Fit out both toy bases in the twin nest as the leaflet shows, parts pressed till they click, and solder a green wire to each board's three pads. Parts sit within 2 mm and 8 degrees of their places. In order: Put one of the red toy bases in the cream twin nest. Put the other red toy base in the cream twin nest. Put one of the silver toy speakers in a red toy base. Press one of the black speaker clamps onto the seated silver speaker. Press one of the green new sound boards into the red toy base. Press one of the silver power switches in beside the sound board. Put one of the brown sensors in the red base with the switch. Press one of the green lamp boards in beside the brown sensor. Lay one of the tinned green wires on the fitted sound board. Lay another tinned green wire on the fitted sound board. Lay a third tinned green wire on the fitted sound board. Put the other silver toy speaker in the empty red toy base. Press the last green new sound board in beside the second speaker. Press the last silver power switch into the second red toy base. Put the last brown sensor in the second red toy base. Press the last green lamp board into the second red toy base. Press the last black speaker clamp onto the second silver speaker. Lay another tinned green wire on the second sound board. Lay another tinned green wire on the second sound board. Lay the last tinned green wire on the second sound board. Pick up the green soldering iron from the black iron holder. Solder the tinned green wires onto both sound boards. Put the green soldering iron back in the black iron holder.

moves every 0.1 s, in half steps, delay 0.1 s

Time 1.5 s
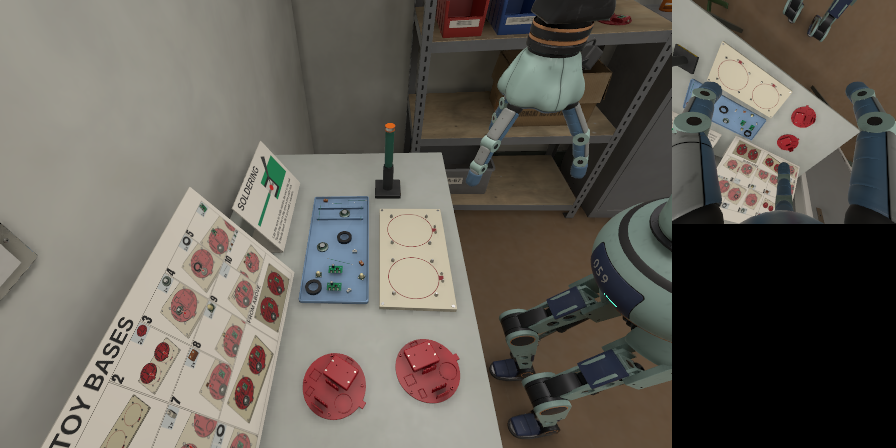C546 R560580356500600500502500400142t500418647i571541647m429541647e644495356

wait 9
R499500496t500501500i499500500m501500500
R488498476t500512500i490494500m510494500
R477500452
R466518429t500510499i491495499m509495499
R462538418t500507499i491495499m509495499
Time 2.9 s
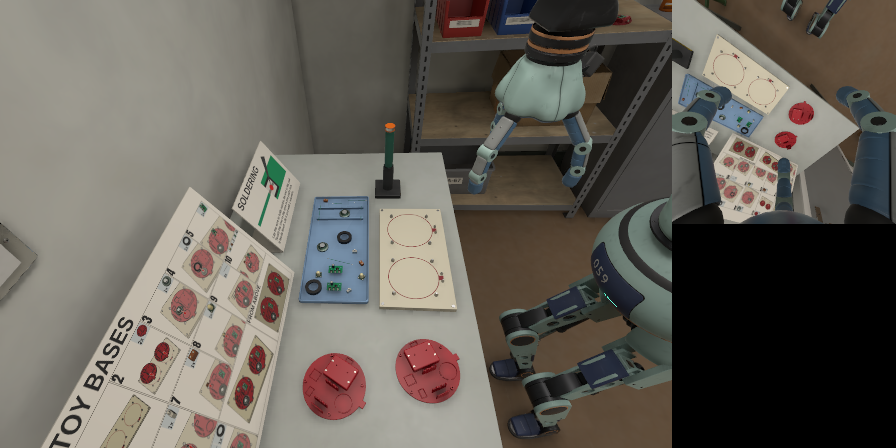C546 R556580349500600500502500400125t500429647i561535647m439535647e641496356

R461554416t500506500i490495500m510495500
R462562418t500505500i490494500m510494500
R465572421498502501500t500506500i489494500m511494500
R466580425t500507500i490494500m510494500
R469584433t500508500i490494499m510494499
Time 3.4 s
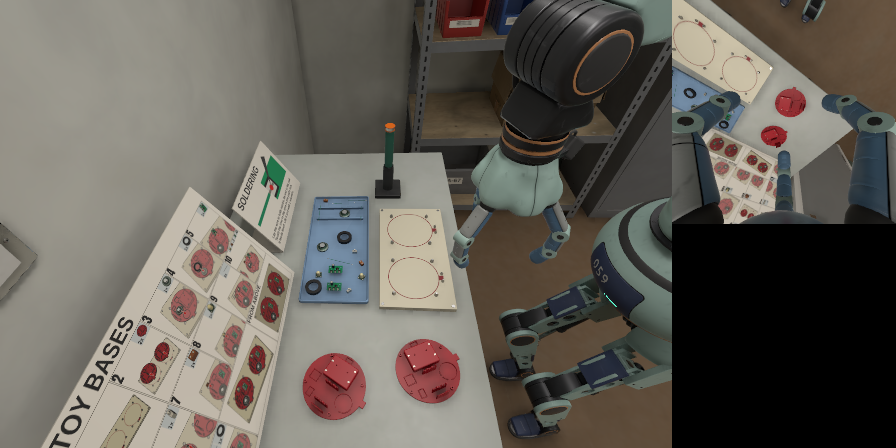C546 R546596326500600501501501400096t500439646i546527647m454527647e624500351

R472590440t500509500i490494495m510494495
R476596450t500509500i490494491m510494491
R479602461498502501500t500509500i488493488m512493488
R482606468t500512495i490494491m510494491
R487606477t500512491i492495495m508495495
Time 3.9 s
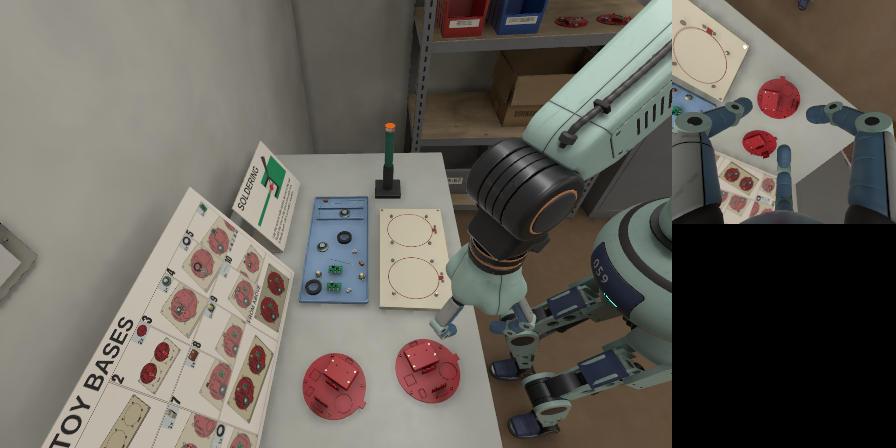C546 R539622312501600501500501400059t500453646i529517636m471517636e606509342

R492606483t500512488i498499498m502499498
R494602489t500512491i497499499m503499499
R496586495t500509495m502499500
R499564498t500504501i497498499m503498499
R502534499t500502502i488493494m512493494
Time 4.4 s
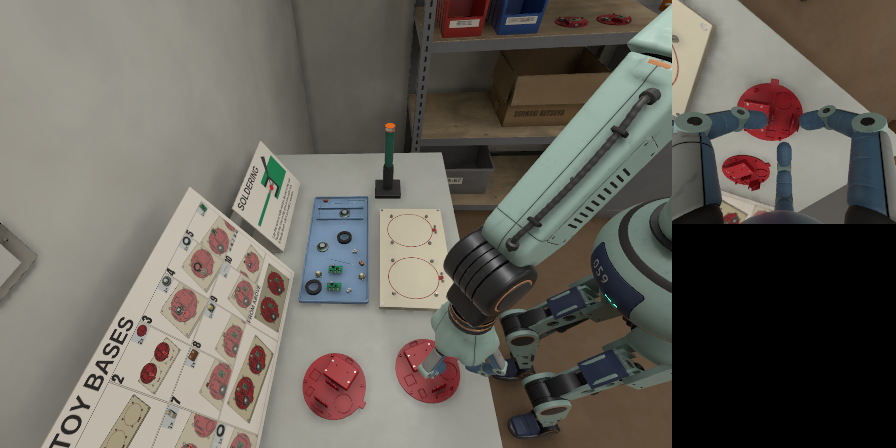C546 R537648309501600500500500400038t500472633i523514632m477513633e592521335

Rt500497500i500500501m500500501
R500500500t500501498m497502502
Rt500502498i506503503
R501502502
R503516503
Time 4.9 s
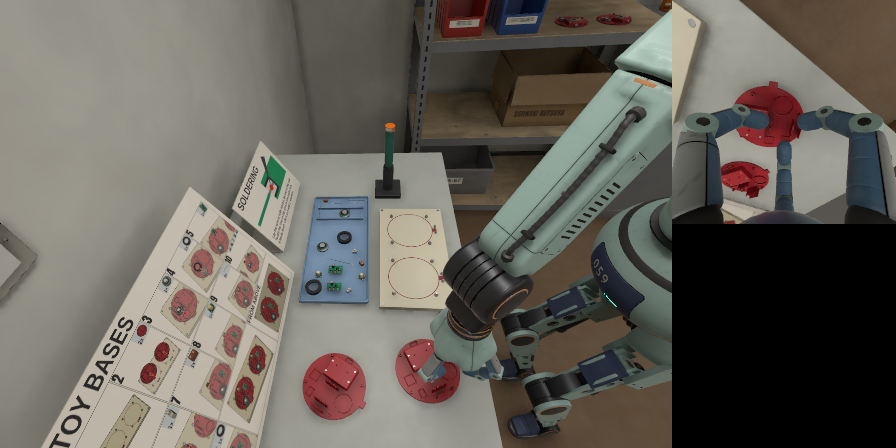C546 R537651309500600500500500400035t500473633i522513633m478513633e590524334

R502530506500502500500
R502532506
R503528503
R503524500
R500520500
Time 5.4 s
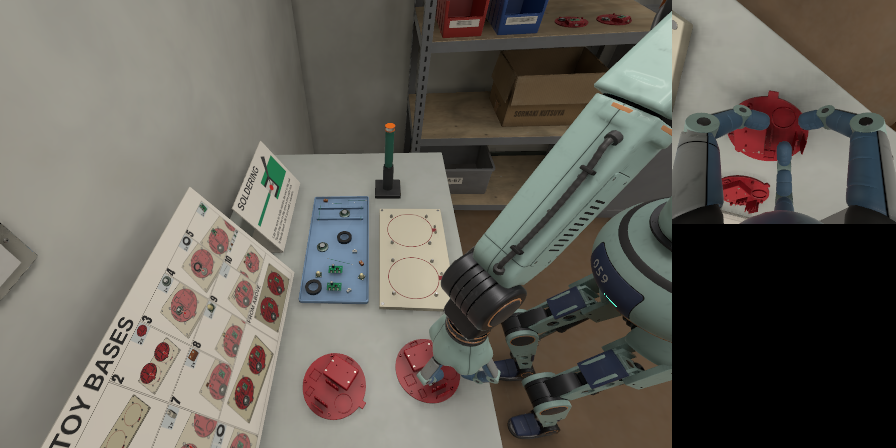C546 R538658310500600500499500400036t500474633i523513633m478513633e587527333

R500518500
R500512500
R500508500
hold
R500502500
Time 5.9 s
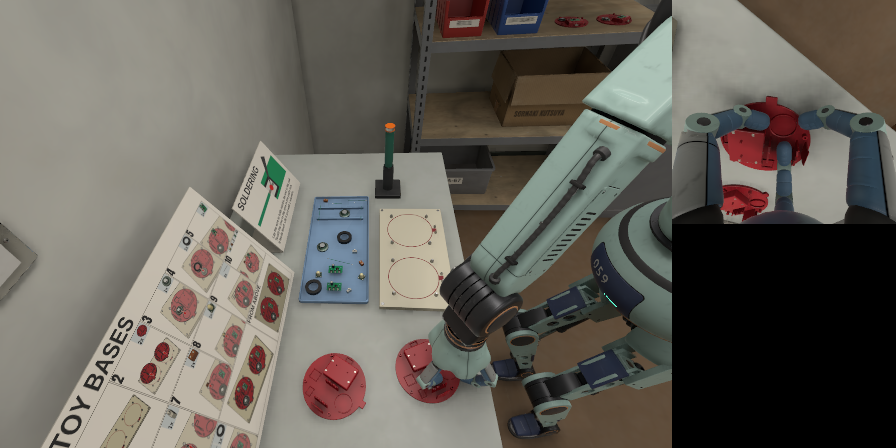C546 R538662310500600500499500400036t500474633i523513633m478513633e585529332

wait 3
Rt500507500i495497500m504497500
hold
Rm505497500
Rt500503500i495497500m505497500
Rt500498499i499499499m501499499
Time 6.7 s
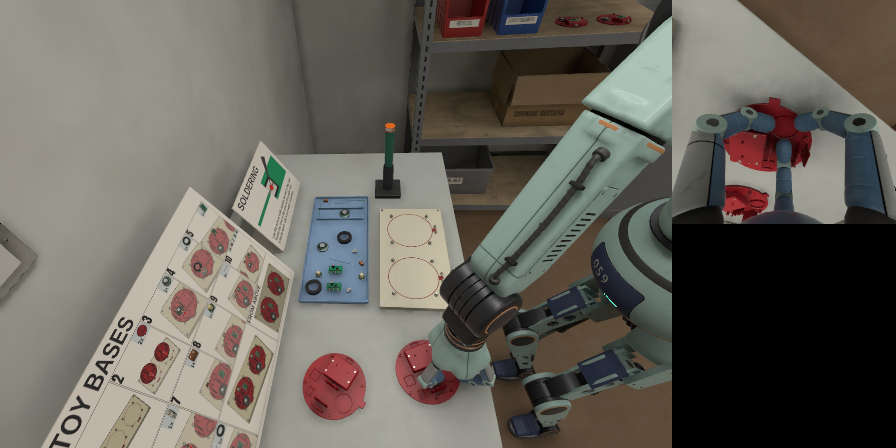C546 R538662310500600500499500400025t500480633i519510633m481511634e585529332

Rt500501497i494497496m505497496
Rt500505496i491495493m509495493
Rt500505497i492496495m508496495
R500498500
R500494500
R500490500t500505498i493497496m507497496
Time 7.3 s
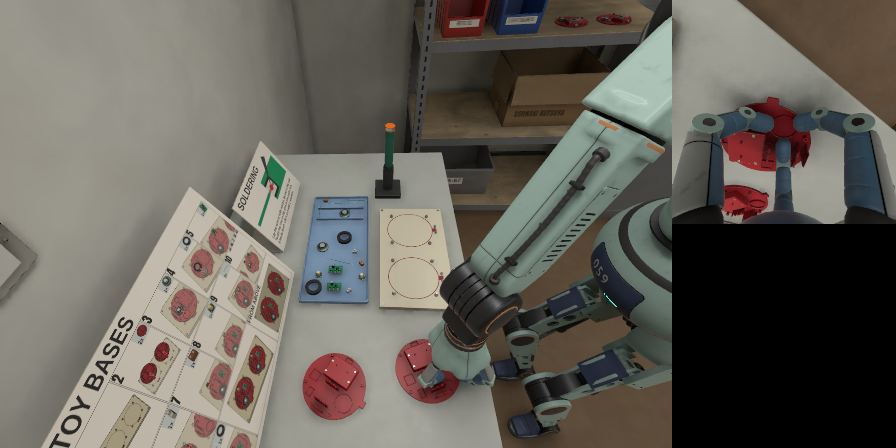C546 R538662310500600500499500400022t500480631i516509632m483509632e585529332

R500486500t500504499i495498498m505498498
R500480500t500504499i495497498m505498498
R500474500t500501504i501500505m499500505
R500478500t500501503i501500505m499500505
Rt500502503i500500504m500500504
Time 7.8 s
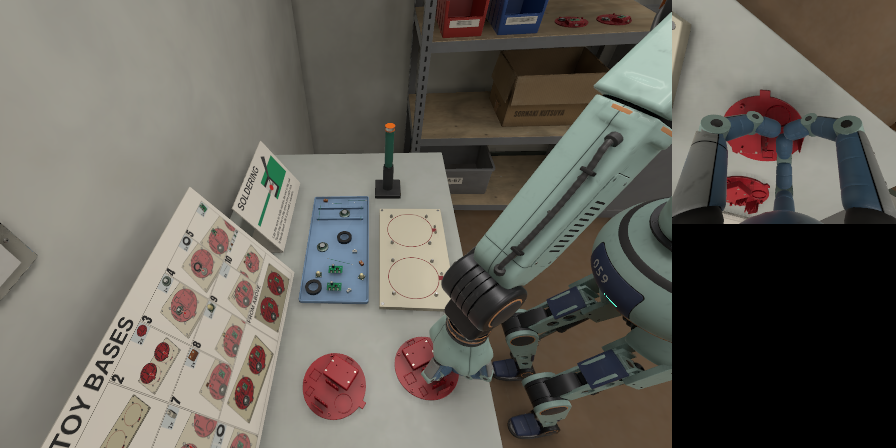C546 R538657310500600500499500400005t500487630i508504628m492505628e587526333

Rt500504500i497498501m503498501
Rt500505500i496498500m504498500
Rt500505500i496498500m504498500
R501500502500498500500t500487501i512507500m488507500
R501502504500494500500t500482500i516509500m485509500
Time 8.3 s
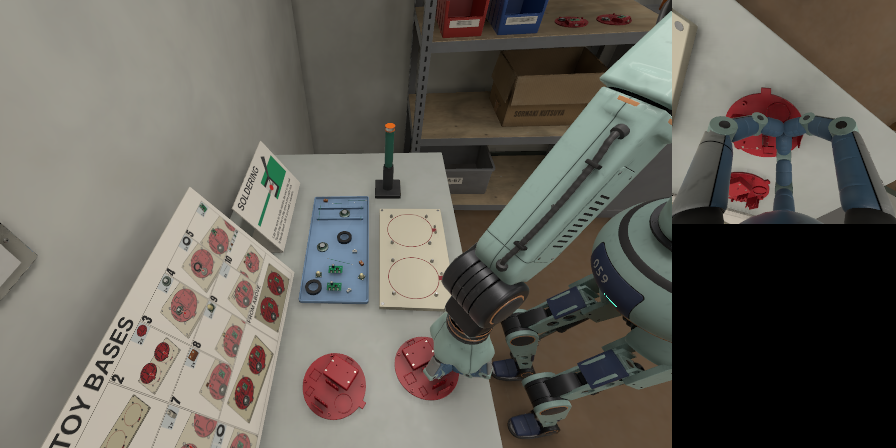C546 R538656310500600500500500400000t500492633i507504633m493504633e588526333

R499504508500492500500
R499506508500490500500m493504500
R499504506500492500500i503502500
R500502503
hold
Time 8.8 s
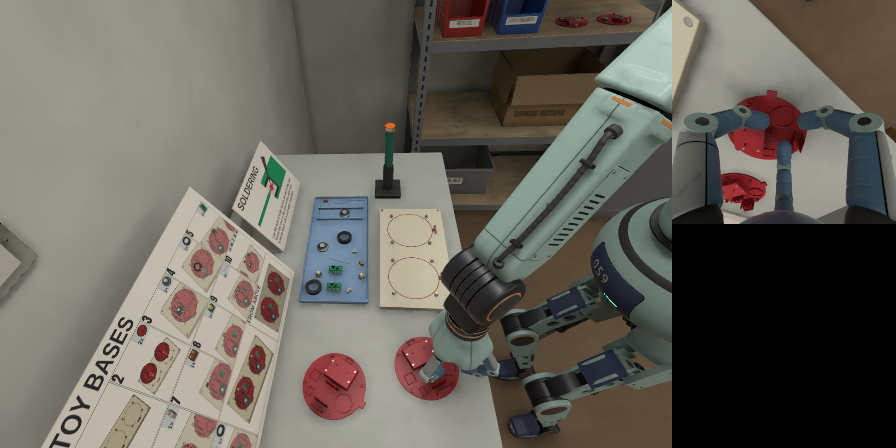C546 R538657311500600500507500400035t500474633i522513633m478513633e587526334

hold
hold
R498504501
R500512503
R500518503
R500518500
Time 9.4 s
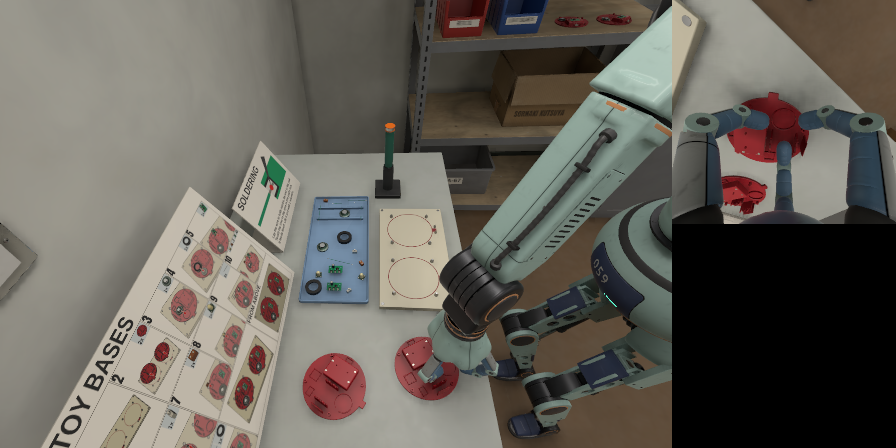C546 R538658312500600500507500400036t500474633i523513633m478513633e587527334

R500516500
R500512500
R500508500
R500506500
hold
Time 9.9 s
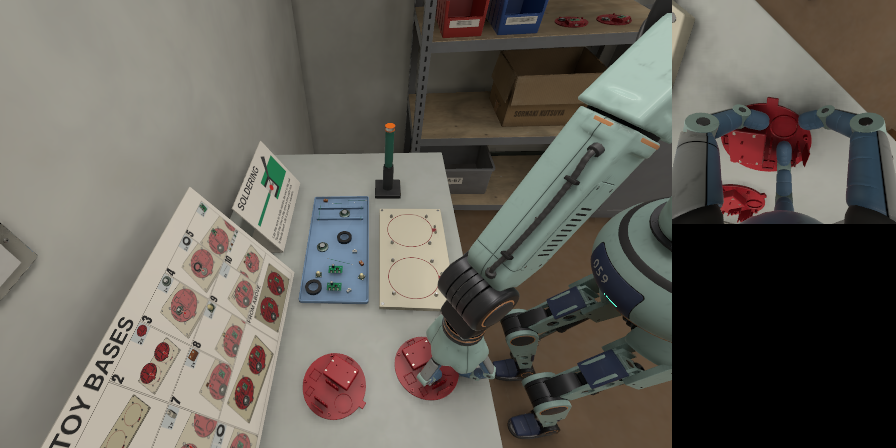C546 R538662312500600500507500400036t500474633i523513633m478513633e585529333

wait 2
Rt500507500i495497500m504497500
hold
Ri495497500m505497500
Rt500503500i495497500m505498500
Rt500500499i497498498m503499498
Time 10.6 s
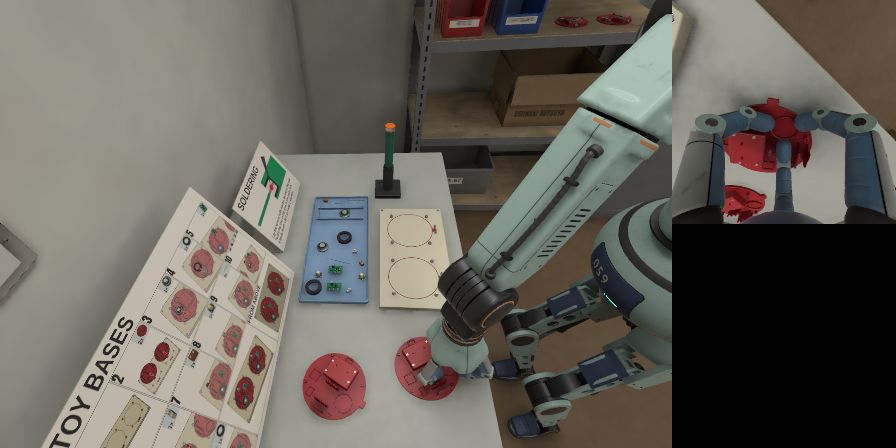C546 R538662312500600500507500400026t500479633i519511633m481511633e585529333

Rt500502497i495497496m505498496
R500500500
R500496500m505497497
R500490500t500504498i494497497m506497497
R500484500i493497496
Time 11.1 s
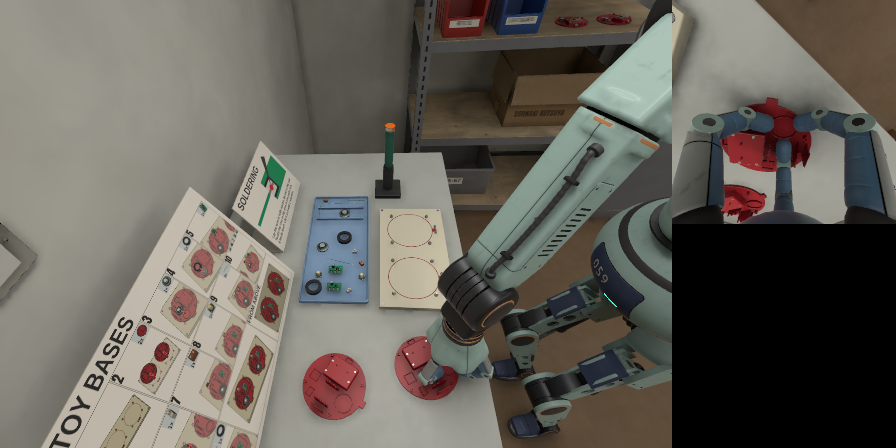C546 R538662312500600500507500400026t500479632i518510632m482510632e585529333

R500478500t500505497i493496496m507496496
R499474498i492496495m508496495
R499478498t500506497i492495495m509495494
R500488500
Rt500507496i490494494m510494493
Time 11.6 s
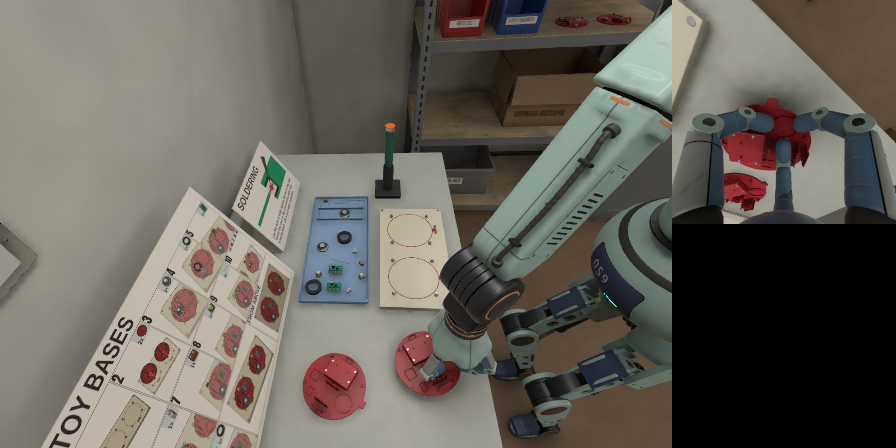C546 R538656312500600500507500400026t500479632i518510632m482510633e587526334

hold
hold
R500476503
R500452510498502501500
R500456538498514501500
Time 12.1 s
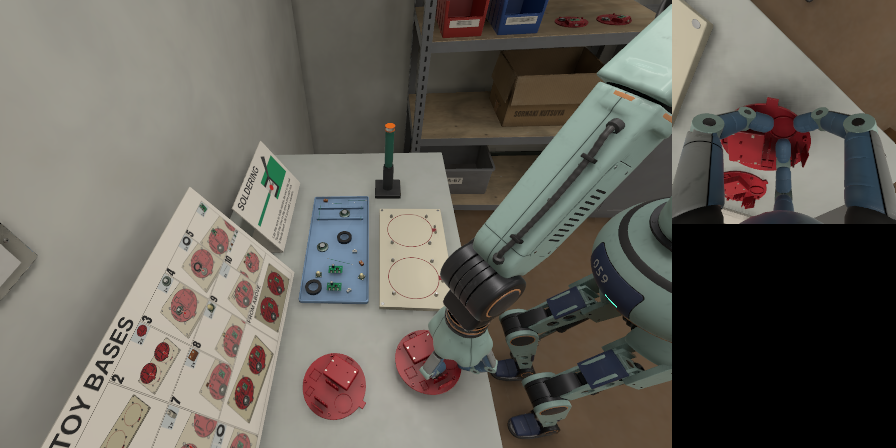C546 R538654312500600500507500400026t500479632i518510632m481510633e589524335

R498476571500526500500
R496494591502532499500
R498502599502534499500
R500502600500534500500
R499500598500534500500
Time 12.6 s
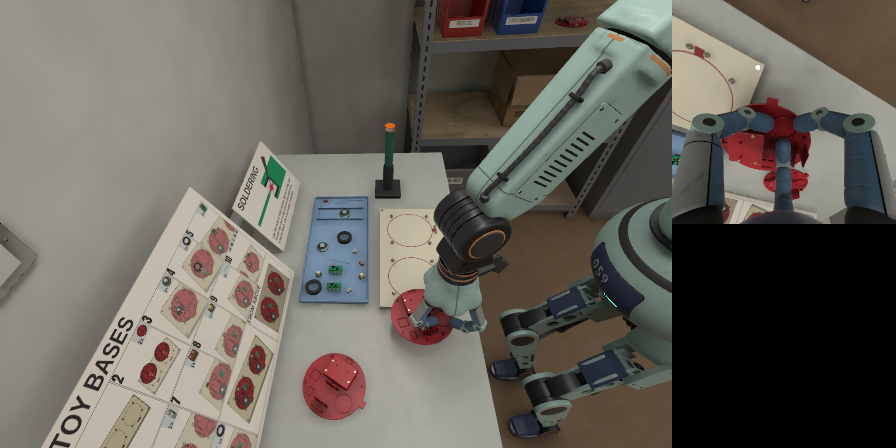C546 R538648331500600500484500401026t500479632i518510632m481510633e592519345

R499504591500532500500
R500512577502526499500
R500524551502514499500
R500532526
R499522508
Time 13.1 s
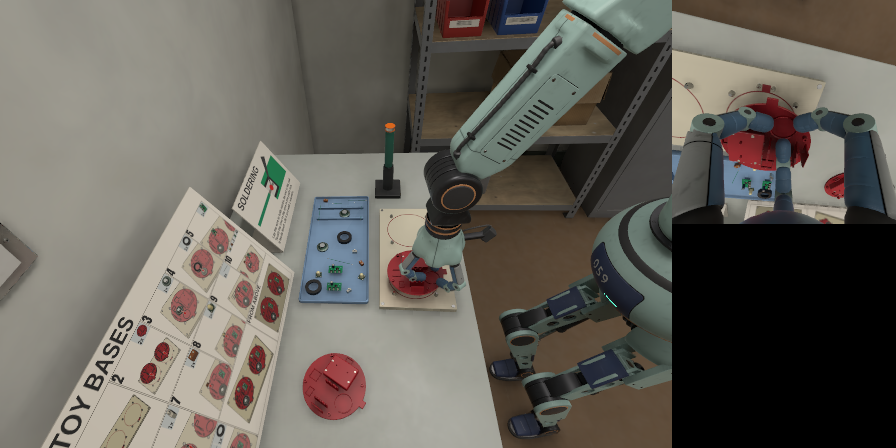C546 R538651353500600499460499408026t500479632i518510632m481510633e590519355

hold
R500500500501502502500i491493494m511493492
hold
hold
R501504502
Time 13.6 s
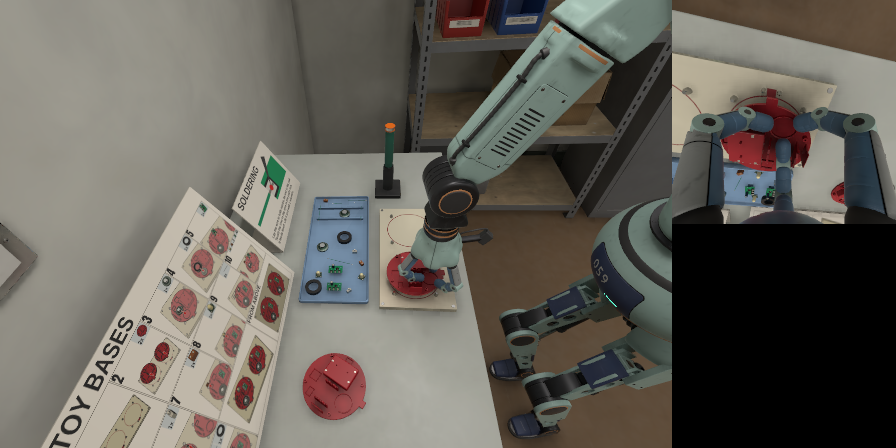C546 R538654354500600500459500409026t500478633i518510632m482510632e589521355

R504508505
R504512505
R501514502
R500512500
R499510498
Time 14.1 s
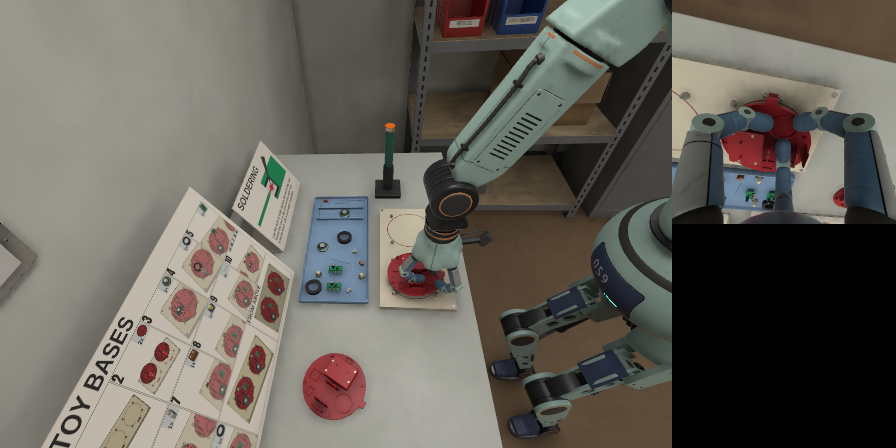C546 R538656355500600500459500409026t500478633i518509632m482510632e588522355

R498510501500502500500
R498508501
R500504500500500500500
hold
hold
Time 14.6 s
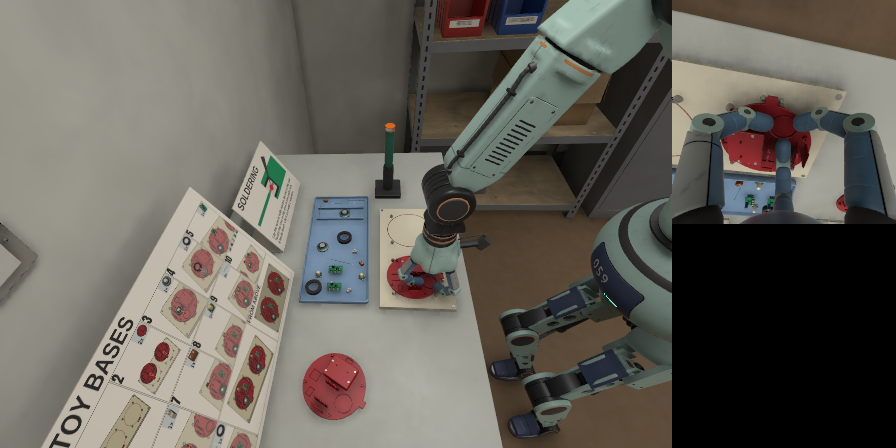C546 R538659355500600500458500409026t500478633i518509632m482509632e586523355

R500502500
hold
R500500500
Rt500506496i493495496m507494495
Rt500502499i498498499m503498499
Rt500499500i501501500m499501500
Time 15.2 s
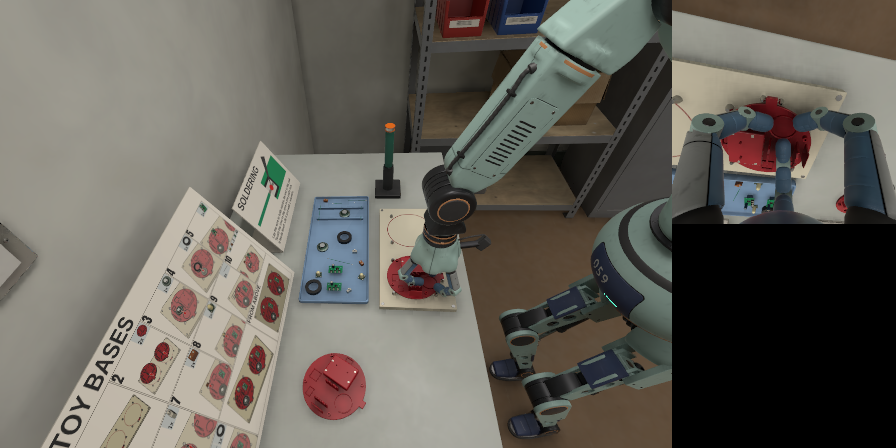C546 R538659355500600500458500409026t500478633i518509632m482509632e586524355

Rt500497500i503502500m497502500
Rt500495500i504503500m496503500
Rt500497500i504503500
hold
Rm499501500
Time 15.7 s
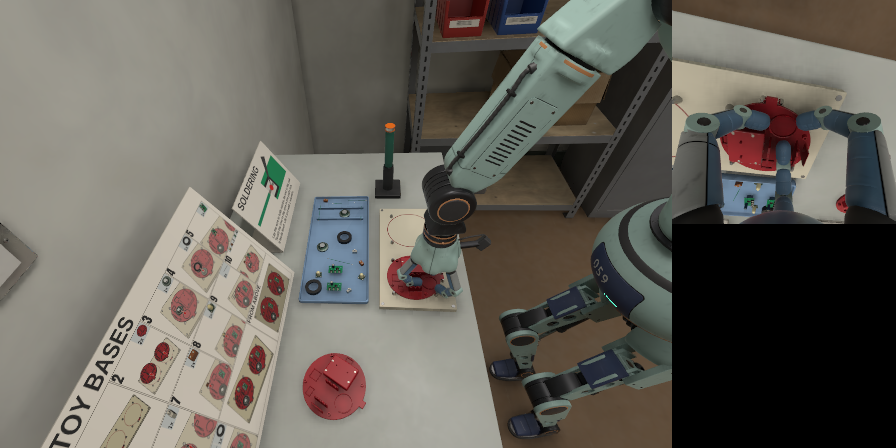C546 R538659355500600500458500409034t500474633i521512633m478512632e586524355

hold
R500492500
R500484500
R500476500
R500470500
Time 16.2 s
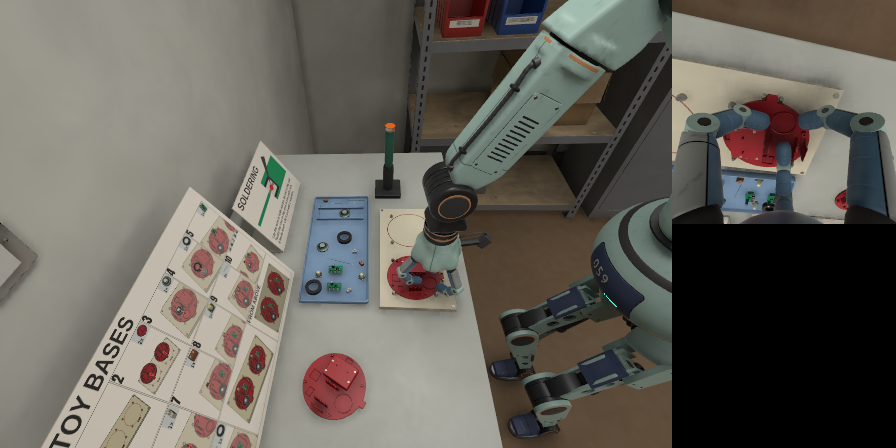C546 R538656355500600500458500409036t500474633i523513633m477513633e587523355

R500468500
R500472500
R500484500
hold
hold
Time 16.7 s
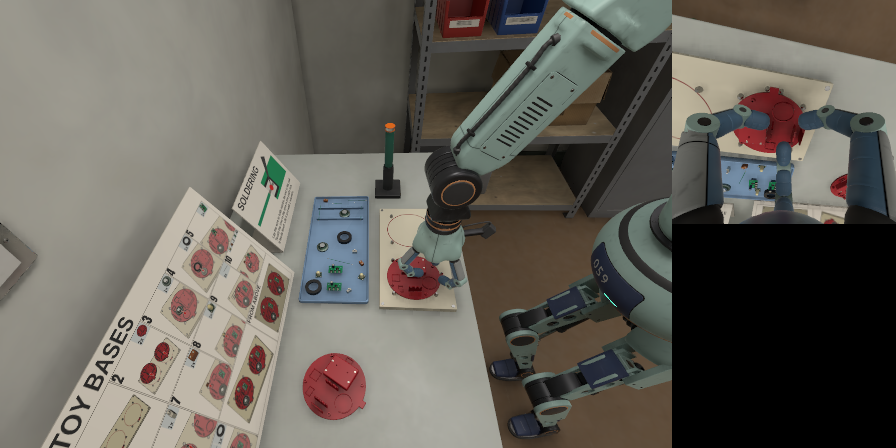C546 R538650355500600500458500409036t500474633i523513633m477513633e591519355

R490480488
R477462472500504500500
R460466450500512500500
R445484434500518500500
R436496423500522500500
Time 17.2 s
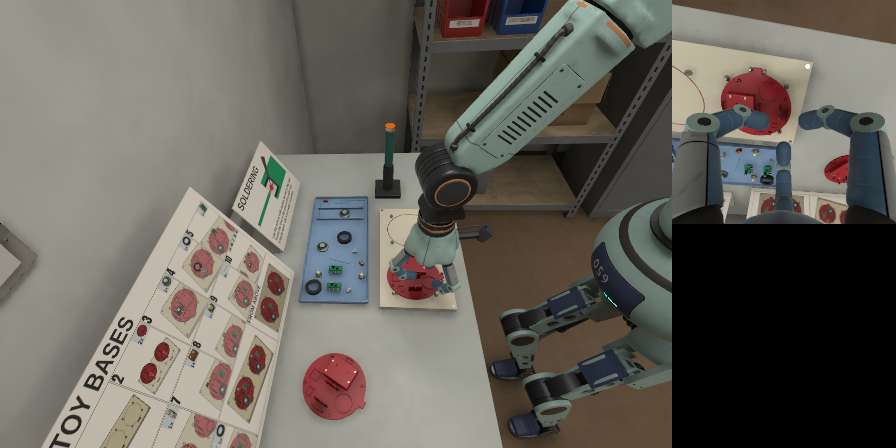C546 R532644347500600500453500412036t500474633i523513633m477513633e592518353

R432504419500524500500
R432510416500524500500
R434514417498524501500
R434514417498524501500
R435512419498524501500
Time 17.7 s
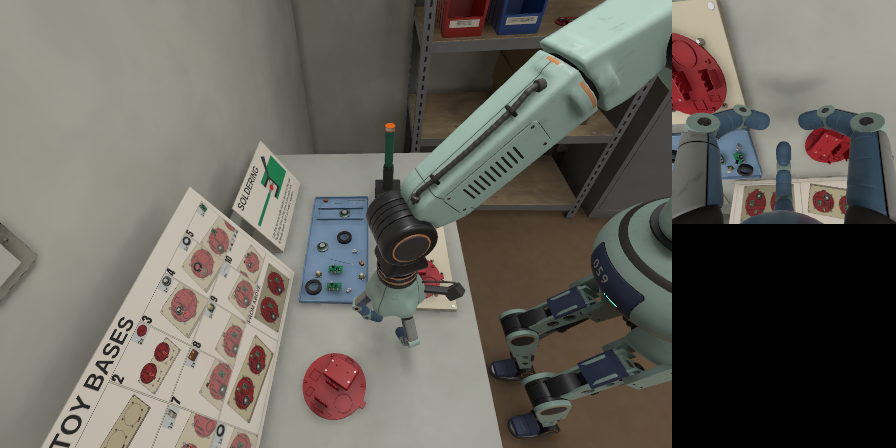C546 R513646324501600500434501425036t500474633i523513633m477513633e582530342

R434506417498524501500
R432500419498524501500
R436498420498520501500
R442502428498516501500
R459516449500510503500
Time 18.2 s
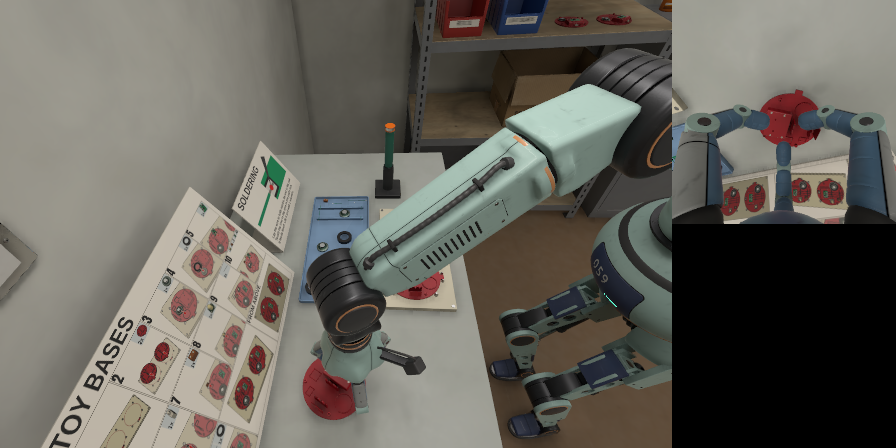C546 R495646302501600500420501440036t500474633i523513633m477513633e572550331

R475530469500504503500
R487522487
R495508497
hold
hold
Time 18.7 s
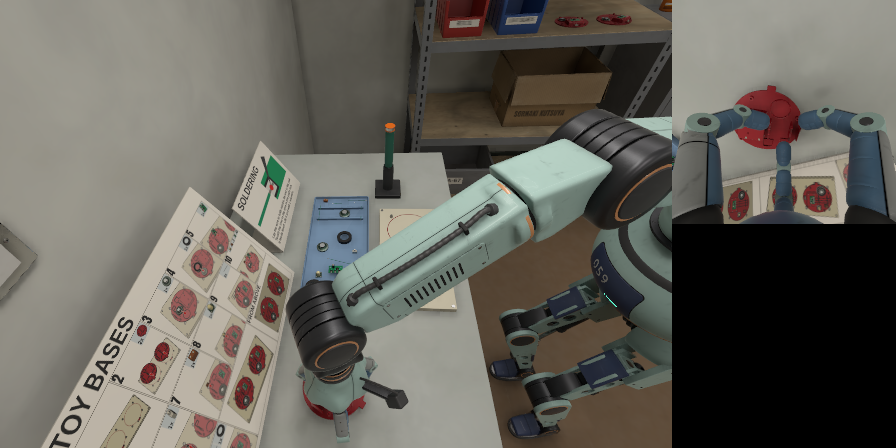C546 R490651296500600500418500443036t500474633i523513633m477513633e568564326

R501516504
R501532507
R502536506500502500500
R501530504
R500526503
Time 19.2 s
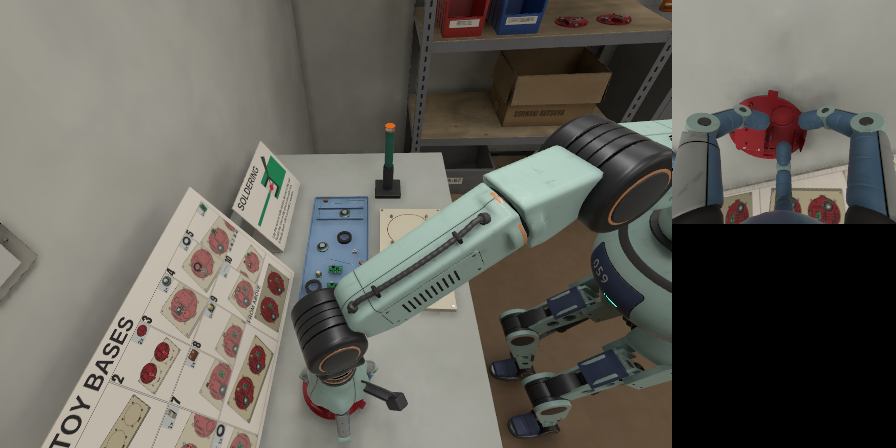C546 R491657297500600500417500444036t500474633i523513633m477513633e568565326

R501522502
R500518500
R500512500
R500508500
R500506500
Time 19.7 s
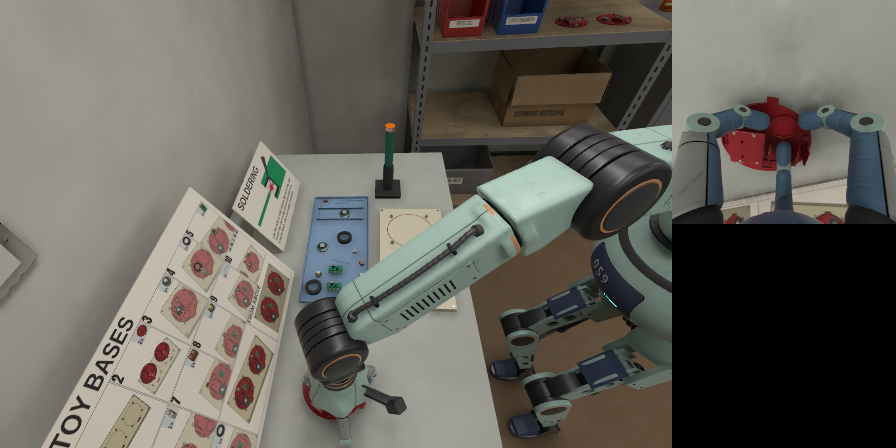C546 R491662298500600500417500444036t500474633i523513633m477513633e567568326

hold
hold
Rt500505500i496498500m504498500
hold
Rt500505500i496498500m504498500
R500502500t500503500i496498500m504498500
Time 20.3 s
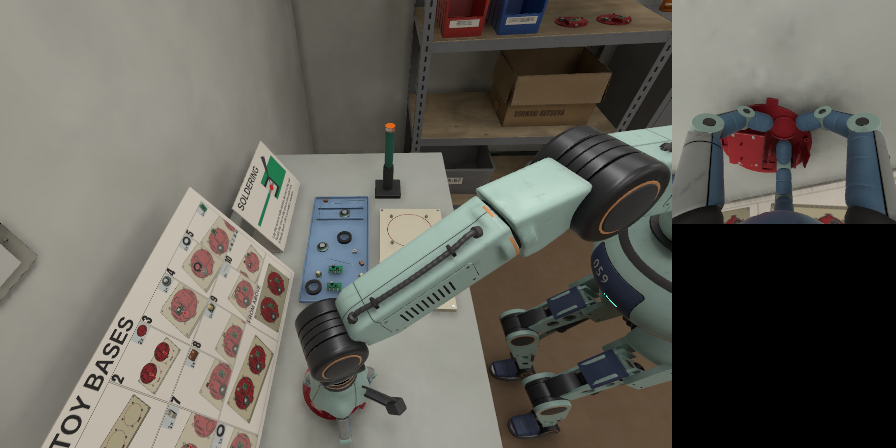C546 R491662298500600500417500444028t500478633i520511633m480511633e567569326

Rt500503500i496498500m504498500
Rt500500499i498499499m502499499
Rt500502498i495497497m505497497
hold
R500502500i496498497m504498497
R501498502
R501494502
R500486500t500503498i495497497m505497497
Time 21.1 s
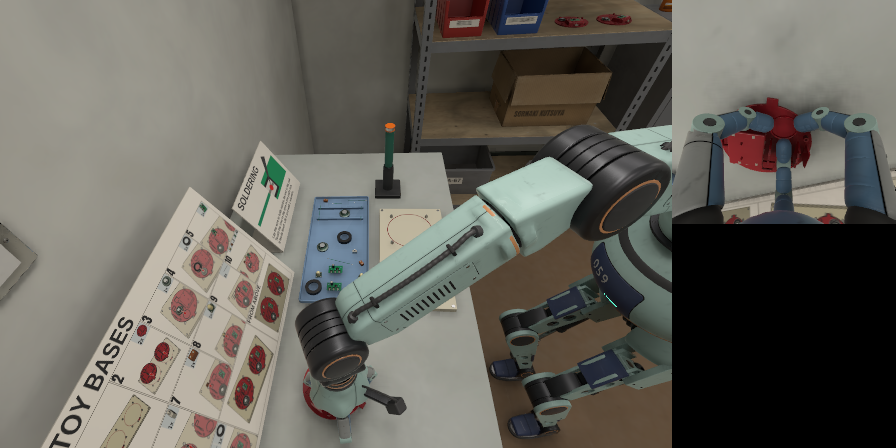C546 R491662298500600500417500444026t500479632i518510632m482510632e567568326

R500482500
R500476500t500504497i494497496m507497496
R498474501
R497482500t500505497i492496496m508496495
hold
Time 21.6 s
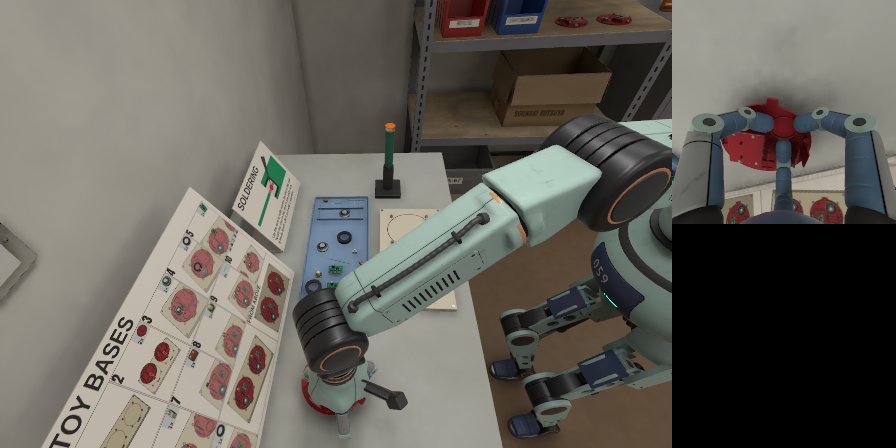C546 R491656298500600500417500444026t500479632i518510632m482510632e568565327

Rt500506496i491495495m510495494
hold
R501496502t500507496i490494494m511494493
R504472505
R507450512
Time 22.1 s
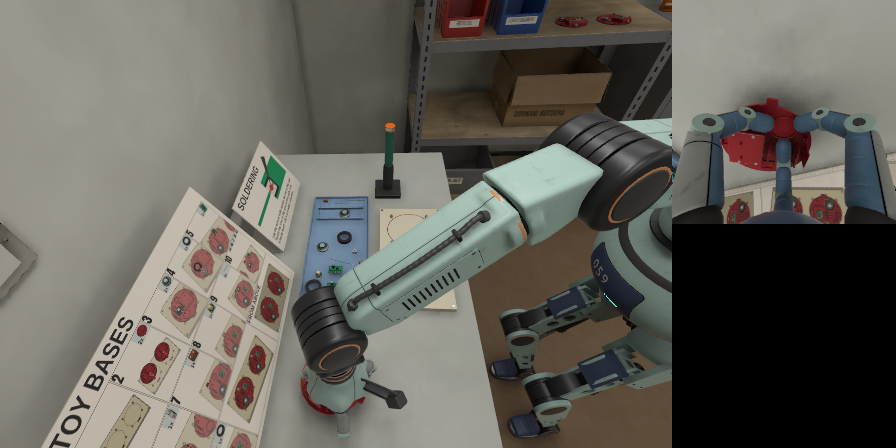C546 R491655298500600500417500444026t500479632i518510632m482510632e568565327

R521450539500496500500
R535466566500490500500
R546486583500486500500
R553504591500484497500
R552510594500484497500
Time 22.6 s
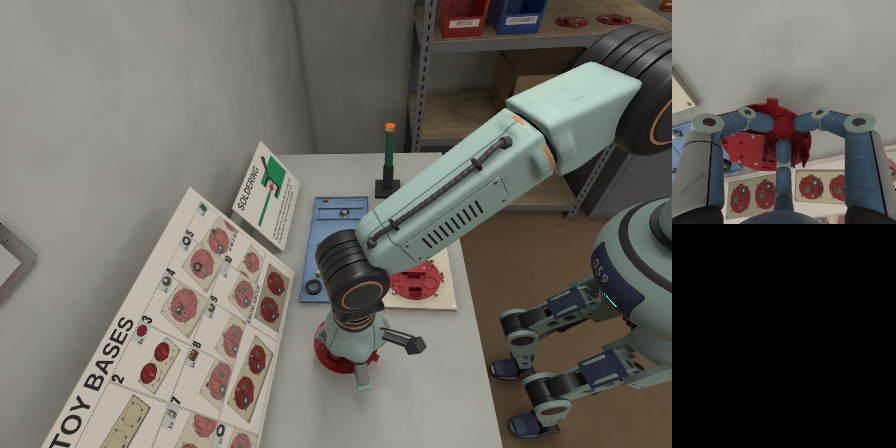C546 R499647313499600499422499437026t500479632i518510632m482510632e573546334

R551508592502484499500
R551506592502482499500
R552504594502482499500
R554500595502482499500
R552496594500482500500
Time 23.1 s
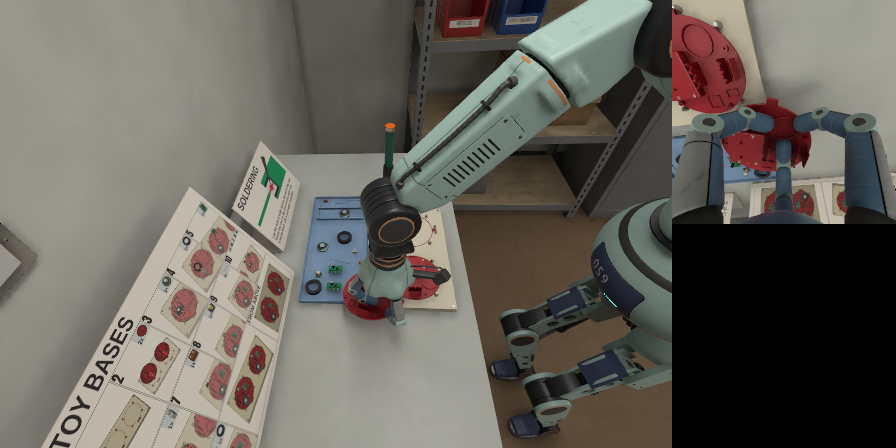C546 R514649339500600500434500425026t500479632i518510632m482510632e580532347

R551496595500484500500
R550496594502484499500
R550496594502482499500
R550494594502482499500
R551496592502484499500
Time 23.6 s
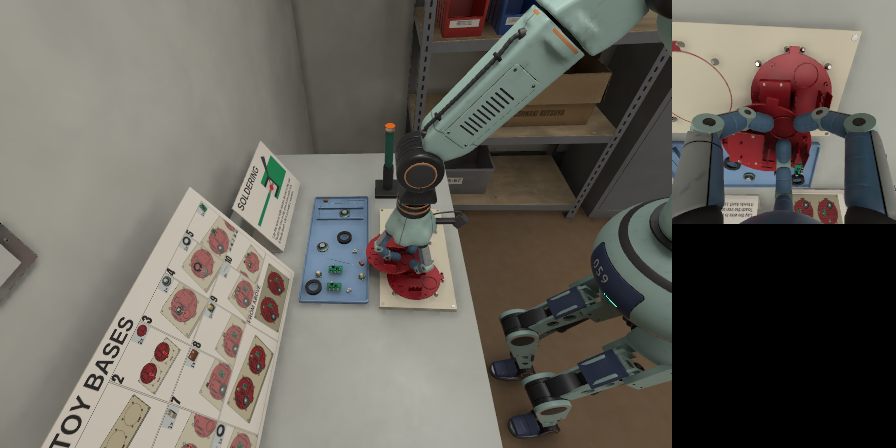C546 R528648365500600499447499415026t500479632i518510632m482510632e587523359

R553500591502484499500
R546508583502488499500
R538516572502492499500
R524528550502494499500
R516534526
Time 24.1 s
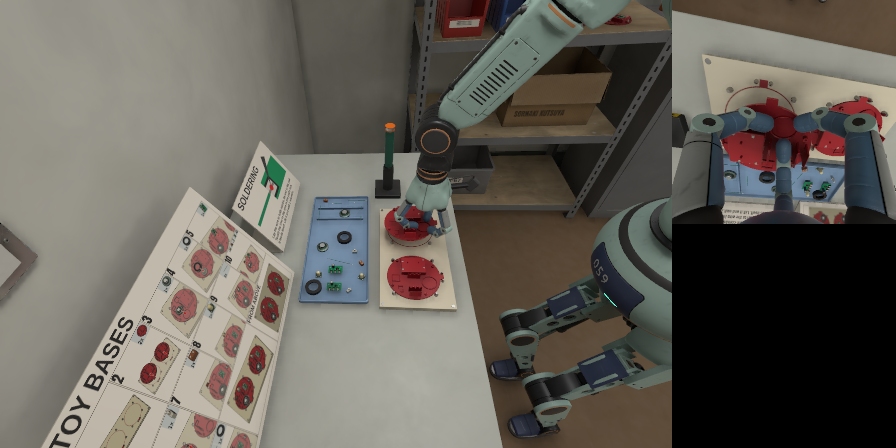C546 R540650387500600499457499410026t500479632i518510632m482510632e592519369

R506524511
hold
hold
hold
hold
R499504498
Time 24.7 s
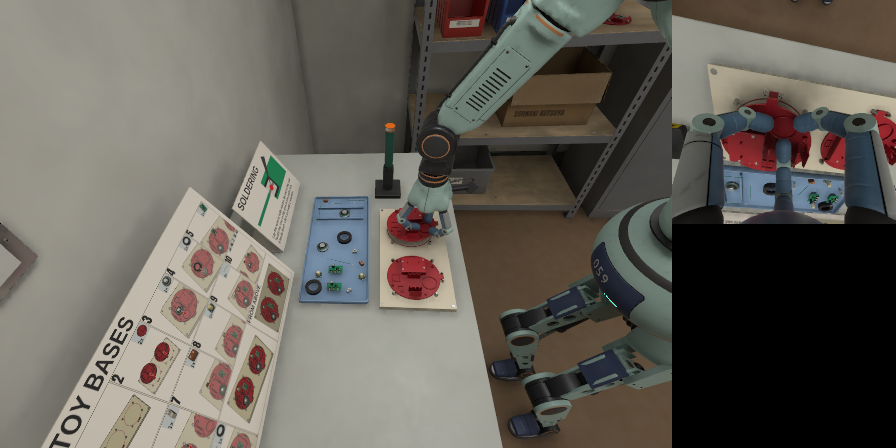C546 R541654390501600500458500409026t500479632i518510632m482510632e590522372

R497510500501498502500
R498512501
R500512500i491494495m510493493
R500514500
R500512500
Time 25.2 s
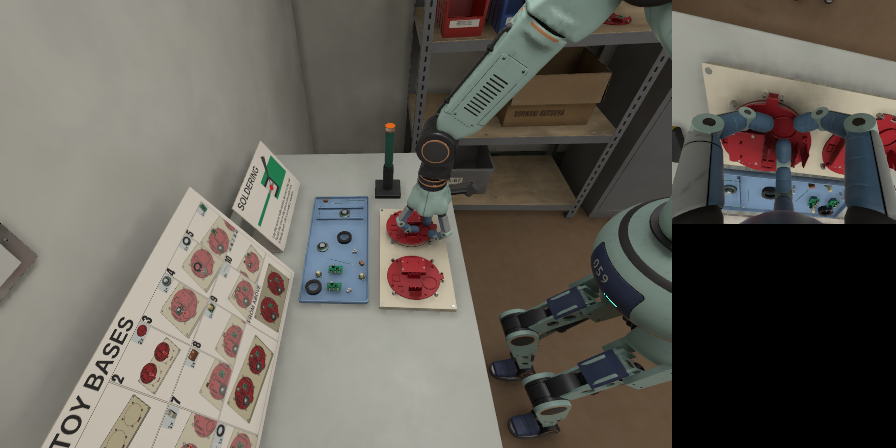C546 R541657389500600500459500409026t500479632i518510632m482510632e589523372

R500510500
R500508500
hold
R500502500
hold
hold
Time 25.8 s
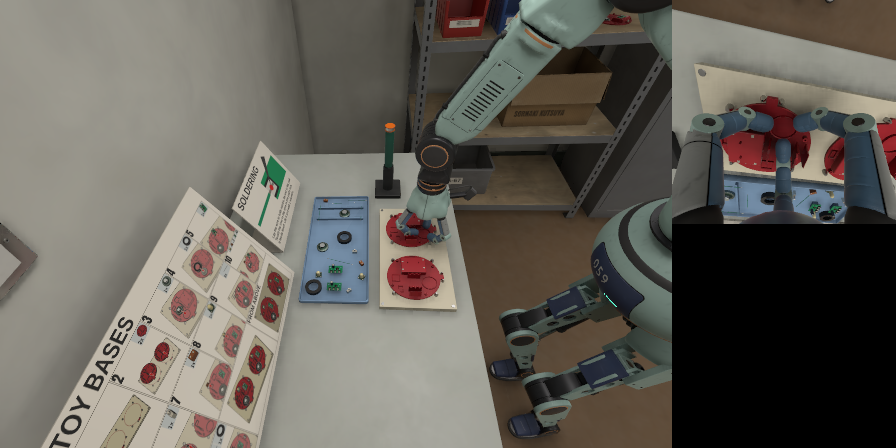C546 R541659389500600500459500409026t500479633i518510632m481510632e587524372

hold
Rt500504498i495497497m505497497
Rt500501500i499500500m501500500
Rt500498500i502501500m498501500
Rt500495500i504502500m496502500
Ri505503500
Ri503502500m497502500
hold
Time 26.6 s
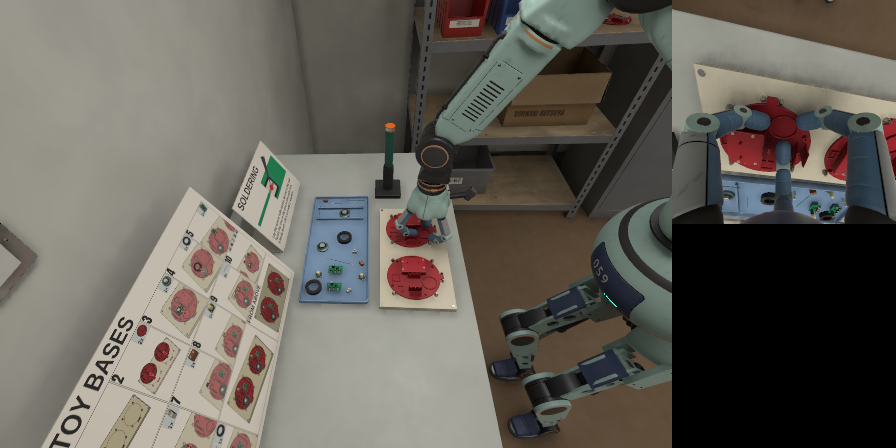C546 R541659389500600500459500409034t500474633i522512633m478511632e587525372

hold
R500496500m500501500
R500488500
R500480500
R500474500
R500470500
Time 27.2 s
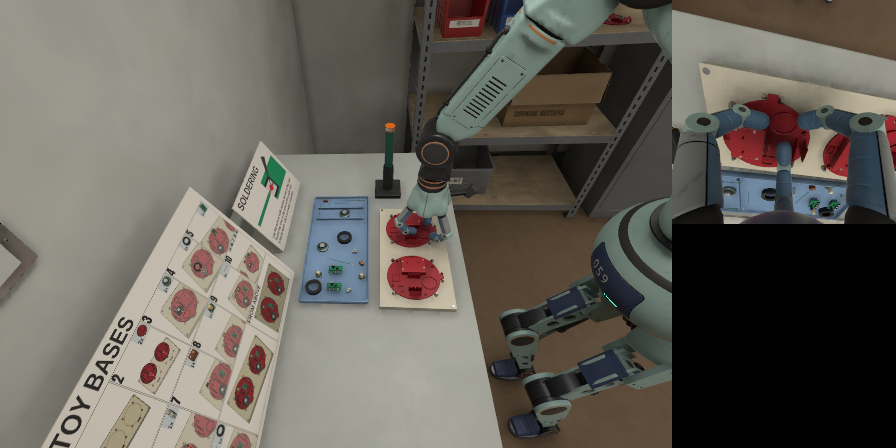C546 R541657389500600500459500409036t500473633i522512633m477513632e589523372

R500470500
R500478500499500498500
R500490500
hold
R500500500
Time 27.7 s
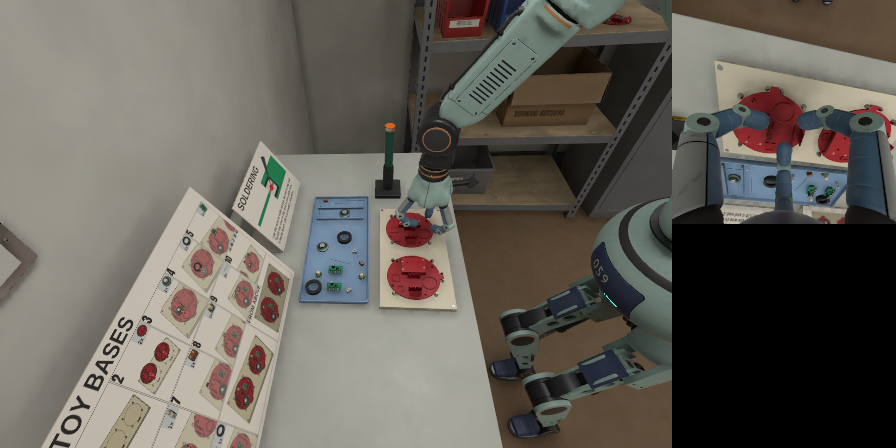C546 R541650389500600500459500409036t500473633i522512633m477513632e592520371

hold
R494488499t500505500i495498500m504498500
R487464500
R466452499500502500500t500505500i496498500m504498500
R438456499500506500500t500500499i499499499m501499499
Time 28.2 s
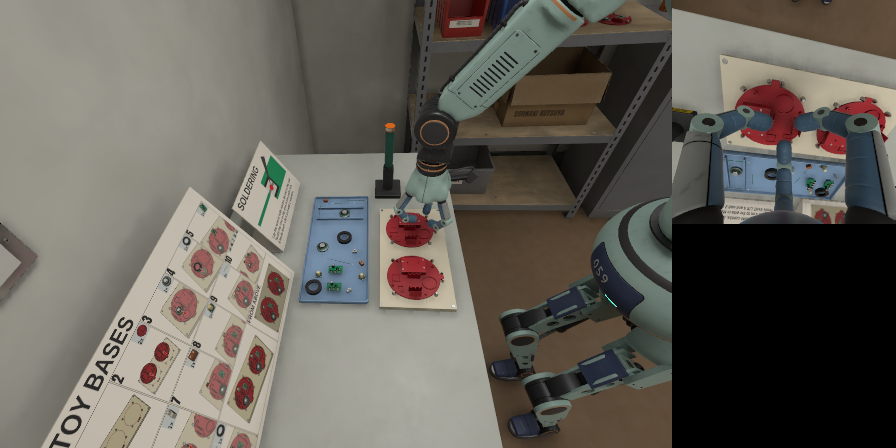C546 R539645389500600500458500409028t500478633i518511633m481511632e593518370

R413464498500508500500t500502498i495497497m505497497
R405468497500508500500t500500499i498499499m502499499
R405468497500510500500t500503499i495497498m505497498
R405466497500510500500t500499502i502501502m498501502
R405462497500508503500t500502500i498499500m502499500
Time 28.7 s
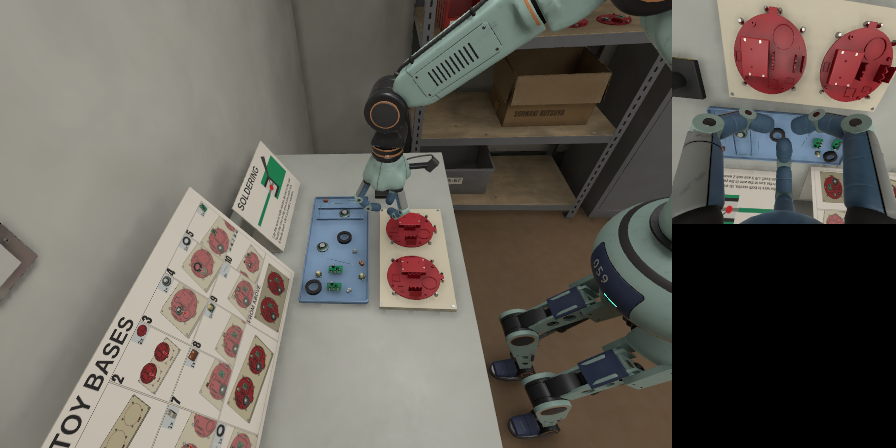C546 R515635389501600500451500413019t500480631i514508631m485509630e587524370

R405462497500508503500t500500501i503502502m498501502
R408464497500508500500
R412468499500508500500
R423482500500506503500
R440500499
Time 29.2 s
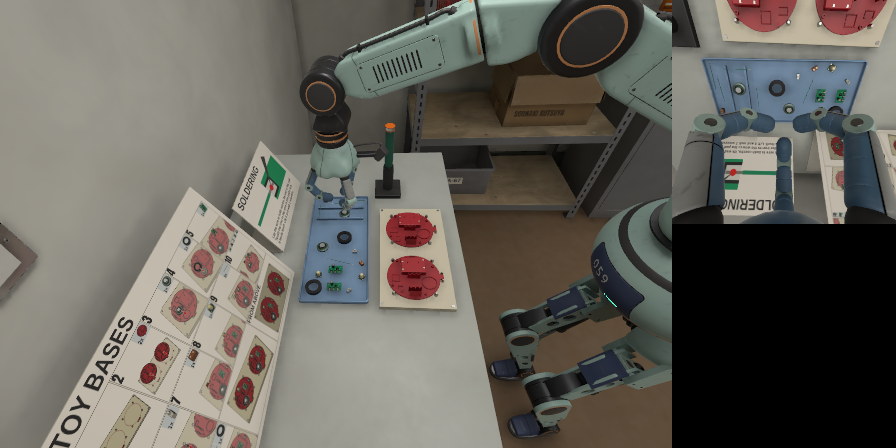C546 R490625388501600500445500417023t500480632i517510633m483510632e574541371

R463508499
R484506500
hold
hold
B501500500
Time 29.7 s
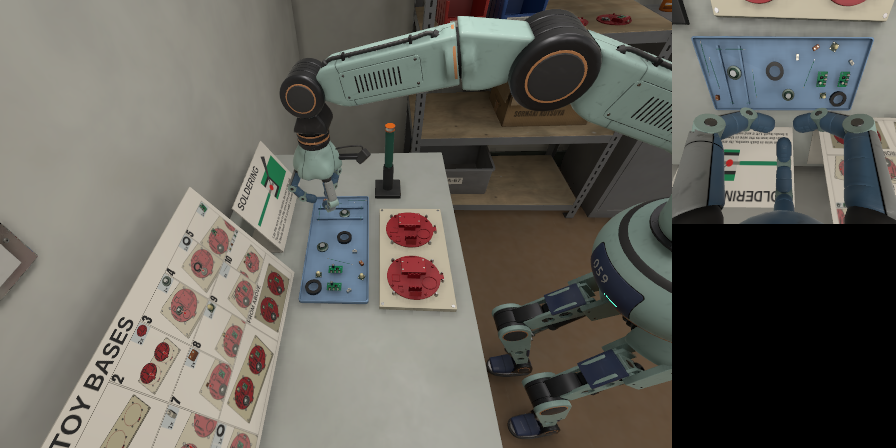C546 R484626388500600500444500417023t500480632i517510633m483510632e568553371

B509497500
B523493500
B535489500
B538488500
R496504501 B529491500
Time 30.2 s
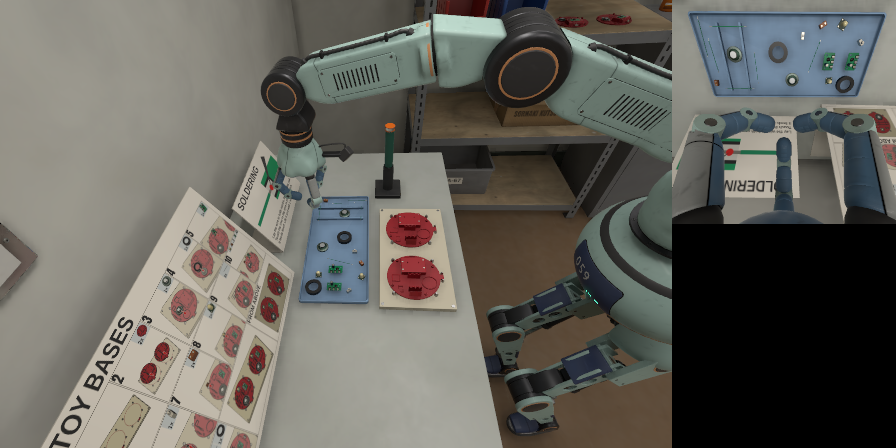C546 R473626391500600500444500417023t500480632i517510633m483510632e560552374

B513496500
hold
hold
hold
hold
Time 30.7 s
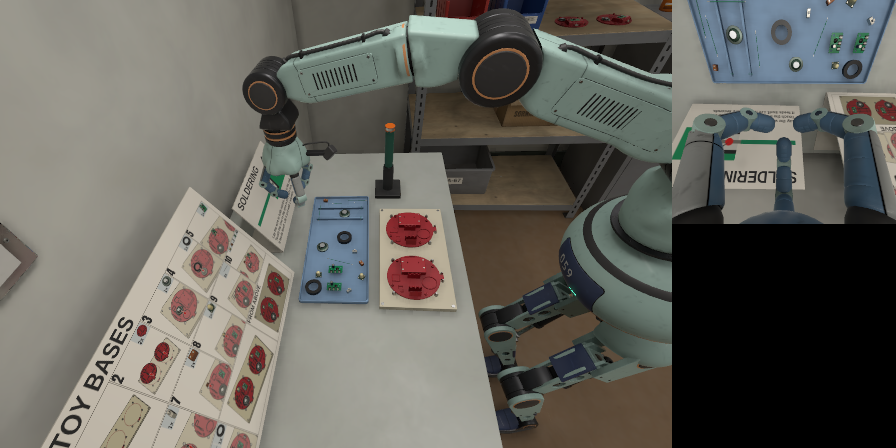C546 R468626393500600500444500417023t500480632i517510633m483510632e552553376

hold
hold
R521504488
R541514477500498500500
R549534471500494500500
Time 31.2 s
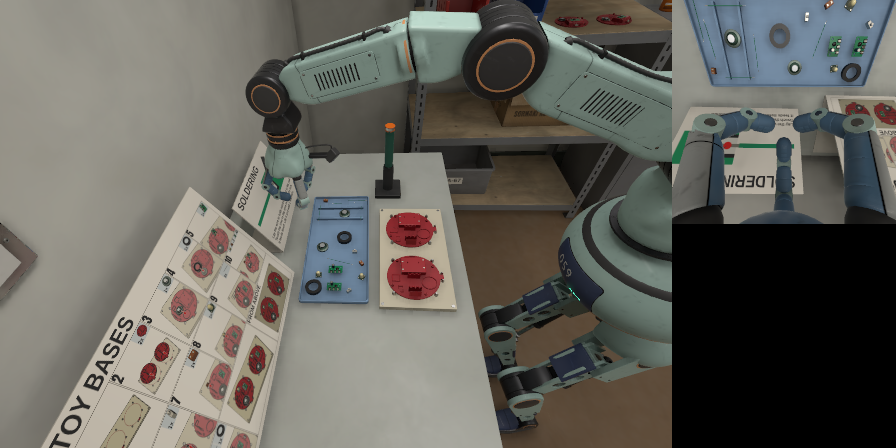C546 R470627391500600500445500417023t500480632i517510633m483510632e553550376

R546562474502490499500
R535580480502490499500
R523582487500492500500
R511572494
R503556497500498500500
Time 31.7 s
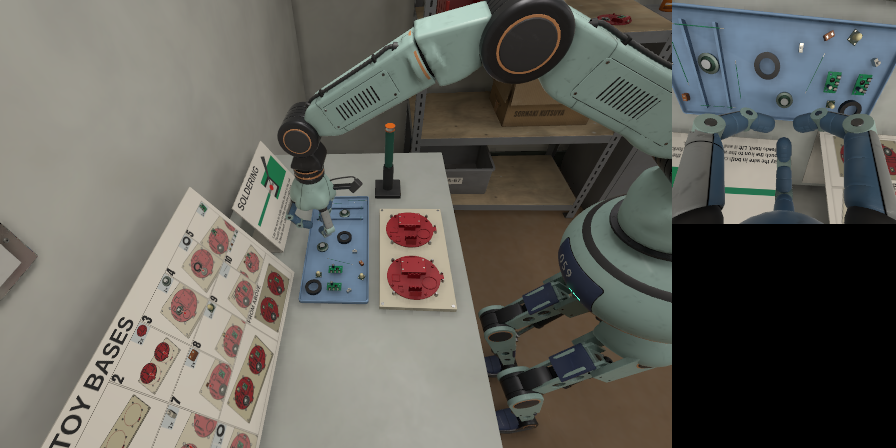C546 R480645386500600500451500413023t500480632i517510633m483510632e557543372

R502530499
hold
hold
hold
R498518501
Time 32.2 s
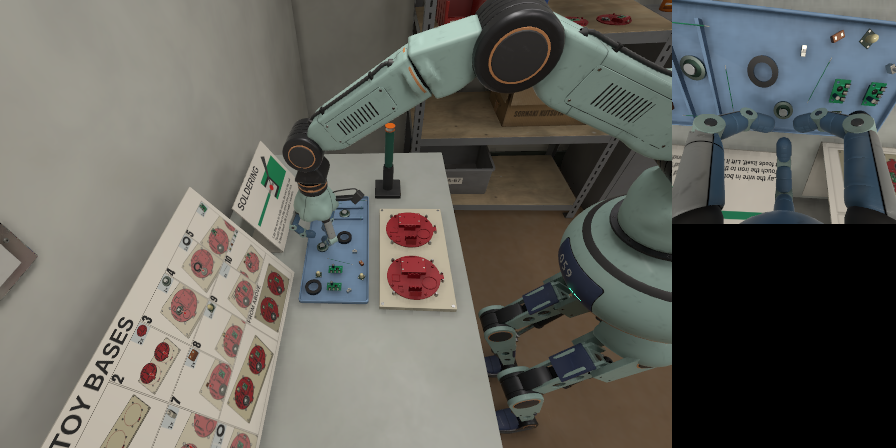C546 R480651386500600500452500413023t500480632i517510633m483510632e555546372

R498536501
R500540503
R500532503
R498522501
R500514500
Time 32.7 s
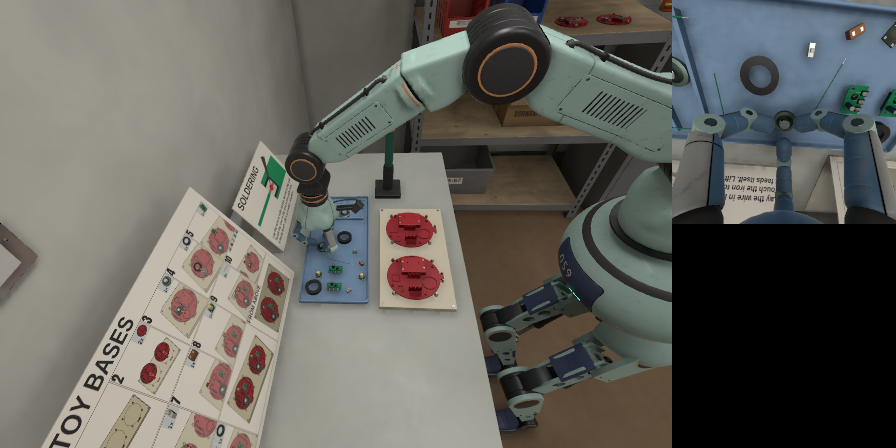C546 R480659386500600500452500413023t500480632i517510633m483510632e553550373

R500508500
R500506500
hold
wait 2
Rt500505500i496497500m504498500
hold
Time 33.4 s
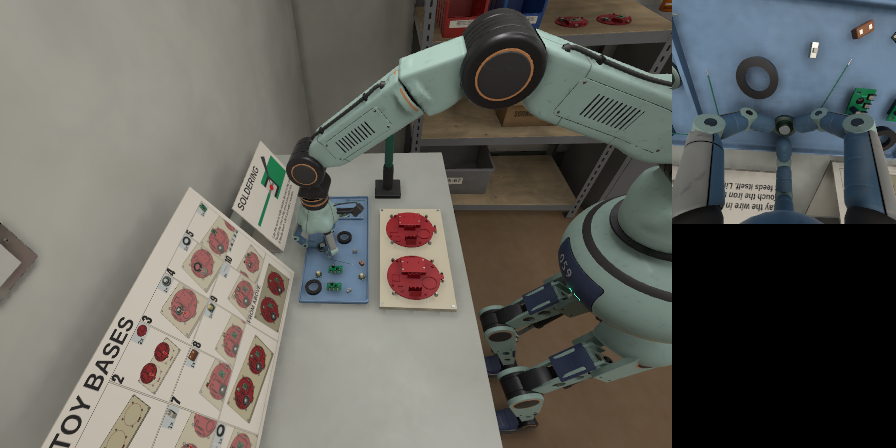C546 R480661386500600500452500413023t500480632i517510633m483510632e552552373

Rt500505500i495497500m504498500
Rt500504500i495498500m504497500
Rt500504500i495498500m504497500
Rt500504500i495497500m504497500
Rt500504500i495497500m501500500
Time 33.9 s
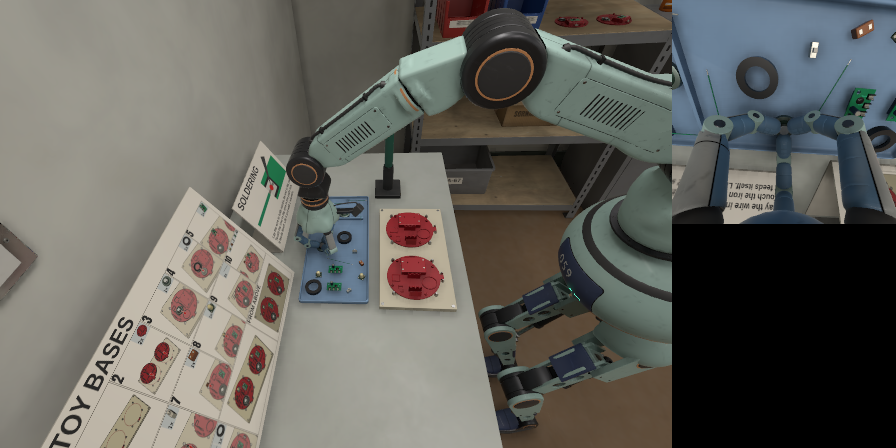C546 R480661386500600500452500413009t500488632i511506633m489506633e552552373

Rt500501499i498499498m502499498
R500504500499500498500t500502498i496497496m505497496
Rt500502497
R500502500
R500498500i496498497
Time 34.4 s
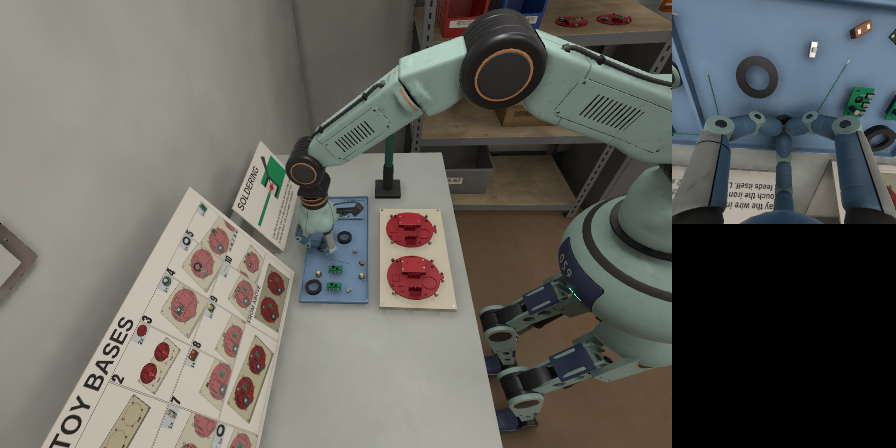C546 R480661386500600500452500413007t500488632i509505633m490506632e552552373

R500492500
R501484502t500503498i495498497m505498497
R501480502
R500476500
R500480500
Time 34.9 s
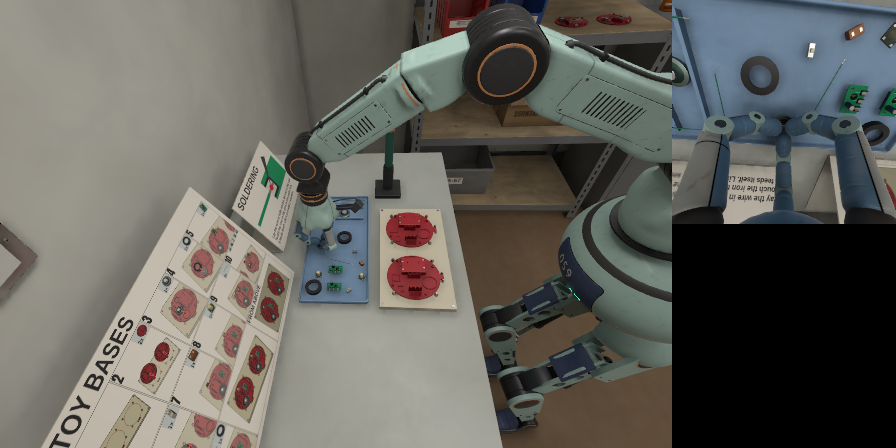C546 R480658386500600500452500413006t500488632i509505632m490505632e553550373

R500490500
hold
hold
R503472497
R514446492
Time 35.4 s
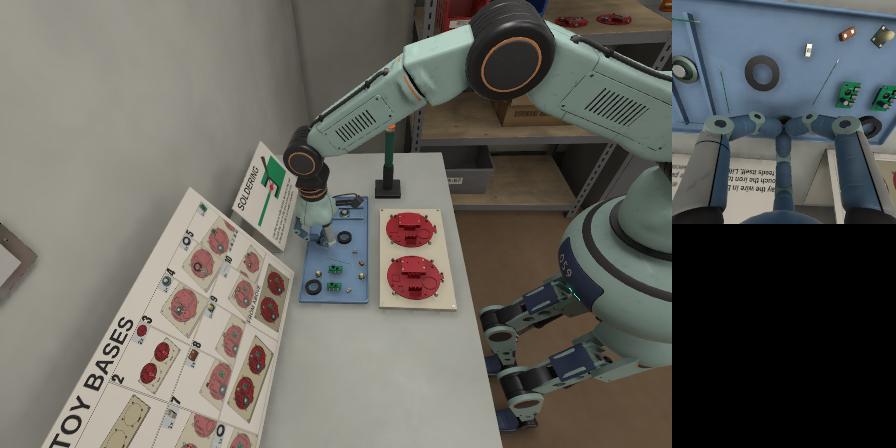C546 R480655386500600500452500413006t500488632i509505632m490505632e554549373

R540448476
R567466462
R585488455
R592506452
R595510449
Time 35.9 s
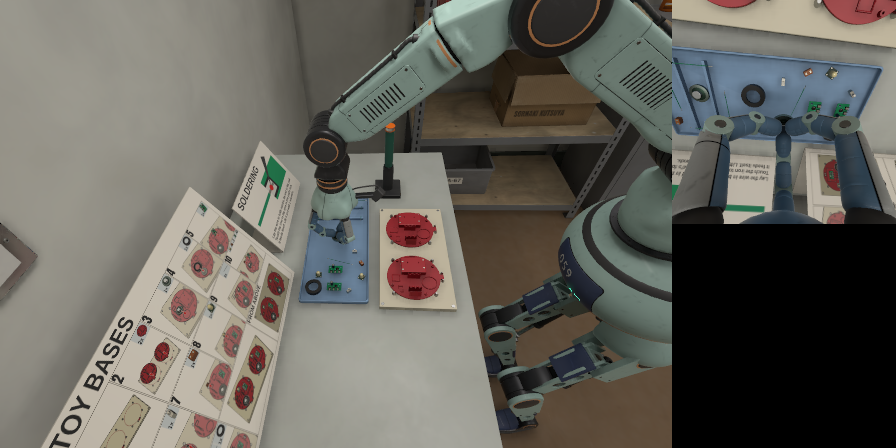C546 R493645379500600500452500413006t500488632i509505632m490505632e563532369

R597506448
R598500450
R596498451
R595500452
R592506452
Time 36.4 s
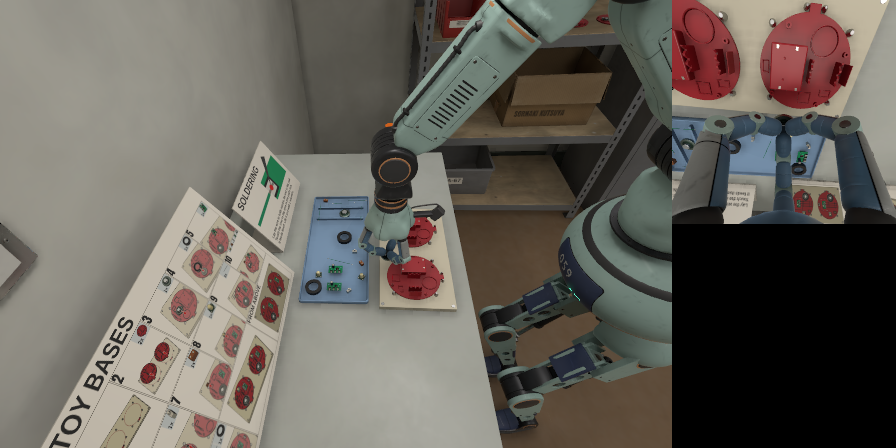C546 R519647365500600500451500413006t500488632i509505632m490505632e576518362

R577522459
R557536469
R532540482
R512534493
R503520497
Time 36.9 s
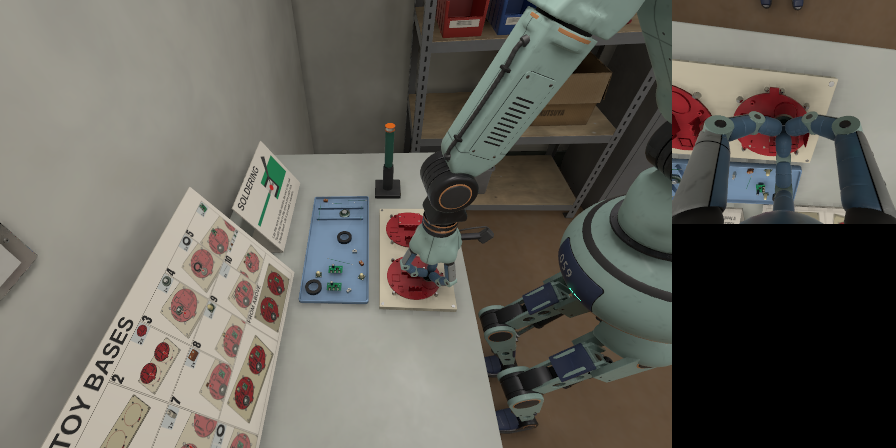C546 R537653355500600500451500413006t500488632i509505632m490505632e580515358

hold
R500500500
hold
hold
R500504500
R500508500
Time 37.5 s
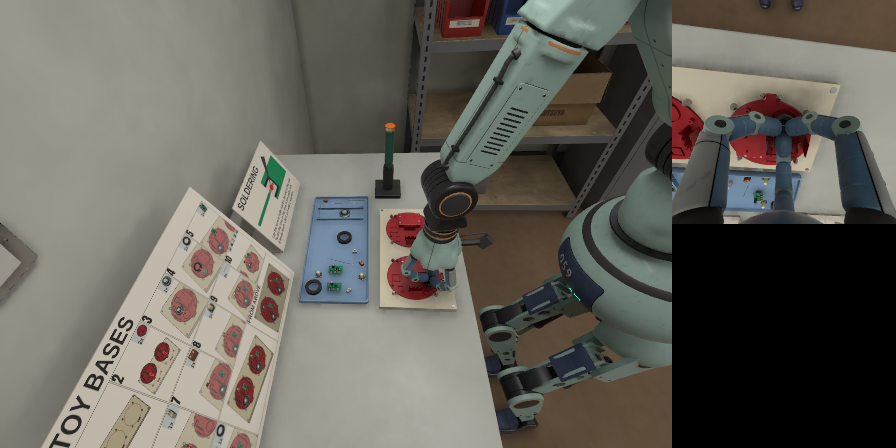C546 R538656355500600500452500413006t500488632i509505632m490505632e578516358

R500510500
R500510500
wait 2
Rt500502499i497498498m503498498
Rt500501499i499499499m501499499
Rt500499500i501501500m499501500
Rt500497500i503502500m497502500
Rt500495500i504502500m496502500
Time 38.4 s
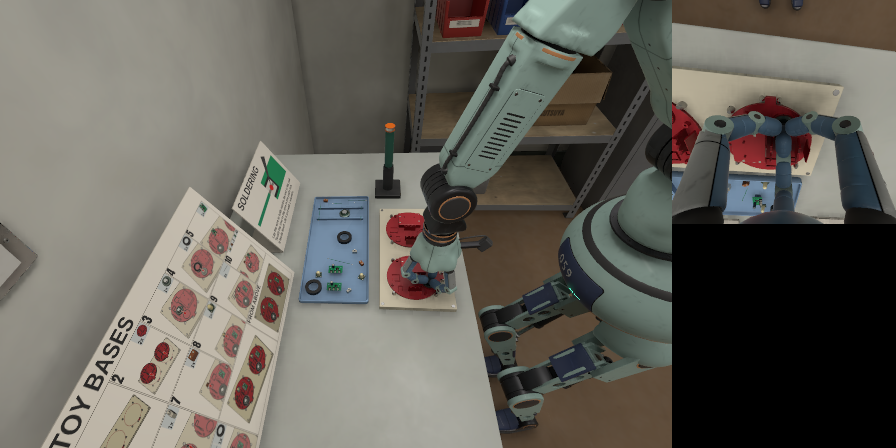C546 R538658355500600500452500413007t500488632i509505632m490505632e577517358

Rt500497500i504502500
Rt500498500i503502500m498501500
Rt500499501
Rm499501501
R500492500
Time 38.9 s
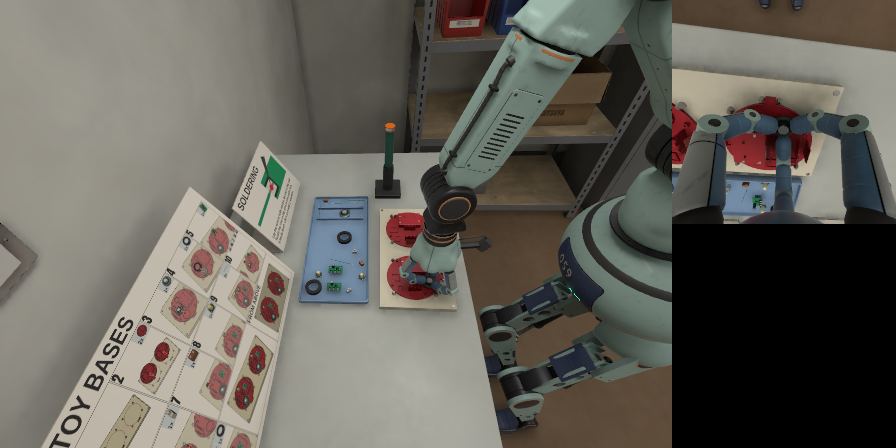C546 R538658355500600500452500413017t500483632i514508632m486508632e576517358

R500484500
R500476500
R500470500
R500468500
R500470500
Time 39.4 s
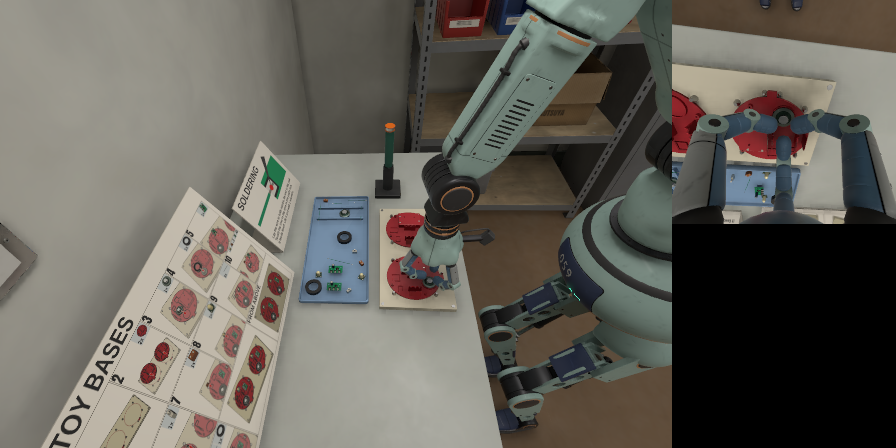C546 R538652355500600500452500413018t500483633i514509632m485508633e580514358

R500482500
hold
hold
R488480510t500494500i505503500m495503500
R475462523501498502500t500486500i512507500m488507500
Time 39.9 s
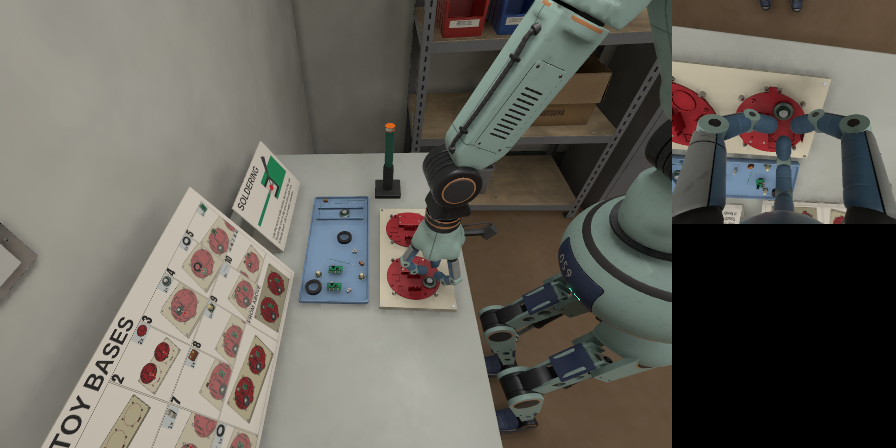C546 R538649355501600500452500413018t500483633i515509632m485508633e583512358

R456460538501496502500
R439468552500492500500
R426480562500490500500t500498500
R420488567500490500500
R419498565500492500500
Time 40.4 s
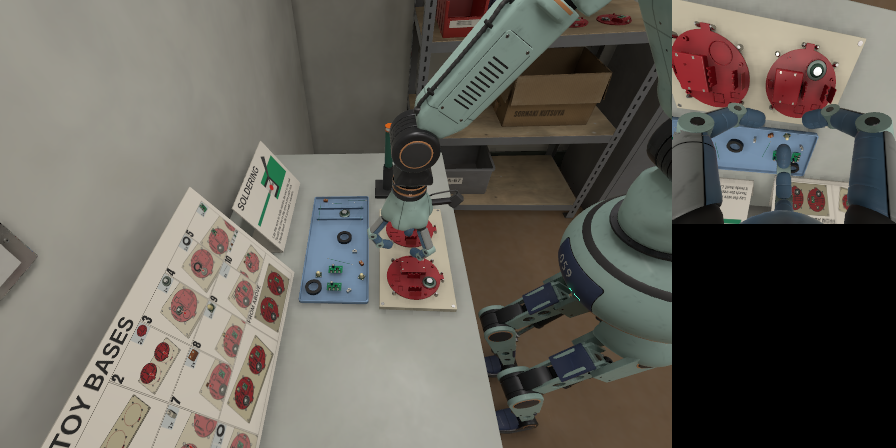C546 R522640368500600500457500410045t500469633i526515632m473515633e583513363

R420504564500492500500
R422510563501490502500
R423516564501490502500
R431528558501492502500
R439538549501492502500
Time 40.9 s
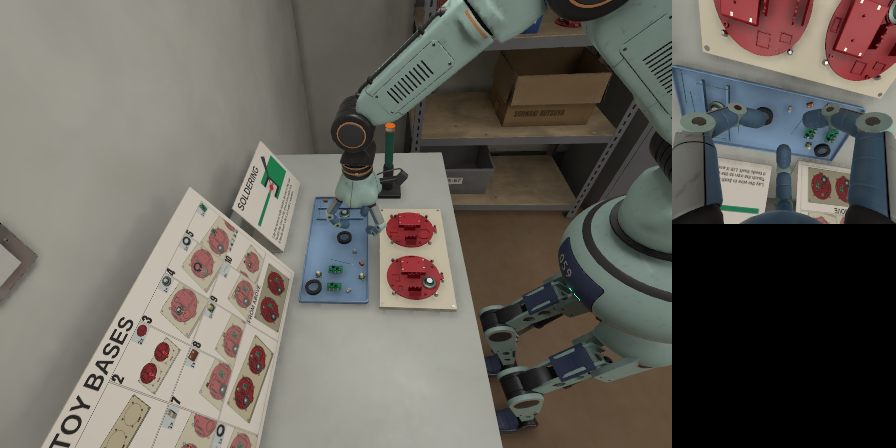C546 R501642386501600499465500406045t500469633i526515632m473515633e569525371

R458544534
R478544518
R492526506
hold
R500500500
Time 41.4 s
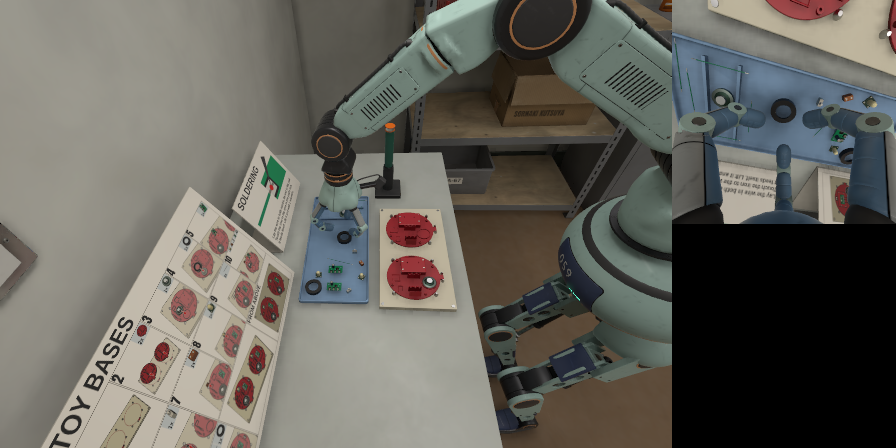C546 R493651392500600500468500405045t500469633i526515632m473515633e561537376

hold
R500504500
R500518500
R500534500
R500538500
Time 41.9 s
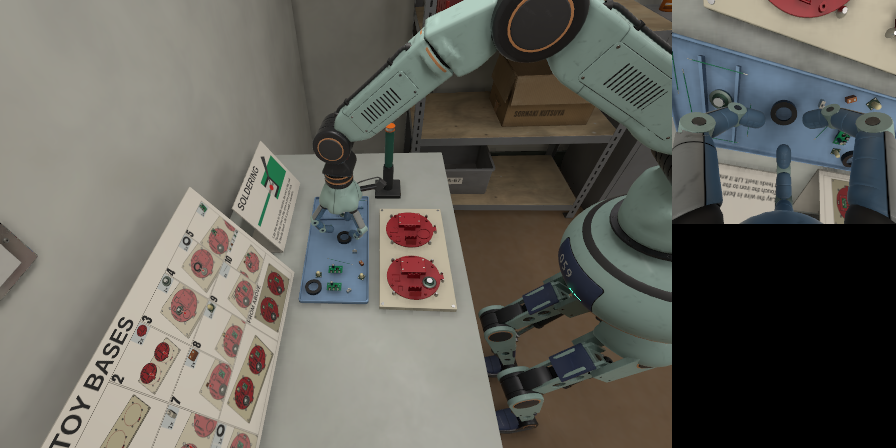C546 R493654392500600500468500405045t500469633i526515632m473515633e560538376

R500532500
R501522502
R500512500
R500508500
R500508500
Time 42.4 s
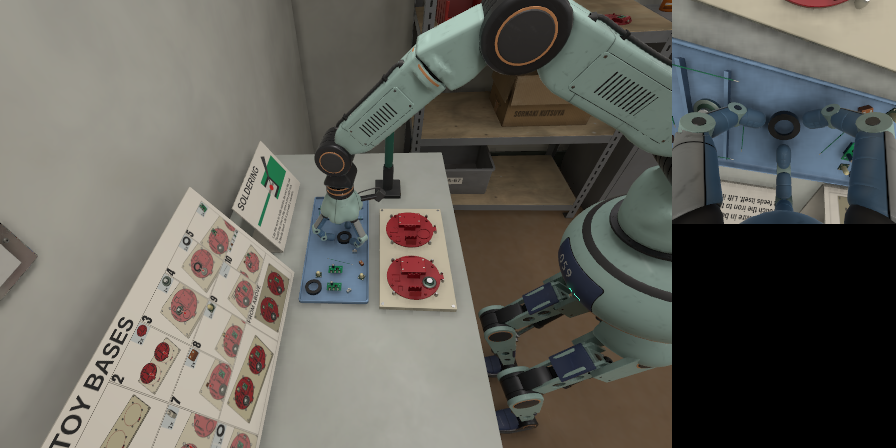C546 R493661392500600500468500405045t500469633i526515632m473515633e558542376

hold
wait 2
Rt500503500i496497500m505498500
hold
Rt500505500i496498500m505497500
Rt500505500i496498500m505497500
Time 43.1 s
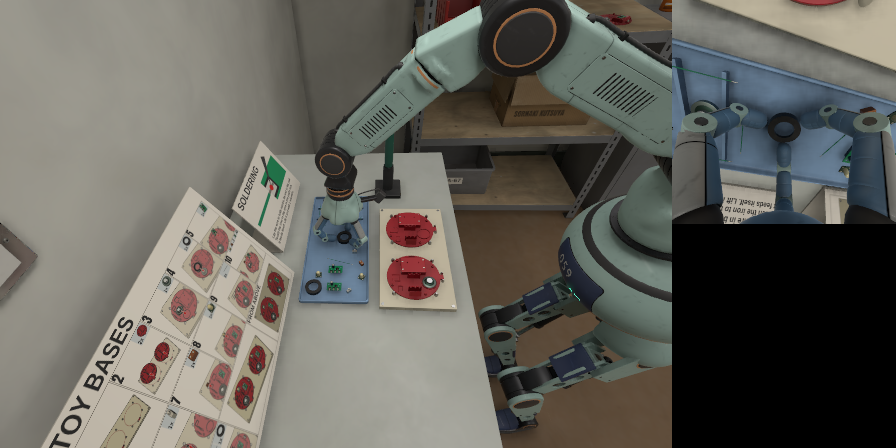C546 R493662392500600500468500405039t500472633i524514632m476514633e557542376

Rt500505500i496498500m505497500
Ri496498500m505497500
Rt500500499i498499499m502499498
Rt500502498i496497497m505497496
R500500500
R500496500i496498498m504498498
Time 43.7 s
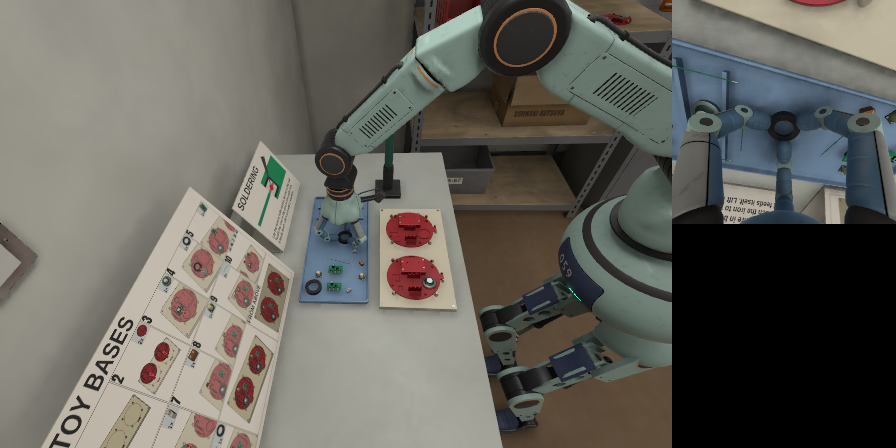C546 R493661392500600500468500405031t500475633i521512632m480511633e557542376

R500490500
R500484500t500502498i496498498m504497498
R500480500t500503498i495498497m505497497
R498476501i495497497
R498480501t500504498i494497497m506496496
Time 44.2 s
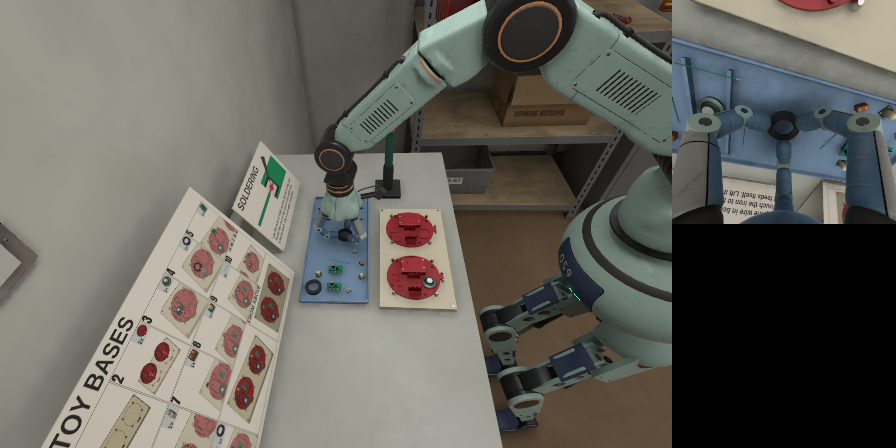C546 R493658392500600500468500405030t500476632i520511632m481511632e559540376

R500490500
hold
hold
R498474501
R495450504
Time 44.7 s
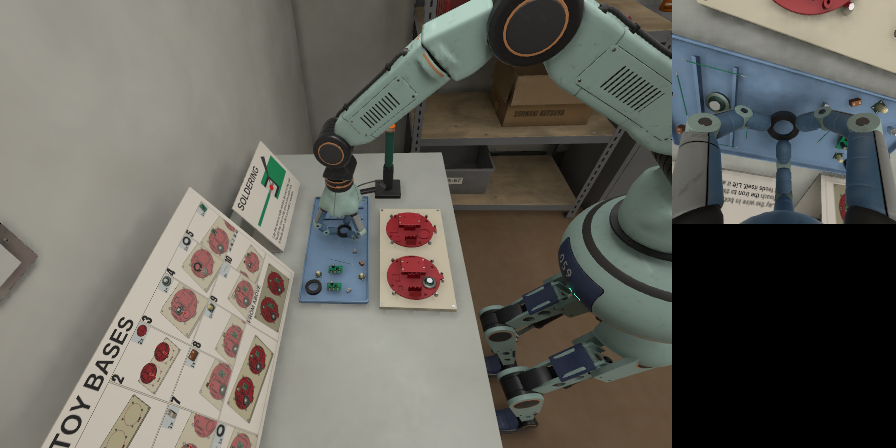C546 R493655392500600500468500405030t500476632i520511632m481511632e559539376

R487452513500502500500
R486470514500504500500
R519490485500506500500
R557502449500508500500
R577500433500508500500
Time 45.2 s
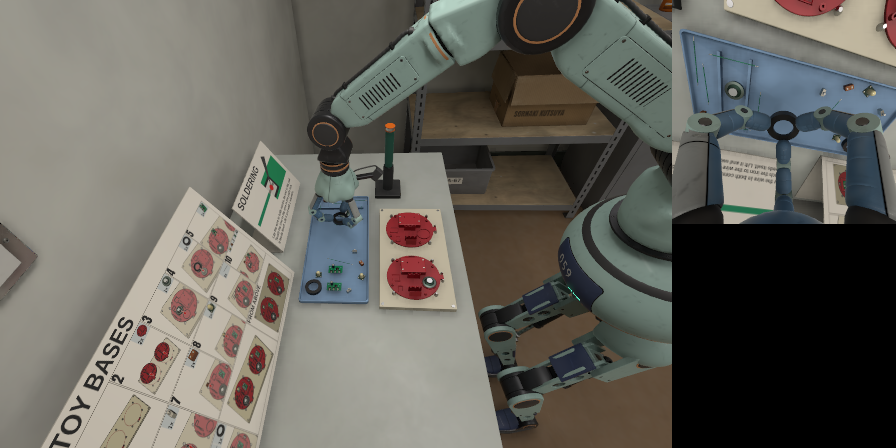C546 R493646393500600500465500406030t500476632i520511632m481511632e563534375

R581494432500506500500
R580492433502508499500
R580492433500508497500
R581494432499508498500
R581496432499508498500
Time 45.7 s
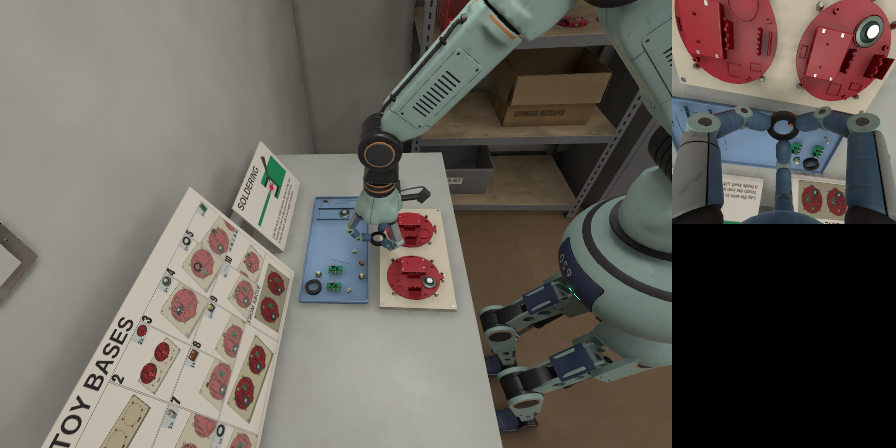C546 R514645374499600501458501409030t500476632i520511632m481511632e574520366

R580504433499508498500
R575514437499506498500
R561528451499504498500
R542540466499504498500
R522542482
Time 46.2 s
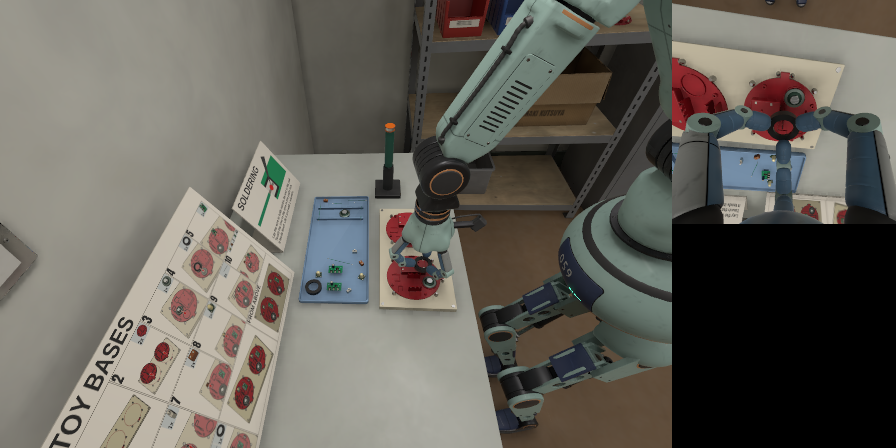C546 R535648357499600501453500412030t500476632i520511632m480511632e583513359

R508534491
R503518497
Ri495496497m506496497
hold
hold
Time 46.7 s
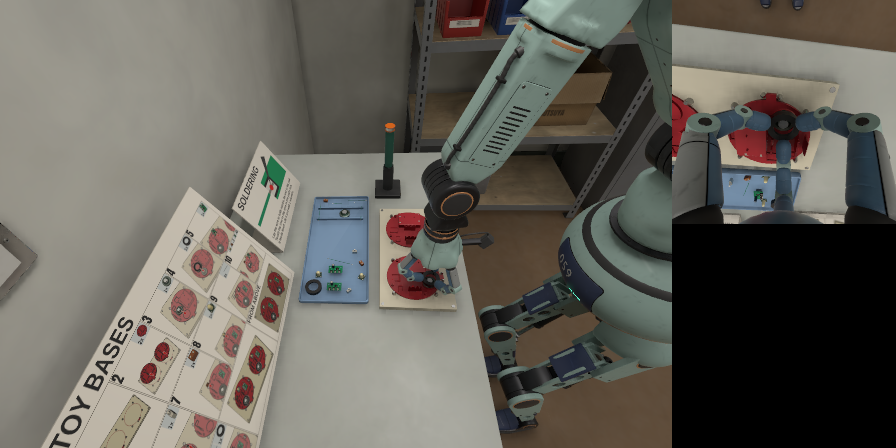C546 R538655355500600500452500413030t500476632i520511632m481511632e579516358

R497504500
R497508500
R497508500
R497508500
R498508501
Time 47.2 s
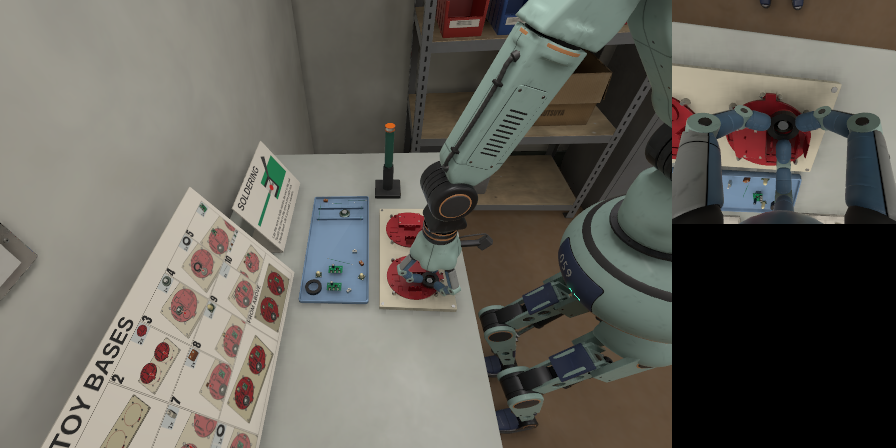C546 R537656355500600500452500413030t500475632i520511632m481511632e577517357

R500506500
R500504500
hold
hold
hold
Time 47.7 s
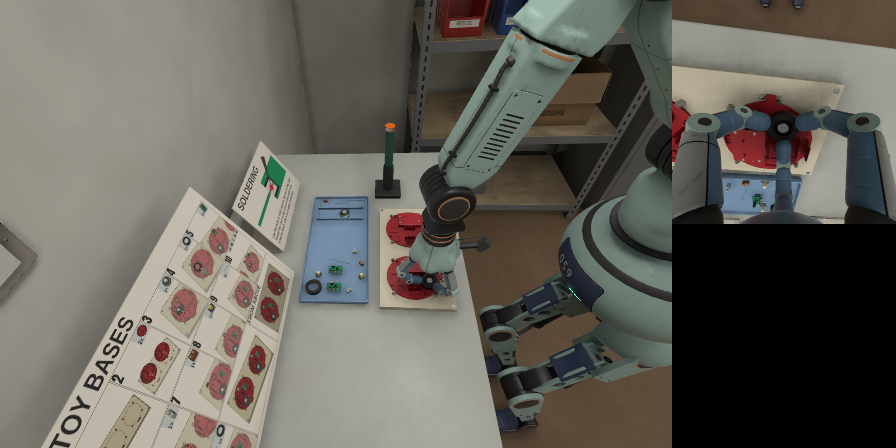C546 R537658355500600500452500413030t500475632i520511632m481510632e576518357

R500502500
R500504500
R500506500
R500506500
hold
hold
Rt500502499i497498498m503498498
Rt500500501i499500500m501500500
Rt500498500i502501500m498501500
Rt500496500i503502500m497502500
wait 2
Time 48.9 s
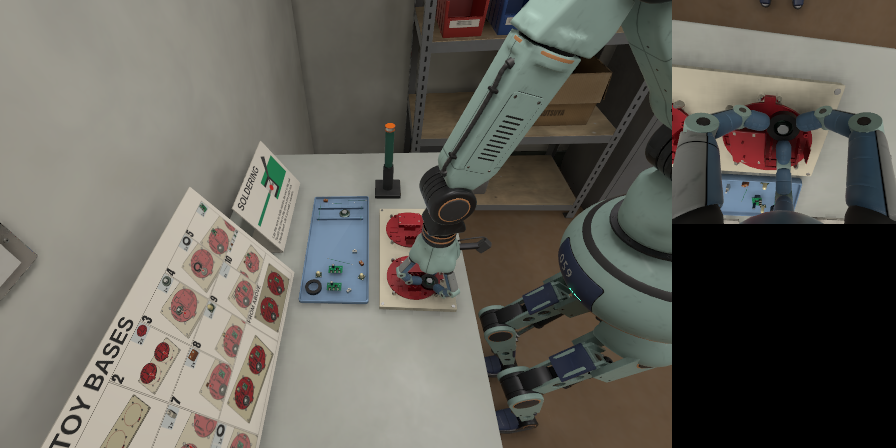C546 R537658355500600500452500413034t500473632i522511631m480511632e576518357

Rm497501500
R500500500i501501501
R500496500t500501501m498501501
R500488500i501501501
R500480500
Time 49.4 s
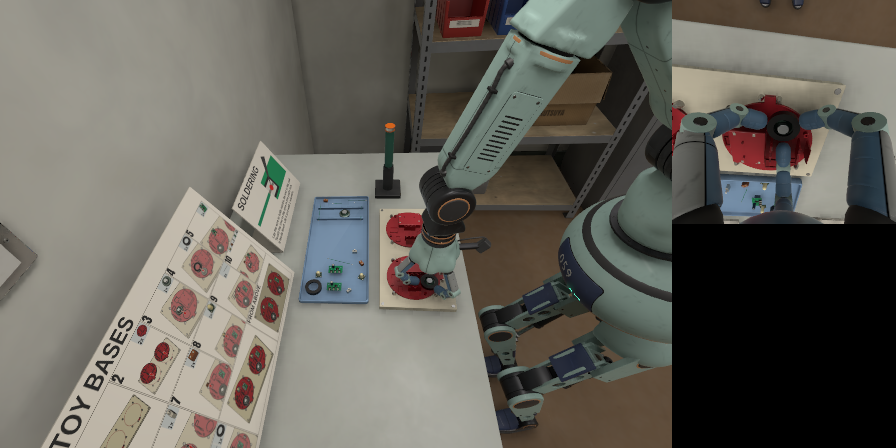C546 R537658355500600500452500413039t500472632i524513632m476513632e576518357

R500474500m500501500
R500470500
R500468500
R501476502
R501490502
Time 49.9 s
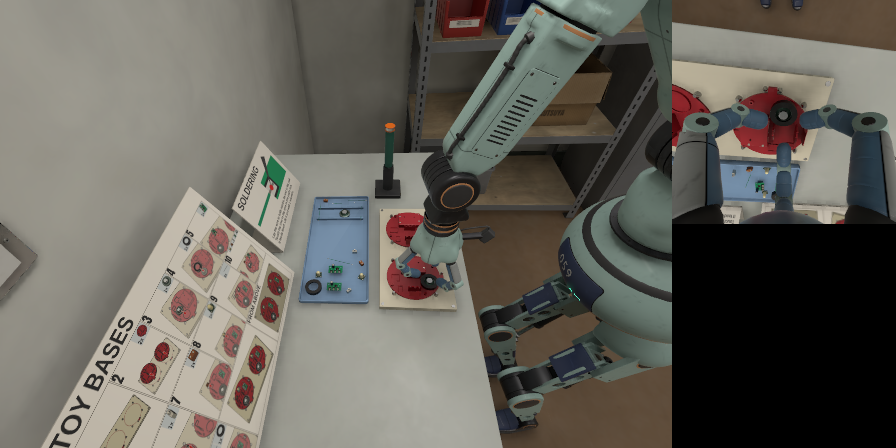C546 R537650355500600500452500413040t500472633i524513633m476514633e581514358

R500498500
hold
hold
R487480503500504500500t500512500i490495500m510494500
R471462508500510500500t500502499i497499499m503498499
R449462513500528500500t500503500i497498500m503498500
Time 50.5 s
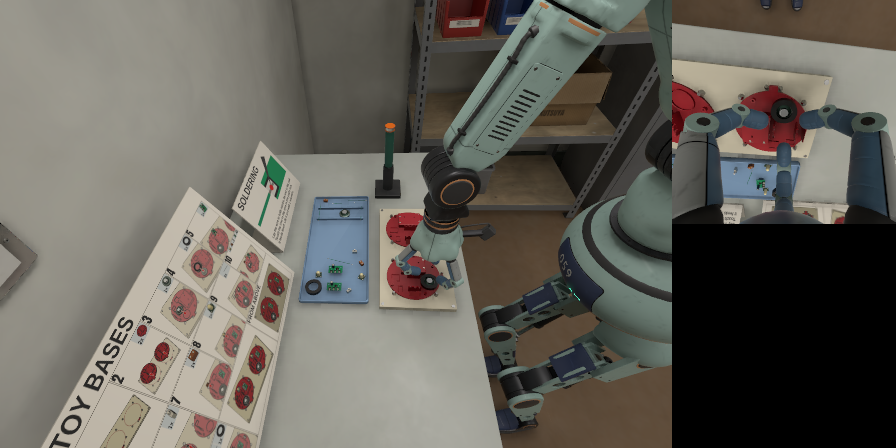C546 R536648355500600500451500413035t500475633i522513633m478513633e583512358

R430472518500548500500t500502500i496497500m505497500
R419482521500556500500t500503500i496498500m504498500
R416488524500558500500t500504500i496498500m505498500
R416494524500558500500t500504500i497499500m503499500
R416498524501560502500t500500499i499499499m501499499
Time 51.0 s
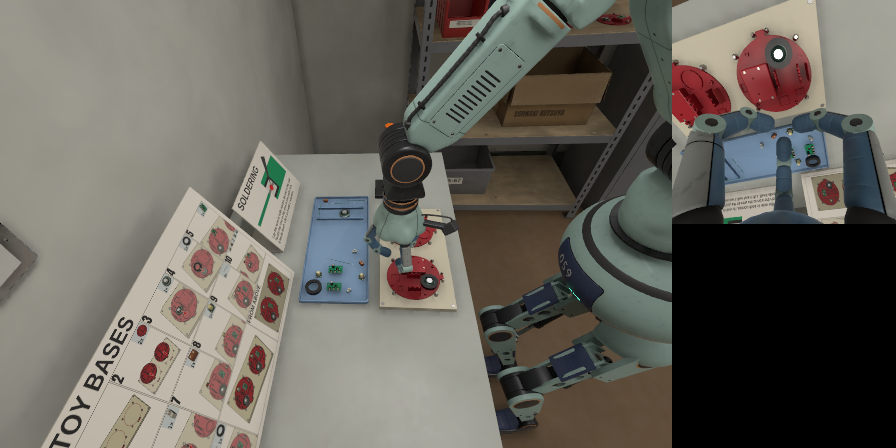C546 R518641360501600500419500441021t500480633i516509632m484509633e578516360

R416504524501560502500t500502498i496497497m504497497
R419510524500558503500t500500499i499499499m501499499
R420518525500554503500t500503499i497498499m503498499
R426524523501546502500t500504499i495498498m505497498
R446532515501528502500t500505498i494497497m506497497
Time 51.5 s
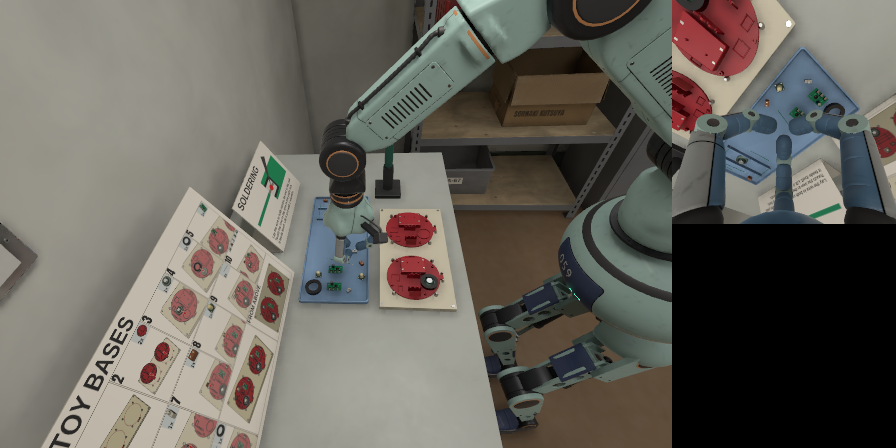C546 R495643367500600500400500492014t500483631i513507631m488507631e565529363

R465534508500510503500t500499502i503502502m497502502
R484522503t500498502
hold
R500500500500500500500
hold
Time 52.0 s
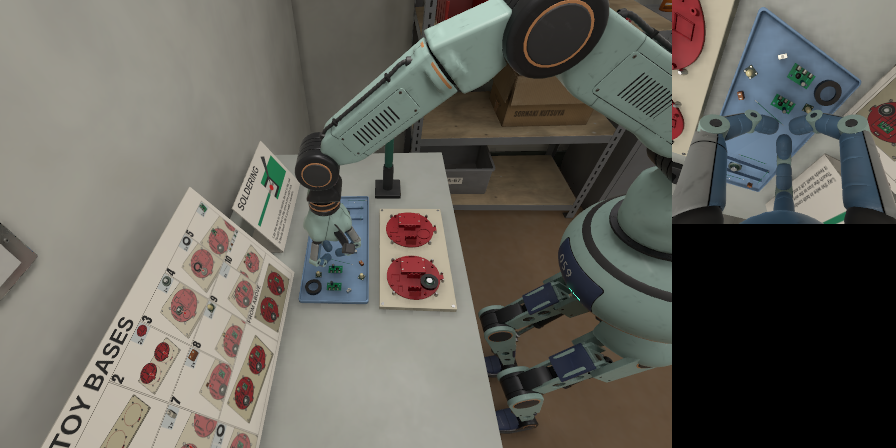C546 R487649369500600500400500505014t500484632i513508632m487507632e559538365

hold
R500518500
R502534499500502500500
R500538500
R499534498
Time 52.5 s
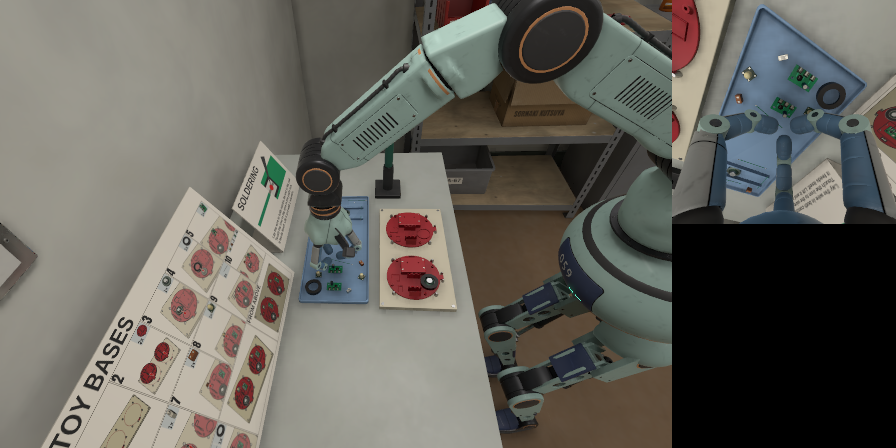C546 R487652369500600500400500506015t500484632i514508632m487508632e558540365

R500524500
R500514500
R500510500
R500508500
hold
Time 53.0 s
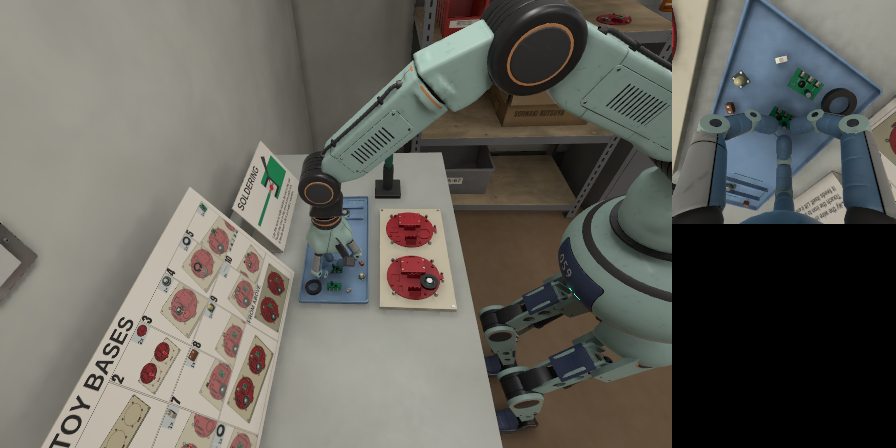C546 R487658369500600500400500506015t500484632i514508632m487508632e556543365

hold
R500500500
hold
R500500500500502500500t500505500i496498500m504498500
hold
Rt500505500i496498500m504497500
Rt500504500i496498500m504497500
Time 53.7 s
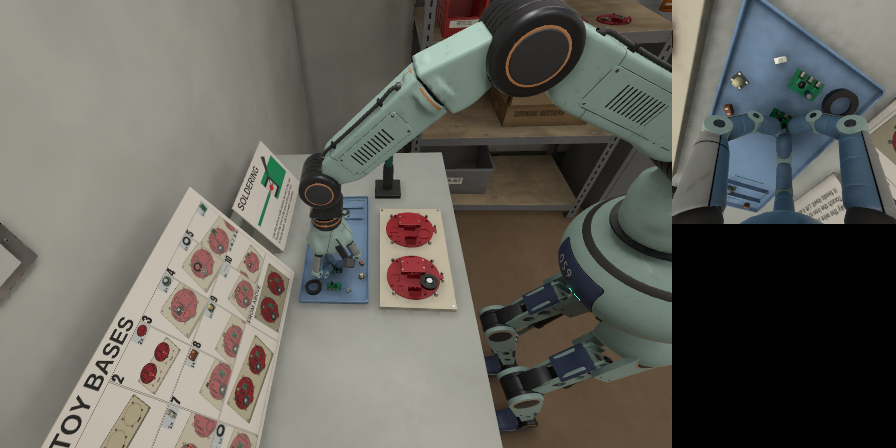C546 R487659369500600500400500507009t500488632i512507632m489507633e555543365

Rt500504500i496498500m504497500
Rt500504500i496497500m504498500
Rt500500499i499499499m501500499
R500498500t500502497i496498496m504498496
R500494500t500503497i496497496m505497496
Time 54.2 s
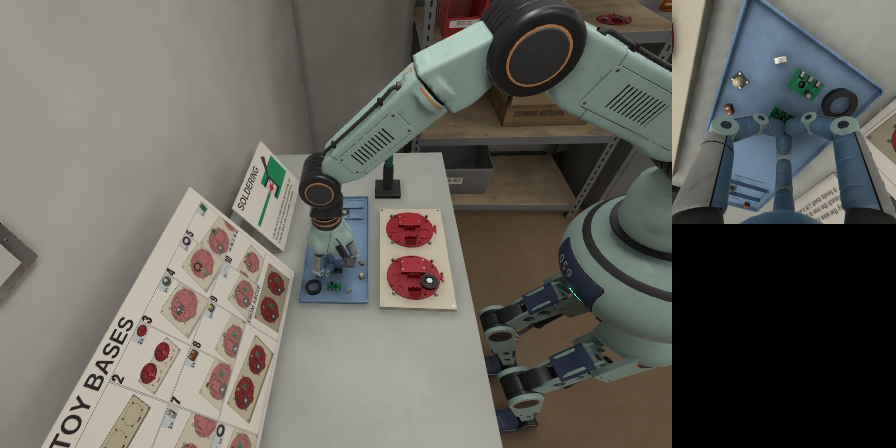C546 R487659369500600500400500507002t500492633i508505633m492504633e555543365

R500488500
R500484500t500504498i495497497m505497497
R500478500m506497496
R500476500t500505497i494497496m506496495
R500484500i493496495m507496495
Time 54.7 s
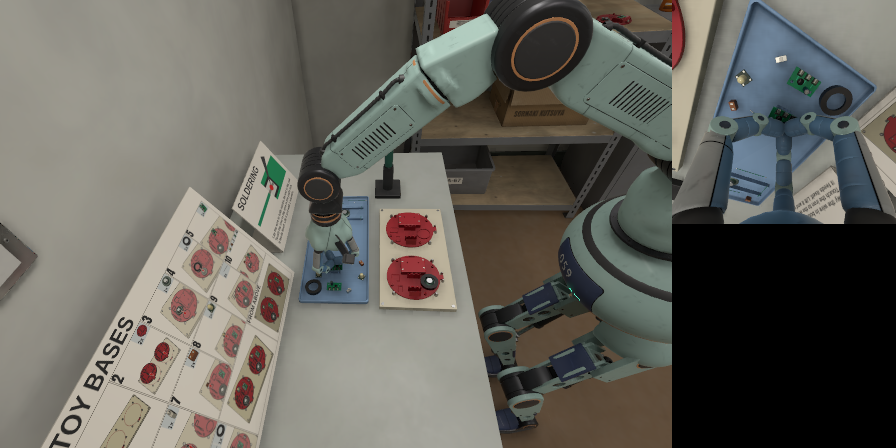C546 R487655369500600500400500507001t500492632i508505632m493504632e557541365

R500494500t500506496i492496494m508495494
hold
hold
R507474499
R519452498
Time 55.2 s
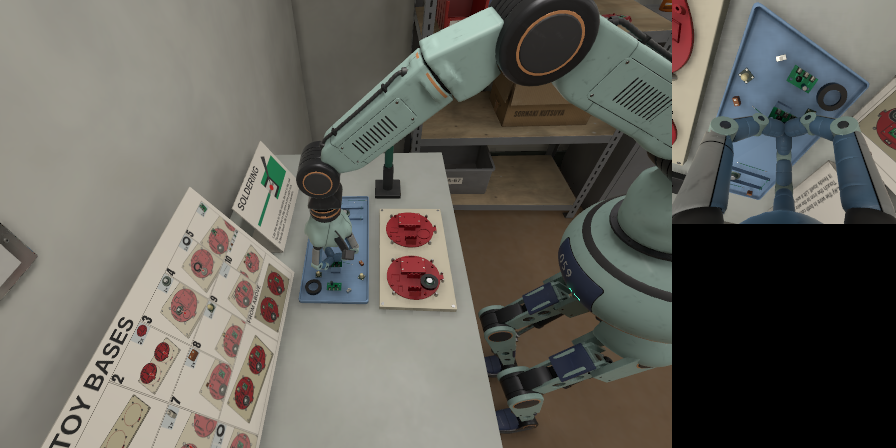C546 R487653369500600500400500507001t500492632i508505632m493504633e557540365

R550462498
R580488497500502500500
R597502494500504500500
R602506493500504500500
R606500495500504500500
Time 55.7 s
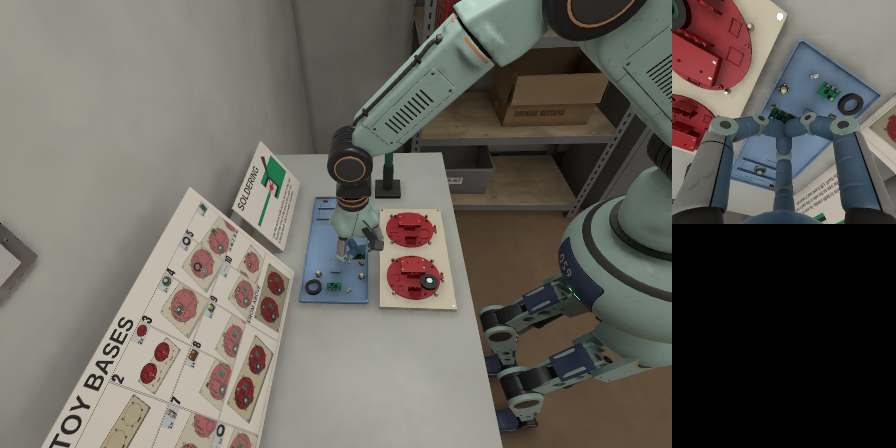C546 R502647368499600500400499508001t500492632i508505632m493504633e568526364

R602496495500504497500
R587504497500504497500
R567518497
R540526499
R516530500
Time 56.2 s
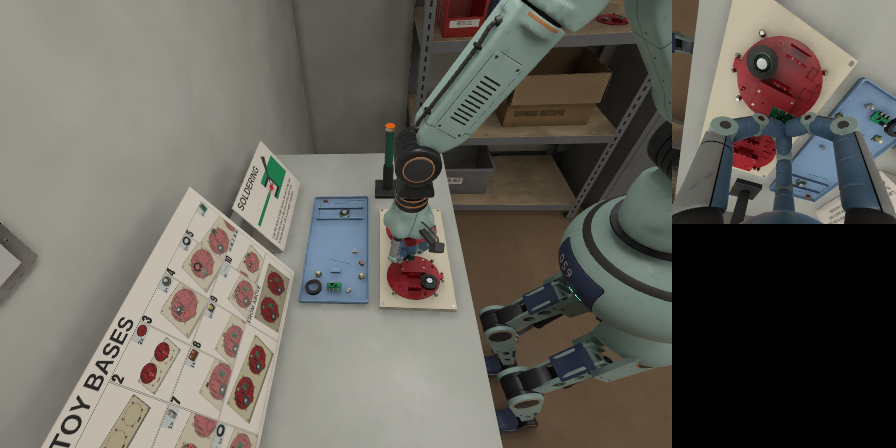C546 R527648367499600500401499512001t500492632i508505632m493504633e579515363

R503520500
hold
hold
R502502499500502500500
R502506499
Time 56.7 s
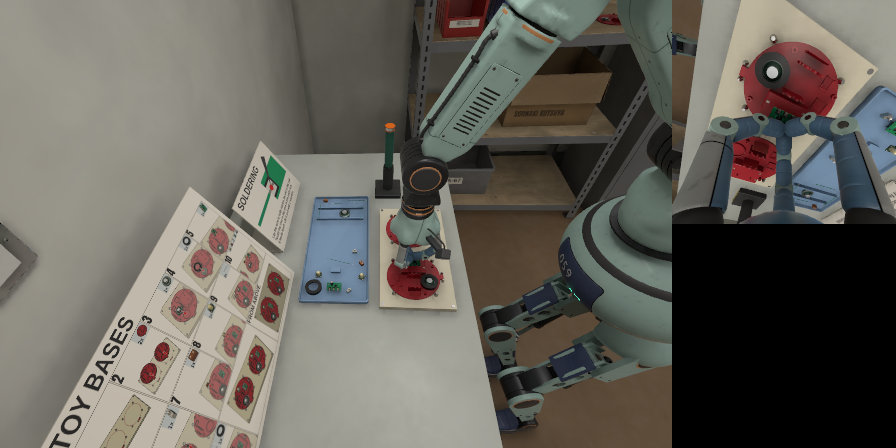C546 R529652367500600500401500512001t500492632i508505632m493504633e577517363

R502508499
R500508500
R500506500
hold
hold
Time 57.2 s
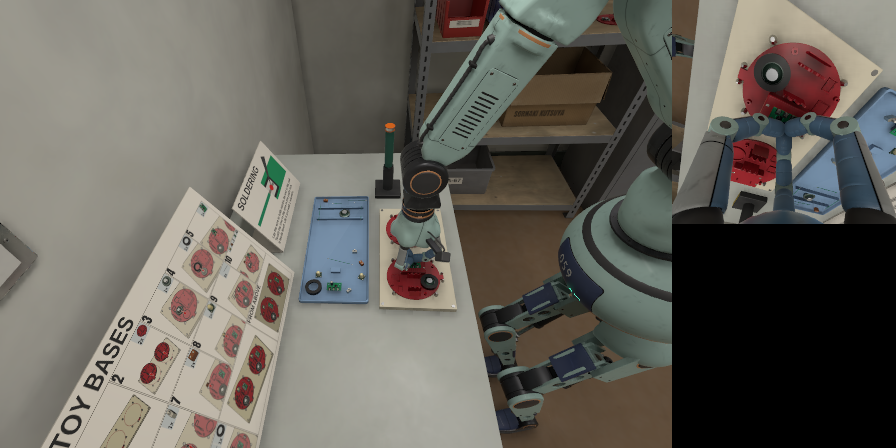C546 R530654367500600500401500513001t500492632i508505632m493504633e576518363

R500504500500502500500
R498506501
R500508500500502500500
R500508500t500507495m508494493
hold
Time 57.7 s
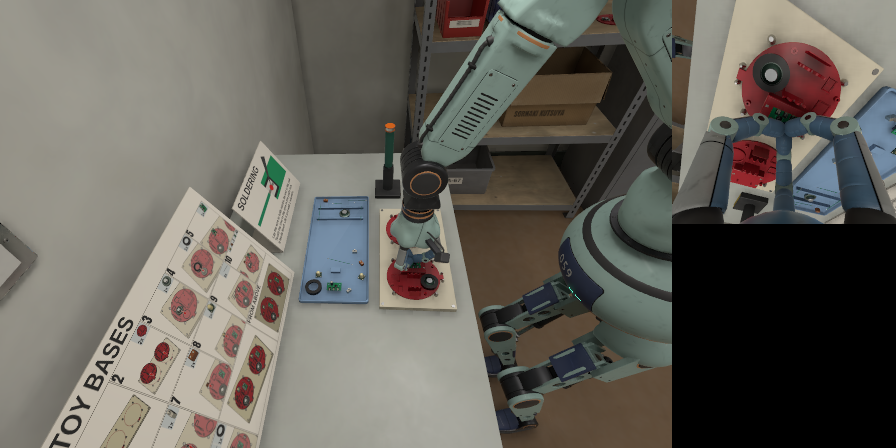C546 R530654367500600500401500514001t500492632i508505632m493504632e576518363

R500508500
hold
hold
Rt500503498i496498497m504497497
Rt500500501i499500500m501500500
Rt500498500i502501500m498501500
Rt500495500i504502500m496502500
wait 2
Rm498501501
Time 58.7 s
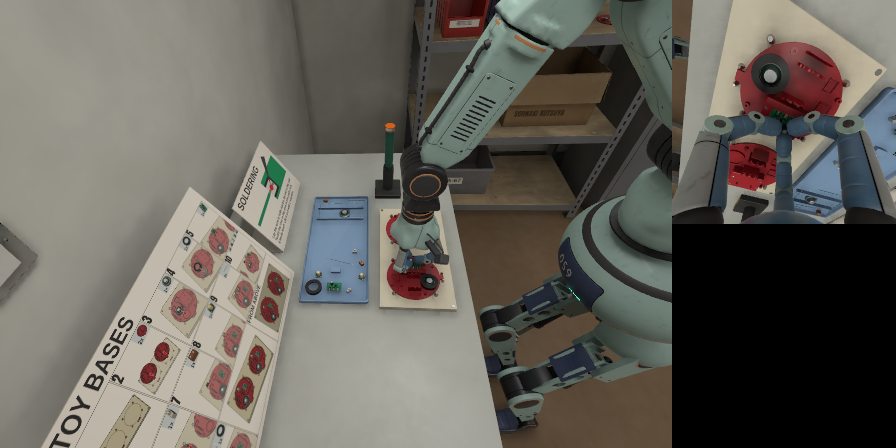C546 R530655367500600500401500514009t500487632i511507632m489506632e575519363

Rt500499501i500500501
R500496500i500500501
R500488500
R500480500
R500472500
R500470500
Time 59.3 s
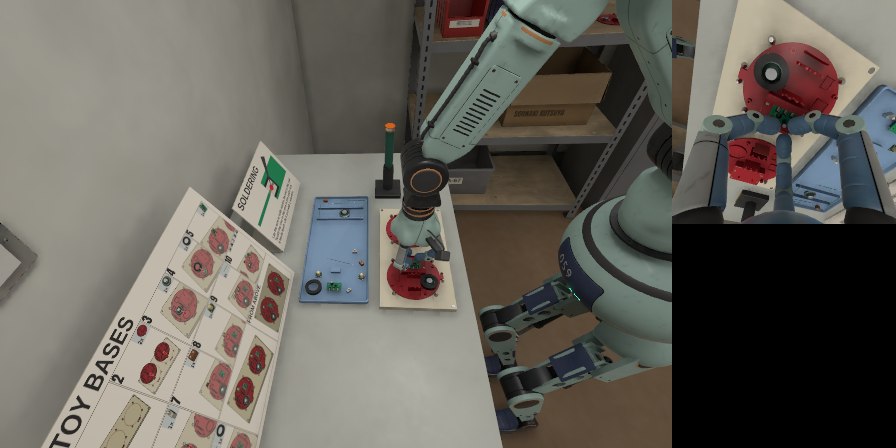C546 R530652367500600500401500514011t500487632i512507633m488507633e577517363

R500468500
R500476500
hold
hold
hold
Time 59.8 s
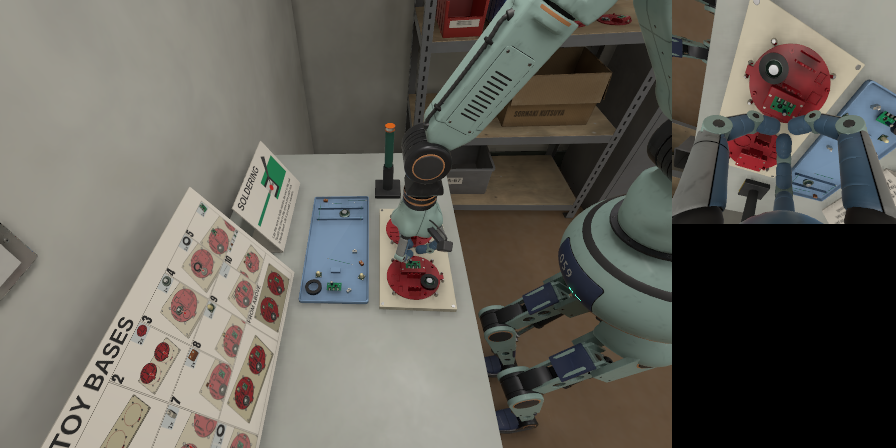C546 R530646367500600500401500514011t500487633i512507633m488507633e581514363

R482488509500486500500
R465478518500470500500
R461484518500454500500
R464494516500442500500
R463498514500436500500
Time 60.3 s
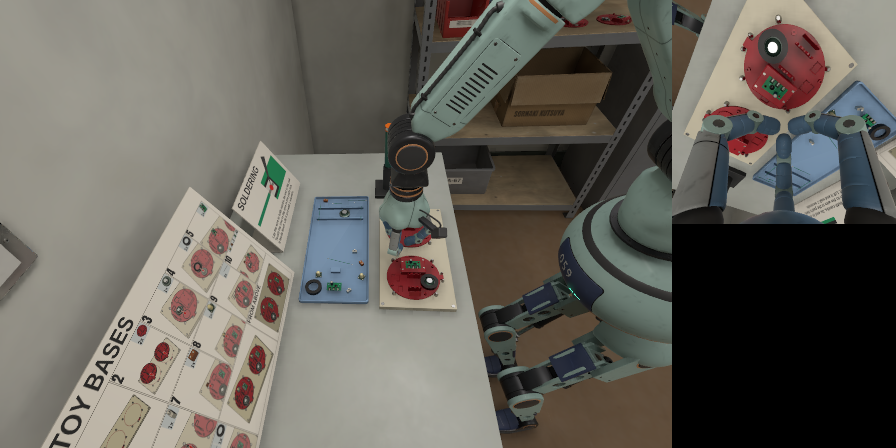C546 R523643370500600500401500487011t500487633i512507633m488507633e580514364

R464498516500434500500
R466500515500434500500
R466502515500436500500
R466504515500434500500
R466504515501434502500
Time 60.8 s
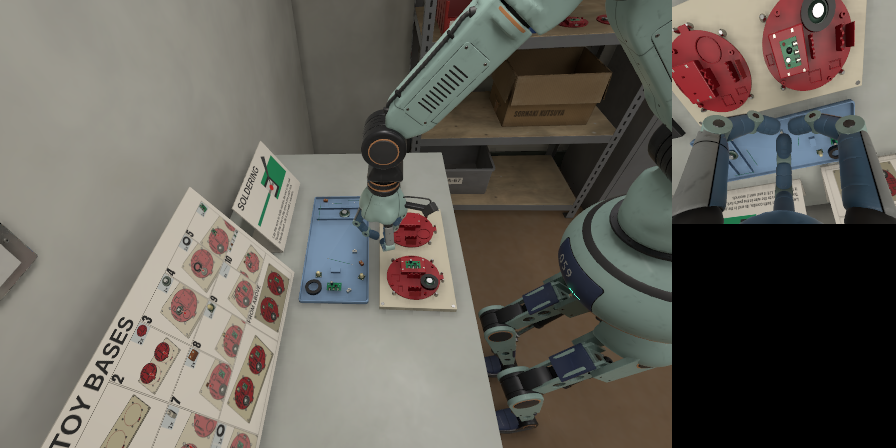C546 R513643374500600500426500432011t500487633i512507633m488507633e575519366

R466504515501436502500
R466506515500436500500
R467510516500434500500
R467512516500438500500
R468522515501456502500
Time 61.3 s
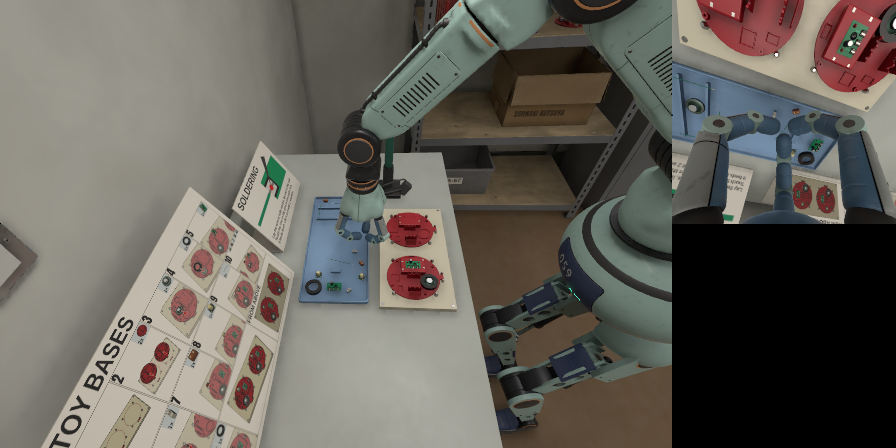C546 R504645378500600500480500402011t500487633i512507633m488507633e569525368

R473532511501474502500
R482522507500488500500
R494508502
hold
hold
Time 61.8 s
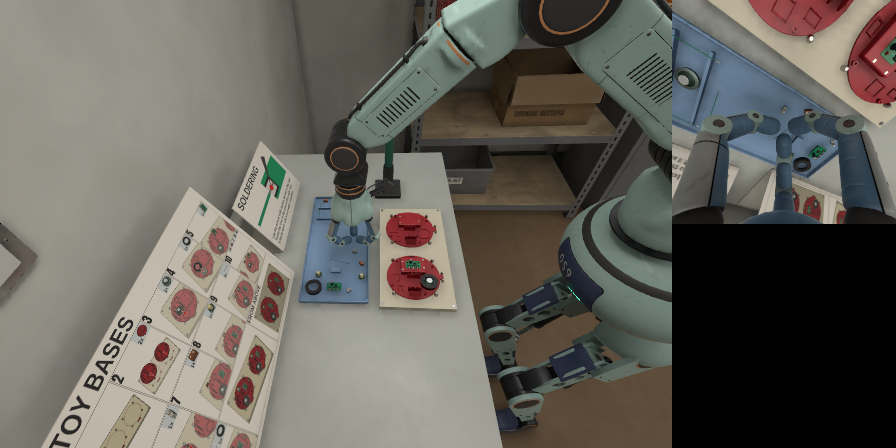C546 R499650380501600500497500400011t500487633i512507633m488507633e564531370

R499518498
R499536498
R497540500
R498534501
R500522500
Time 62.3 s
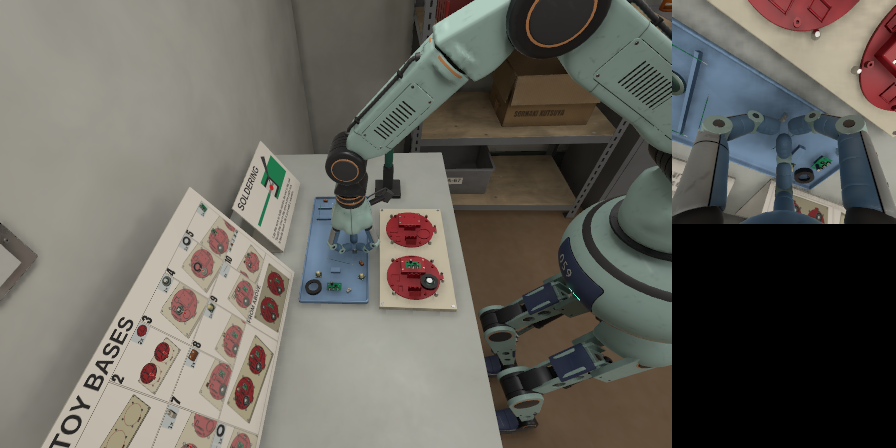C546 R499657380501600500497500400011t500487633i512507633m488507633e562534370

R502510499
R502506499
R500506500
hold
hold
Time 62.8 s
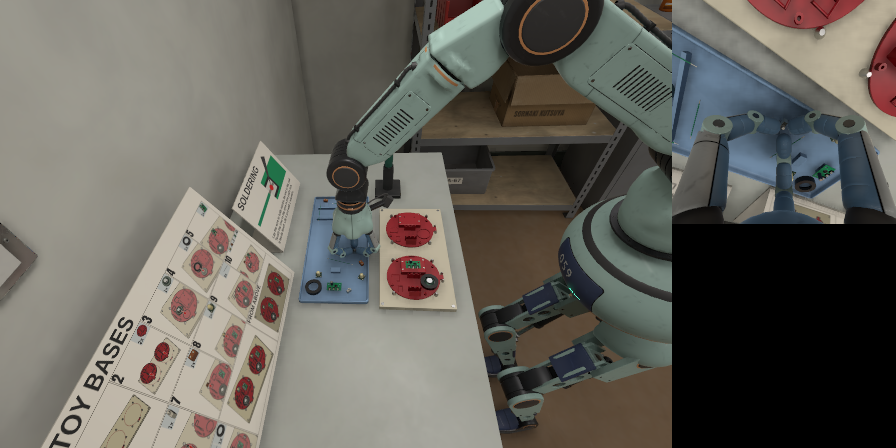C546 R499660380500600500497500400011t500487633i512507633m488507633e560536370

hold
Rt500505500i496497500m504498500
hold
Rt500505500i496497500m505497500
Rt500505500i495498500m505497500
Rt500505500i495498500m505497500
Rt500503497i495497496m505497496
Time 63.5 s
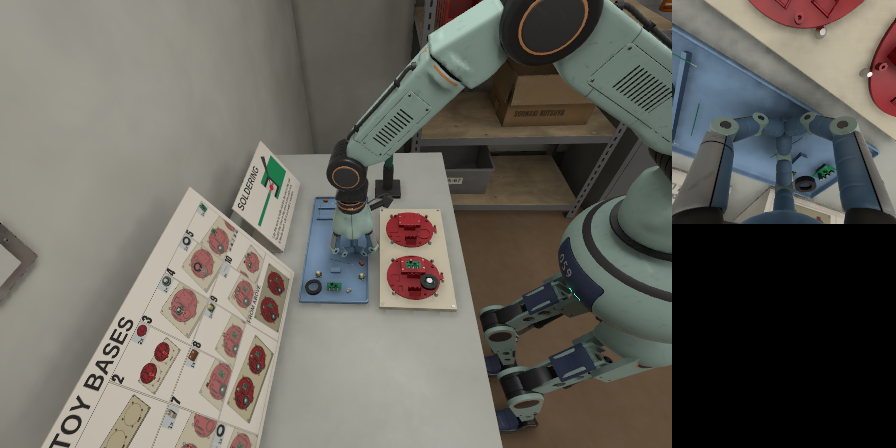C546 R499660380500600500497500400000t500492633i507504633m493504633e560536370

R500500500i495497495
R500496500
R500490500t500503498m505498496
R500484500t500504498i494497496
R500480500i493497495m506498495
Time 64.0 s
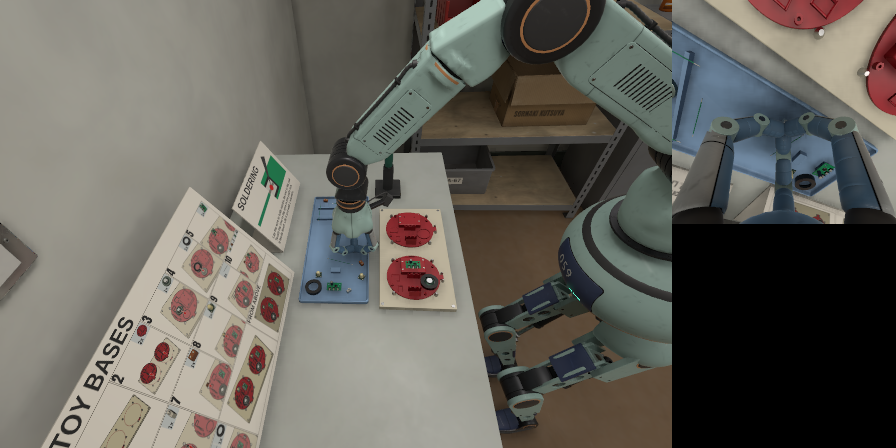C546 R499659380500600500497500400000t500493632i507503633m493503633e561536370

R500476500t500505497i493496494m507497494
R500480500
Rt500505496i491495493m509496493
hold
Rt500506496i490494492m510495492
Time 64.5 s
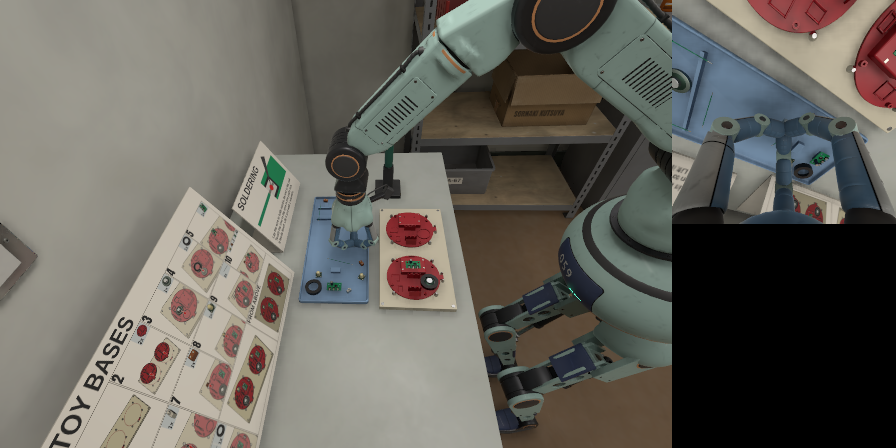C546 R499654380500600500497500400000t500493632i507504633m493503633e563533370

hold
R502488499t500507495i489493491m511495491
R506464498t500508494i488493490m512494490
R523452494
R547452488
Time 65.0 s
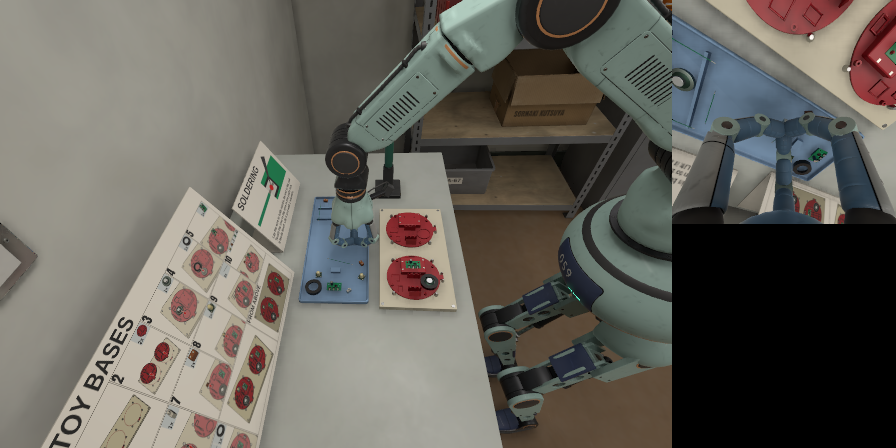C546 R499650380500600500497500400000t500494632i507504633m493503633e564531369

R570466482500502500500
R585486478t500509493i486492488m514493488
R588506478t500508494i488492489m513494489
R586520480499502498500
R573530482
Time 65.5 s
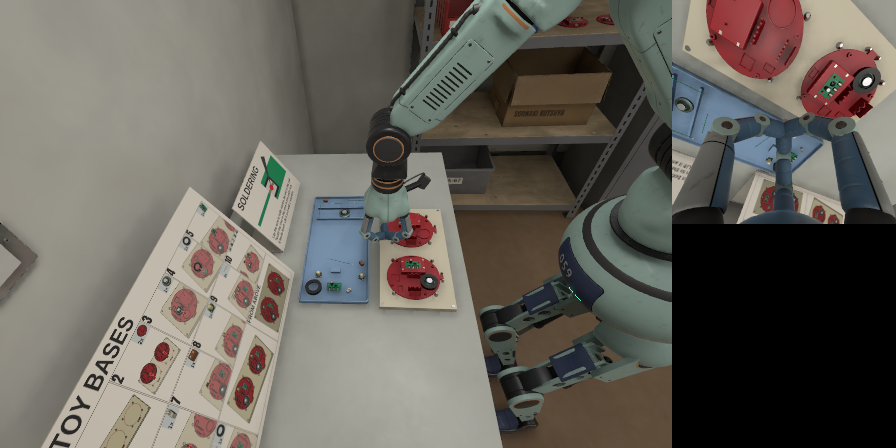C546 R518644375499600500496500400000t500494632i507504633m493503633e577517367

R553540486t500509494i487492489
R532542492t500508494i488492489
R515536496
R504524499
hold
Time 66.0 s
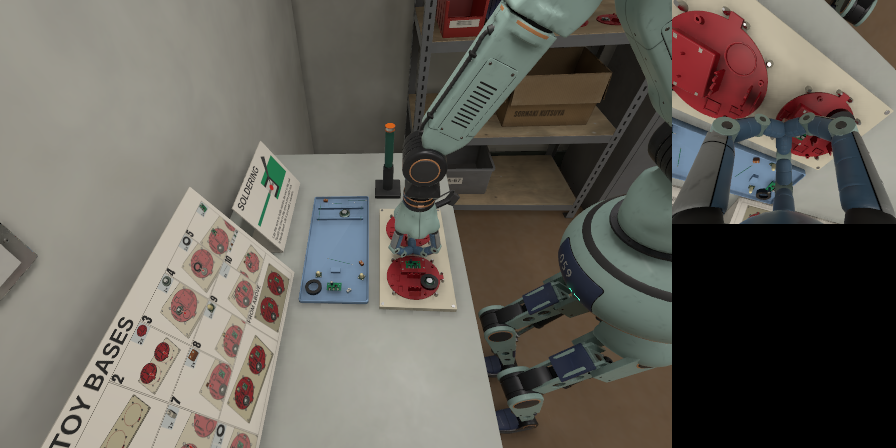C546 R531654372500600500495500400000t500494632i507504633m493503633e577517366

hold
hold
R500502500500502500500
R503506500
R503508500500502500500
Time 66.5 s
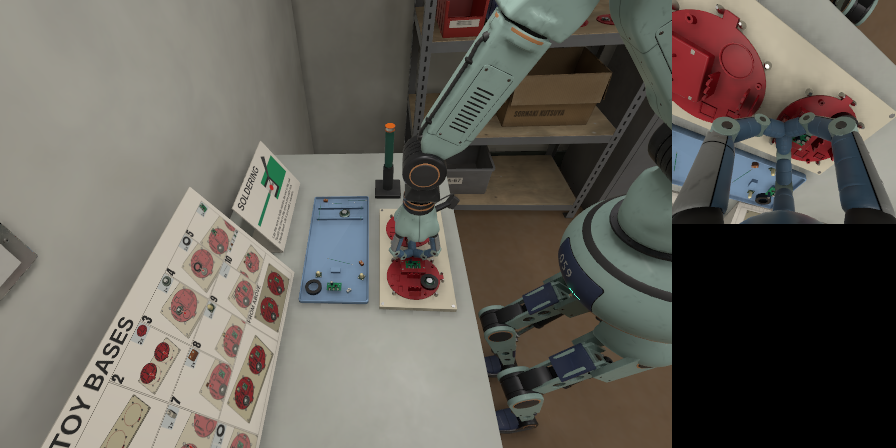C546 R531655372500600500494500400000t500494632i507504633m493503633e576518366

R500506500
hold
hold
hold
Rt500504497i493496495m507497495
Rt500500499i499500500m501500500
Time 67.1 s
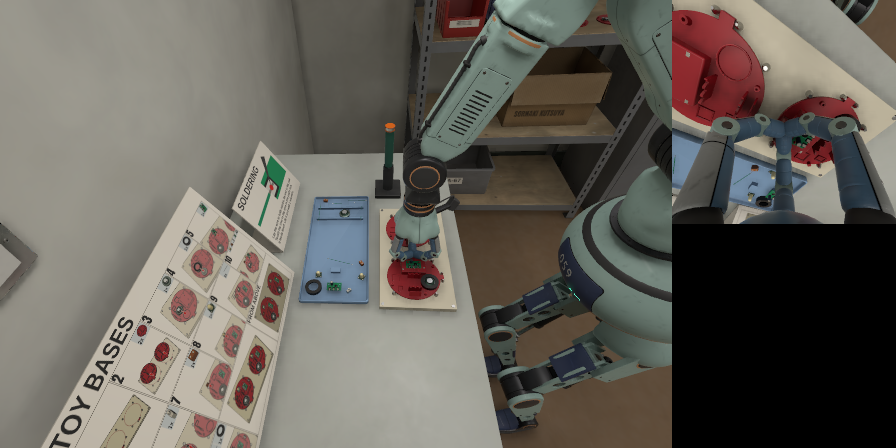C546 R531656372500600500494500400000t500494632i507504633m493503633e575519366

Rt500498500i502501500m498501500
Rt500495500i504502500m496502500
hold
hold
Rm499501500
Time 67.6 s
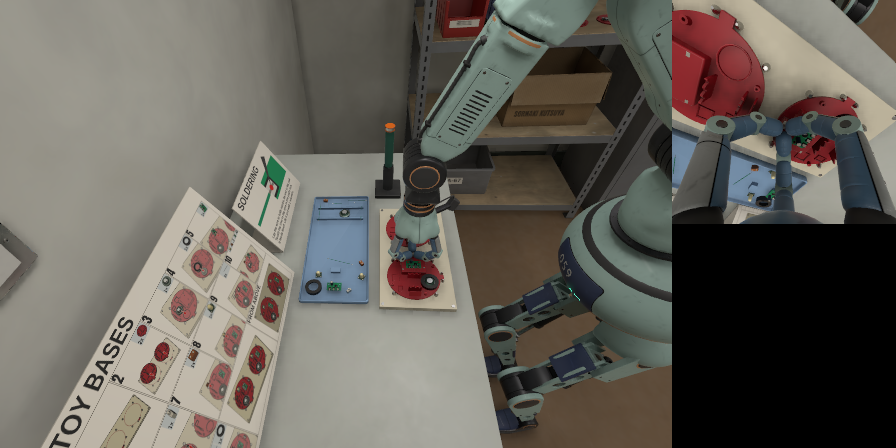C546 R531656372500600500494500400007t500489632i510506633m490505633e575519366

hold
R500498500
R500492500
R495490504
R488494510
R488500510
R494506505
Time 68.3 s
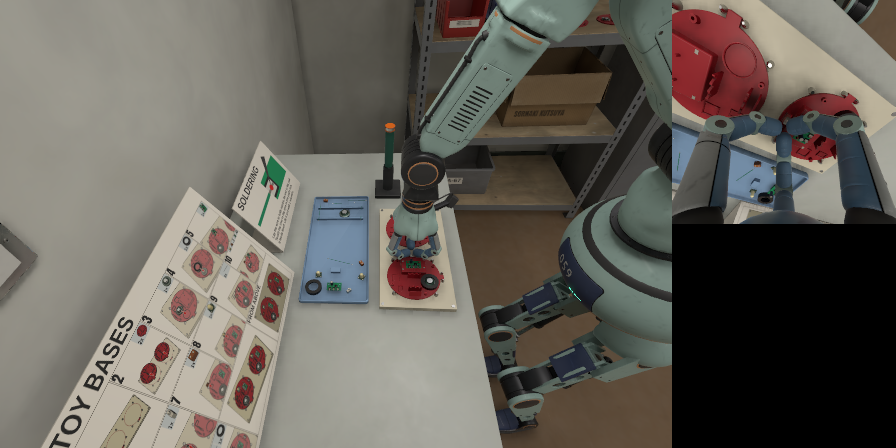C546 R530655373500600500494500400007t500489632i510506633m490506633e576518366

R498508501
R500506500
R500504500
R500504500
R500504500
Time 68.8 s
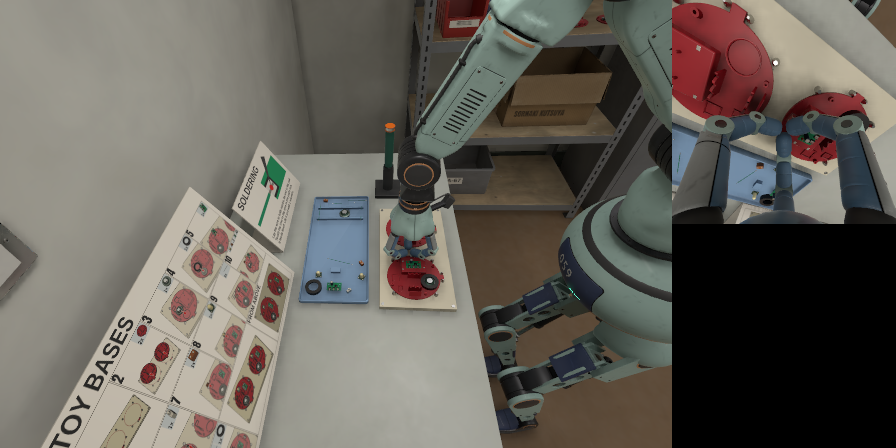C546 R529656374500600500494500400007t500489632i510506632m490506633e574519367

hold
hold
R500494500t500497501i503502501m498501500
R500486500
R505478496
R511474494i500501500
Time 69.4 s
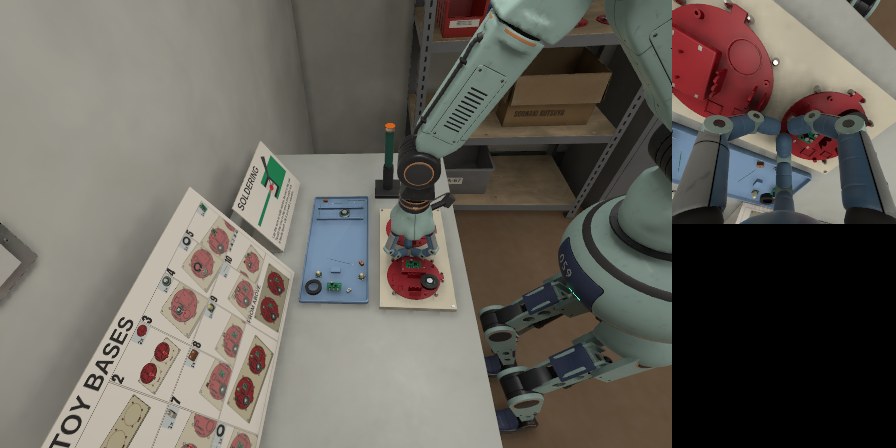C546 R529655374500600500494500400011t500487633i512507633m488507633e575519367

R512474493i499500500
R509476492
R505486496
R502496499
hold
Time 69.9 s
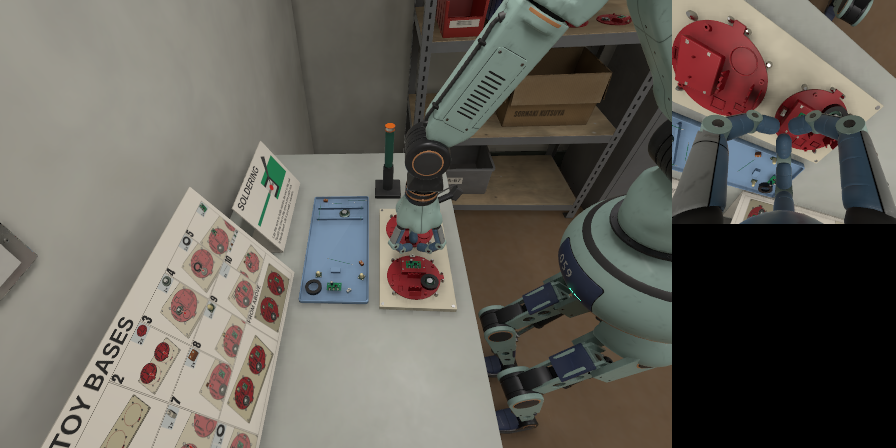C546 R532649372500600500494500400012t500486633i512507633m488507633e580514365

hold
R489480512t500495500i505502500m495503500
R474462528
R456466551500502500500i504502500
R441482568500506500500
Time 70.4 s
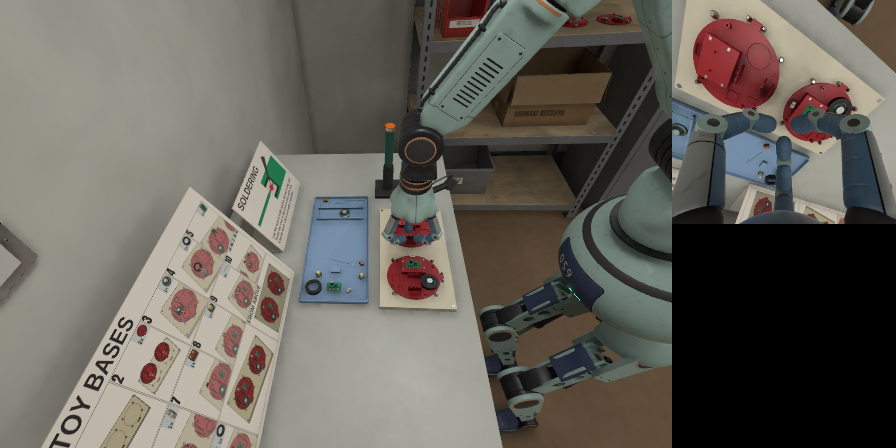C546 R528644376500600500494500400020t500481633i516509633m484509633e582513366

R430494576500506500500
R426502580501506502500
R427508579501506502500
R429508578500506500500
R429508580501506502500
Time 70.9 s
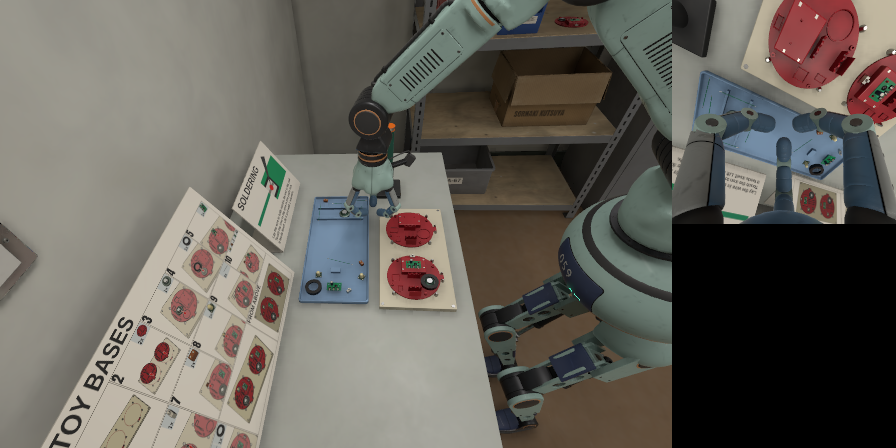C546 R509643397500600499488499401023t500481633i517509633m483510633e573522376

R429510580501506502500
R429508580501506502500
R429504580501506502500
R432508575501506502500
R439516567501504502500
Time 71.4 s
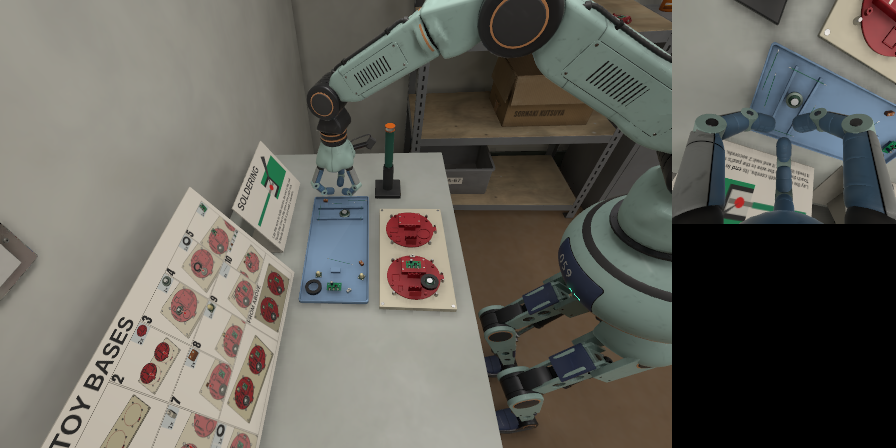C546 R490645419500600499482499402023t500481633i517509633m483510633e561541387

R455530549501502502500
R474536528
R489524512
R497508503
hold
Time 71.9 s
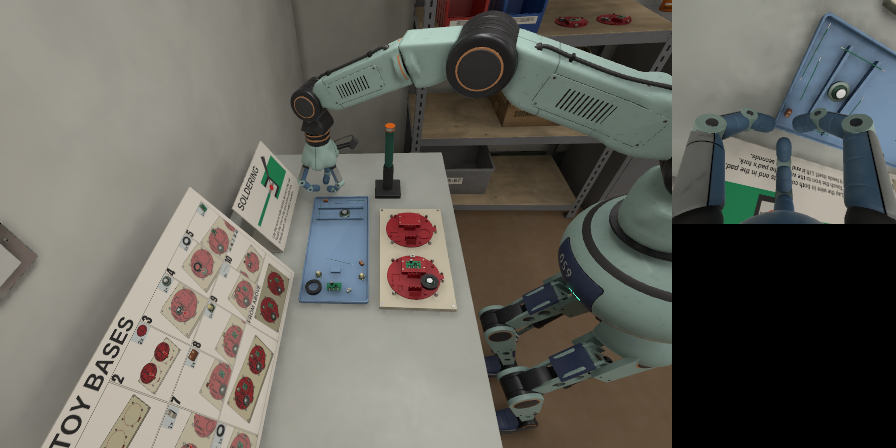C546 R481651429500600500481500402023t500481633i517509633m483510633e555559394

hold
R499516498500498500500
R500532500500494500500
R500536500500492500500
R502530499500492500500
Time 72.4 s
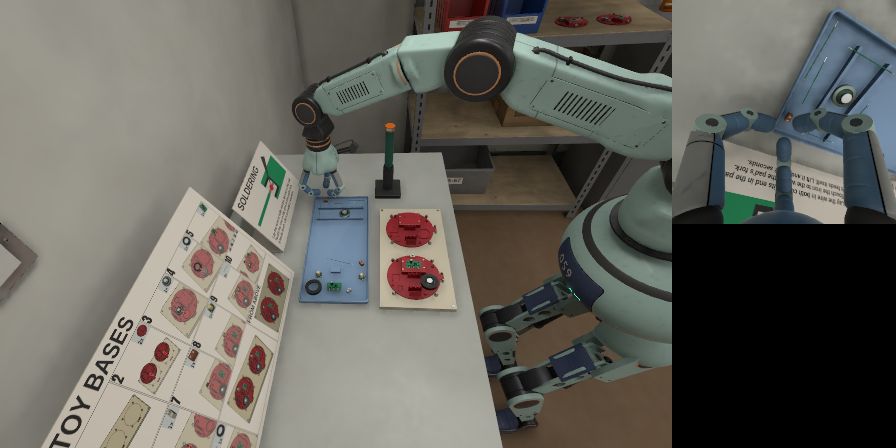C546 R481656429500600500484500401023t500481633i517509633m483510633e555560395

R500522500
R500516500
R500512500
R500508500
hold
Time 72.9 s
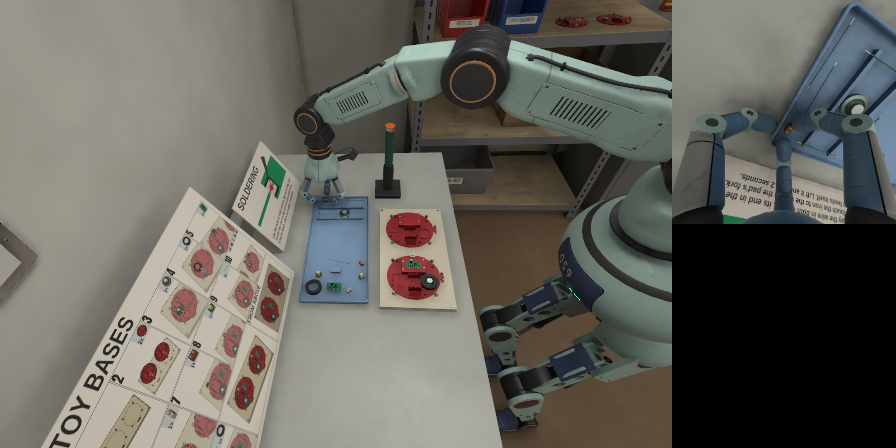C546 R481661428500600500487500401023t500481633i517509633m483510633e554564395

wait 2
Rt500506500i495497500m505497500
hold
Rt500505500i495497500m505497500
Rt500505499i495497499m505497499
Ri499500499m501500499
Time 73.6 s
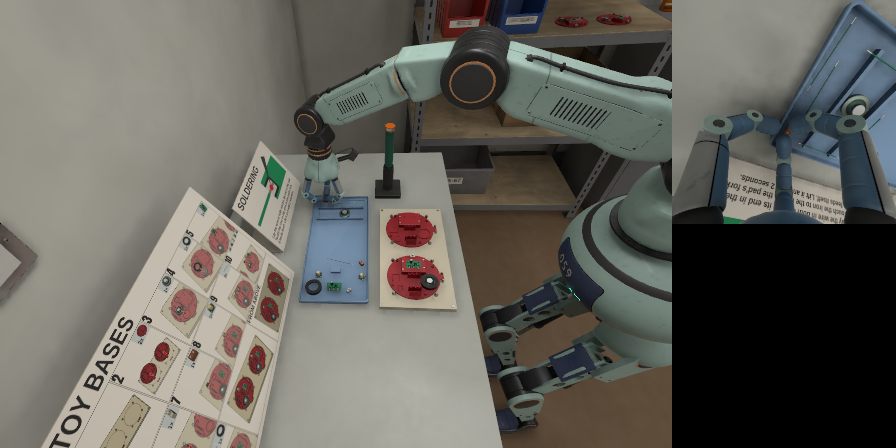C546 R481661428500600500486500401012t500486633i512507633m487507633e554564395

Rt500505500
Rt500501498i496499497m505499497
Rt500502497i493497496m507497496
hold
Ri493498497
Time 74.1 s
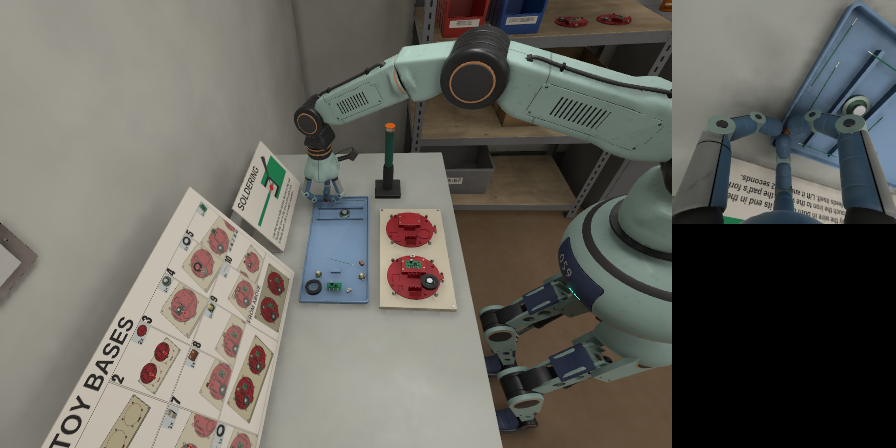C546 R481661429500600500486500401010t500489632i513506633m487506633e554564395

Rt500501499i493500497
hold
R500498500
R500494500
R500490500
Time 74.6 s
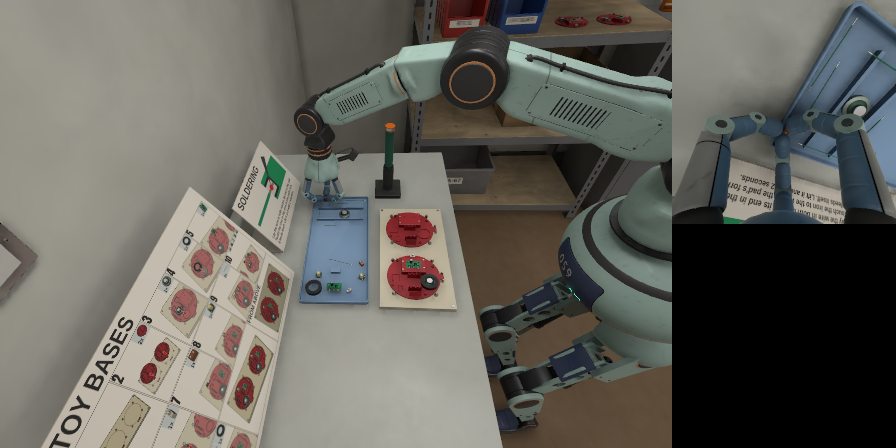C546 R481661429500600500487500401009t500489631i512504633m487506633e554564395

R502486499i494499497
R500482500t500501500
R500476500
R500478500
hold
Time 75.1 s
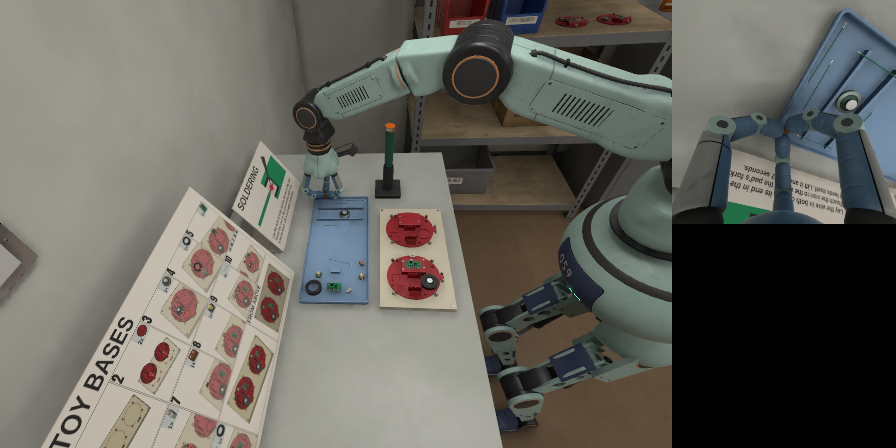C546 R481657428500600500486500401008t500491631i512504633m487505633e554561395

hold
hold
hold
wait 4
R500474497
R500448490
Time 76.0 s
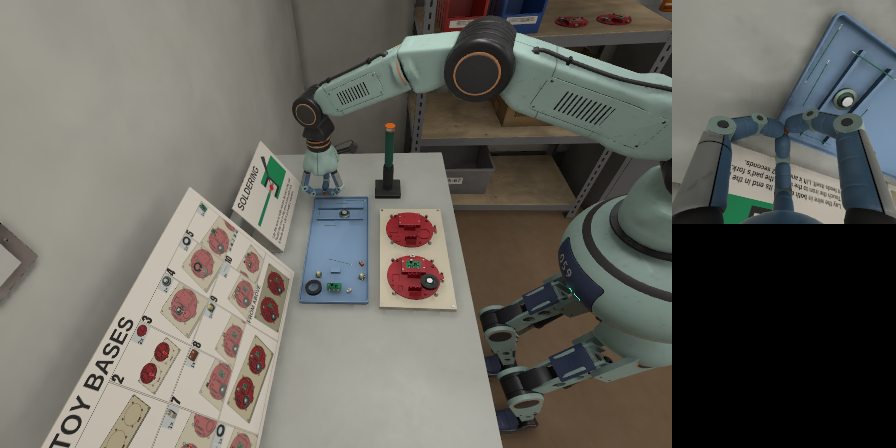C546 R481655428500600500486500401008t500491631i512504633m487505633e555560395

R498438463
R498448437
R512474419
R528504411
R538526410
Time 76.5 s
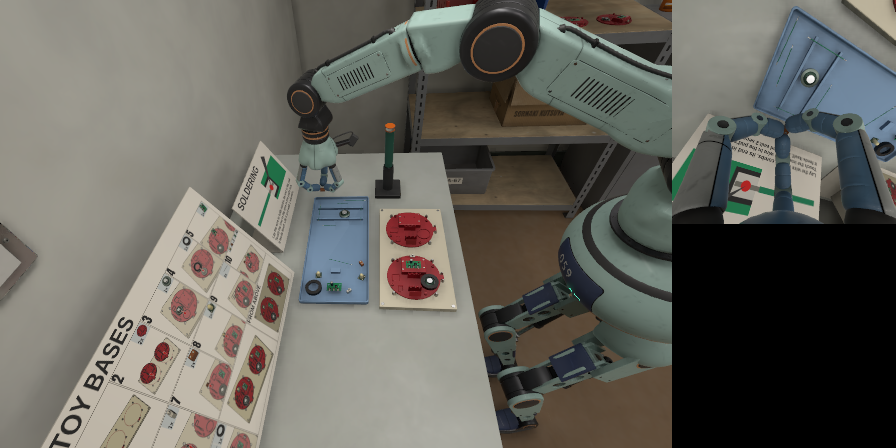C546 R482643416500600500486500401008t500491631i512504633m487506633e557548387

R540538416
R533546432
R524550453
R514548473
R507538487
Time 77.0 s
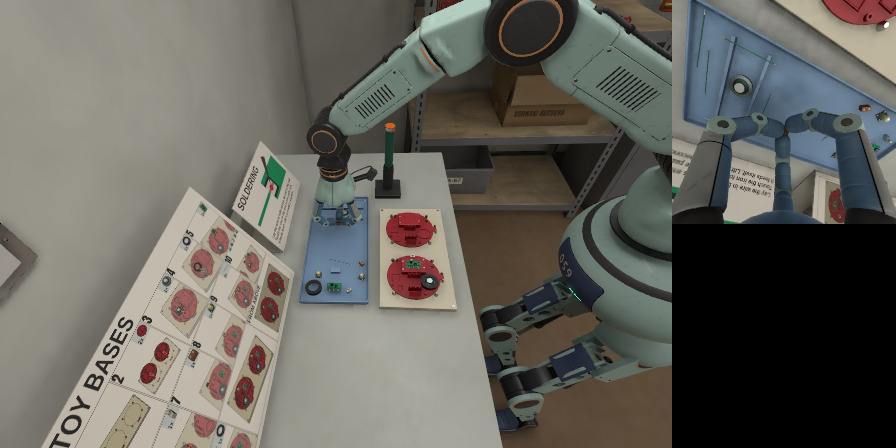C546 R491654396500600500486500401008t500491631i512503633m487506633e559540378

R503520495
R500506500
hold
hold
hold
hold
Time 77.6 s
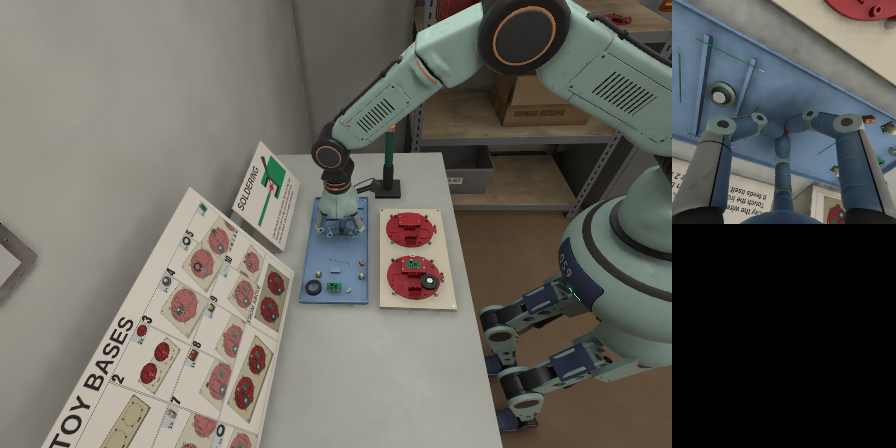C546 R492659395500600500486500401008t500491631i512503633m487506633e558542377

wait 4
R500502500
R501506502
R501508502
R501508502
R500506500
R500504500
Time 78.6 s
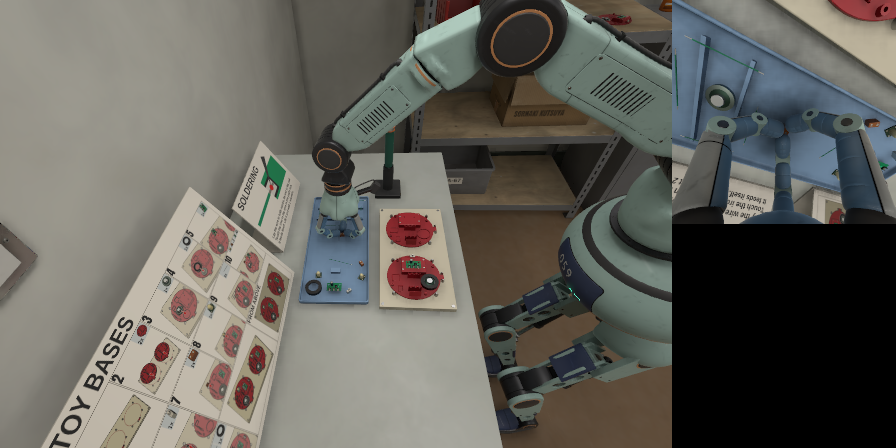C546 R492660395500600500486500401008t500491631i512503633m487506633e557543378

hold
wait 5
Rt500498501i496501498m504499498
Rt500494501i500503499m500502499
Rt500492502i503505500m498503500
Rt500493501i503505500m497503500
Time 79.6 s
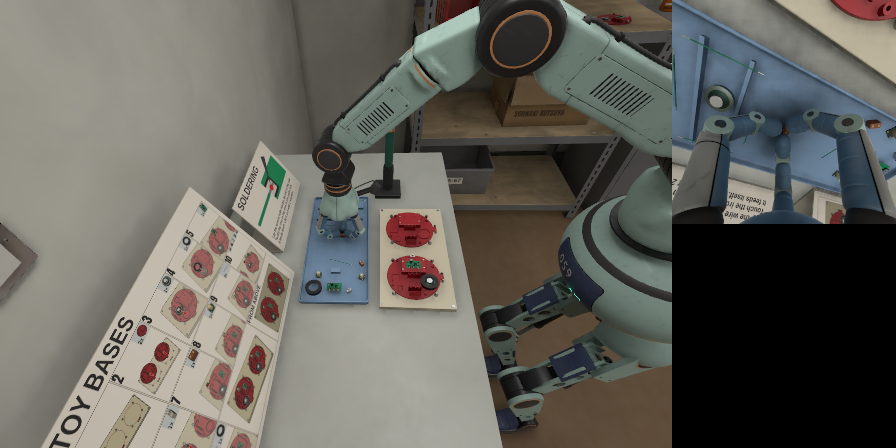C546 R492661395500600500486500401011t500487632i513505632m487507633e557543378

Rm497502500
hold
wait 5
R500496500
R500488500
R502480499
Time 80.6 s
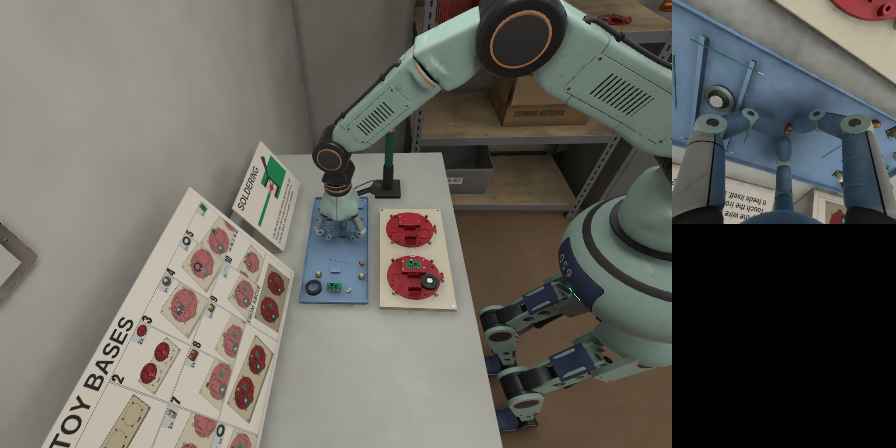C546 R492661395500600500486500401020t500482632i515509633m484509633e557543378

R502476499
R499472498
R499472498
R500476500
R500484500
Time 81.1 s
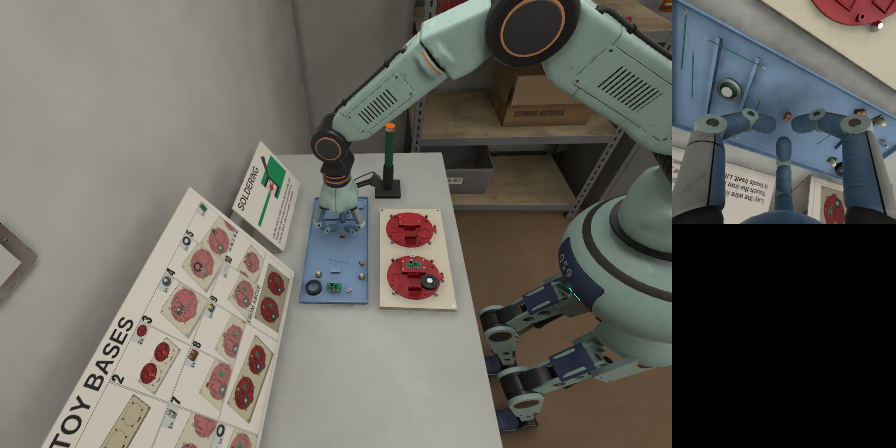C546 R492654394500600500486500401020t500482632i515509633m484509633e560539377

hold
hold
hold
R500488500500512500500
R500476500500528500500
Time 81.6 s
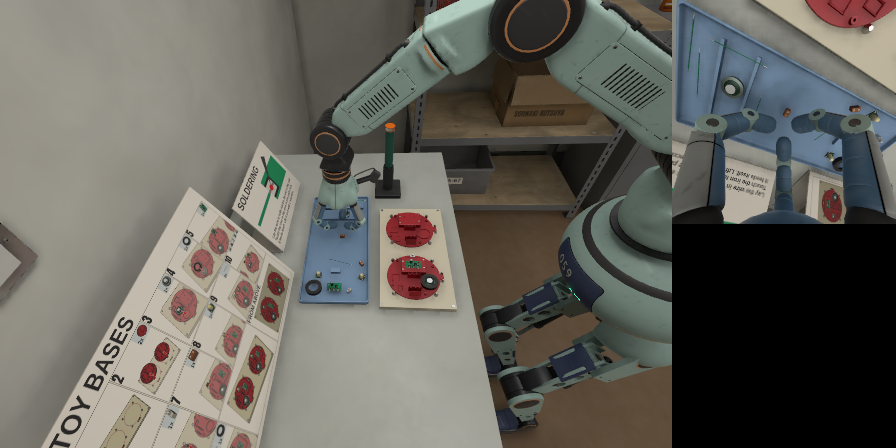C546 R492652394500600500485500401020t500482632i515509633m484509633e560538377

R502482496500540500500
R501496492500548500500
R498510494500546500500
R499518498500536500500
R500514500500520500500
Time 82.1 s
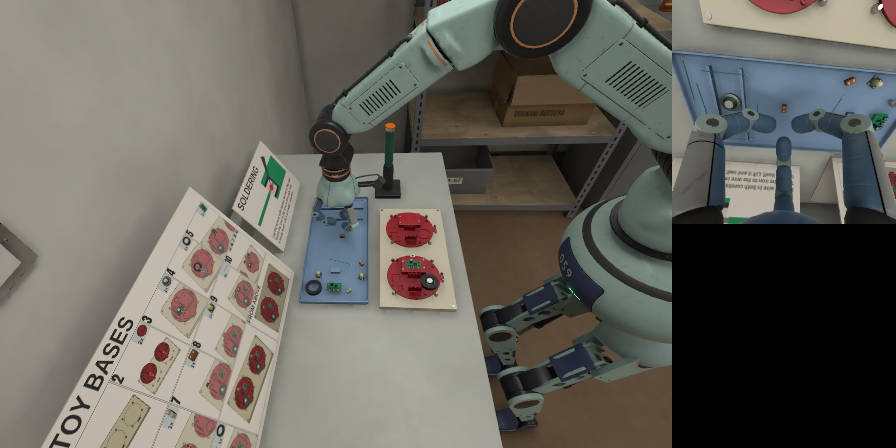C546 R492650393500600500449500414020t500482632i515509633m484509633e561536376

hold
hold
hold
R500518500500502500500
R500538500500506500500
R500542500500506500500
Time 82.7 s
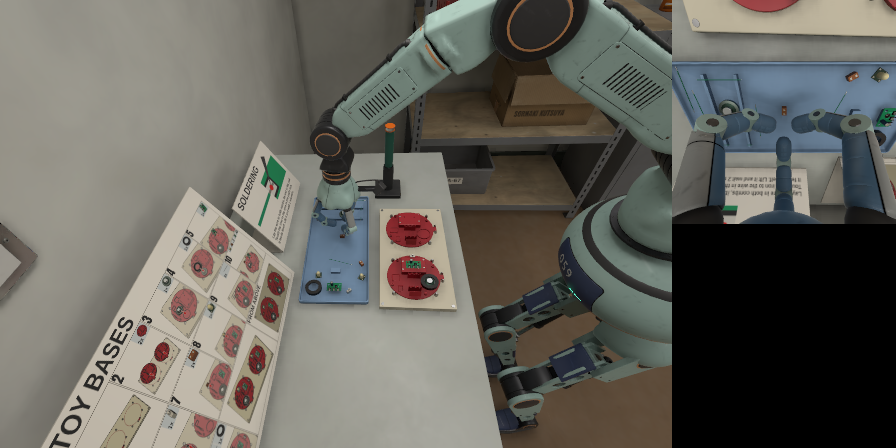C546 R492652393500600500444500417020t500482632i515509633m484509633e560538376

R500534500500504500500
R500520500
R500512500500502500500
R500508500
R500506500
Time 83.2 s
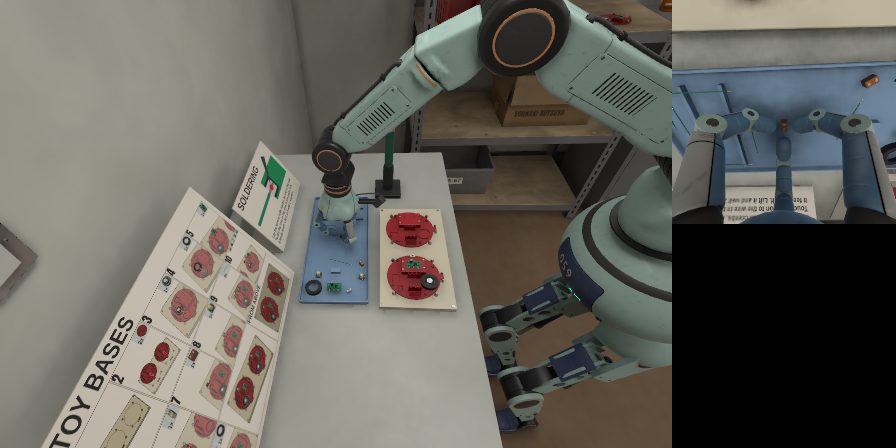C546 R492660393500600500441500420020t500482632i515509633m484509633e557543377

hold
hold
hold
Rt500505500i496497500m504498500
hold
Rt500505500i496497500m505498500
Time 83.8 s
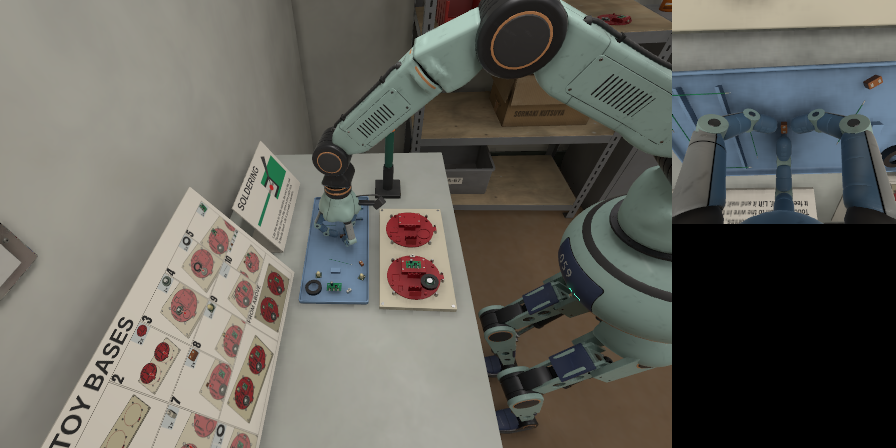C546 R492661393500600500441500420016t500484632i514508633m486508633e557543377

Rt500504500i495498500m505497500
Rt500504500i495498500m504497500
Rt500504500i495498500m504497500
Rt500500499i498499498m502499498
Rt500502497i496497496m505498496
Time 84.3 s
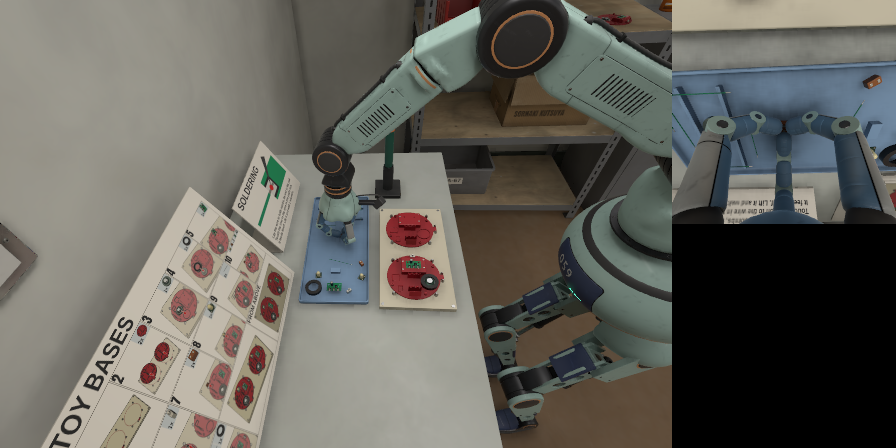C546 R492661393500600500441500420006t500489634i509506634m490506634e557543377

R500500500t500503497i495497495m505497496
R500496500m504498497
R500490500t500502498i496498497m503499498
R500486500
R500480500
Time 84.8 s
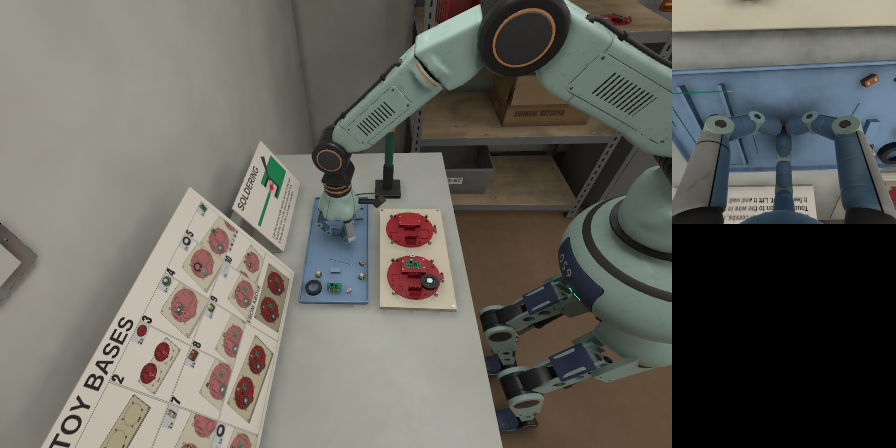C546 R492659393500600500441500420006t500488632i510505633m490505633e557542377

R500476500
R500480500
R500490500
hold
Rt500503499
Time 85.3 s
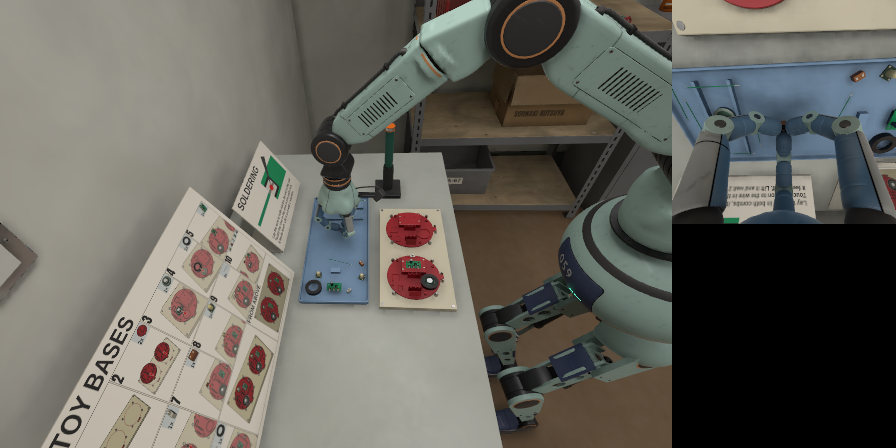C546 R492655393500600500441500420006t500488632i510505633m490505633e559540376

hold
R502486499m503498498
R503462495500498500500i496497496
R512448483500486500500
R526452466500466500500
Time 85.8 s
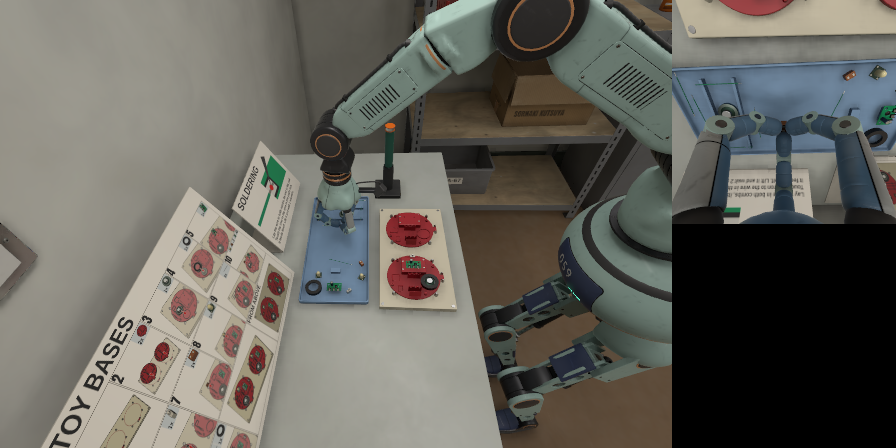C546 R493650392500600500442500418006t500488633i510505633m490505633e560537376

R536472453500448500500
R539496446500442500500
R540508445502440499500t500503498m504498498
R539510443502438499500i495496496m504498497
R540508445499438498500
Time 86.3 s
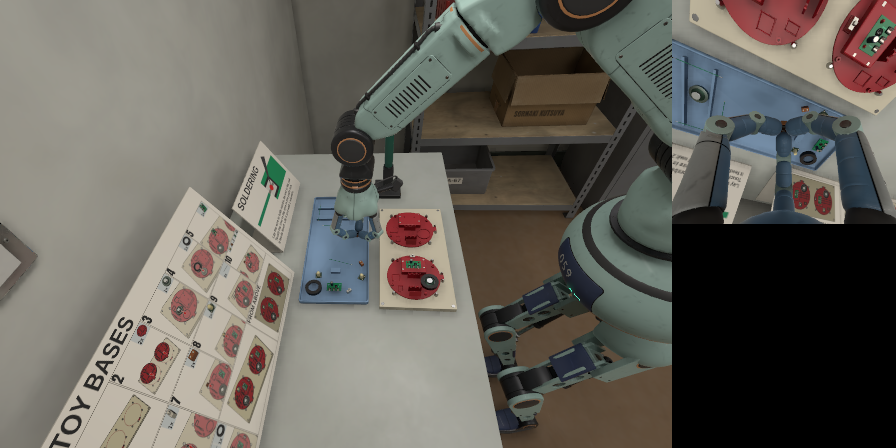C546 R503646379500600501489501401006t500488633i510505633m490505633e567527369

R543504445499438498500
R543500445499440498500
R542498443500440500500
R540500445500440500500
R540504445499440498500
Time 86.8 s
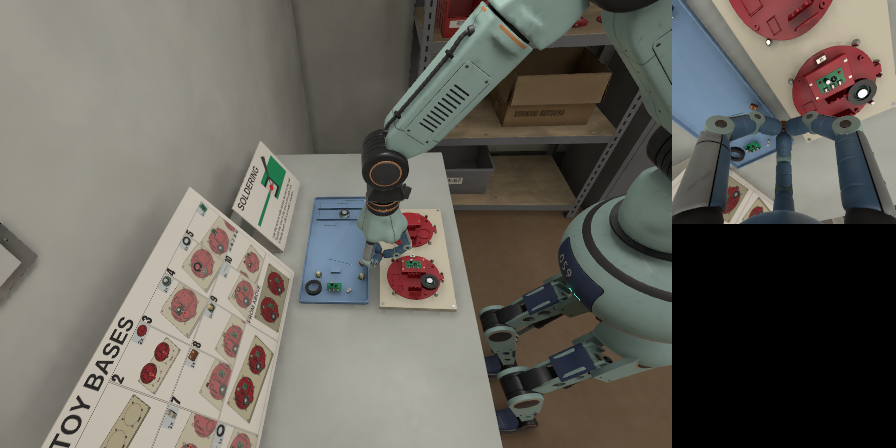C546 R514647363499600501546501411006t500488633i510505633m490505633e573521362

R537516447499444498500
R531534455500454500500
R523542468500470500500
R513538484i496497497m503499498
R503526495499498498500i497497498m502499499
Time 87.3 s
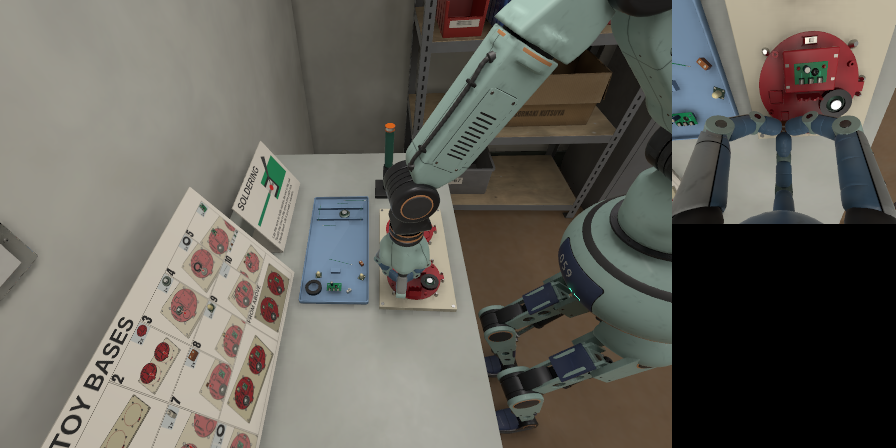C546 R522654352500600501578501437006t500488633i510505633m490505633e573520356

hold
R500502500
hold
hold
R498504501500494500500
R500508503500490500500m503499498
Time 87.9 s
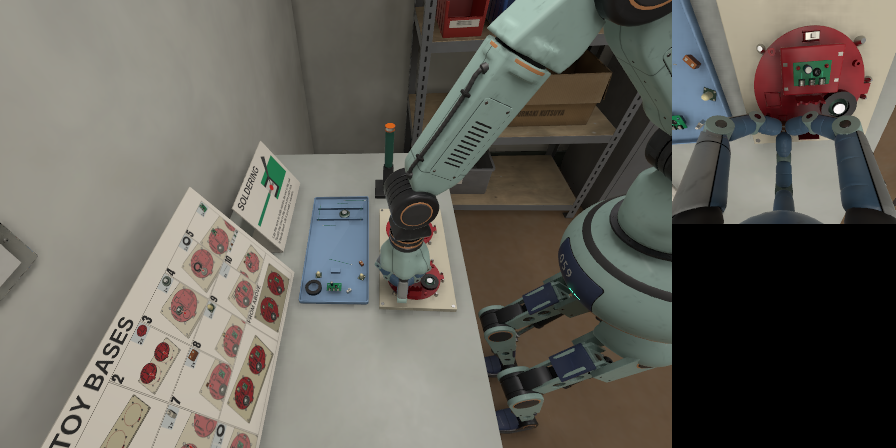C546 R523656351500600500578500437006t500488633i510505633m490505633e571522356

R500508503i496497497
R498506501501498502500
R500504500
Rt500503497
Rt500504497
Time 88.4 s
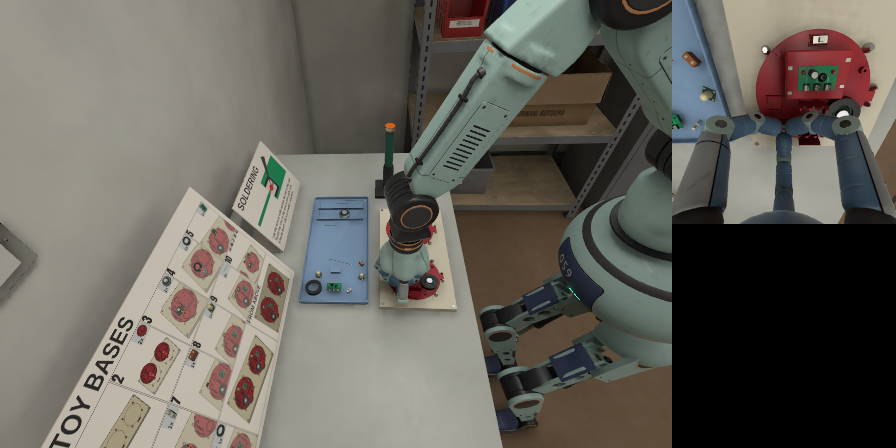C546 R522658352500600501581501441006t500488633i510505633m490505632e571523356

Rt500503497
Rt500503498i497498498m502499500
R500504500
hold
R500506500i496497497m502499499
R498508501m503499499
Ri495497497m503498499
Rt500504498
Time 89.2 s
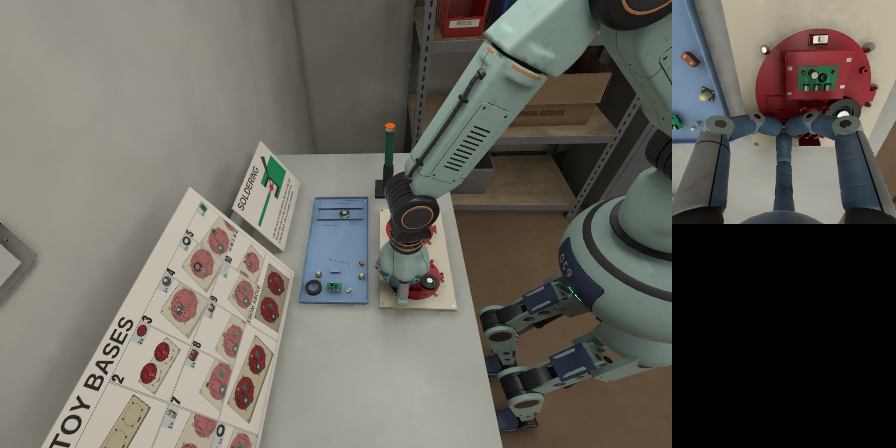C546 R522658352500600501581501441006t500488632i510505632m490506632e570523356

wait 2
Rt500502499i498498499m502499500
R500508500t500499500i500499500m501500500
Rt500498500i502501500m498501500
Rt500497500i502502500m497502500
hold
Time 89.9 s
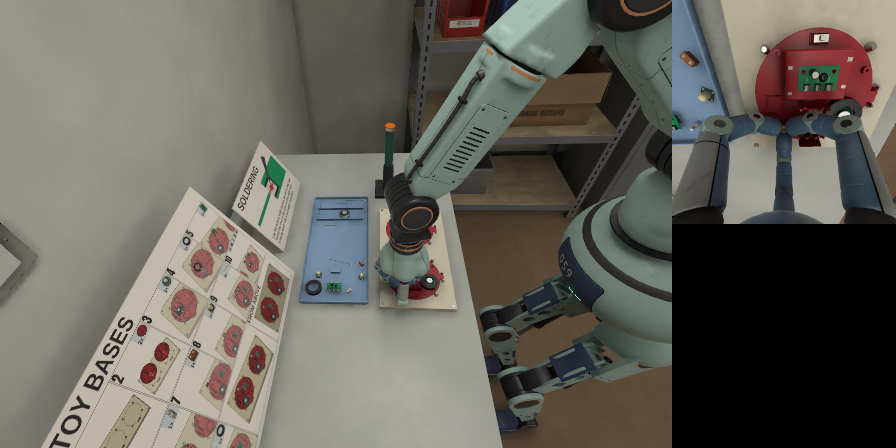C546 R522659352500600501581501441008t500488632i511505632m490506631e570523356

hold
R500498500i501500500
R500490500t500497502i501500500
R500480500t500497502
R500472500t500499500i501501500
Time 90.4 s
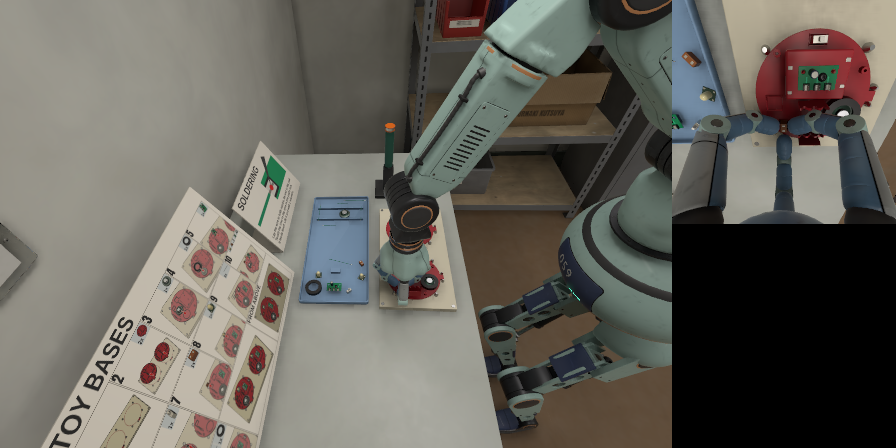C546 R522657352500600501581501441013t500485632i512507632m487507632e571523356

R500470500m500500501
R500470500t500501500
R500476500
R500488500
hold
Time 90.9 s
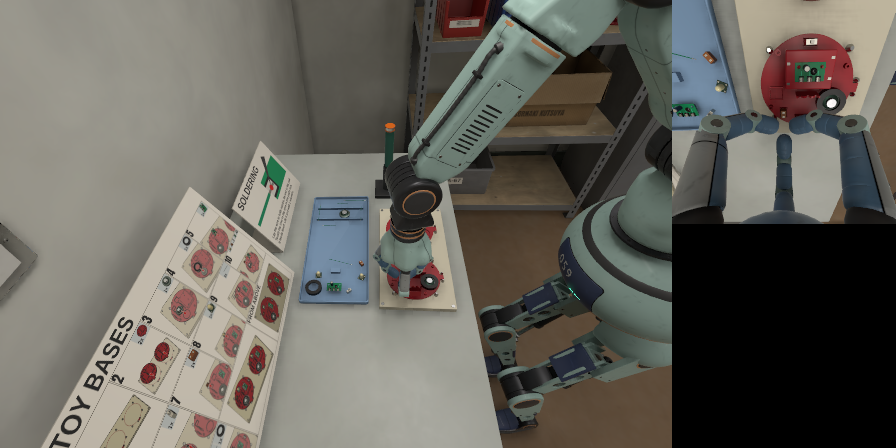C546 R523650352500600501581501441014t500485633i513507632m487508633e575519356

hold
hold
R490478503499506498500t500498500i502501500m498501500
R473458508499512498500
R448460516500528500500
R425470524500546500500
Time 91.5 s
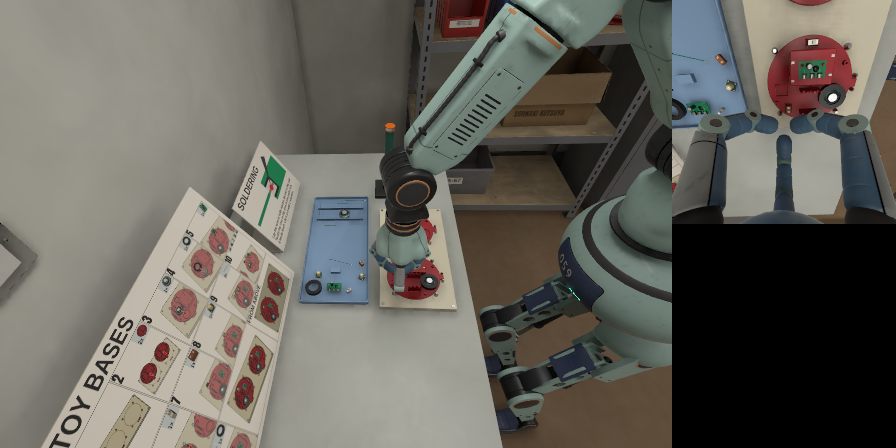C546 R520645353500600500578500437016t500484633i514508632m486508633e577517357

R410482529500556500500
R404490531500560500500
R403500529501560502500
R404512528501558502500
R413524526500554503500
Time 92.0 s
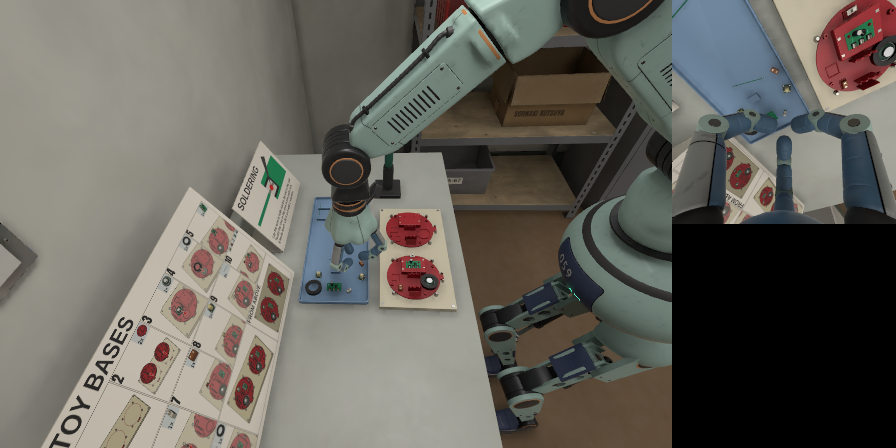C546 R496641360501600500537500407018t500483633i515508632m486509633e566528360

R424532523500548503500
R446538515501530502500
R469540509
R487526503498502501500
hold
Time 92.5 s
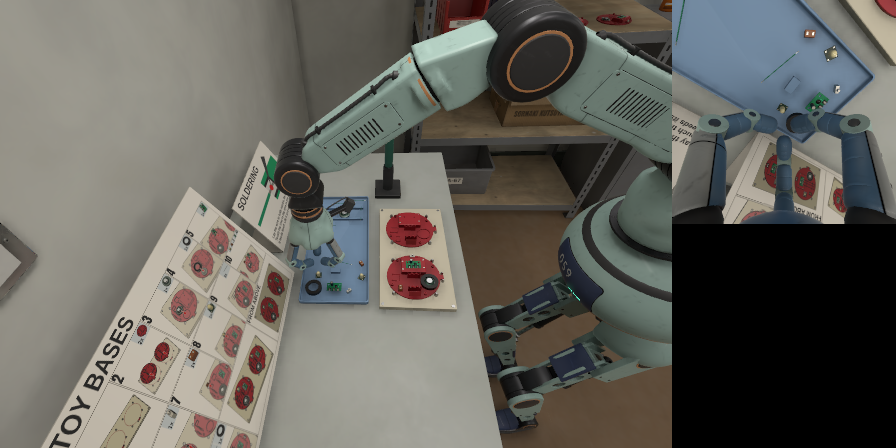C546 R478649366501600501504501400018t500483633i515508632m485509633e554545363

hold
hold
R498518501501500502500
R498536501
R500540500
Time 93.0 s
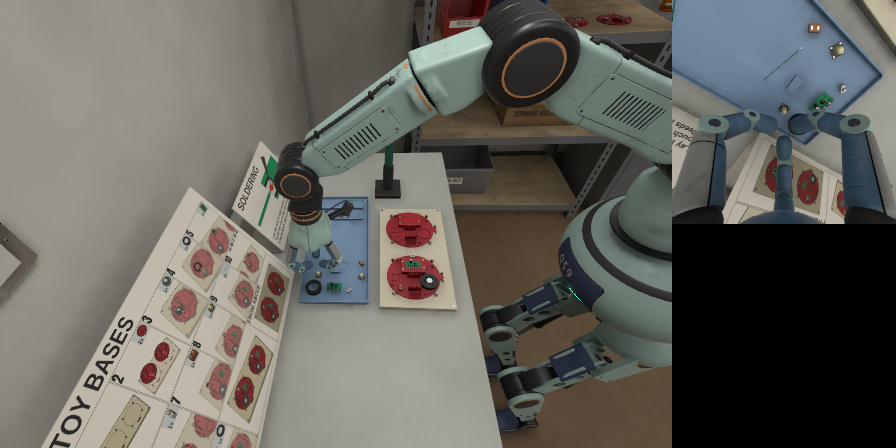C546 R478652366500600500503500400018t500483633i515508632m485509633e554547363

R500532500500502500500
R500524500
R500516500
R500510500
R500506500
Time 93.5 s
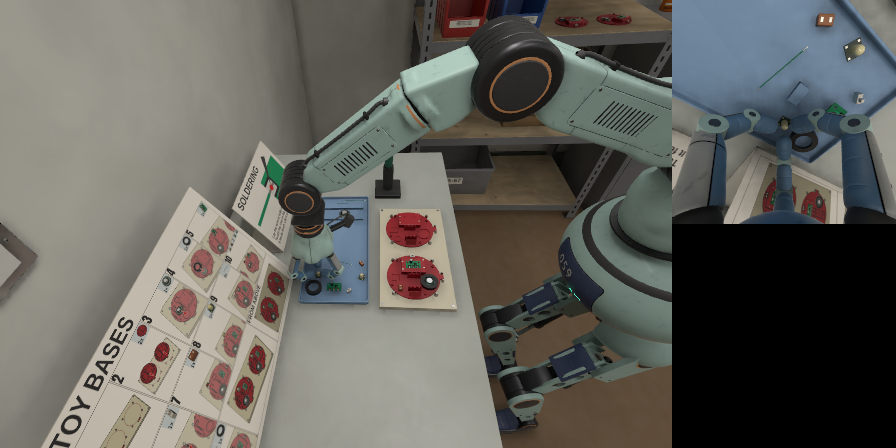C546 R478660366500600500502500400018t500483633i515508632m485509633e552551363

R500504500
hold
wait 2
Rt500506500i496498500m505497500
hold
Rt500505500i496498500m505497500
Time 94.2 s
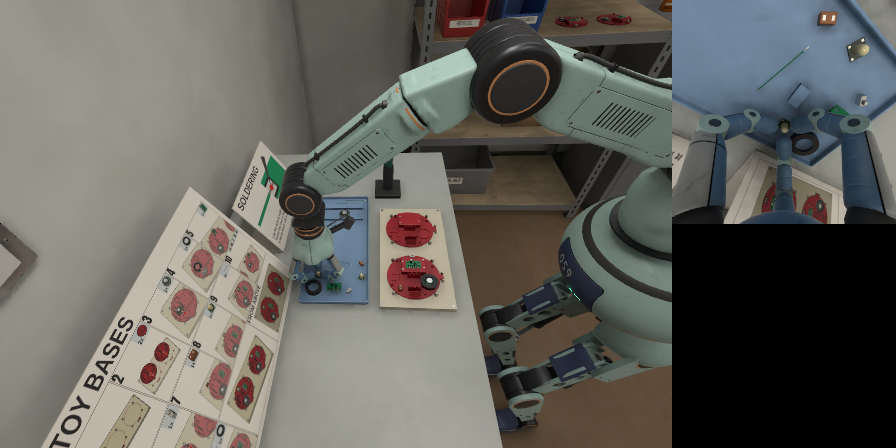C546 R478661366500600500502500400016t500485633i514508633m486508633e551552363

Rt500505500i496498500m505497500
Rt500505500i496498500m505497500
Rt500505500i496497500m505497500
Rt500501499i498499499m502499498
Rt500503496i495497495m505497494
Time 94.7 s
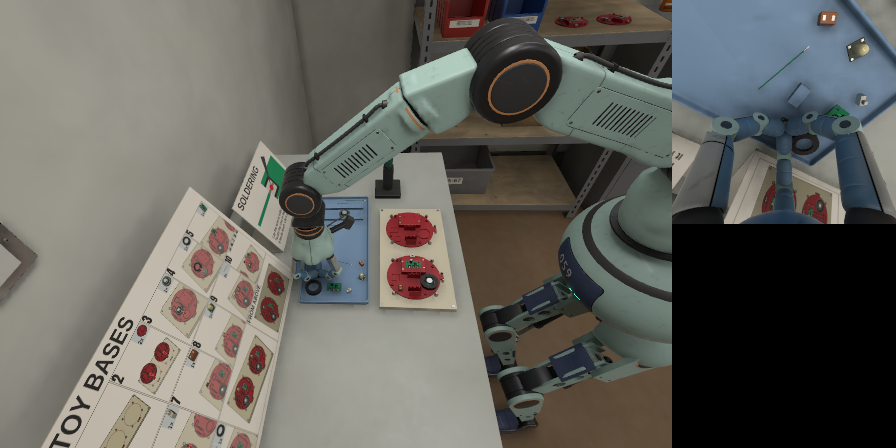C546 R478661366500600500502500400002t500492634i509506633m493504634e551551363

Rt500506494i492495492m509495491
Rt500505496i492496494m508495494
R500498500t500504497i494497495m506496495
R500494500
R500490500
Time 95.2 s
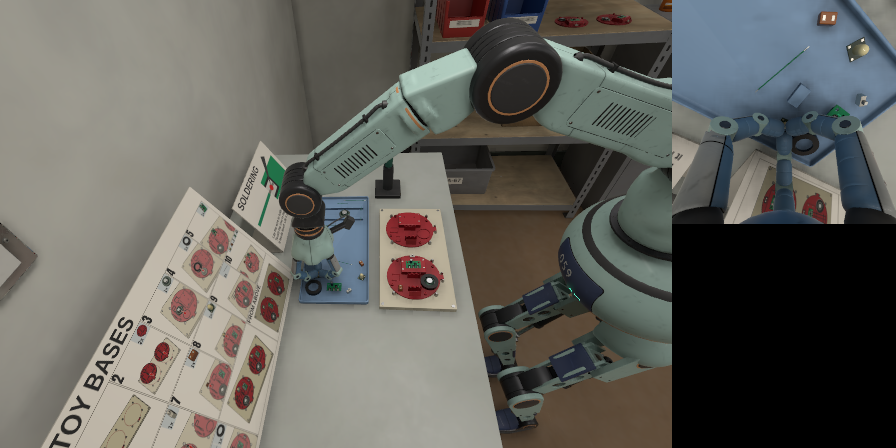C546 R478661366500600500502500400002t500492632i509505632m493504633e551551363

R500484500
R500480500
R502476499
R500480500
R500490500
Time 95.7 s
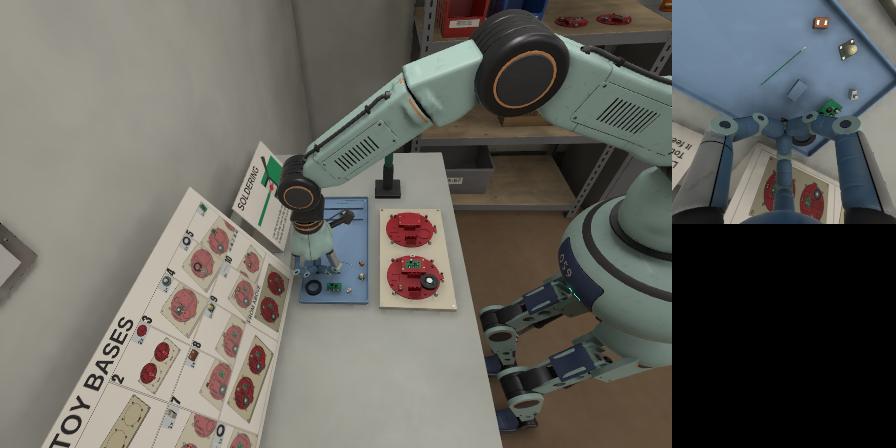C546 R478656366500600500502500400002t500492632i509505632m493504633e553549363

hold
hold
R504472499
R514448499
R546458494500502500500
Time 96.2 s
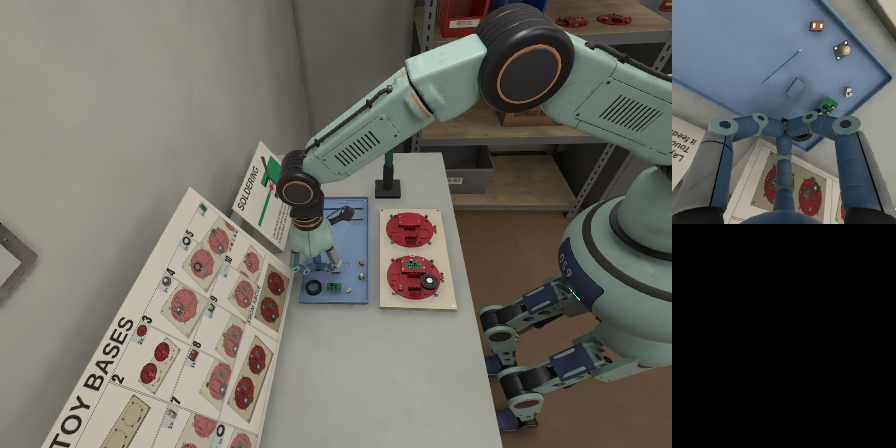C546 R478653366500600500502500400002t500492632i509505632m493504633e554546363

R581482489500504500500
R598494485500506500500
R607500483499508498500t500505497i493496495m507496495
R610502484500508497500t500506496i492496494m508495494
R606504485500506497500i491495494m509494493
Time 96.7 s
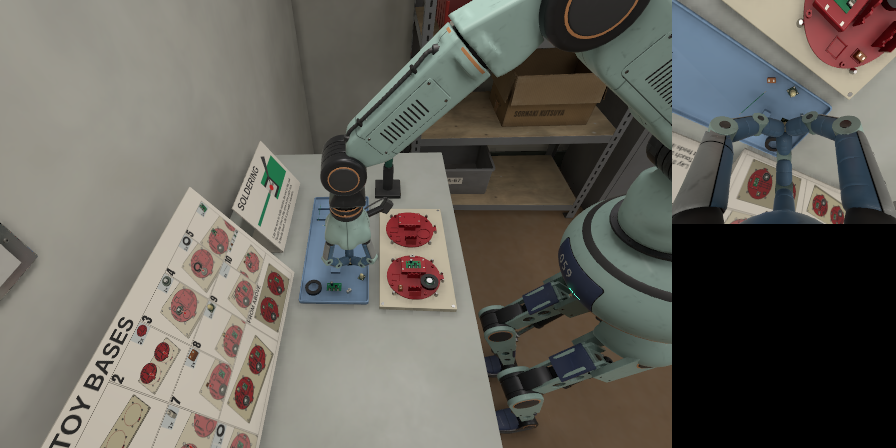C546 R499647362499600500498500400002t500492632i509505632m493504633e566528361

R590518487499506498500
R565534491t500505496i492496495m507495494
R535540495500502497500t500505497i493497495m506496495
R513536497
R503522500
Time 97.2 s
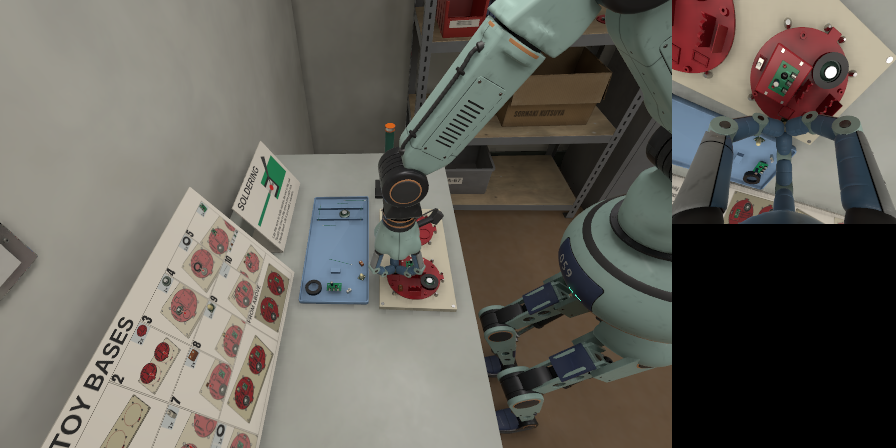C546 R520653359500600500493500400002t500492633i509505632m493504633e572521360

hold
hold
hold
R499502498500502500500
R499506498500504500500
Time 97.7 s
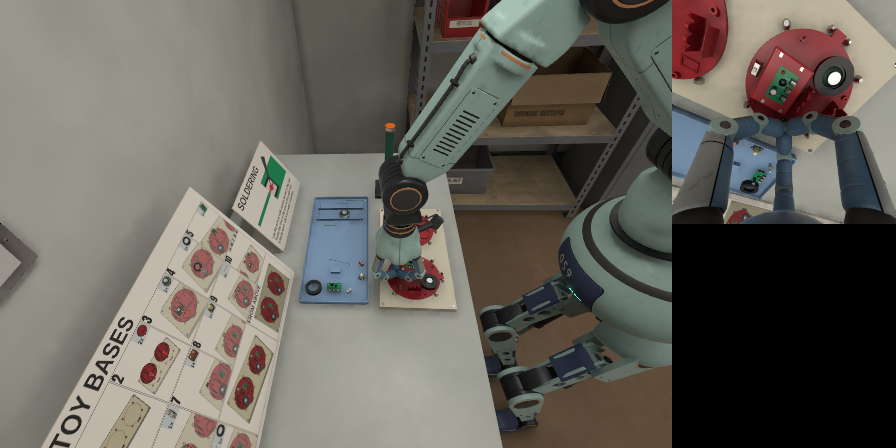C546 R520656359500600500493500400002t500492633i509505632m493504633e571523360

R500508500500504500500
R500506500
hold
hold
R500504500
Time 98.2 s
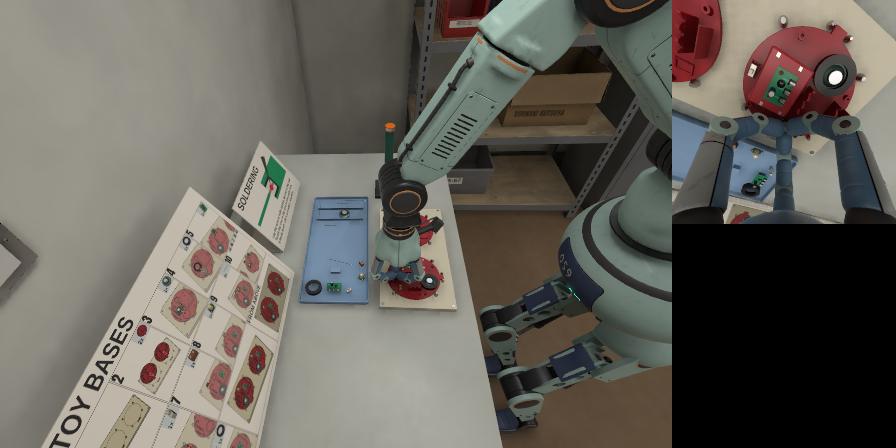C546 R520657359500600500491500400002t500492633i509505632m493504633e570523360

R503506500
R503506500
R500506500
R500506500
Rt500506496i492496494m508495494
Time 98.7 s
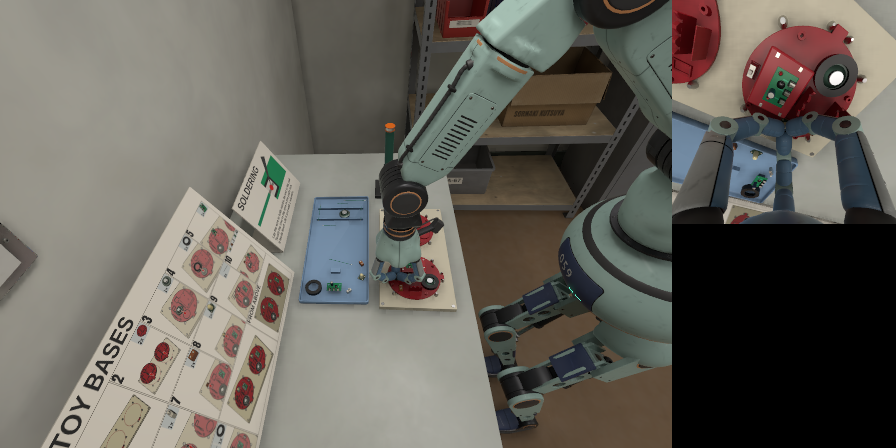C546 R521658359500600500491500400002t500492632i509506632m492504633e570524360

Ri491495494m509495494
hold
Rt500505497i493496495m507496495
Rt500502499i498499499m502499499
Rt500499500i501501500m499500500
Rt500496500i503502500m497502500
Ri503502500
hold
R500498500t500498500i500500501m498501500
R500492500i499499500
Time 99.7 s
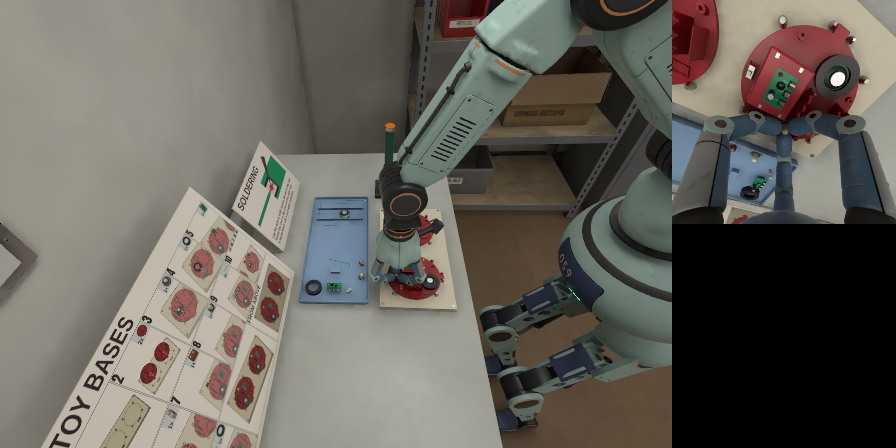C546 R521659359500600500491500400009t500488632i512507632m490506633e569524360

R500484500
R500476500
R500470500
R500468500
R500470500
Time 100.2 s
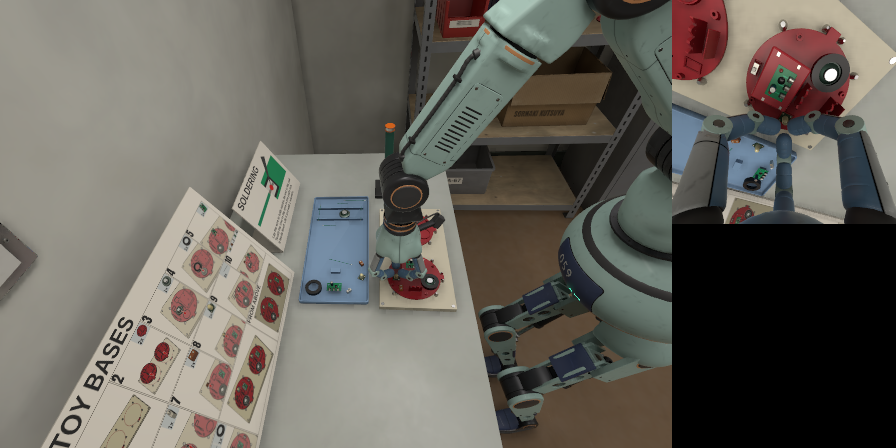C546 R521653359500600500491500400010t500487632i511507632m489507632e572521360

R500482500i501500500
hold
R500500500
hold
R498498501
R490486513500504500500
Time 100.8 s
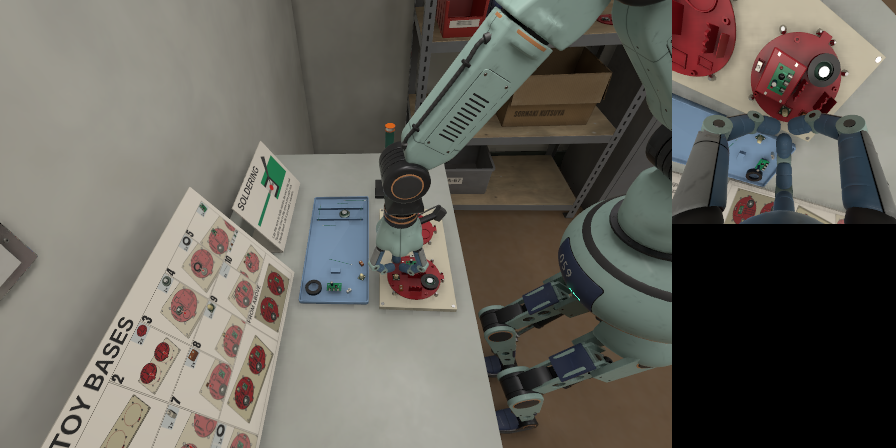C546 R521649359500600500491500400010t500487632i512507632m489507632e575519360

R478476528501510502500
R462480546501528502500
R452492559500546500500
R446500564499554498500
R445502565500558500500
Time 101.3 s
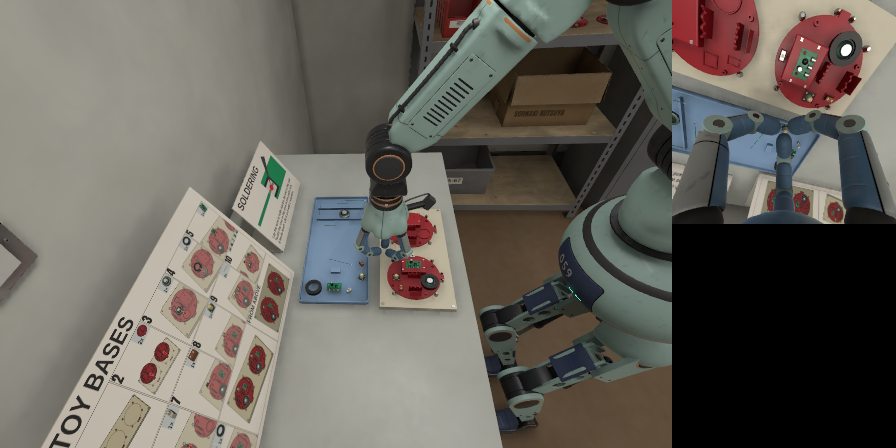C546 R513645369500600500471500404011t500487632i512507632m489507632e573520364

R446502564501560502500
R449504561501558502500
R448504563500558500500
R449504564500560500500
R449504564501560502500
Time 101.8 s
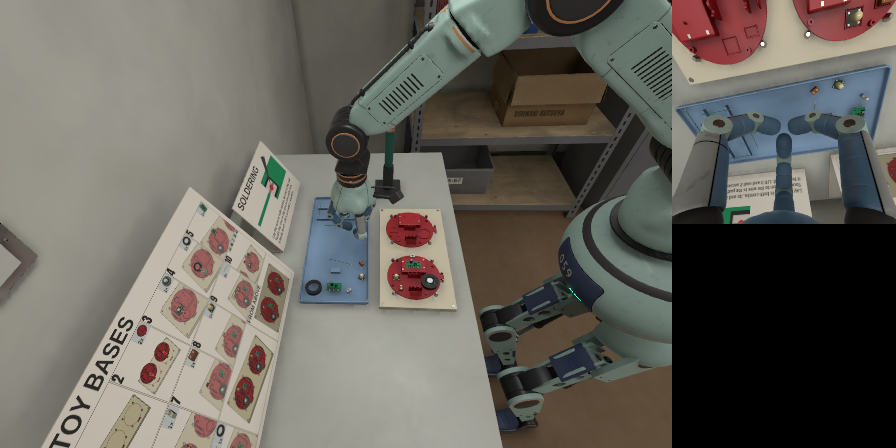C546 R499646386501600500425500434011t500487632i512507632m489507632e565530372

R449502564501558502500
R449502564501558502500
R448504563501558502500
R448508560501552502500
R450514556501544502500
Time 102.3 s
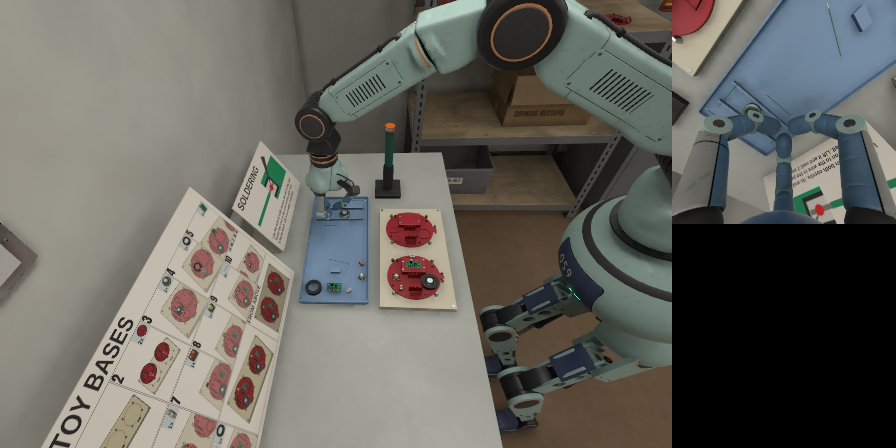C546 R484647404501600500401501485011t500487632i512507632m489507632e558544381

R464526542501528502500
R480536523
R490526510500502503500
hold
hold
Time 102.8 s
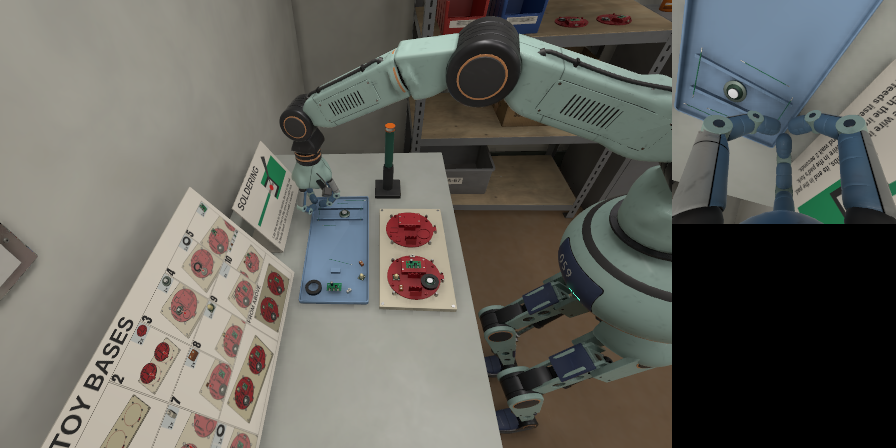C546 R476653413500600500400500507011t500487632i512507632m489507632e553558387

hold
R502512499
R500526497
R500530497500498500500
R500524500
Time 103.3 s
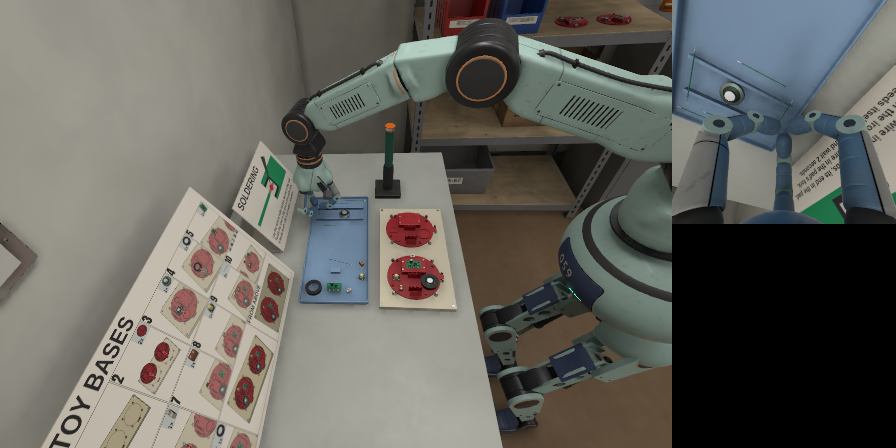C546 R476656413500600500400500507011t500487632i512507632m489507632e552559387

R500518500
R500512500
R500508500
R500506500
R500504500
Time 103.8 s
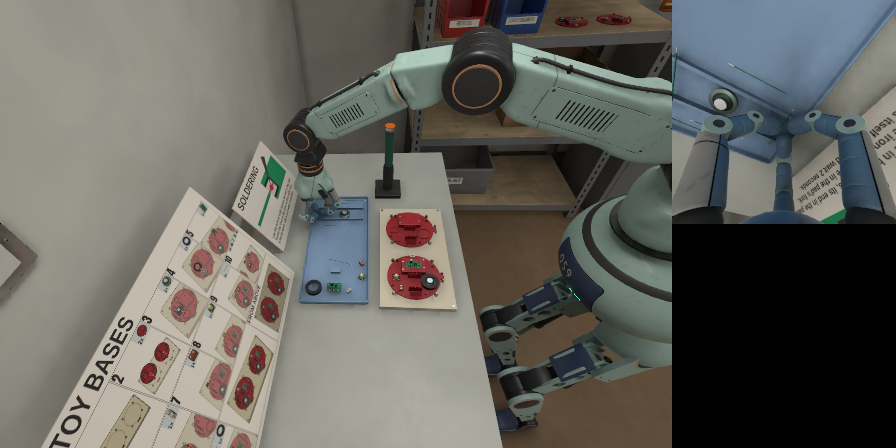C546 R476661413499600500400499506011t500487632i512507632m489507632e551562387

hold
Ri500500501
hold
Rt500505500i496498501m504498500
hold
Ri496498500m504498500
Rt500504500i496498500m504497500
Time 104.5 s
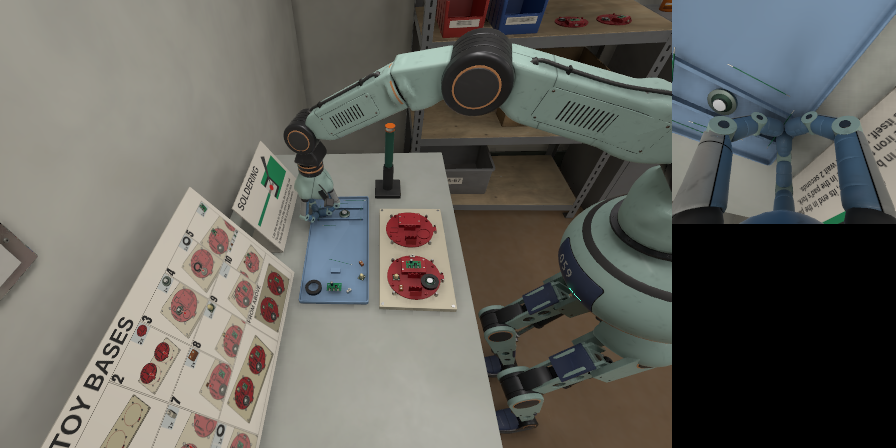C546 R476661413499600500400499506003t500491632i508505632m492505633e551562387

Rt500504500i496498500m504497500
R498498501t500499500
R498496501t500501498i498499498m503498497
R500490500t500505497i494497496m506497495
R500482500
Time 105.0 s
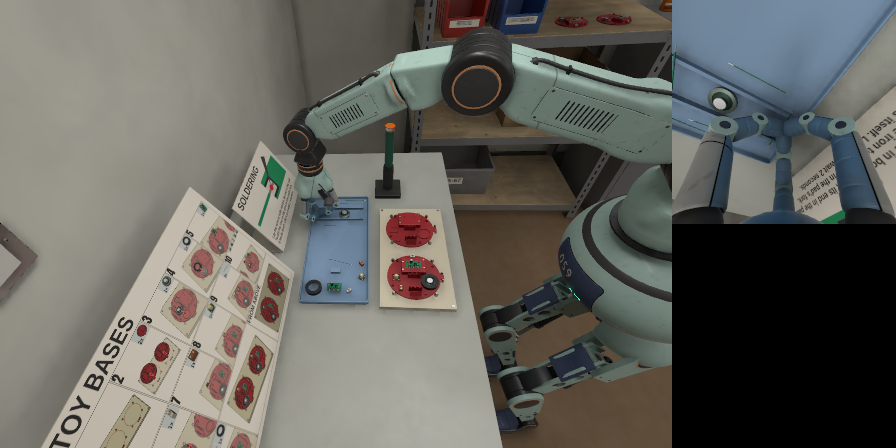C546 R476660413499600500400499506000t500492633i507504633m494503633e551562387

R500476500
R500476500
R499486498
hold
R500500500
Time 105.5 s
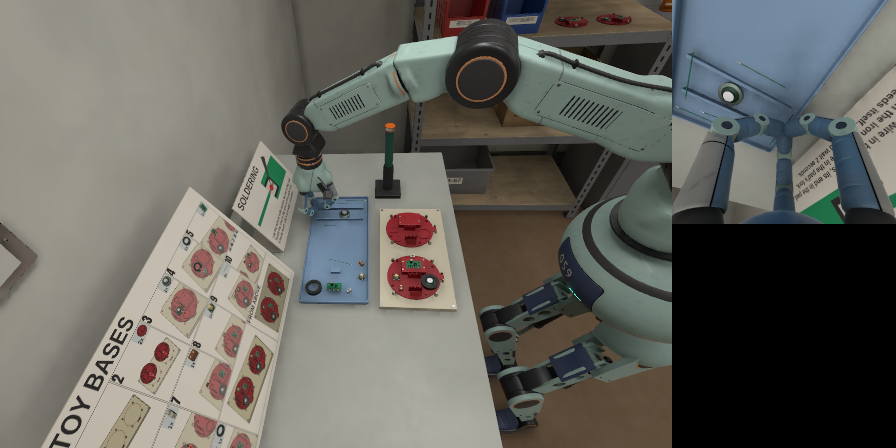C546 R476655413499600500400499506000t500493633i506505633m494504633e552559387

hold
R500494500
R502472496
R510450490
R531450468
R552464443
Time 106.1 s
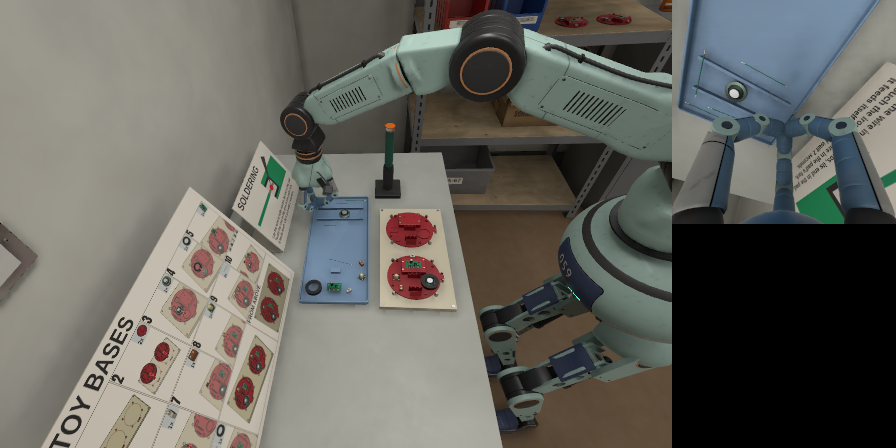C546 R477650412499600500400499506000t500493633i506505633m494504633e554554386

R562486427
R567504421500500497500
R570510421
R573508421
R573504418
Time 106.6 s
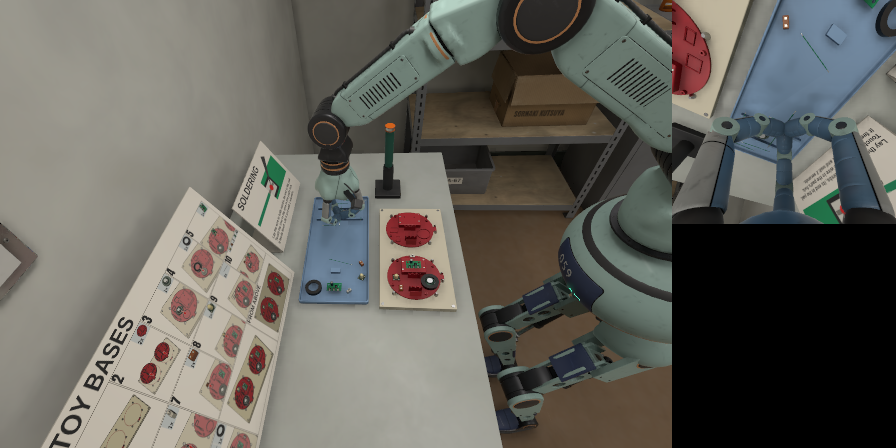C546 R494646393500600501400499506000t500493633i506505633m494504633e563534375

R570502418
R571502420
R573502418
R571500420
R570500424
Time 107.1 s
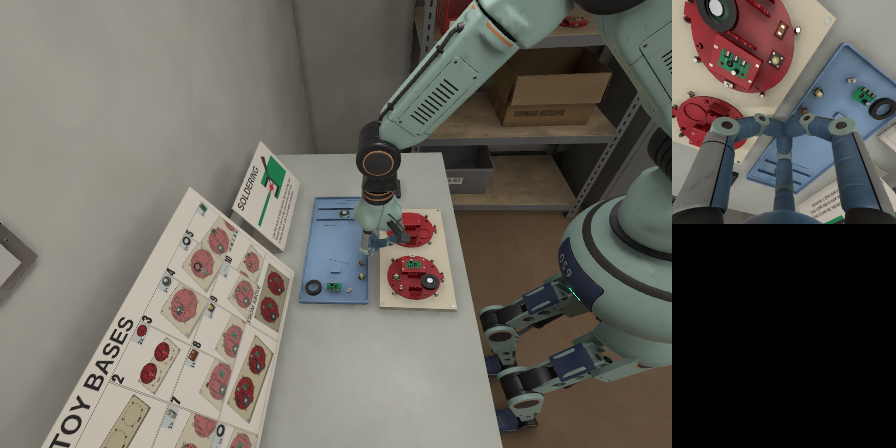C546 R513647370500600501400499506000t500493633i506505633m494504633e573521365

R560510434
R544522449
R525530470
R510530490
R502520499
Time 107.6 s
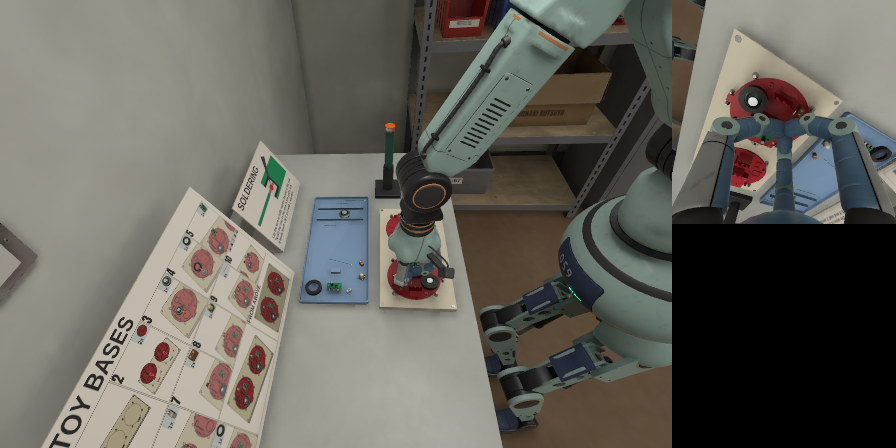C546 R527651355500600501400500506000t500493633i506505633m494504633e577517358

R500508500
hold
hold
R498502501500502500500
R498506501
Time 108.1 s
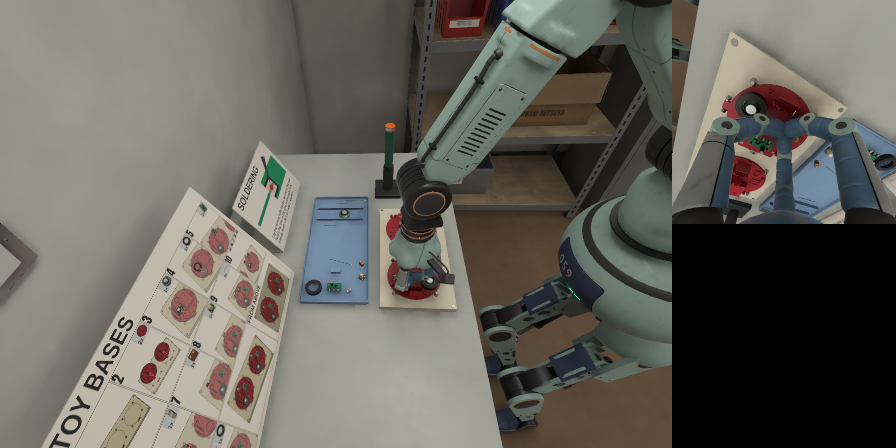C546 R528654355500600500400500507000t500493633i506505633m494504633e575519357

R498508501
R500506500
R501504502
hold
R500500500
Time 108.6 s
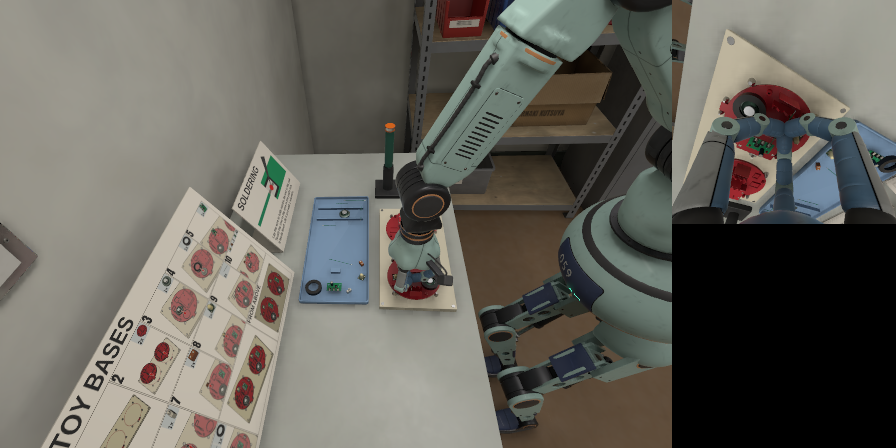C546 R527656355500600500400500507000t500493633i506505633m494504633e574520358

Ri496497496m505497496
Rt500503498i497497497m504497497
R500498500
Ri497497498
R500498500
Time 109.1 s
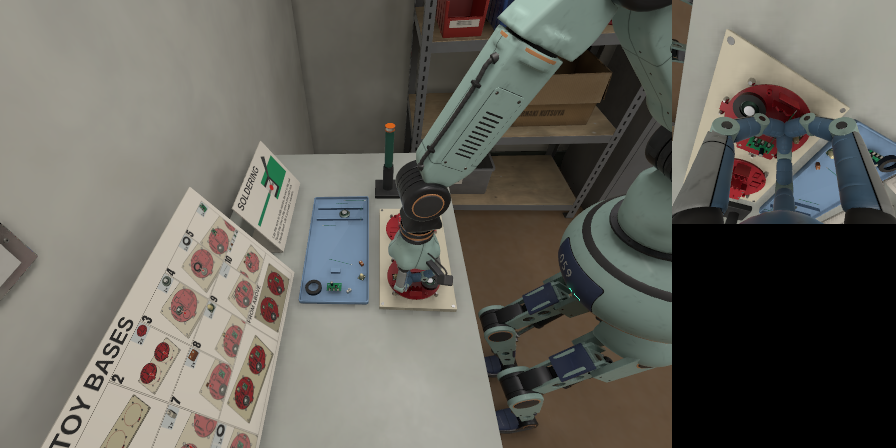C546 R527655355500600500400500507000t500493633i507505633m494504633e574519358

R499500498
R499502498
Ri496497497
R500502500
hold
hold
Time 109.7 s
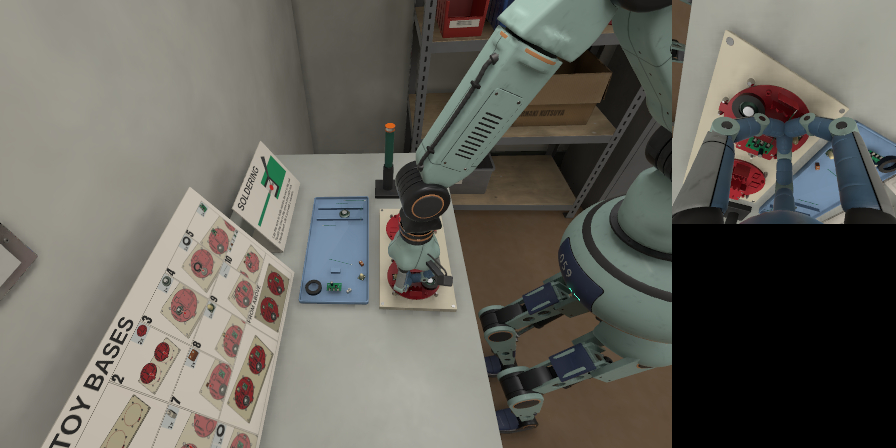C546 R527656355500600500400500507000t500493633i507505633m494504633e574520357

hold
Ri497497497
Rt500500499i499499498m501499498
Rt500497500i502500500m497501499
Rt500496500i503501500m496502499
hold
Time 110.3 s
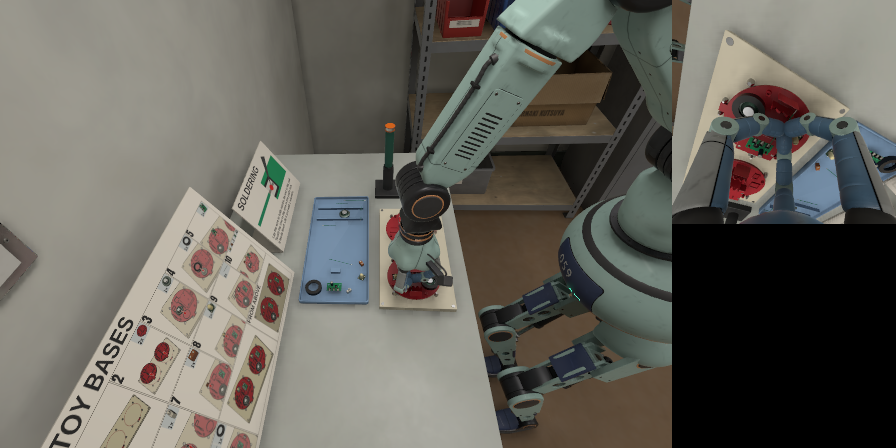C546 R527656355500600500400500507001t500492633i507504632m493504633e574520357

hold
R500498500
R500496500
R500494500
R500488500
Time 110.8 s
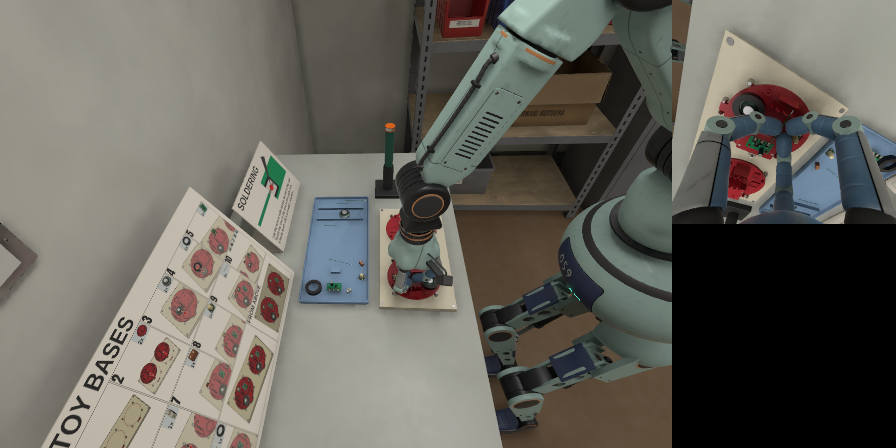C546 R527655355500600500400500507007t500489633i510505633m490506632e574519357

R500480503
R499470508
R494464515
R489466524
R488476523
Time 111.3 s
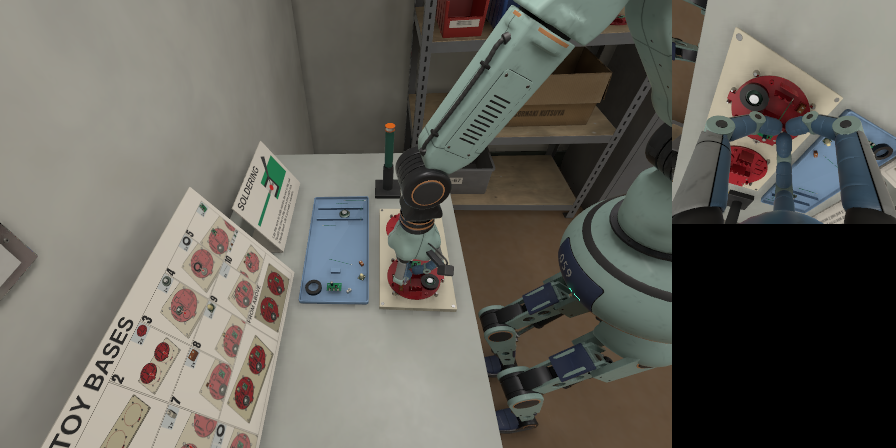C546 R527649356500600500400500507007t500489633i510506633m490506632e578516359

R493490511
R498498501
hold
hold
R499512493499500506500
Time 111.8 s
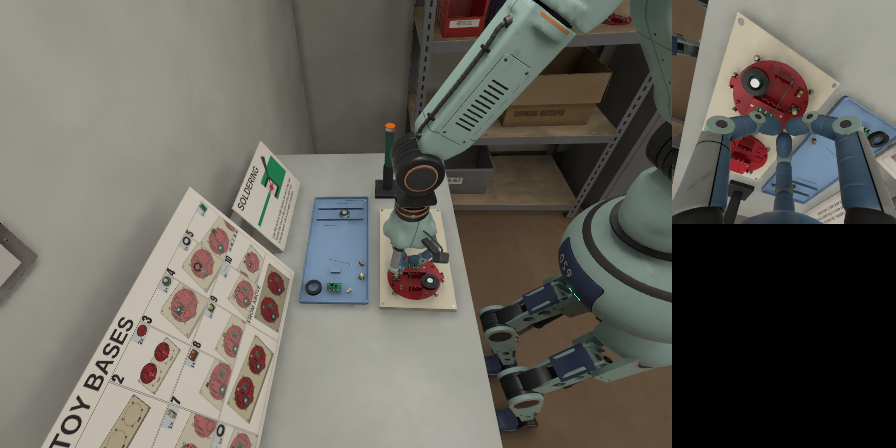C546 R525646359500600500400500507007t500489633i510506633m490506632e579515360

R500522484500502510500
R499526483500502513500
R499524486501500514500
R500522490503500513500
R501518492500500513500
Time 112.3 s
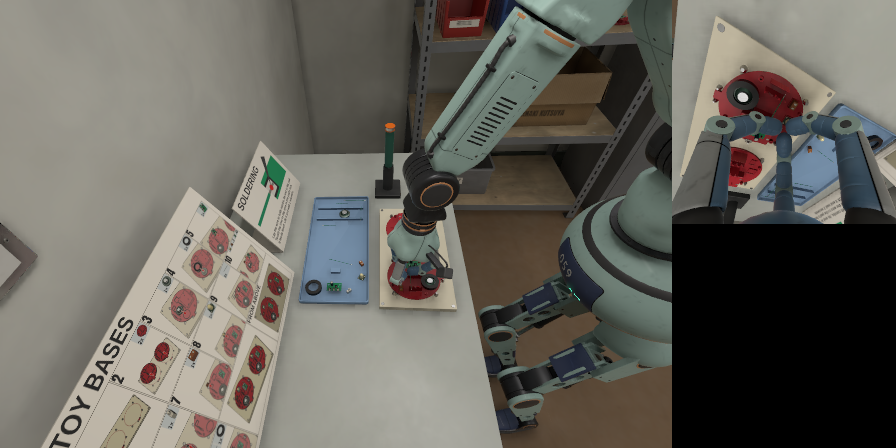C546 R525651356490599501401490508007t500489633i510505633m490506632e578516358

R500512497500500513500
R502506499502500512500
R500502500501500507500
R500500500
hold
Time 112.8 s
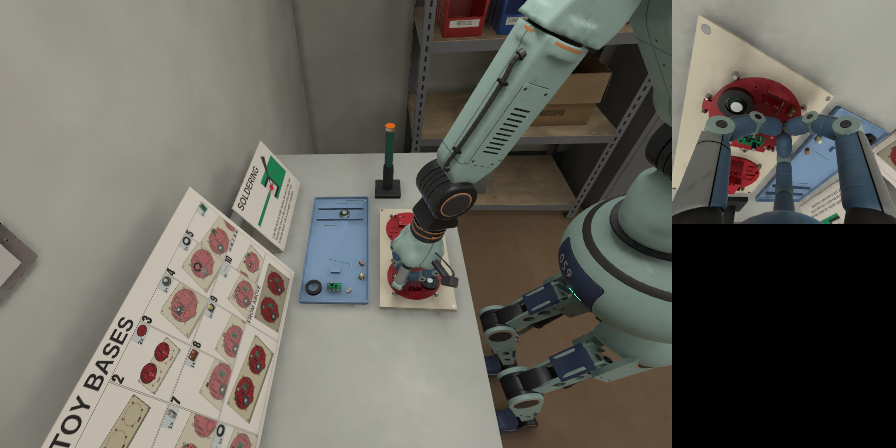C546 R524654355481598502402481508007t500489633i510506633m490506632e578516357

hold
R501506502
R501510502
R500510500
R500506500
R500504497
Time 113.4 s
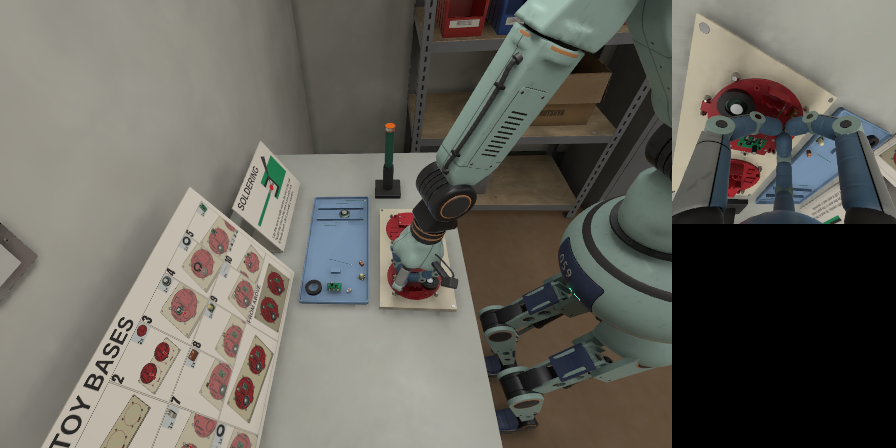C546 R525655355481598502402481508006t500489632i510506633m490506632e577517357

hold
R499502496t500498501
R499502496
hold
Rt500498502
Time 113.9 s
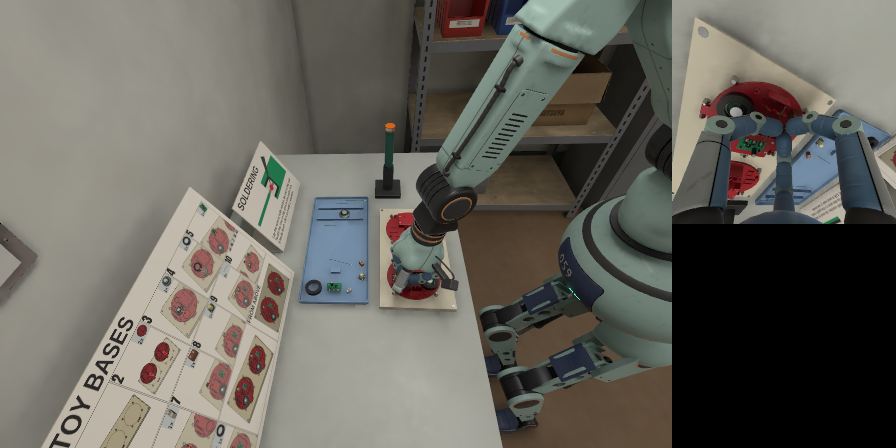C546 R525655355481598502402481508006t500489632i510506633m490506632e577517357

R500498500
R500494500
hold
Rt500501500
Rt500501499
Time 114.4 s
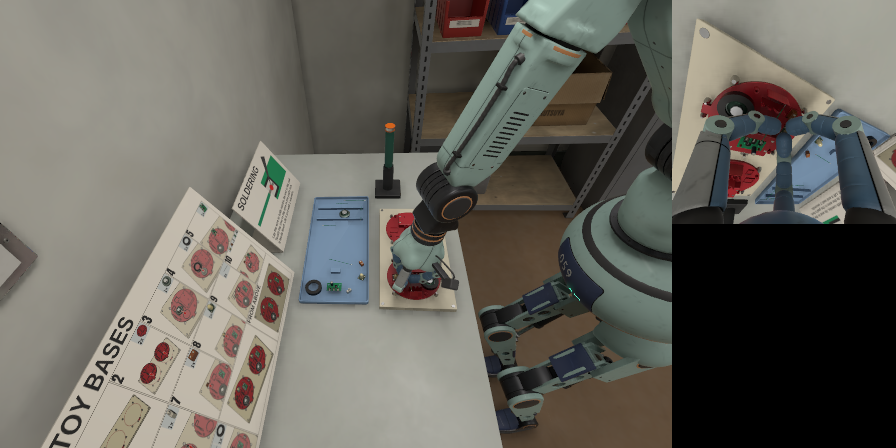C546 R525655354481598502402481508008t500487633i510506633m490506632e577517357

hold
R500498500
R499488506499500493500
R502478512499500486500
R501474514497500484500
R501474514497500484500
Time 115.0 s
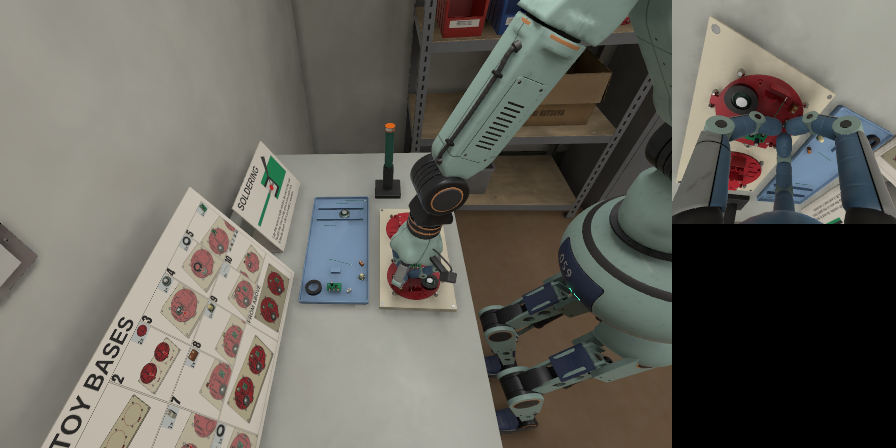C546 R525651356488599501401488508007t500489633i510505633m490506632e578516358

R503474513499500483500
R501474514500500484500
R499484508500500490500
hold
hold
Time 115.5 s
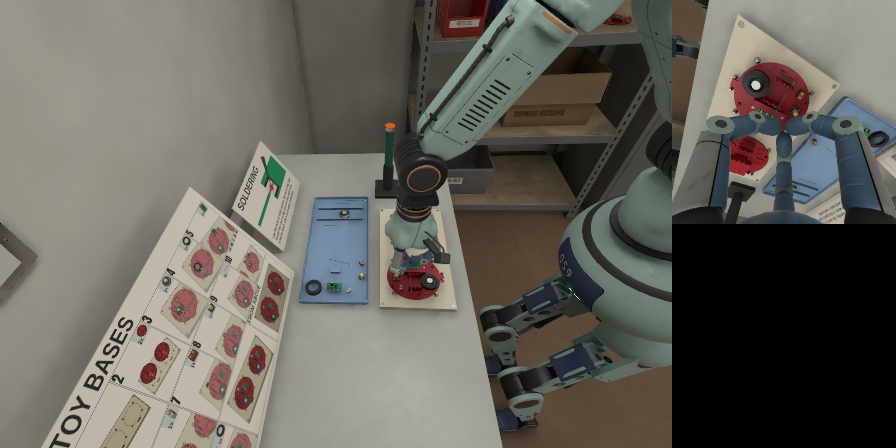C546 R526646359500600500400500508007t500489633i510506633m490506632e580515360

hold
R494488518
R486476540
R475476561
R468484575
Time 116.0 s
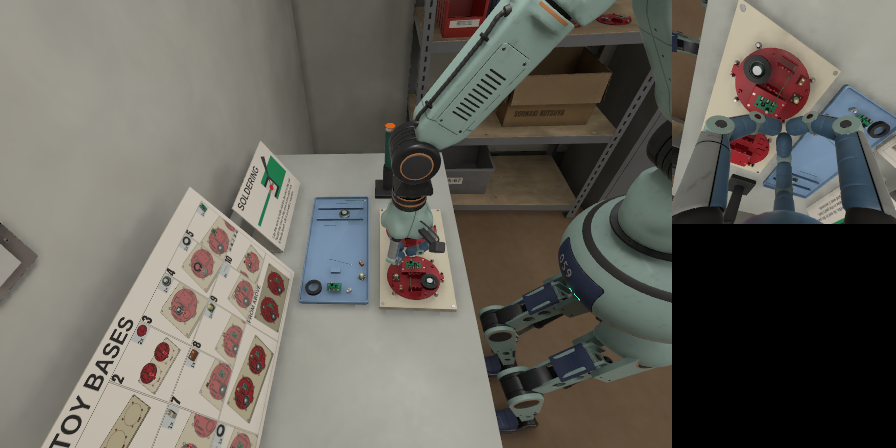C546 R523642365500600500400500508007t500489633i510505633m490506632e580514361

R464494586
R462500590
R465506590
R463510588
R462514590
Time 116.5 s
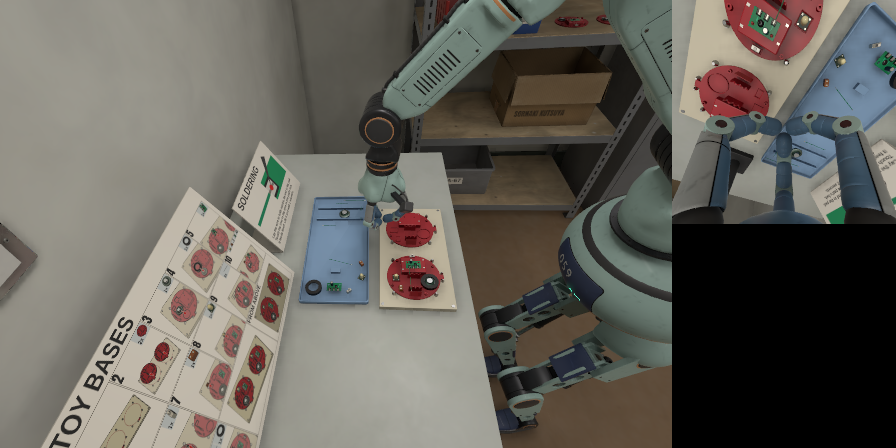C546 R514642388500600499400500508007t500489633i510505633m490506632e576519371

R462518587503498500500
R466526579
R473532565
R481538546
R490540526
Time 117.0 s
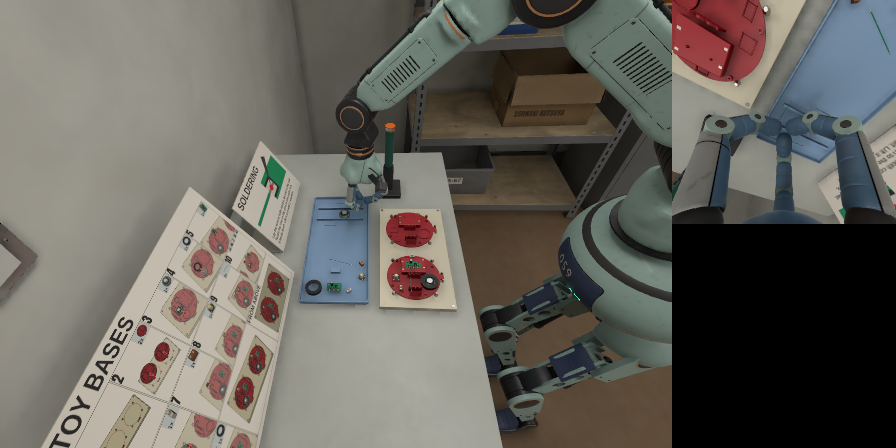C546 R505649409500600500400500507007t500489633i510506633m490506632e568530382

R495526509
hold
hold
hold
R500512500
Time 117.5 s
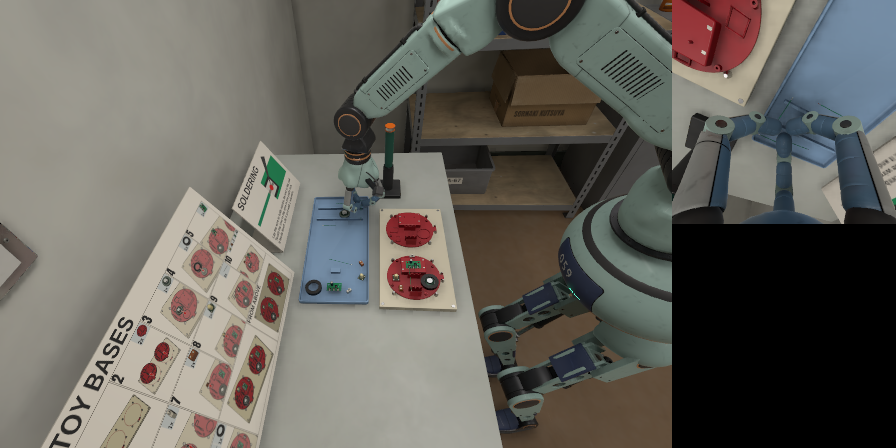C546 R504653412500600500400500507007t500489633i510505633m490506632e565534385

R500526500
R499528498500498500500
R499522498
R502518499
R502514499
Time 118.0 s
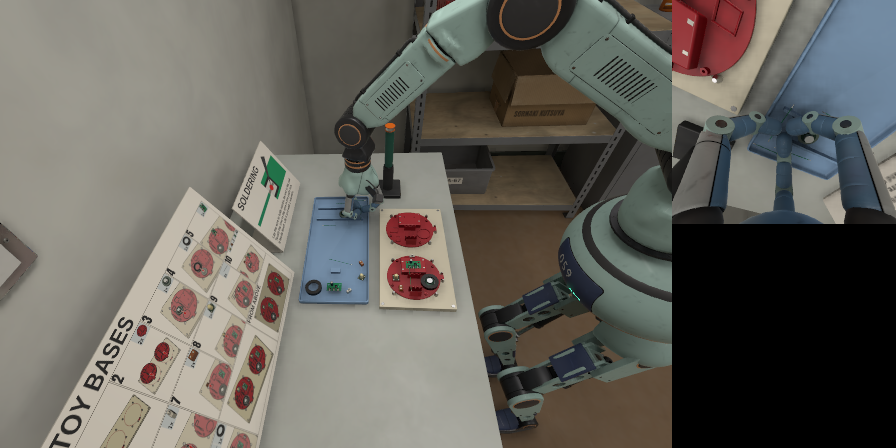C546 R504659411500600501400500506007t500489633i510505633m490506632e563537385

R500510500
R500506500
hold
R500502500i501501500
hold
hold
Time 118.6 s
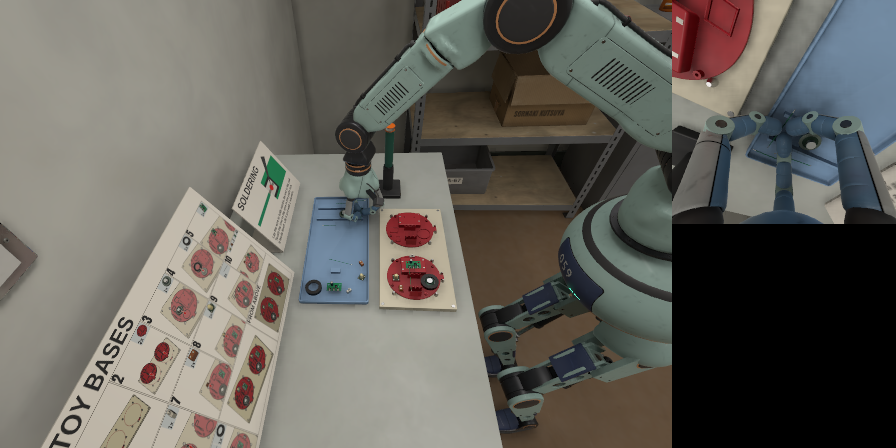C546 R504661411500600500400500506007t500489632i510506632m490506632e562539386

Rt500505500i497498501m504498500
hold
R501500502t500505500i496498500m504497500
R501498502t500504500i496498500m504497500
R500492500t500502499i497498498m502498498
R500486500t500503497i495497496m504497496
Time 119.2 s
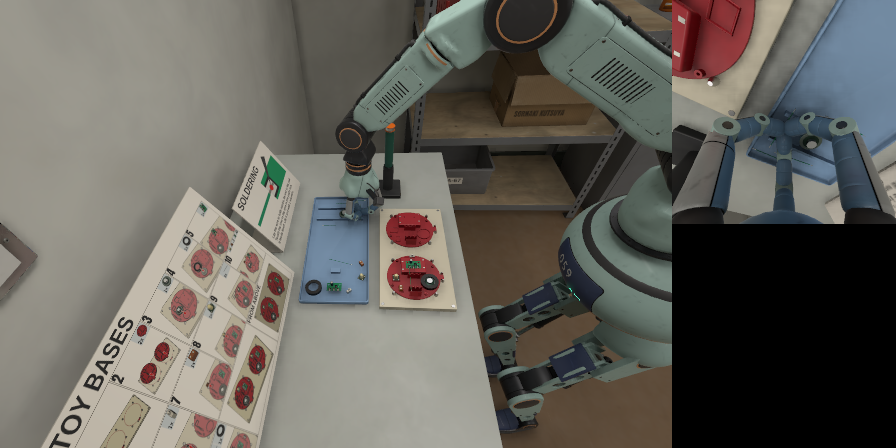C546 R504660411500600500400500506000t500493634i507504634m493504634e562538386

R500482500t500505496i494496495m506496495
R500478500
R500478500
R500486500
hold
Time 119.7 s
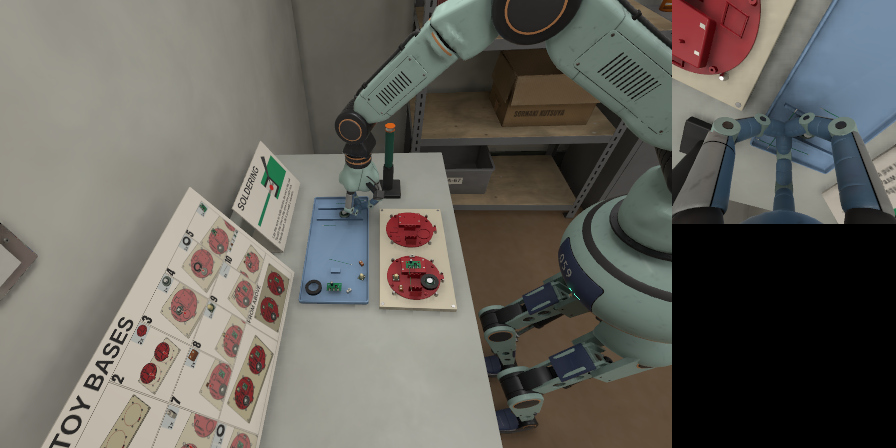C546 R504655411500600501400500506000t500494633i507504633m494504633e564536385

hold
hold
R502472496
R506446488
R517436463
R528442439
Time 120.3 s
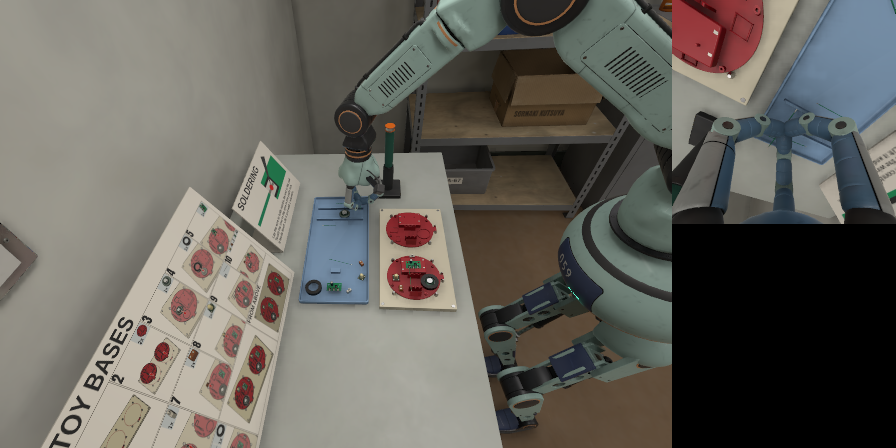C546 R504649410500600501400500506000t500494633i507504633m494504633e567531384

R537460422499500498500
R540482409
R543496404
R545502402
R546506404
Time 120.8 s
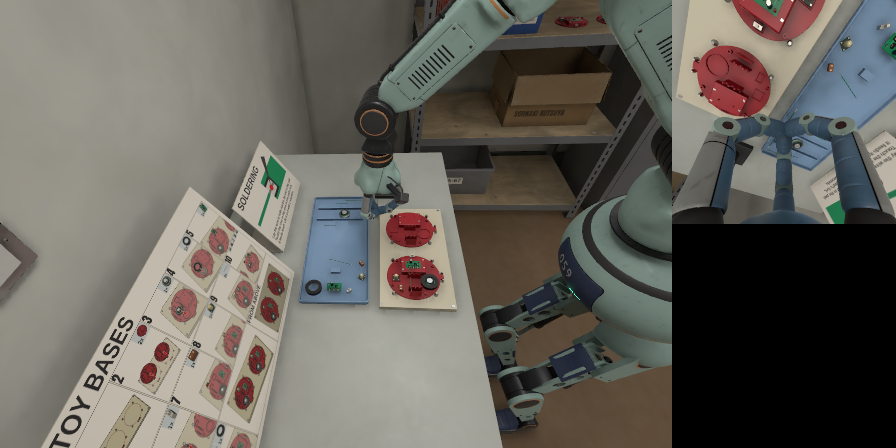C546 R514640389500600501400500506000t500494633i507504633m494504633e576519372

R545510405499498498500
R545518405
R540526409
R532536425
R524544447
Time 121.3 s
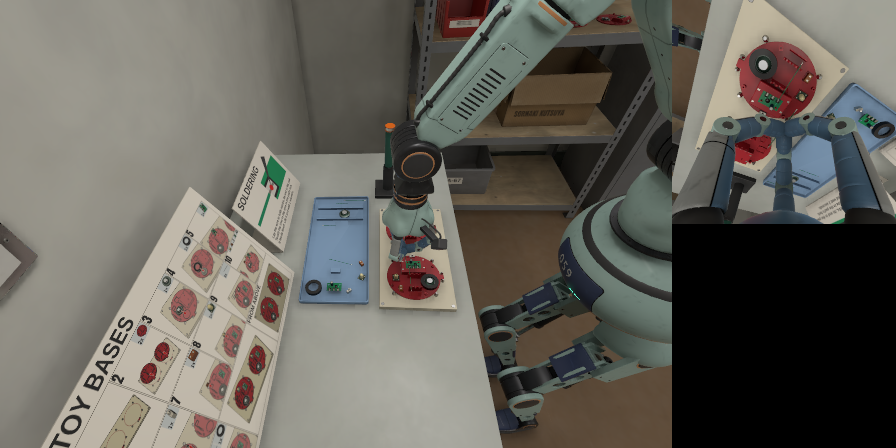C546 R526644363500600501400500505000t500494633i507504633m494504633e581514361

R513542469
R506532488
R502518499498500501500
hold
R500500500
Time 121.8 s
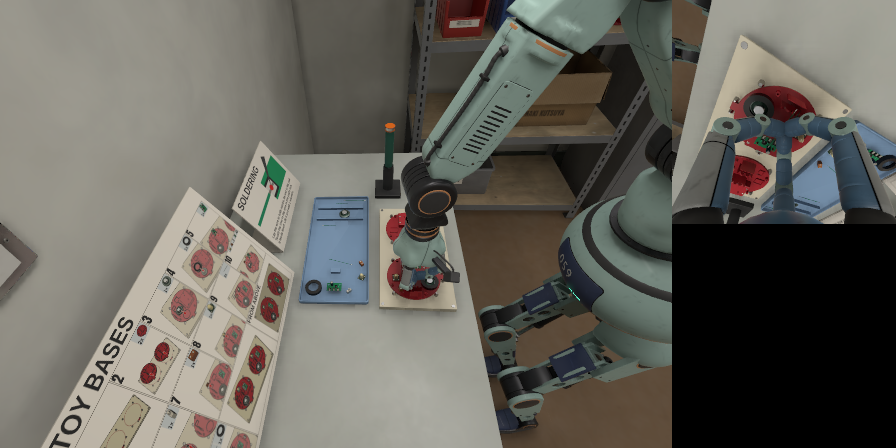C546 R530654355500600500400500506000t500494633i507504633m494504633e576518358

hold
hold
R500502500
R500504500
R500506500500498500500
R499506498
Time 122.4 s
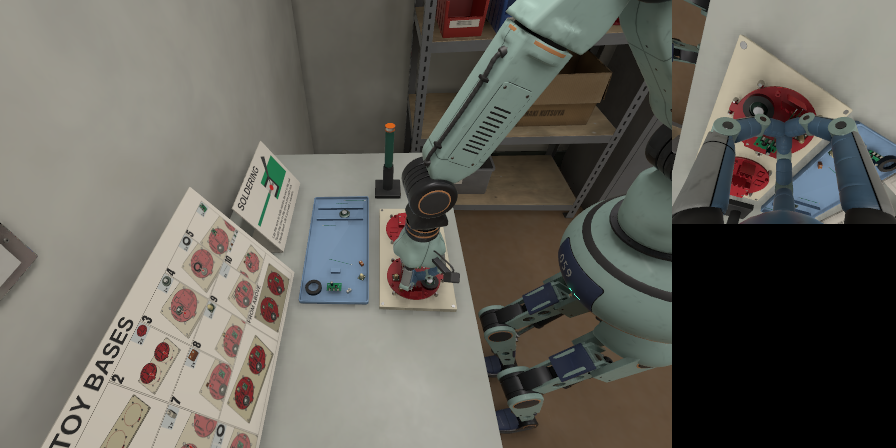C546 R530654355500600500400500506000t500494633i507504633m494504633e576518358

R497506500
R498506501
hold
hold
hold
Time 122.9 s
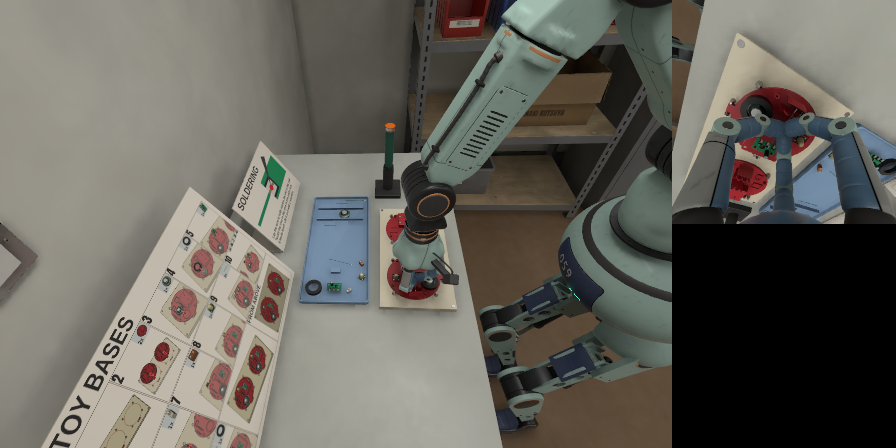C546 R529656355500600500400500505000t500494633i507504633m494504633e575519358

Rt500502498i496498497m503498498
Rt500498499i500500498m499501499
Rt500495500i503502500m496502500
Rt500495500i503502500
Rm497502501
Ri502501500m497502501
R500498500
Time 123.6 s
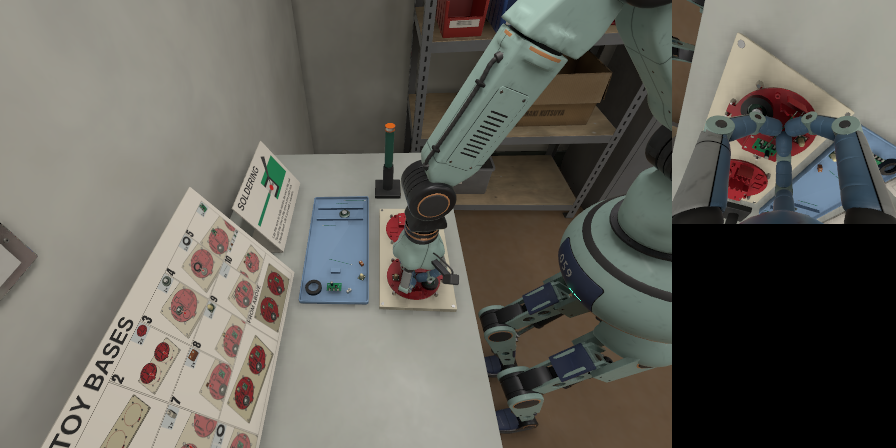C546 R529656355500600500400500505005t500489632i509505632m491505632e575519358

R500496500
R500492500m498501501
R500484500
R498474504m500500501
R495466509m501499500
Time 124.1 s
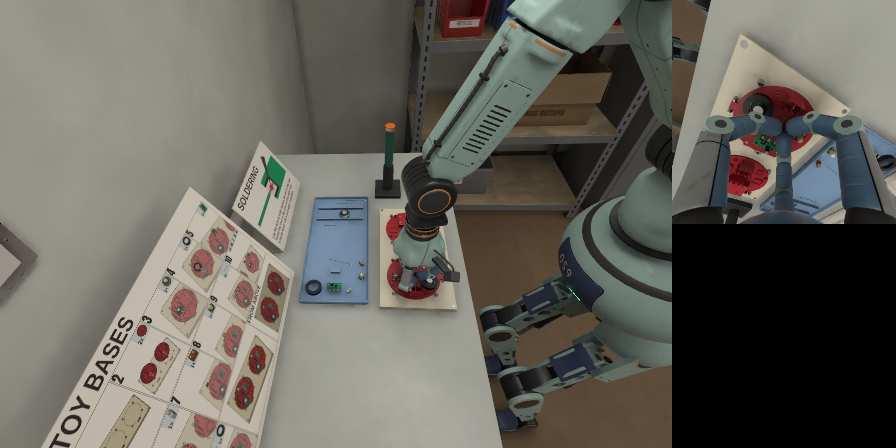C546 R529653355500600500400500505008t500489632i510506632m489506633e576518358

R489466519
R489470524
R491482518
hold
hold
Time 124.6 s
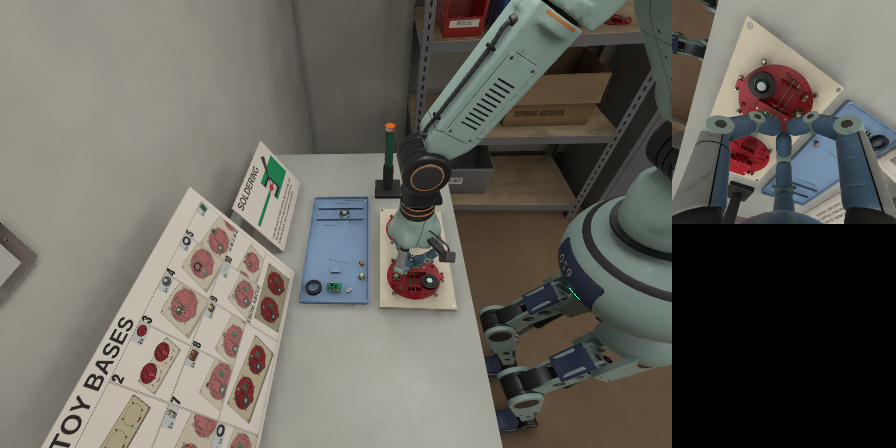C546 R527646359500600500400500505007t500488632i510506632m490506633e580514360

hold
R482486507500492500500t500498500i502501500m499501499
R463476514500480500500m499501499
R452484520500462500500m499501500
R448496521500446500500
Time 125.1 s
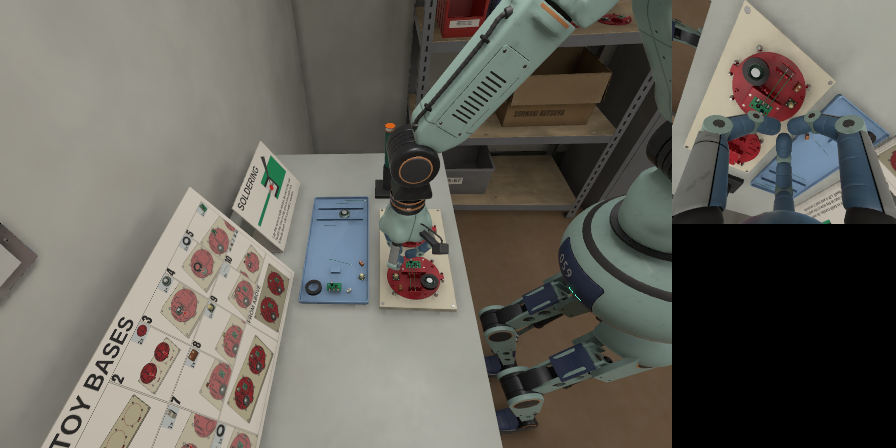C546 R522643361500600500400500494010t500487632i512507632m489506632e580514360

R445502521500440500500
R444504522500440500500
R445508521501440502500
R445510521501438502500
R447512520500438500500
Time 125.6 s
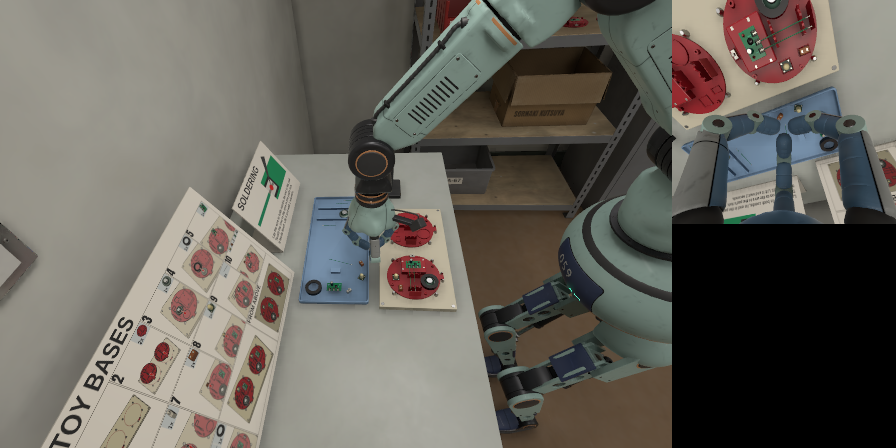C546 R507644367500600500419500441011t500487632i512507632m489507632e572522363

R447514520500440500500
R449524520501440502500
R453534518501442502500
R464542513500462503500
R476542509500482503500
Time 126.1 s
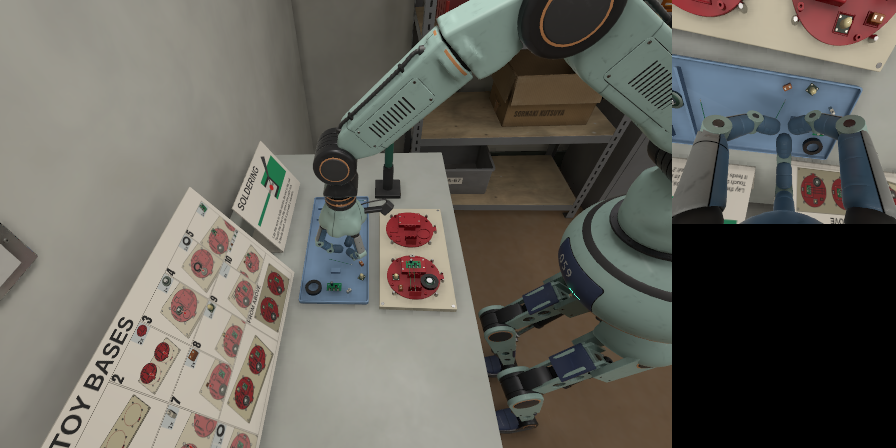C546 R493650372501600500462500408011t500487632i512507632m489507632e562533366

R488526504
hold
R502502499
hold
R500502500
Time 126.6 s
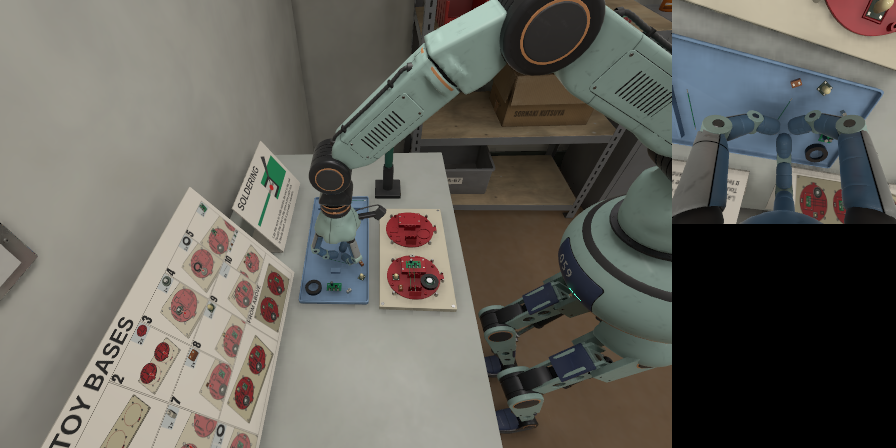C546 R491655373500600500466500406011t500487632i512507632m489507632e559538367

R500512500
R502526499
R502530499
R500524500
R500518500
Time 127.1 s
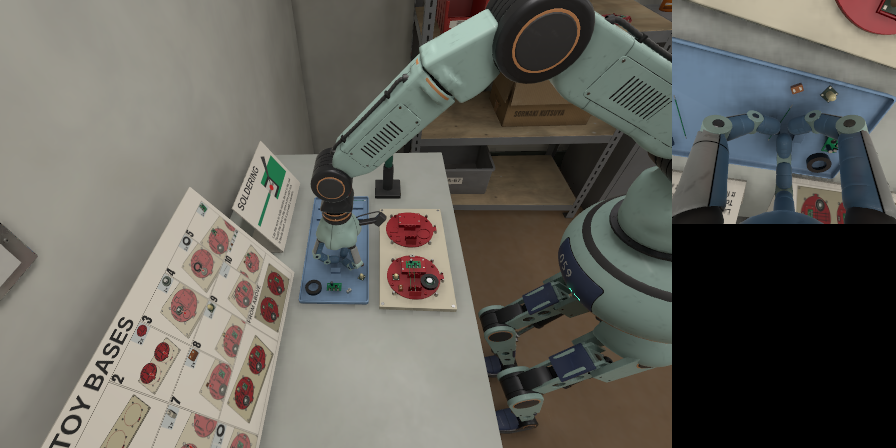C546 R491660373500600500466500406011t500487632i512507632m489507632e557540367

R500514500
R500510500
R500506500
R500504500
Rt500500501
Ri499500501m499500501
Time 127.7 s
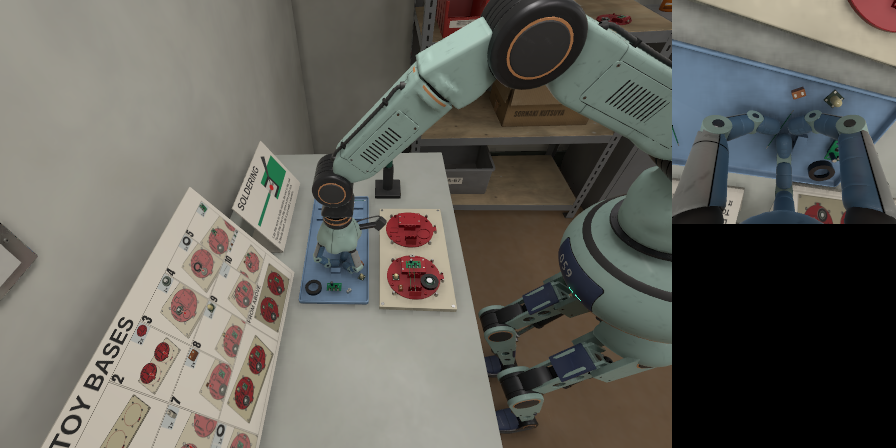C546 R491662373499600500466500406010t500487632i512507632m489507632e556542367

hold
Rt500505501i496498501m504498501
Rt500505500m504498500
Rt500505500i495497500m505497500
R500502500t500505500i495497500m505497500
R500498500t500502500m502499500
R500492500i498499498m502499498
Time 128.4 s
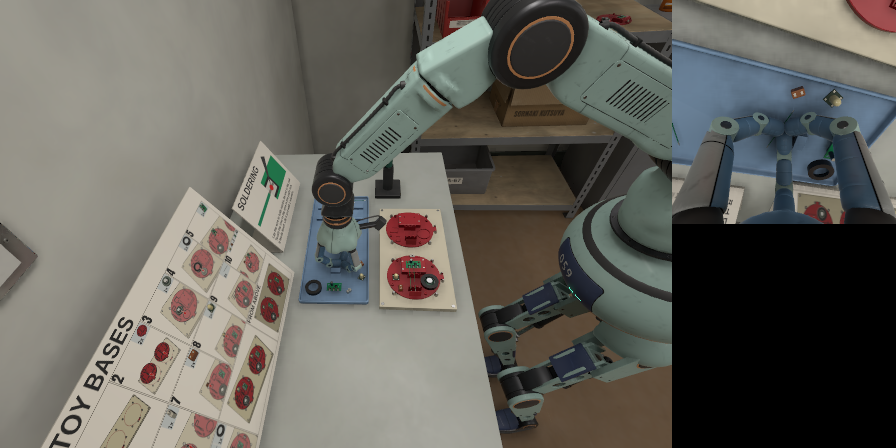C546 R491662373499600500466500406001t500492634i508505634m493505634e556542367

R500484500t500503497i496497496m504497496
R500476500t500504496i496497495m505497495
R500476500t500505497i495497496m506496496
R501486502
hold
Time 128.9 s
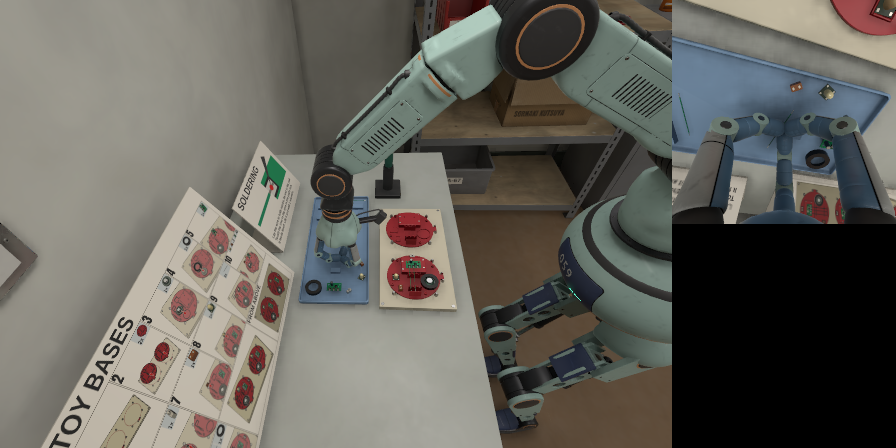C546 R491657373499600500466500406000t500492633i507505633m493505633e558539367

R500498500
hold
hold
hold
R502474499
R509446495499504498500
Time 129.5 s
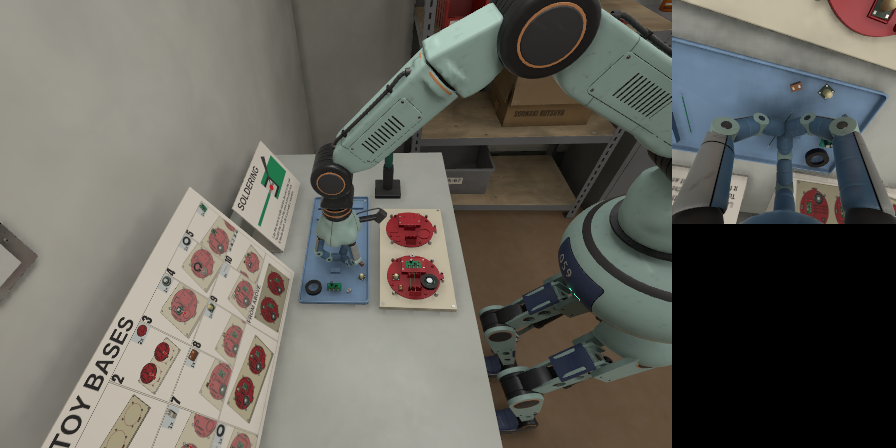C546 R492657373500600500466500406000t500492634i507505633m493505633e558539367

R528440487499522498500
R547450478502540499500
R556466473502554499500
R560482470500562500500
R563492470499562498500
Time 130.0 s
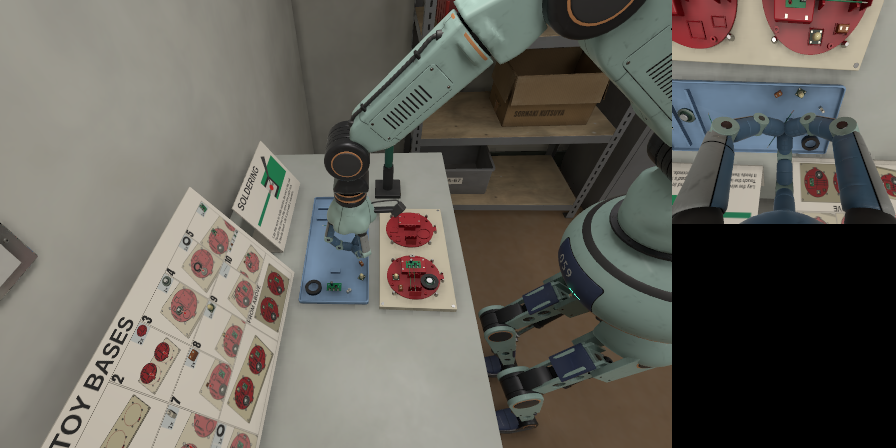C546 R500644369500600500442500419000t500492634i507505633m493505633e568526364

R564496471499562498500
R564500471499564498500
R564502471499564498500
R563508470499562498500
R561516471500562500500
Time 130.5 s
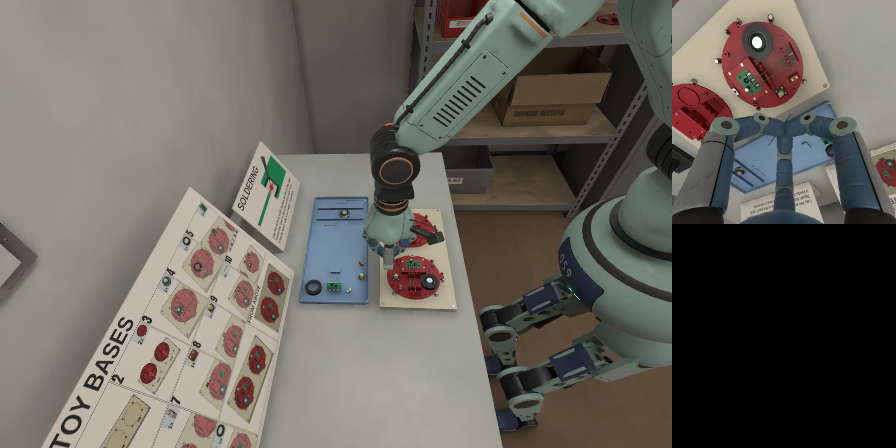C546 R518643360500600500406500466000t500492634i507505633m494505633e577517360

R554528475500554500500
R545538479499544498500
R528540487499526498500
R513534494
R504520499i494497496
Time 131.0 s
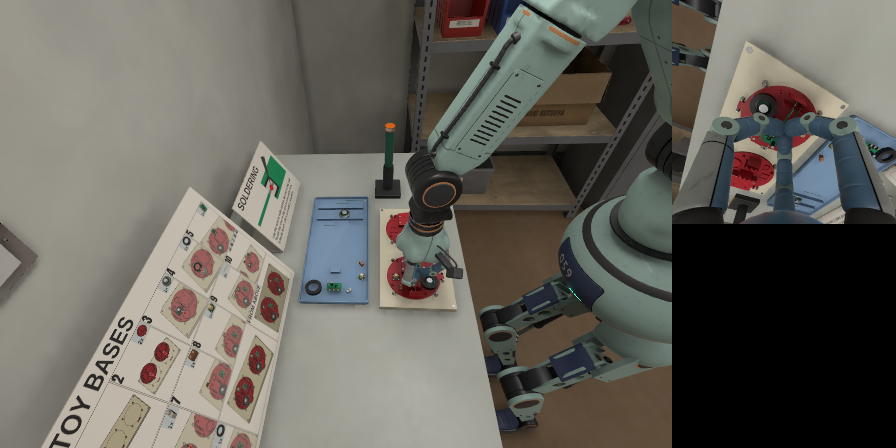C546 R531651354500600500400500510000t500493633i507504633m494504633e579516358

R500506500500500500500t500504497
hold
hold
R500502503500504500500
R500504503500506500500
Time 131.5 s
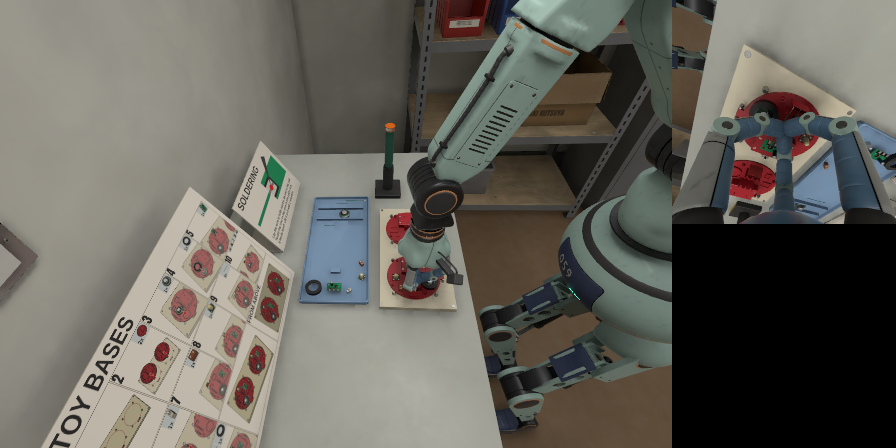C546 R532654354500600500401500510000t500493633i507504633m494504633e577517357

R500504503500508500500
R498504504500508500500
hold
hold
hold
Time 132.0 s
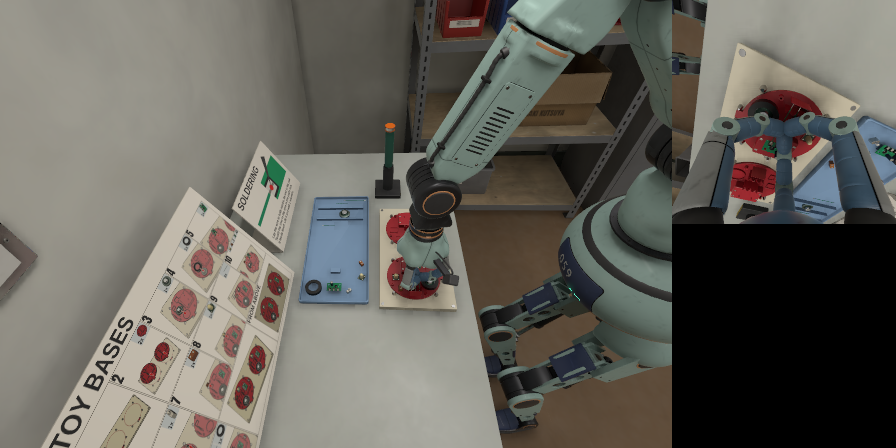C546 R531655355500600500401500516000t500493633i507504633m494504633e576518358

hold
hold
R500504500
R500506500
R500504500500502500500
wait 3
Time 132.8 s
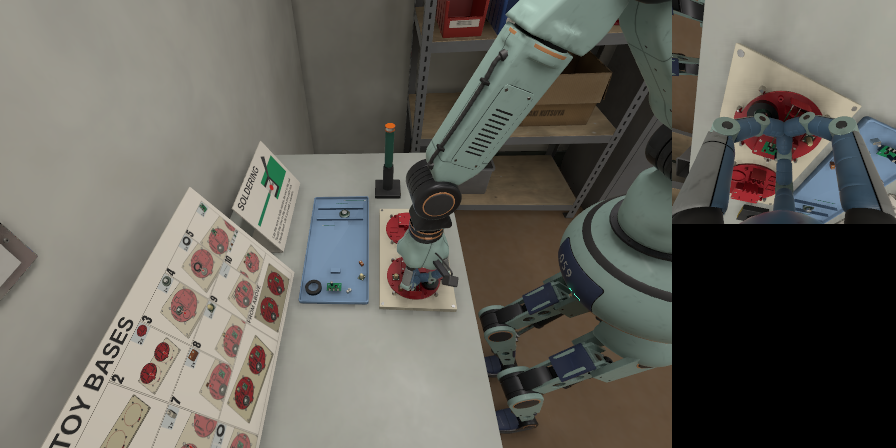C546 R531655355500600500401500517000t500493633i507504633m494504633e576518358

Rt500502498i496499498m503498498
Rt500498499i500501499m499500499
Rt500496500i502502500m497501500
Rt500496500i503502500m496502500
hold
Rm496501501
R500498500m497501501
R500496500m497501502
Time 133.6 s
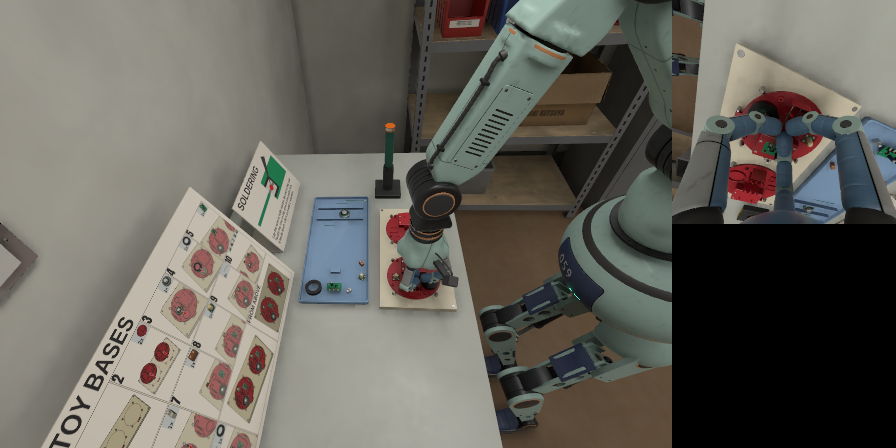C546 R531655355500600500401500517006t500488633i510505632m492505632e576518358

R498490501m497501502
R498484501m497501502
R499474506
R498466510m501500500
R492464519
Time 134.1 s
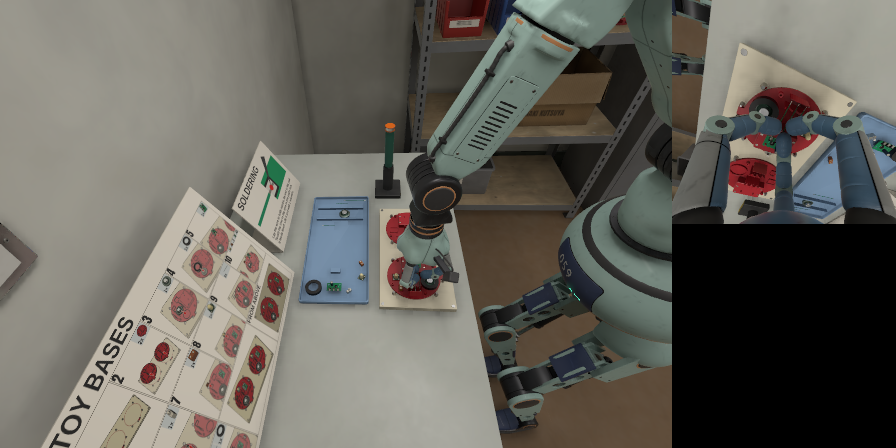C546 R531652355500600500402500517008t500488633i510506632m488506634e578516358

R489470524
R494482518m501499499
R498494507
hold
hold
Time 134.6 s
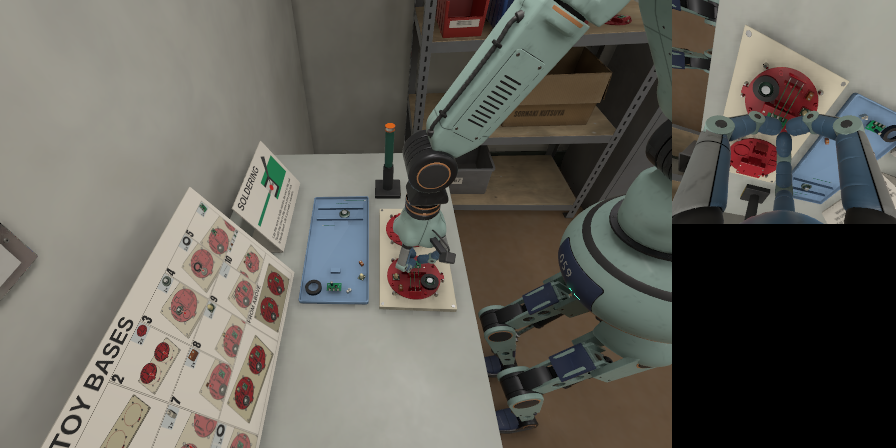C546 R530645360500600500401500517007t500488633i510506632m490506633e582513360

R486500521t500494500i505503500m495503500
R469498545m494503500
R456496566m495503500
R449494577500498500500
R444492583i501501500
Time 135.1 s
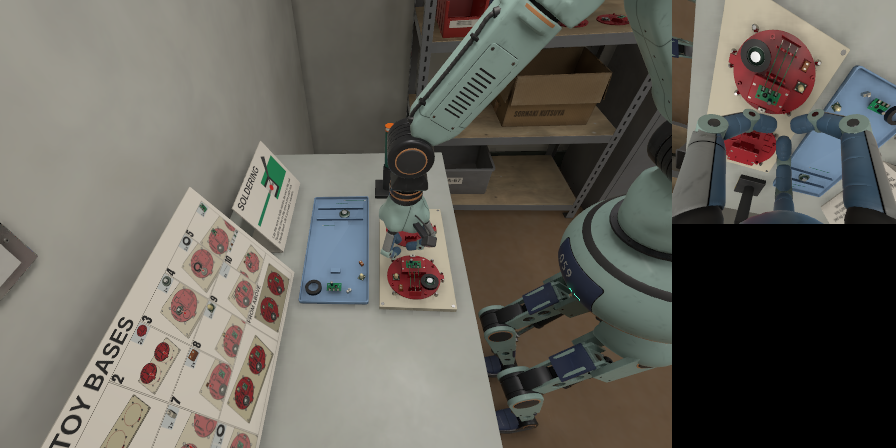C546 R522645371500600499401500517018t500483633i515508632m485509632e579515364

R444492586
R441492586
R440492584
R441496586503498500500
R442502585
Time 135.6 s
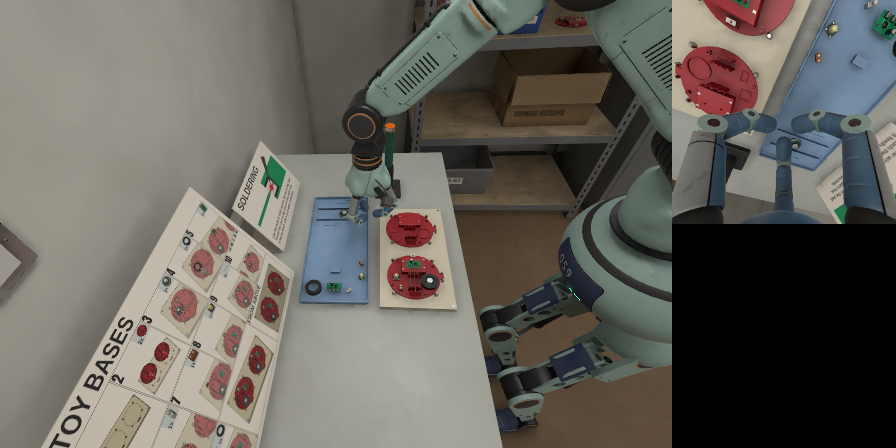C546 R507642394500600499401501516020t500482633i515509632m484509632e571523374

R446514579
R451524570
R466534550
R480540529
R492526512
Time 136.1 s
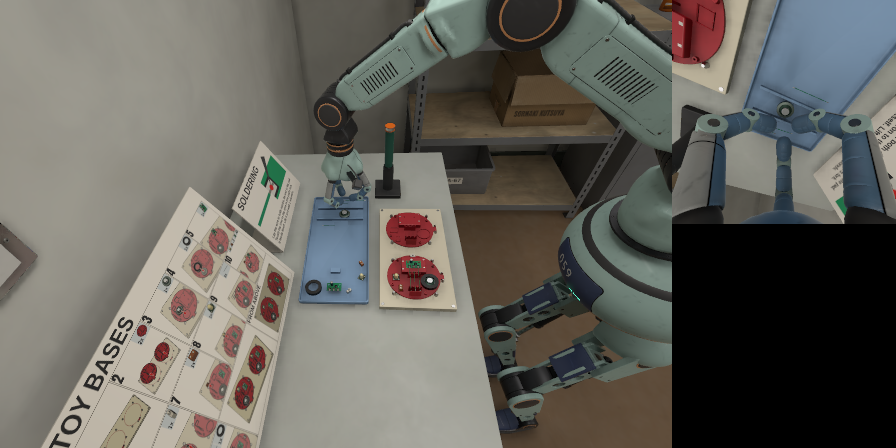C546 R494648412501600500401501515020t500482633i515509632m484509632e562537384

R497508503
hold
hold
R500520500
R500538500
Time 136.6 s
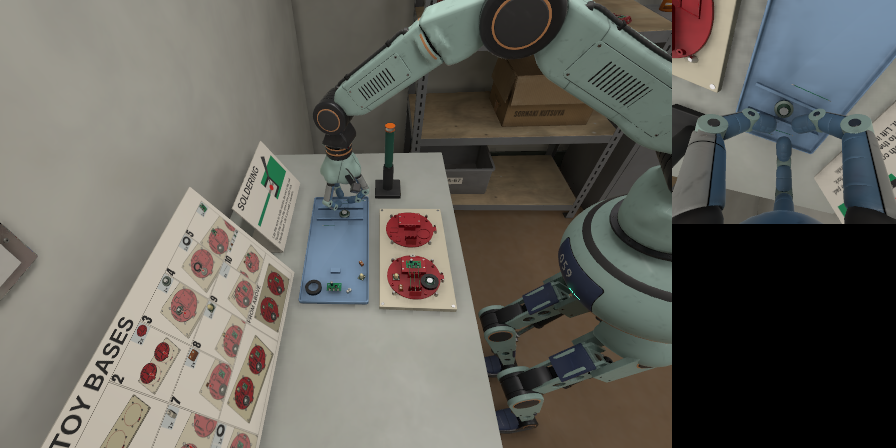C546 R494651413500600500401500516020t500482633i515509632m484509632e561540386

R500540500
R500534500
R500522500
R502514499
R500508500
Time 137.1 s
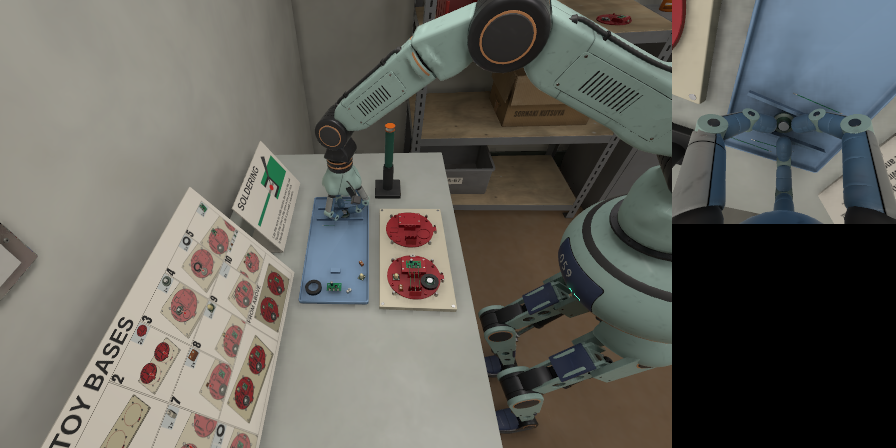C546 R494660413500600500401500516020t500482633i515509632m484509632e558545387

R500506500
hold
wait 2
Rt500506500i496497500m504498500
hold
Rt500505500i496497500m504498500
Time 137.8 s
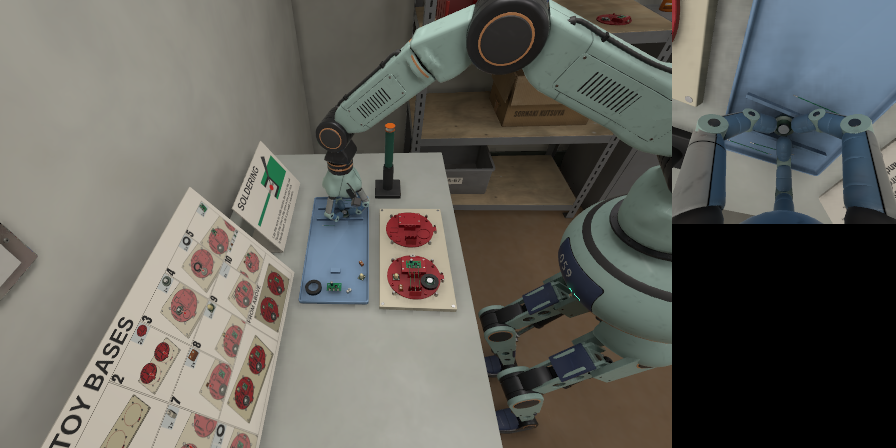C546 R494661413500600500401500516018t500484633i515509633m485509632e558546387

Rt500505500i496498500m504497500
Rt500505500i496498500m504497500
Rt500502500i496498500m502499500
R500500500t500501498i498499498m502499498
R500498500t500503497i495497496m505497496
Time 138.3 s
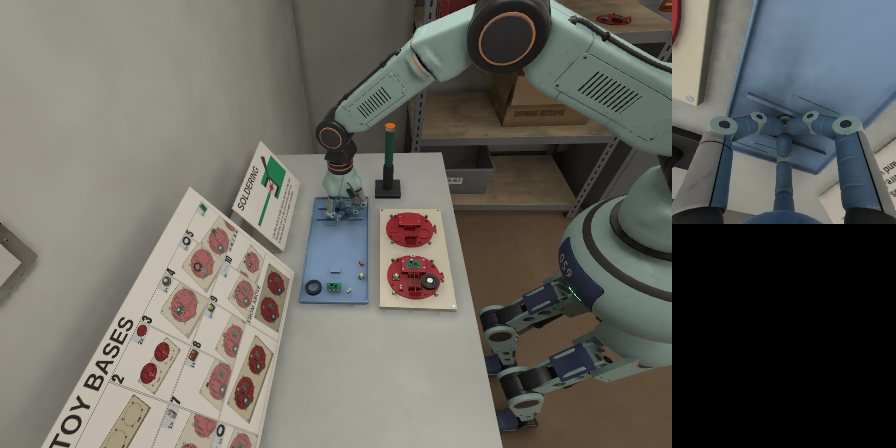C546 R494660413500600500401500516006t500490634i510506634m489506633e558546387

R501492502t500503497
R501484502i497498497m504498497
R500480500
R500476500
R500480500i496498497
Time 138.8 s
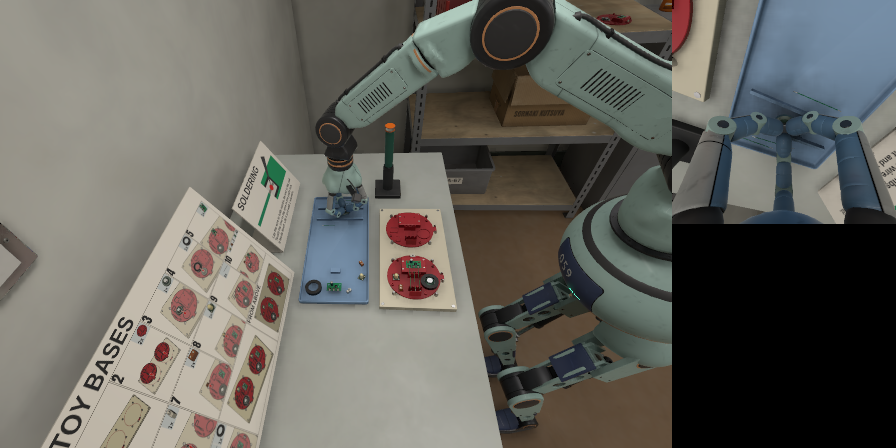C546 R494657413500600500401500516006t500490633i510506633m489506633e559544386

R500490500
hold
hold
R503472497
R512444493500504500500
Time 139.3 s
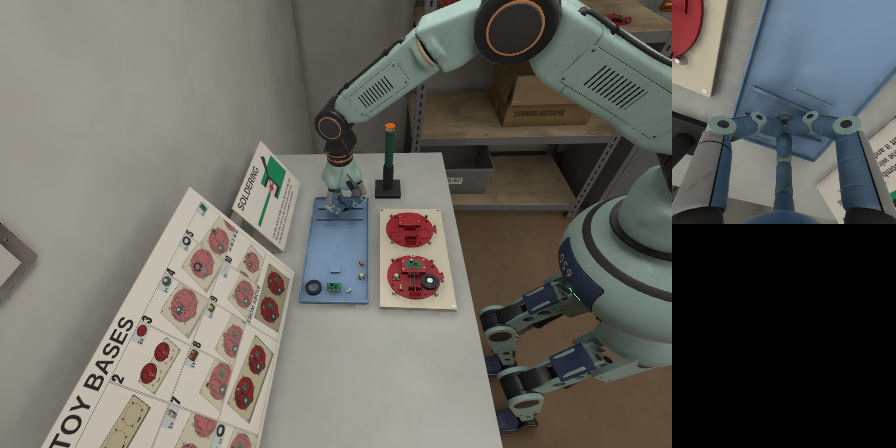C546 R494655413500600500401500516006t500490632i510506633m489506633e560542386

R539440479500520500500
R566452467499536498500
R584470458499546498500i496497497m505497497
R595492455500552500500i495497496m505497496
R598504452500554500500m506497496
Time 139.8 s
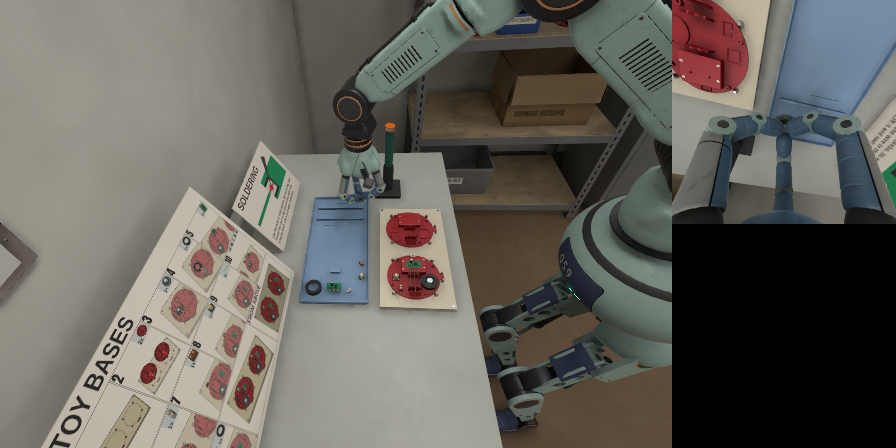C546 R507642407500600500408500538006t500490632i510506633m489506633e570526381

R598510452499554498500
R598516452499552498500
R592522455499550498500
R577534461499542498500
R554544472499530498500
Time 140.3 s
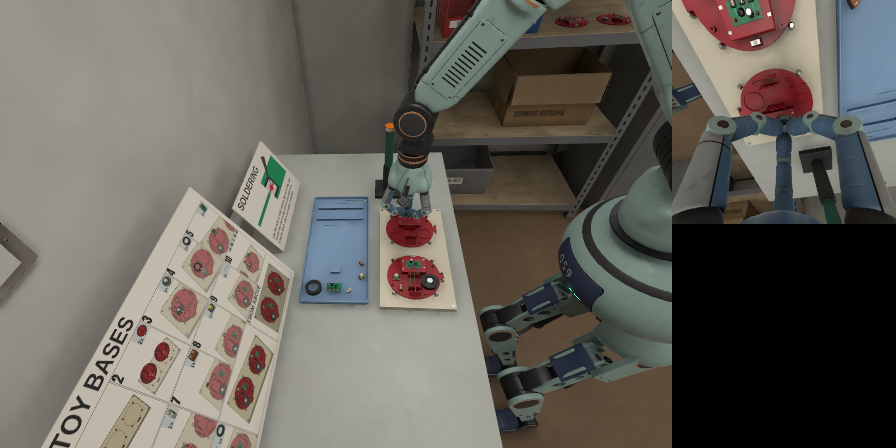C546 R533646394499600500437499578006t500490632i510506632m489506633e582514374

R532544485499516498500
R512536496
R502520499
hold
hold
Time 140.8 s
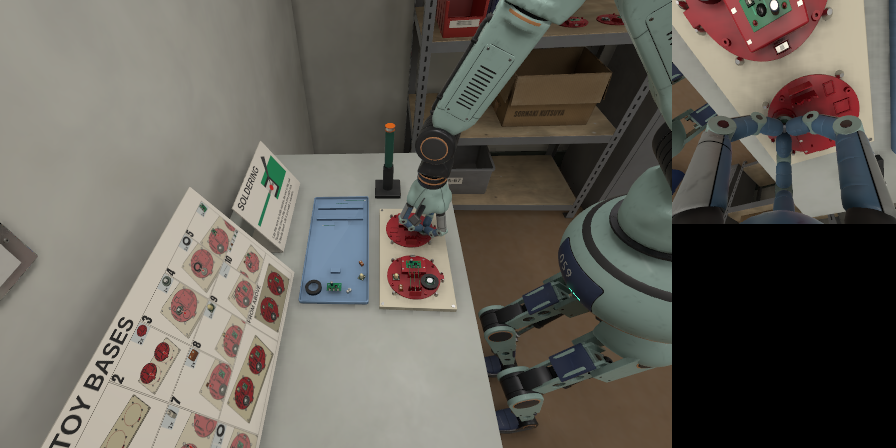C546 R541655390500600500449500586006t500490633i510506632m489506633e579516374

R500500500
hold
R500504500
R502508499
R502510499
R500510500
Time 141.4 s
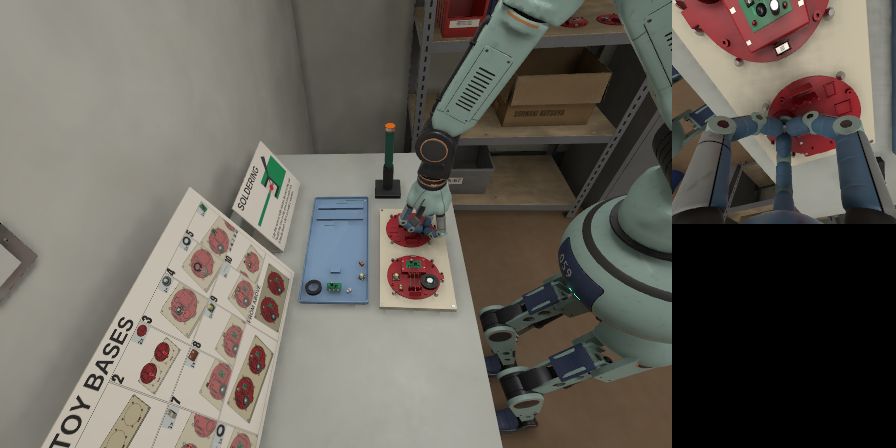C546 R541656389500600500449500586006t500490633i510506632m489506633e579517375

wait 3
Rt500502499i497498498m503499498
Rt500500501i499500500m501500500
Rt500498500i502501500m498501500
Rt500495500i504502500m496502500
Rt500494500i505503500
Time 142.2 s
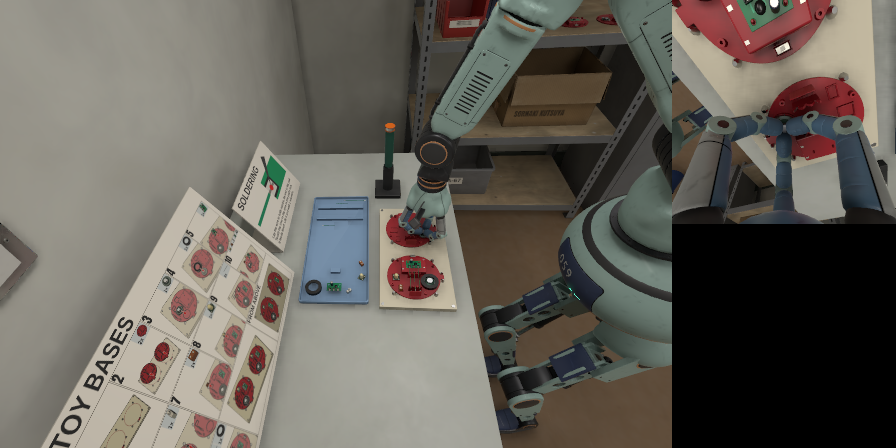C546 R541657389500600500449500586007t500490633i510506633m489506633e578517375

Rt500495500i503502500
hold
Rm499501500
R500496500
R500490500
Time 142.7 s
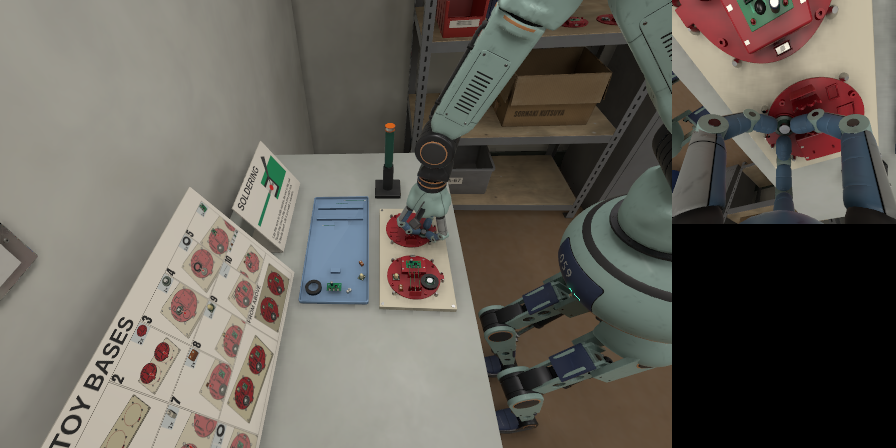C546 R541657389500600500449500586017t500483633i514508633m485508633e578518375

R502480499
R502474499
R500470500
R501468502
R500474500
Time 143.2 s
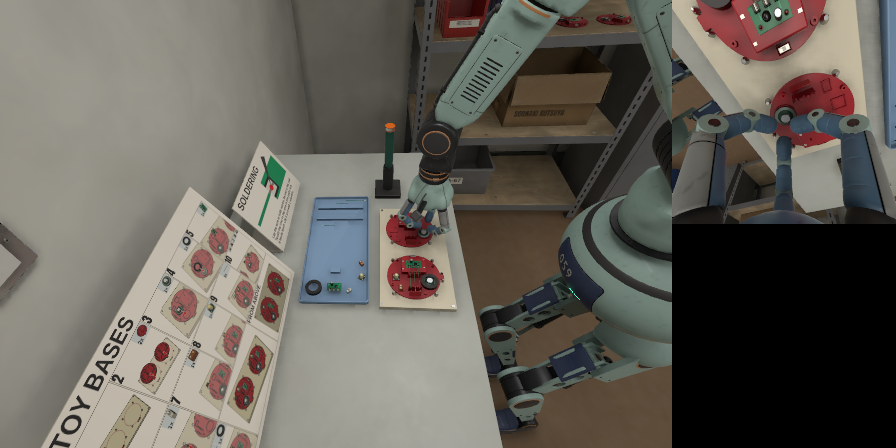C546 R541651389500600500449500586018t500483633i514508633m485509633e582514374

R500490500
hold
hold
hold
R484482490500496500500t500501500i499500500m501499500
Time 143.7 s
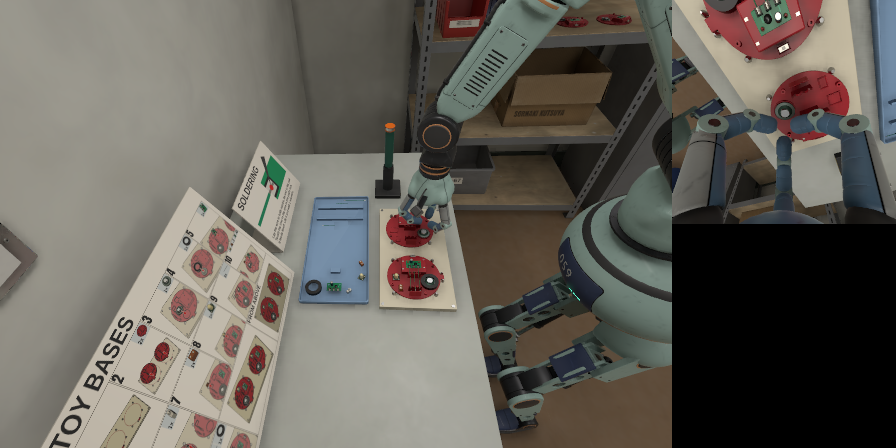C546 R541649389500600500449500586018t500483633i514508633m485509633e584512373

R465466479500490500500
R442466467500476500500
R424474456500462500500
R413482449500452500500
R409488447500448500500
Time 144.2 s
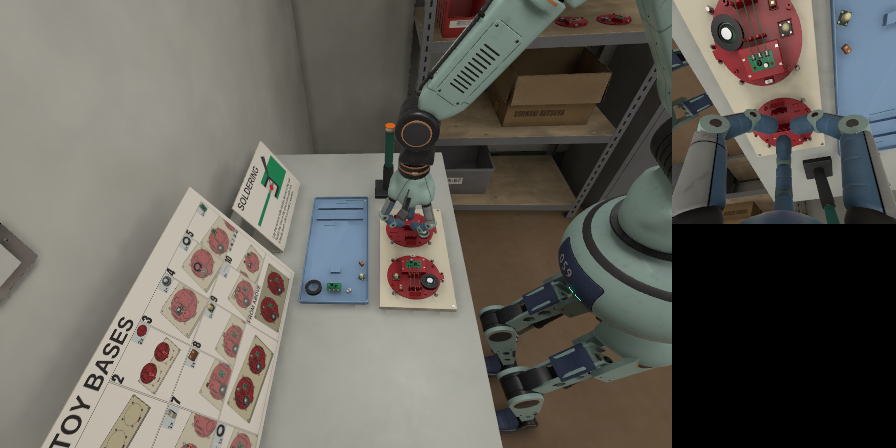C546 R527641381500600500431500572016t500484633i514508632m486508633e583513369

R410494449500448500500
R407496449498448501500
R407502449498448501500
R410510449498448501500
R416522450500452500500
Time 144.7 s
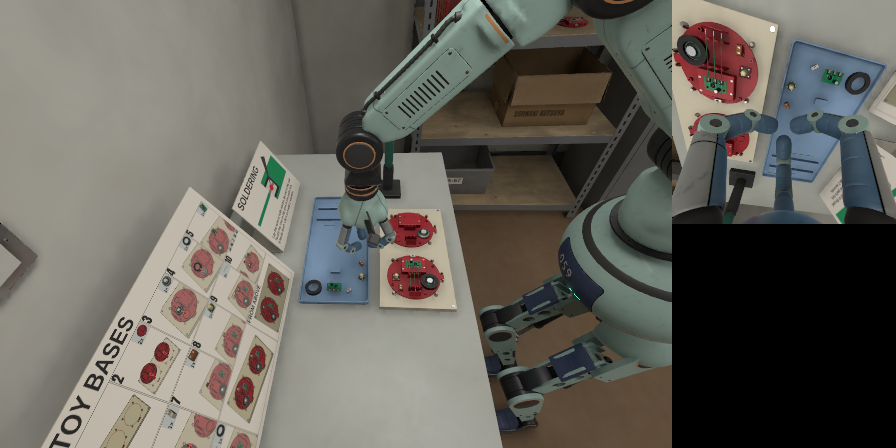C546 R502641367501600500405501531016t500484633i514508632m486508633e571522364

R424530453501460502500
R442536467500476503500
R464536480
R482522491498498501500
R495508497
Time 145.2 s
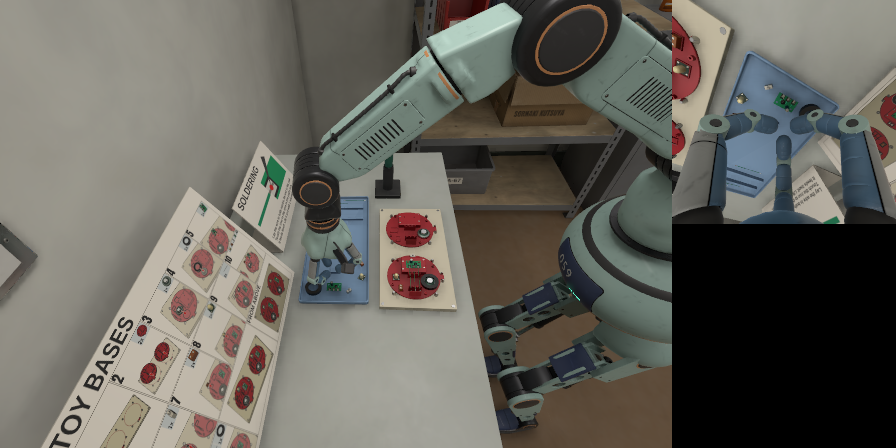C546 R486649358501600500400501506016t500484633i514508632m486508633e559538359

hold
hold
R500516500
R502534499500502500500
R502538499
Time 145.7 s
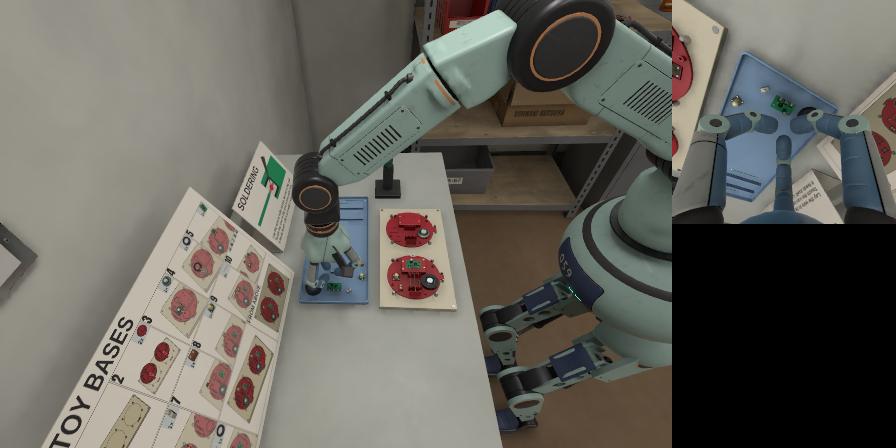C546 R486652358500600500400500506016t500484633i514508632m486508633e558539359

R499532498
R499522498
R500516500
R500510500
R500506500
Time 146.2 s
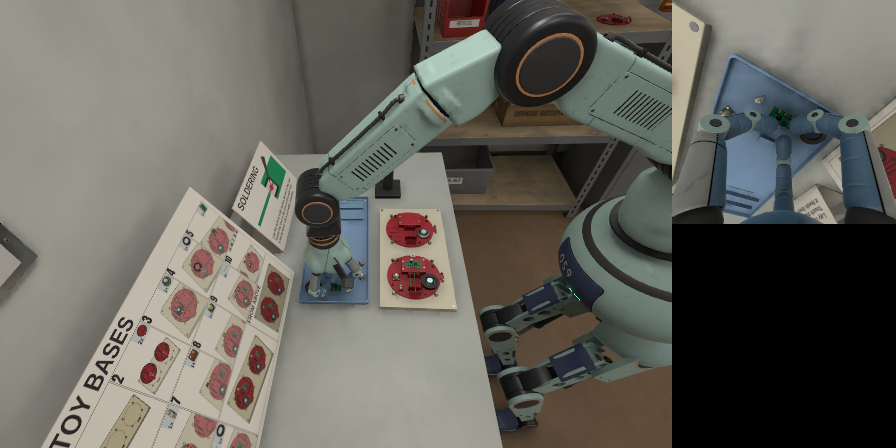C546 R486659357501600500400501507016t500484633i514508632m486508633e555544359

hold
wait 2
Rt500505500i496497500m504498500
hold
Rt500505500i496497500m505498500
Rt500504500i496498500m505498500
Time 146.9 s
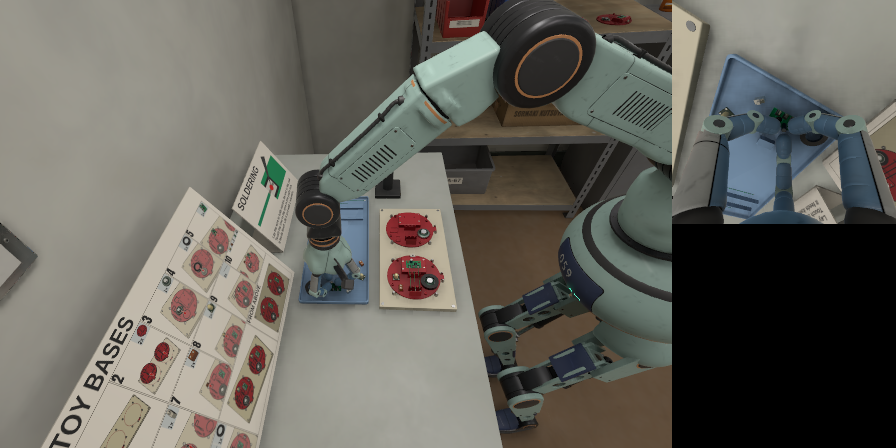C546 R486659357501600500400501507009t500488633i511506633m488506633e555544359

Rt500505500i496498500m504497500
Rt500505500i496498500m504497500
Rt500501499i498499498m502499498
Rt500502497i495497495m505497495
hold
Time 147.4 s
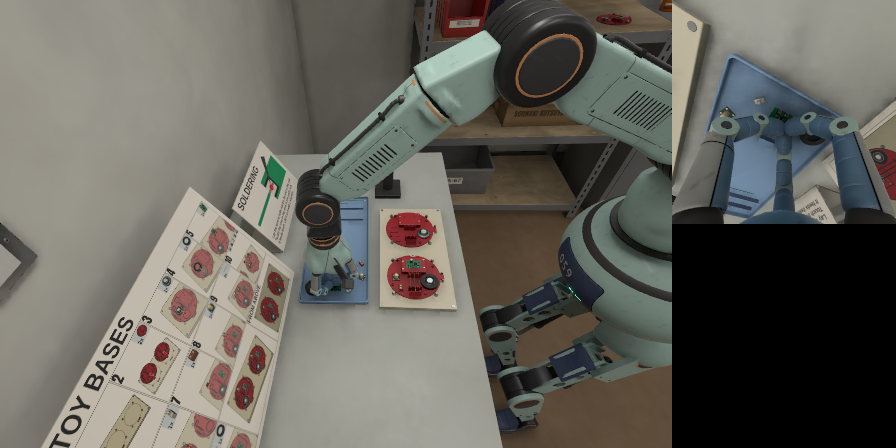C546 R486659357500600500400500507001t500492633i508505633m492505633e555544359

R500496500i496498497m504497497
R500490500m504498497
R500484500t500503498i495498497m505498497
R500480500t500504497i495497496m506497496
R500476500
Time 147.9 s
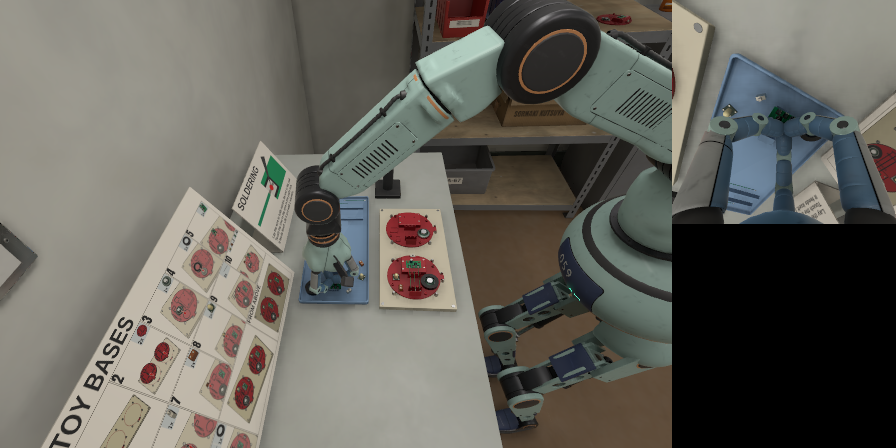C546 R486656357500600500400500507001t500492632i507504632m493504632e556543359

R502480499t500505497i493496495m507496495
Rm508496494
R500498500t500506496i492495494
hold
hold
R504476505
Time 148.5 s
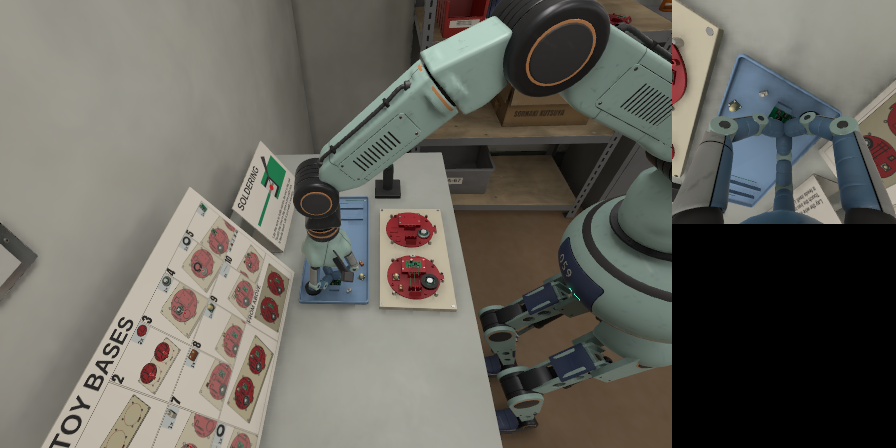C546 R486653357501600500400501507001t500492632i507504632m493504632e557541359

R513454513
R535460534
R555482553500502500500
R568498566
R574508569
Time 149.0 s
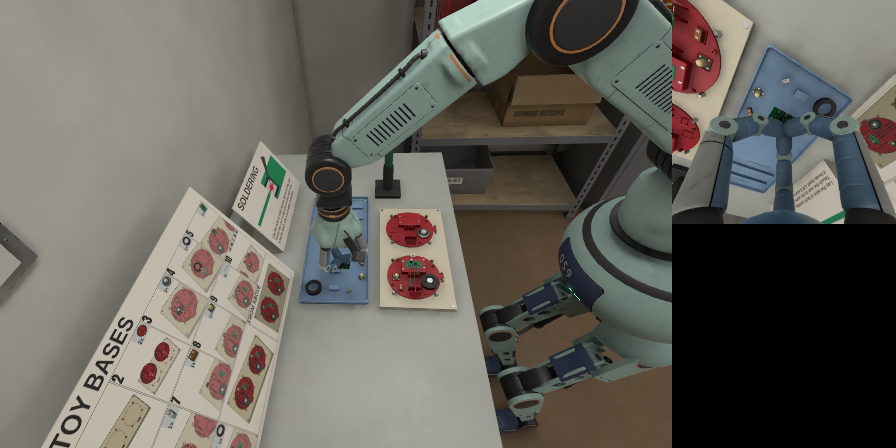C546 R493646364500600500400500507001t500492632i507504632m493504632e563532362

R576506572
R574500574
R575494571
R574492569
R574492569
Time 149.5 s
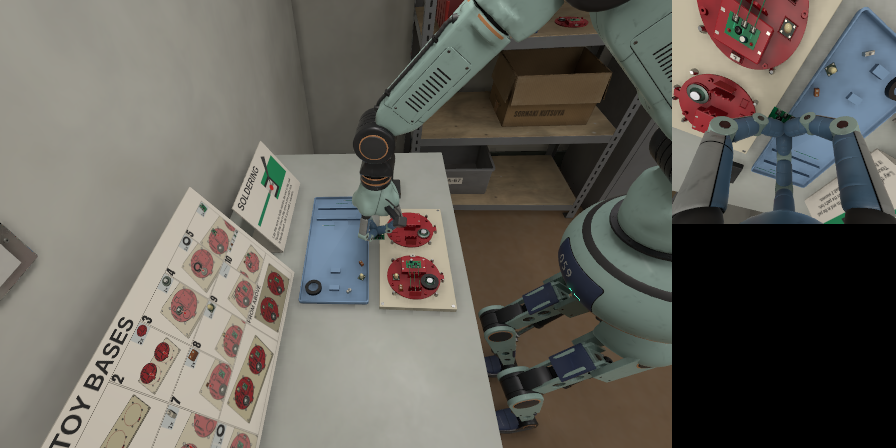C546 R513646384500600500400500507001t500492632i508504632m493504632e573521371

R569496567
R559510558
R546524545502502499500
R527532527
R513530513
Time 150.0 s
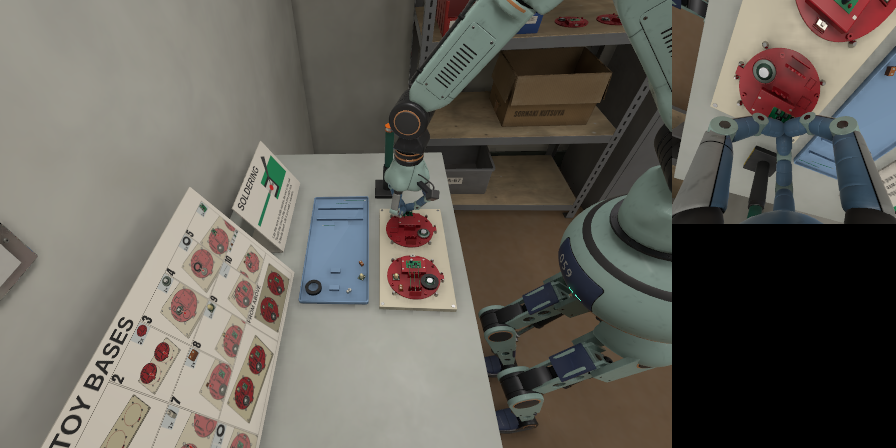C546 R531648400500600500400500508001t500492632i508504632m493504632e580517378

R503518503
R500506500
hold
hold
R503504500500504500500
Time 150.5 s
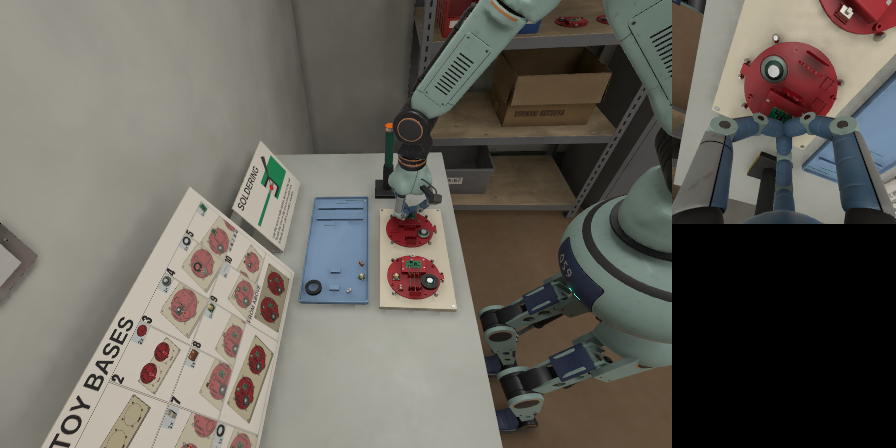C546 R532652402500600500400500508001t500492632i508504632m493504632e578519379

R504508499500508500500
R503512500
R502512499
hold
hold
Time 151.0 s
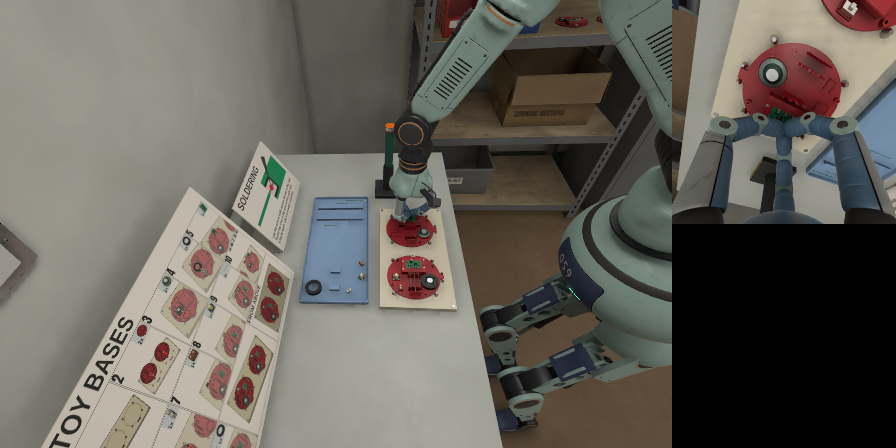C546 R533654401500600500401500512001t500492632i508504632m493504632e577520380

hold
R500502500
R498504501
R498506501
hold
R500508500
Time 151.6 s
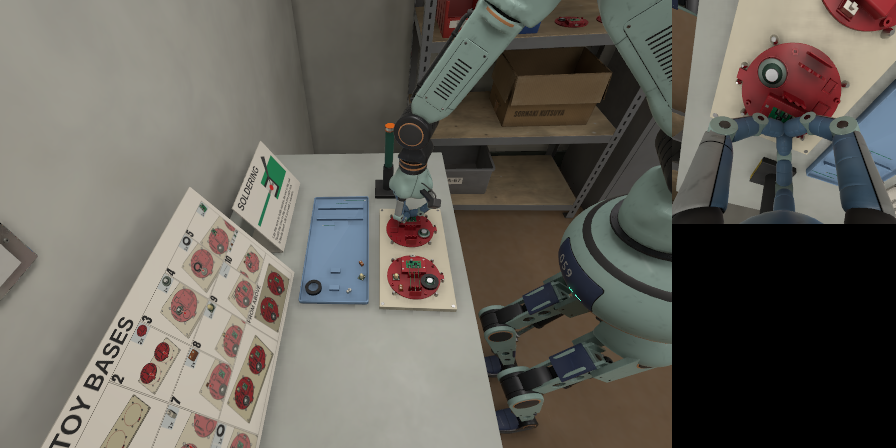C546 R533655401500600500401500512001t500492632i508504632m493505632e576520380

hold
hold
Rt500503498i495498497m504498497
Rt500500501i499500500m501500500
Rt500498500i502501500m498501500
Rt500495500i504502500m496502500
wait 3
Rt500499501i501501501
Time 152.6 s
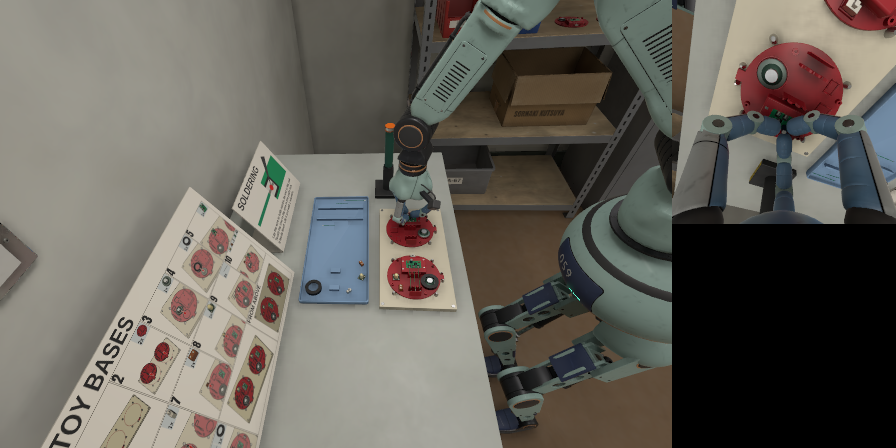C546 R533656401500600500401500512010t500487632i511506632m489507632e576520380

R500494500m499500501
R500488500
R501480502
R501474502
R500470500
R500468500
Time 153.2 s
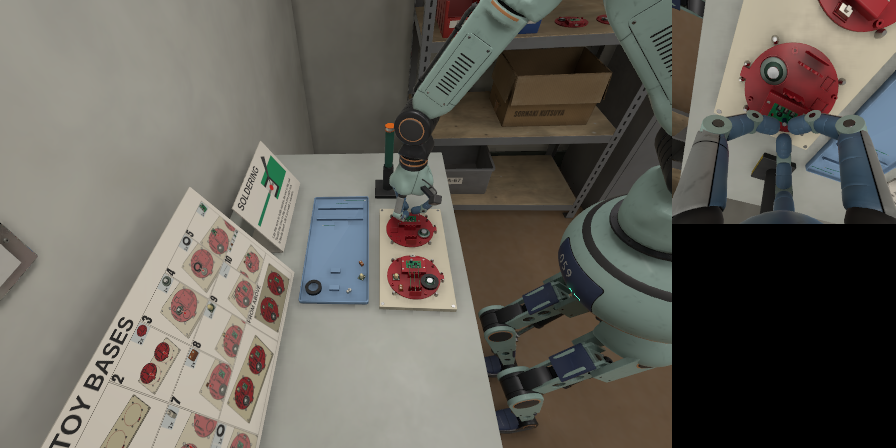C546 R533651402500600500401500512011t500486632i512507633m488507633e578518379

R500474500
R500488500
hold
hold
R484498480500504500500
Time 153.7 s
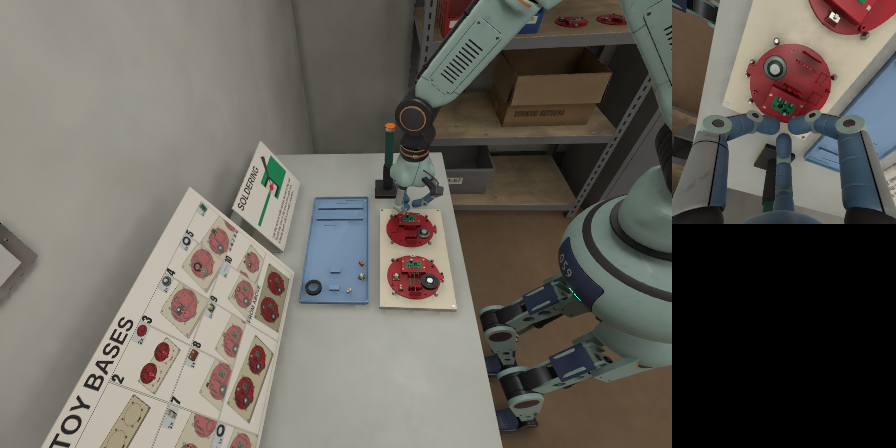C546 R533646402500600500401500512011t500486632i512507633m488507633e581515378

R469494461498514501500
R464492452500532500500
R461492452500550500500
R462492453498558501500
R465492454498560501500
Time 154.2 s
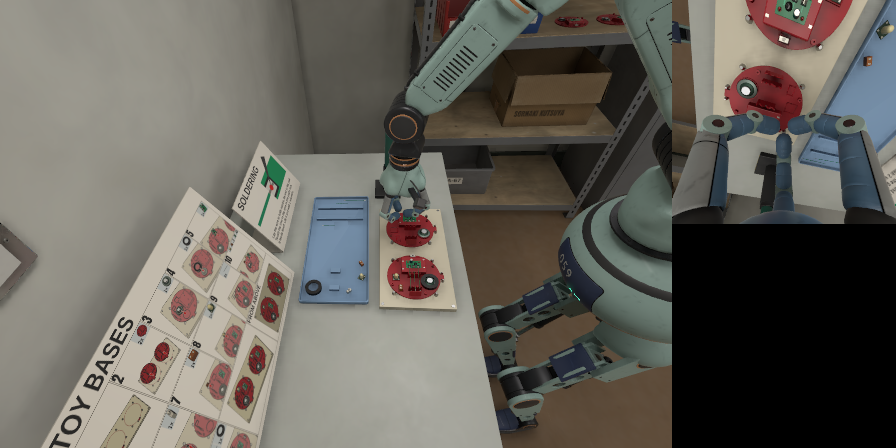C546 R525645392500600500406500534011t500486633i512507633m488507633e579516374

R464492455500560500500
R464494455500558500500
R462496453498560501500
R465496454498560501500
R465498454500560500500
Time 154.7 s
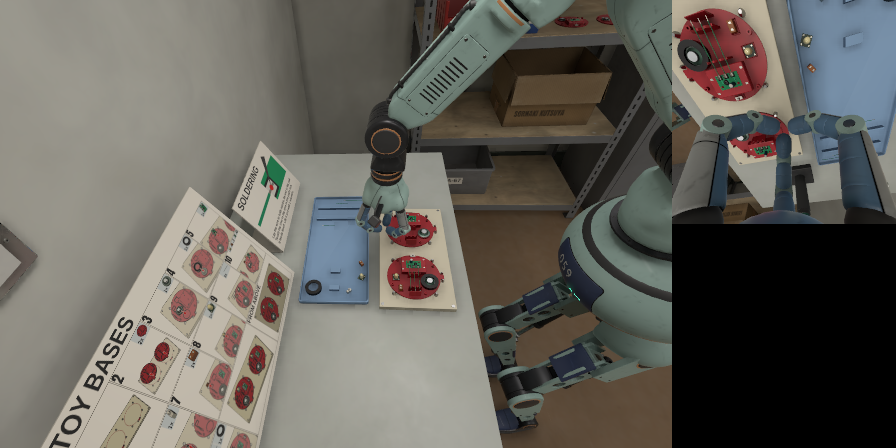C546 R515643379500600500439500579011t500486633i512507633m488507633e576519368

R465498454500560500500
R462500453498560501500
R465500454498560501500
R465504454500560500500
R464506455500558500500
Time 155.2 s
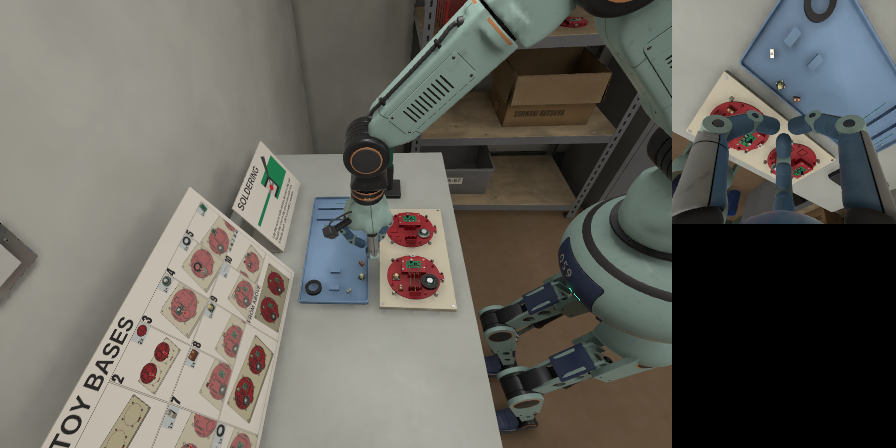C546 R506643367500600500492500600011t500486633i512507633m488507633e571523363

R464514455500556500500
R464520455498552501500
R471530464498534501500
R480534475501514502500
R490522488
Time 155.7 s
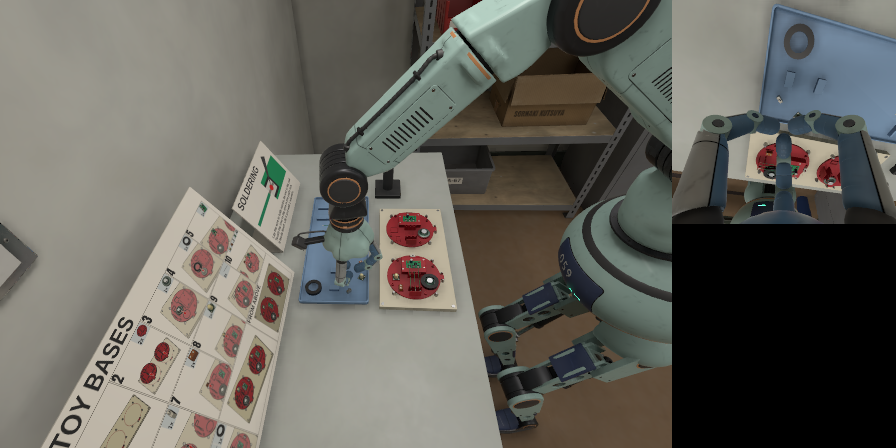C546 R496647355501600500538500593011t500486633i512507633m488507633e564530358

hold
R500502500498500501500
hold
hold
R500516500
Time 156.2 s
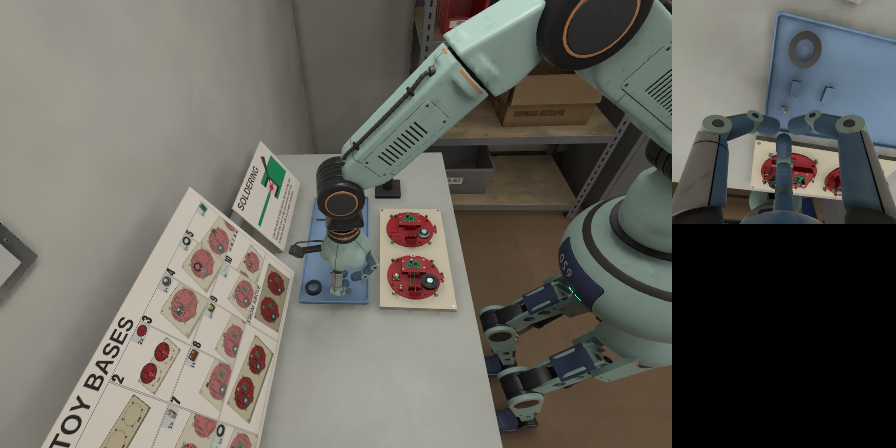C546 R495650353500600500539500592011t500486633i512507633m488507633e562533357

R501534502500502500500
R498538501500504500500
R498532501500504500500
R500522500
R500514500
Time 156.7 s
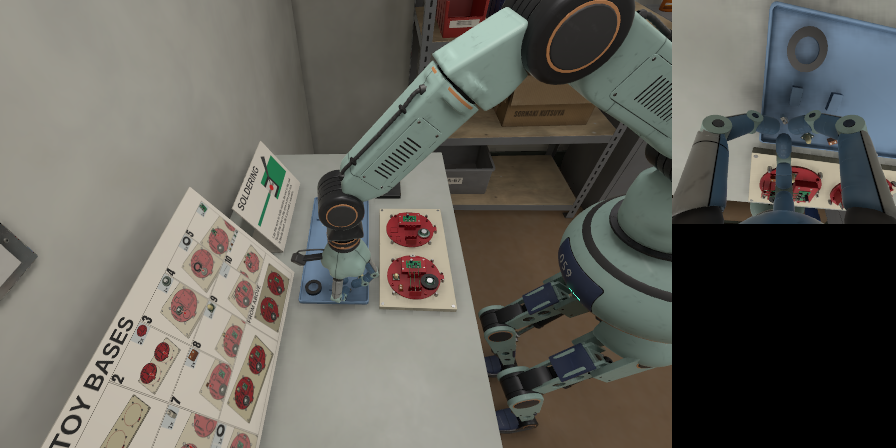C546 R495658353500600500541500591011t500486633i512507633m488507633e559537357

R500510500
R500508500
hold
hold
hold
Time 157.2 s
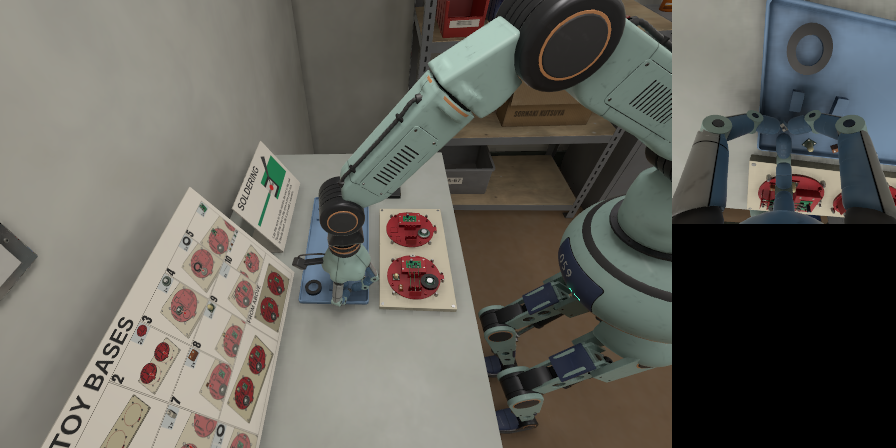C546 R495660353500600500542500591011t500486633i512507633m488507633e558538357

Rt500505500i496498500m504498500
hold
Rt500505500i495498500m505498500
Rt500505500i495497500m505497500
Rt500505500i496497500m505497500
Rt500502498i497498497m503498497
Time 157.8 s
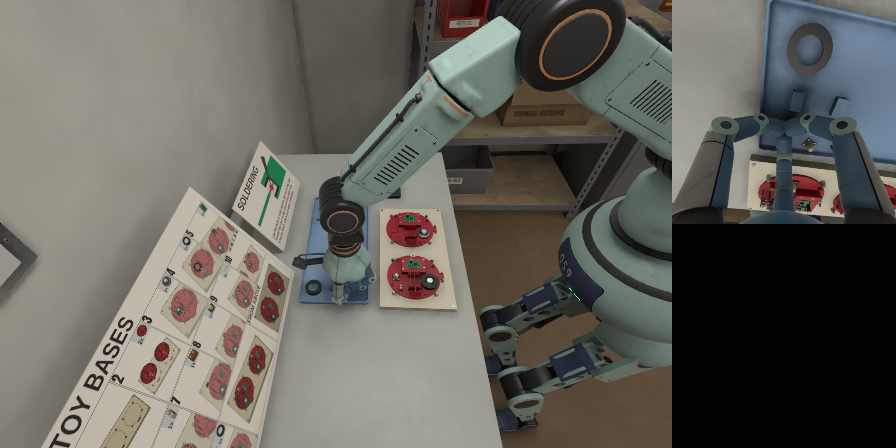C546 R495660353500600500542500591000t500493633i507504633m493504634e558538357

Rt500502497i496497495m505497495
hold
R500500500m504498496
R500494500i496498497m504499497
R498488501
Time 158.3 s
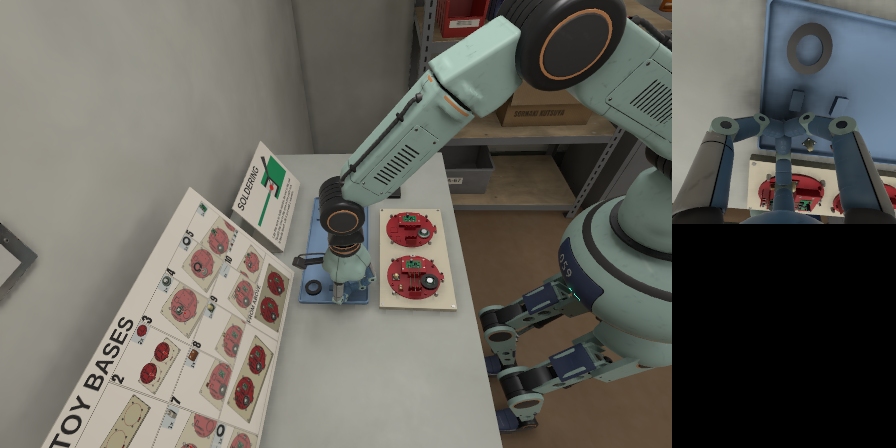C546 R495660353500600500542500591000t500493632i507503632m493503632e558538357

R498484501i495498496m505499496
R500480500t500503498i494497496m506498496
R502476499t500504498i493497495m507498495
R500480500
R500490500t500505497i491496494m509497494
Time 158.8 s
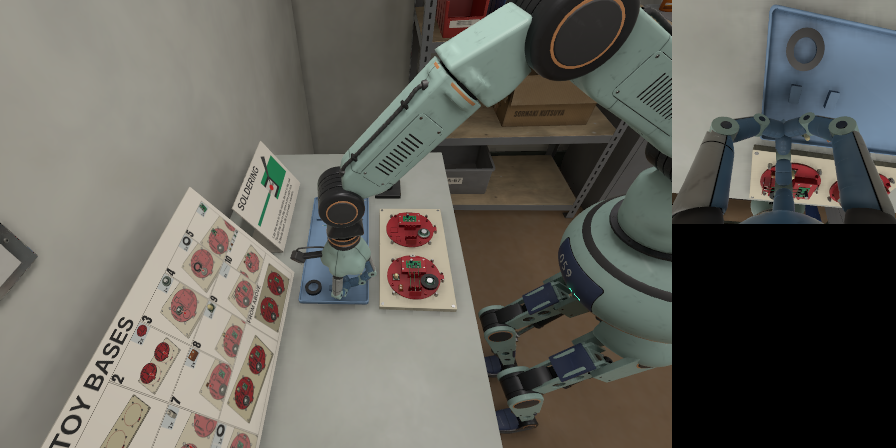C546 R495655353500600500542500591000t500493632i507504632m493503632e560535357

hold
Rt500505496i490495492m510496492
hold
R500488503t500506495i489494491m512495491
R501464507
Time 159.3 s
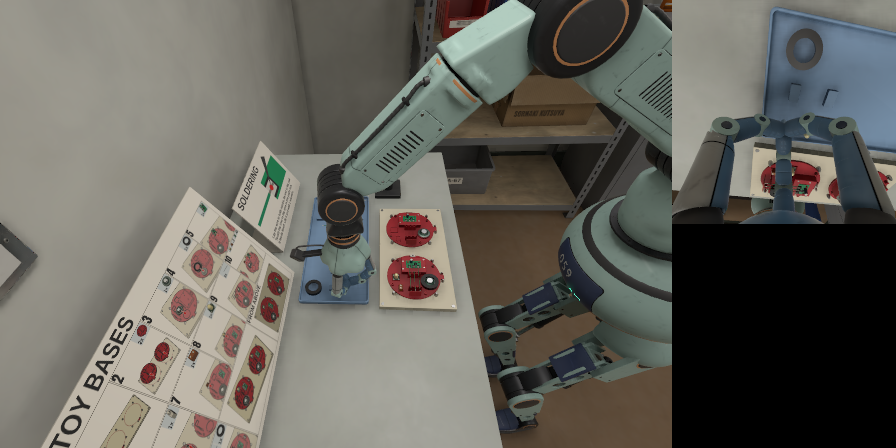C546 R495654354500600500542500591000t500494632i507504632m493503632e561535357

R504452525500506500500t500507495i487494490m513495490
R510454554500516500500t500508494i487493489m514494489
R514472581500522500500
R517492594500528500500t500509494i486492488m515494488
R516504597502530499500t500509493i485492487m516493487
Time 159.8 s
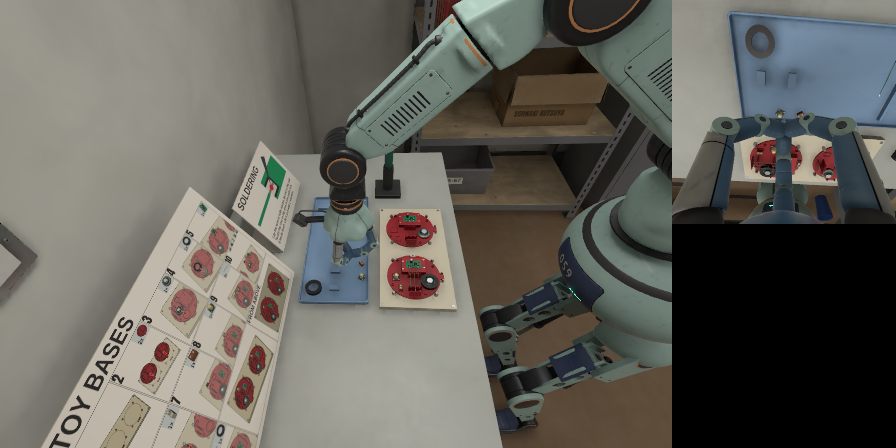C546 R497644367499600500553501585000t500494632i507504632m493503632e566528362

R516506597502530499500
R518502599500532500500t500510492i484491485m517492485
R516500600500532500500
R516502600502530499500t500511491i483491484m518492484
R518506599502530499500
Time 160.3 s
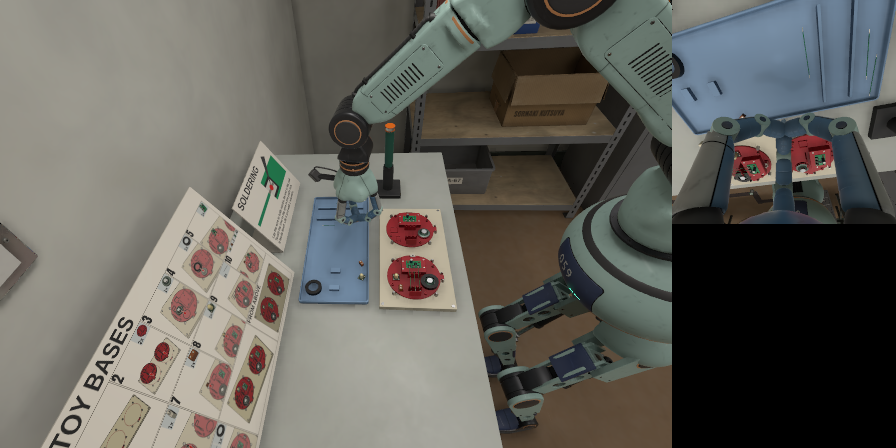C546 R502645394500600500575500566000t500494632i507504632m493503633e567528375

R516508597500530500500
R516514597500530500500
R515524588502526499500
R511536568503518500500
R507540543501510502500
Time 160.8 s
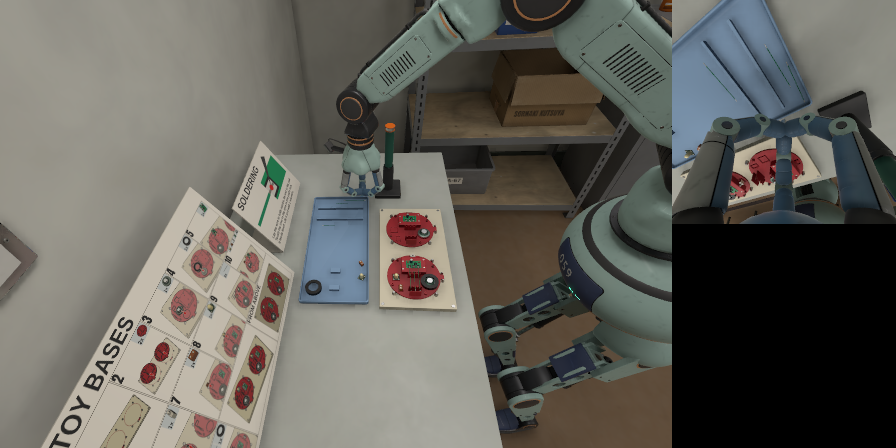C546 R506649420500600499590500544000t500494632i507504632m493504633e567532387

R503538520
R502526509
hold
hold
R499500498
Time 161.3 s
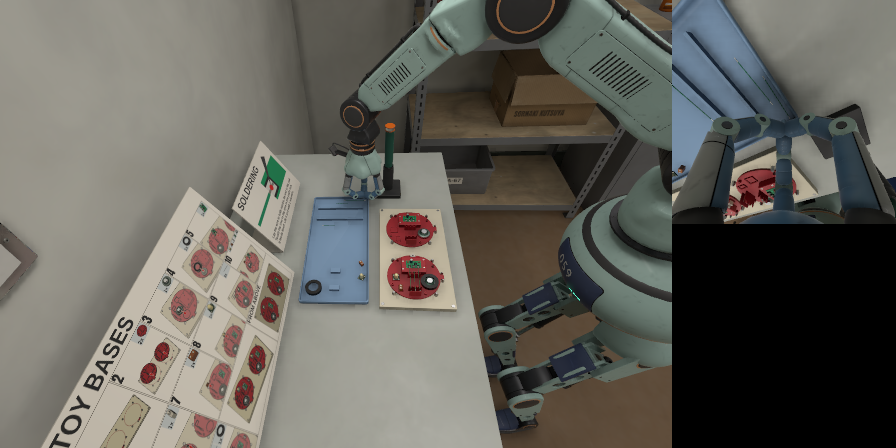C546 R507656424500600500591500541000t500494632i507504632m493504633e565538392

hold
hold
R498508501500502500500
R498516501
R498516501
R500512500t500511492m519493484
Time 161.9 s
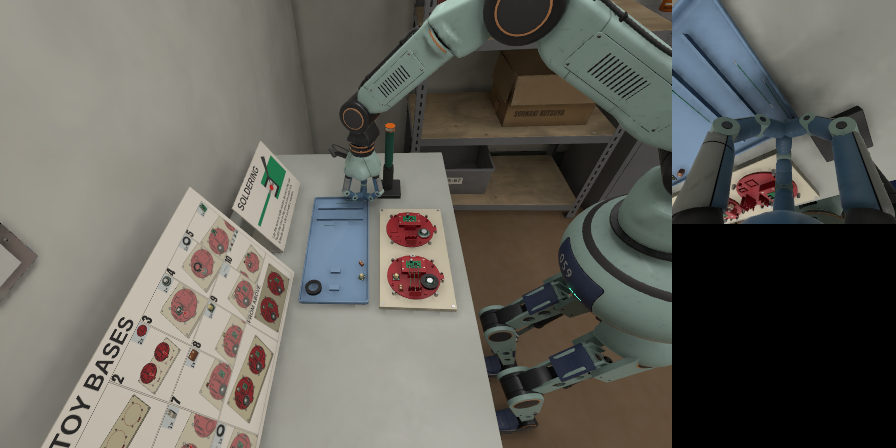C546 R507658424500600500591500540000t500494632i507504632m493504633e564539392

R500508500
hold
R500500503
R499500506
R501500507
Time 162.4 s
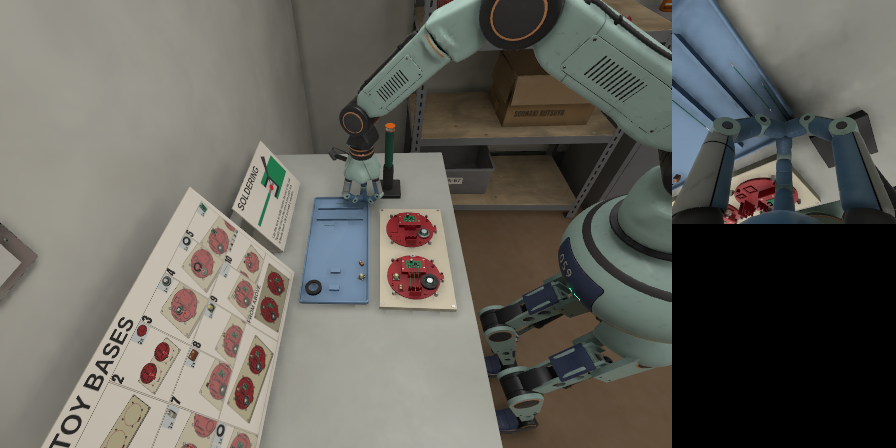C546 R507660424500600500591500540000t500494632i507504633m494504633e564540392

R501500507
R499500506
R500500503
R500496500
R500490497
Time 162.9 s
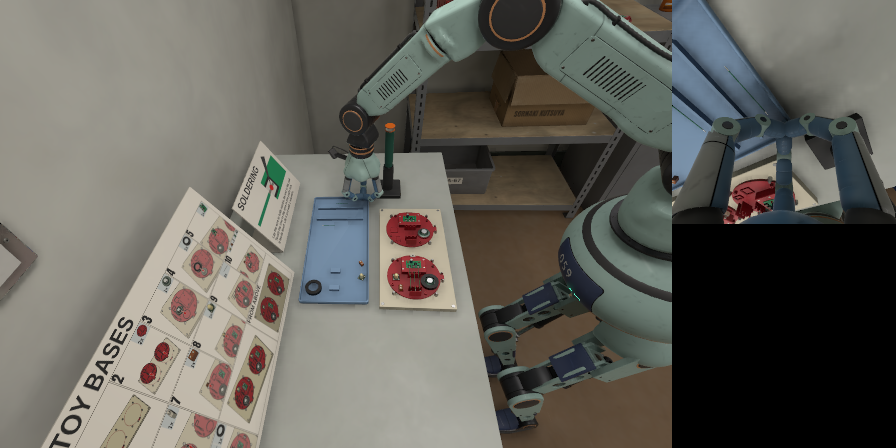C546 R507660426500600500591500540000t500494632i507505633m494504633e564540393

R499482496
R496480495
R477484493
R455490492
R440496492
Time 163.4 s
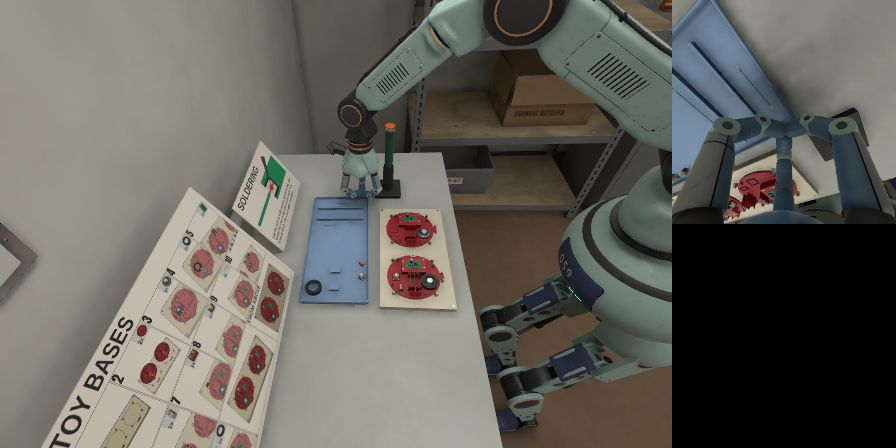C546 R504656425499600500592501540000t500494632i507505633m494504633e564539392

R434500491t500510492m519493483
R443506492
R454506494
R472504497
R485504497
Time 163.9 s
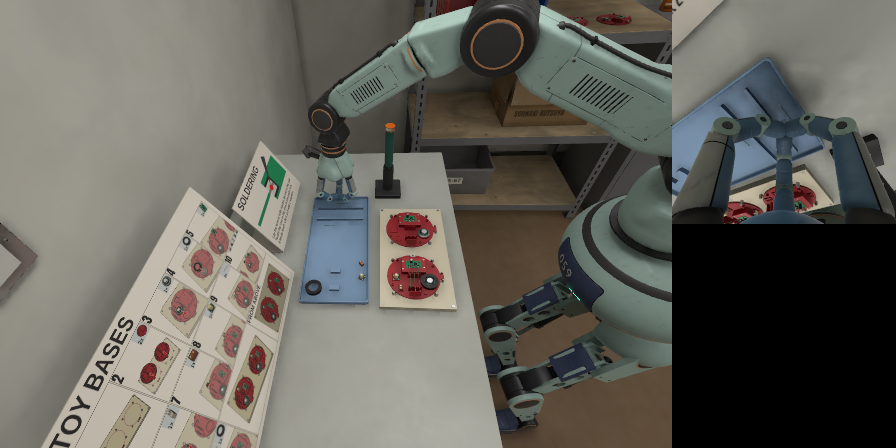C546 R489656423500600500591500540000t500494632i507505632m494504633e558550391

R492502499
hold
hold
hold
R501508502
R501514502
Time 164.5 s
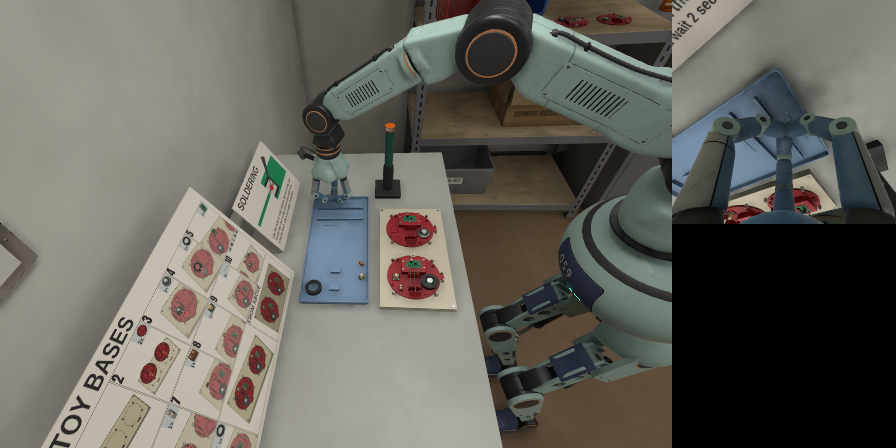C546 R487656422500600500591500540000t500494632i507505632m494504633e557552391

R501516502
R501512502
R500508500
R500504500
R500502503
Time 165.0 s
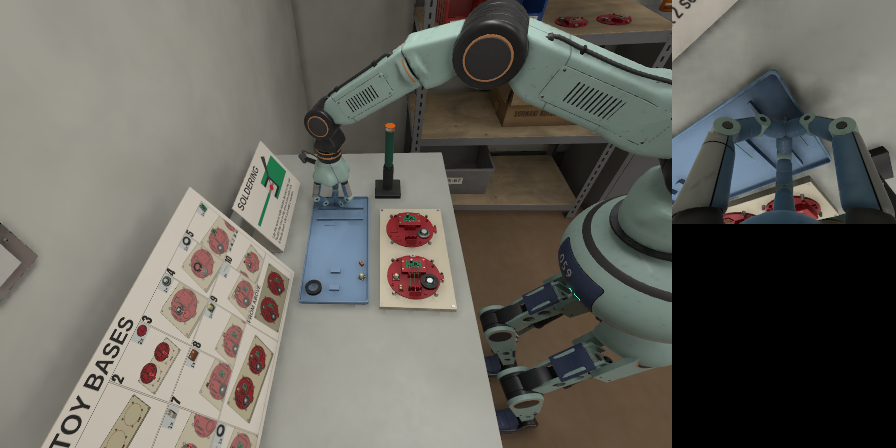C546 R487660423500600500591500540000t500494632i507505632m494504633e556554392

R501500507
R500500510
R500500510
R500500510
R500500510t500509493i482491484
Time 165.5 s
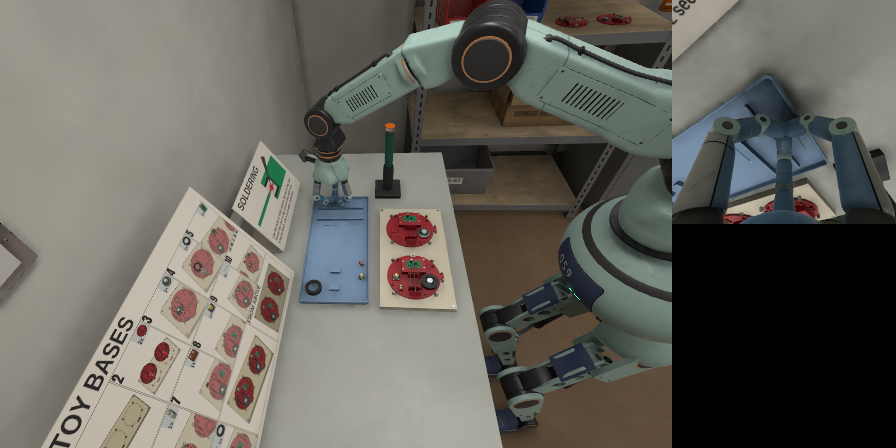C546 R487660424500600500591500540000t500494632i507505632m494504633e556555393

R502500509
R502500509m520494482
hold
hold
R499496498
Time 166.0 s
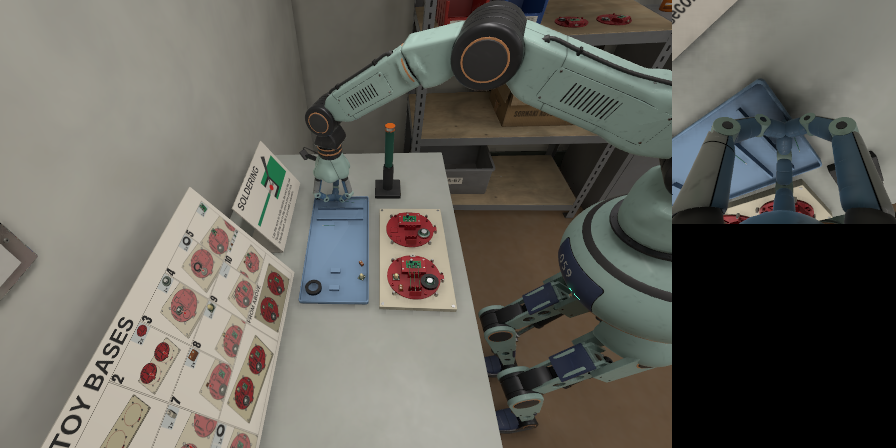C546 R488660427500600500591500540000t500494632i507505633m494504633e556555394

R499490498
R500484497
R502482496
R500486497
hold
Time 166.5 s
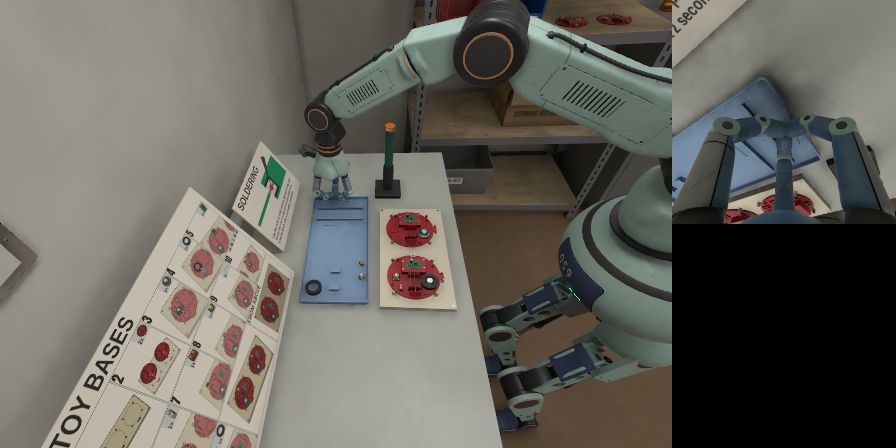C546 R488657426500600500591500540000t500494632i507505633m494504633e557553393

hold
hold
R502476499
R504452499500494500500
R509452498502474499500
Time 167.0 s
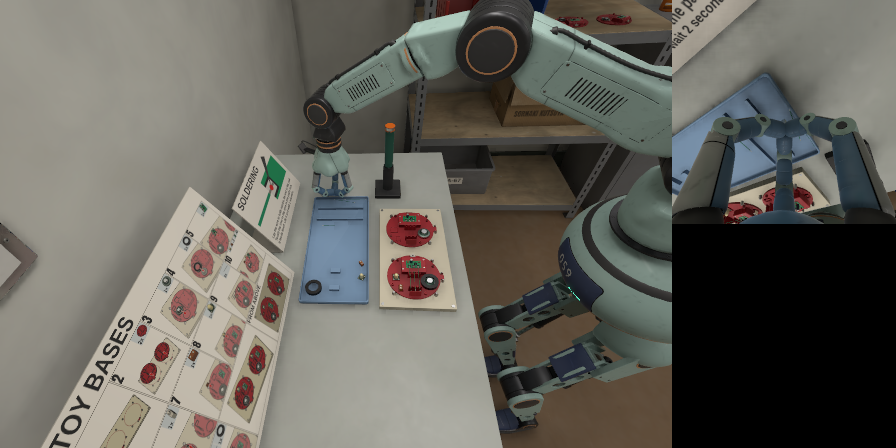C546 R488653426500600500591500541000t500494632i507505633m494504633e558552393

R516468497502454499500
R522482495500446500500
R525490496499442498500
R525498496499442498500
R526504494499442498500
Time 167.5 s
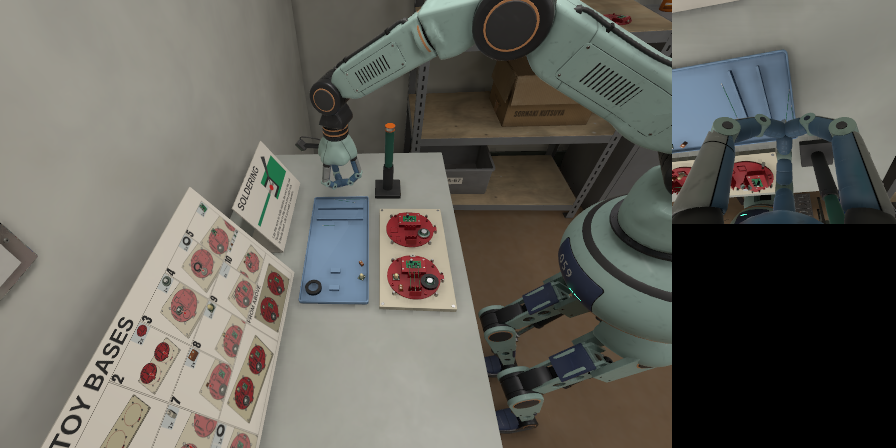C546 R493646425500600500564500577000t500494632i507505633m494504633e561543391

R525506496500442500500
R525510496500442500500
R523514497500442500500
R520518497500442500500
R519522498500442500500
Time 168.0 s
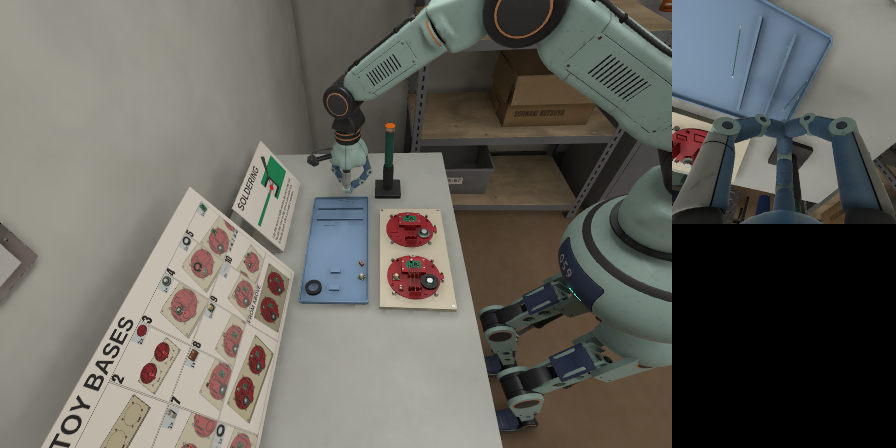C546 R499649424500600500514500599000t500494632i507505633m494504633e564539391

R516526497499446498500
R512530498499466498500
R507530499500488500500
R504520499
R502506499500500500500
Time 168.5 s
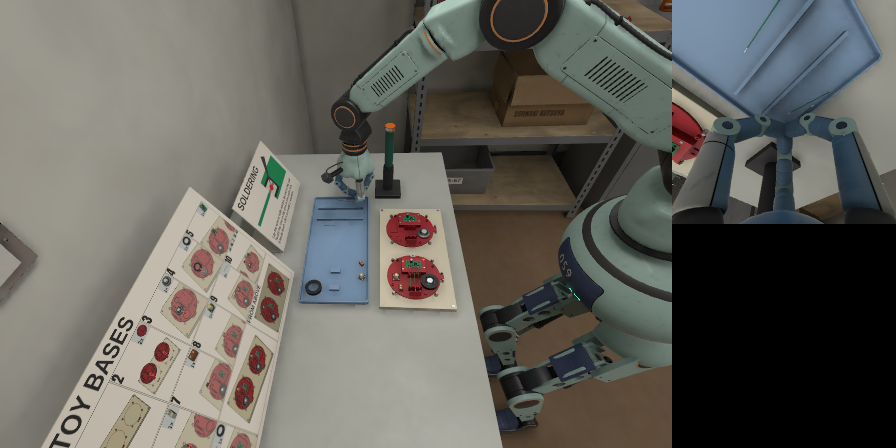C546 R503656423500600500482500598000t500494632i507505633m494504633e563540391

hold
hold
R500504500
R502510499500498500500
R502512499
R500512500
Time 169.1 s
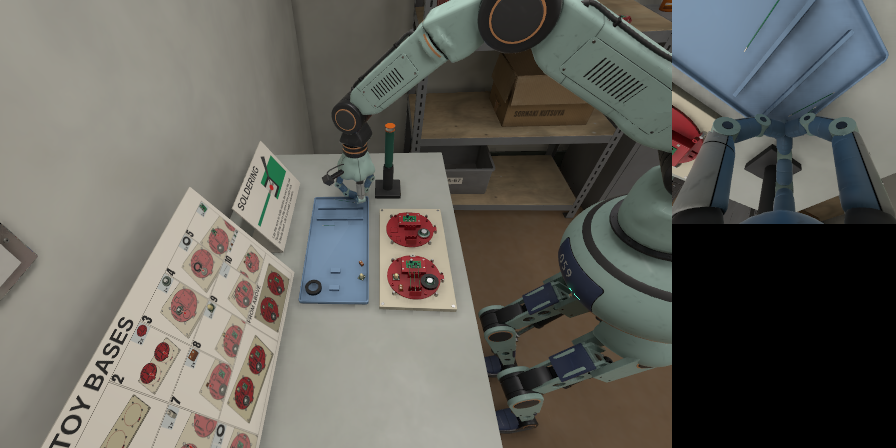C546 R503658423500600500481500598000t500494632i507505633m494504633e563541391

R500510500t500508494i482491483
R500508500
hold
R500502500
R497502500
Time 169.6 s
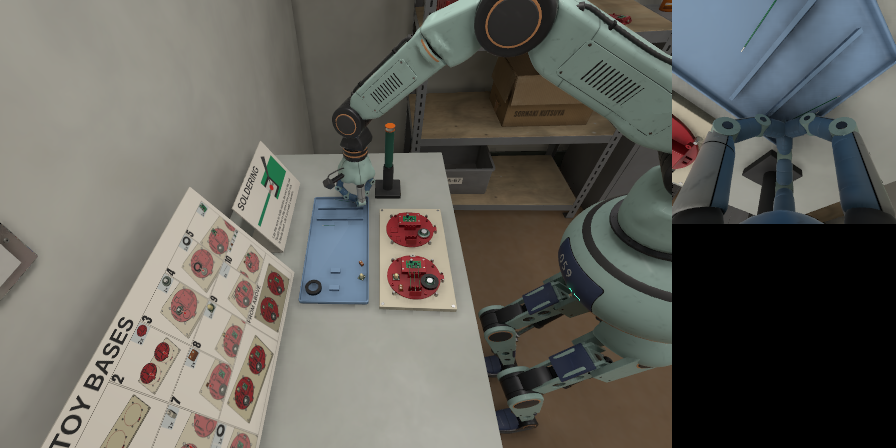C546 R503660423500600500481500598000t500494632i507505633m494504633e562542392

R494500499
R493500501
R491500502
R491500502
R490502500
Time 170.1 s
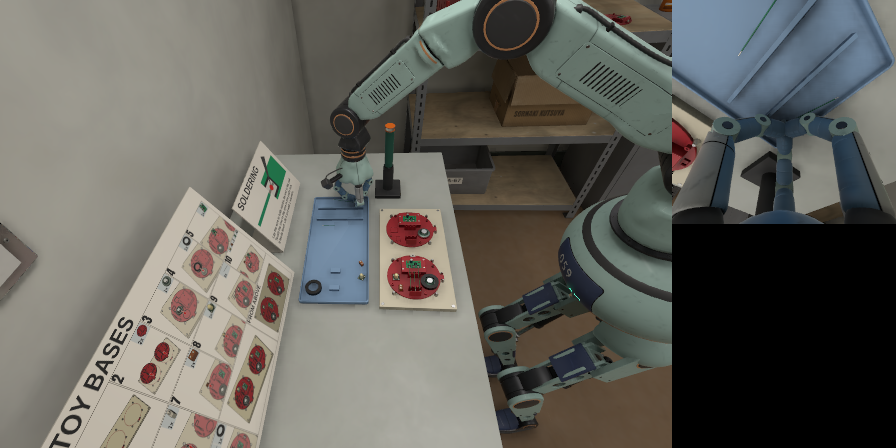C546 R502660423500600500481500598000t500494632i507505633m494504633e562543392

R492502499
R491500502
R491500502
R490500500
R492500499
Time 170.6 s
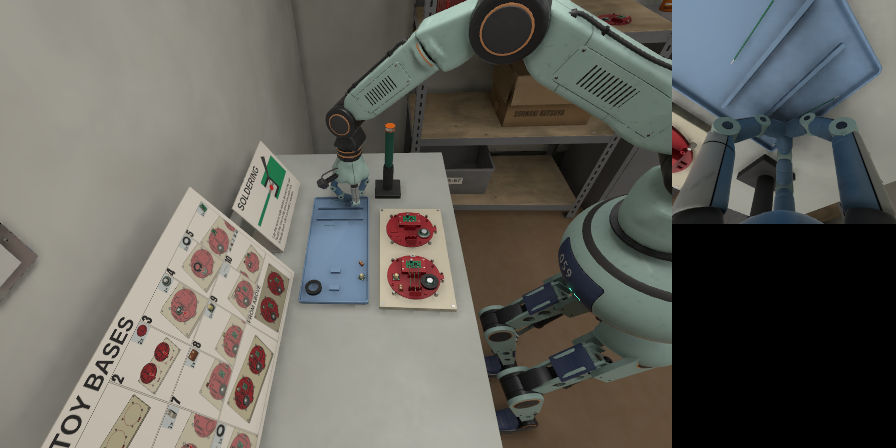C546 R499660423500600500481500598000t500494632i507505632m494504633e561545392

R492500499
R490500500
R491500502
R491500502
R493500501
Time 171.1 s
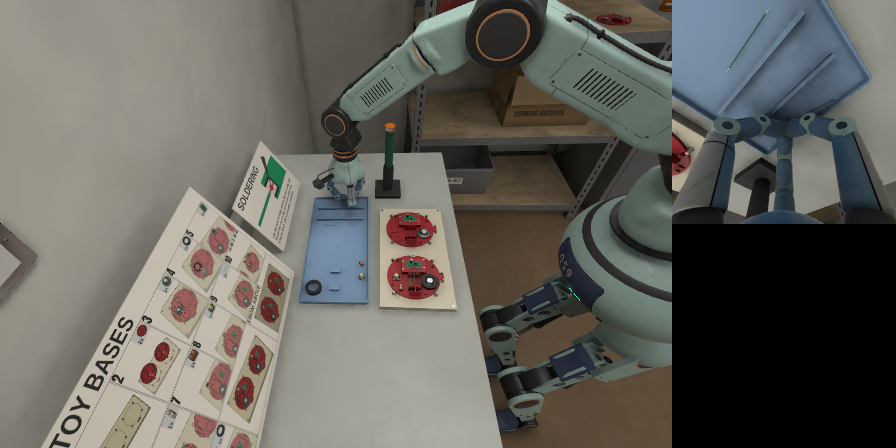C546 R497660424500600500481500598000t500494632i507505633m494504633e560547392

R492502499
R490500500
R491500502
R491502502
R493502501
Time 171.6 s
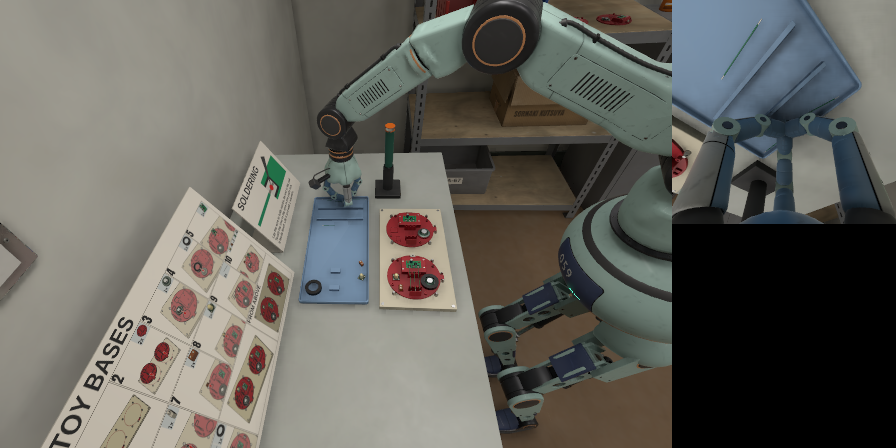C546 R494660424500600500481500598000t500494632i507505632m494504633e559548392

R492502499
R490502500
R490500500
R490502500
R491502502
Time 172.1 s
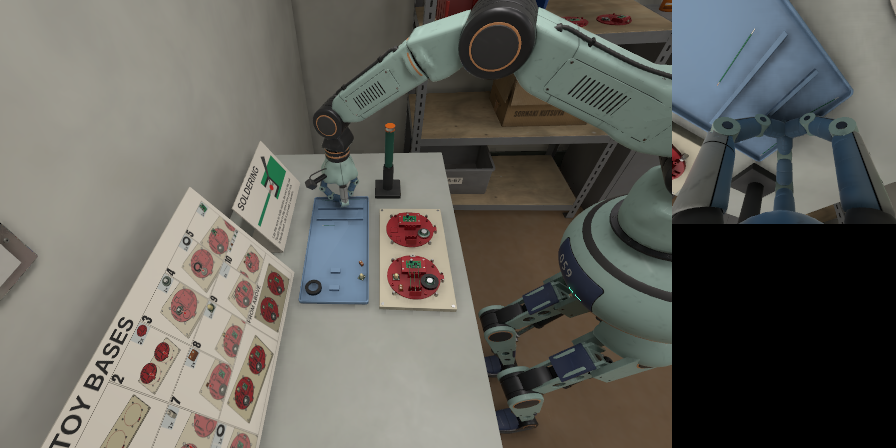C546 R492660424500600500481500598000t500494632i507505633m494504633e558550392

R491500502
R491500502
R491502502
R493502501
R494500499
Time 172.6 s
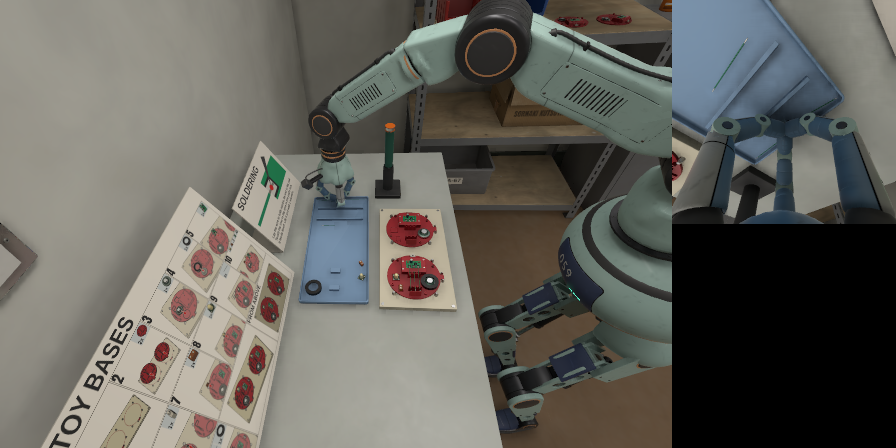C546 R490660424500600500481500598000t500494632i507505632m494504633e557553392

hold
hold
R498500501
R498498501
R498496501t500507495m520494481
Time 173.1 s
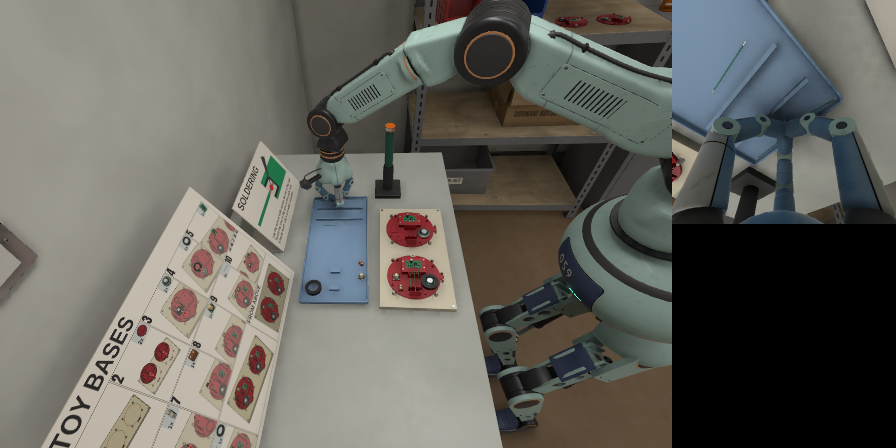C546 R489660424500600500481500598000t500494632i507505632m494505633e557553392

R498496501
R498496501
R497494500
R497494500
R497494500
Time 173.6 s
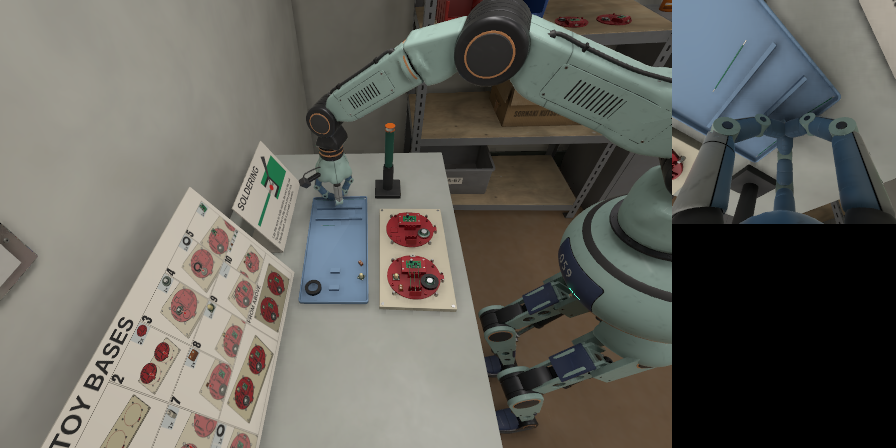C546 R489659424500600500481500598000t500494632i507505632m494505633e557553392

R498494501
R498496501
R498496501
hold
hold
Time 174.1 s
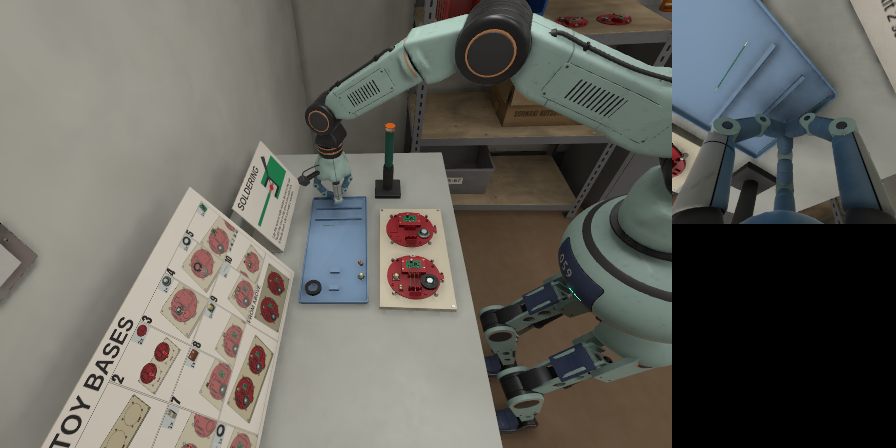C546 R488657424500600500481500598000t500494632i506505632m494505633e557552392

hold
R497500500500502500500
R496500498500504500500
R497502497500506500500
R497502497500508500500
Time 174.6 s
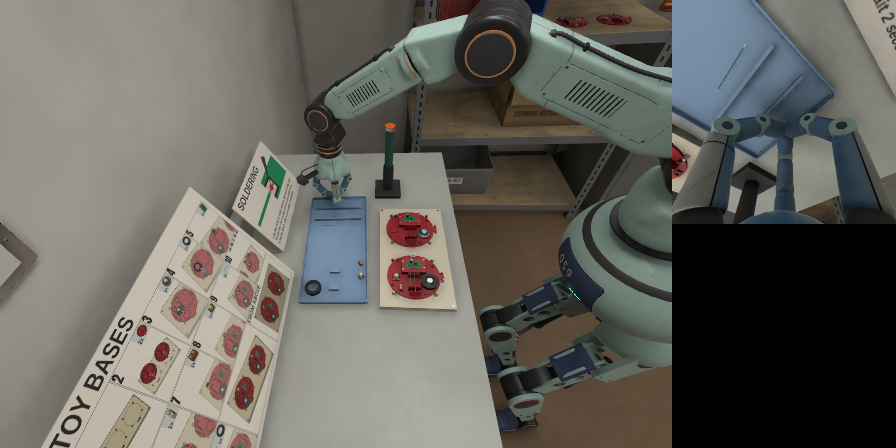C546 R488657424500600500483500599000t500494632i506505632m494505633e557553392

R496500495500510500500
R495500494501512502500
R497500493501514502500
R498500494500514500500
R496500495500512500500
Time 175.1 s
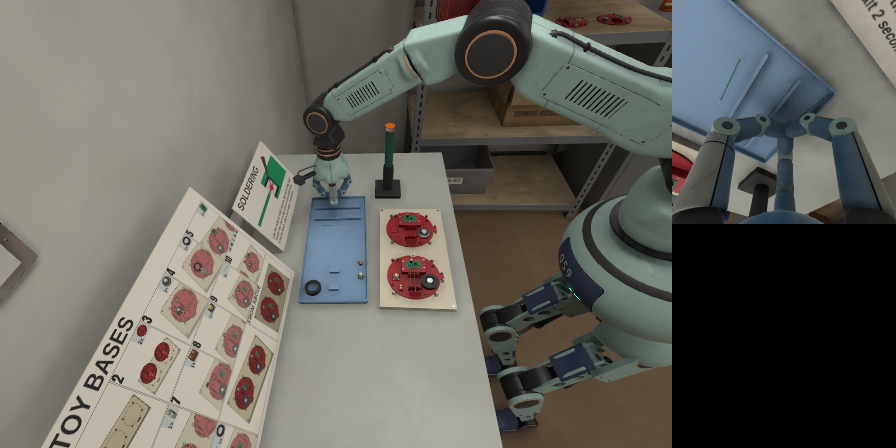C546 R487657423500600500494500600000t500494632i507505632m494505633e557552391

R493500495500512500500
R495500494500514500500
R496500495500514500500
R496500495500512500500
R496500495500512500500i481492483m520492481
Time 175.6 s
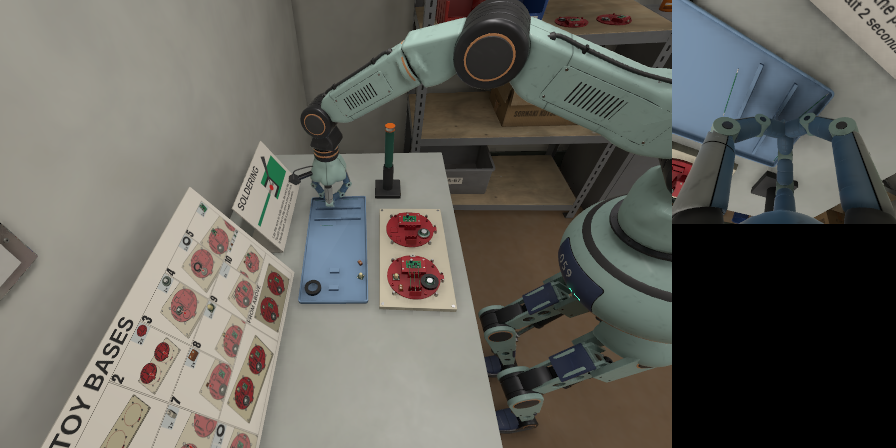C546 R486657421500600500506500600000t500494632i507505632m494505633e556553391

R493500495500514500500
R493500495500514500500
R495500497500512500500
R495500497500512500500
R495500497500514500500
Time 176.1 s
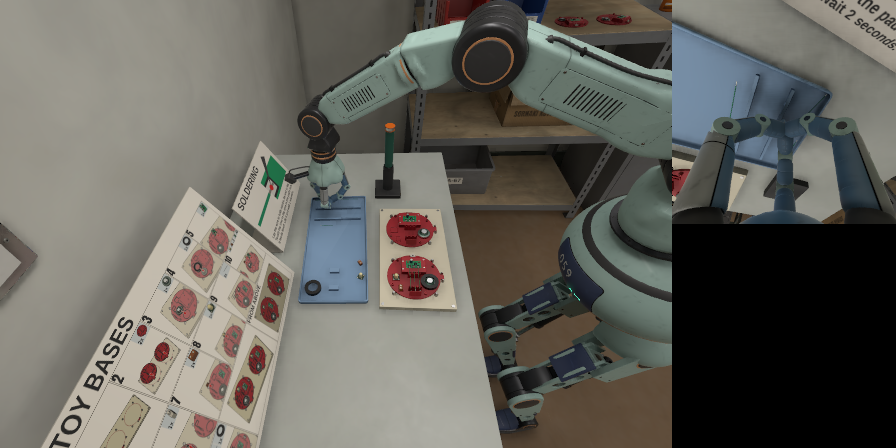C546 R484657420500600500519500598000t500494632i506505632m494505633e555554390

R496500495500514500500
R495500497498514501500
R495500497498512501500
R495500497500512500500
R495500497500514500500
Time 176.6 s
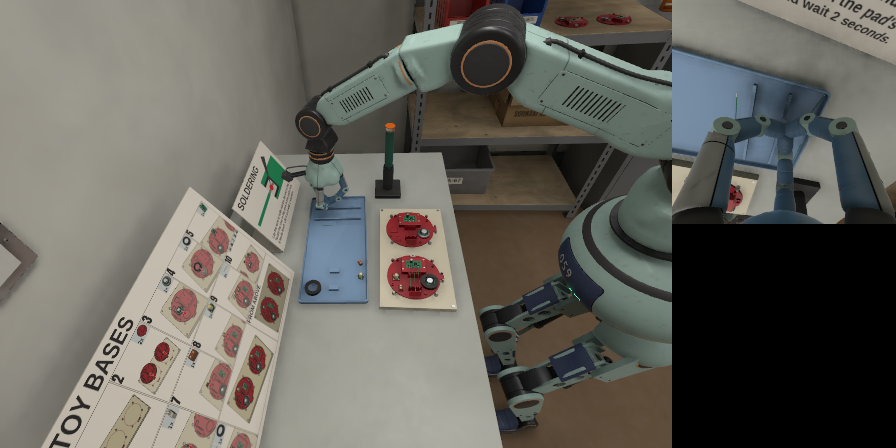C546 R483657419500600500531500595000t500494632i506505632m494505633e555555390

R495500497500514500500
R495500497500512500500
R495500497500512500500
R493500498500514500500
R493500498500514500500
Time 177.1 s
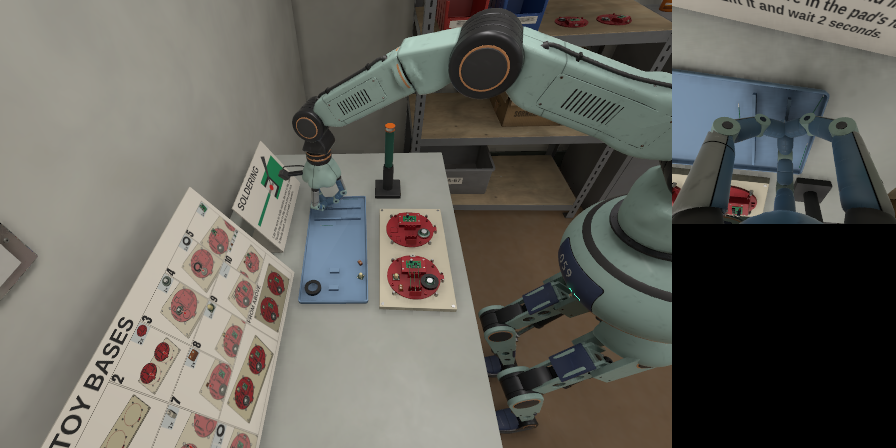C546 R481657418500600500543500590000t500494632i506505632m494505633e554556389

R494500499500512500500
R494500499500512500500
R493500498500514500500
R495500497500514500500
R496500498500512500500
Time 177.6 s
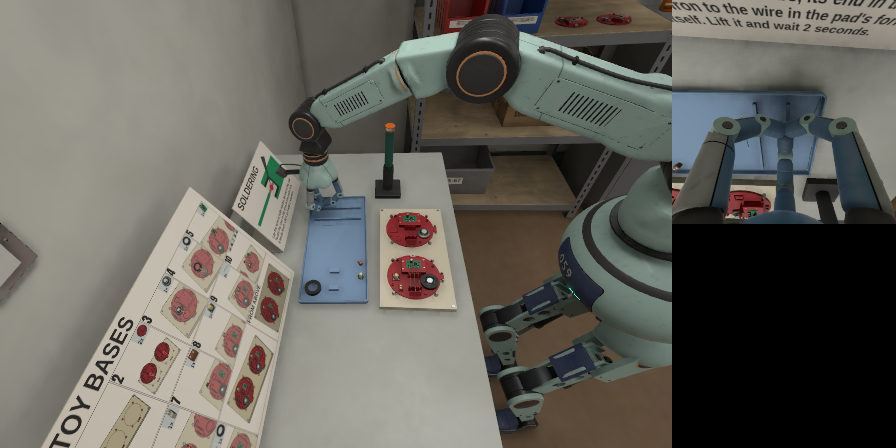C546 R480657418500600500554500584000t500494632i506505632m494505633e553558389

R496502501
R498502501500502500500
R500502500
R500502500
R502502496
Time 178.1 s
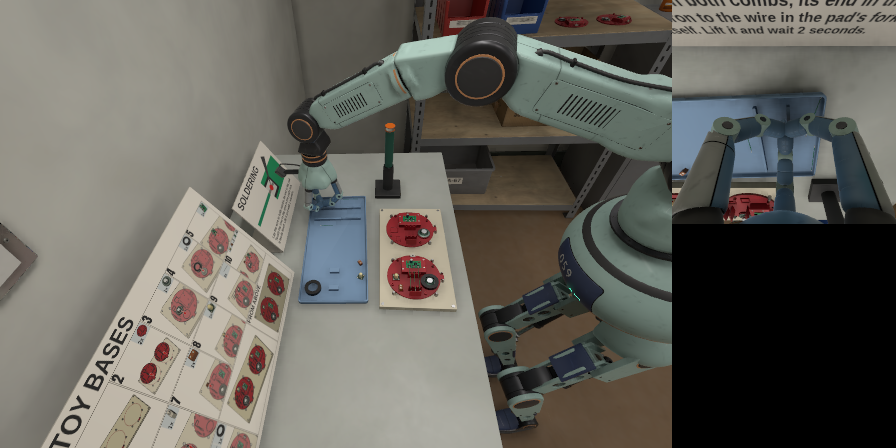C546 R479658418500600500558500582000t500494632i506505632m494505633e553559389

R503500495
R503496495
R500492497
R500484500
R500478500m519491481
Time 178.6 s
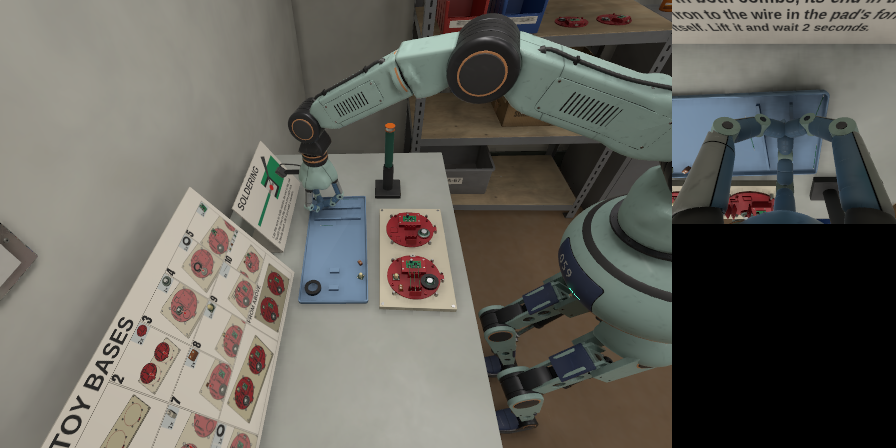C546 R479656417500600500558500582000t500494632i506505632m494505633e553558389

R500472500
R500470500
R500480500
hold
hold
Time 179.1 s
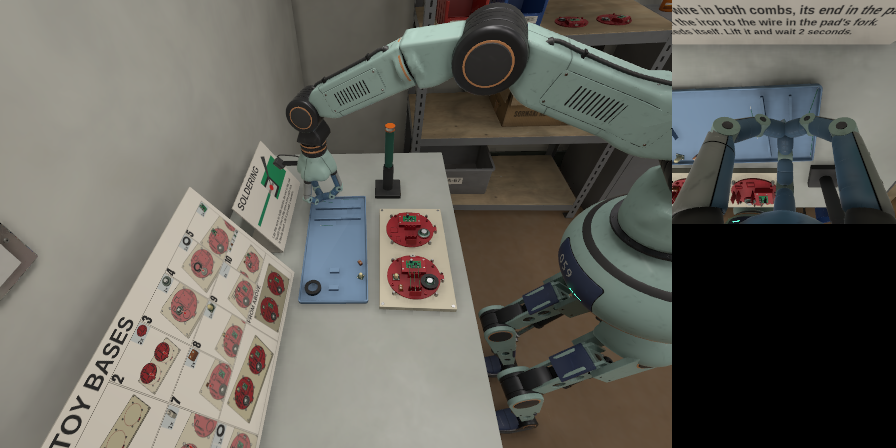C546 R479650417500600500558500582000t500494632i506505632m494505633e555554388

R500500500
R501496502500498500500
R507484505500486500500
R515472509500472500500
R521480517500458500500
R525500521500446500500
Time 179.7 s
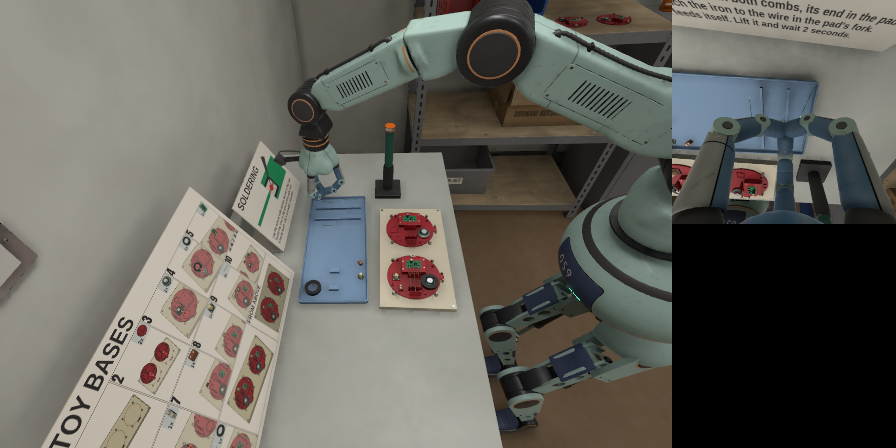C546 R482646418500600500545500589000t500494632i506505632m494505633e556551388

R523514520500440500500
R522522518500440500500
R518528516502440499500
R514532512502444499500
R511534507500466500500
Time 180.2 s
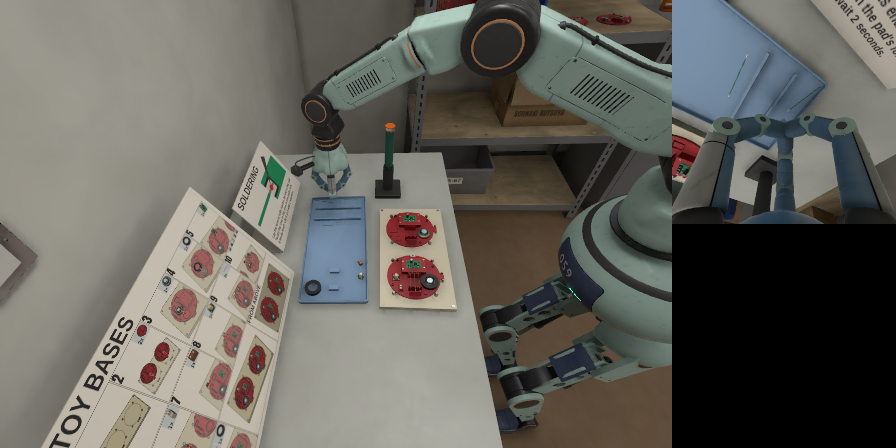C546 R487652423500600500491500600000t500494632i506505632m494505633e558549391

R507532505500486500500
R503520503
hold
hold
hold
R502506499i481493482m519490480
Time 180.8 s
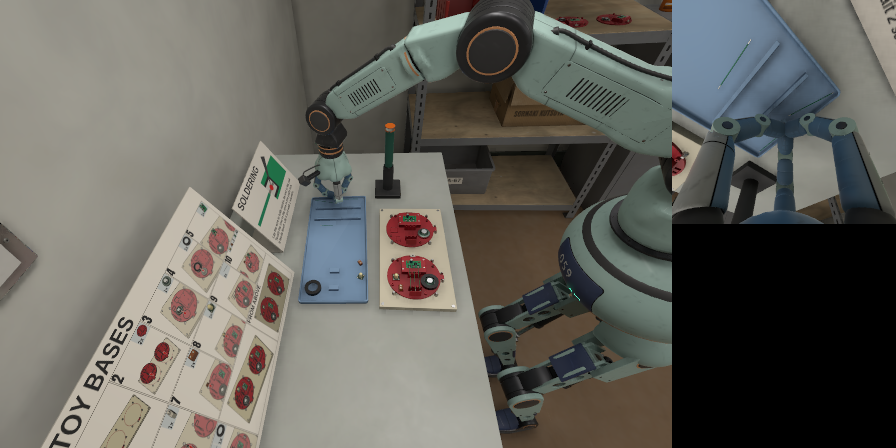C546 R489657424500600500480500598000t500494632i506505632m494505633e557551392

R502512499
R502514499
R500512500
R500508500
hold
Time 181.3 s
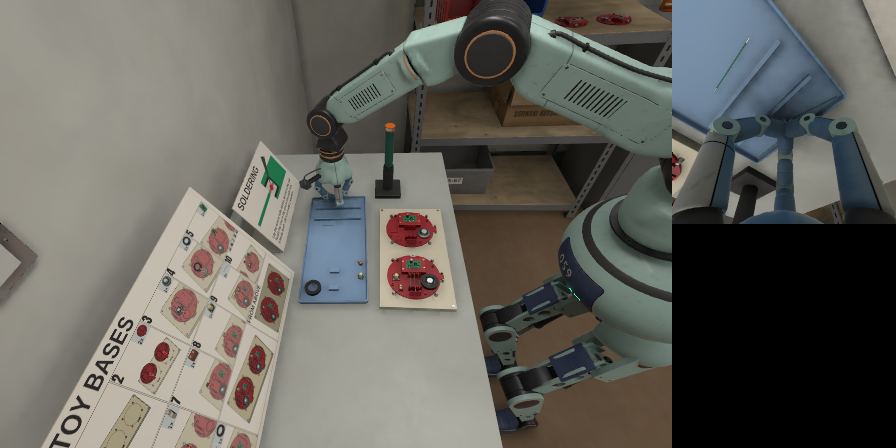C546 R489660424500600500480500598000t500494632i506505632m494505633e557553392

R498502501
R495502504
R494502502
R494502502
hold
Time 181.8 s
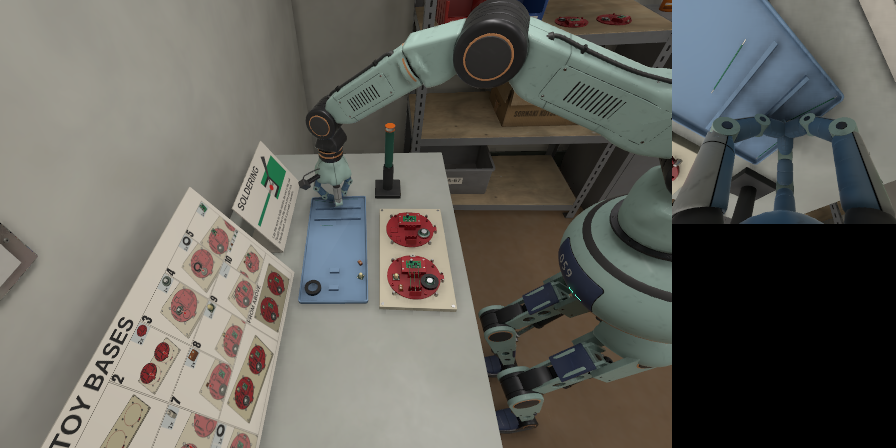C546 R488660424500600500480500598000t500494632i506505632m494505633e556554392

hold
R496500501
R494500502
hold
R498498501
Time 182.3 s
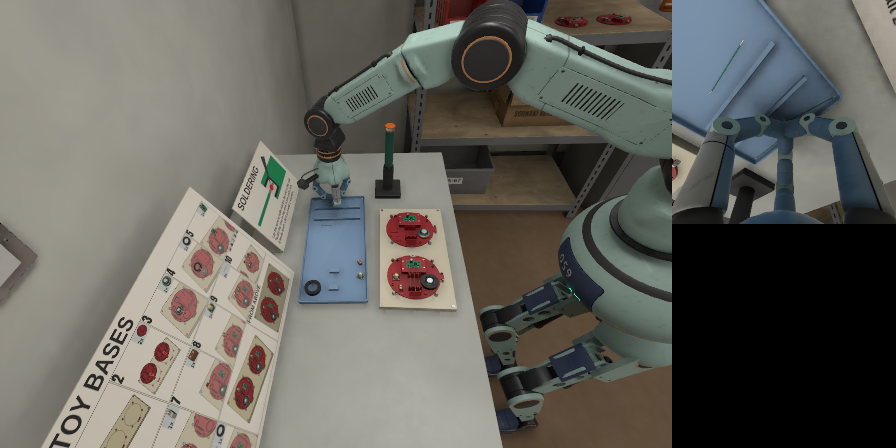C546 R487660425500600500480500598000t500494632i506505632m494505633e556555393

hold
R497496500
R497496500
R497496500
R498494501
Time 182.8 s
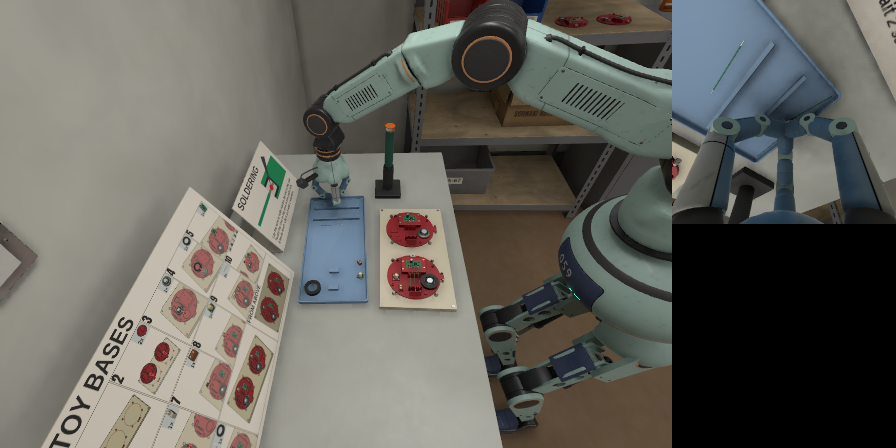C546 R487659425500600500480500598000t500494632i506505632m494505633e556554393

R498494501
R497494500
R497494500
R498496501
R498496501
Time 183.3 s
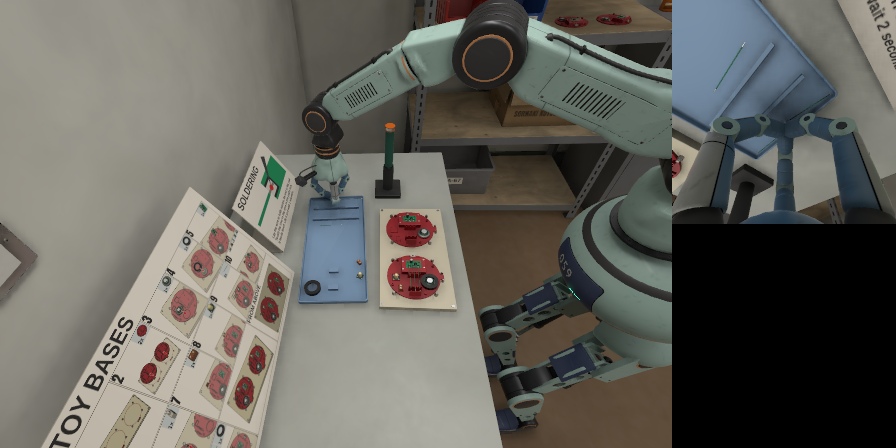C546 R486657425500600500480500598000t500494632i506505632m494505633e556554392

hold
hold
hold
R497500500500502500500t501508496m518489480
R497500500500504500500
R497502497500506500500
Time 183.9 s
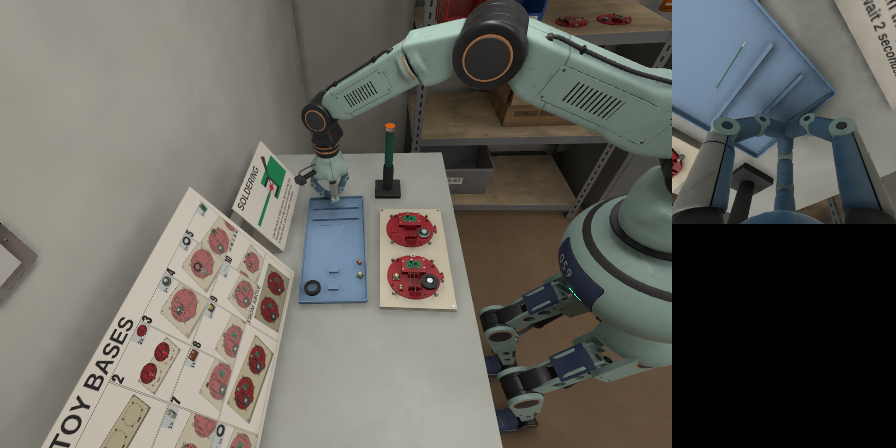C546 R486657425500600500481500598000t500494632i506505632m494505633e556554392

R496502495498508501500
R496500495498510501500
R496500495500512500500
R496500495500514500500
R496500495500514500500
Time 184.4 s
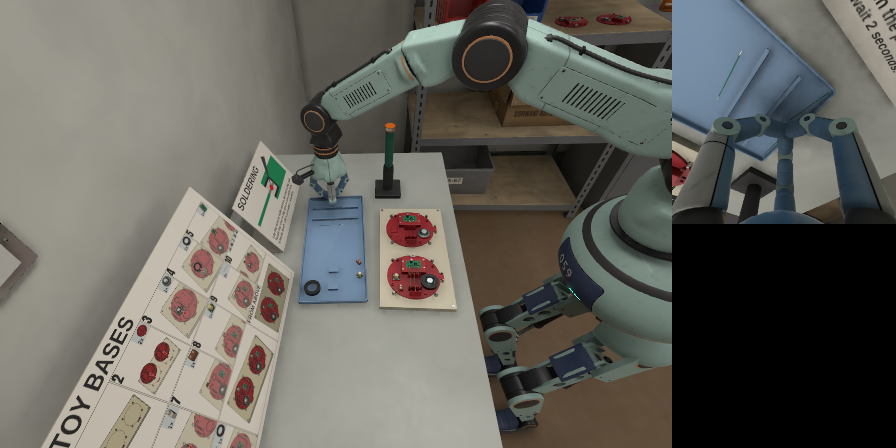C546 R485657424500600500489500599000t500494632i506505632m494505633e556554392

R495500494500512500500
R495500494500512500500
R495500494500512500500
R496502495500514500500
R495502497500514500500
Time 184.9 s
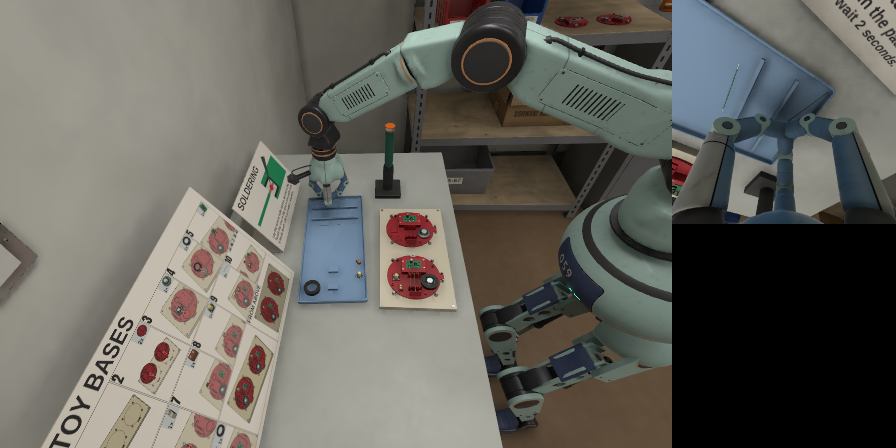C546 R484657422500600500501500600000t500494632i506505632m494505633e555555391

R495500497500512500500
R495500497500512500500
R495500497500514500500
R495500497500514500500
R495500497500512500500
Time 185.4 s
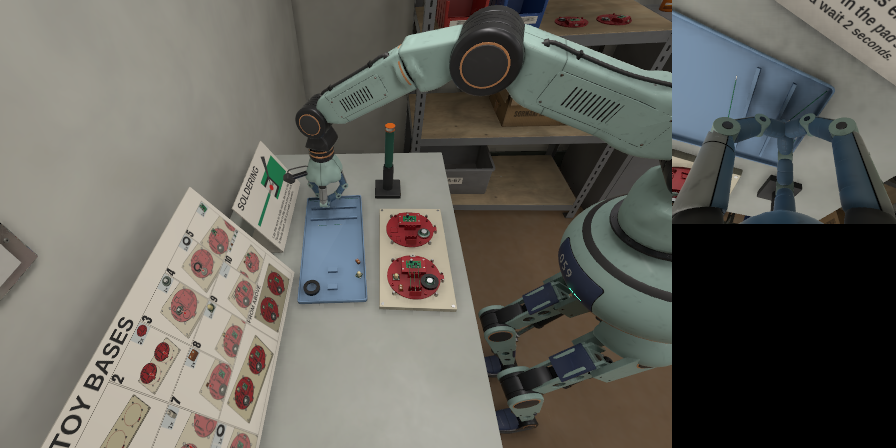C546 R483657421500600500514500599000t500494632i506505632m494505633e555556391

R495500497500512500500
R495500497500514500500
R495500497500514500500
R493500495500512500500
R493500495500512500500
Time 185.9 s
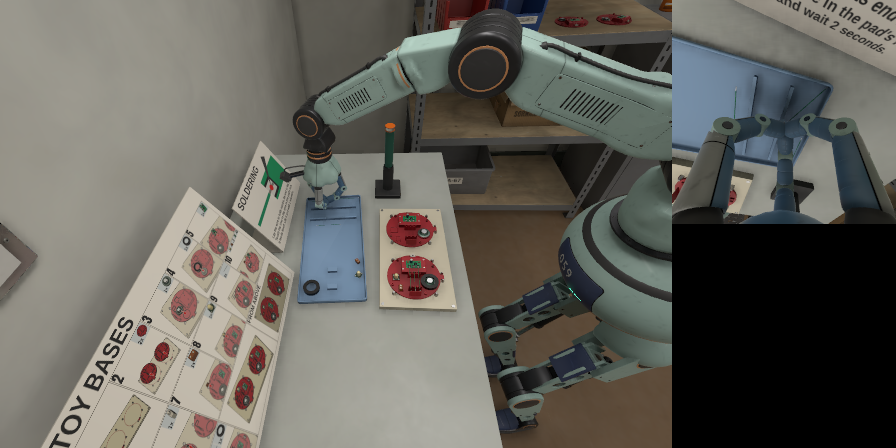C546 R482657420500600500526500596000t500494632i506505632m494505633e554557390

R495500497500514500500
R495502497500514500500
R493502498500512500500
R493500498500512500500
R494500499500512500500
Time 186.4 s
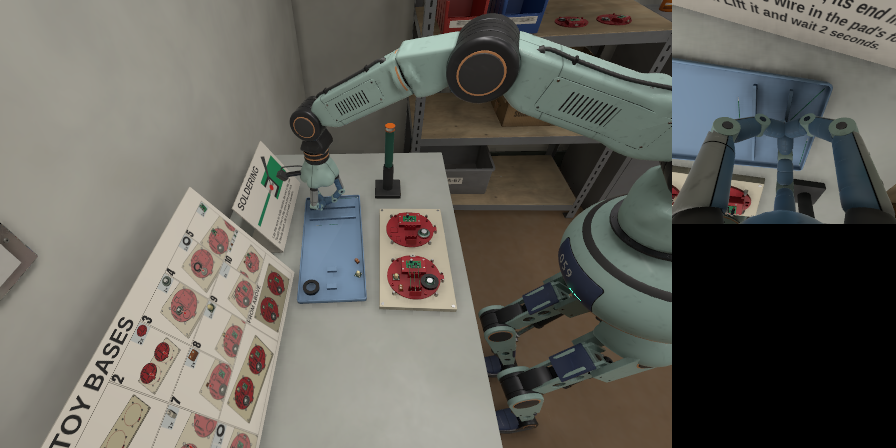C546 R480657419500600500538500592000t500494632i506505632m494505633e554558390

R494500499501514502500
R493500498501514502500
R493500498500512500500
R494500499500512500500
R494500499500514500500t501508495i481493483m518488480
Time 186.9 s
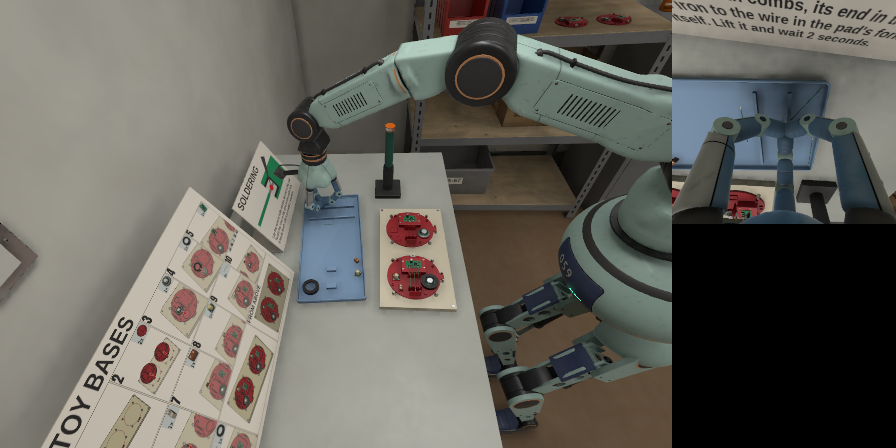C546 R479657418500600500549500587000t500494632i506505632m494505633e553560389

R493500498500512500500
R496502498500506500500
R500504500
hold
R500502500
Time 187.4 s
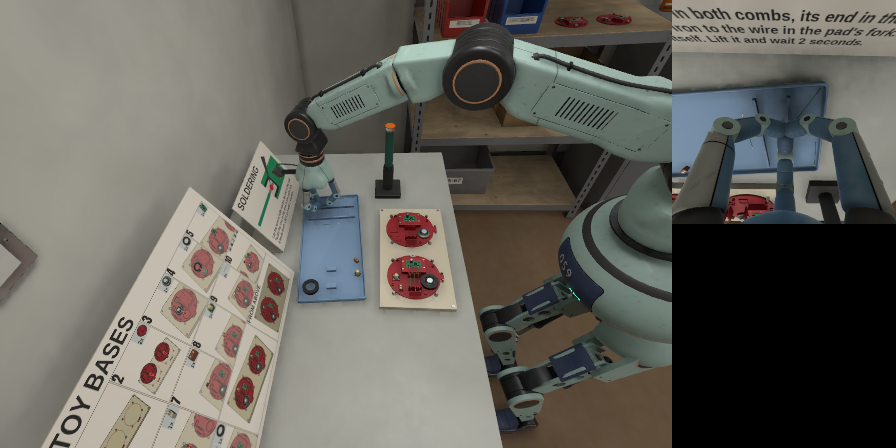C546 R477657418500600500556500583000t500494632i506505632m494505633e552561389

R502502496
R504500492
R503494495
R502490499
R500484500
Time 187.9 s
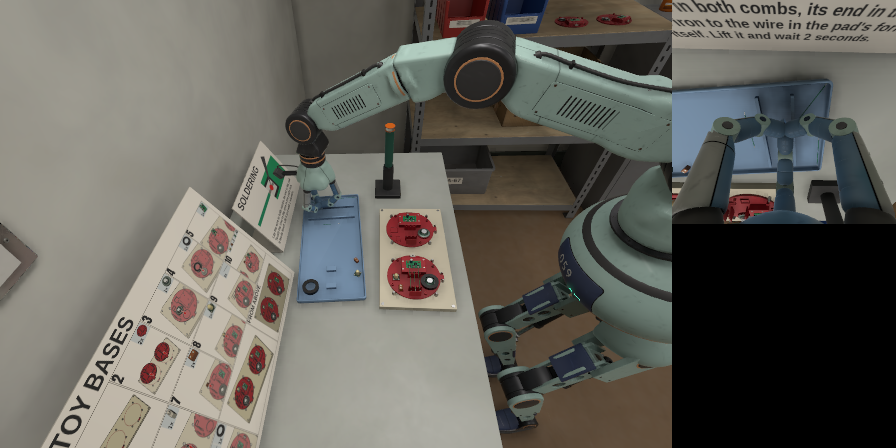C546 R478657417500600500556500583000t500494632i506505632m494505633e553560389

R500478500
R500472500
R500470500
R498480501
Rm517487480
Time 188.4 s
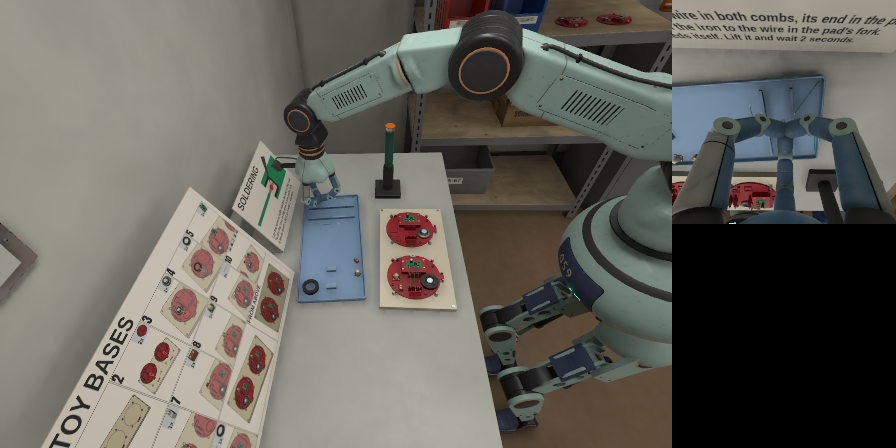C546 R478651417500600500556500583000t500494632i506505632m494505633e554556388

hold
hold
R508510509
R516518520
R516524523
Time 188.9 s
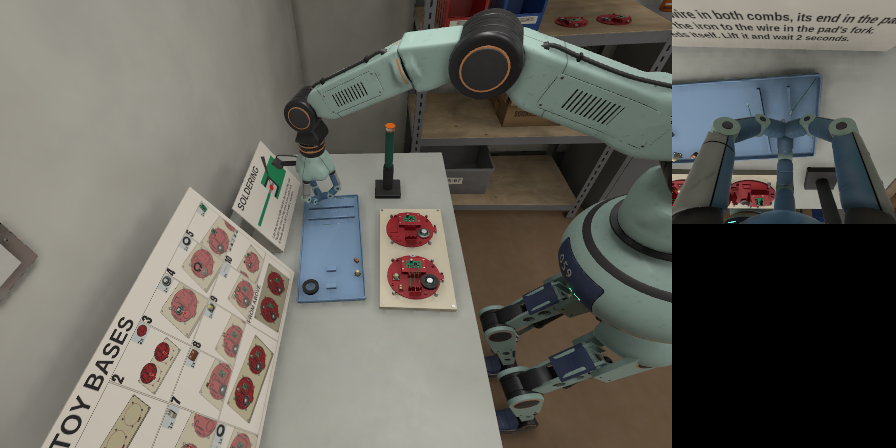C546 R479652418500600500556500583000t500494632i506505632m494505633e554556389

R512524518
R507524512
R504520505
R500518500
R497514500
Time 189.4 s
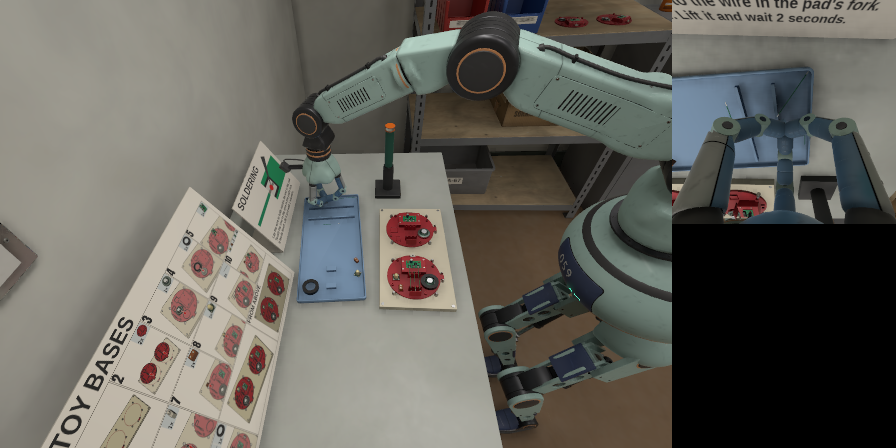C546 R481657422500600500556500583000t500494632i506505632m494505633e554558391

R494506499
R492500499
R489500499
R489502499
R487500500
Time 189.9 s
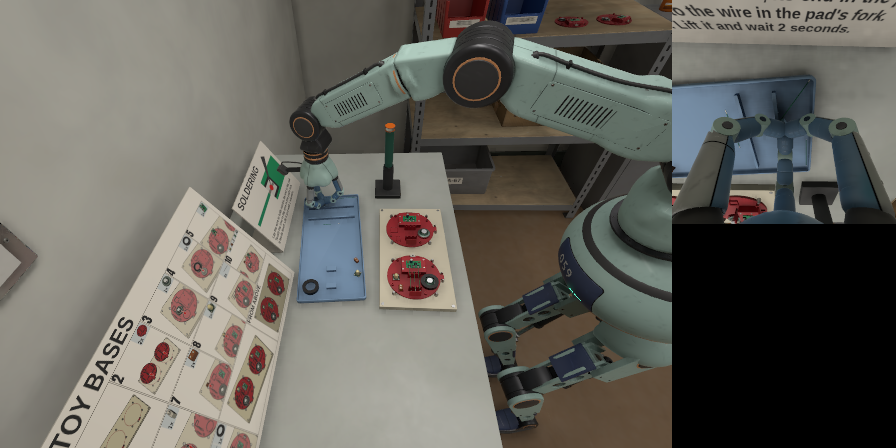C546 R479659422500600500556500583000t500494632i506505632m494505633e553561391

R487500500
R489500499
R489502499
R490500500
R492500499
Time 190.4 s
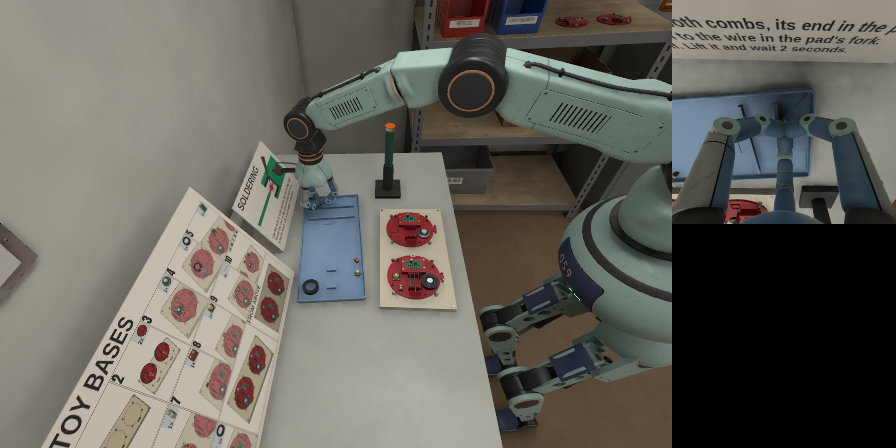C546 R476659422500600500556500583000t500494632i506505632m494505633e552565391

R493500501
R494500499
hold
Rt501508495i482492483m517486479
R501498502
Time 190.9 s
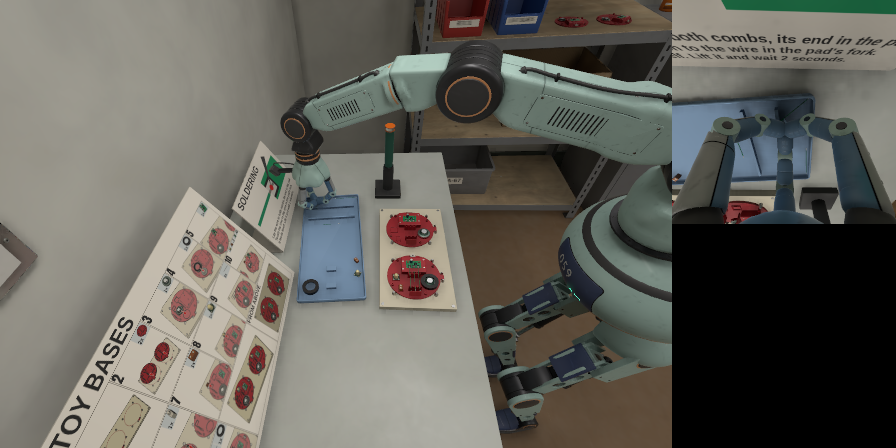C546 R475659422500600500556500583000t500494632i506505632m494505633e551568391

R503494503
R505488503
R507478502
R510468497
R512466493
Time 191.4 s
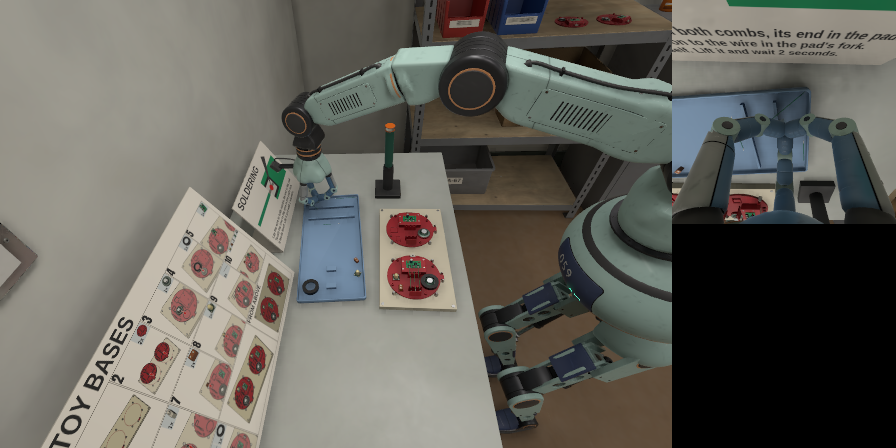C546 R476655422500600500556500583000t500494632i506505632m494505633e552565392

R508478494
R503492497
hold
hold
R504478492500492500500
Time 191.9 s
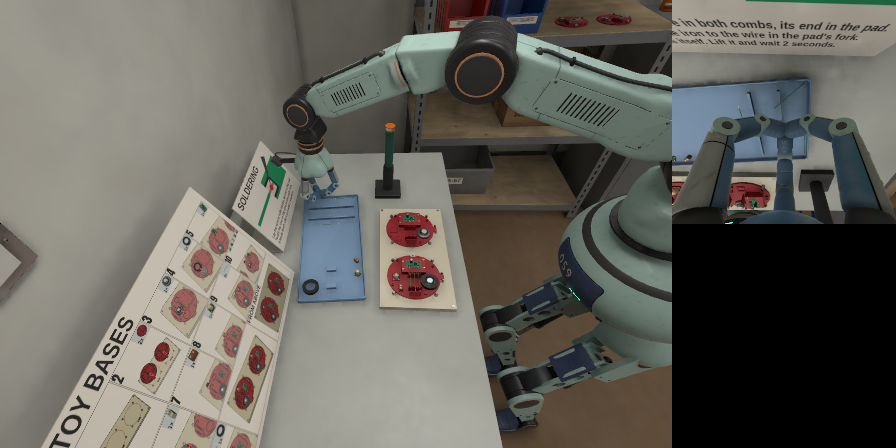C546 R477651421500600500556500583000t500494632i506505632m494505633e554559391

R509458482500480500500
R515462467499462498500
R521482452499448498500
R523498446500440500500
R526508446500440500500
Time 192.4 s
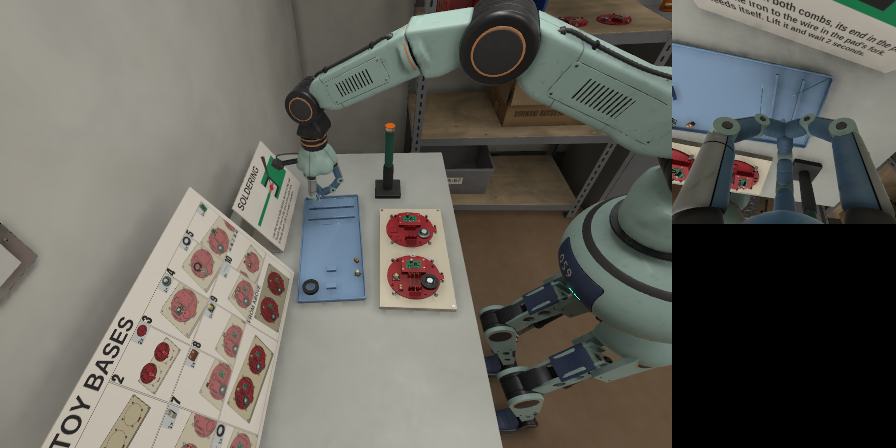C546 R481645413500600500527500596000t500494632i506505632m494505633e556550387

R526520449500440500500
R522528451499440498500
R519536457499444498500
R515542465500452500500
R511540476500472500500
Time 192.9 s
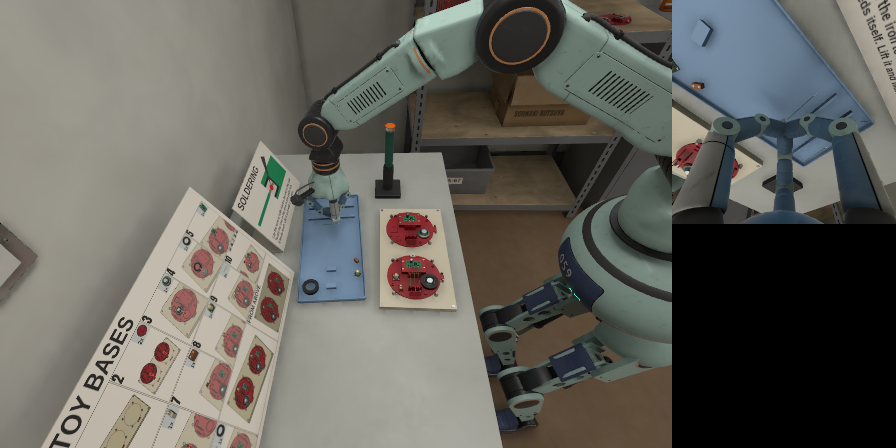C546 R487652400500600500472500596000t500494632i506505632m494505633e558543380

R506534488500490500500
R502520496
hold
Rt501508495i483491483m517486479
hold
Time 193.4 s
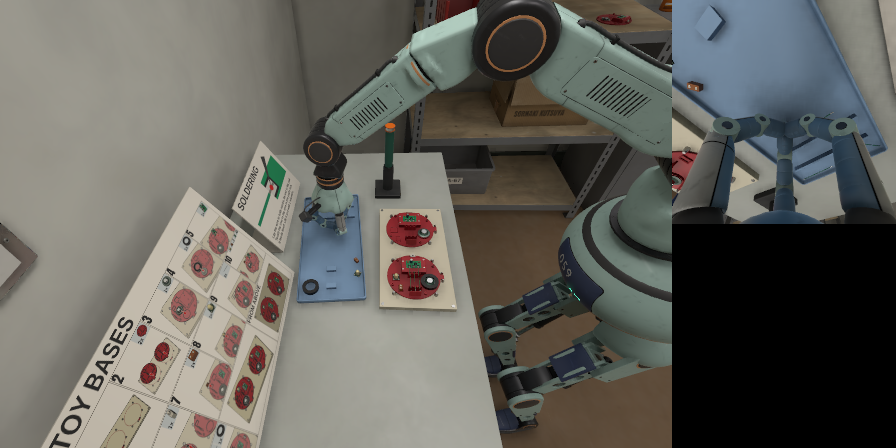C546 R488658397500600500464500593000t500494632i506505632m494505633e557545379

hold
R500504500
R500508500
R500510500
R500508500
hold
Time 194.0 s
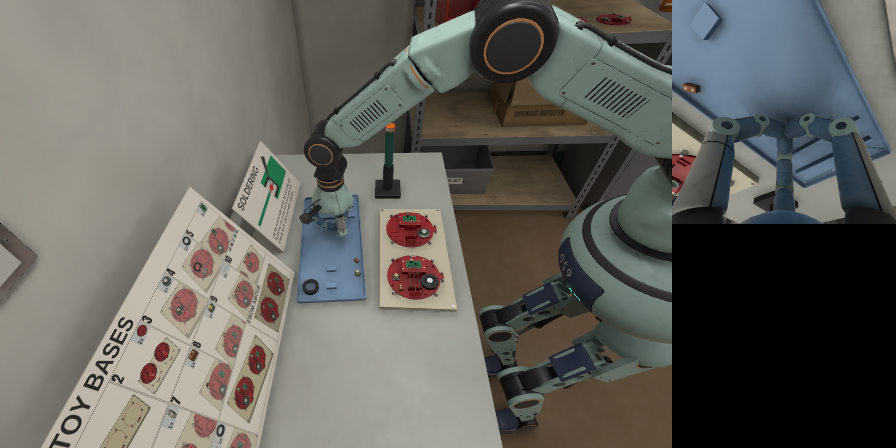C546 R488659397500600500464500593000t500493632i506505632m494504633e556545379

R498502501
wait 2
Rt501507497i487493488m514489485
Rt500502499i495497497m505496496
Rt500499500i501500500m499500500
Rt500496500i503502500m497502500
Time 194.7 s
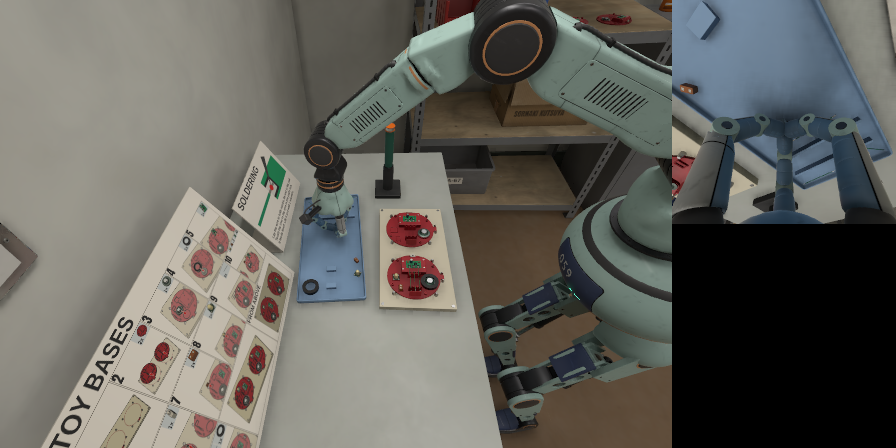C546 R488660397500600500464500593000t500493632i506505632m494504633e556546379

Rt500495500i505503500m495503500
Rt500496500i504502500
Rt500497500i503501500m497501500
hold
hold
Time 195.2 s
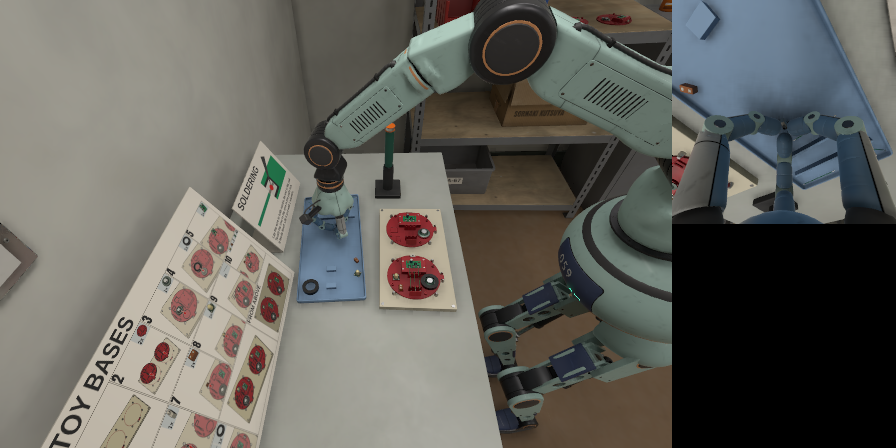C546 R488660397500600500464500593010t500487632i511507632m489507633e556546379

R500492500
R500484500
R502476499
R502472499
R500468500i500499500
R500470500
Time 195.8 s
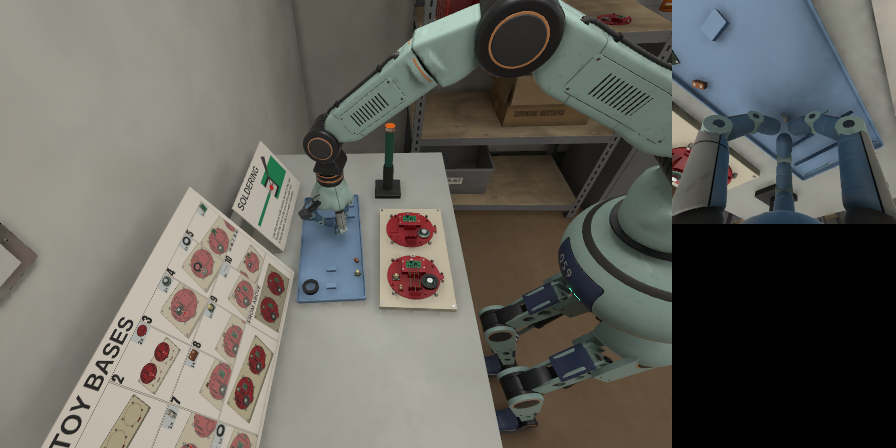C546 R488655397500600500464500593010t500487632i511507632m489507633e557543378

R500482500
hold
hold
hold
R500498500500478500500t500499500i501501500m499500500
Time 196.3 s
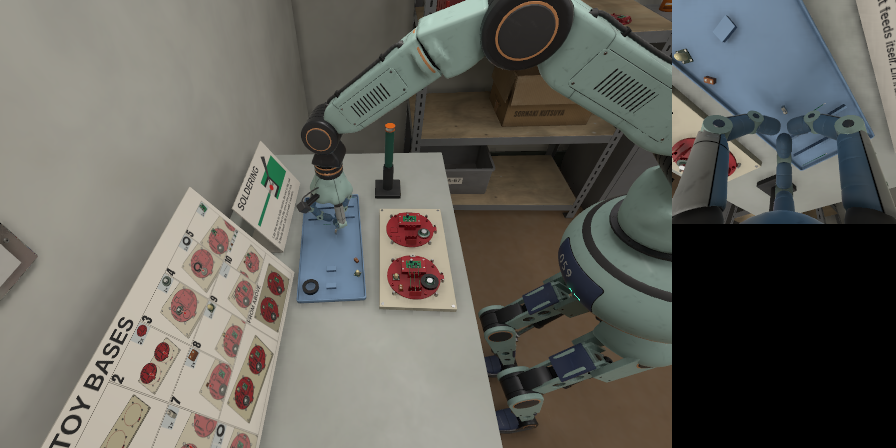C546 R488651397500600500464500593010t500487632i511506632m489507633e559541378

R500496500500456500500
R500496500500446500500
R500498500500444500500
R500500500500444500500
R500500500500442500500
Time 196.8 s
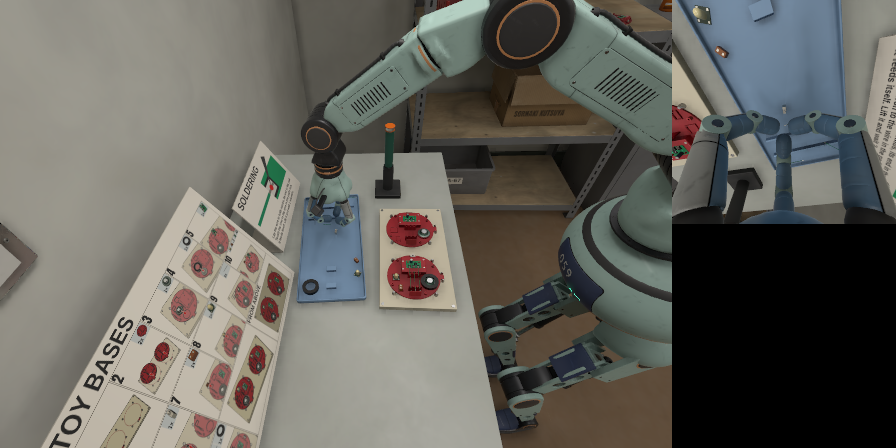C546 R488650397500600500428500570012t500486632i512507632m488507633e559540378

R500500500500442500500
R500500500500444500500
R500500500500446500500
R500500500500450500500
R500502500500468500500
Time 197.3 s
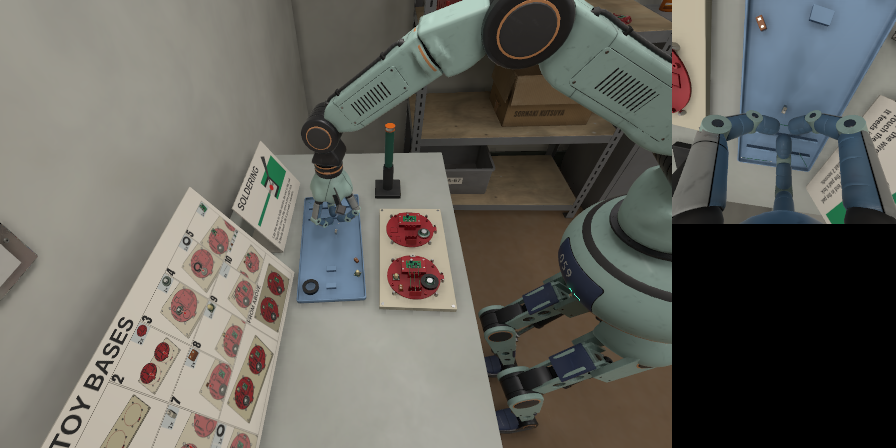C546 R488650397500600500403500524012t500486632i512507632m488507633e559540378

hold
hold
hold
R499516498
R497534500
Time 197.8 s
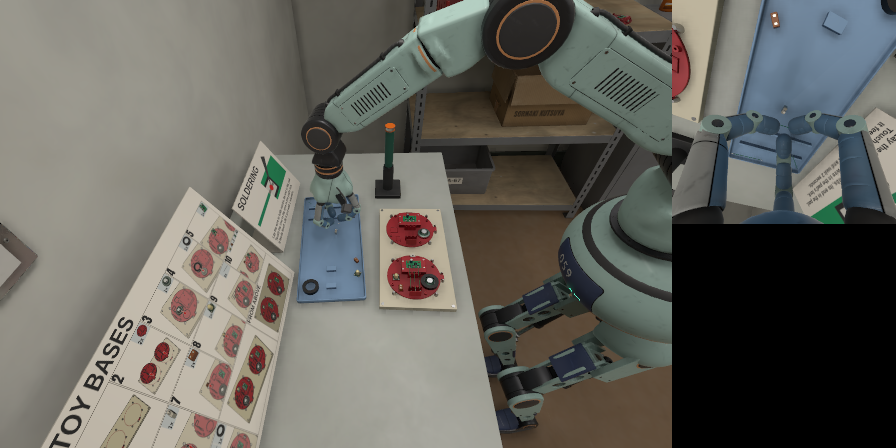C546 R488651397500600500401500514012t500486632i512507632m488507633e559541378

R497538500500498500500
R500534500
R500522500
R502514499
R500510500
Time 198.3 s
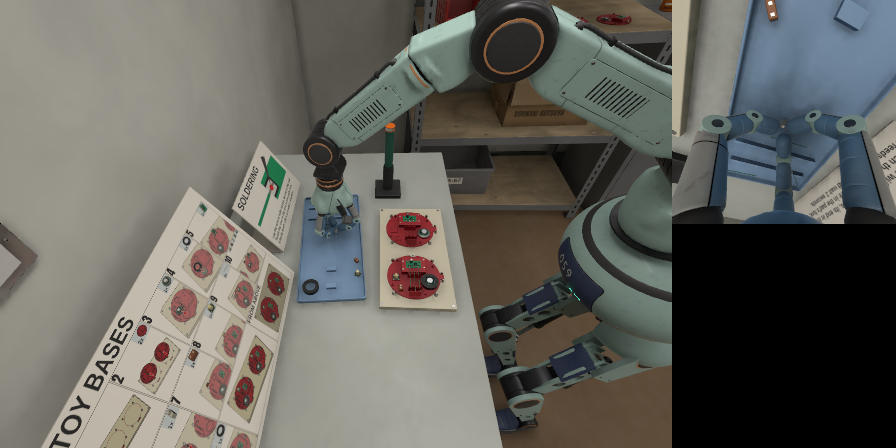C546 R488659397500600500401500513012t500486632i512507632m488507633e556545379

R500506500
R500502500
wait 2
Rt500505500i496498500m505498500
hold
Rt500505500i496497500m505497500
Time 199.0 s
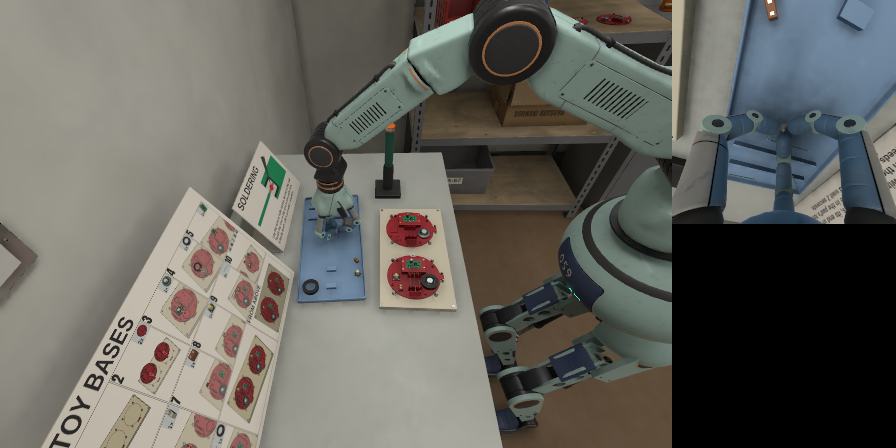C546 R488660397500600500401500513010t500487632i511507632m489506633e556546379

Rt500504500i496497500m505497500
Rt500504500i496497500m504497500
Rt500499500i498499500m501499499
R500502500t500503497i496498496m505497495
hold
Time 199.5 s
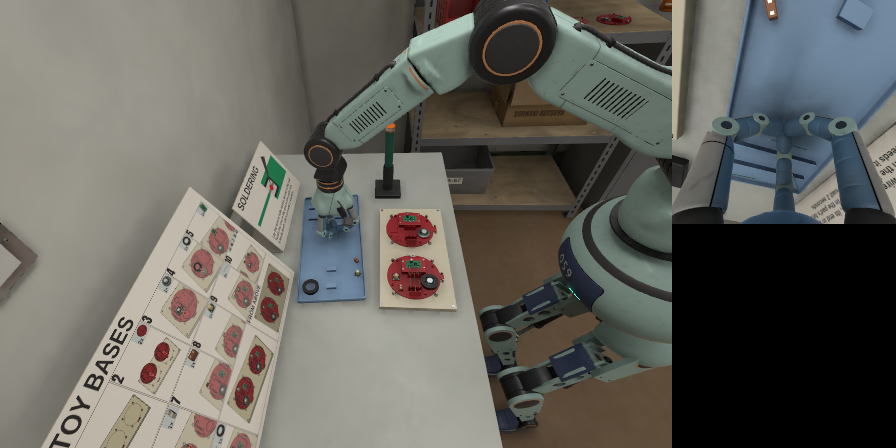C546 R488660397500600500401500513000t500492633i507504633m494504634e556546379

R500500500t500505498i496498497m506497496
R500496500
R500490500i496496497
R500484500m506496495
R500480500t500504497i495495496m506495495
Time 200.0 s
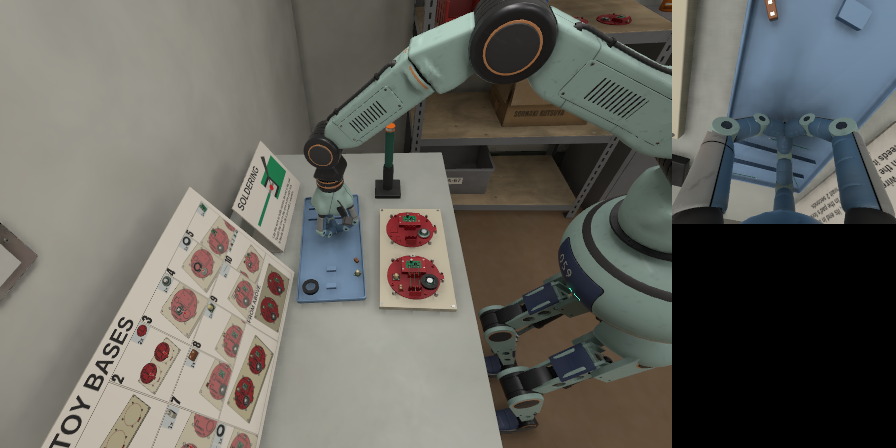C546 R488659397500600500401500513000t500493633i506505632m494504633e556545379

R500476500t500505496i494495495m507495494
R500480500
Rt500506495i493494494m508494493
Rt500507495m509494492
Ri492493493m510493492
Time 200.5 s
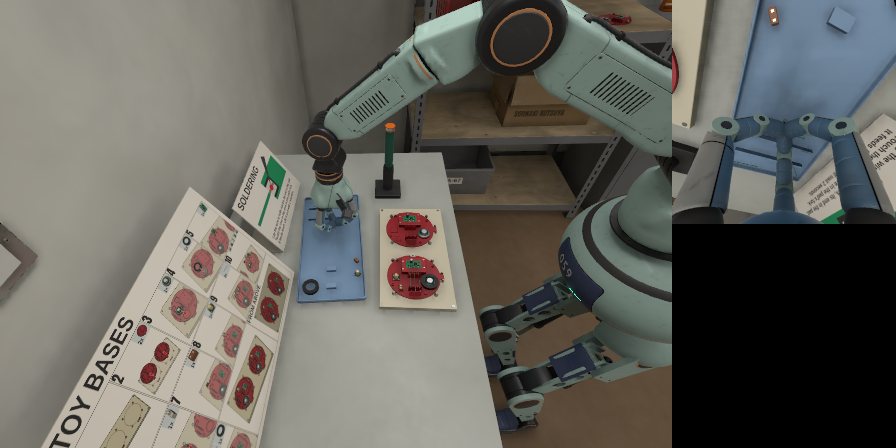C546 R488654397500600500401500513000t500493633i506504632m494504633e558543378

hold
R500488500t500509494i491492492m511493491
R500464503t500509493i490492491m512493489
R491450515500496500500
R479446535499492498500t500510492i489491490m513492488
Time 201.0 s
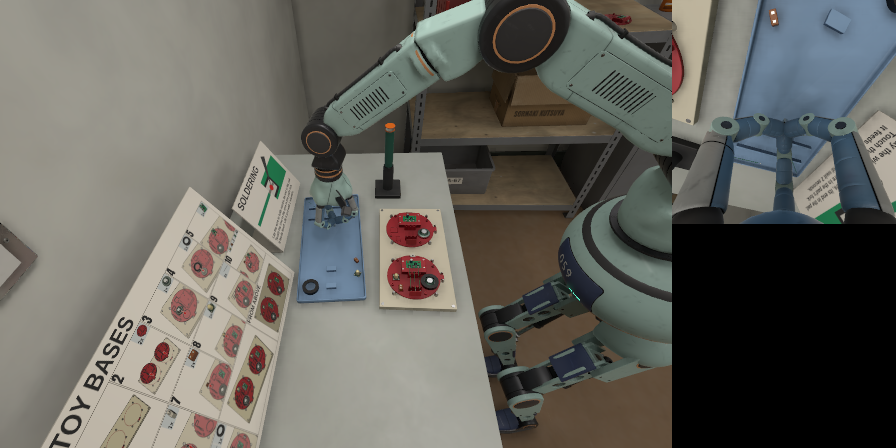C546 R488651397500600500401500513000t500493633i506504633m495504633e559541378

R475462558499490498500
R483490578500488500500
R493516587500486500500
R500528587500486500500
R505538576501488502500
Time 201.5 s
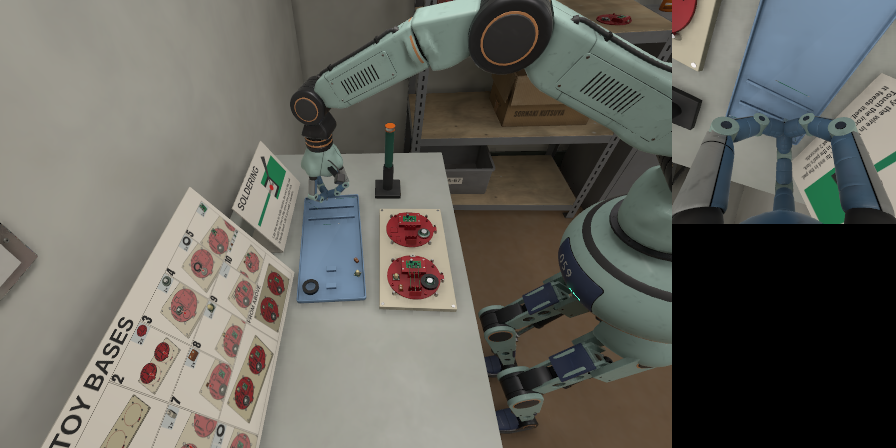C546 R484644414500600499400500503000t500493633i506504633m495504633e558546386

R504546559501490502500
R503544536
R501538517
R501526507
hold
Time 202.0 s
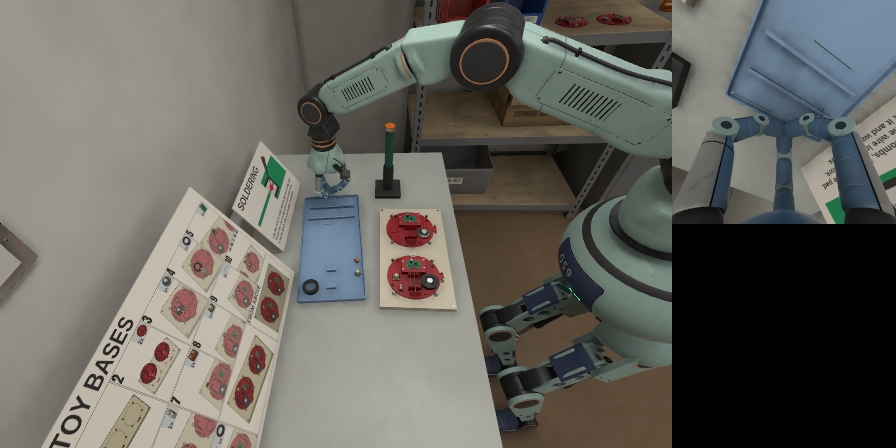C546 R484655427500600499400500496000t500493633i506504633m495503633e556556394

hold
hold
R502506499
R503512497
R503514500500498500500
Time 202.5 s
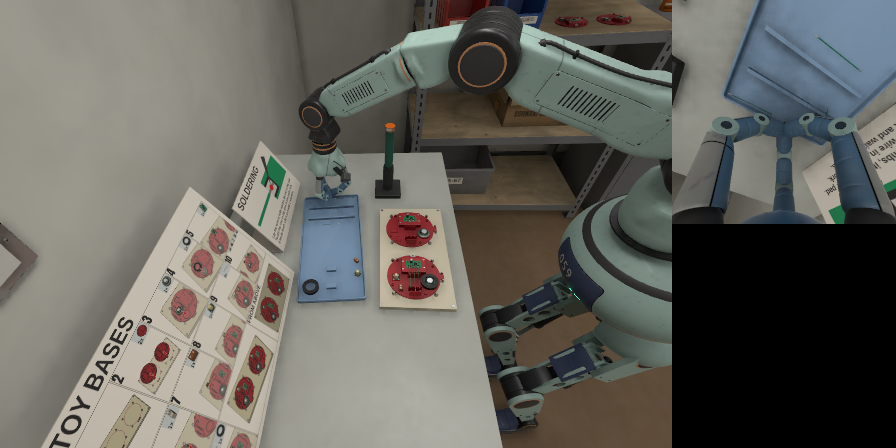C546 R485657428500600500400500496000t500493633i506504633m495503633e556557394

R501510502
R503506503i490491491m512492489
R504504505
hold
R503504500
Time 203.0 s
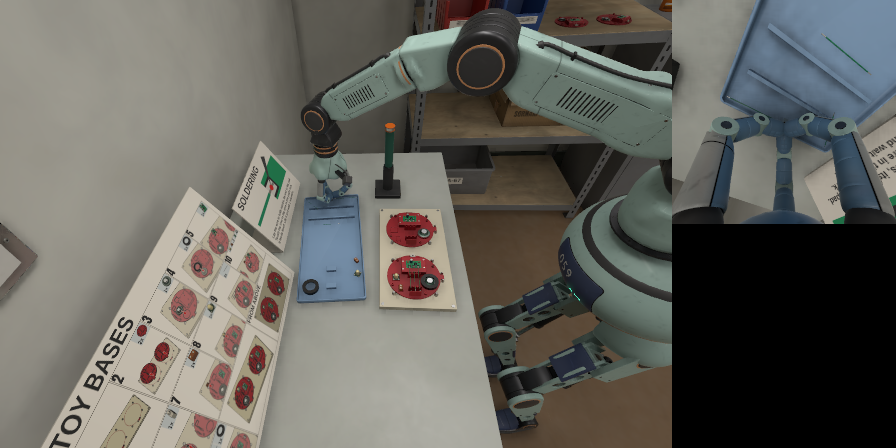C546 R485659428500600500400500495000t500493633i506504633m495503633e556558395

R504502499
R506502501t500511491i490490490m513491488
R506502501i490490491m512492489
R506502501i490490490m513491488
R506502501t500512490i488489488m514490486
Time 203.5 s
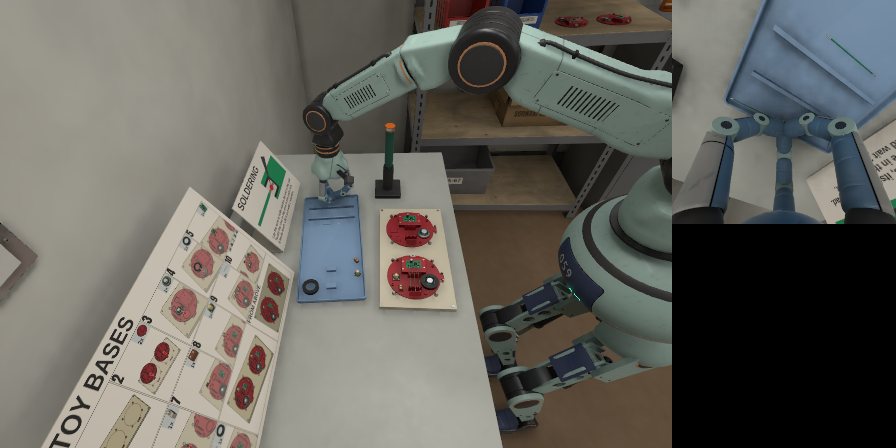C546 R486660428500600500400500495000t500493633i506504633m495503633e556557395

R506502501t500513488i486488486m516489484
Rt500514488m517489483
hold
hold
R503502500
R503500500
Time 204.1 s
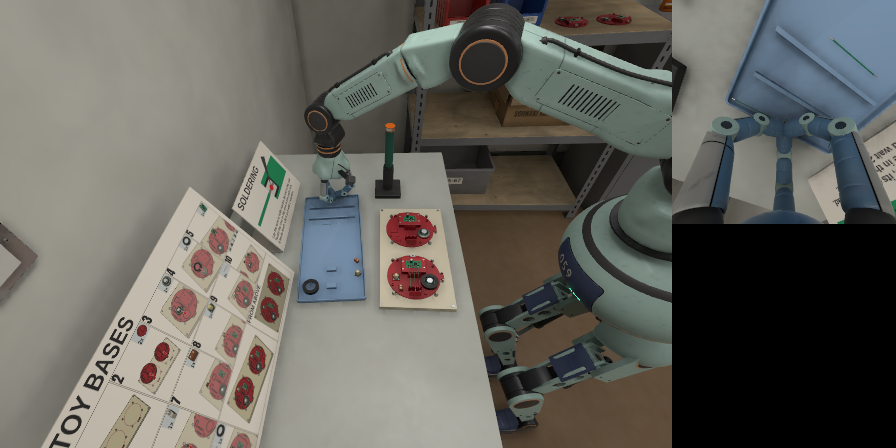C546 R487660428500600500400500495000t500493633i506504633m495504633e556556395

R504498499
R503498500502502499500
R501496502t500511491i490490491m512491489
R502494499i491490491
R502494499
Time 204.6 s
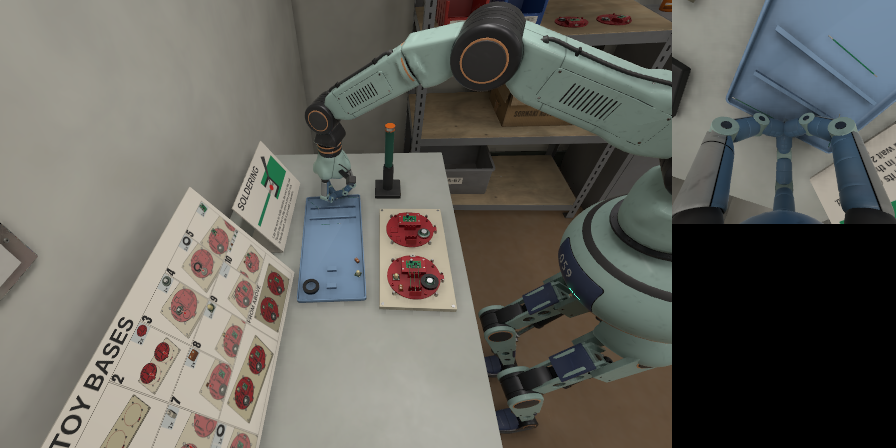C546 R488659429500600500400500496000t500493633i506504633m495503633e556556395

R501494502m512492489
R501494502
R503496500
R503496500
R503496500
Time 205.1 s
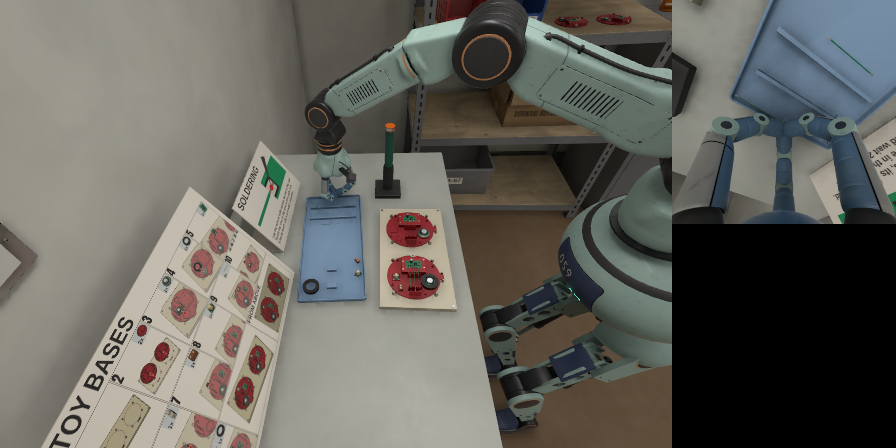C546 R488658429500600500400500496000t500493633i506504633m495503633e557554394

R502498499
R500500497500498500500
R502500496500494500500
R502498493500492500500
R502498493500490500500
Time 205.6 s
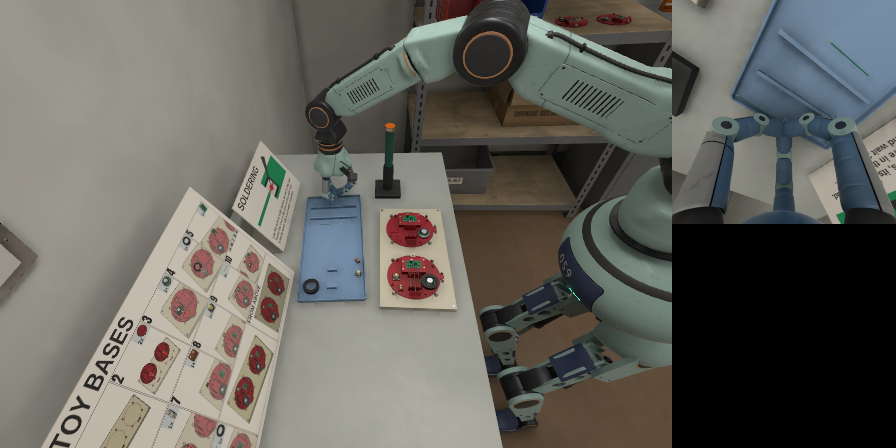C546 R488657428500600500400500494000t500493633i506504633m495503633e557553394

R502500493500490500500
R502500493499490498500
R504500492499490498500
R504502492500490500500
R502500493500490500500
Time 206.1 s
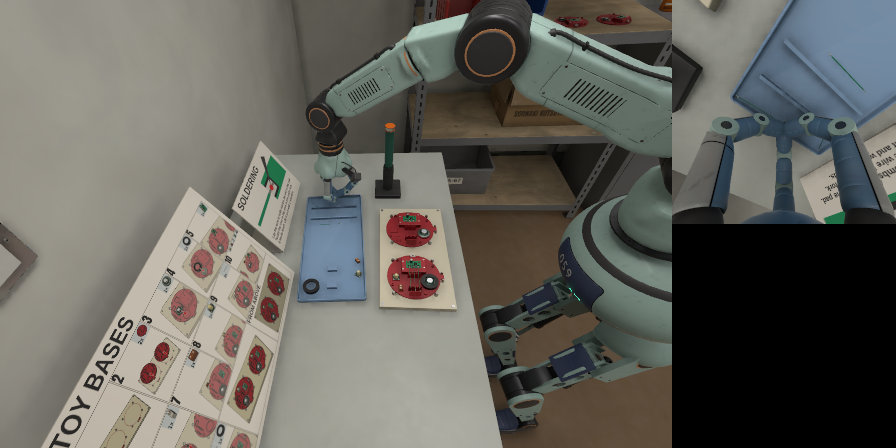C546 R489657426501600500401501485000t500493633i506504633m495503633e557552393

R503500495500490500500
R503500495500490500500
R505500493500488500500
R505500493500486500500t500511490i492490492
R505500493500486500500
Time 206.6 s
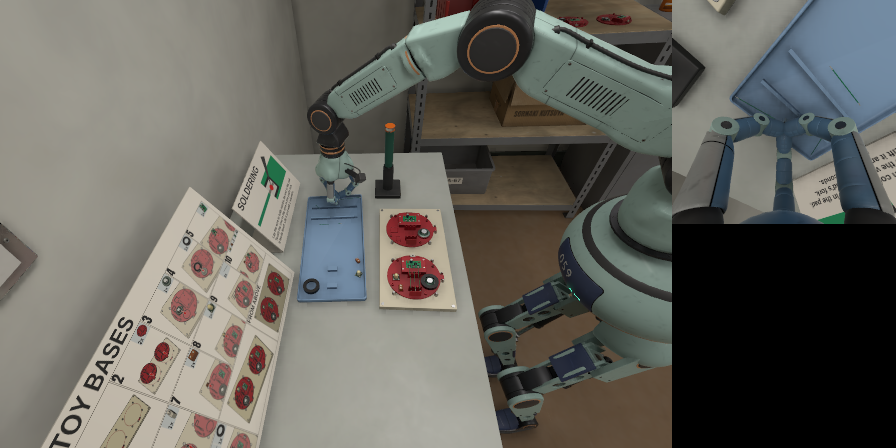C546 R490657424500600500403500475000t500493633i506504633m495503633e558551392

R503500495500488500500
R503500495500488500500
R505500493500488500500
R505500493500488500500
R505500493500486500500
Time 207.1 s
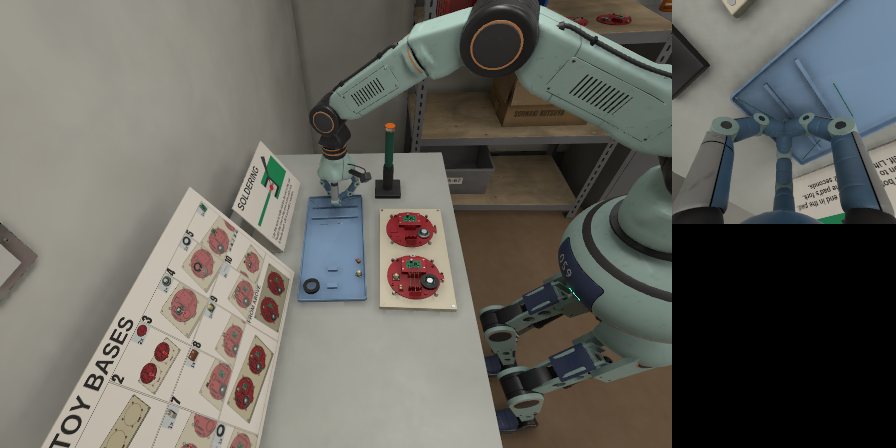C546 R491657423500600500407500463000t500493633i506504633m495503633e558549391

R505500493500486500500
R503500495500488500500
R505500493500488500500
R505500493500486500500
R505500493500486500500
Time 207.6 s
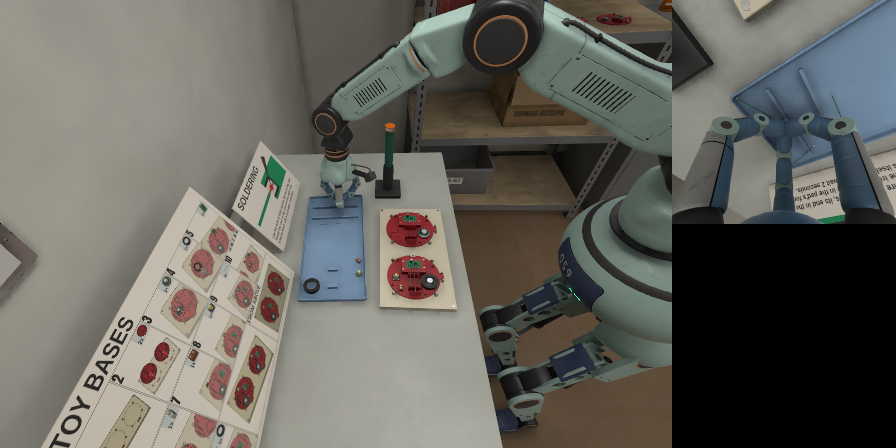C546 R492657421500600500412500452000t500493633i506504633m495503633e559547390

R506500495499488498500
R508500494499488498500
R508500494500488500500
R506500495500486500500
R506500495500486500500
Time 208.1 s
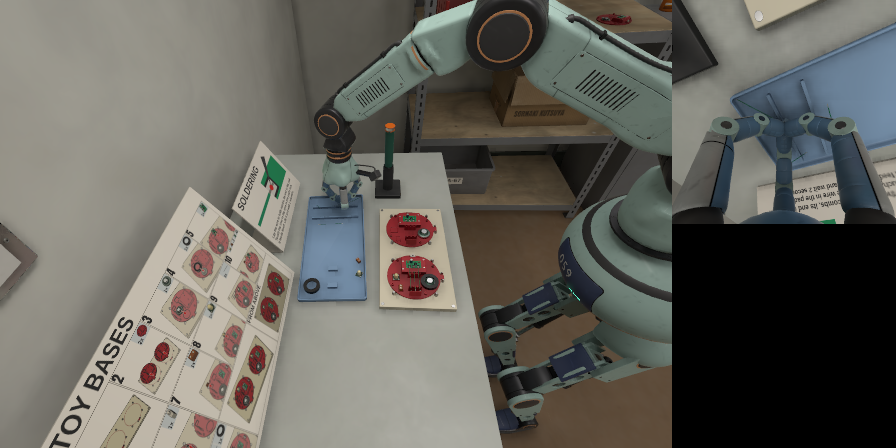C546 R494657419500600500419500441000t500493633i506504633m495503633e559546389

R506500495500488500500
R506498495500488500500
R507500497500488500500
R507502497500488500500
R507502497500488500500t500512489m511492489
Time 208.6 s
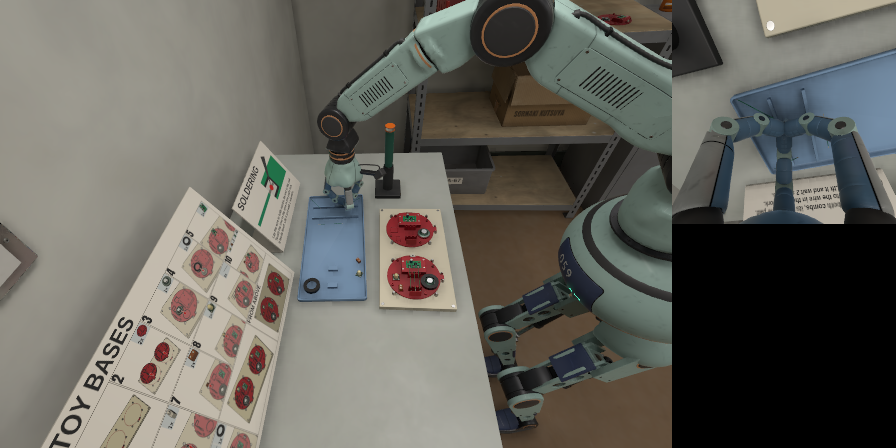C546 R495657417500600500427500432000t500493633i506504633m495503633e560544389

R506500495500488500500
R505500496500492500500
Ri493490493m511492490
hold
hold
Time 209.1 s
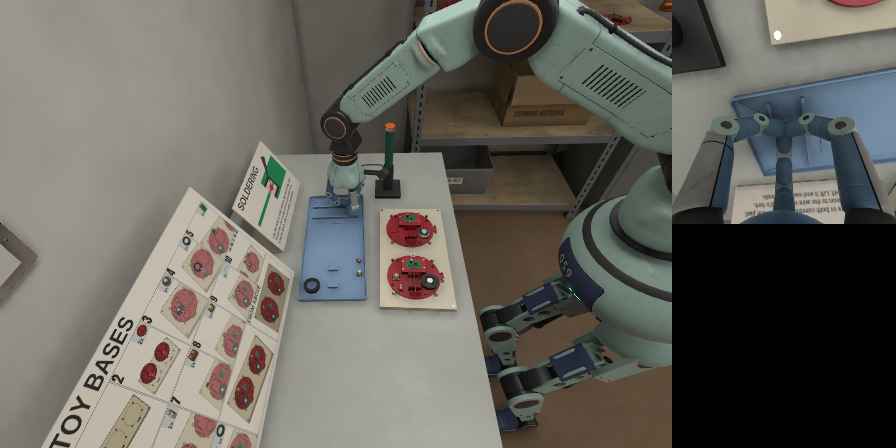C546 R497657416500600500433500426000t500493633i506504633m495503633e560543388

R499502498
R496502495
R495496497
R496490498
R500484500
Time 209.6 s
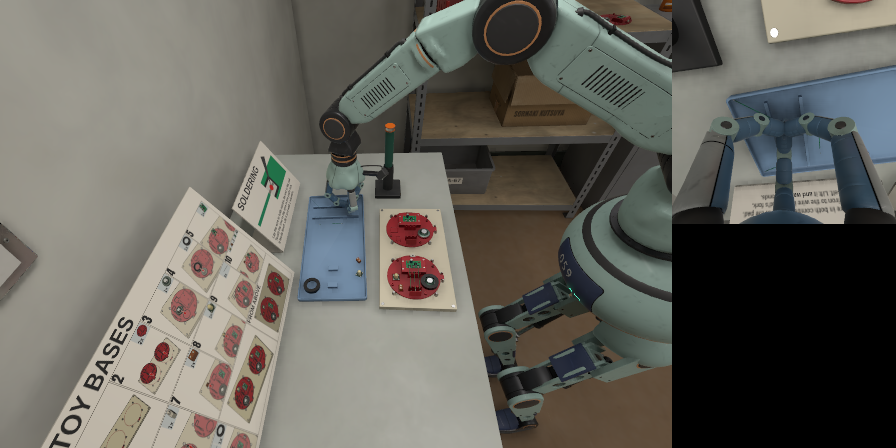C546 R496657416500600500433500426000t500493633i506504633m495503633e560543388

R500478500
R500472500
R500472500
R500482500
hold
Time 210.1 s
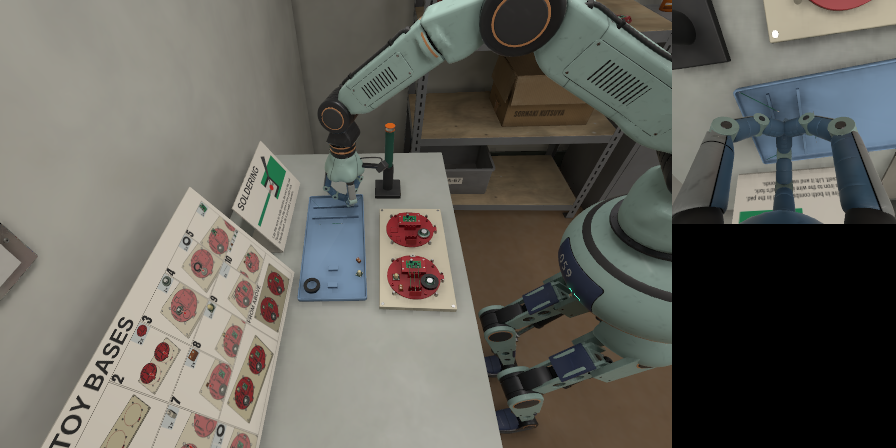C546 R496651416500600500433500426000t500493633i506504633m495503633e562540387

R500500500
hold
R500496497500498500500
R500480484500490500500
R501468469500478500500
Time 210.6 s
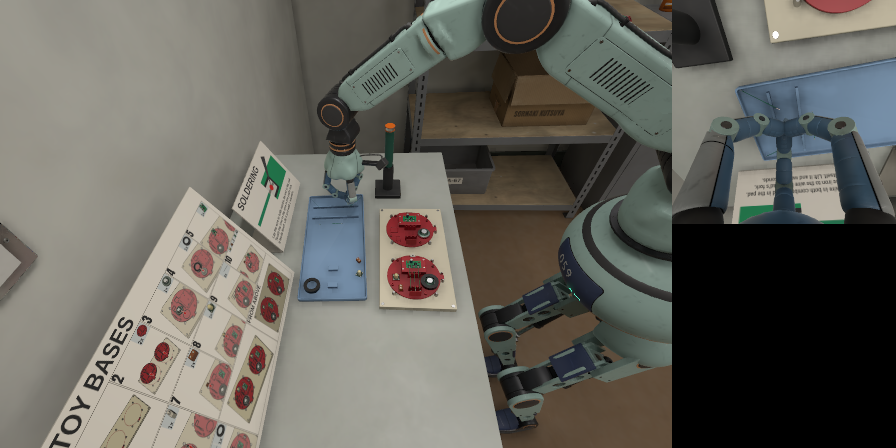C546 R496649415500600500434500425000t500493633i506504633m495503633e562539387

R501484443500460500500
R501512425500444500500
R499536429500442500500
R501550443500448500500t500513488i492489493m511491489
R501550466499468498500t500514487i491488491m513490487
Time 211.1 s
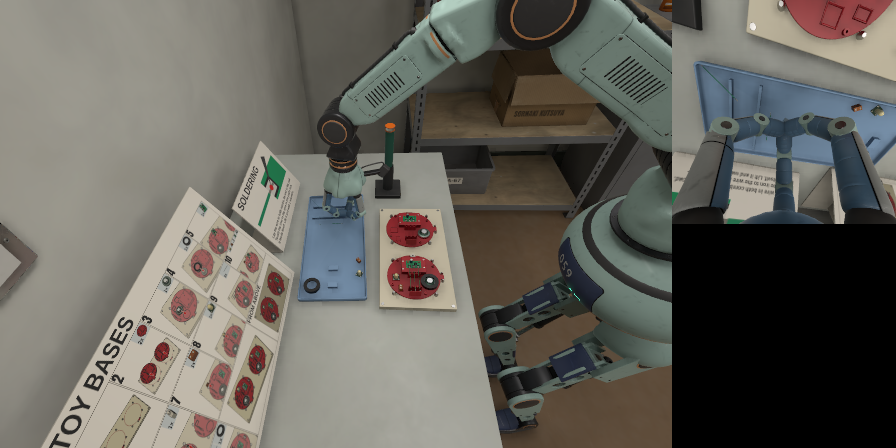C546 R496651399500600500471500404000t500493633i507503633m495503633e563535379

R499538483500488500500t500515486i489488489m515489485
R501522494t500512489i493490493m511492490
hold
hold
hold
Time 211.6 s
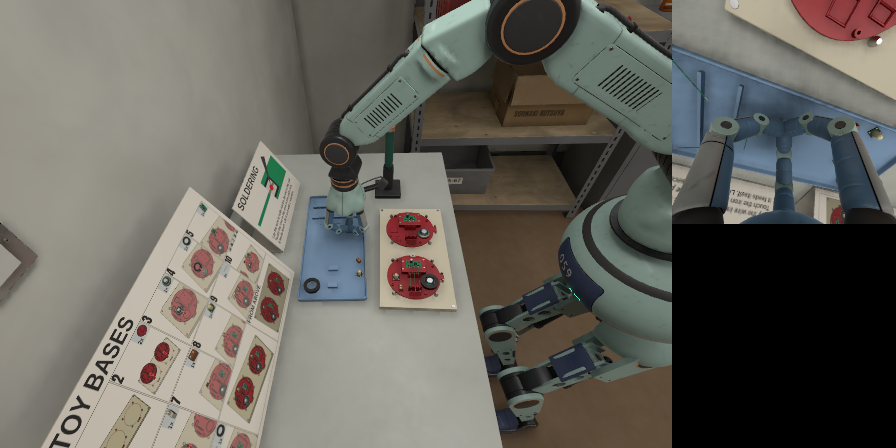C546 R496658396500600500481500402000t500493633i507503633m495503633e560539378

R500504500
R500506500
R500508500
R500506500
R500504500
R500502500
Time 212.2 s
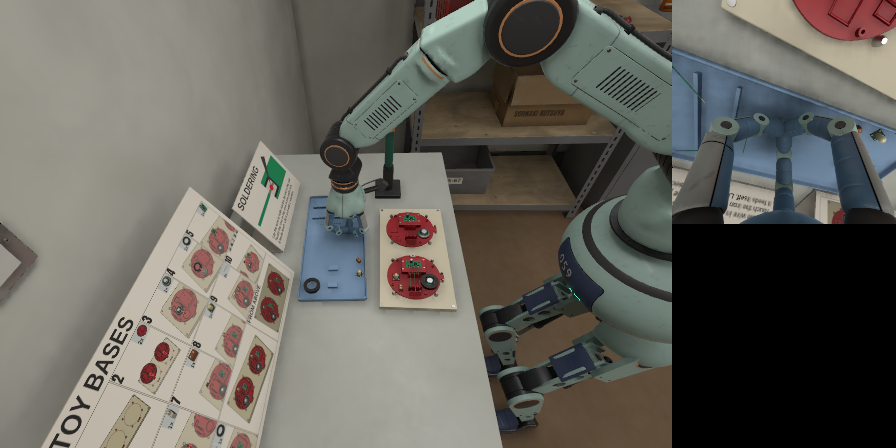C546 R496659396500600500481500402000t500493633i507503633m495503633e559540378

R500502500
hold
hold
Rt500507494i497495497m506496495
Rt500501500i499500500m501500500
Rt500498500i502501500m498501500
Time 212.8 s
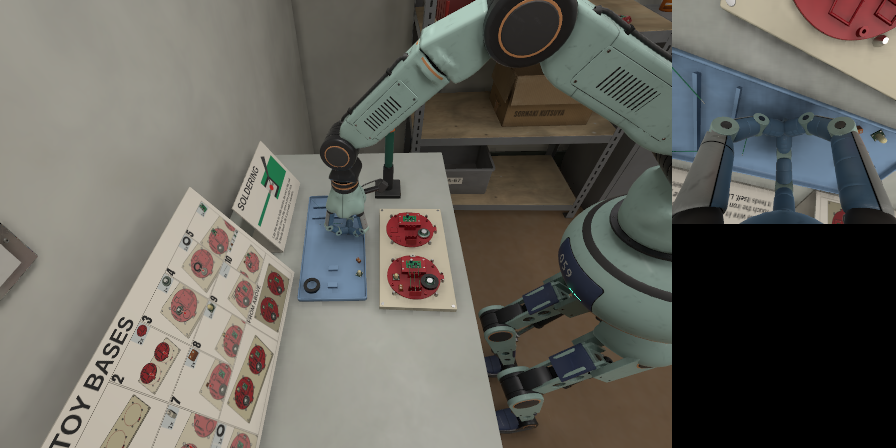C546 R496660396500600500481500402000t500493633i507503633m495503633e559540378

Rt500495500i504502500m496502500
Rt500493500i506503500m492504500
Rt500495500m494503500
Rt500498500
Ri501501500
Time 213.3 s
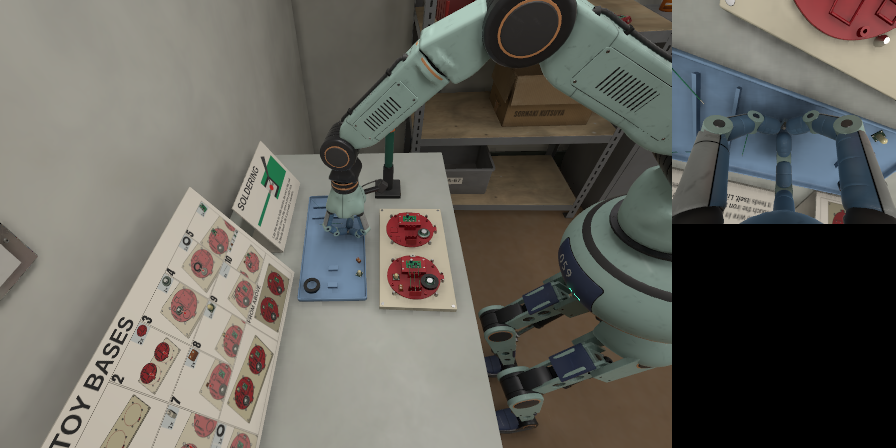C546 R496660396500600500481500402010t500486633i511506633m489506633e559540378

R500496500
R500488500m500500499
R500480500
R500472500
R498468501
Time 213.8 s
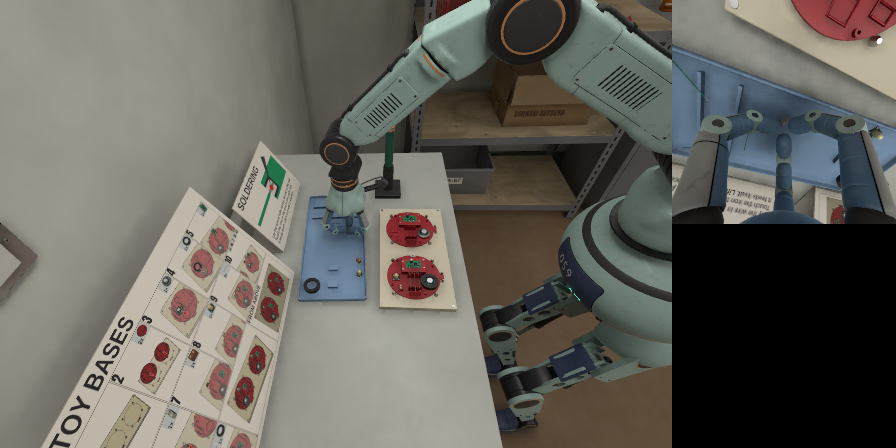C546 R496657396500600500481500402012t500486633i512507633m488507633e560539378

R498468501
R501478502
R500488500
hold
R500500500
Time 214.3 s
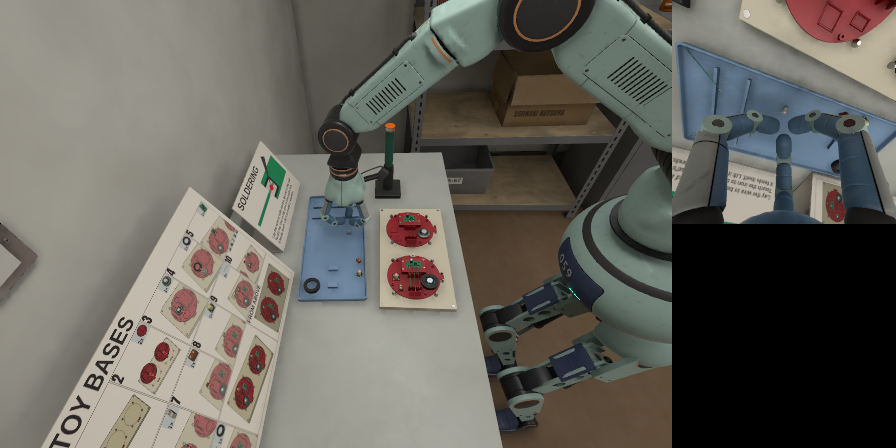C546 R496651396500600500481500402012t500486633i512507633m488507632e562535377

hold
R500510500500498500500
R502526499500494500500
R503534500500492500500
R503532500500492500500
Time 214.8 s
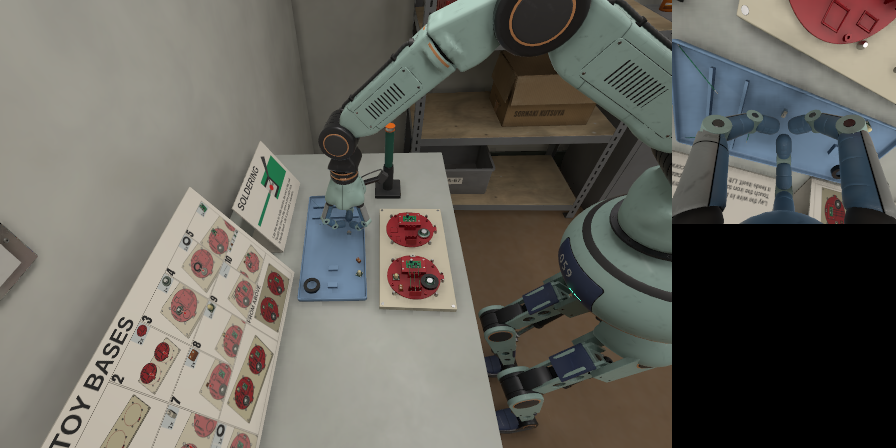C546 R496654396500600500484500401012t500486633i512507633m488507632e561536377

R502526499500494500500
R499516498
R500508500
R502506499
R502506499
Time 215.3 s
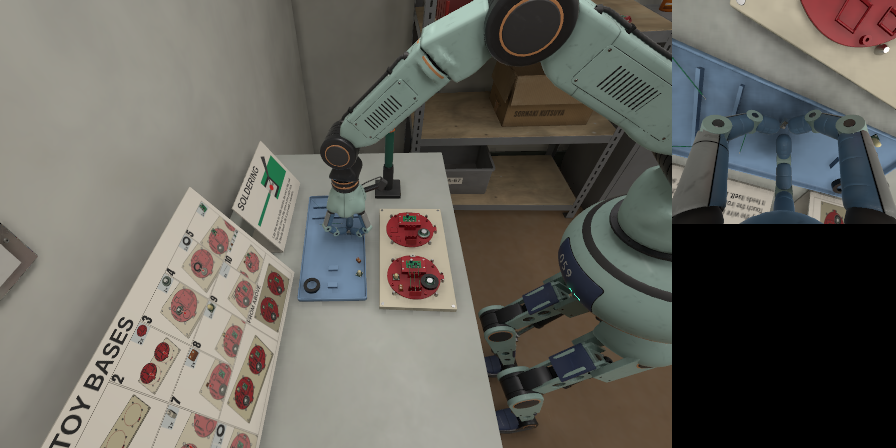C546 R496659396500600500487500401012t500486633i512507633m488507632e559539378

R500502500
hold
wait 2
Rt500505500i495498500m504498500
R500502500
Rt500505500i495498500m504498500
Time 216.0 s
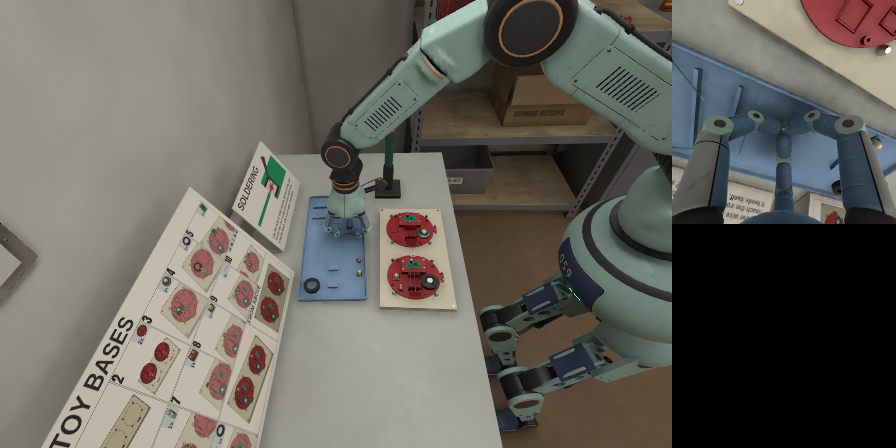C546 R496660396500600500487500401008t500488633i510506633m489506633e559540378

Rt500505500i495497500m504498500
Rt500505500i495497500m504498500
Rm504497500
Rt500503497i496497496m504498497
Rt500504495i495496494m505497495
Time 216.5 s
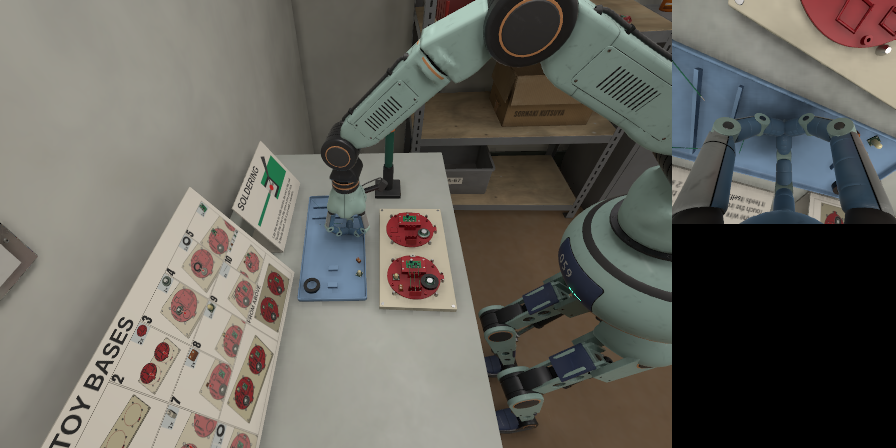C546 R496660396500600500487500401000t500493634i506504634m493504634e559540378

R500500500t500504496
R500496500i496496496m504498497
R500490500i495496495m504498496
R500484500t500505497i494495495m505497496
R500480500t500505496m506497495
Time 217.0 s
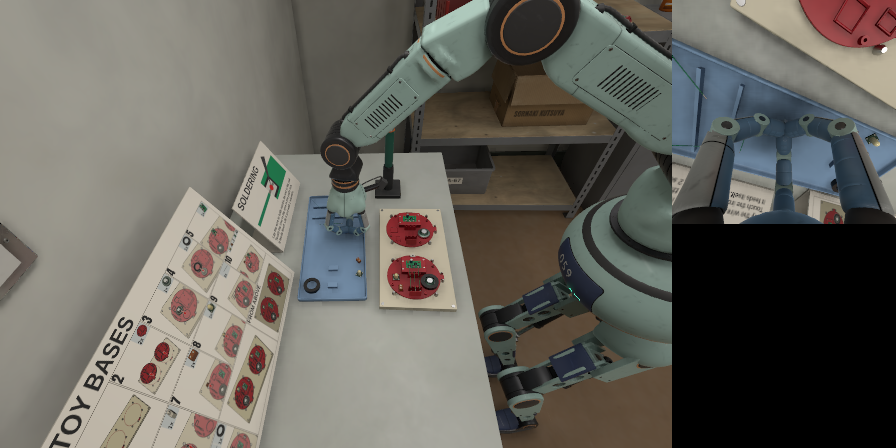C546 R496658396500600500487500401000t500493633i505505633m493504632e560539378

R500476500t500506496i493495494
R500480500i492494493m507496494
R500490500t500507495m508496494
Ri491493492m508495493
Rt500508494i490493491m509495492
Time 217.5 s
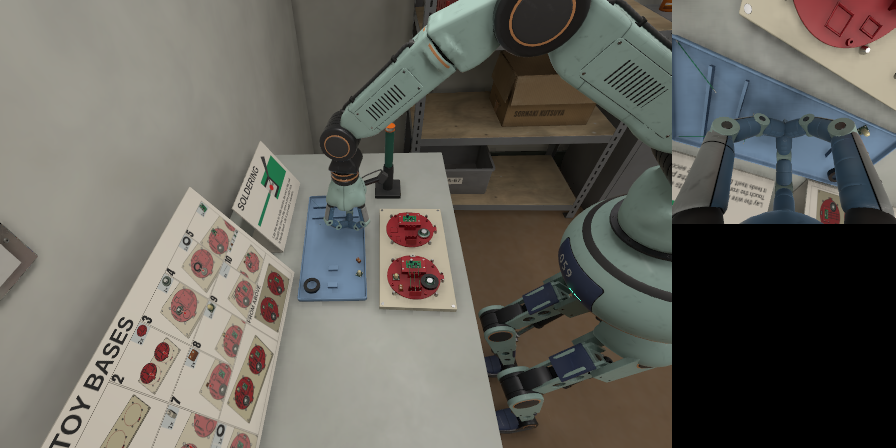C546 R496654396500600500487500401000t500493633i505505633m493504632e561536377

Rm510494492
R503486500t500509494i489492490
R507462502t500509493i488492489m511494491
R528456509500498500500t500510493
R559474519500496500500
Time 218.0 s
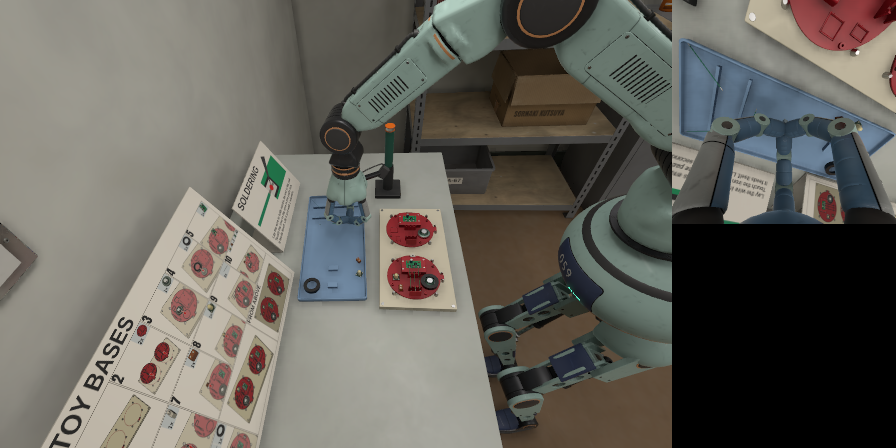C546 R498649396500600500487500401000t500493633i505505633m493504632e563534377

R584492525499494498500
R594500527499494498500
R599502531500494500500t500511492i486490487m513492489
R602502531500494500500t500510492i487491488m512493490
R588510527
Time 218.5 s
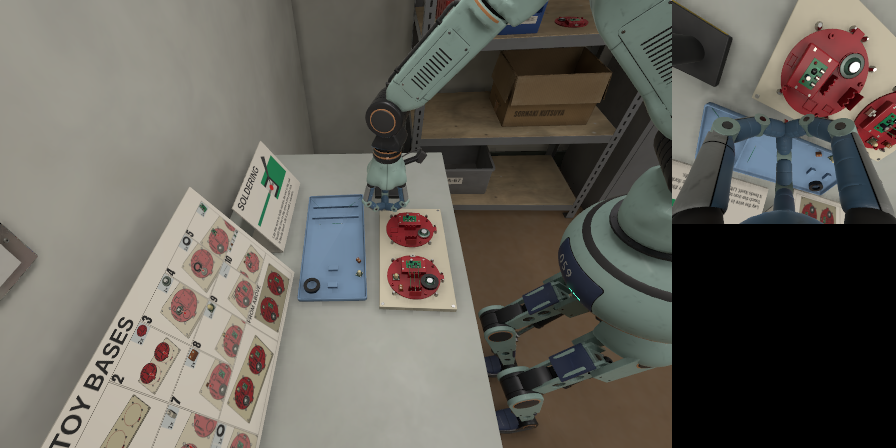C546 R522647403499600500493500400000t500493633i505505633m494504632e575521379

R568524520500496497500t500509493i488491489m511493491
R543534512t500510492i487491488m512493490
R519534505i487491487
R506526501m512492489
R500512500i486490487
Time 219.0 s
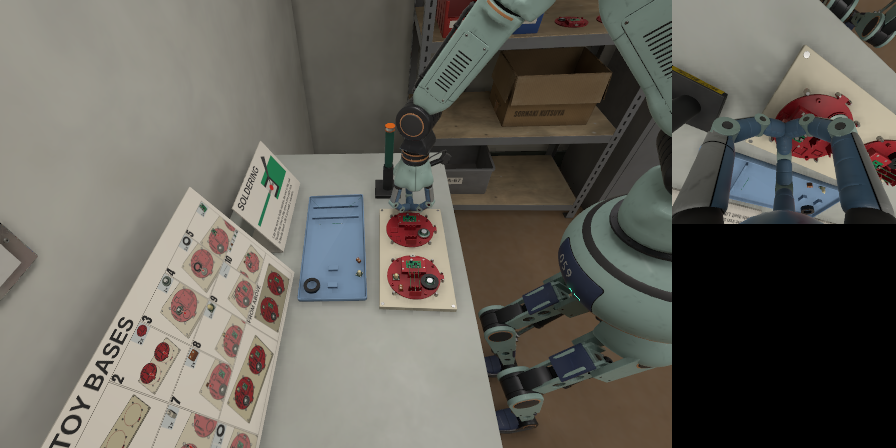C546 R535654407500600500495500400000t500493633i505505633m494504632e578519382

Rt500511491i486490486m513492488
hold
hold
R500502500i485490485
R498504501
R498506501t500512490i485489484m514491487
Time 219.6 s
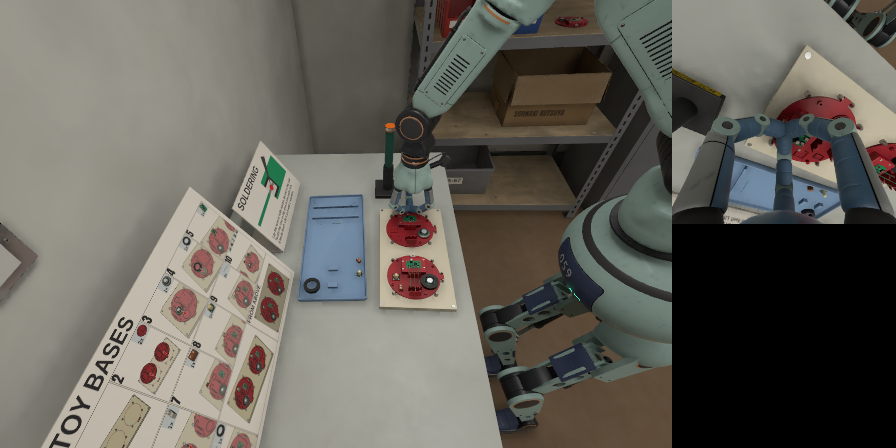C546 R535655407501600500495500400000t500494633i505505633m494504632e577520383

R500506500i484489484
R500504500
Ri484489483m515491486
Rt500513489
hold
Rt500510492i487491487m512493490
Rt500503497i495497496m504497497
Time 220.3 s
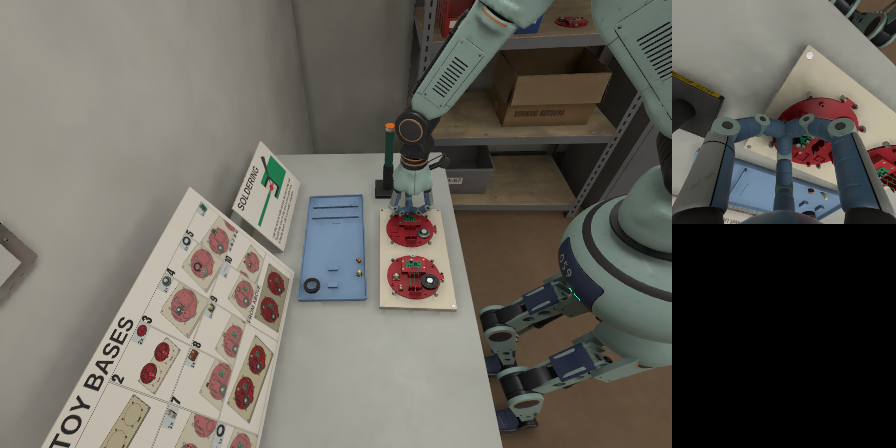C546 R535656407501600500495500400000t500494633i505505633m494504632e576521383

Rt500499500i501500500m499500500
Rt500497500i503502500m497502500
Rt500495500i504503500m496503500
Ri504502500m497502500
hold
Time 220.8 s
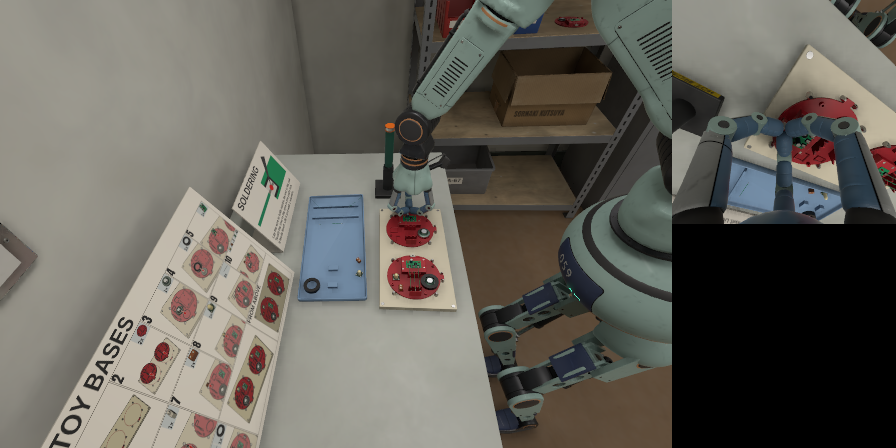C546 R535656407500600500495500400005t500490633i508507633m491506632e576521383

Ri502499500
hold
R499494498
R497490500
R492492506
R486498511
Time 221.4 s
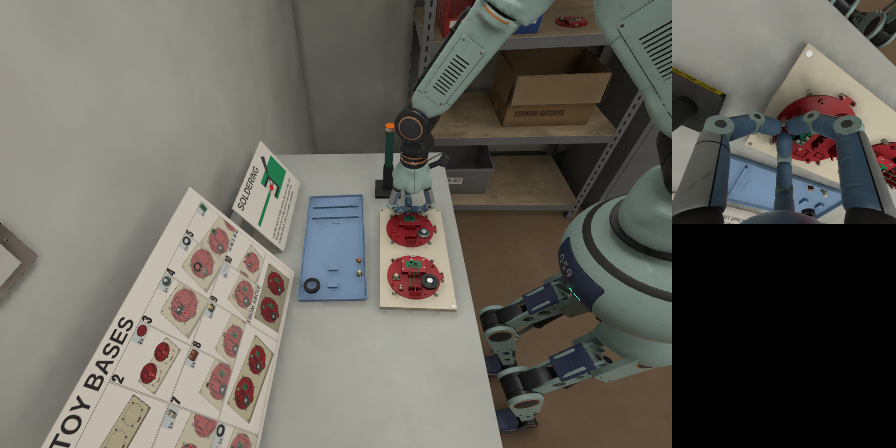C546 R534655407500600500495500400008t500488633i511506633m490506632e577521383

R489504509
R497506503
R500506500
R499504498
R499504498
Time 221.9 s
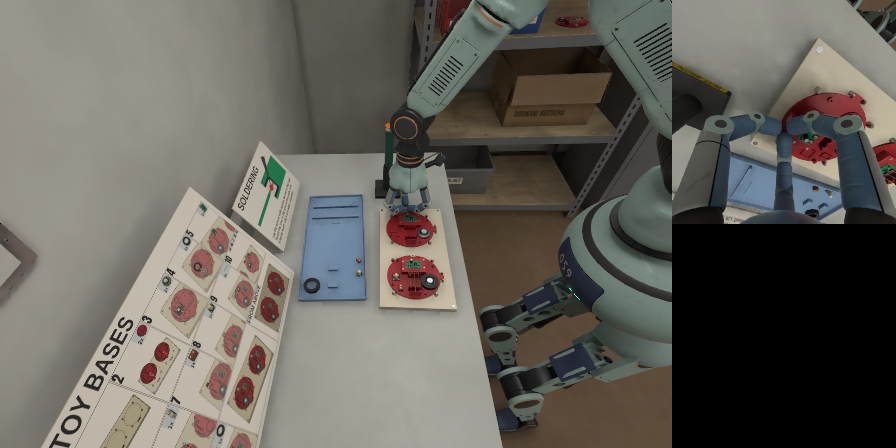C546 R533656408501600500495500400008t500488633i510506633m490506632e576522384

R500504500
R500504500
hold
hold
hold
R500494500t500498500i502502500m498501500
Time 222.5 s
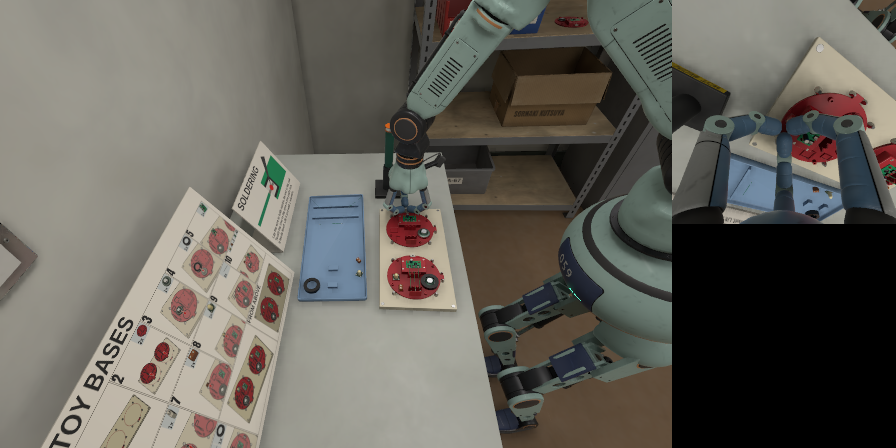C546 R532656408501600500495500400008t500488633i511505632m490506632e575522384

R501486502i502503501
R506478498i501502500
R511474494i501500500
R512474493i500499500
R511478494
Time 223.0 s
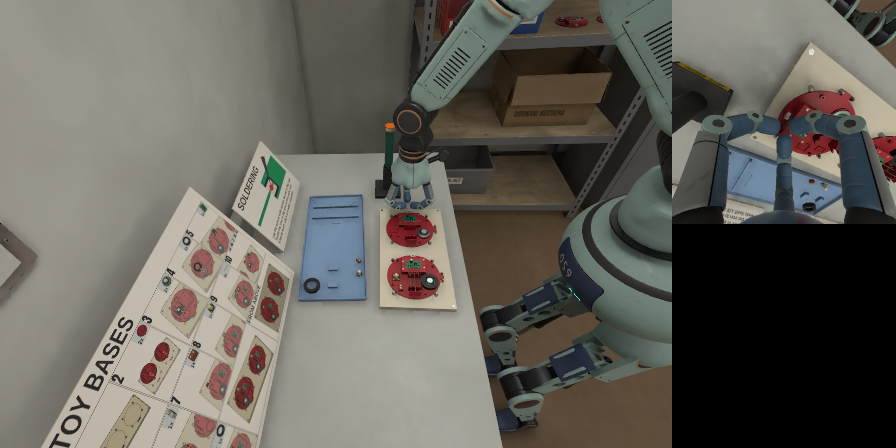C546 R534651408500600500495500400012t500486633i512507633m488507632e578519383

R505486496500500500500
hold
hold
R500502500
R499498498t500498500i502501500m498501500
R491482489500502500500
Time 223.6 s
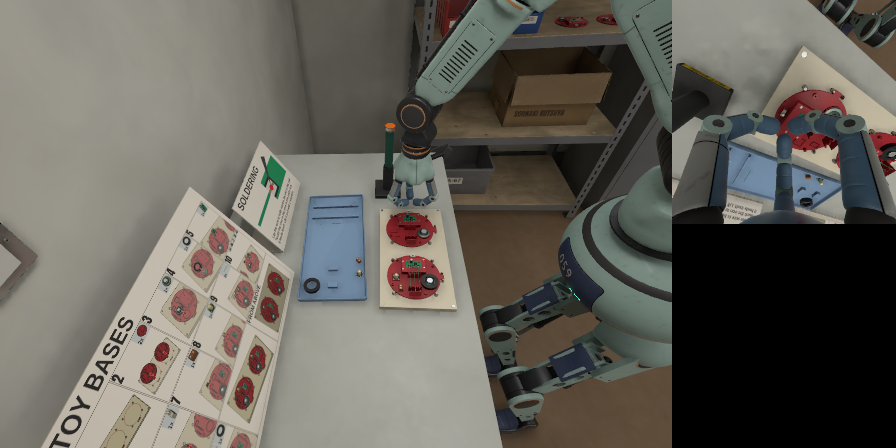C546 R535649407500600500495500400012t500486633i512507633m488507632e581517381

R477466478500506500500t500498500
R458466457500516500500
R441474442500526500500
R432486434500530500500
R429494431500532500500
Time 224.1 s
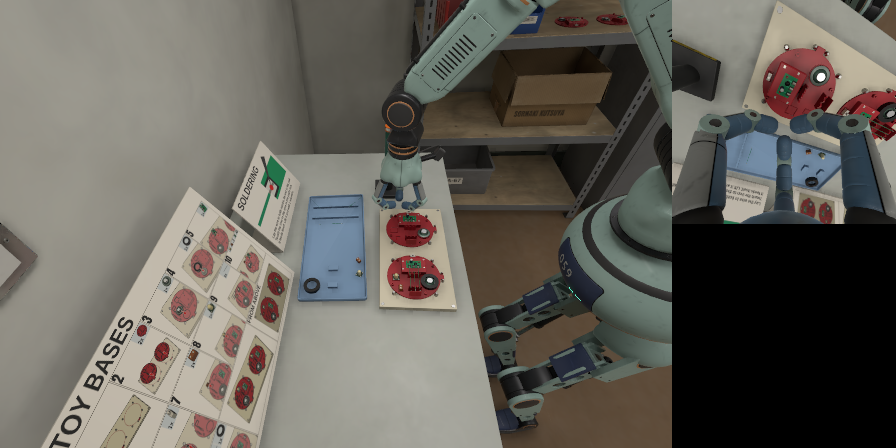C546 R524642396500600500480500402016t500484633i514508633m486508632e581515376

R429504431498532501500
R432512431498530501500
R434520437498528501500
R443528445498526501500
R460536463498516501500
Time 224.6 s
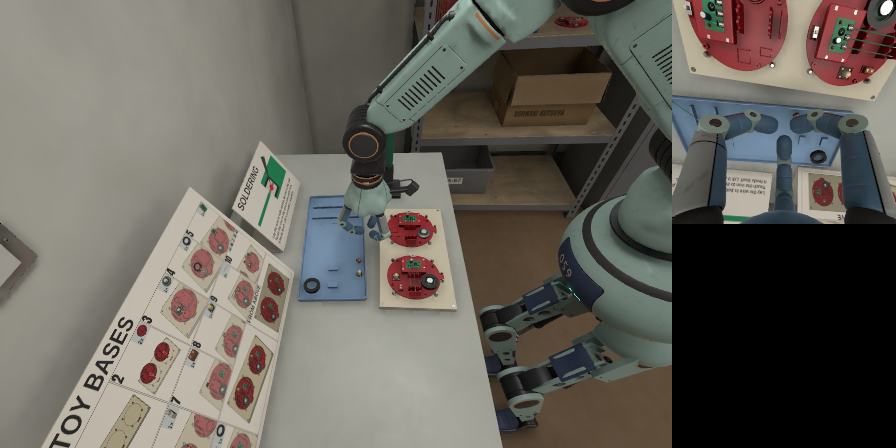C546 R506644378501600500454500411016t500484633i514508633m486508632e571523369

R477538478
R490524490
hold
R500500500
hold
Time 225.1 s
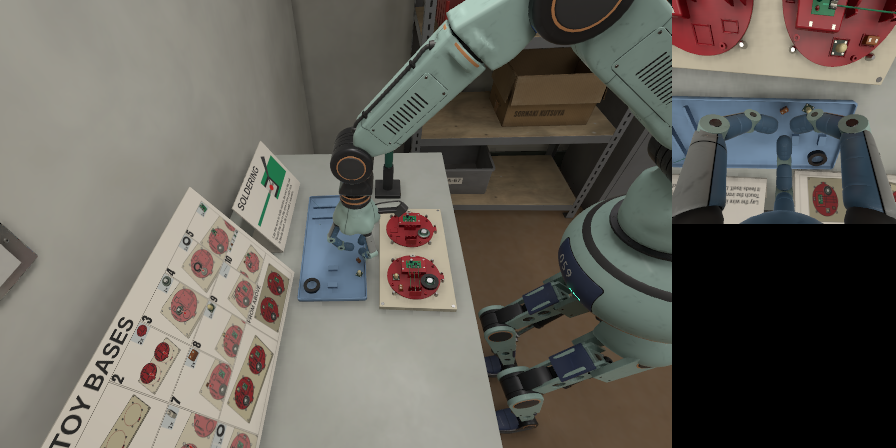C546 R501651374500600500450500414016t500484633i514508633m486508632e565529367

R500504500500502500500
R500520500500504500500
R500536500500504500500
R500542500500506500500
R500536500501506502500
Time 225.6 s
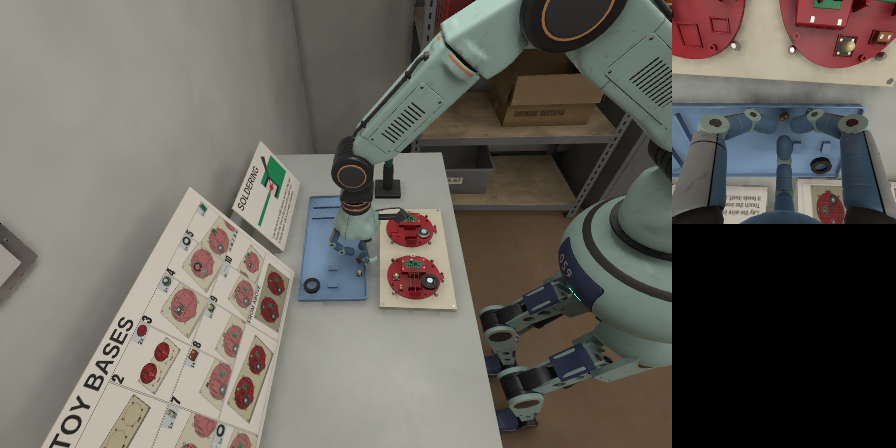C546 R501656374500600500447500415016t500484633i514508633m486508632e563532367

R502522499500504500500
R502510499500502500500
R500506500
R500506500
hold
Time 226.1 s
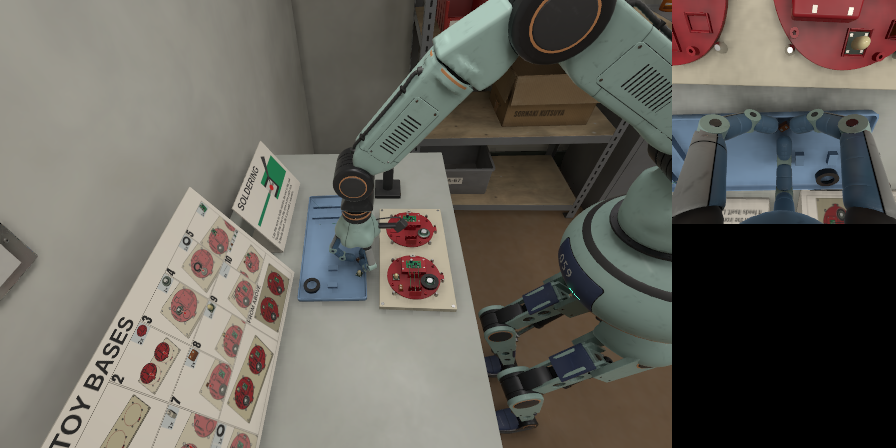C546 R501661374500600500445500417016t500484632i514508633m486508632e561535367

hold
hold
Rt500505500i496498500m504497500
hold
R500500500t500505500i496498500m504497500
R500496500t500504500i496498500m504498500
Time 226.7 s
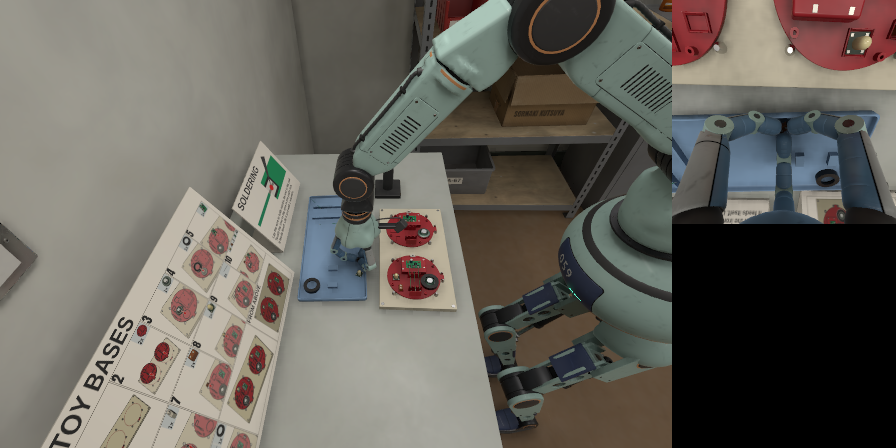C546 R501661374500600500445500417008t500488632i511506632m489506633e561535367

R500490500t500504500i496498500m504498500
R500484500t500501499i498499498m502499498
R500480500t500502497i495497495m505497495
R500474500
R500478500
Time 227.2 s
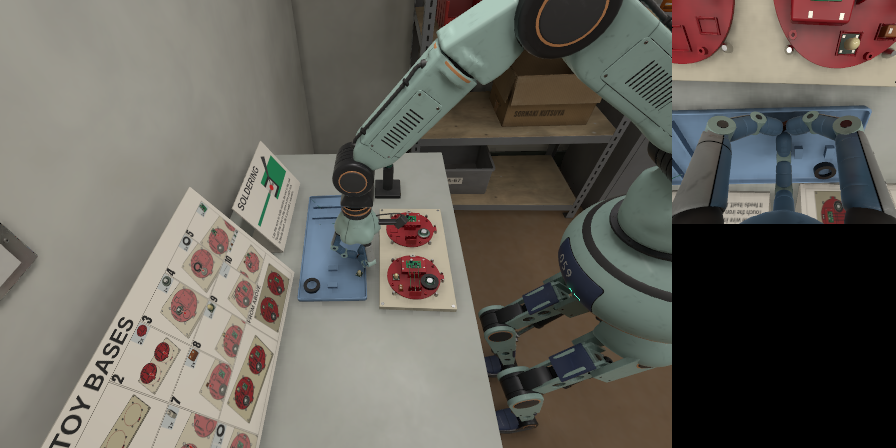C546 R501657374500600500445500417006t500489633i510506633m490505633e562533367

hold
Rm505498497
hold
hold
R503472500
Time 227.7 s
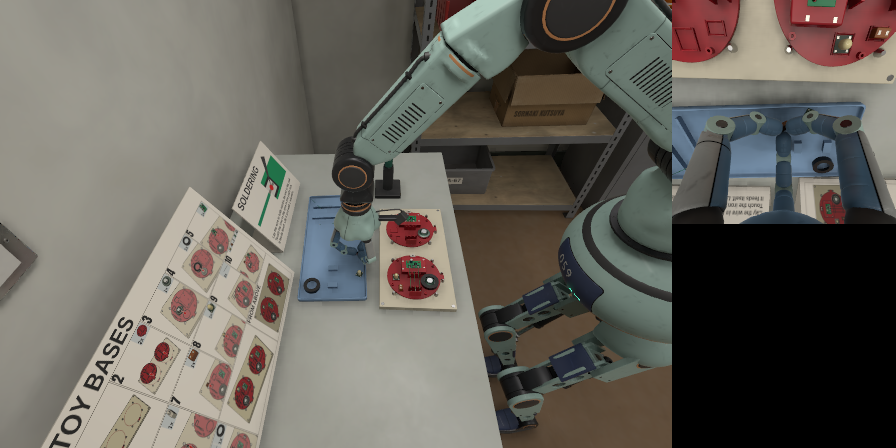C546 R501655374500600500445500417006t500489632i510505633m490505633e563532367

R509448505500506500500
R536448520500526500500
R564464535500546500500
R579490544500556500500
R583514546499556498500
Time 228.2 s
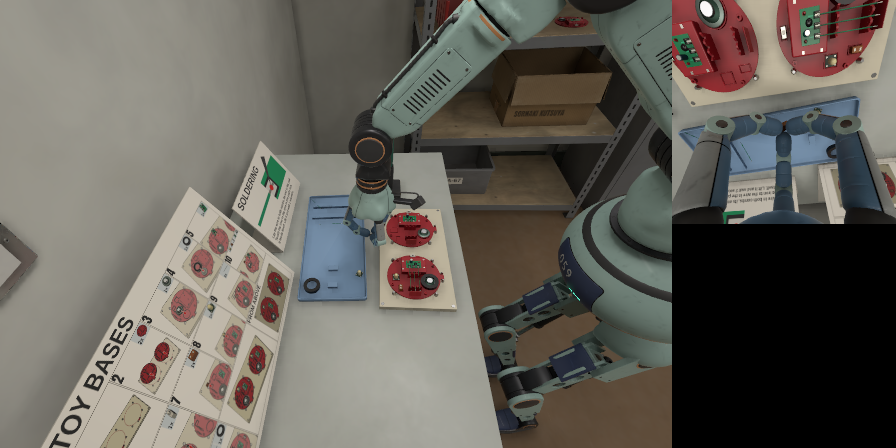C546 R511645379499600500426499432006t500489632i510505633m490505633e572522368

R568534537500550497500
R550546527502538499500
R530544515502520499500
R512534506
R503518500500502500500
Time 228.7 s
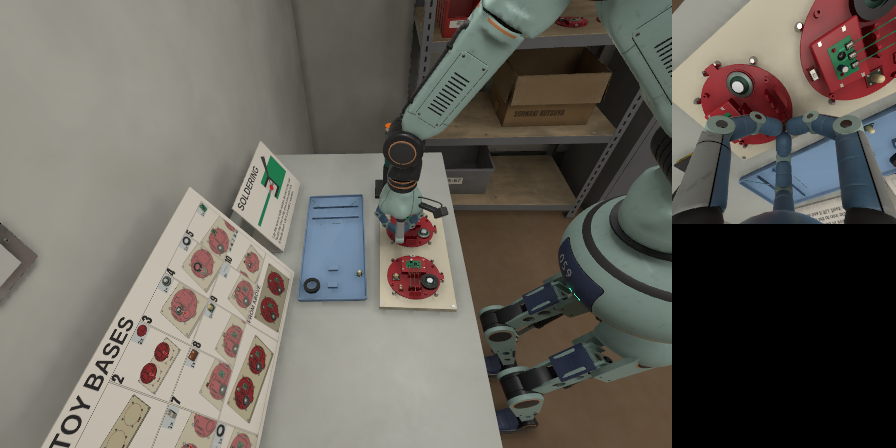C546 R525654387500600500408500461006t500489632i510505633m490505633e574520373

hold
hold
hold
R498504501500498500500
R498508501
R500508500
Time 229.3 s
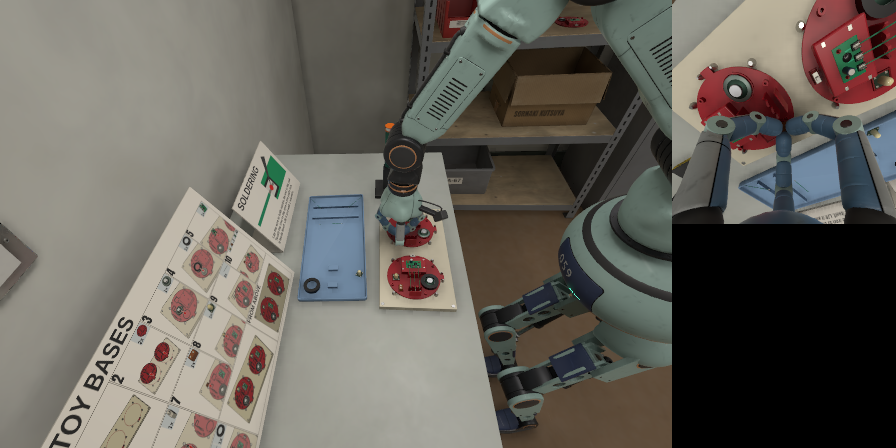C546 R526656387500600500408500461006t500489632i510505633m490505633e573522373

R499506498
hold
hold
R500502500500494500500
R500504500500490500500
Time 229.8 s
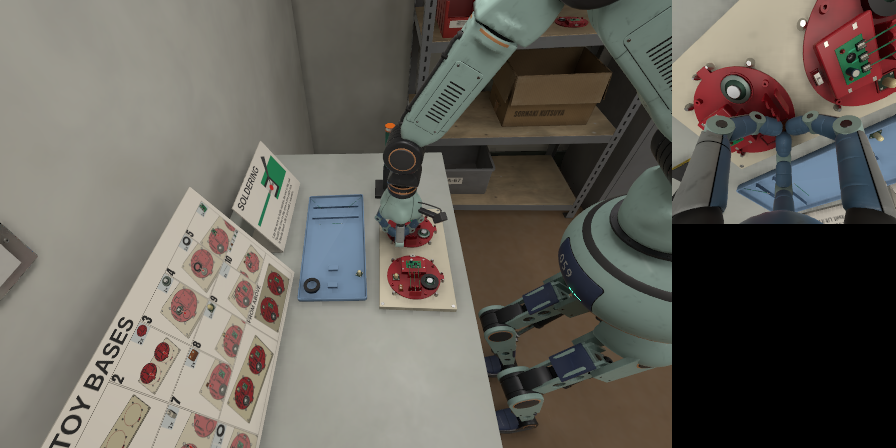C546 R525657387500600500408500461006t500489632i510505632m490505633e572523373

R500506500
R499506498500498500500
hold
Ri496498498
hold
hold
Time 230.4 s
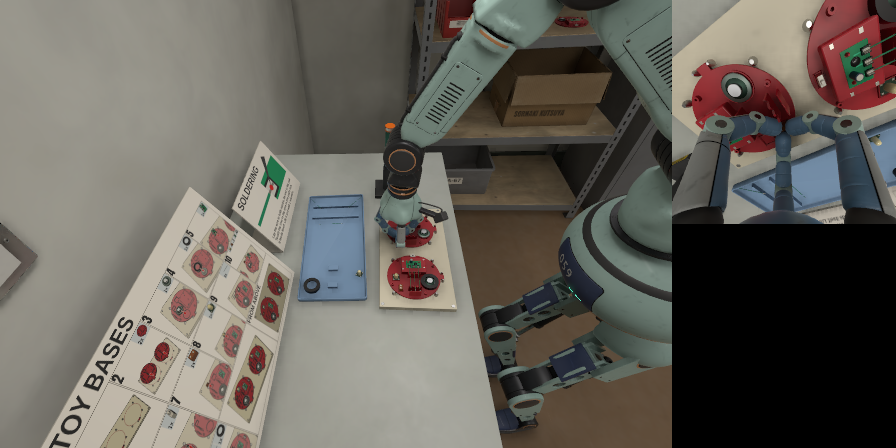C546 R525658387500600500410500456006t500489632i510505632m490505633e572523373

Rt500502499i498499499m503499498
Rt500499500i499500500m501500500
Rt500498500i502501500m498501500
R500504500t500497500i503502500m497502500
hold
hold
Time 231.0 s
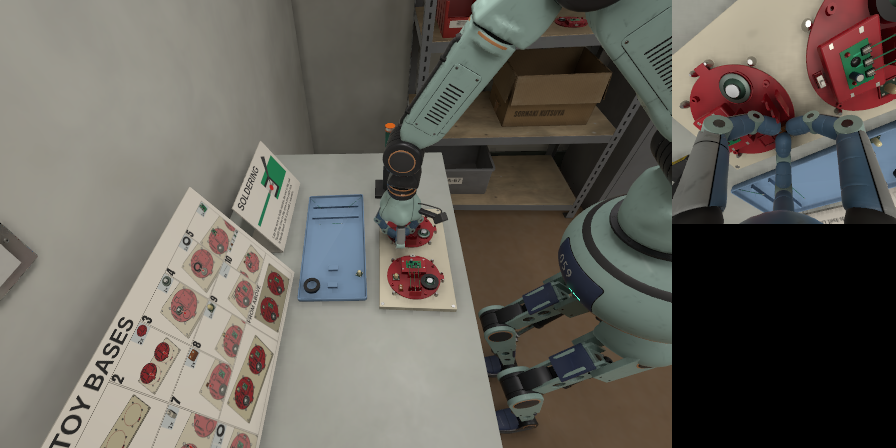C546 R525658386500600500410500456009t500487632i511506632m489506632e571523373

R500496500
R500488500
R500480500
R500472500
R501468502
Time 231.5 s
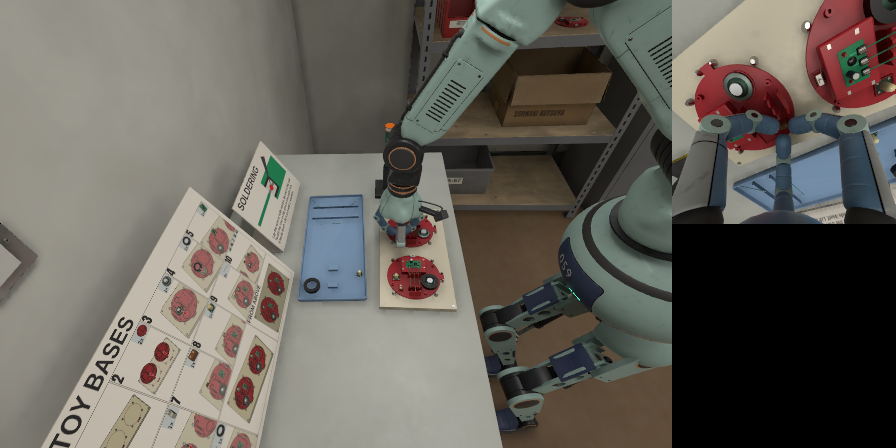C546 R525656387500600500410500456013t500485632i513507632m487507632e573522373

R501468502m500501500
R500476500
hold
hold
hold
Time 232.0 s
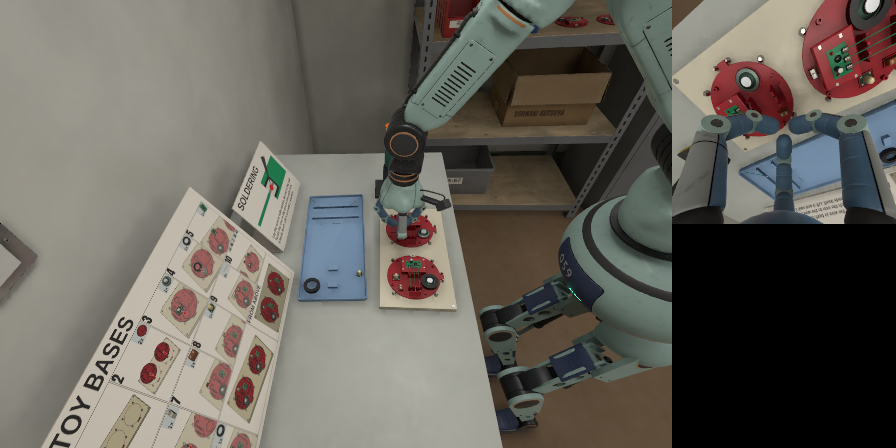C546 R526649387500600500410500456013t500485632i513507632m487508632e577518372

R491480492500496500500
R479462481500488500500
R461464464500474500500
R446478451500458500500
R435492442500450500500
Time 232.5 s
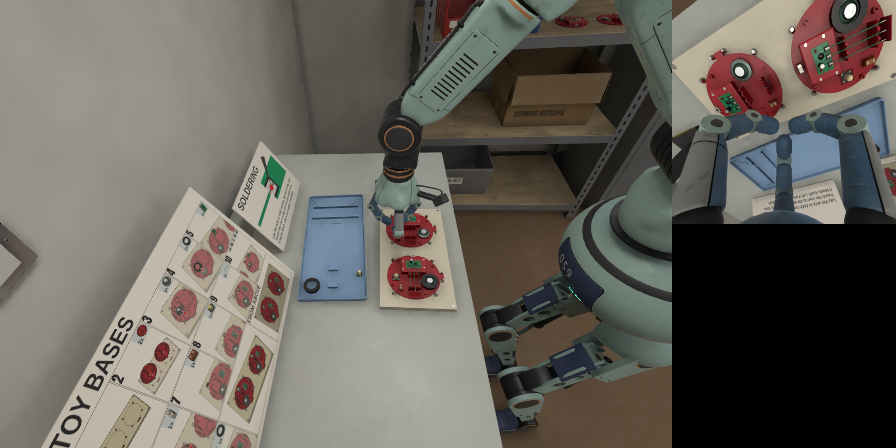C546 R521644382500600500415500447013t500485632i513507632m487508632e578517370

R434504440500448500500
R438516442500450500500
R447528450500458500500
R462536466498474501500
R478536482498490501500
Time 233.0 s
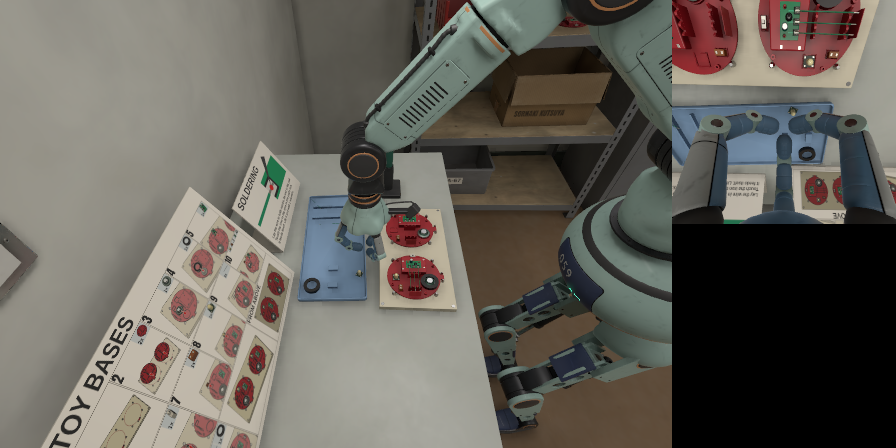C546 R504646367501600501447501415013t500485632i513507632m487508632e568525363

R492524493
hold
hold
hold
R500516500
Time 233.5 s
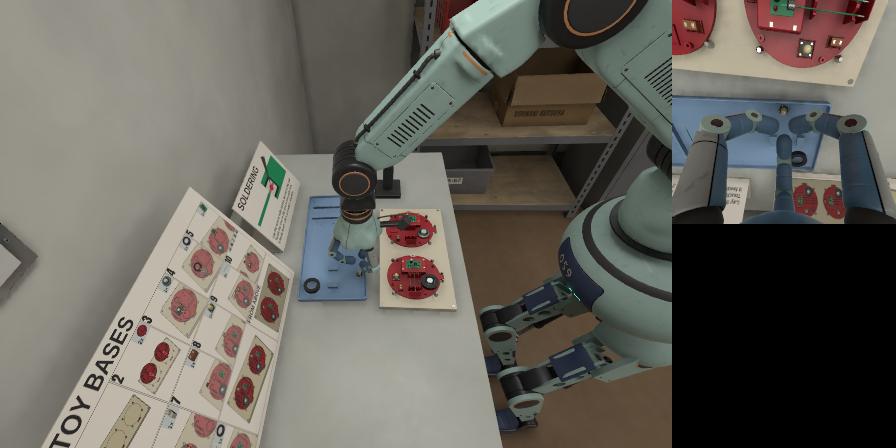C546 R501651365500600500451500413013t500485632i513507632m487508632e565529362

R500532500
R497536500
R499532498
R500524500
R500516500
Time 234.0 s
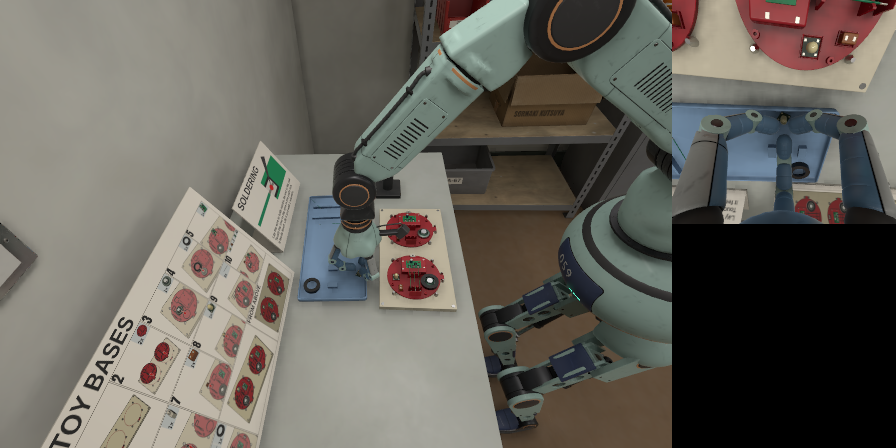C546 R501658365500600500451500413013t500485632i513507632m487508632e562533362

R500510500
R500508500500498500500
hold
hold
hold
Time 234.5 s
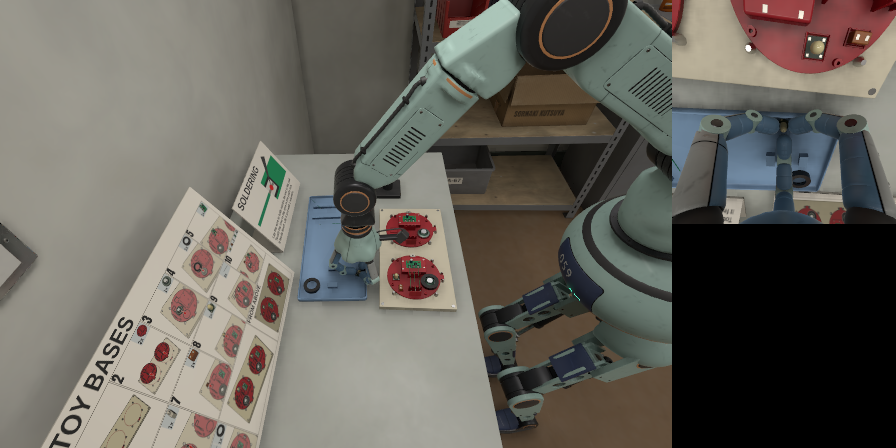C546 R501661365500600500452500412013t500485632i513507632m487508632e561535363

Rt500505500i496498500m504497500
hold
Rt500505500m504497500
Rt500504500i496498500m504498500
Rt500504500i496498500m504498500
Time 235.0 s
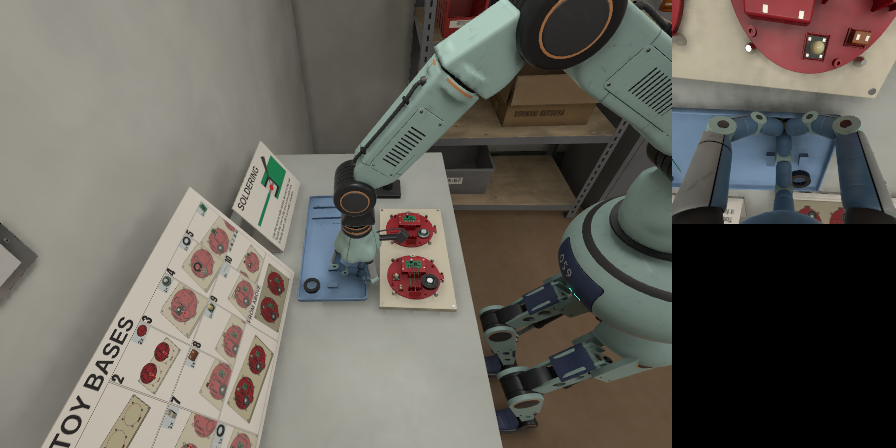C546 R501661365500600500452500413004t500491632i509505632m491505633e561535363

Rt500499500i498499500m500500499
R500498500t500502498i497499497m504498497
R500496500t500503497i496498496m505497496
R500490500t500504497
R500484500i495497496m506496496
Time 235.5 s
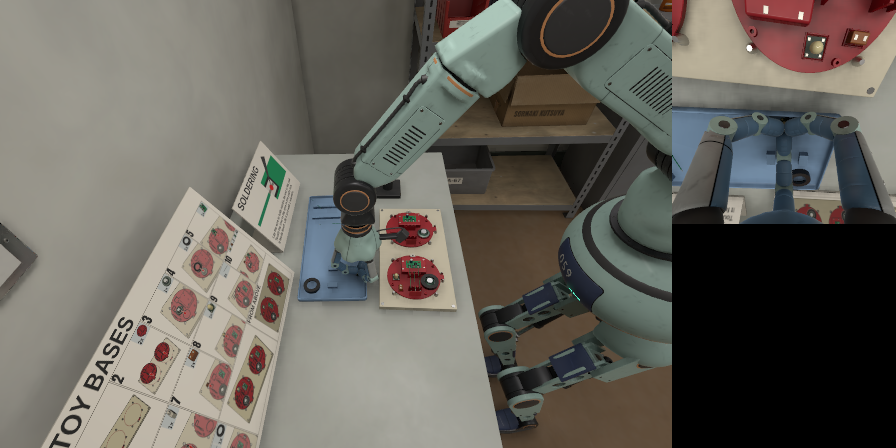C546 R501660365500600500452500413002t500491632i508505632m492505633e561534363

R500480500t500505497i494497496
R500476500m507496495
R500480500
R500490500
hold
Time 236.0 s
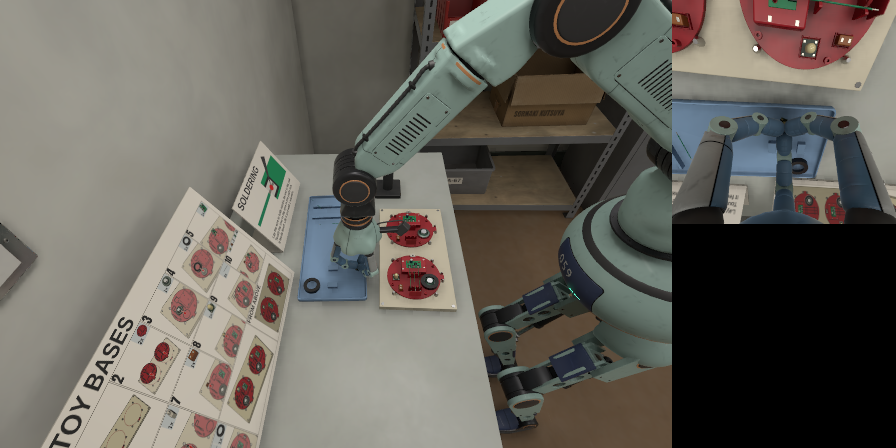C546 R501655365500600500452500413002t500491632i508505632m492505633e563531362

hold
R503474503
R508450509500498500500
R522446531500490500500
R539456551500480500500
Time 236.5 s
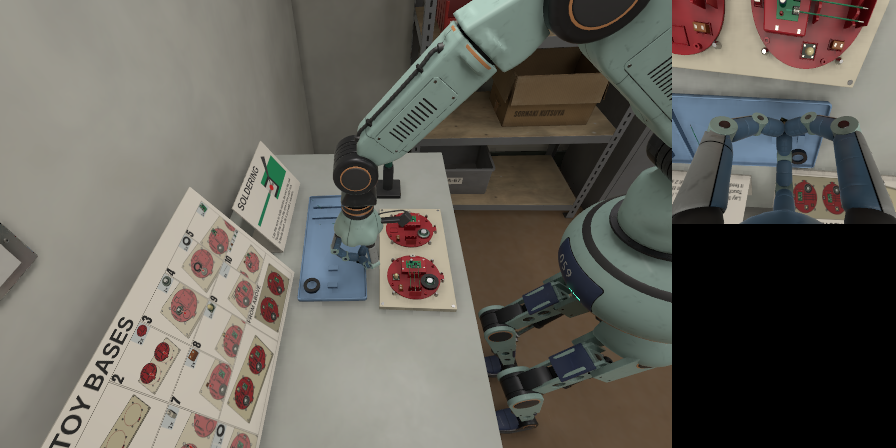C546 R502648366500600500453500412002t500491632i508505632m492505633e566528363

R552476568500472500500
R560498578500470500500
R560514578499472498500i493496495m507495495
R556524573500472497500t500506496i492496494m507494494
R545538559502478499500i491495493m508494493
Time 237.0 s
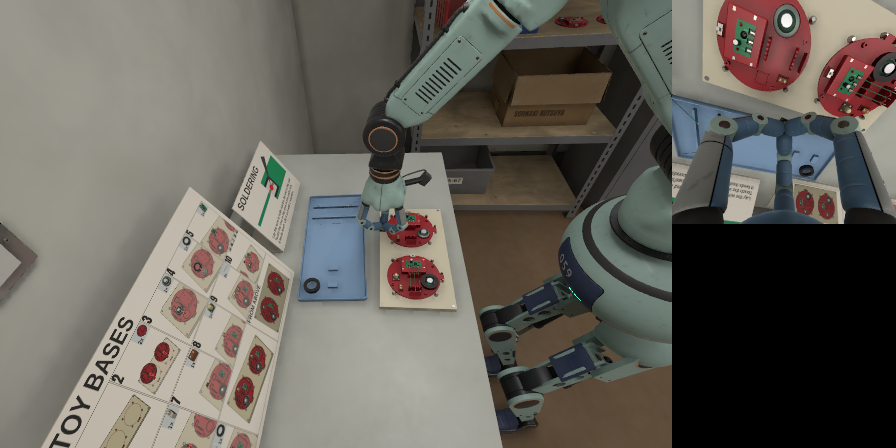C546 R517645386500600499477499403002t500491633i508504632m492505633e575520371

R534546542502484499500m509493493
R519542523502490499500t500507495
R508534509t500505497i494497495m506495495
R501518502
R500506500
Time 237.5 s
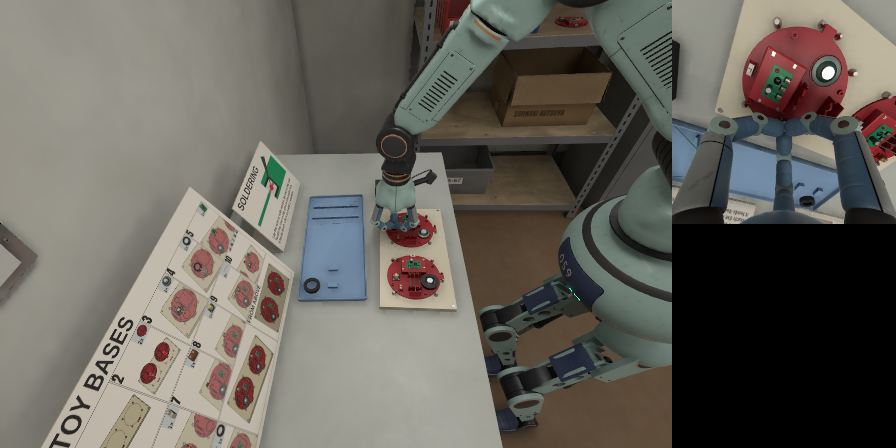C546 R524656394501600500488500401002t500491633i508504632m492505633e572523376

hold
hold
R501504502500498500500
R503508500501494502500
R503508500
R500506500
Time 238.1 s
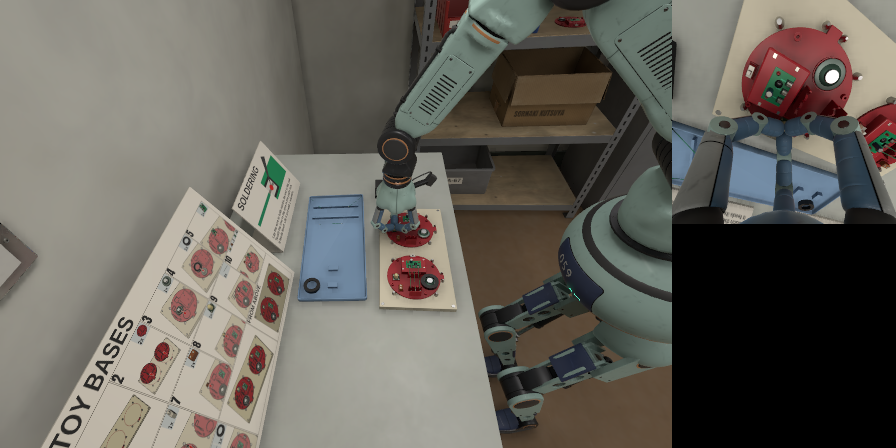C546 R524657394500600500490500401002t500491633i508504632m492505633e572524377

hold
Rt500506496i493496495m507494494
Ri492495494m508494494
Rt500507495i491495493m508493493
hold
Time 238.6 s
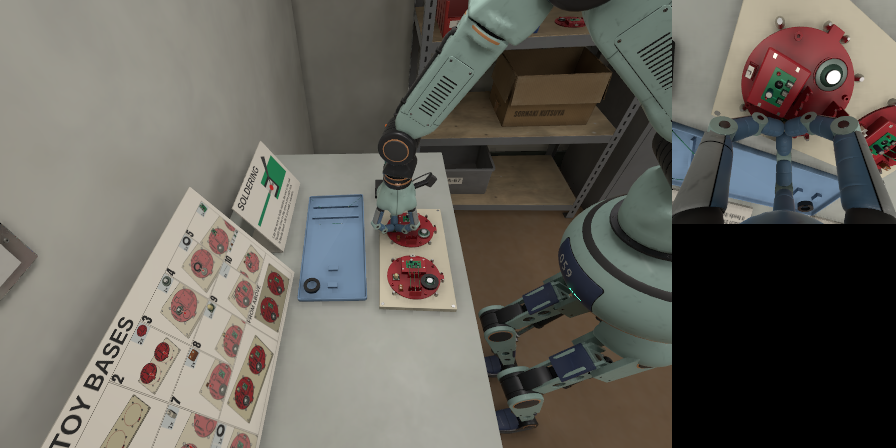C546 R524657394500600501490501400002t500491633i508504632m492505633e571524377

R500502500499498498500
R500504500
R501506502
R501508502
hold
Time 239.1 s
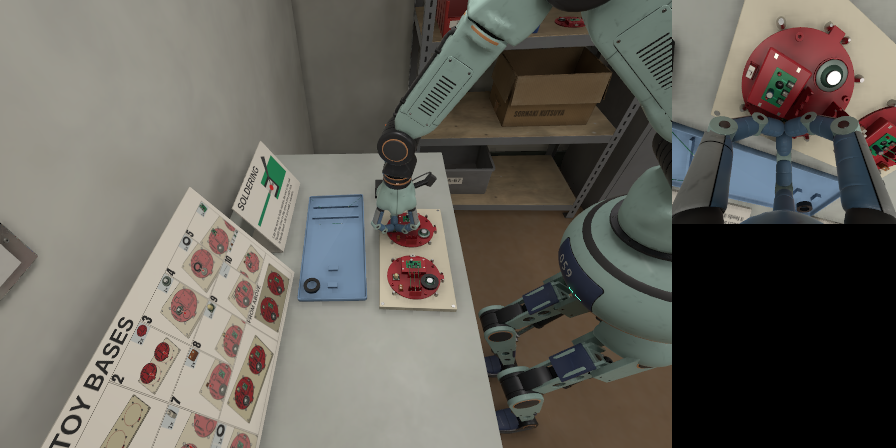C546 R524657394500600500491500400002t500491632i508505632m492505632e571524377

R500508500500500500500
hold
hold
hold
hold
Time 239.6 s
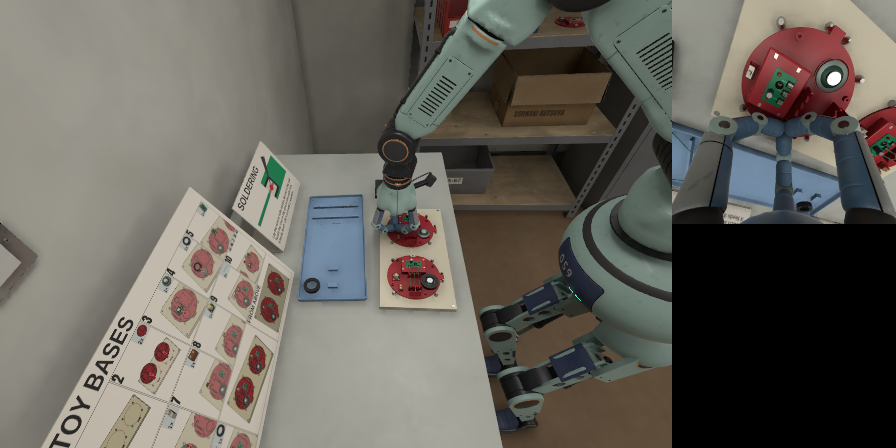C546 R524658394500600500491500400002t500491632i508505632m492505632e571524377

Ri492495494m508494494
Rt500503498i496498497m504497497
Rt500499500i500500501m500500501
Rt500497500i502501500m498501500
Rt500496500i503502500m497502500
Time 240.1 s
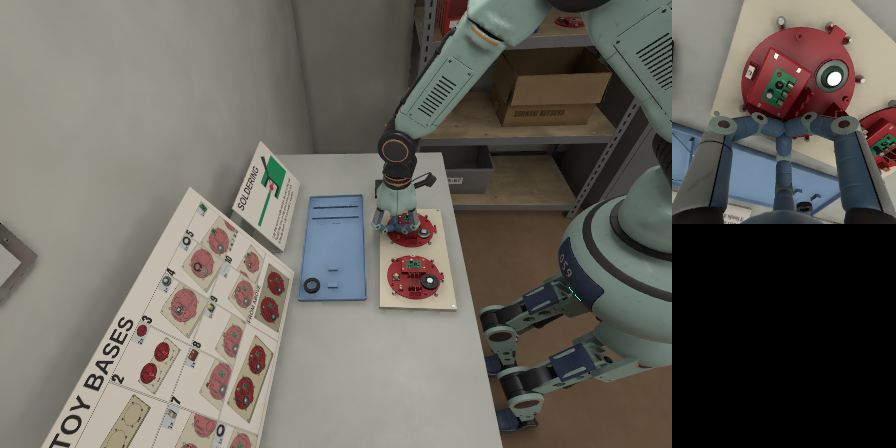C546 R524658394500600500491500400003t500491632i508505632m492505632e571524377

hold
R500500500
R500494500
R500488500
R500480500
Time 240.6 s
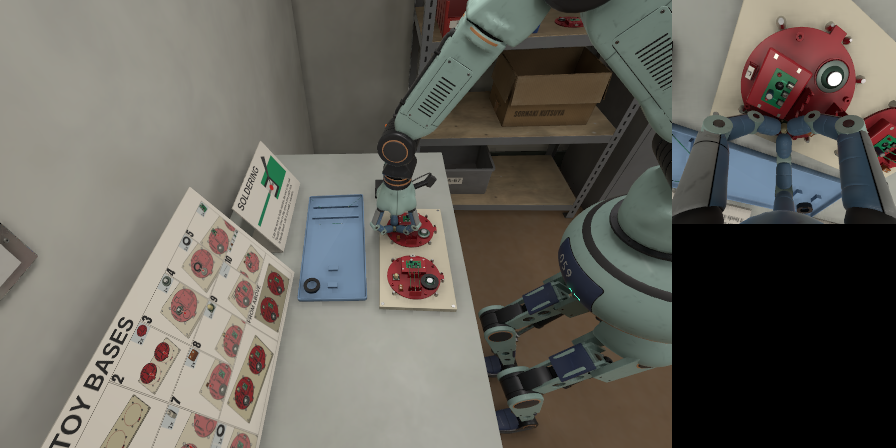C546 R524658394500600500491500400010t500487632i511506632m489506632e571524377

R500472500i500500501
R502468499
R502468499
R501476502
hold
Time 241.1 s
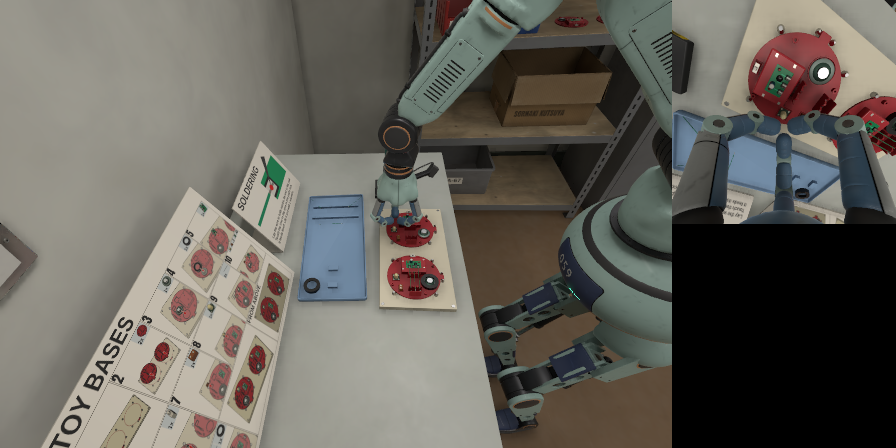C546 R524650394500600500491500400010t500487632i511507633m489506632e575520376

hold
R496498498t500498501i501501500m499501501
R487480490500498500500t500487501i512507500m488507501
R472462478500496500500t500485501i513508500m487508500
R450460463500488500500
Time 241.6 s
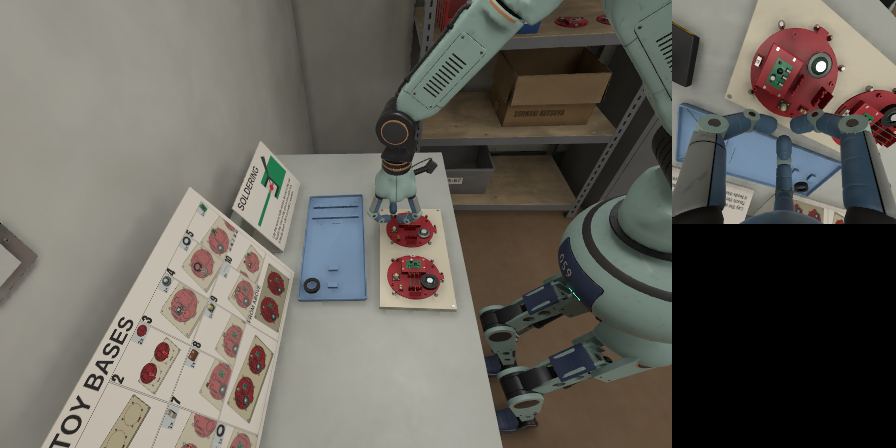C546 R522646393500600500492500400024t500479633i517510633m483510633e576519375

R432466450500480500500
R421478443500478500500t500499499
R417488441498476501500
R417498438498476501500
R417504438500476500500
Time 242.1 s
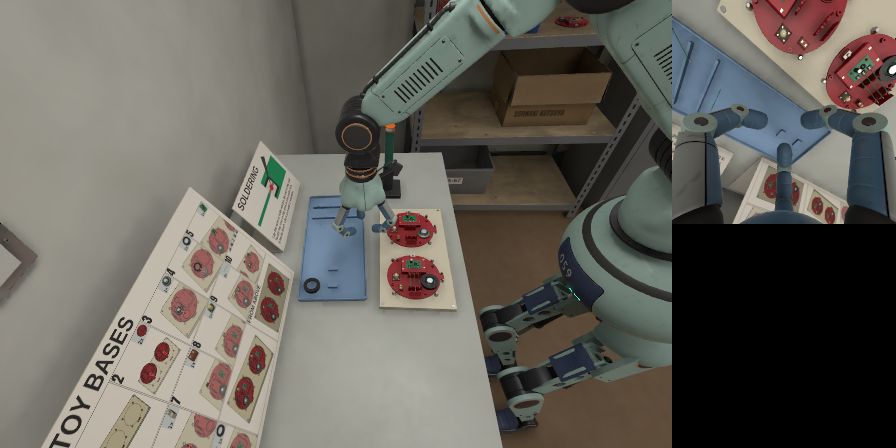C546 R502639378500600500511500401040t500472632i524514633m476514632e571523369

R416510440500476500500
R417516441498476501500
R422526442498478501500
R432534450500480503500
R452542466500488503500
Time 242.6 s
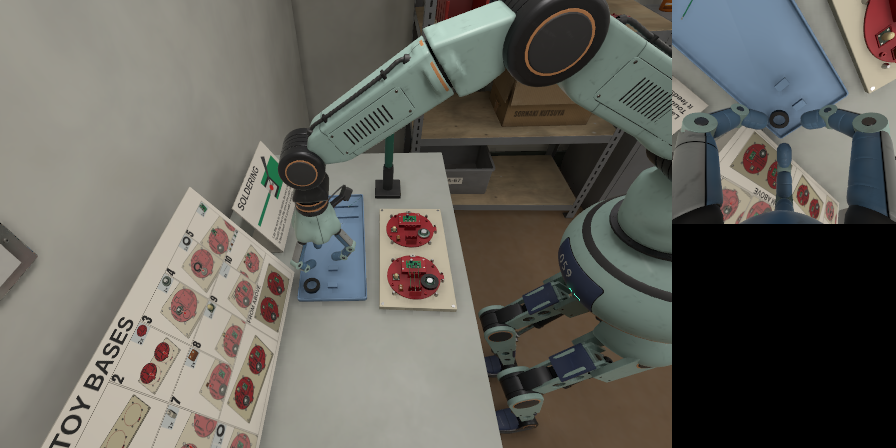C546 R480644362501600500533500405040t500472632i524514633m476514632e558539362

R474542480
R488526492
hold
R500500500
hold
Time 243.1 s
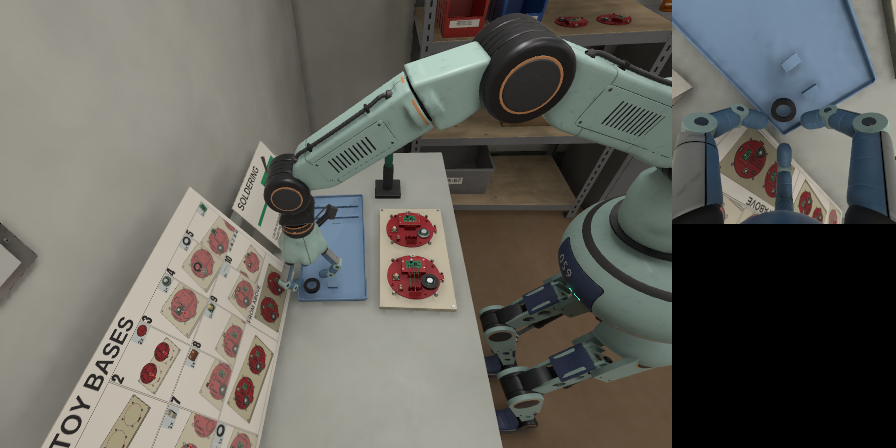C546 R475651358500600500536500407040t500472632i524514633m476514632e552549359

R500504500
R500520500
R499536498
R499540498
R499536498
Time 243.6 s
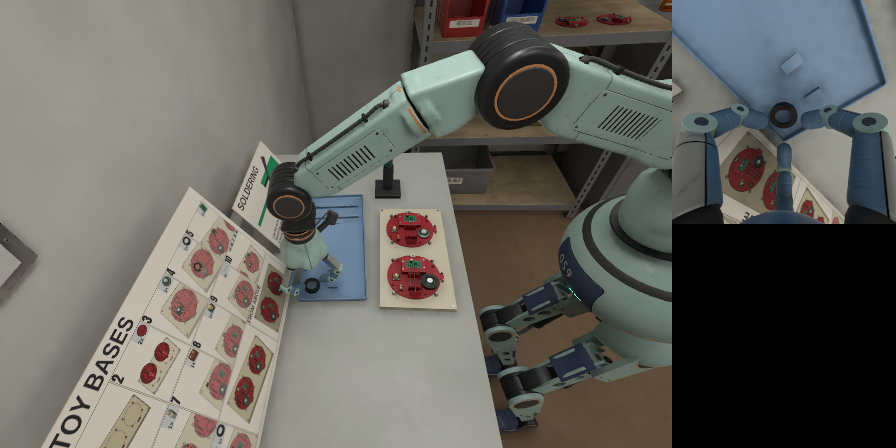C546 R475656358500600500536500407040t500472632i524514633m476514632e551551359

R500522500
R500510500
R500506500
R500506500
R500504500
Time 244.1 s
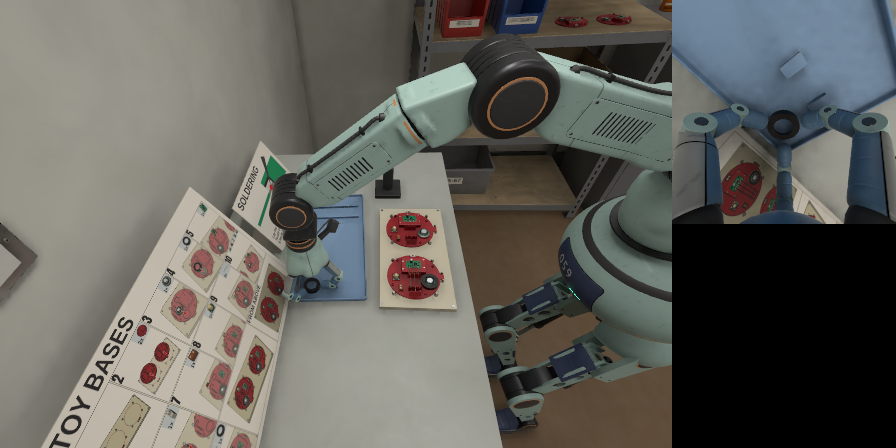C546 R474661358500600500536500407040t500472632i524514633m476514632e550555359

hold
hold
Rt500506500i495497499m504497500
hold
Ri496497500m504497500
Rt500498500i496497500m504498500
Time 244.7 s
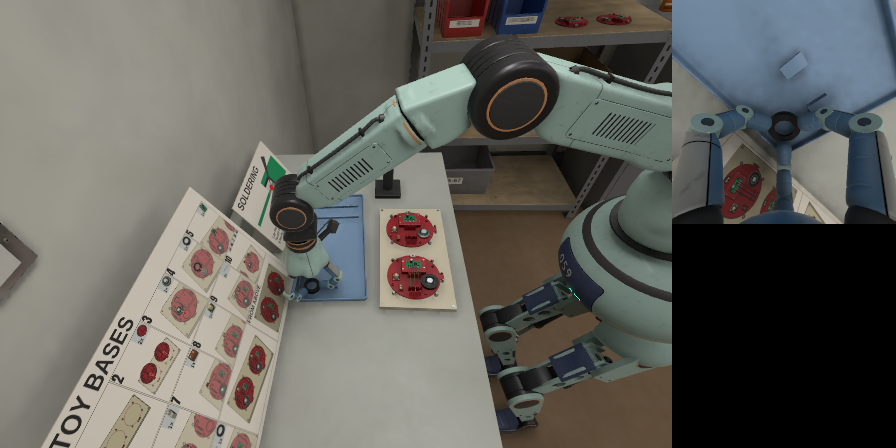C546 R474661358500600500536500407031t500477632i521512632m479512632e550555359

Rt500498500i500499500m501500500
R500496500t500500499i497498498m503499498
R500494500t500503498i496498497m504498497
R500488500t500504498i495497497m505497497
R500482500m505497498
R500476500t500504499
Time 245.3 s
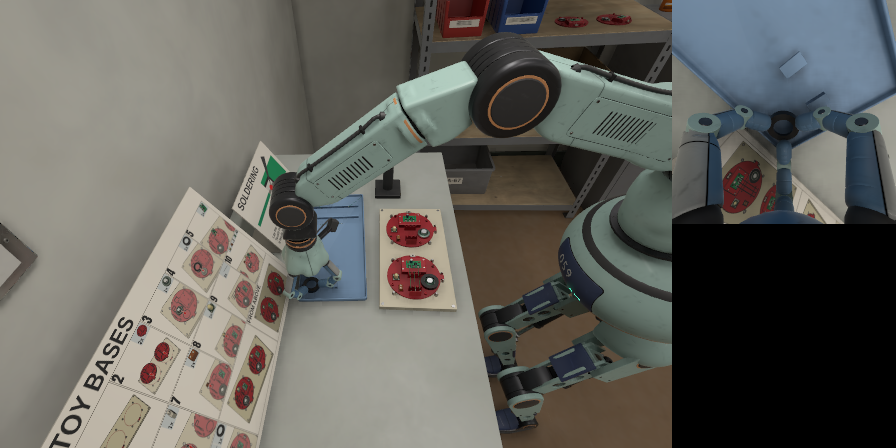C546 R475659358500600500536500407030t500476632i520511632m480511632e550554359

R500476500
R500484500
hold
hold
hold
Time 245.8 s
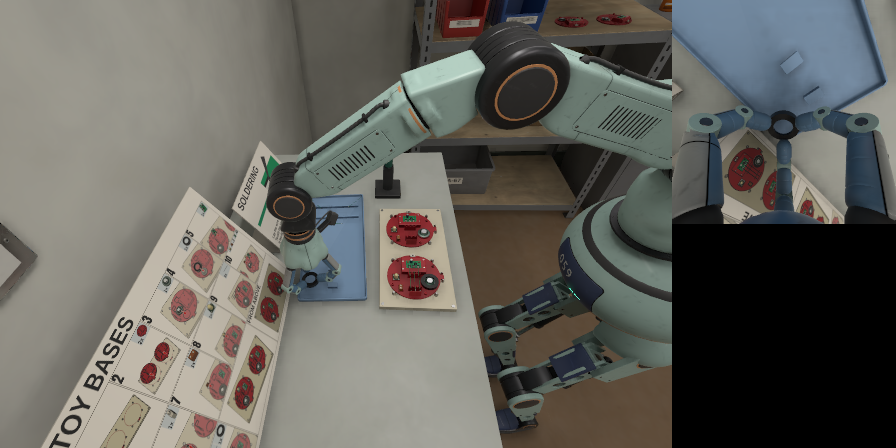C546 R475655358500600500536500407030t500476633i520511632m480511632e551551359

R504474502
R512450506500502500500
R538448518500510500500
R563462531500522500500
R580486539499530498500
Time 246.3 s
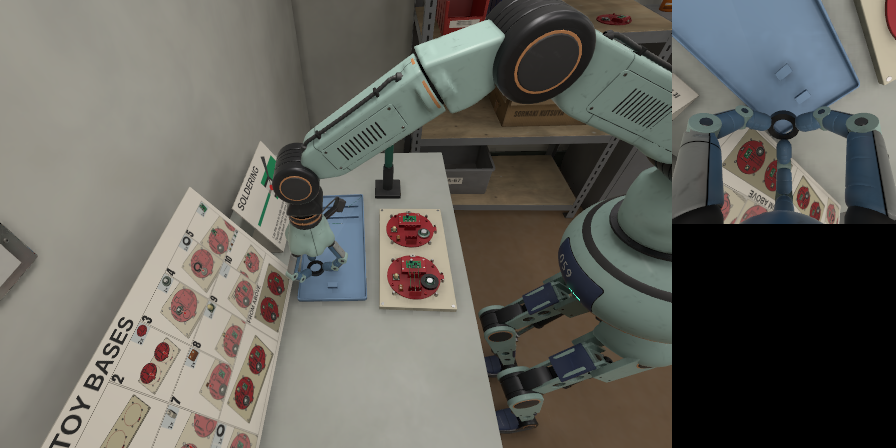C546 R480646361499600500531500405030t500476633i520511632m480511632e555543360

R589506544499536498500t500505497i494497497m506496496
R593512546502538499500m505497497
R593508546502536499500m506496496
R593504546500536497500i493496497m507496496
R595500545499538498500t500506497
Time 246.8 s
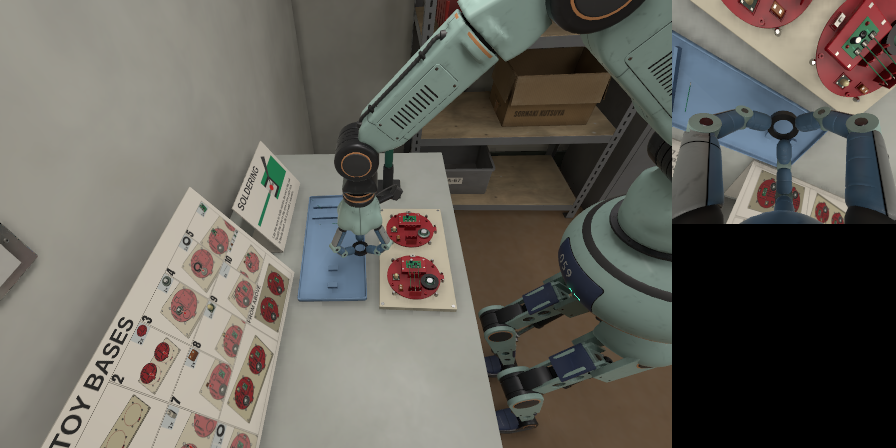C546 R505647373499600500497500400030t500476633i519511632m480512632e568526365

R593494543499538498500i493496496
R596492543502538499500
R595496545502538499500
R589504544500534497500t500505497
R571520538500526497500t500506497
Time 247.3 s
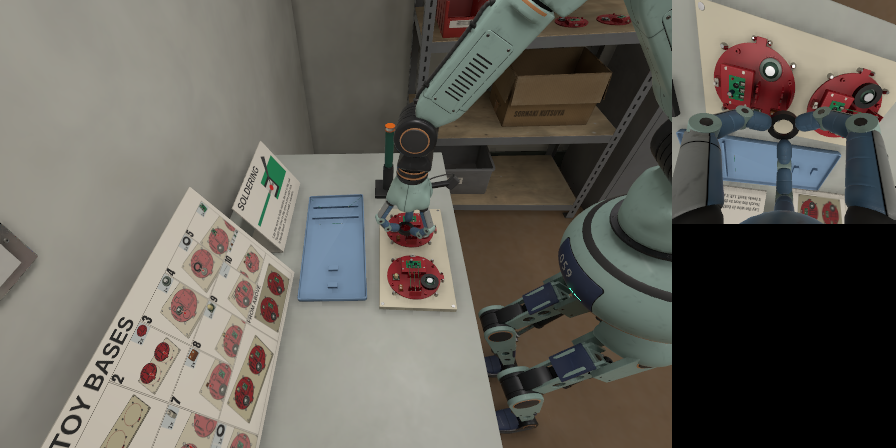C546 R531646385499600500462499408030t500476633i519511633m480512632e581514370

R553536527500516497500t500505497i494497496m506496496
R528540513502508499500t500504498i495497497m506496497
R512534506m505497497
R504520502500500500500
hold
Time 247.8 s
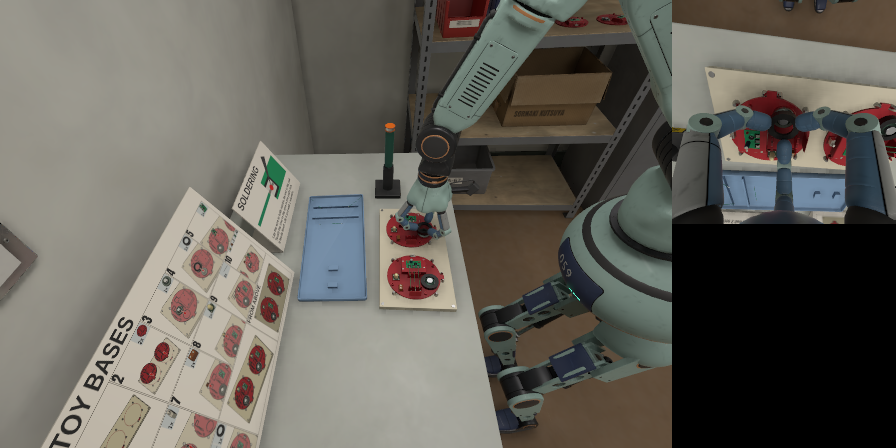C546 R541654390500600500452500412030t500476633i519511633m480512633e580515374

hold
hold
R499502498
R499506498
R499508498
R499508498
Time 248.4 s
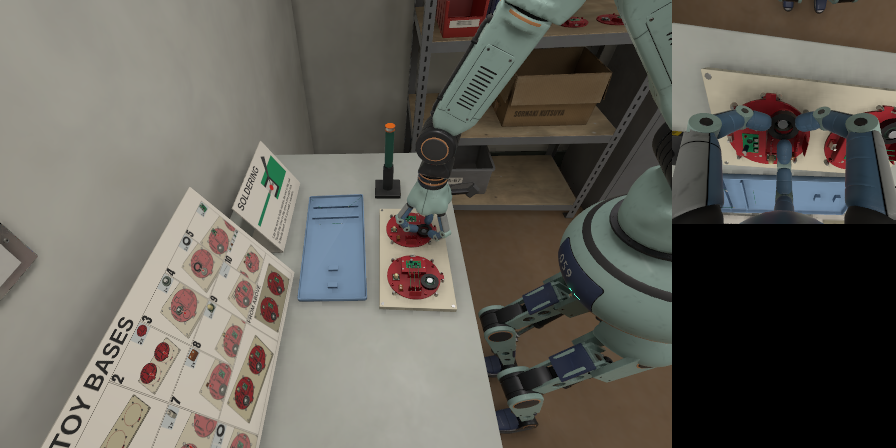C546 R541656389500600500452500412030t500476633i519511633m480512633e579516374

R500506500
R500506500
hold
R500502500
hold
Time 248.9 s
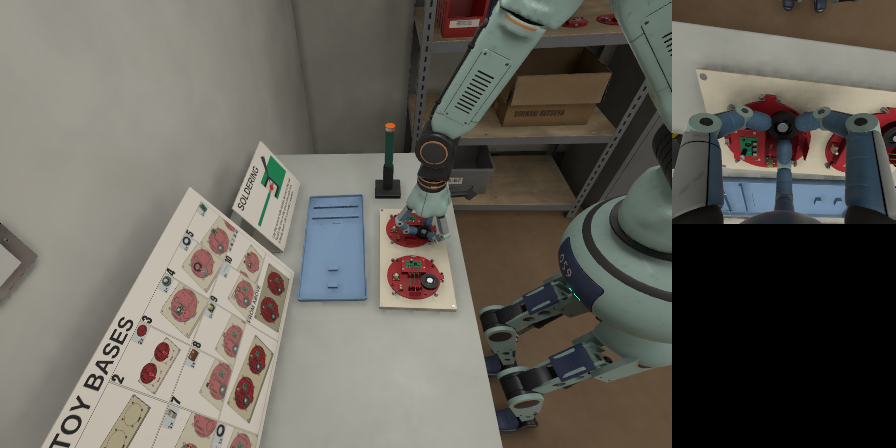C546 R541657389500600500452500412030t500476633i519511633m480512633e578517375

hold
R500502500
R500504500
R500506500
hold
Rt500505498i494497497m506496497
Rt500506497i493496496m507495496
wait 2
Rt500503498i496498498m504498498
Rt500500501i499500500m501500500
R498504501t500498500i502501500m498501500
Rt500496500i504502500m496502500
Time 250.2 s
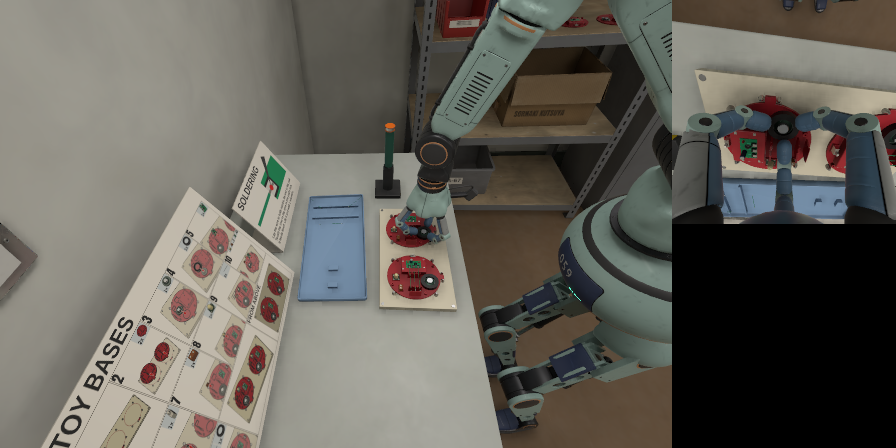C546 R541658389500600500452500412030t500476632i520511633m480512632e578518375

hold
Ri503502500
hold
Ri501501500
R500496500m499500500
R500488500
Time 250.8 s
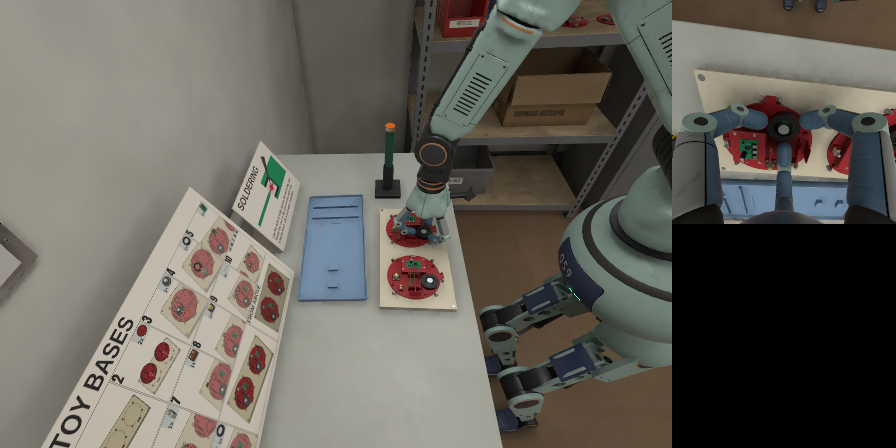C546 R541658390500600500452500412039t500472632i524514632m477514632e577518375

R500480500
R502474499
R500470500
R500468500
R500476500
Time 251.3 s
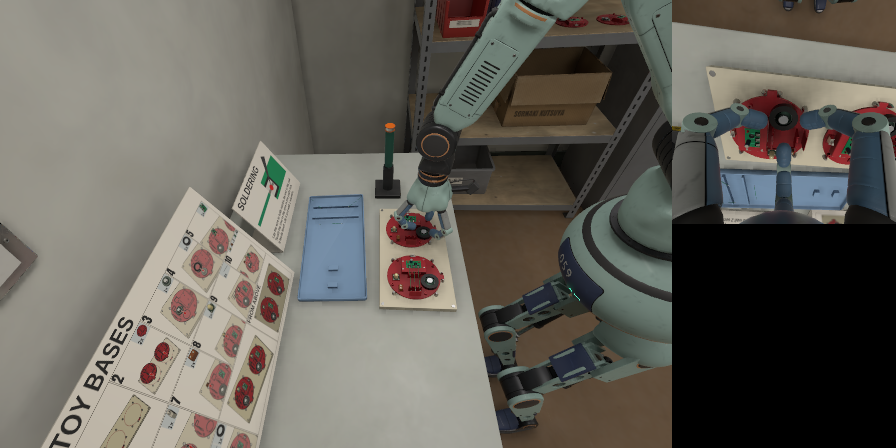C546 R541652390500600500452500412040t500472632i524514632m476514632e582514374

hold
R500498500
hold
hold
R486480508499506498500t500512500i490494500m510494500
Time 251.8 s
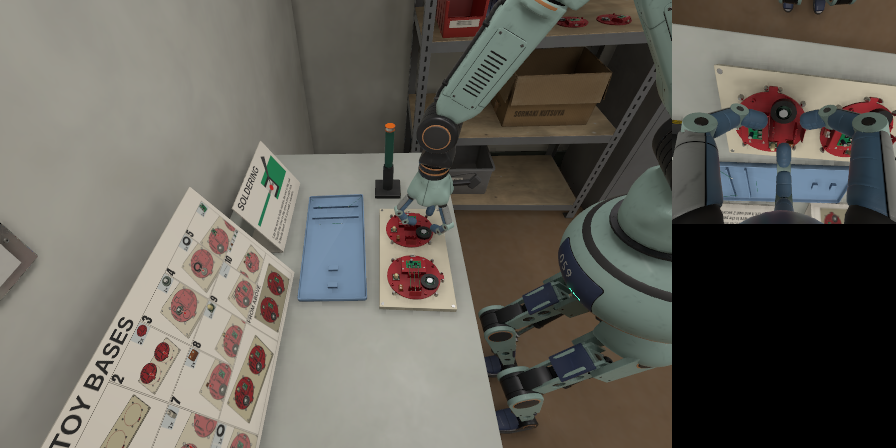C546 R541649390500600500452500412040t500472632i524514632m476514632e584513373

R471462518497516497500
R460464527496536495500t500511500i489494500m510494500
R454476532496554495500t500503500i495497500m505498500
R449484536496562495500i497498500m504498500
R449490536496562495500t500502500m502499500
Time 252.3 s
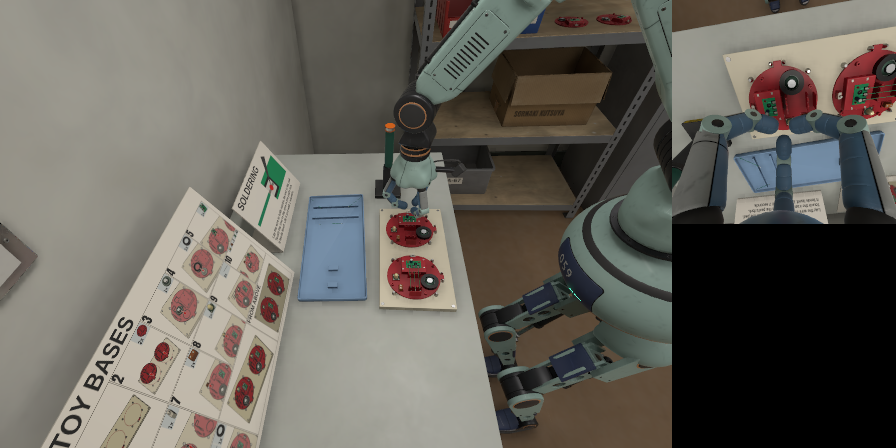C546 R532642396503600497427500431014t500484632i513507633m487508633e583513375

R448494537496562498500t500500499i497498498m503498498
R449498536496562498500t500504497i493496495m507496495
R449502536494562499500t500501500i500501500m500500501
R451506534494562499500i502501502m498501502
R451508534496562501500
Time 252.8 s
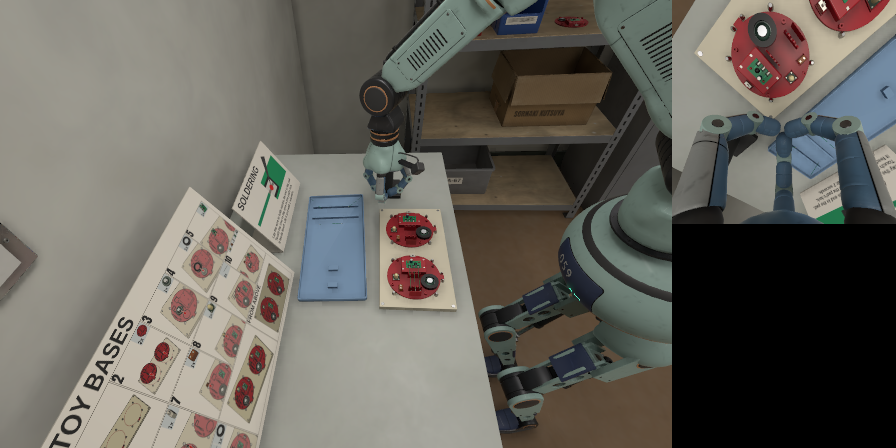C546 R518641405502600490401500484007t500487631i509505631m491505631e576521382

R451508534496562501500t500500501i502501501
R451512532494560502500
R451516534495560504500
R451524534497560503500
R453530530498556501500
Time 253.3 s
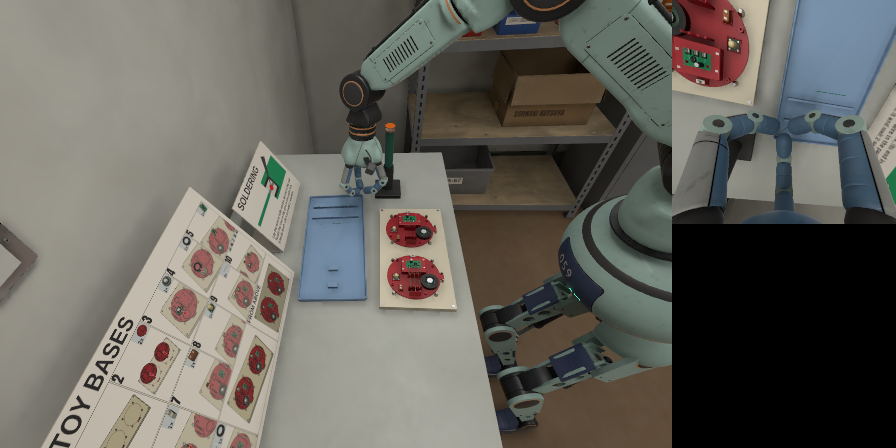C546 R504644415494599487409500541011t500486633i512507633m489507633e570530389

R465540523501538502500
R478542515501516502500
R489528506501504502500
hold
hold
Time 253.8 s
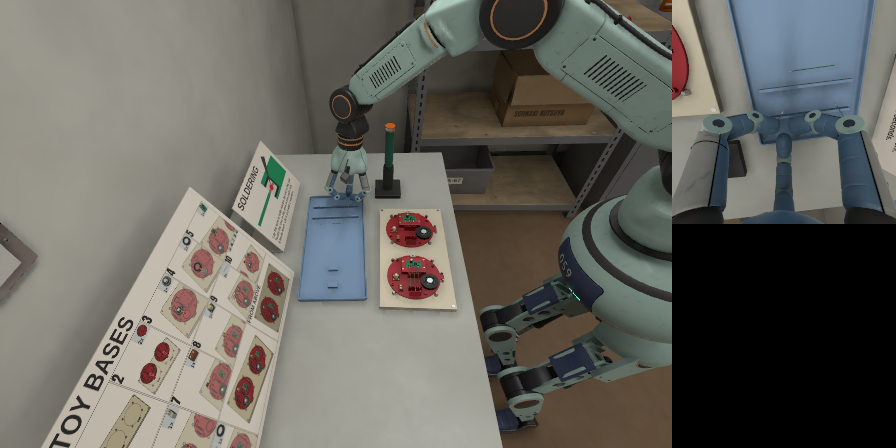C546 R497653419491599488421500561011t500486633i512507633m489507633e564540393

hold
R500514500500500500500
R501528502500502500500
R503530500
R502526499500502500500
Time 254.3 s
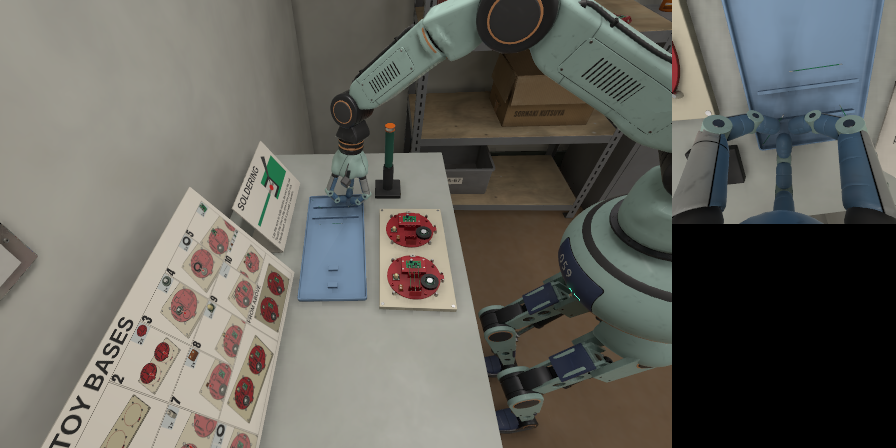C546 R497656419491599489422500562011t500486633i512507633m489507633e563541393

R500518500
R500512500
R500510500
R500508500
R500504500
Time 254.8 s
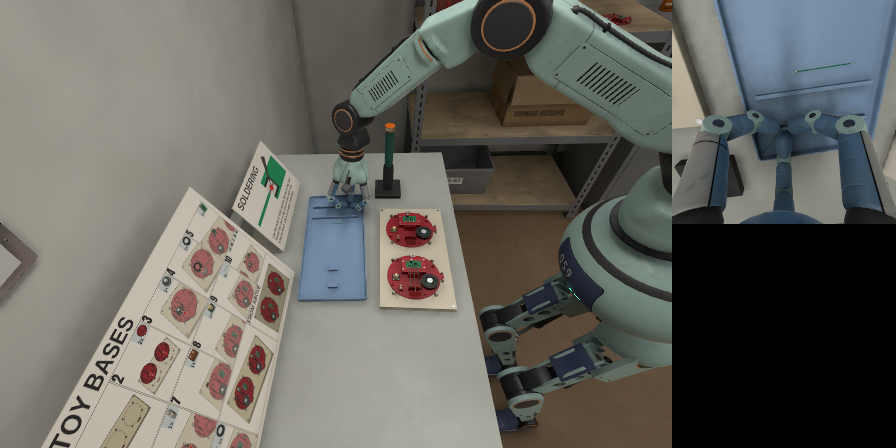C546 R497661419491599489422500562011t500486633i512507633m489507633e562544394

hold
hold
Rt500505500i496498500m504498500
hold
Rt500505500i496498500m504497500
Rt500500499i496498501m502499500
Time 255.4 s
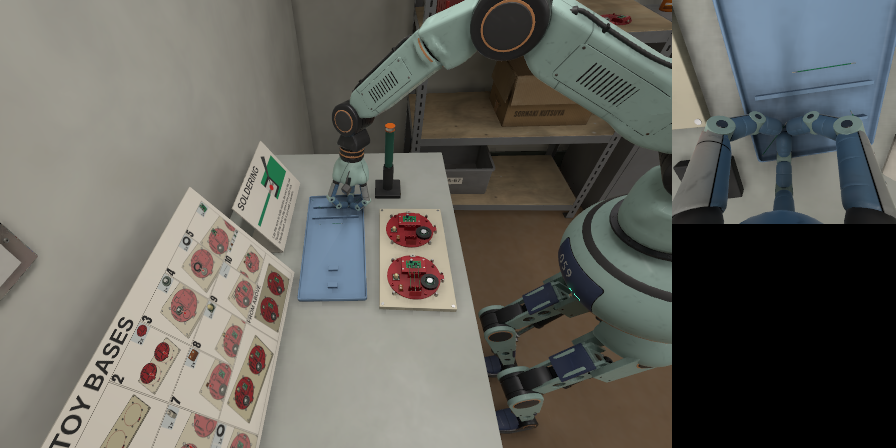C546 R497661419491599489422500562005t500489633i509506632m491505633e562544394

R500500500i496497500m500500499
R500496500t500502499i500499500m502499499
R500492500t500504498i499499498m505497497
R500486500t500505498i497499497m506496496
R500478497506500495500
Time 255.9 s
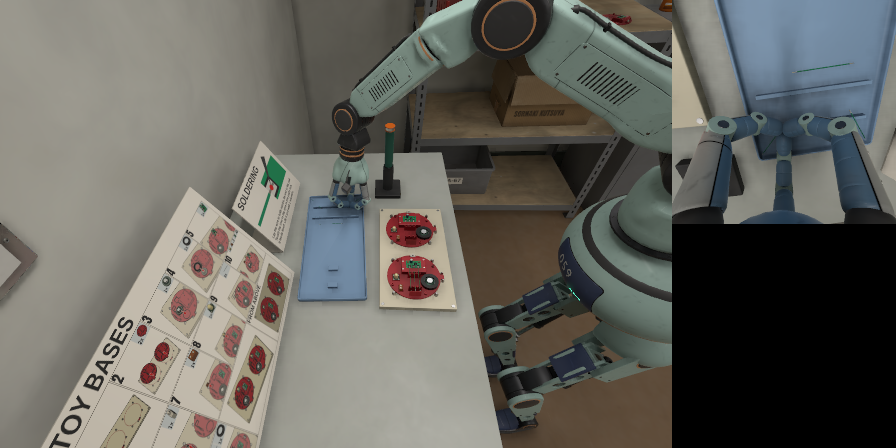C546 R497660419491599489422500562001t500491633i506503632m492505633e562543394

R500470497519500485500
R499472498520500484500t500503498
R497486500511500491500i496498498m504498497
hold
hold
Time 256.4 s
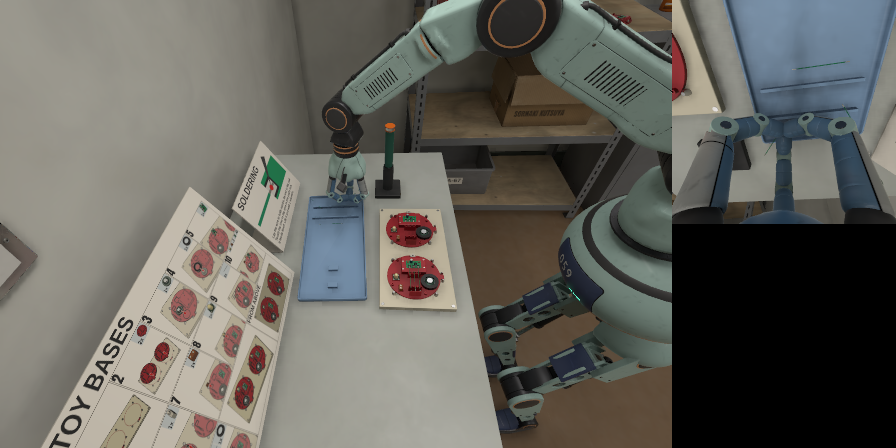C546 R497654419499600500422500562000t500493632i506503632m493504632e562541389

hold
R501472494
R497446484
R488450453502500499500
R479474422
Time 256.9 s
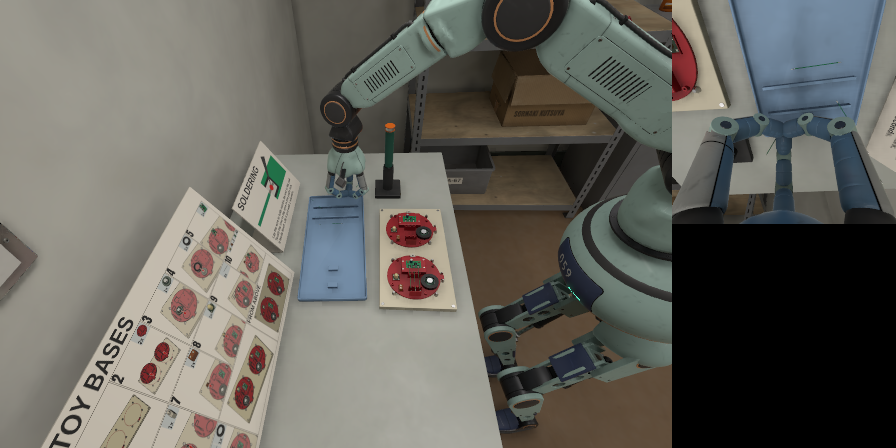C546 R497648418499600500422500562000t500493632i506503632m493504632e563538388

R470500406
R469524404
R476544419
R483554437
R490550462498500501500
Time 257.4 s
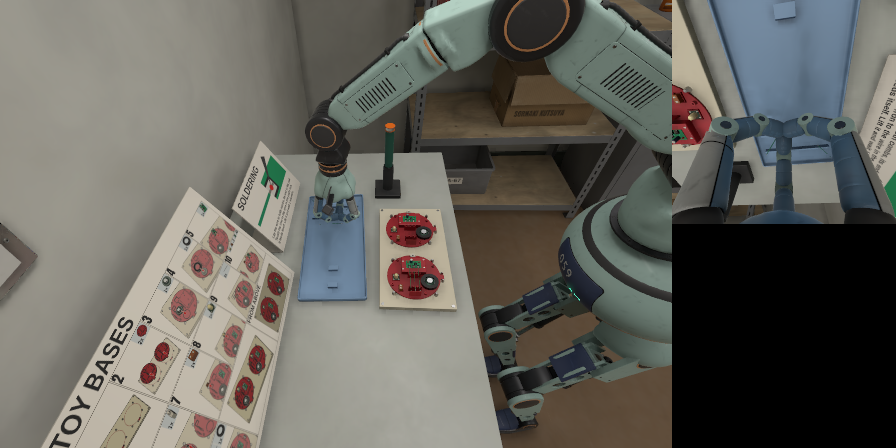C546 R490650395500600501422500562000t500493632i506503632m493504632e560539377

R496540483
R499522496
hold
R500500500
hold
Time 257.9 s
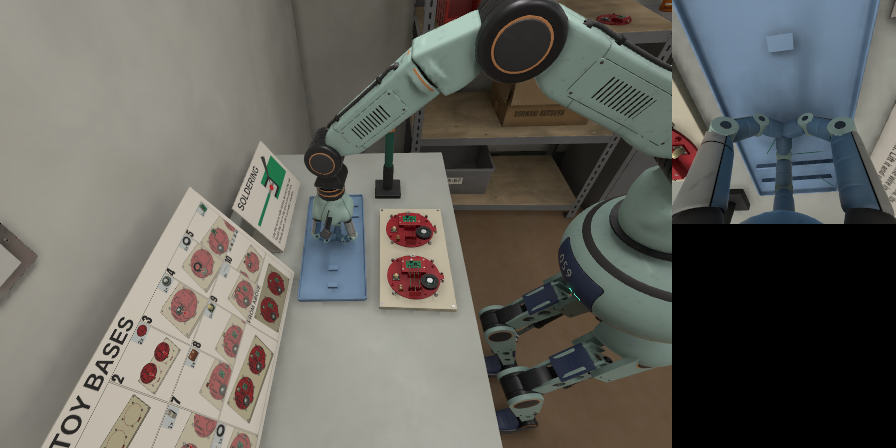C546 R489659390500600500422500562000t500493632i506503632m493504632e556544375

hold
R501506502
R501514502
R501514502
R500510500
R500508500
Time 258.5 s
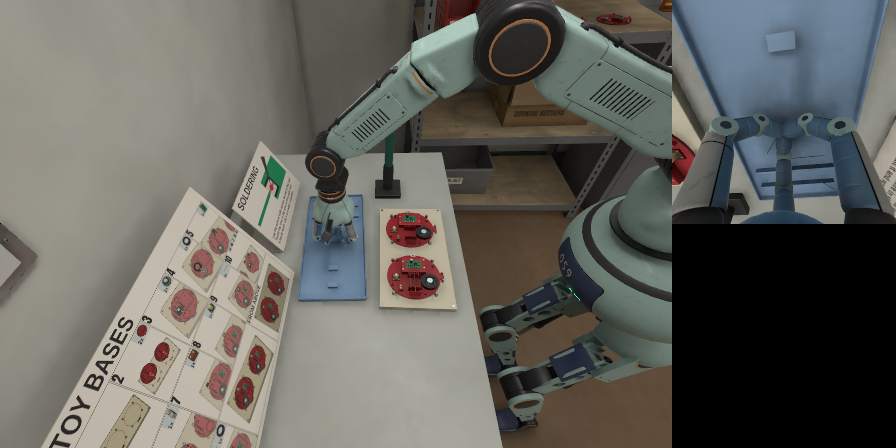C546 R489661390500600500422500562000t500493632i506503632m493504632e556545375

R500506500
hold
hold
hold
Rt500502499i498499498
Rt500499500i501501500m500500499
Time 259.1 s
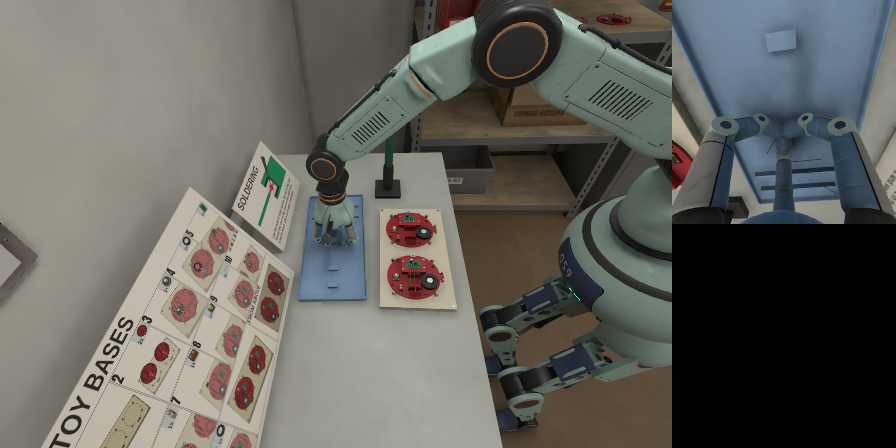C546 R489662390500600500422500562000t500493632i506503632m493504632e556545375

Rt500495501i505503501m496502500
Rt500494501i506504501m495503500
hold
hold
hold
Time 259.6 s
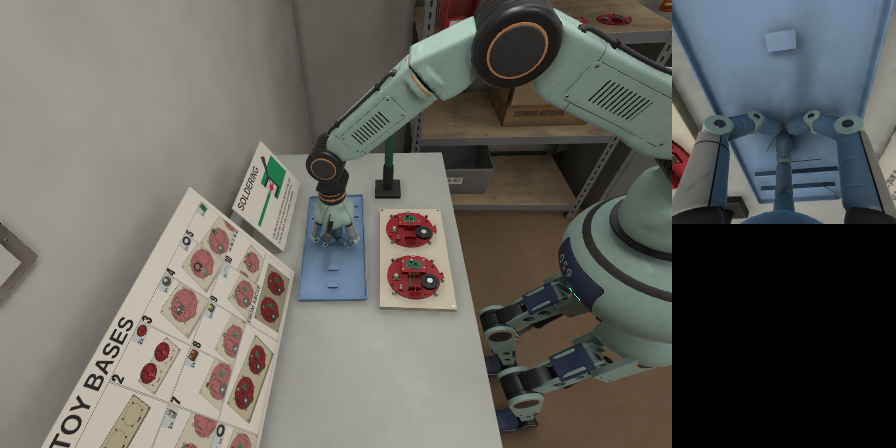C546 R489662390500600500422500562010t500487633i511506632m489506632e556545375

R500498500
R500492500
R500484500
R500474500
R500464500
R500468500
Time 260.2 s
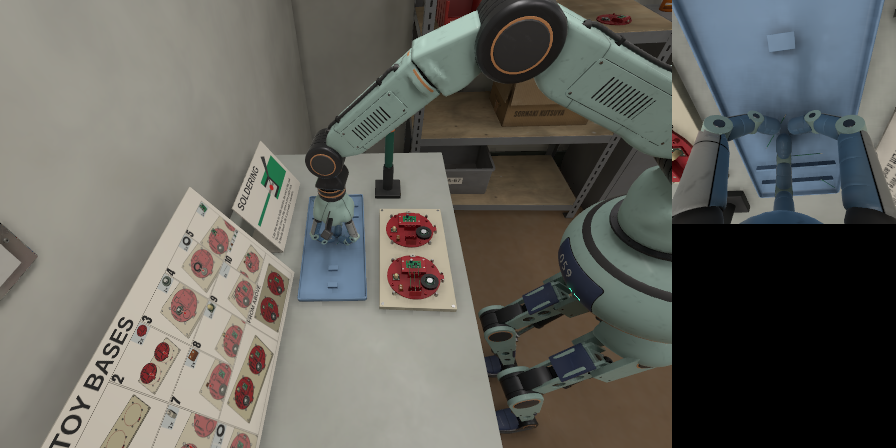C546 R489659390500600500422500562011t500487633i512507633m488507632e557543375

R500484500
hold
hold
hold
R503482507500496500500
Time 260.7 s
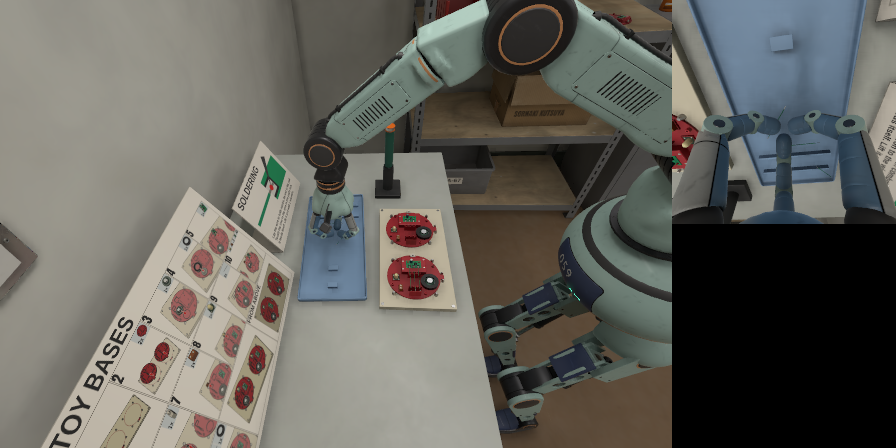C546 R489654390500600500422500562011t500487633i512507633m488507632e558541375

R508472514500494500500
R510496515500490500500
R507528512500490500500
R505526506500494500500
R503510503
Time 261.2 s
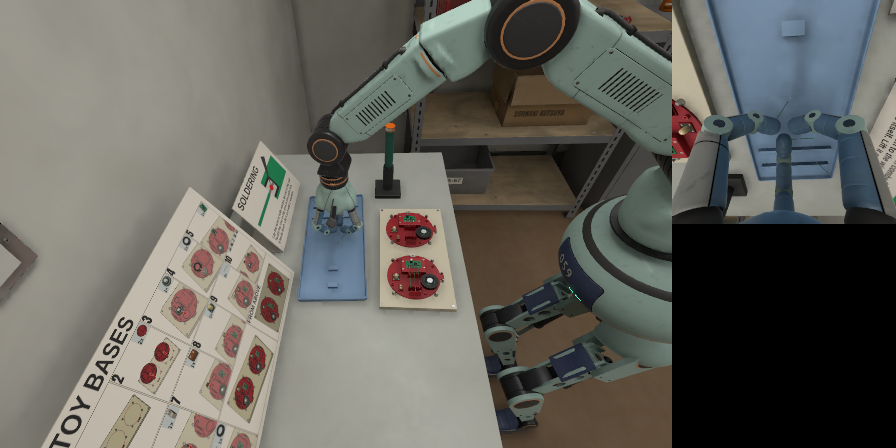C546 R491655393500600500418500557011t500487633i512507633m488507632e559540376

hold
hold
R500514500
R500528500
R499530498
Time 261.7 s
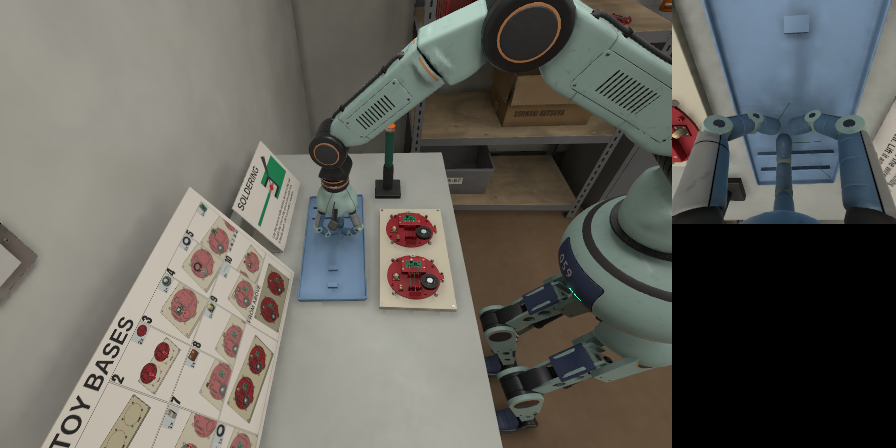C546 R491657393500600500418500557011t500487633i512507633m488507632e558541376

R499524498
R502518499
R502512499
R500510500
R500508500
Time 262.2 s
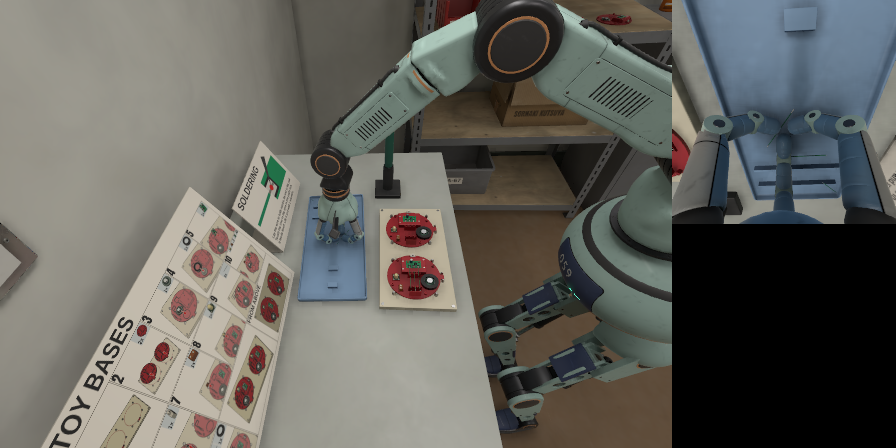C546 R491662393500600500418500557011t500487633i512507632m488507632e556544377

hold
hold
Rt500504501i496498501m504498501
hold
R500504500t500505500i496498500m504498500
R500500500t500505500i495497500m505497500
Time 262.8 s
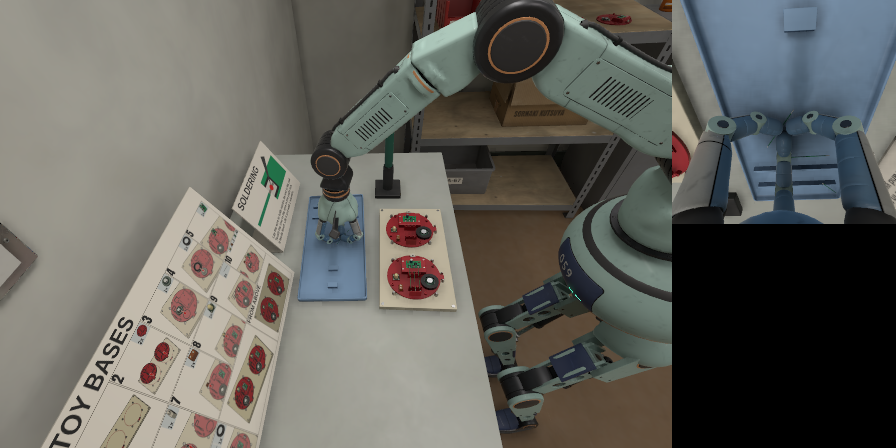C546 R491662393499600500418500557005t500490633i509505633m491505633e556544377

R500494500t500505500i495497500
R500488500t500501499i497498499m501499499
R500480500t500502497i497498496m503498496
R501476502t500504496i496497495m505497495
R501480502
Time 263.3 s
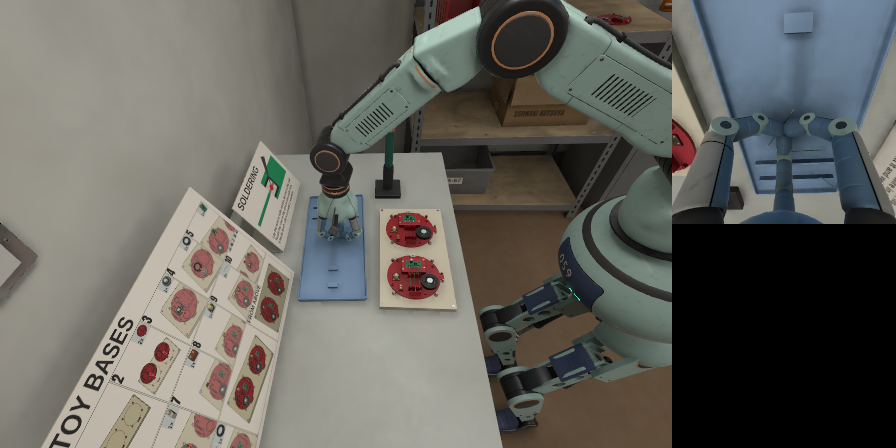C546 R491659393500600500418500557001t500492633i507504633m493505633e557543376

R500490500i495497496
hold
hold
hold
R503474500
R510450500500498500500
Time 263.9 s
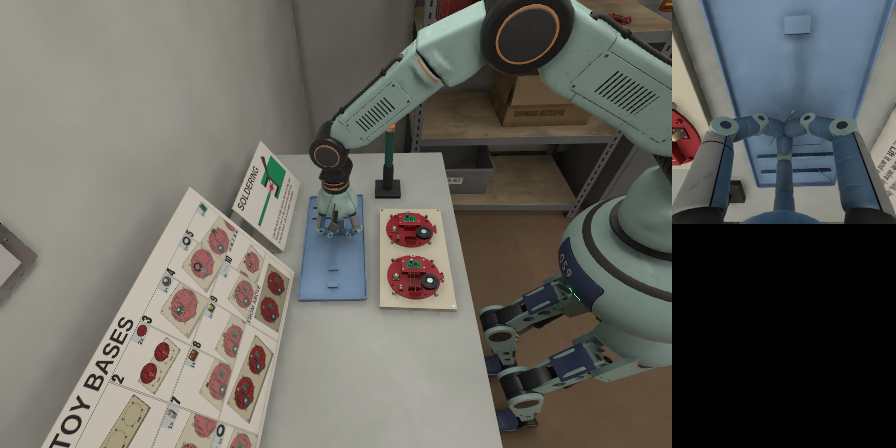C546 R491657393500600500418500557000t500492633i507505633m493505633e558541376

R539448497499488498500
R569462493499476498500
R589482493500466500500
R599496490502462499500
R602502490500460497500
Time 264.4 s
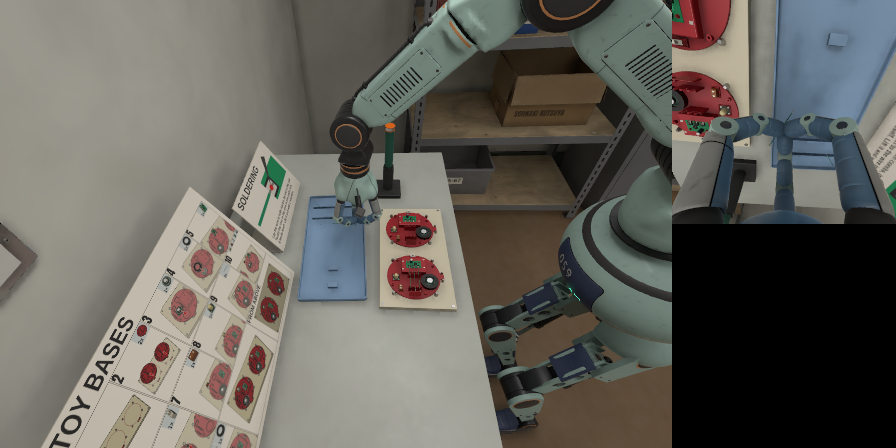C546 R504647392499600500409499542000t500492633i507505633m494505632e568527375

R601504491499460498500
R583512492499466498500
R563524493502476499500
R535530495502488499500
R514530499
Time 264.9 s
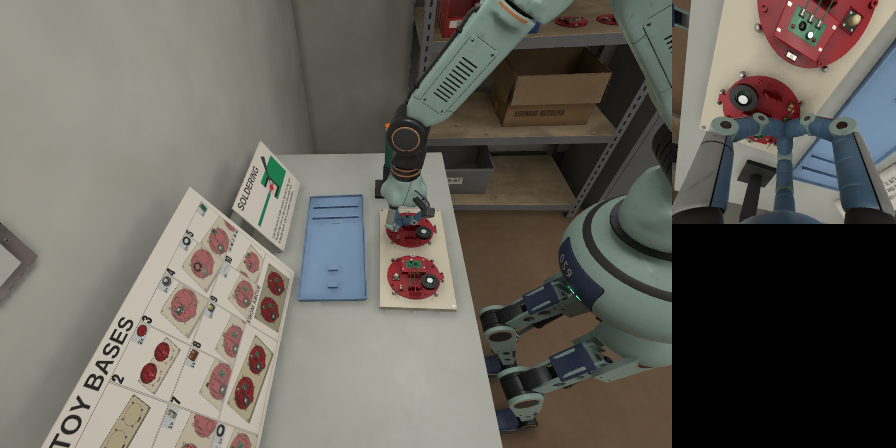C546 R528650389499600500401499511000t500492633i507505633m494505632e578517373

R503518500499500498500
hold
hold
R500502500
R500504500
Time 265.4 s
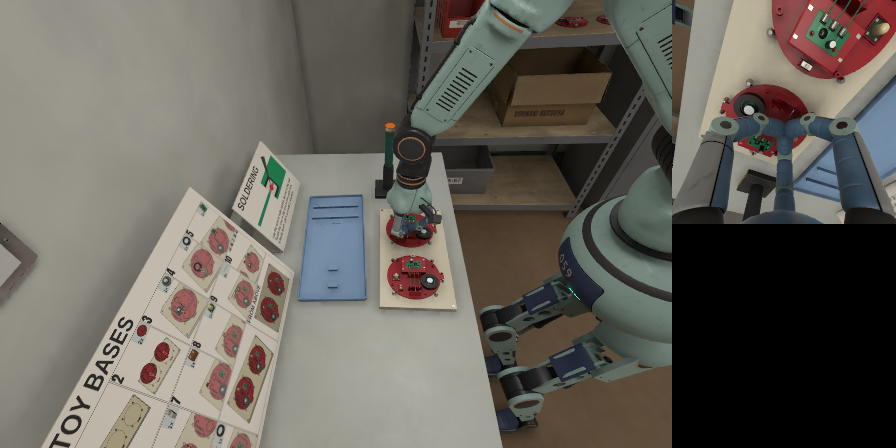C546 R530654389500600500400500509000t500492633i507505633m494505632e576519374

R500504500
R501504502
R501506502
R500506500
hold
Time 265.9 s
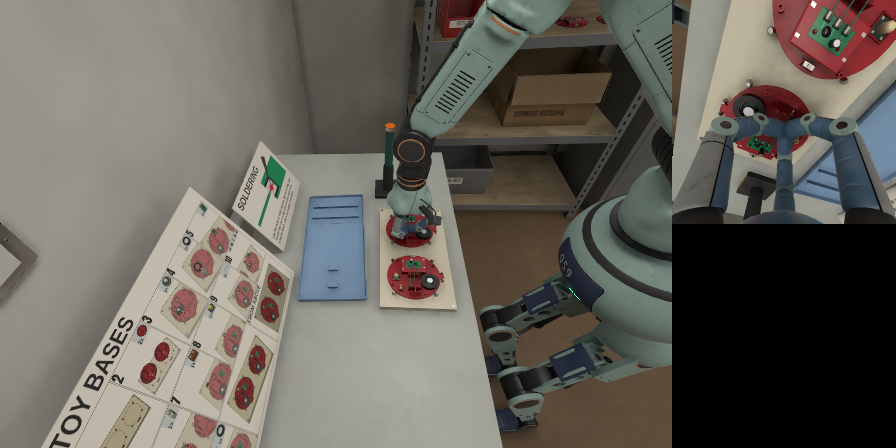C546 R530655389500600500400500510000t500492633i507505633m494505632e575520374

hold
R500500500
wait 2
Rt500502498i498498498m502498498
Rt500499499i501499499m499499499
Rt500497500i503501500m497501500
Rt500497500i503501500m497501501
hold
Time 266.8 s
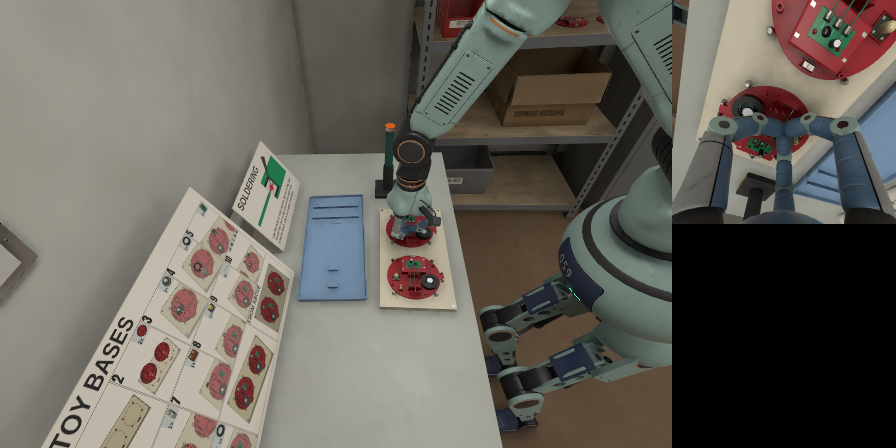C546 R530655389500600500400500510002t500491632i508505632m492505632e575520374

hold
R500498500
R500496500
R500492500
R498484501
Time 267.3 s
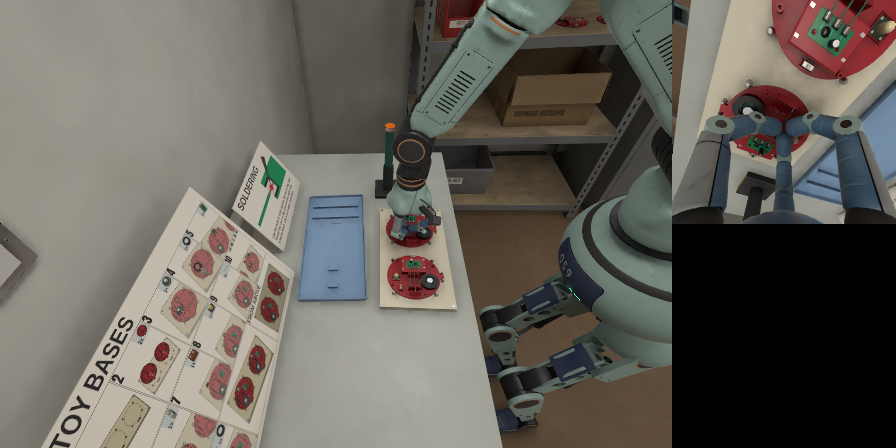C546 R530655389500600500400500510006t500489633i510506632m491506633e575520374

R497474505
R495466509
R491464518
R489470524
R492482519
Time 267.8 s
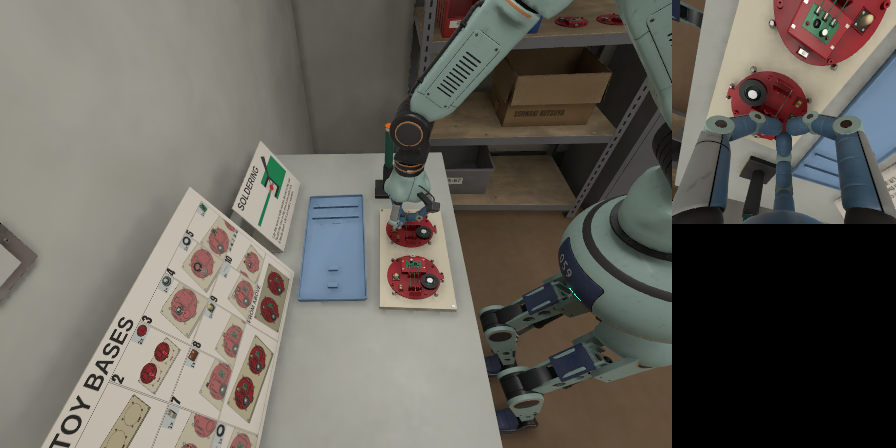C546 R529647392500600500400500509006t500489633i510506632m491506633e579516374

hold
hold
hold
hold
R476488496501490502500t500494500i505503500m495503500
R454476494501476504500t500483501i515509500m484509500
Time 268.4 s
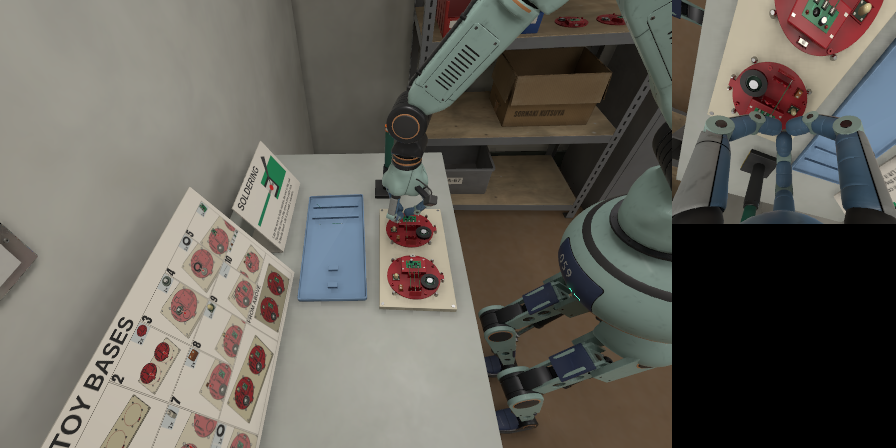C546 R527645394500600500400500509007t500488633i510506632m490506633e580516375

R447480491499456506500t500479504i525514510m475514510
R448490493499442506500t500473512i531518514m469518514
R447494491499436506500t500467512i532518511m469518511
R447498491497434505500t500463508i528516505m472517504
R447500491497434505500t500473502i519511501m480511500
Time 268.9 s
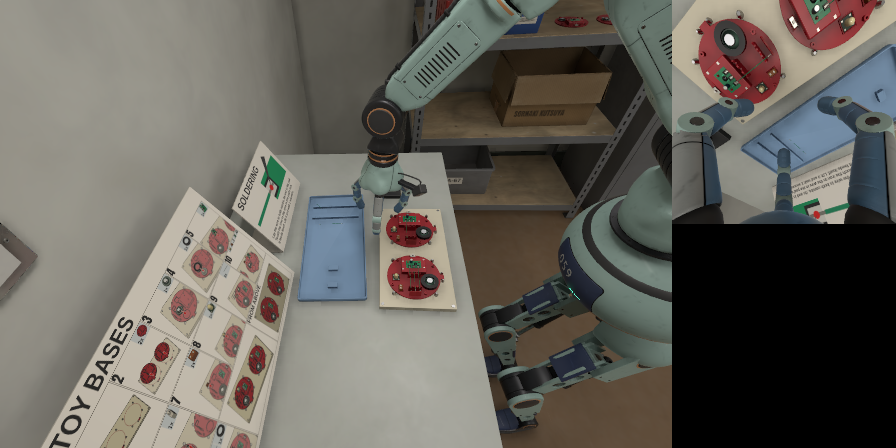C546 R513641391496600498408495461093t500448646i548528647m452528647e577518374

R447502491497436505500
R447504491497436505500
R447506491495434504500
R447508494495434504500
R447512494495434504500
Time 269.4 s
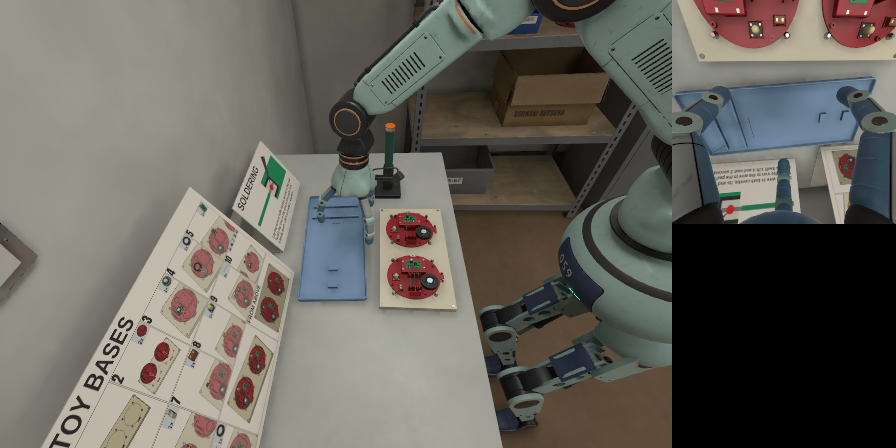C546 R498642389496600491448490415129t500427647i562536647m437536646e569526375

R450518492497434503500
R451524490498438501500
R460536491498458501500
R472544494500480500500
R486530498501492502500
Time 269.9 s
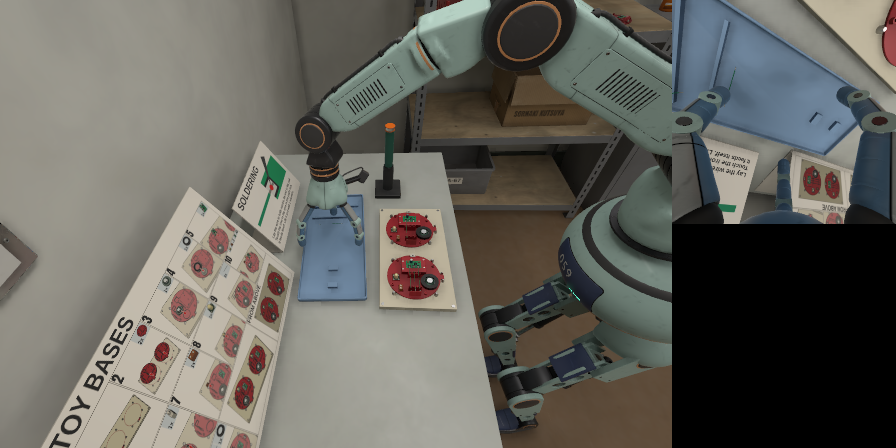C546 R486649387500599488496488401129t500427646i563536647m437536646e559541377

hold
hold
hold
hold
R498512501
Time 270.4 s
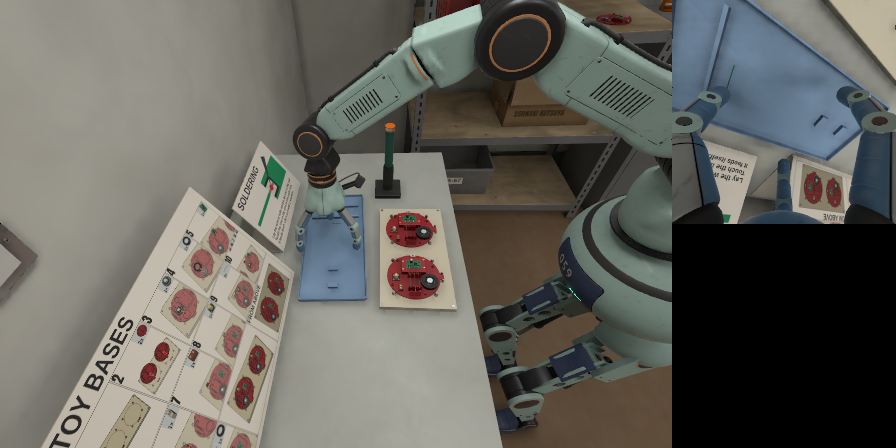C546 R485652387500599488498488401129t500427646i563536647m437536646e557544377

R498522504
R498524504
R498520501
R500514500
R500508500
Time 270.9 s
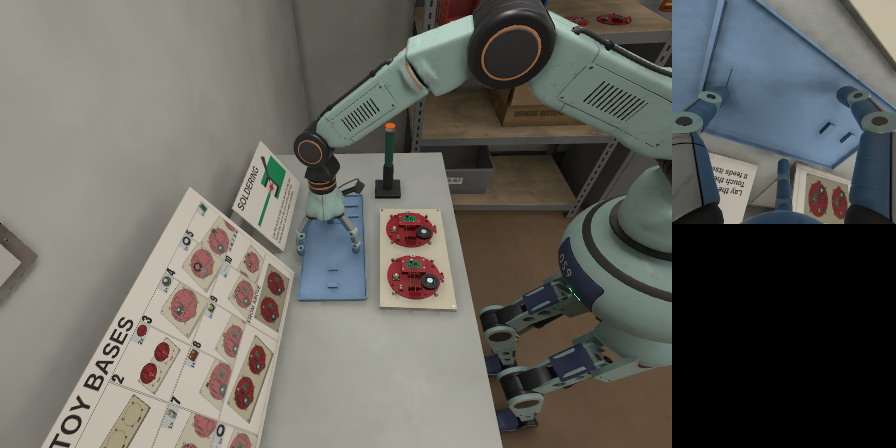C546 R484657387500599488498488401129t500427646i563536647m437536646e555547377

hold
R500506500
R501506494
R500504487
R500504484
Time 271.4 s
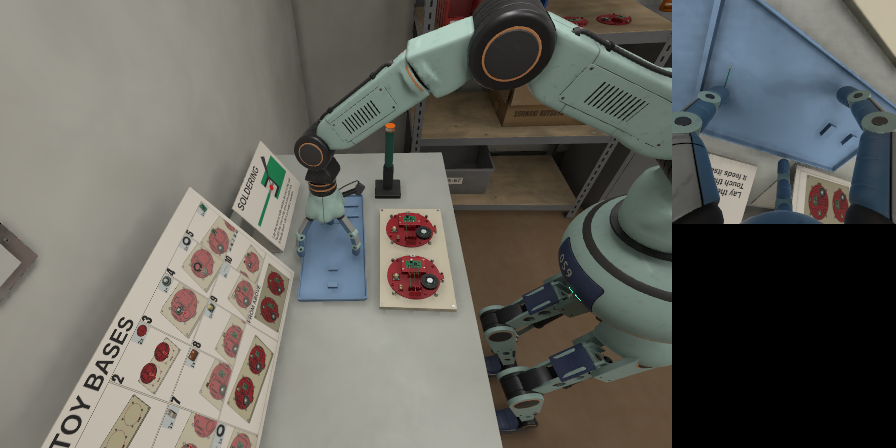C546 R484657387500599489498489401130t500425646i563536647m437536646e555547377

R500504484t500502501
R500502487
R501502492t500505502
R501502494t500506502
R501502494t500507502
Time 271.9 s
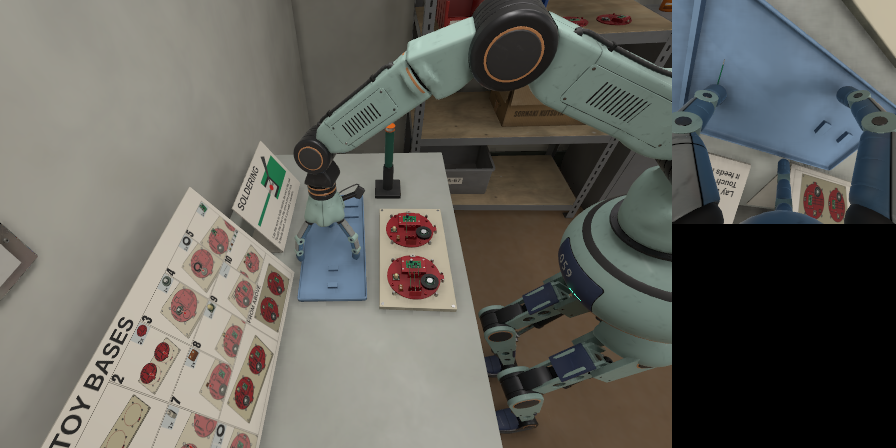C546 R484657384500599489498489401132t500423646i563536647m437536646e555547376

R500498497
R501490502t500507501
R503470503
R501456502t500499499
R500470500t500497499
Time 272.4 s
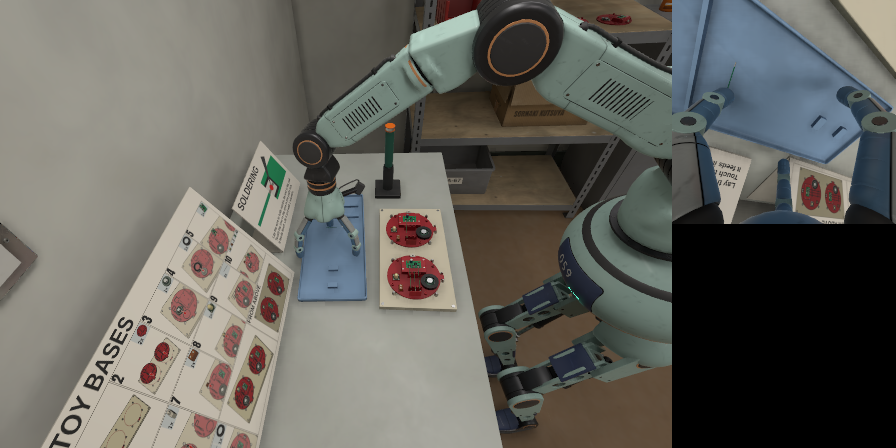C546 R484653384500599488498488401126t500431647i563536647m437536646e556545375

R499490498t500497499
Rt500498500
R500500500
R501498502500502500500t500507500i496498499m506497500
R501484504500516500500t500513500i490495500m511494500
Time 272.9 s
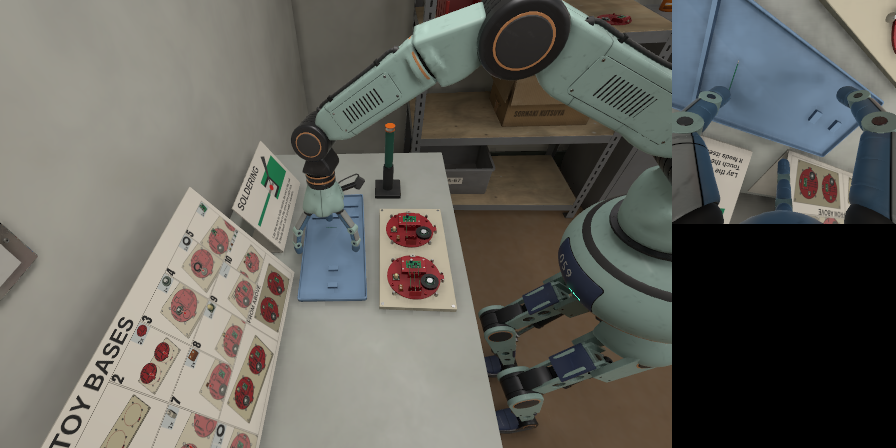C546 R484650384500599488498488401128t500427647i562536647m437536646e557543375

R499474508502532499500i490494500m511494500
R499476511502546499500t500507500i490494500m511494500
R499486511503558500500t500504500i490494500m511494500
R500492513503562500500t500504500i490494500m511494500
R500496513503562497500t500506500i490494500m511494499
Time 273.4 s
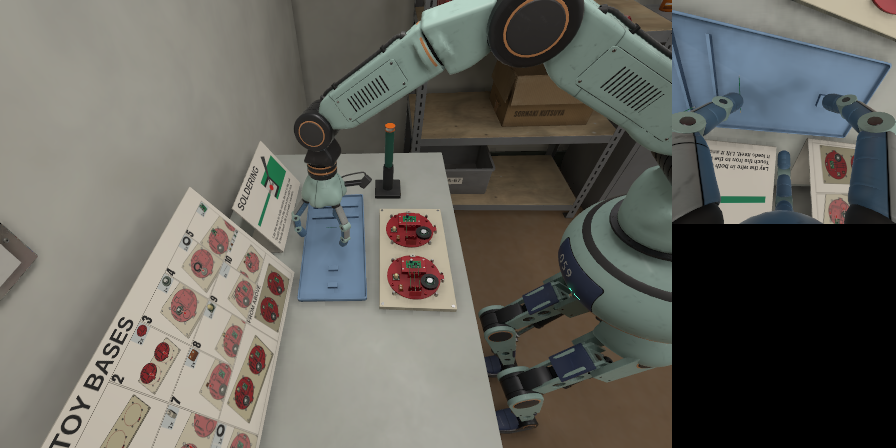C546 R484645386496599491459490409094t500442647i547527647m454526646e559539375

R498496514503564497500t500508500i490494496m511494494
R497498512502564499500t500509500i490494492m510494491
R500500513502564499500t500508500i488493487m511493488
R500502513502562496500t500512494i490494490m510494492
R500500513502562496500t500512490i490495494m509495495
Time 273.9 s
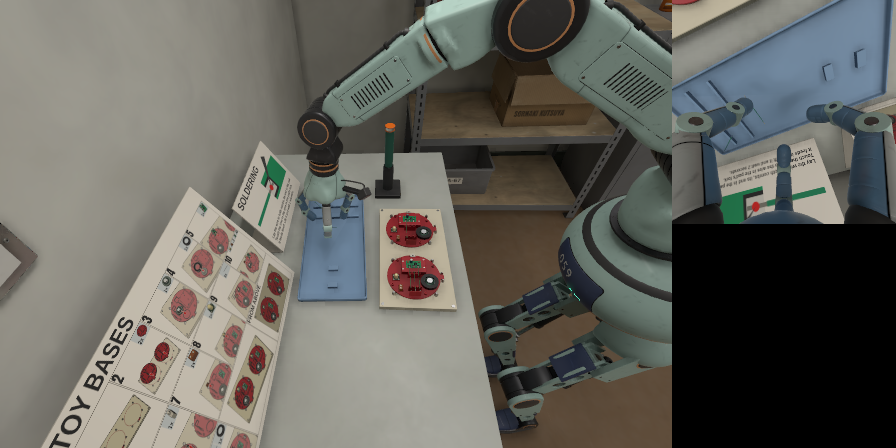C546 R484645390494600496415492448059t500454646i529517636m472516635e560537376

R498502514502562499500t500512488i491495498m508496499
R497502512502564499500t500511491i489494499m511494499
R499504511500564497500t500508496i489494500m510494500
R500504513500562497500t500507499i496497500m505497500
R498504514500562497500t500507500i496497500m504498500
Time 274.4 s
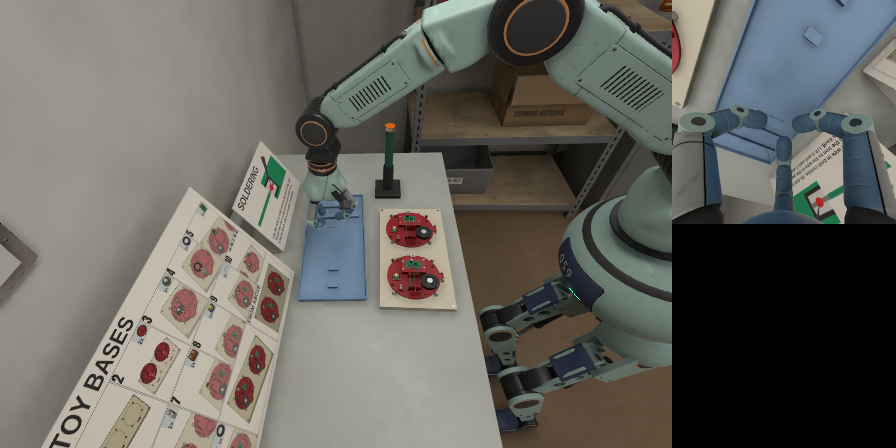C546 R483645394495600500400495505025t500472633i515509633m486508633e560539376

R498506514499564498500t500511500
R500508513499564498500t500503498i496498498m504498498
R499506511499562498500t500508494i487493491m512493491
R499506511497562497500t500505500i499500500m499500500
R499508511497564497500t500503502m497502503
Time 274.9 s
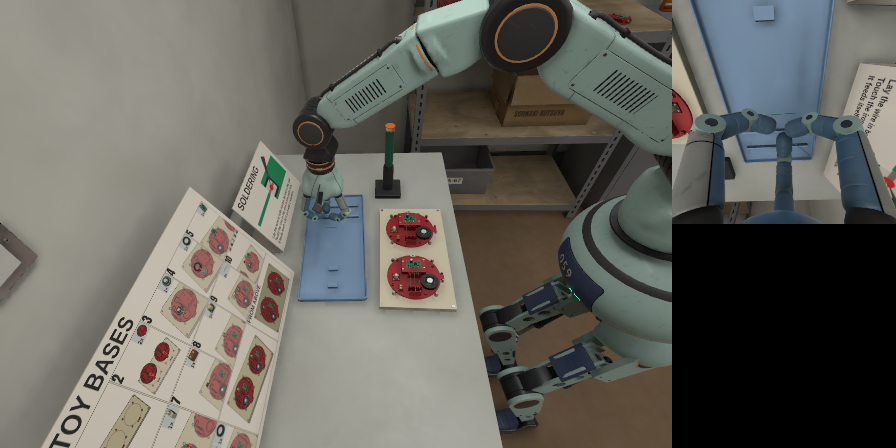C546 R483647397498600501421498561006t500484630i507503629m493504629e558541377

R499510511499562498500m497502503
R499508511499562498500t500501501m498501502
R499508511499564498500
R499510511499564498500
R499514508500560500500i501500500m499500500
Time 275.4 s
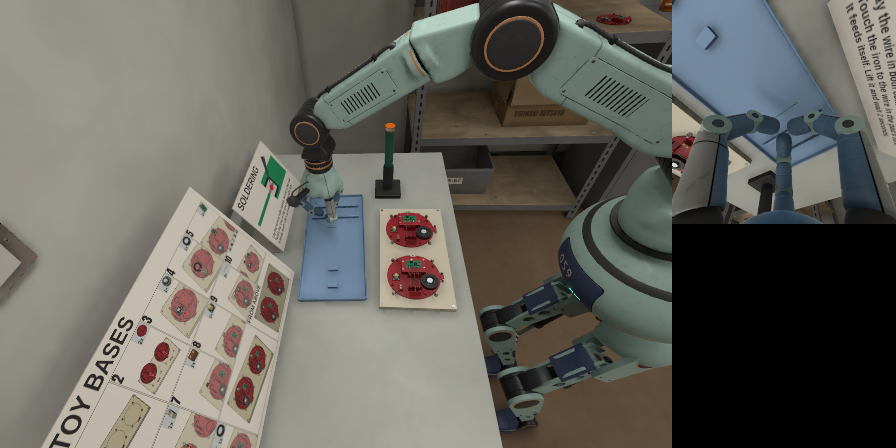C546 R483649400500600500470500595010t500486633i511506632m489506633e557545380

R499524511501546502500
R499532511500528500500
R501524507500514500500
hold
hold
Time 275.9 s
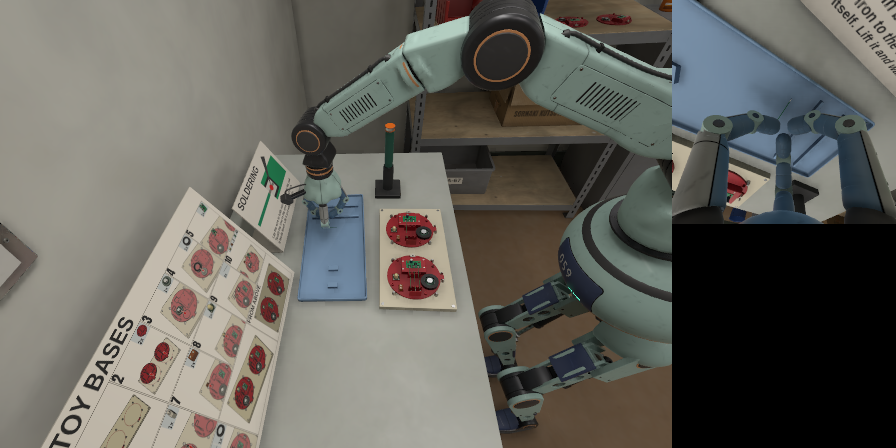C546 R483655403500600500500500600011t500486633i512506632m488506633e555549381

hold
R500514500
R500526500
R499530498
R499526498
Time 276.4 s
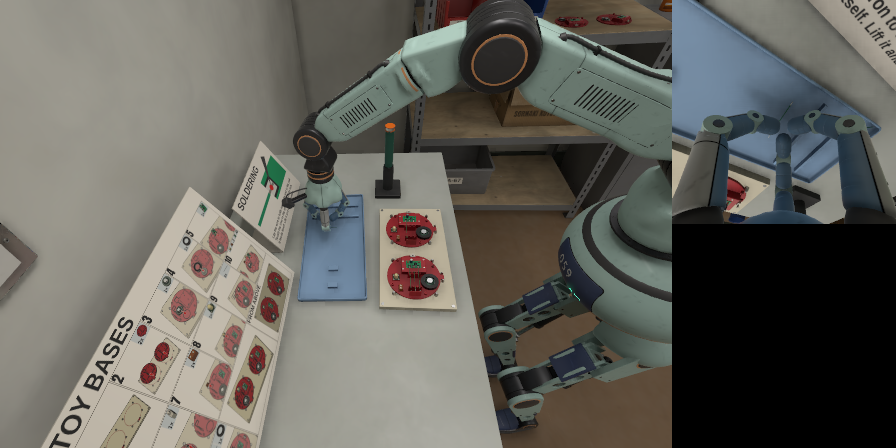C546 R483659403500600500500500600011t500486633i512506632m488506633e554550382

R500520500
R501514502
R501510502
R500506500
hold
hold
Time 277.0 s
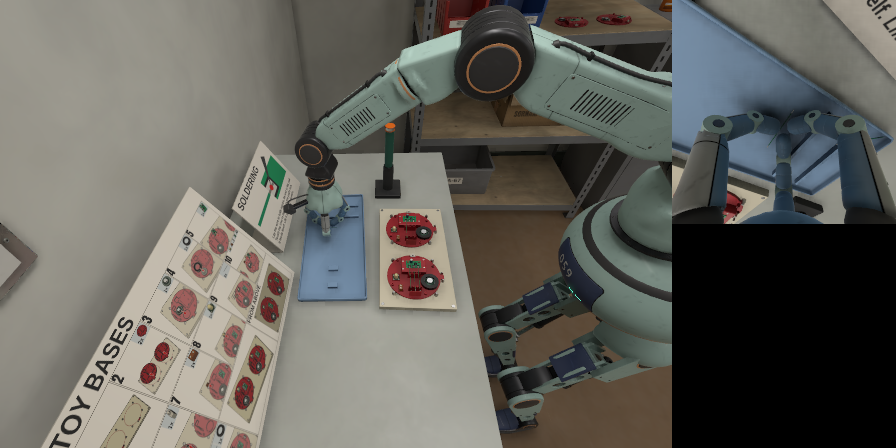C546 R483662403500600500500500600011t500487632i512506632m488506632e553553382

Rt500505500i496498500m504498500
hold
R500504500i496498500m504498500
R500500500t500504500i496498500m504498500
R500494500t500504500i496498500m504498500
R501486502t500499500i501500500m504498500
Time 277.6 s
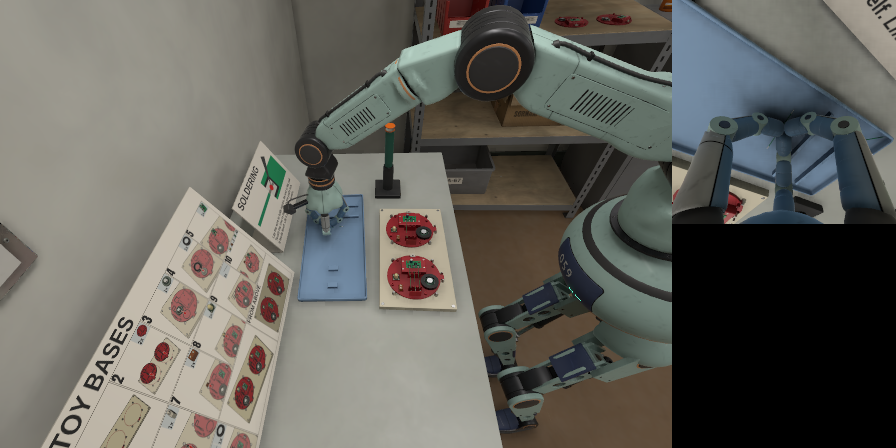C546 R483662403500600500500500600002t500491633i508505633m492505633e553553382

R501480502t500502498i498498498m502498498
R502474499t500504497i495497496m504497496
R500478497
Rm504497496
hold
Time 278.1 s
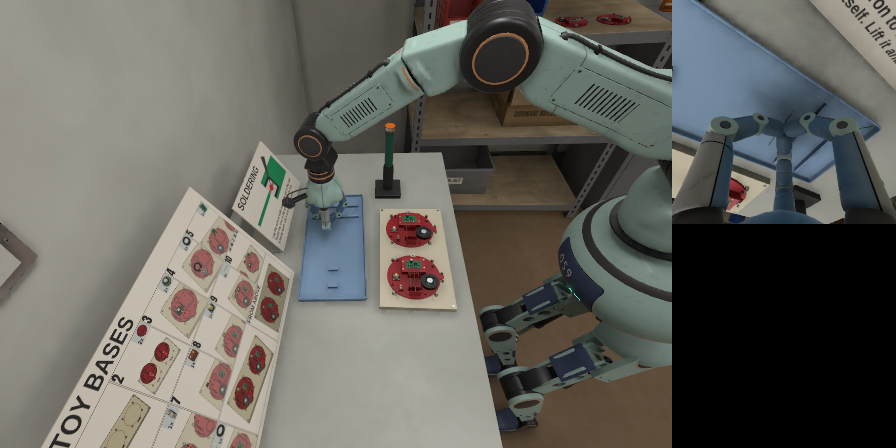C546 R483657403500600500500500600000t500492633i507504633m493504633e555550381

R498500501
hold
R503486500
R504462499
R519448495500490500500
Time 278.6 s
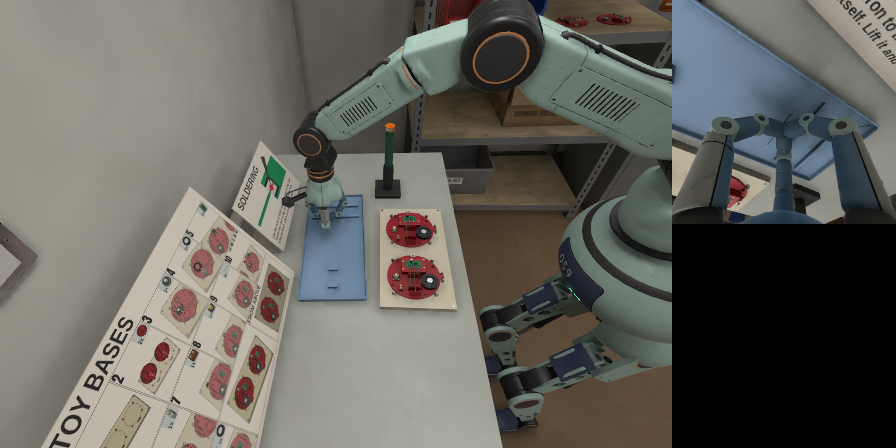C546 R483656403500600500500500600000t500493633i506504632m493504632e555549381

R541452487500472500500
R556468483500456500500
R563486483499446498500
R566498483499440498500
R565502481500438500500
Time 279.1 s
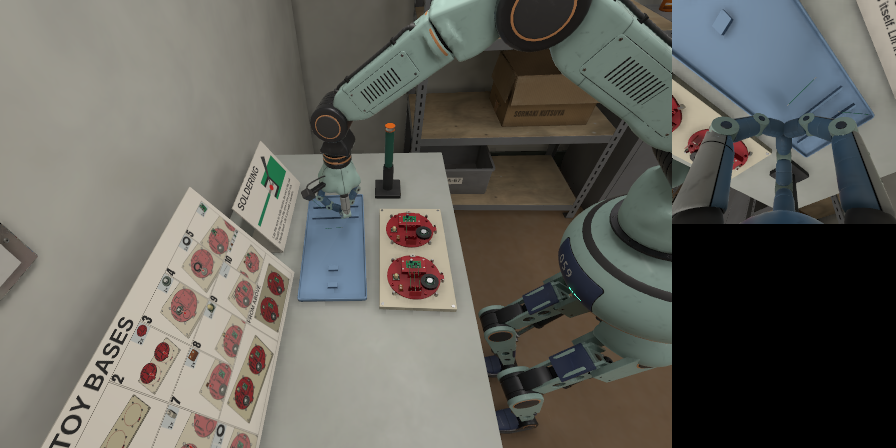C546 R495646399500600500470500595000t500493633i506504632m493504632e563534379

R565500481500438500500
R565498481499440498500
R565498481500440497500
R566498483500440497500
R566498483499438498500
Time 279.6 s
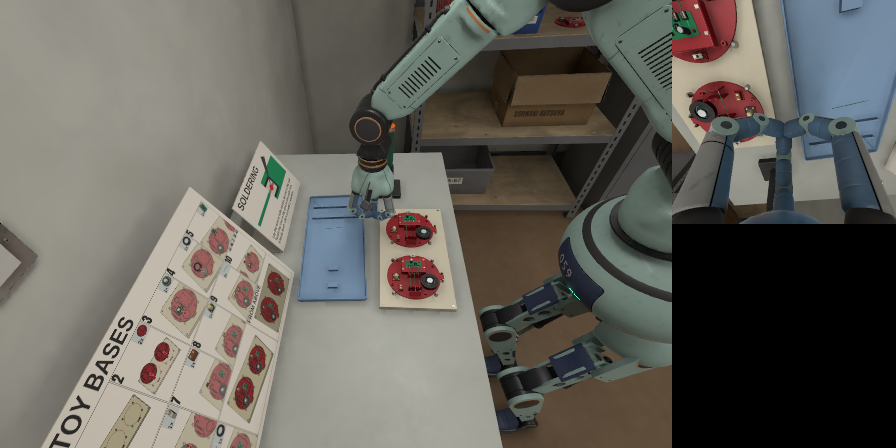C546 R512646394500600500423500563000t500493633i506504632m493504632e572523375

R563500483500440500500
R559510484500444500500
R554526485499454498500
R541534490500468497500
R520534497
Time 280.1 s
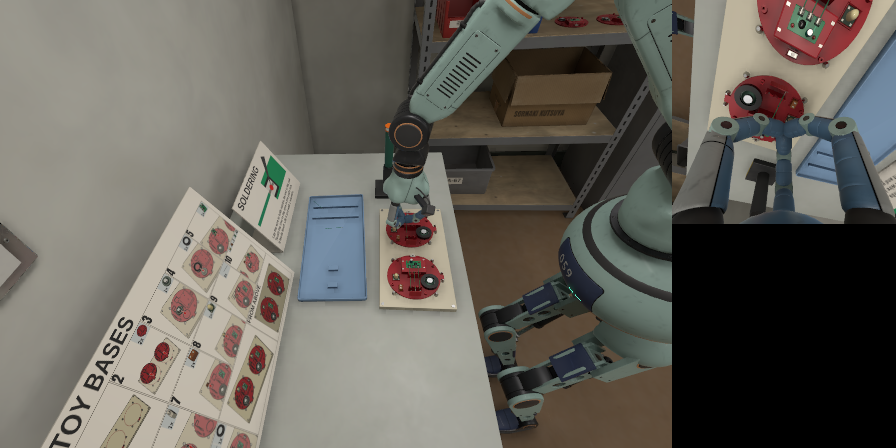C546 R529649390500600500401500515000t500493633i506504632m493504632e579516373

R506524498
R502512499500500500500
hold
hold
hold
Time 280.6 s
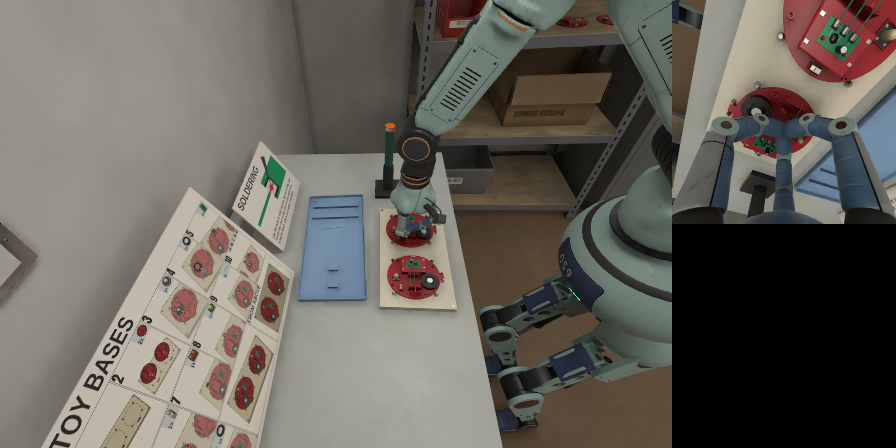C546 R532654389500600500400500508000t500493633i506504632m493504632e577518374

R501500502500494500500
R503502503500488500500
R504504505500486500500
R503504503500486500500
R501502502
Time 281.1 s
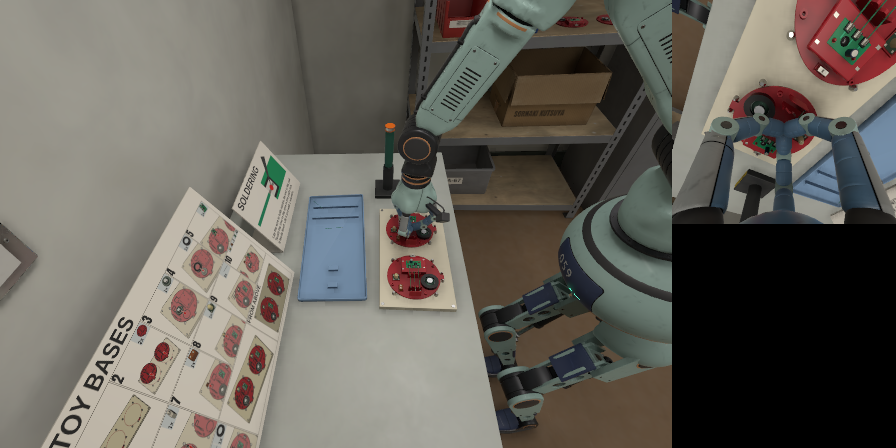C546 R533654390500600500400500500000t500493633i506504632m493504632e577518374

hold
hold
R502500499500498500500
R502502499
R502506499
R500508500
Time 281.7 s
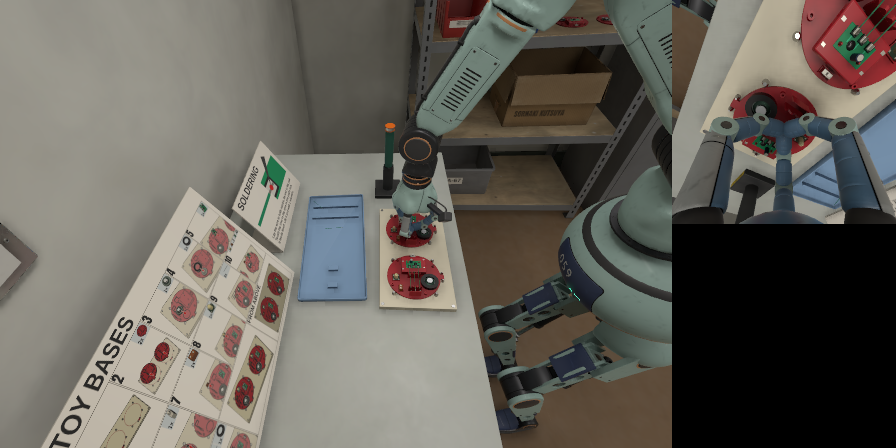C546 R533655390500600500400500497000t500493633i506504632m493504632e577518374

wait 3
Rt500502498i498499498m502499498
Rt500498500i501501500m499501500
Rt500496500i503502501m497502501
Ri503502501m497502501
Rm497502501
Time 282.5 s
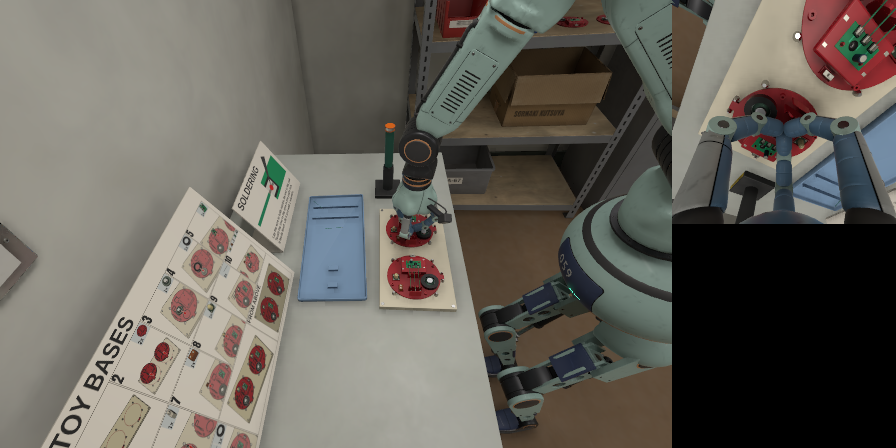C546 R533656390500600500400500497002t500490632i508505632m493504632e576519374

Ri502501501m496502501
R500500500i502501501
R500496500i503501501m497501502
R500492500m497501502
R498484501i501500501
R497474505m500499500
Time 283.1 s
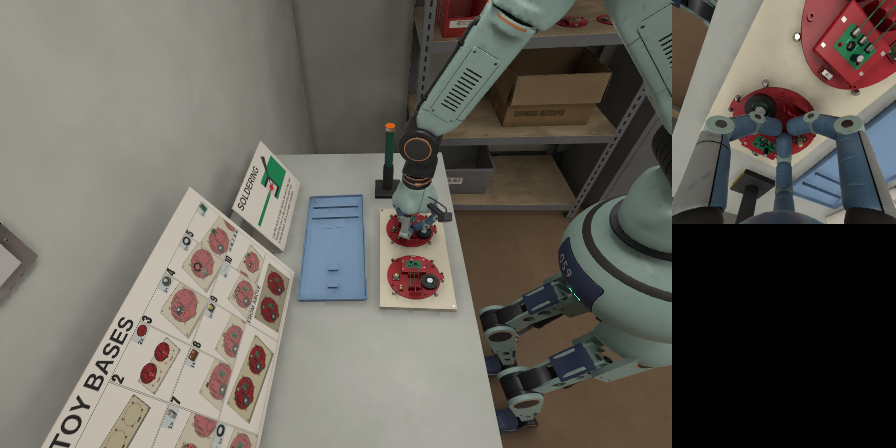C546 R533654390500600500400500497008t500489632i511506633m489507633e577518374

R495466509i499500500
R491466518m502499499
R486468524
R490482516
hold
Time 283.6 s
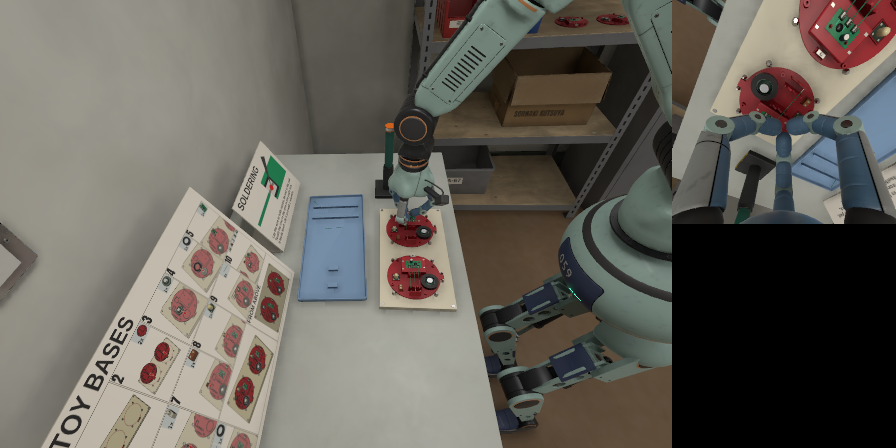C546 R531646394500600500400500497007t500489632i510506633m490506633e581515374

hold
hold
hold
R474502506500510500500t500498500i501501499m498501500
R446502513500522500500
R436502513500540500500i501501500
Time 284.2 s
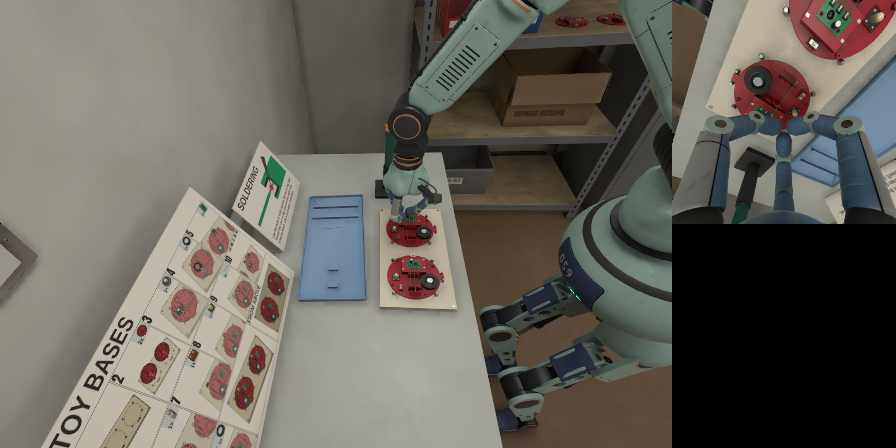C546 R527646395500600500400500502008t500488632i510506632m489506632e580516375

R440502512500558500500
R442500511500564500500
R442500511501564502500
R442500511501566502500
R442500511500566503500
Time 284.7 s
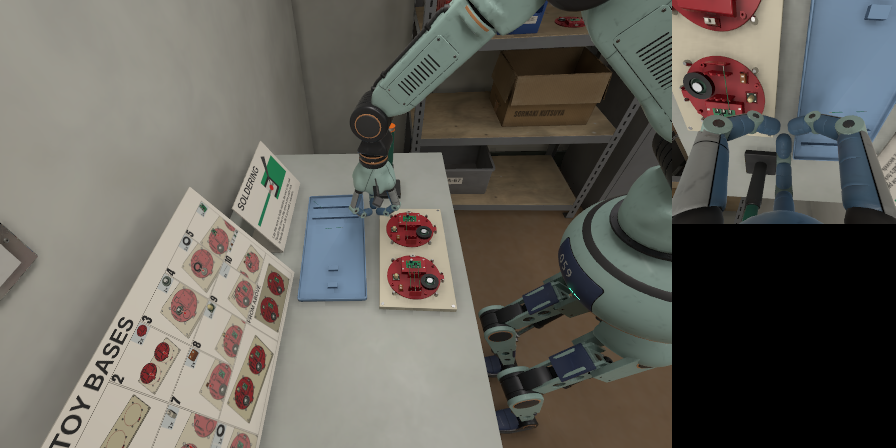C546 R510646398501600500416501554010t500487632i511507632m488507632e571524377

R442502511500564503500
R442502511500564500500
R443504509500566500500
R442508508501566502500
R442514508501564502500
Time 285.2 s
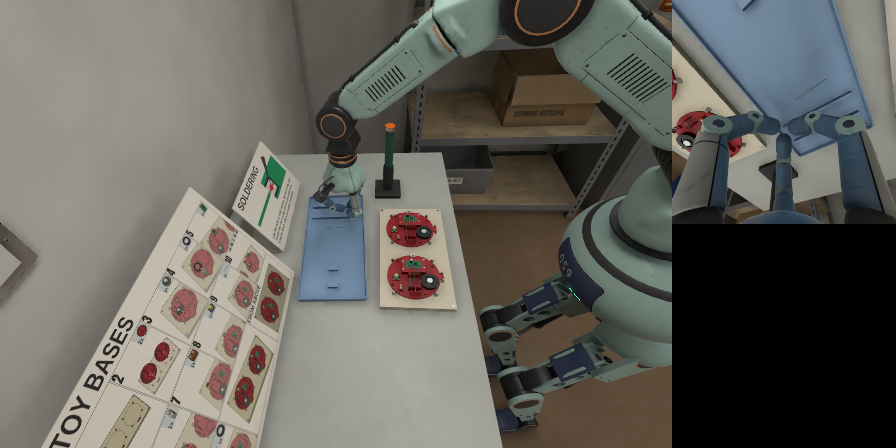C546 R495647401501600500464500593010t500487632i511507632m488507632e563534379

R445520508500560500500
R458534508498542501500
R473542504500520503500
R486528501
R494510499501502502500
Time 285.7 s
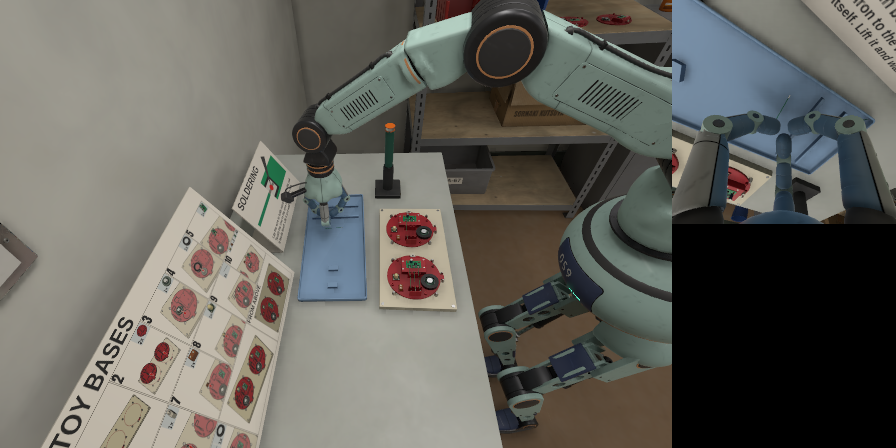C546 R483655403501600499501501600010t500487632i511507632m488507632e556548381

R500500500
hold
hold
hold
R502514499500496500500
R503528497500492500500
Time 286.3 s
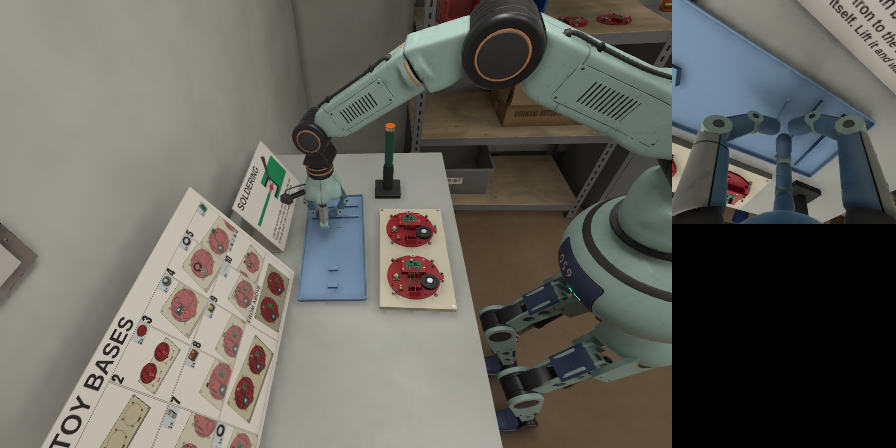C546 R483655403500600500502500600010t500487632i511507632m488507632e555549381

R503530497500492500500
R502524499500492500500
R500518500
R500514500
R500510500
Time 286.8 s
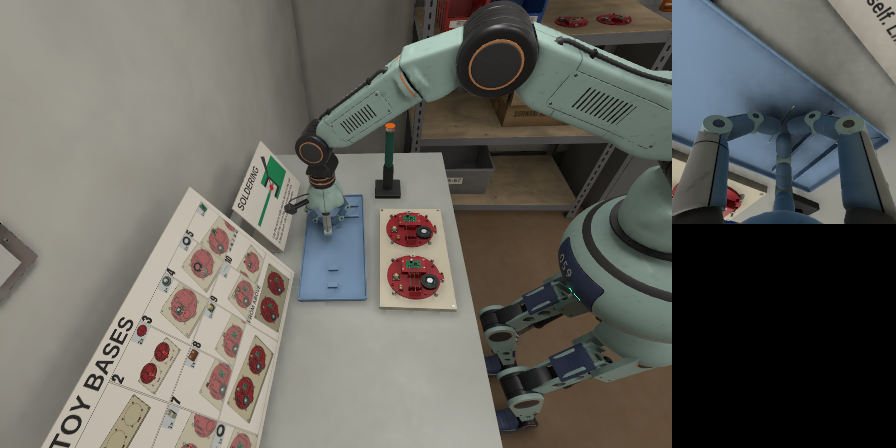C546 R483662402500600500495500600010t500487632i511507632m488507632e554552382

R500508500
Ri501500500
hold
hold
Rt500504501i497497501m504498501
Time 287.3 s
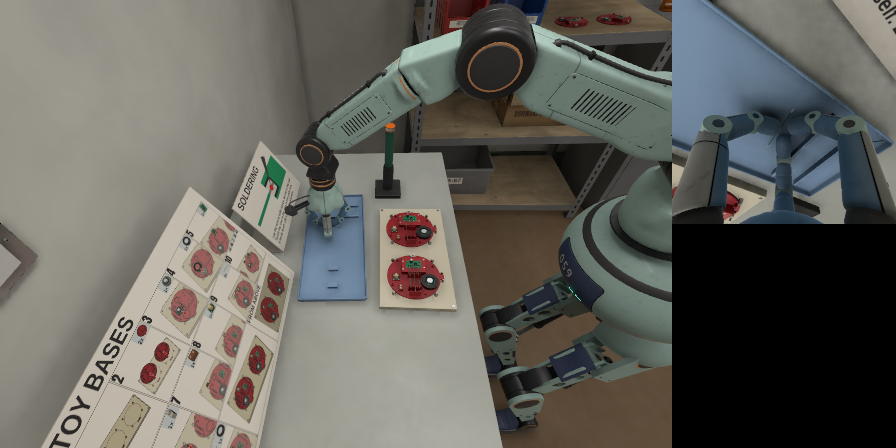C546 R483663402500600500495500600010t500487632i511507632m488506632e553553382

hold
R500504500t500504500i496497500
R500500500t500505500i496497500m505498500
R500494500t500505500i496498500m505498500
R500486500t500499500i500500499m505497500
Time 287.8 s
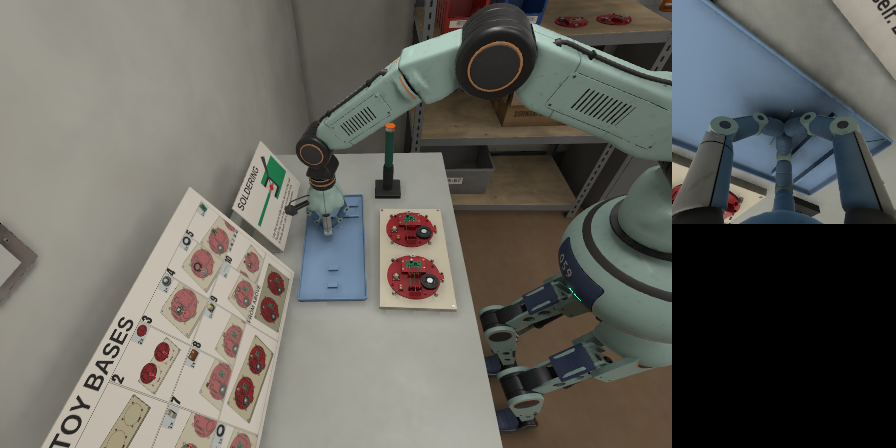C546 R483662402500600500495500600001t500492633i508505633m493505633e553553382

R502480499t500502498i497498497m502498497
R499476498t500504496i495497495m504497495
R499480498t500504497
R500490500t500504497i495497497
Rt500504498
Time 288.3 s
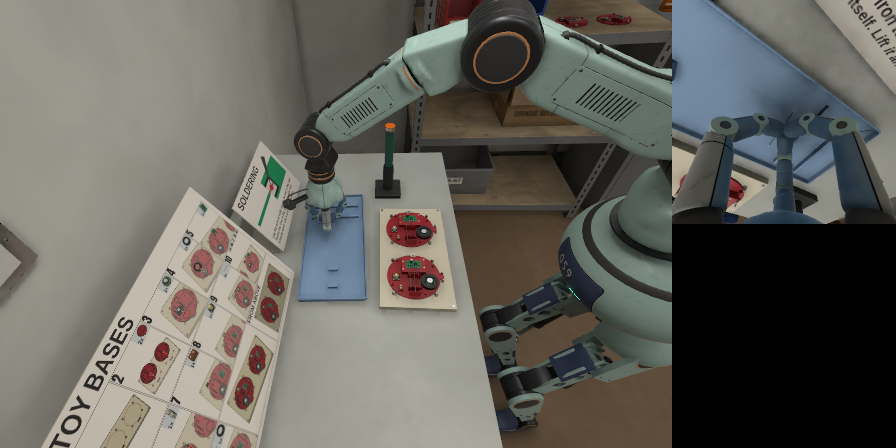C546 R483657402500600500495500600000t500492633i506504632m494505633e555550381

hold
hold
R504474499
R510448497500496500500
R528440493500482500500
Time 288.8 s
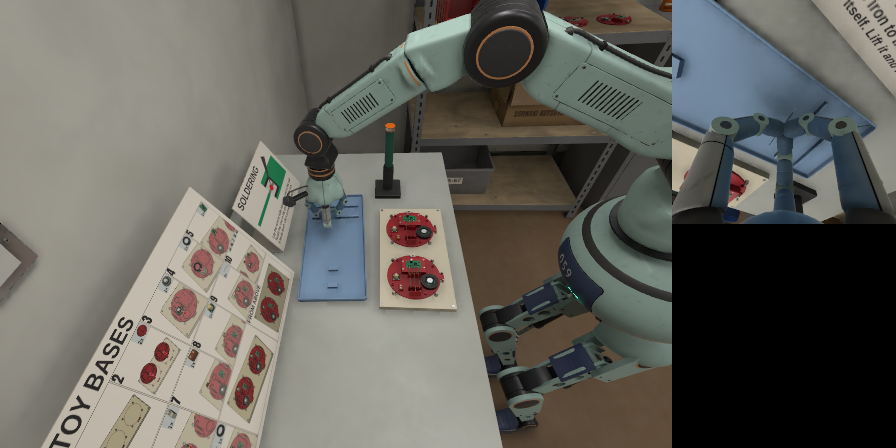C546 R484653402500600500495500600000t500492633i506503632m494505633e555548381

R547446488500466500500
R560462485500452500500
R564480484499442498500
R566490483499440498500
R566494483502440499500
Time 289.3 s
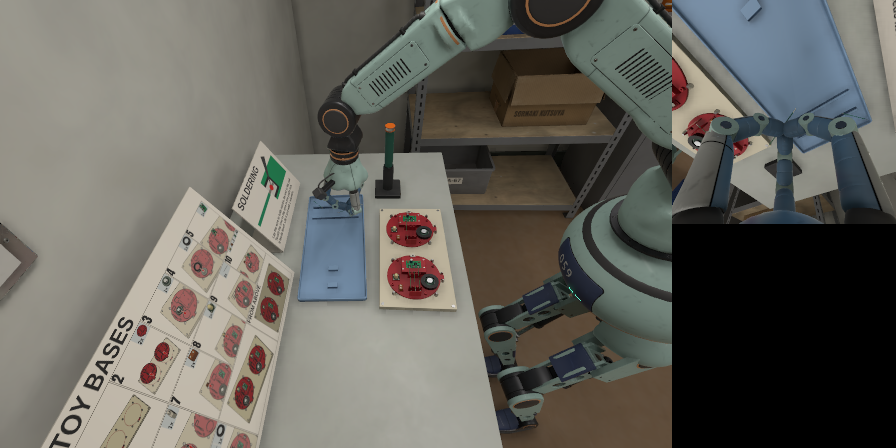C546 R498643398499600500456500590000t500492633i506503632m494505633e565531378

R566498483502440499500
R564500484499440498500
R566502486499440498500
R567506485499440498500
R566512483502440499500
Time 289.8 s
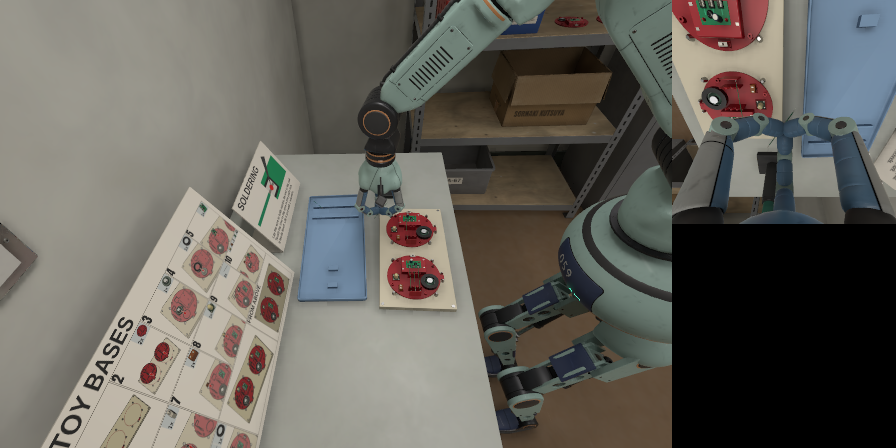C546 R516643394499600500414500551000t500492633i506503632m494505633e575520375

R564518484502442499500
R556528486499450498500
R544538488499462498500
R527540492500480500500
R512532496500494500500
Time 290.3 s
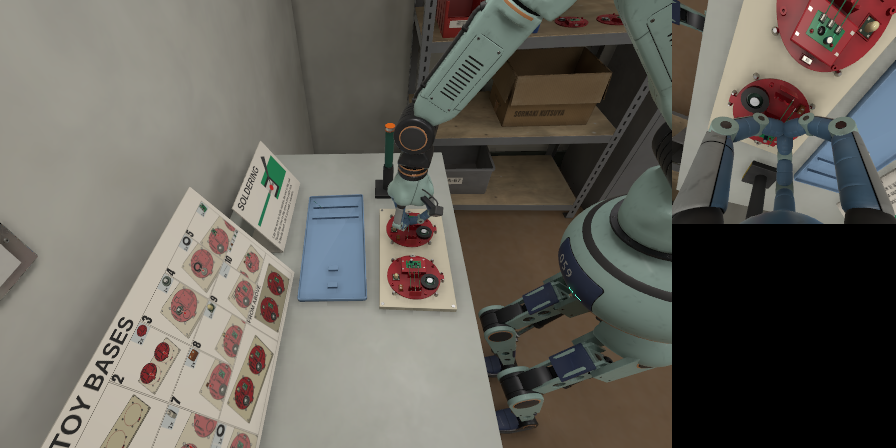C546 R531650390500600500400500508000t500492633i506503632m494505633e579516374

R504518499
hold
hold
hold
R500502500
R502504499
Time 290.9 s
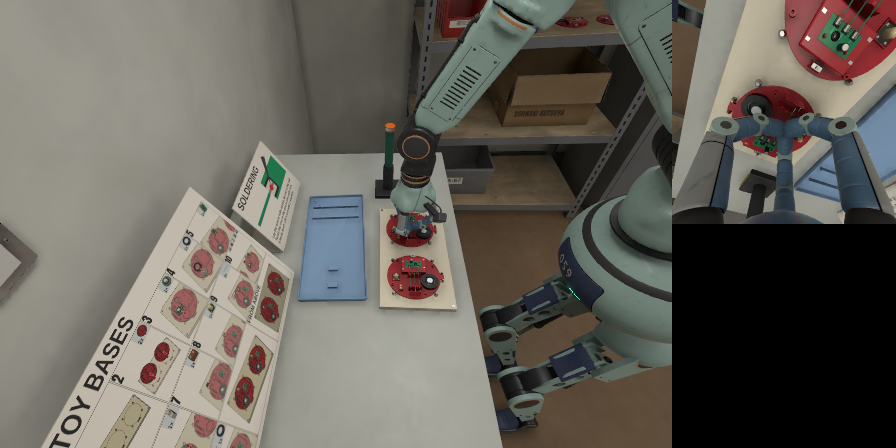C546 R532654390500600500400500508000t500492633i506503632m494505633e577518374

R502504499500502500500
R501504502
R501506502
R500508500
hold
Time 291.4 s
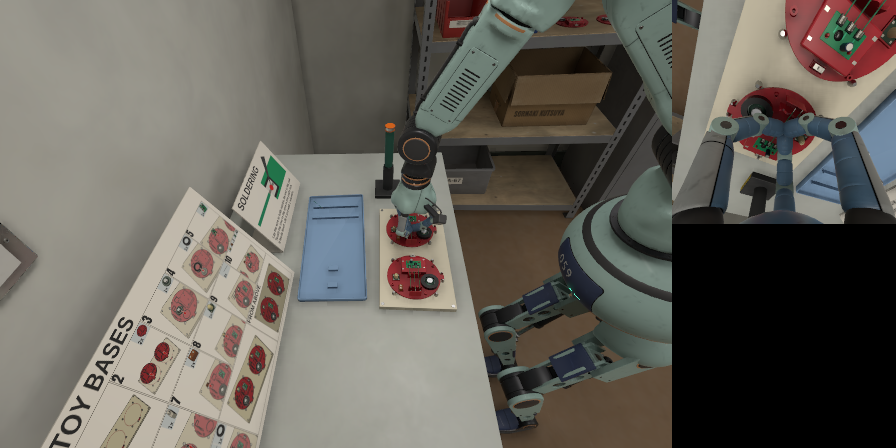C546 R533655390500600500400500509000t500492633i506503632m494505633e576519374

hold
hold
Rt500503498i497498498m503497498
Rt500501499i499499499m501499499
Rt500499500i501501500m499501500
Rt500496500i503502500m497502500
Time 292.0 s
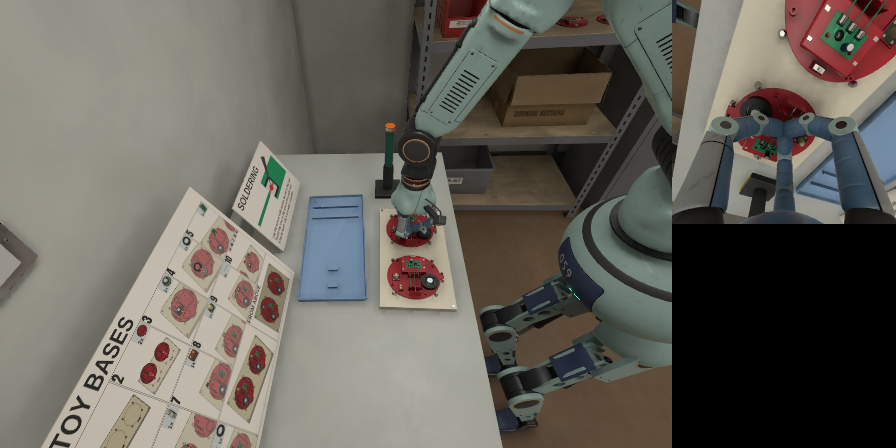C546 R532655390500600500400500508000t500492633i507504632m493505633e576519374

Rm497501500
Rt500498500
hold
R500498500m498501501
R500496500
R500492500
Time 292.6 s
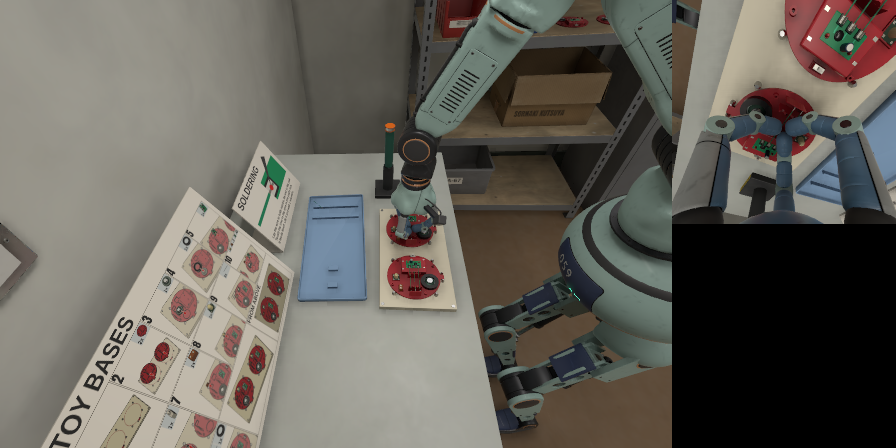C546 R532655390500600500400500508006t500488633i509505632m491506632e576519374

R500484500
R498474504
R496466511m500499500
R492464519
R489468524
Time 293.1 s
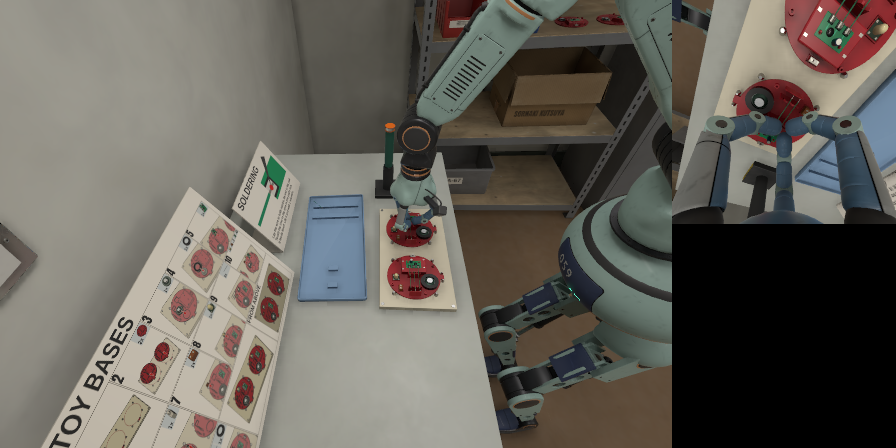C546 R532649391500600500400500508007t500488633i509505632m490506633e579516374

R494482518
hold
R500500500
hold
R496498501500502500500t500498500i502501501m498501500
R479490509502510499500
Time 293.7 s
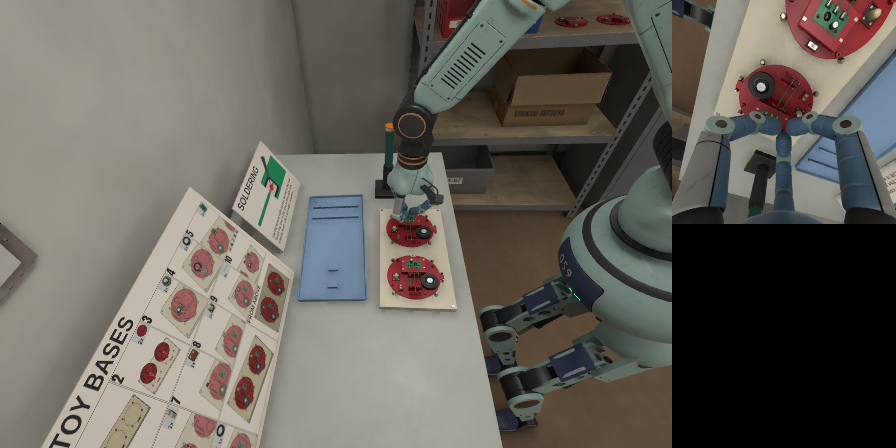C546 R531645394500600500400500508006t500488633i509505632m490505633e581515375

R461482518504520499500m499501500
R455484521504538499500i501501500
R458492521504554499500
R458498521504560499500
R457500519503560497500
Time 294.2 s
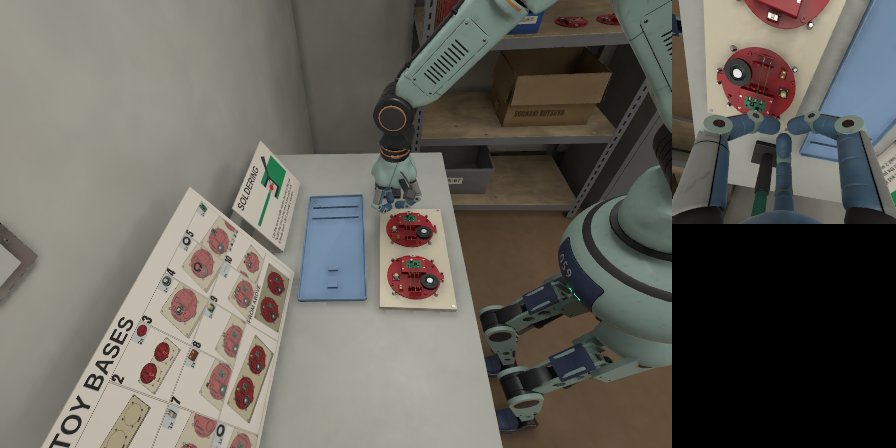C546 R522642399501600503407500536010t500487633i511507633m489507633e578518376

R458500518503562497500
R459500520504562499500
R461502518504562499500
R459502520503562497500
R459504520500562497500
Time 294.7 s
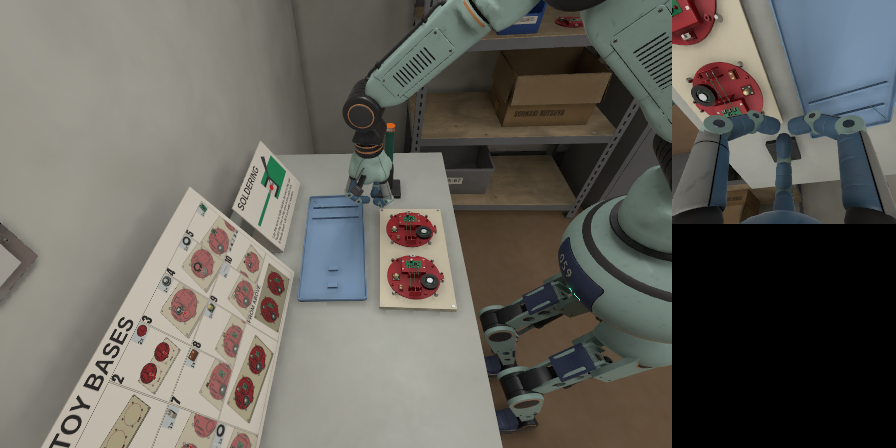C546 R510642404506600504442500581010t500487633i511507633m489507633e571525379

R461504521500562497500
R461504521502562496500
R459504520502560496500
R459504520500560497500
R459504520500562497500
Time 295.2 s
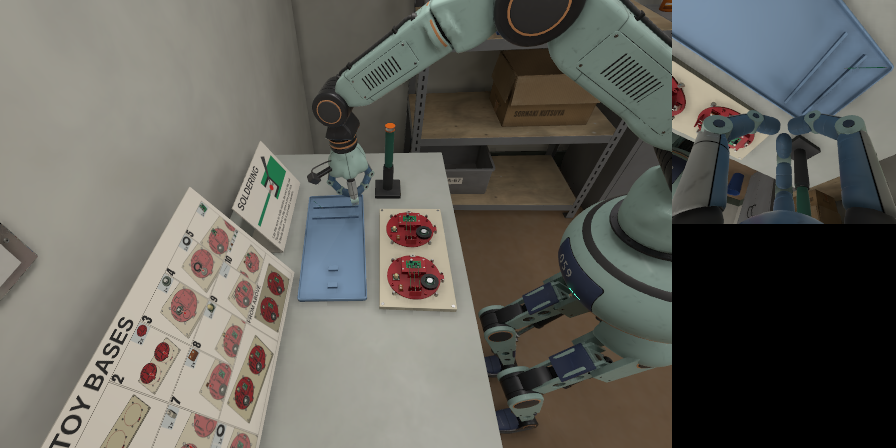C546 R500643409511599500497500600010t500487633i511507633m489507633e563537383

R462506520500562497500
R461508521500562497500
R459508520499560498500
R459510520497562497500
R461516521499562498500
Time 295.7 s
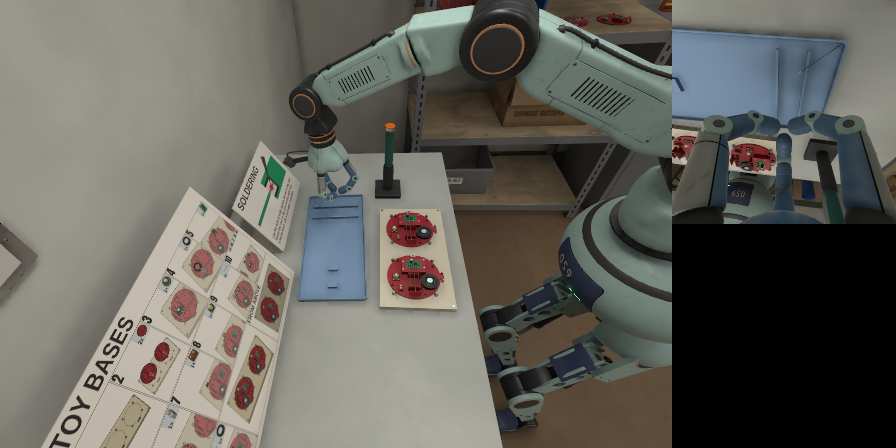C546 R489645415512599493553500585010t500487633i511507633m489507633e556551389

R461524521500556500500
R467534516501538502500
R476540512501518502500
R488526504
hold
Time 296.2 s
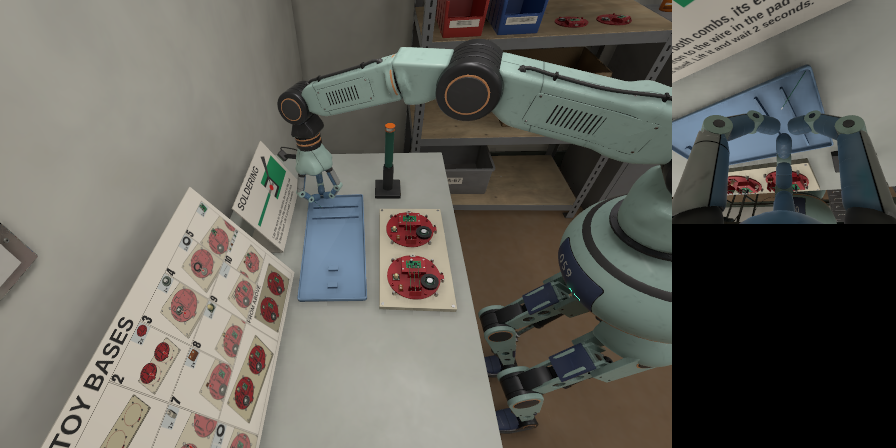C546 R479652419509599488583499556010t500487633i511507633m489507633e552570394

R500500500
hold
R498502501
R497514503
R498526504500498500500
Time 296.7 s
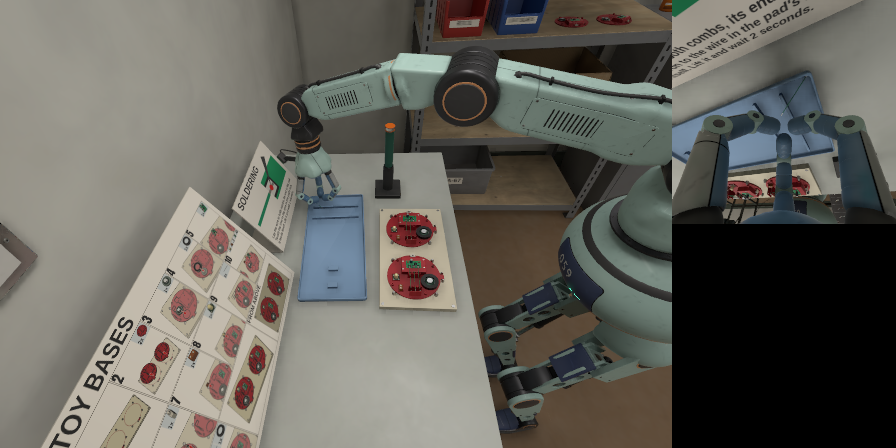C546 R479653420508599488583500556010t500487633i511507633m489507633e552572394

R498528504
R498524501500498500500
R500520500
R500512500
R500508500
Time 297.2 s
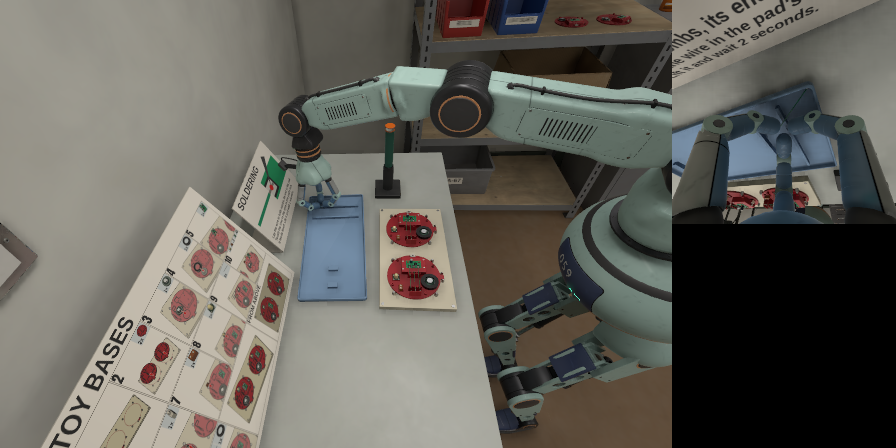C546 R479660420509599488582500557010t500487633i511507633m489507633e551577395

R500508500
hold
hold
Rt500505500i496497500m504498500
hold
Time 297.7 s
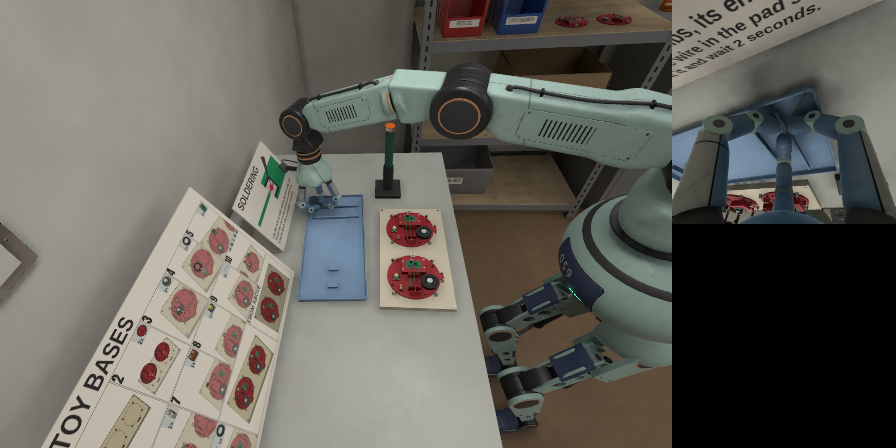C546 R479661420509599488582500557010t500487633i511507633m489506632e551578395

R500500500t500500499i496497500m504498500
Ri495498500m504498501
Ri500500499m504498501
Rt500502499i498499498m500500499
Rt500505498i496498496m502499497
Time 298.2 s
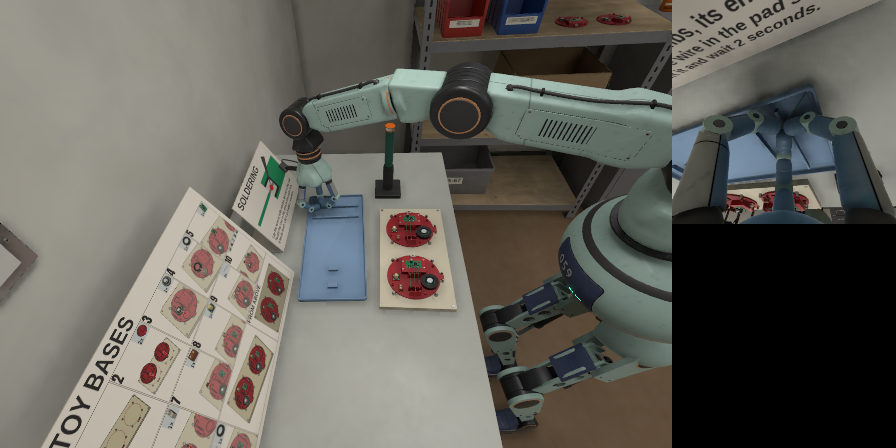C546 R479661420509599488582500557003t500487633i508504633m494503633e551578395

R500498500i495498497
R500492500
R500486500
R500482500
R500480500507500505500
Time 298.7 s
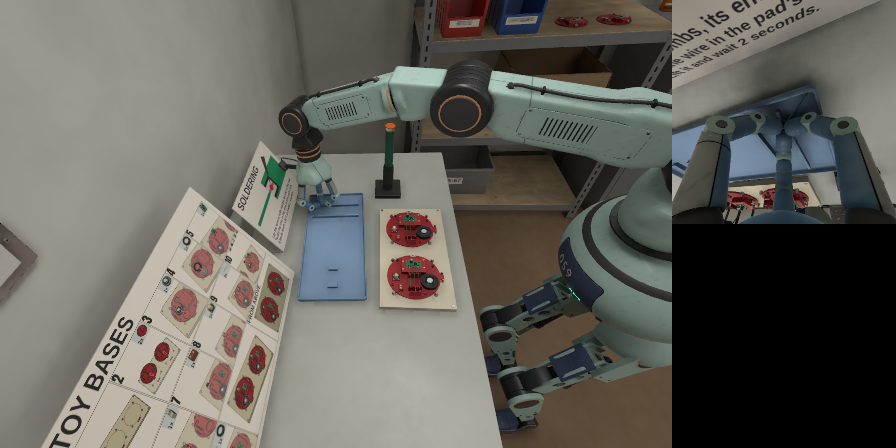C546 R479659420509599488582500557002t500489633i508505633m494503631e551577395

R500478500513500510500i495496496m502499499
R502476499516500513500
R502480499514500512500
R502488499509500505500
hold
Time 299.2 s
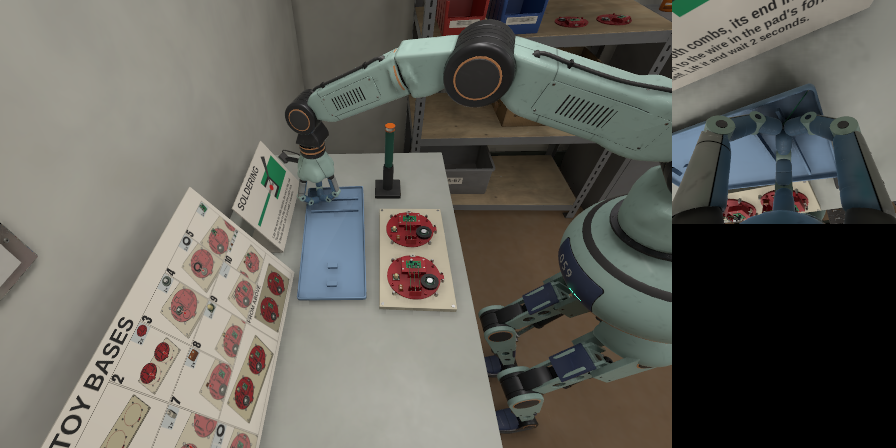C546 R479654420500600499582500557002t500489633i508505633m495503631e553561391

hold
hold
R500500500
R500504500497500500500
R500508500496500498500
R500510500495500497500
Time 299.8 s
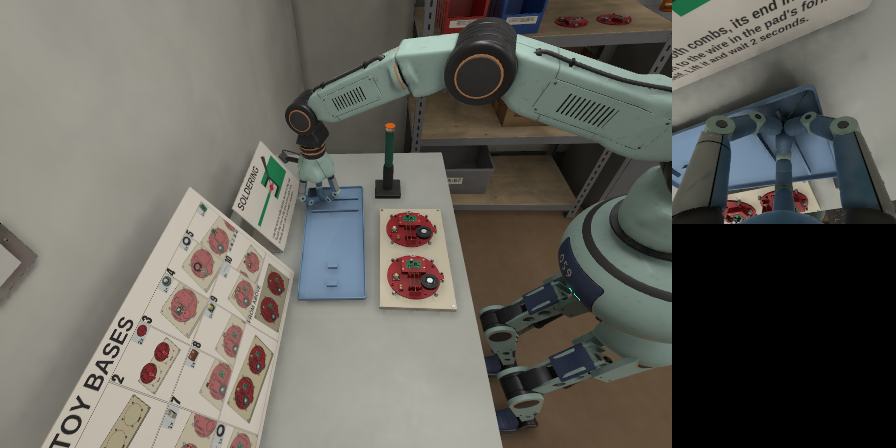C546 R479654420501600499582500557002t500489633i508505633m495503631e553560391

R500512500495500497500
R500510500495500497500
R500510500493500495500
R500510500493500495500
R500512500495500497500
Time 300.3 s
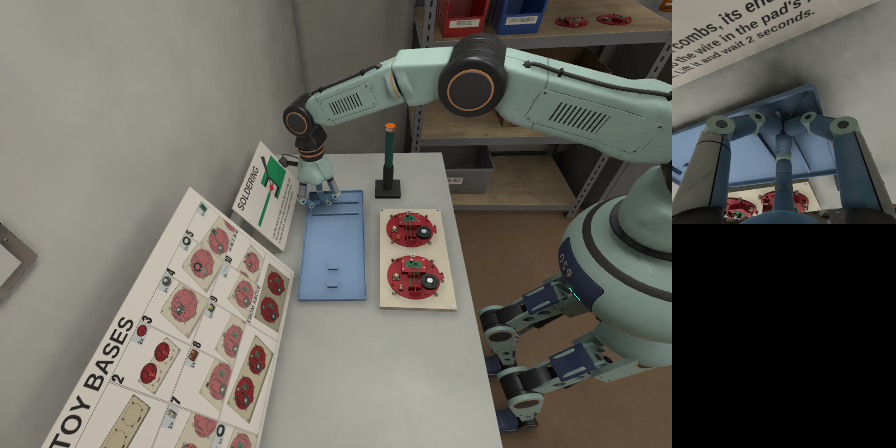C546 R479657420504600494582500557002t500489633i508505633m495503631e552567393

R500508500496500498500
R500508500496500498500
R498506501496500498500
R500506503497500497500
R501504502
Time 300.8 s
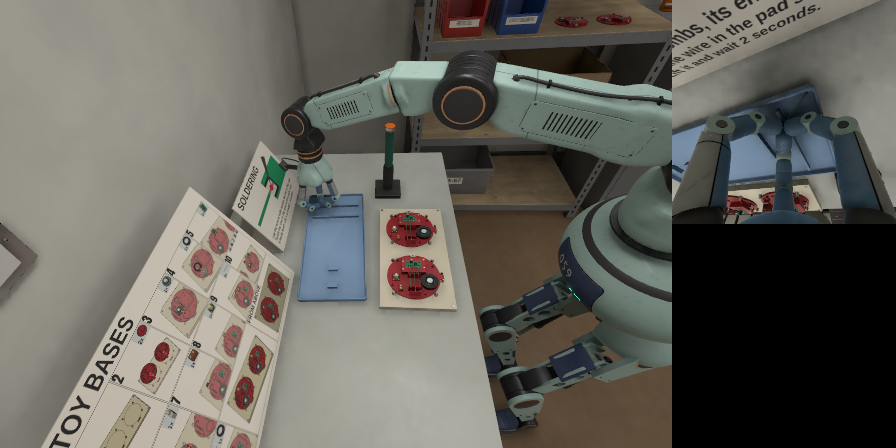C546 R479660420507599489582500557002t500489633i508505633m495503631e551574394

R500504500499500498500
hold
R500502500497500500500
hold
hold
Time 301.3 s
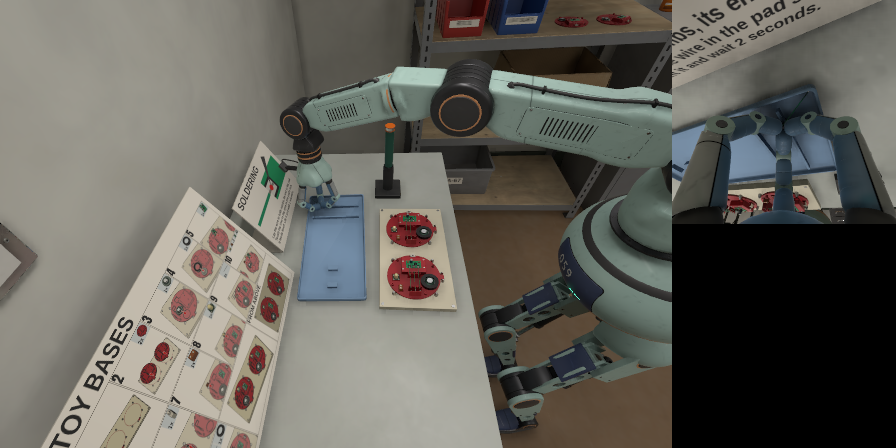C546 R479661420508599488582500557002t500489633i508505633m495503631e551577395

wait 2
R500504500t500502498i497498498m501500499
Rt500500501i499500500m501500500
Rt500498500i502501500m498501500
Rt500497500i503502500m497502500
Rt500498500m496502501
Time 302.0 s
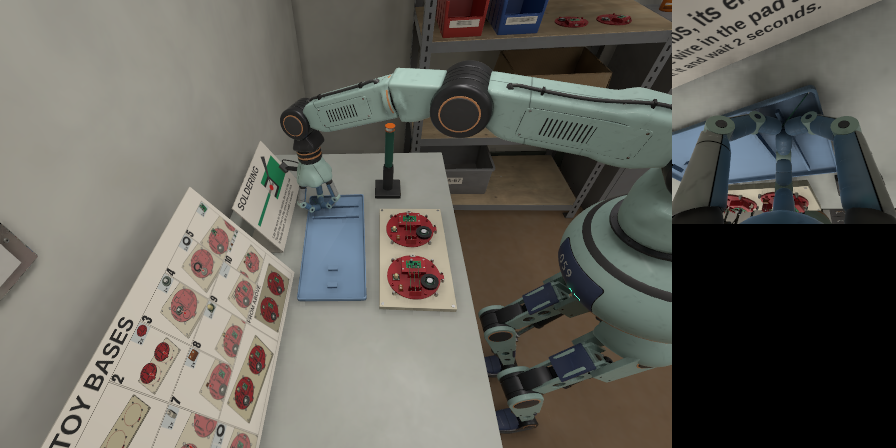C546 R479661420508599487582500557004t500488633i509505633m494503631e551577395

Rm496502501
R500498500t500501500
R500496500m498502501
R499492498
R499484498
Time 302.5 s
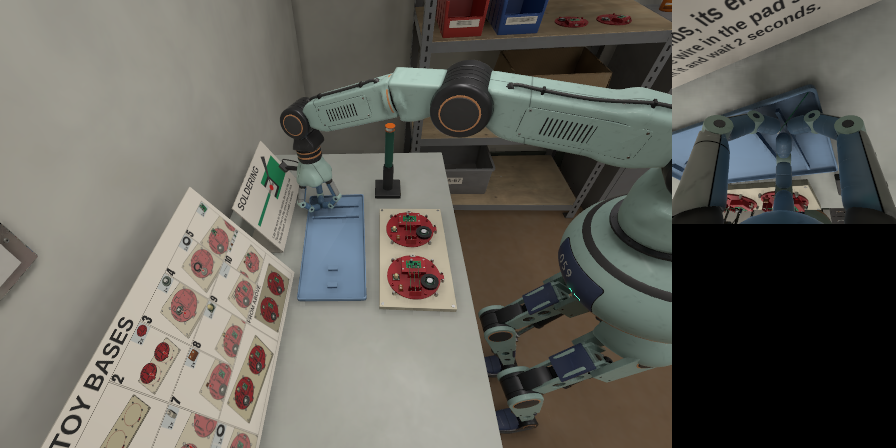C546 R479661420508599487582500557009t500487633i511507633m490506632e551577395

R500478500504500502500
R500478500511500507500
R500480497516500510500
R503478497516500510500
R502482499512500508500
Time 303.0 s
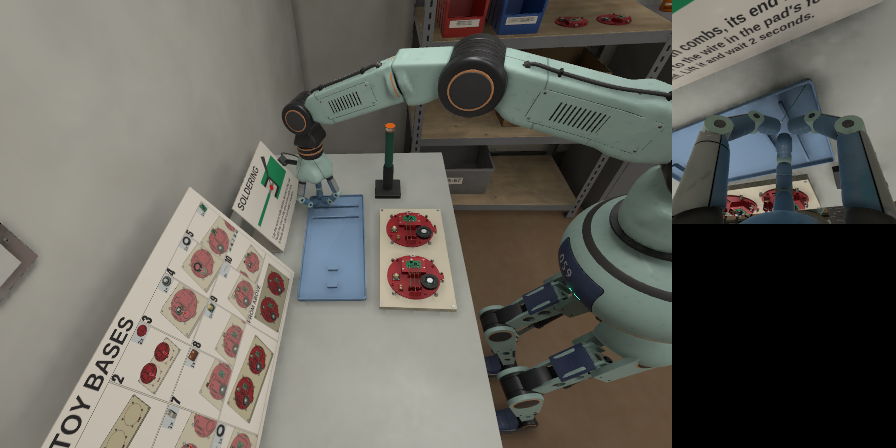C546 R478655420503600496582500557010t500487633i511507633m489507632e552566392

R502492499
hold
hold
R497488500501484502500t500501499i499499499
R497480500501468502500m500499500
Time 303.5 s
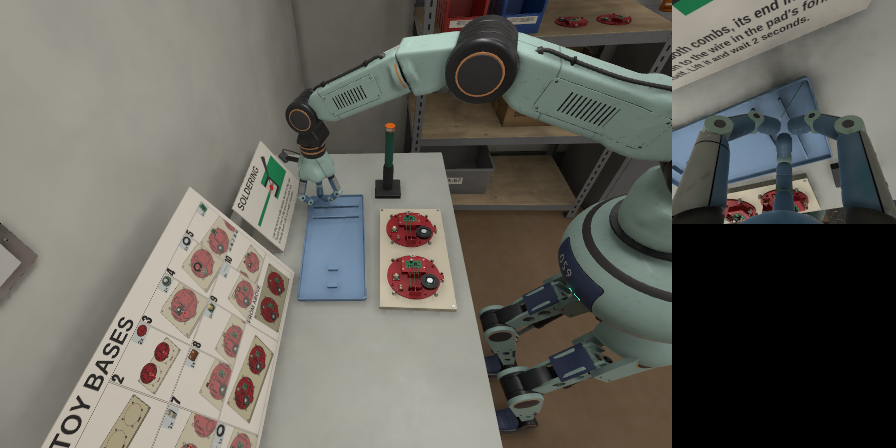C546 R479653420500600500581500559010t500487633i511507633m489507632e554559390

R500484500500454500500t500501500
R500494500499444498500
R500498500500440500500
R500498500500438500500
R500496500500438500500
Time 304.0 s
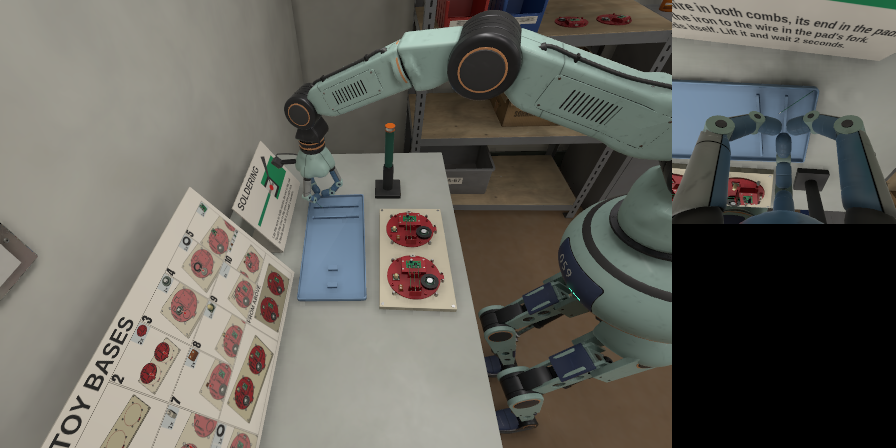C546 R478650420500600500544500590008t500488633i511506632m489506632e554557390

R500498500500438500500
R497498500500438500500
R497498500500438500500
R499500498500438500500
R499500498500440500500
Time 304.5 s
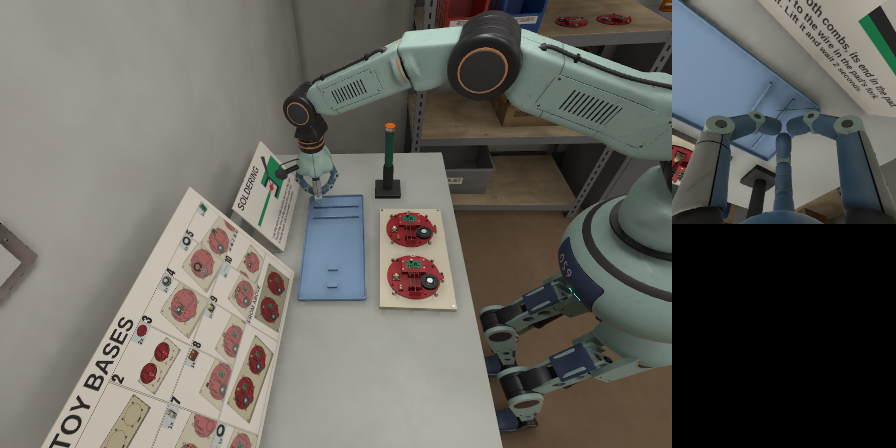C546 R478650420500600500486500599008t500488633i511506632m489506632e554557390

R497502497500440500500
R497502500500438500500
R497502500500438500500
R500502500500440500500
R502504499500438500500
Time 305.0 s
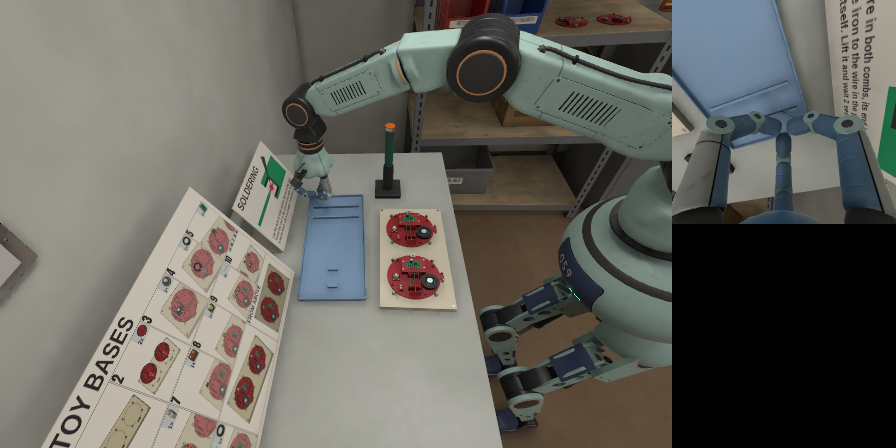C546 R477650420500600500434500575008t500488633i511506632m489506632e554558390

R500504500500438500500
R500502500500438500500
R500502500500438500500
R500502500500440500500
R499502498500438500500
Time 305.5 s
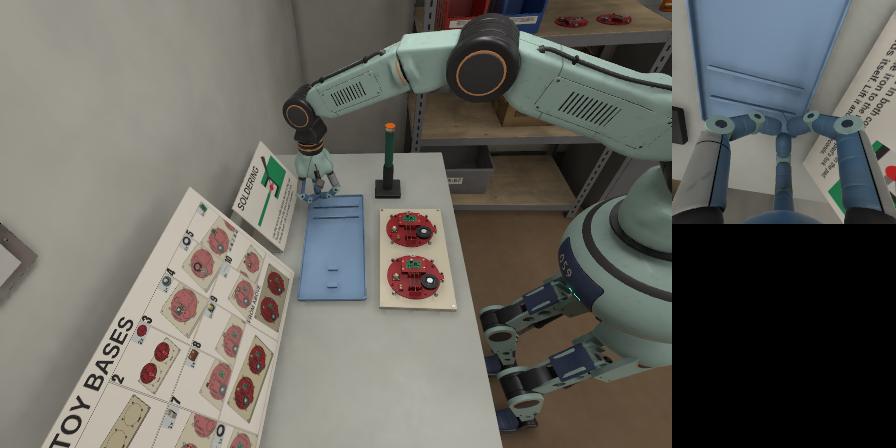C546 R478651420500600500403500525008t500488633i511506632m489506632e554558390

R499502498500438500500
R500502500500438500500
R500502500500440500500
R500504500500440500500
R500508500500446500500
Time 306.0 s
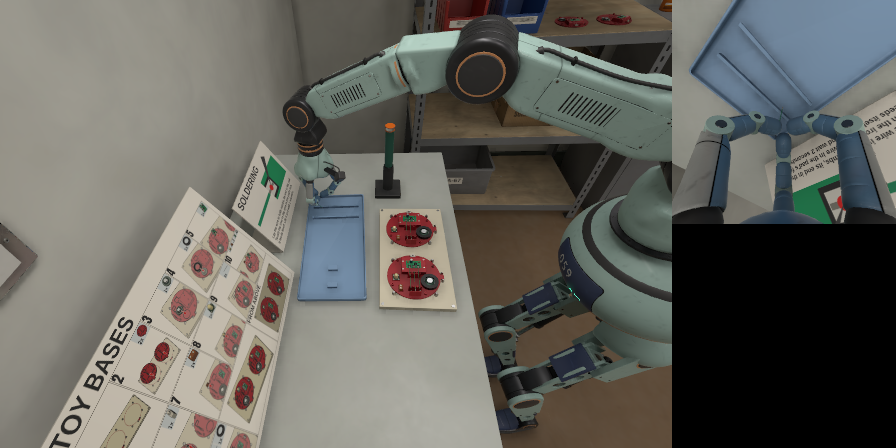C546 R477652419500600500405500468008t500488633i511506632m489506632e553559390

R500512500500456500500
R500508500500474500500
hold
hold
R500512500500500500500
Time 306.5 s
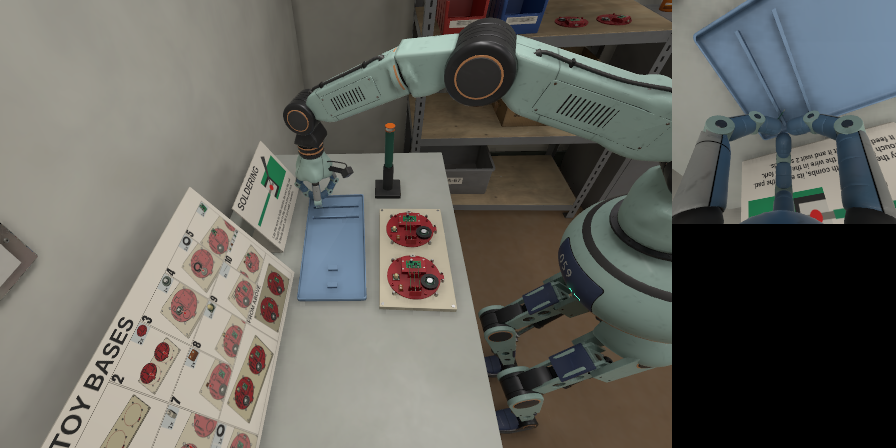C546 R477653419500600500417500444008t500488633i511506632m489506632e553560390

R500524500
R500528500
R500524500
R500516500
R500512500
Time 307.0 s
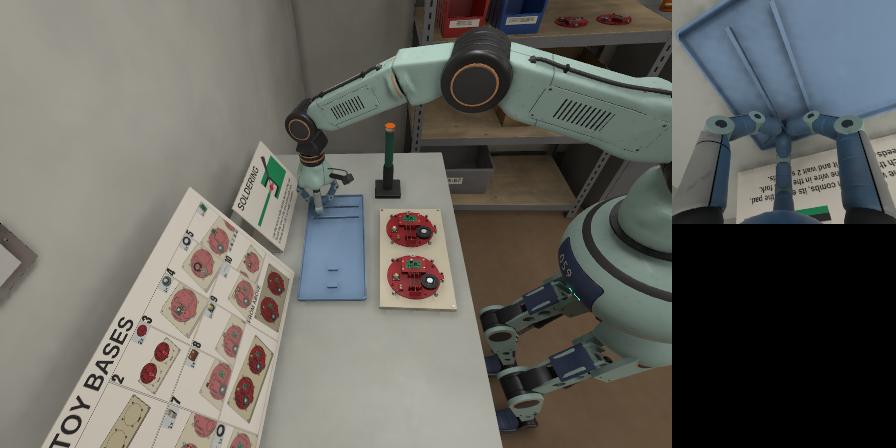C546 R477659419500600500418500443008t500488633i511506632m489506632e552563390

R500510500
R500508500
hold
R500502500
hold
Rt500499500
Rt500504500i496498500m504498500
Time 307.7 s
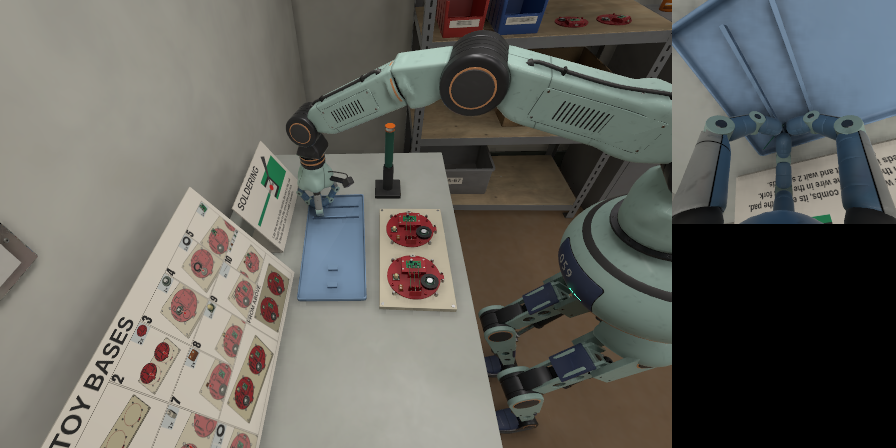C546 R477661419500600500418500443008t500489632i511506632m489506632e552564390

hold
Rt500504500i496498500m504498500
Rt500500501i496498500m500500501
Rt500501499i498499498m502499499
Rt500504498i495497496m505497497
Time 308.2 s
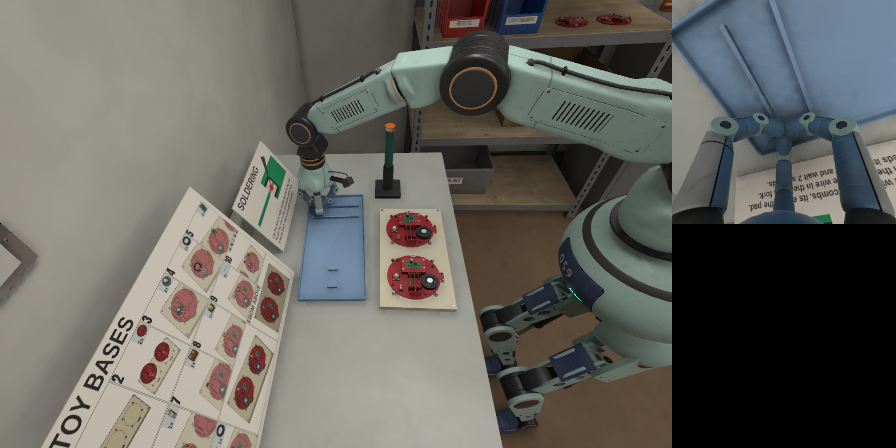C546 R477661419500600500418500443000t500492633i507504633m492504633e552564390

hold
hold
R500498500
R500492500
R500486500
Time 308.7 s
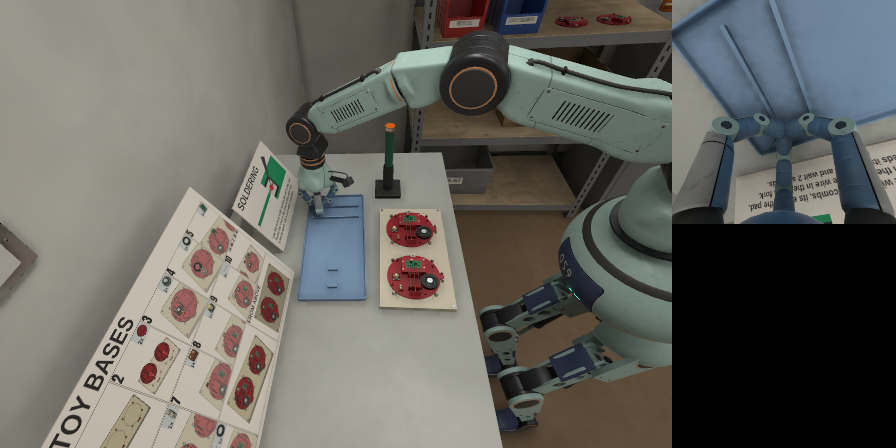C546 R477660419500600500418500443000t500493632i506504633m493504632e552564390

R501482502
R501476502
R500472500
R499482498
hold
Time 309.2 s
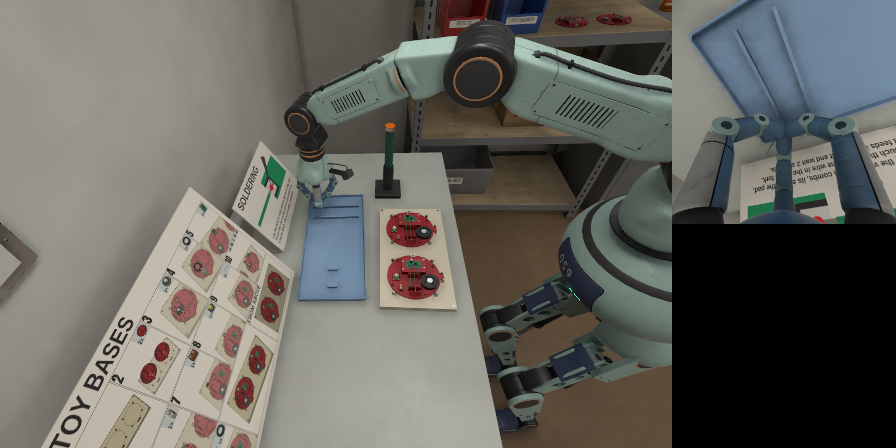C546 R478654419500600500418500443000t500493632i506504633m493504632e553560390

R500500500
hold
R500496500
R500478497
R504456489500504500500
R515448470500518500500
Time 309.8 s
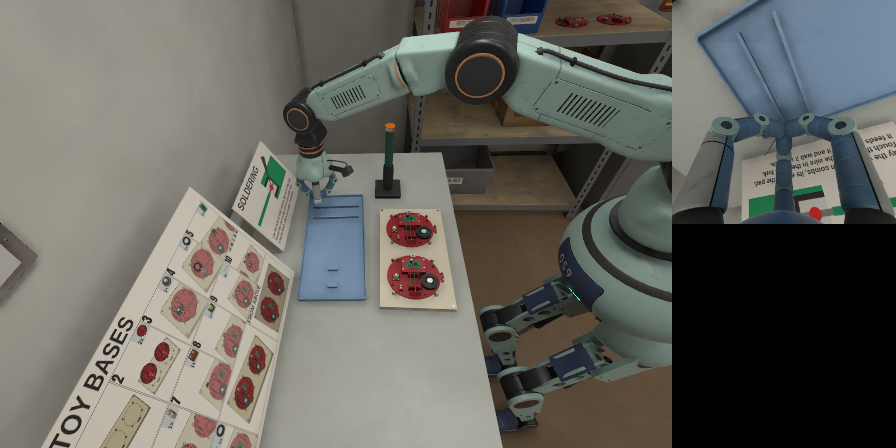C546 R478651419500600500417500444000t500493632i506504633m493504632e553559390

R524456450500534500500
R527482432500544500500
R527510419500548500500
R525530419499548498500
R521538424499546498500
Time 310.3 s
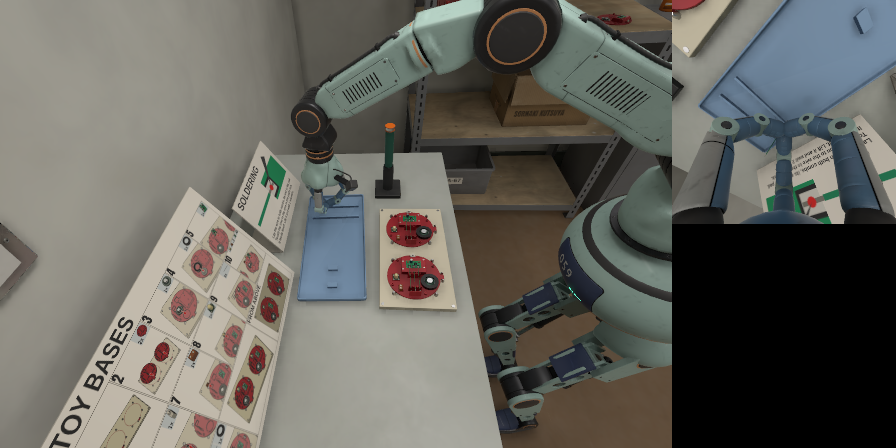C546 R484646402499600500403499477000t500493632i506504633m493504632e558543381

R515544439499538498500
R511546456500528500500
R507542477500516500500
R504532489
R500518497
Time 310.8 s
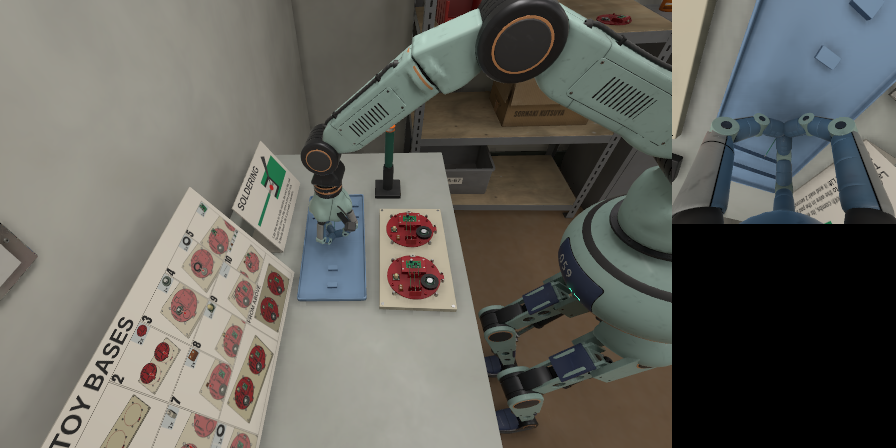C546 R487658390500600500400500503000t500493632i506504633m493504632e556544375

hold
R500500500
hold
R500502500
R500506500
R498512501
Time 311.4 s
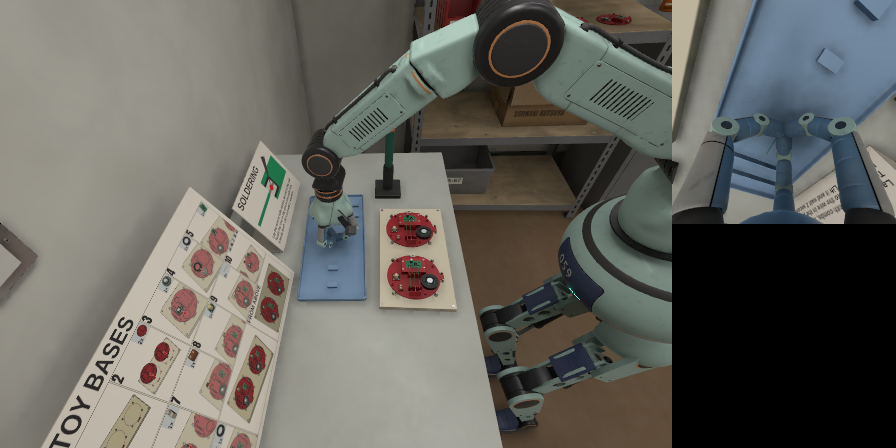C546 R487659389500600500400500503000t500493632i506504633m493504632e556545375

R498512501
R500510500
R500506500
R500506500
hold
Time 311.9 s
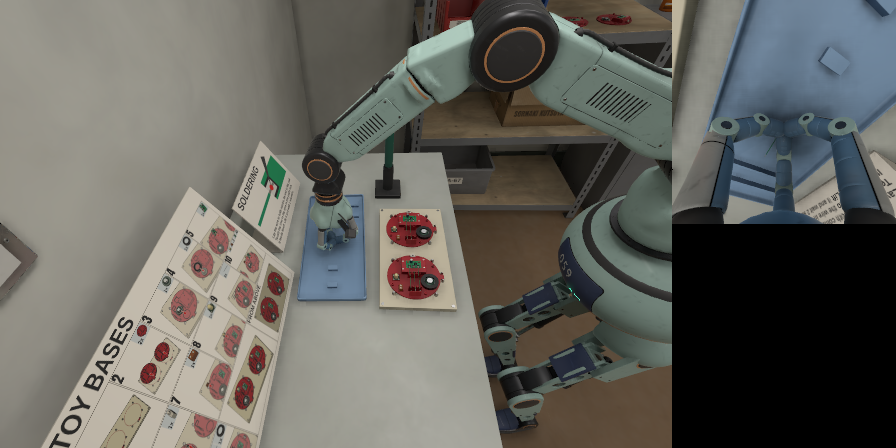C546 R487662389500600500400500503000t500493632i506504633m493504632e555547375

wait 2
Rt500502498m504498497
Rt500499499i500500498m501500498
Rt500495500i504502500m497502500
Rt500494501i505503501m496503501
Ri504503501m496502501
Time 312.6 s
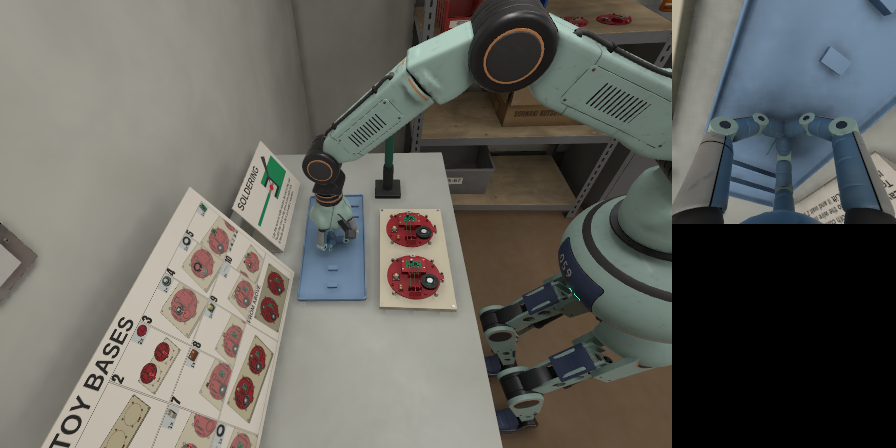C546 R487662389500600500400500503001t500491632i507504632m492505632e555547375

hold
Ri502501500
hold
R502498499
R502496499
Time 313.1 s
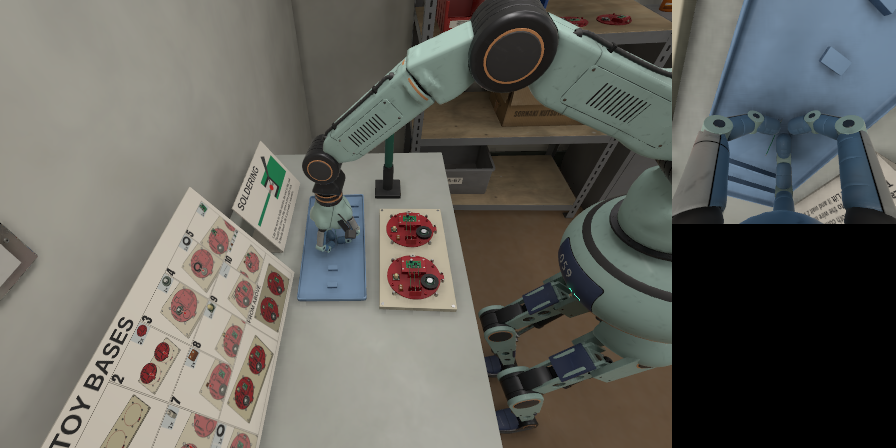C546 R487662389500600500400500503010t500487633i512507633m488507633e555547375

R500492500
R500484500
R499476506
R499472511
R498476517
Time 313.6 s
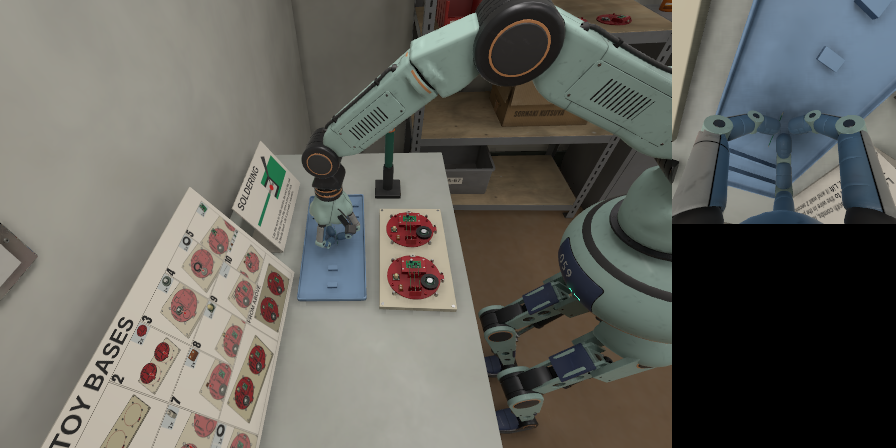C546 R487658390500600500400500503011t500487633i512507633m488507633e556545375

R498484517
R497490512
R499496506
hold
hold
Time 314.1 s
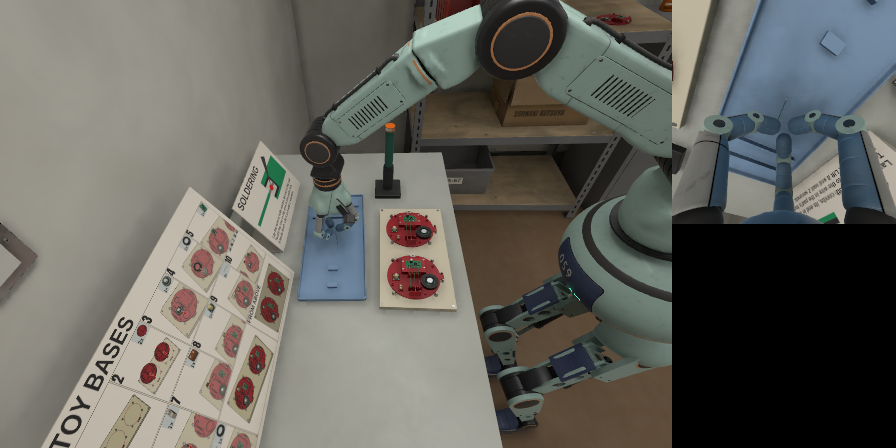C546 R487655393500600500400500503011t500487633i512507633m488507633e557543376

hold
R498514501500490500500
R501528502500482500500
R501530502500480500500
R503526500500480500500
R500518500
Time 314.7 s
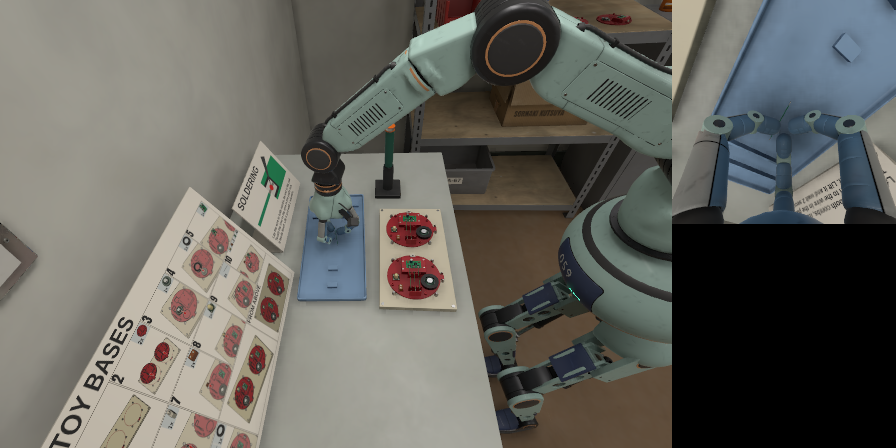C546 R487659393500600500400500493011t500487633i512507633m488507633e556546377

R500512500500496500500
R500510500
R500508500
hold
R500506500
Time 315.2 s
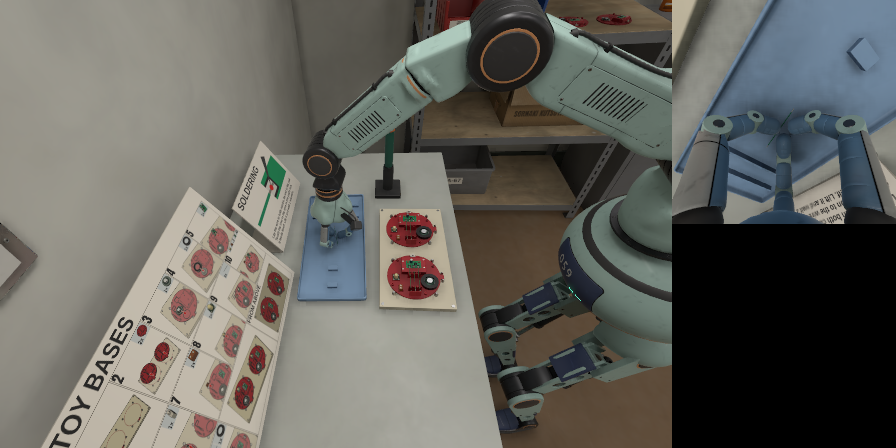C546 R487662393500600500401500487011t500487632i512507632m488506632e555548377

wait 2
Rt500505500i496498500m504498500
hold
R500504500i496498500m504498500
R500500500t500504500i496498500m504498500
R500494500t500504500i496498500m504498500
R500486500t500499500i496497500m499500500
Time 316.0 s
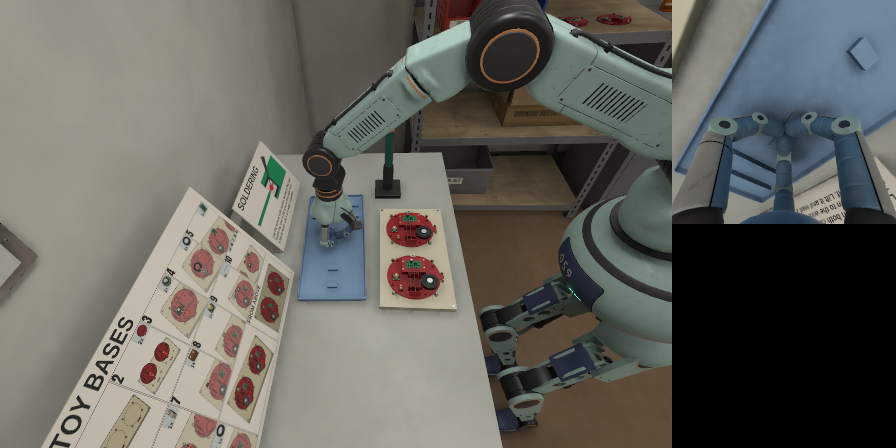C546 R487662393500600500401500487002t500492633i508505632m492505633e555548377

R500480500t500501498i498498498m502498498
R500476500t500504497i496497496m504497496
R500480500m505497496
R503490500
R503498500
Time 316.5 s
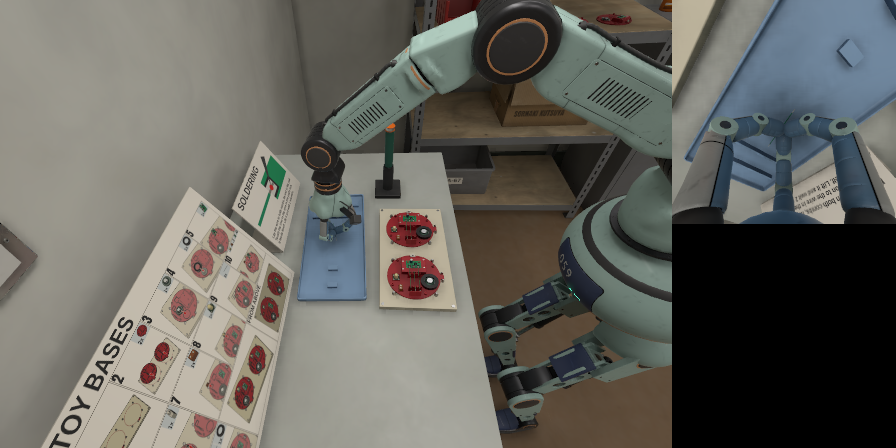C546 R487657393500600500401500487000t500492633i506505633m493504632e556545377

R500500500
hold
R500486500
R503462500
R522450498500502500500
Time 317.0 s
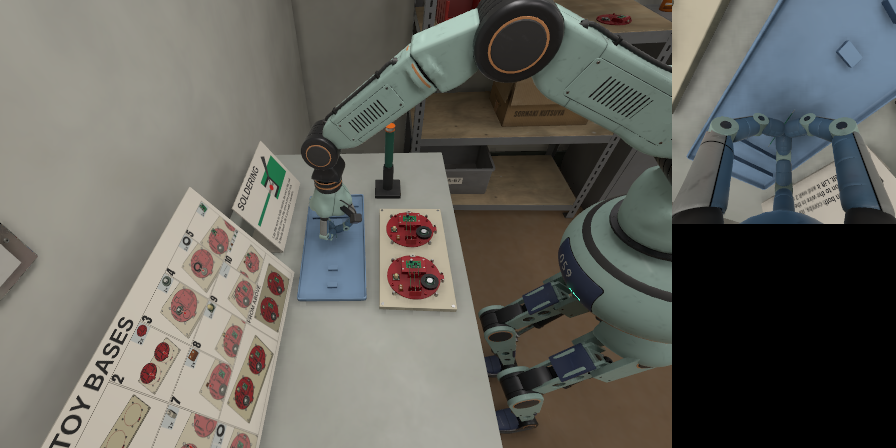C546 R487656393500600500401500487000t500492633i506505633m493504632e557544377

R550456496500506500500
R575470494500510500500
R592488493500514500500
R601498491499516498500
R599498490499516498500
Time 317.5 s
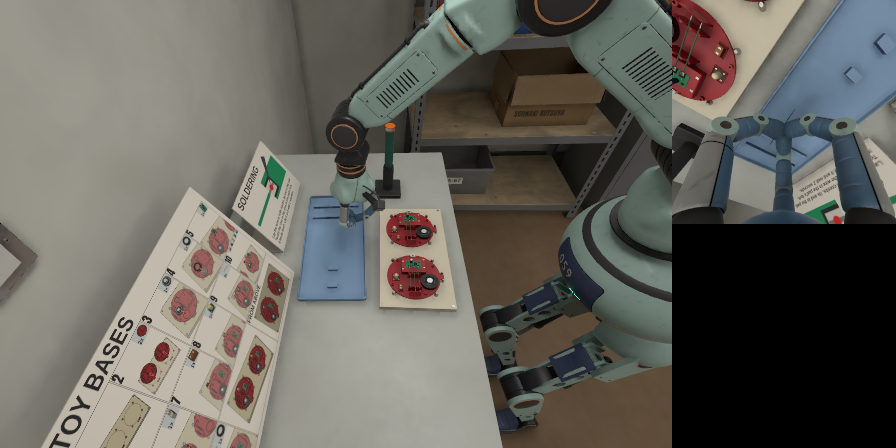C546 R502647392499600500400499494000t500492633i506505633m493504632e567528375

R598498491500516497500
R596498492500516497500
R587506494500514500500
R567520495500510500500
R543530496
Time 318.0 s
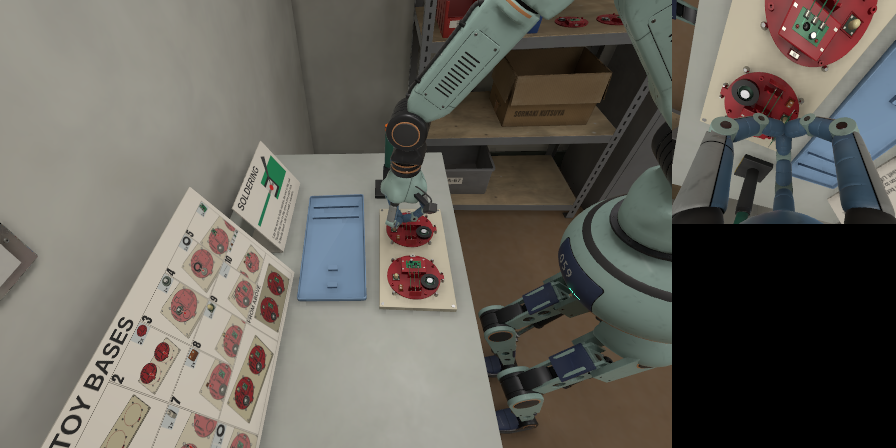C546 R529647390499600500400499509000t500492633i506505633m493504632e580516373

R519532498500502497500
R504524499
hold
R500502500
hold
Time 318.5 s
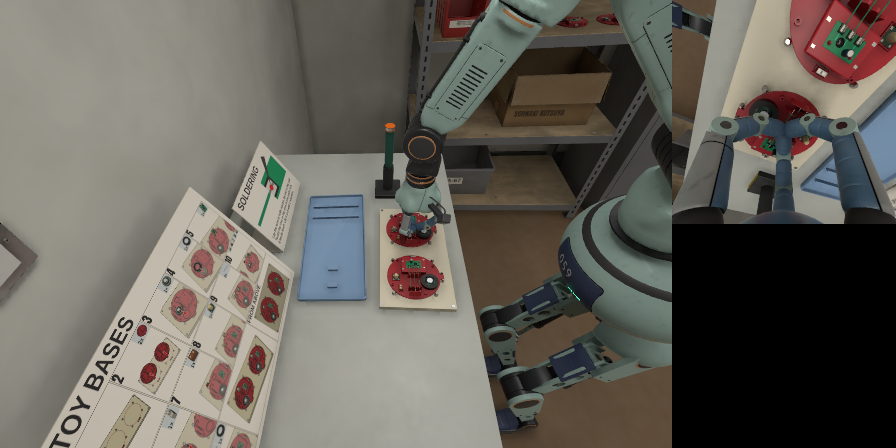C546 R535653389500600500401500511000t500492633i506505633m493504632e578517374

hold
R500502500
R500506500
R500506500
R498506501500498500500
R498506501
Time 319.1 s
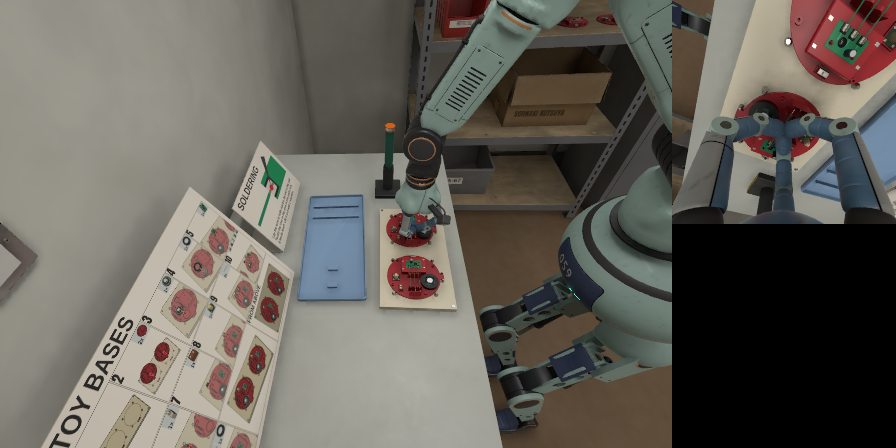C546 R535654389500600500401500511000t500492633i506505633m493504632e578518374

R500506500
R500504500
hold
hold
Rt500502499i498498499m502499499
Rt500499500i499500500m501500500
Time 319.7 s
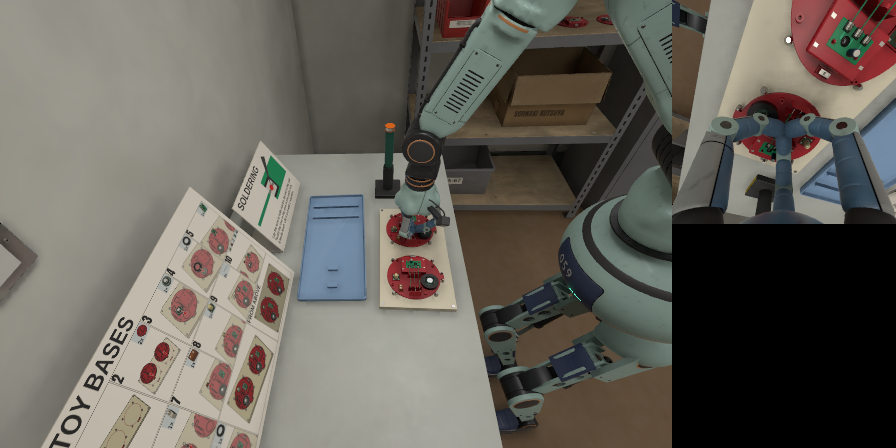C546 R535656389500600500401500510000t500492633i506505632m493504632e577518374

Rt500498500i502501500m498501500
Rt500497500i503502500
hold
hold
hold
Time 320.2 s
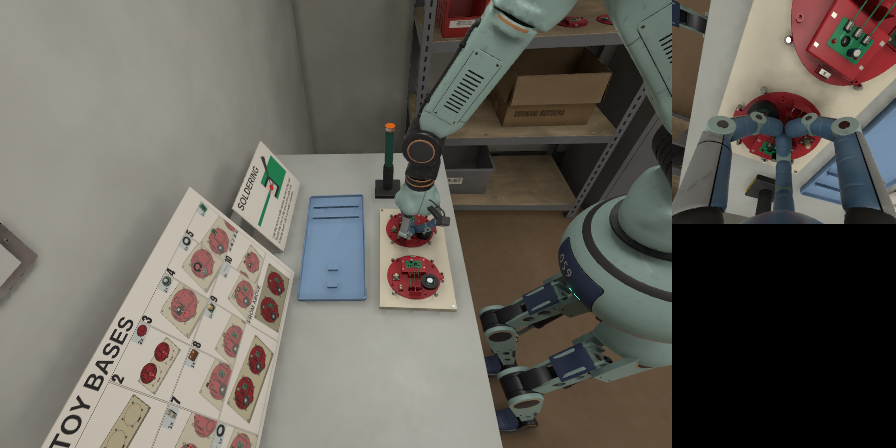C546 R535656389500600500401500510004t500489633i508506632m492504632e577518374

R500498500
R500494500i502501501
R500490500
R500480503i501500500m499501501
R498470507i500499500
R494466515i500499500
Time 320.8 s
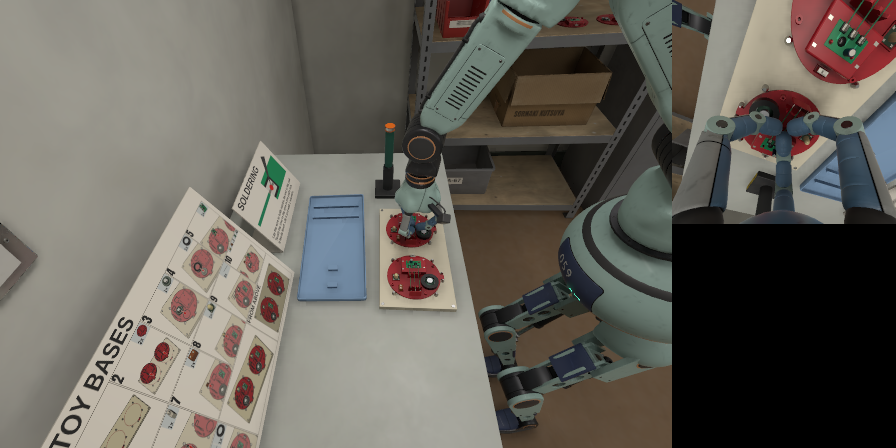C546 R535653390500600500401500510006t500489633i510507633m491505632e578517374

R489466524
R490474523
hold
R498498501
hold
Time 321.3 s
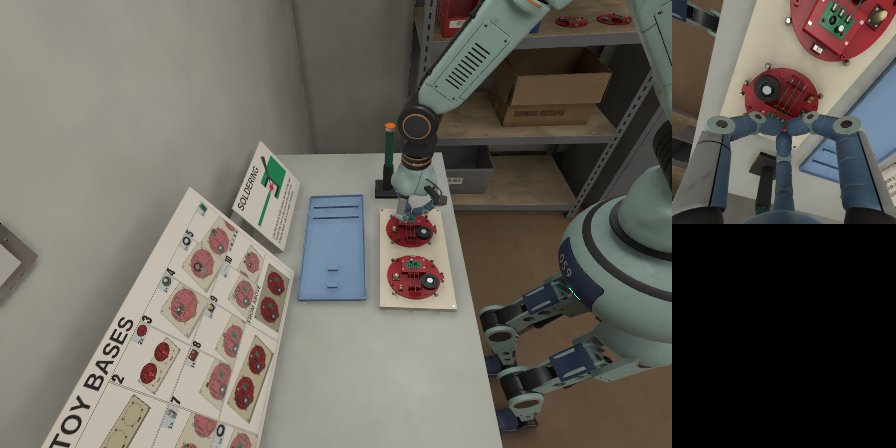C546 R533646394500600500401500510006t500489633i510506633m491505633e582514374

hold
Rt500497502i503501502m497502502
Rt500482512i515508512m484509512
Rt500456517i537521517m462522517
Rt500443511i550529512m450529512
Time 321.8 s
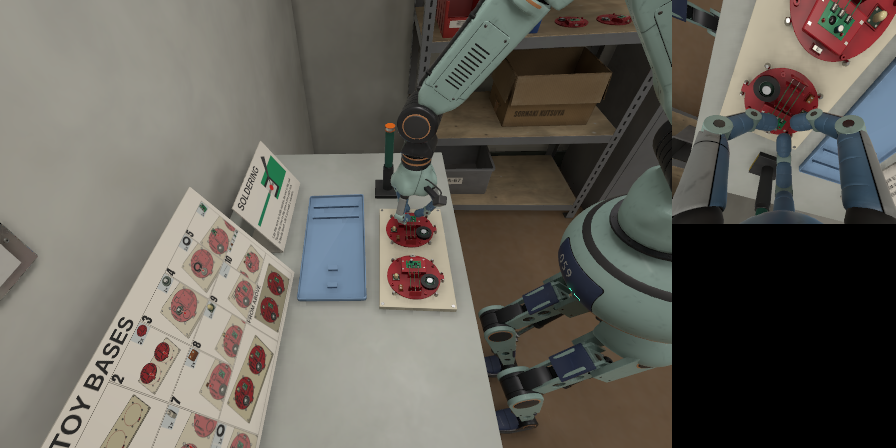C546 R533646394500600500401500510028t500477641i519511641m481511641e582514374

Rt500452502i545526502m456526502
Rt500471496m473516496
Ri512507496
hold
hold
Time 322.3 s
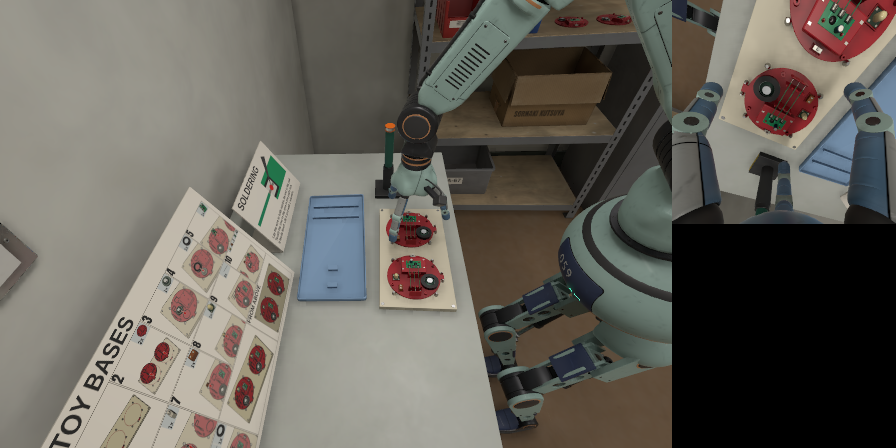C546 R533646394500600500401500510142t500419647i570540647m430540647e582514374

R500474503500502500500t500513501i490494500m510494500
R499446506500506500500t500515500
R498426514500512500500i490494500m509494500
R496416524500520500500t500506499i491495499m509495499
R493412539499526498500t500504500i491495500m509495500
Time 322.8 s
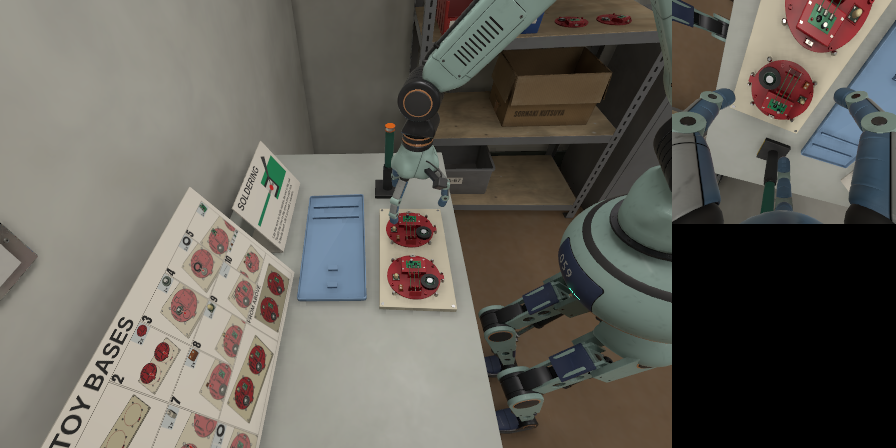C546 R532633396500600500401499517119t500433647i559534647m441534647e588510373

R490416552499528498500t500504500i490495500m510495500
R486424562500528500500t500506500i490494500m510494500
R485432571500526500500t500507500i490494500m510494500
R483440581500528500500t500508500i490494500m510494500
R481452585502528499500t500509500i490494500m510494500
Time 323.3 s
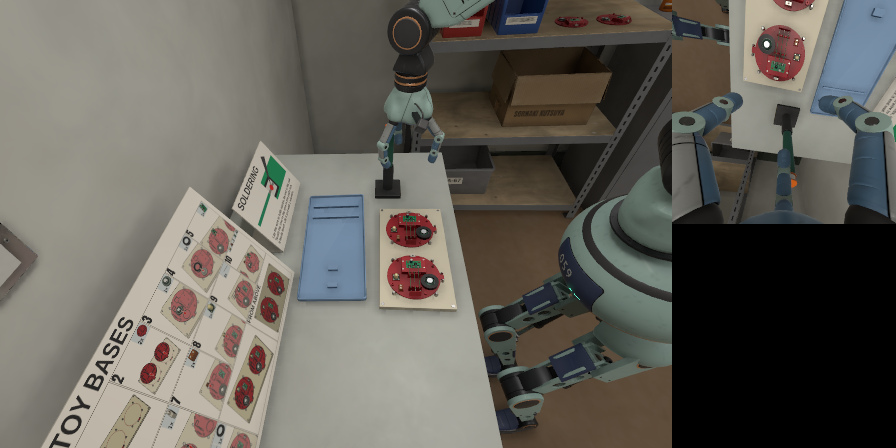C546 R529612412499600500409500542090t500442647i544525647m456525647e595506375

R482468586502524499500t500509500i490494500m510494500
R482480583500520500500t500508500i496497500m505497500
R485492571500512500500t500511500i495497500m505497500
R490500554t500512500i496498500m504498500
R494504531503502500500t500501499i496498499m503498499
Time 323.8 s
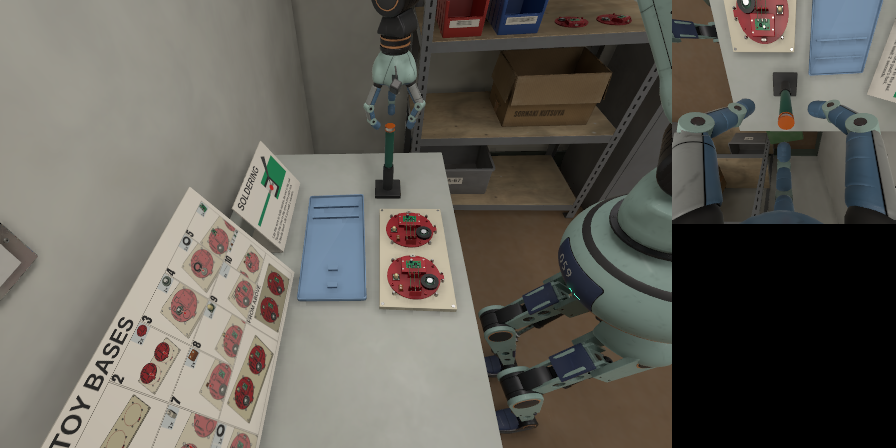C546 R525605434500600499418501557064t500457647i533519647m467519647e590511385

Rt500504499i492495498m508495498
Rt500502500i498499500m502499500
R502500499500500500500t500507500i496498499m505498499
R502502499t500503501i503502501m497502501
R500518497
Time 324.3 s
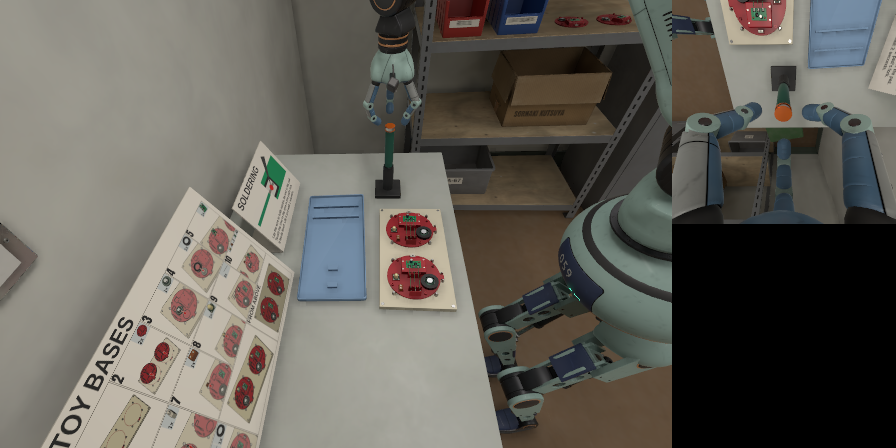C546 R524606436500600500419500558050t500464646i527516646m473516646e589513387

R501536494
R502554496
R502564499
R500564500
R500558500
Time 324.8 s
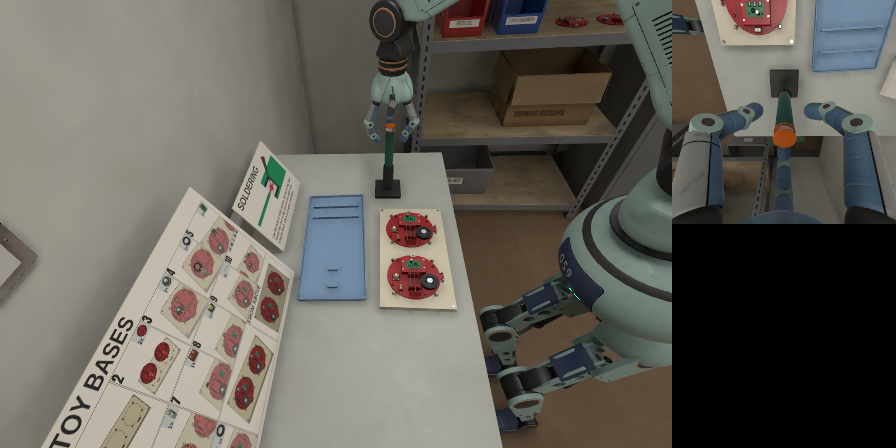C546 R525618435500600500419500558054t500464647i530517647m470518647e586515388

R500546500
R502532499
R500516500
R500504500
hold
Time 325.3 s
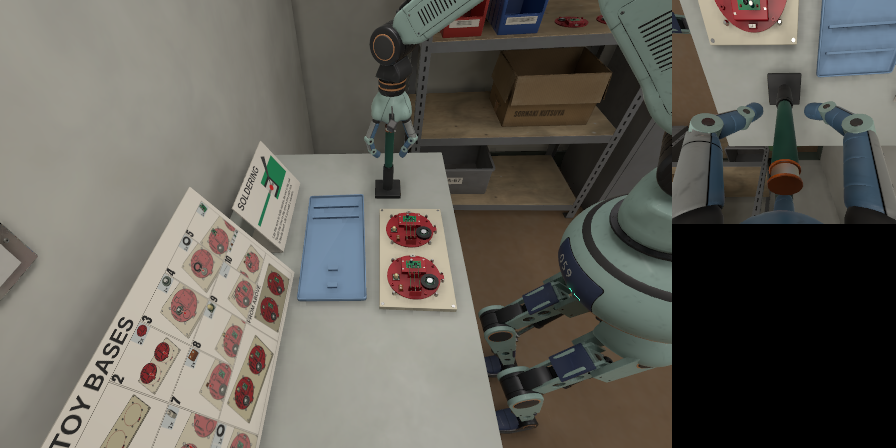C546 R525628435500600500419500558054t500464647i530517647m470518647e583518391

hold
Rt500506500i496497500m504497500
hold
Rt500506500i495497500m505497500
Rt500506500i495498500m505498500
Rt500506500i495498500m505498500
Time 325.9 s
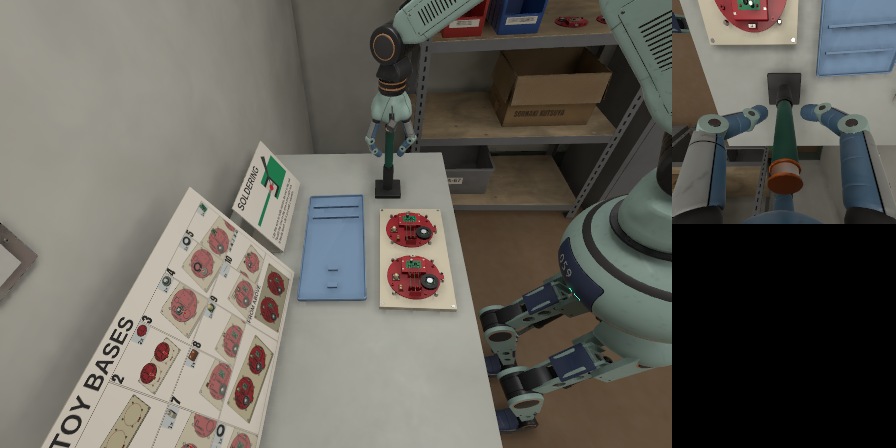C546 R525627435500600500419500558043t500471647i526515647m474515647e583518390

Rt500506500i495498500m505497500
Rt500506500i495497500m504497500
Rt500506500i496497500m504497500
Rt500506500i495497500m505497500
Rt500506500i495497500m505497500
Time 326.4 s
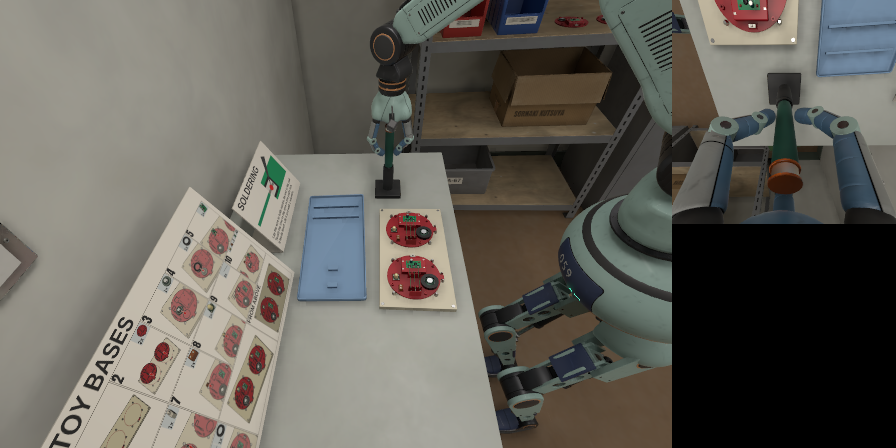C546 R525627435500600500419500558026t500481647i519511647m481511647e583518390

Rt500506500i495497500m505497500
Ri495497500m505497500
Rt500507497i492495496m509495496
Rt500519488i477487484m523487484
Rt500529480i466480471m534480471
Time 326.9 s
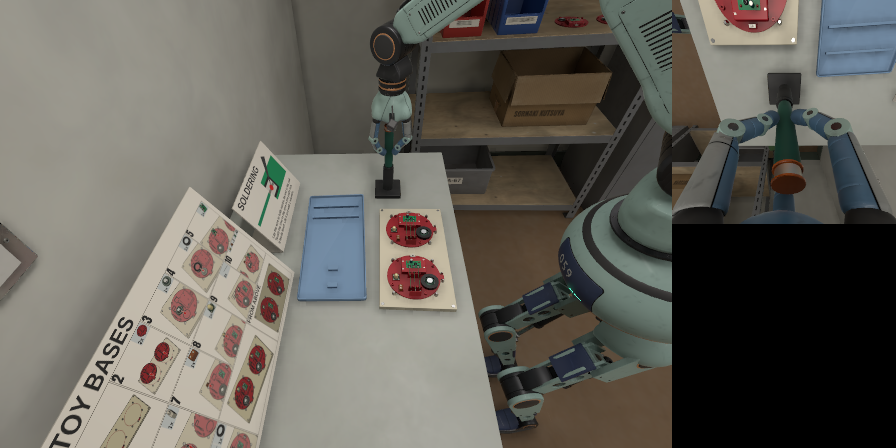C546 R525627435500600500419500558017t500486647i515509647m485509647e583518390

Rt500530478i463479467m537479467
Rt500529480i464480468m536479468
R500494500
R500486500
R500472500
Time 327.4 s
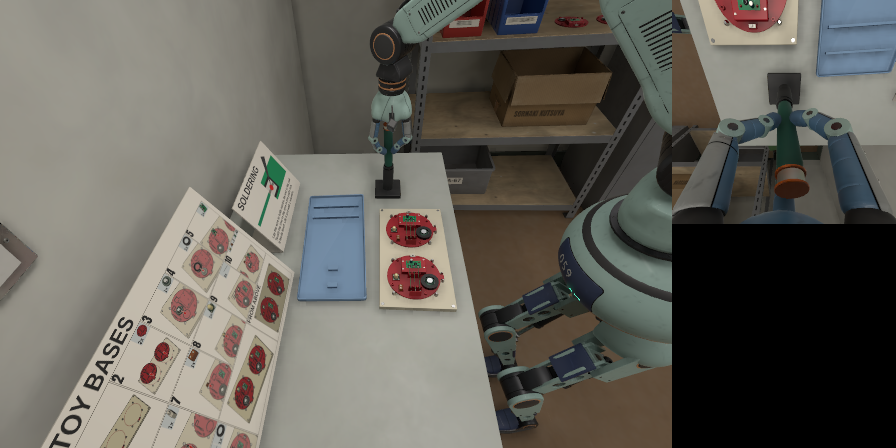C546 R525627435500600500419500558014t500488645i514508646m485509646e583518390

R500460500
R500446500
R500436500
R500442500
R500452500
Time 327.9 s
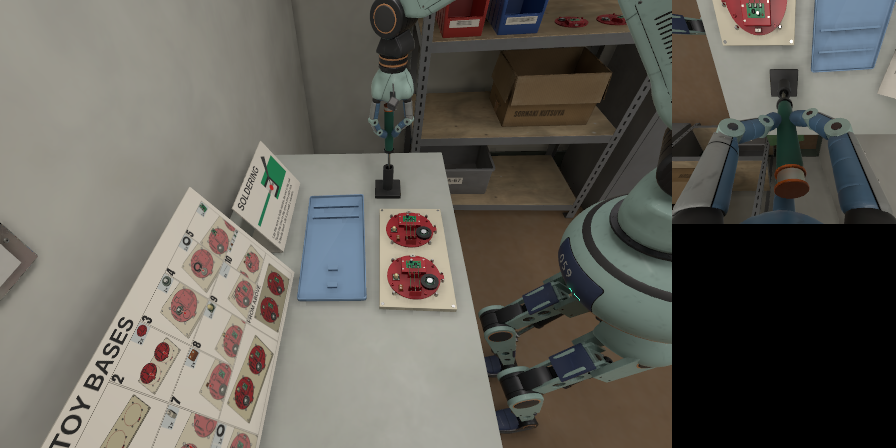C546 R525613435500600500419500558014t500488645i514508646m485509646e587514388

R500474500
hold
R500500500
hold
R500498497
R501488476
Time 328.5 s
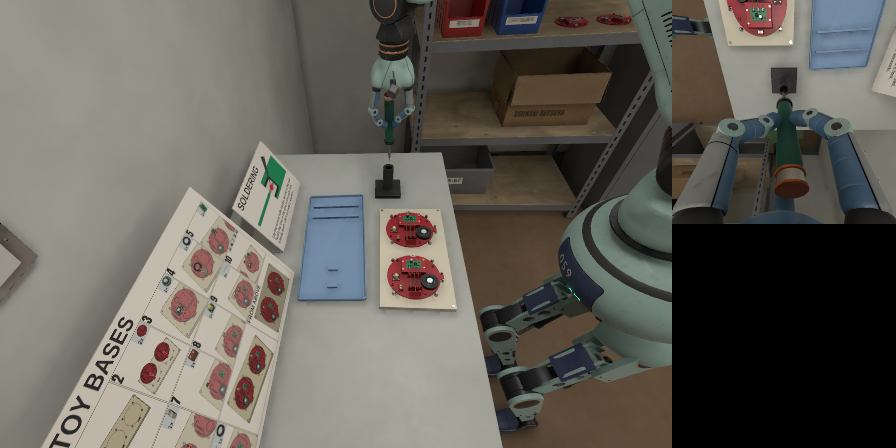C546 R525609435500600500419500558014t500488645i514508646m485509646e589513387

R502480452t500527481i464481468m537479467
R504486428
R506498408
R505508398
R506512395
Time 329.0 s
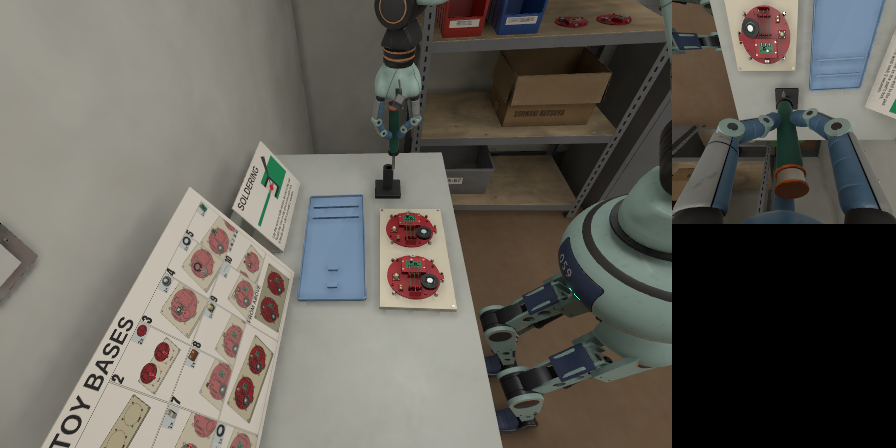C546 R525606418500600501419500558014t500488645i514508646m485509646e593508379

R504518397
R504522399
R505524398
R507522397
R505524398
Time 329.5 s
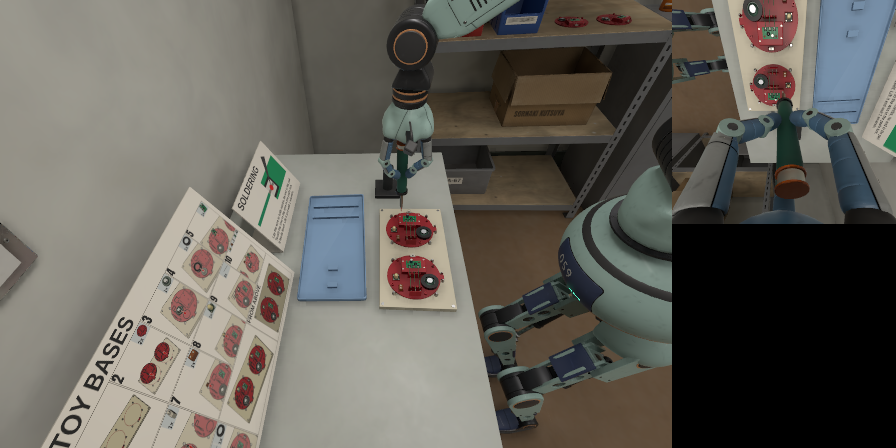C546 R527612389500600501419500558014t500488645i514508646m485509646e597504368

R505528401
R504530412
R505532429
R505532455
R504532476t500527482i463482468m537479466
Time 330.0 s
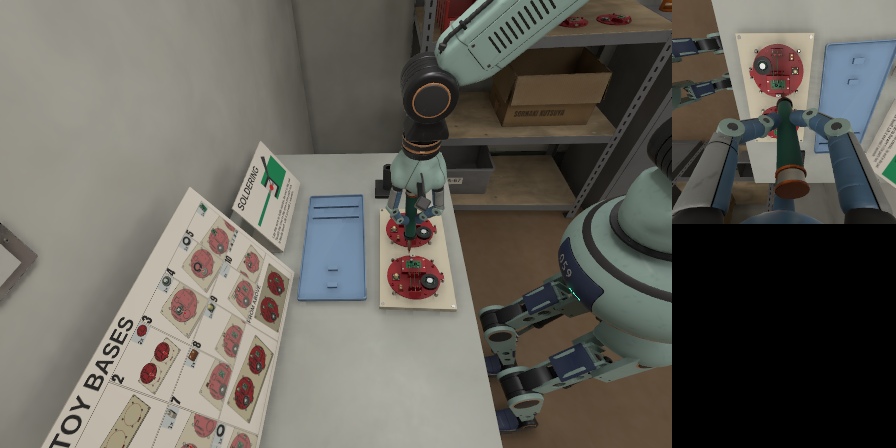C546 R528620366500600501419500558014t500488645i514508646m485509646e597504362

R501520492
R499506498
hold
hold
R501506502
R501510502
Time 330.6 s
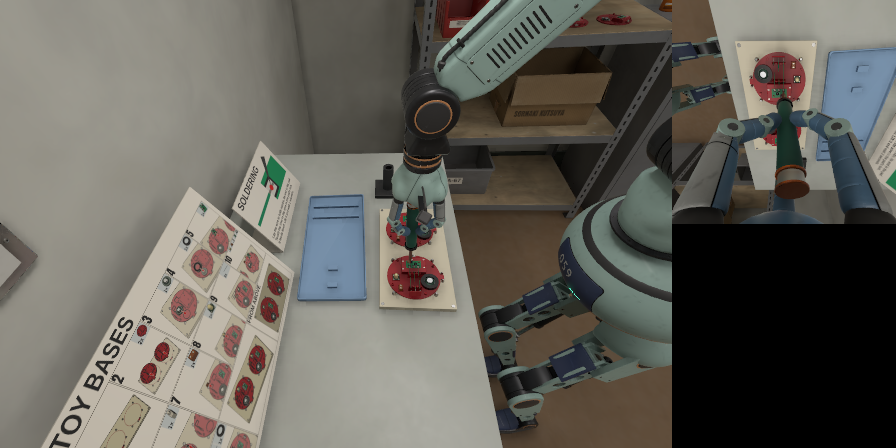C546 R528624364500600500419500558014t500488645i514508646m485508646e595505361

R500510500
R500508500
R500506500
R501504502
hold
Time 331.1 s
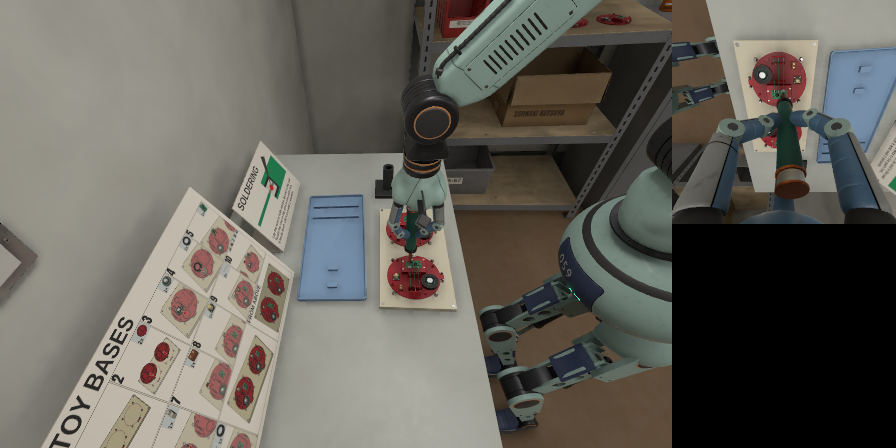C546 R528626364500600500419500558014t500488645i514508646m485508646e593506362

Rt500526483i463482468m538480466
hold
hold
R502498499
R500492497
R502490499
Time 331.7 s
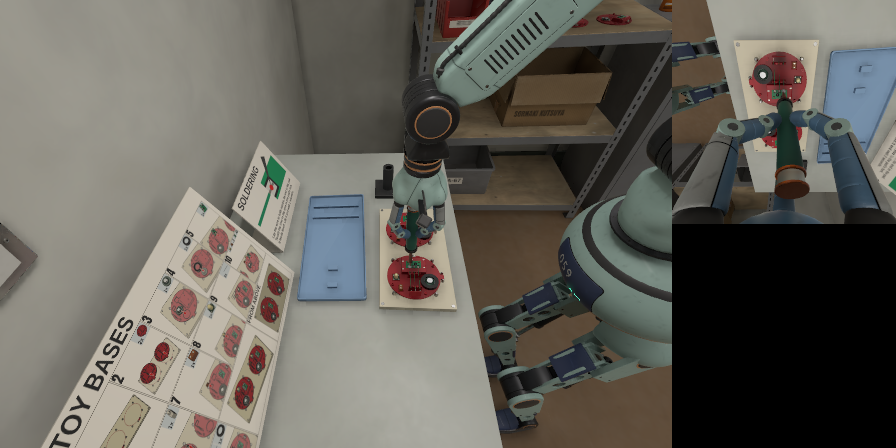C546 R529626364500600500419500558014t500488645i514508646m485509646e594506362

R503492500
R503494500
R506494501
R507498499
R507502499
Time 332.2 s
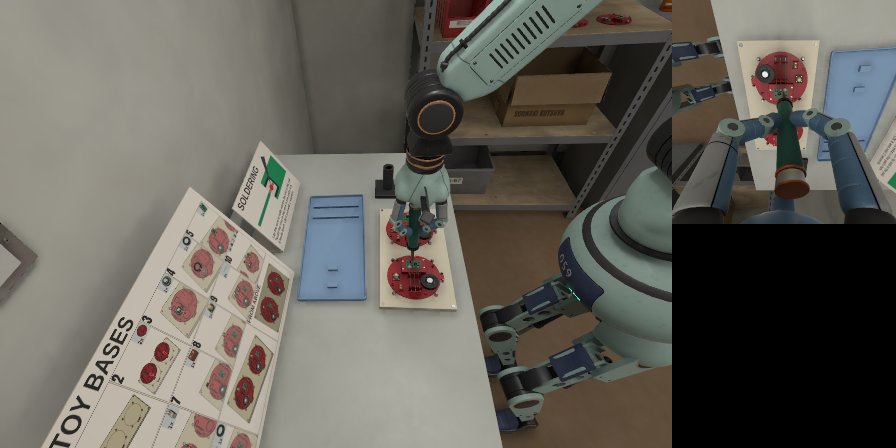C546 R530624364500600500419500558014t500488645i514508646m485509646e595505361

R504504499
R503502500
R503502500
hold
hold
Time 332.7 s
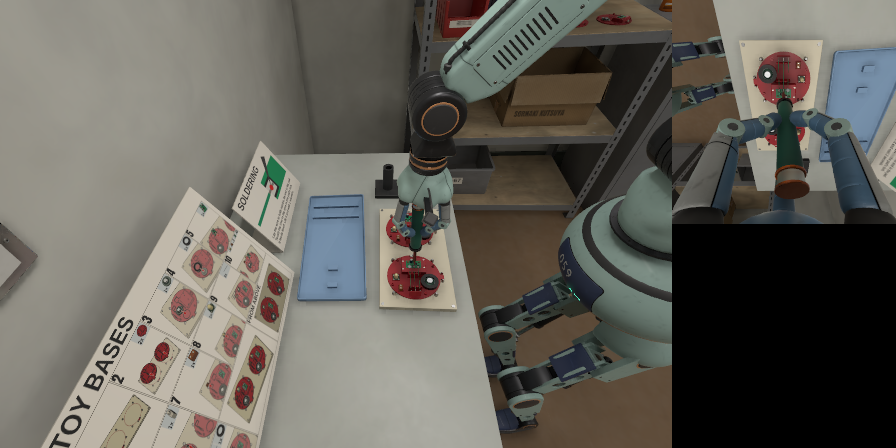C546 R531625364500600500419500558014t500488645i514508646m485509646e596505361

hold
Rt500525484i462483468m538480465
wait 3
R500502500
hold
hold
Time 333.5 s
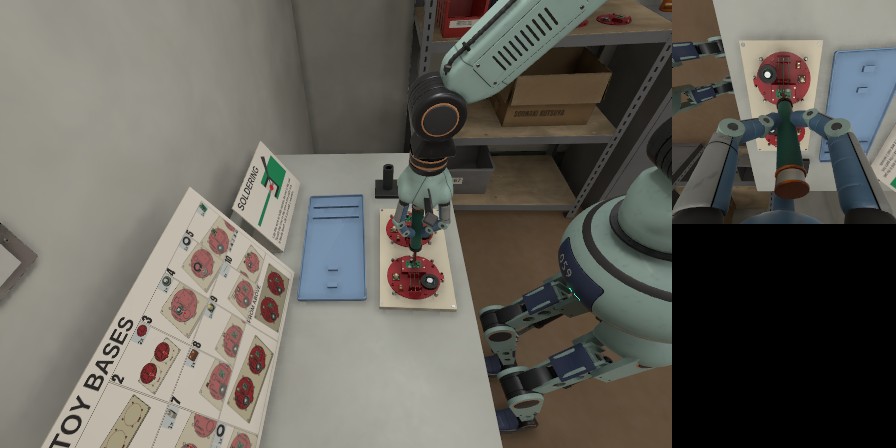C546 R531625364500600500419500558014t500488645i514508646m485509646e596505361

R500500500
R500502500
R500506500
R500506500
R500504500
hold
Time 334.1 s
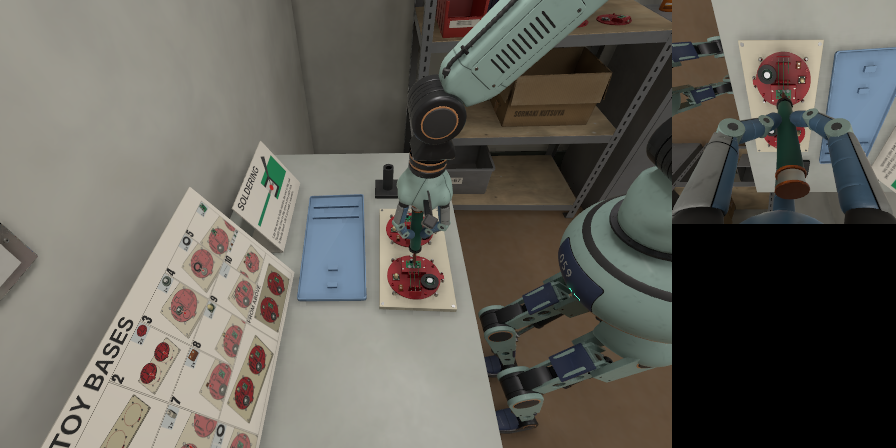C546 R531626364500600500419500558014t500488645i514508646m485509646e595505361

hold
Rt500524485m539480464
hold
hold
R500498500
R500492500
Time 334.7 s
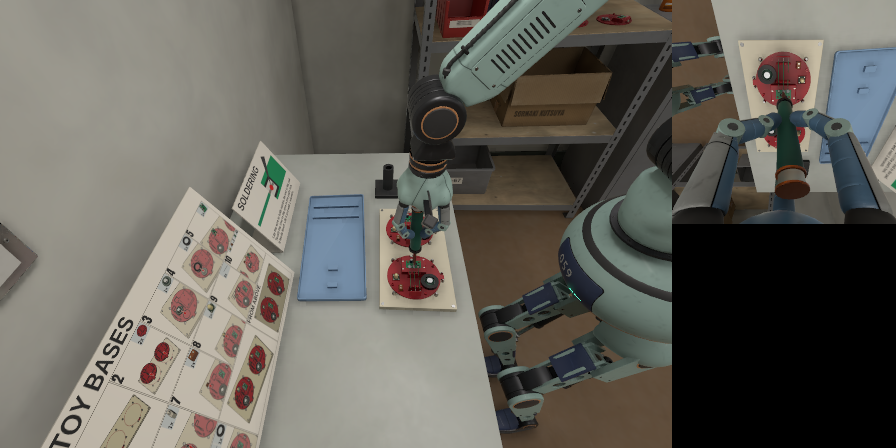C546 R531626364500600500419500558014t500488645i514508646m485509646e595505361

R500490500
R503490500
R506494501
R507496499
R507498499
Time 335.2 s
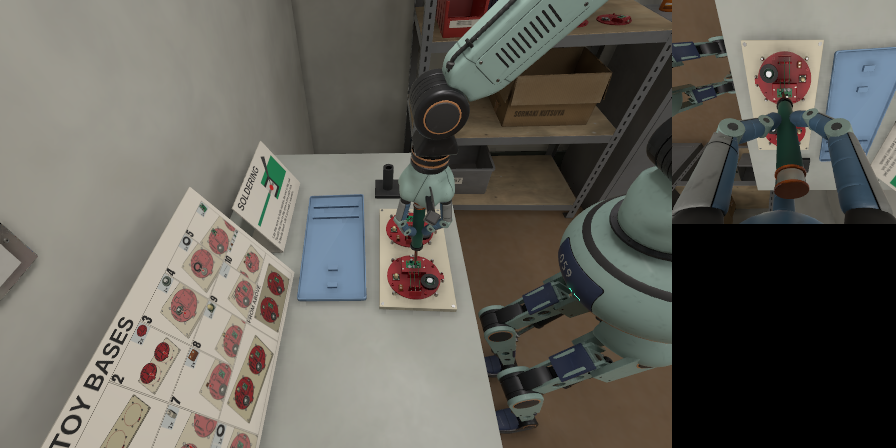C546 R531624364500600500419500558014t500488645i514508646m485509646e597504361

R507500499
R504502499
R503504500
hold
hold
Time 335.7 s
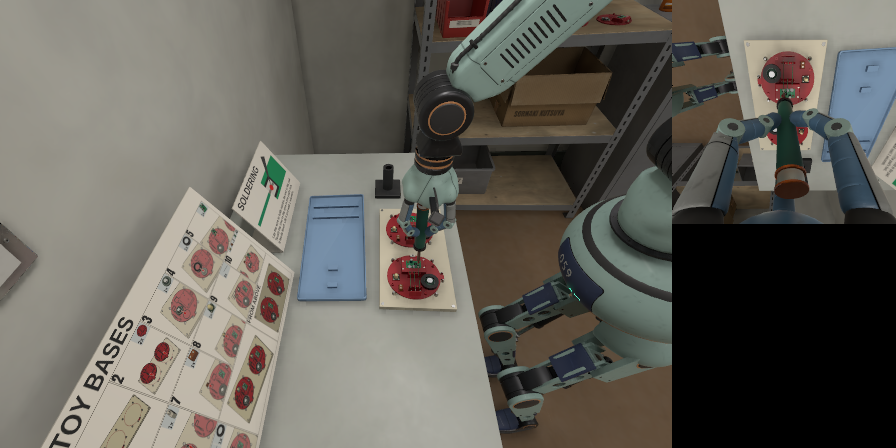C546 R533625364500600500419500558014t500488645i514508646m485509646e597504361

hold
R502500499t499523486i462483467m539481463
hold
R500500497
hold
R500502500
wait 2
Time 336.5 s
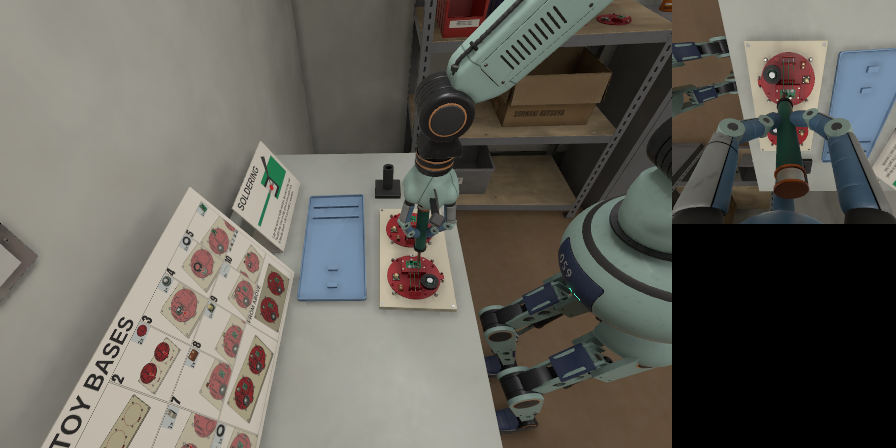C546 R533625364500600500419500558014t500488646i514508646m485509646e597504361

R500500500
R500504500
R500506500
R500504500
R500504500
hold
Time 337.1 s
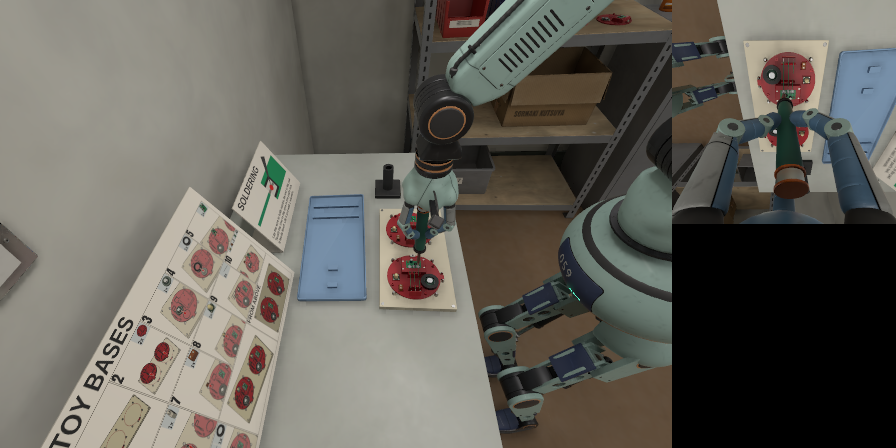C546 R533626364500600500419500558014t500488645i514508646m485509646e596504361

hold
hold
R500496500
R500492500
R500488500
R500484500
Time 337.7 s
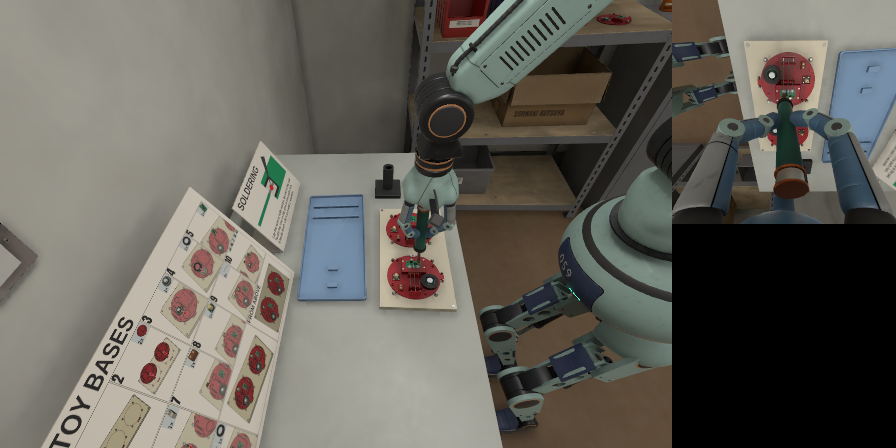C546 R533625364500600500419500558014t500488646i514508646m485509646e597504361

R500482500
R500482500
R500488500
hold
Rt499522487
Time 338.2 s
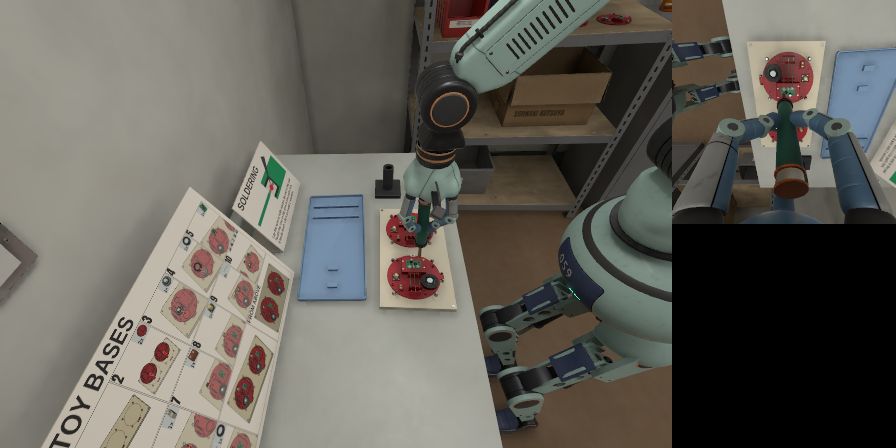C546 R533621364500600500419500558014t500488646i514508646m485509646e599503361

hold
R501498504
R502486522
R503474542
R504474566
R506482587
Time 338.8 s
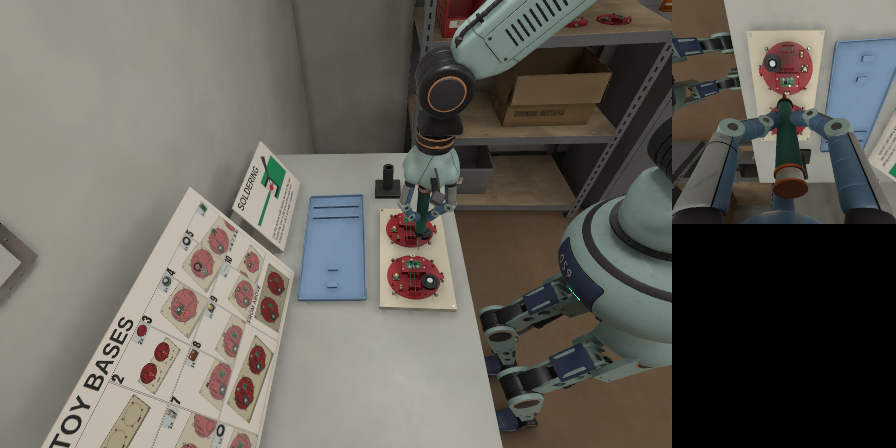C546 R533618370500600500419500558014t500488646i514508646m485508646e601502362

R505494596
R506504597
R506518585
R506530565
R504534540
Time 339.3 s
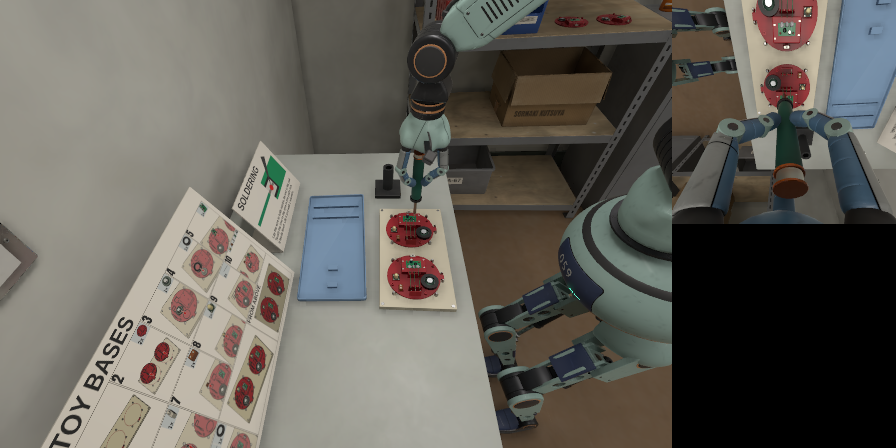C546 R535619394500600499419500558014t500488646i514508646m485508646e600503369

R502530522
R501518507
hold
R502500499
hold
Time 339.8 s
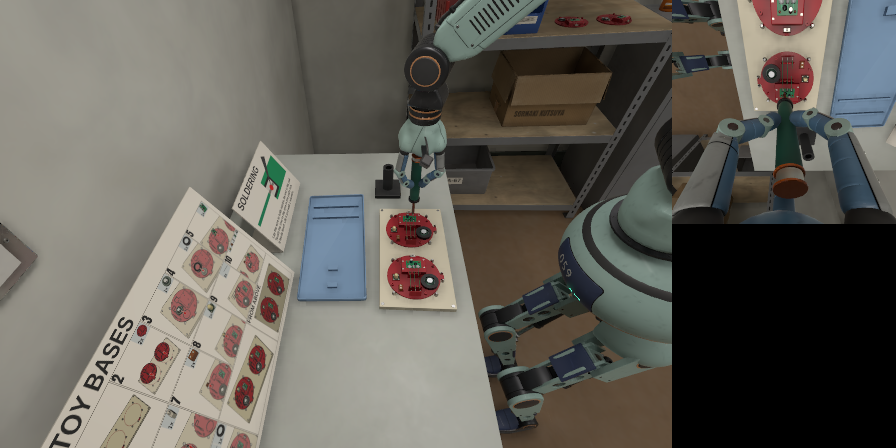C546 R536624399500600500419500558014t500488646i514508646m485508646e596505372

hold
Rt499522487i461484466
R502502499
R502508496
R502510496
R500508497
R500506500
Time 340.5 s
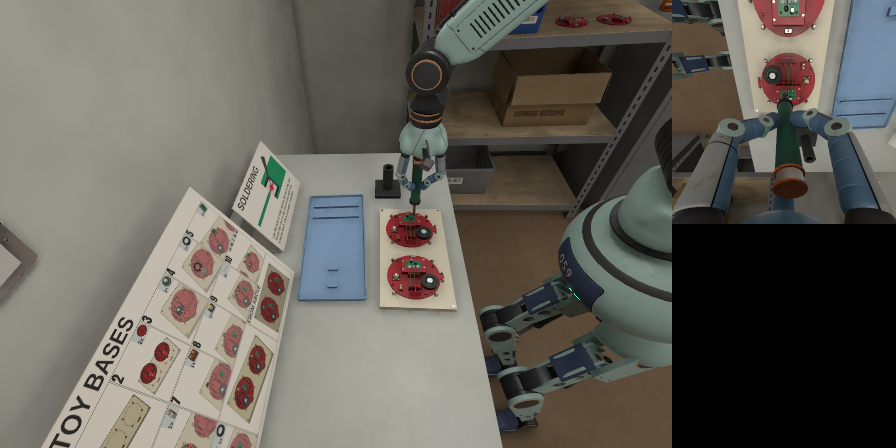C546 R536626398500600500419500558014t500488646i514508646m485508646e596505372

R500504500
R500504500
hold
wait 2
R500498500
R500494500
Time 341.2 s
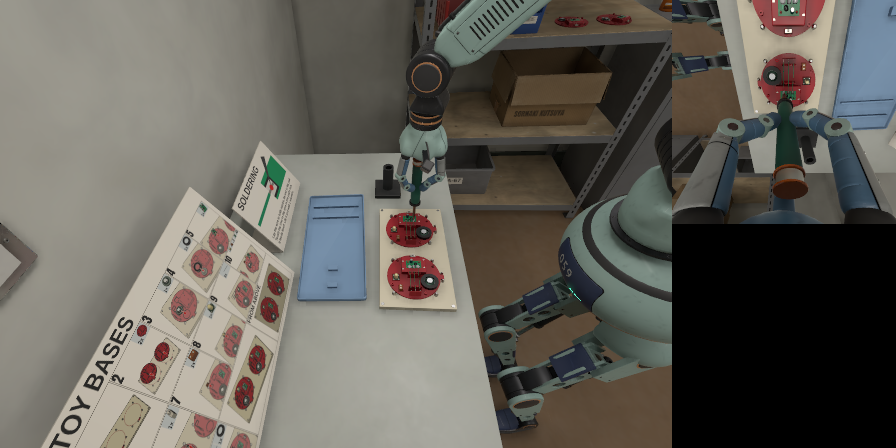C546 R536626398500600500419500558014t500488646i514508646m485508646e595506372

R498490501t499521488i461484467m540482463
R497490500
R494492499
R493496501
R493500501
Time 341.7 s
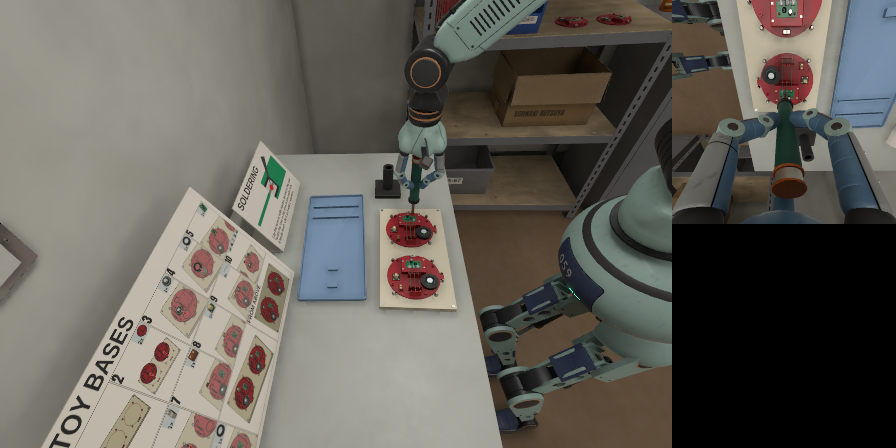C546 R535624398500600500419500558014t500488646i514508646m485508646e596505371

R493502501
R494502499
R497504500
hold
hold
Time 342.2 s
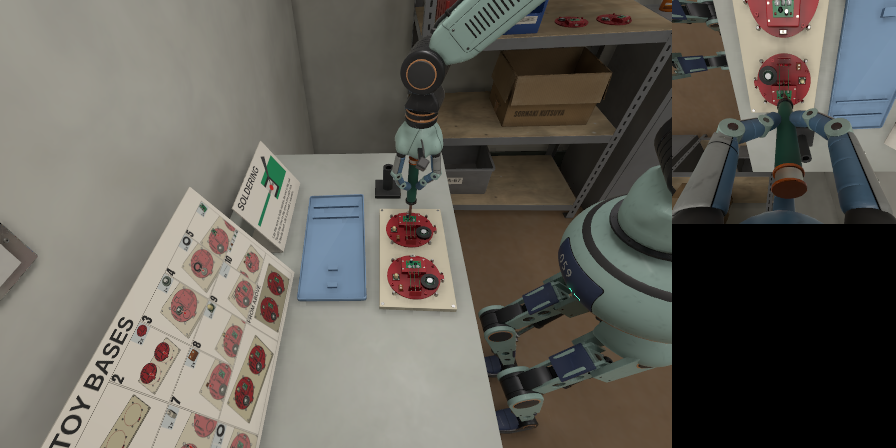C546 R534625398500600500419500558014t500488646i514508646m485508646e595506372

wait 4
R500500500
hold
R500502500
hold
hold
R501502502
R501504502
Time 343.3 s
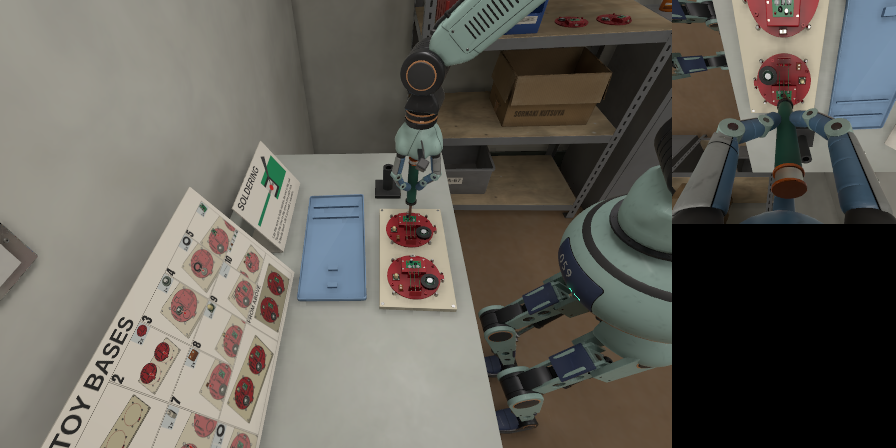C546 R534625398500600500419500558014t500488646i514508646m485508646e594506372

R500504500
R500504500
hold
hold
hold
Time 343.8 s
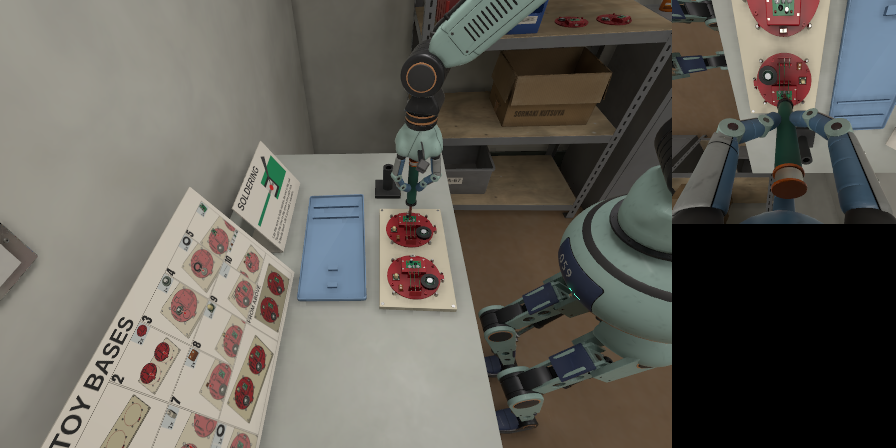C546 R534626398500600500419500558014t500488646i514508646m485508646e594506372

R499496498
R499492498
R498490501
R498490501
R496494501
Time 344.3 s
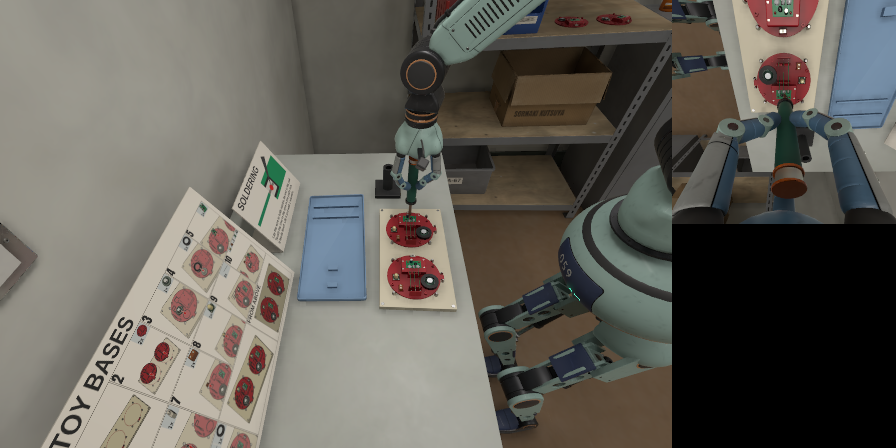C546 R534625398500600500419500558014t500488646i514508646m485508646e594506372

R493496501
R493500501
R493502501t499521488i461485467m540482462
R494502499
R497502500
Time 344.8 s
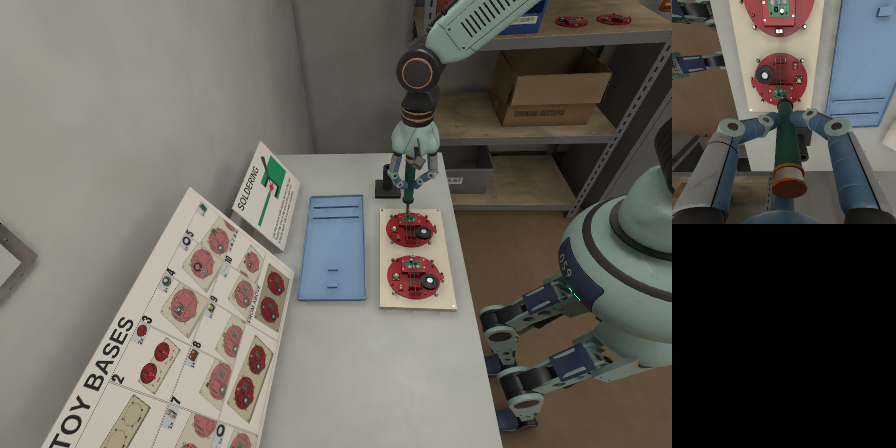C546 R532625398500600500419500558014t500488646i514508646m485508646e594506372

R498502501
Rt499520488
R500500500
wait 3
R500502497t499520488
Rt499520488
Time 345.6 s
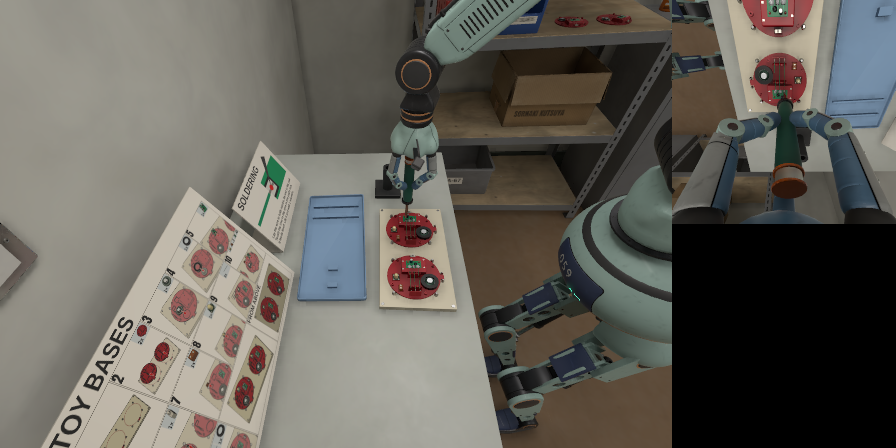C546 R532625398500600500419500558014t500488646i514508646m485508646e593507372

R500502500t499520488
Rt499520488
R500502500t499520489
R500504500
R500504500
R500504500
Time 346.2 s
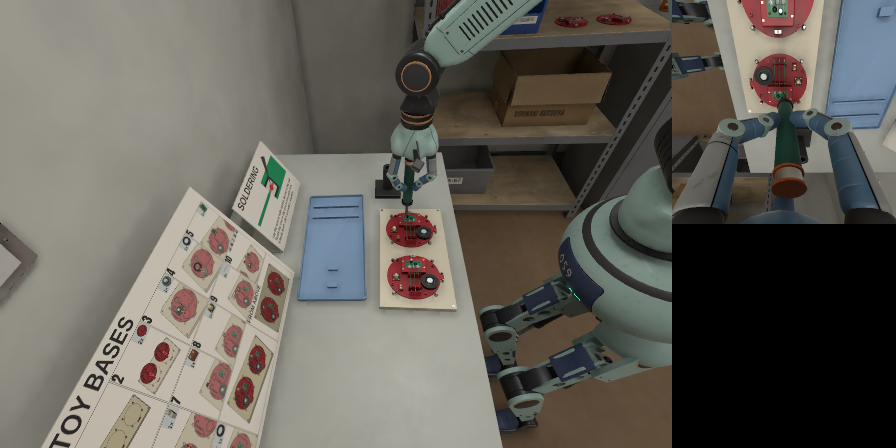C546 R532626398500600500419500558014t500488646i514508646m485508646e593507372

R500504500
hold
hold
hold
R500498500
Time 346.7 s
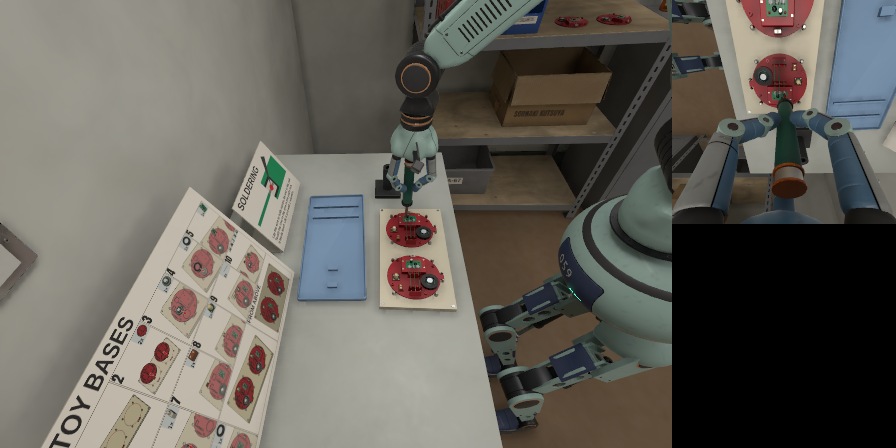C546 R532626398500600500419500558014t500488646i514508646m485508646e592507372

R500492500
R500486500
R500484500
R500482500
R500482500
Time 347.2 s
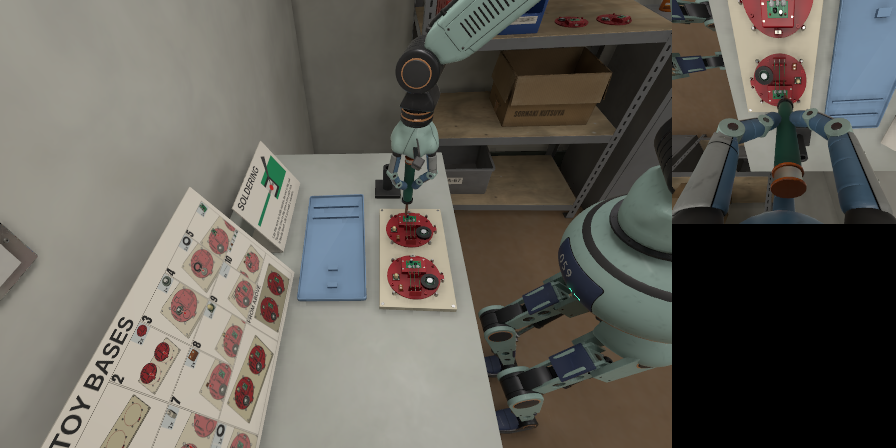C546 R532624398500600500419500558014t500487646i514508646m485508646e594506372

R500488500
hold
hold
hold
R503506500
R503512500
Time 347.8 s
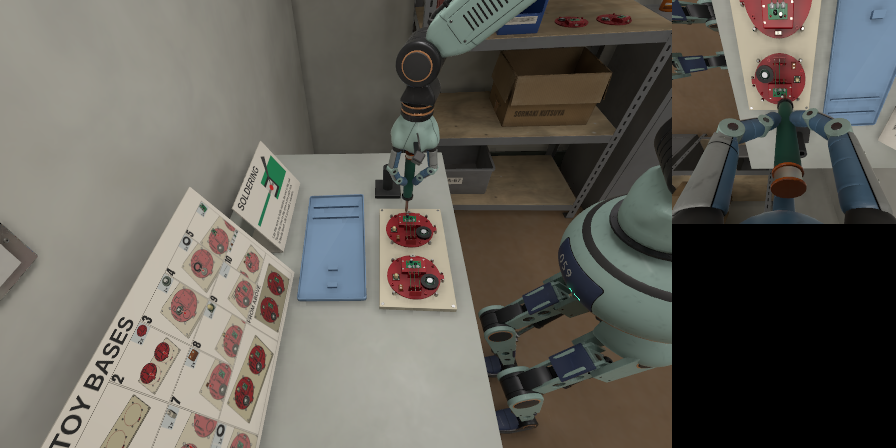C546 R532622398500600500419500558014t500487646i514508646m485508646e595506371

R501512502
R500510500
R500506500
R500504500
Rt499520489
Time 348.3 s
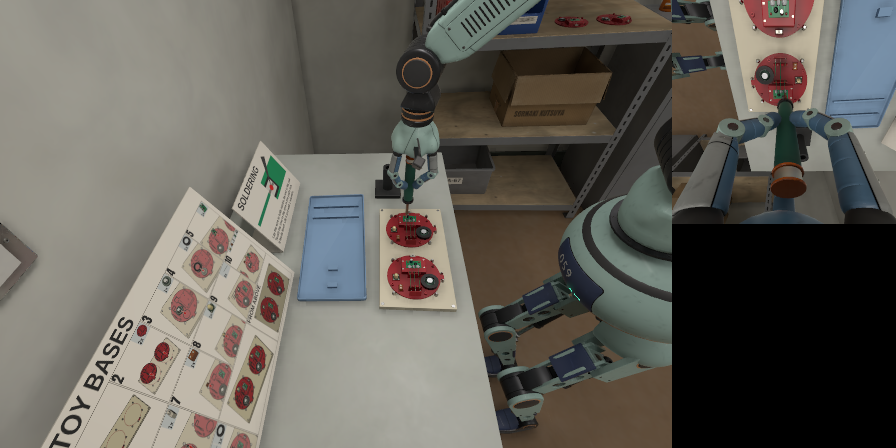C546 R532624398500600500419500558014t500487646i514508646m485508646e594506372

Rt499520489
Rt499520489
Rt499520489
R500500500t499520489
R502504499t499520489
R500506497t499520489
R499506498t499520489m540483463
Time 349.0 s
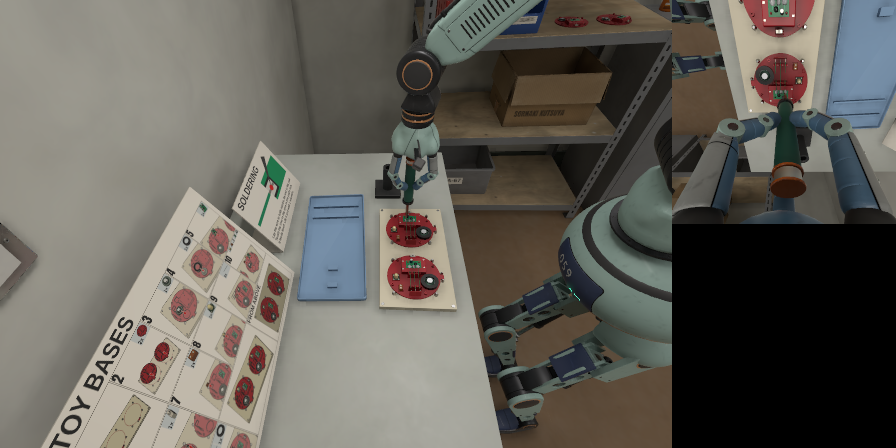C546 R532625398500600500419500558014t500487646i514508646m485508646e593507372

R500506500t499520489
R501506502t499520489
Rt499520489
R502504499t499520489
Rt499520489
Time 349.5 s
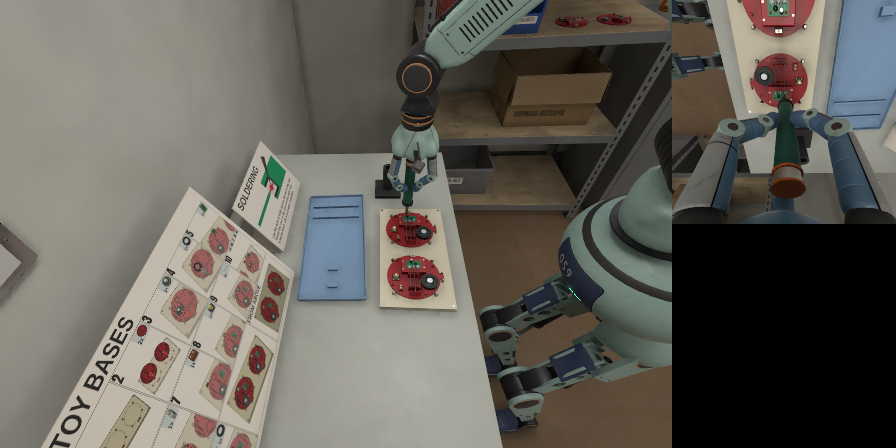C546 R532626398500600500419500558014t500487646i514508646m485508646e593507372

Rt499520489
Rt499520489
Rt499520489
Rt499520489
R500502500t499520489
R500498500t499520489
R500492500t499520489
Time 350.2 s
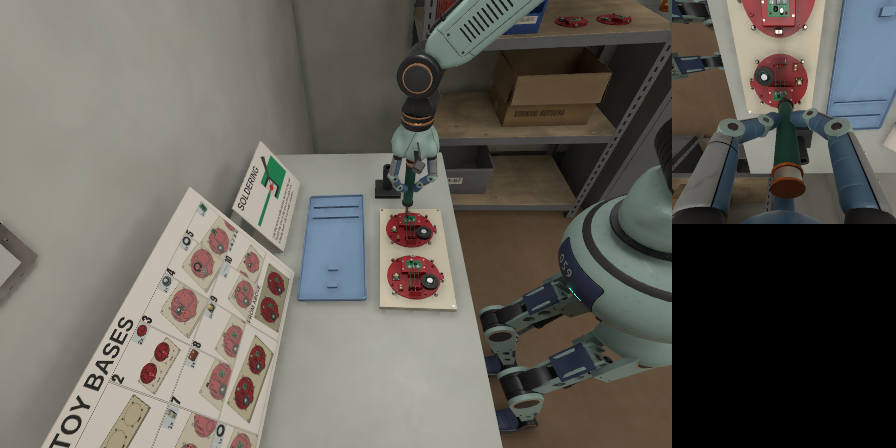C546 R532626398500600500419500558014t500487646i514508646m485508646e593507372

R501490502t499520489
R503490500t499520489
R504492499t499520489
R507496499t499520489
R507500499t499520489
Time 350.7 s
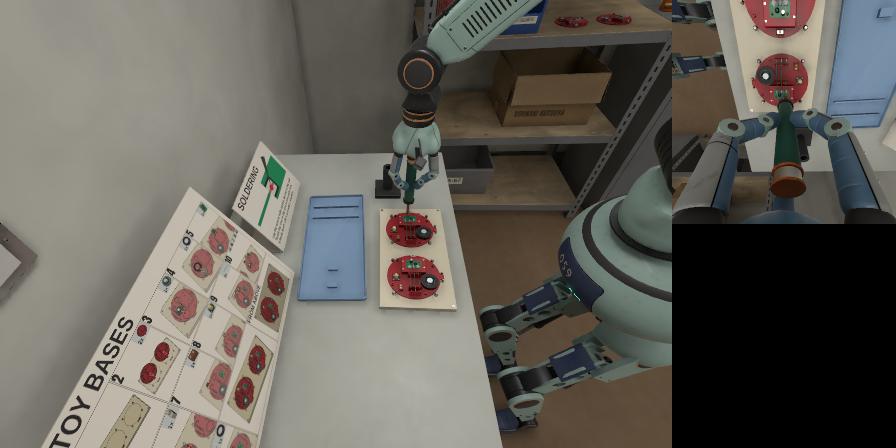C546 R533624398500600500419500558014t500487646i514508646m485508646e594506372

R507502499t499520489
R504502499t499520489
R503502500t499520489
Rt499520489
Rt499520489
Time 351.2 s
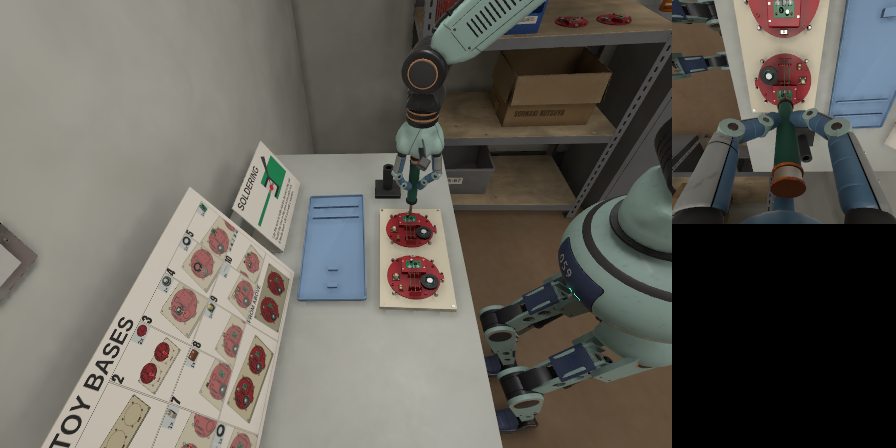C546 R534625398500600500419500558014t500487646i514508646m485508646e595506372

Rt499520489
Rt499520489
Rt499520489
R499500498t499520489
R500502497t499520489
Rt499520489
Rt499520489
R500500500t499520489
R500502500t499520489
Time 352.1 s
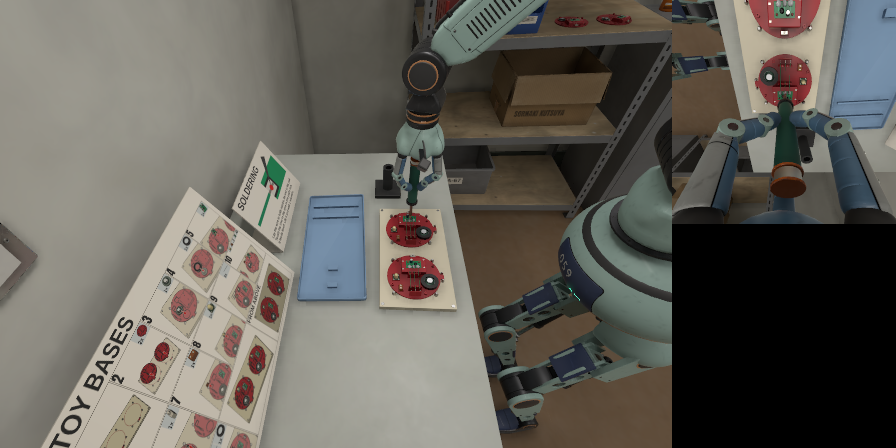C546 R534625398500600500419500558014t500487646i514508646m485508646e595506372

R500504500t498520489
R500504500t498520489
R500504500t498520489
R500504500t498520489
R500504500t498520489i461486467
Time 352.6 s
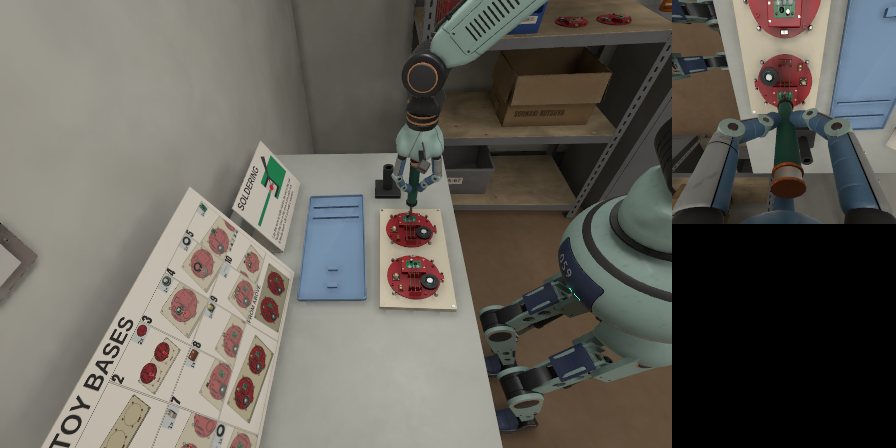C546 R534626398500600500419500558014t500487646i514508646m485508646e594506372

Rt498520489
Rt498520489
Rt498520489
Rt498520489
Rt498520489
R500502500t498520489m541483463
R500498500t498519489
R500492500t498519489
R500486500t498520489
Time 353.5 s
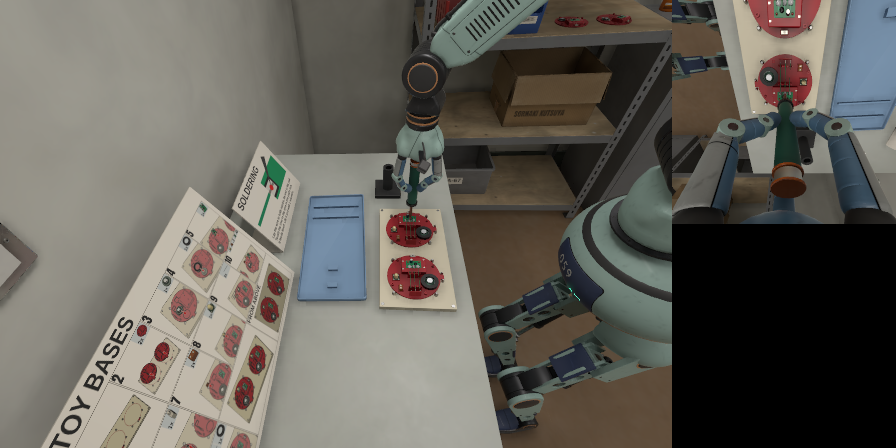C546 R534626398500600500419500558014t500488646i514508646m485508646e594506372

R500484500t498520489
R500482500t498520489
R500482500t498519489
R500488500t498519489
Rt498519489
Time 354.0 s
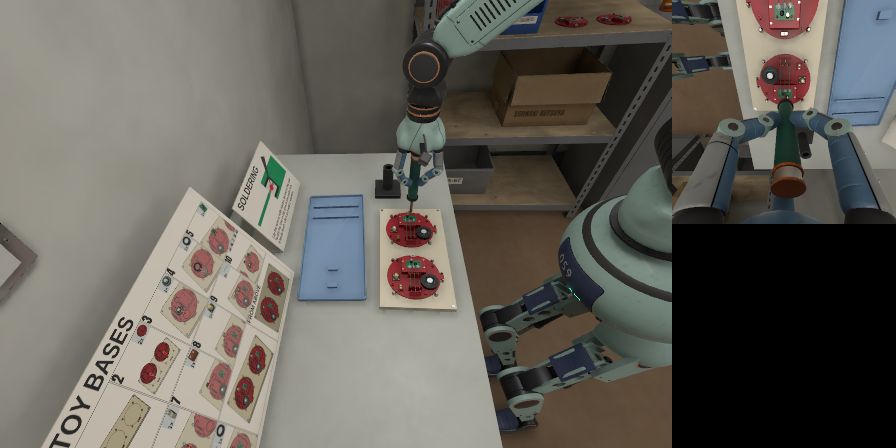C546 R534622398500600500419500558014t500488646i514508646m485508646e597505371

Rt498520489
Rt498520489
R498500501t498519489
R494506502t498519489
R488512502t498519489
R490514500t498519489
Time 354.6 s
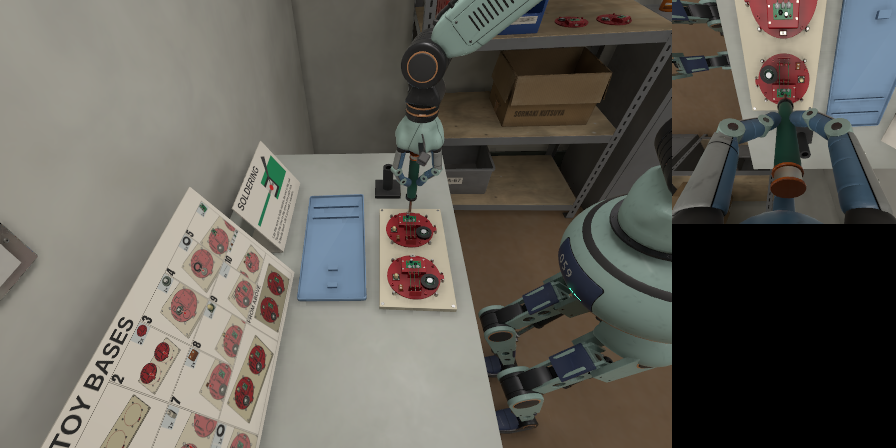C546 R533622398500600500419500558014t500487646i514508646m485508646e596505371

R493512501t498519489
R497508500t498519489
R500506500t498519489
R500502500t498519489
Rt498519489
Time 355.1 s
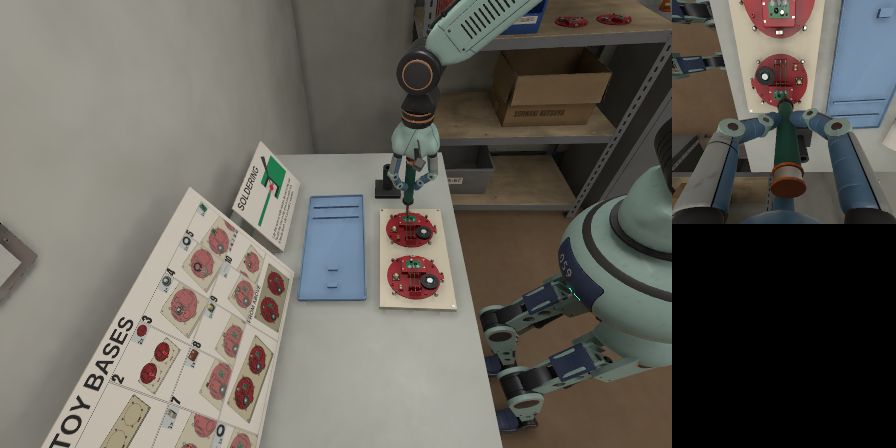C546 R532625398500600500419500558014t500487646i514508646m485508646e594506372

Rt498519489
R500500500t498519489
Rt498519489
R500502500t498519489
R500504500t498519489
R500504500t498519489
R500504500t498519489
R500506500t498519489
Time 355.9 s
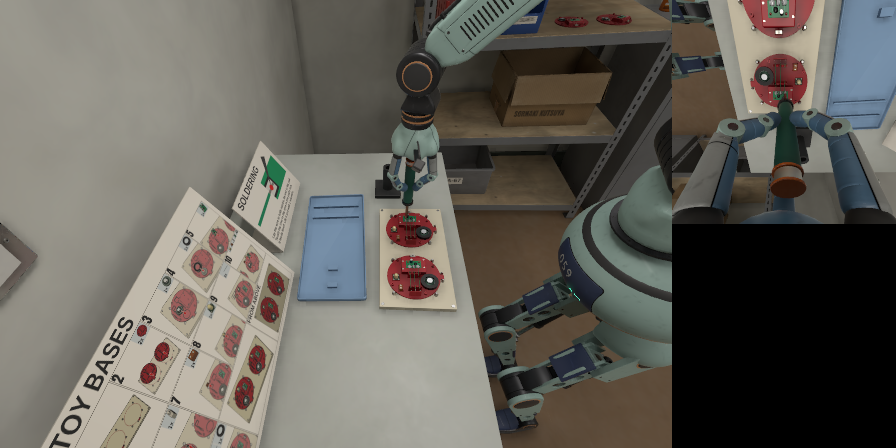C546 R532626398500600500419500558014t500487646i514508646m485508646e593507372

R500506500t498519489
Rt498519489
Rt498519489
Rt498519489
Rt498519489
Rt498519489
Rt498519489m541484463
Rt498519489
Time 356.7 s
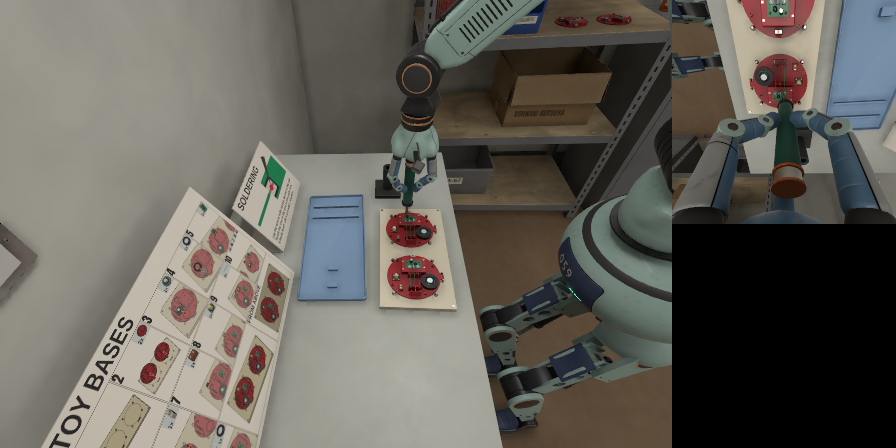C546 R532626398500600500419500558014t500488646i514508646m485508646e593507372

R502498499t498519489
R502492499t498519489
R500486500t498519489
R500484500t498519489
R500482500t498519489
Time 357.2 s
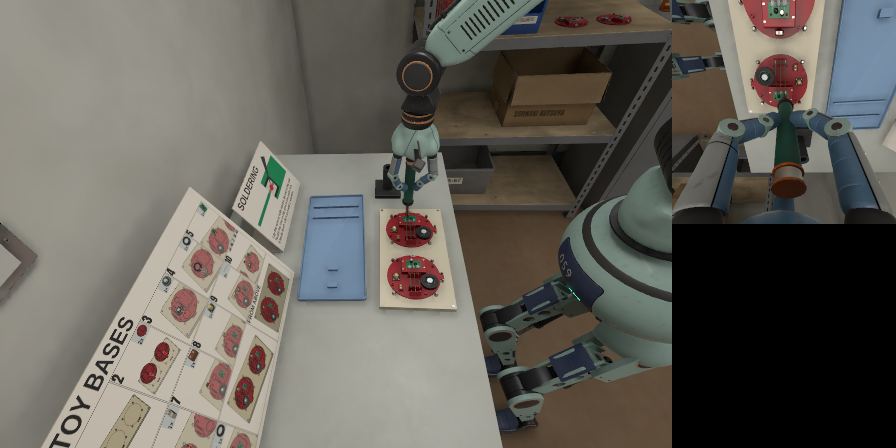C546 R532625398500600500419500558014t500488646i514508646m486509646e594506372

R500482500t498519489
R500488500t498519489
Rt498519489
Rt498519489
Rt498519489
R500496503t498519489
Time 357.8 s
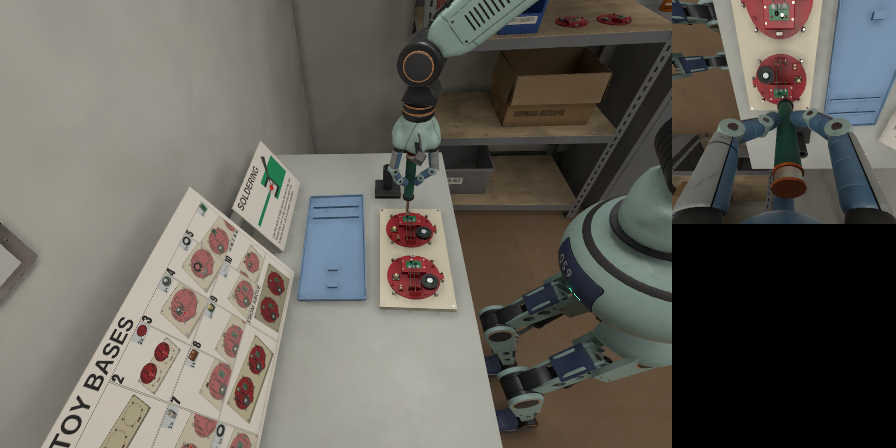C546 R532622398500600500419500558014t500488646i514508646m486509646e595505371

R497478515t498519489
R492460532t498519489
R489454557t498519489
R484456579t498519489i460486467
R483464593t498519489
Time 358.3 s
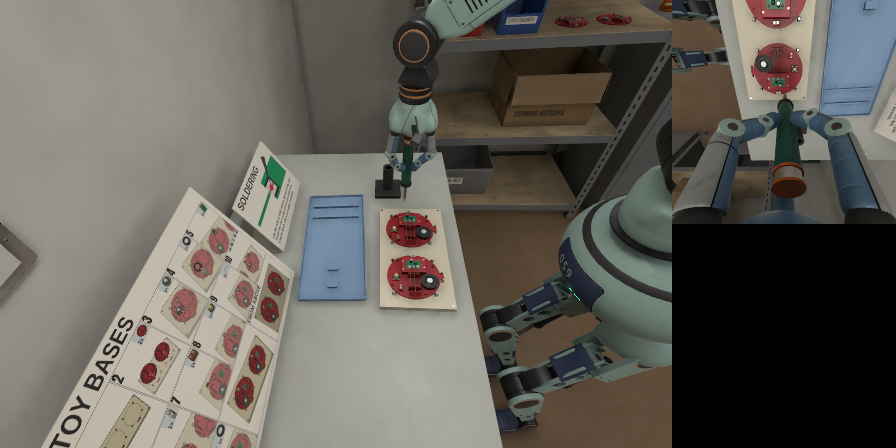C546 R531614405500600500419500558014t500488646i514508646m486509646e597505373

R482472596t498519489
R485484589t498519489
R484496579t498519489
R488506561t498519489
R491510543t498519489
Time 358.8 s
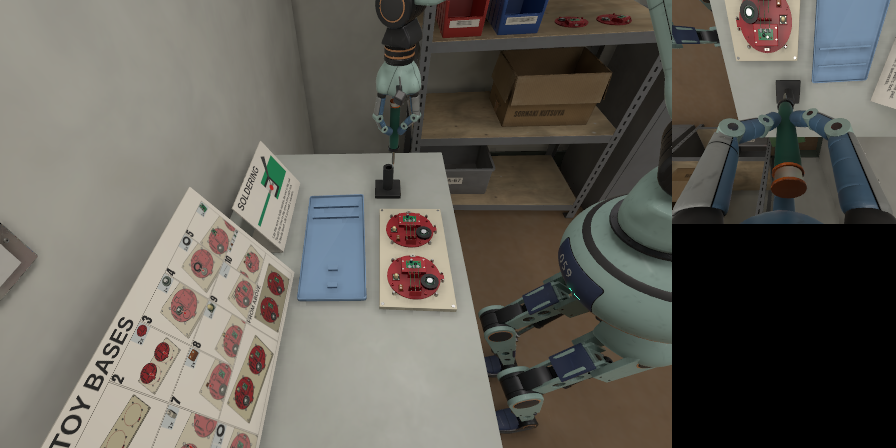C546 R526608429500600499419500558014t500488646i514508646m485509646e591510383

R496506521t498519489
R499502506t498519489
Rt498519490
Rt498519490
R500502500t498519489
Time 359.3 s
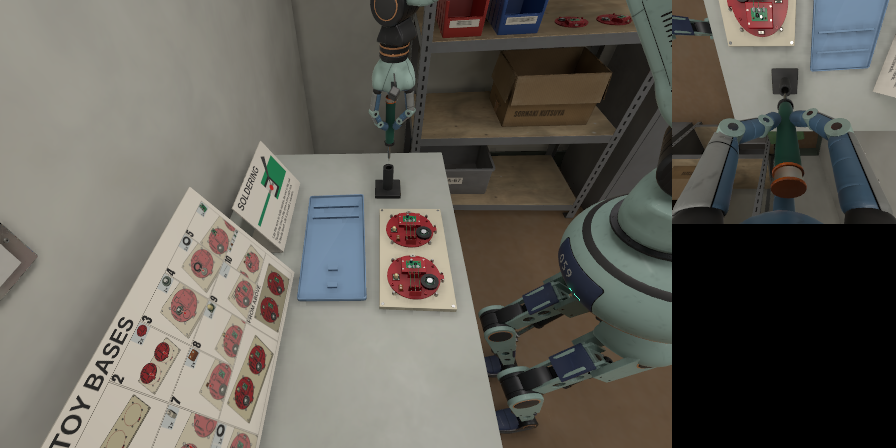C546 R525610435500600500419500558014t500488646i514508646m485509646e589513387

R500508500t498519489
R499516498t498519489
R499522498t498519489
R500526500t498519489
R502536499t498519489
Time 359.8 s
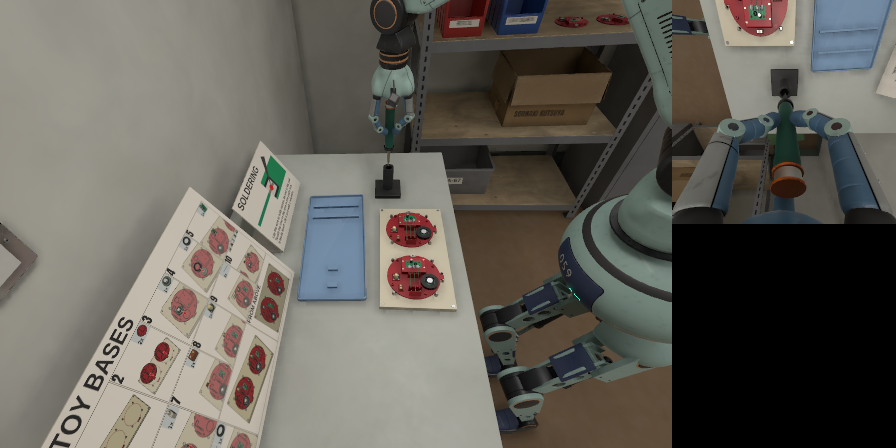C546 R525614435500600500419500558014t500488646i514508646m485509646e588514387

R500546497t498519489
R499546498t498519489
R500542500t498519489
R500532500t498519489
R500522500t498519489
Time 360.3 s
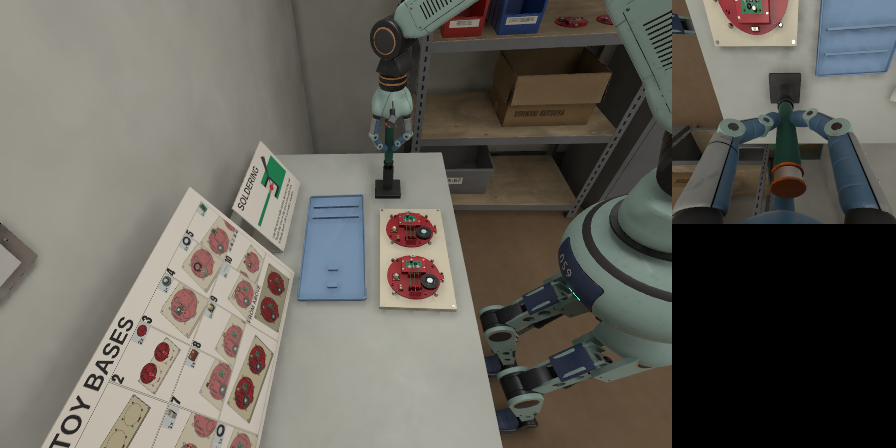C546 R525625435500600500419500558014t500488646i514508646m485509646e584517390

R502514499t498519489
R502508499t498519489
R500502500t498519489
Rt498519489
Rt498519489
Rt498519489i460487467
Rt499514492i468486476m532484475
Rt500505498i487496495m513495494
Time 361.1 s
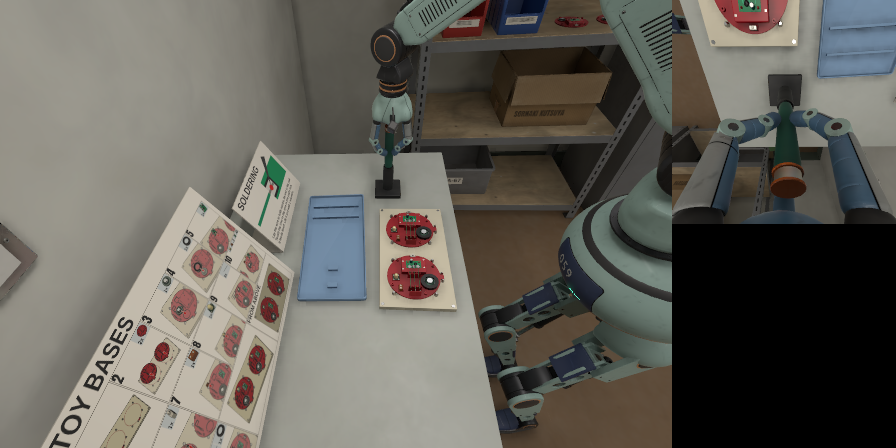C546 R525628435500600500419500558014t500488646i514508646m485509646e583518390

Rt500499500i501501500m500501500
Rt500497500i502502500m498502500
Rt500496500i504503500m497503500
Rt500481500i514509500m486509500
Ri515509500m485509500
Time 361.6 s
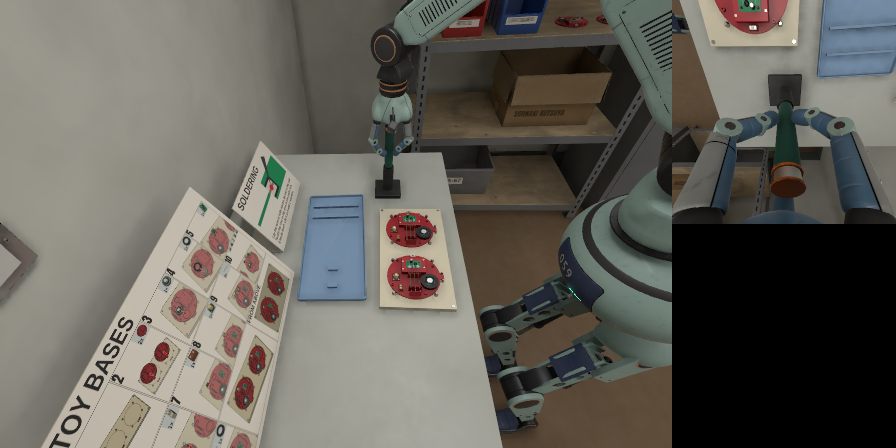C546 R525628435500600500419500558021t500484646i517509646m482510646e583518390

Rt500488500i509505500m492505500
Rm498501500
hold
R500498500
R500486500
R500470500
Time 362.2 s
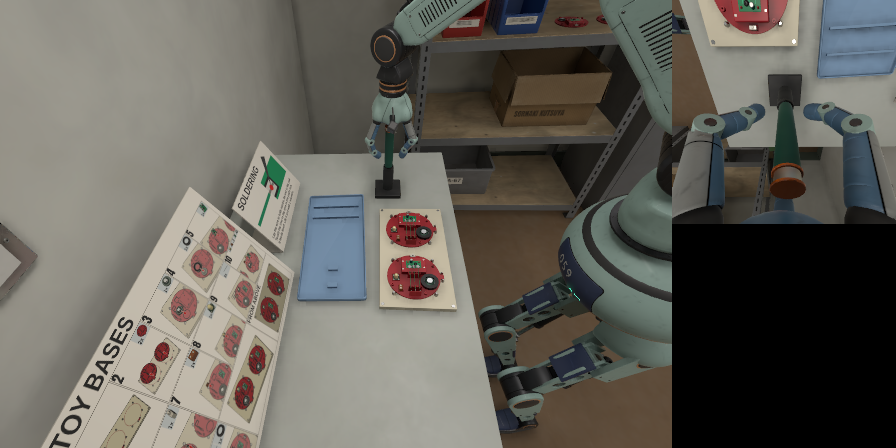C546 R525628435500600500419500558051t500467647i529517646m471517646e583518390

R500448500
R500428500
R500420500
R500422500
R500440500
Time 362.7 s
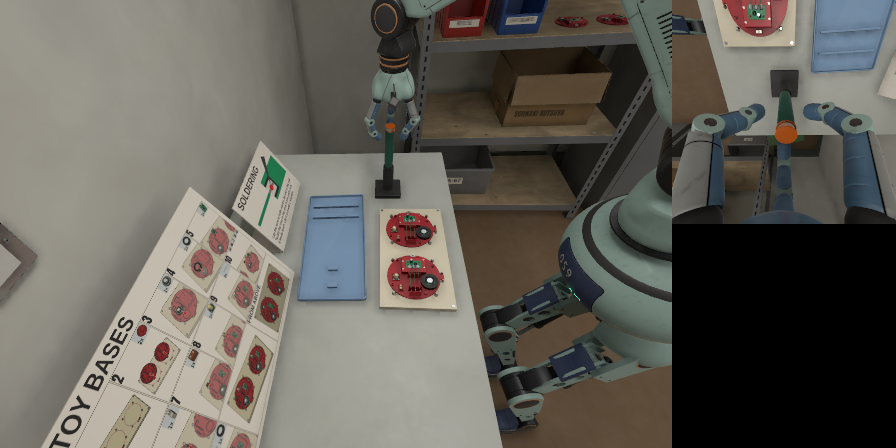C546 R525613435500600500419500558051t500467647i529517646m471517646e588513387

R500462500
R500482500
hold
hold
R500500500
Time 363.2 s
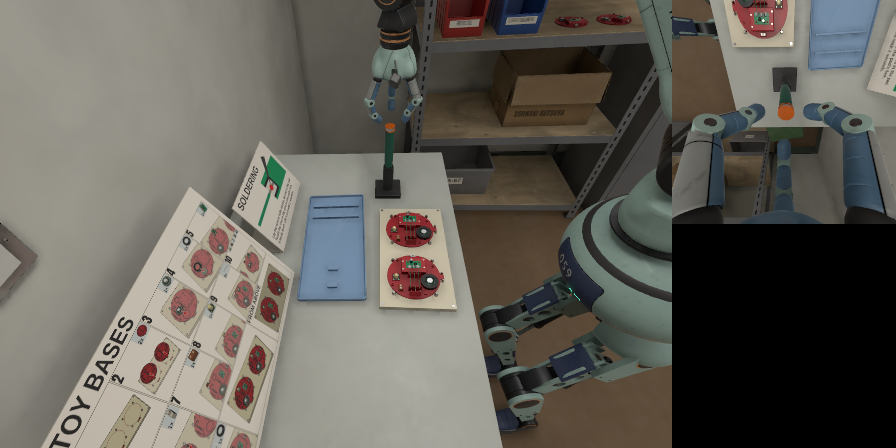C546 R525603435500600500419500558051t500467647i529517646m471517646e590511385

hold
Rt500493502i505503502m494503502
Rt500479504i519511504m481511504
Rt500464502i533519502m467519502
Rt500461498i535520498m466520498
Rt500474496m476514496
Rt500486497
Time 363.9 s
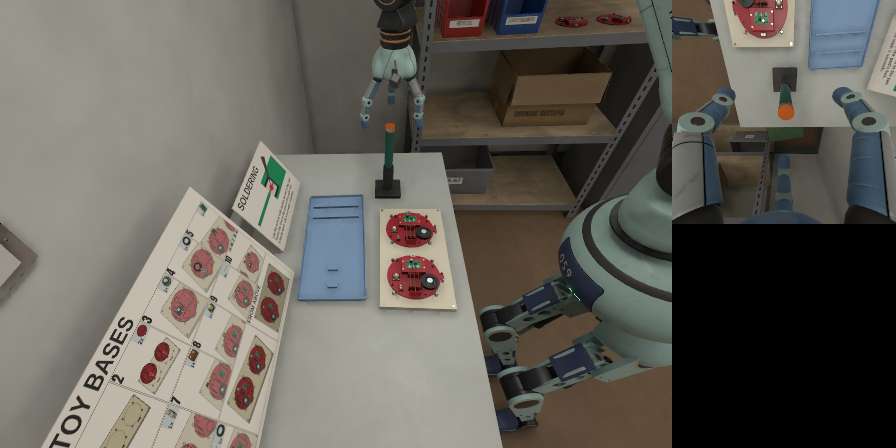C546 R525603435500600500419500558132t500426649i564537649m436537649e590511385

hold
Rt500498499
R500500497t500506500i496498500m505497500
R501496476500498500500t500513500i490494500m510494500
R504494451500494500500t500512500m509494500
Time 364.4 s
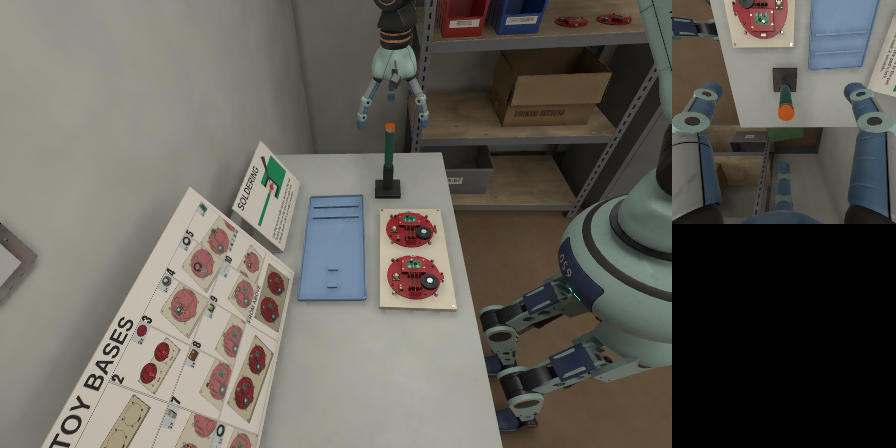C546 R525603434500600500419500558140t500422647i567539647m433539647e590511385

R506508428500486500500t500509499i492495499m509495499
R508526417500480500500t500506499i492495499m509495499
R508544414500474500500t500505500i491495500m509495500
R509556416499472498500t500506500i490494500m510494500
R510564423497472500500t500507500i490494500m511494500
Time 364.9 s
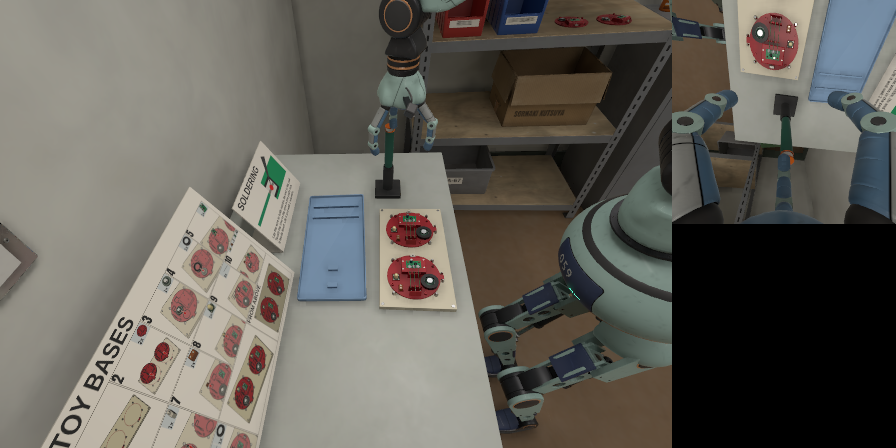C546 R527610413500600501410500543107t500436647i553530647m448530647e594507377

R509572428498472501500t500508500i490494500m510494500
R507582438500472500500t500508500i490494499m510494498
R506588449500472500500t500508500i490494495m510494494
R502590465498474501500t500508500i489494491m510494491
R501586479498478501500t500508500i488494487m511494488
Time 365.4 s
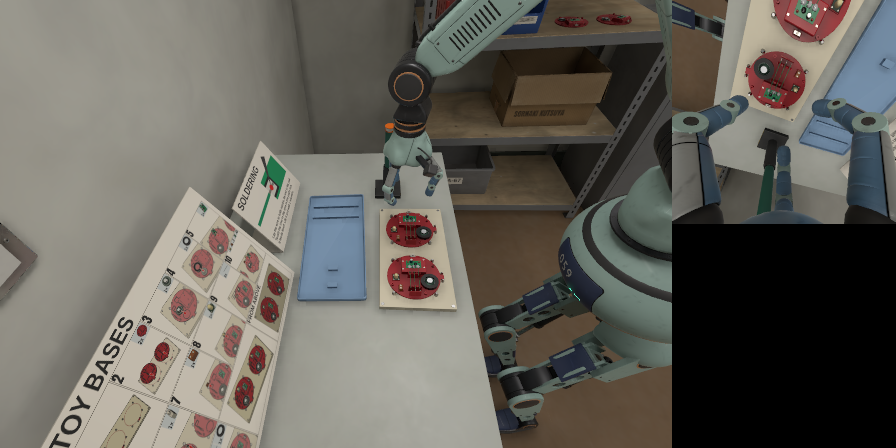C546 R529631396500600500402500518073t500448647i536521644m465520643e589509373

R501572489t500512494i490495491m510494492
R502554496500496500500t500512491i491495495m509495496
R502530499t500512489i492495499m508495499
Rt500511491i489493499m511494499
Rt500509495i489494500m511494500
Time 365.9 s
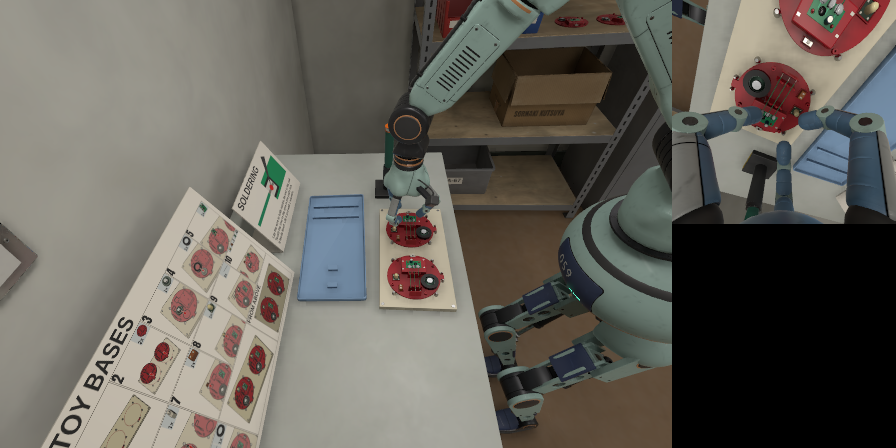C546 R529646394500600500400500510038t500467636i521512633m479512633e580516375

Rt500506498i491495500m507496500
R500500500t500505500i495497500m505497500
Rt500505500
Rt500509500i499499500
Rt500503499i497498498m503498498
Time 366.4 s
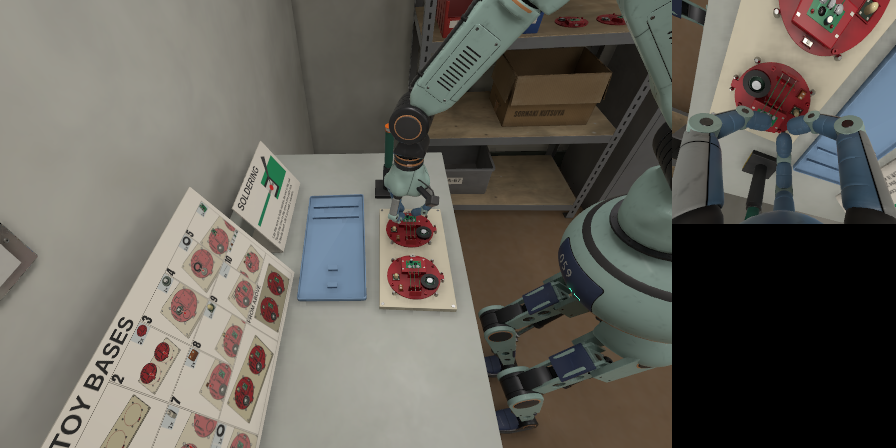C546 R529646394500600500400500510016t500477633i511506633m489506633e580516375

Rt500508495i489494492m511494492
Rt500505500i499500500m501500500
Ri503502502m497501502
Rt500503503
R498508491501500504500t500503498i497498497m504498497
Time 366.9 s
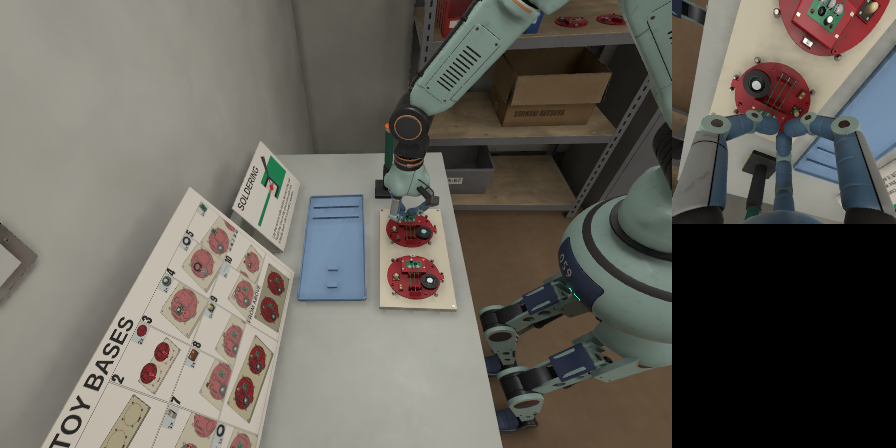C546 R529646394500600500400500510007t500486632i509505632m491505632e580516375

R496518483500500510500t500502500i501500501m499501501
R495524481500500513500m499501501
R496522483500500513500
R497520487500500513500
R498518491500500513500
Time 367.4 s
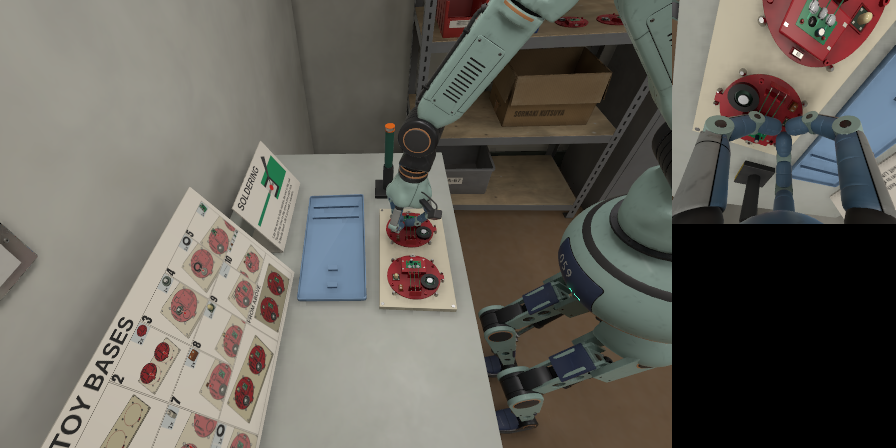C546 R528651390491600500401491510006t500488633i510505633m491505632e579516374

R501512494502500512500
R500506497503500513500
R500504500
R501502502500500503500
hold
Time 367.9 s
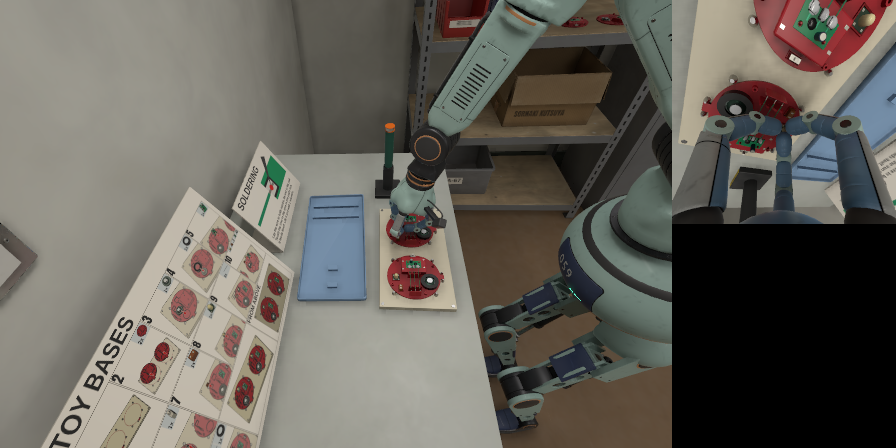C546 R527654389481598502402481509006t500488633i510505633m490505633e579516373

hold
R500502500
R500506500
R498508501
R498508501
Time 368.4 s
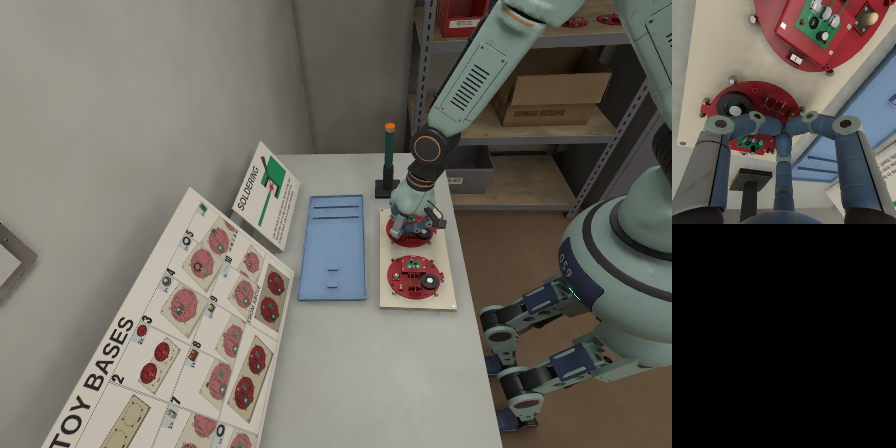C546 R527654389481598502402481509006t500488633i510505633m490505633e579517374

R501506502
R501502502
hold
R500500503
hold
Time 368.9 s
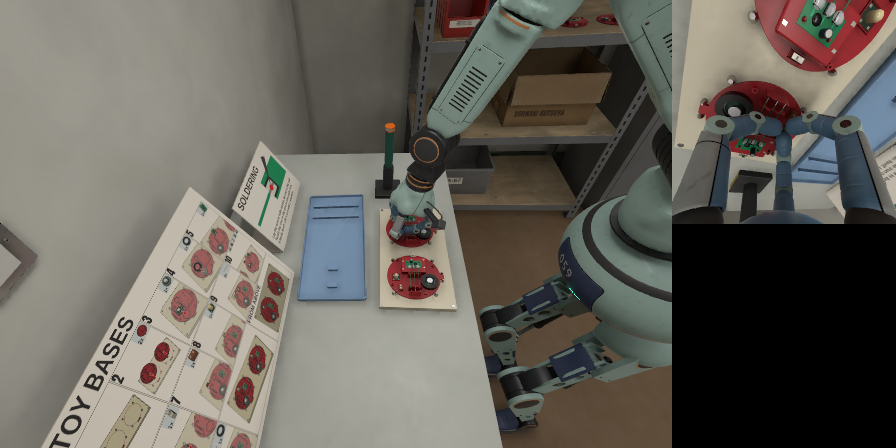C546 R527655390481598502402481509006t500489632i510505633m490505633e578517374

hold
R500498500
R500494500
hold
hold
hold
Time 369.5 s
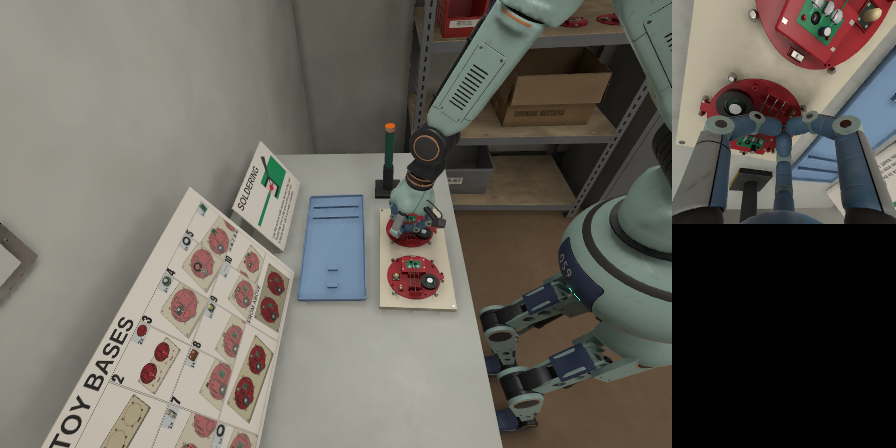C546 R527654390481598502402481509006t500488633i510505633m490505633e579517374

R501488504499500493500
R502476509499500486500
R502472512499500483500
R500474513499500483500
R500476513499500483500
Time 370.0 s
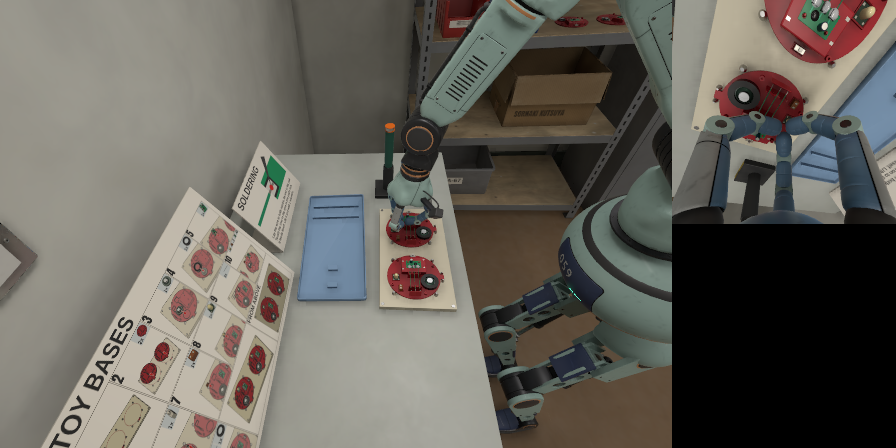C546 R528650392491600501401491510006t500488633i510505633m490505633e580516374

R500476513499500486500
R501484507500500490500
hold
R500500500
hold
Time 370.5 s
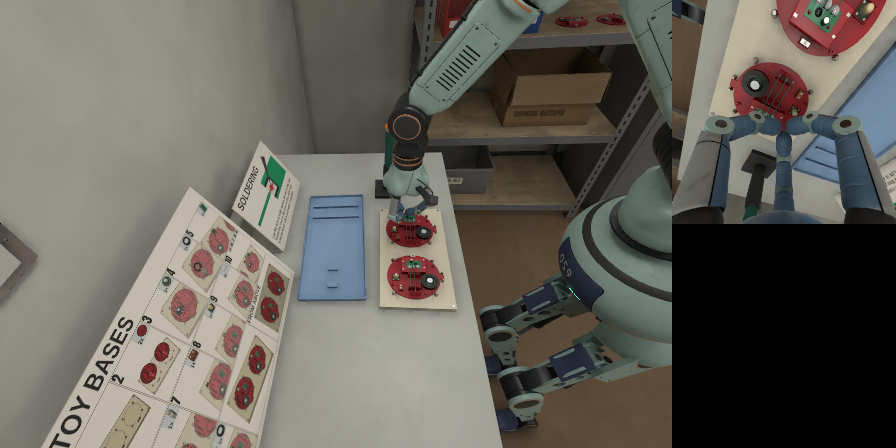C546 R528646394500600500400500510006t500488633i510505633m490505633e580516375

R500496500t500494500i505503500m495503500
R502474499t500483500i515509500m484509500
R503446497t500478505i525515510m475515511
R506424495t500472513i529517514m471517514
R508412491t500475512i521512510m479512510
R513404487t500483507i513507504m487507504
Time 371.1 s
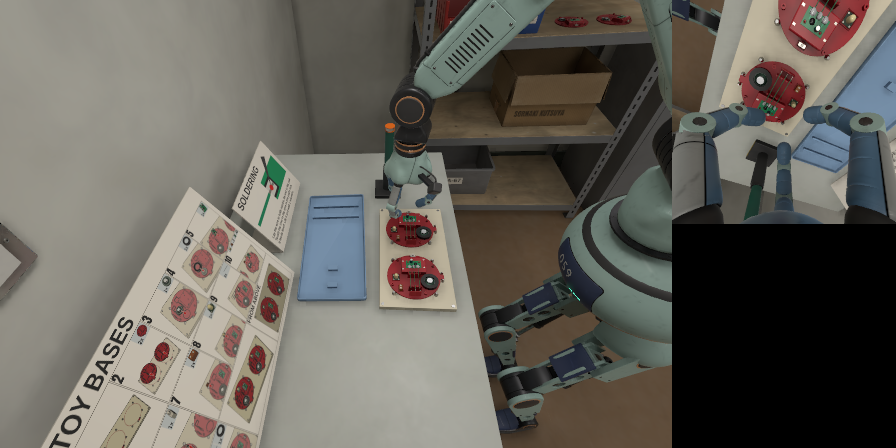C546 R529635393500600500400500510059t500464639i533519642m467519643e587511372

R515406483
R516418482
R514434486t500499500
R509464492
hold
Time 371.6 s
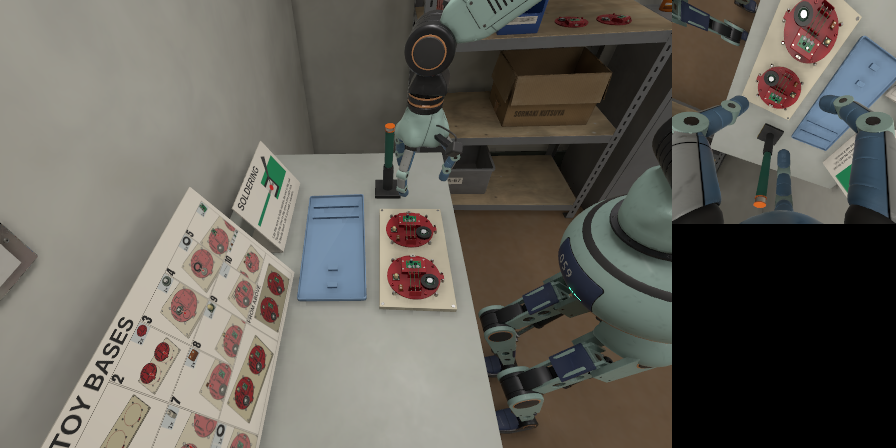C546 R533612389500600500400500510089t500447647i546526646m454526647e603502367

hold
hold
hold
hold
hold
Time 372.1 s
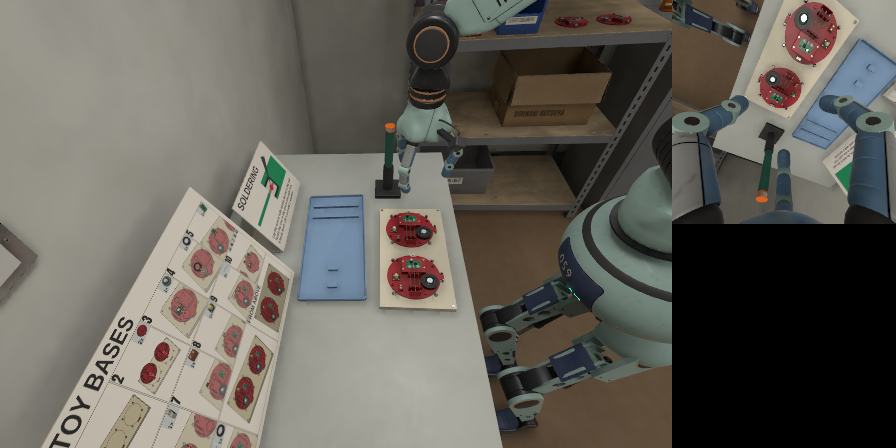C546 R533610389500600500400500510089t500447647i546526646m454526647e603501366

hold
hold
hold
hold
hold
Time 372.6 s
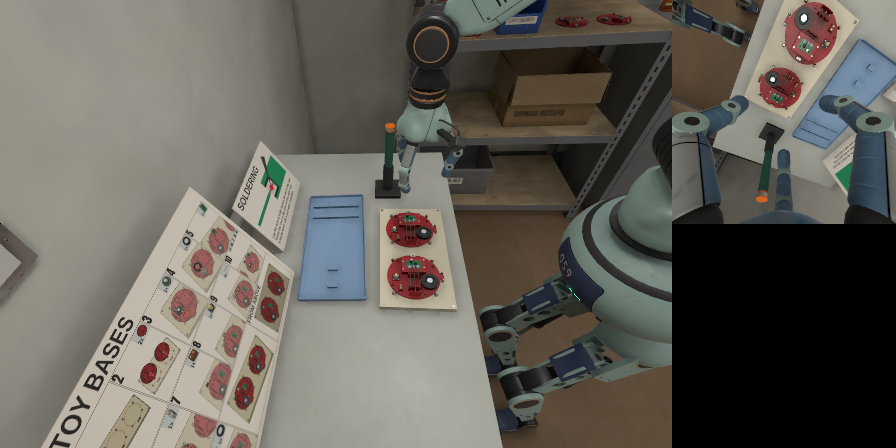C546 R533610389500600500400500510089t500447647i546526646m454526647e603501366

done
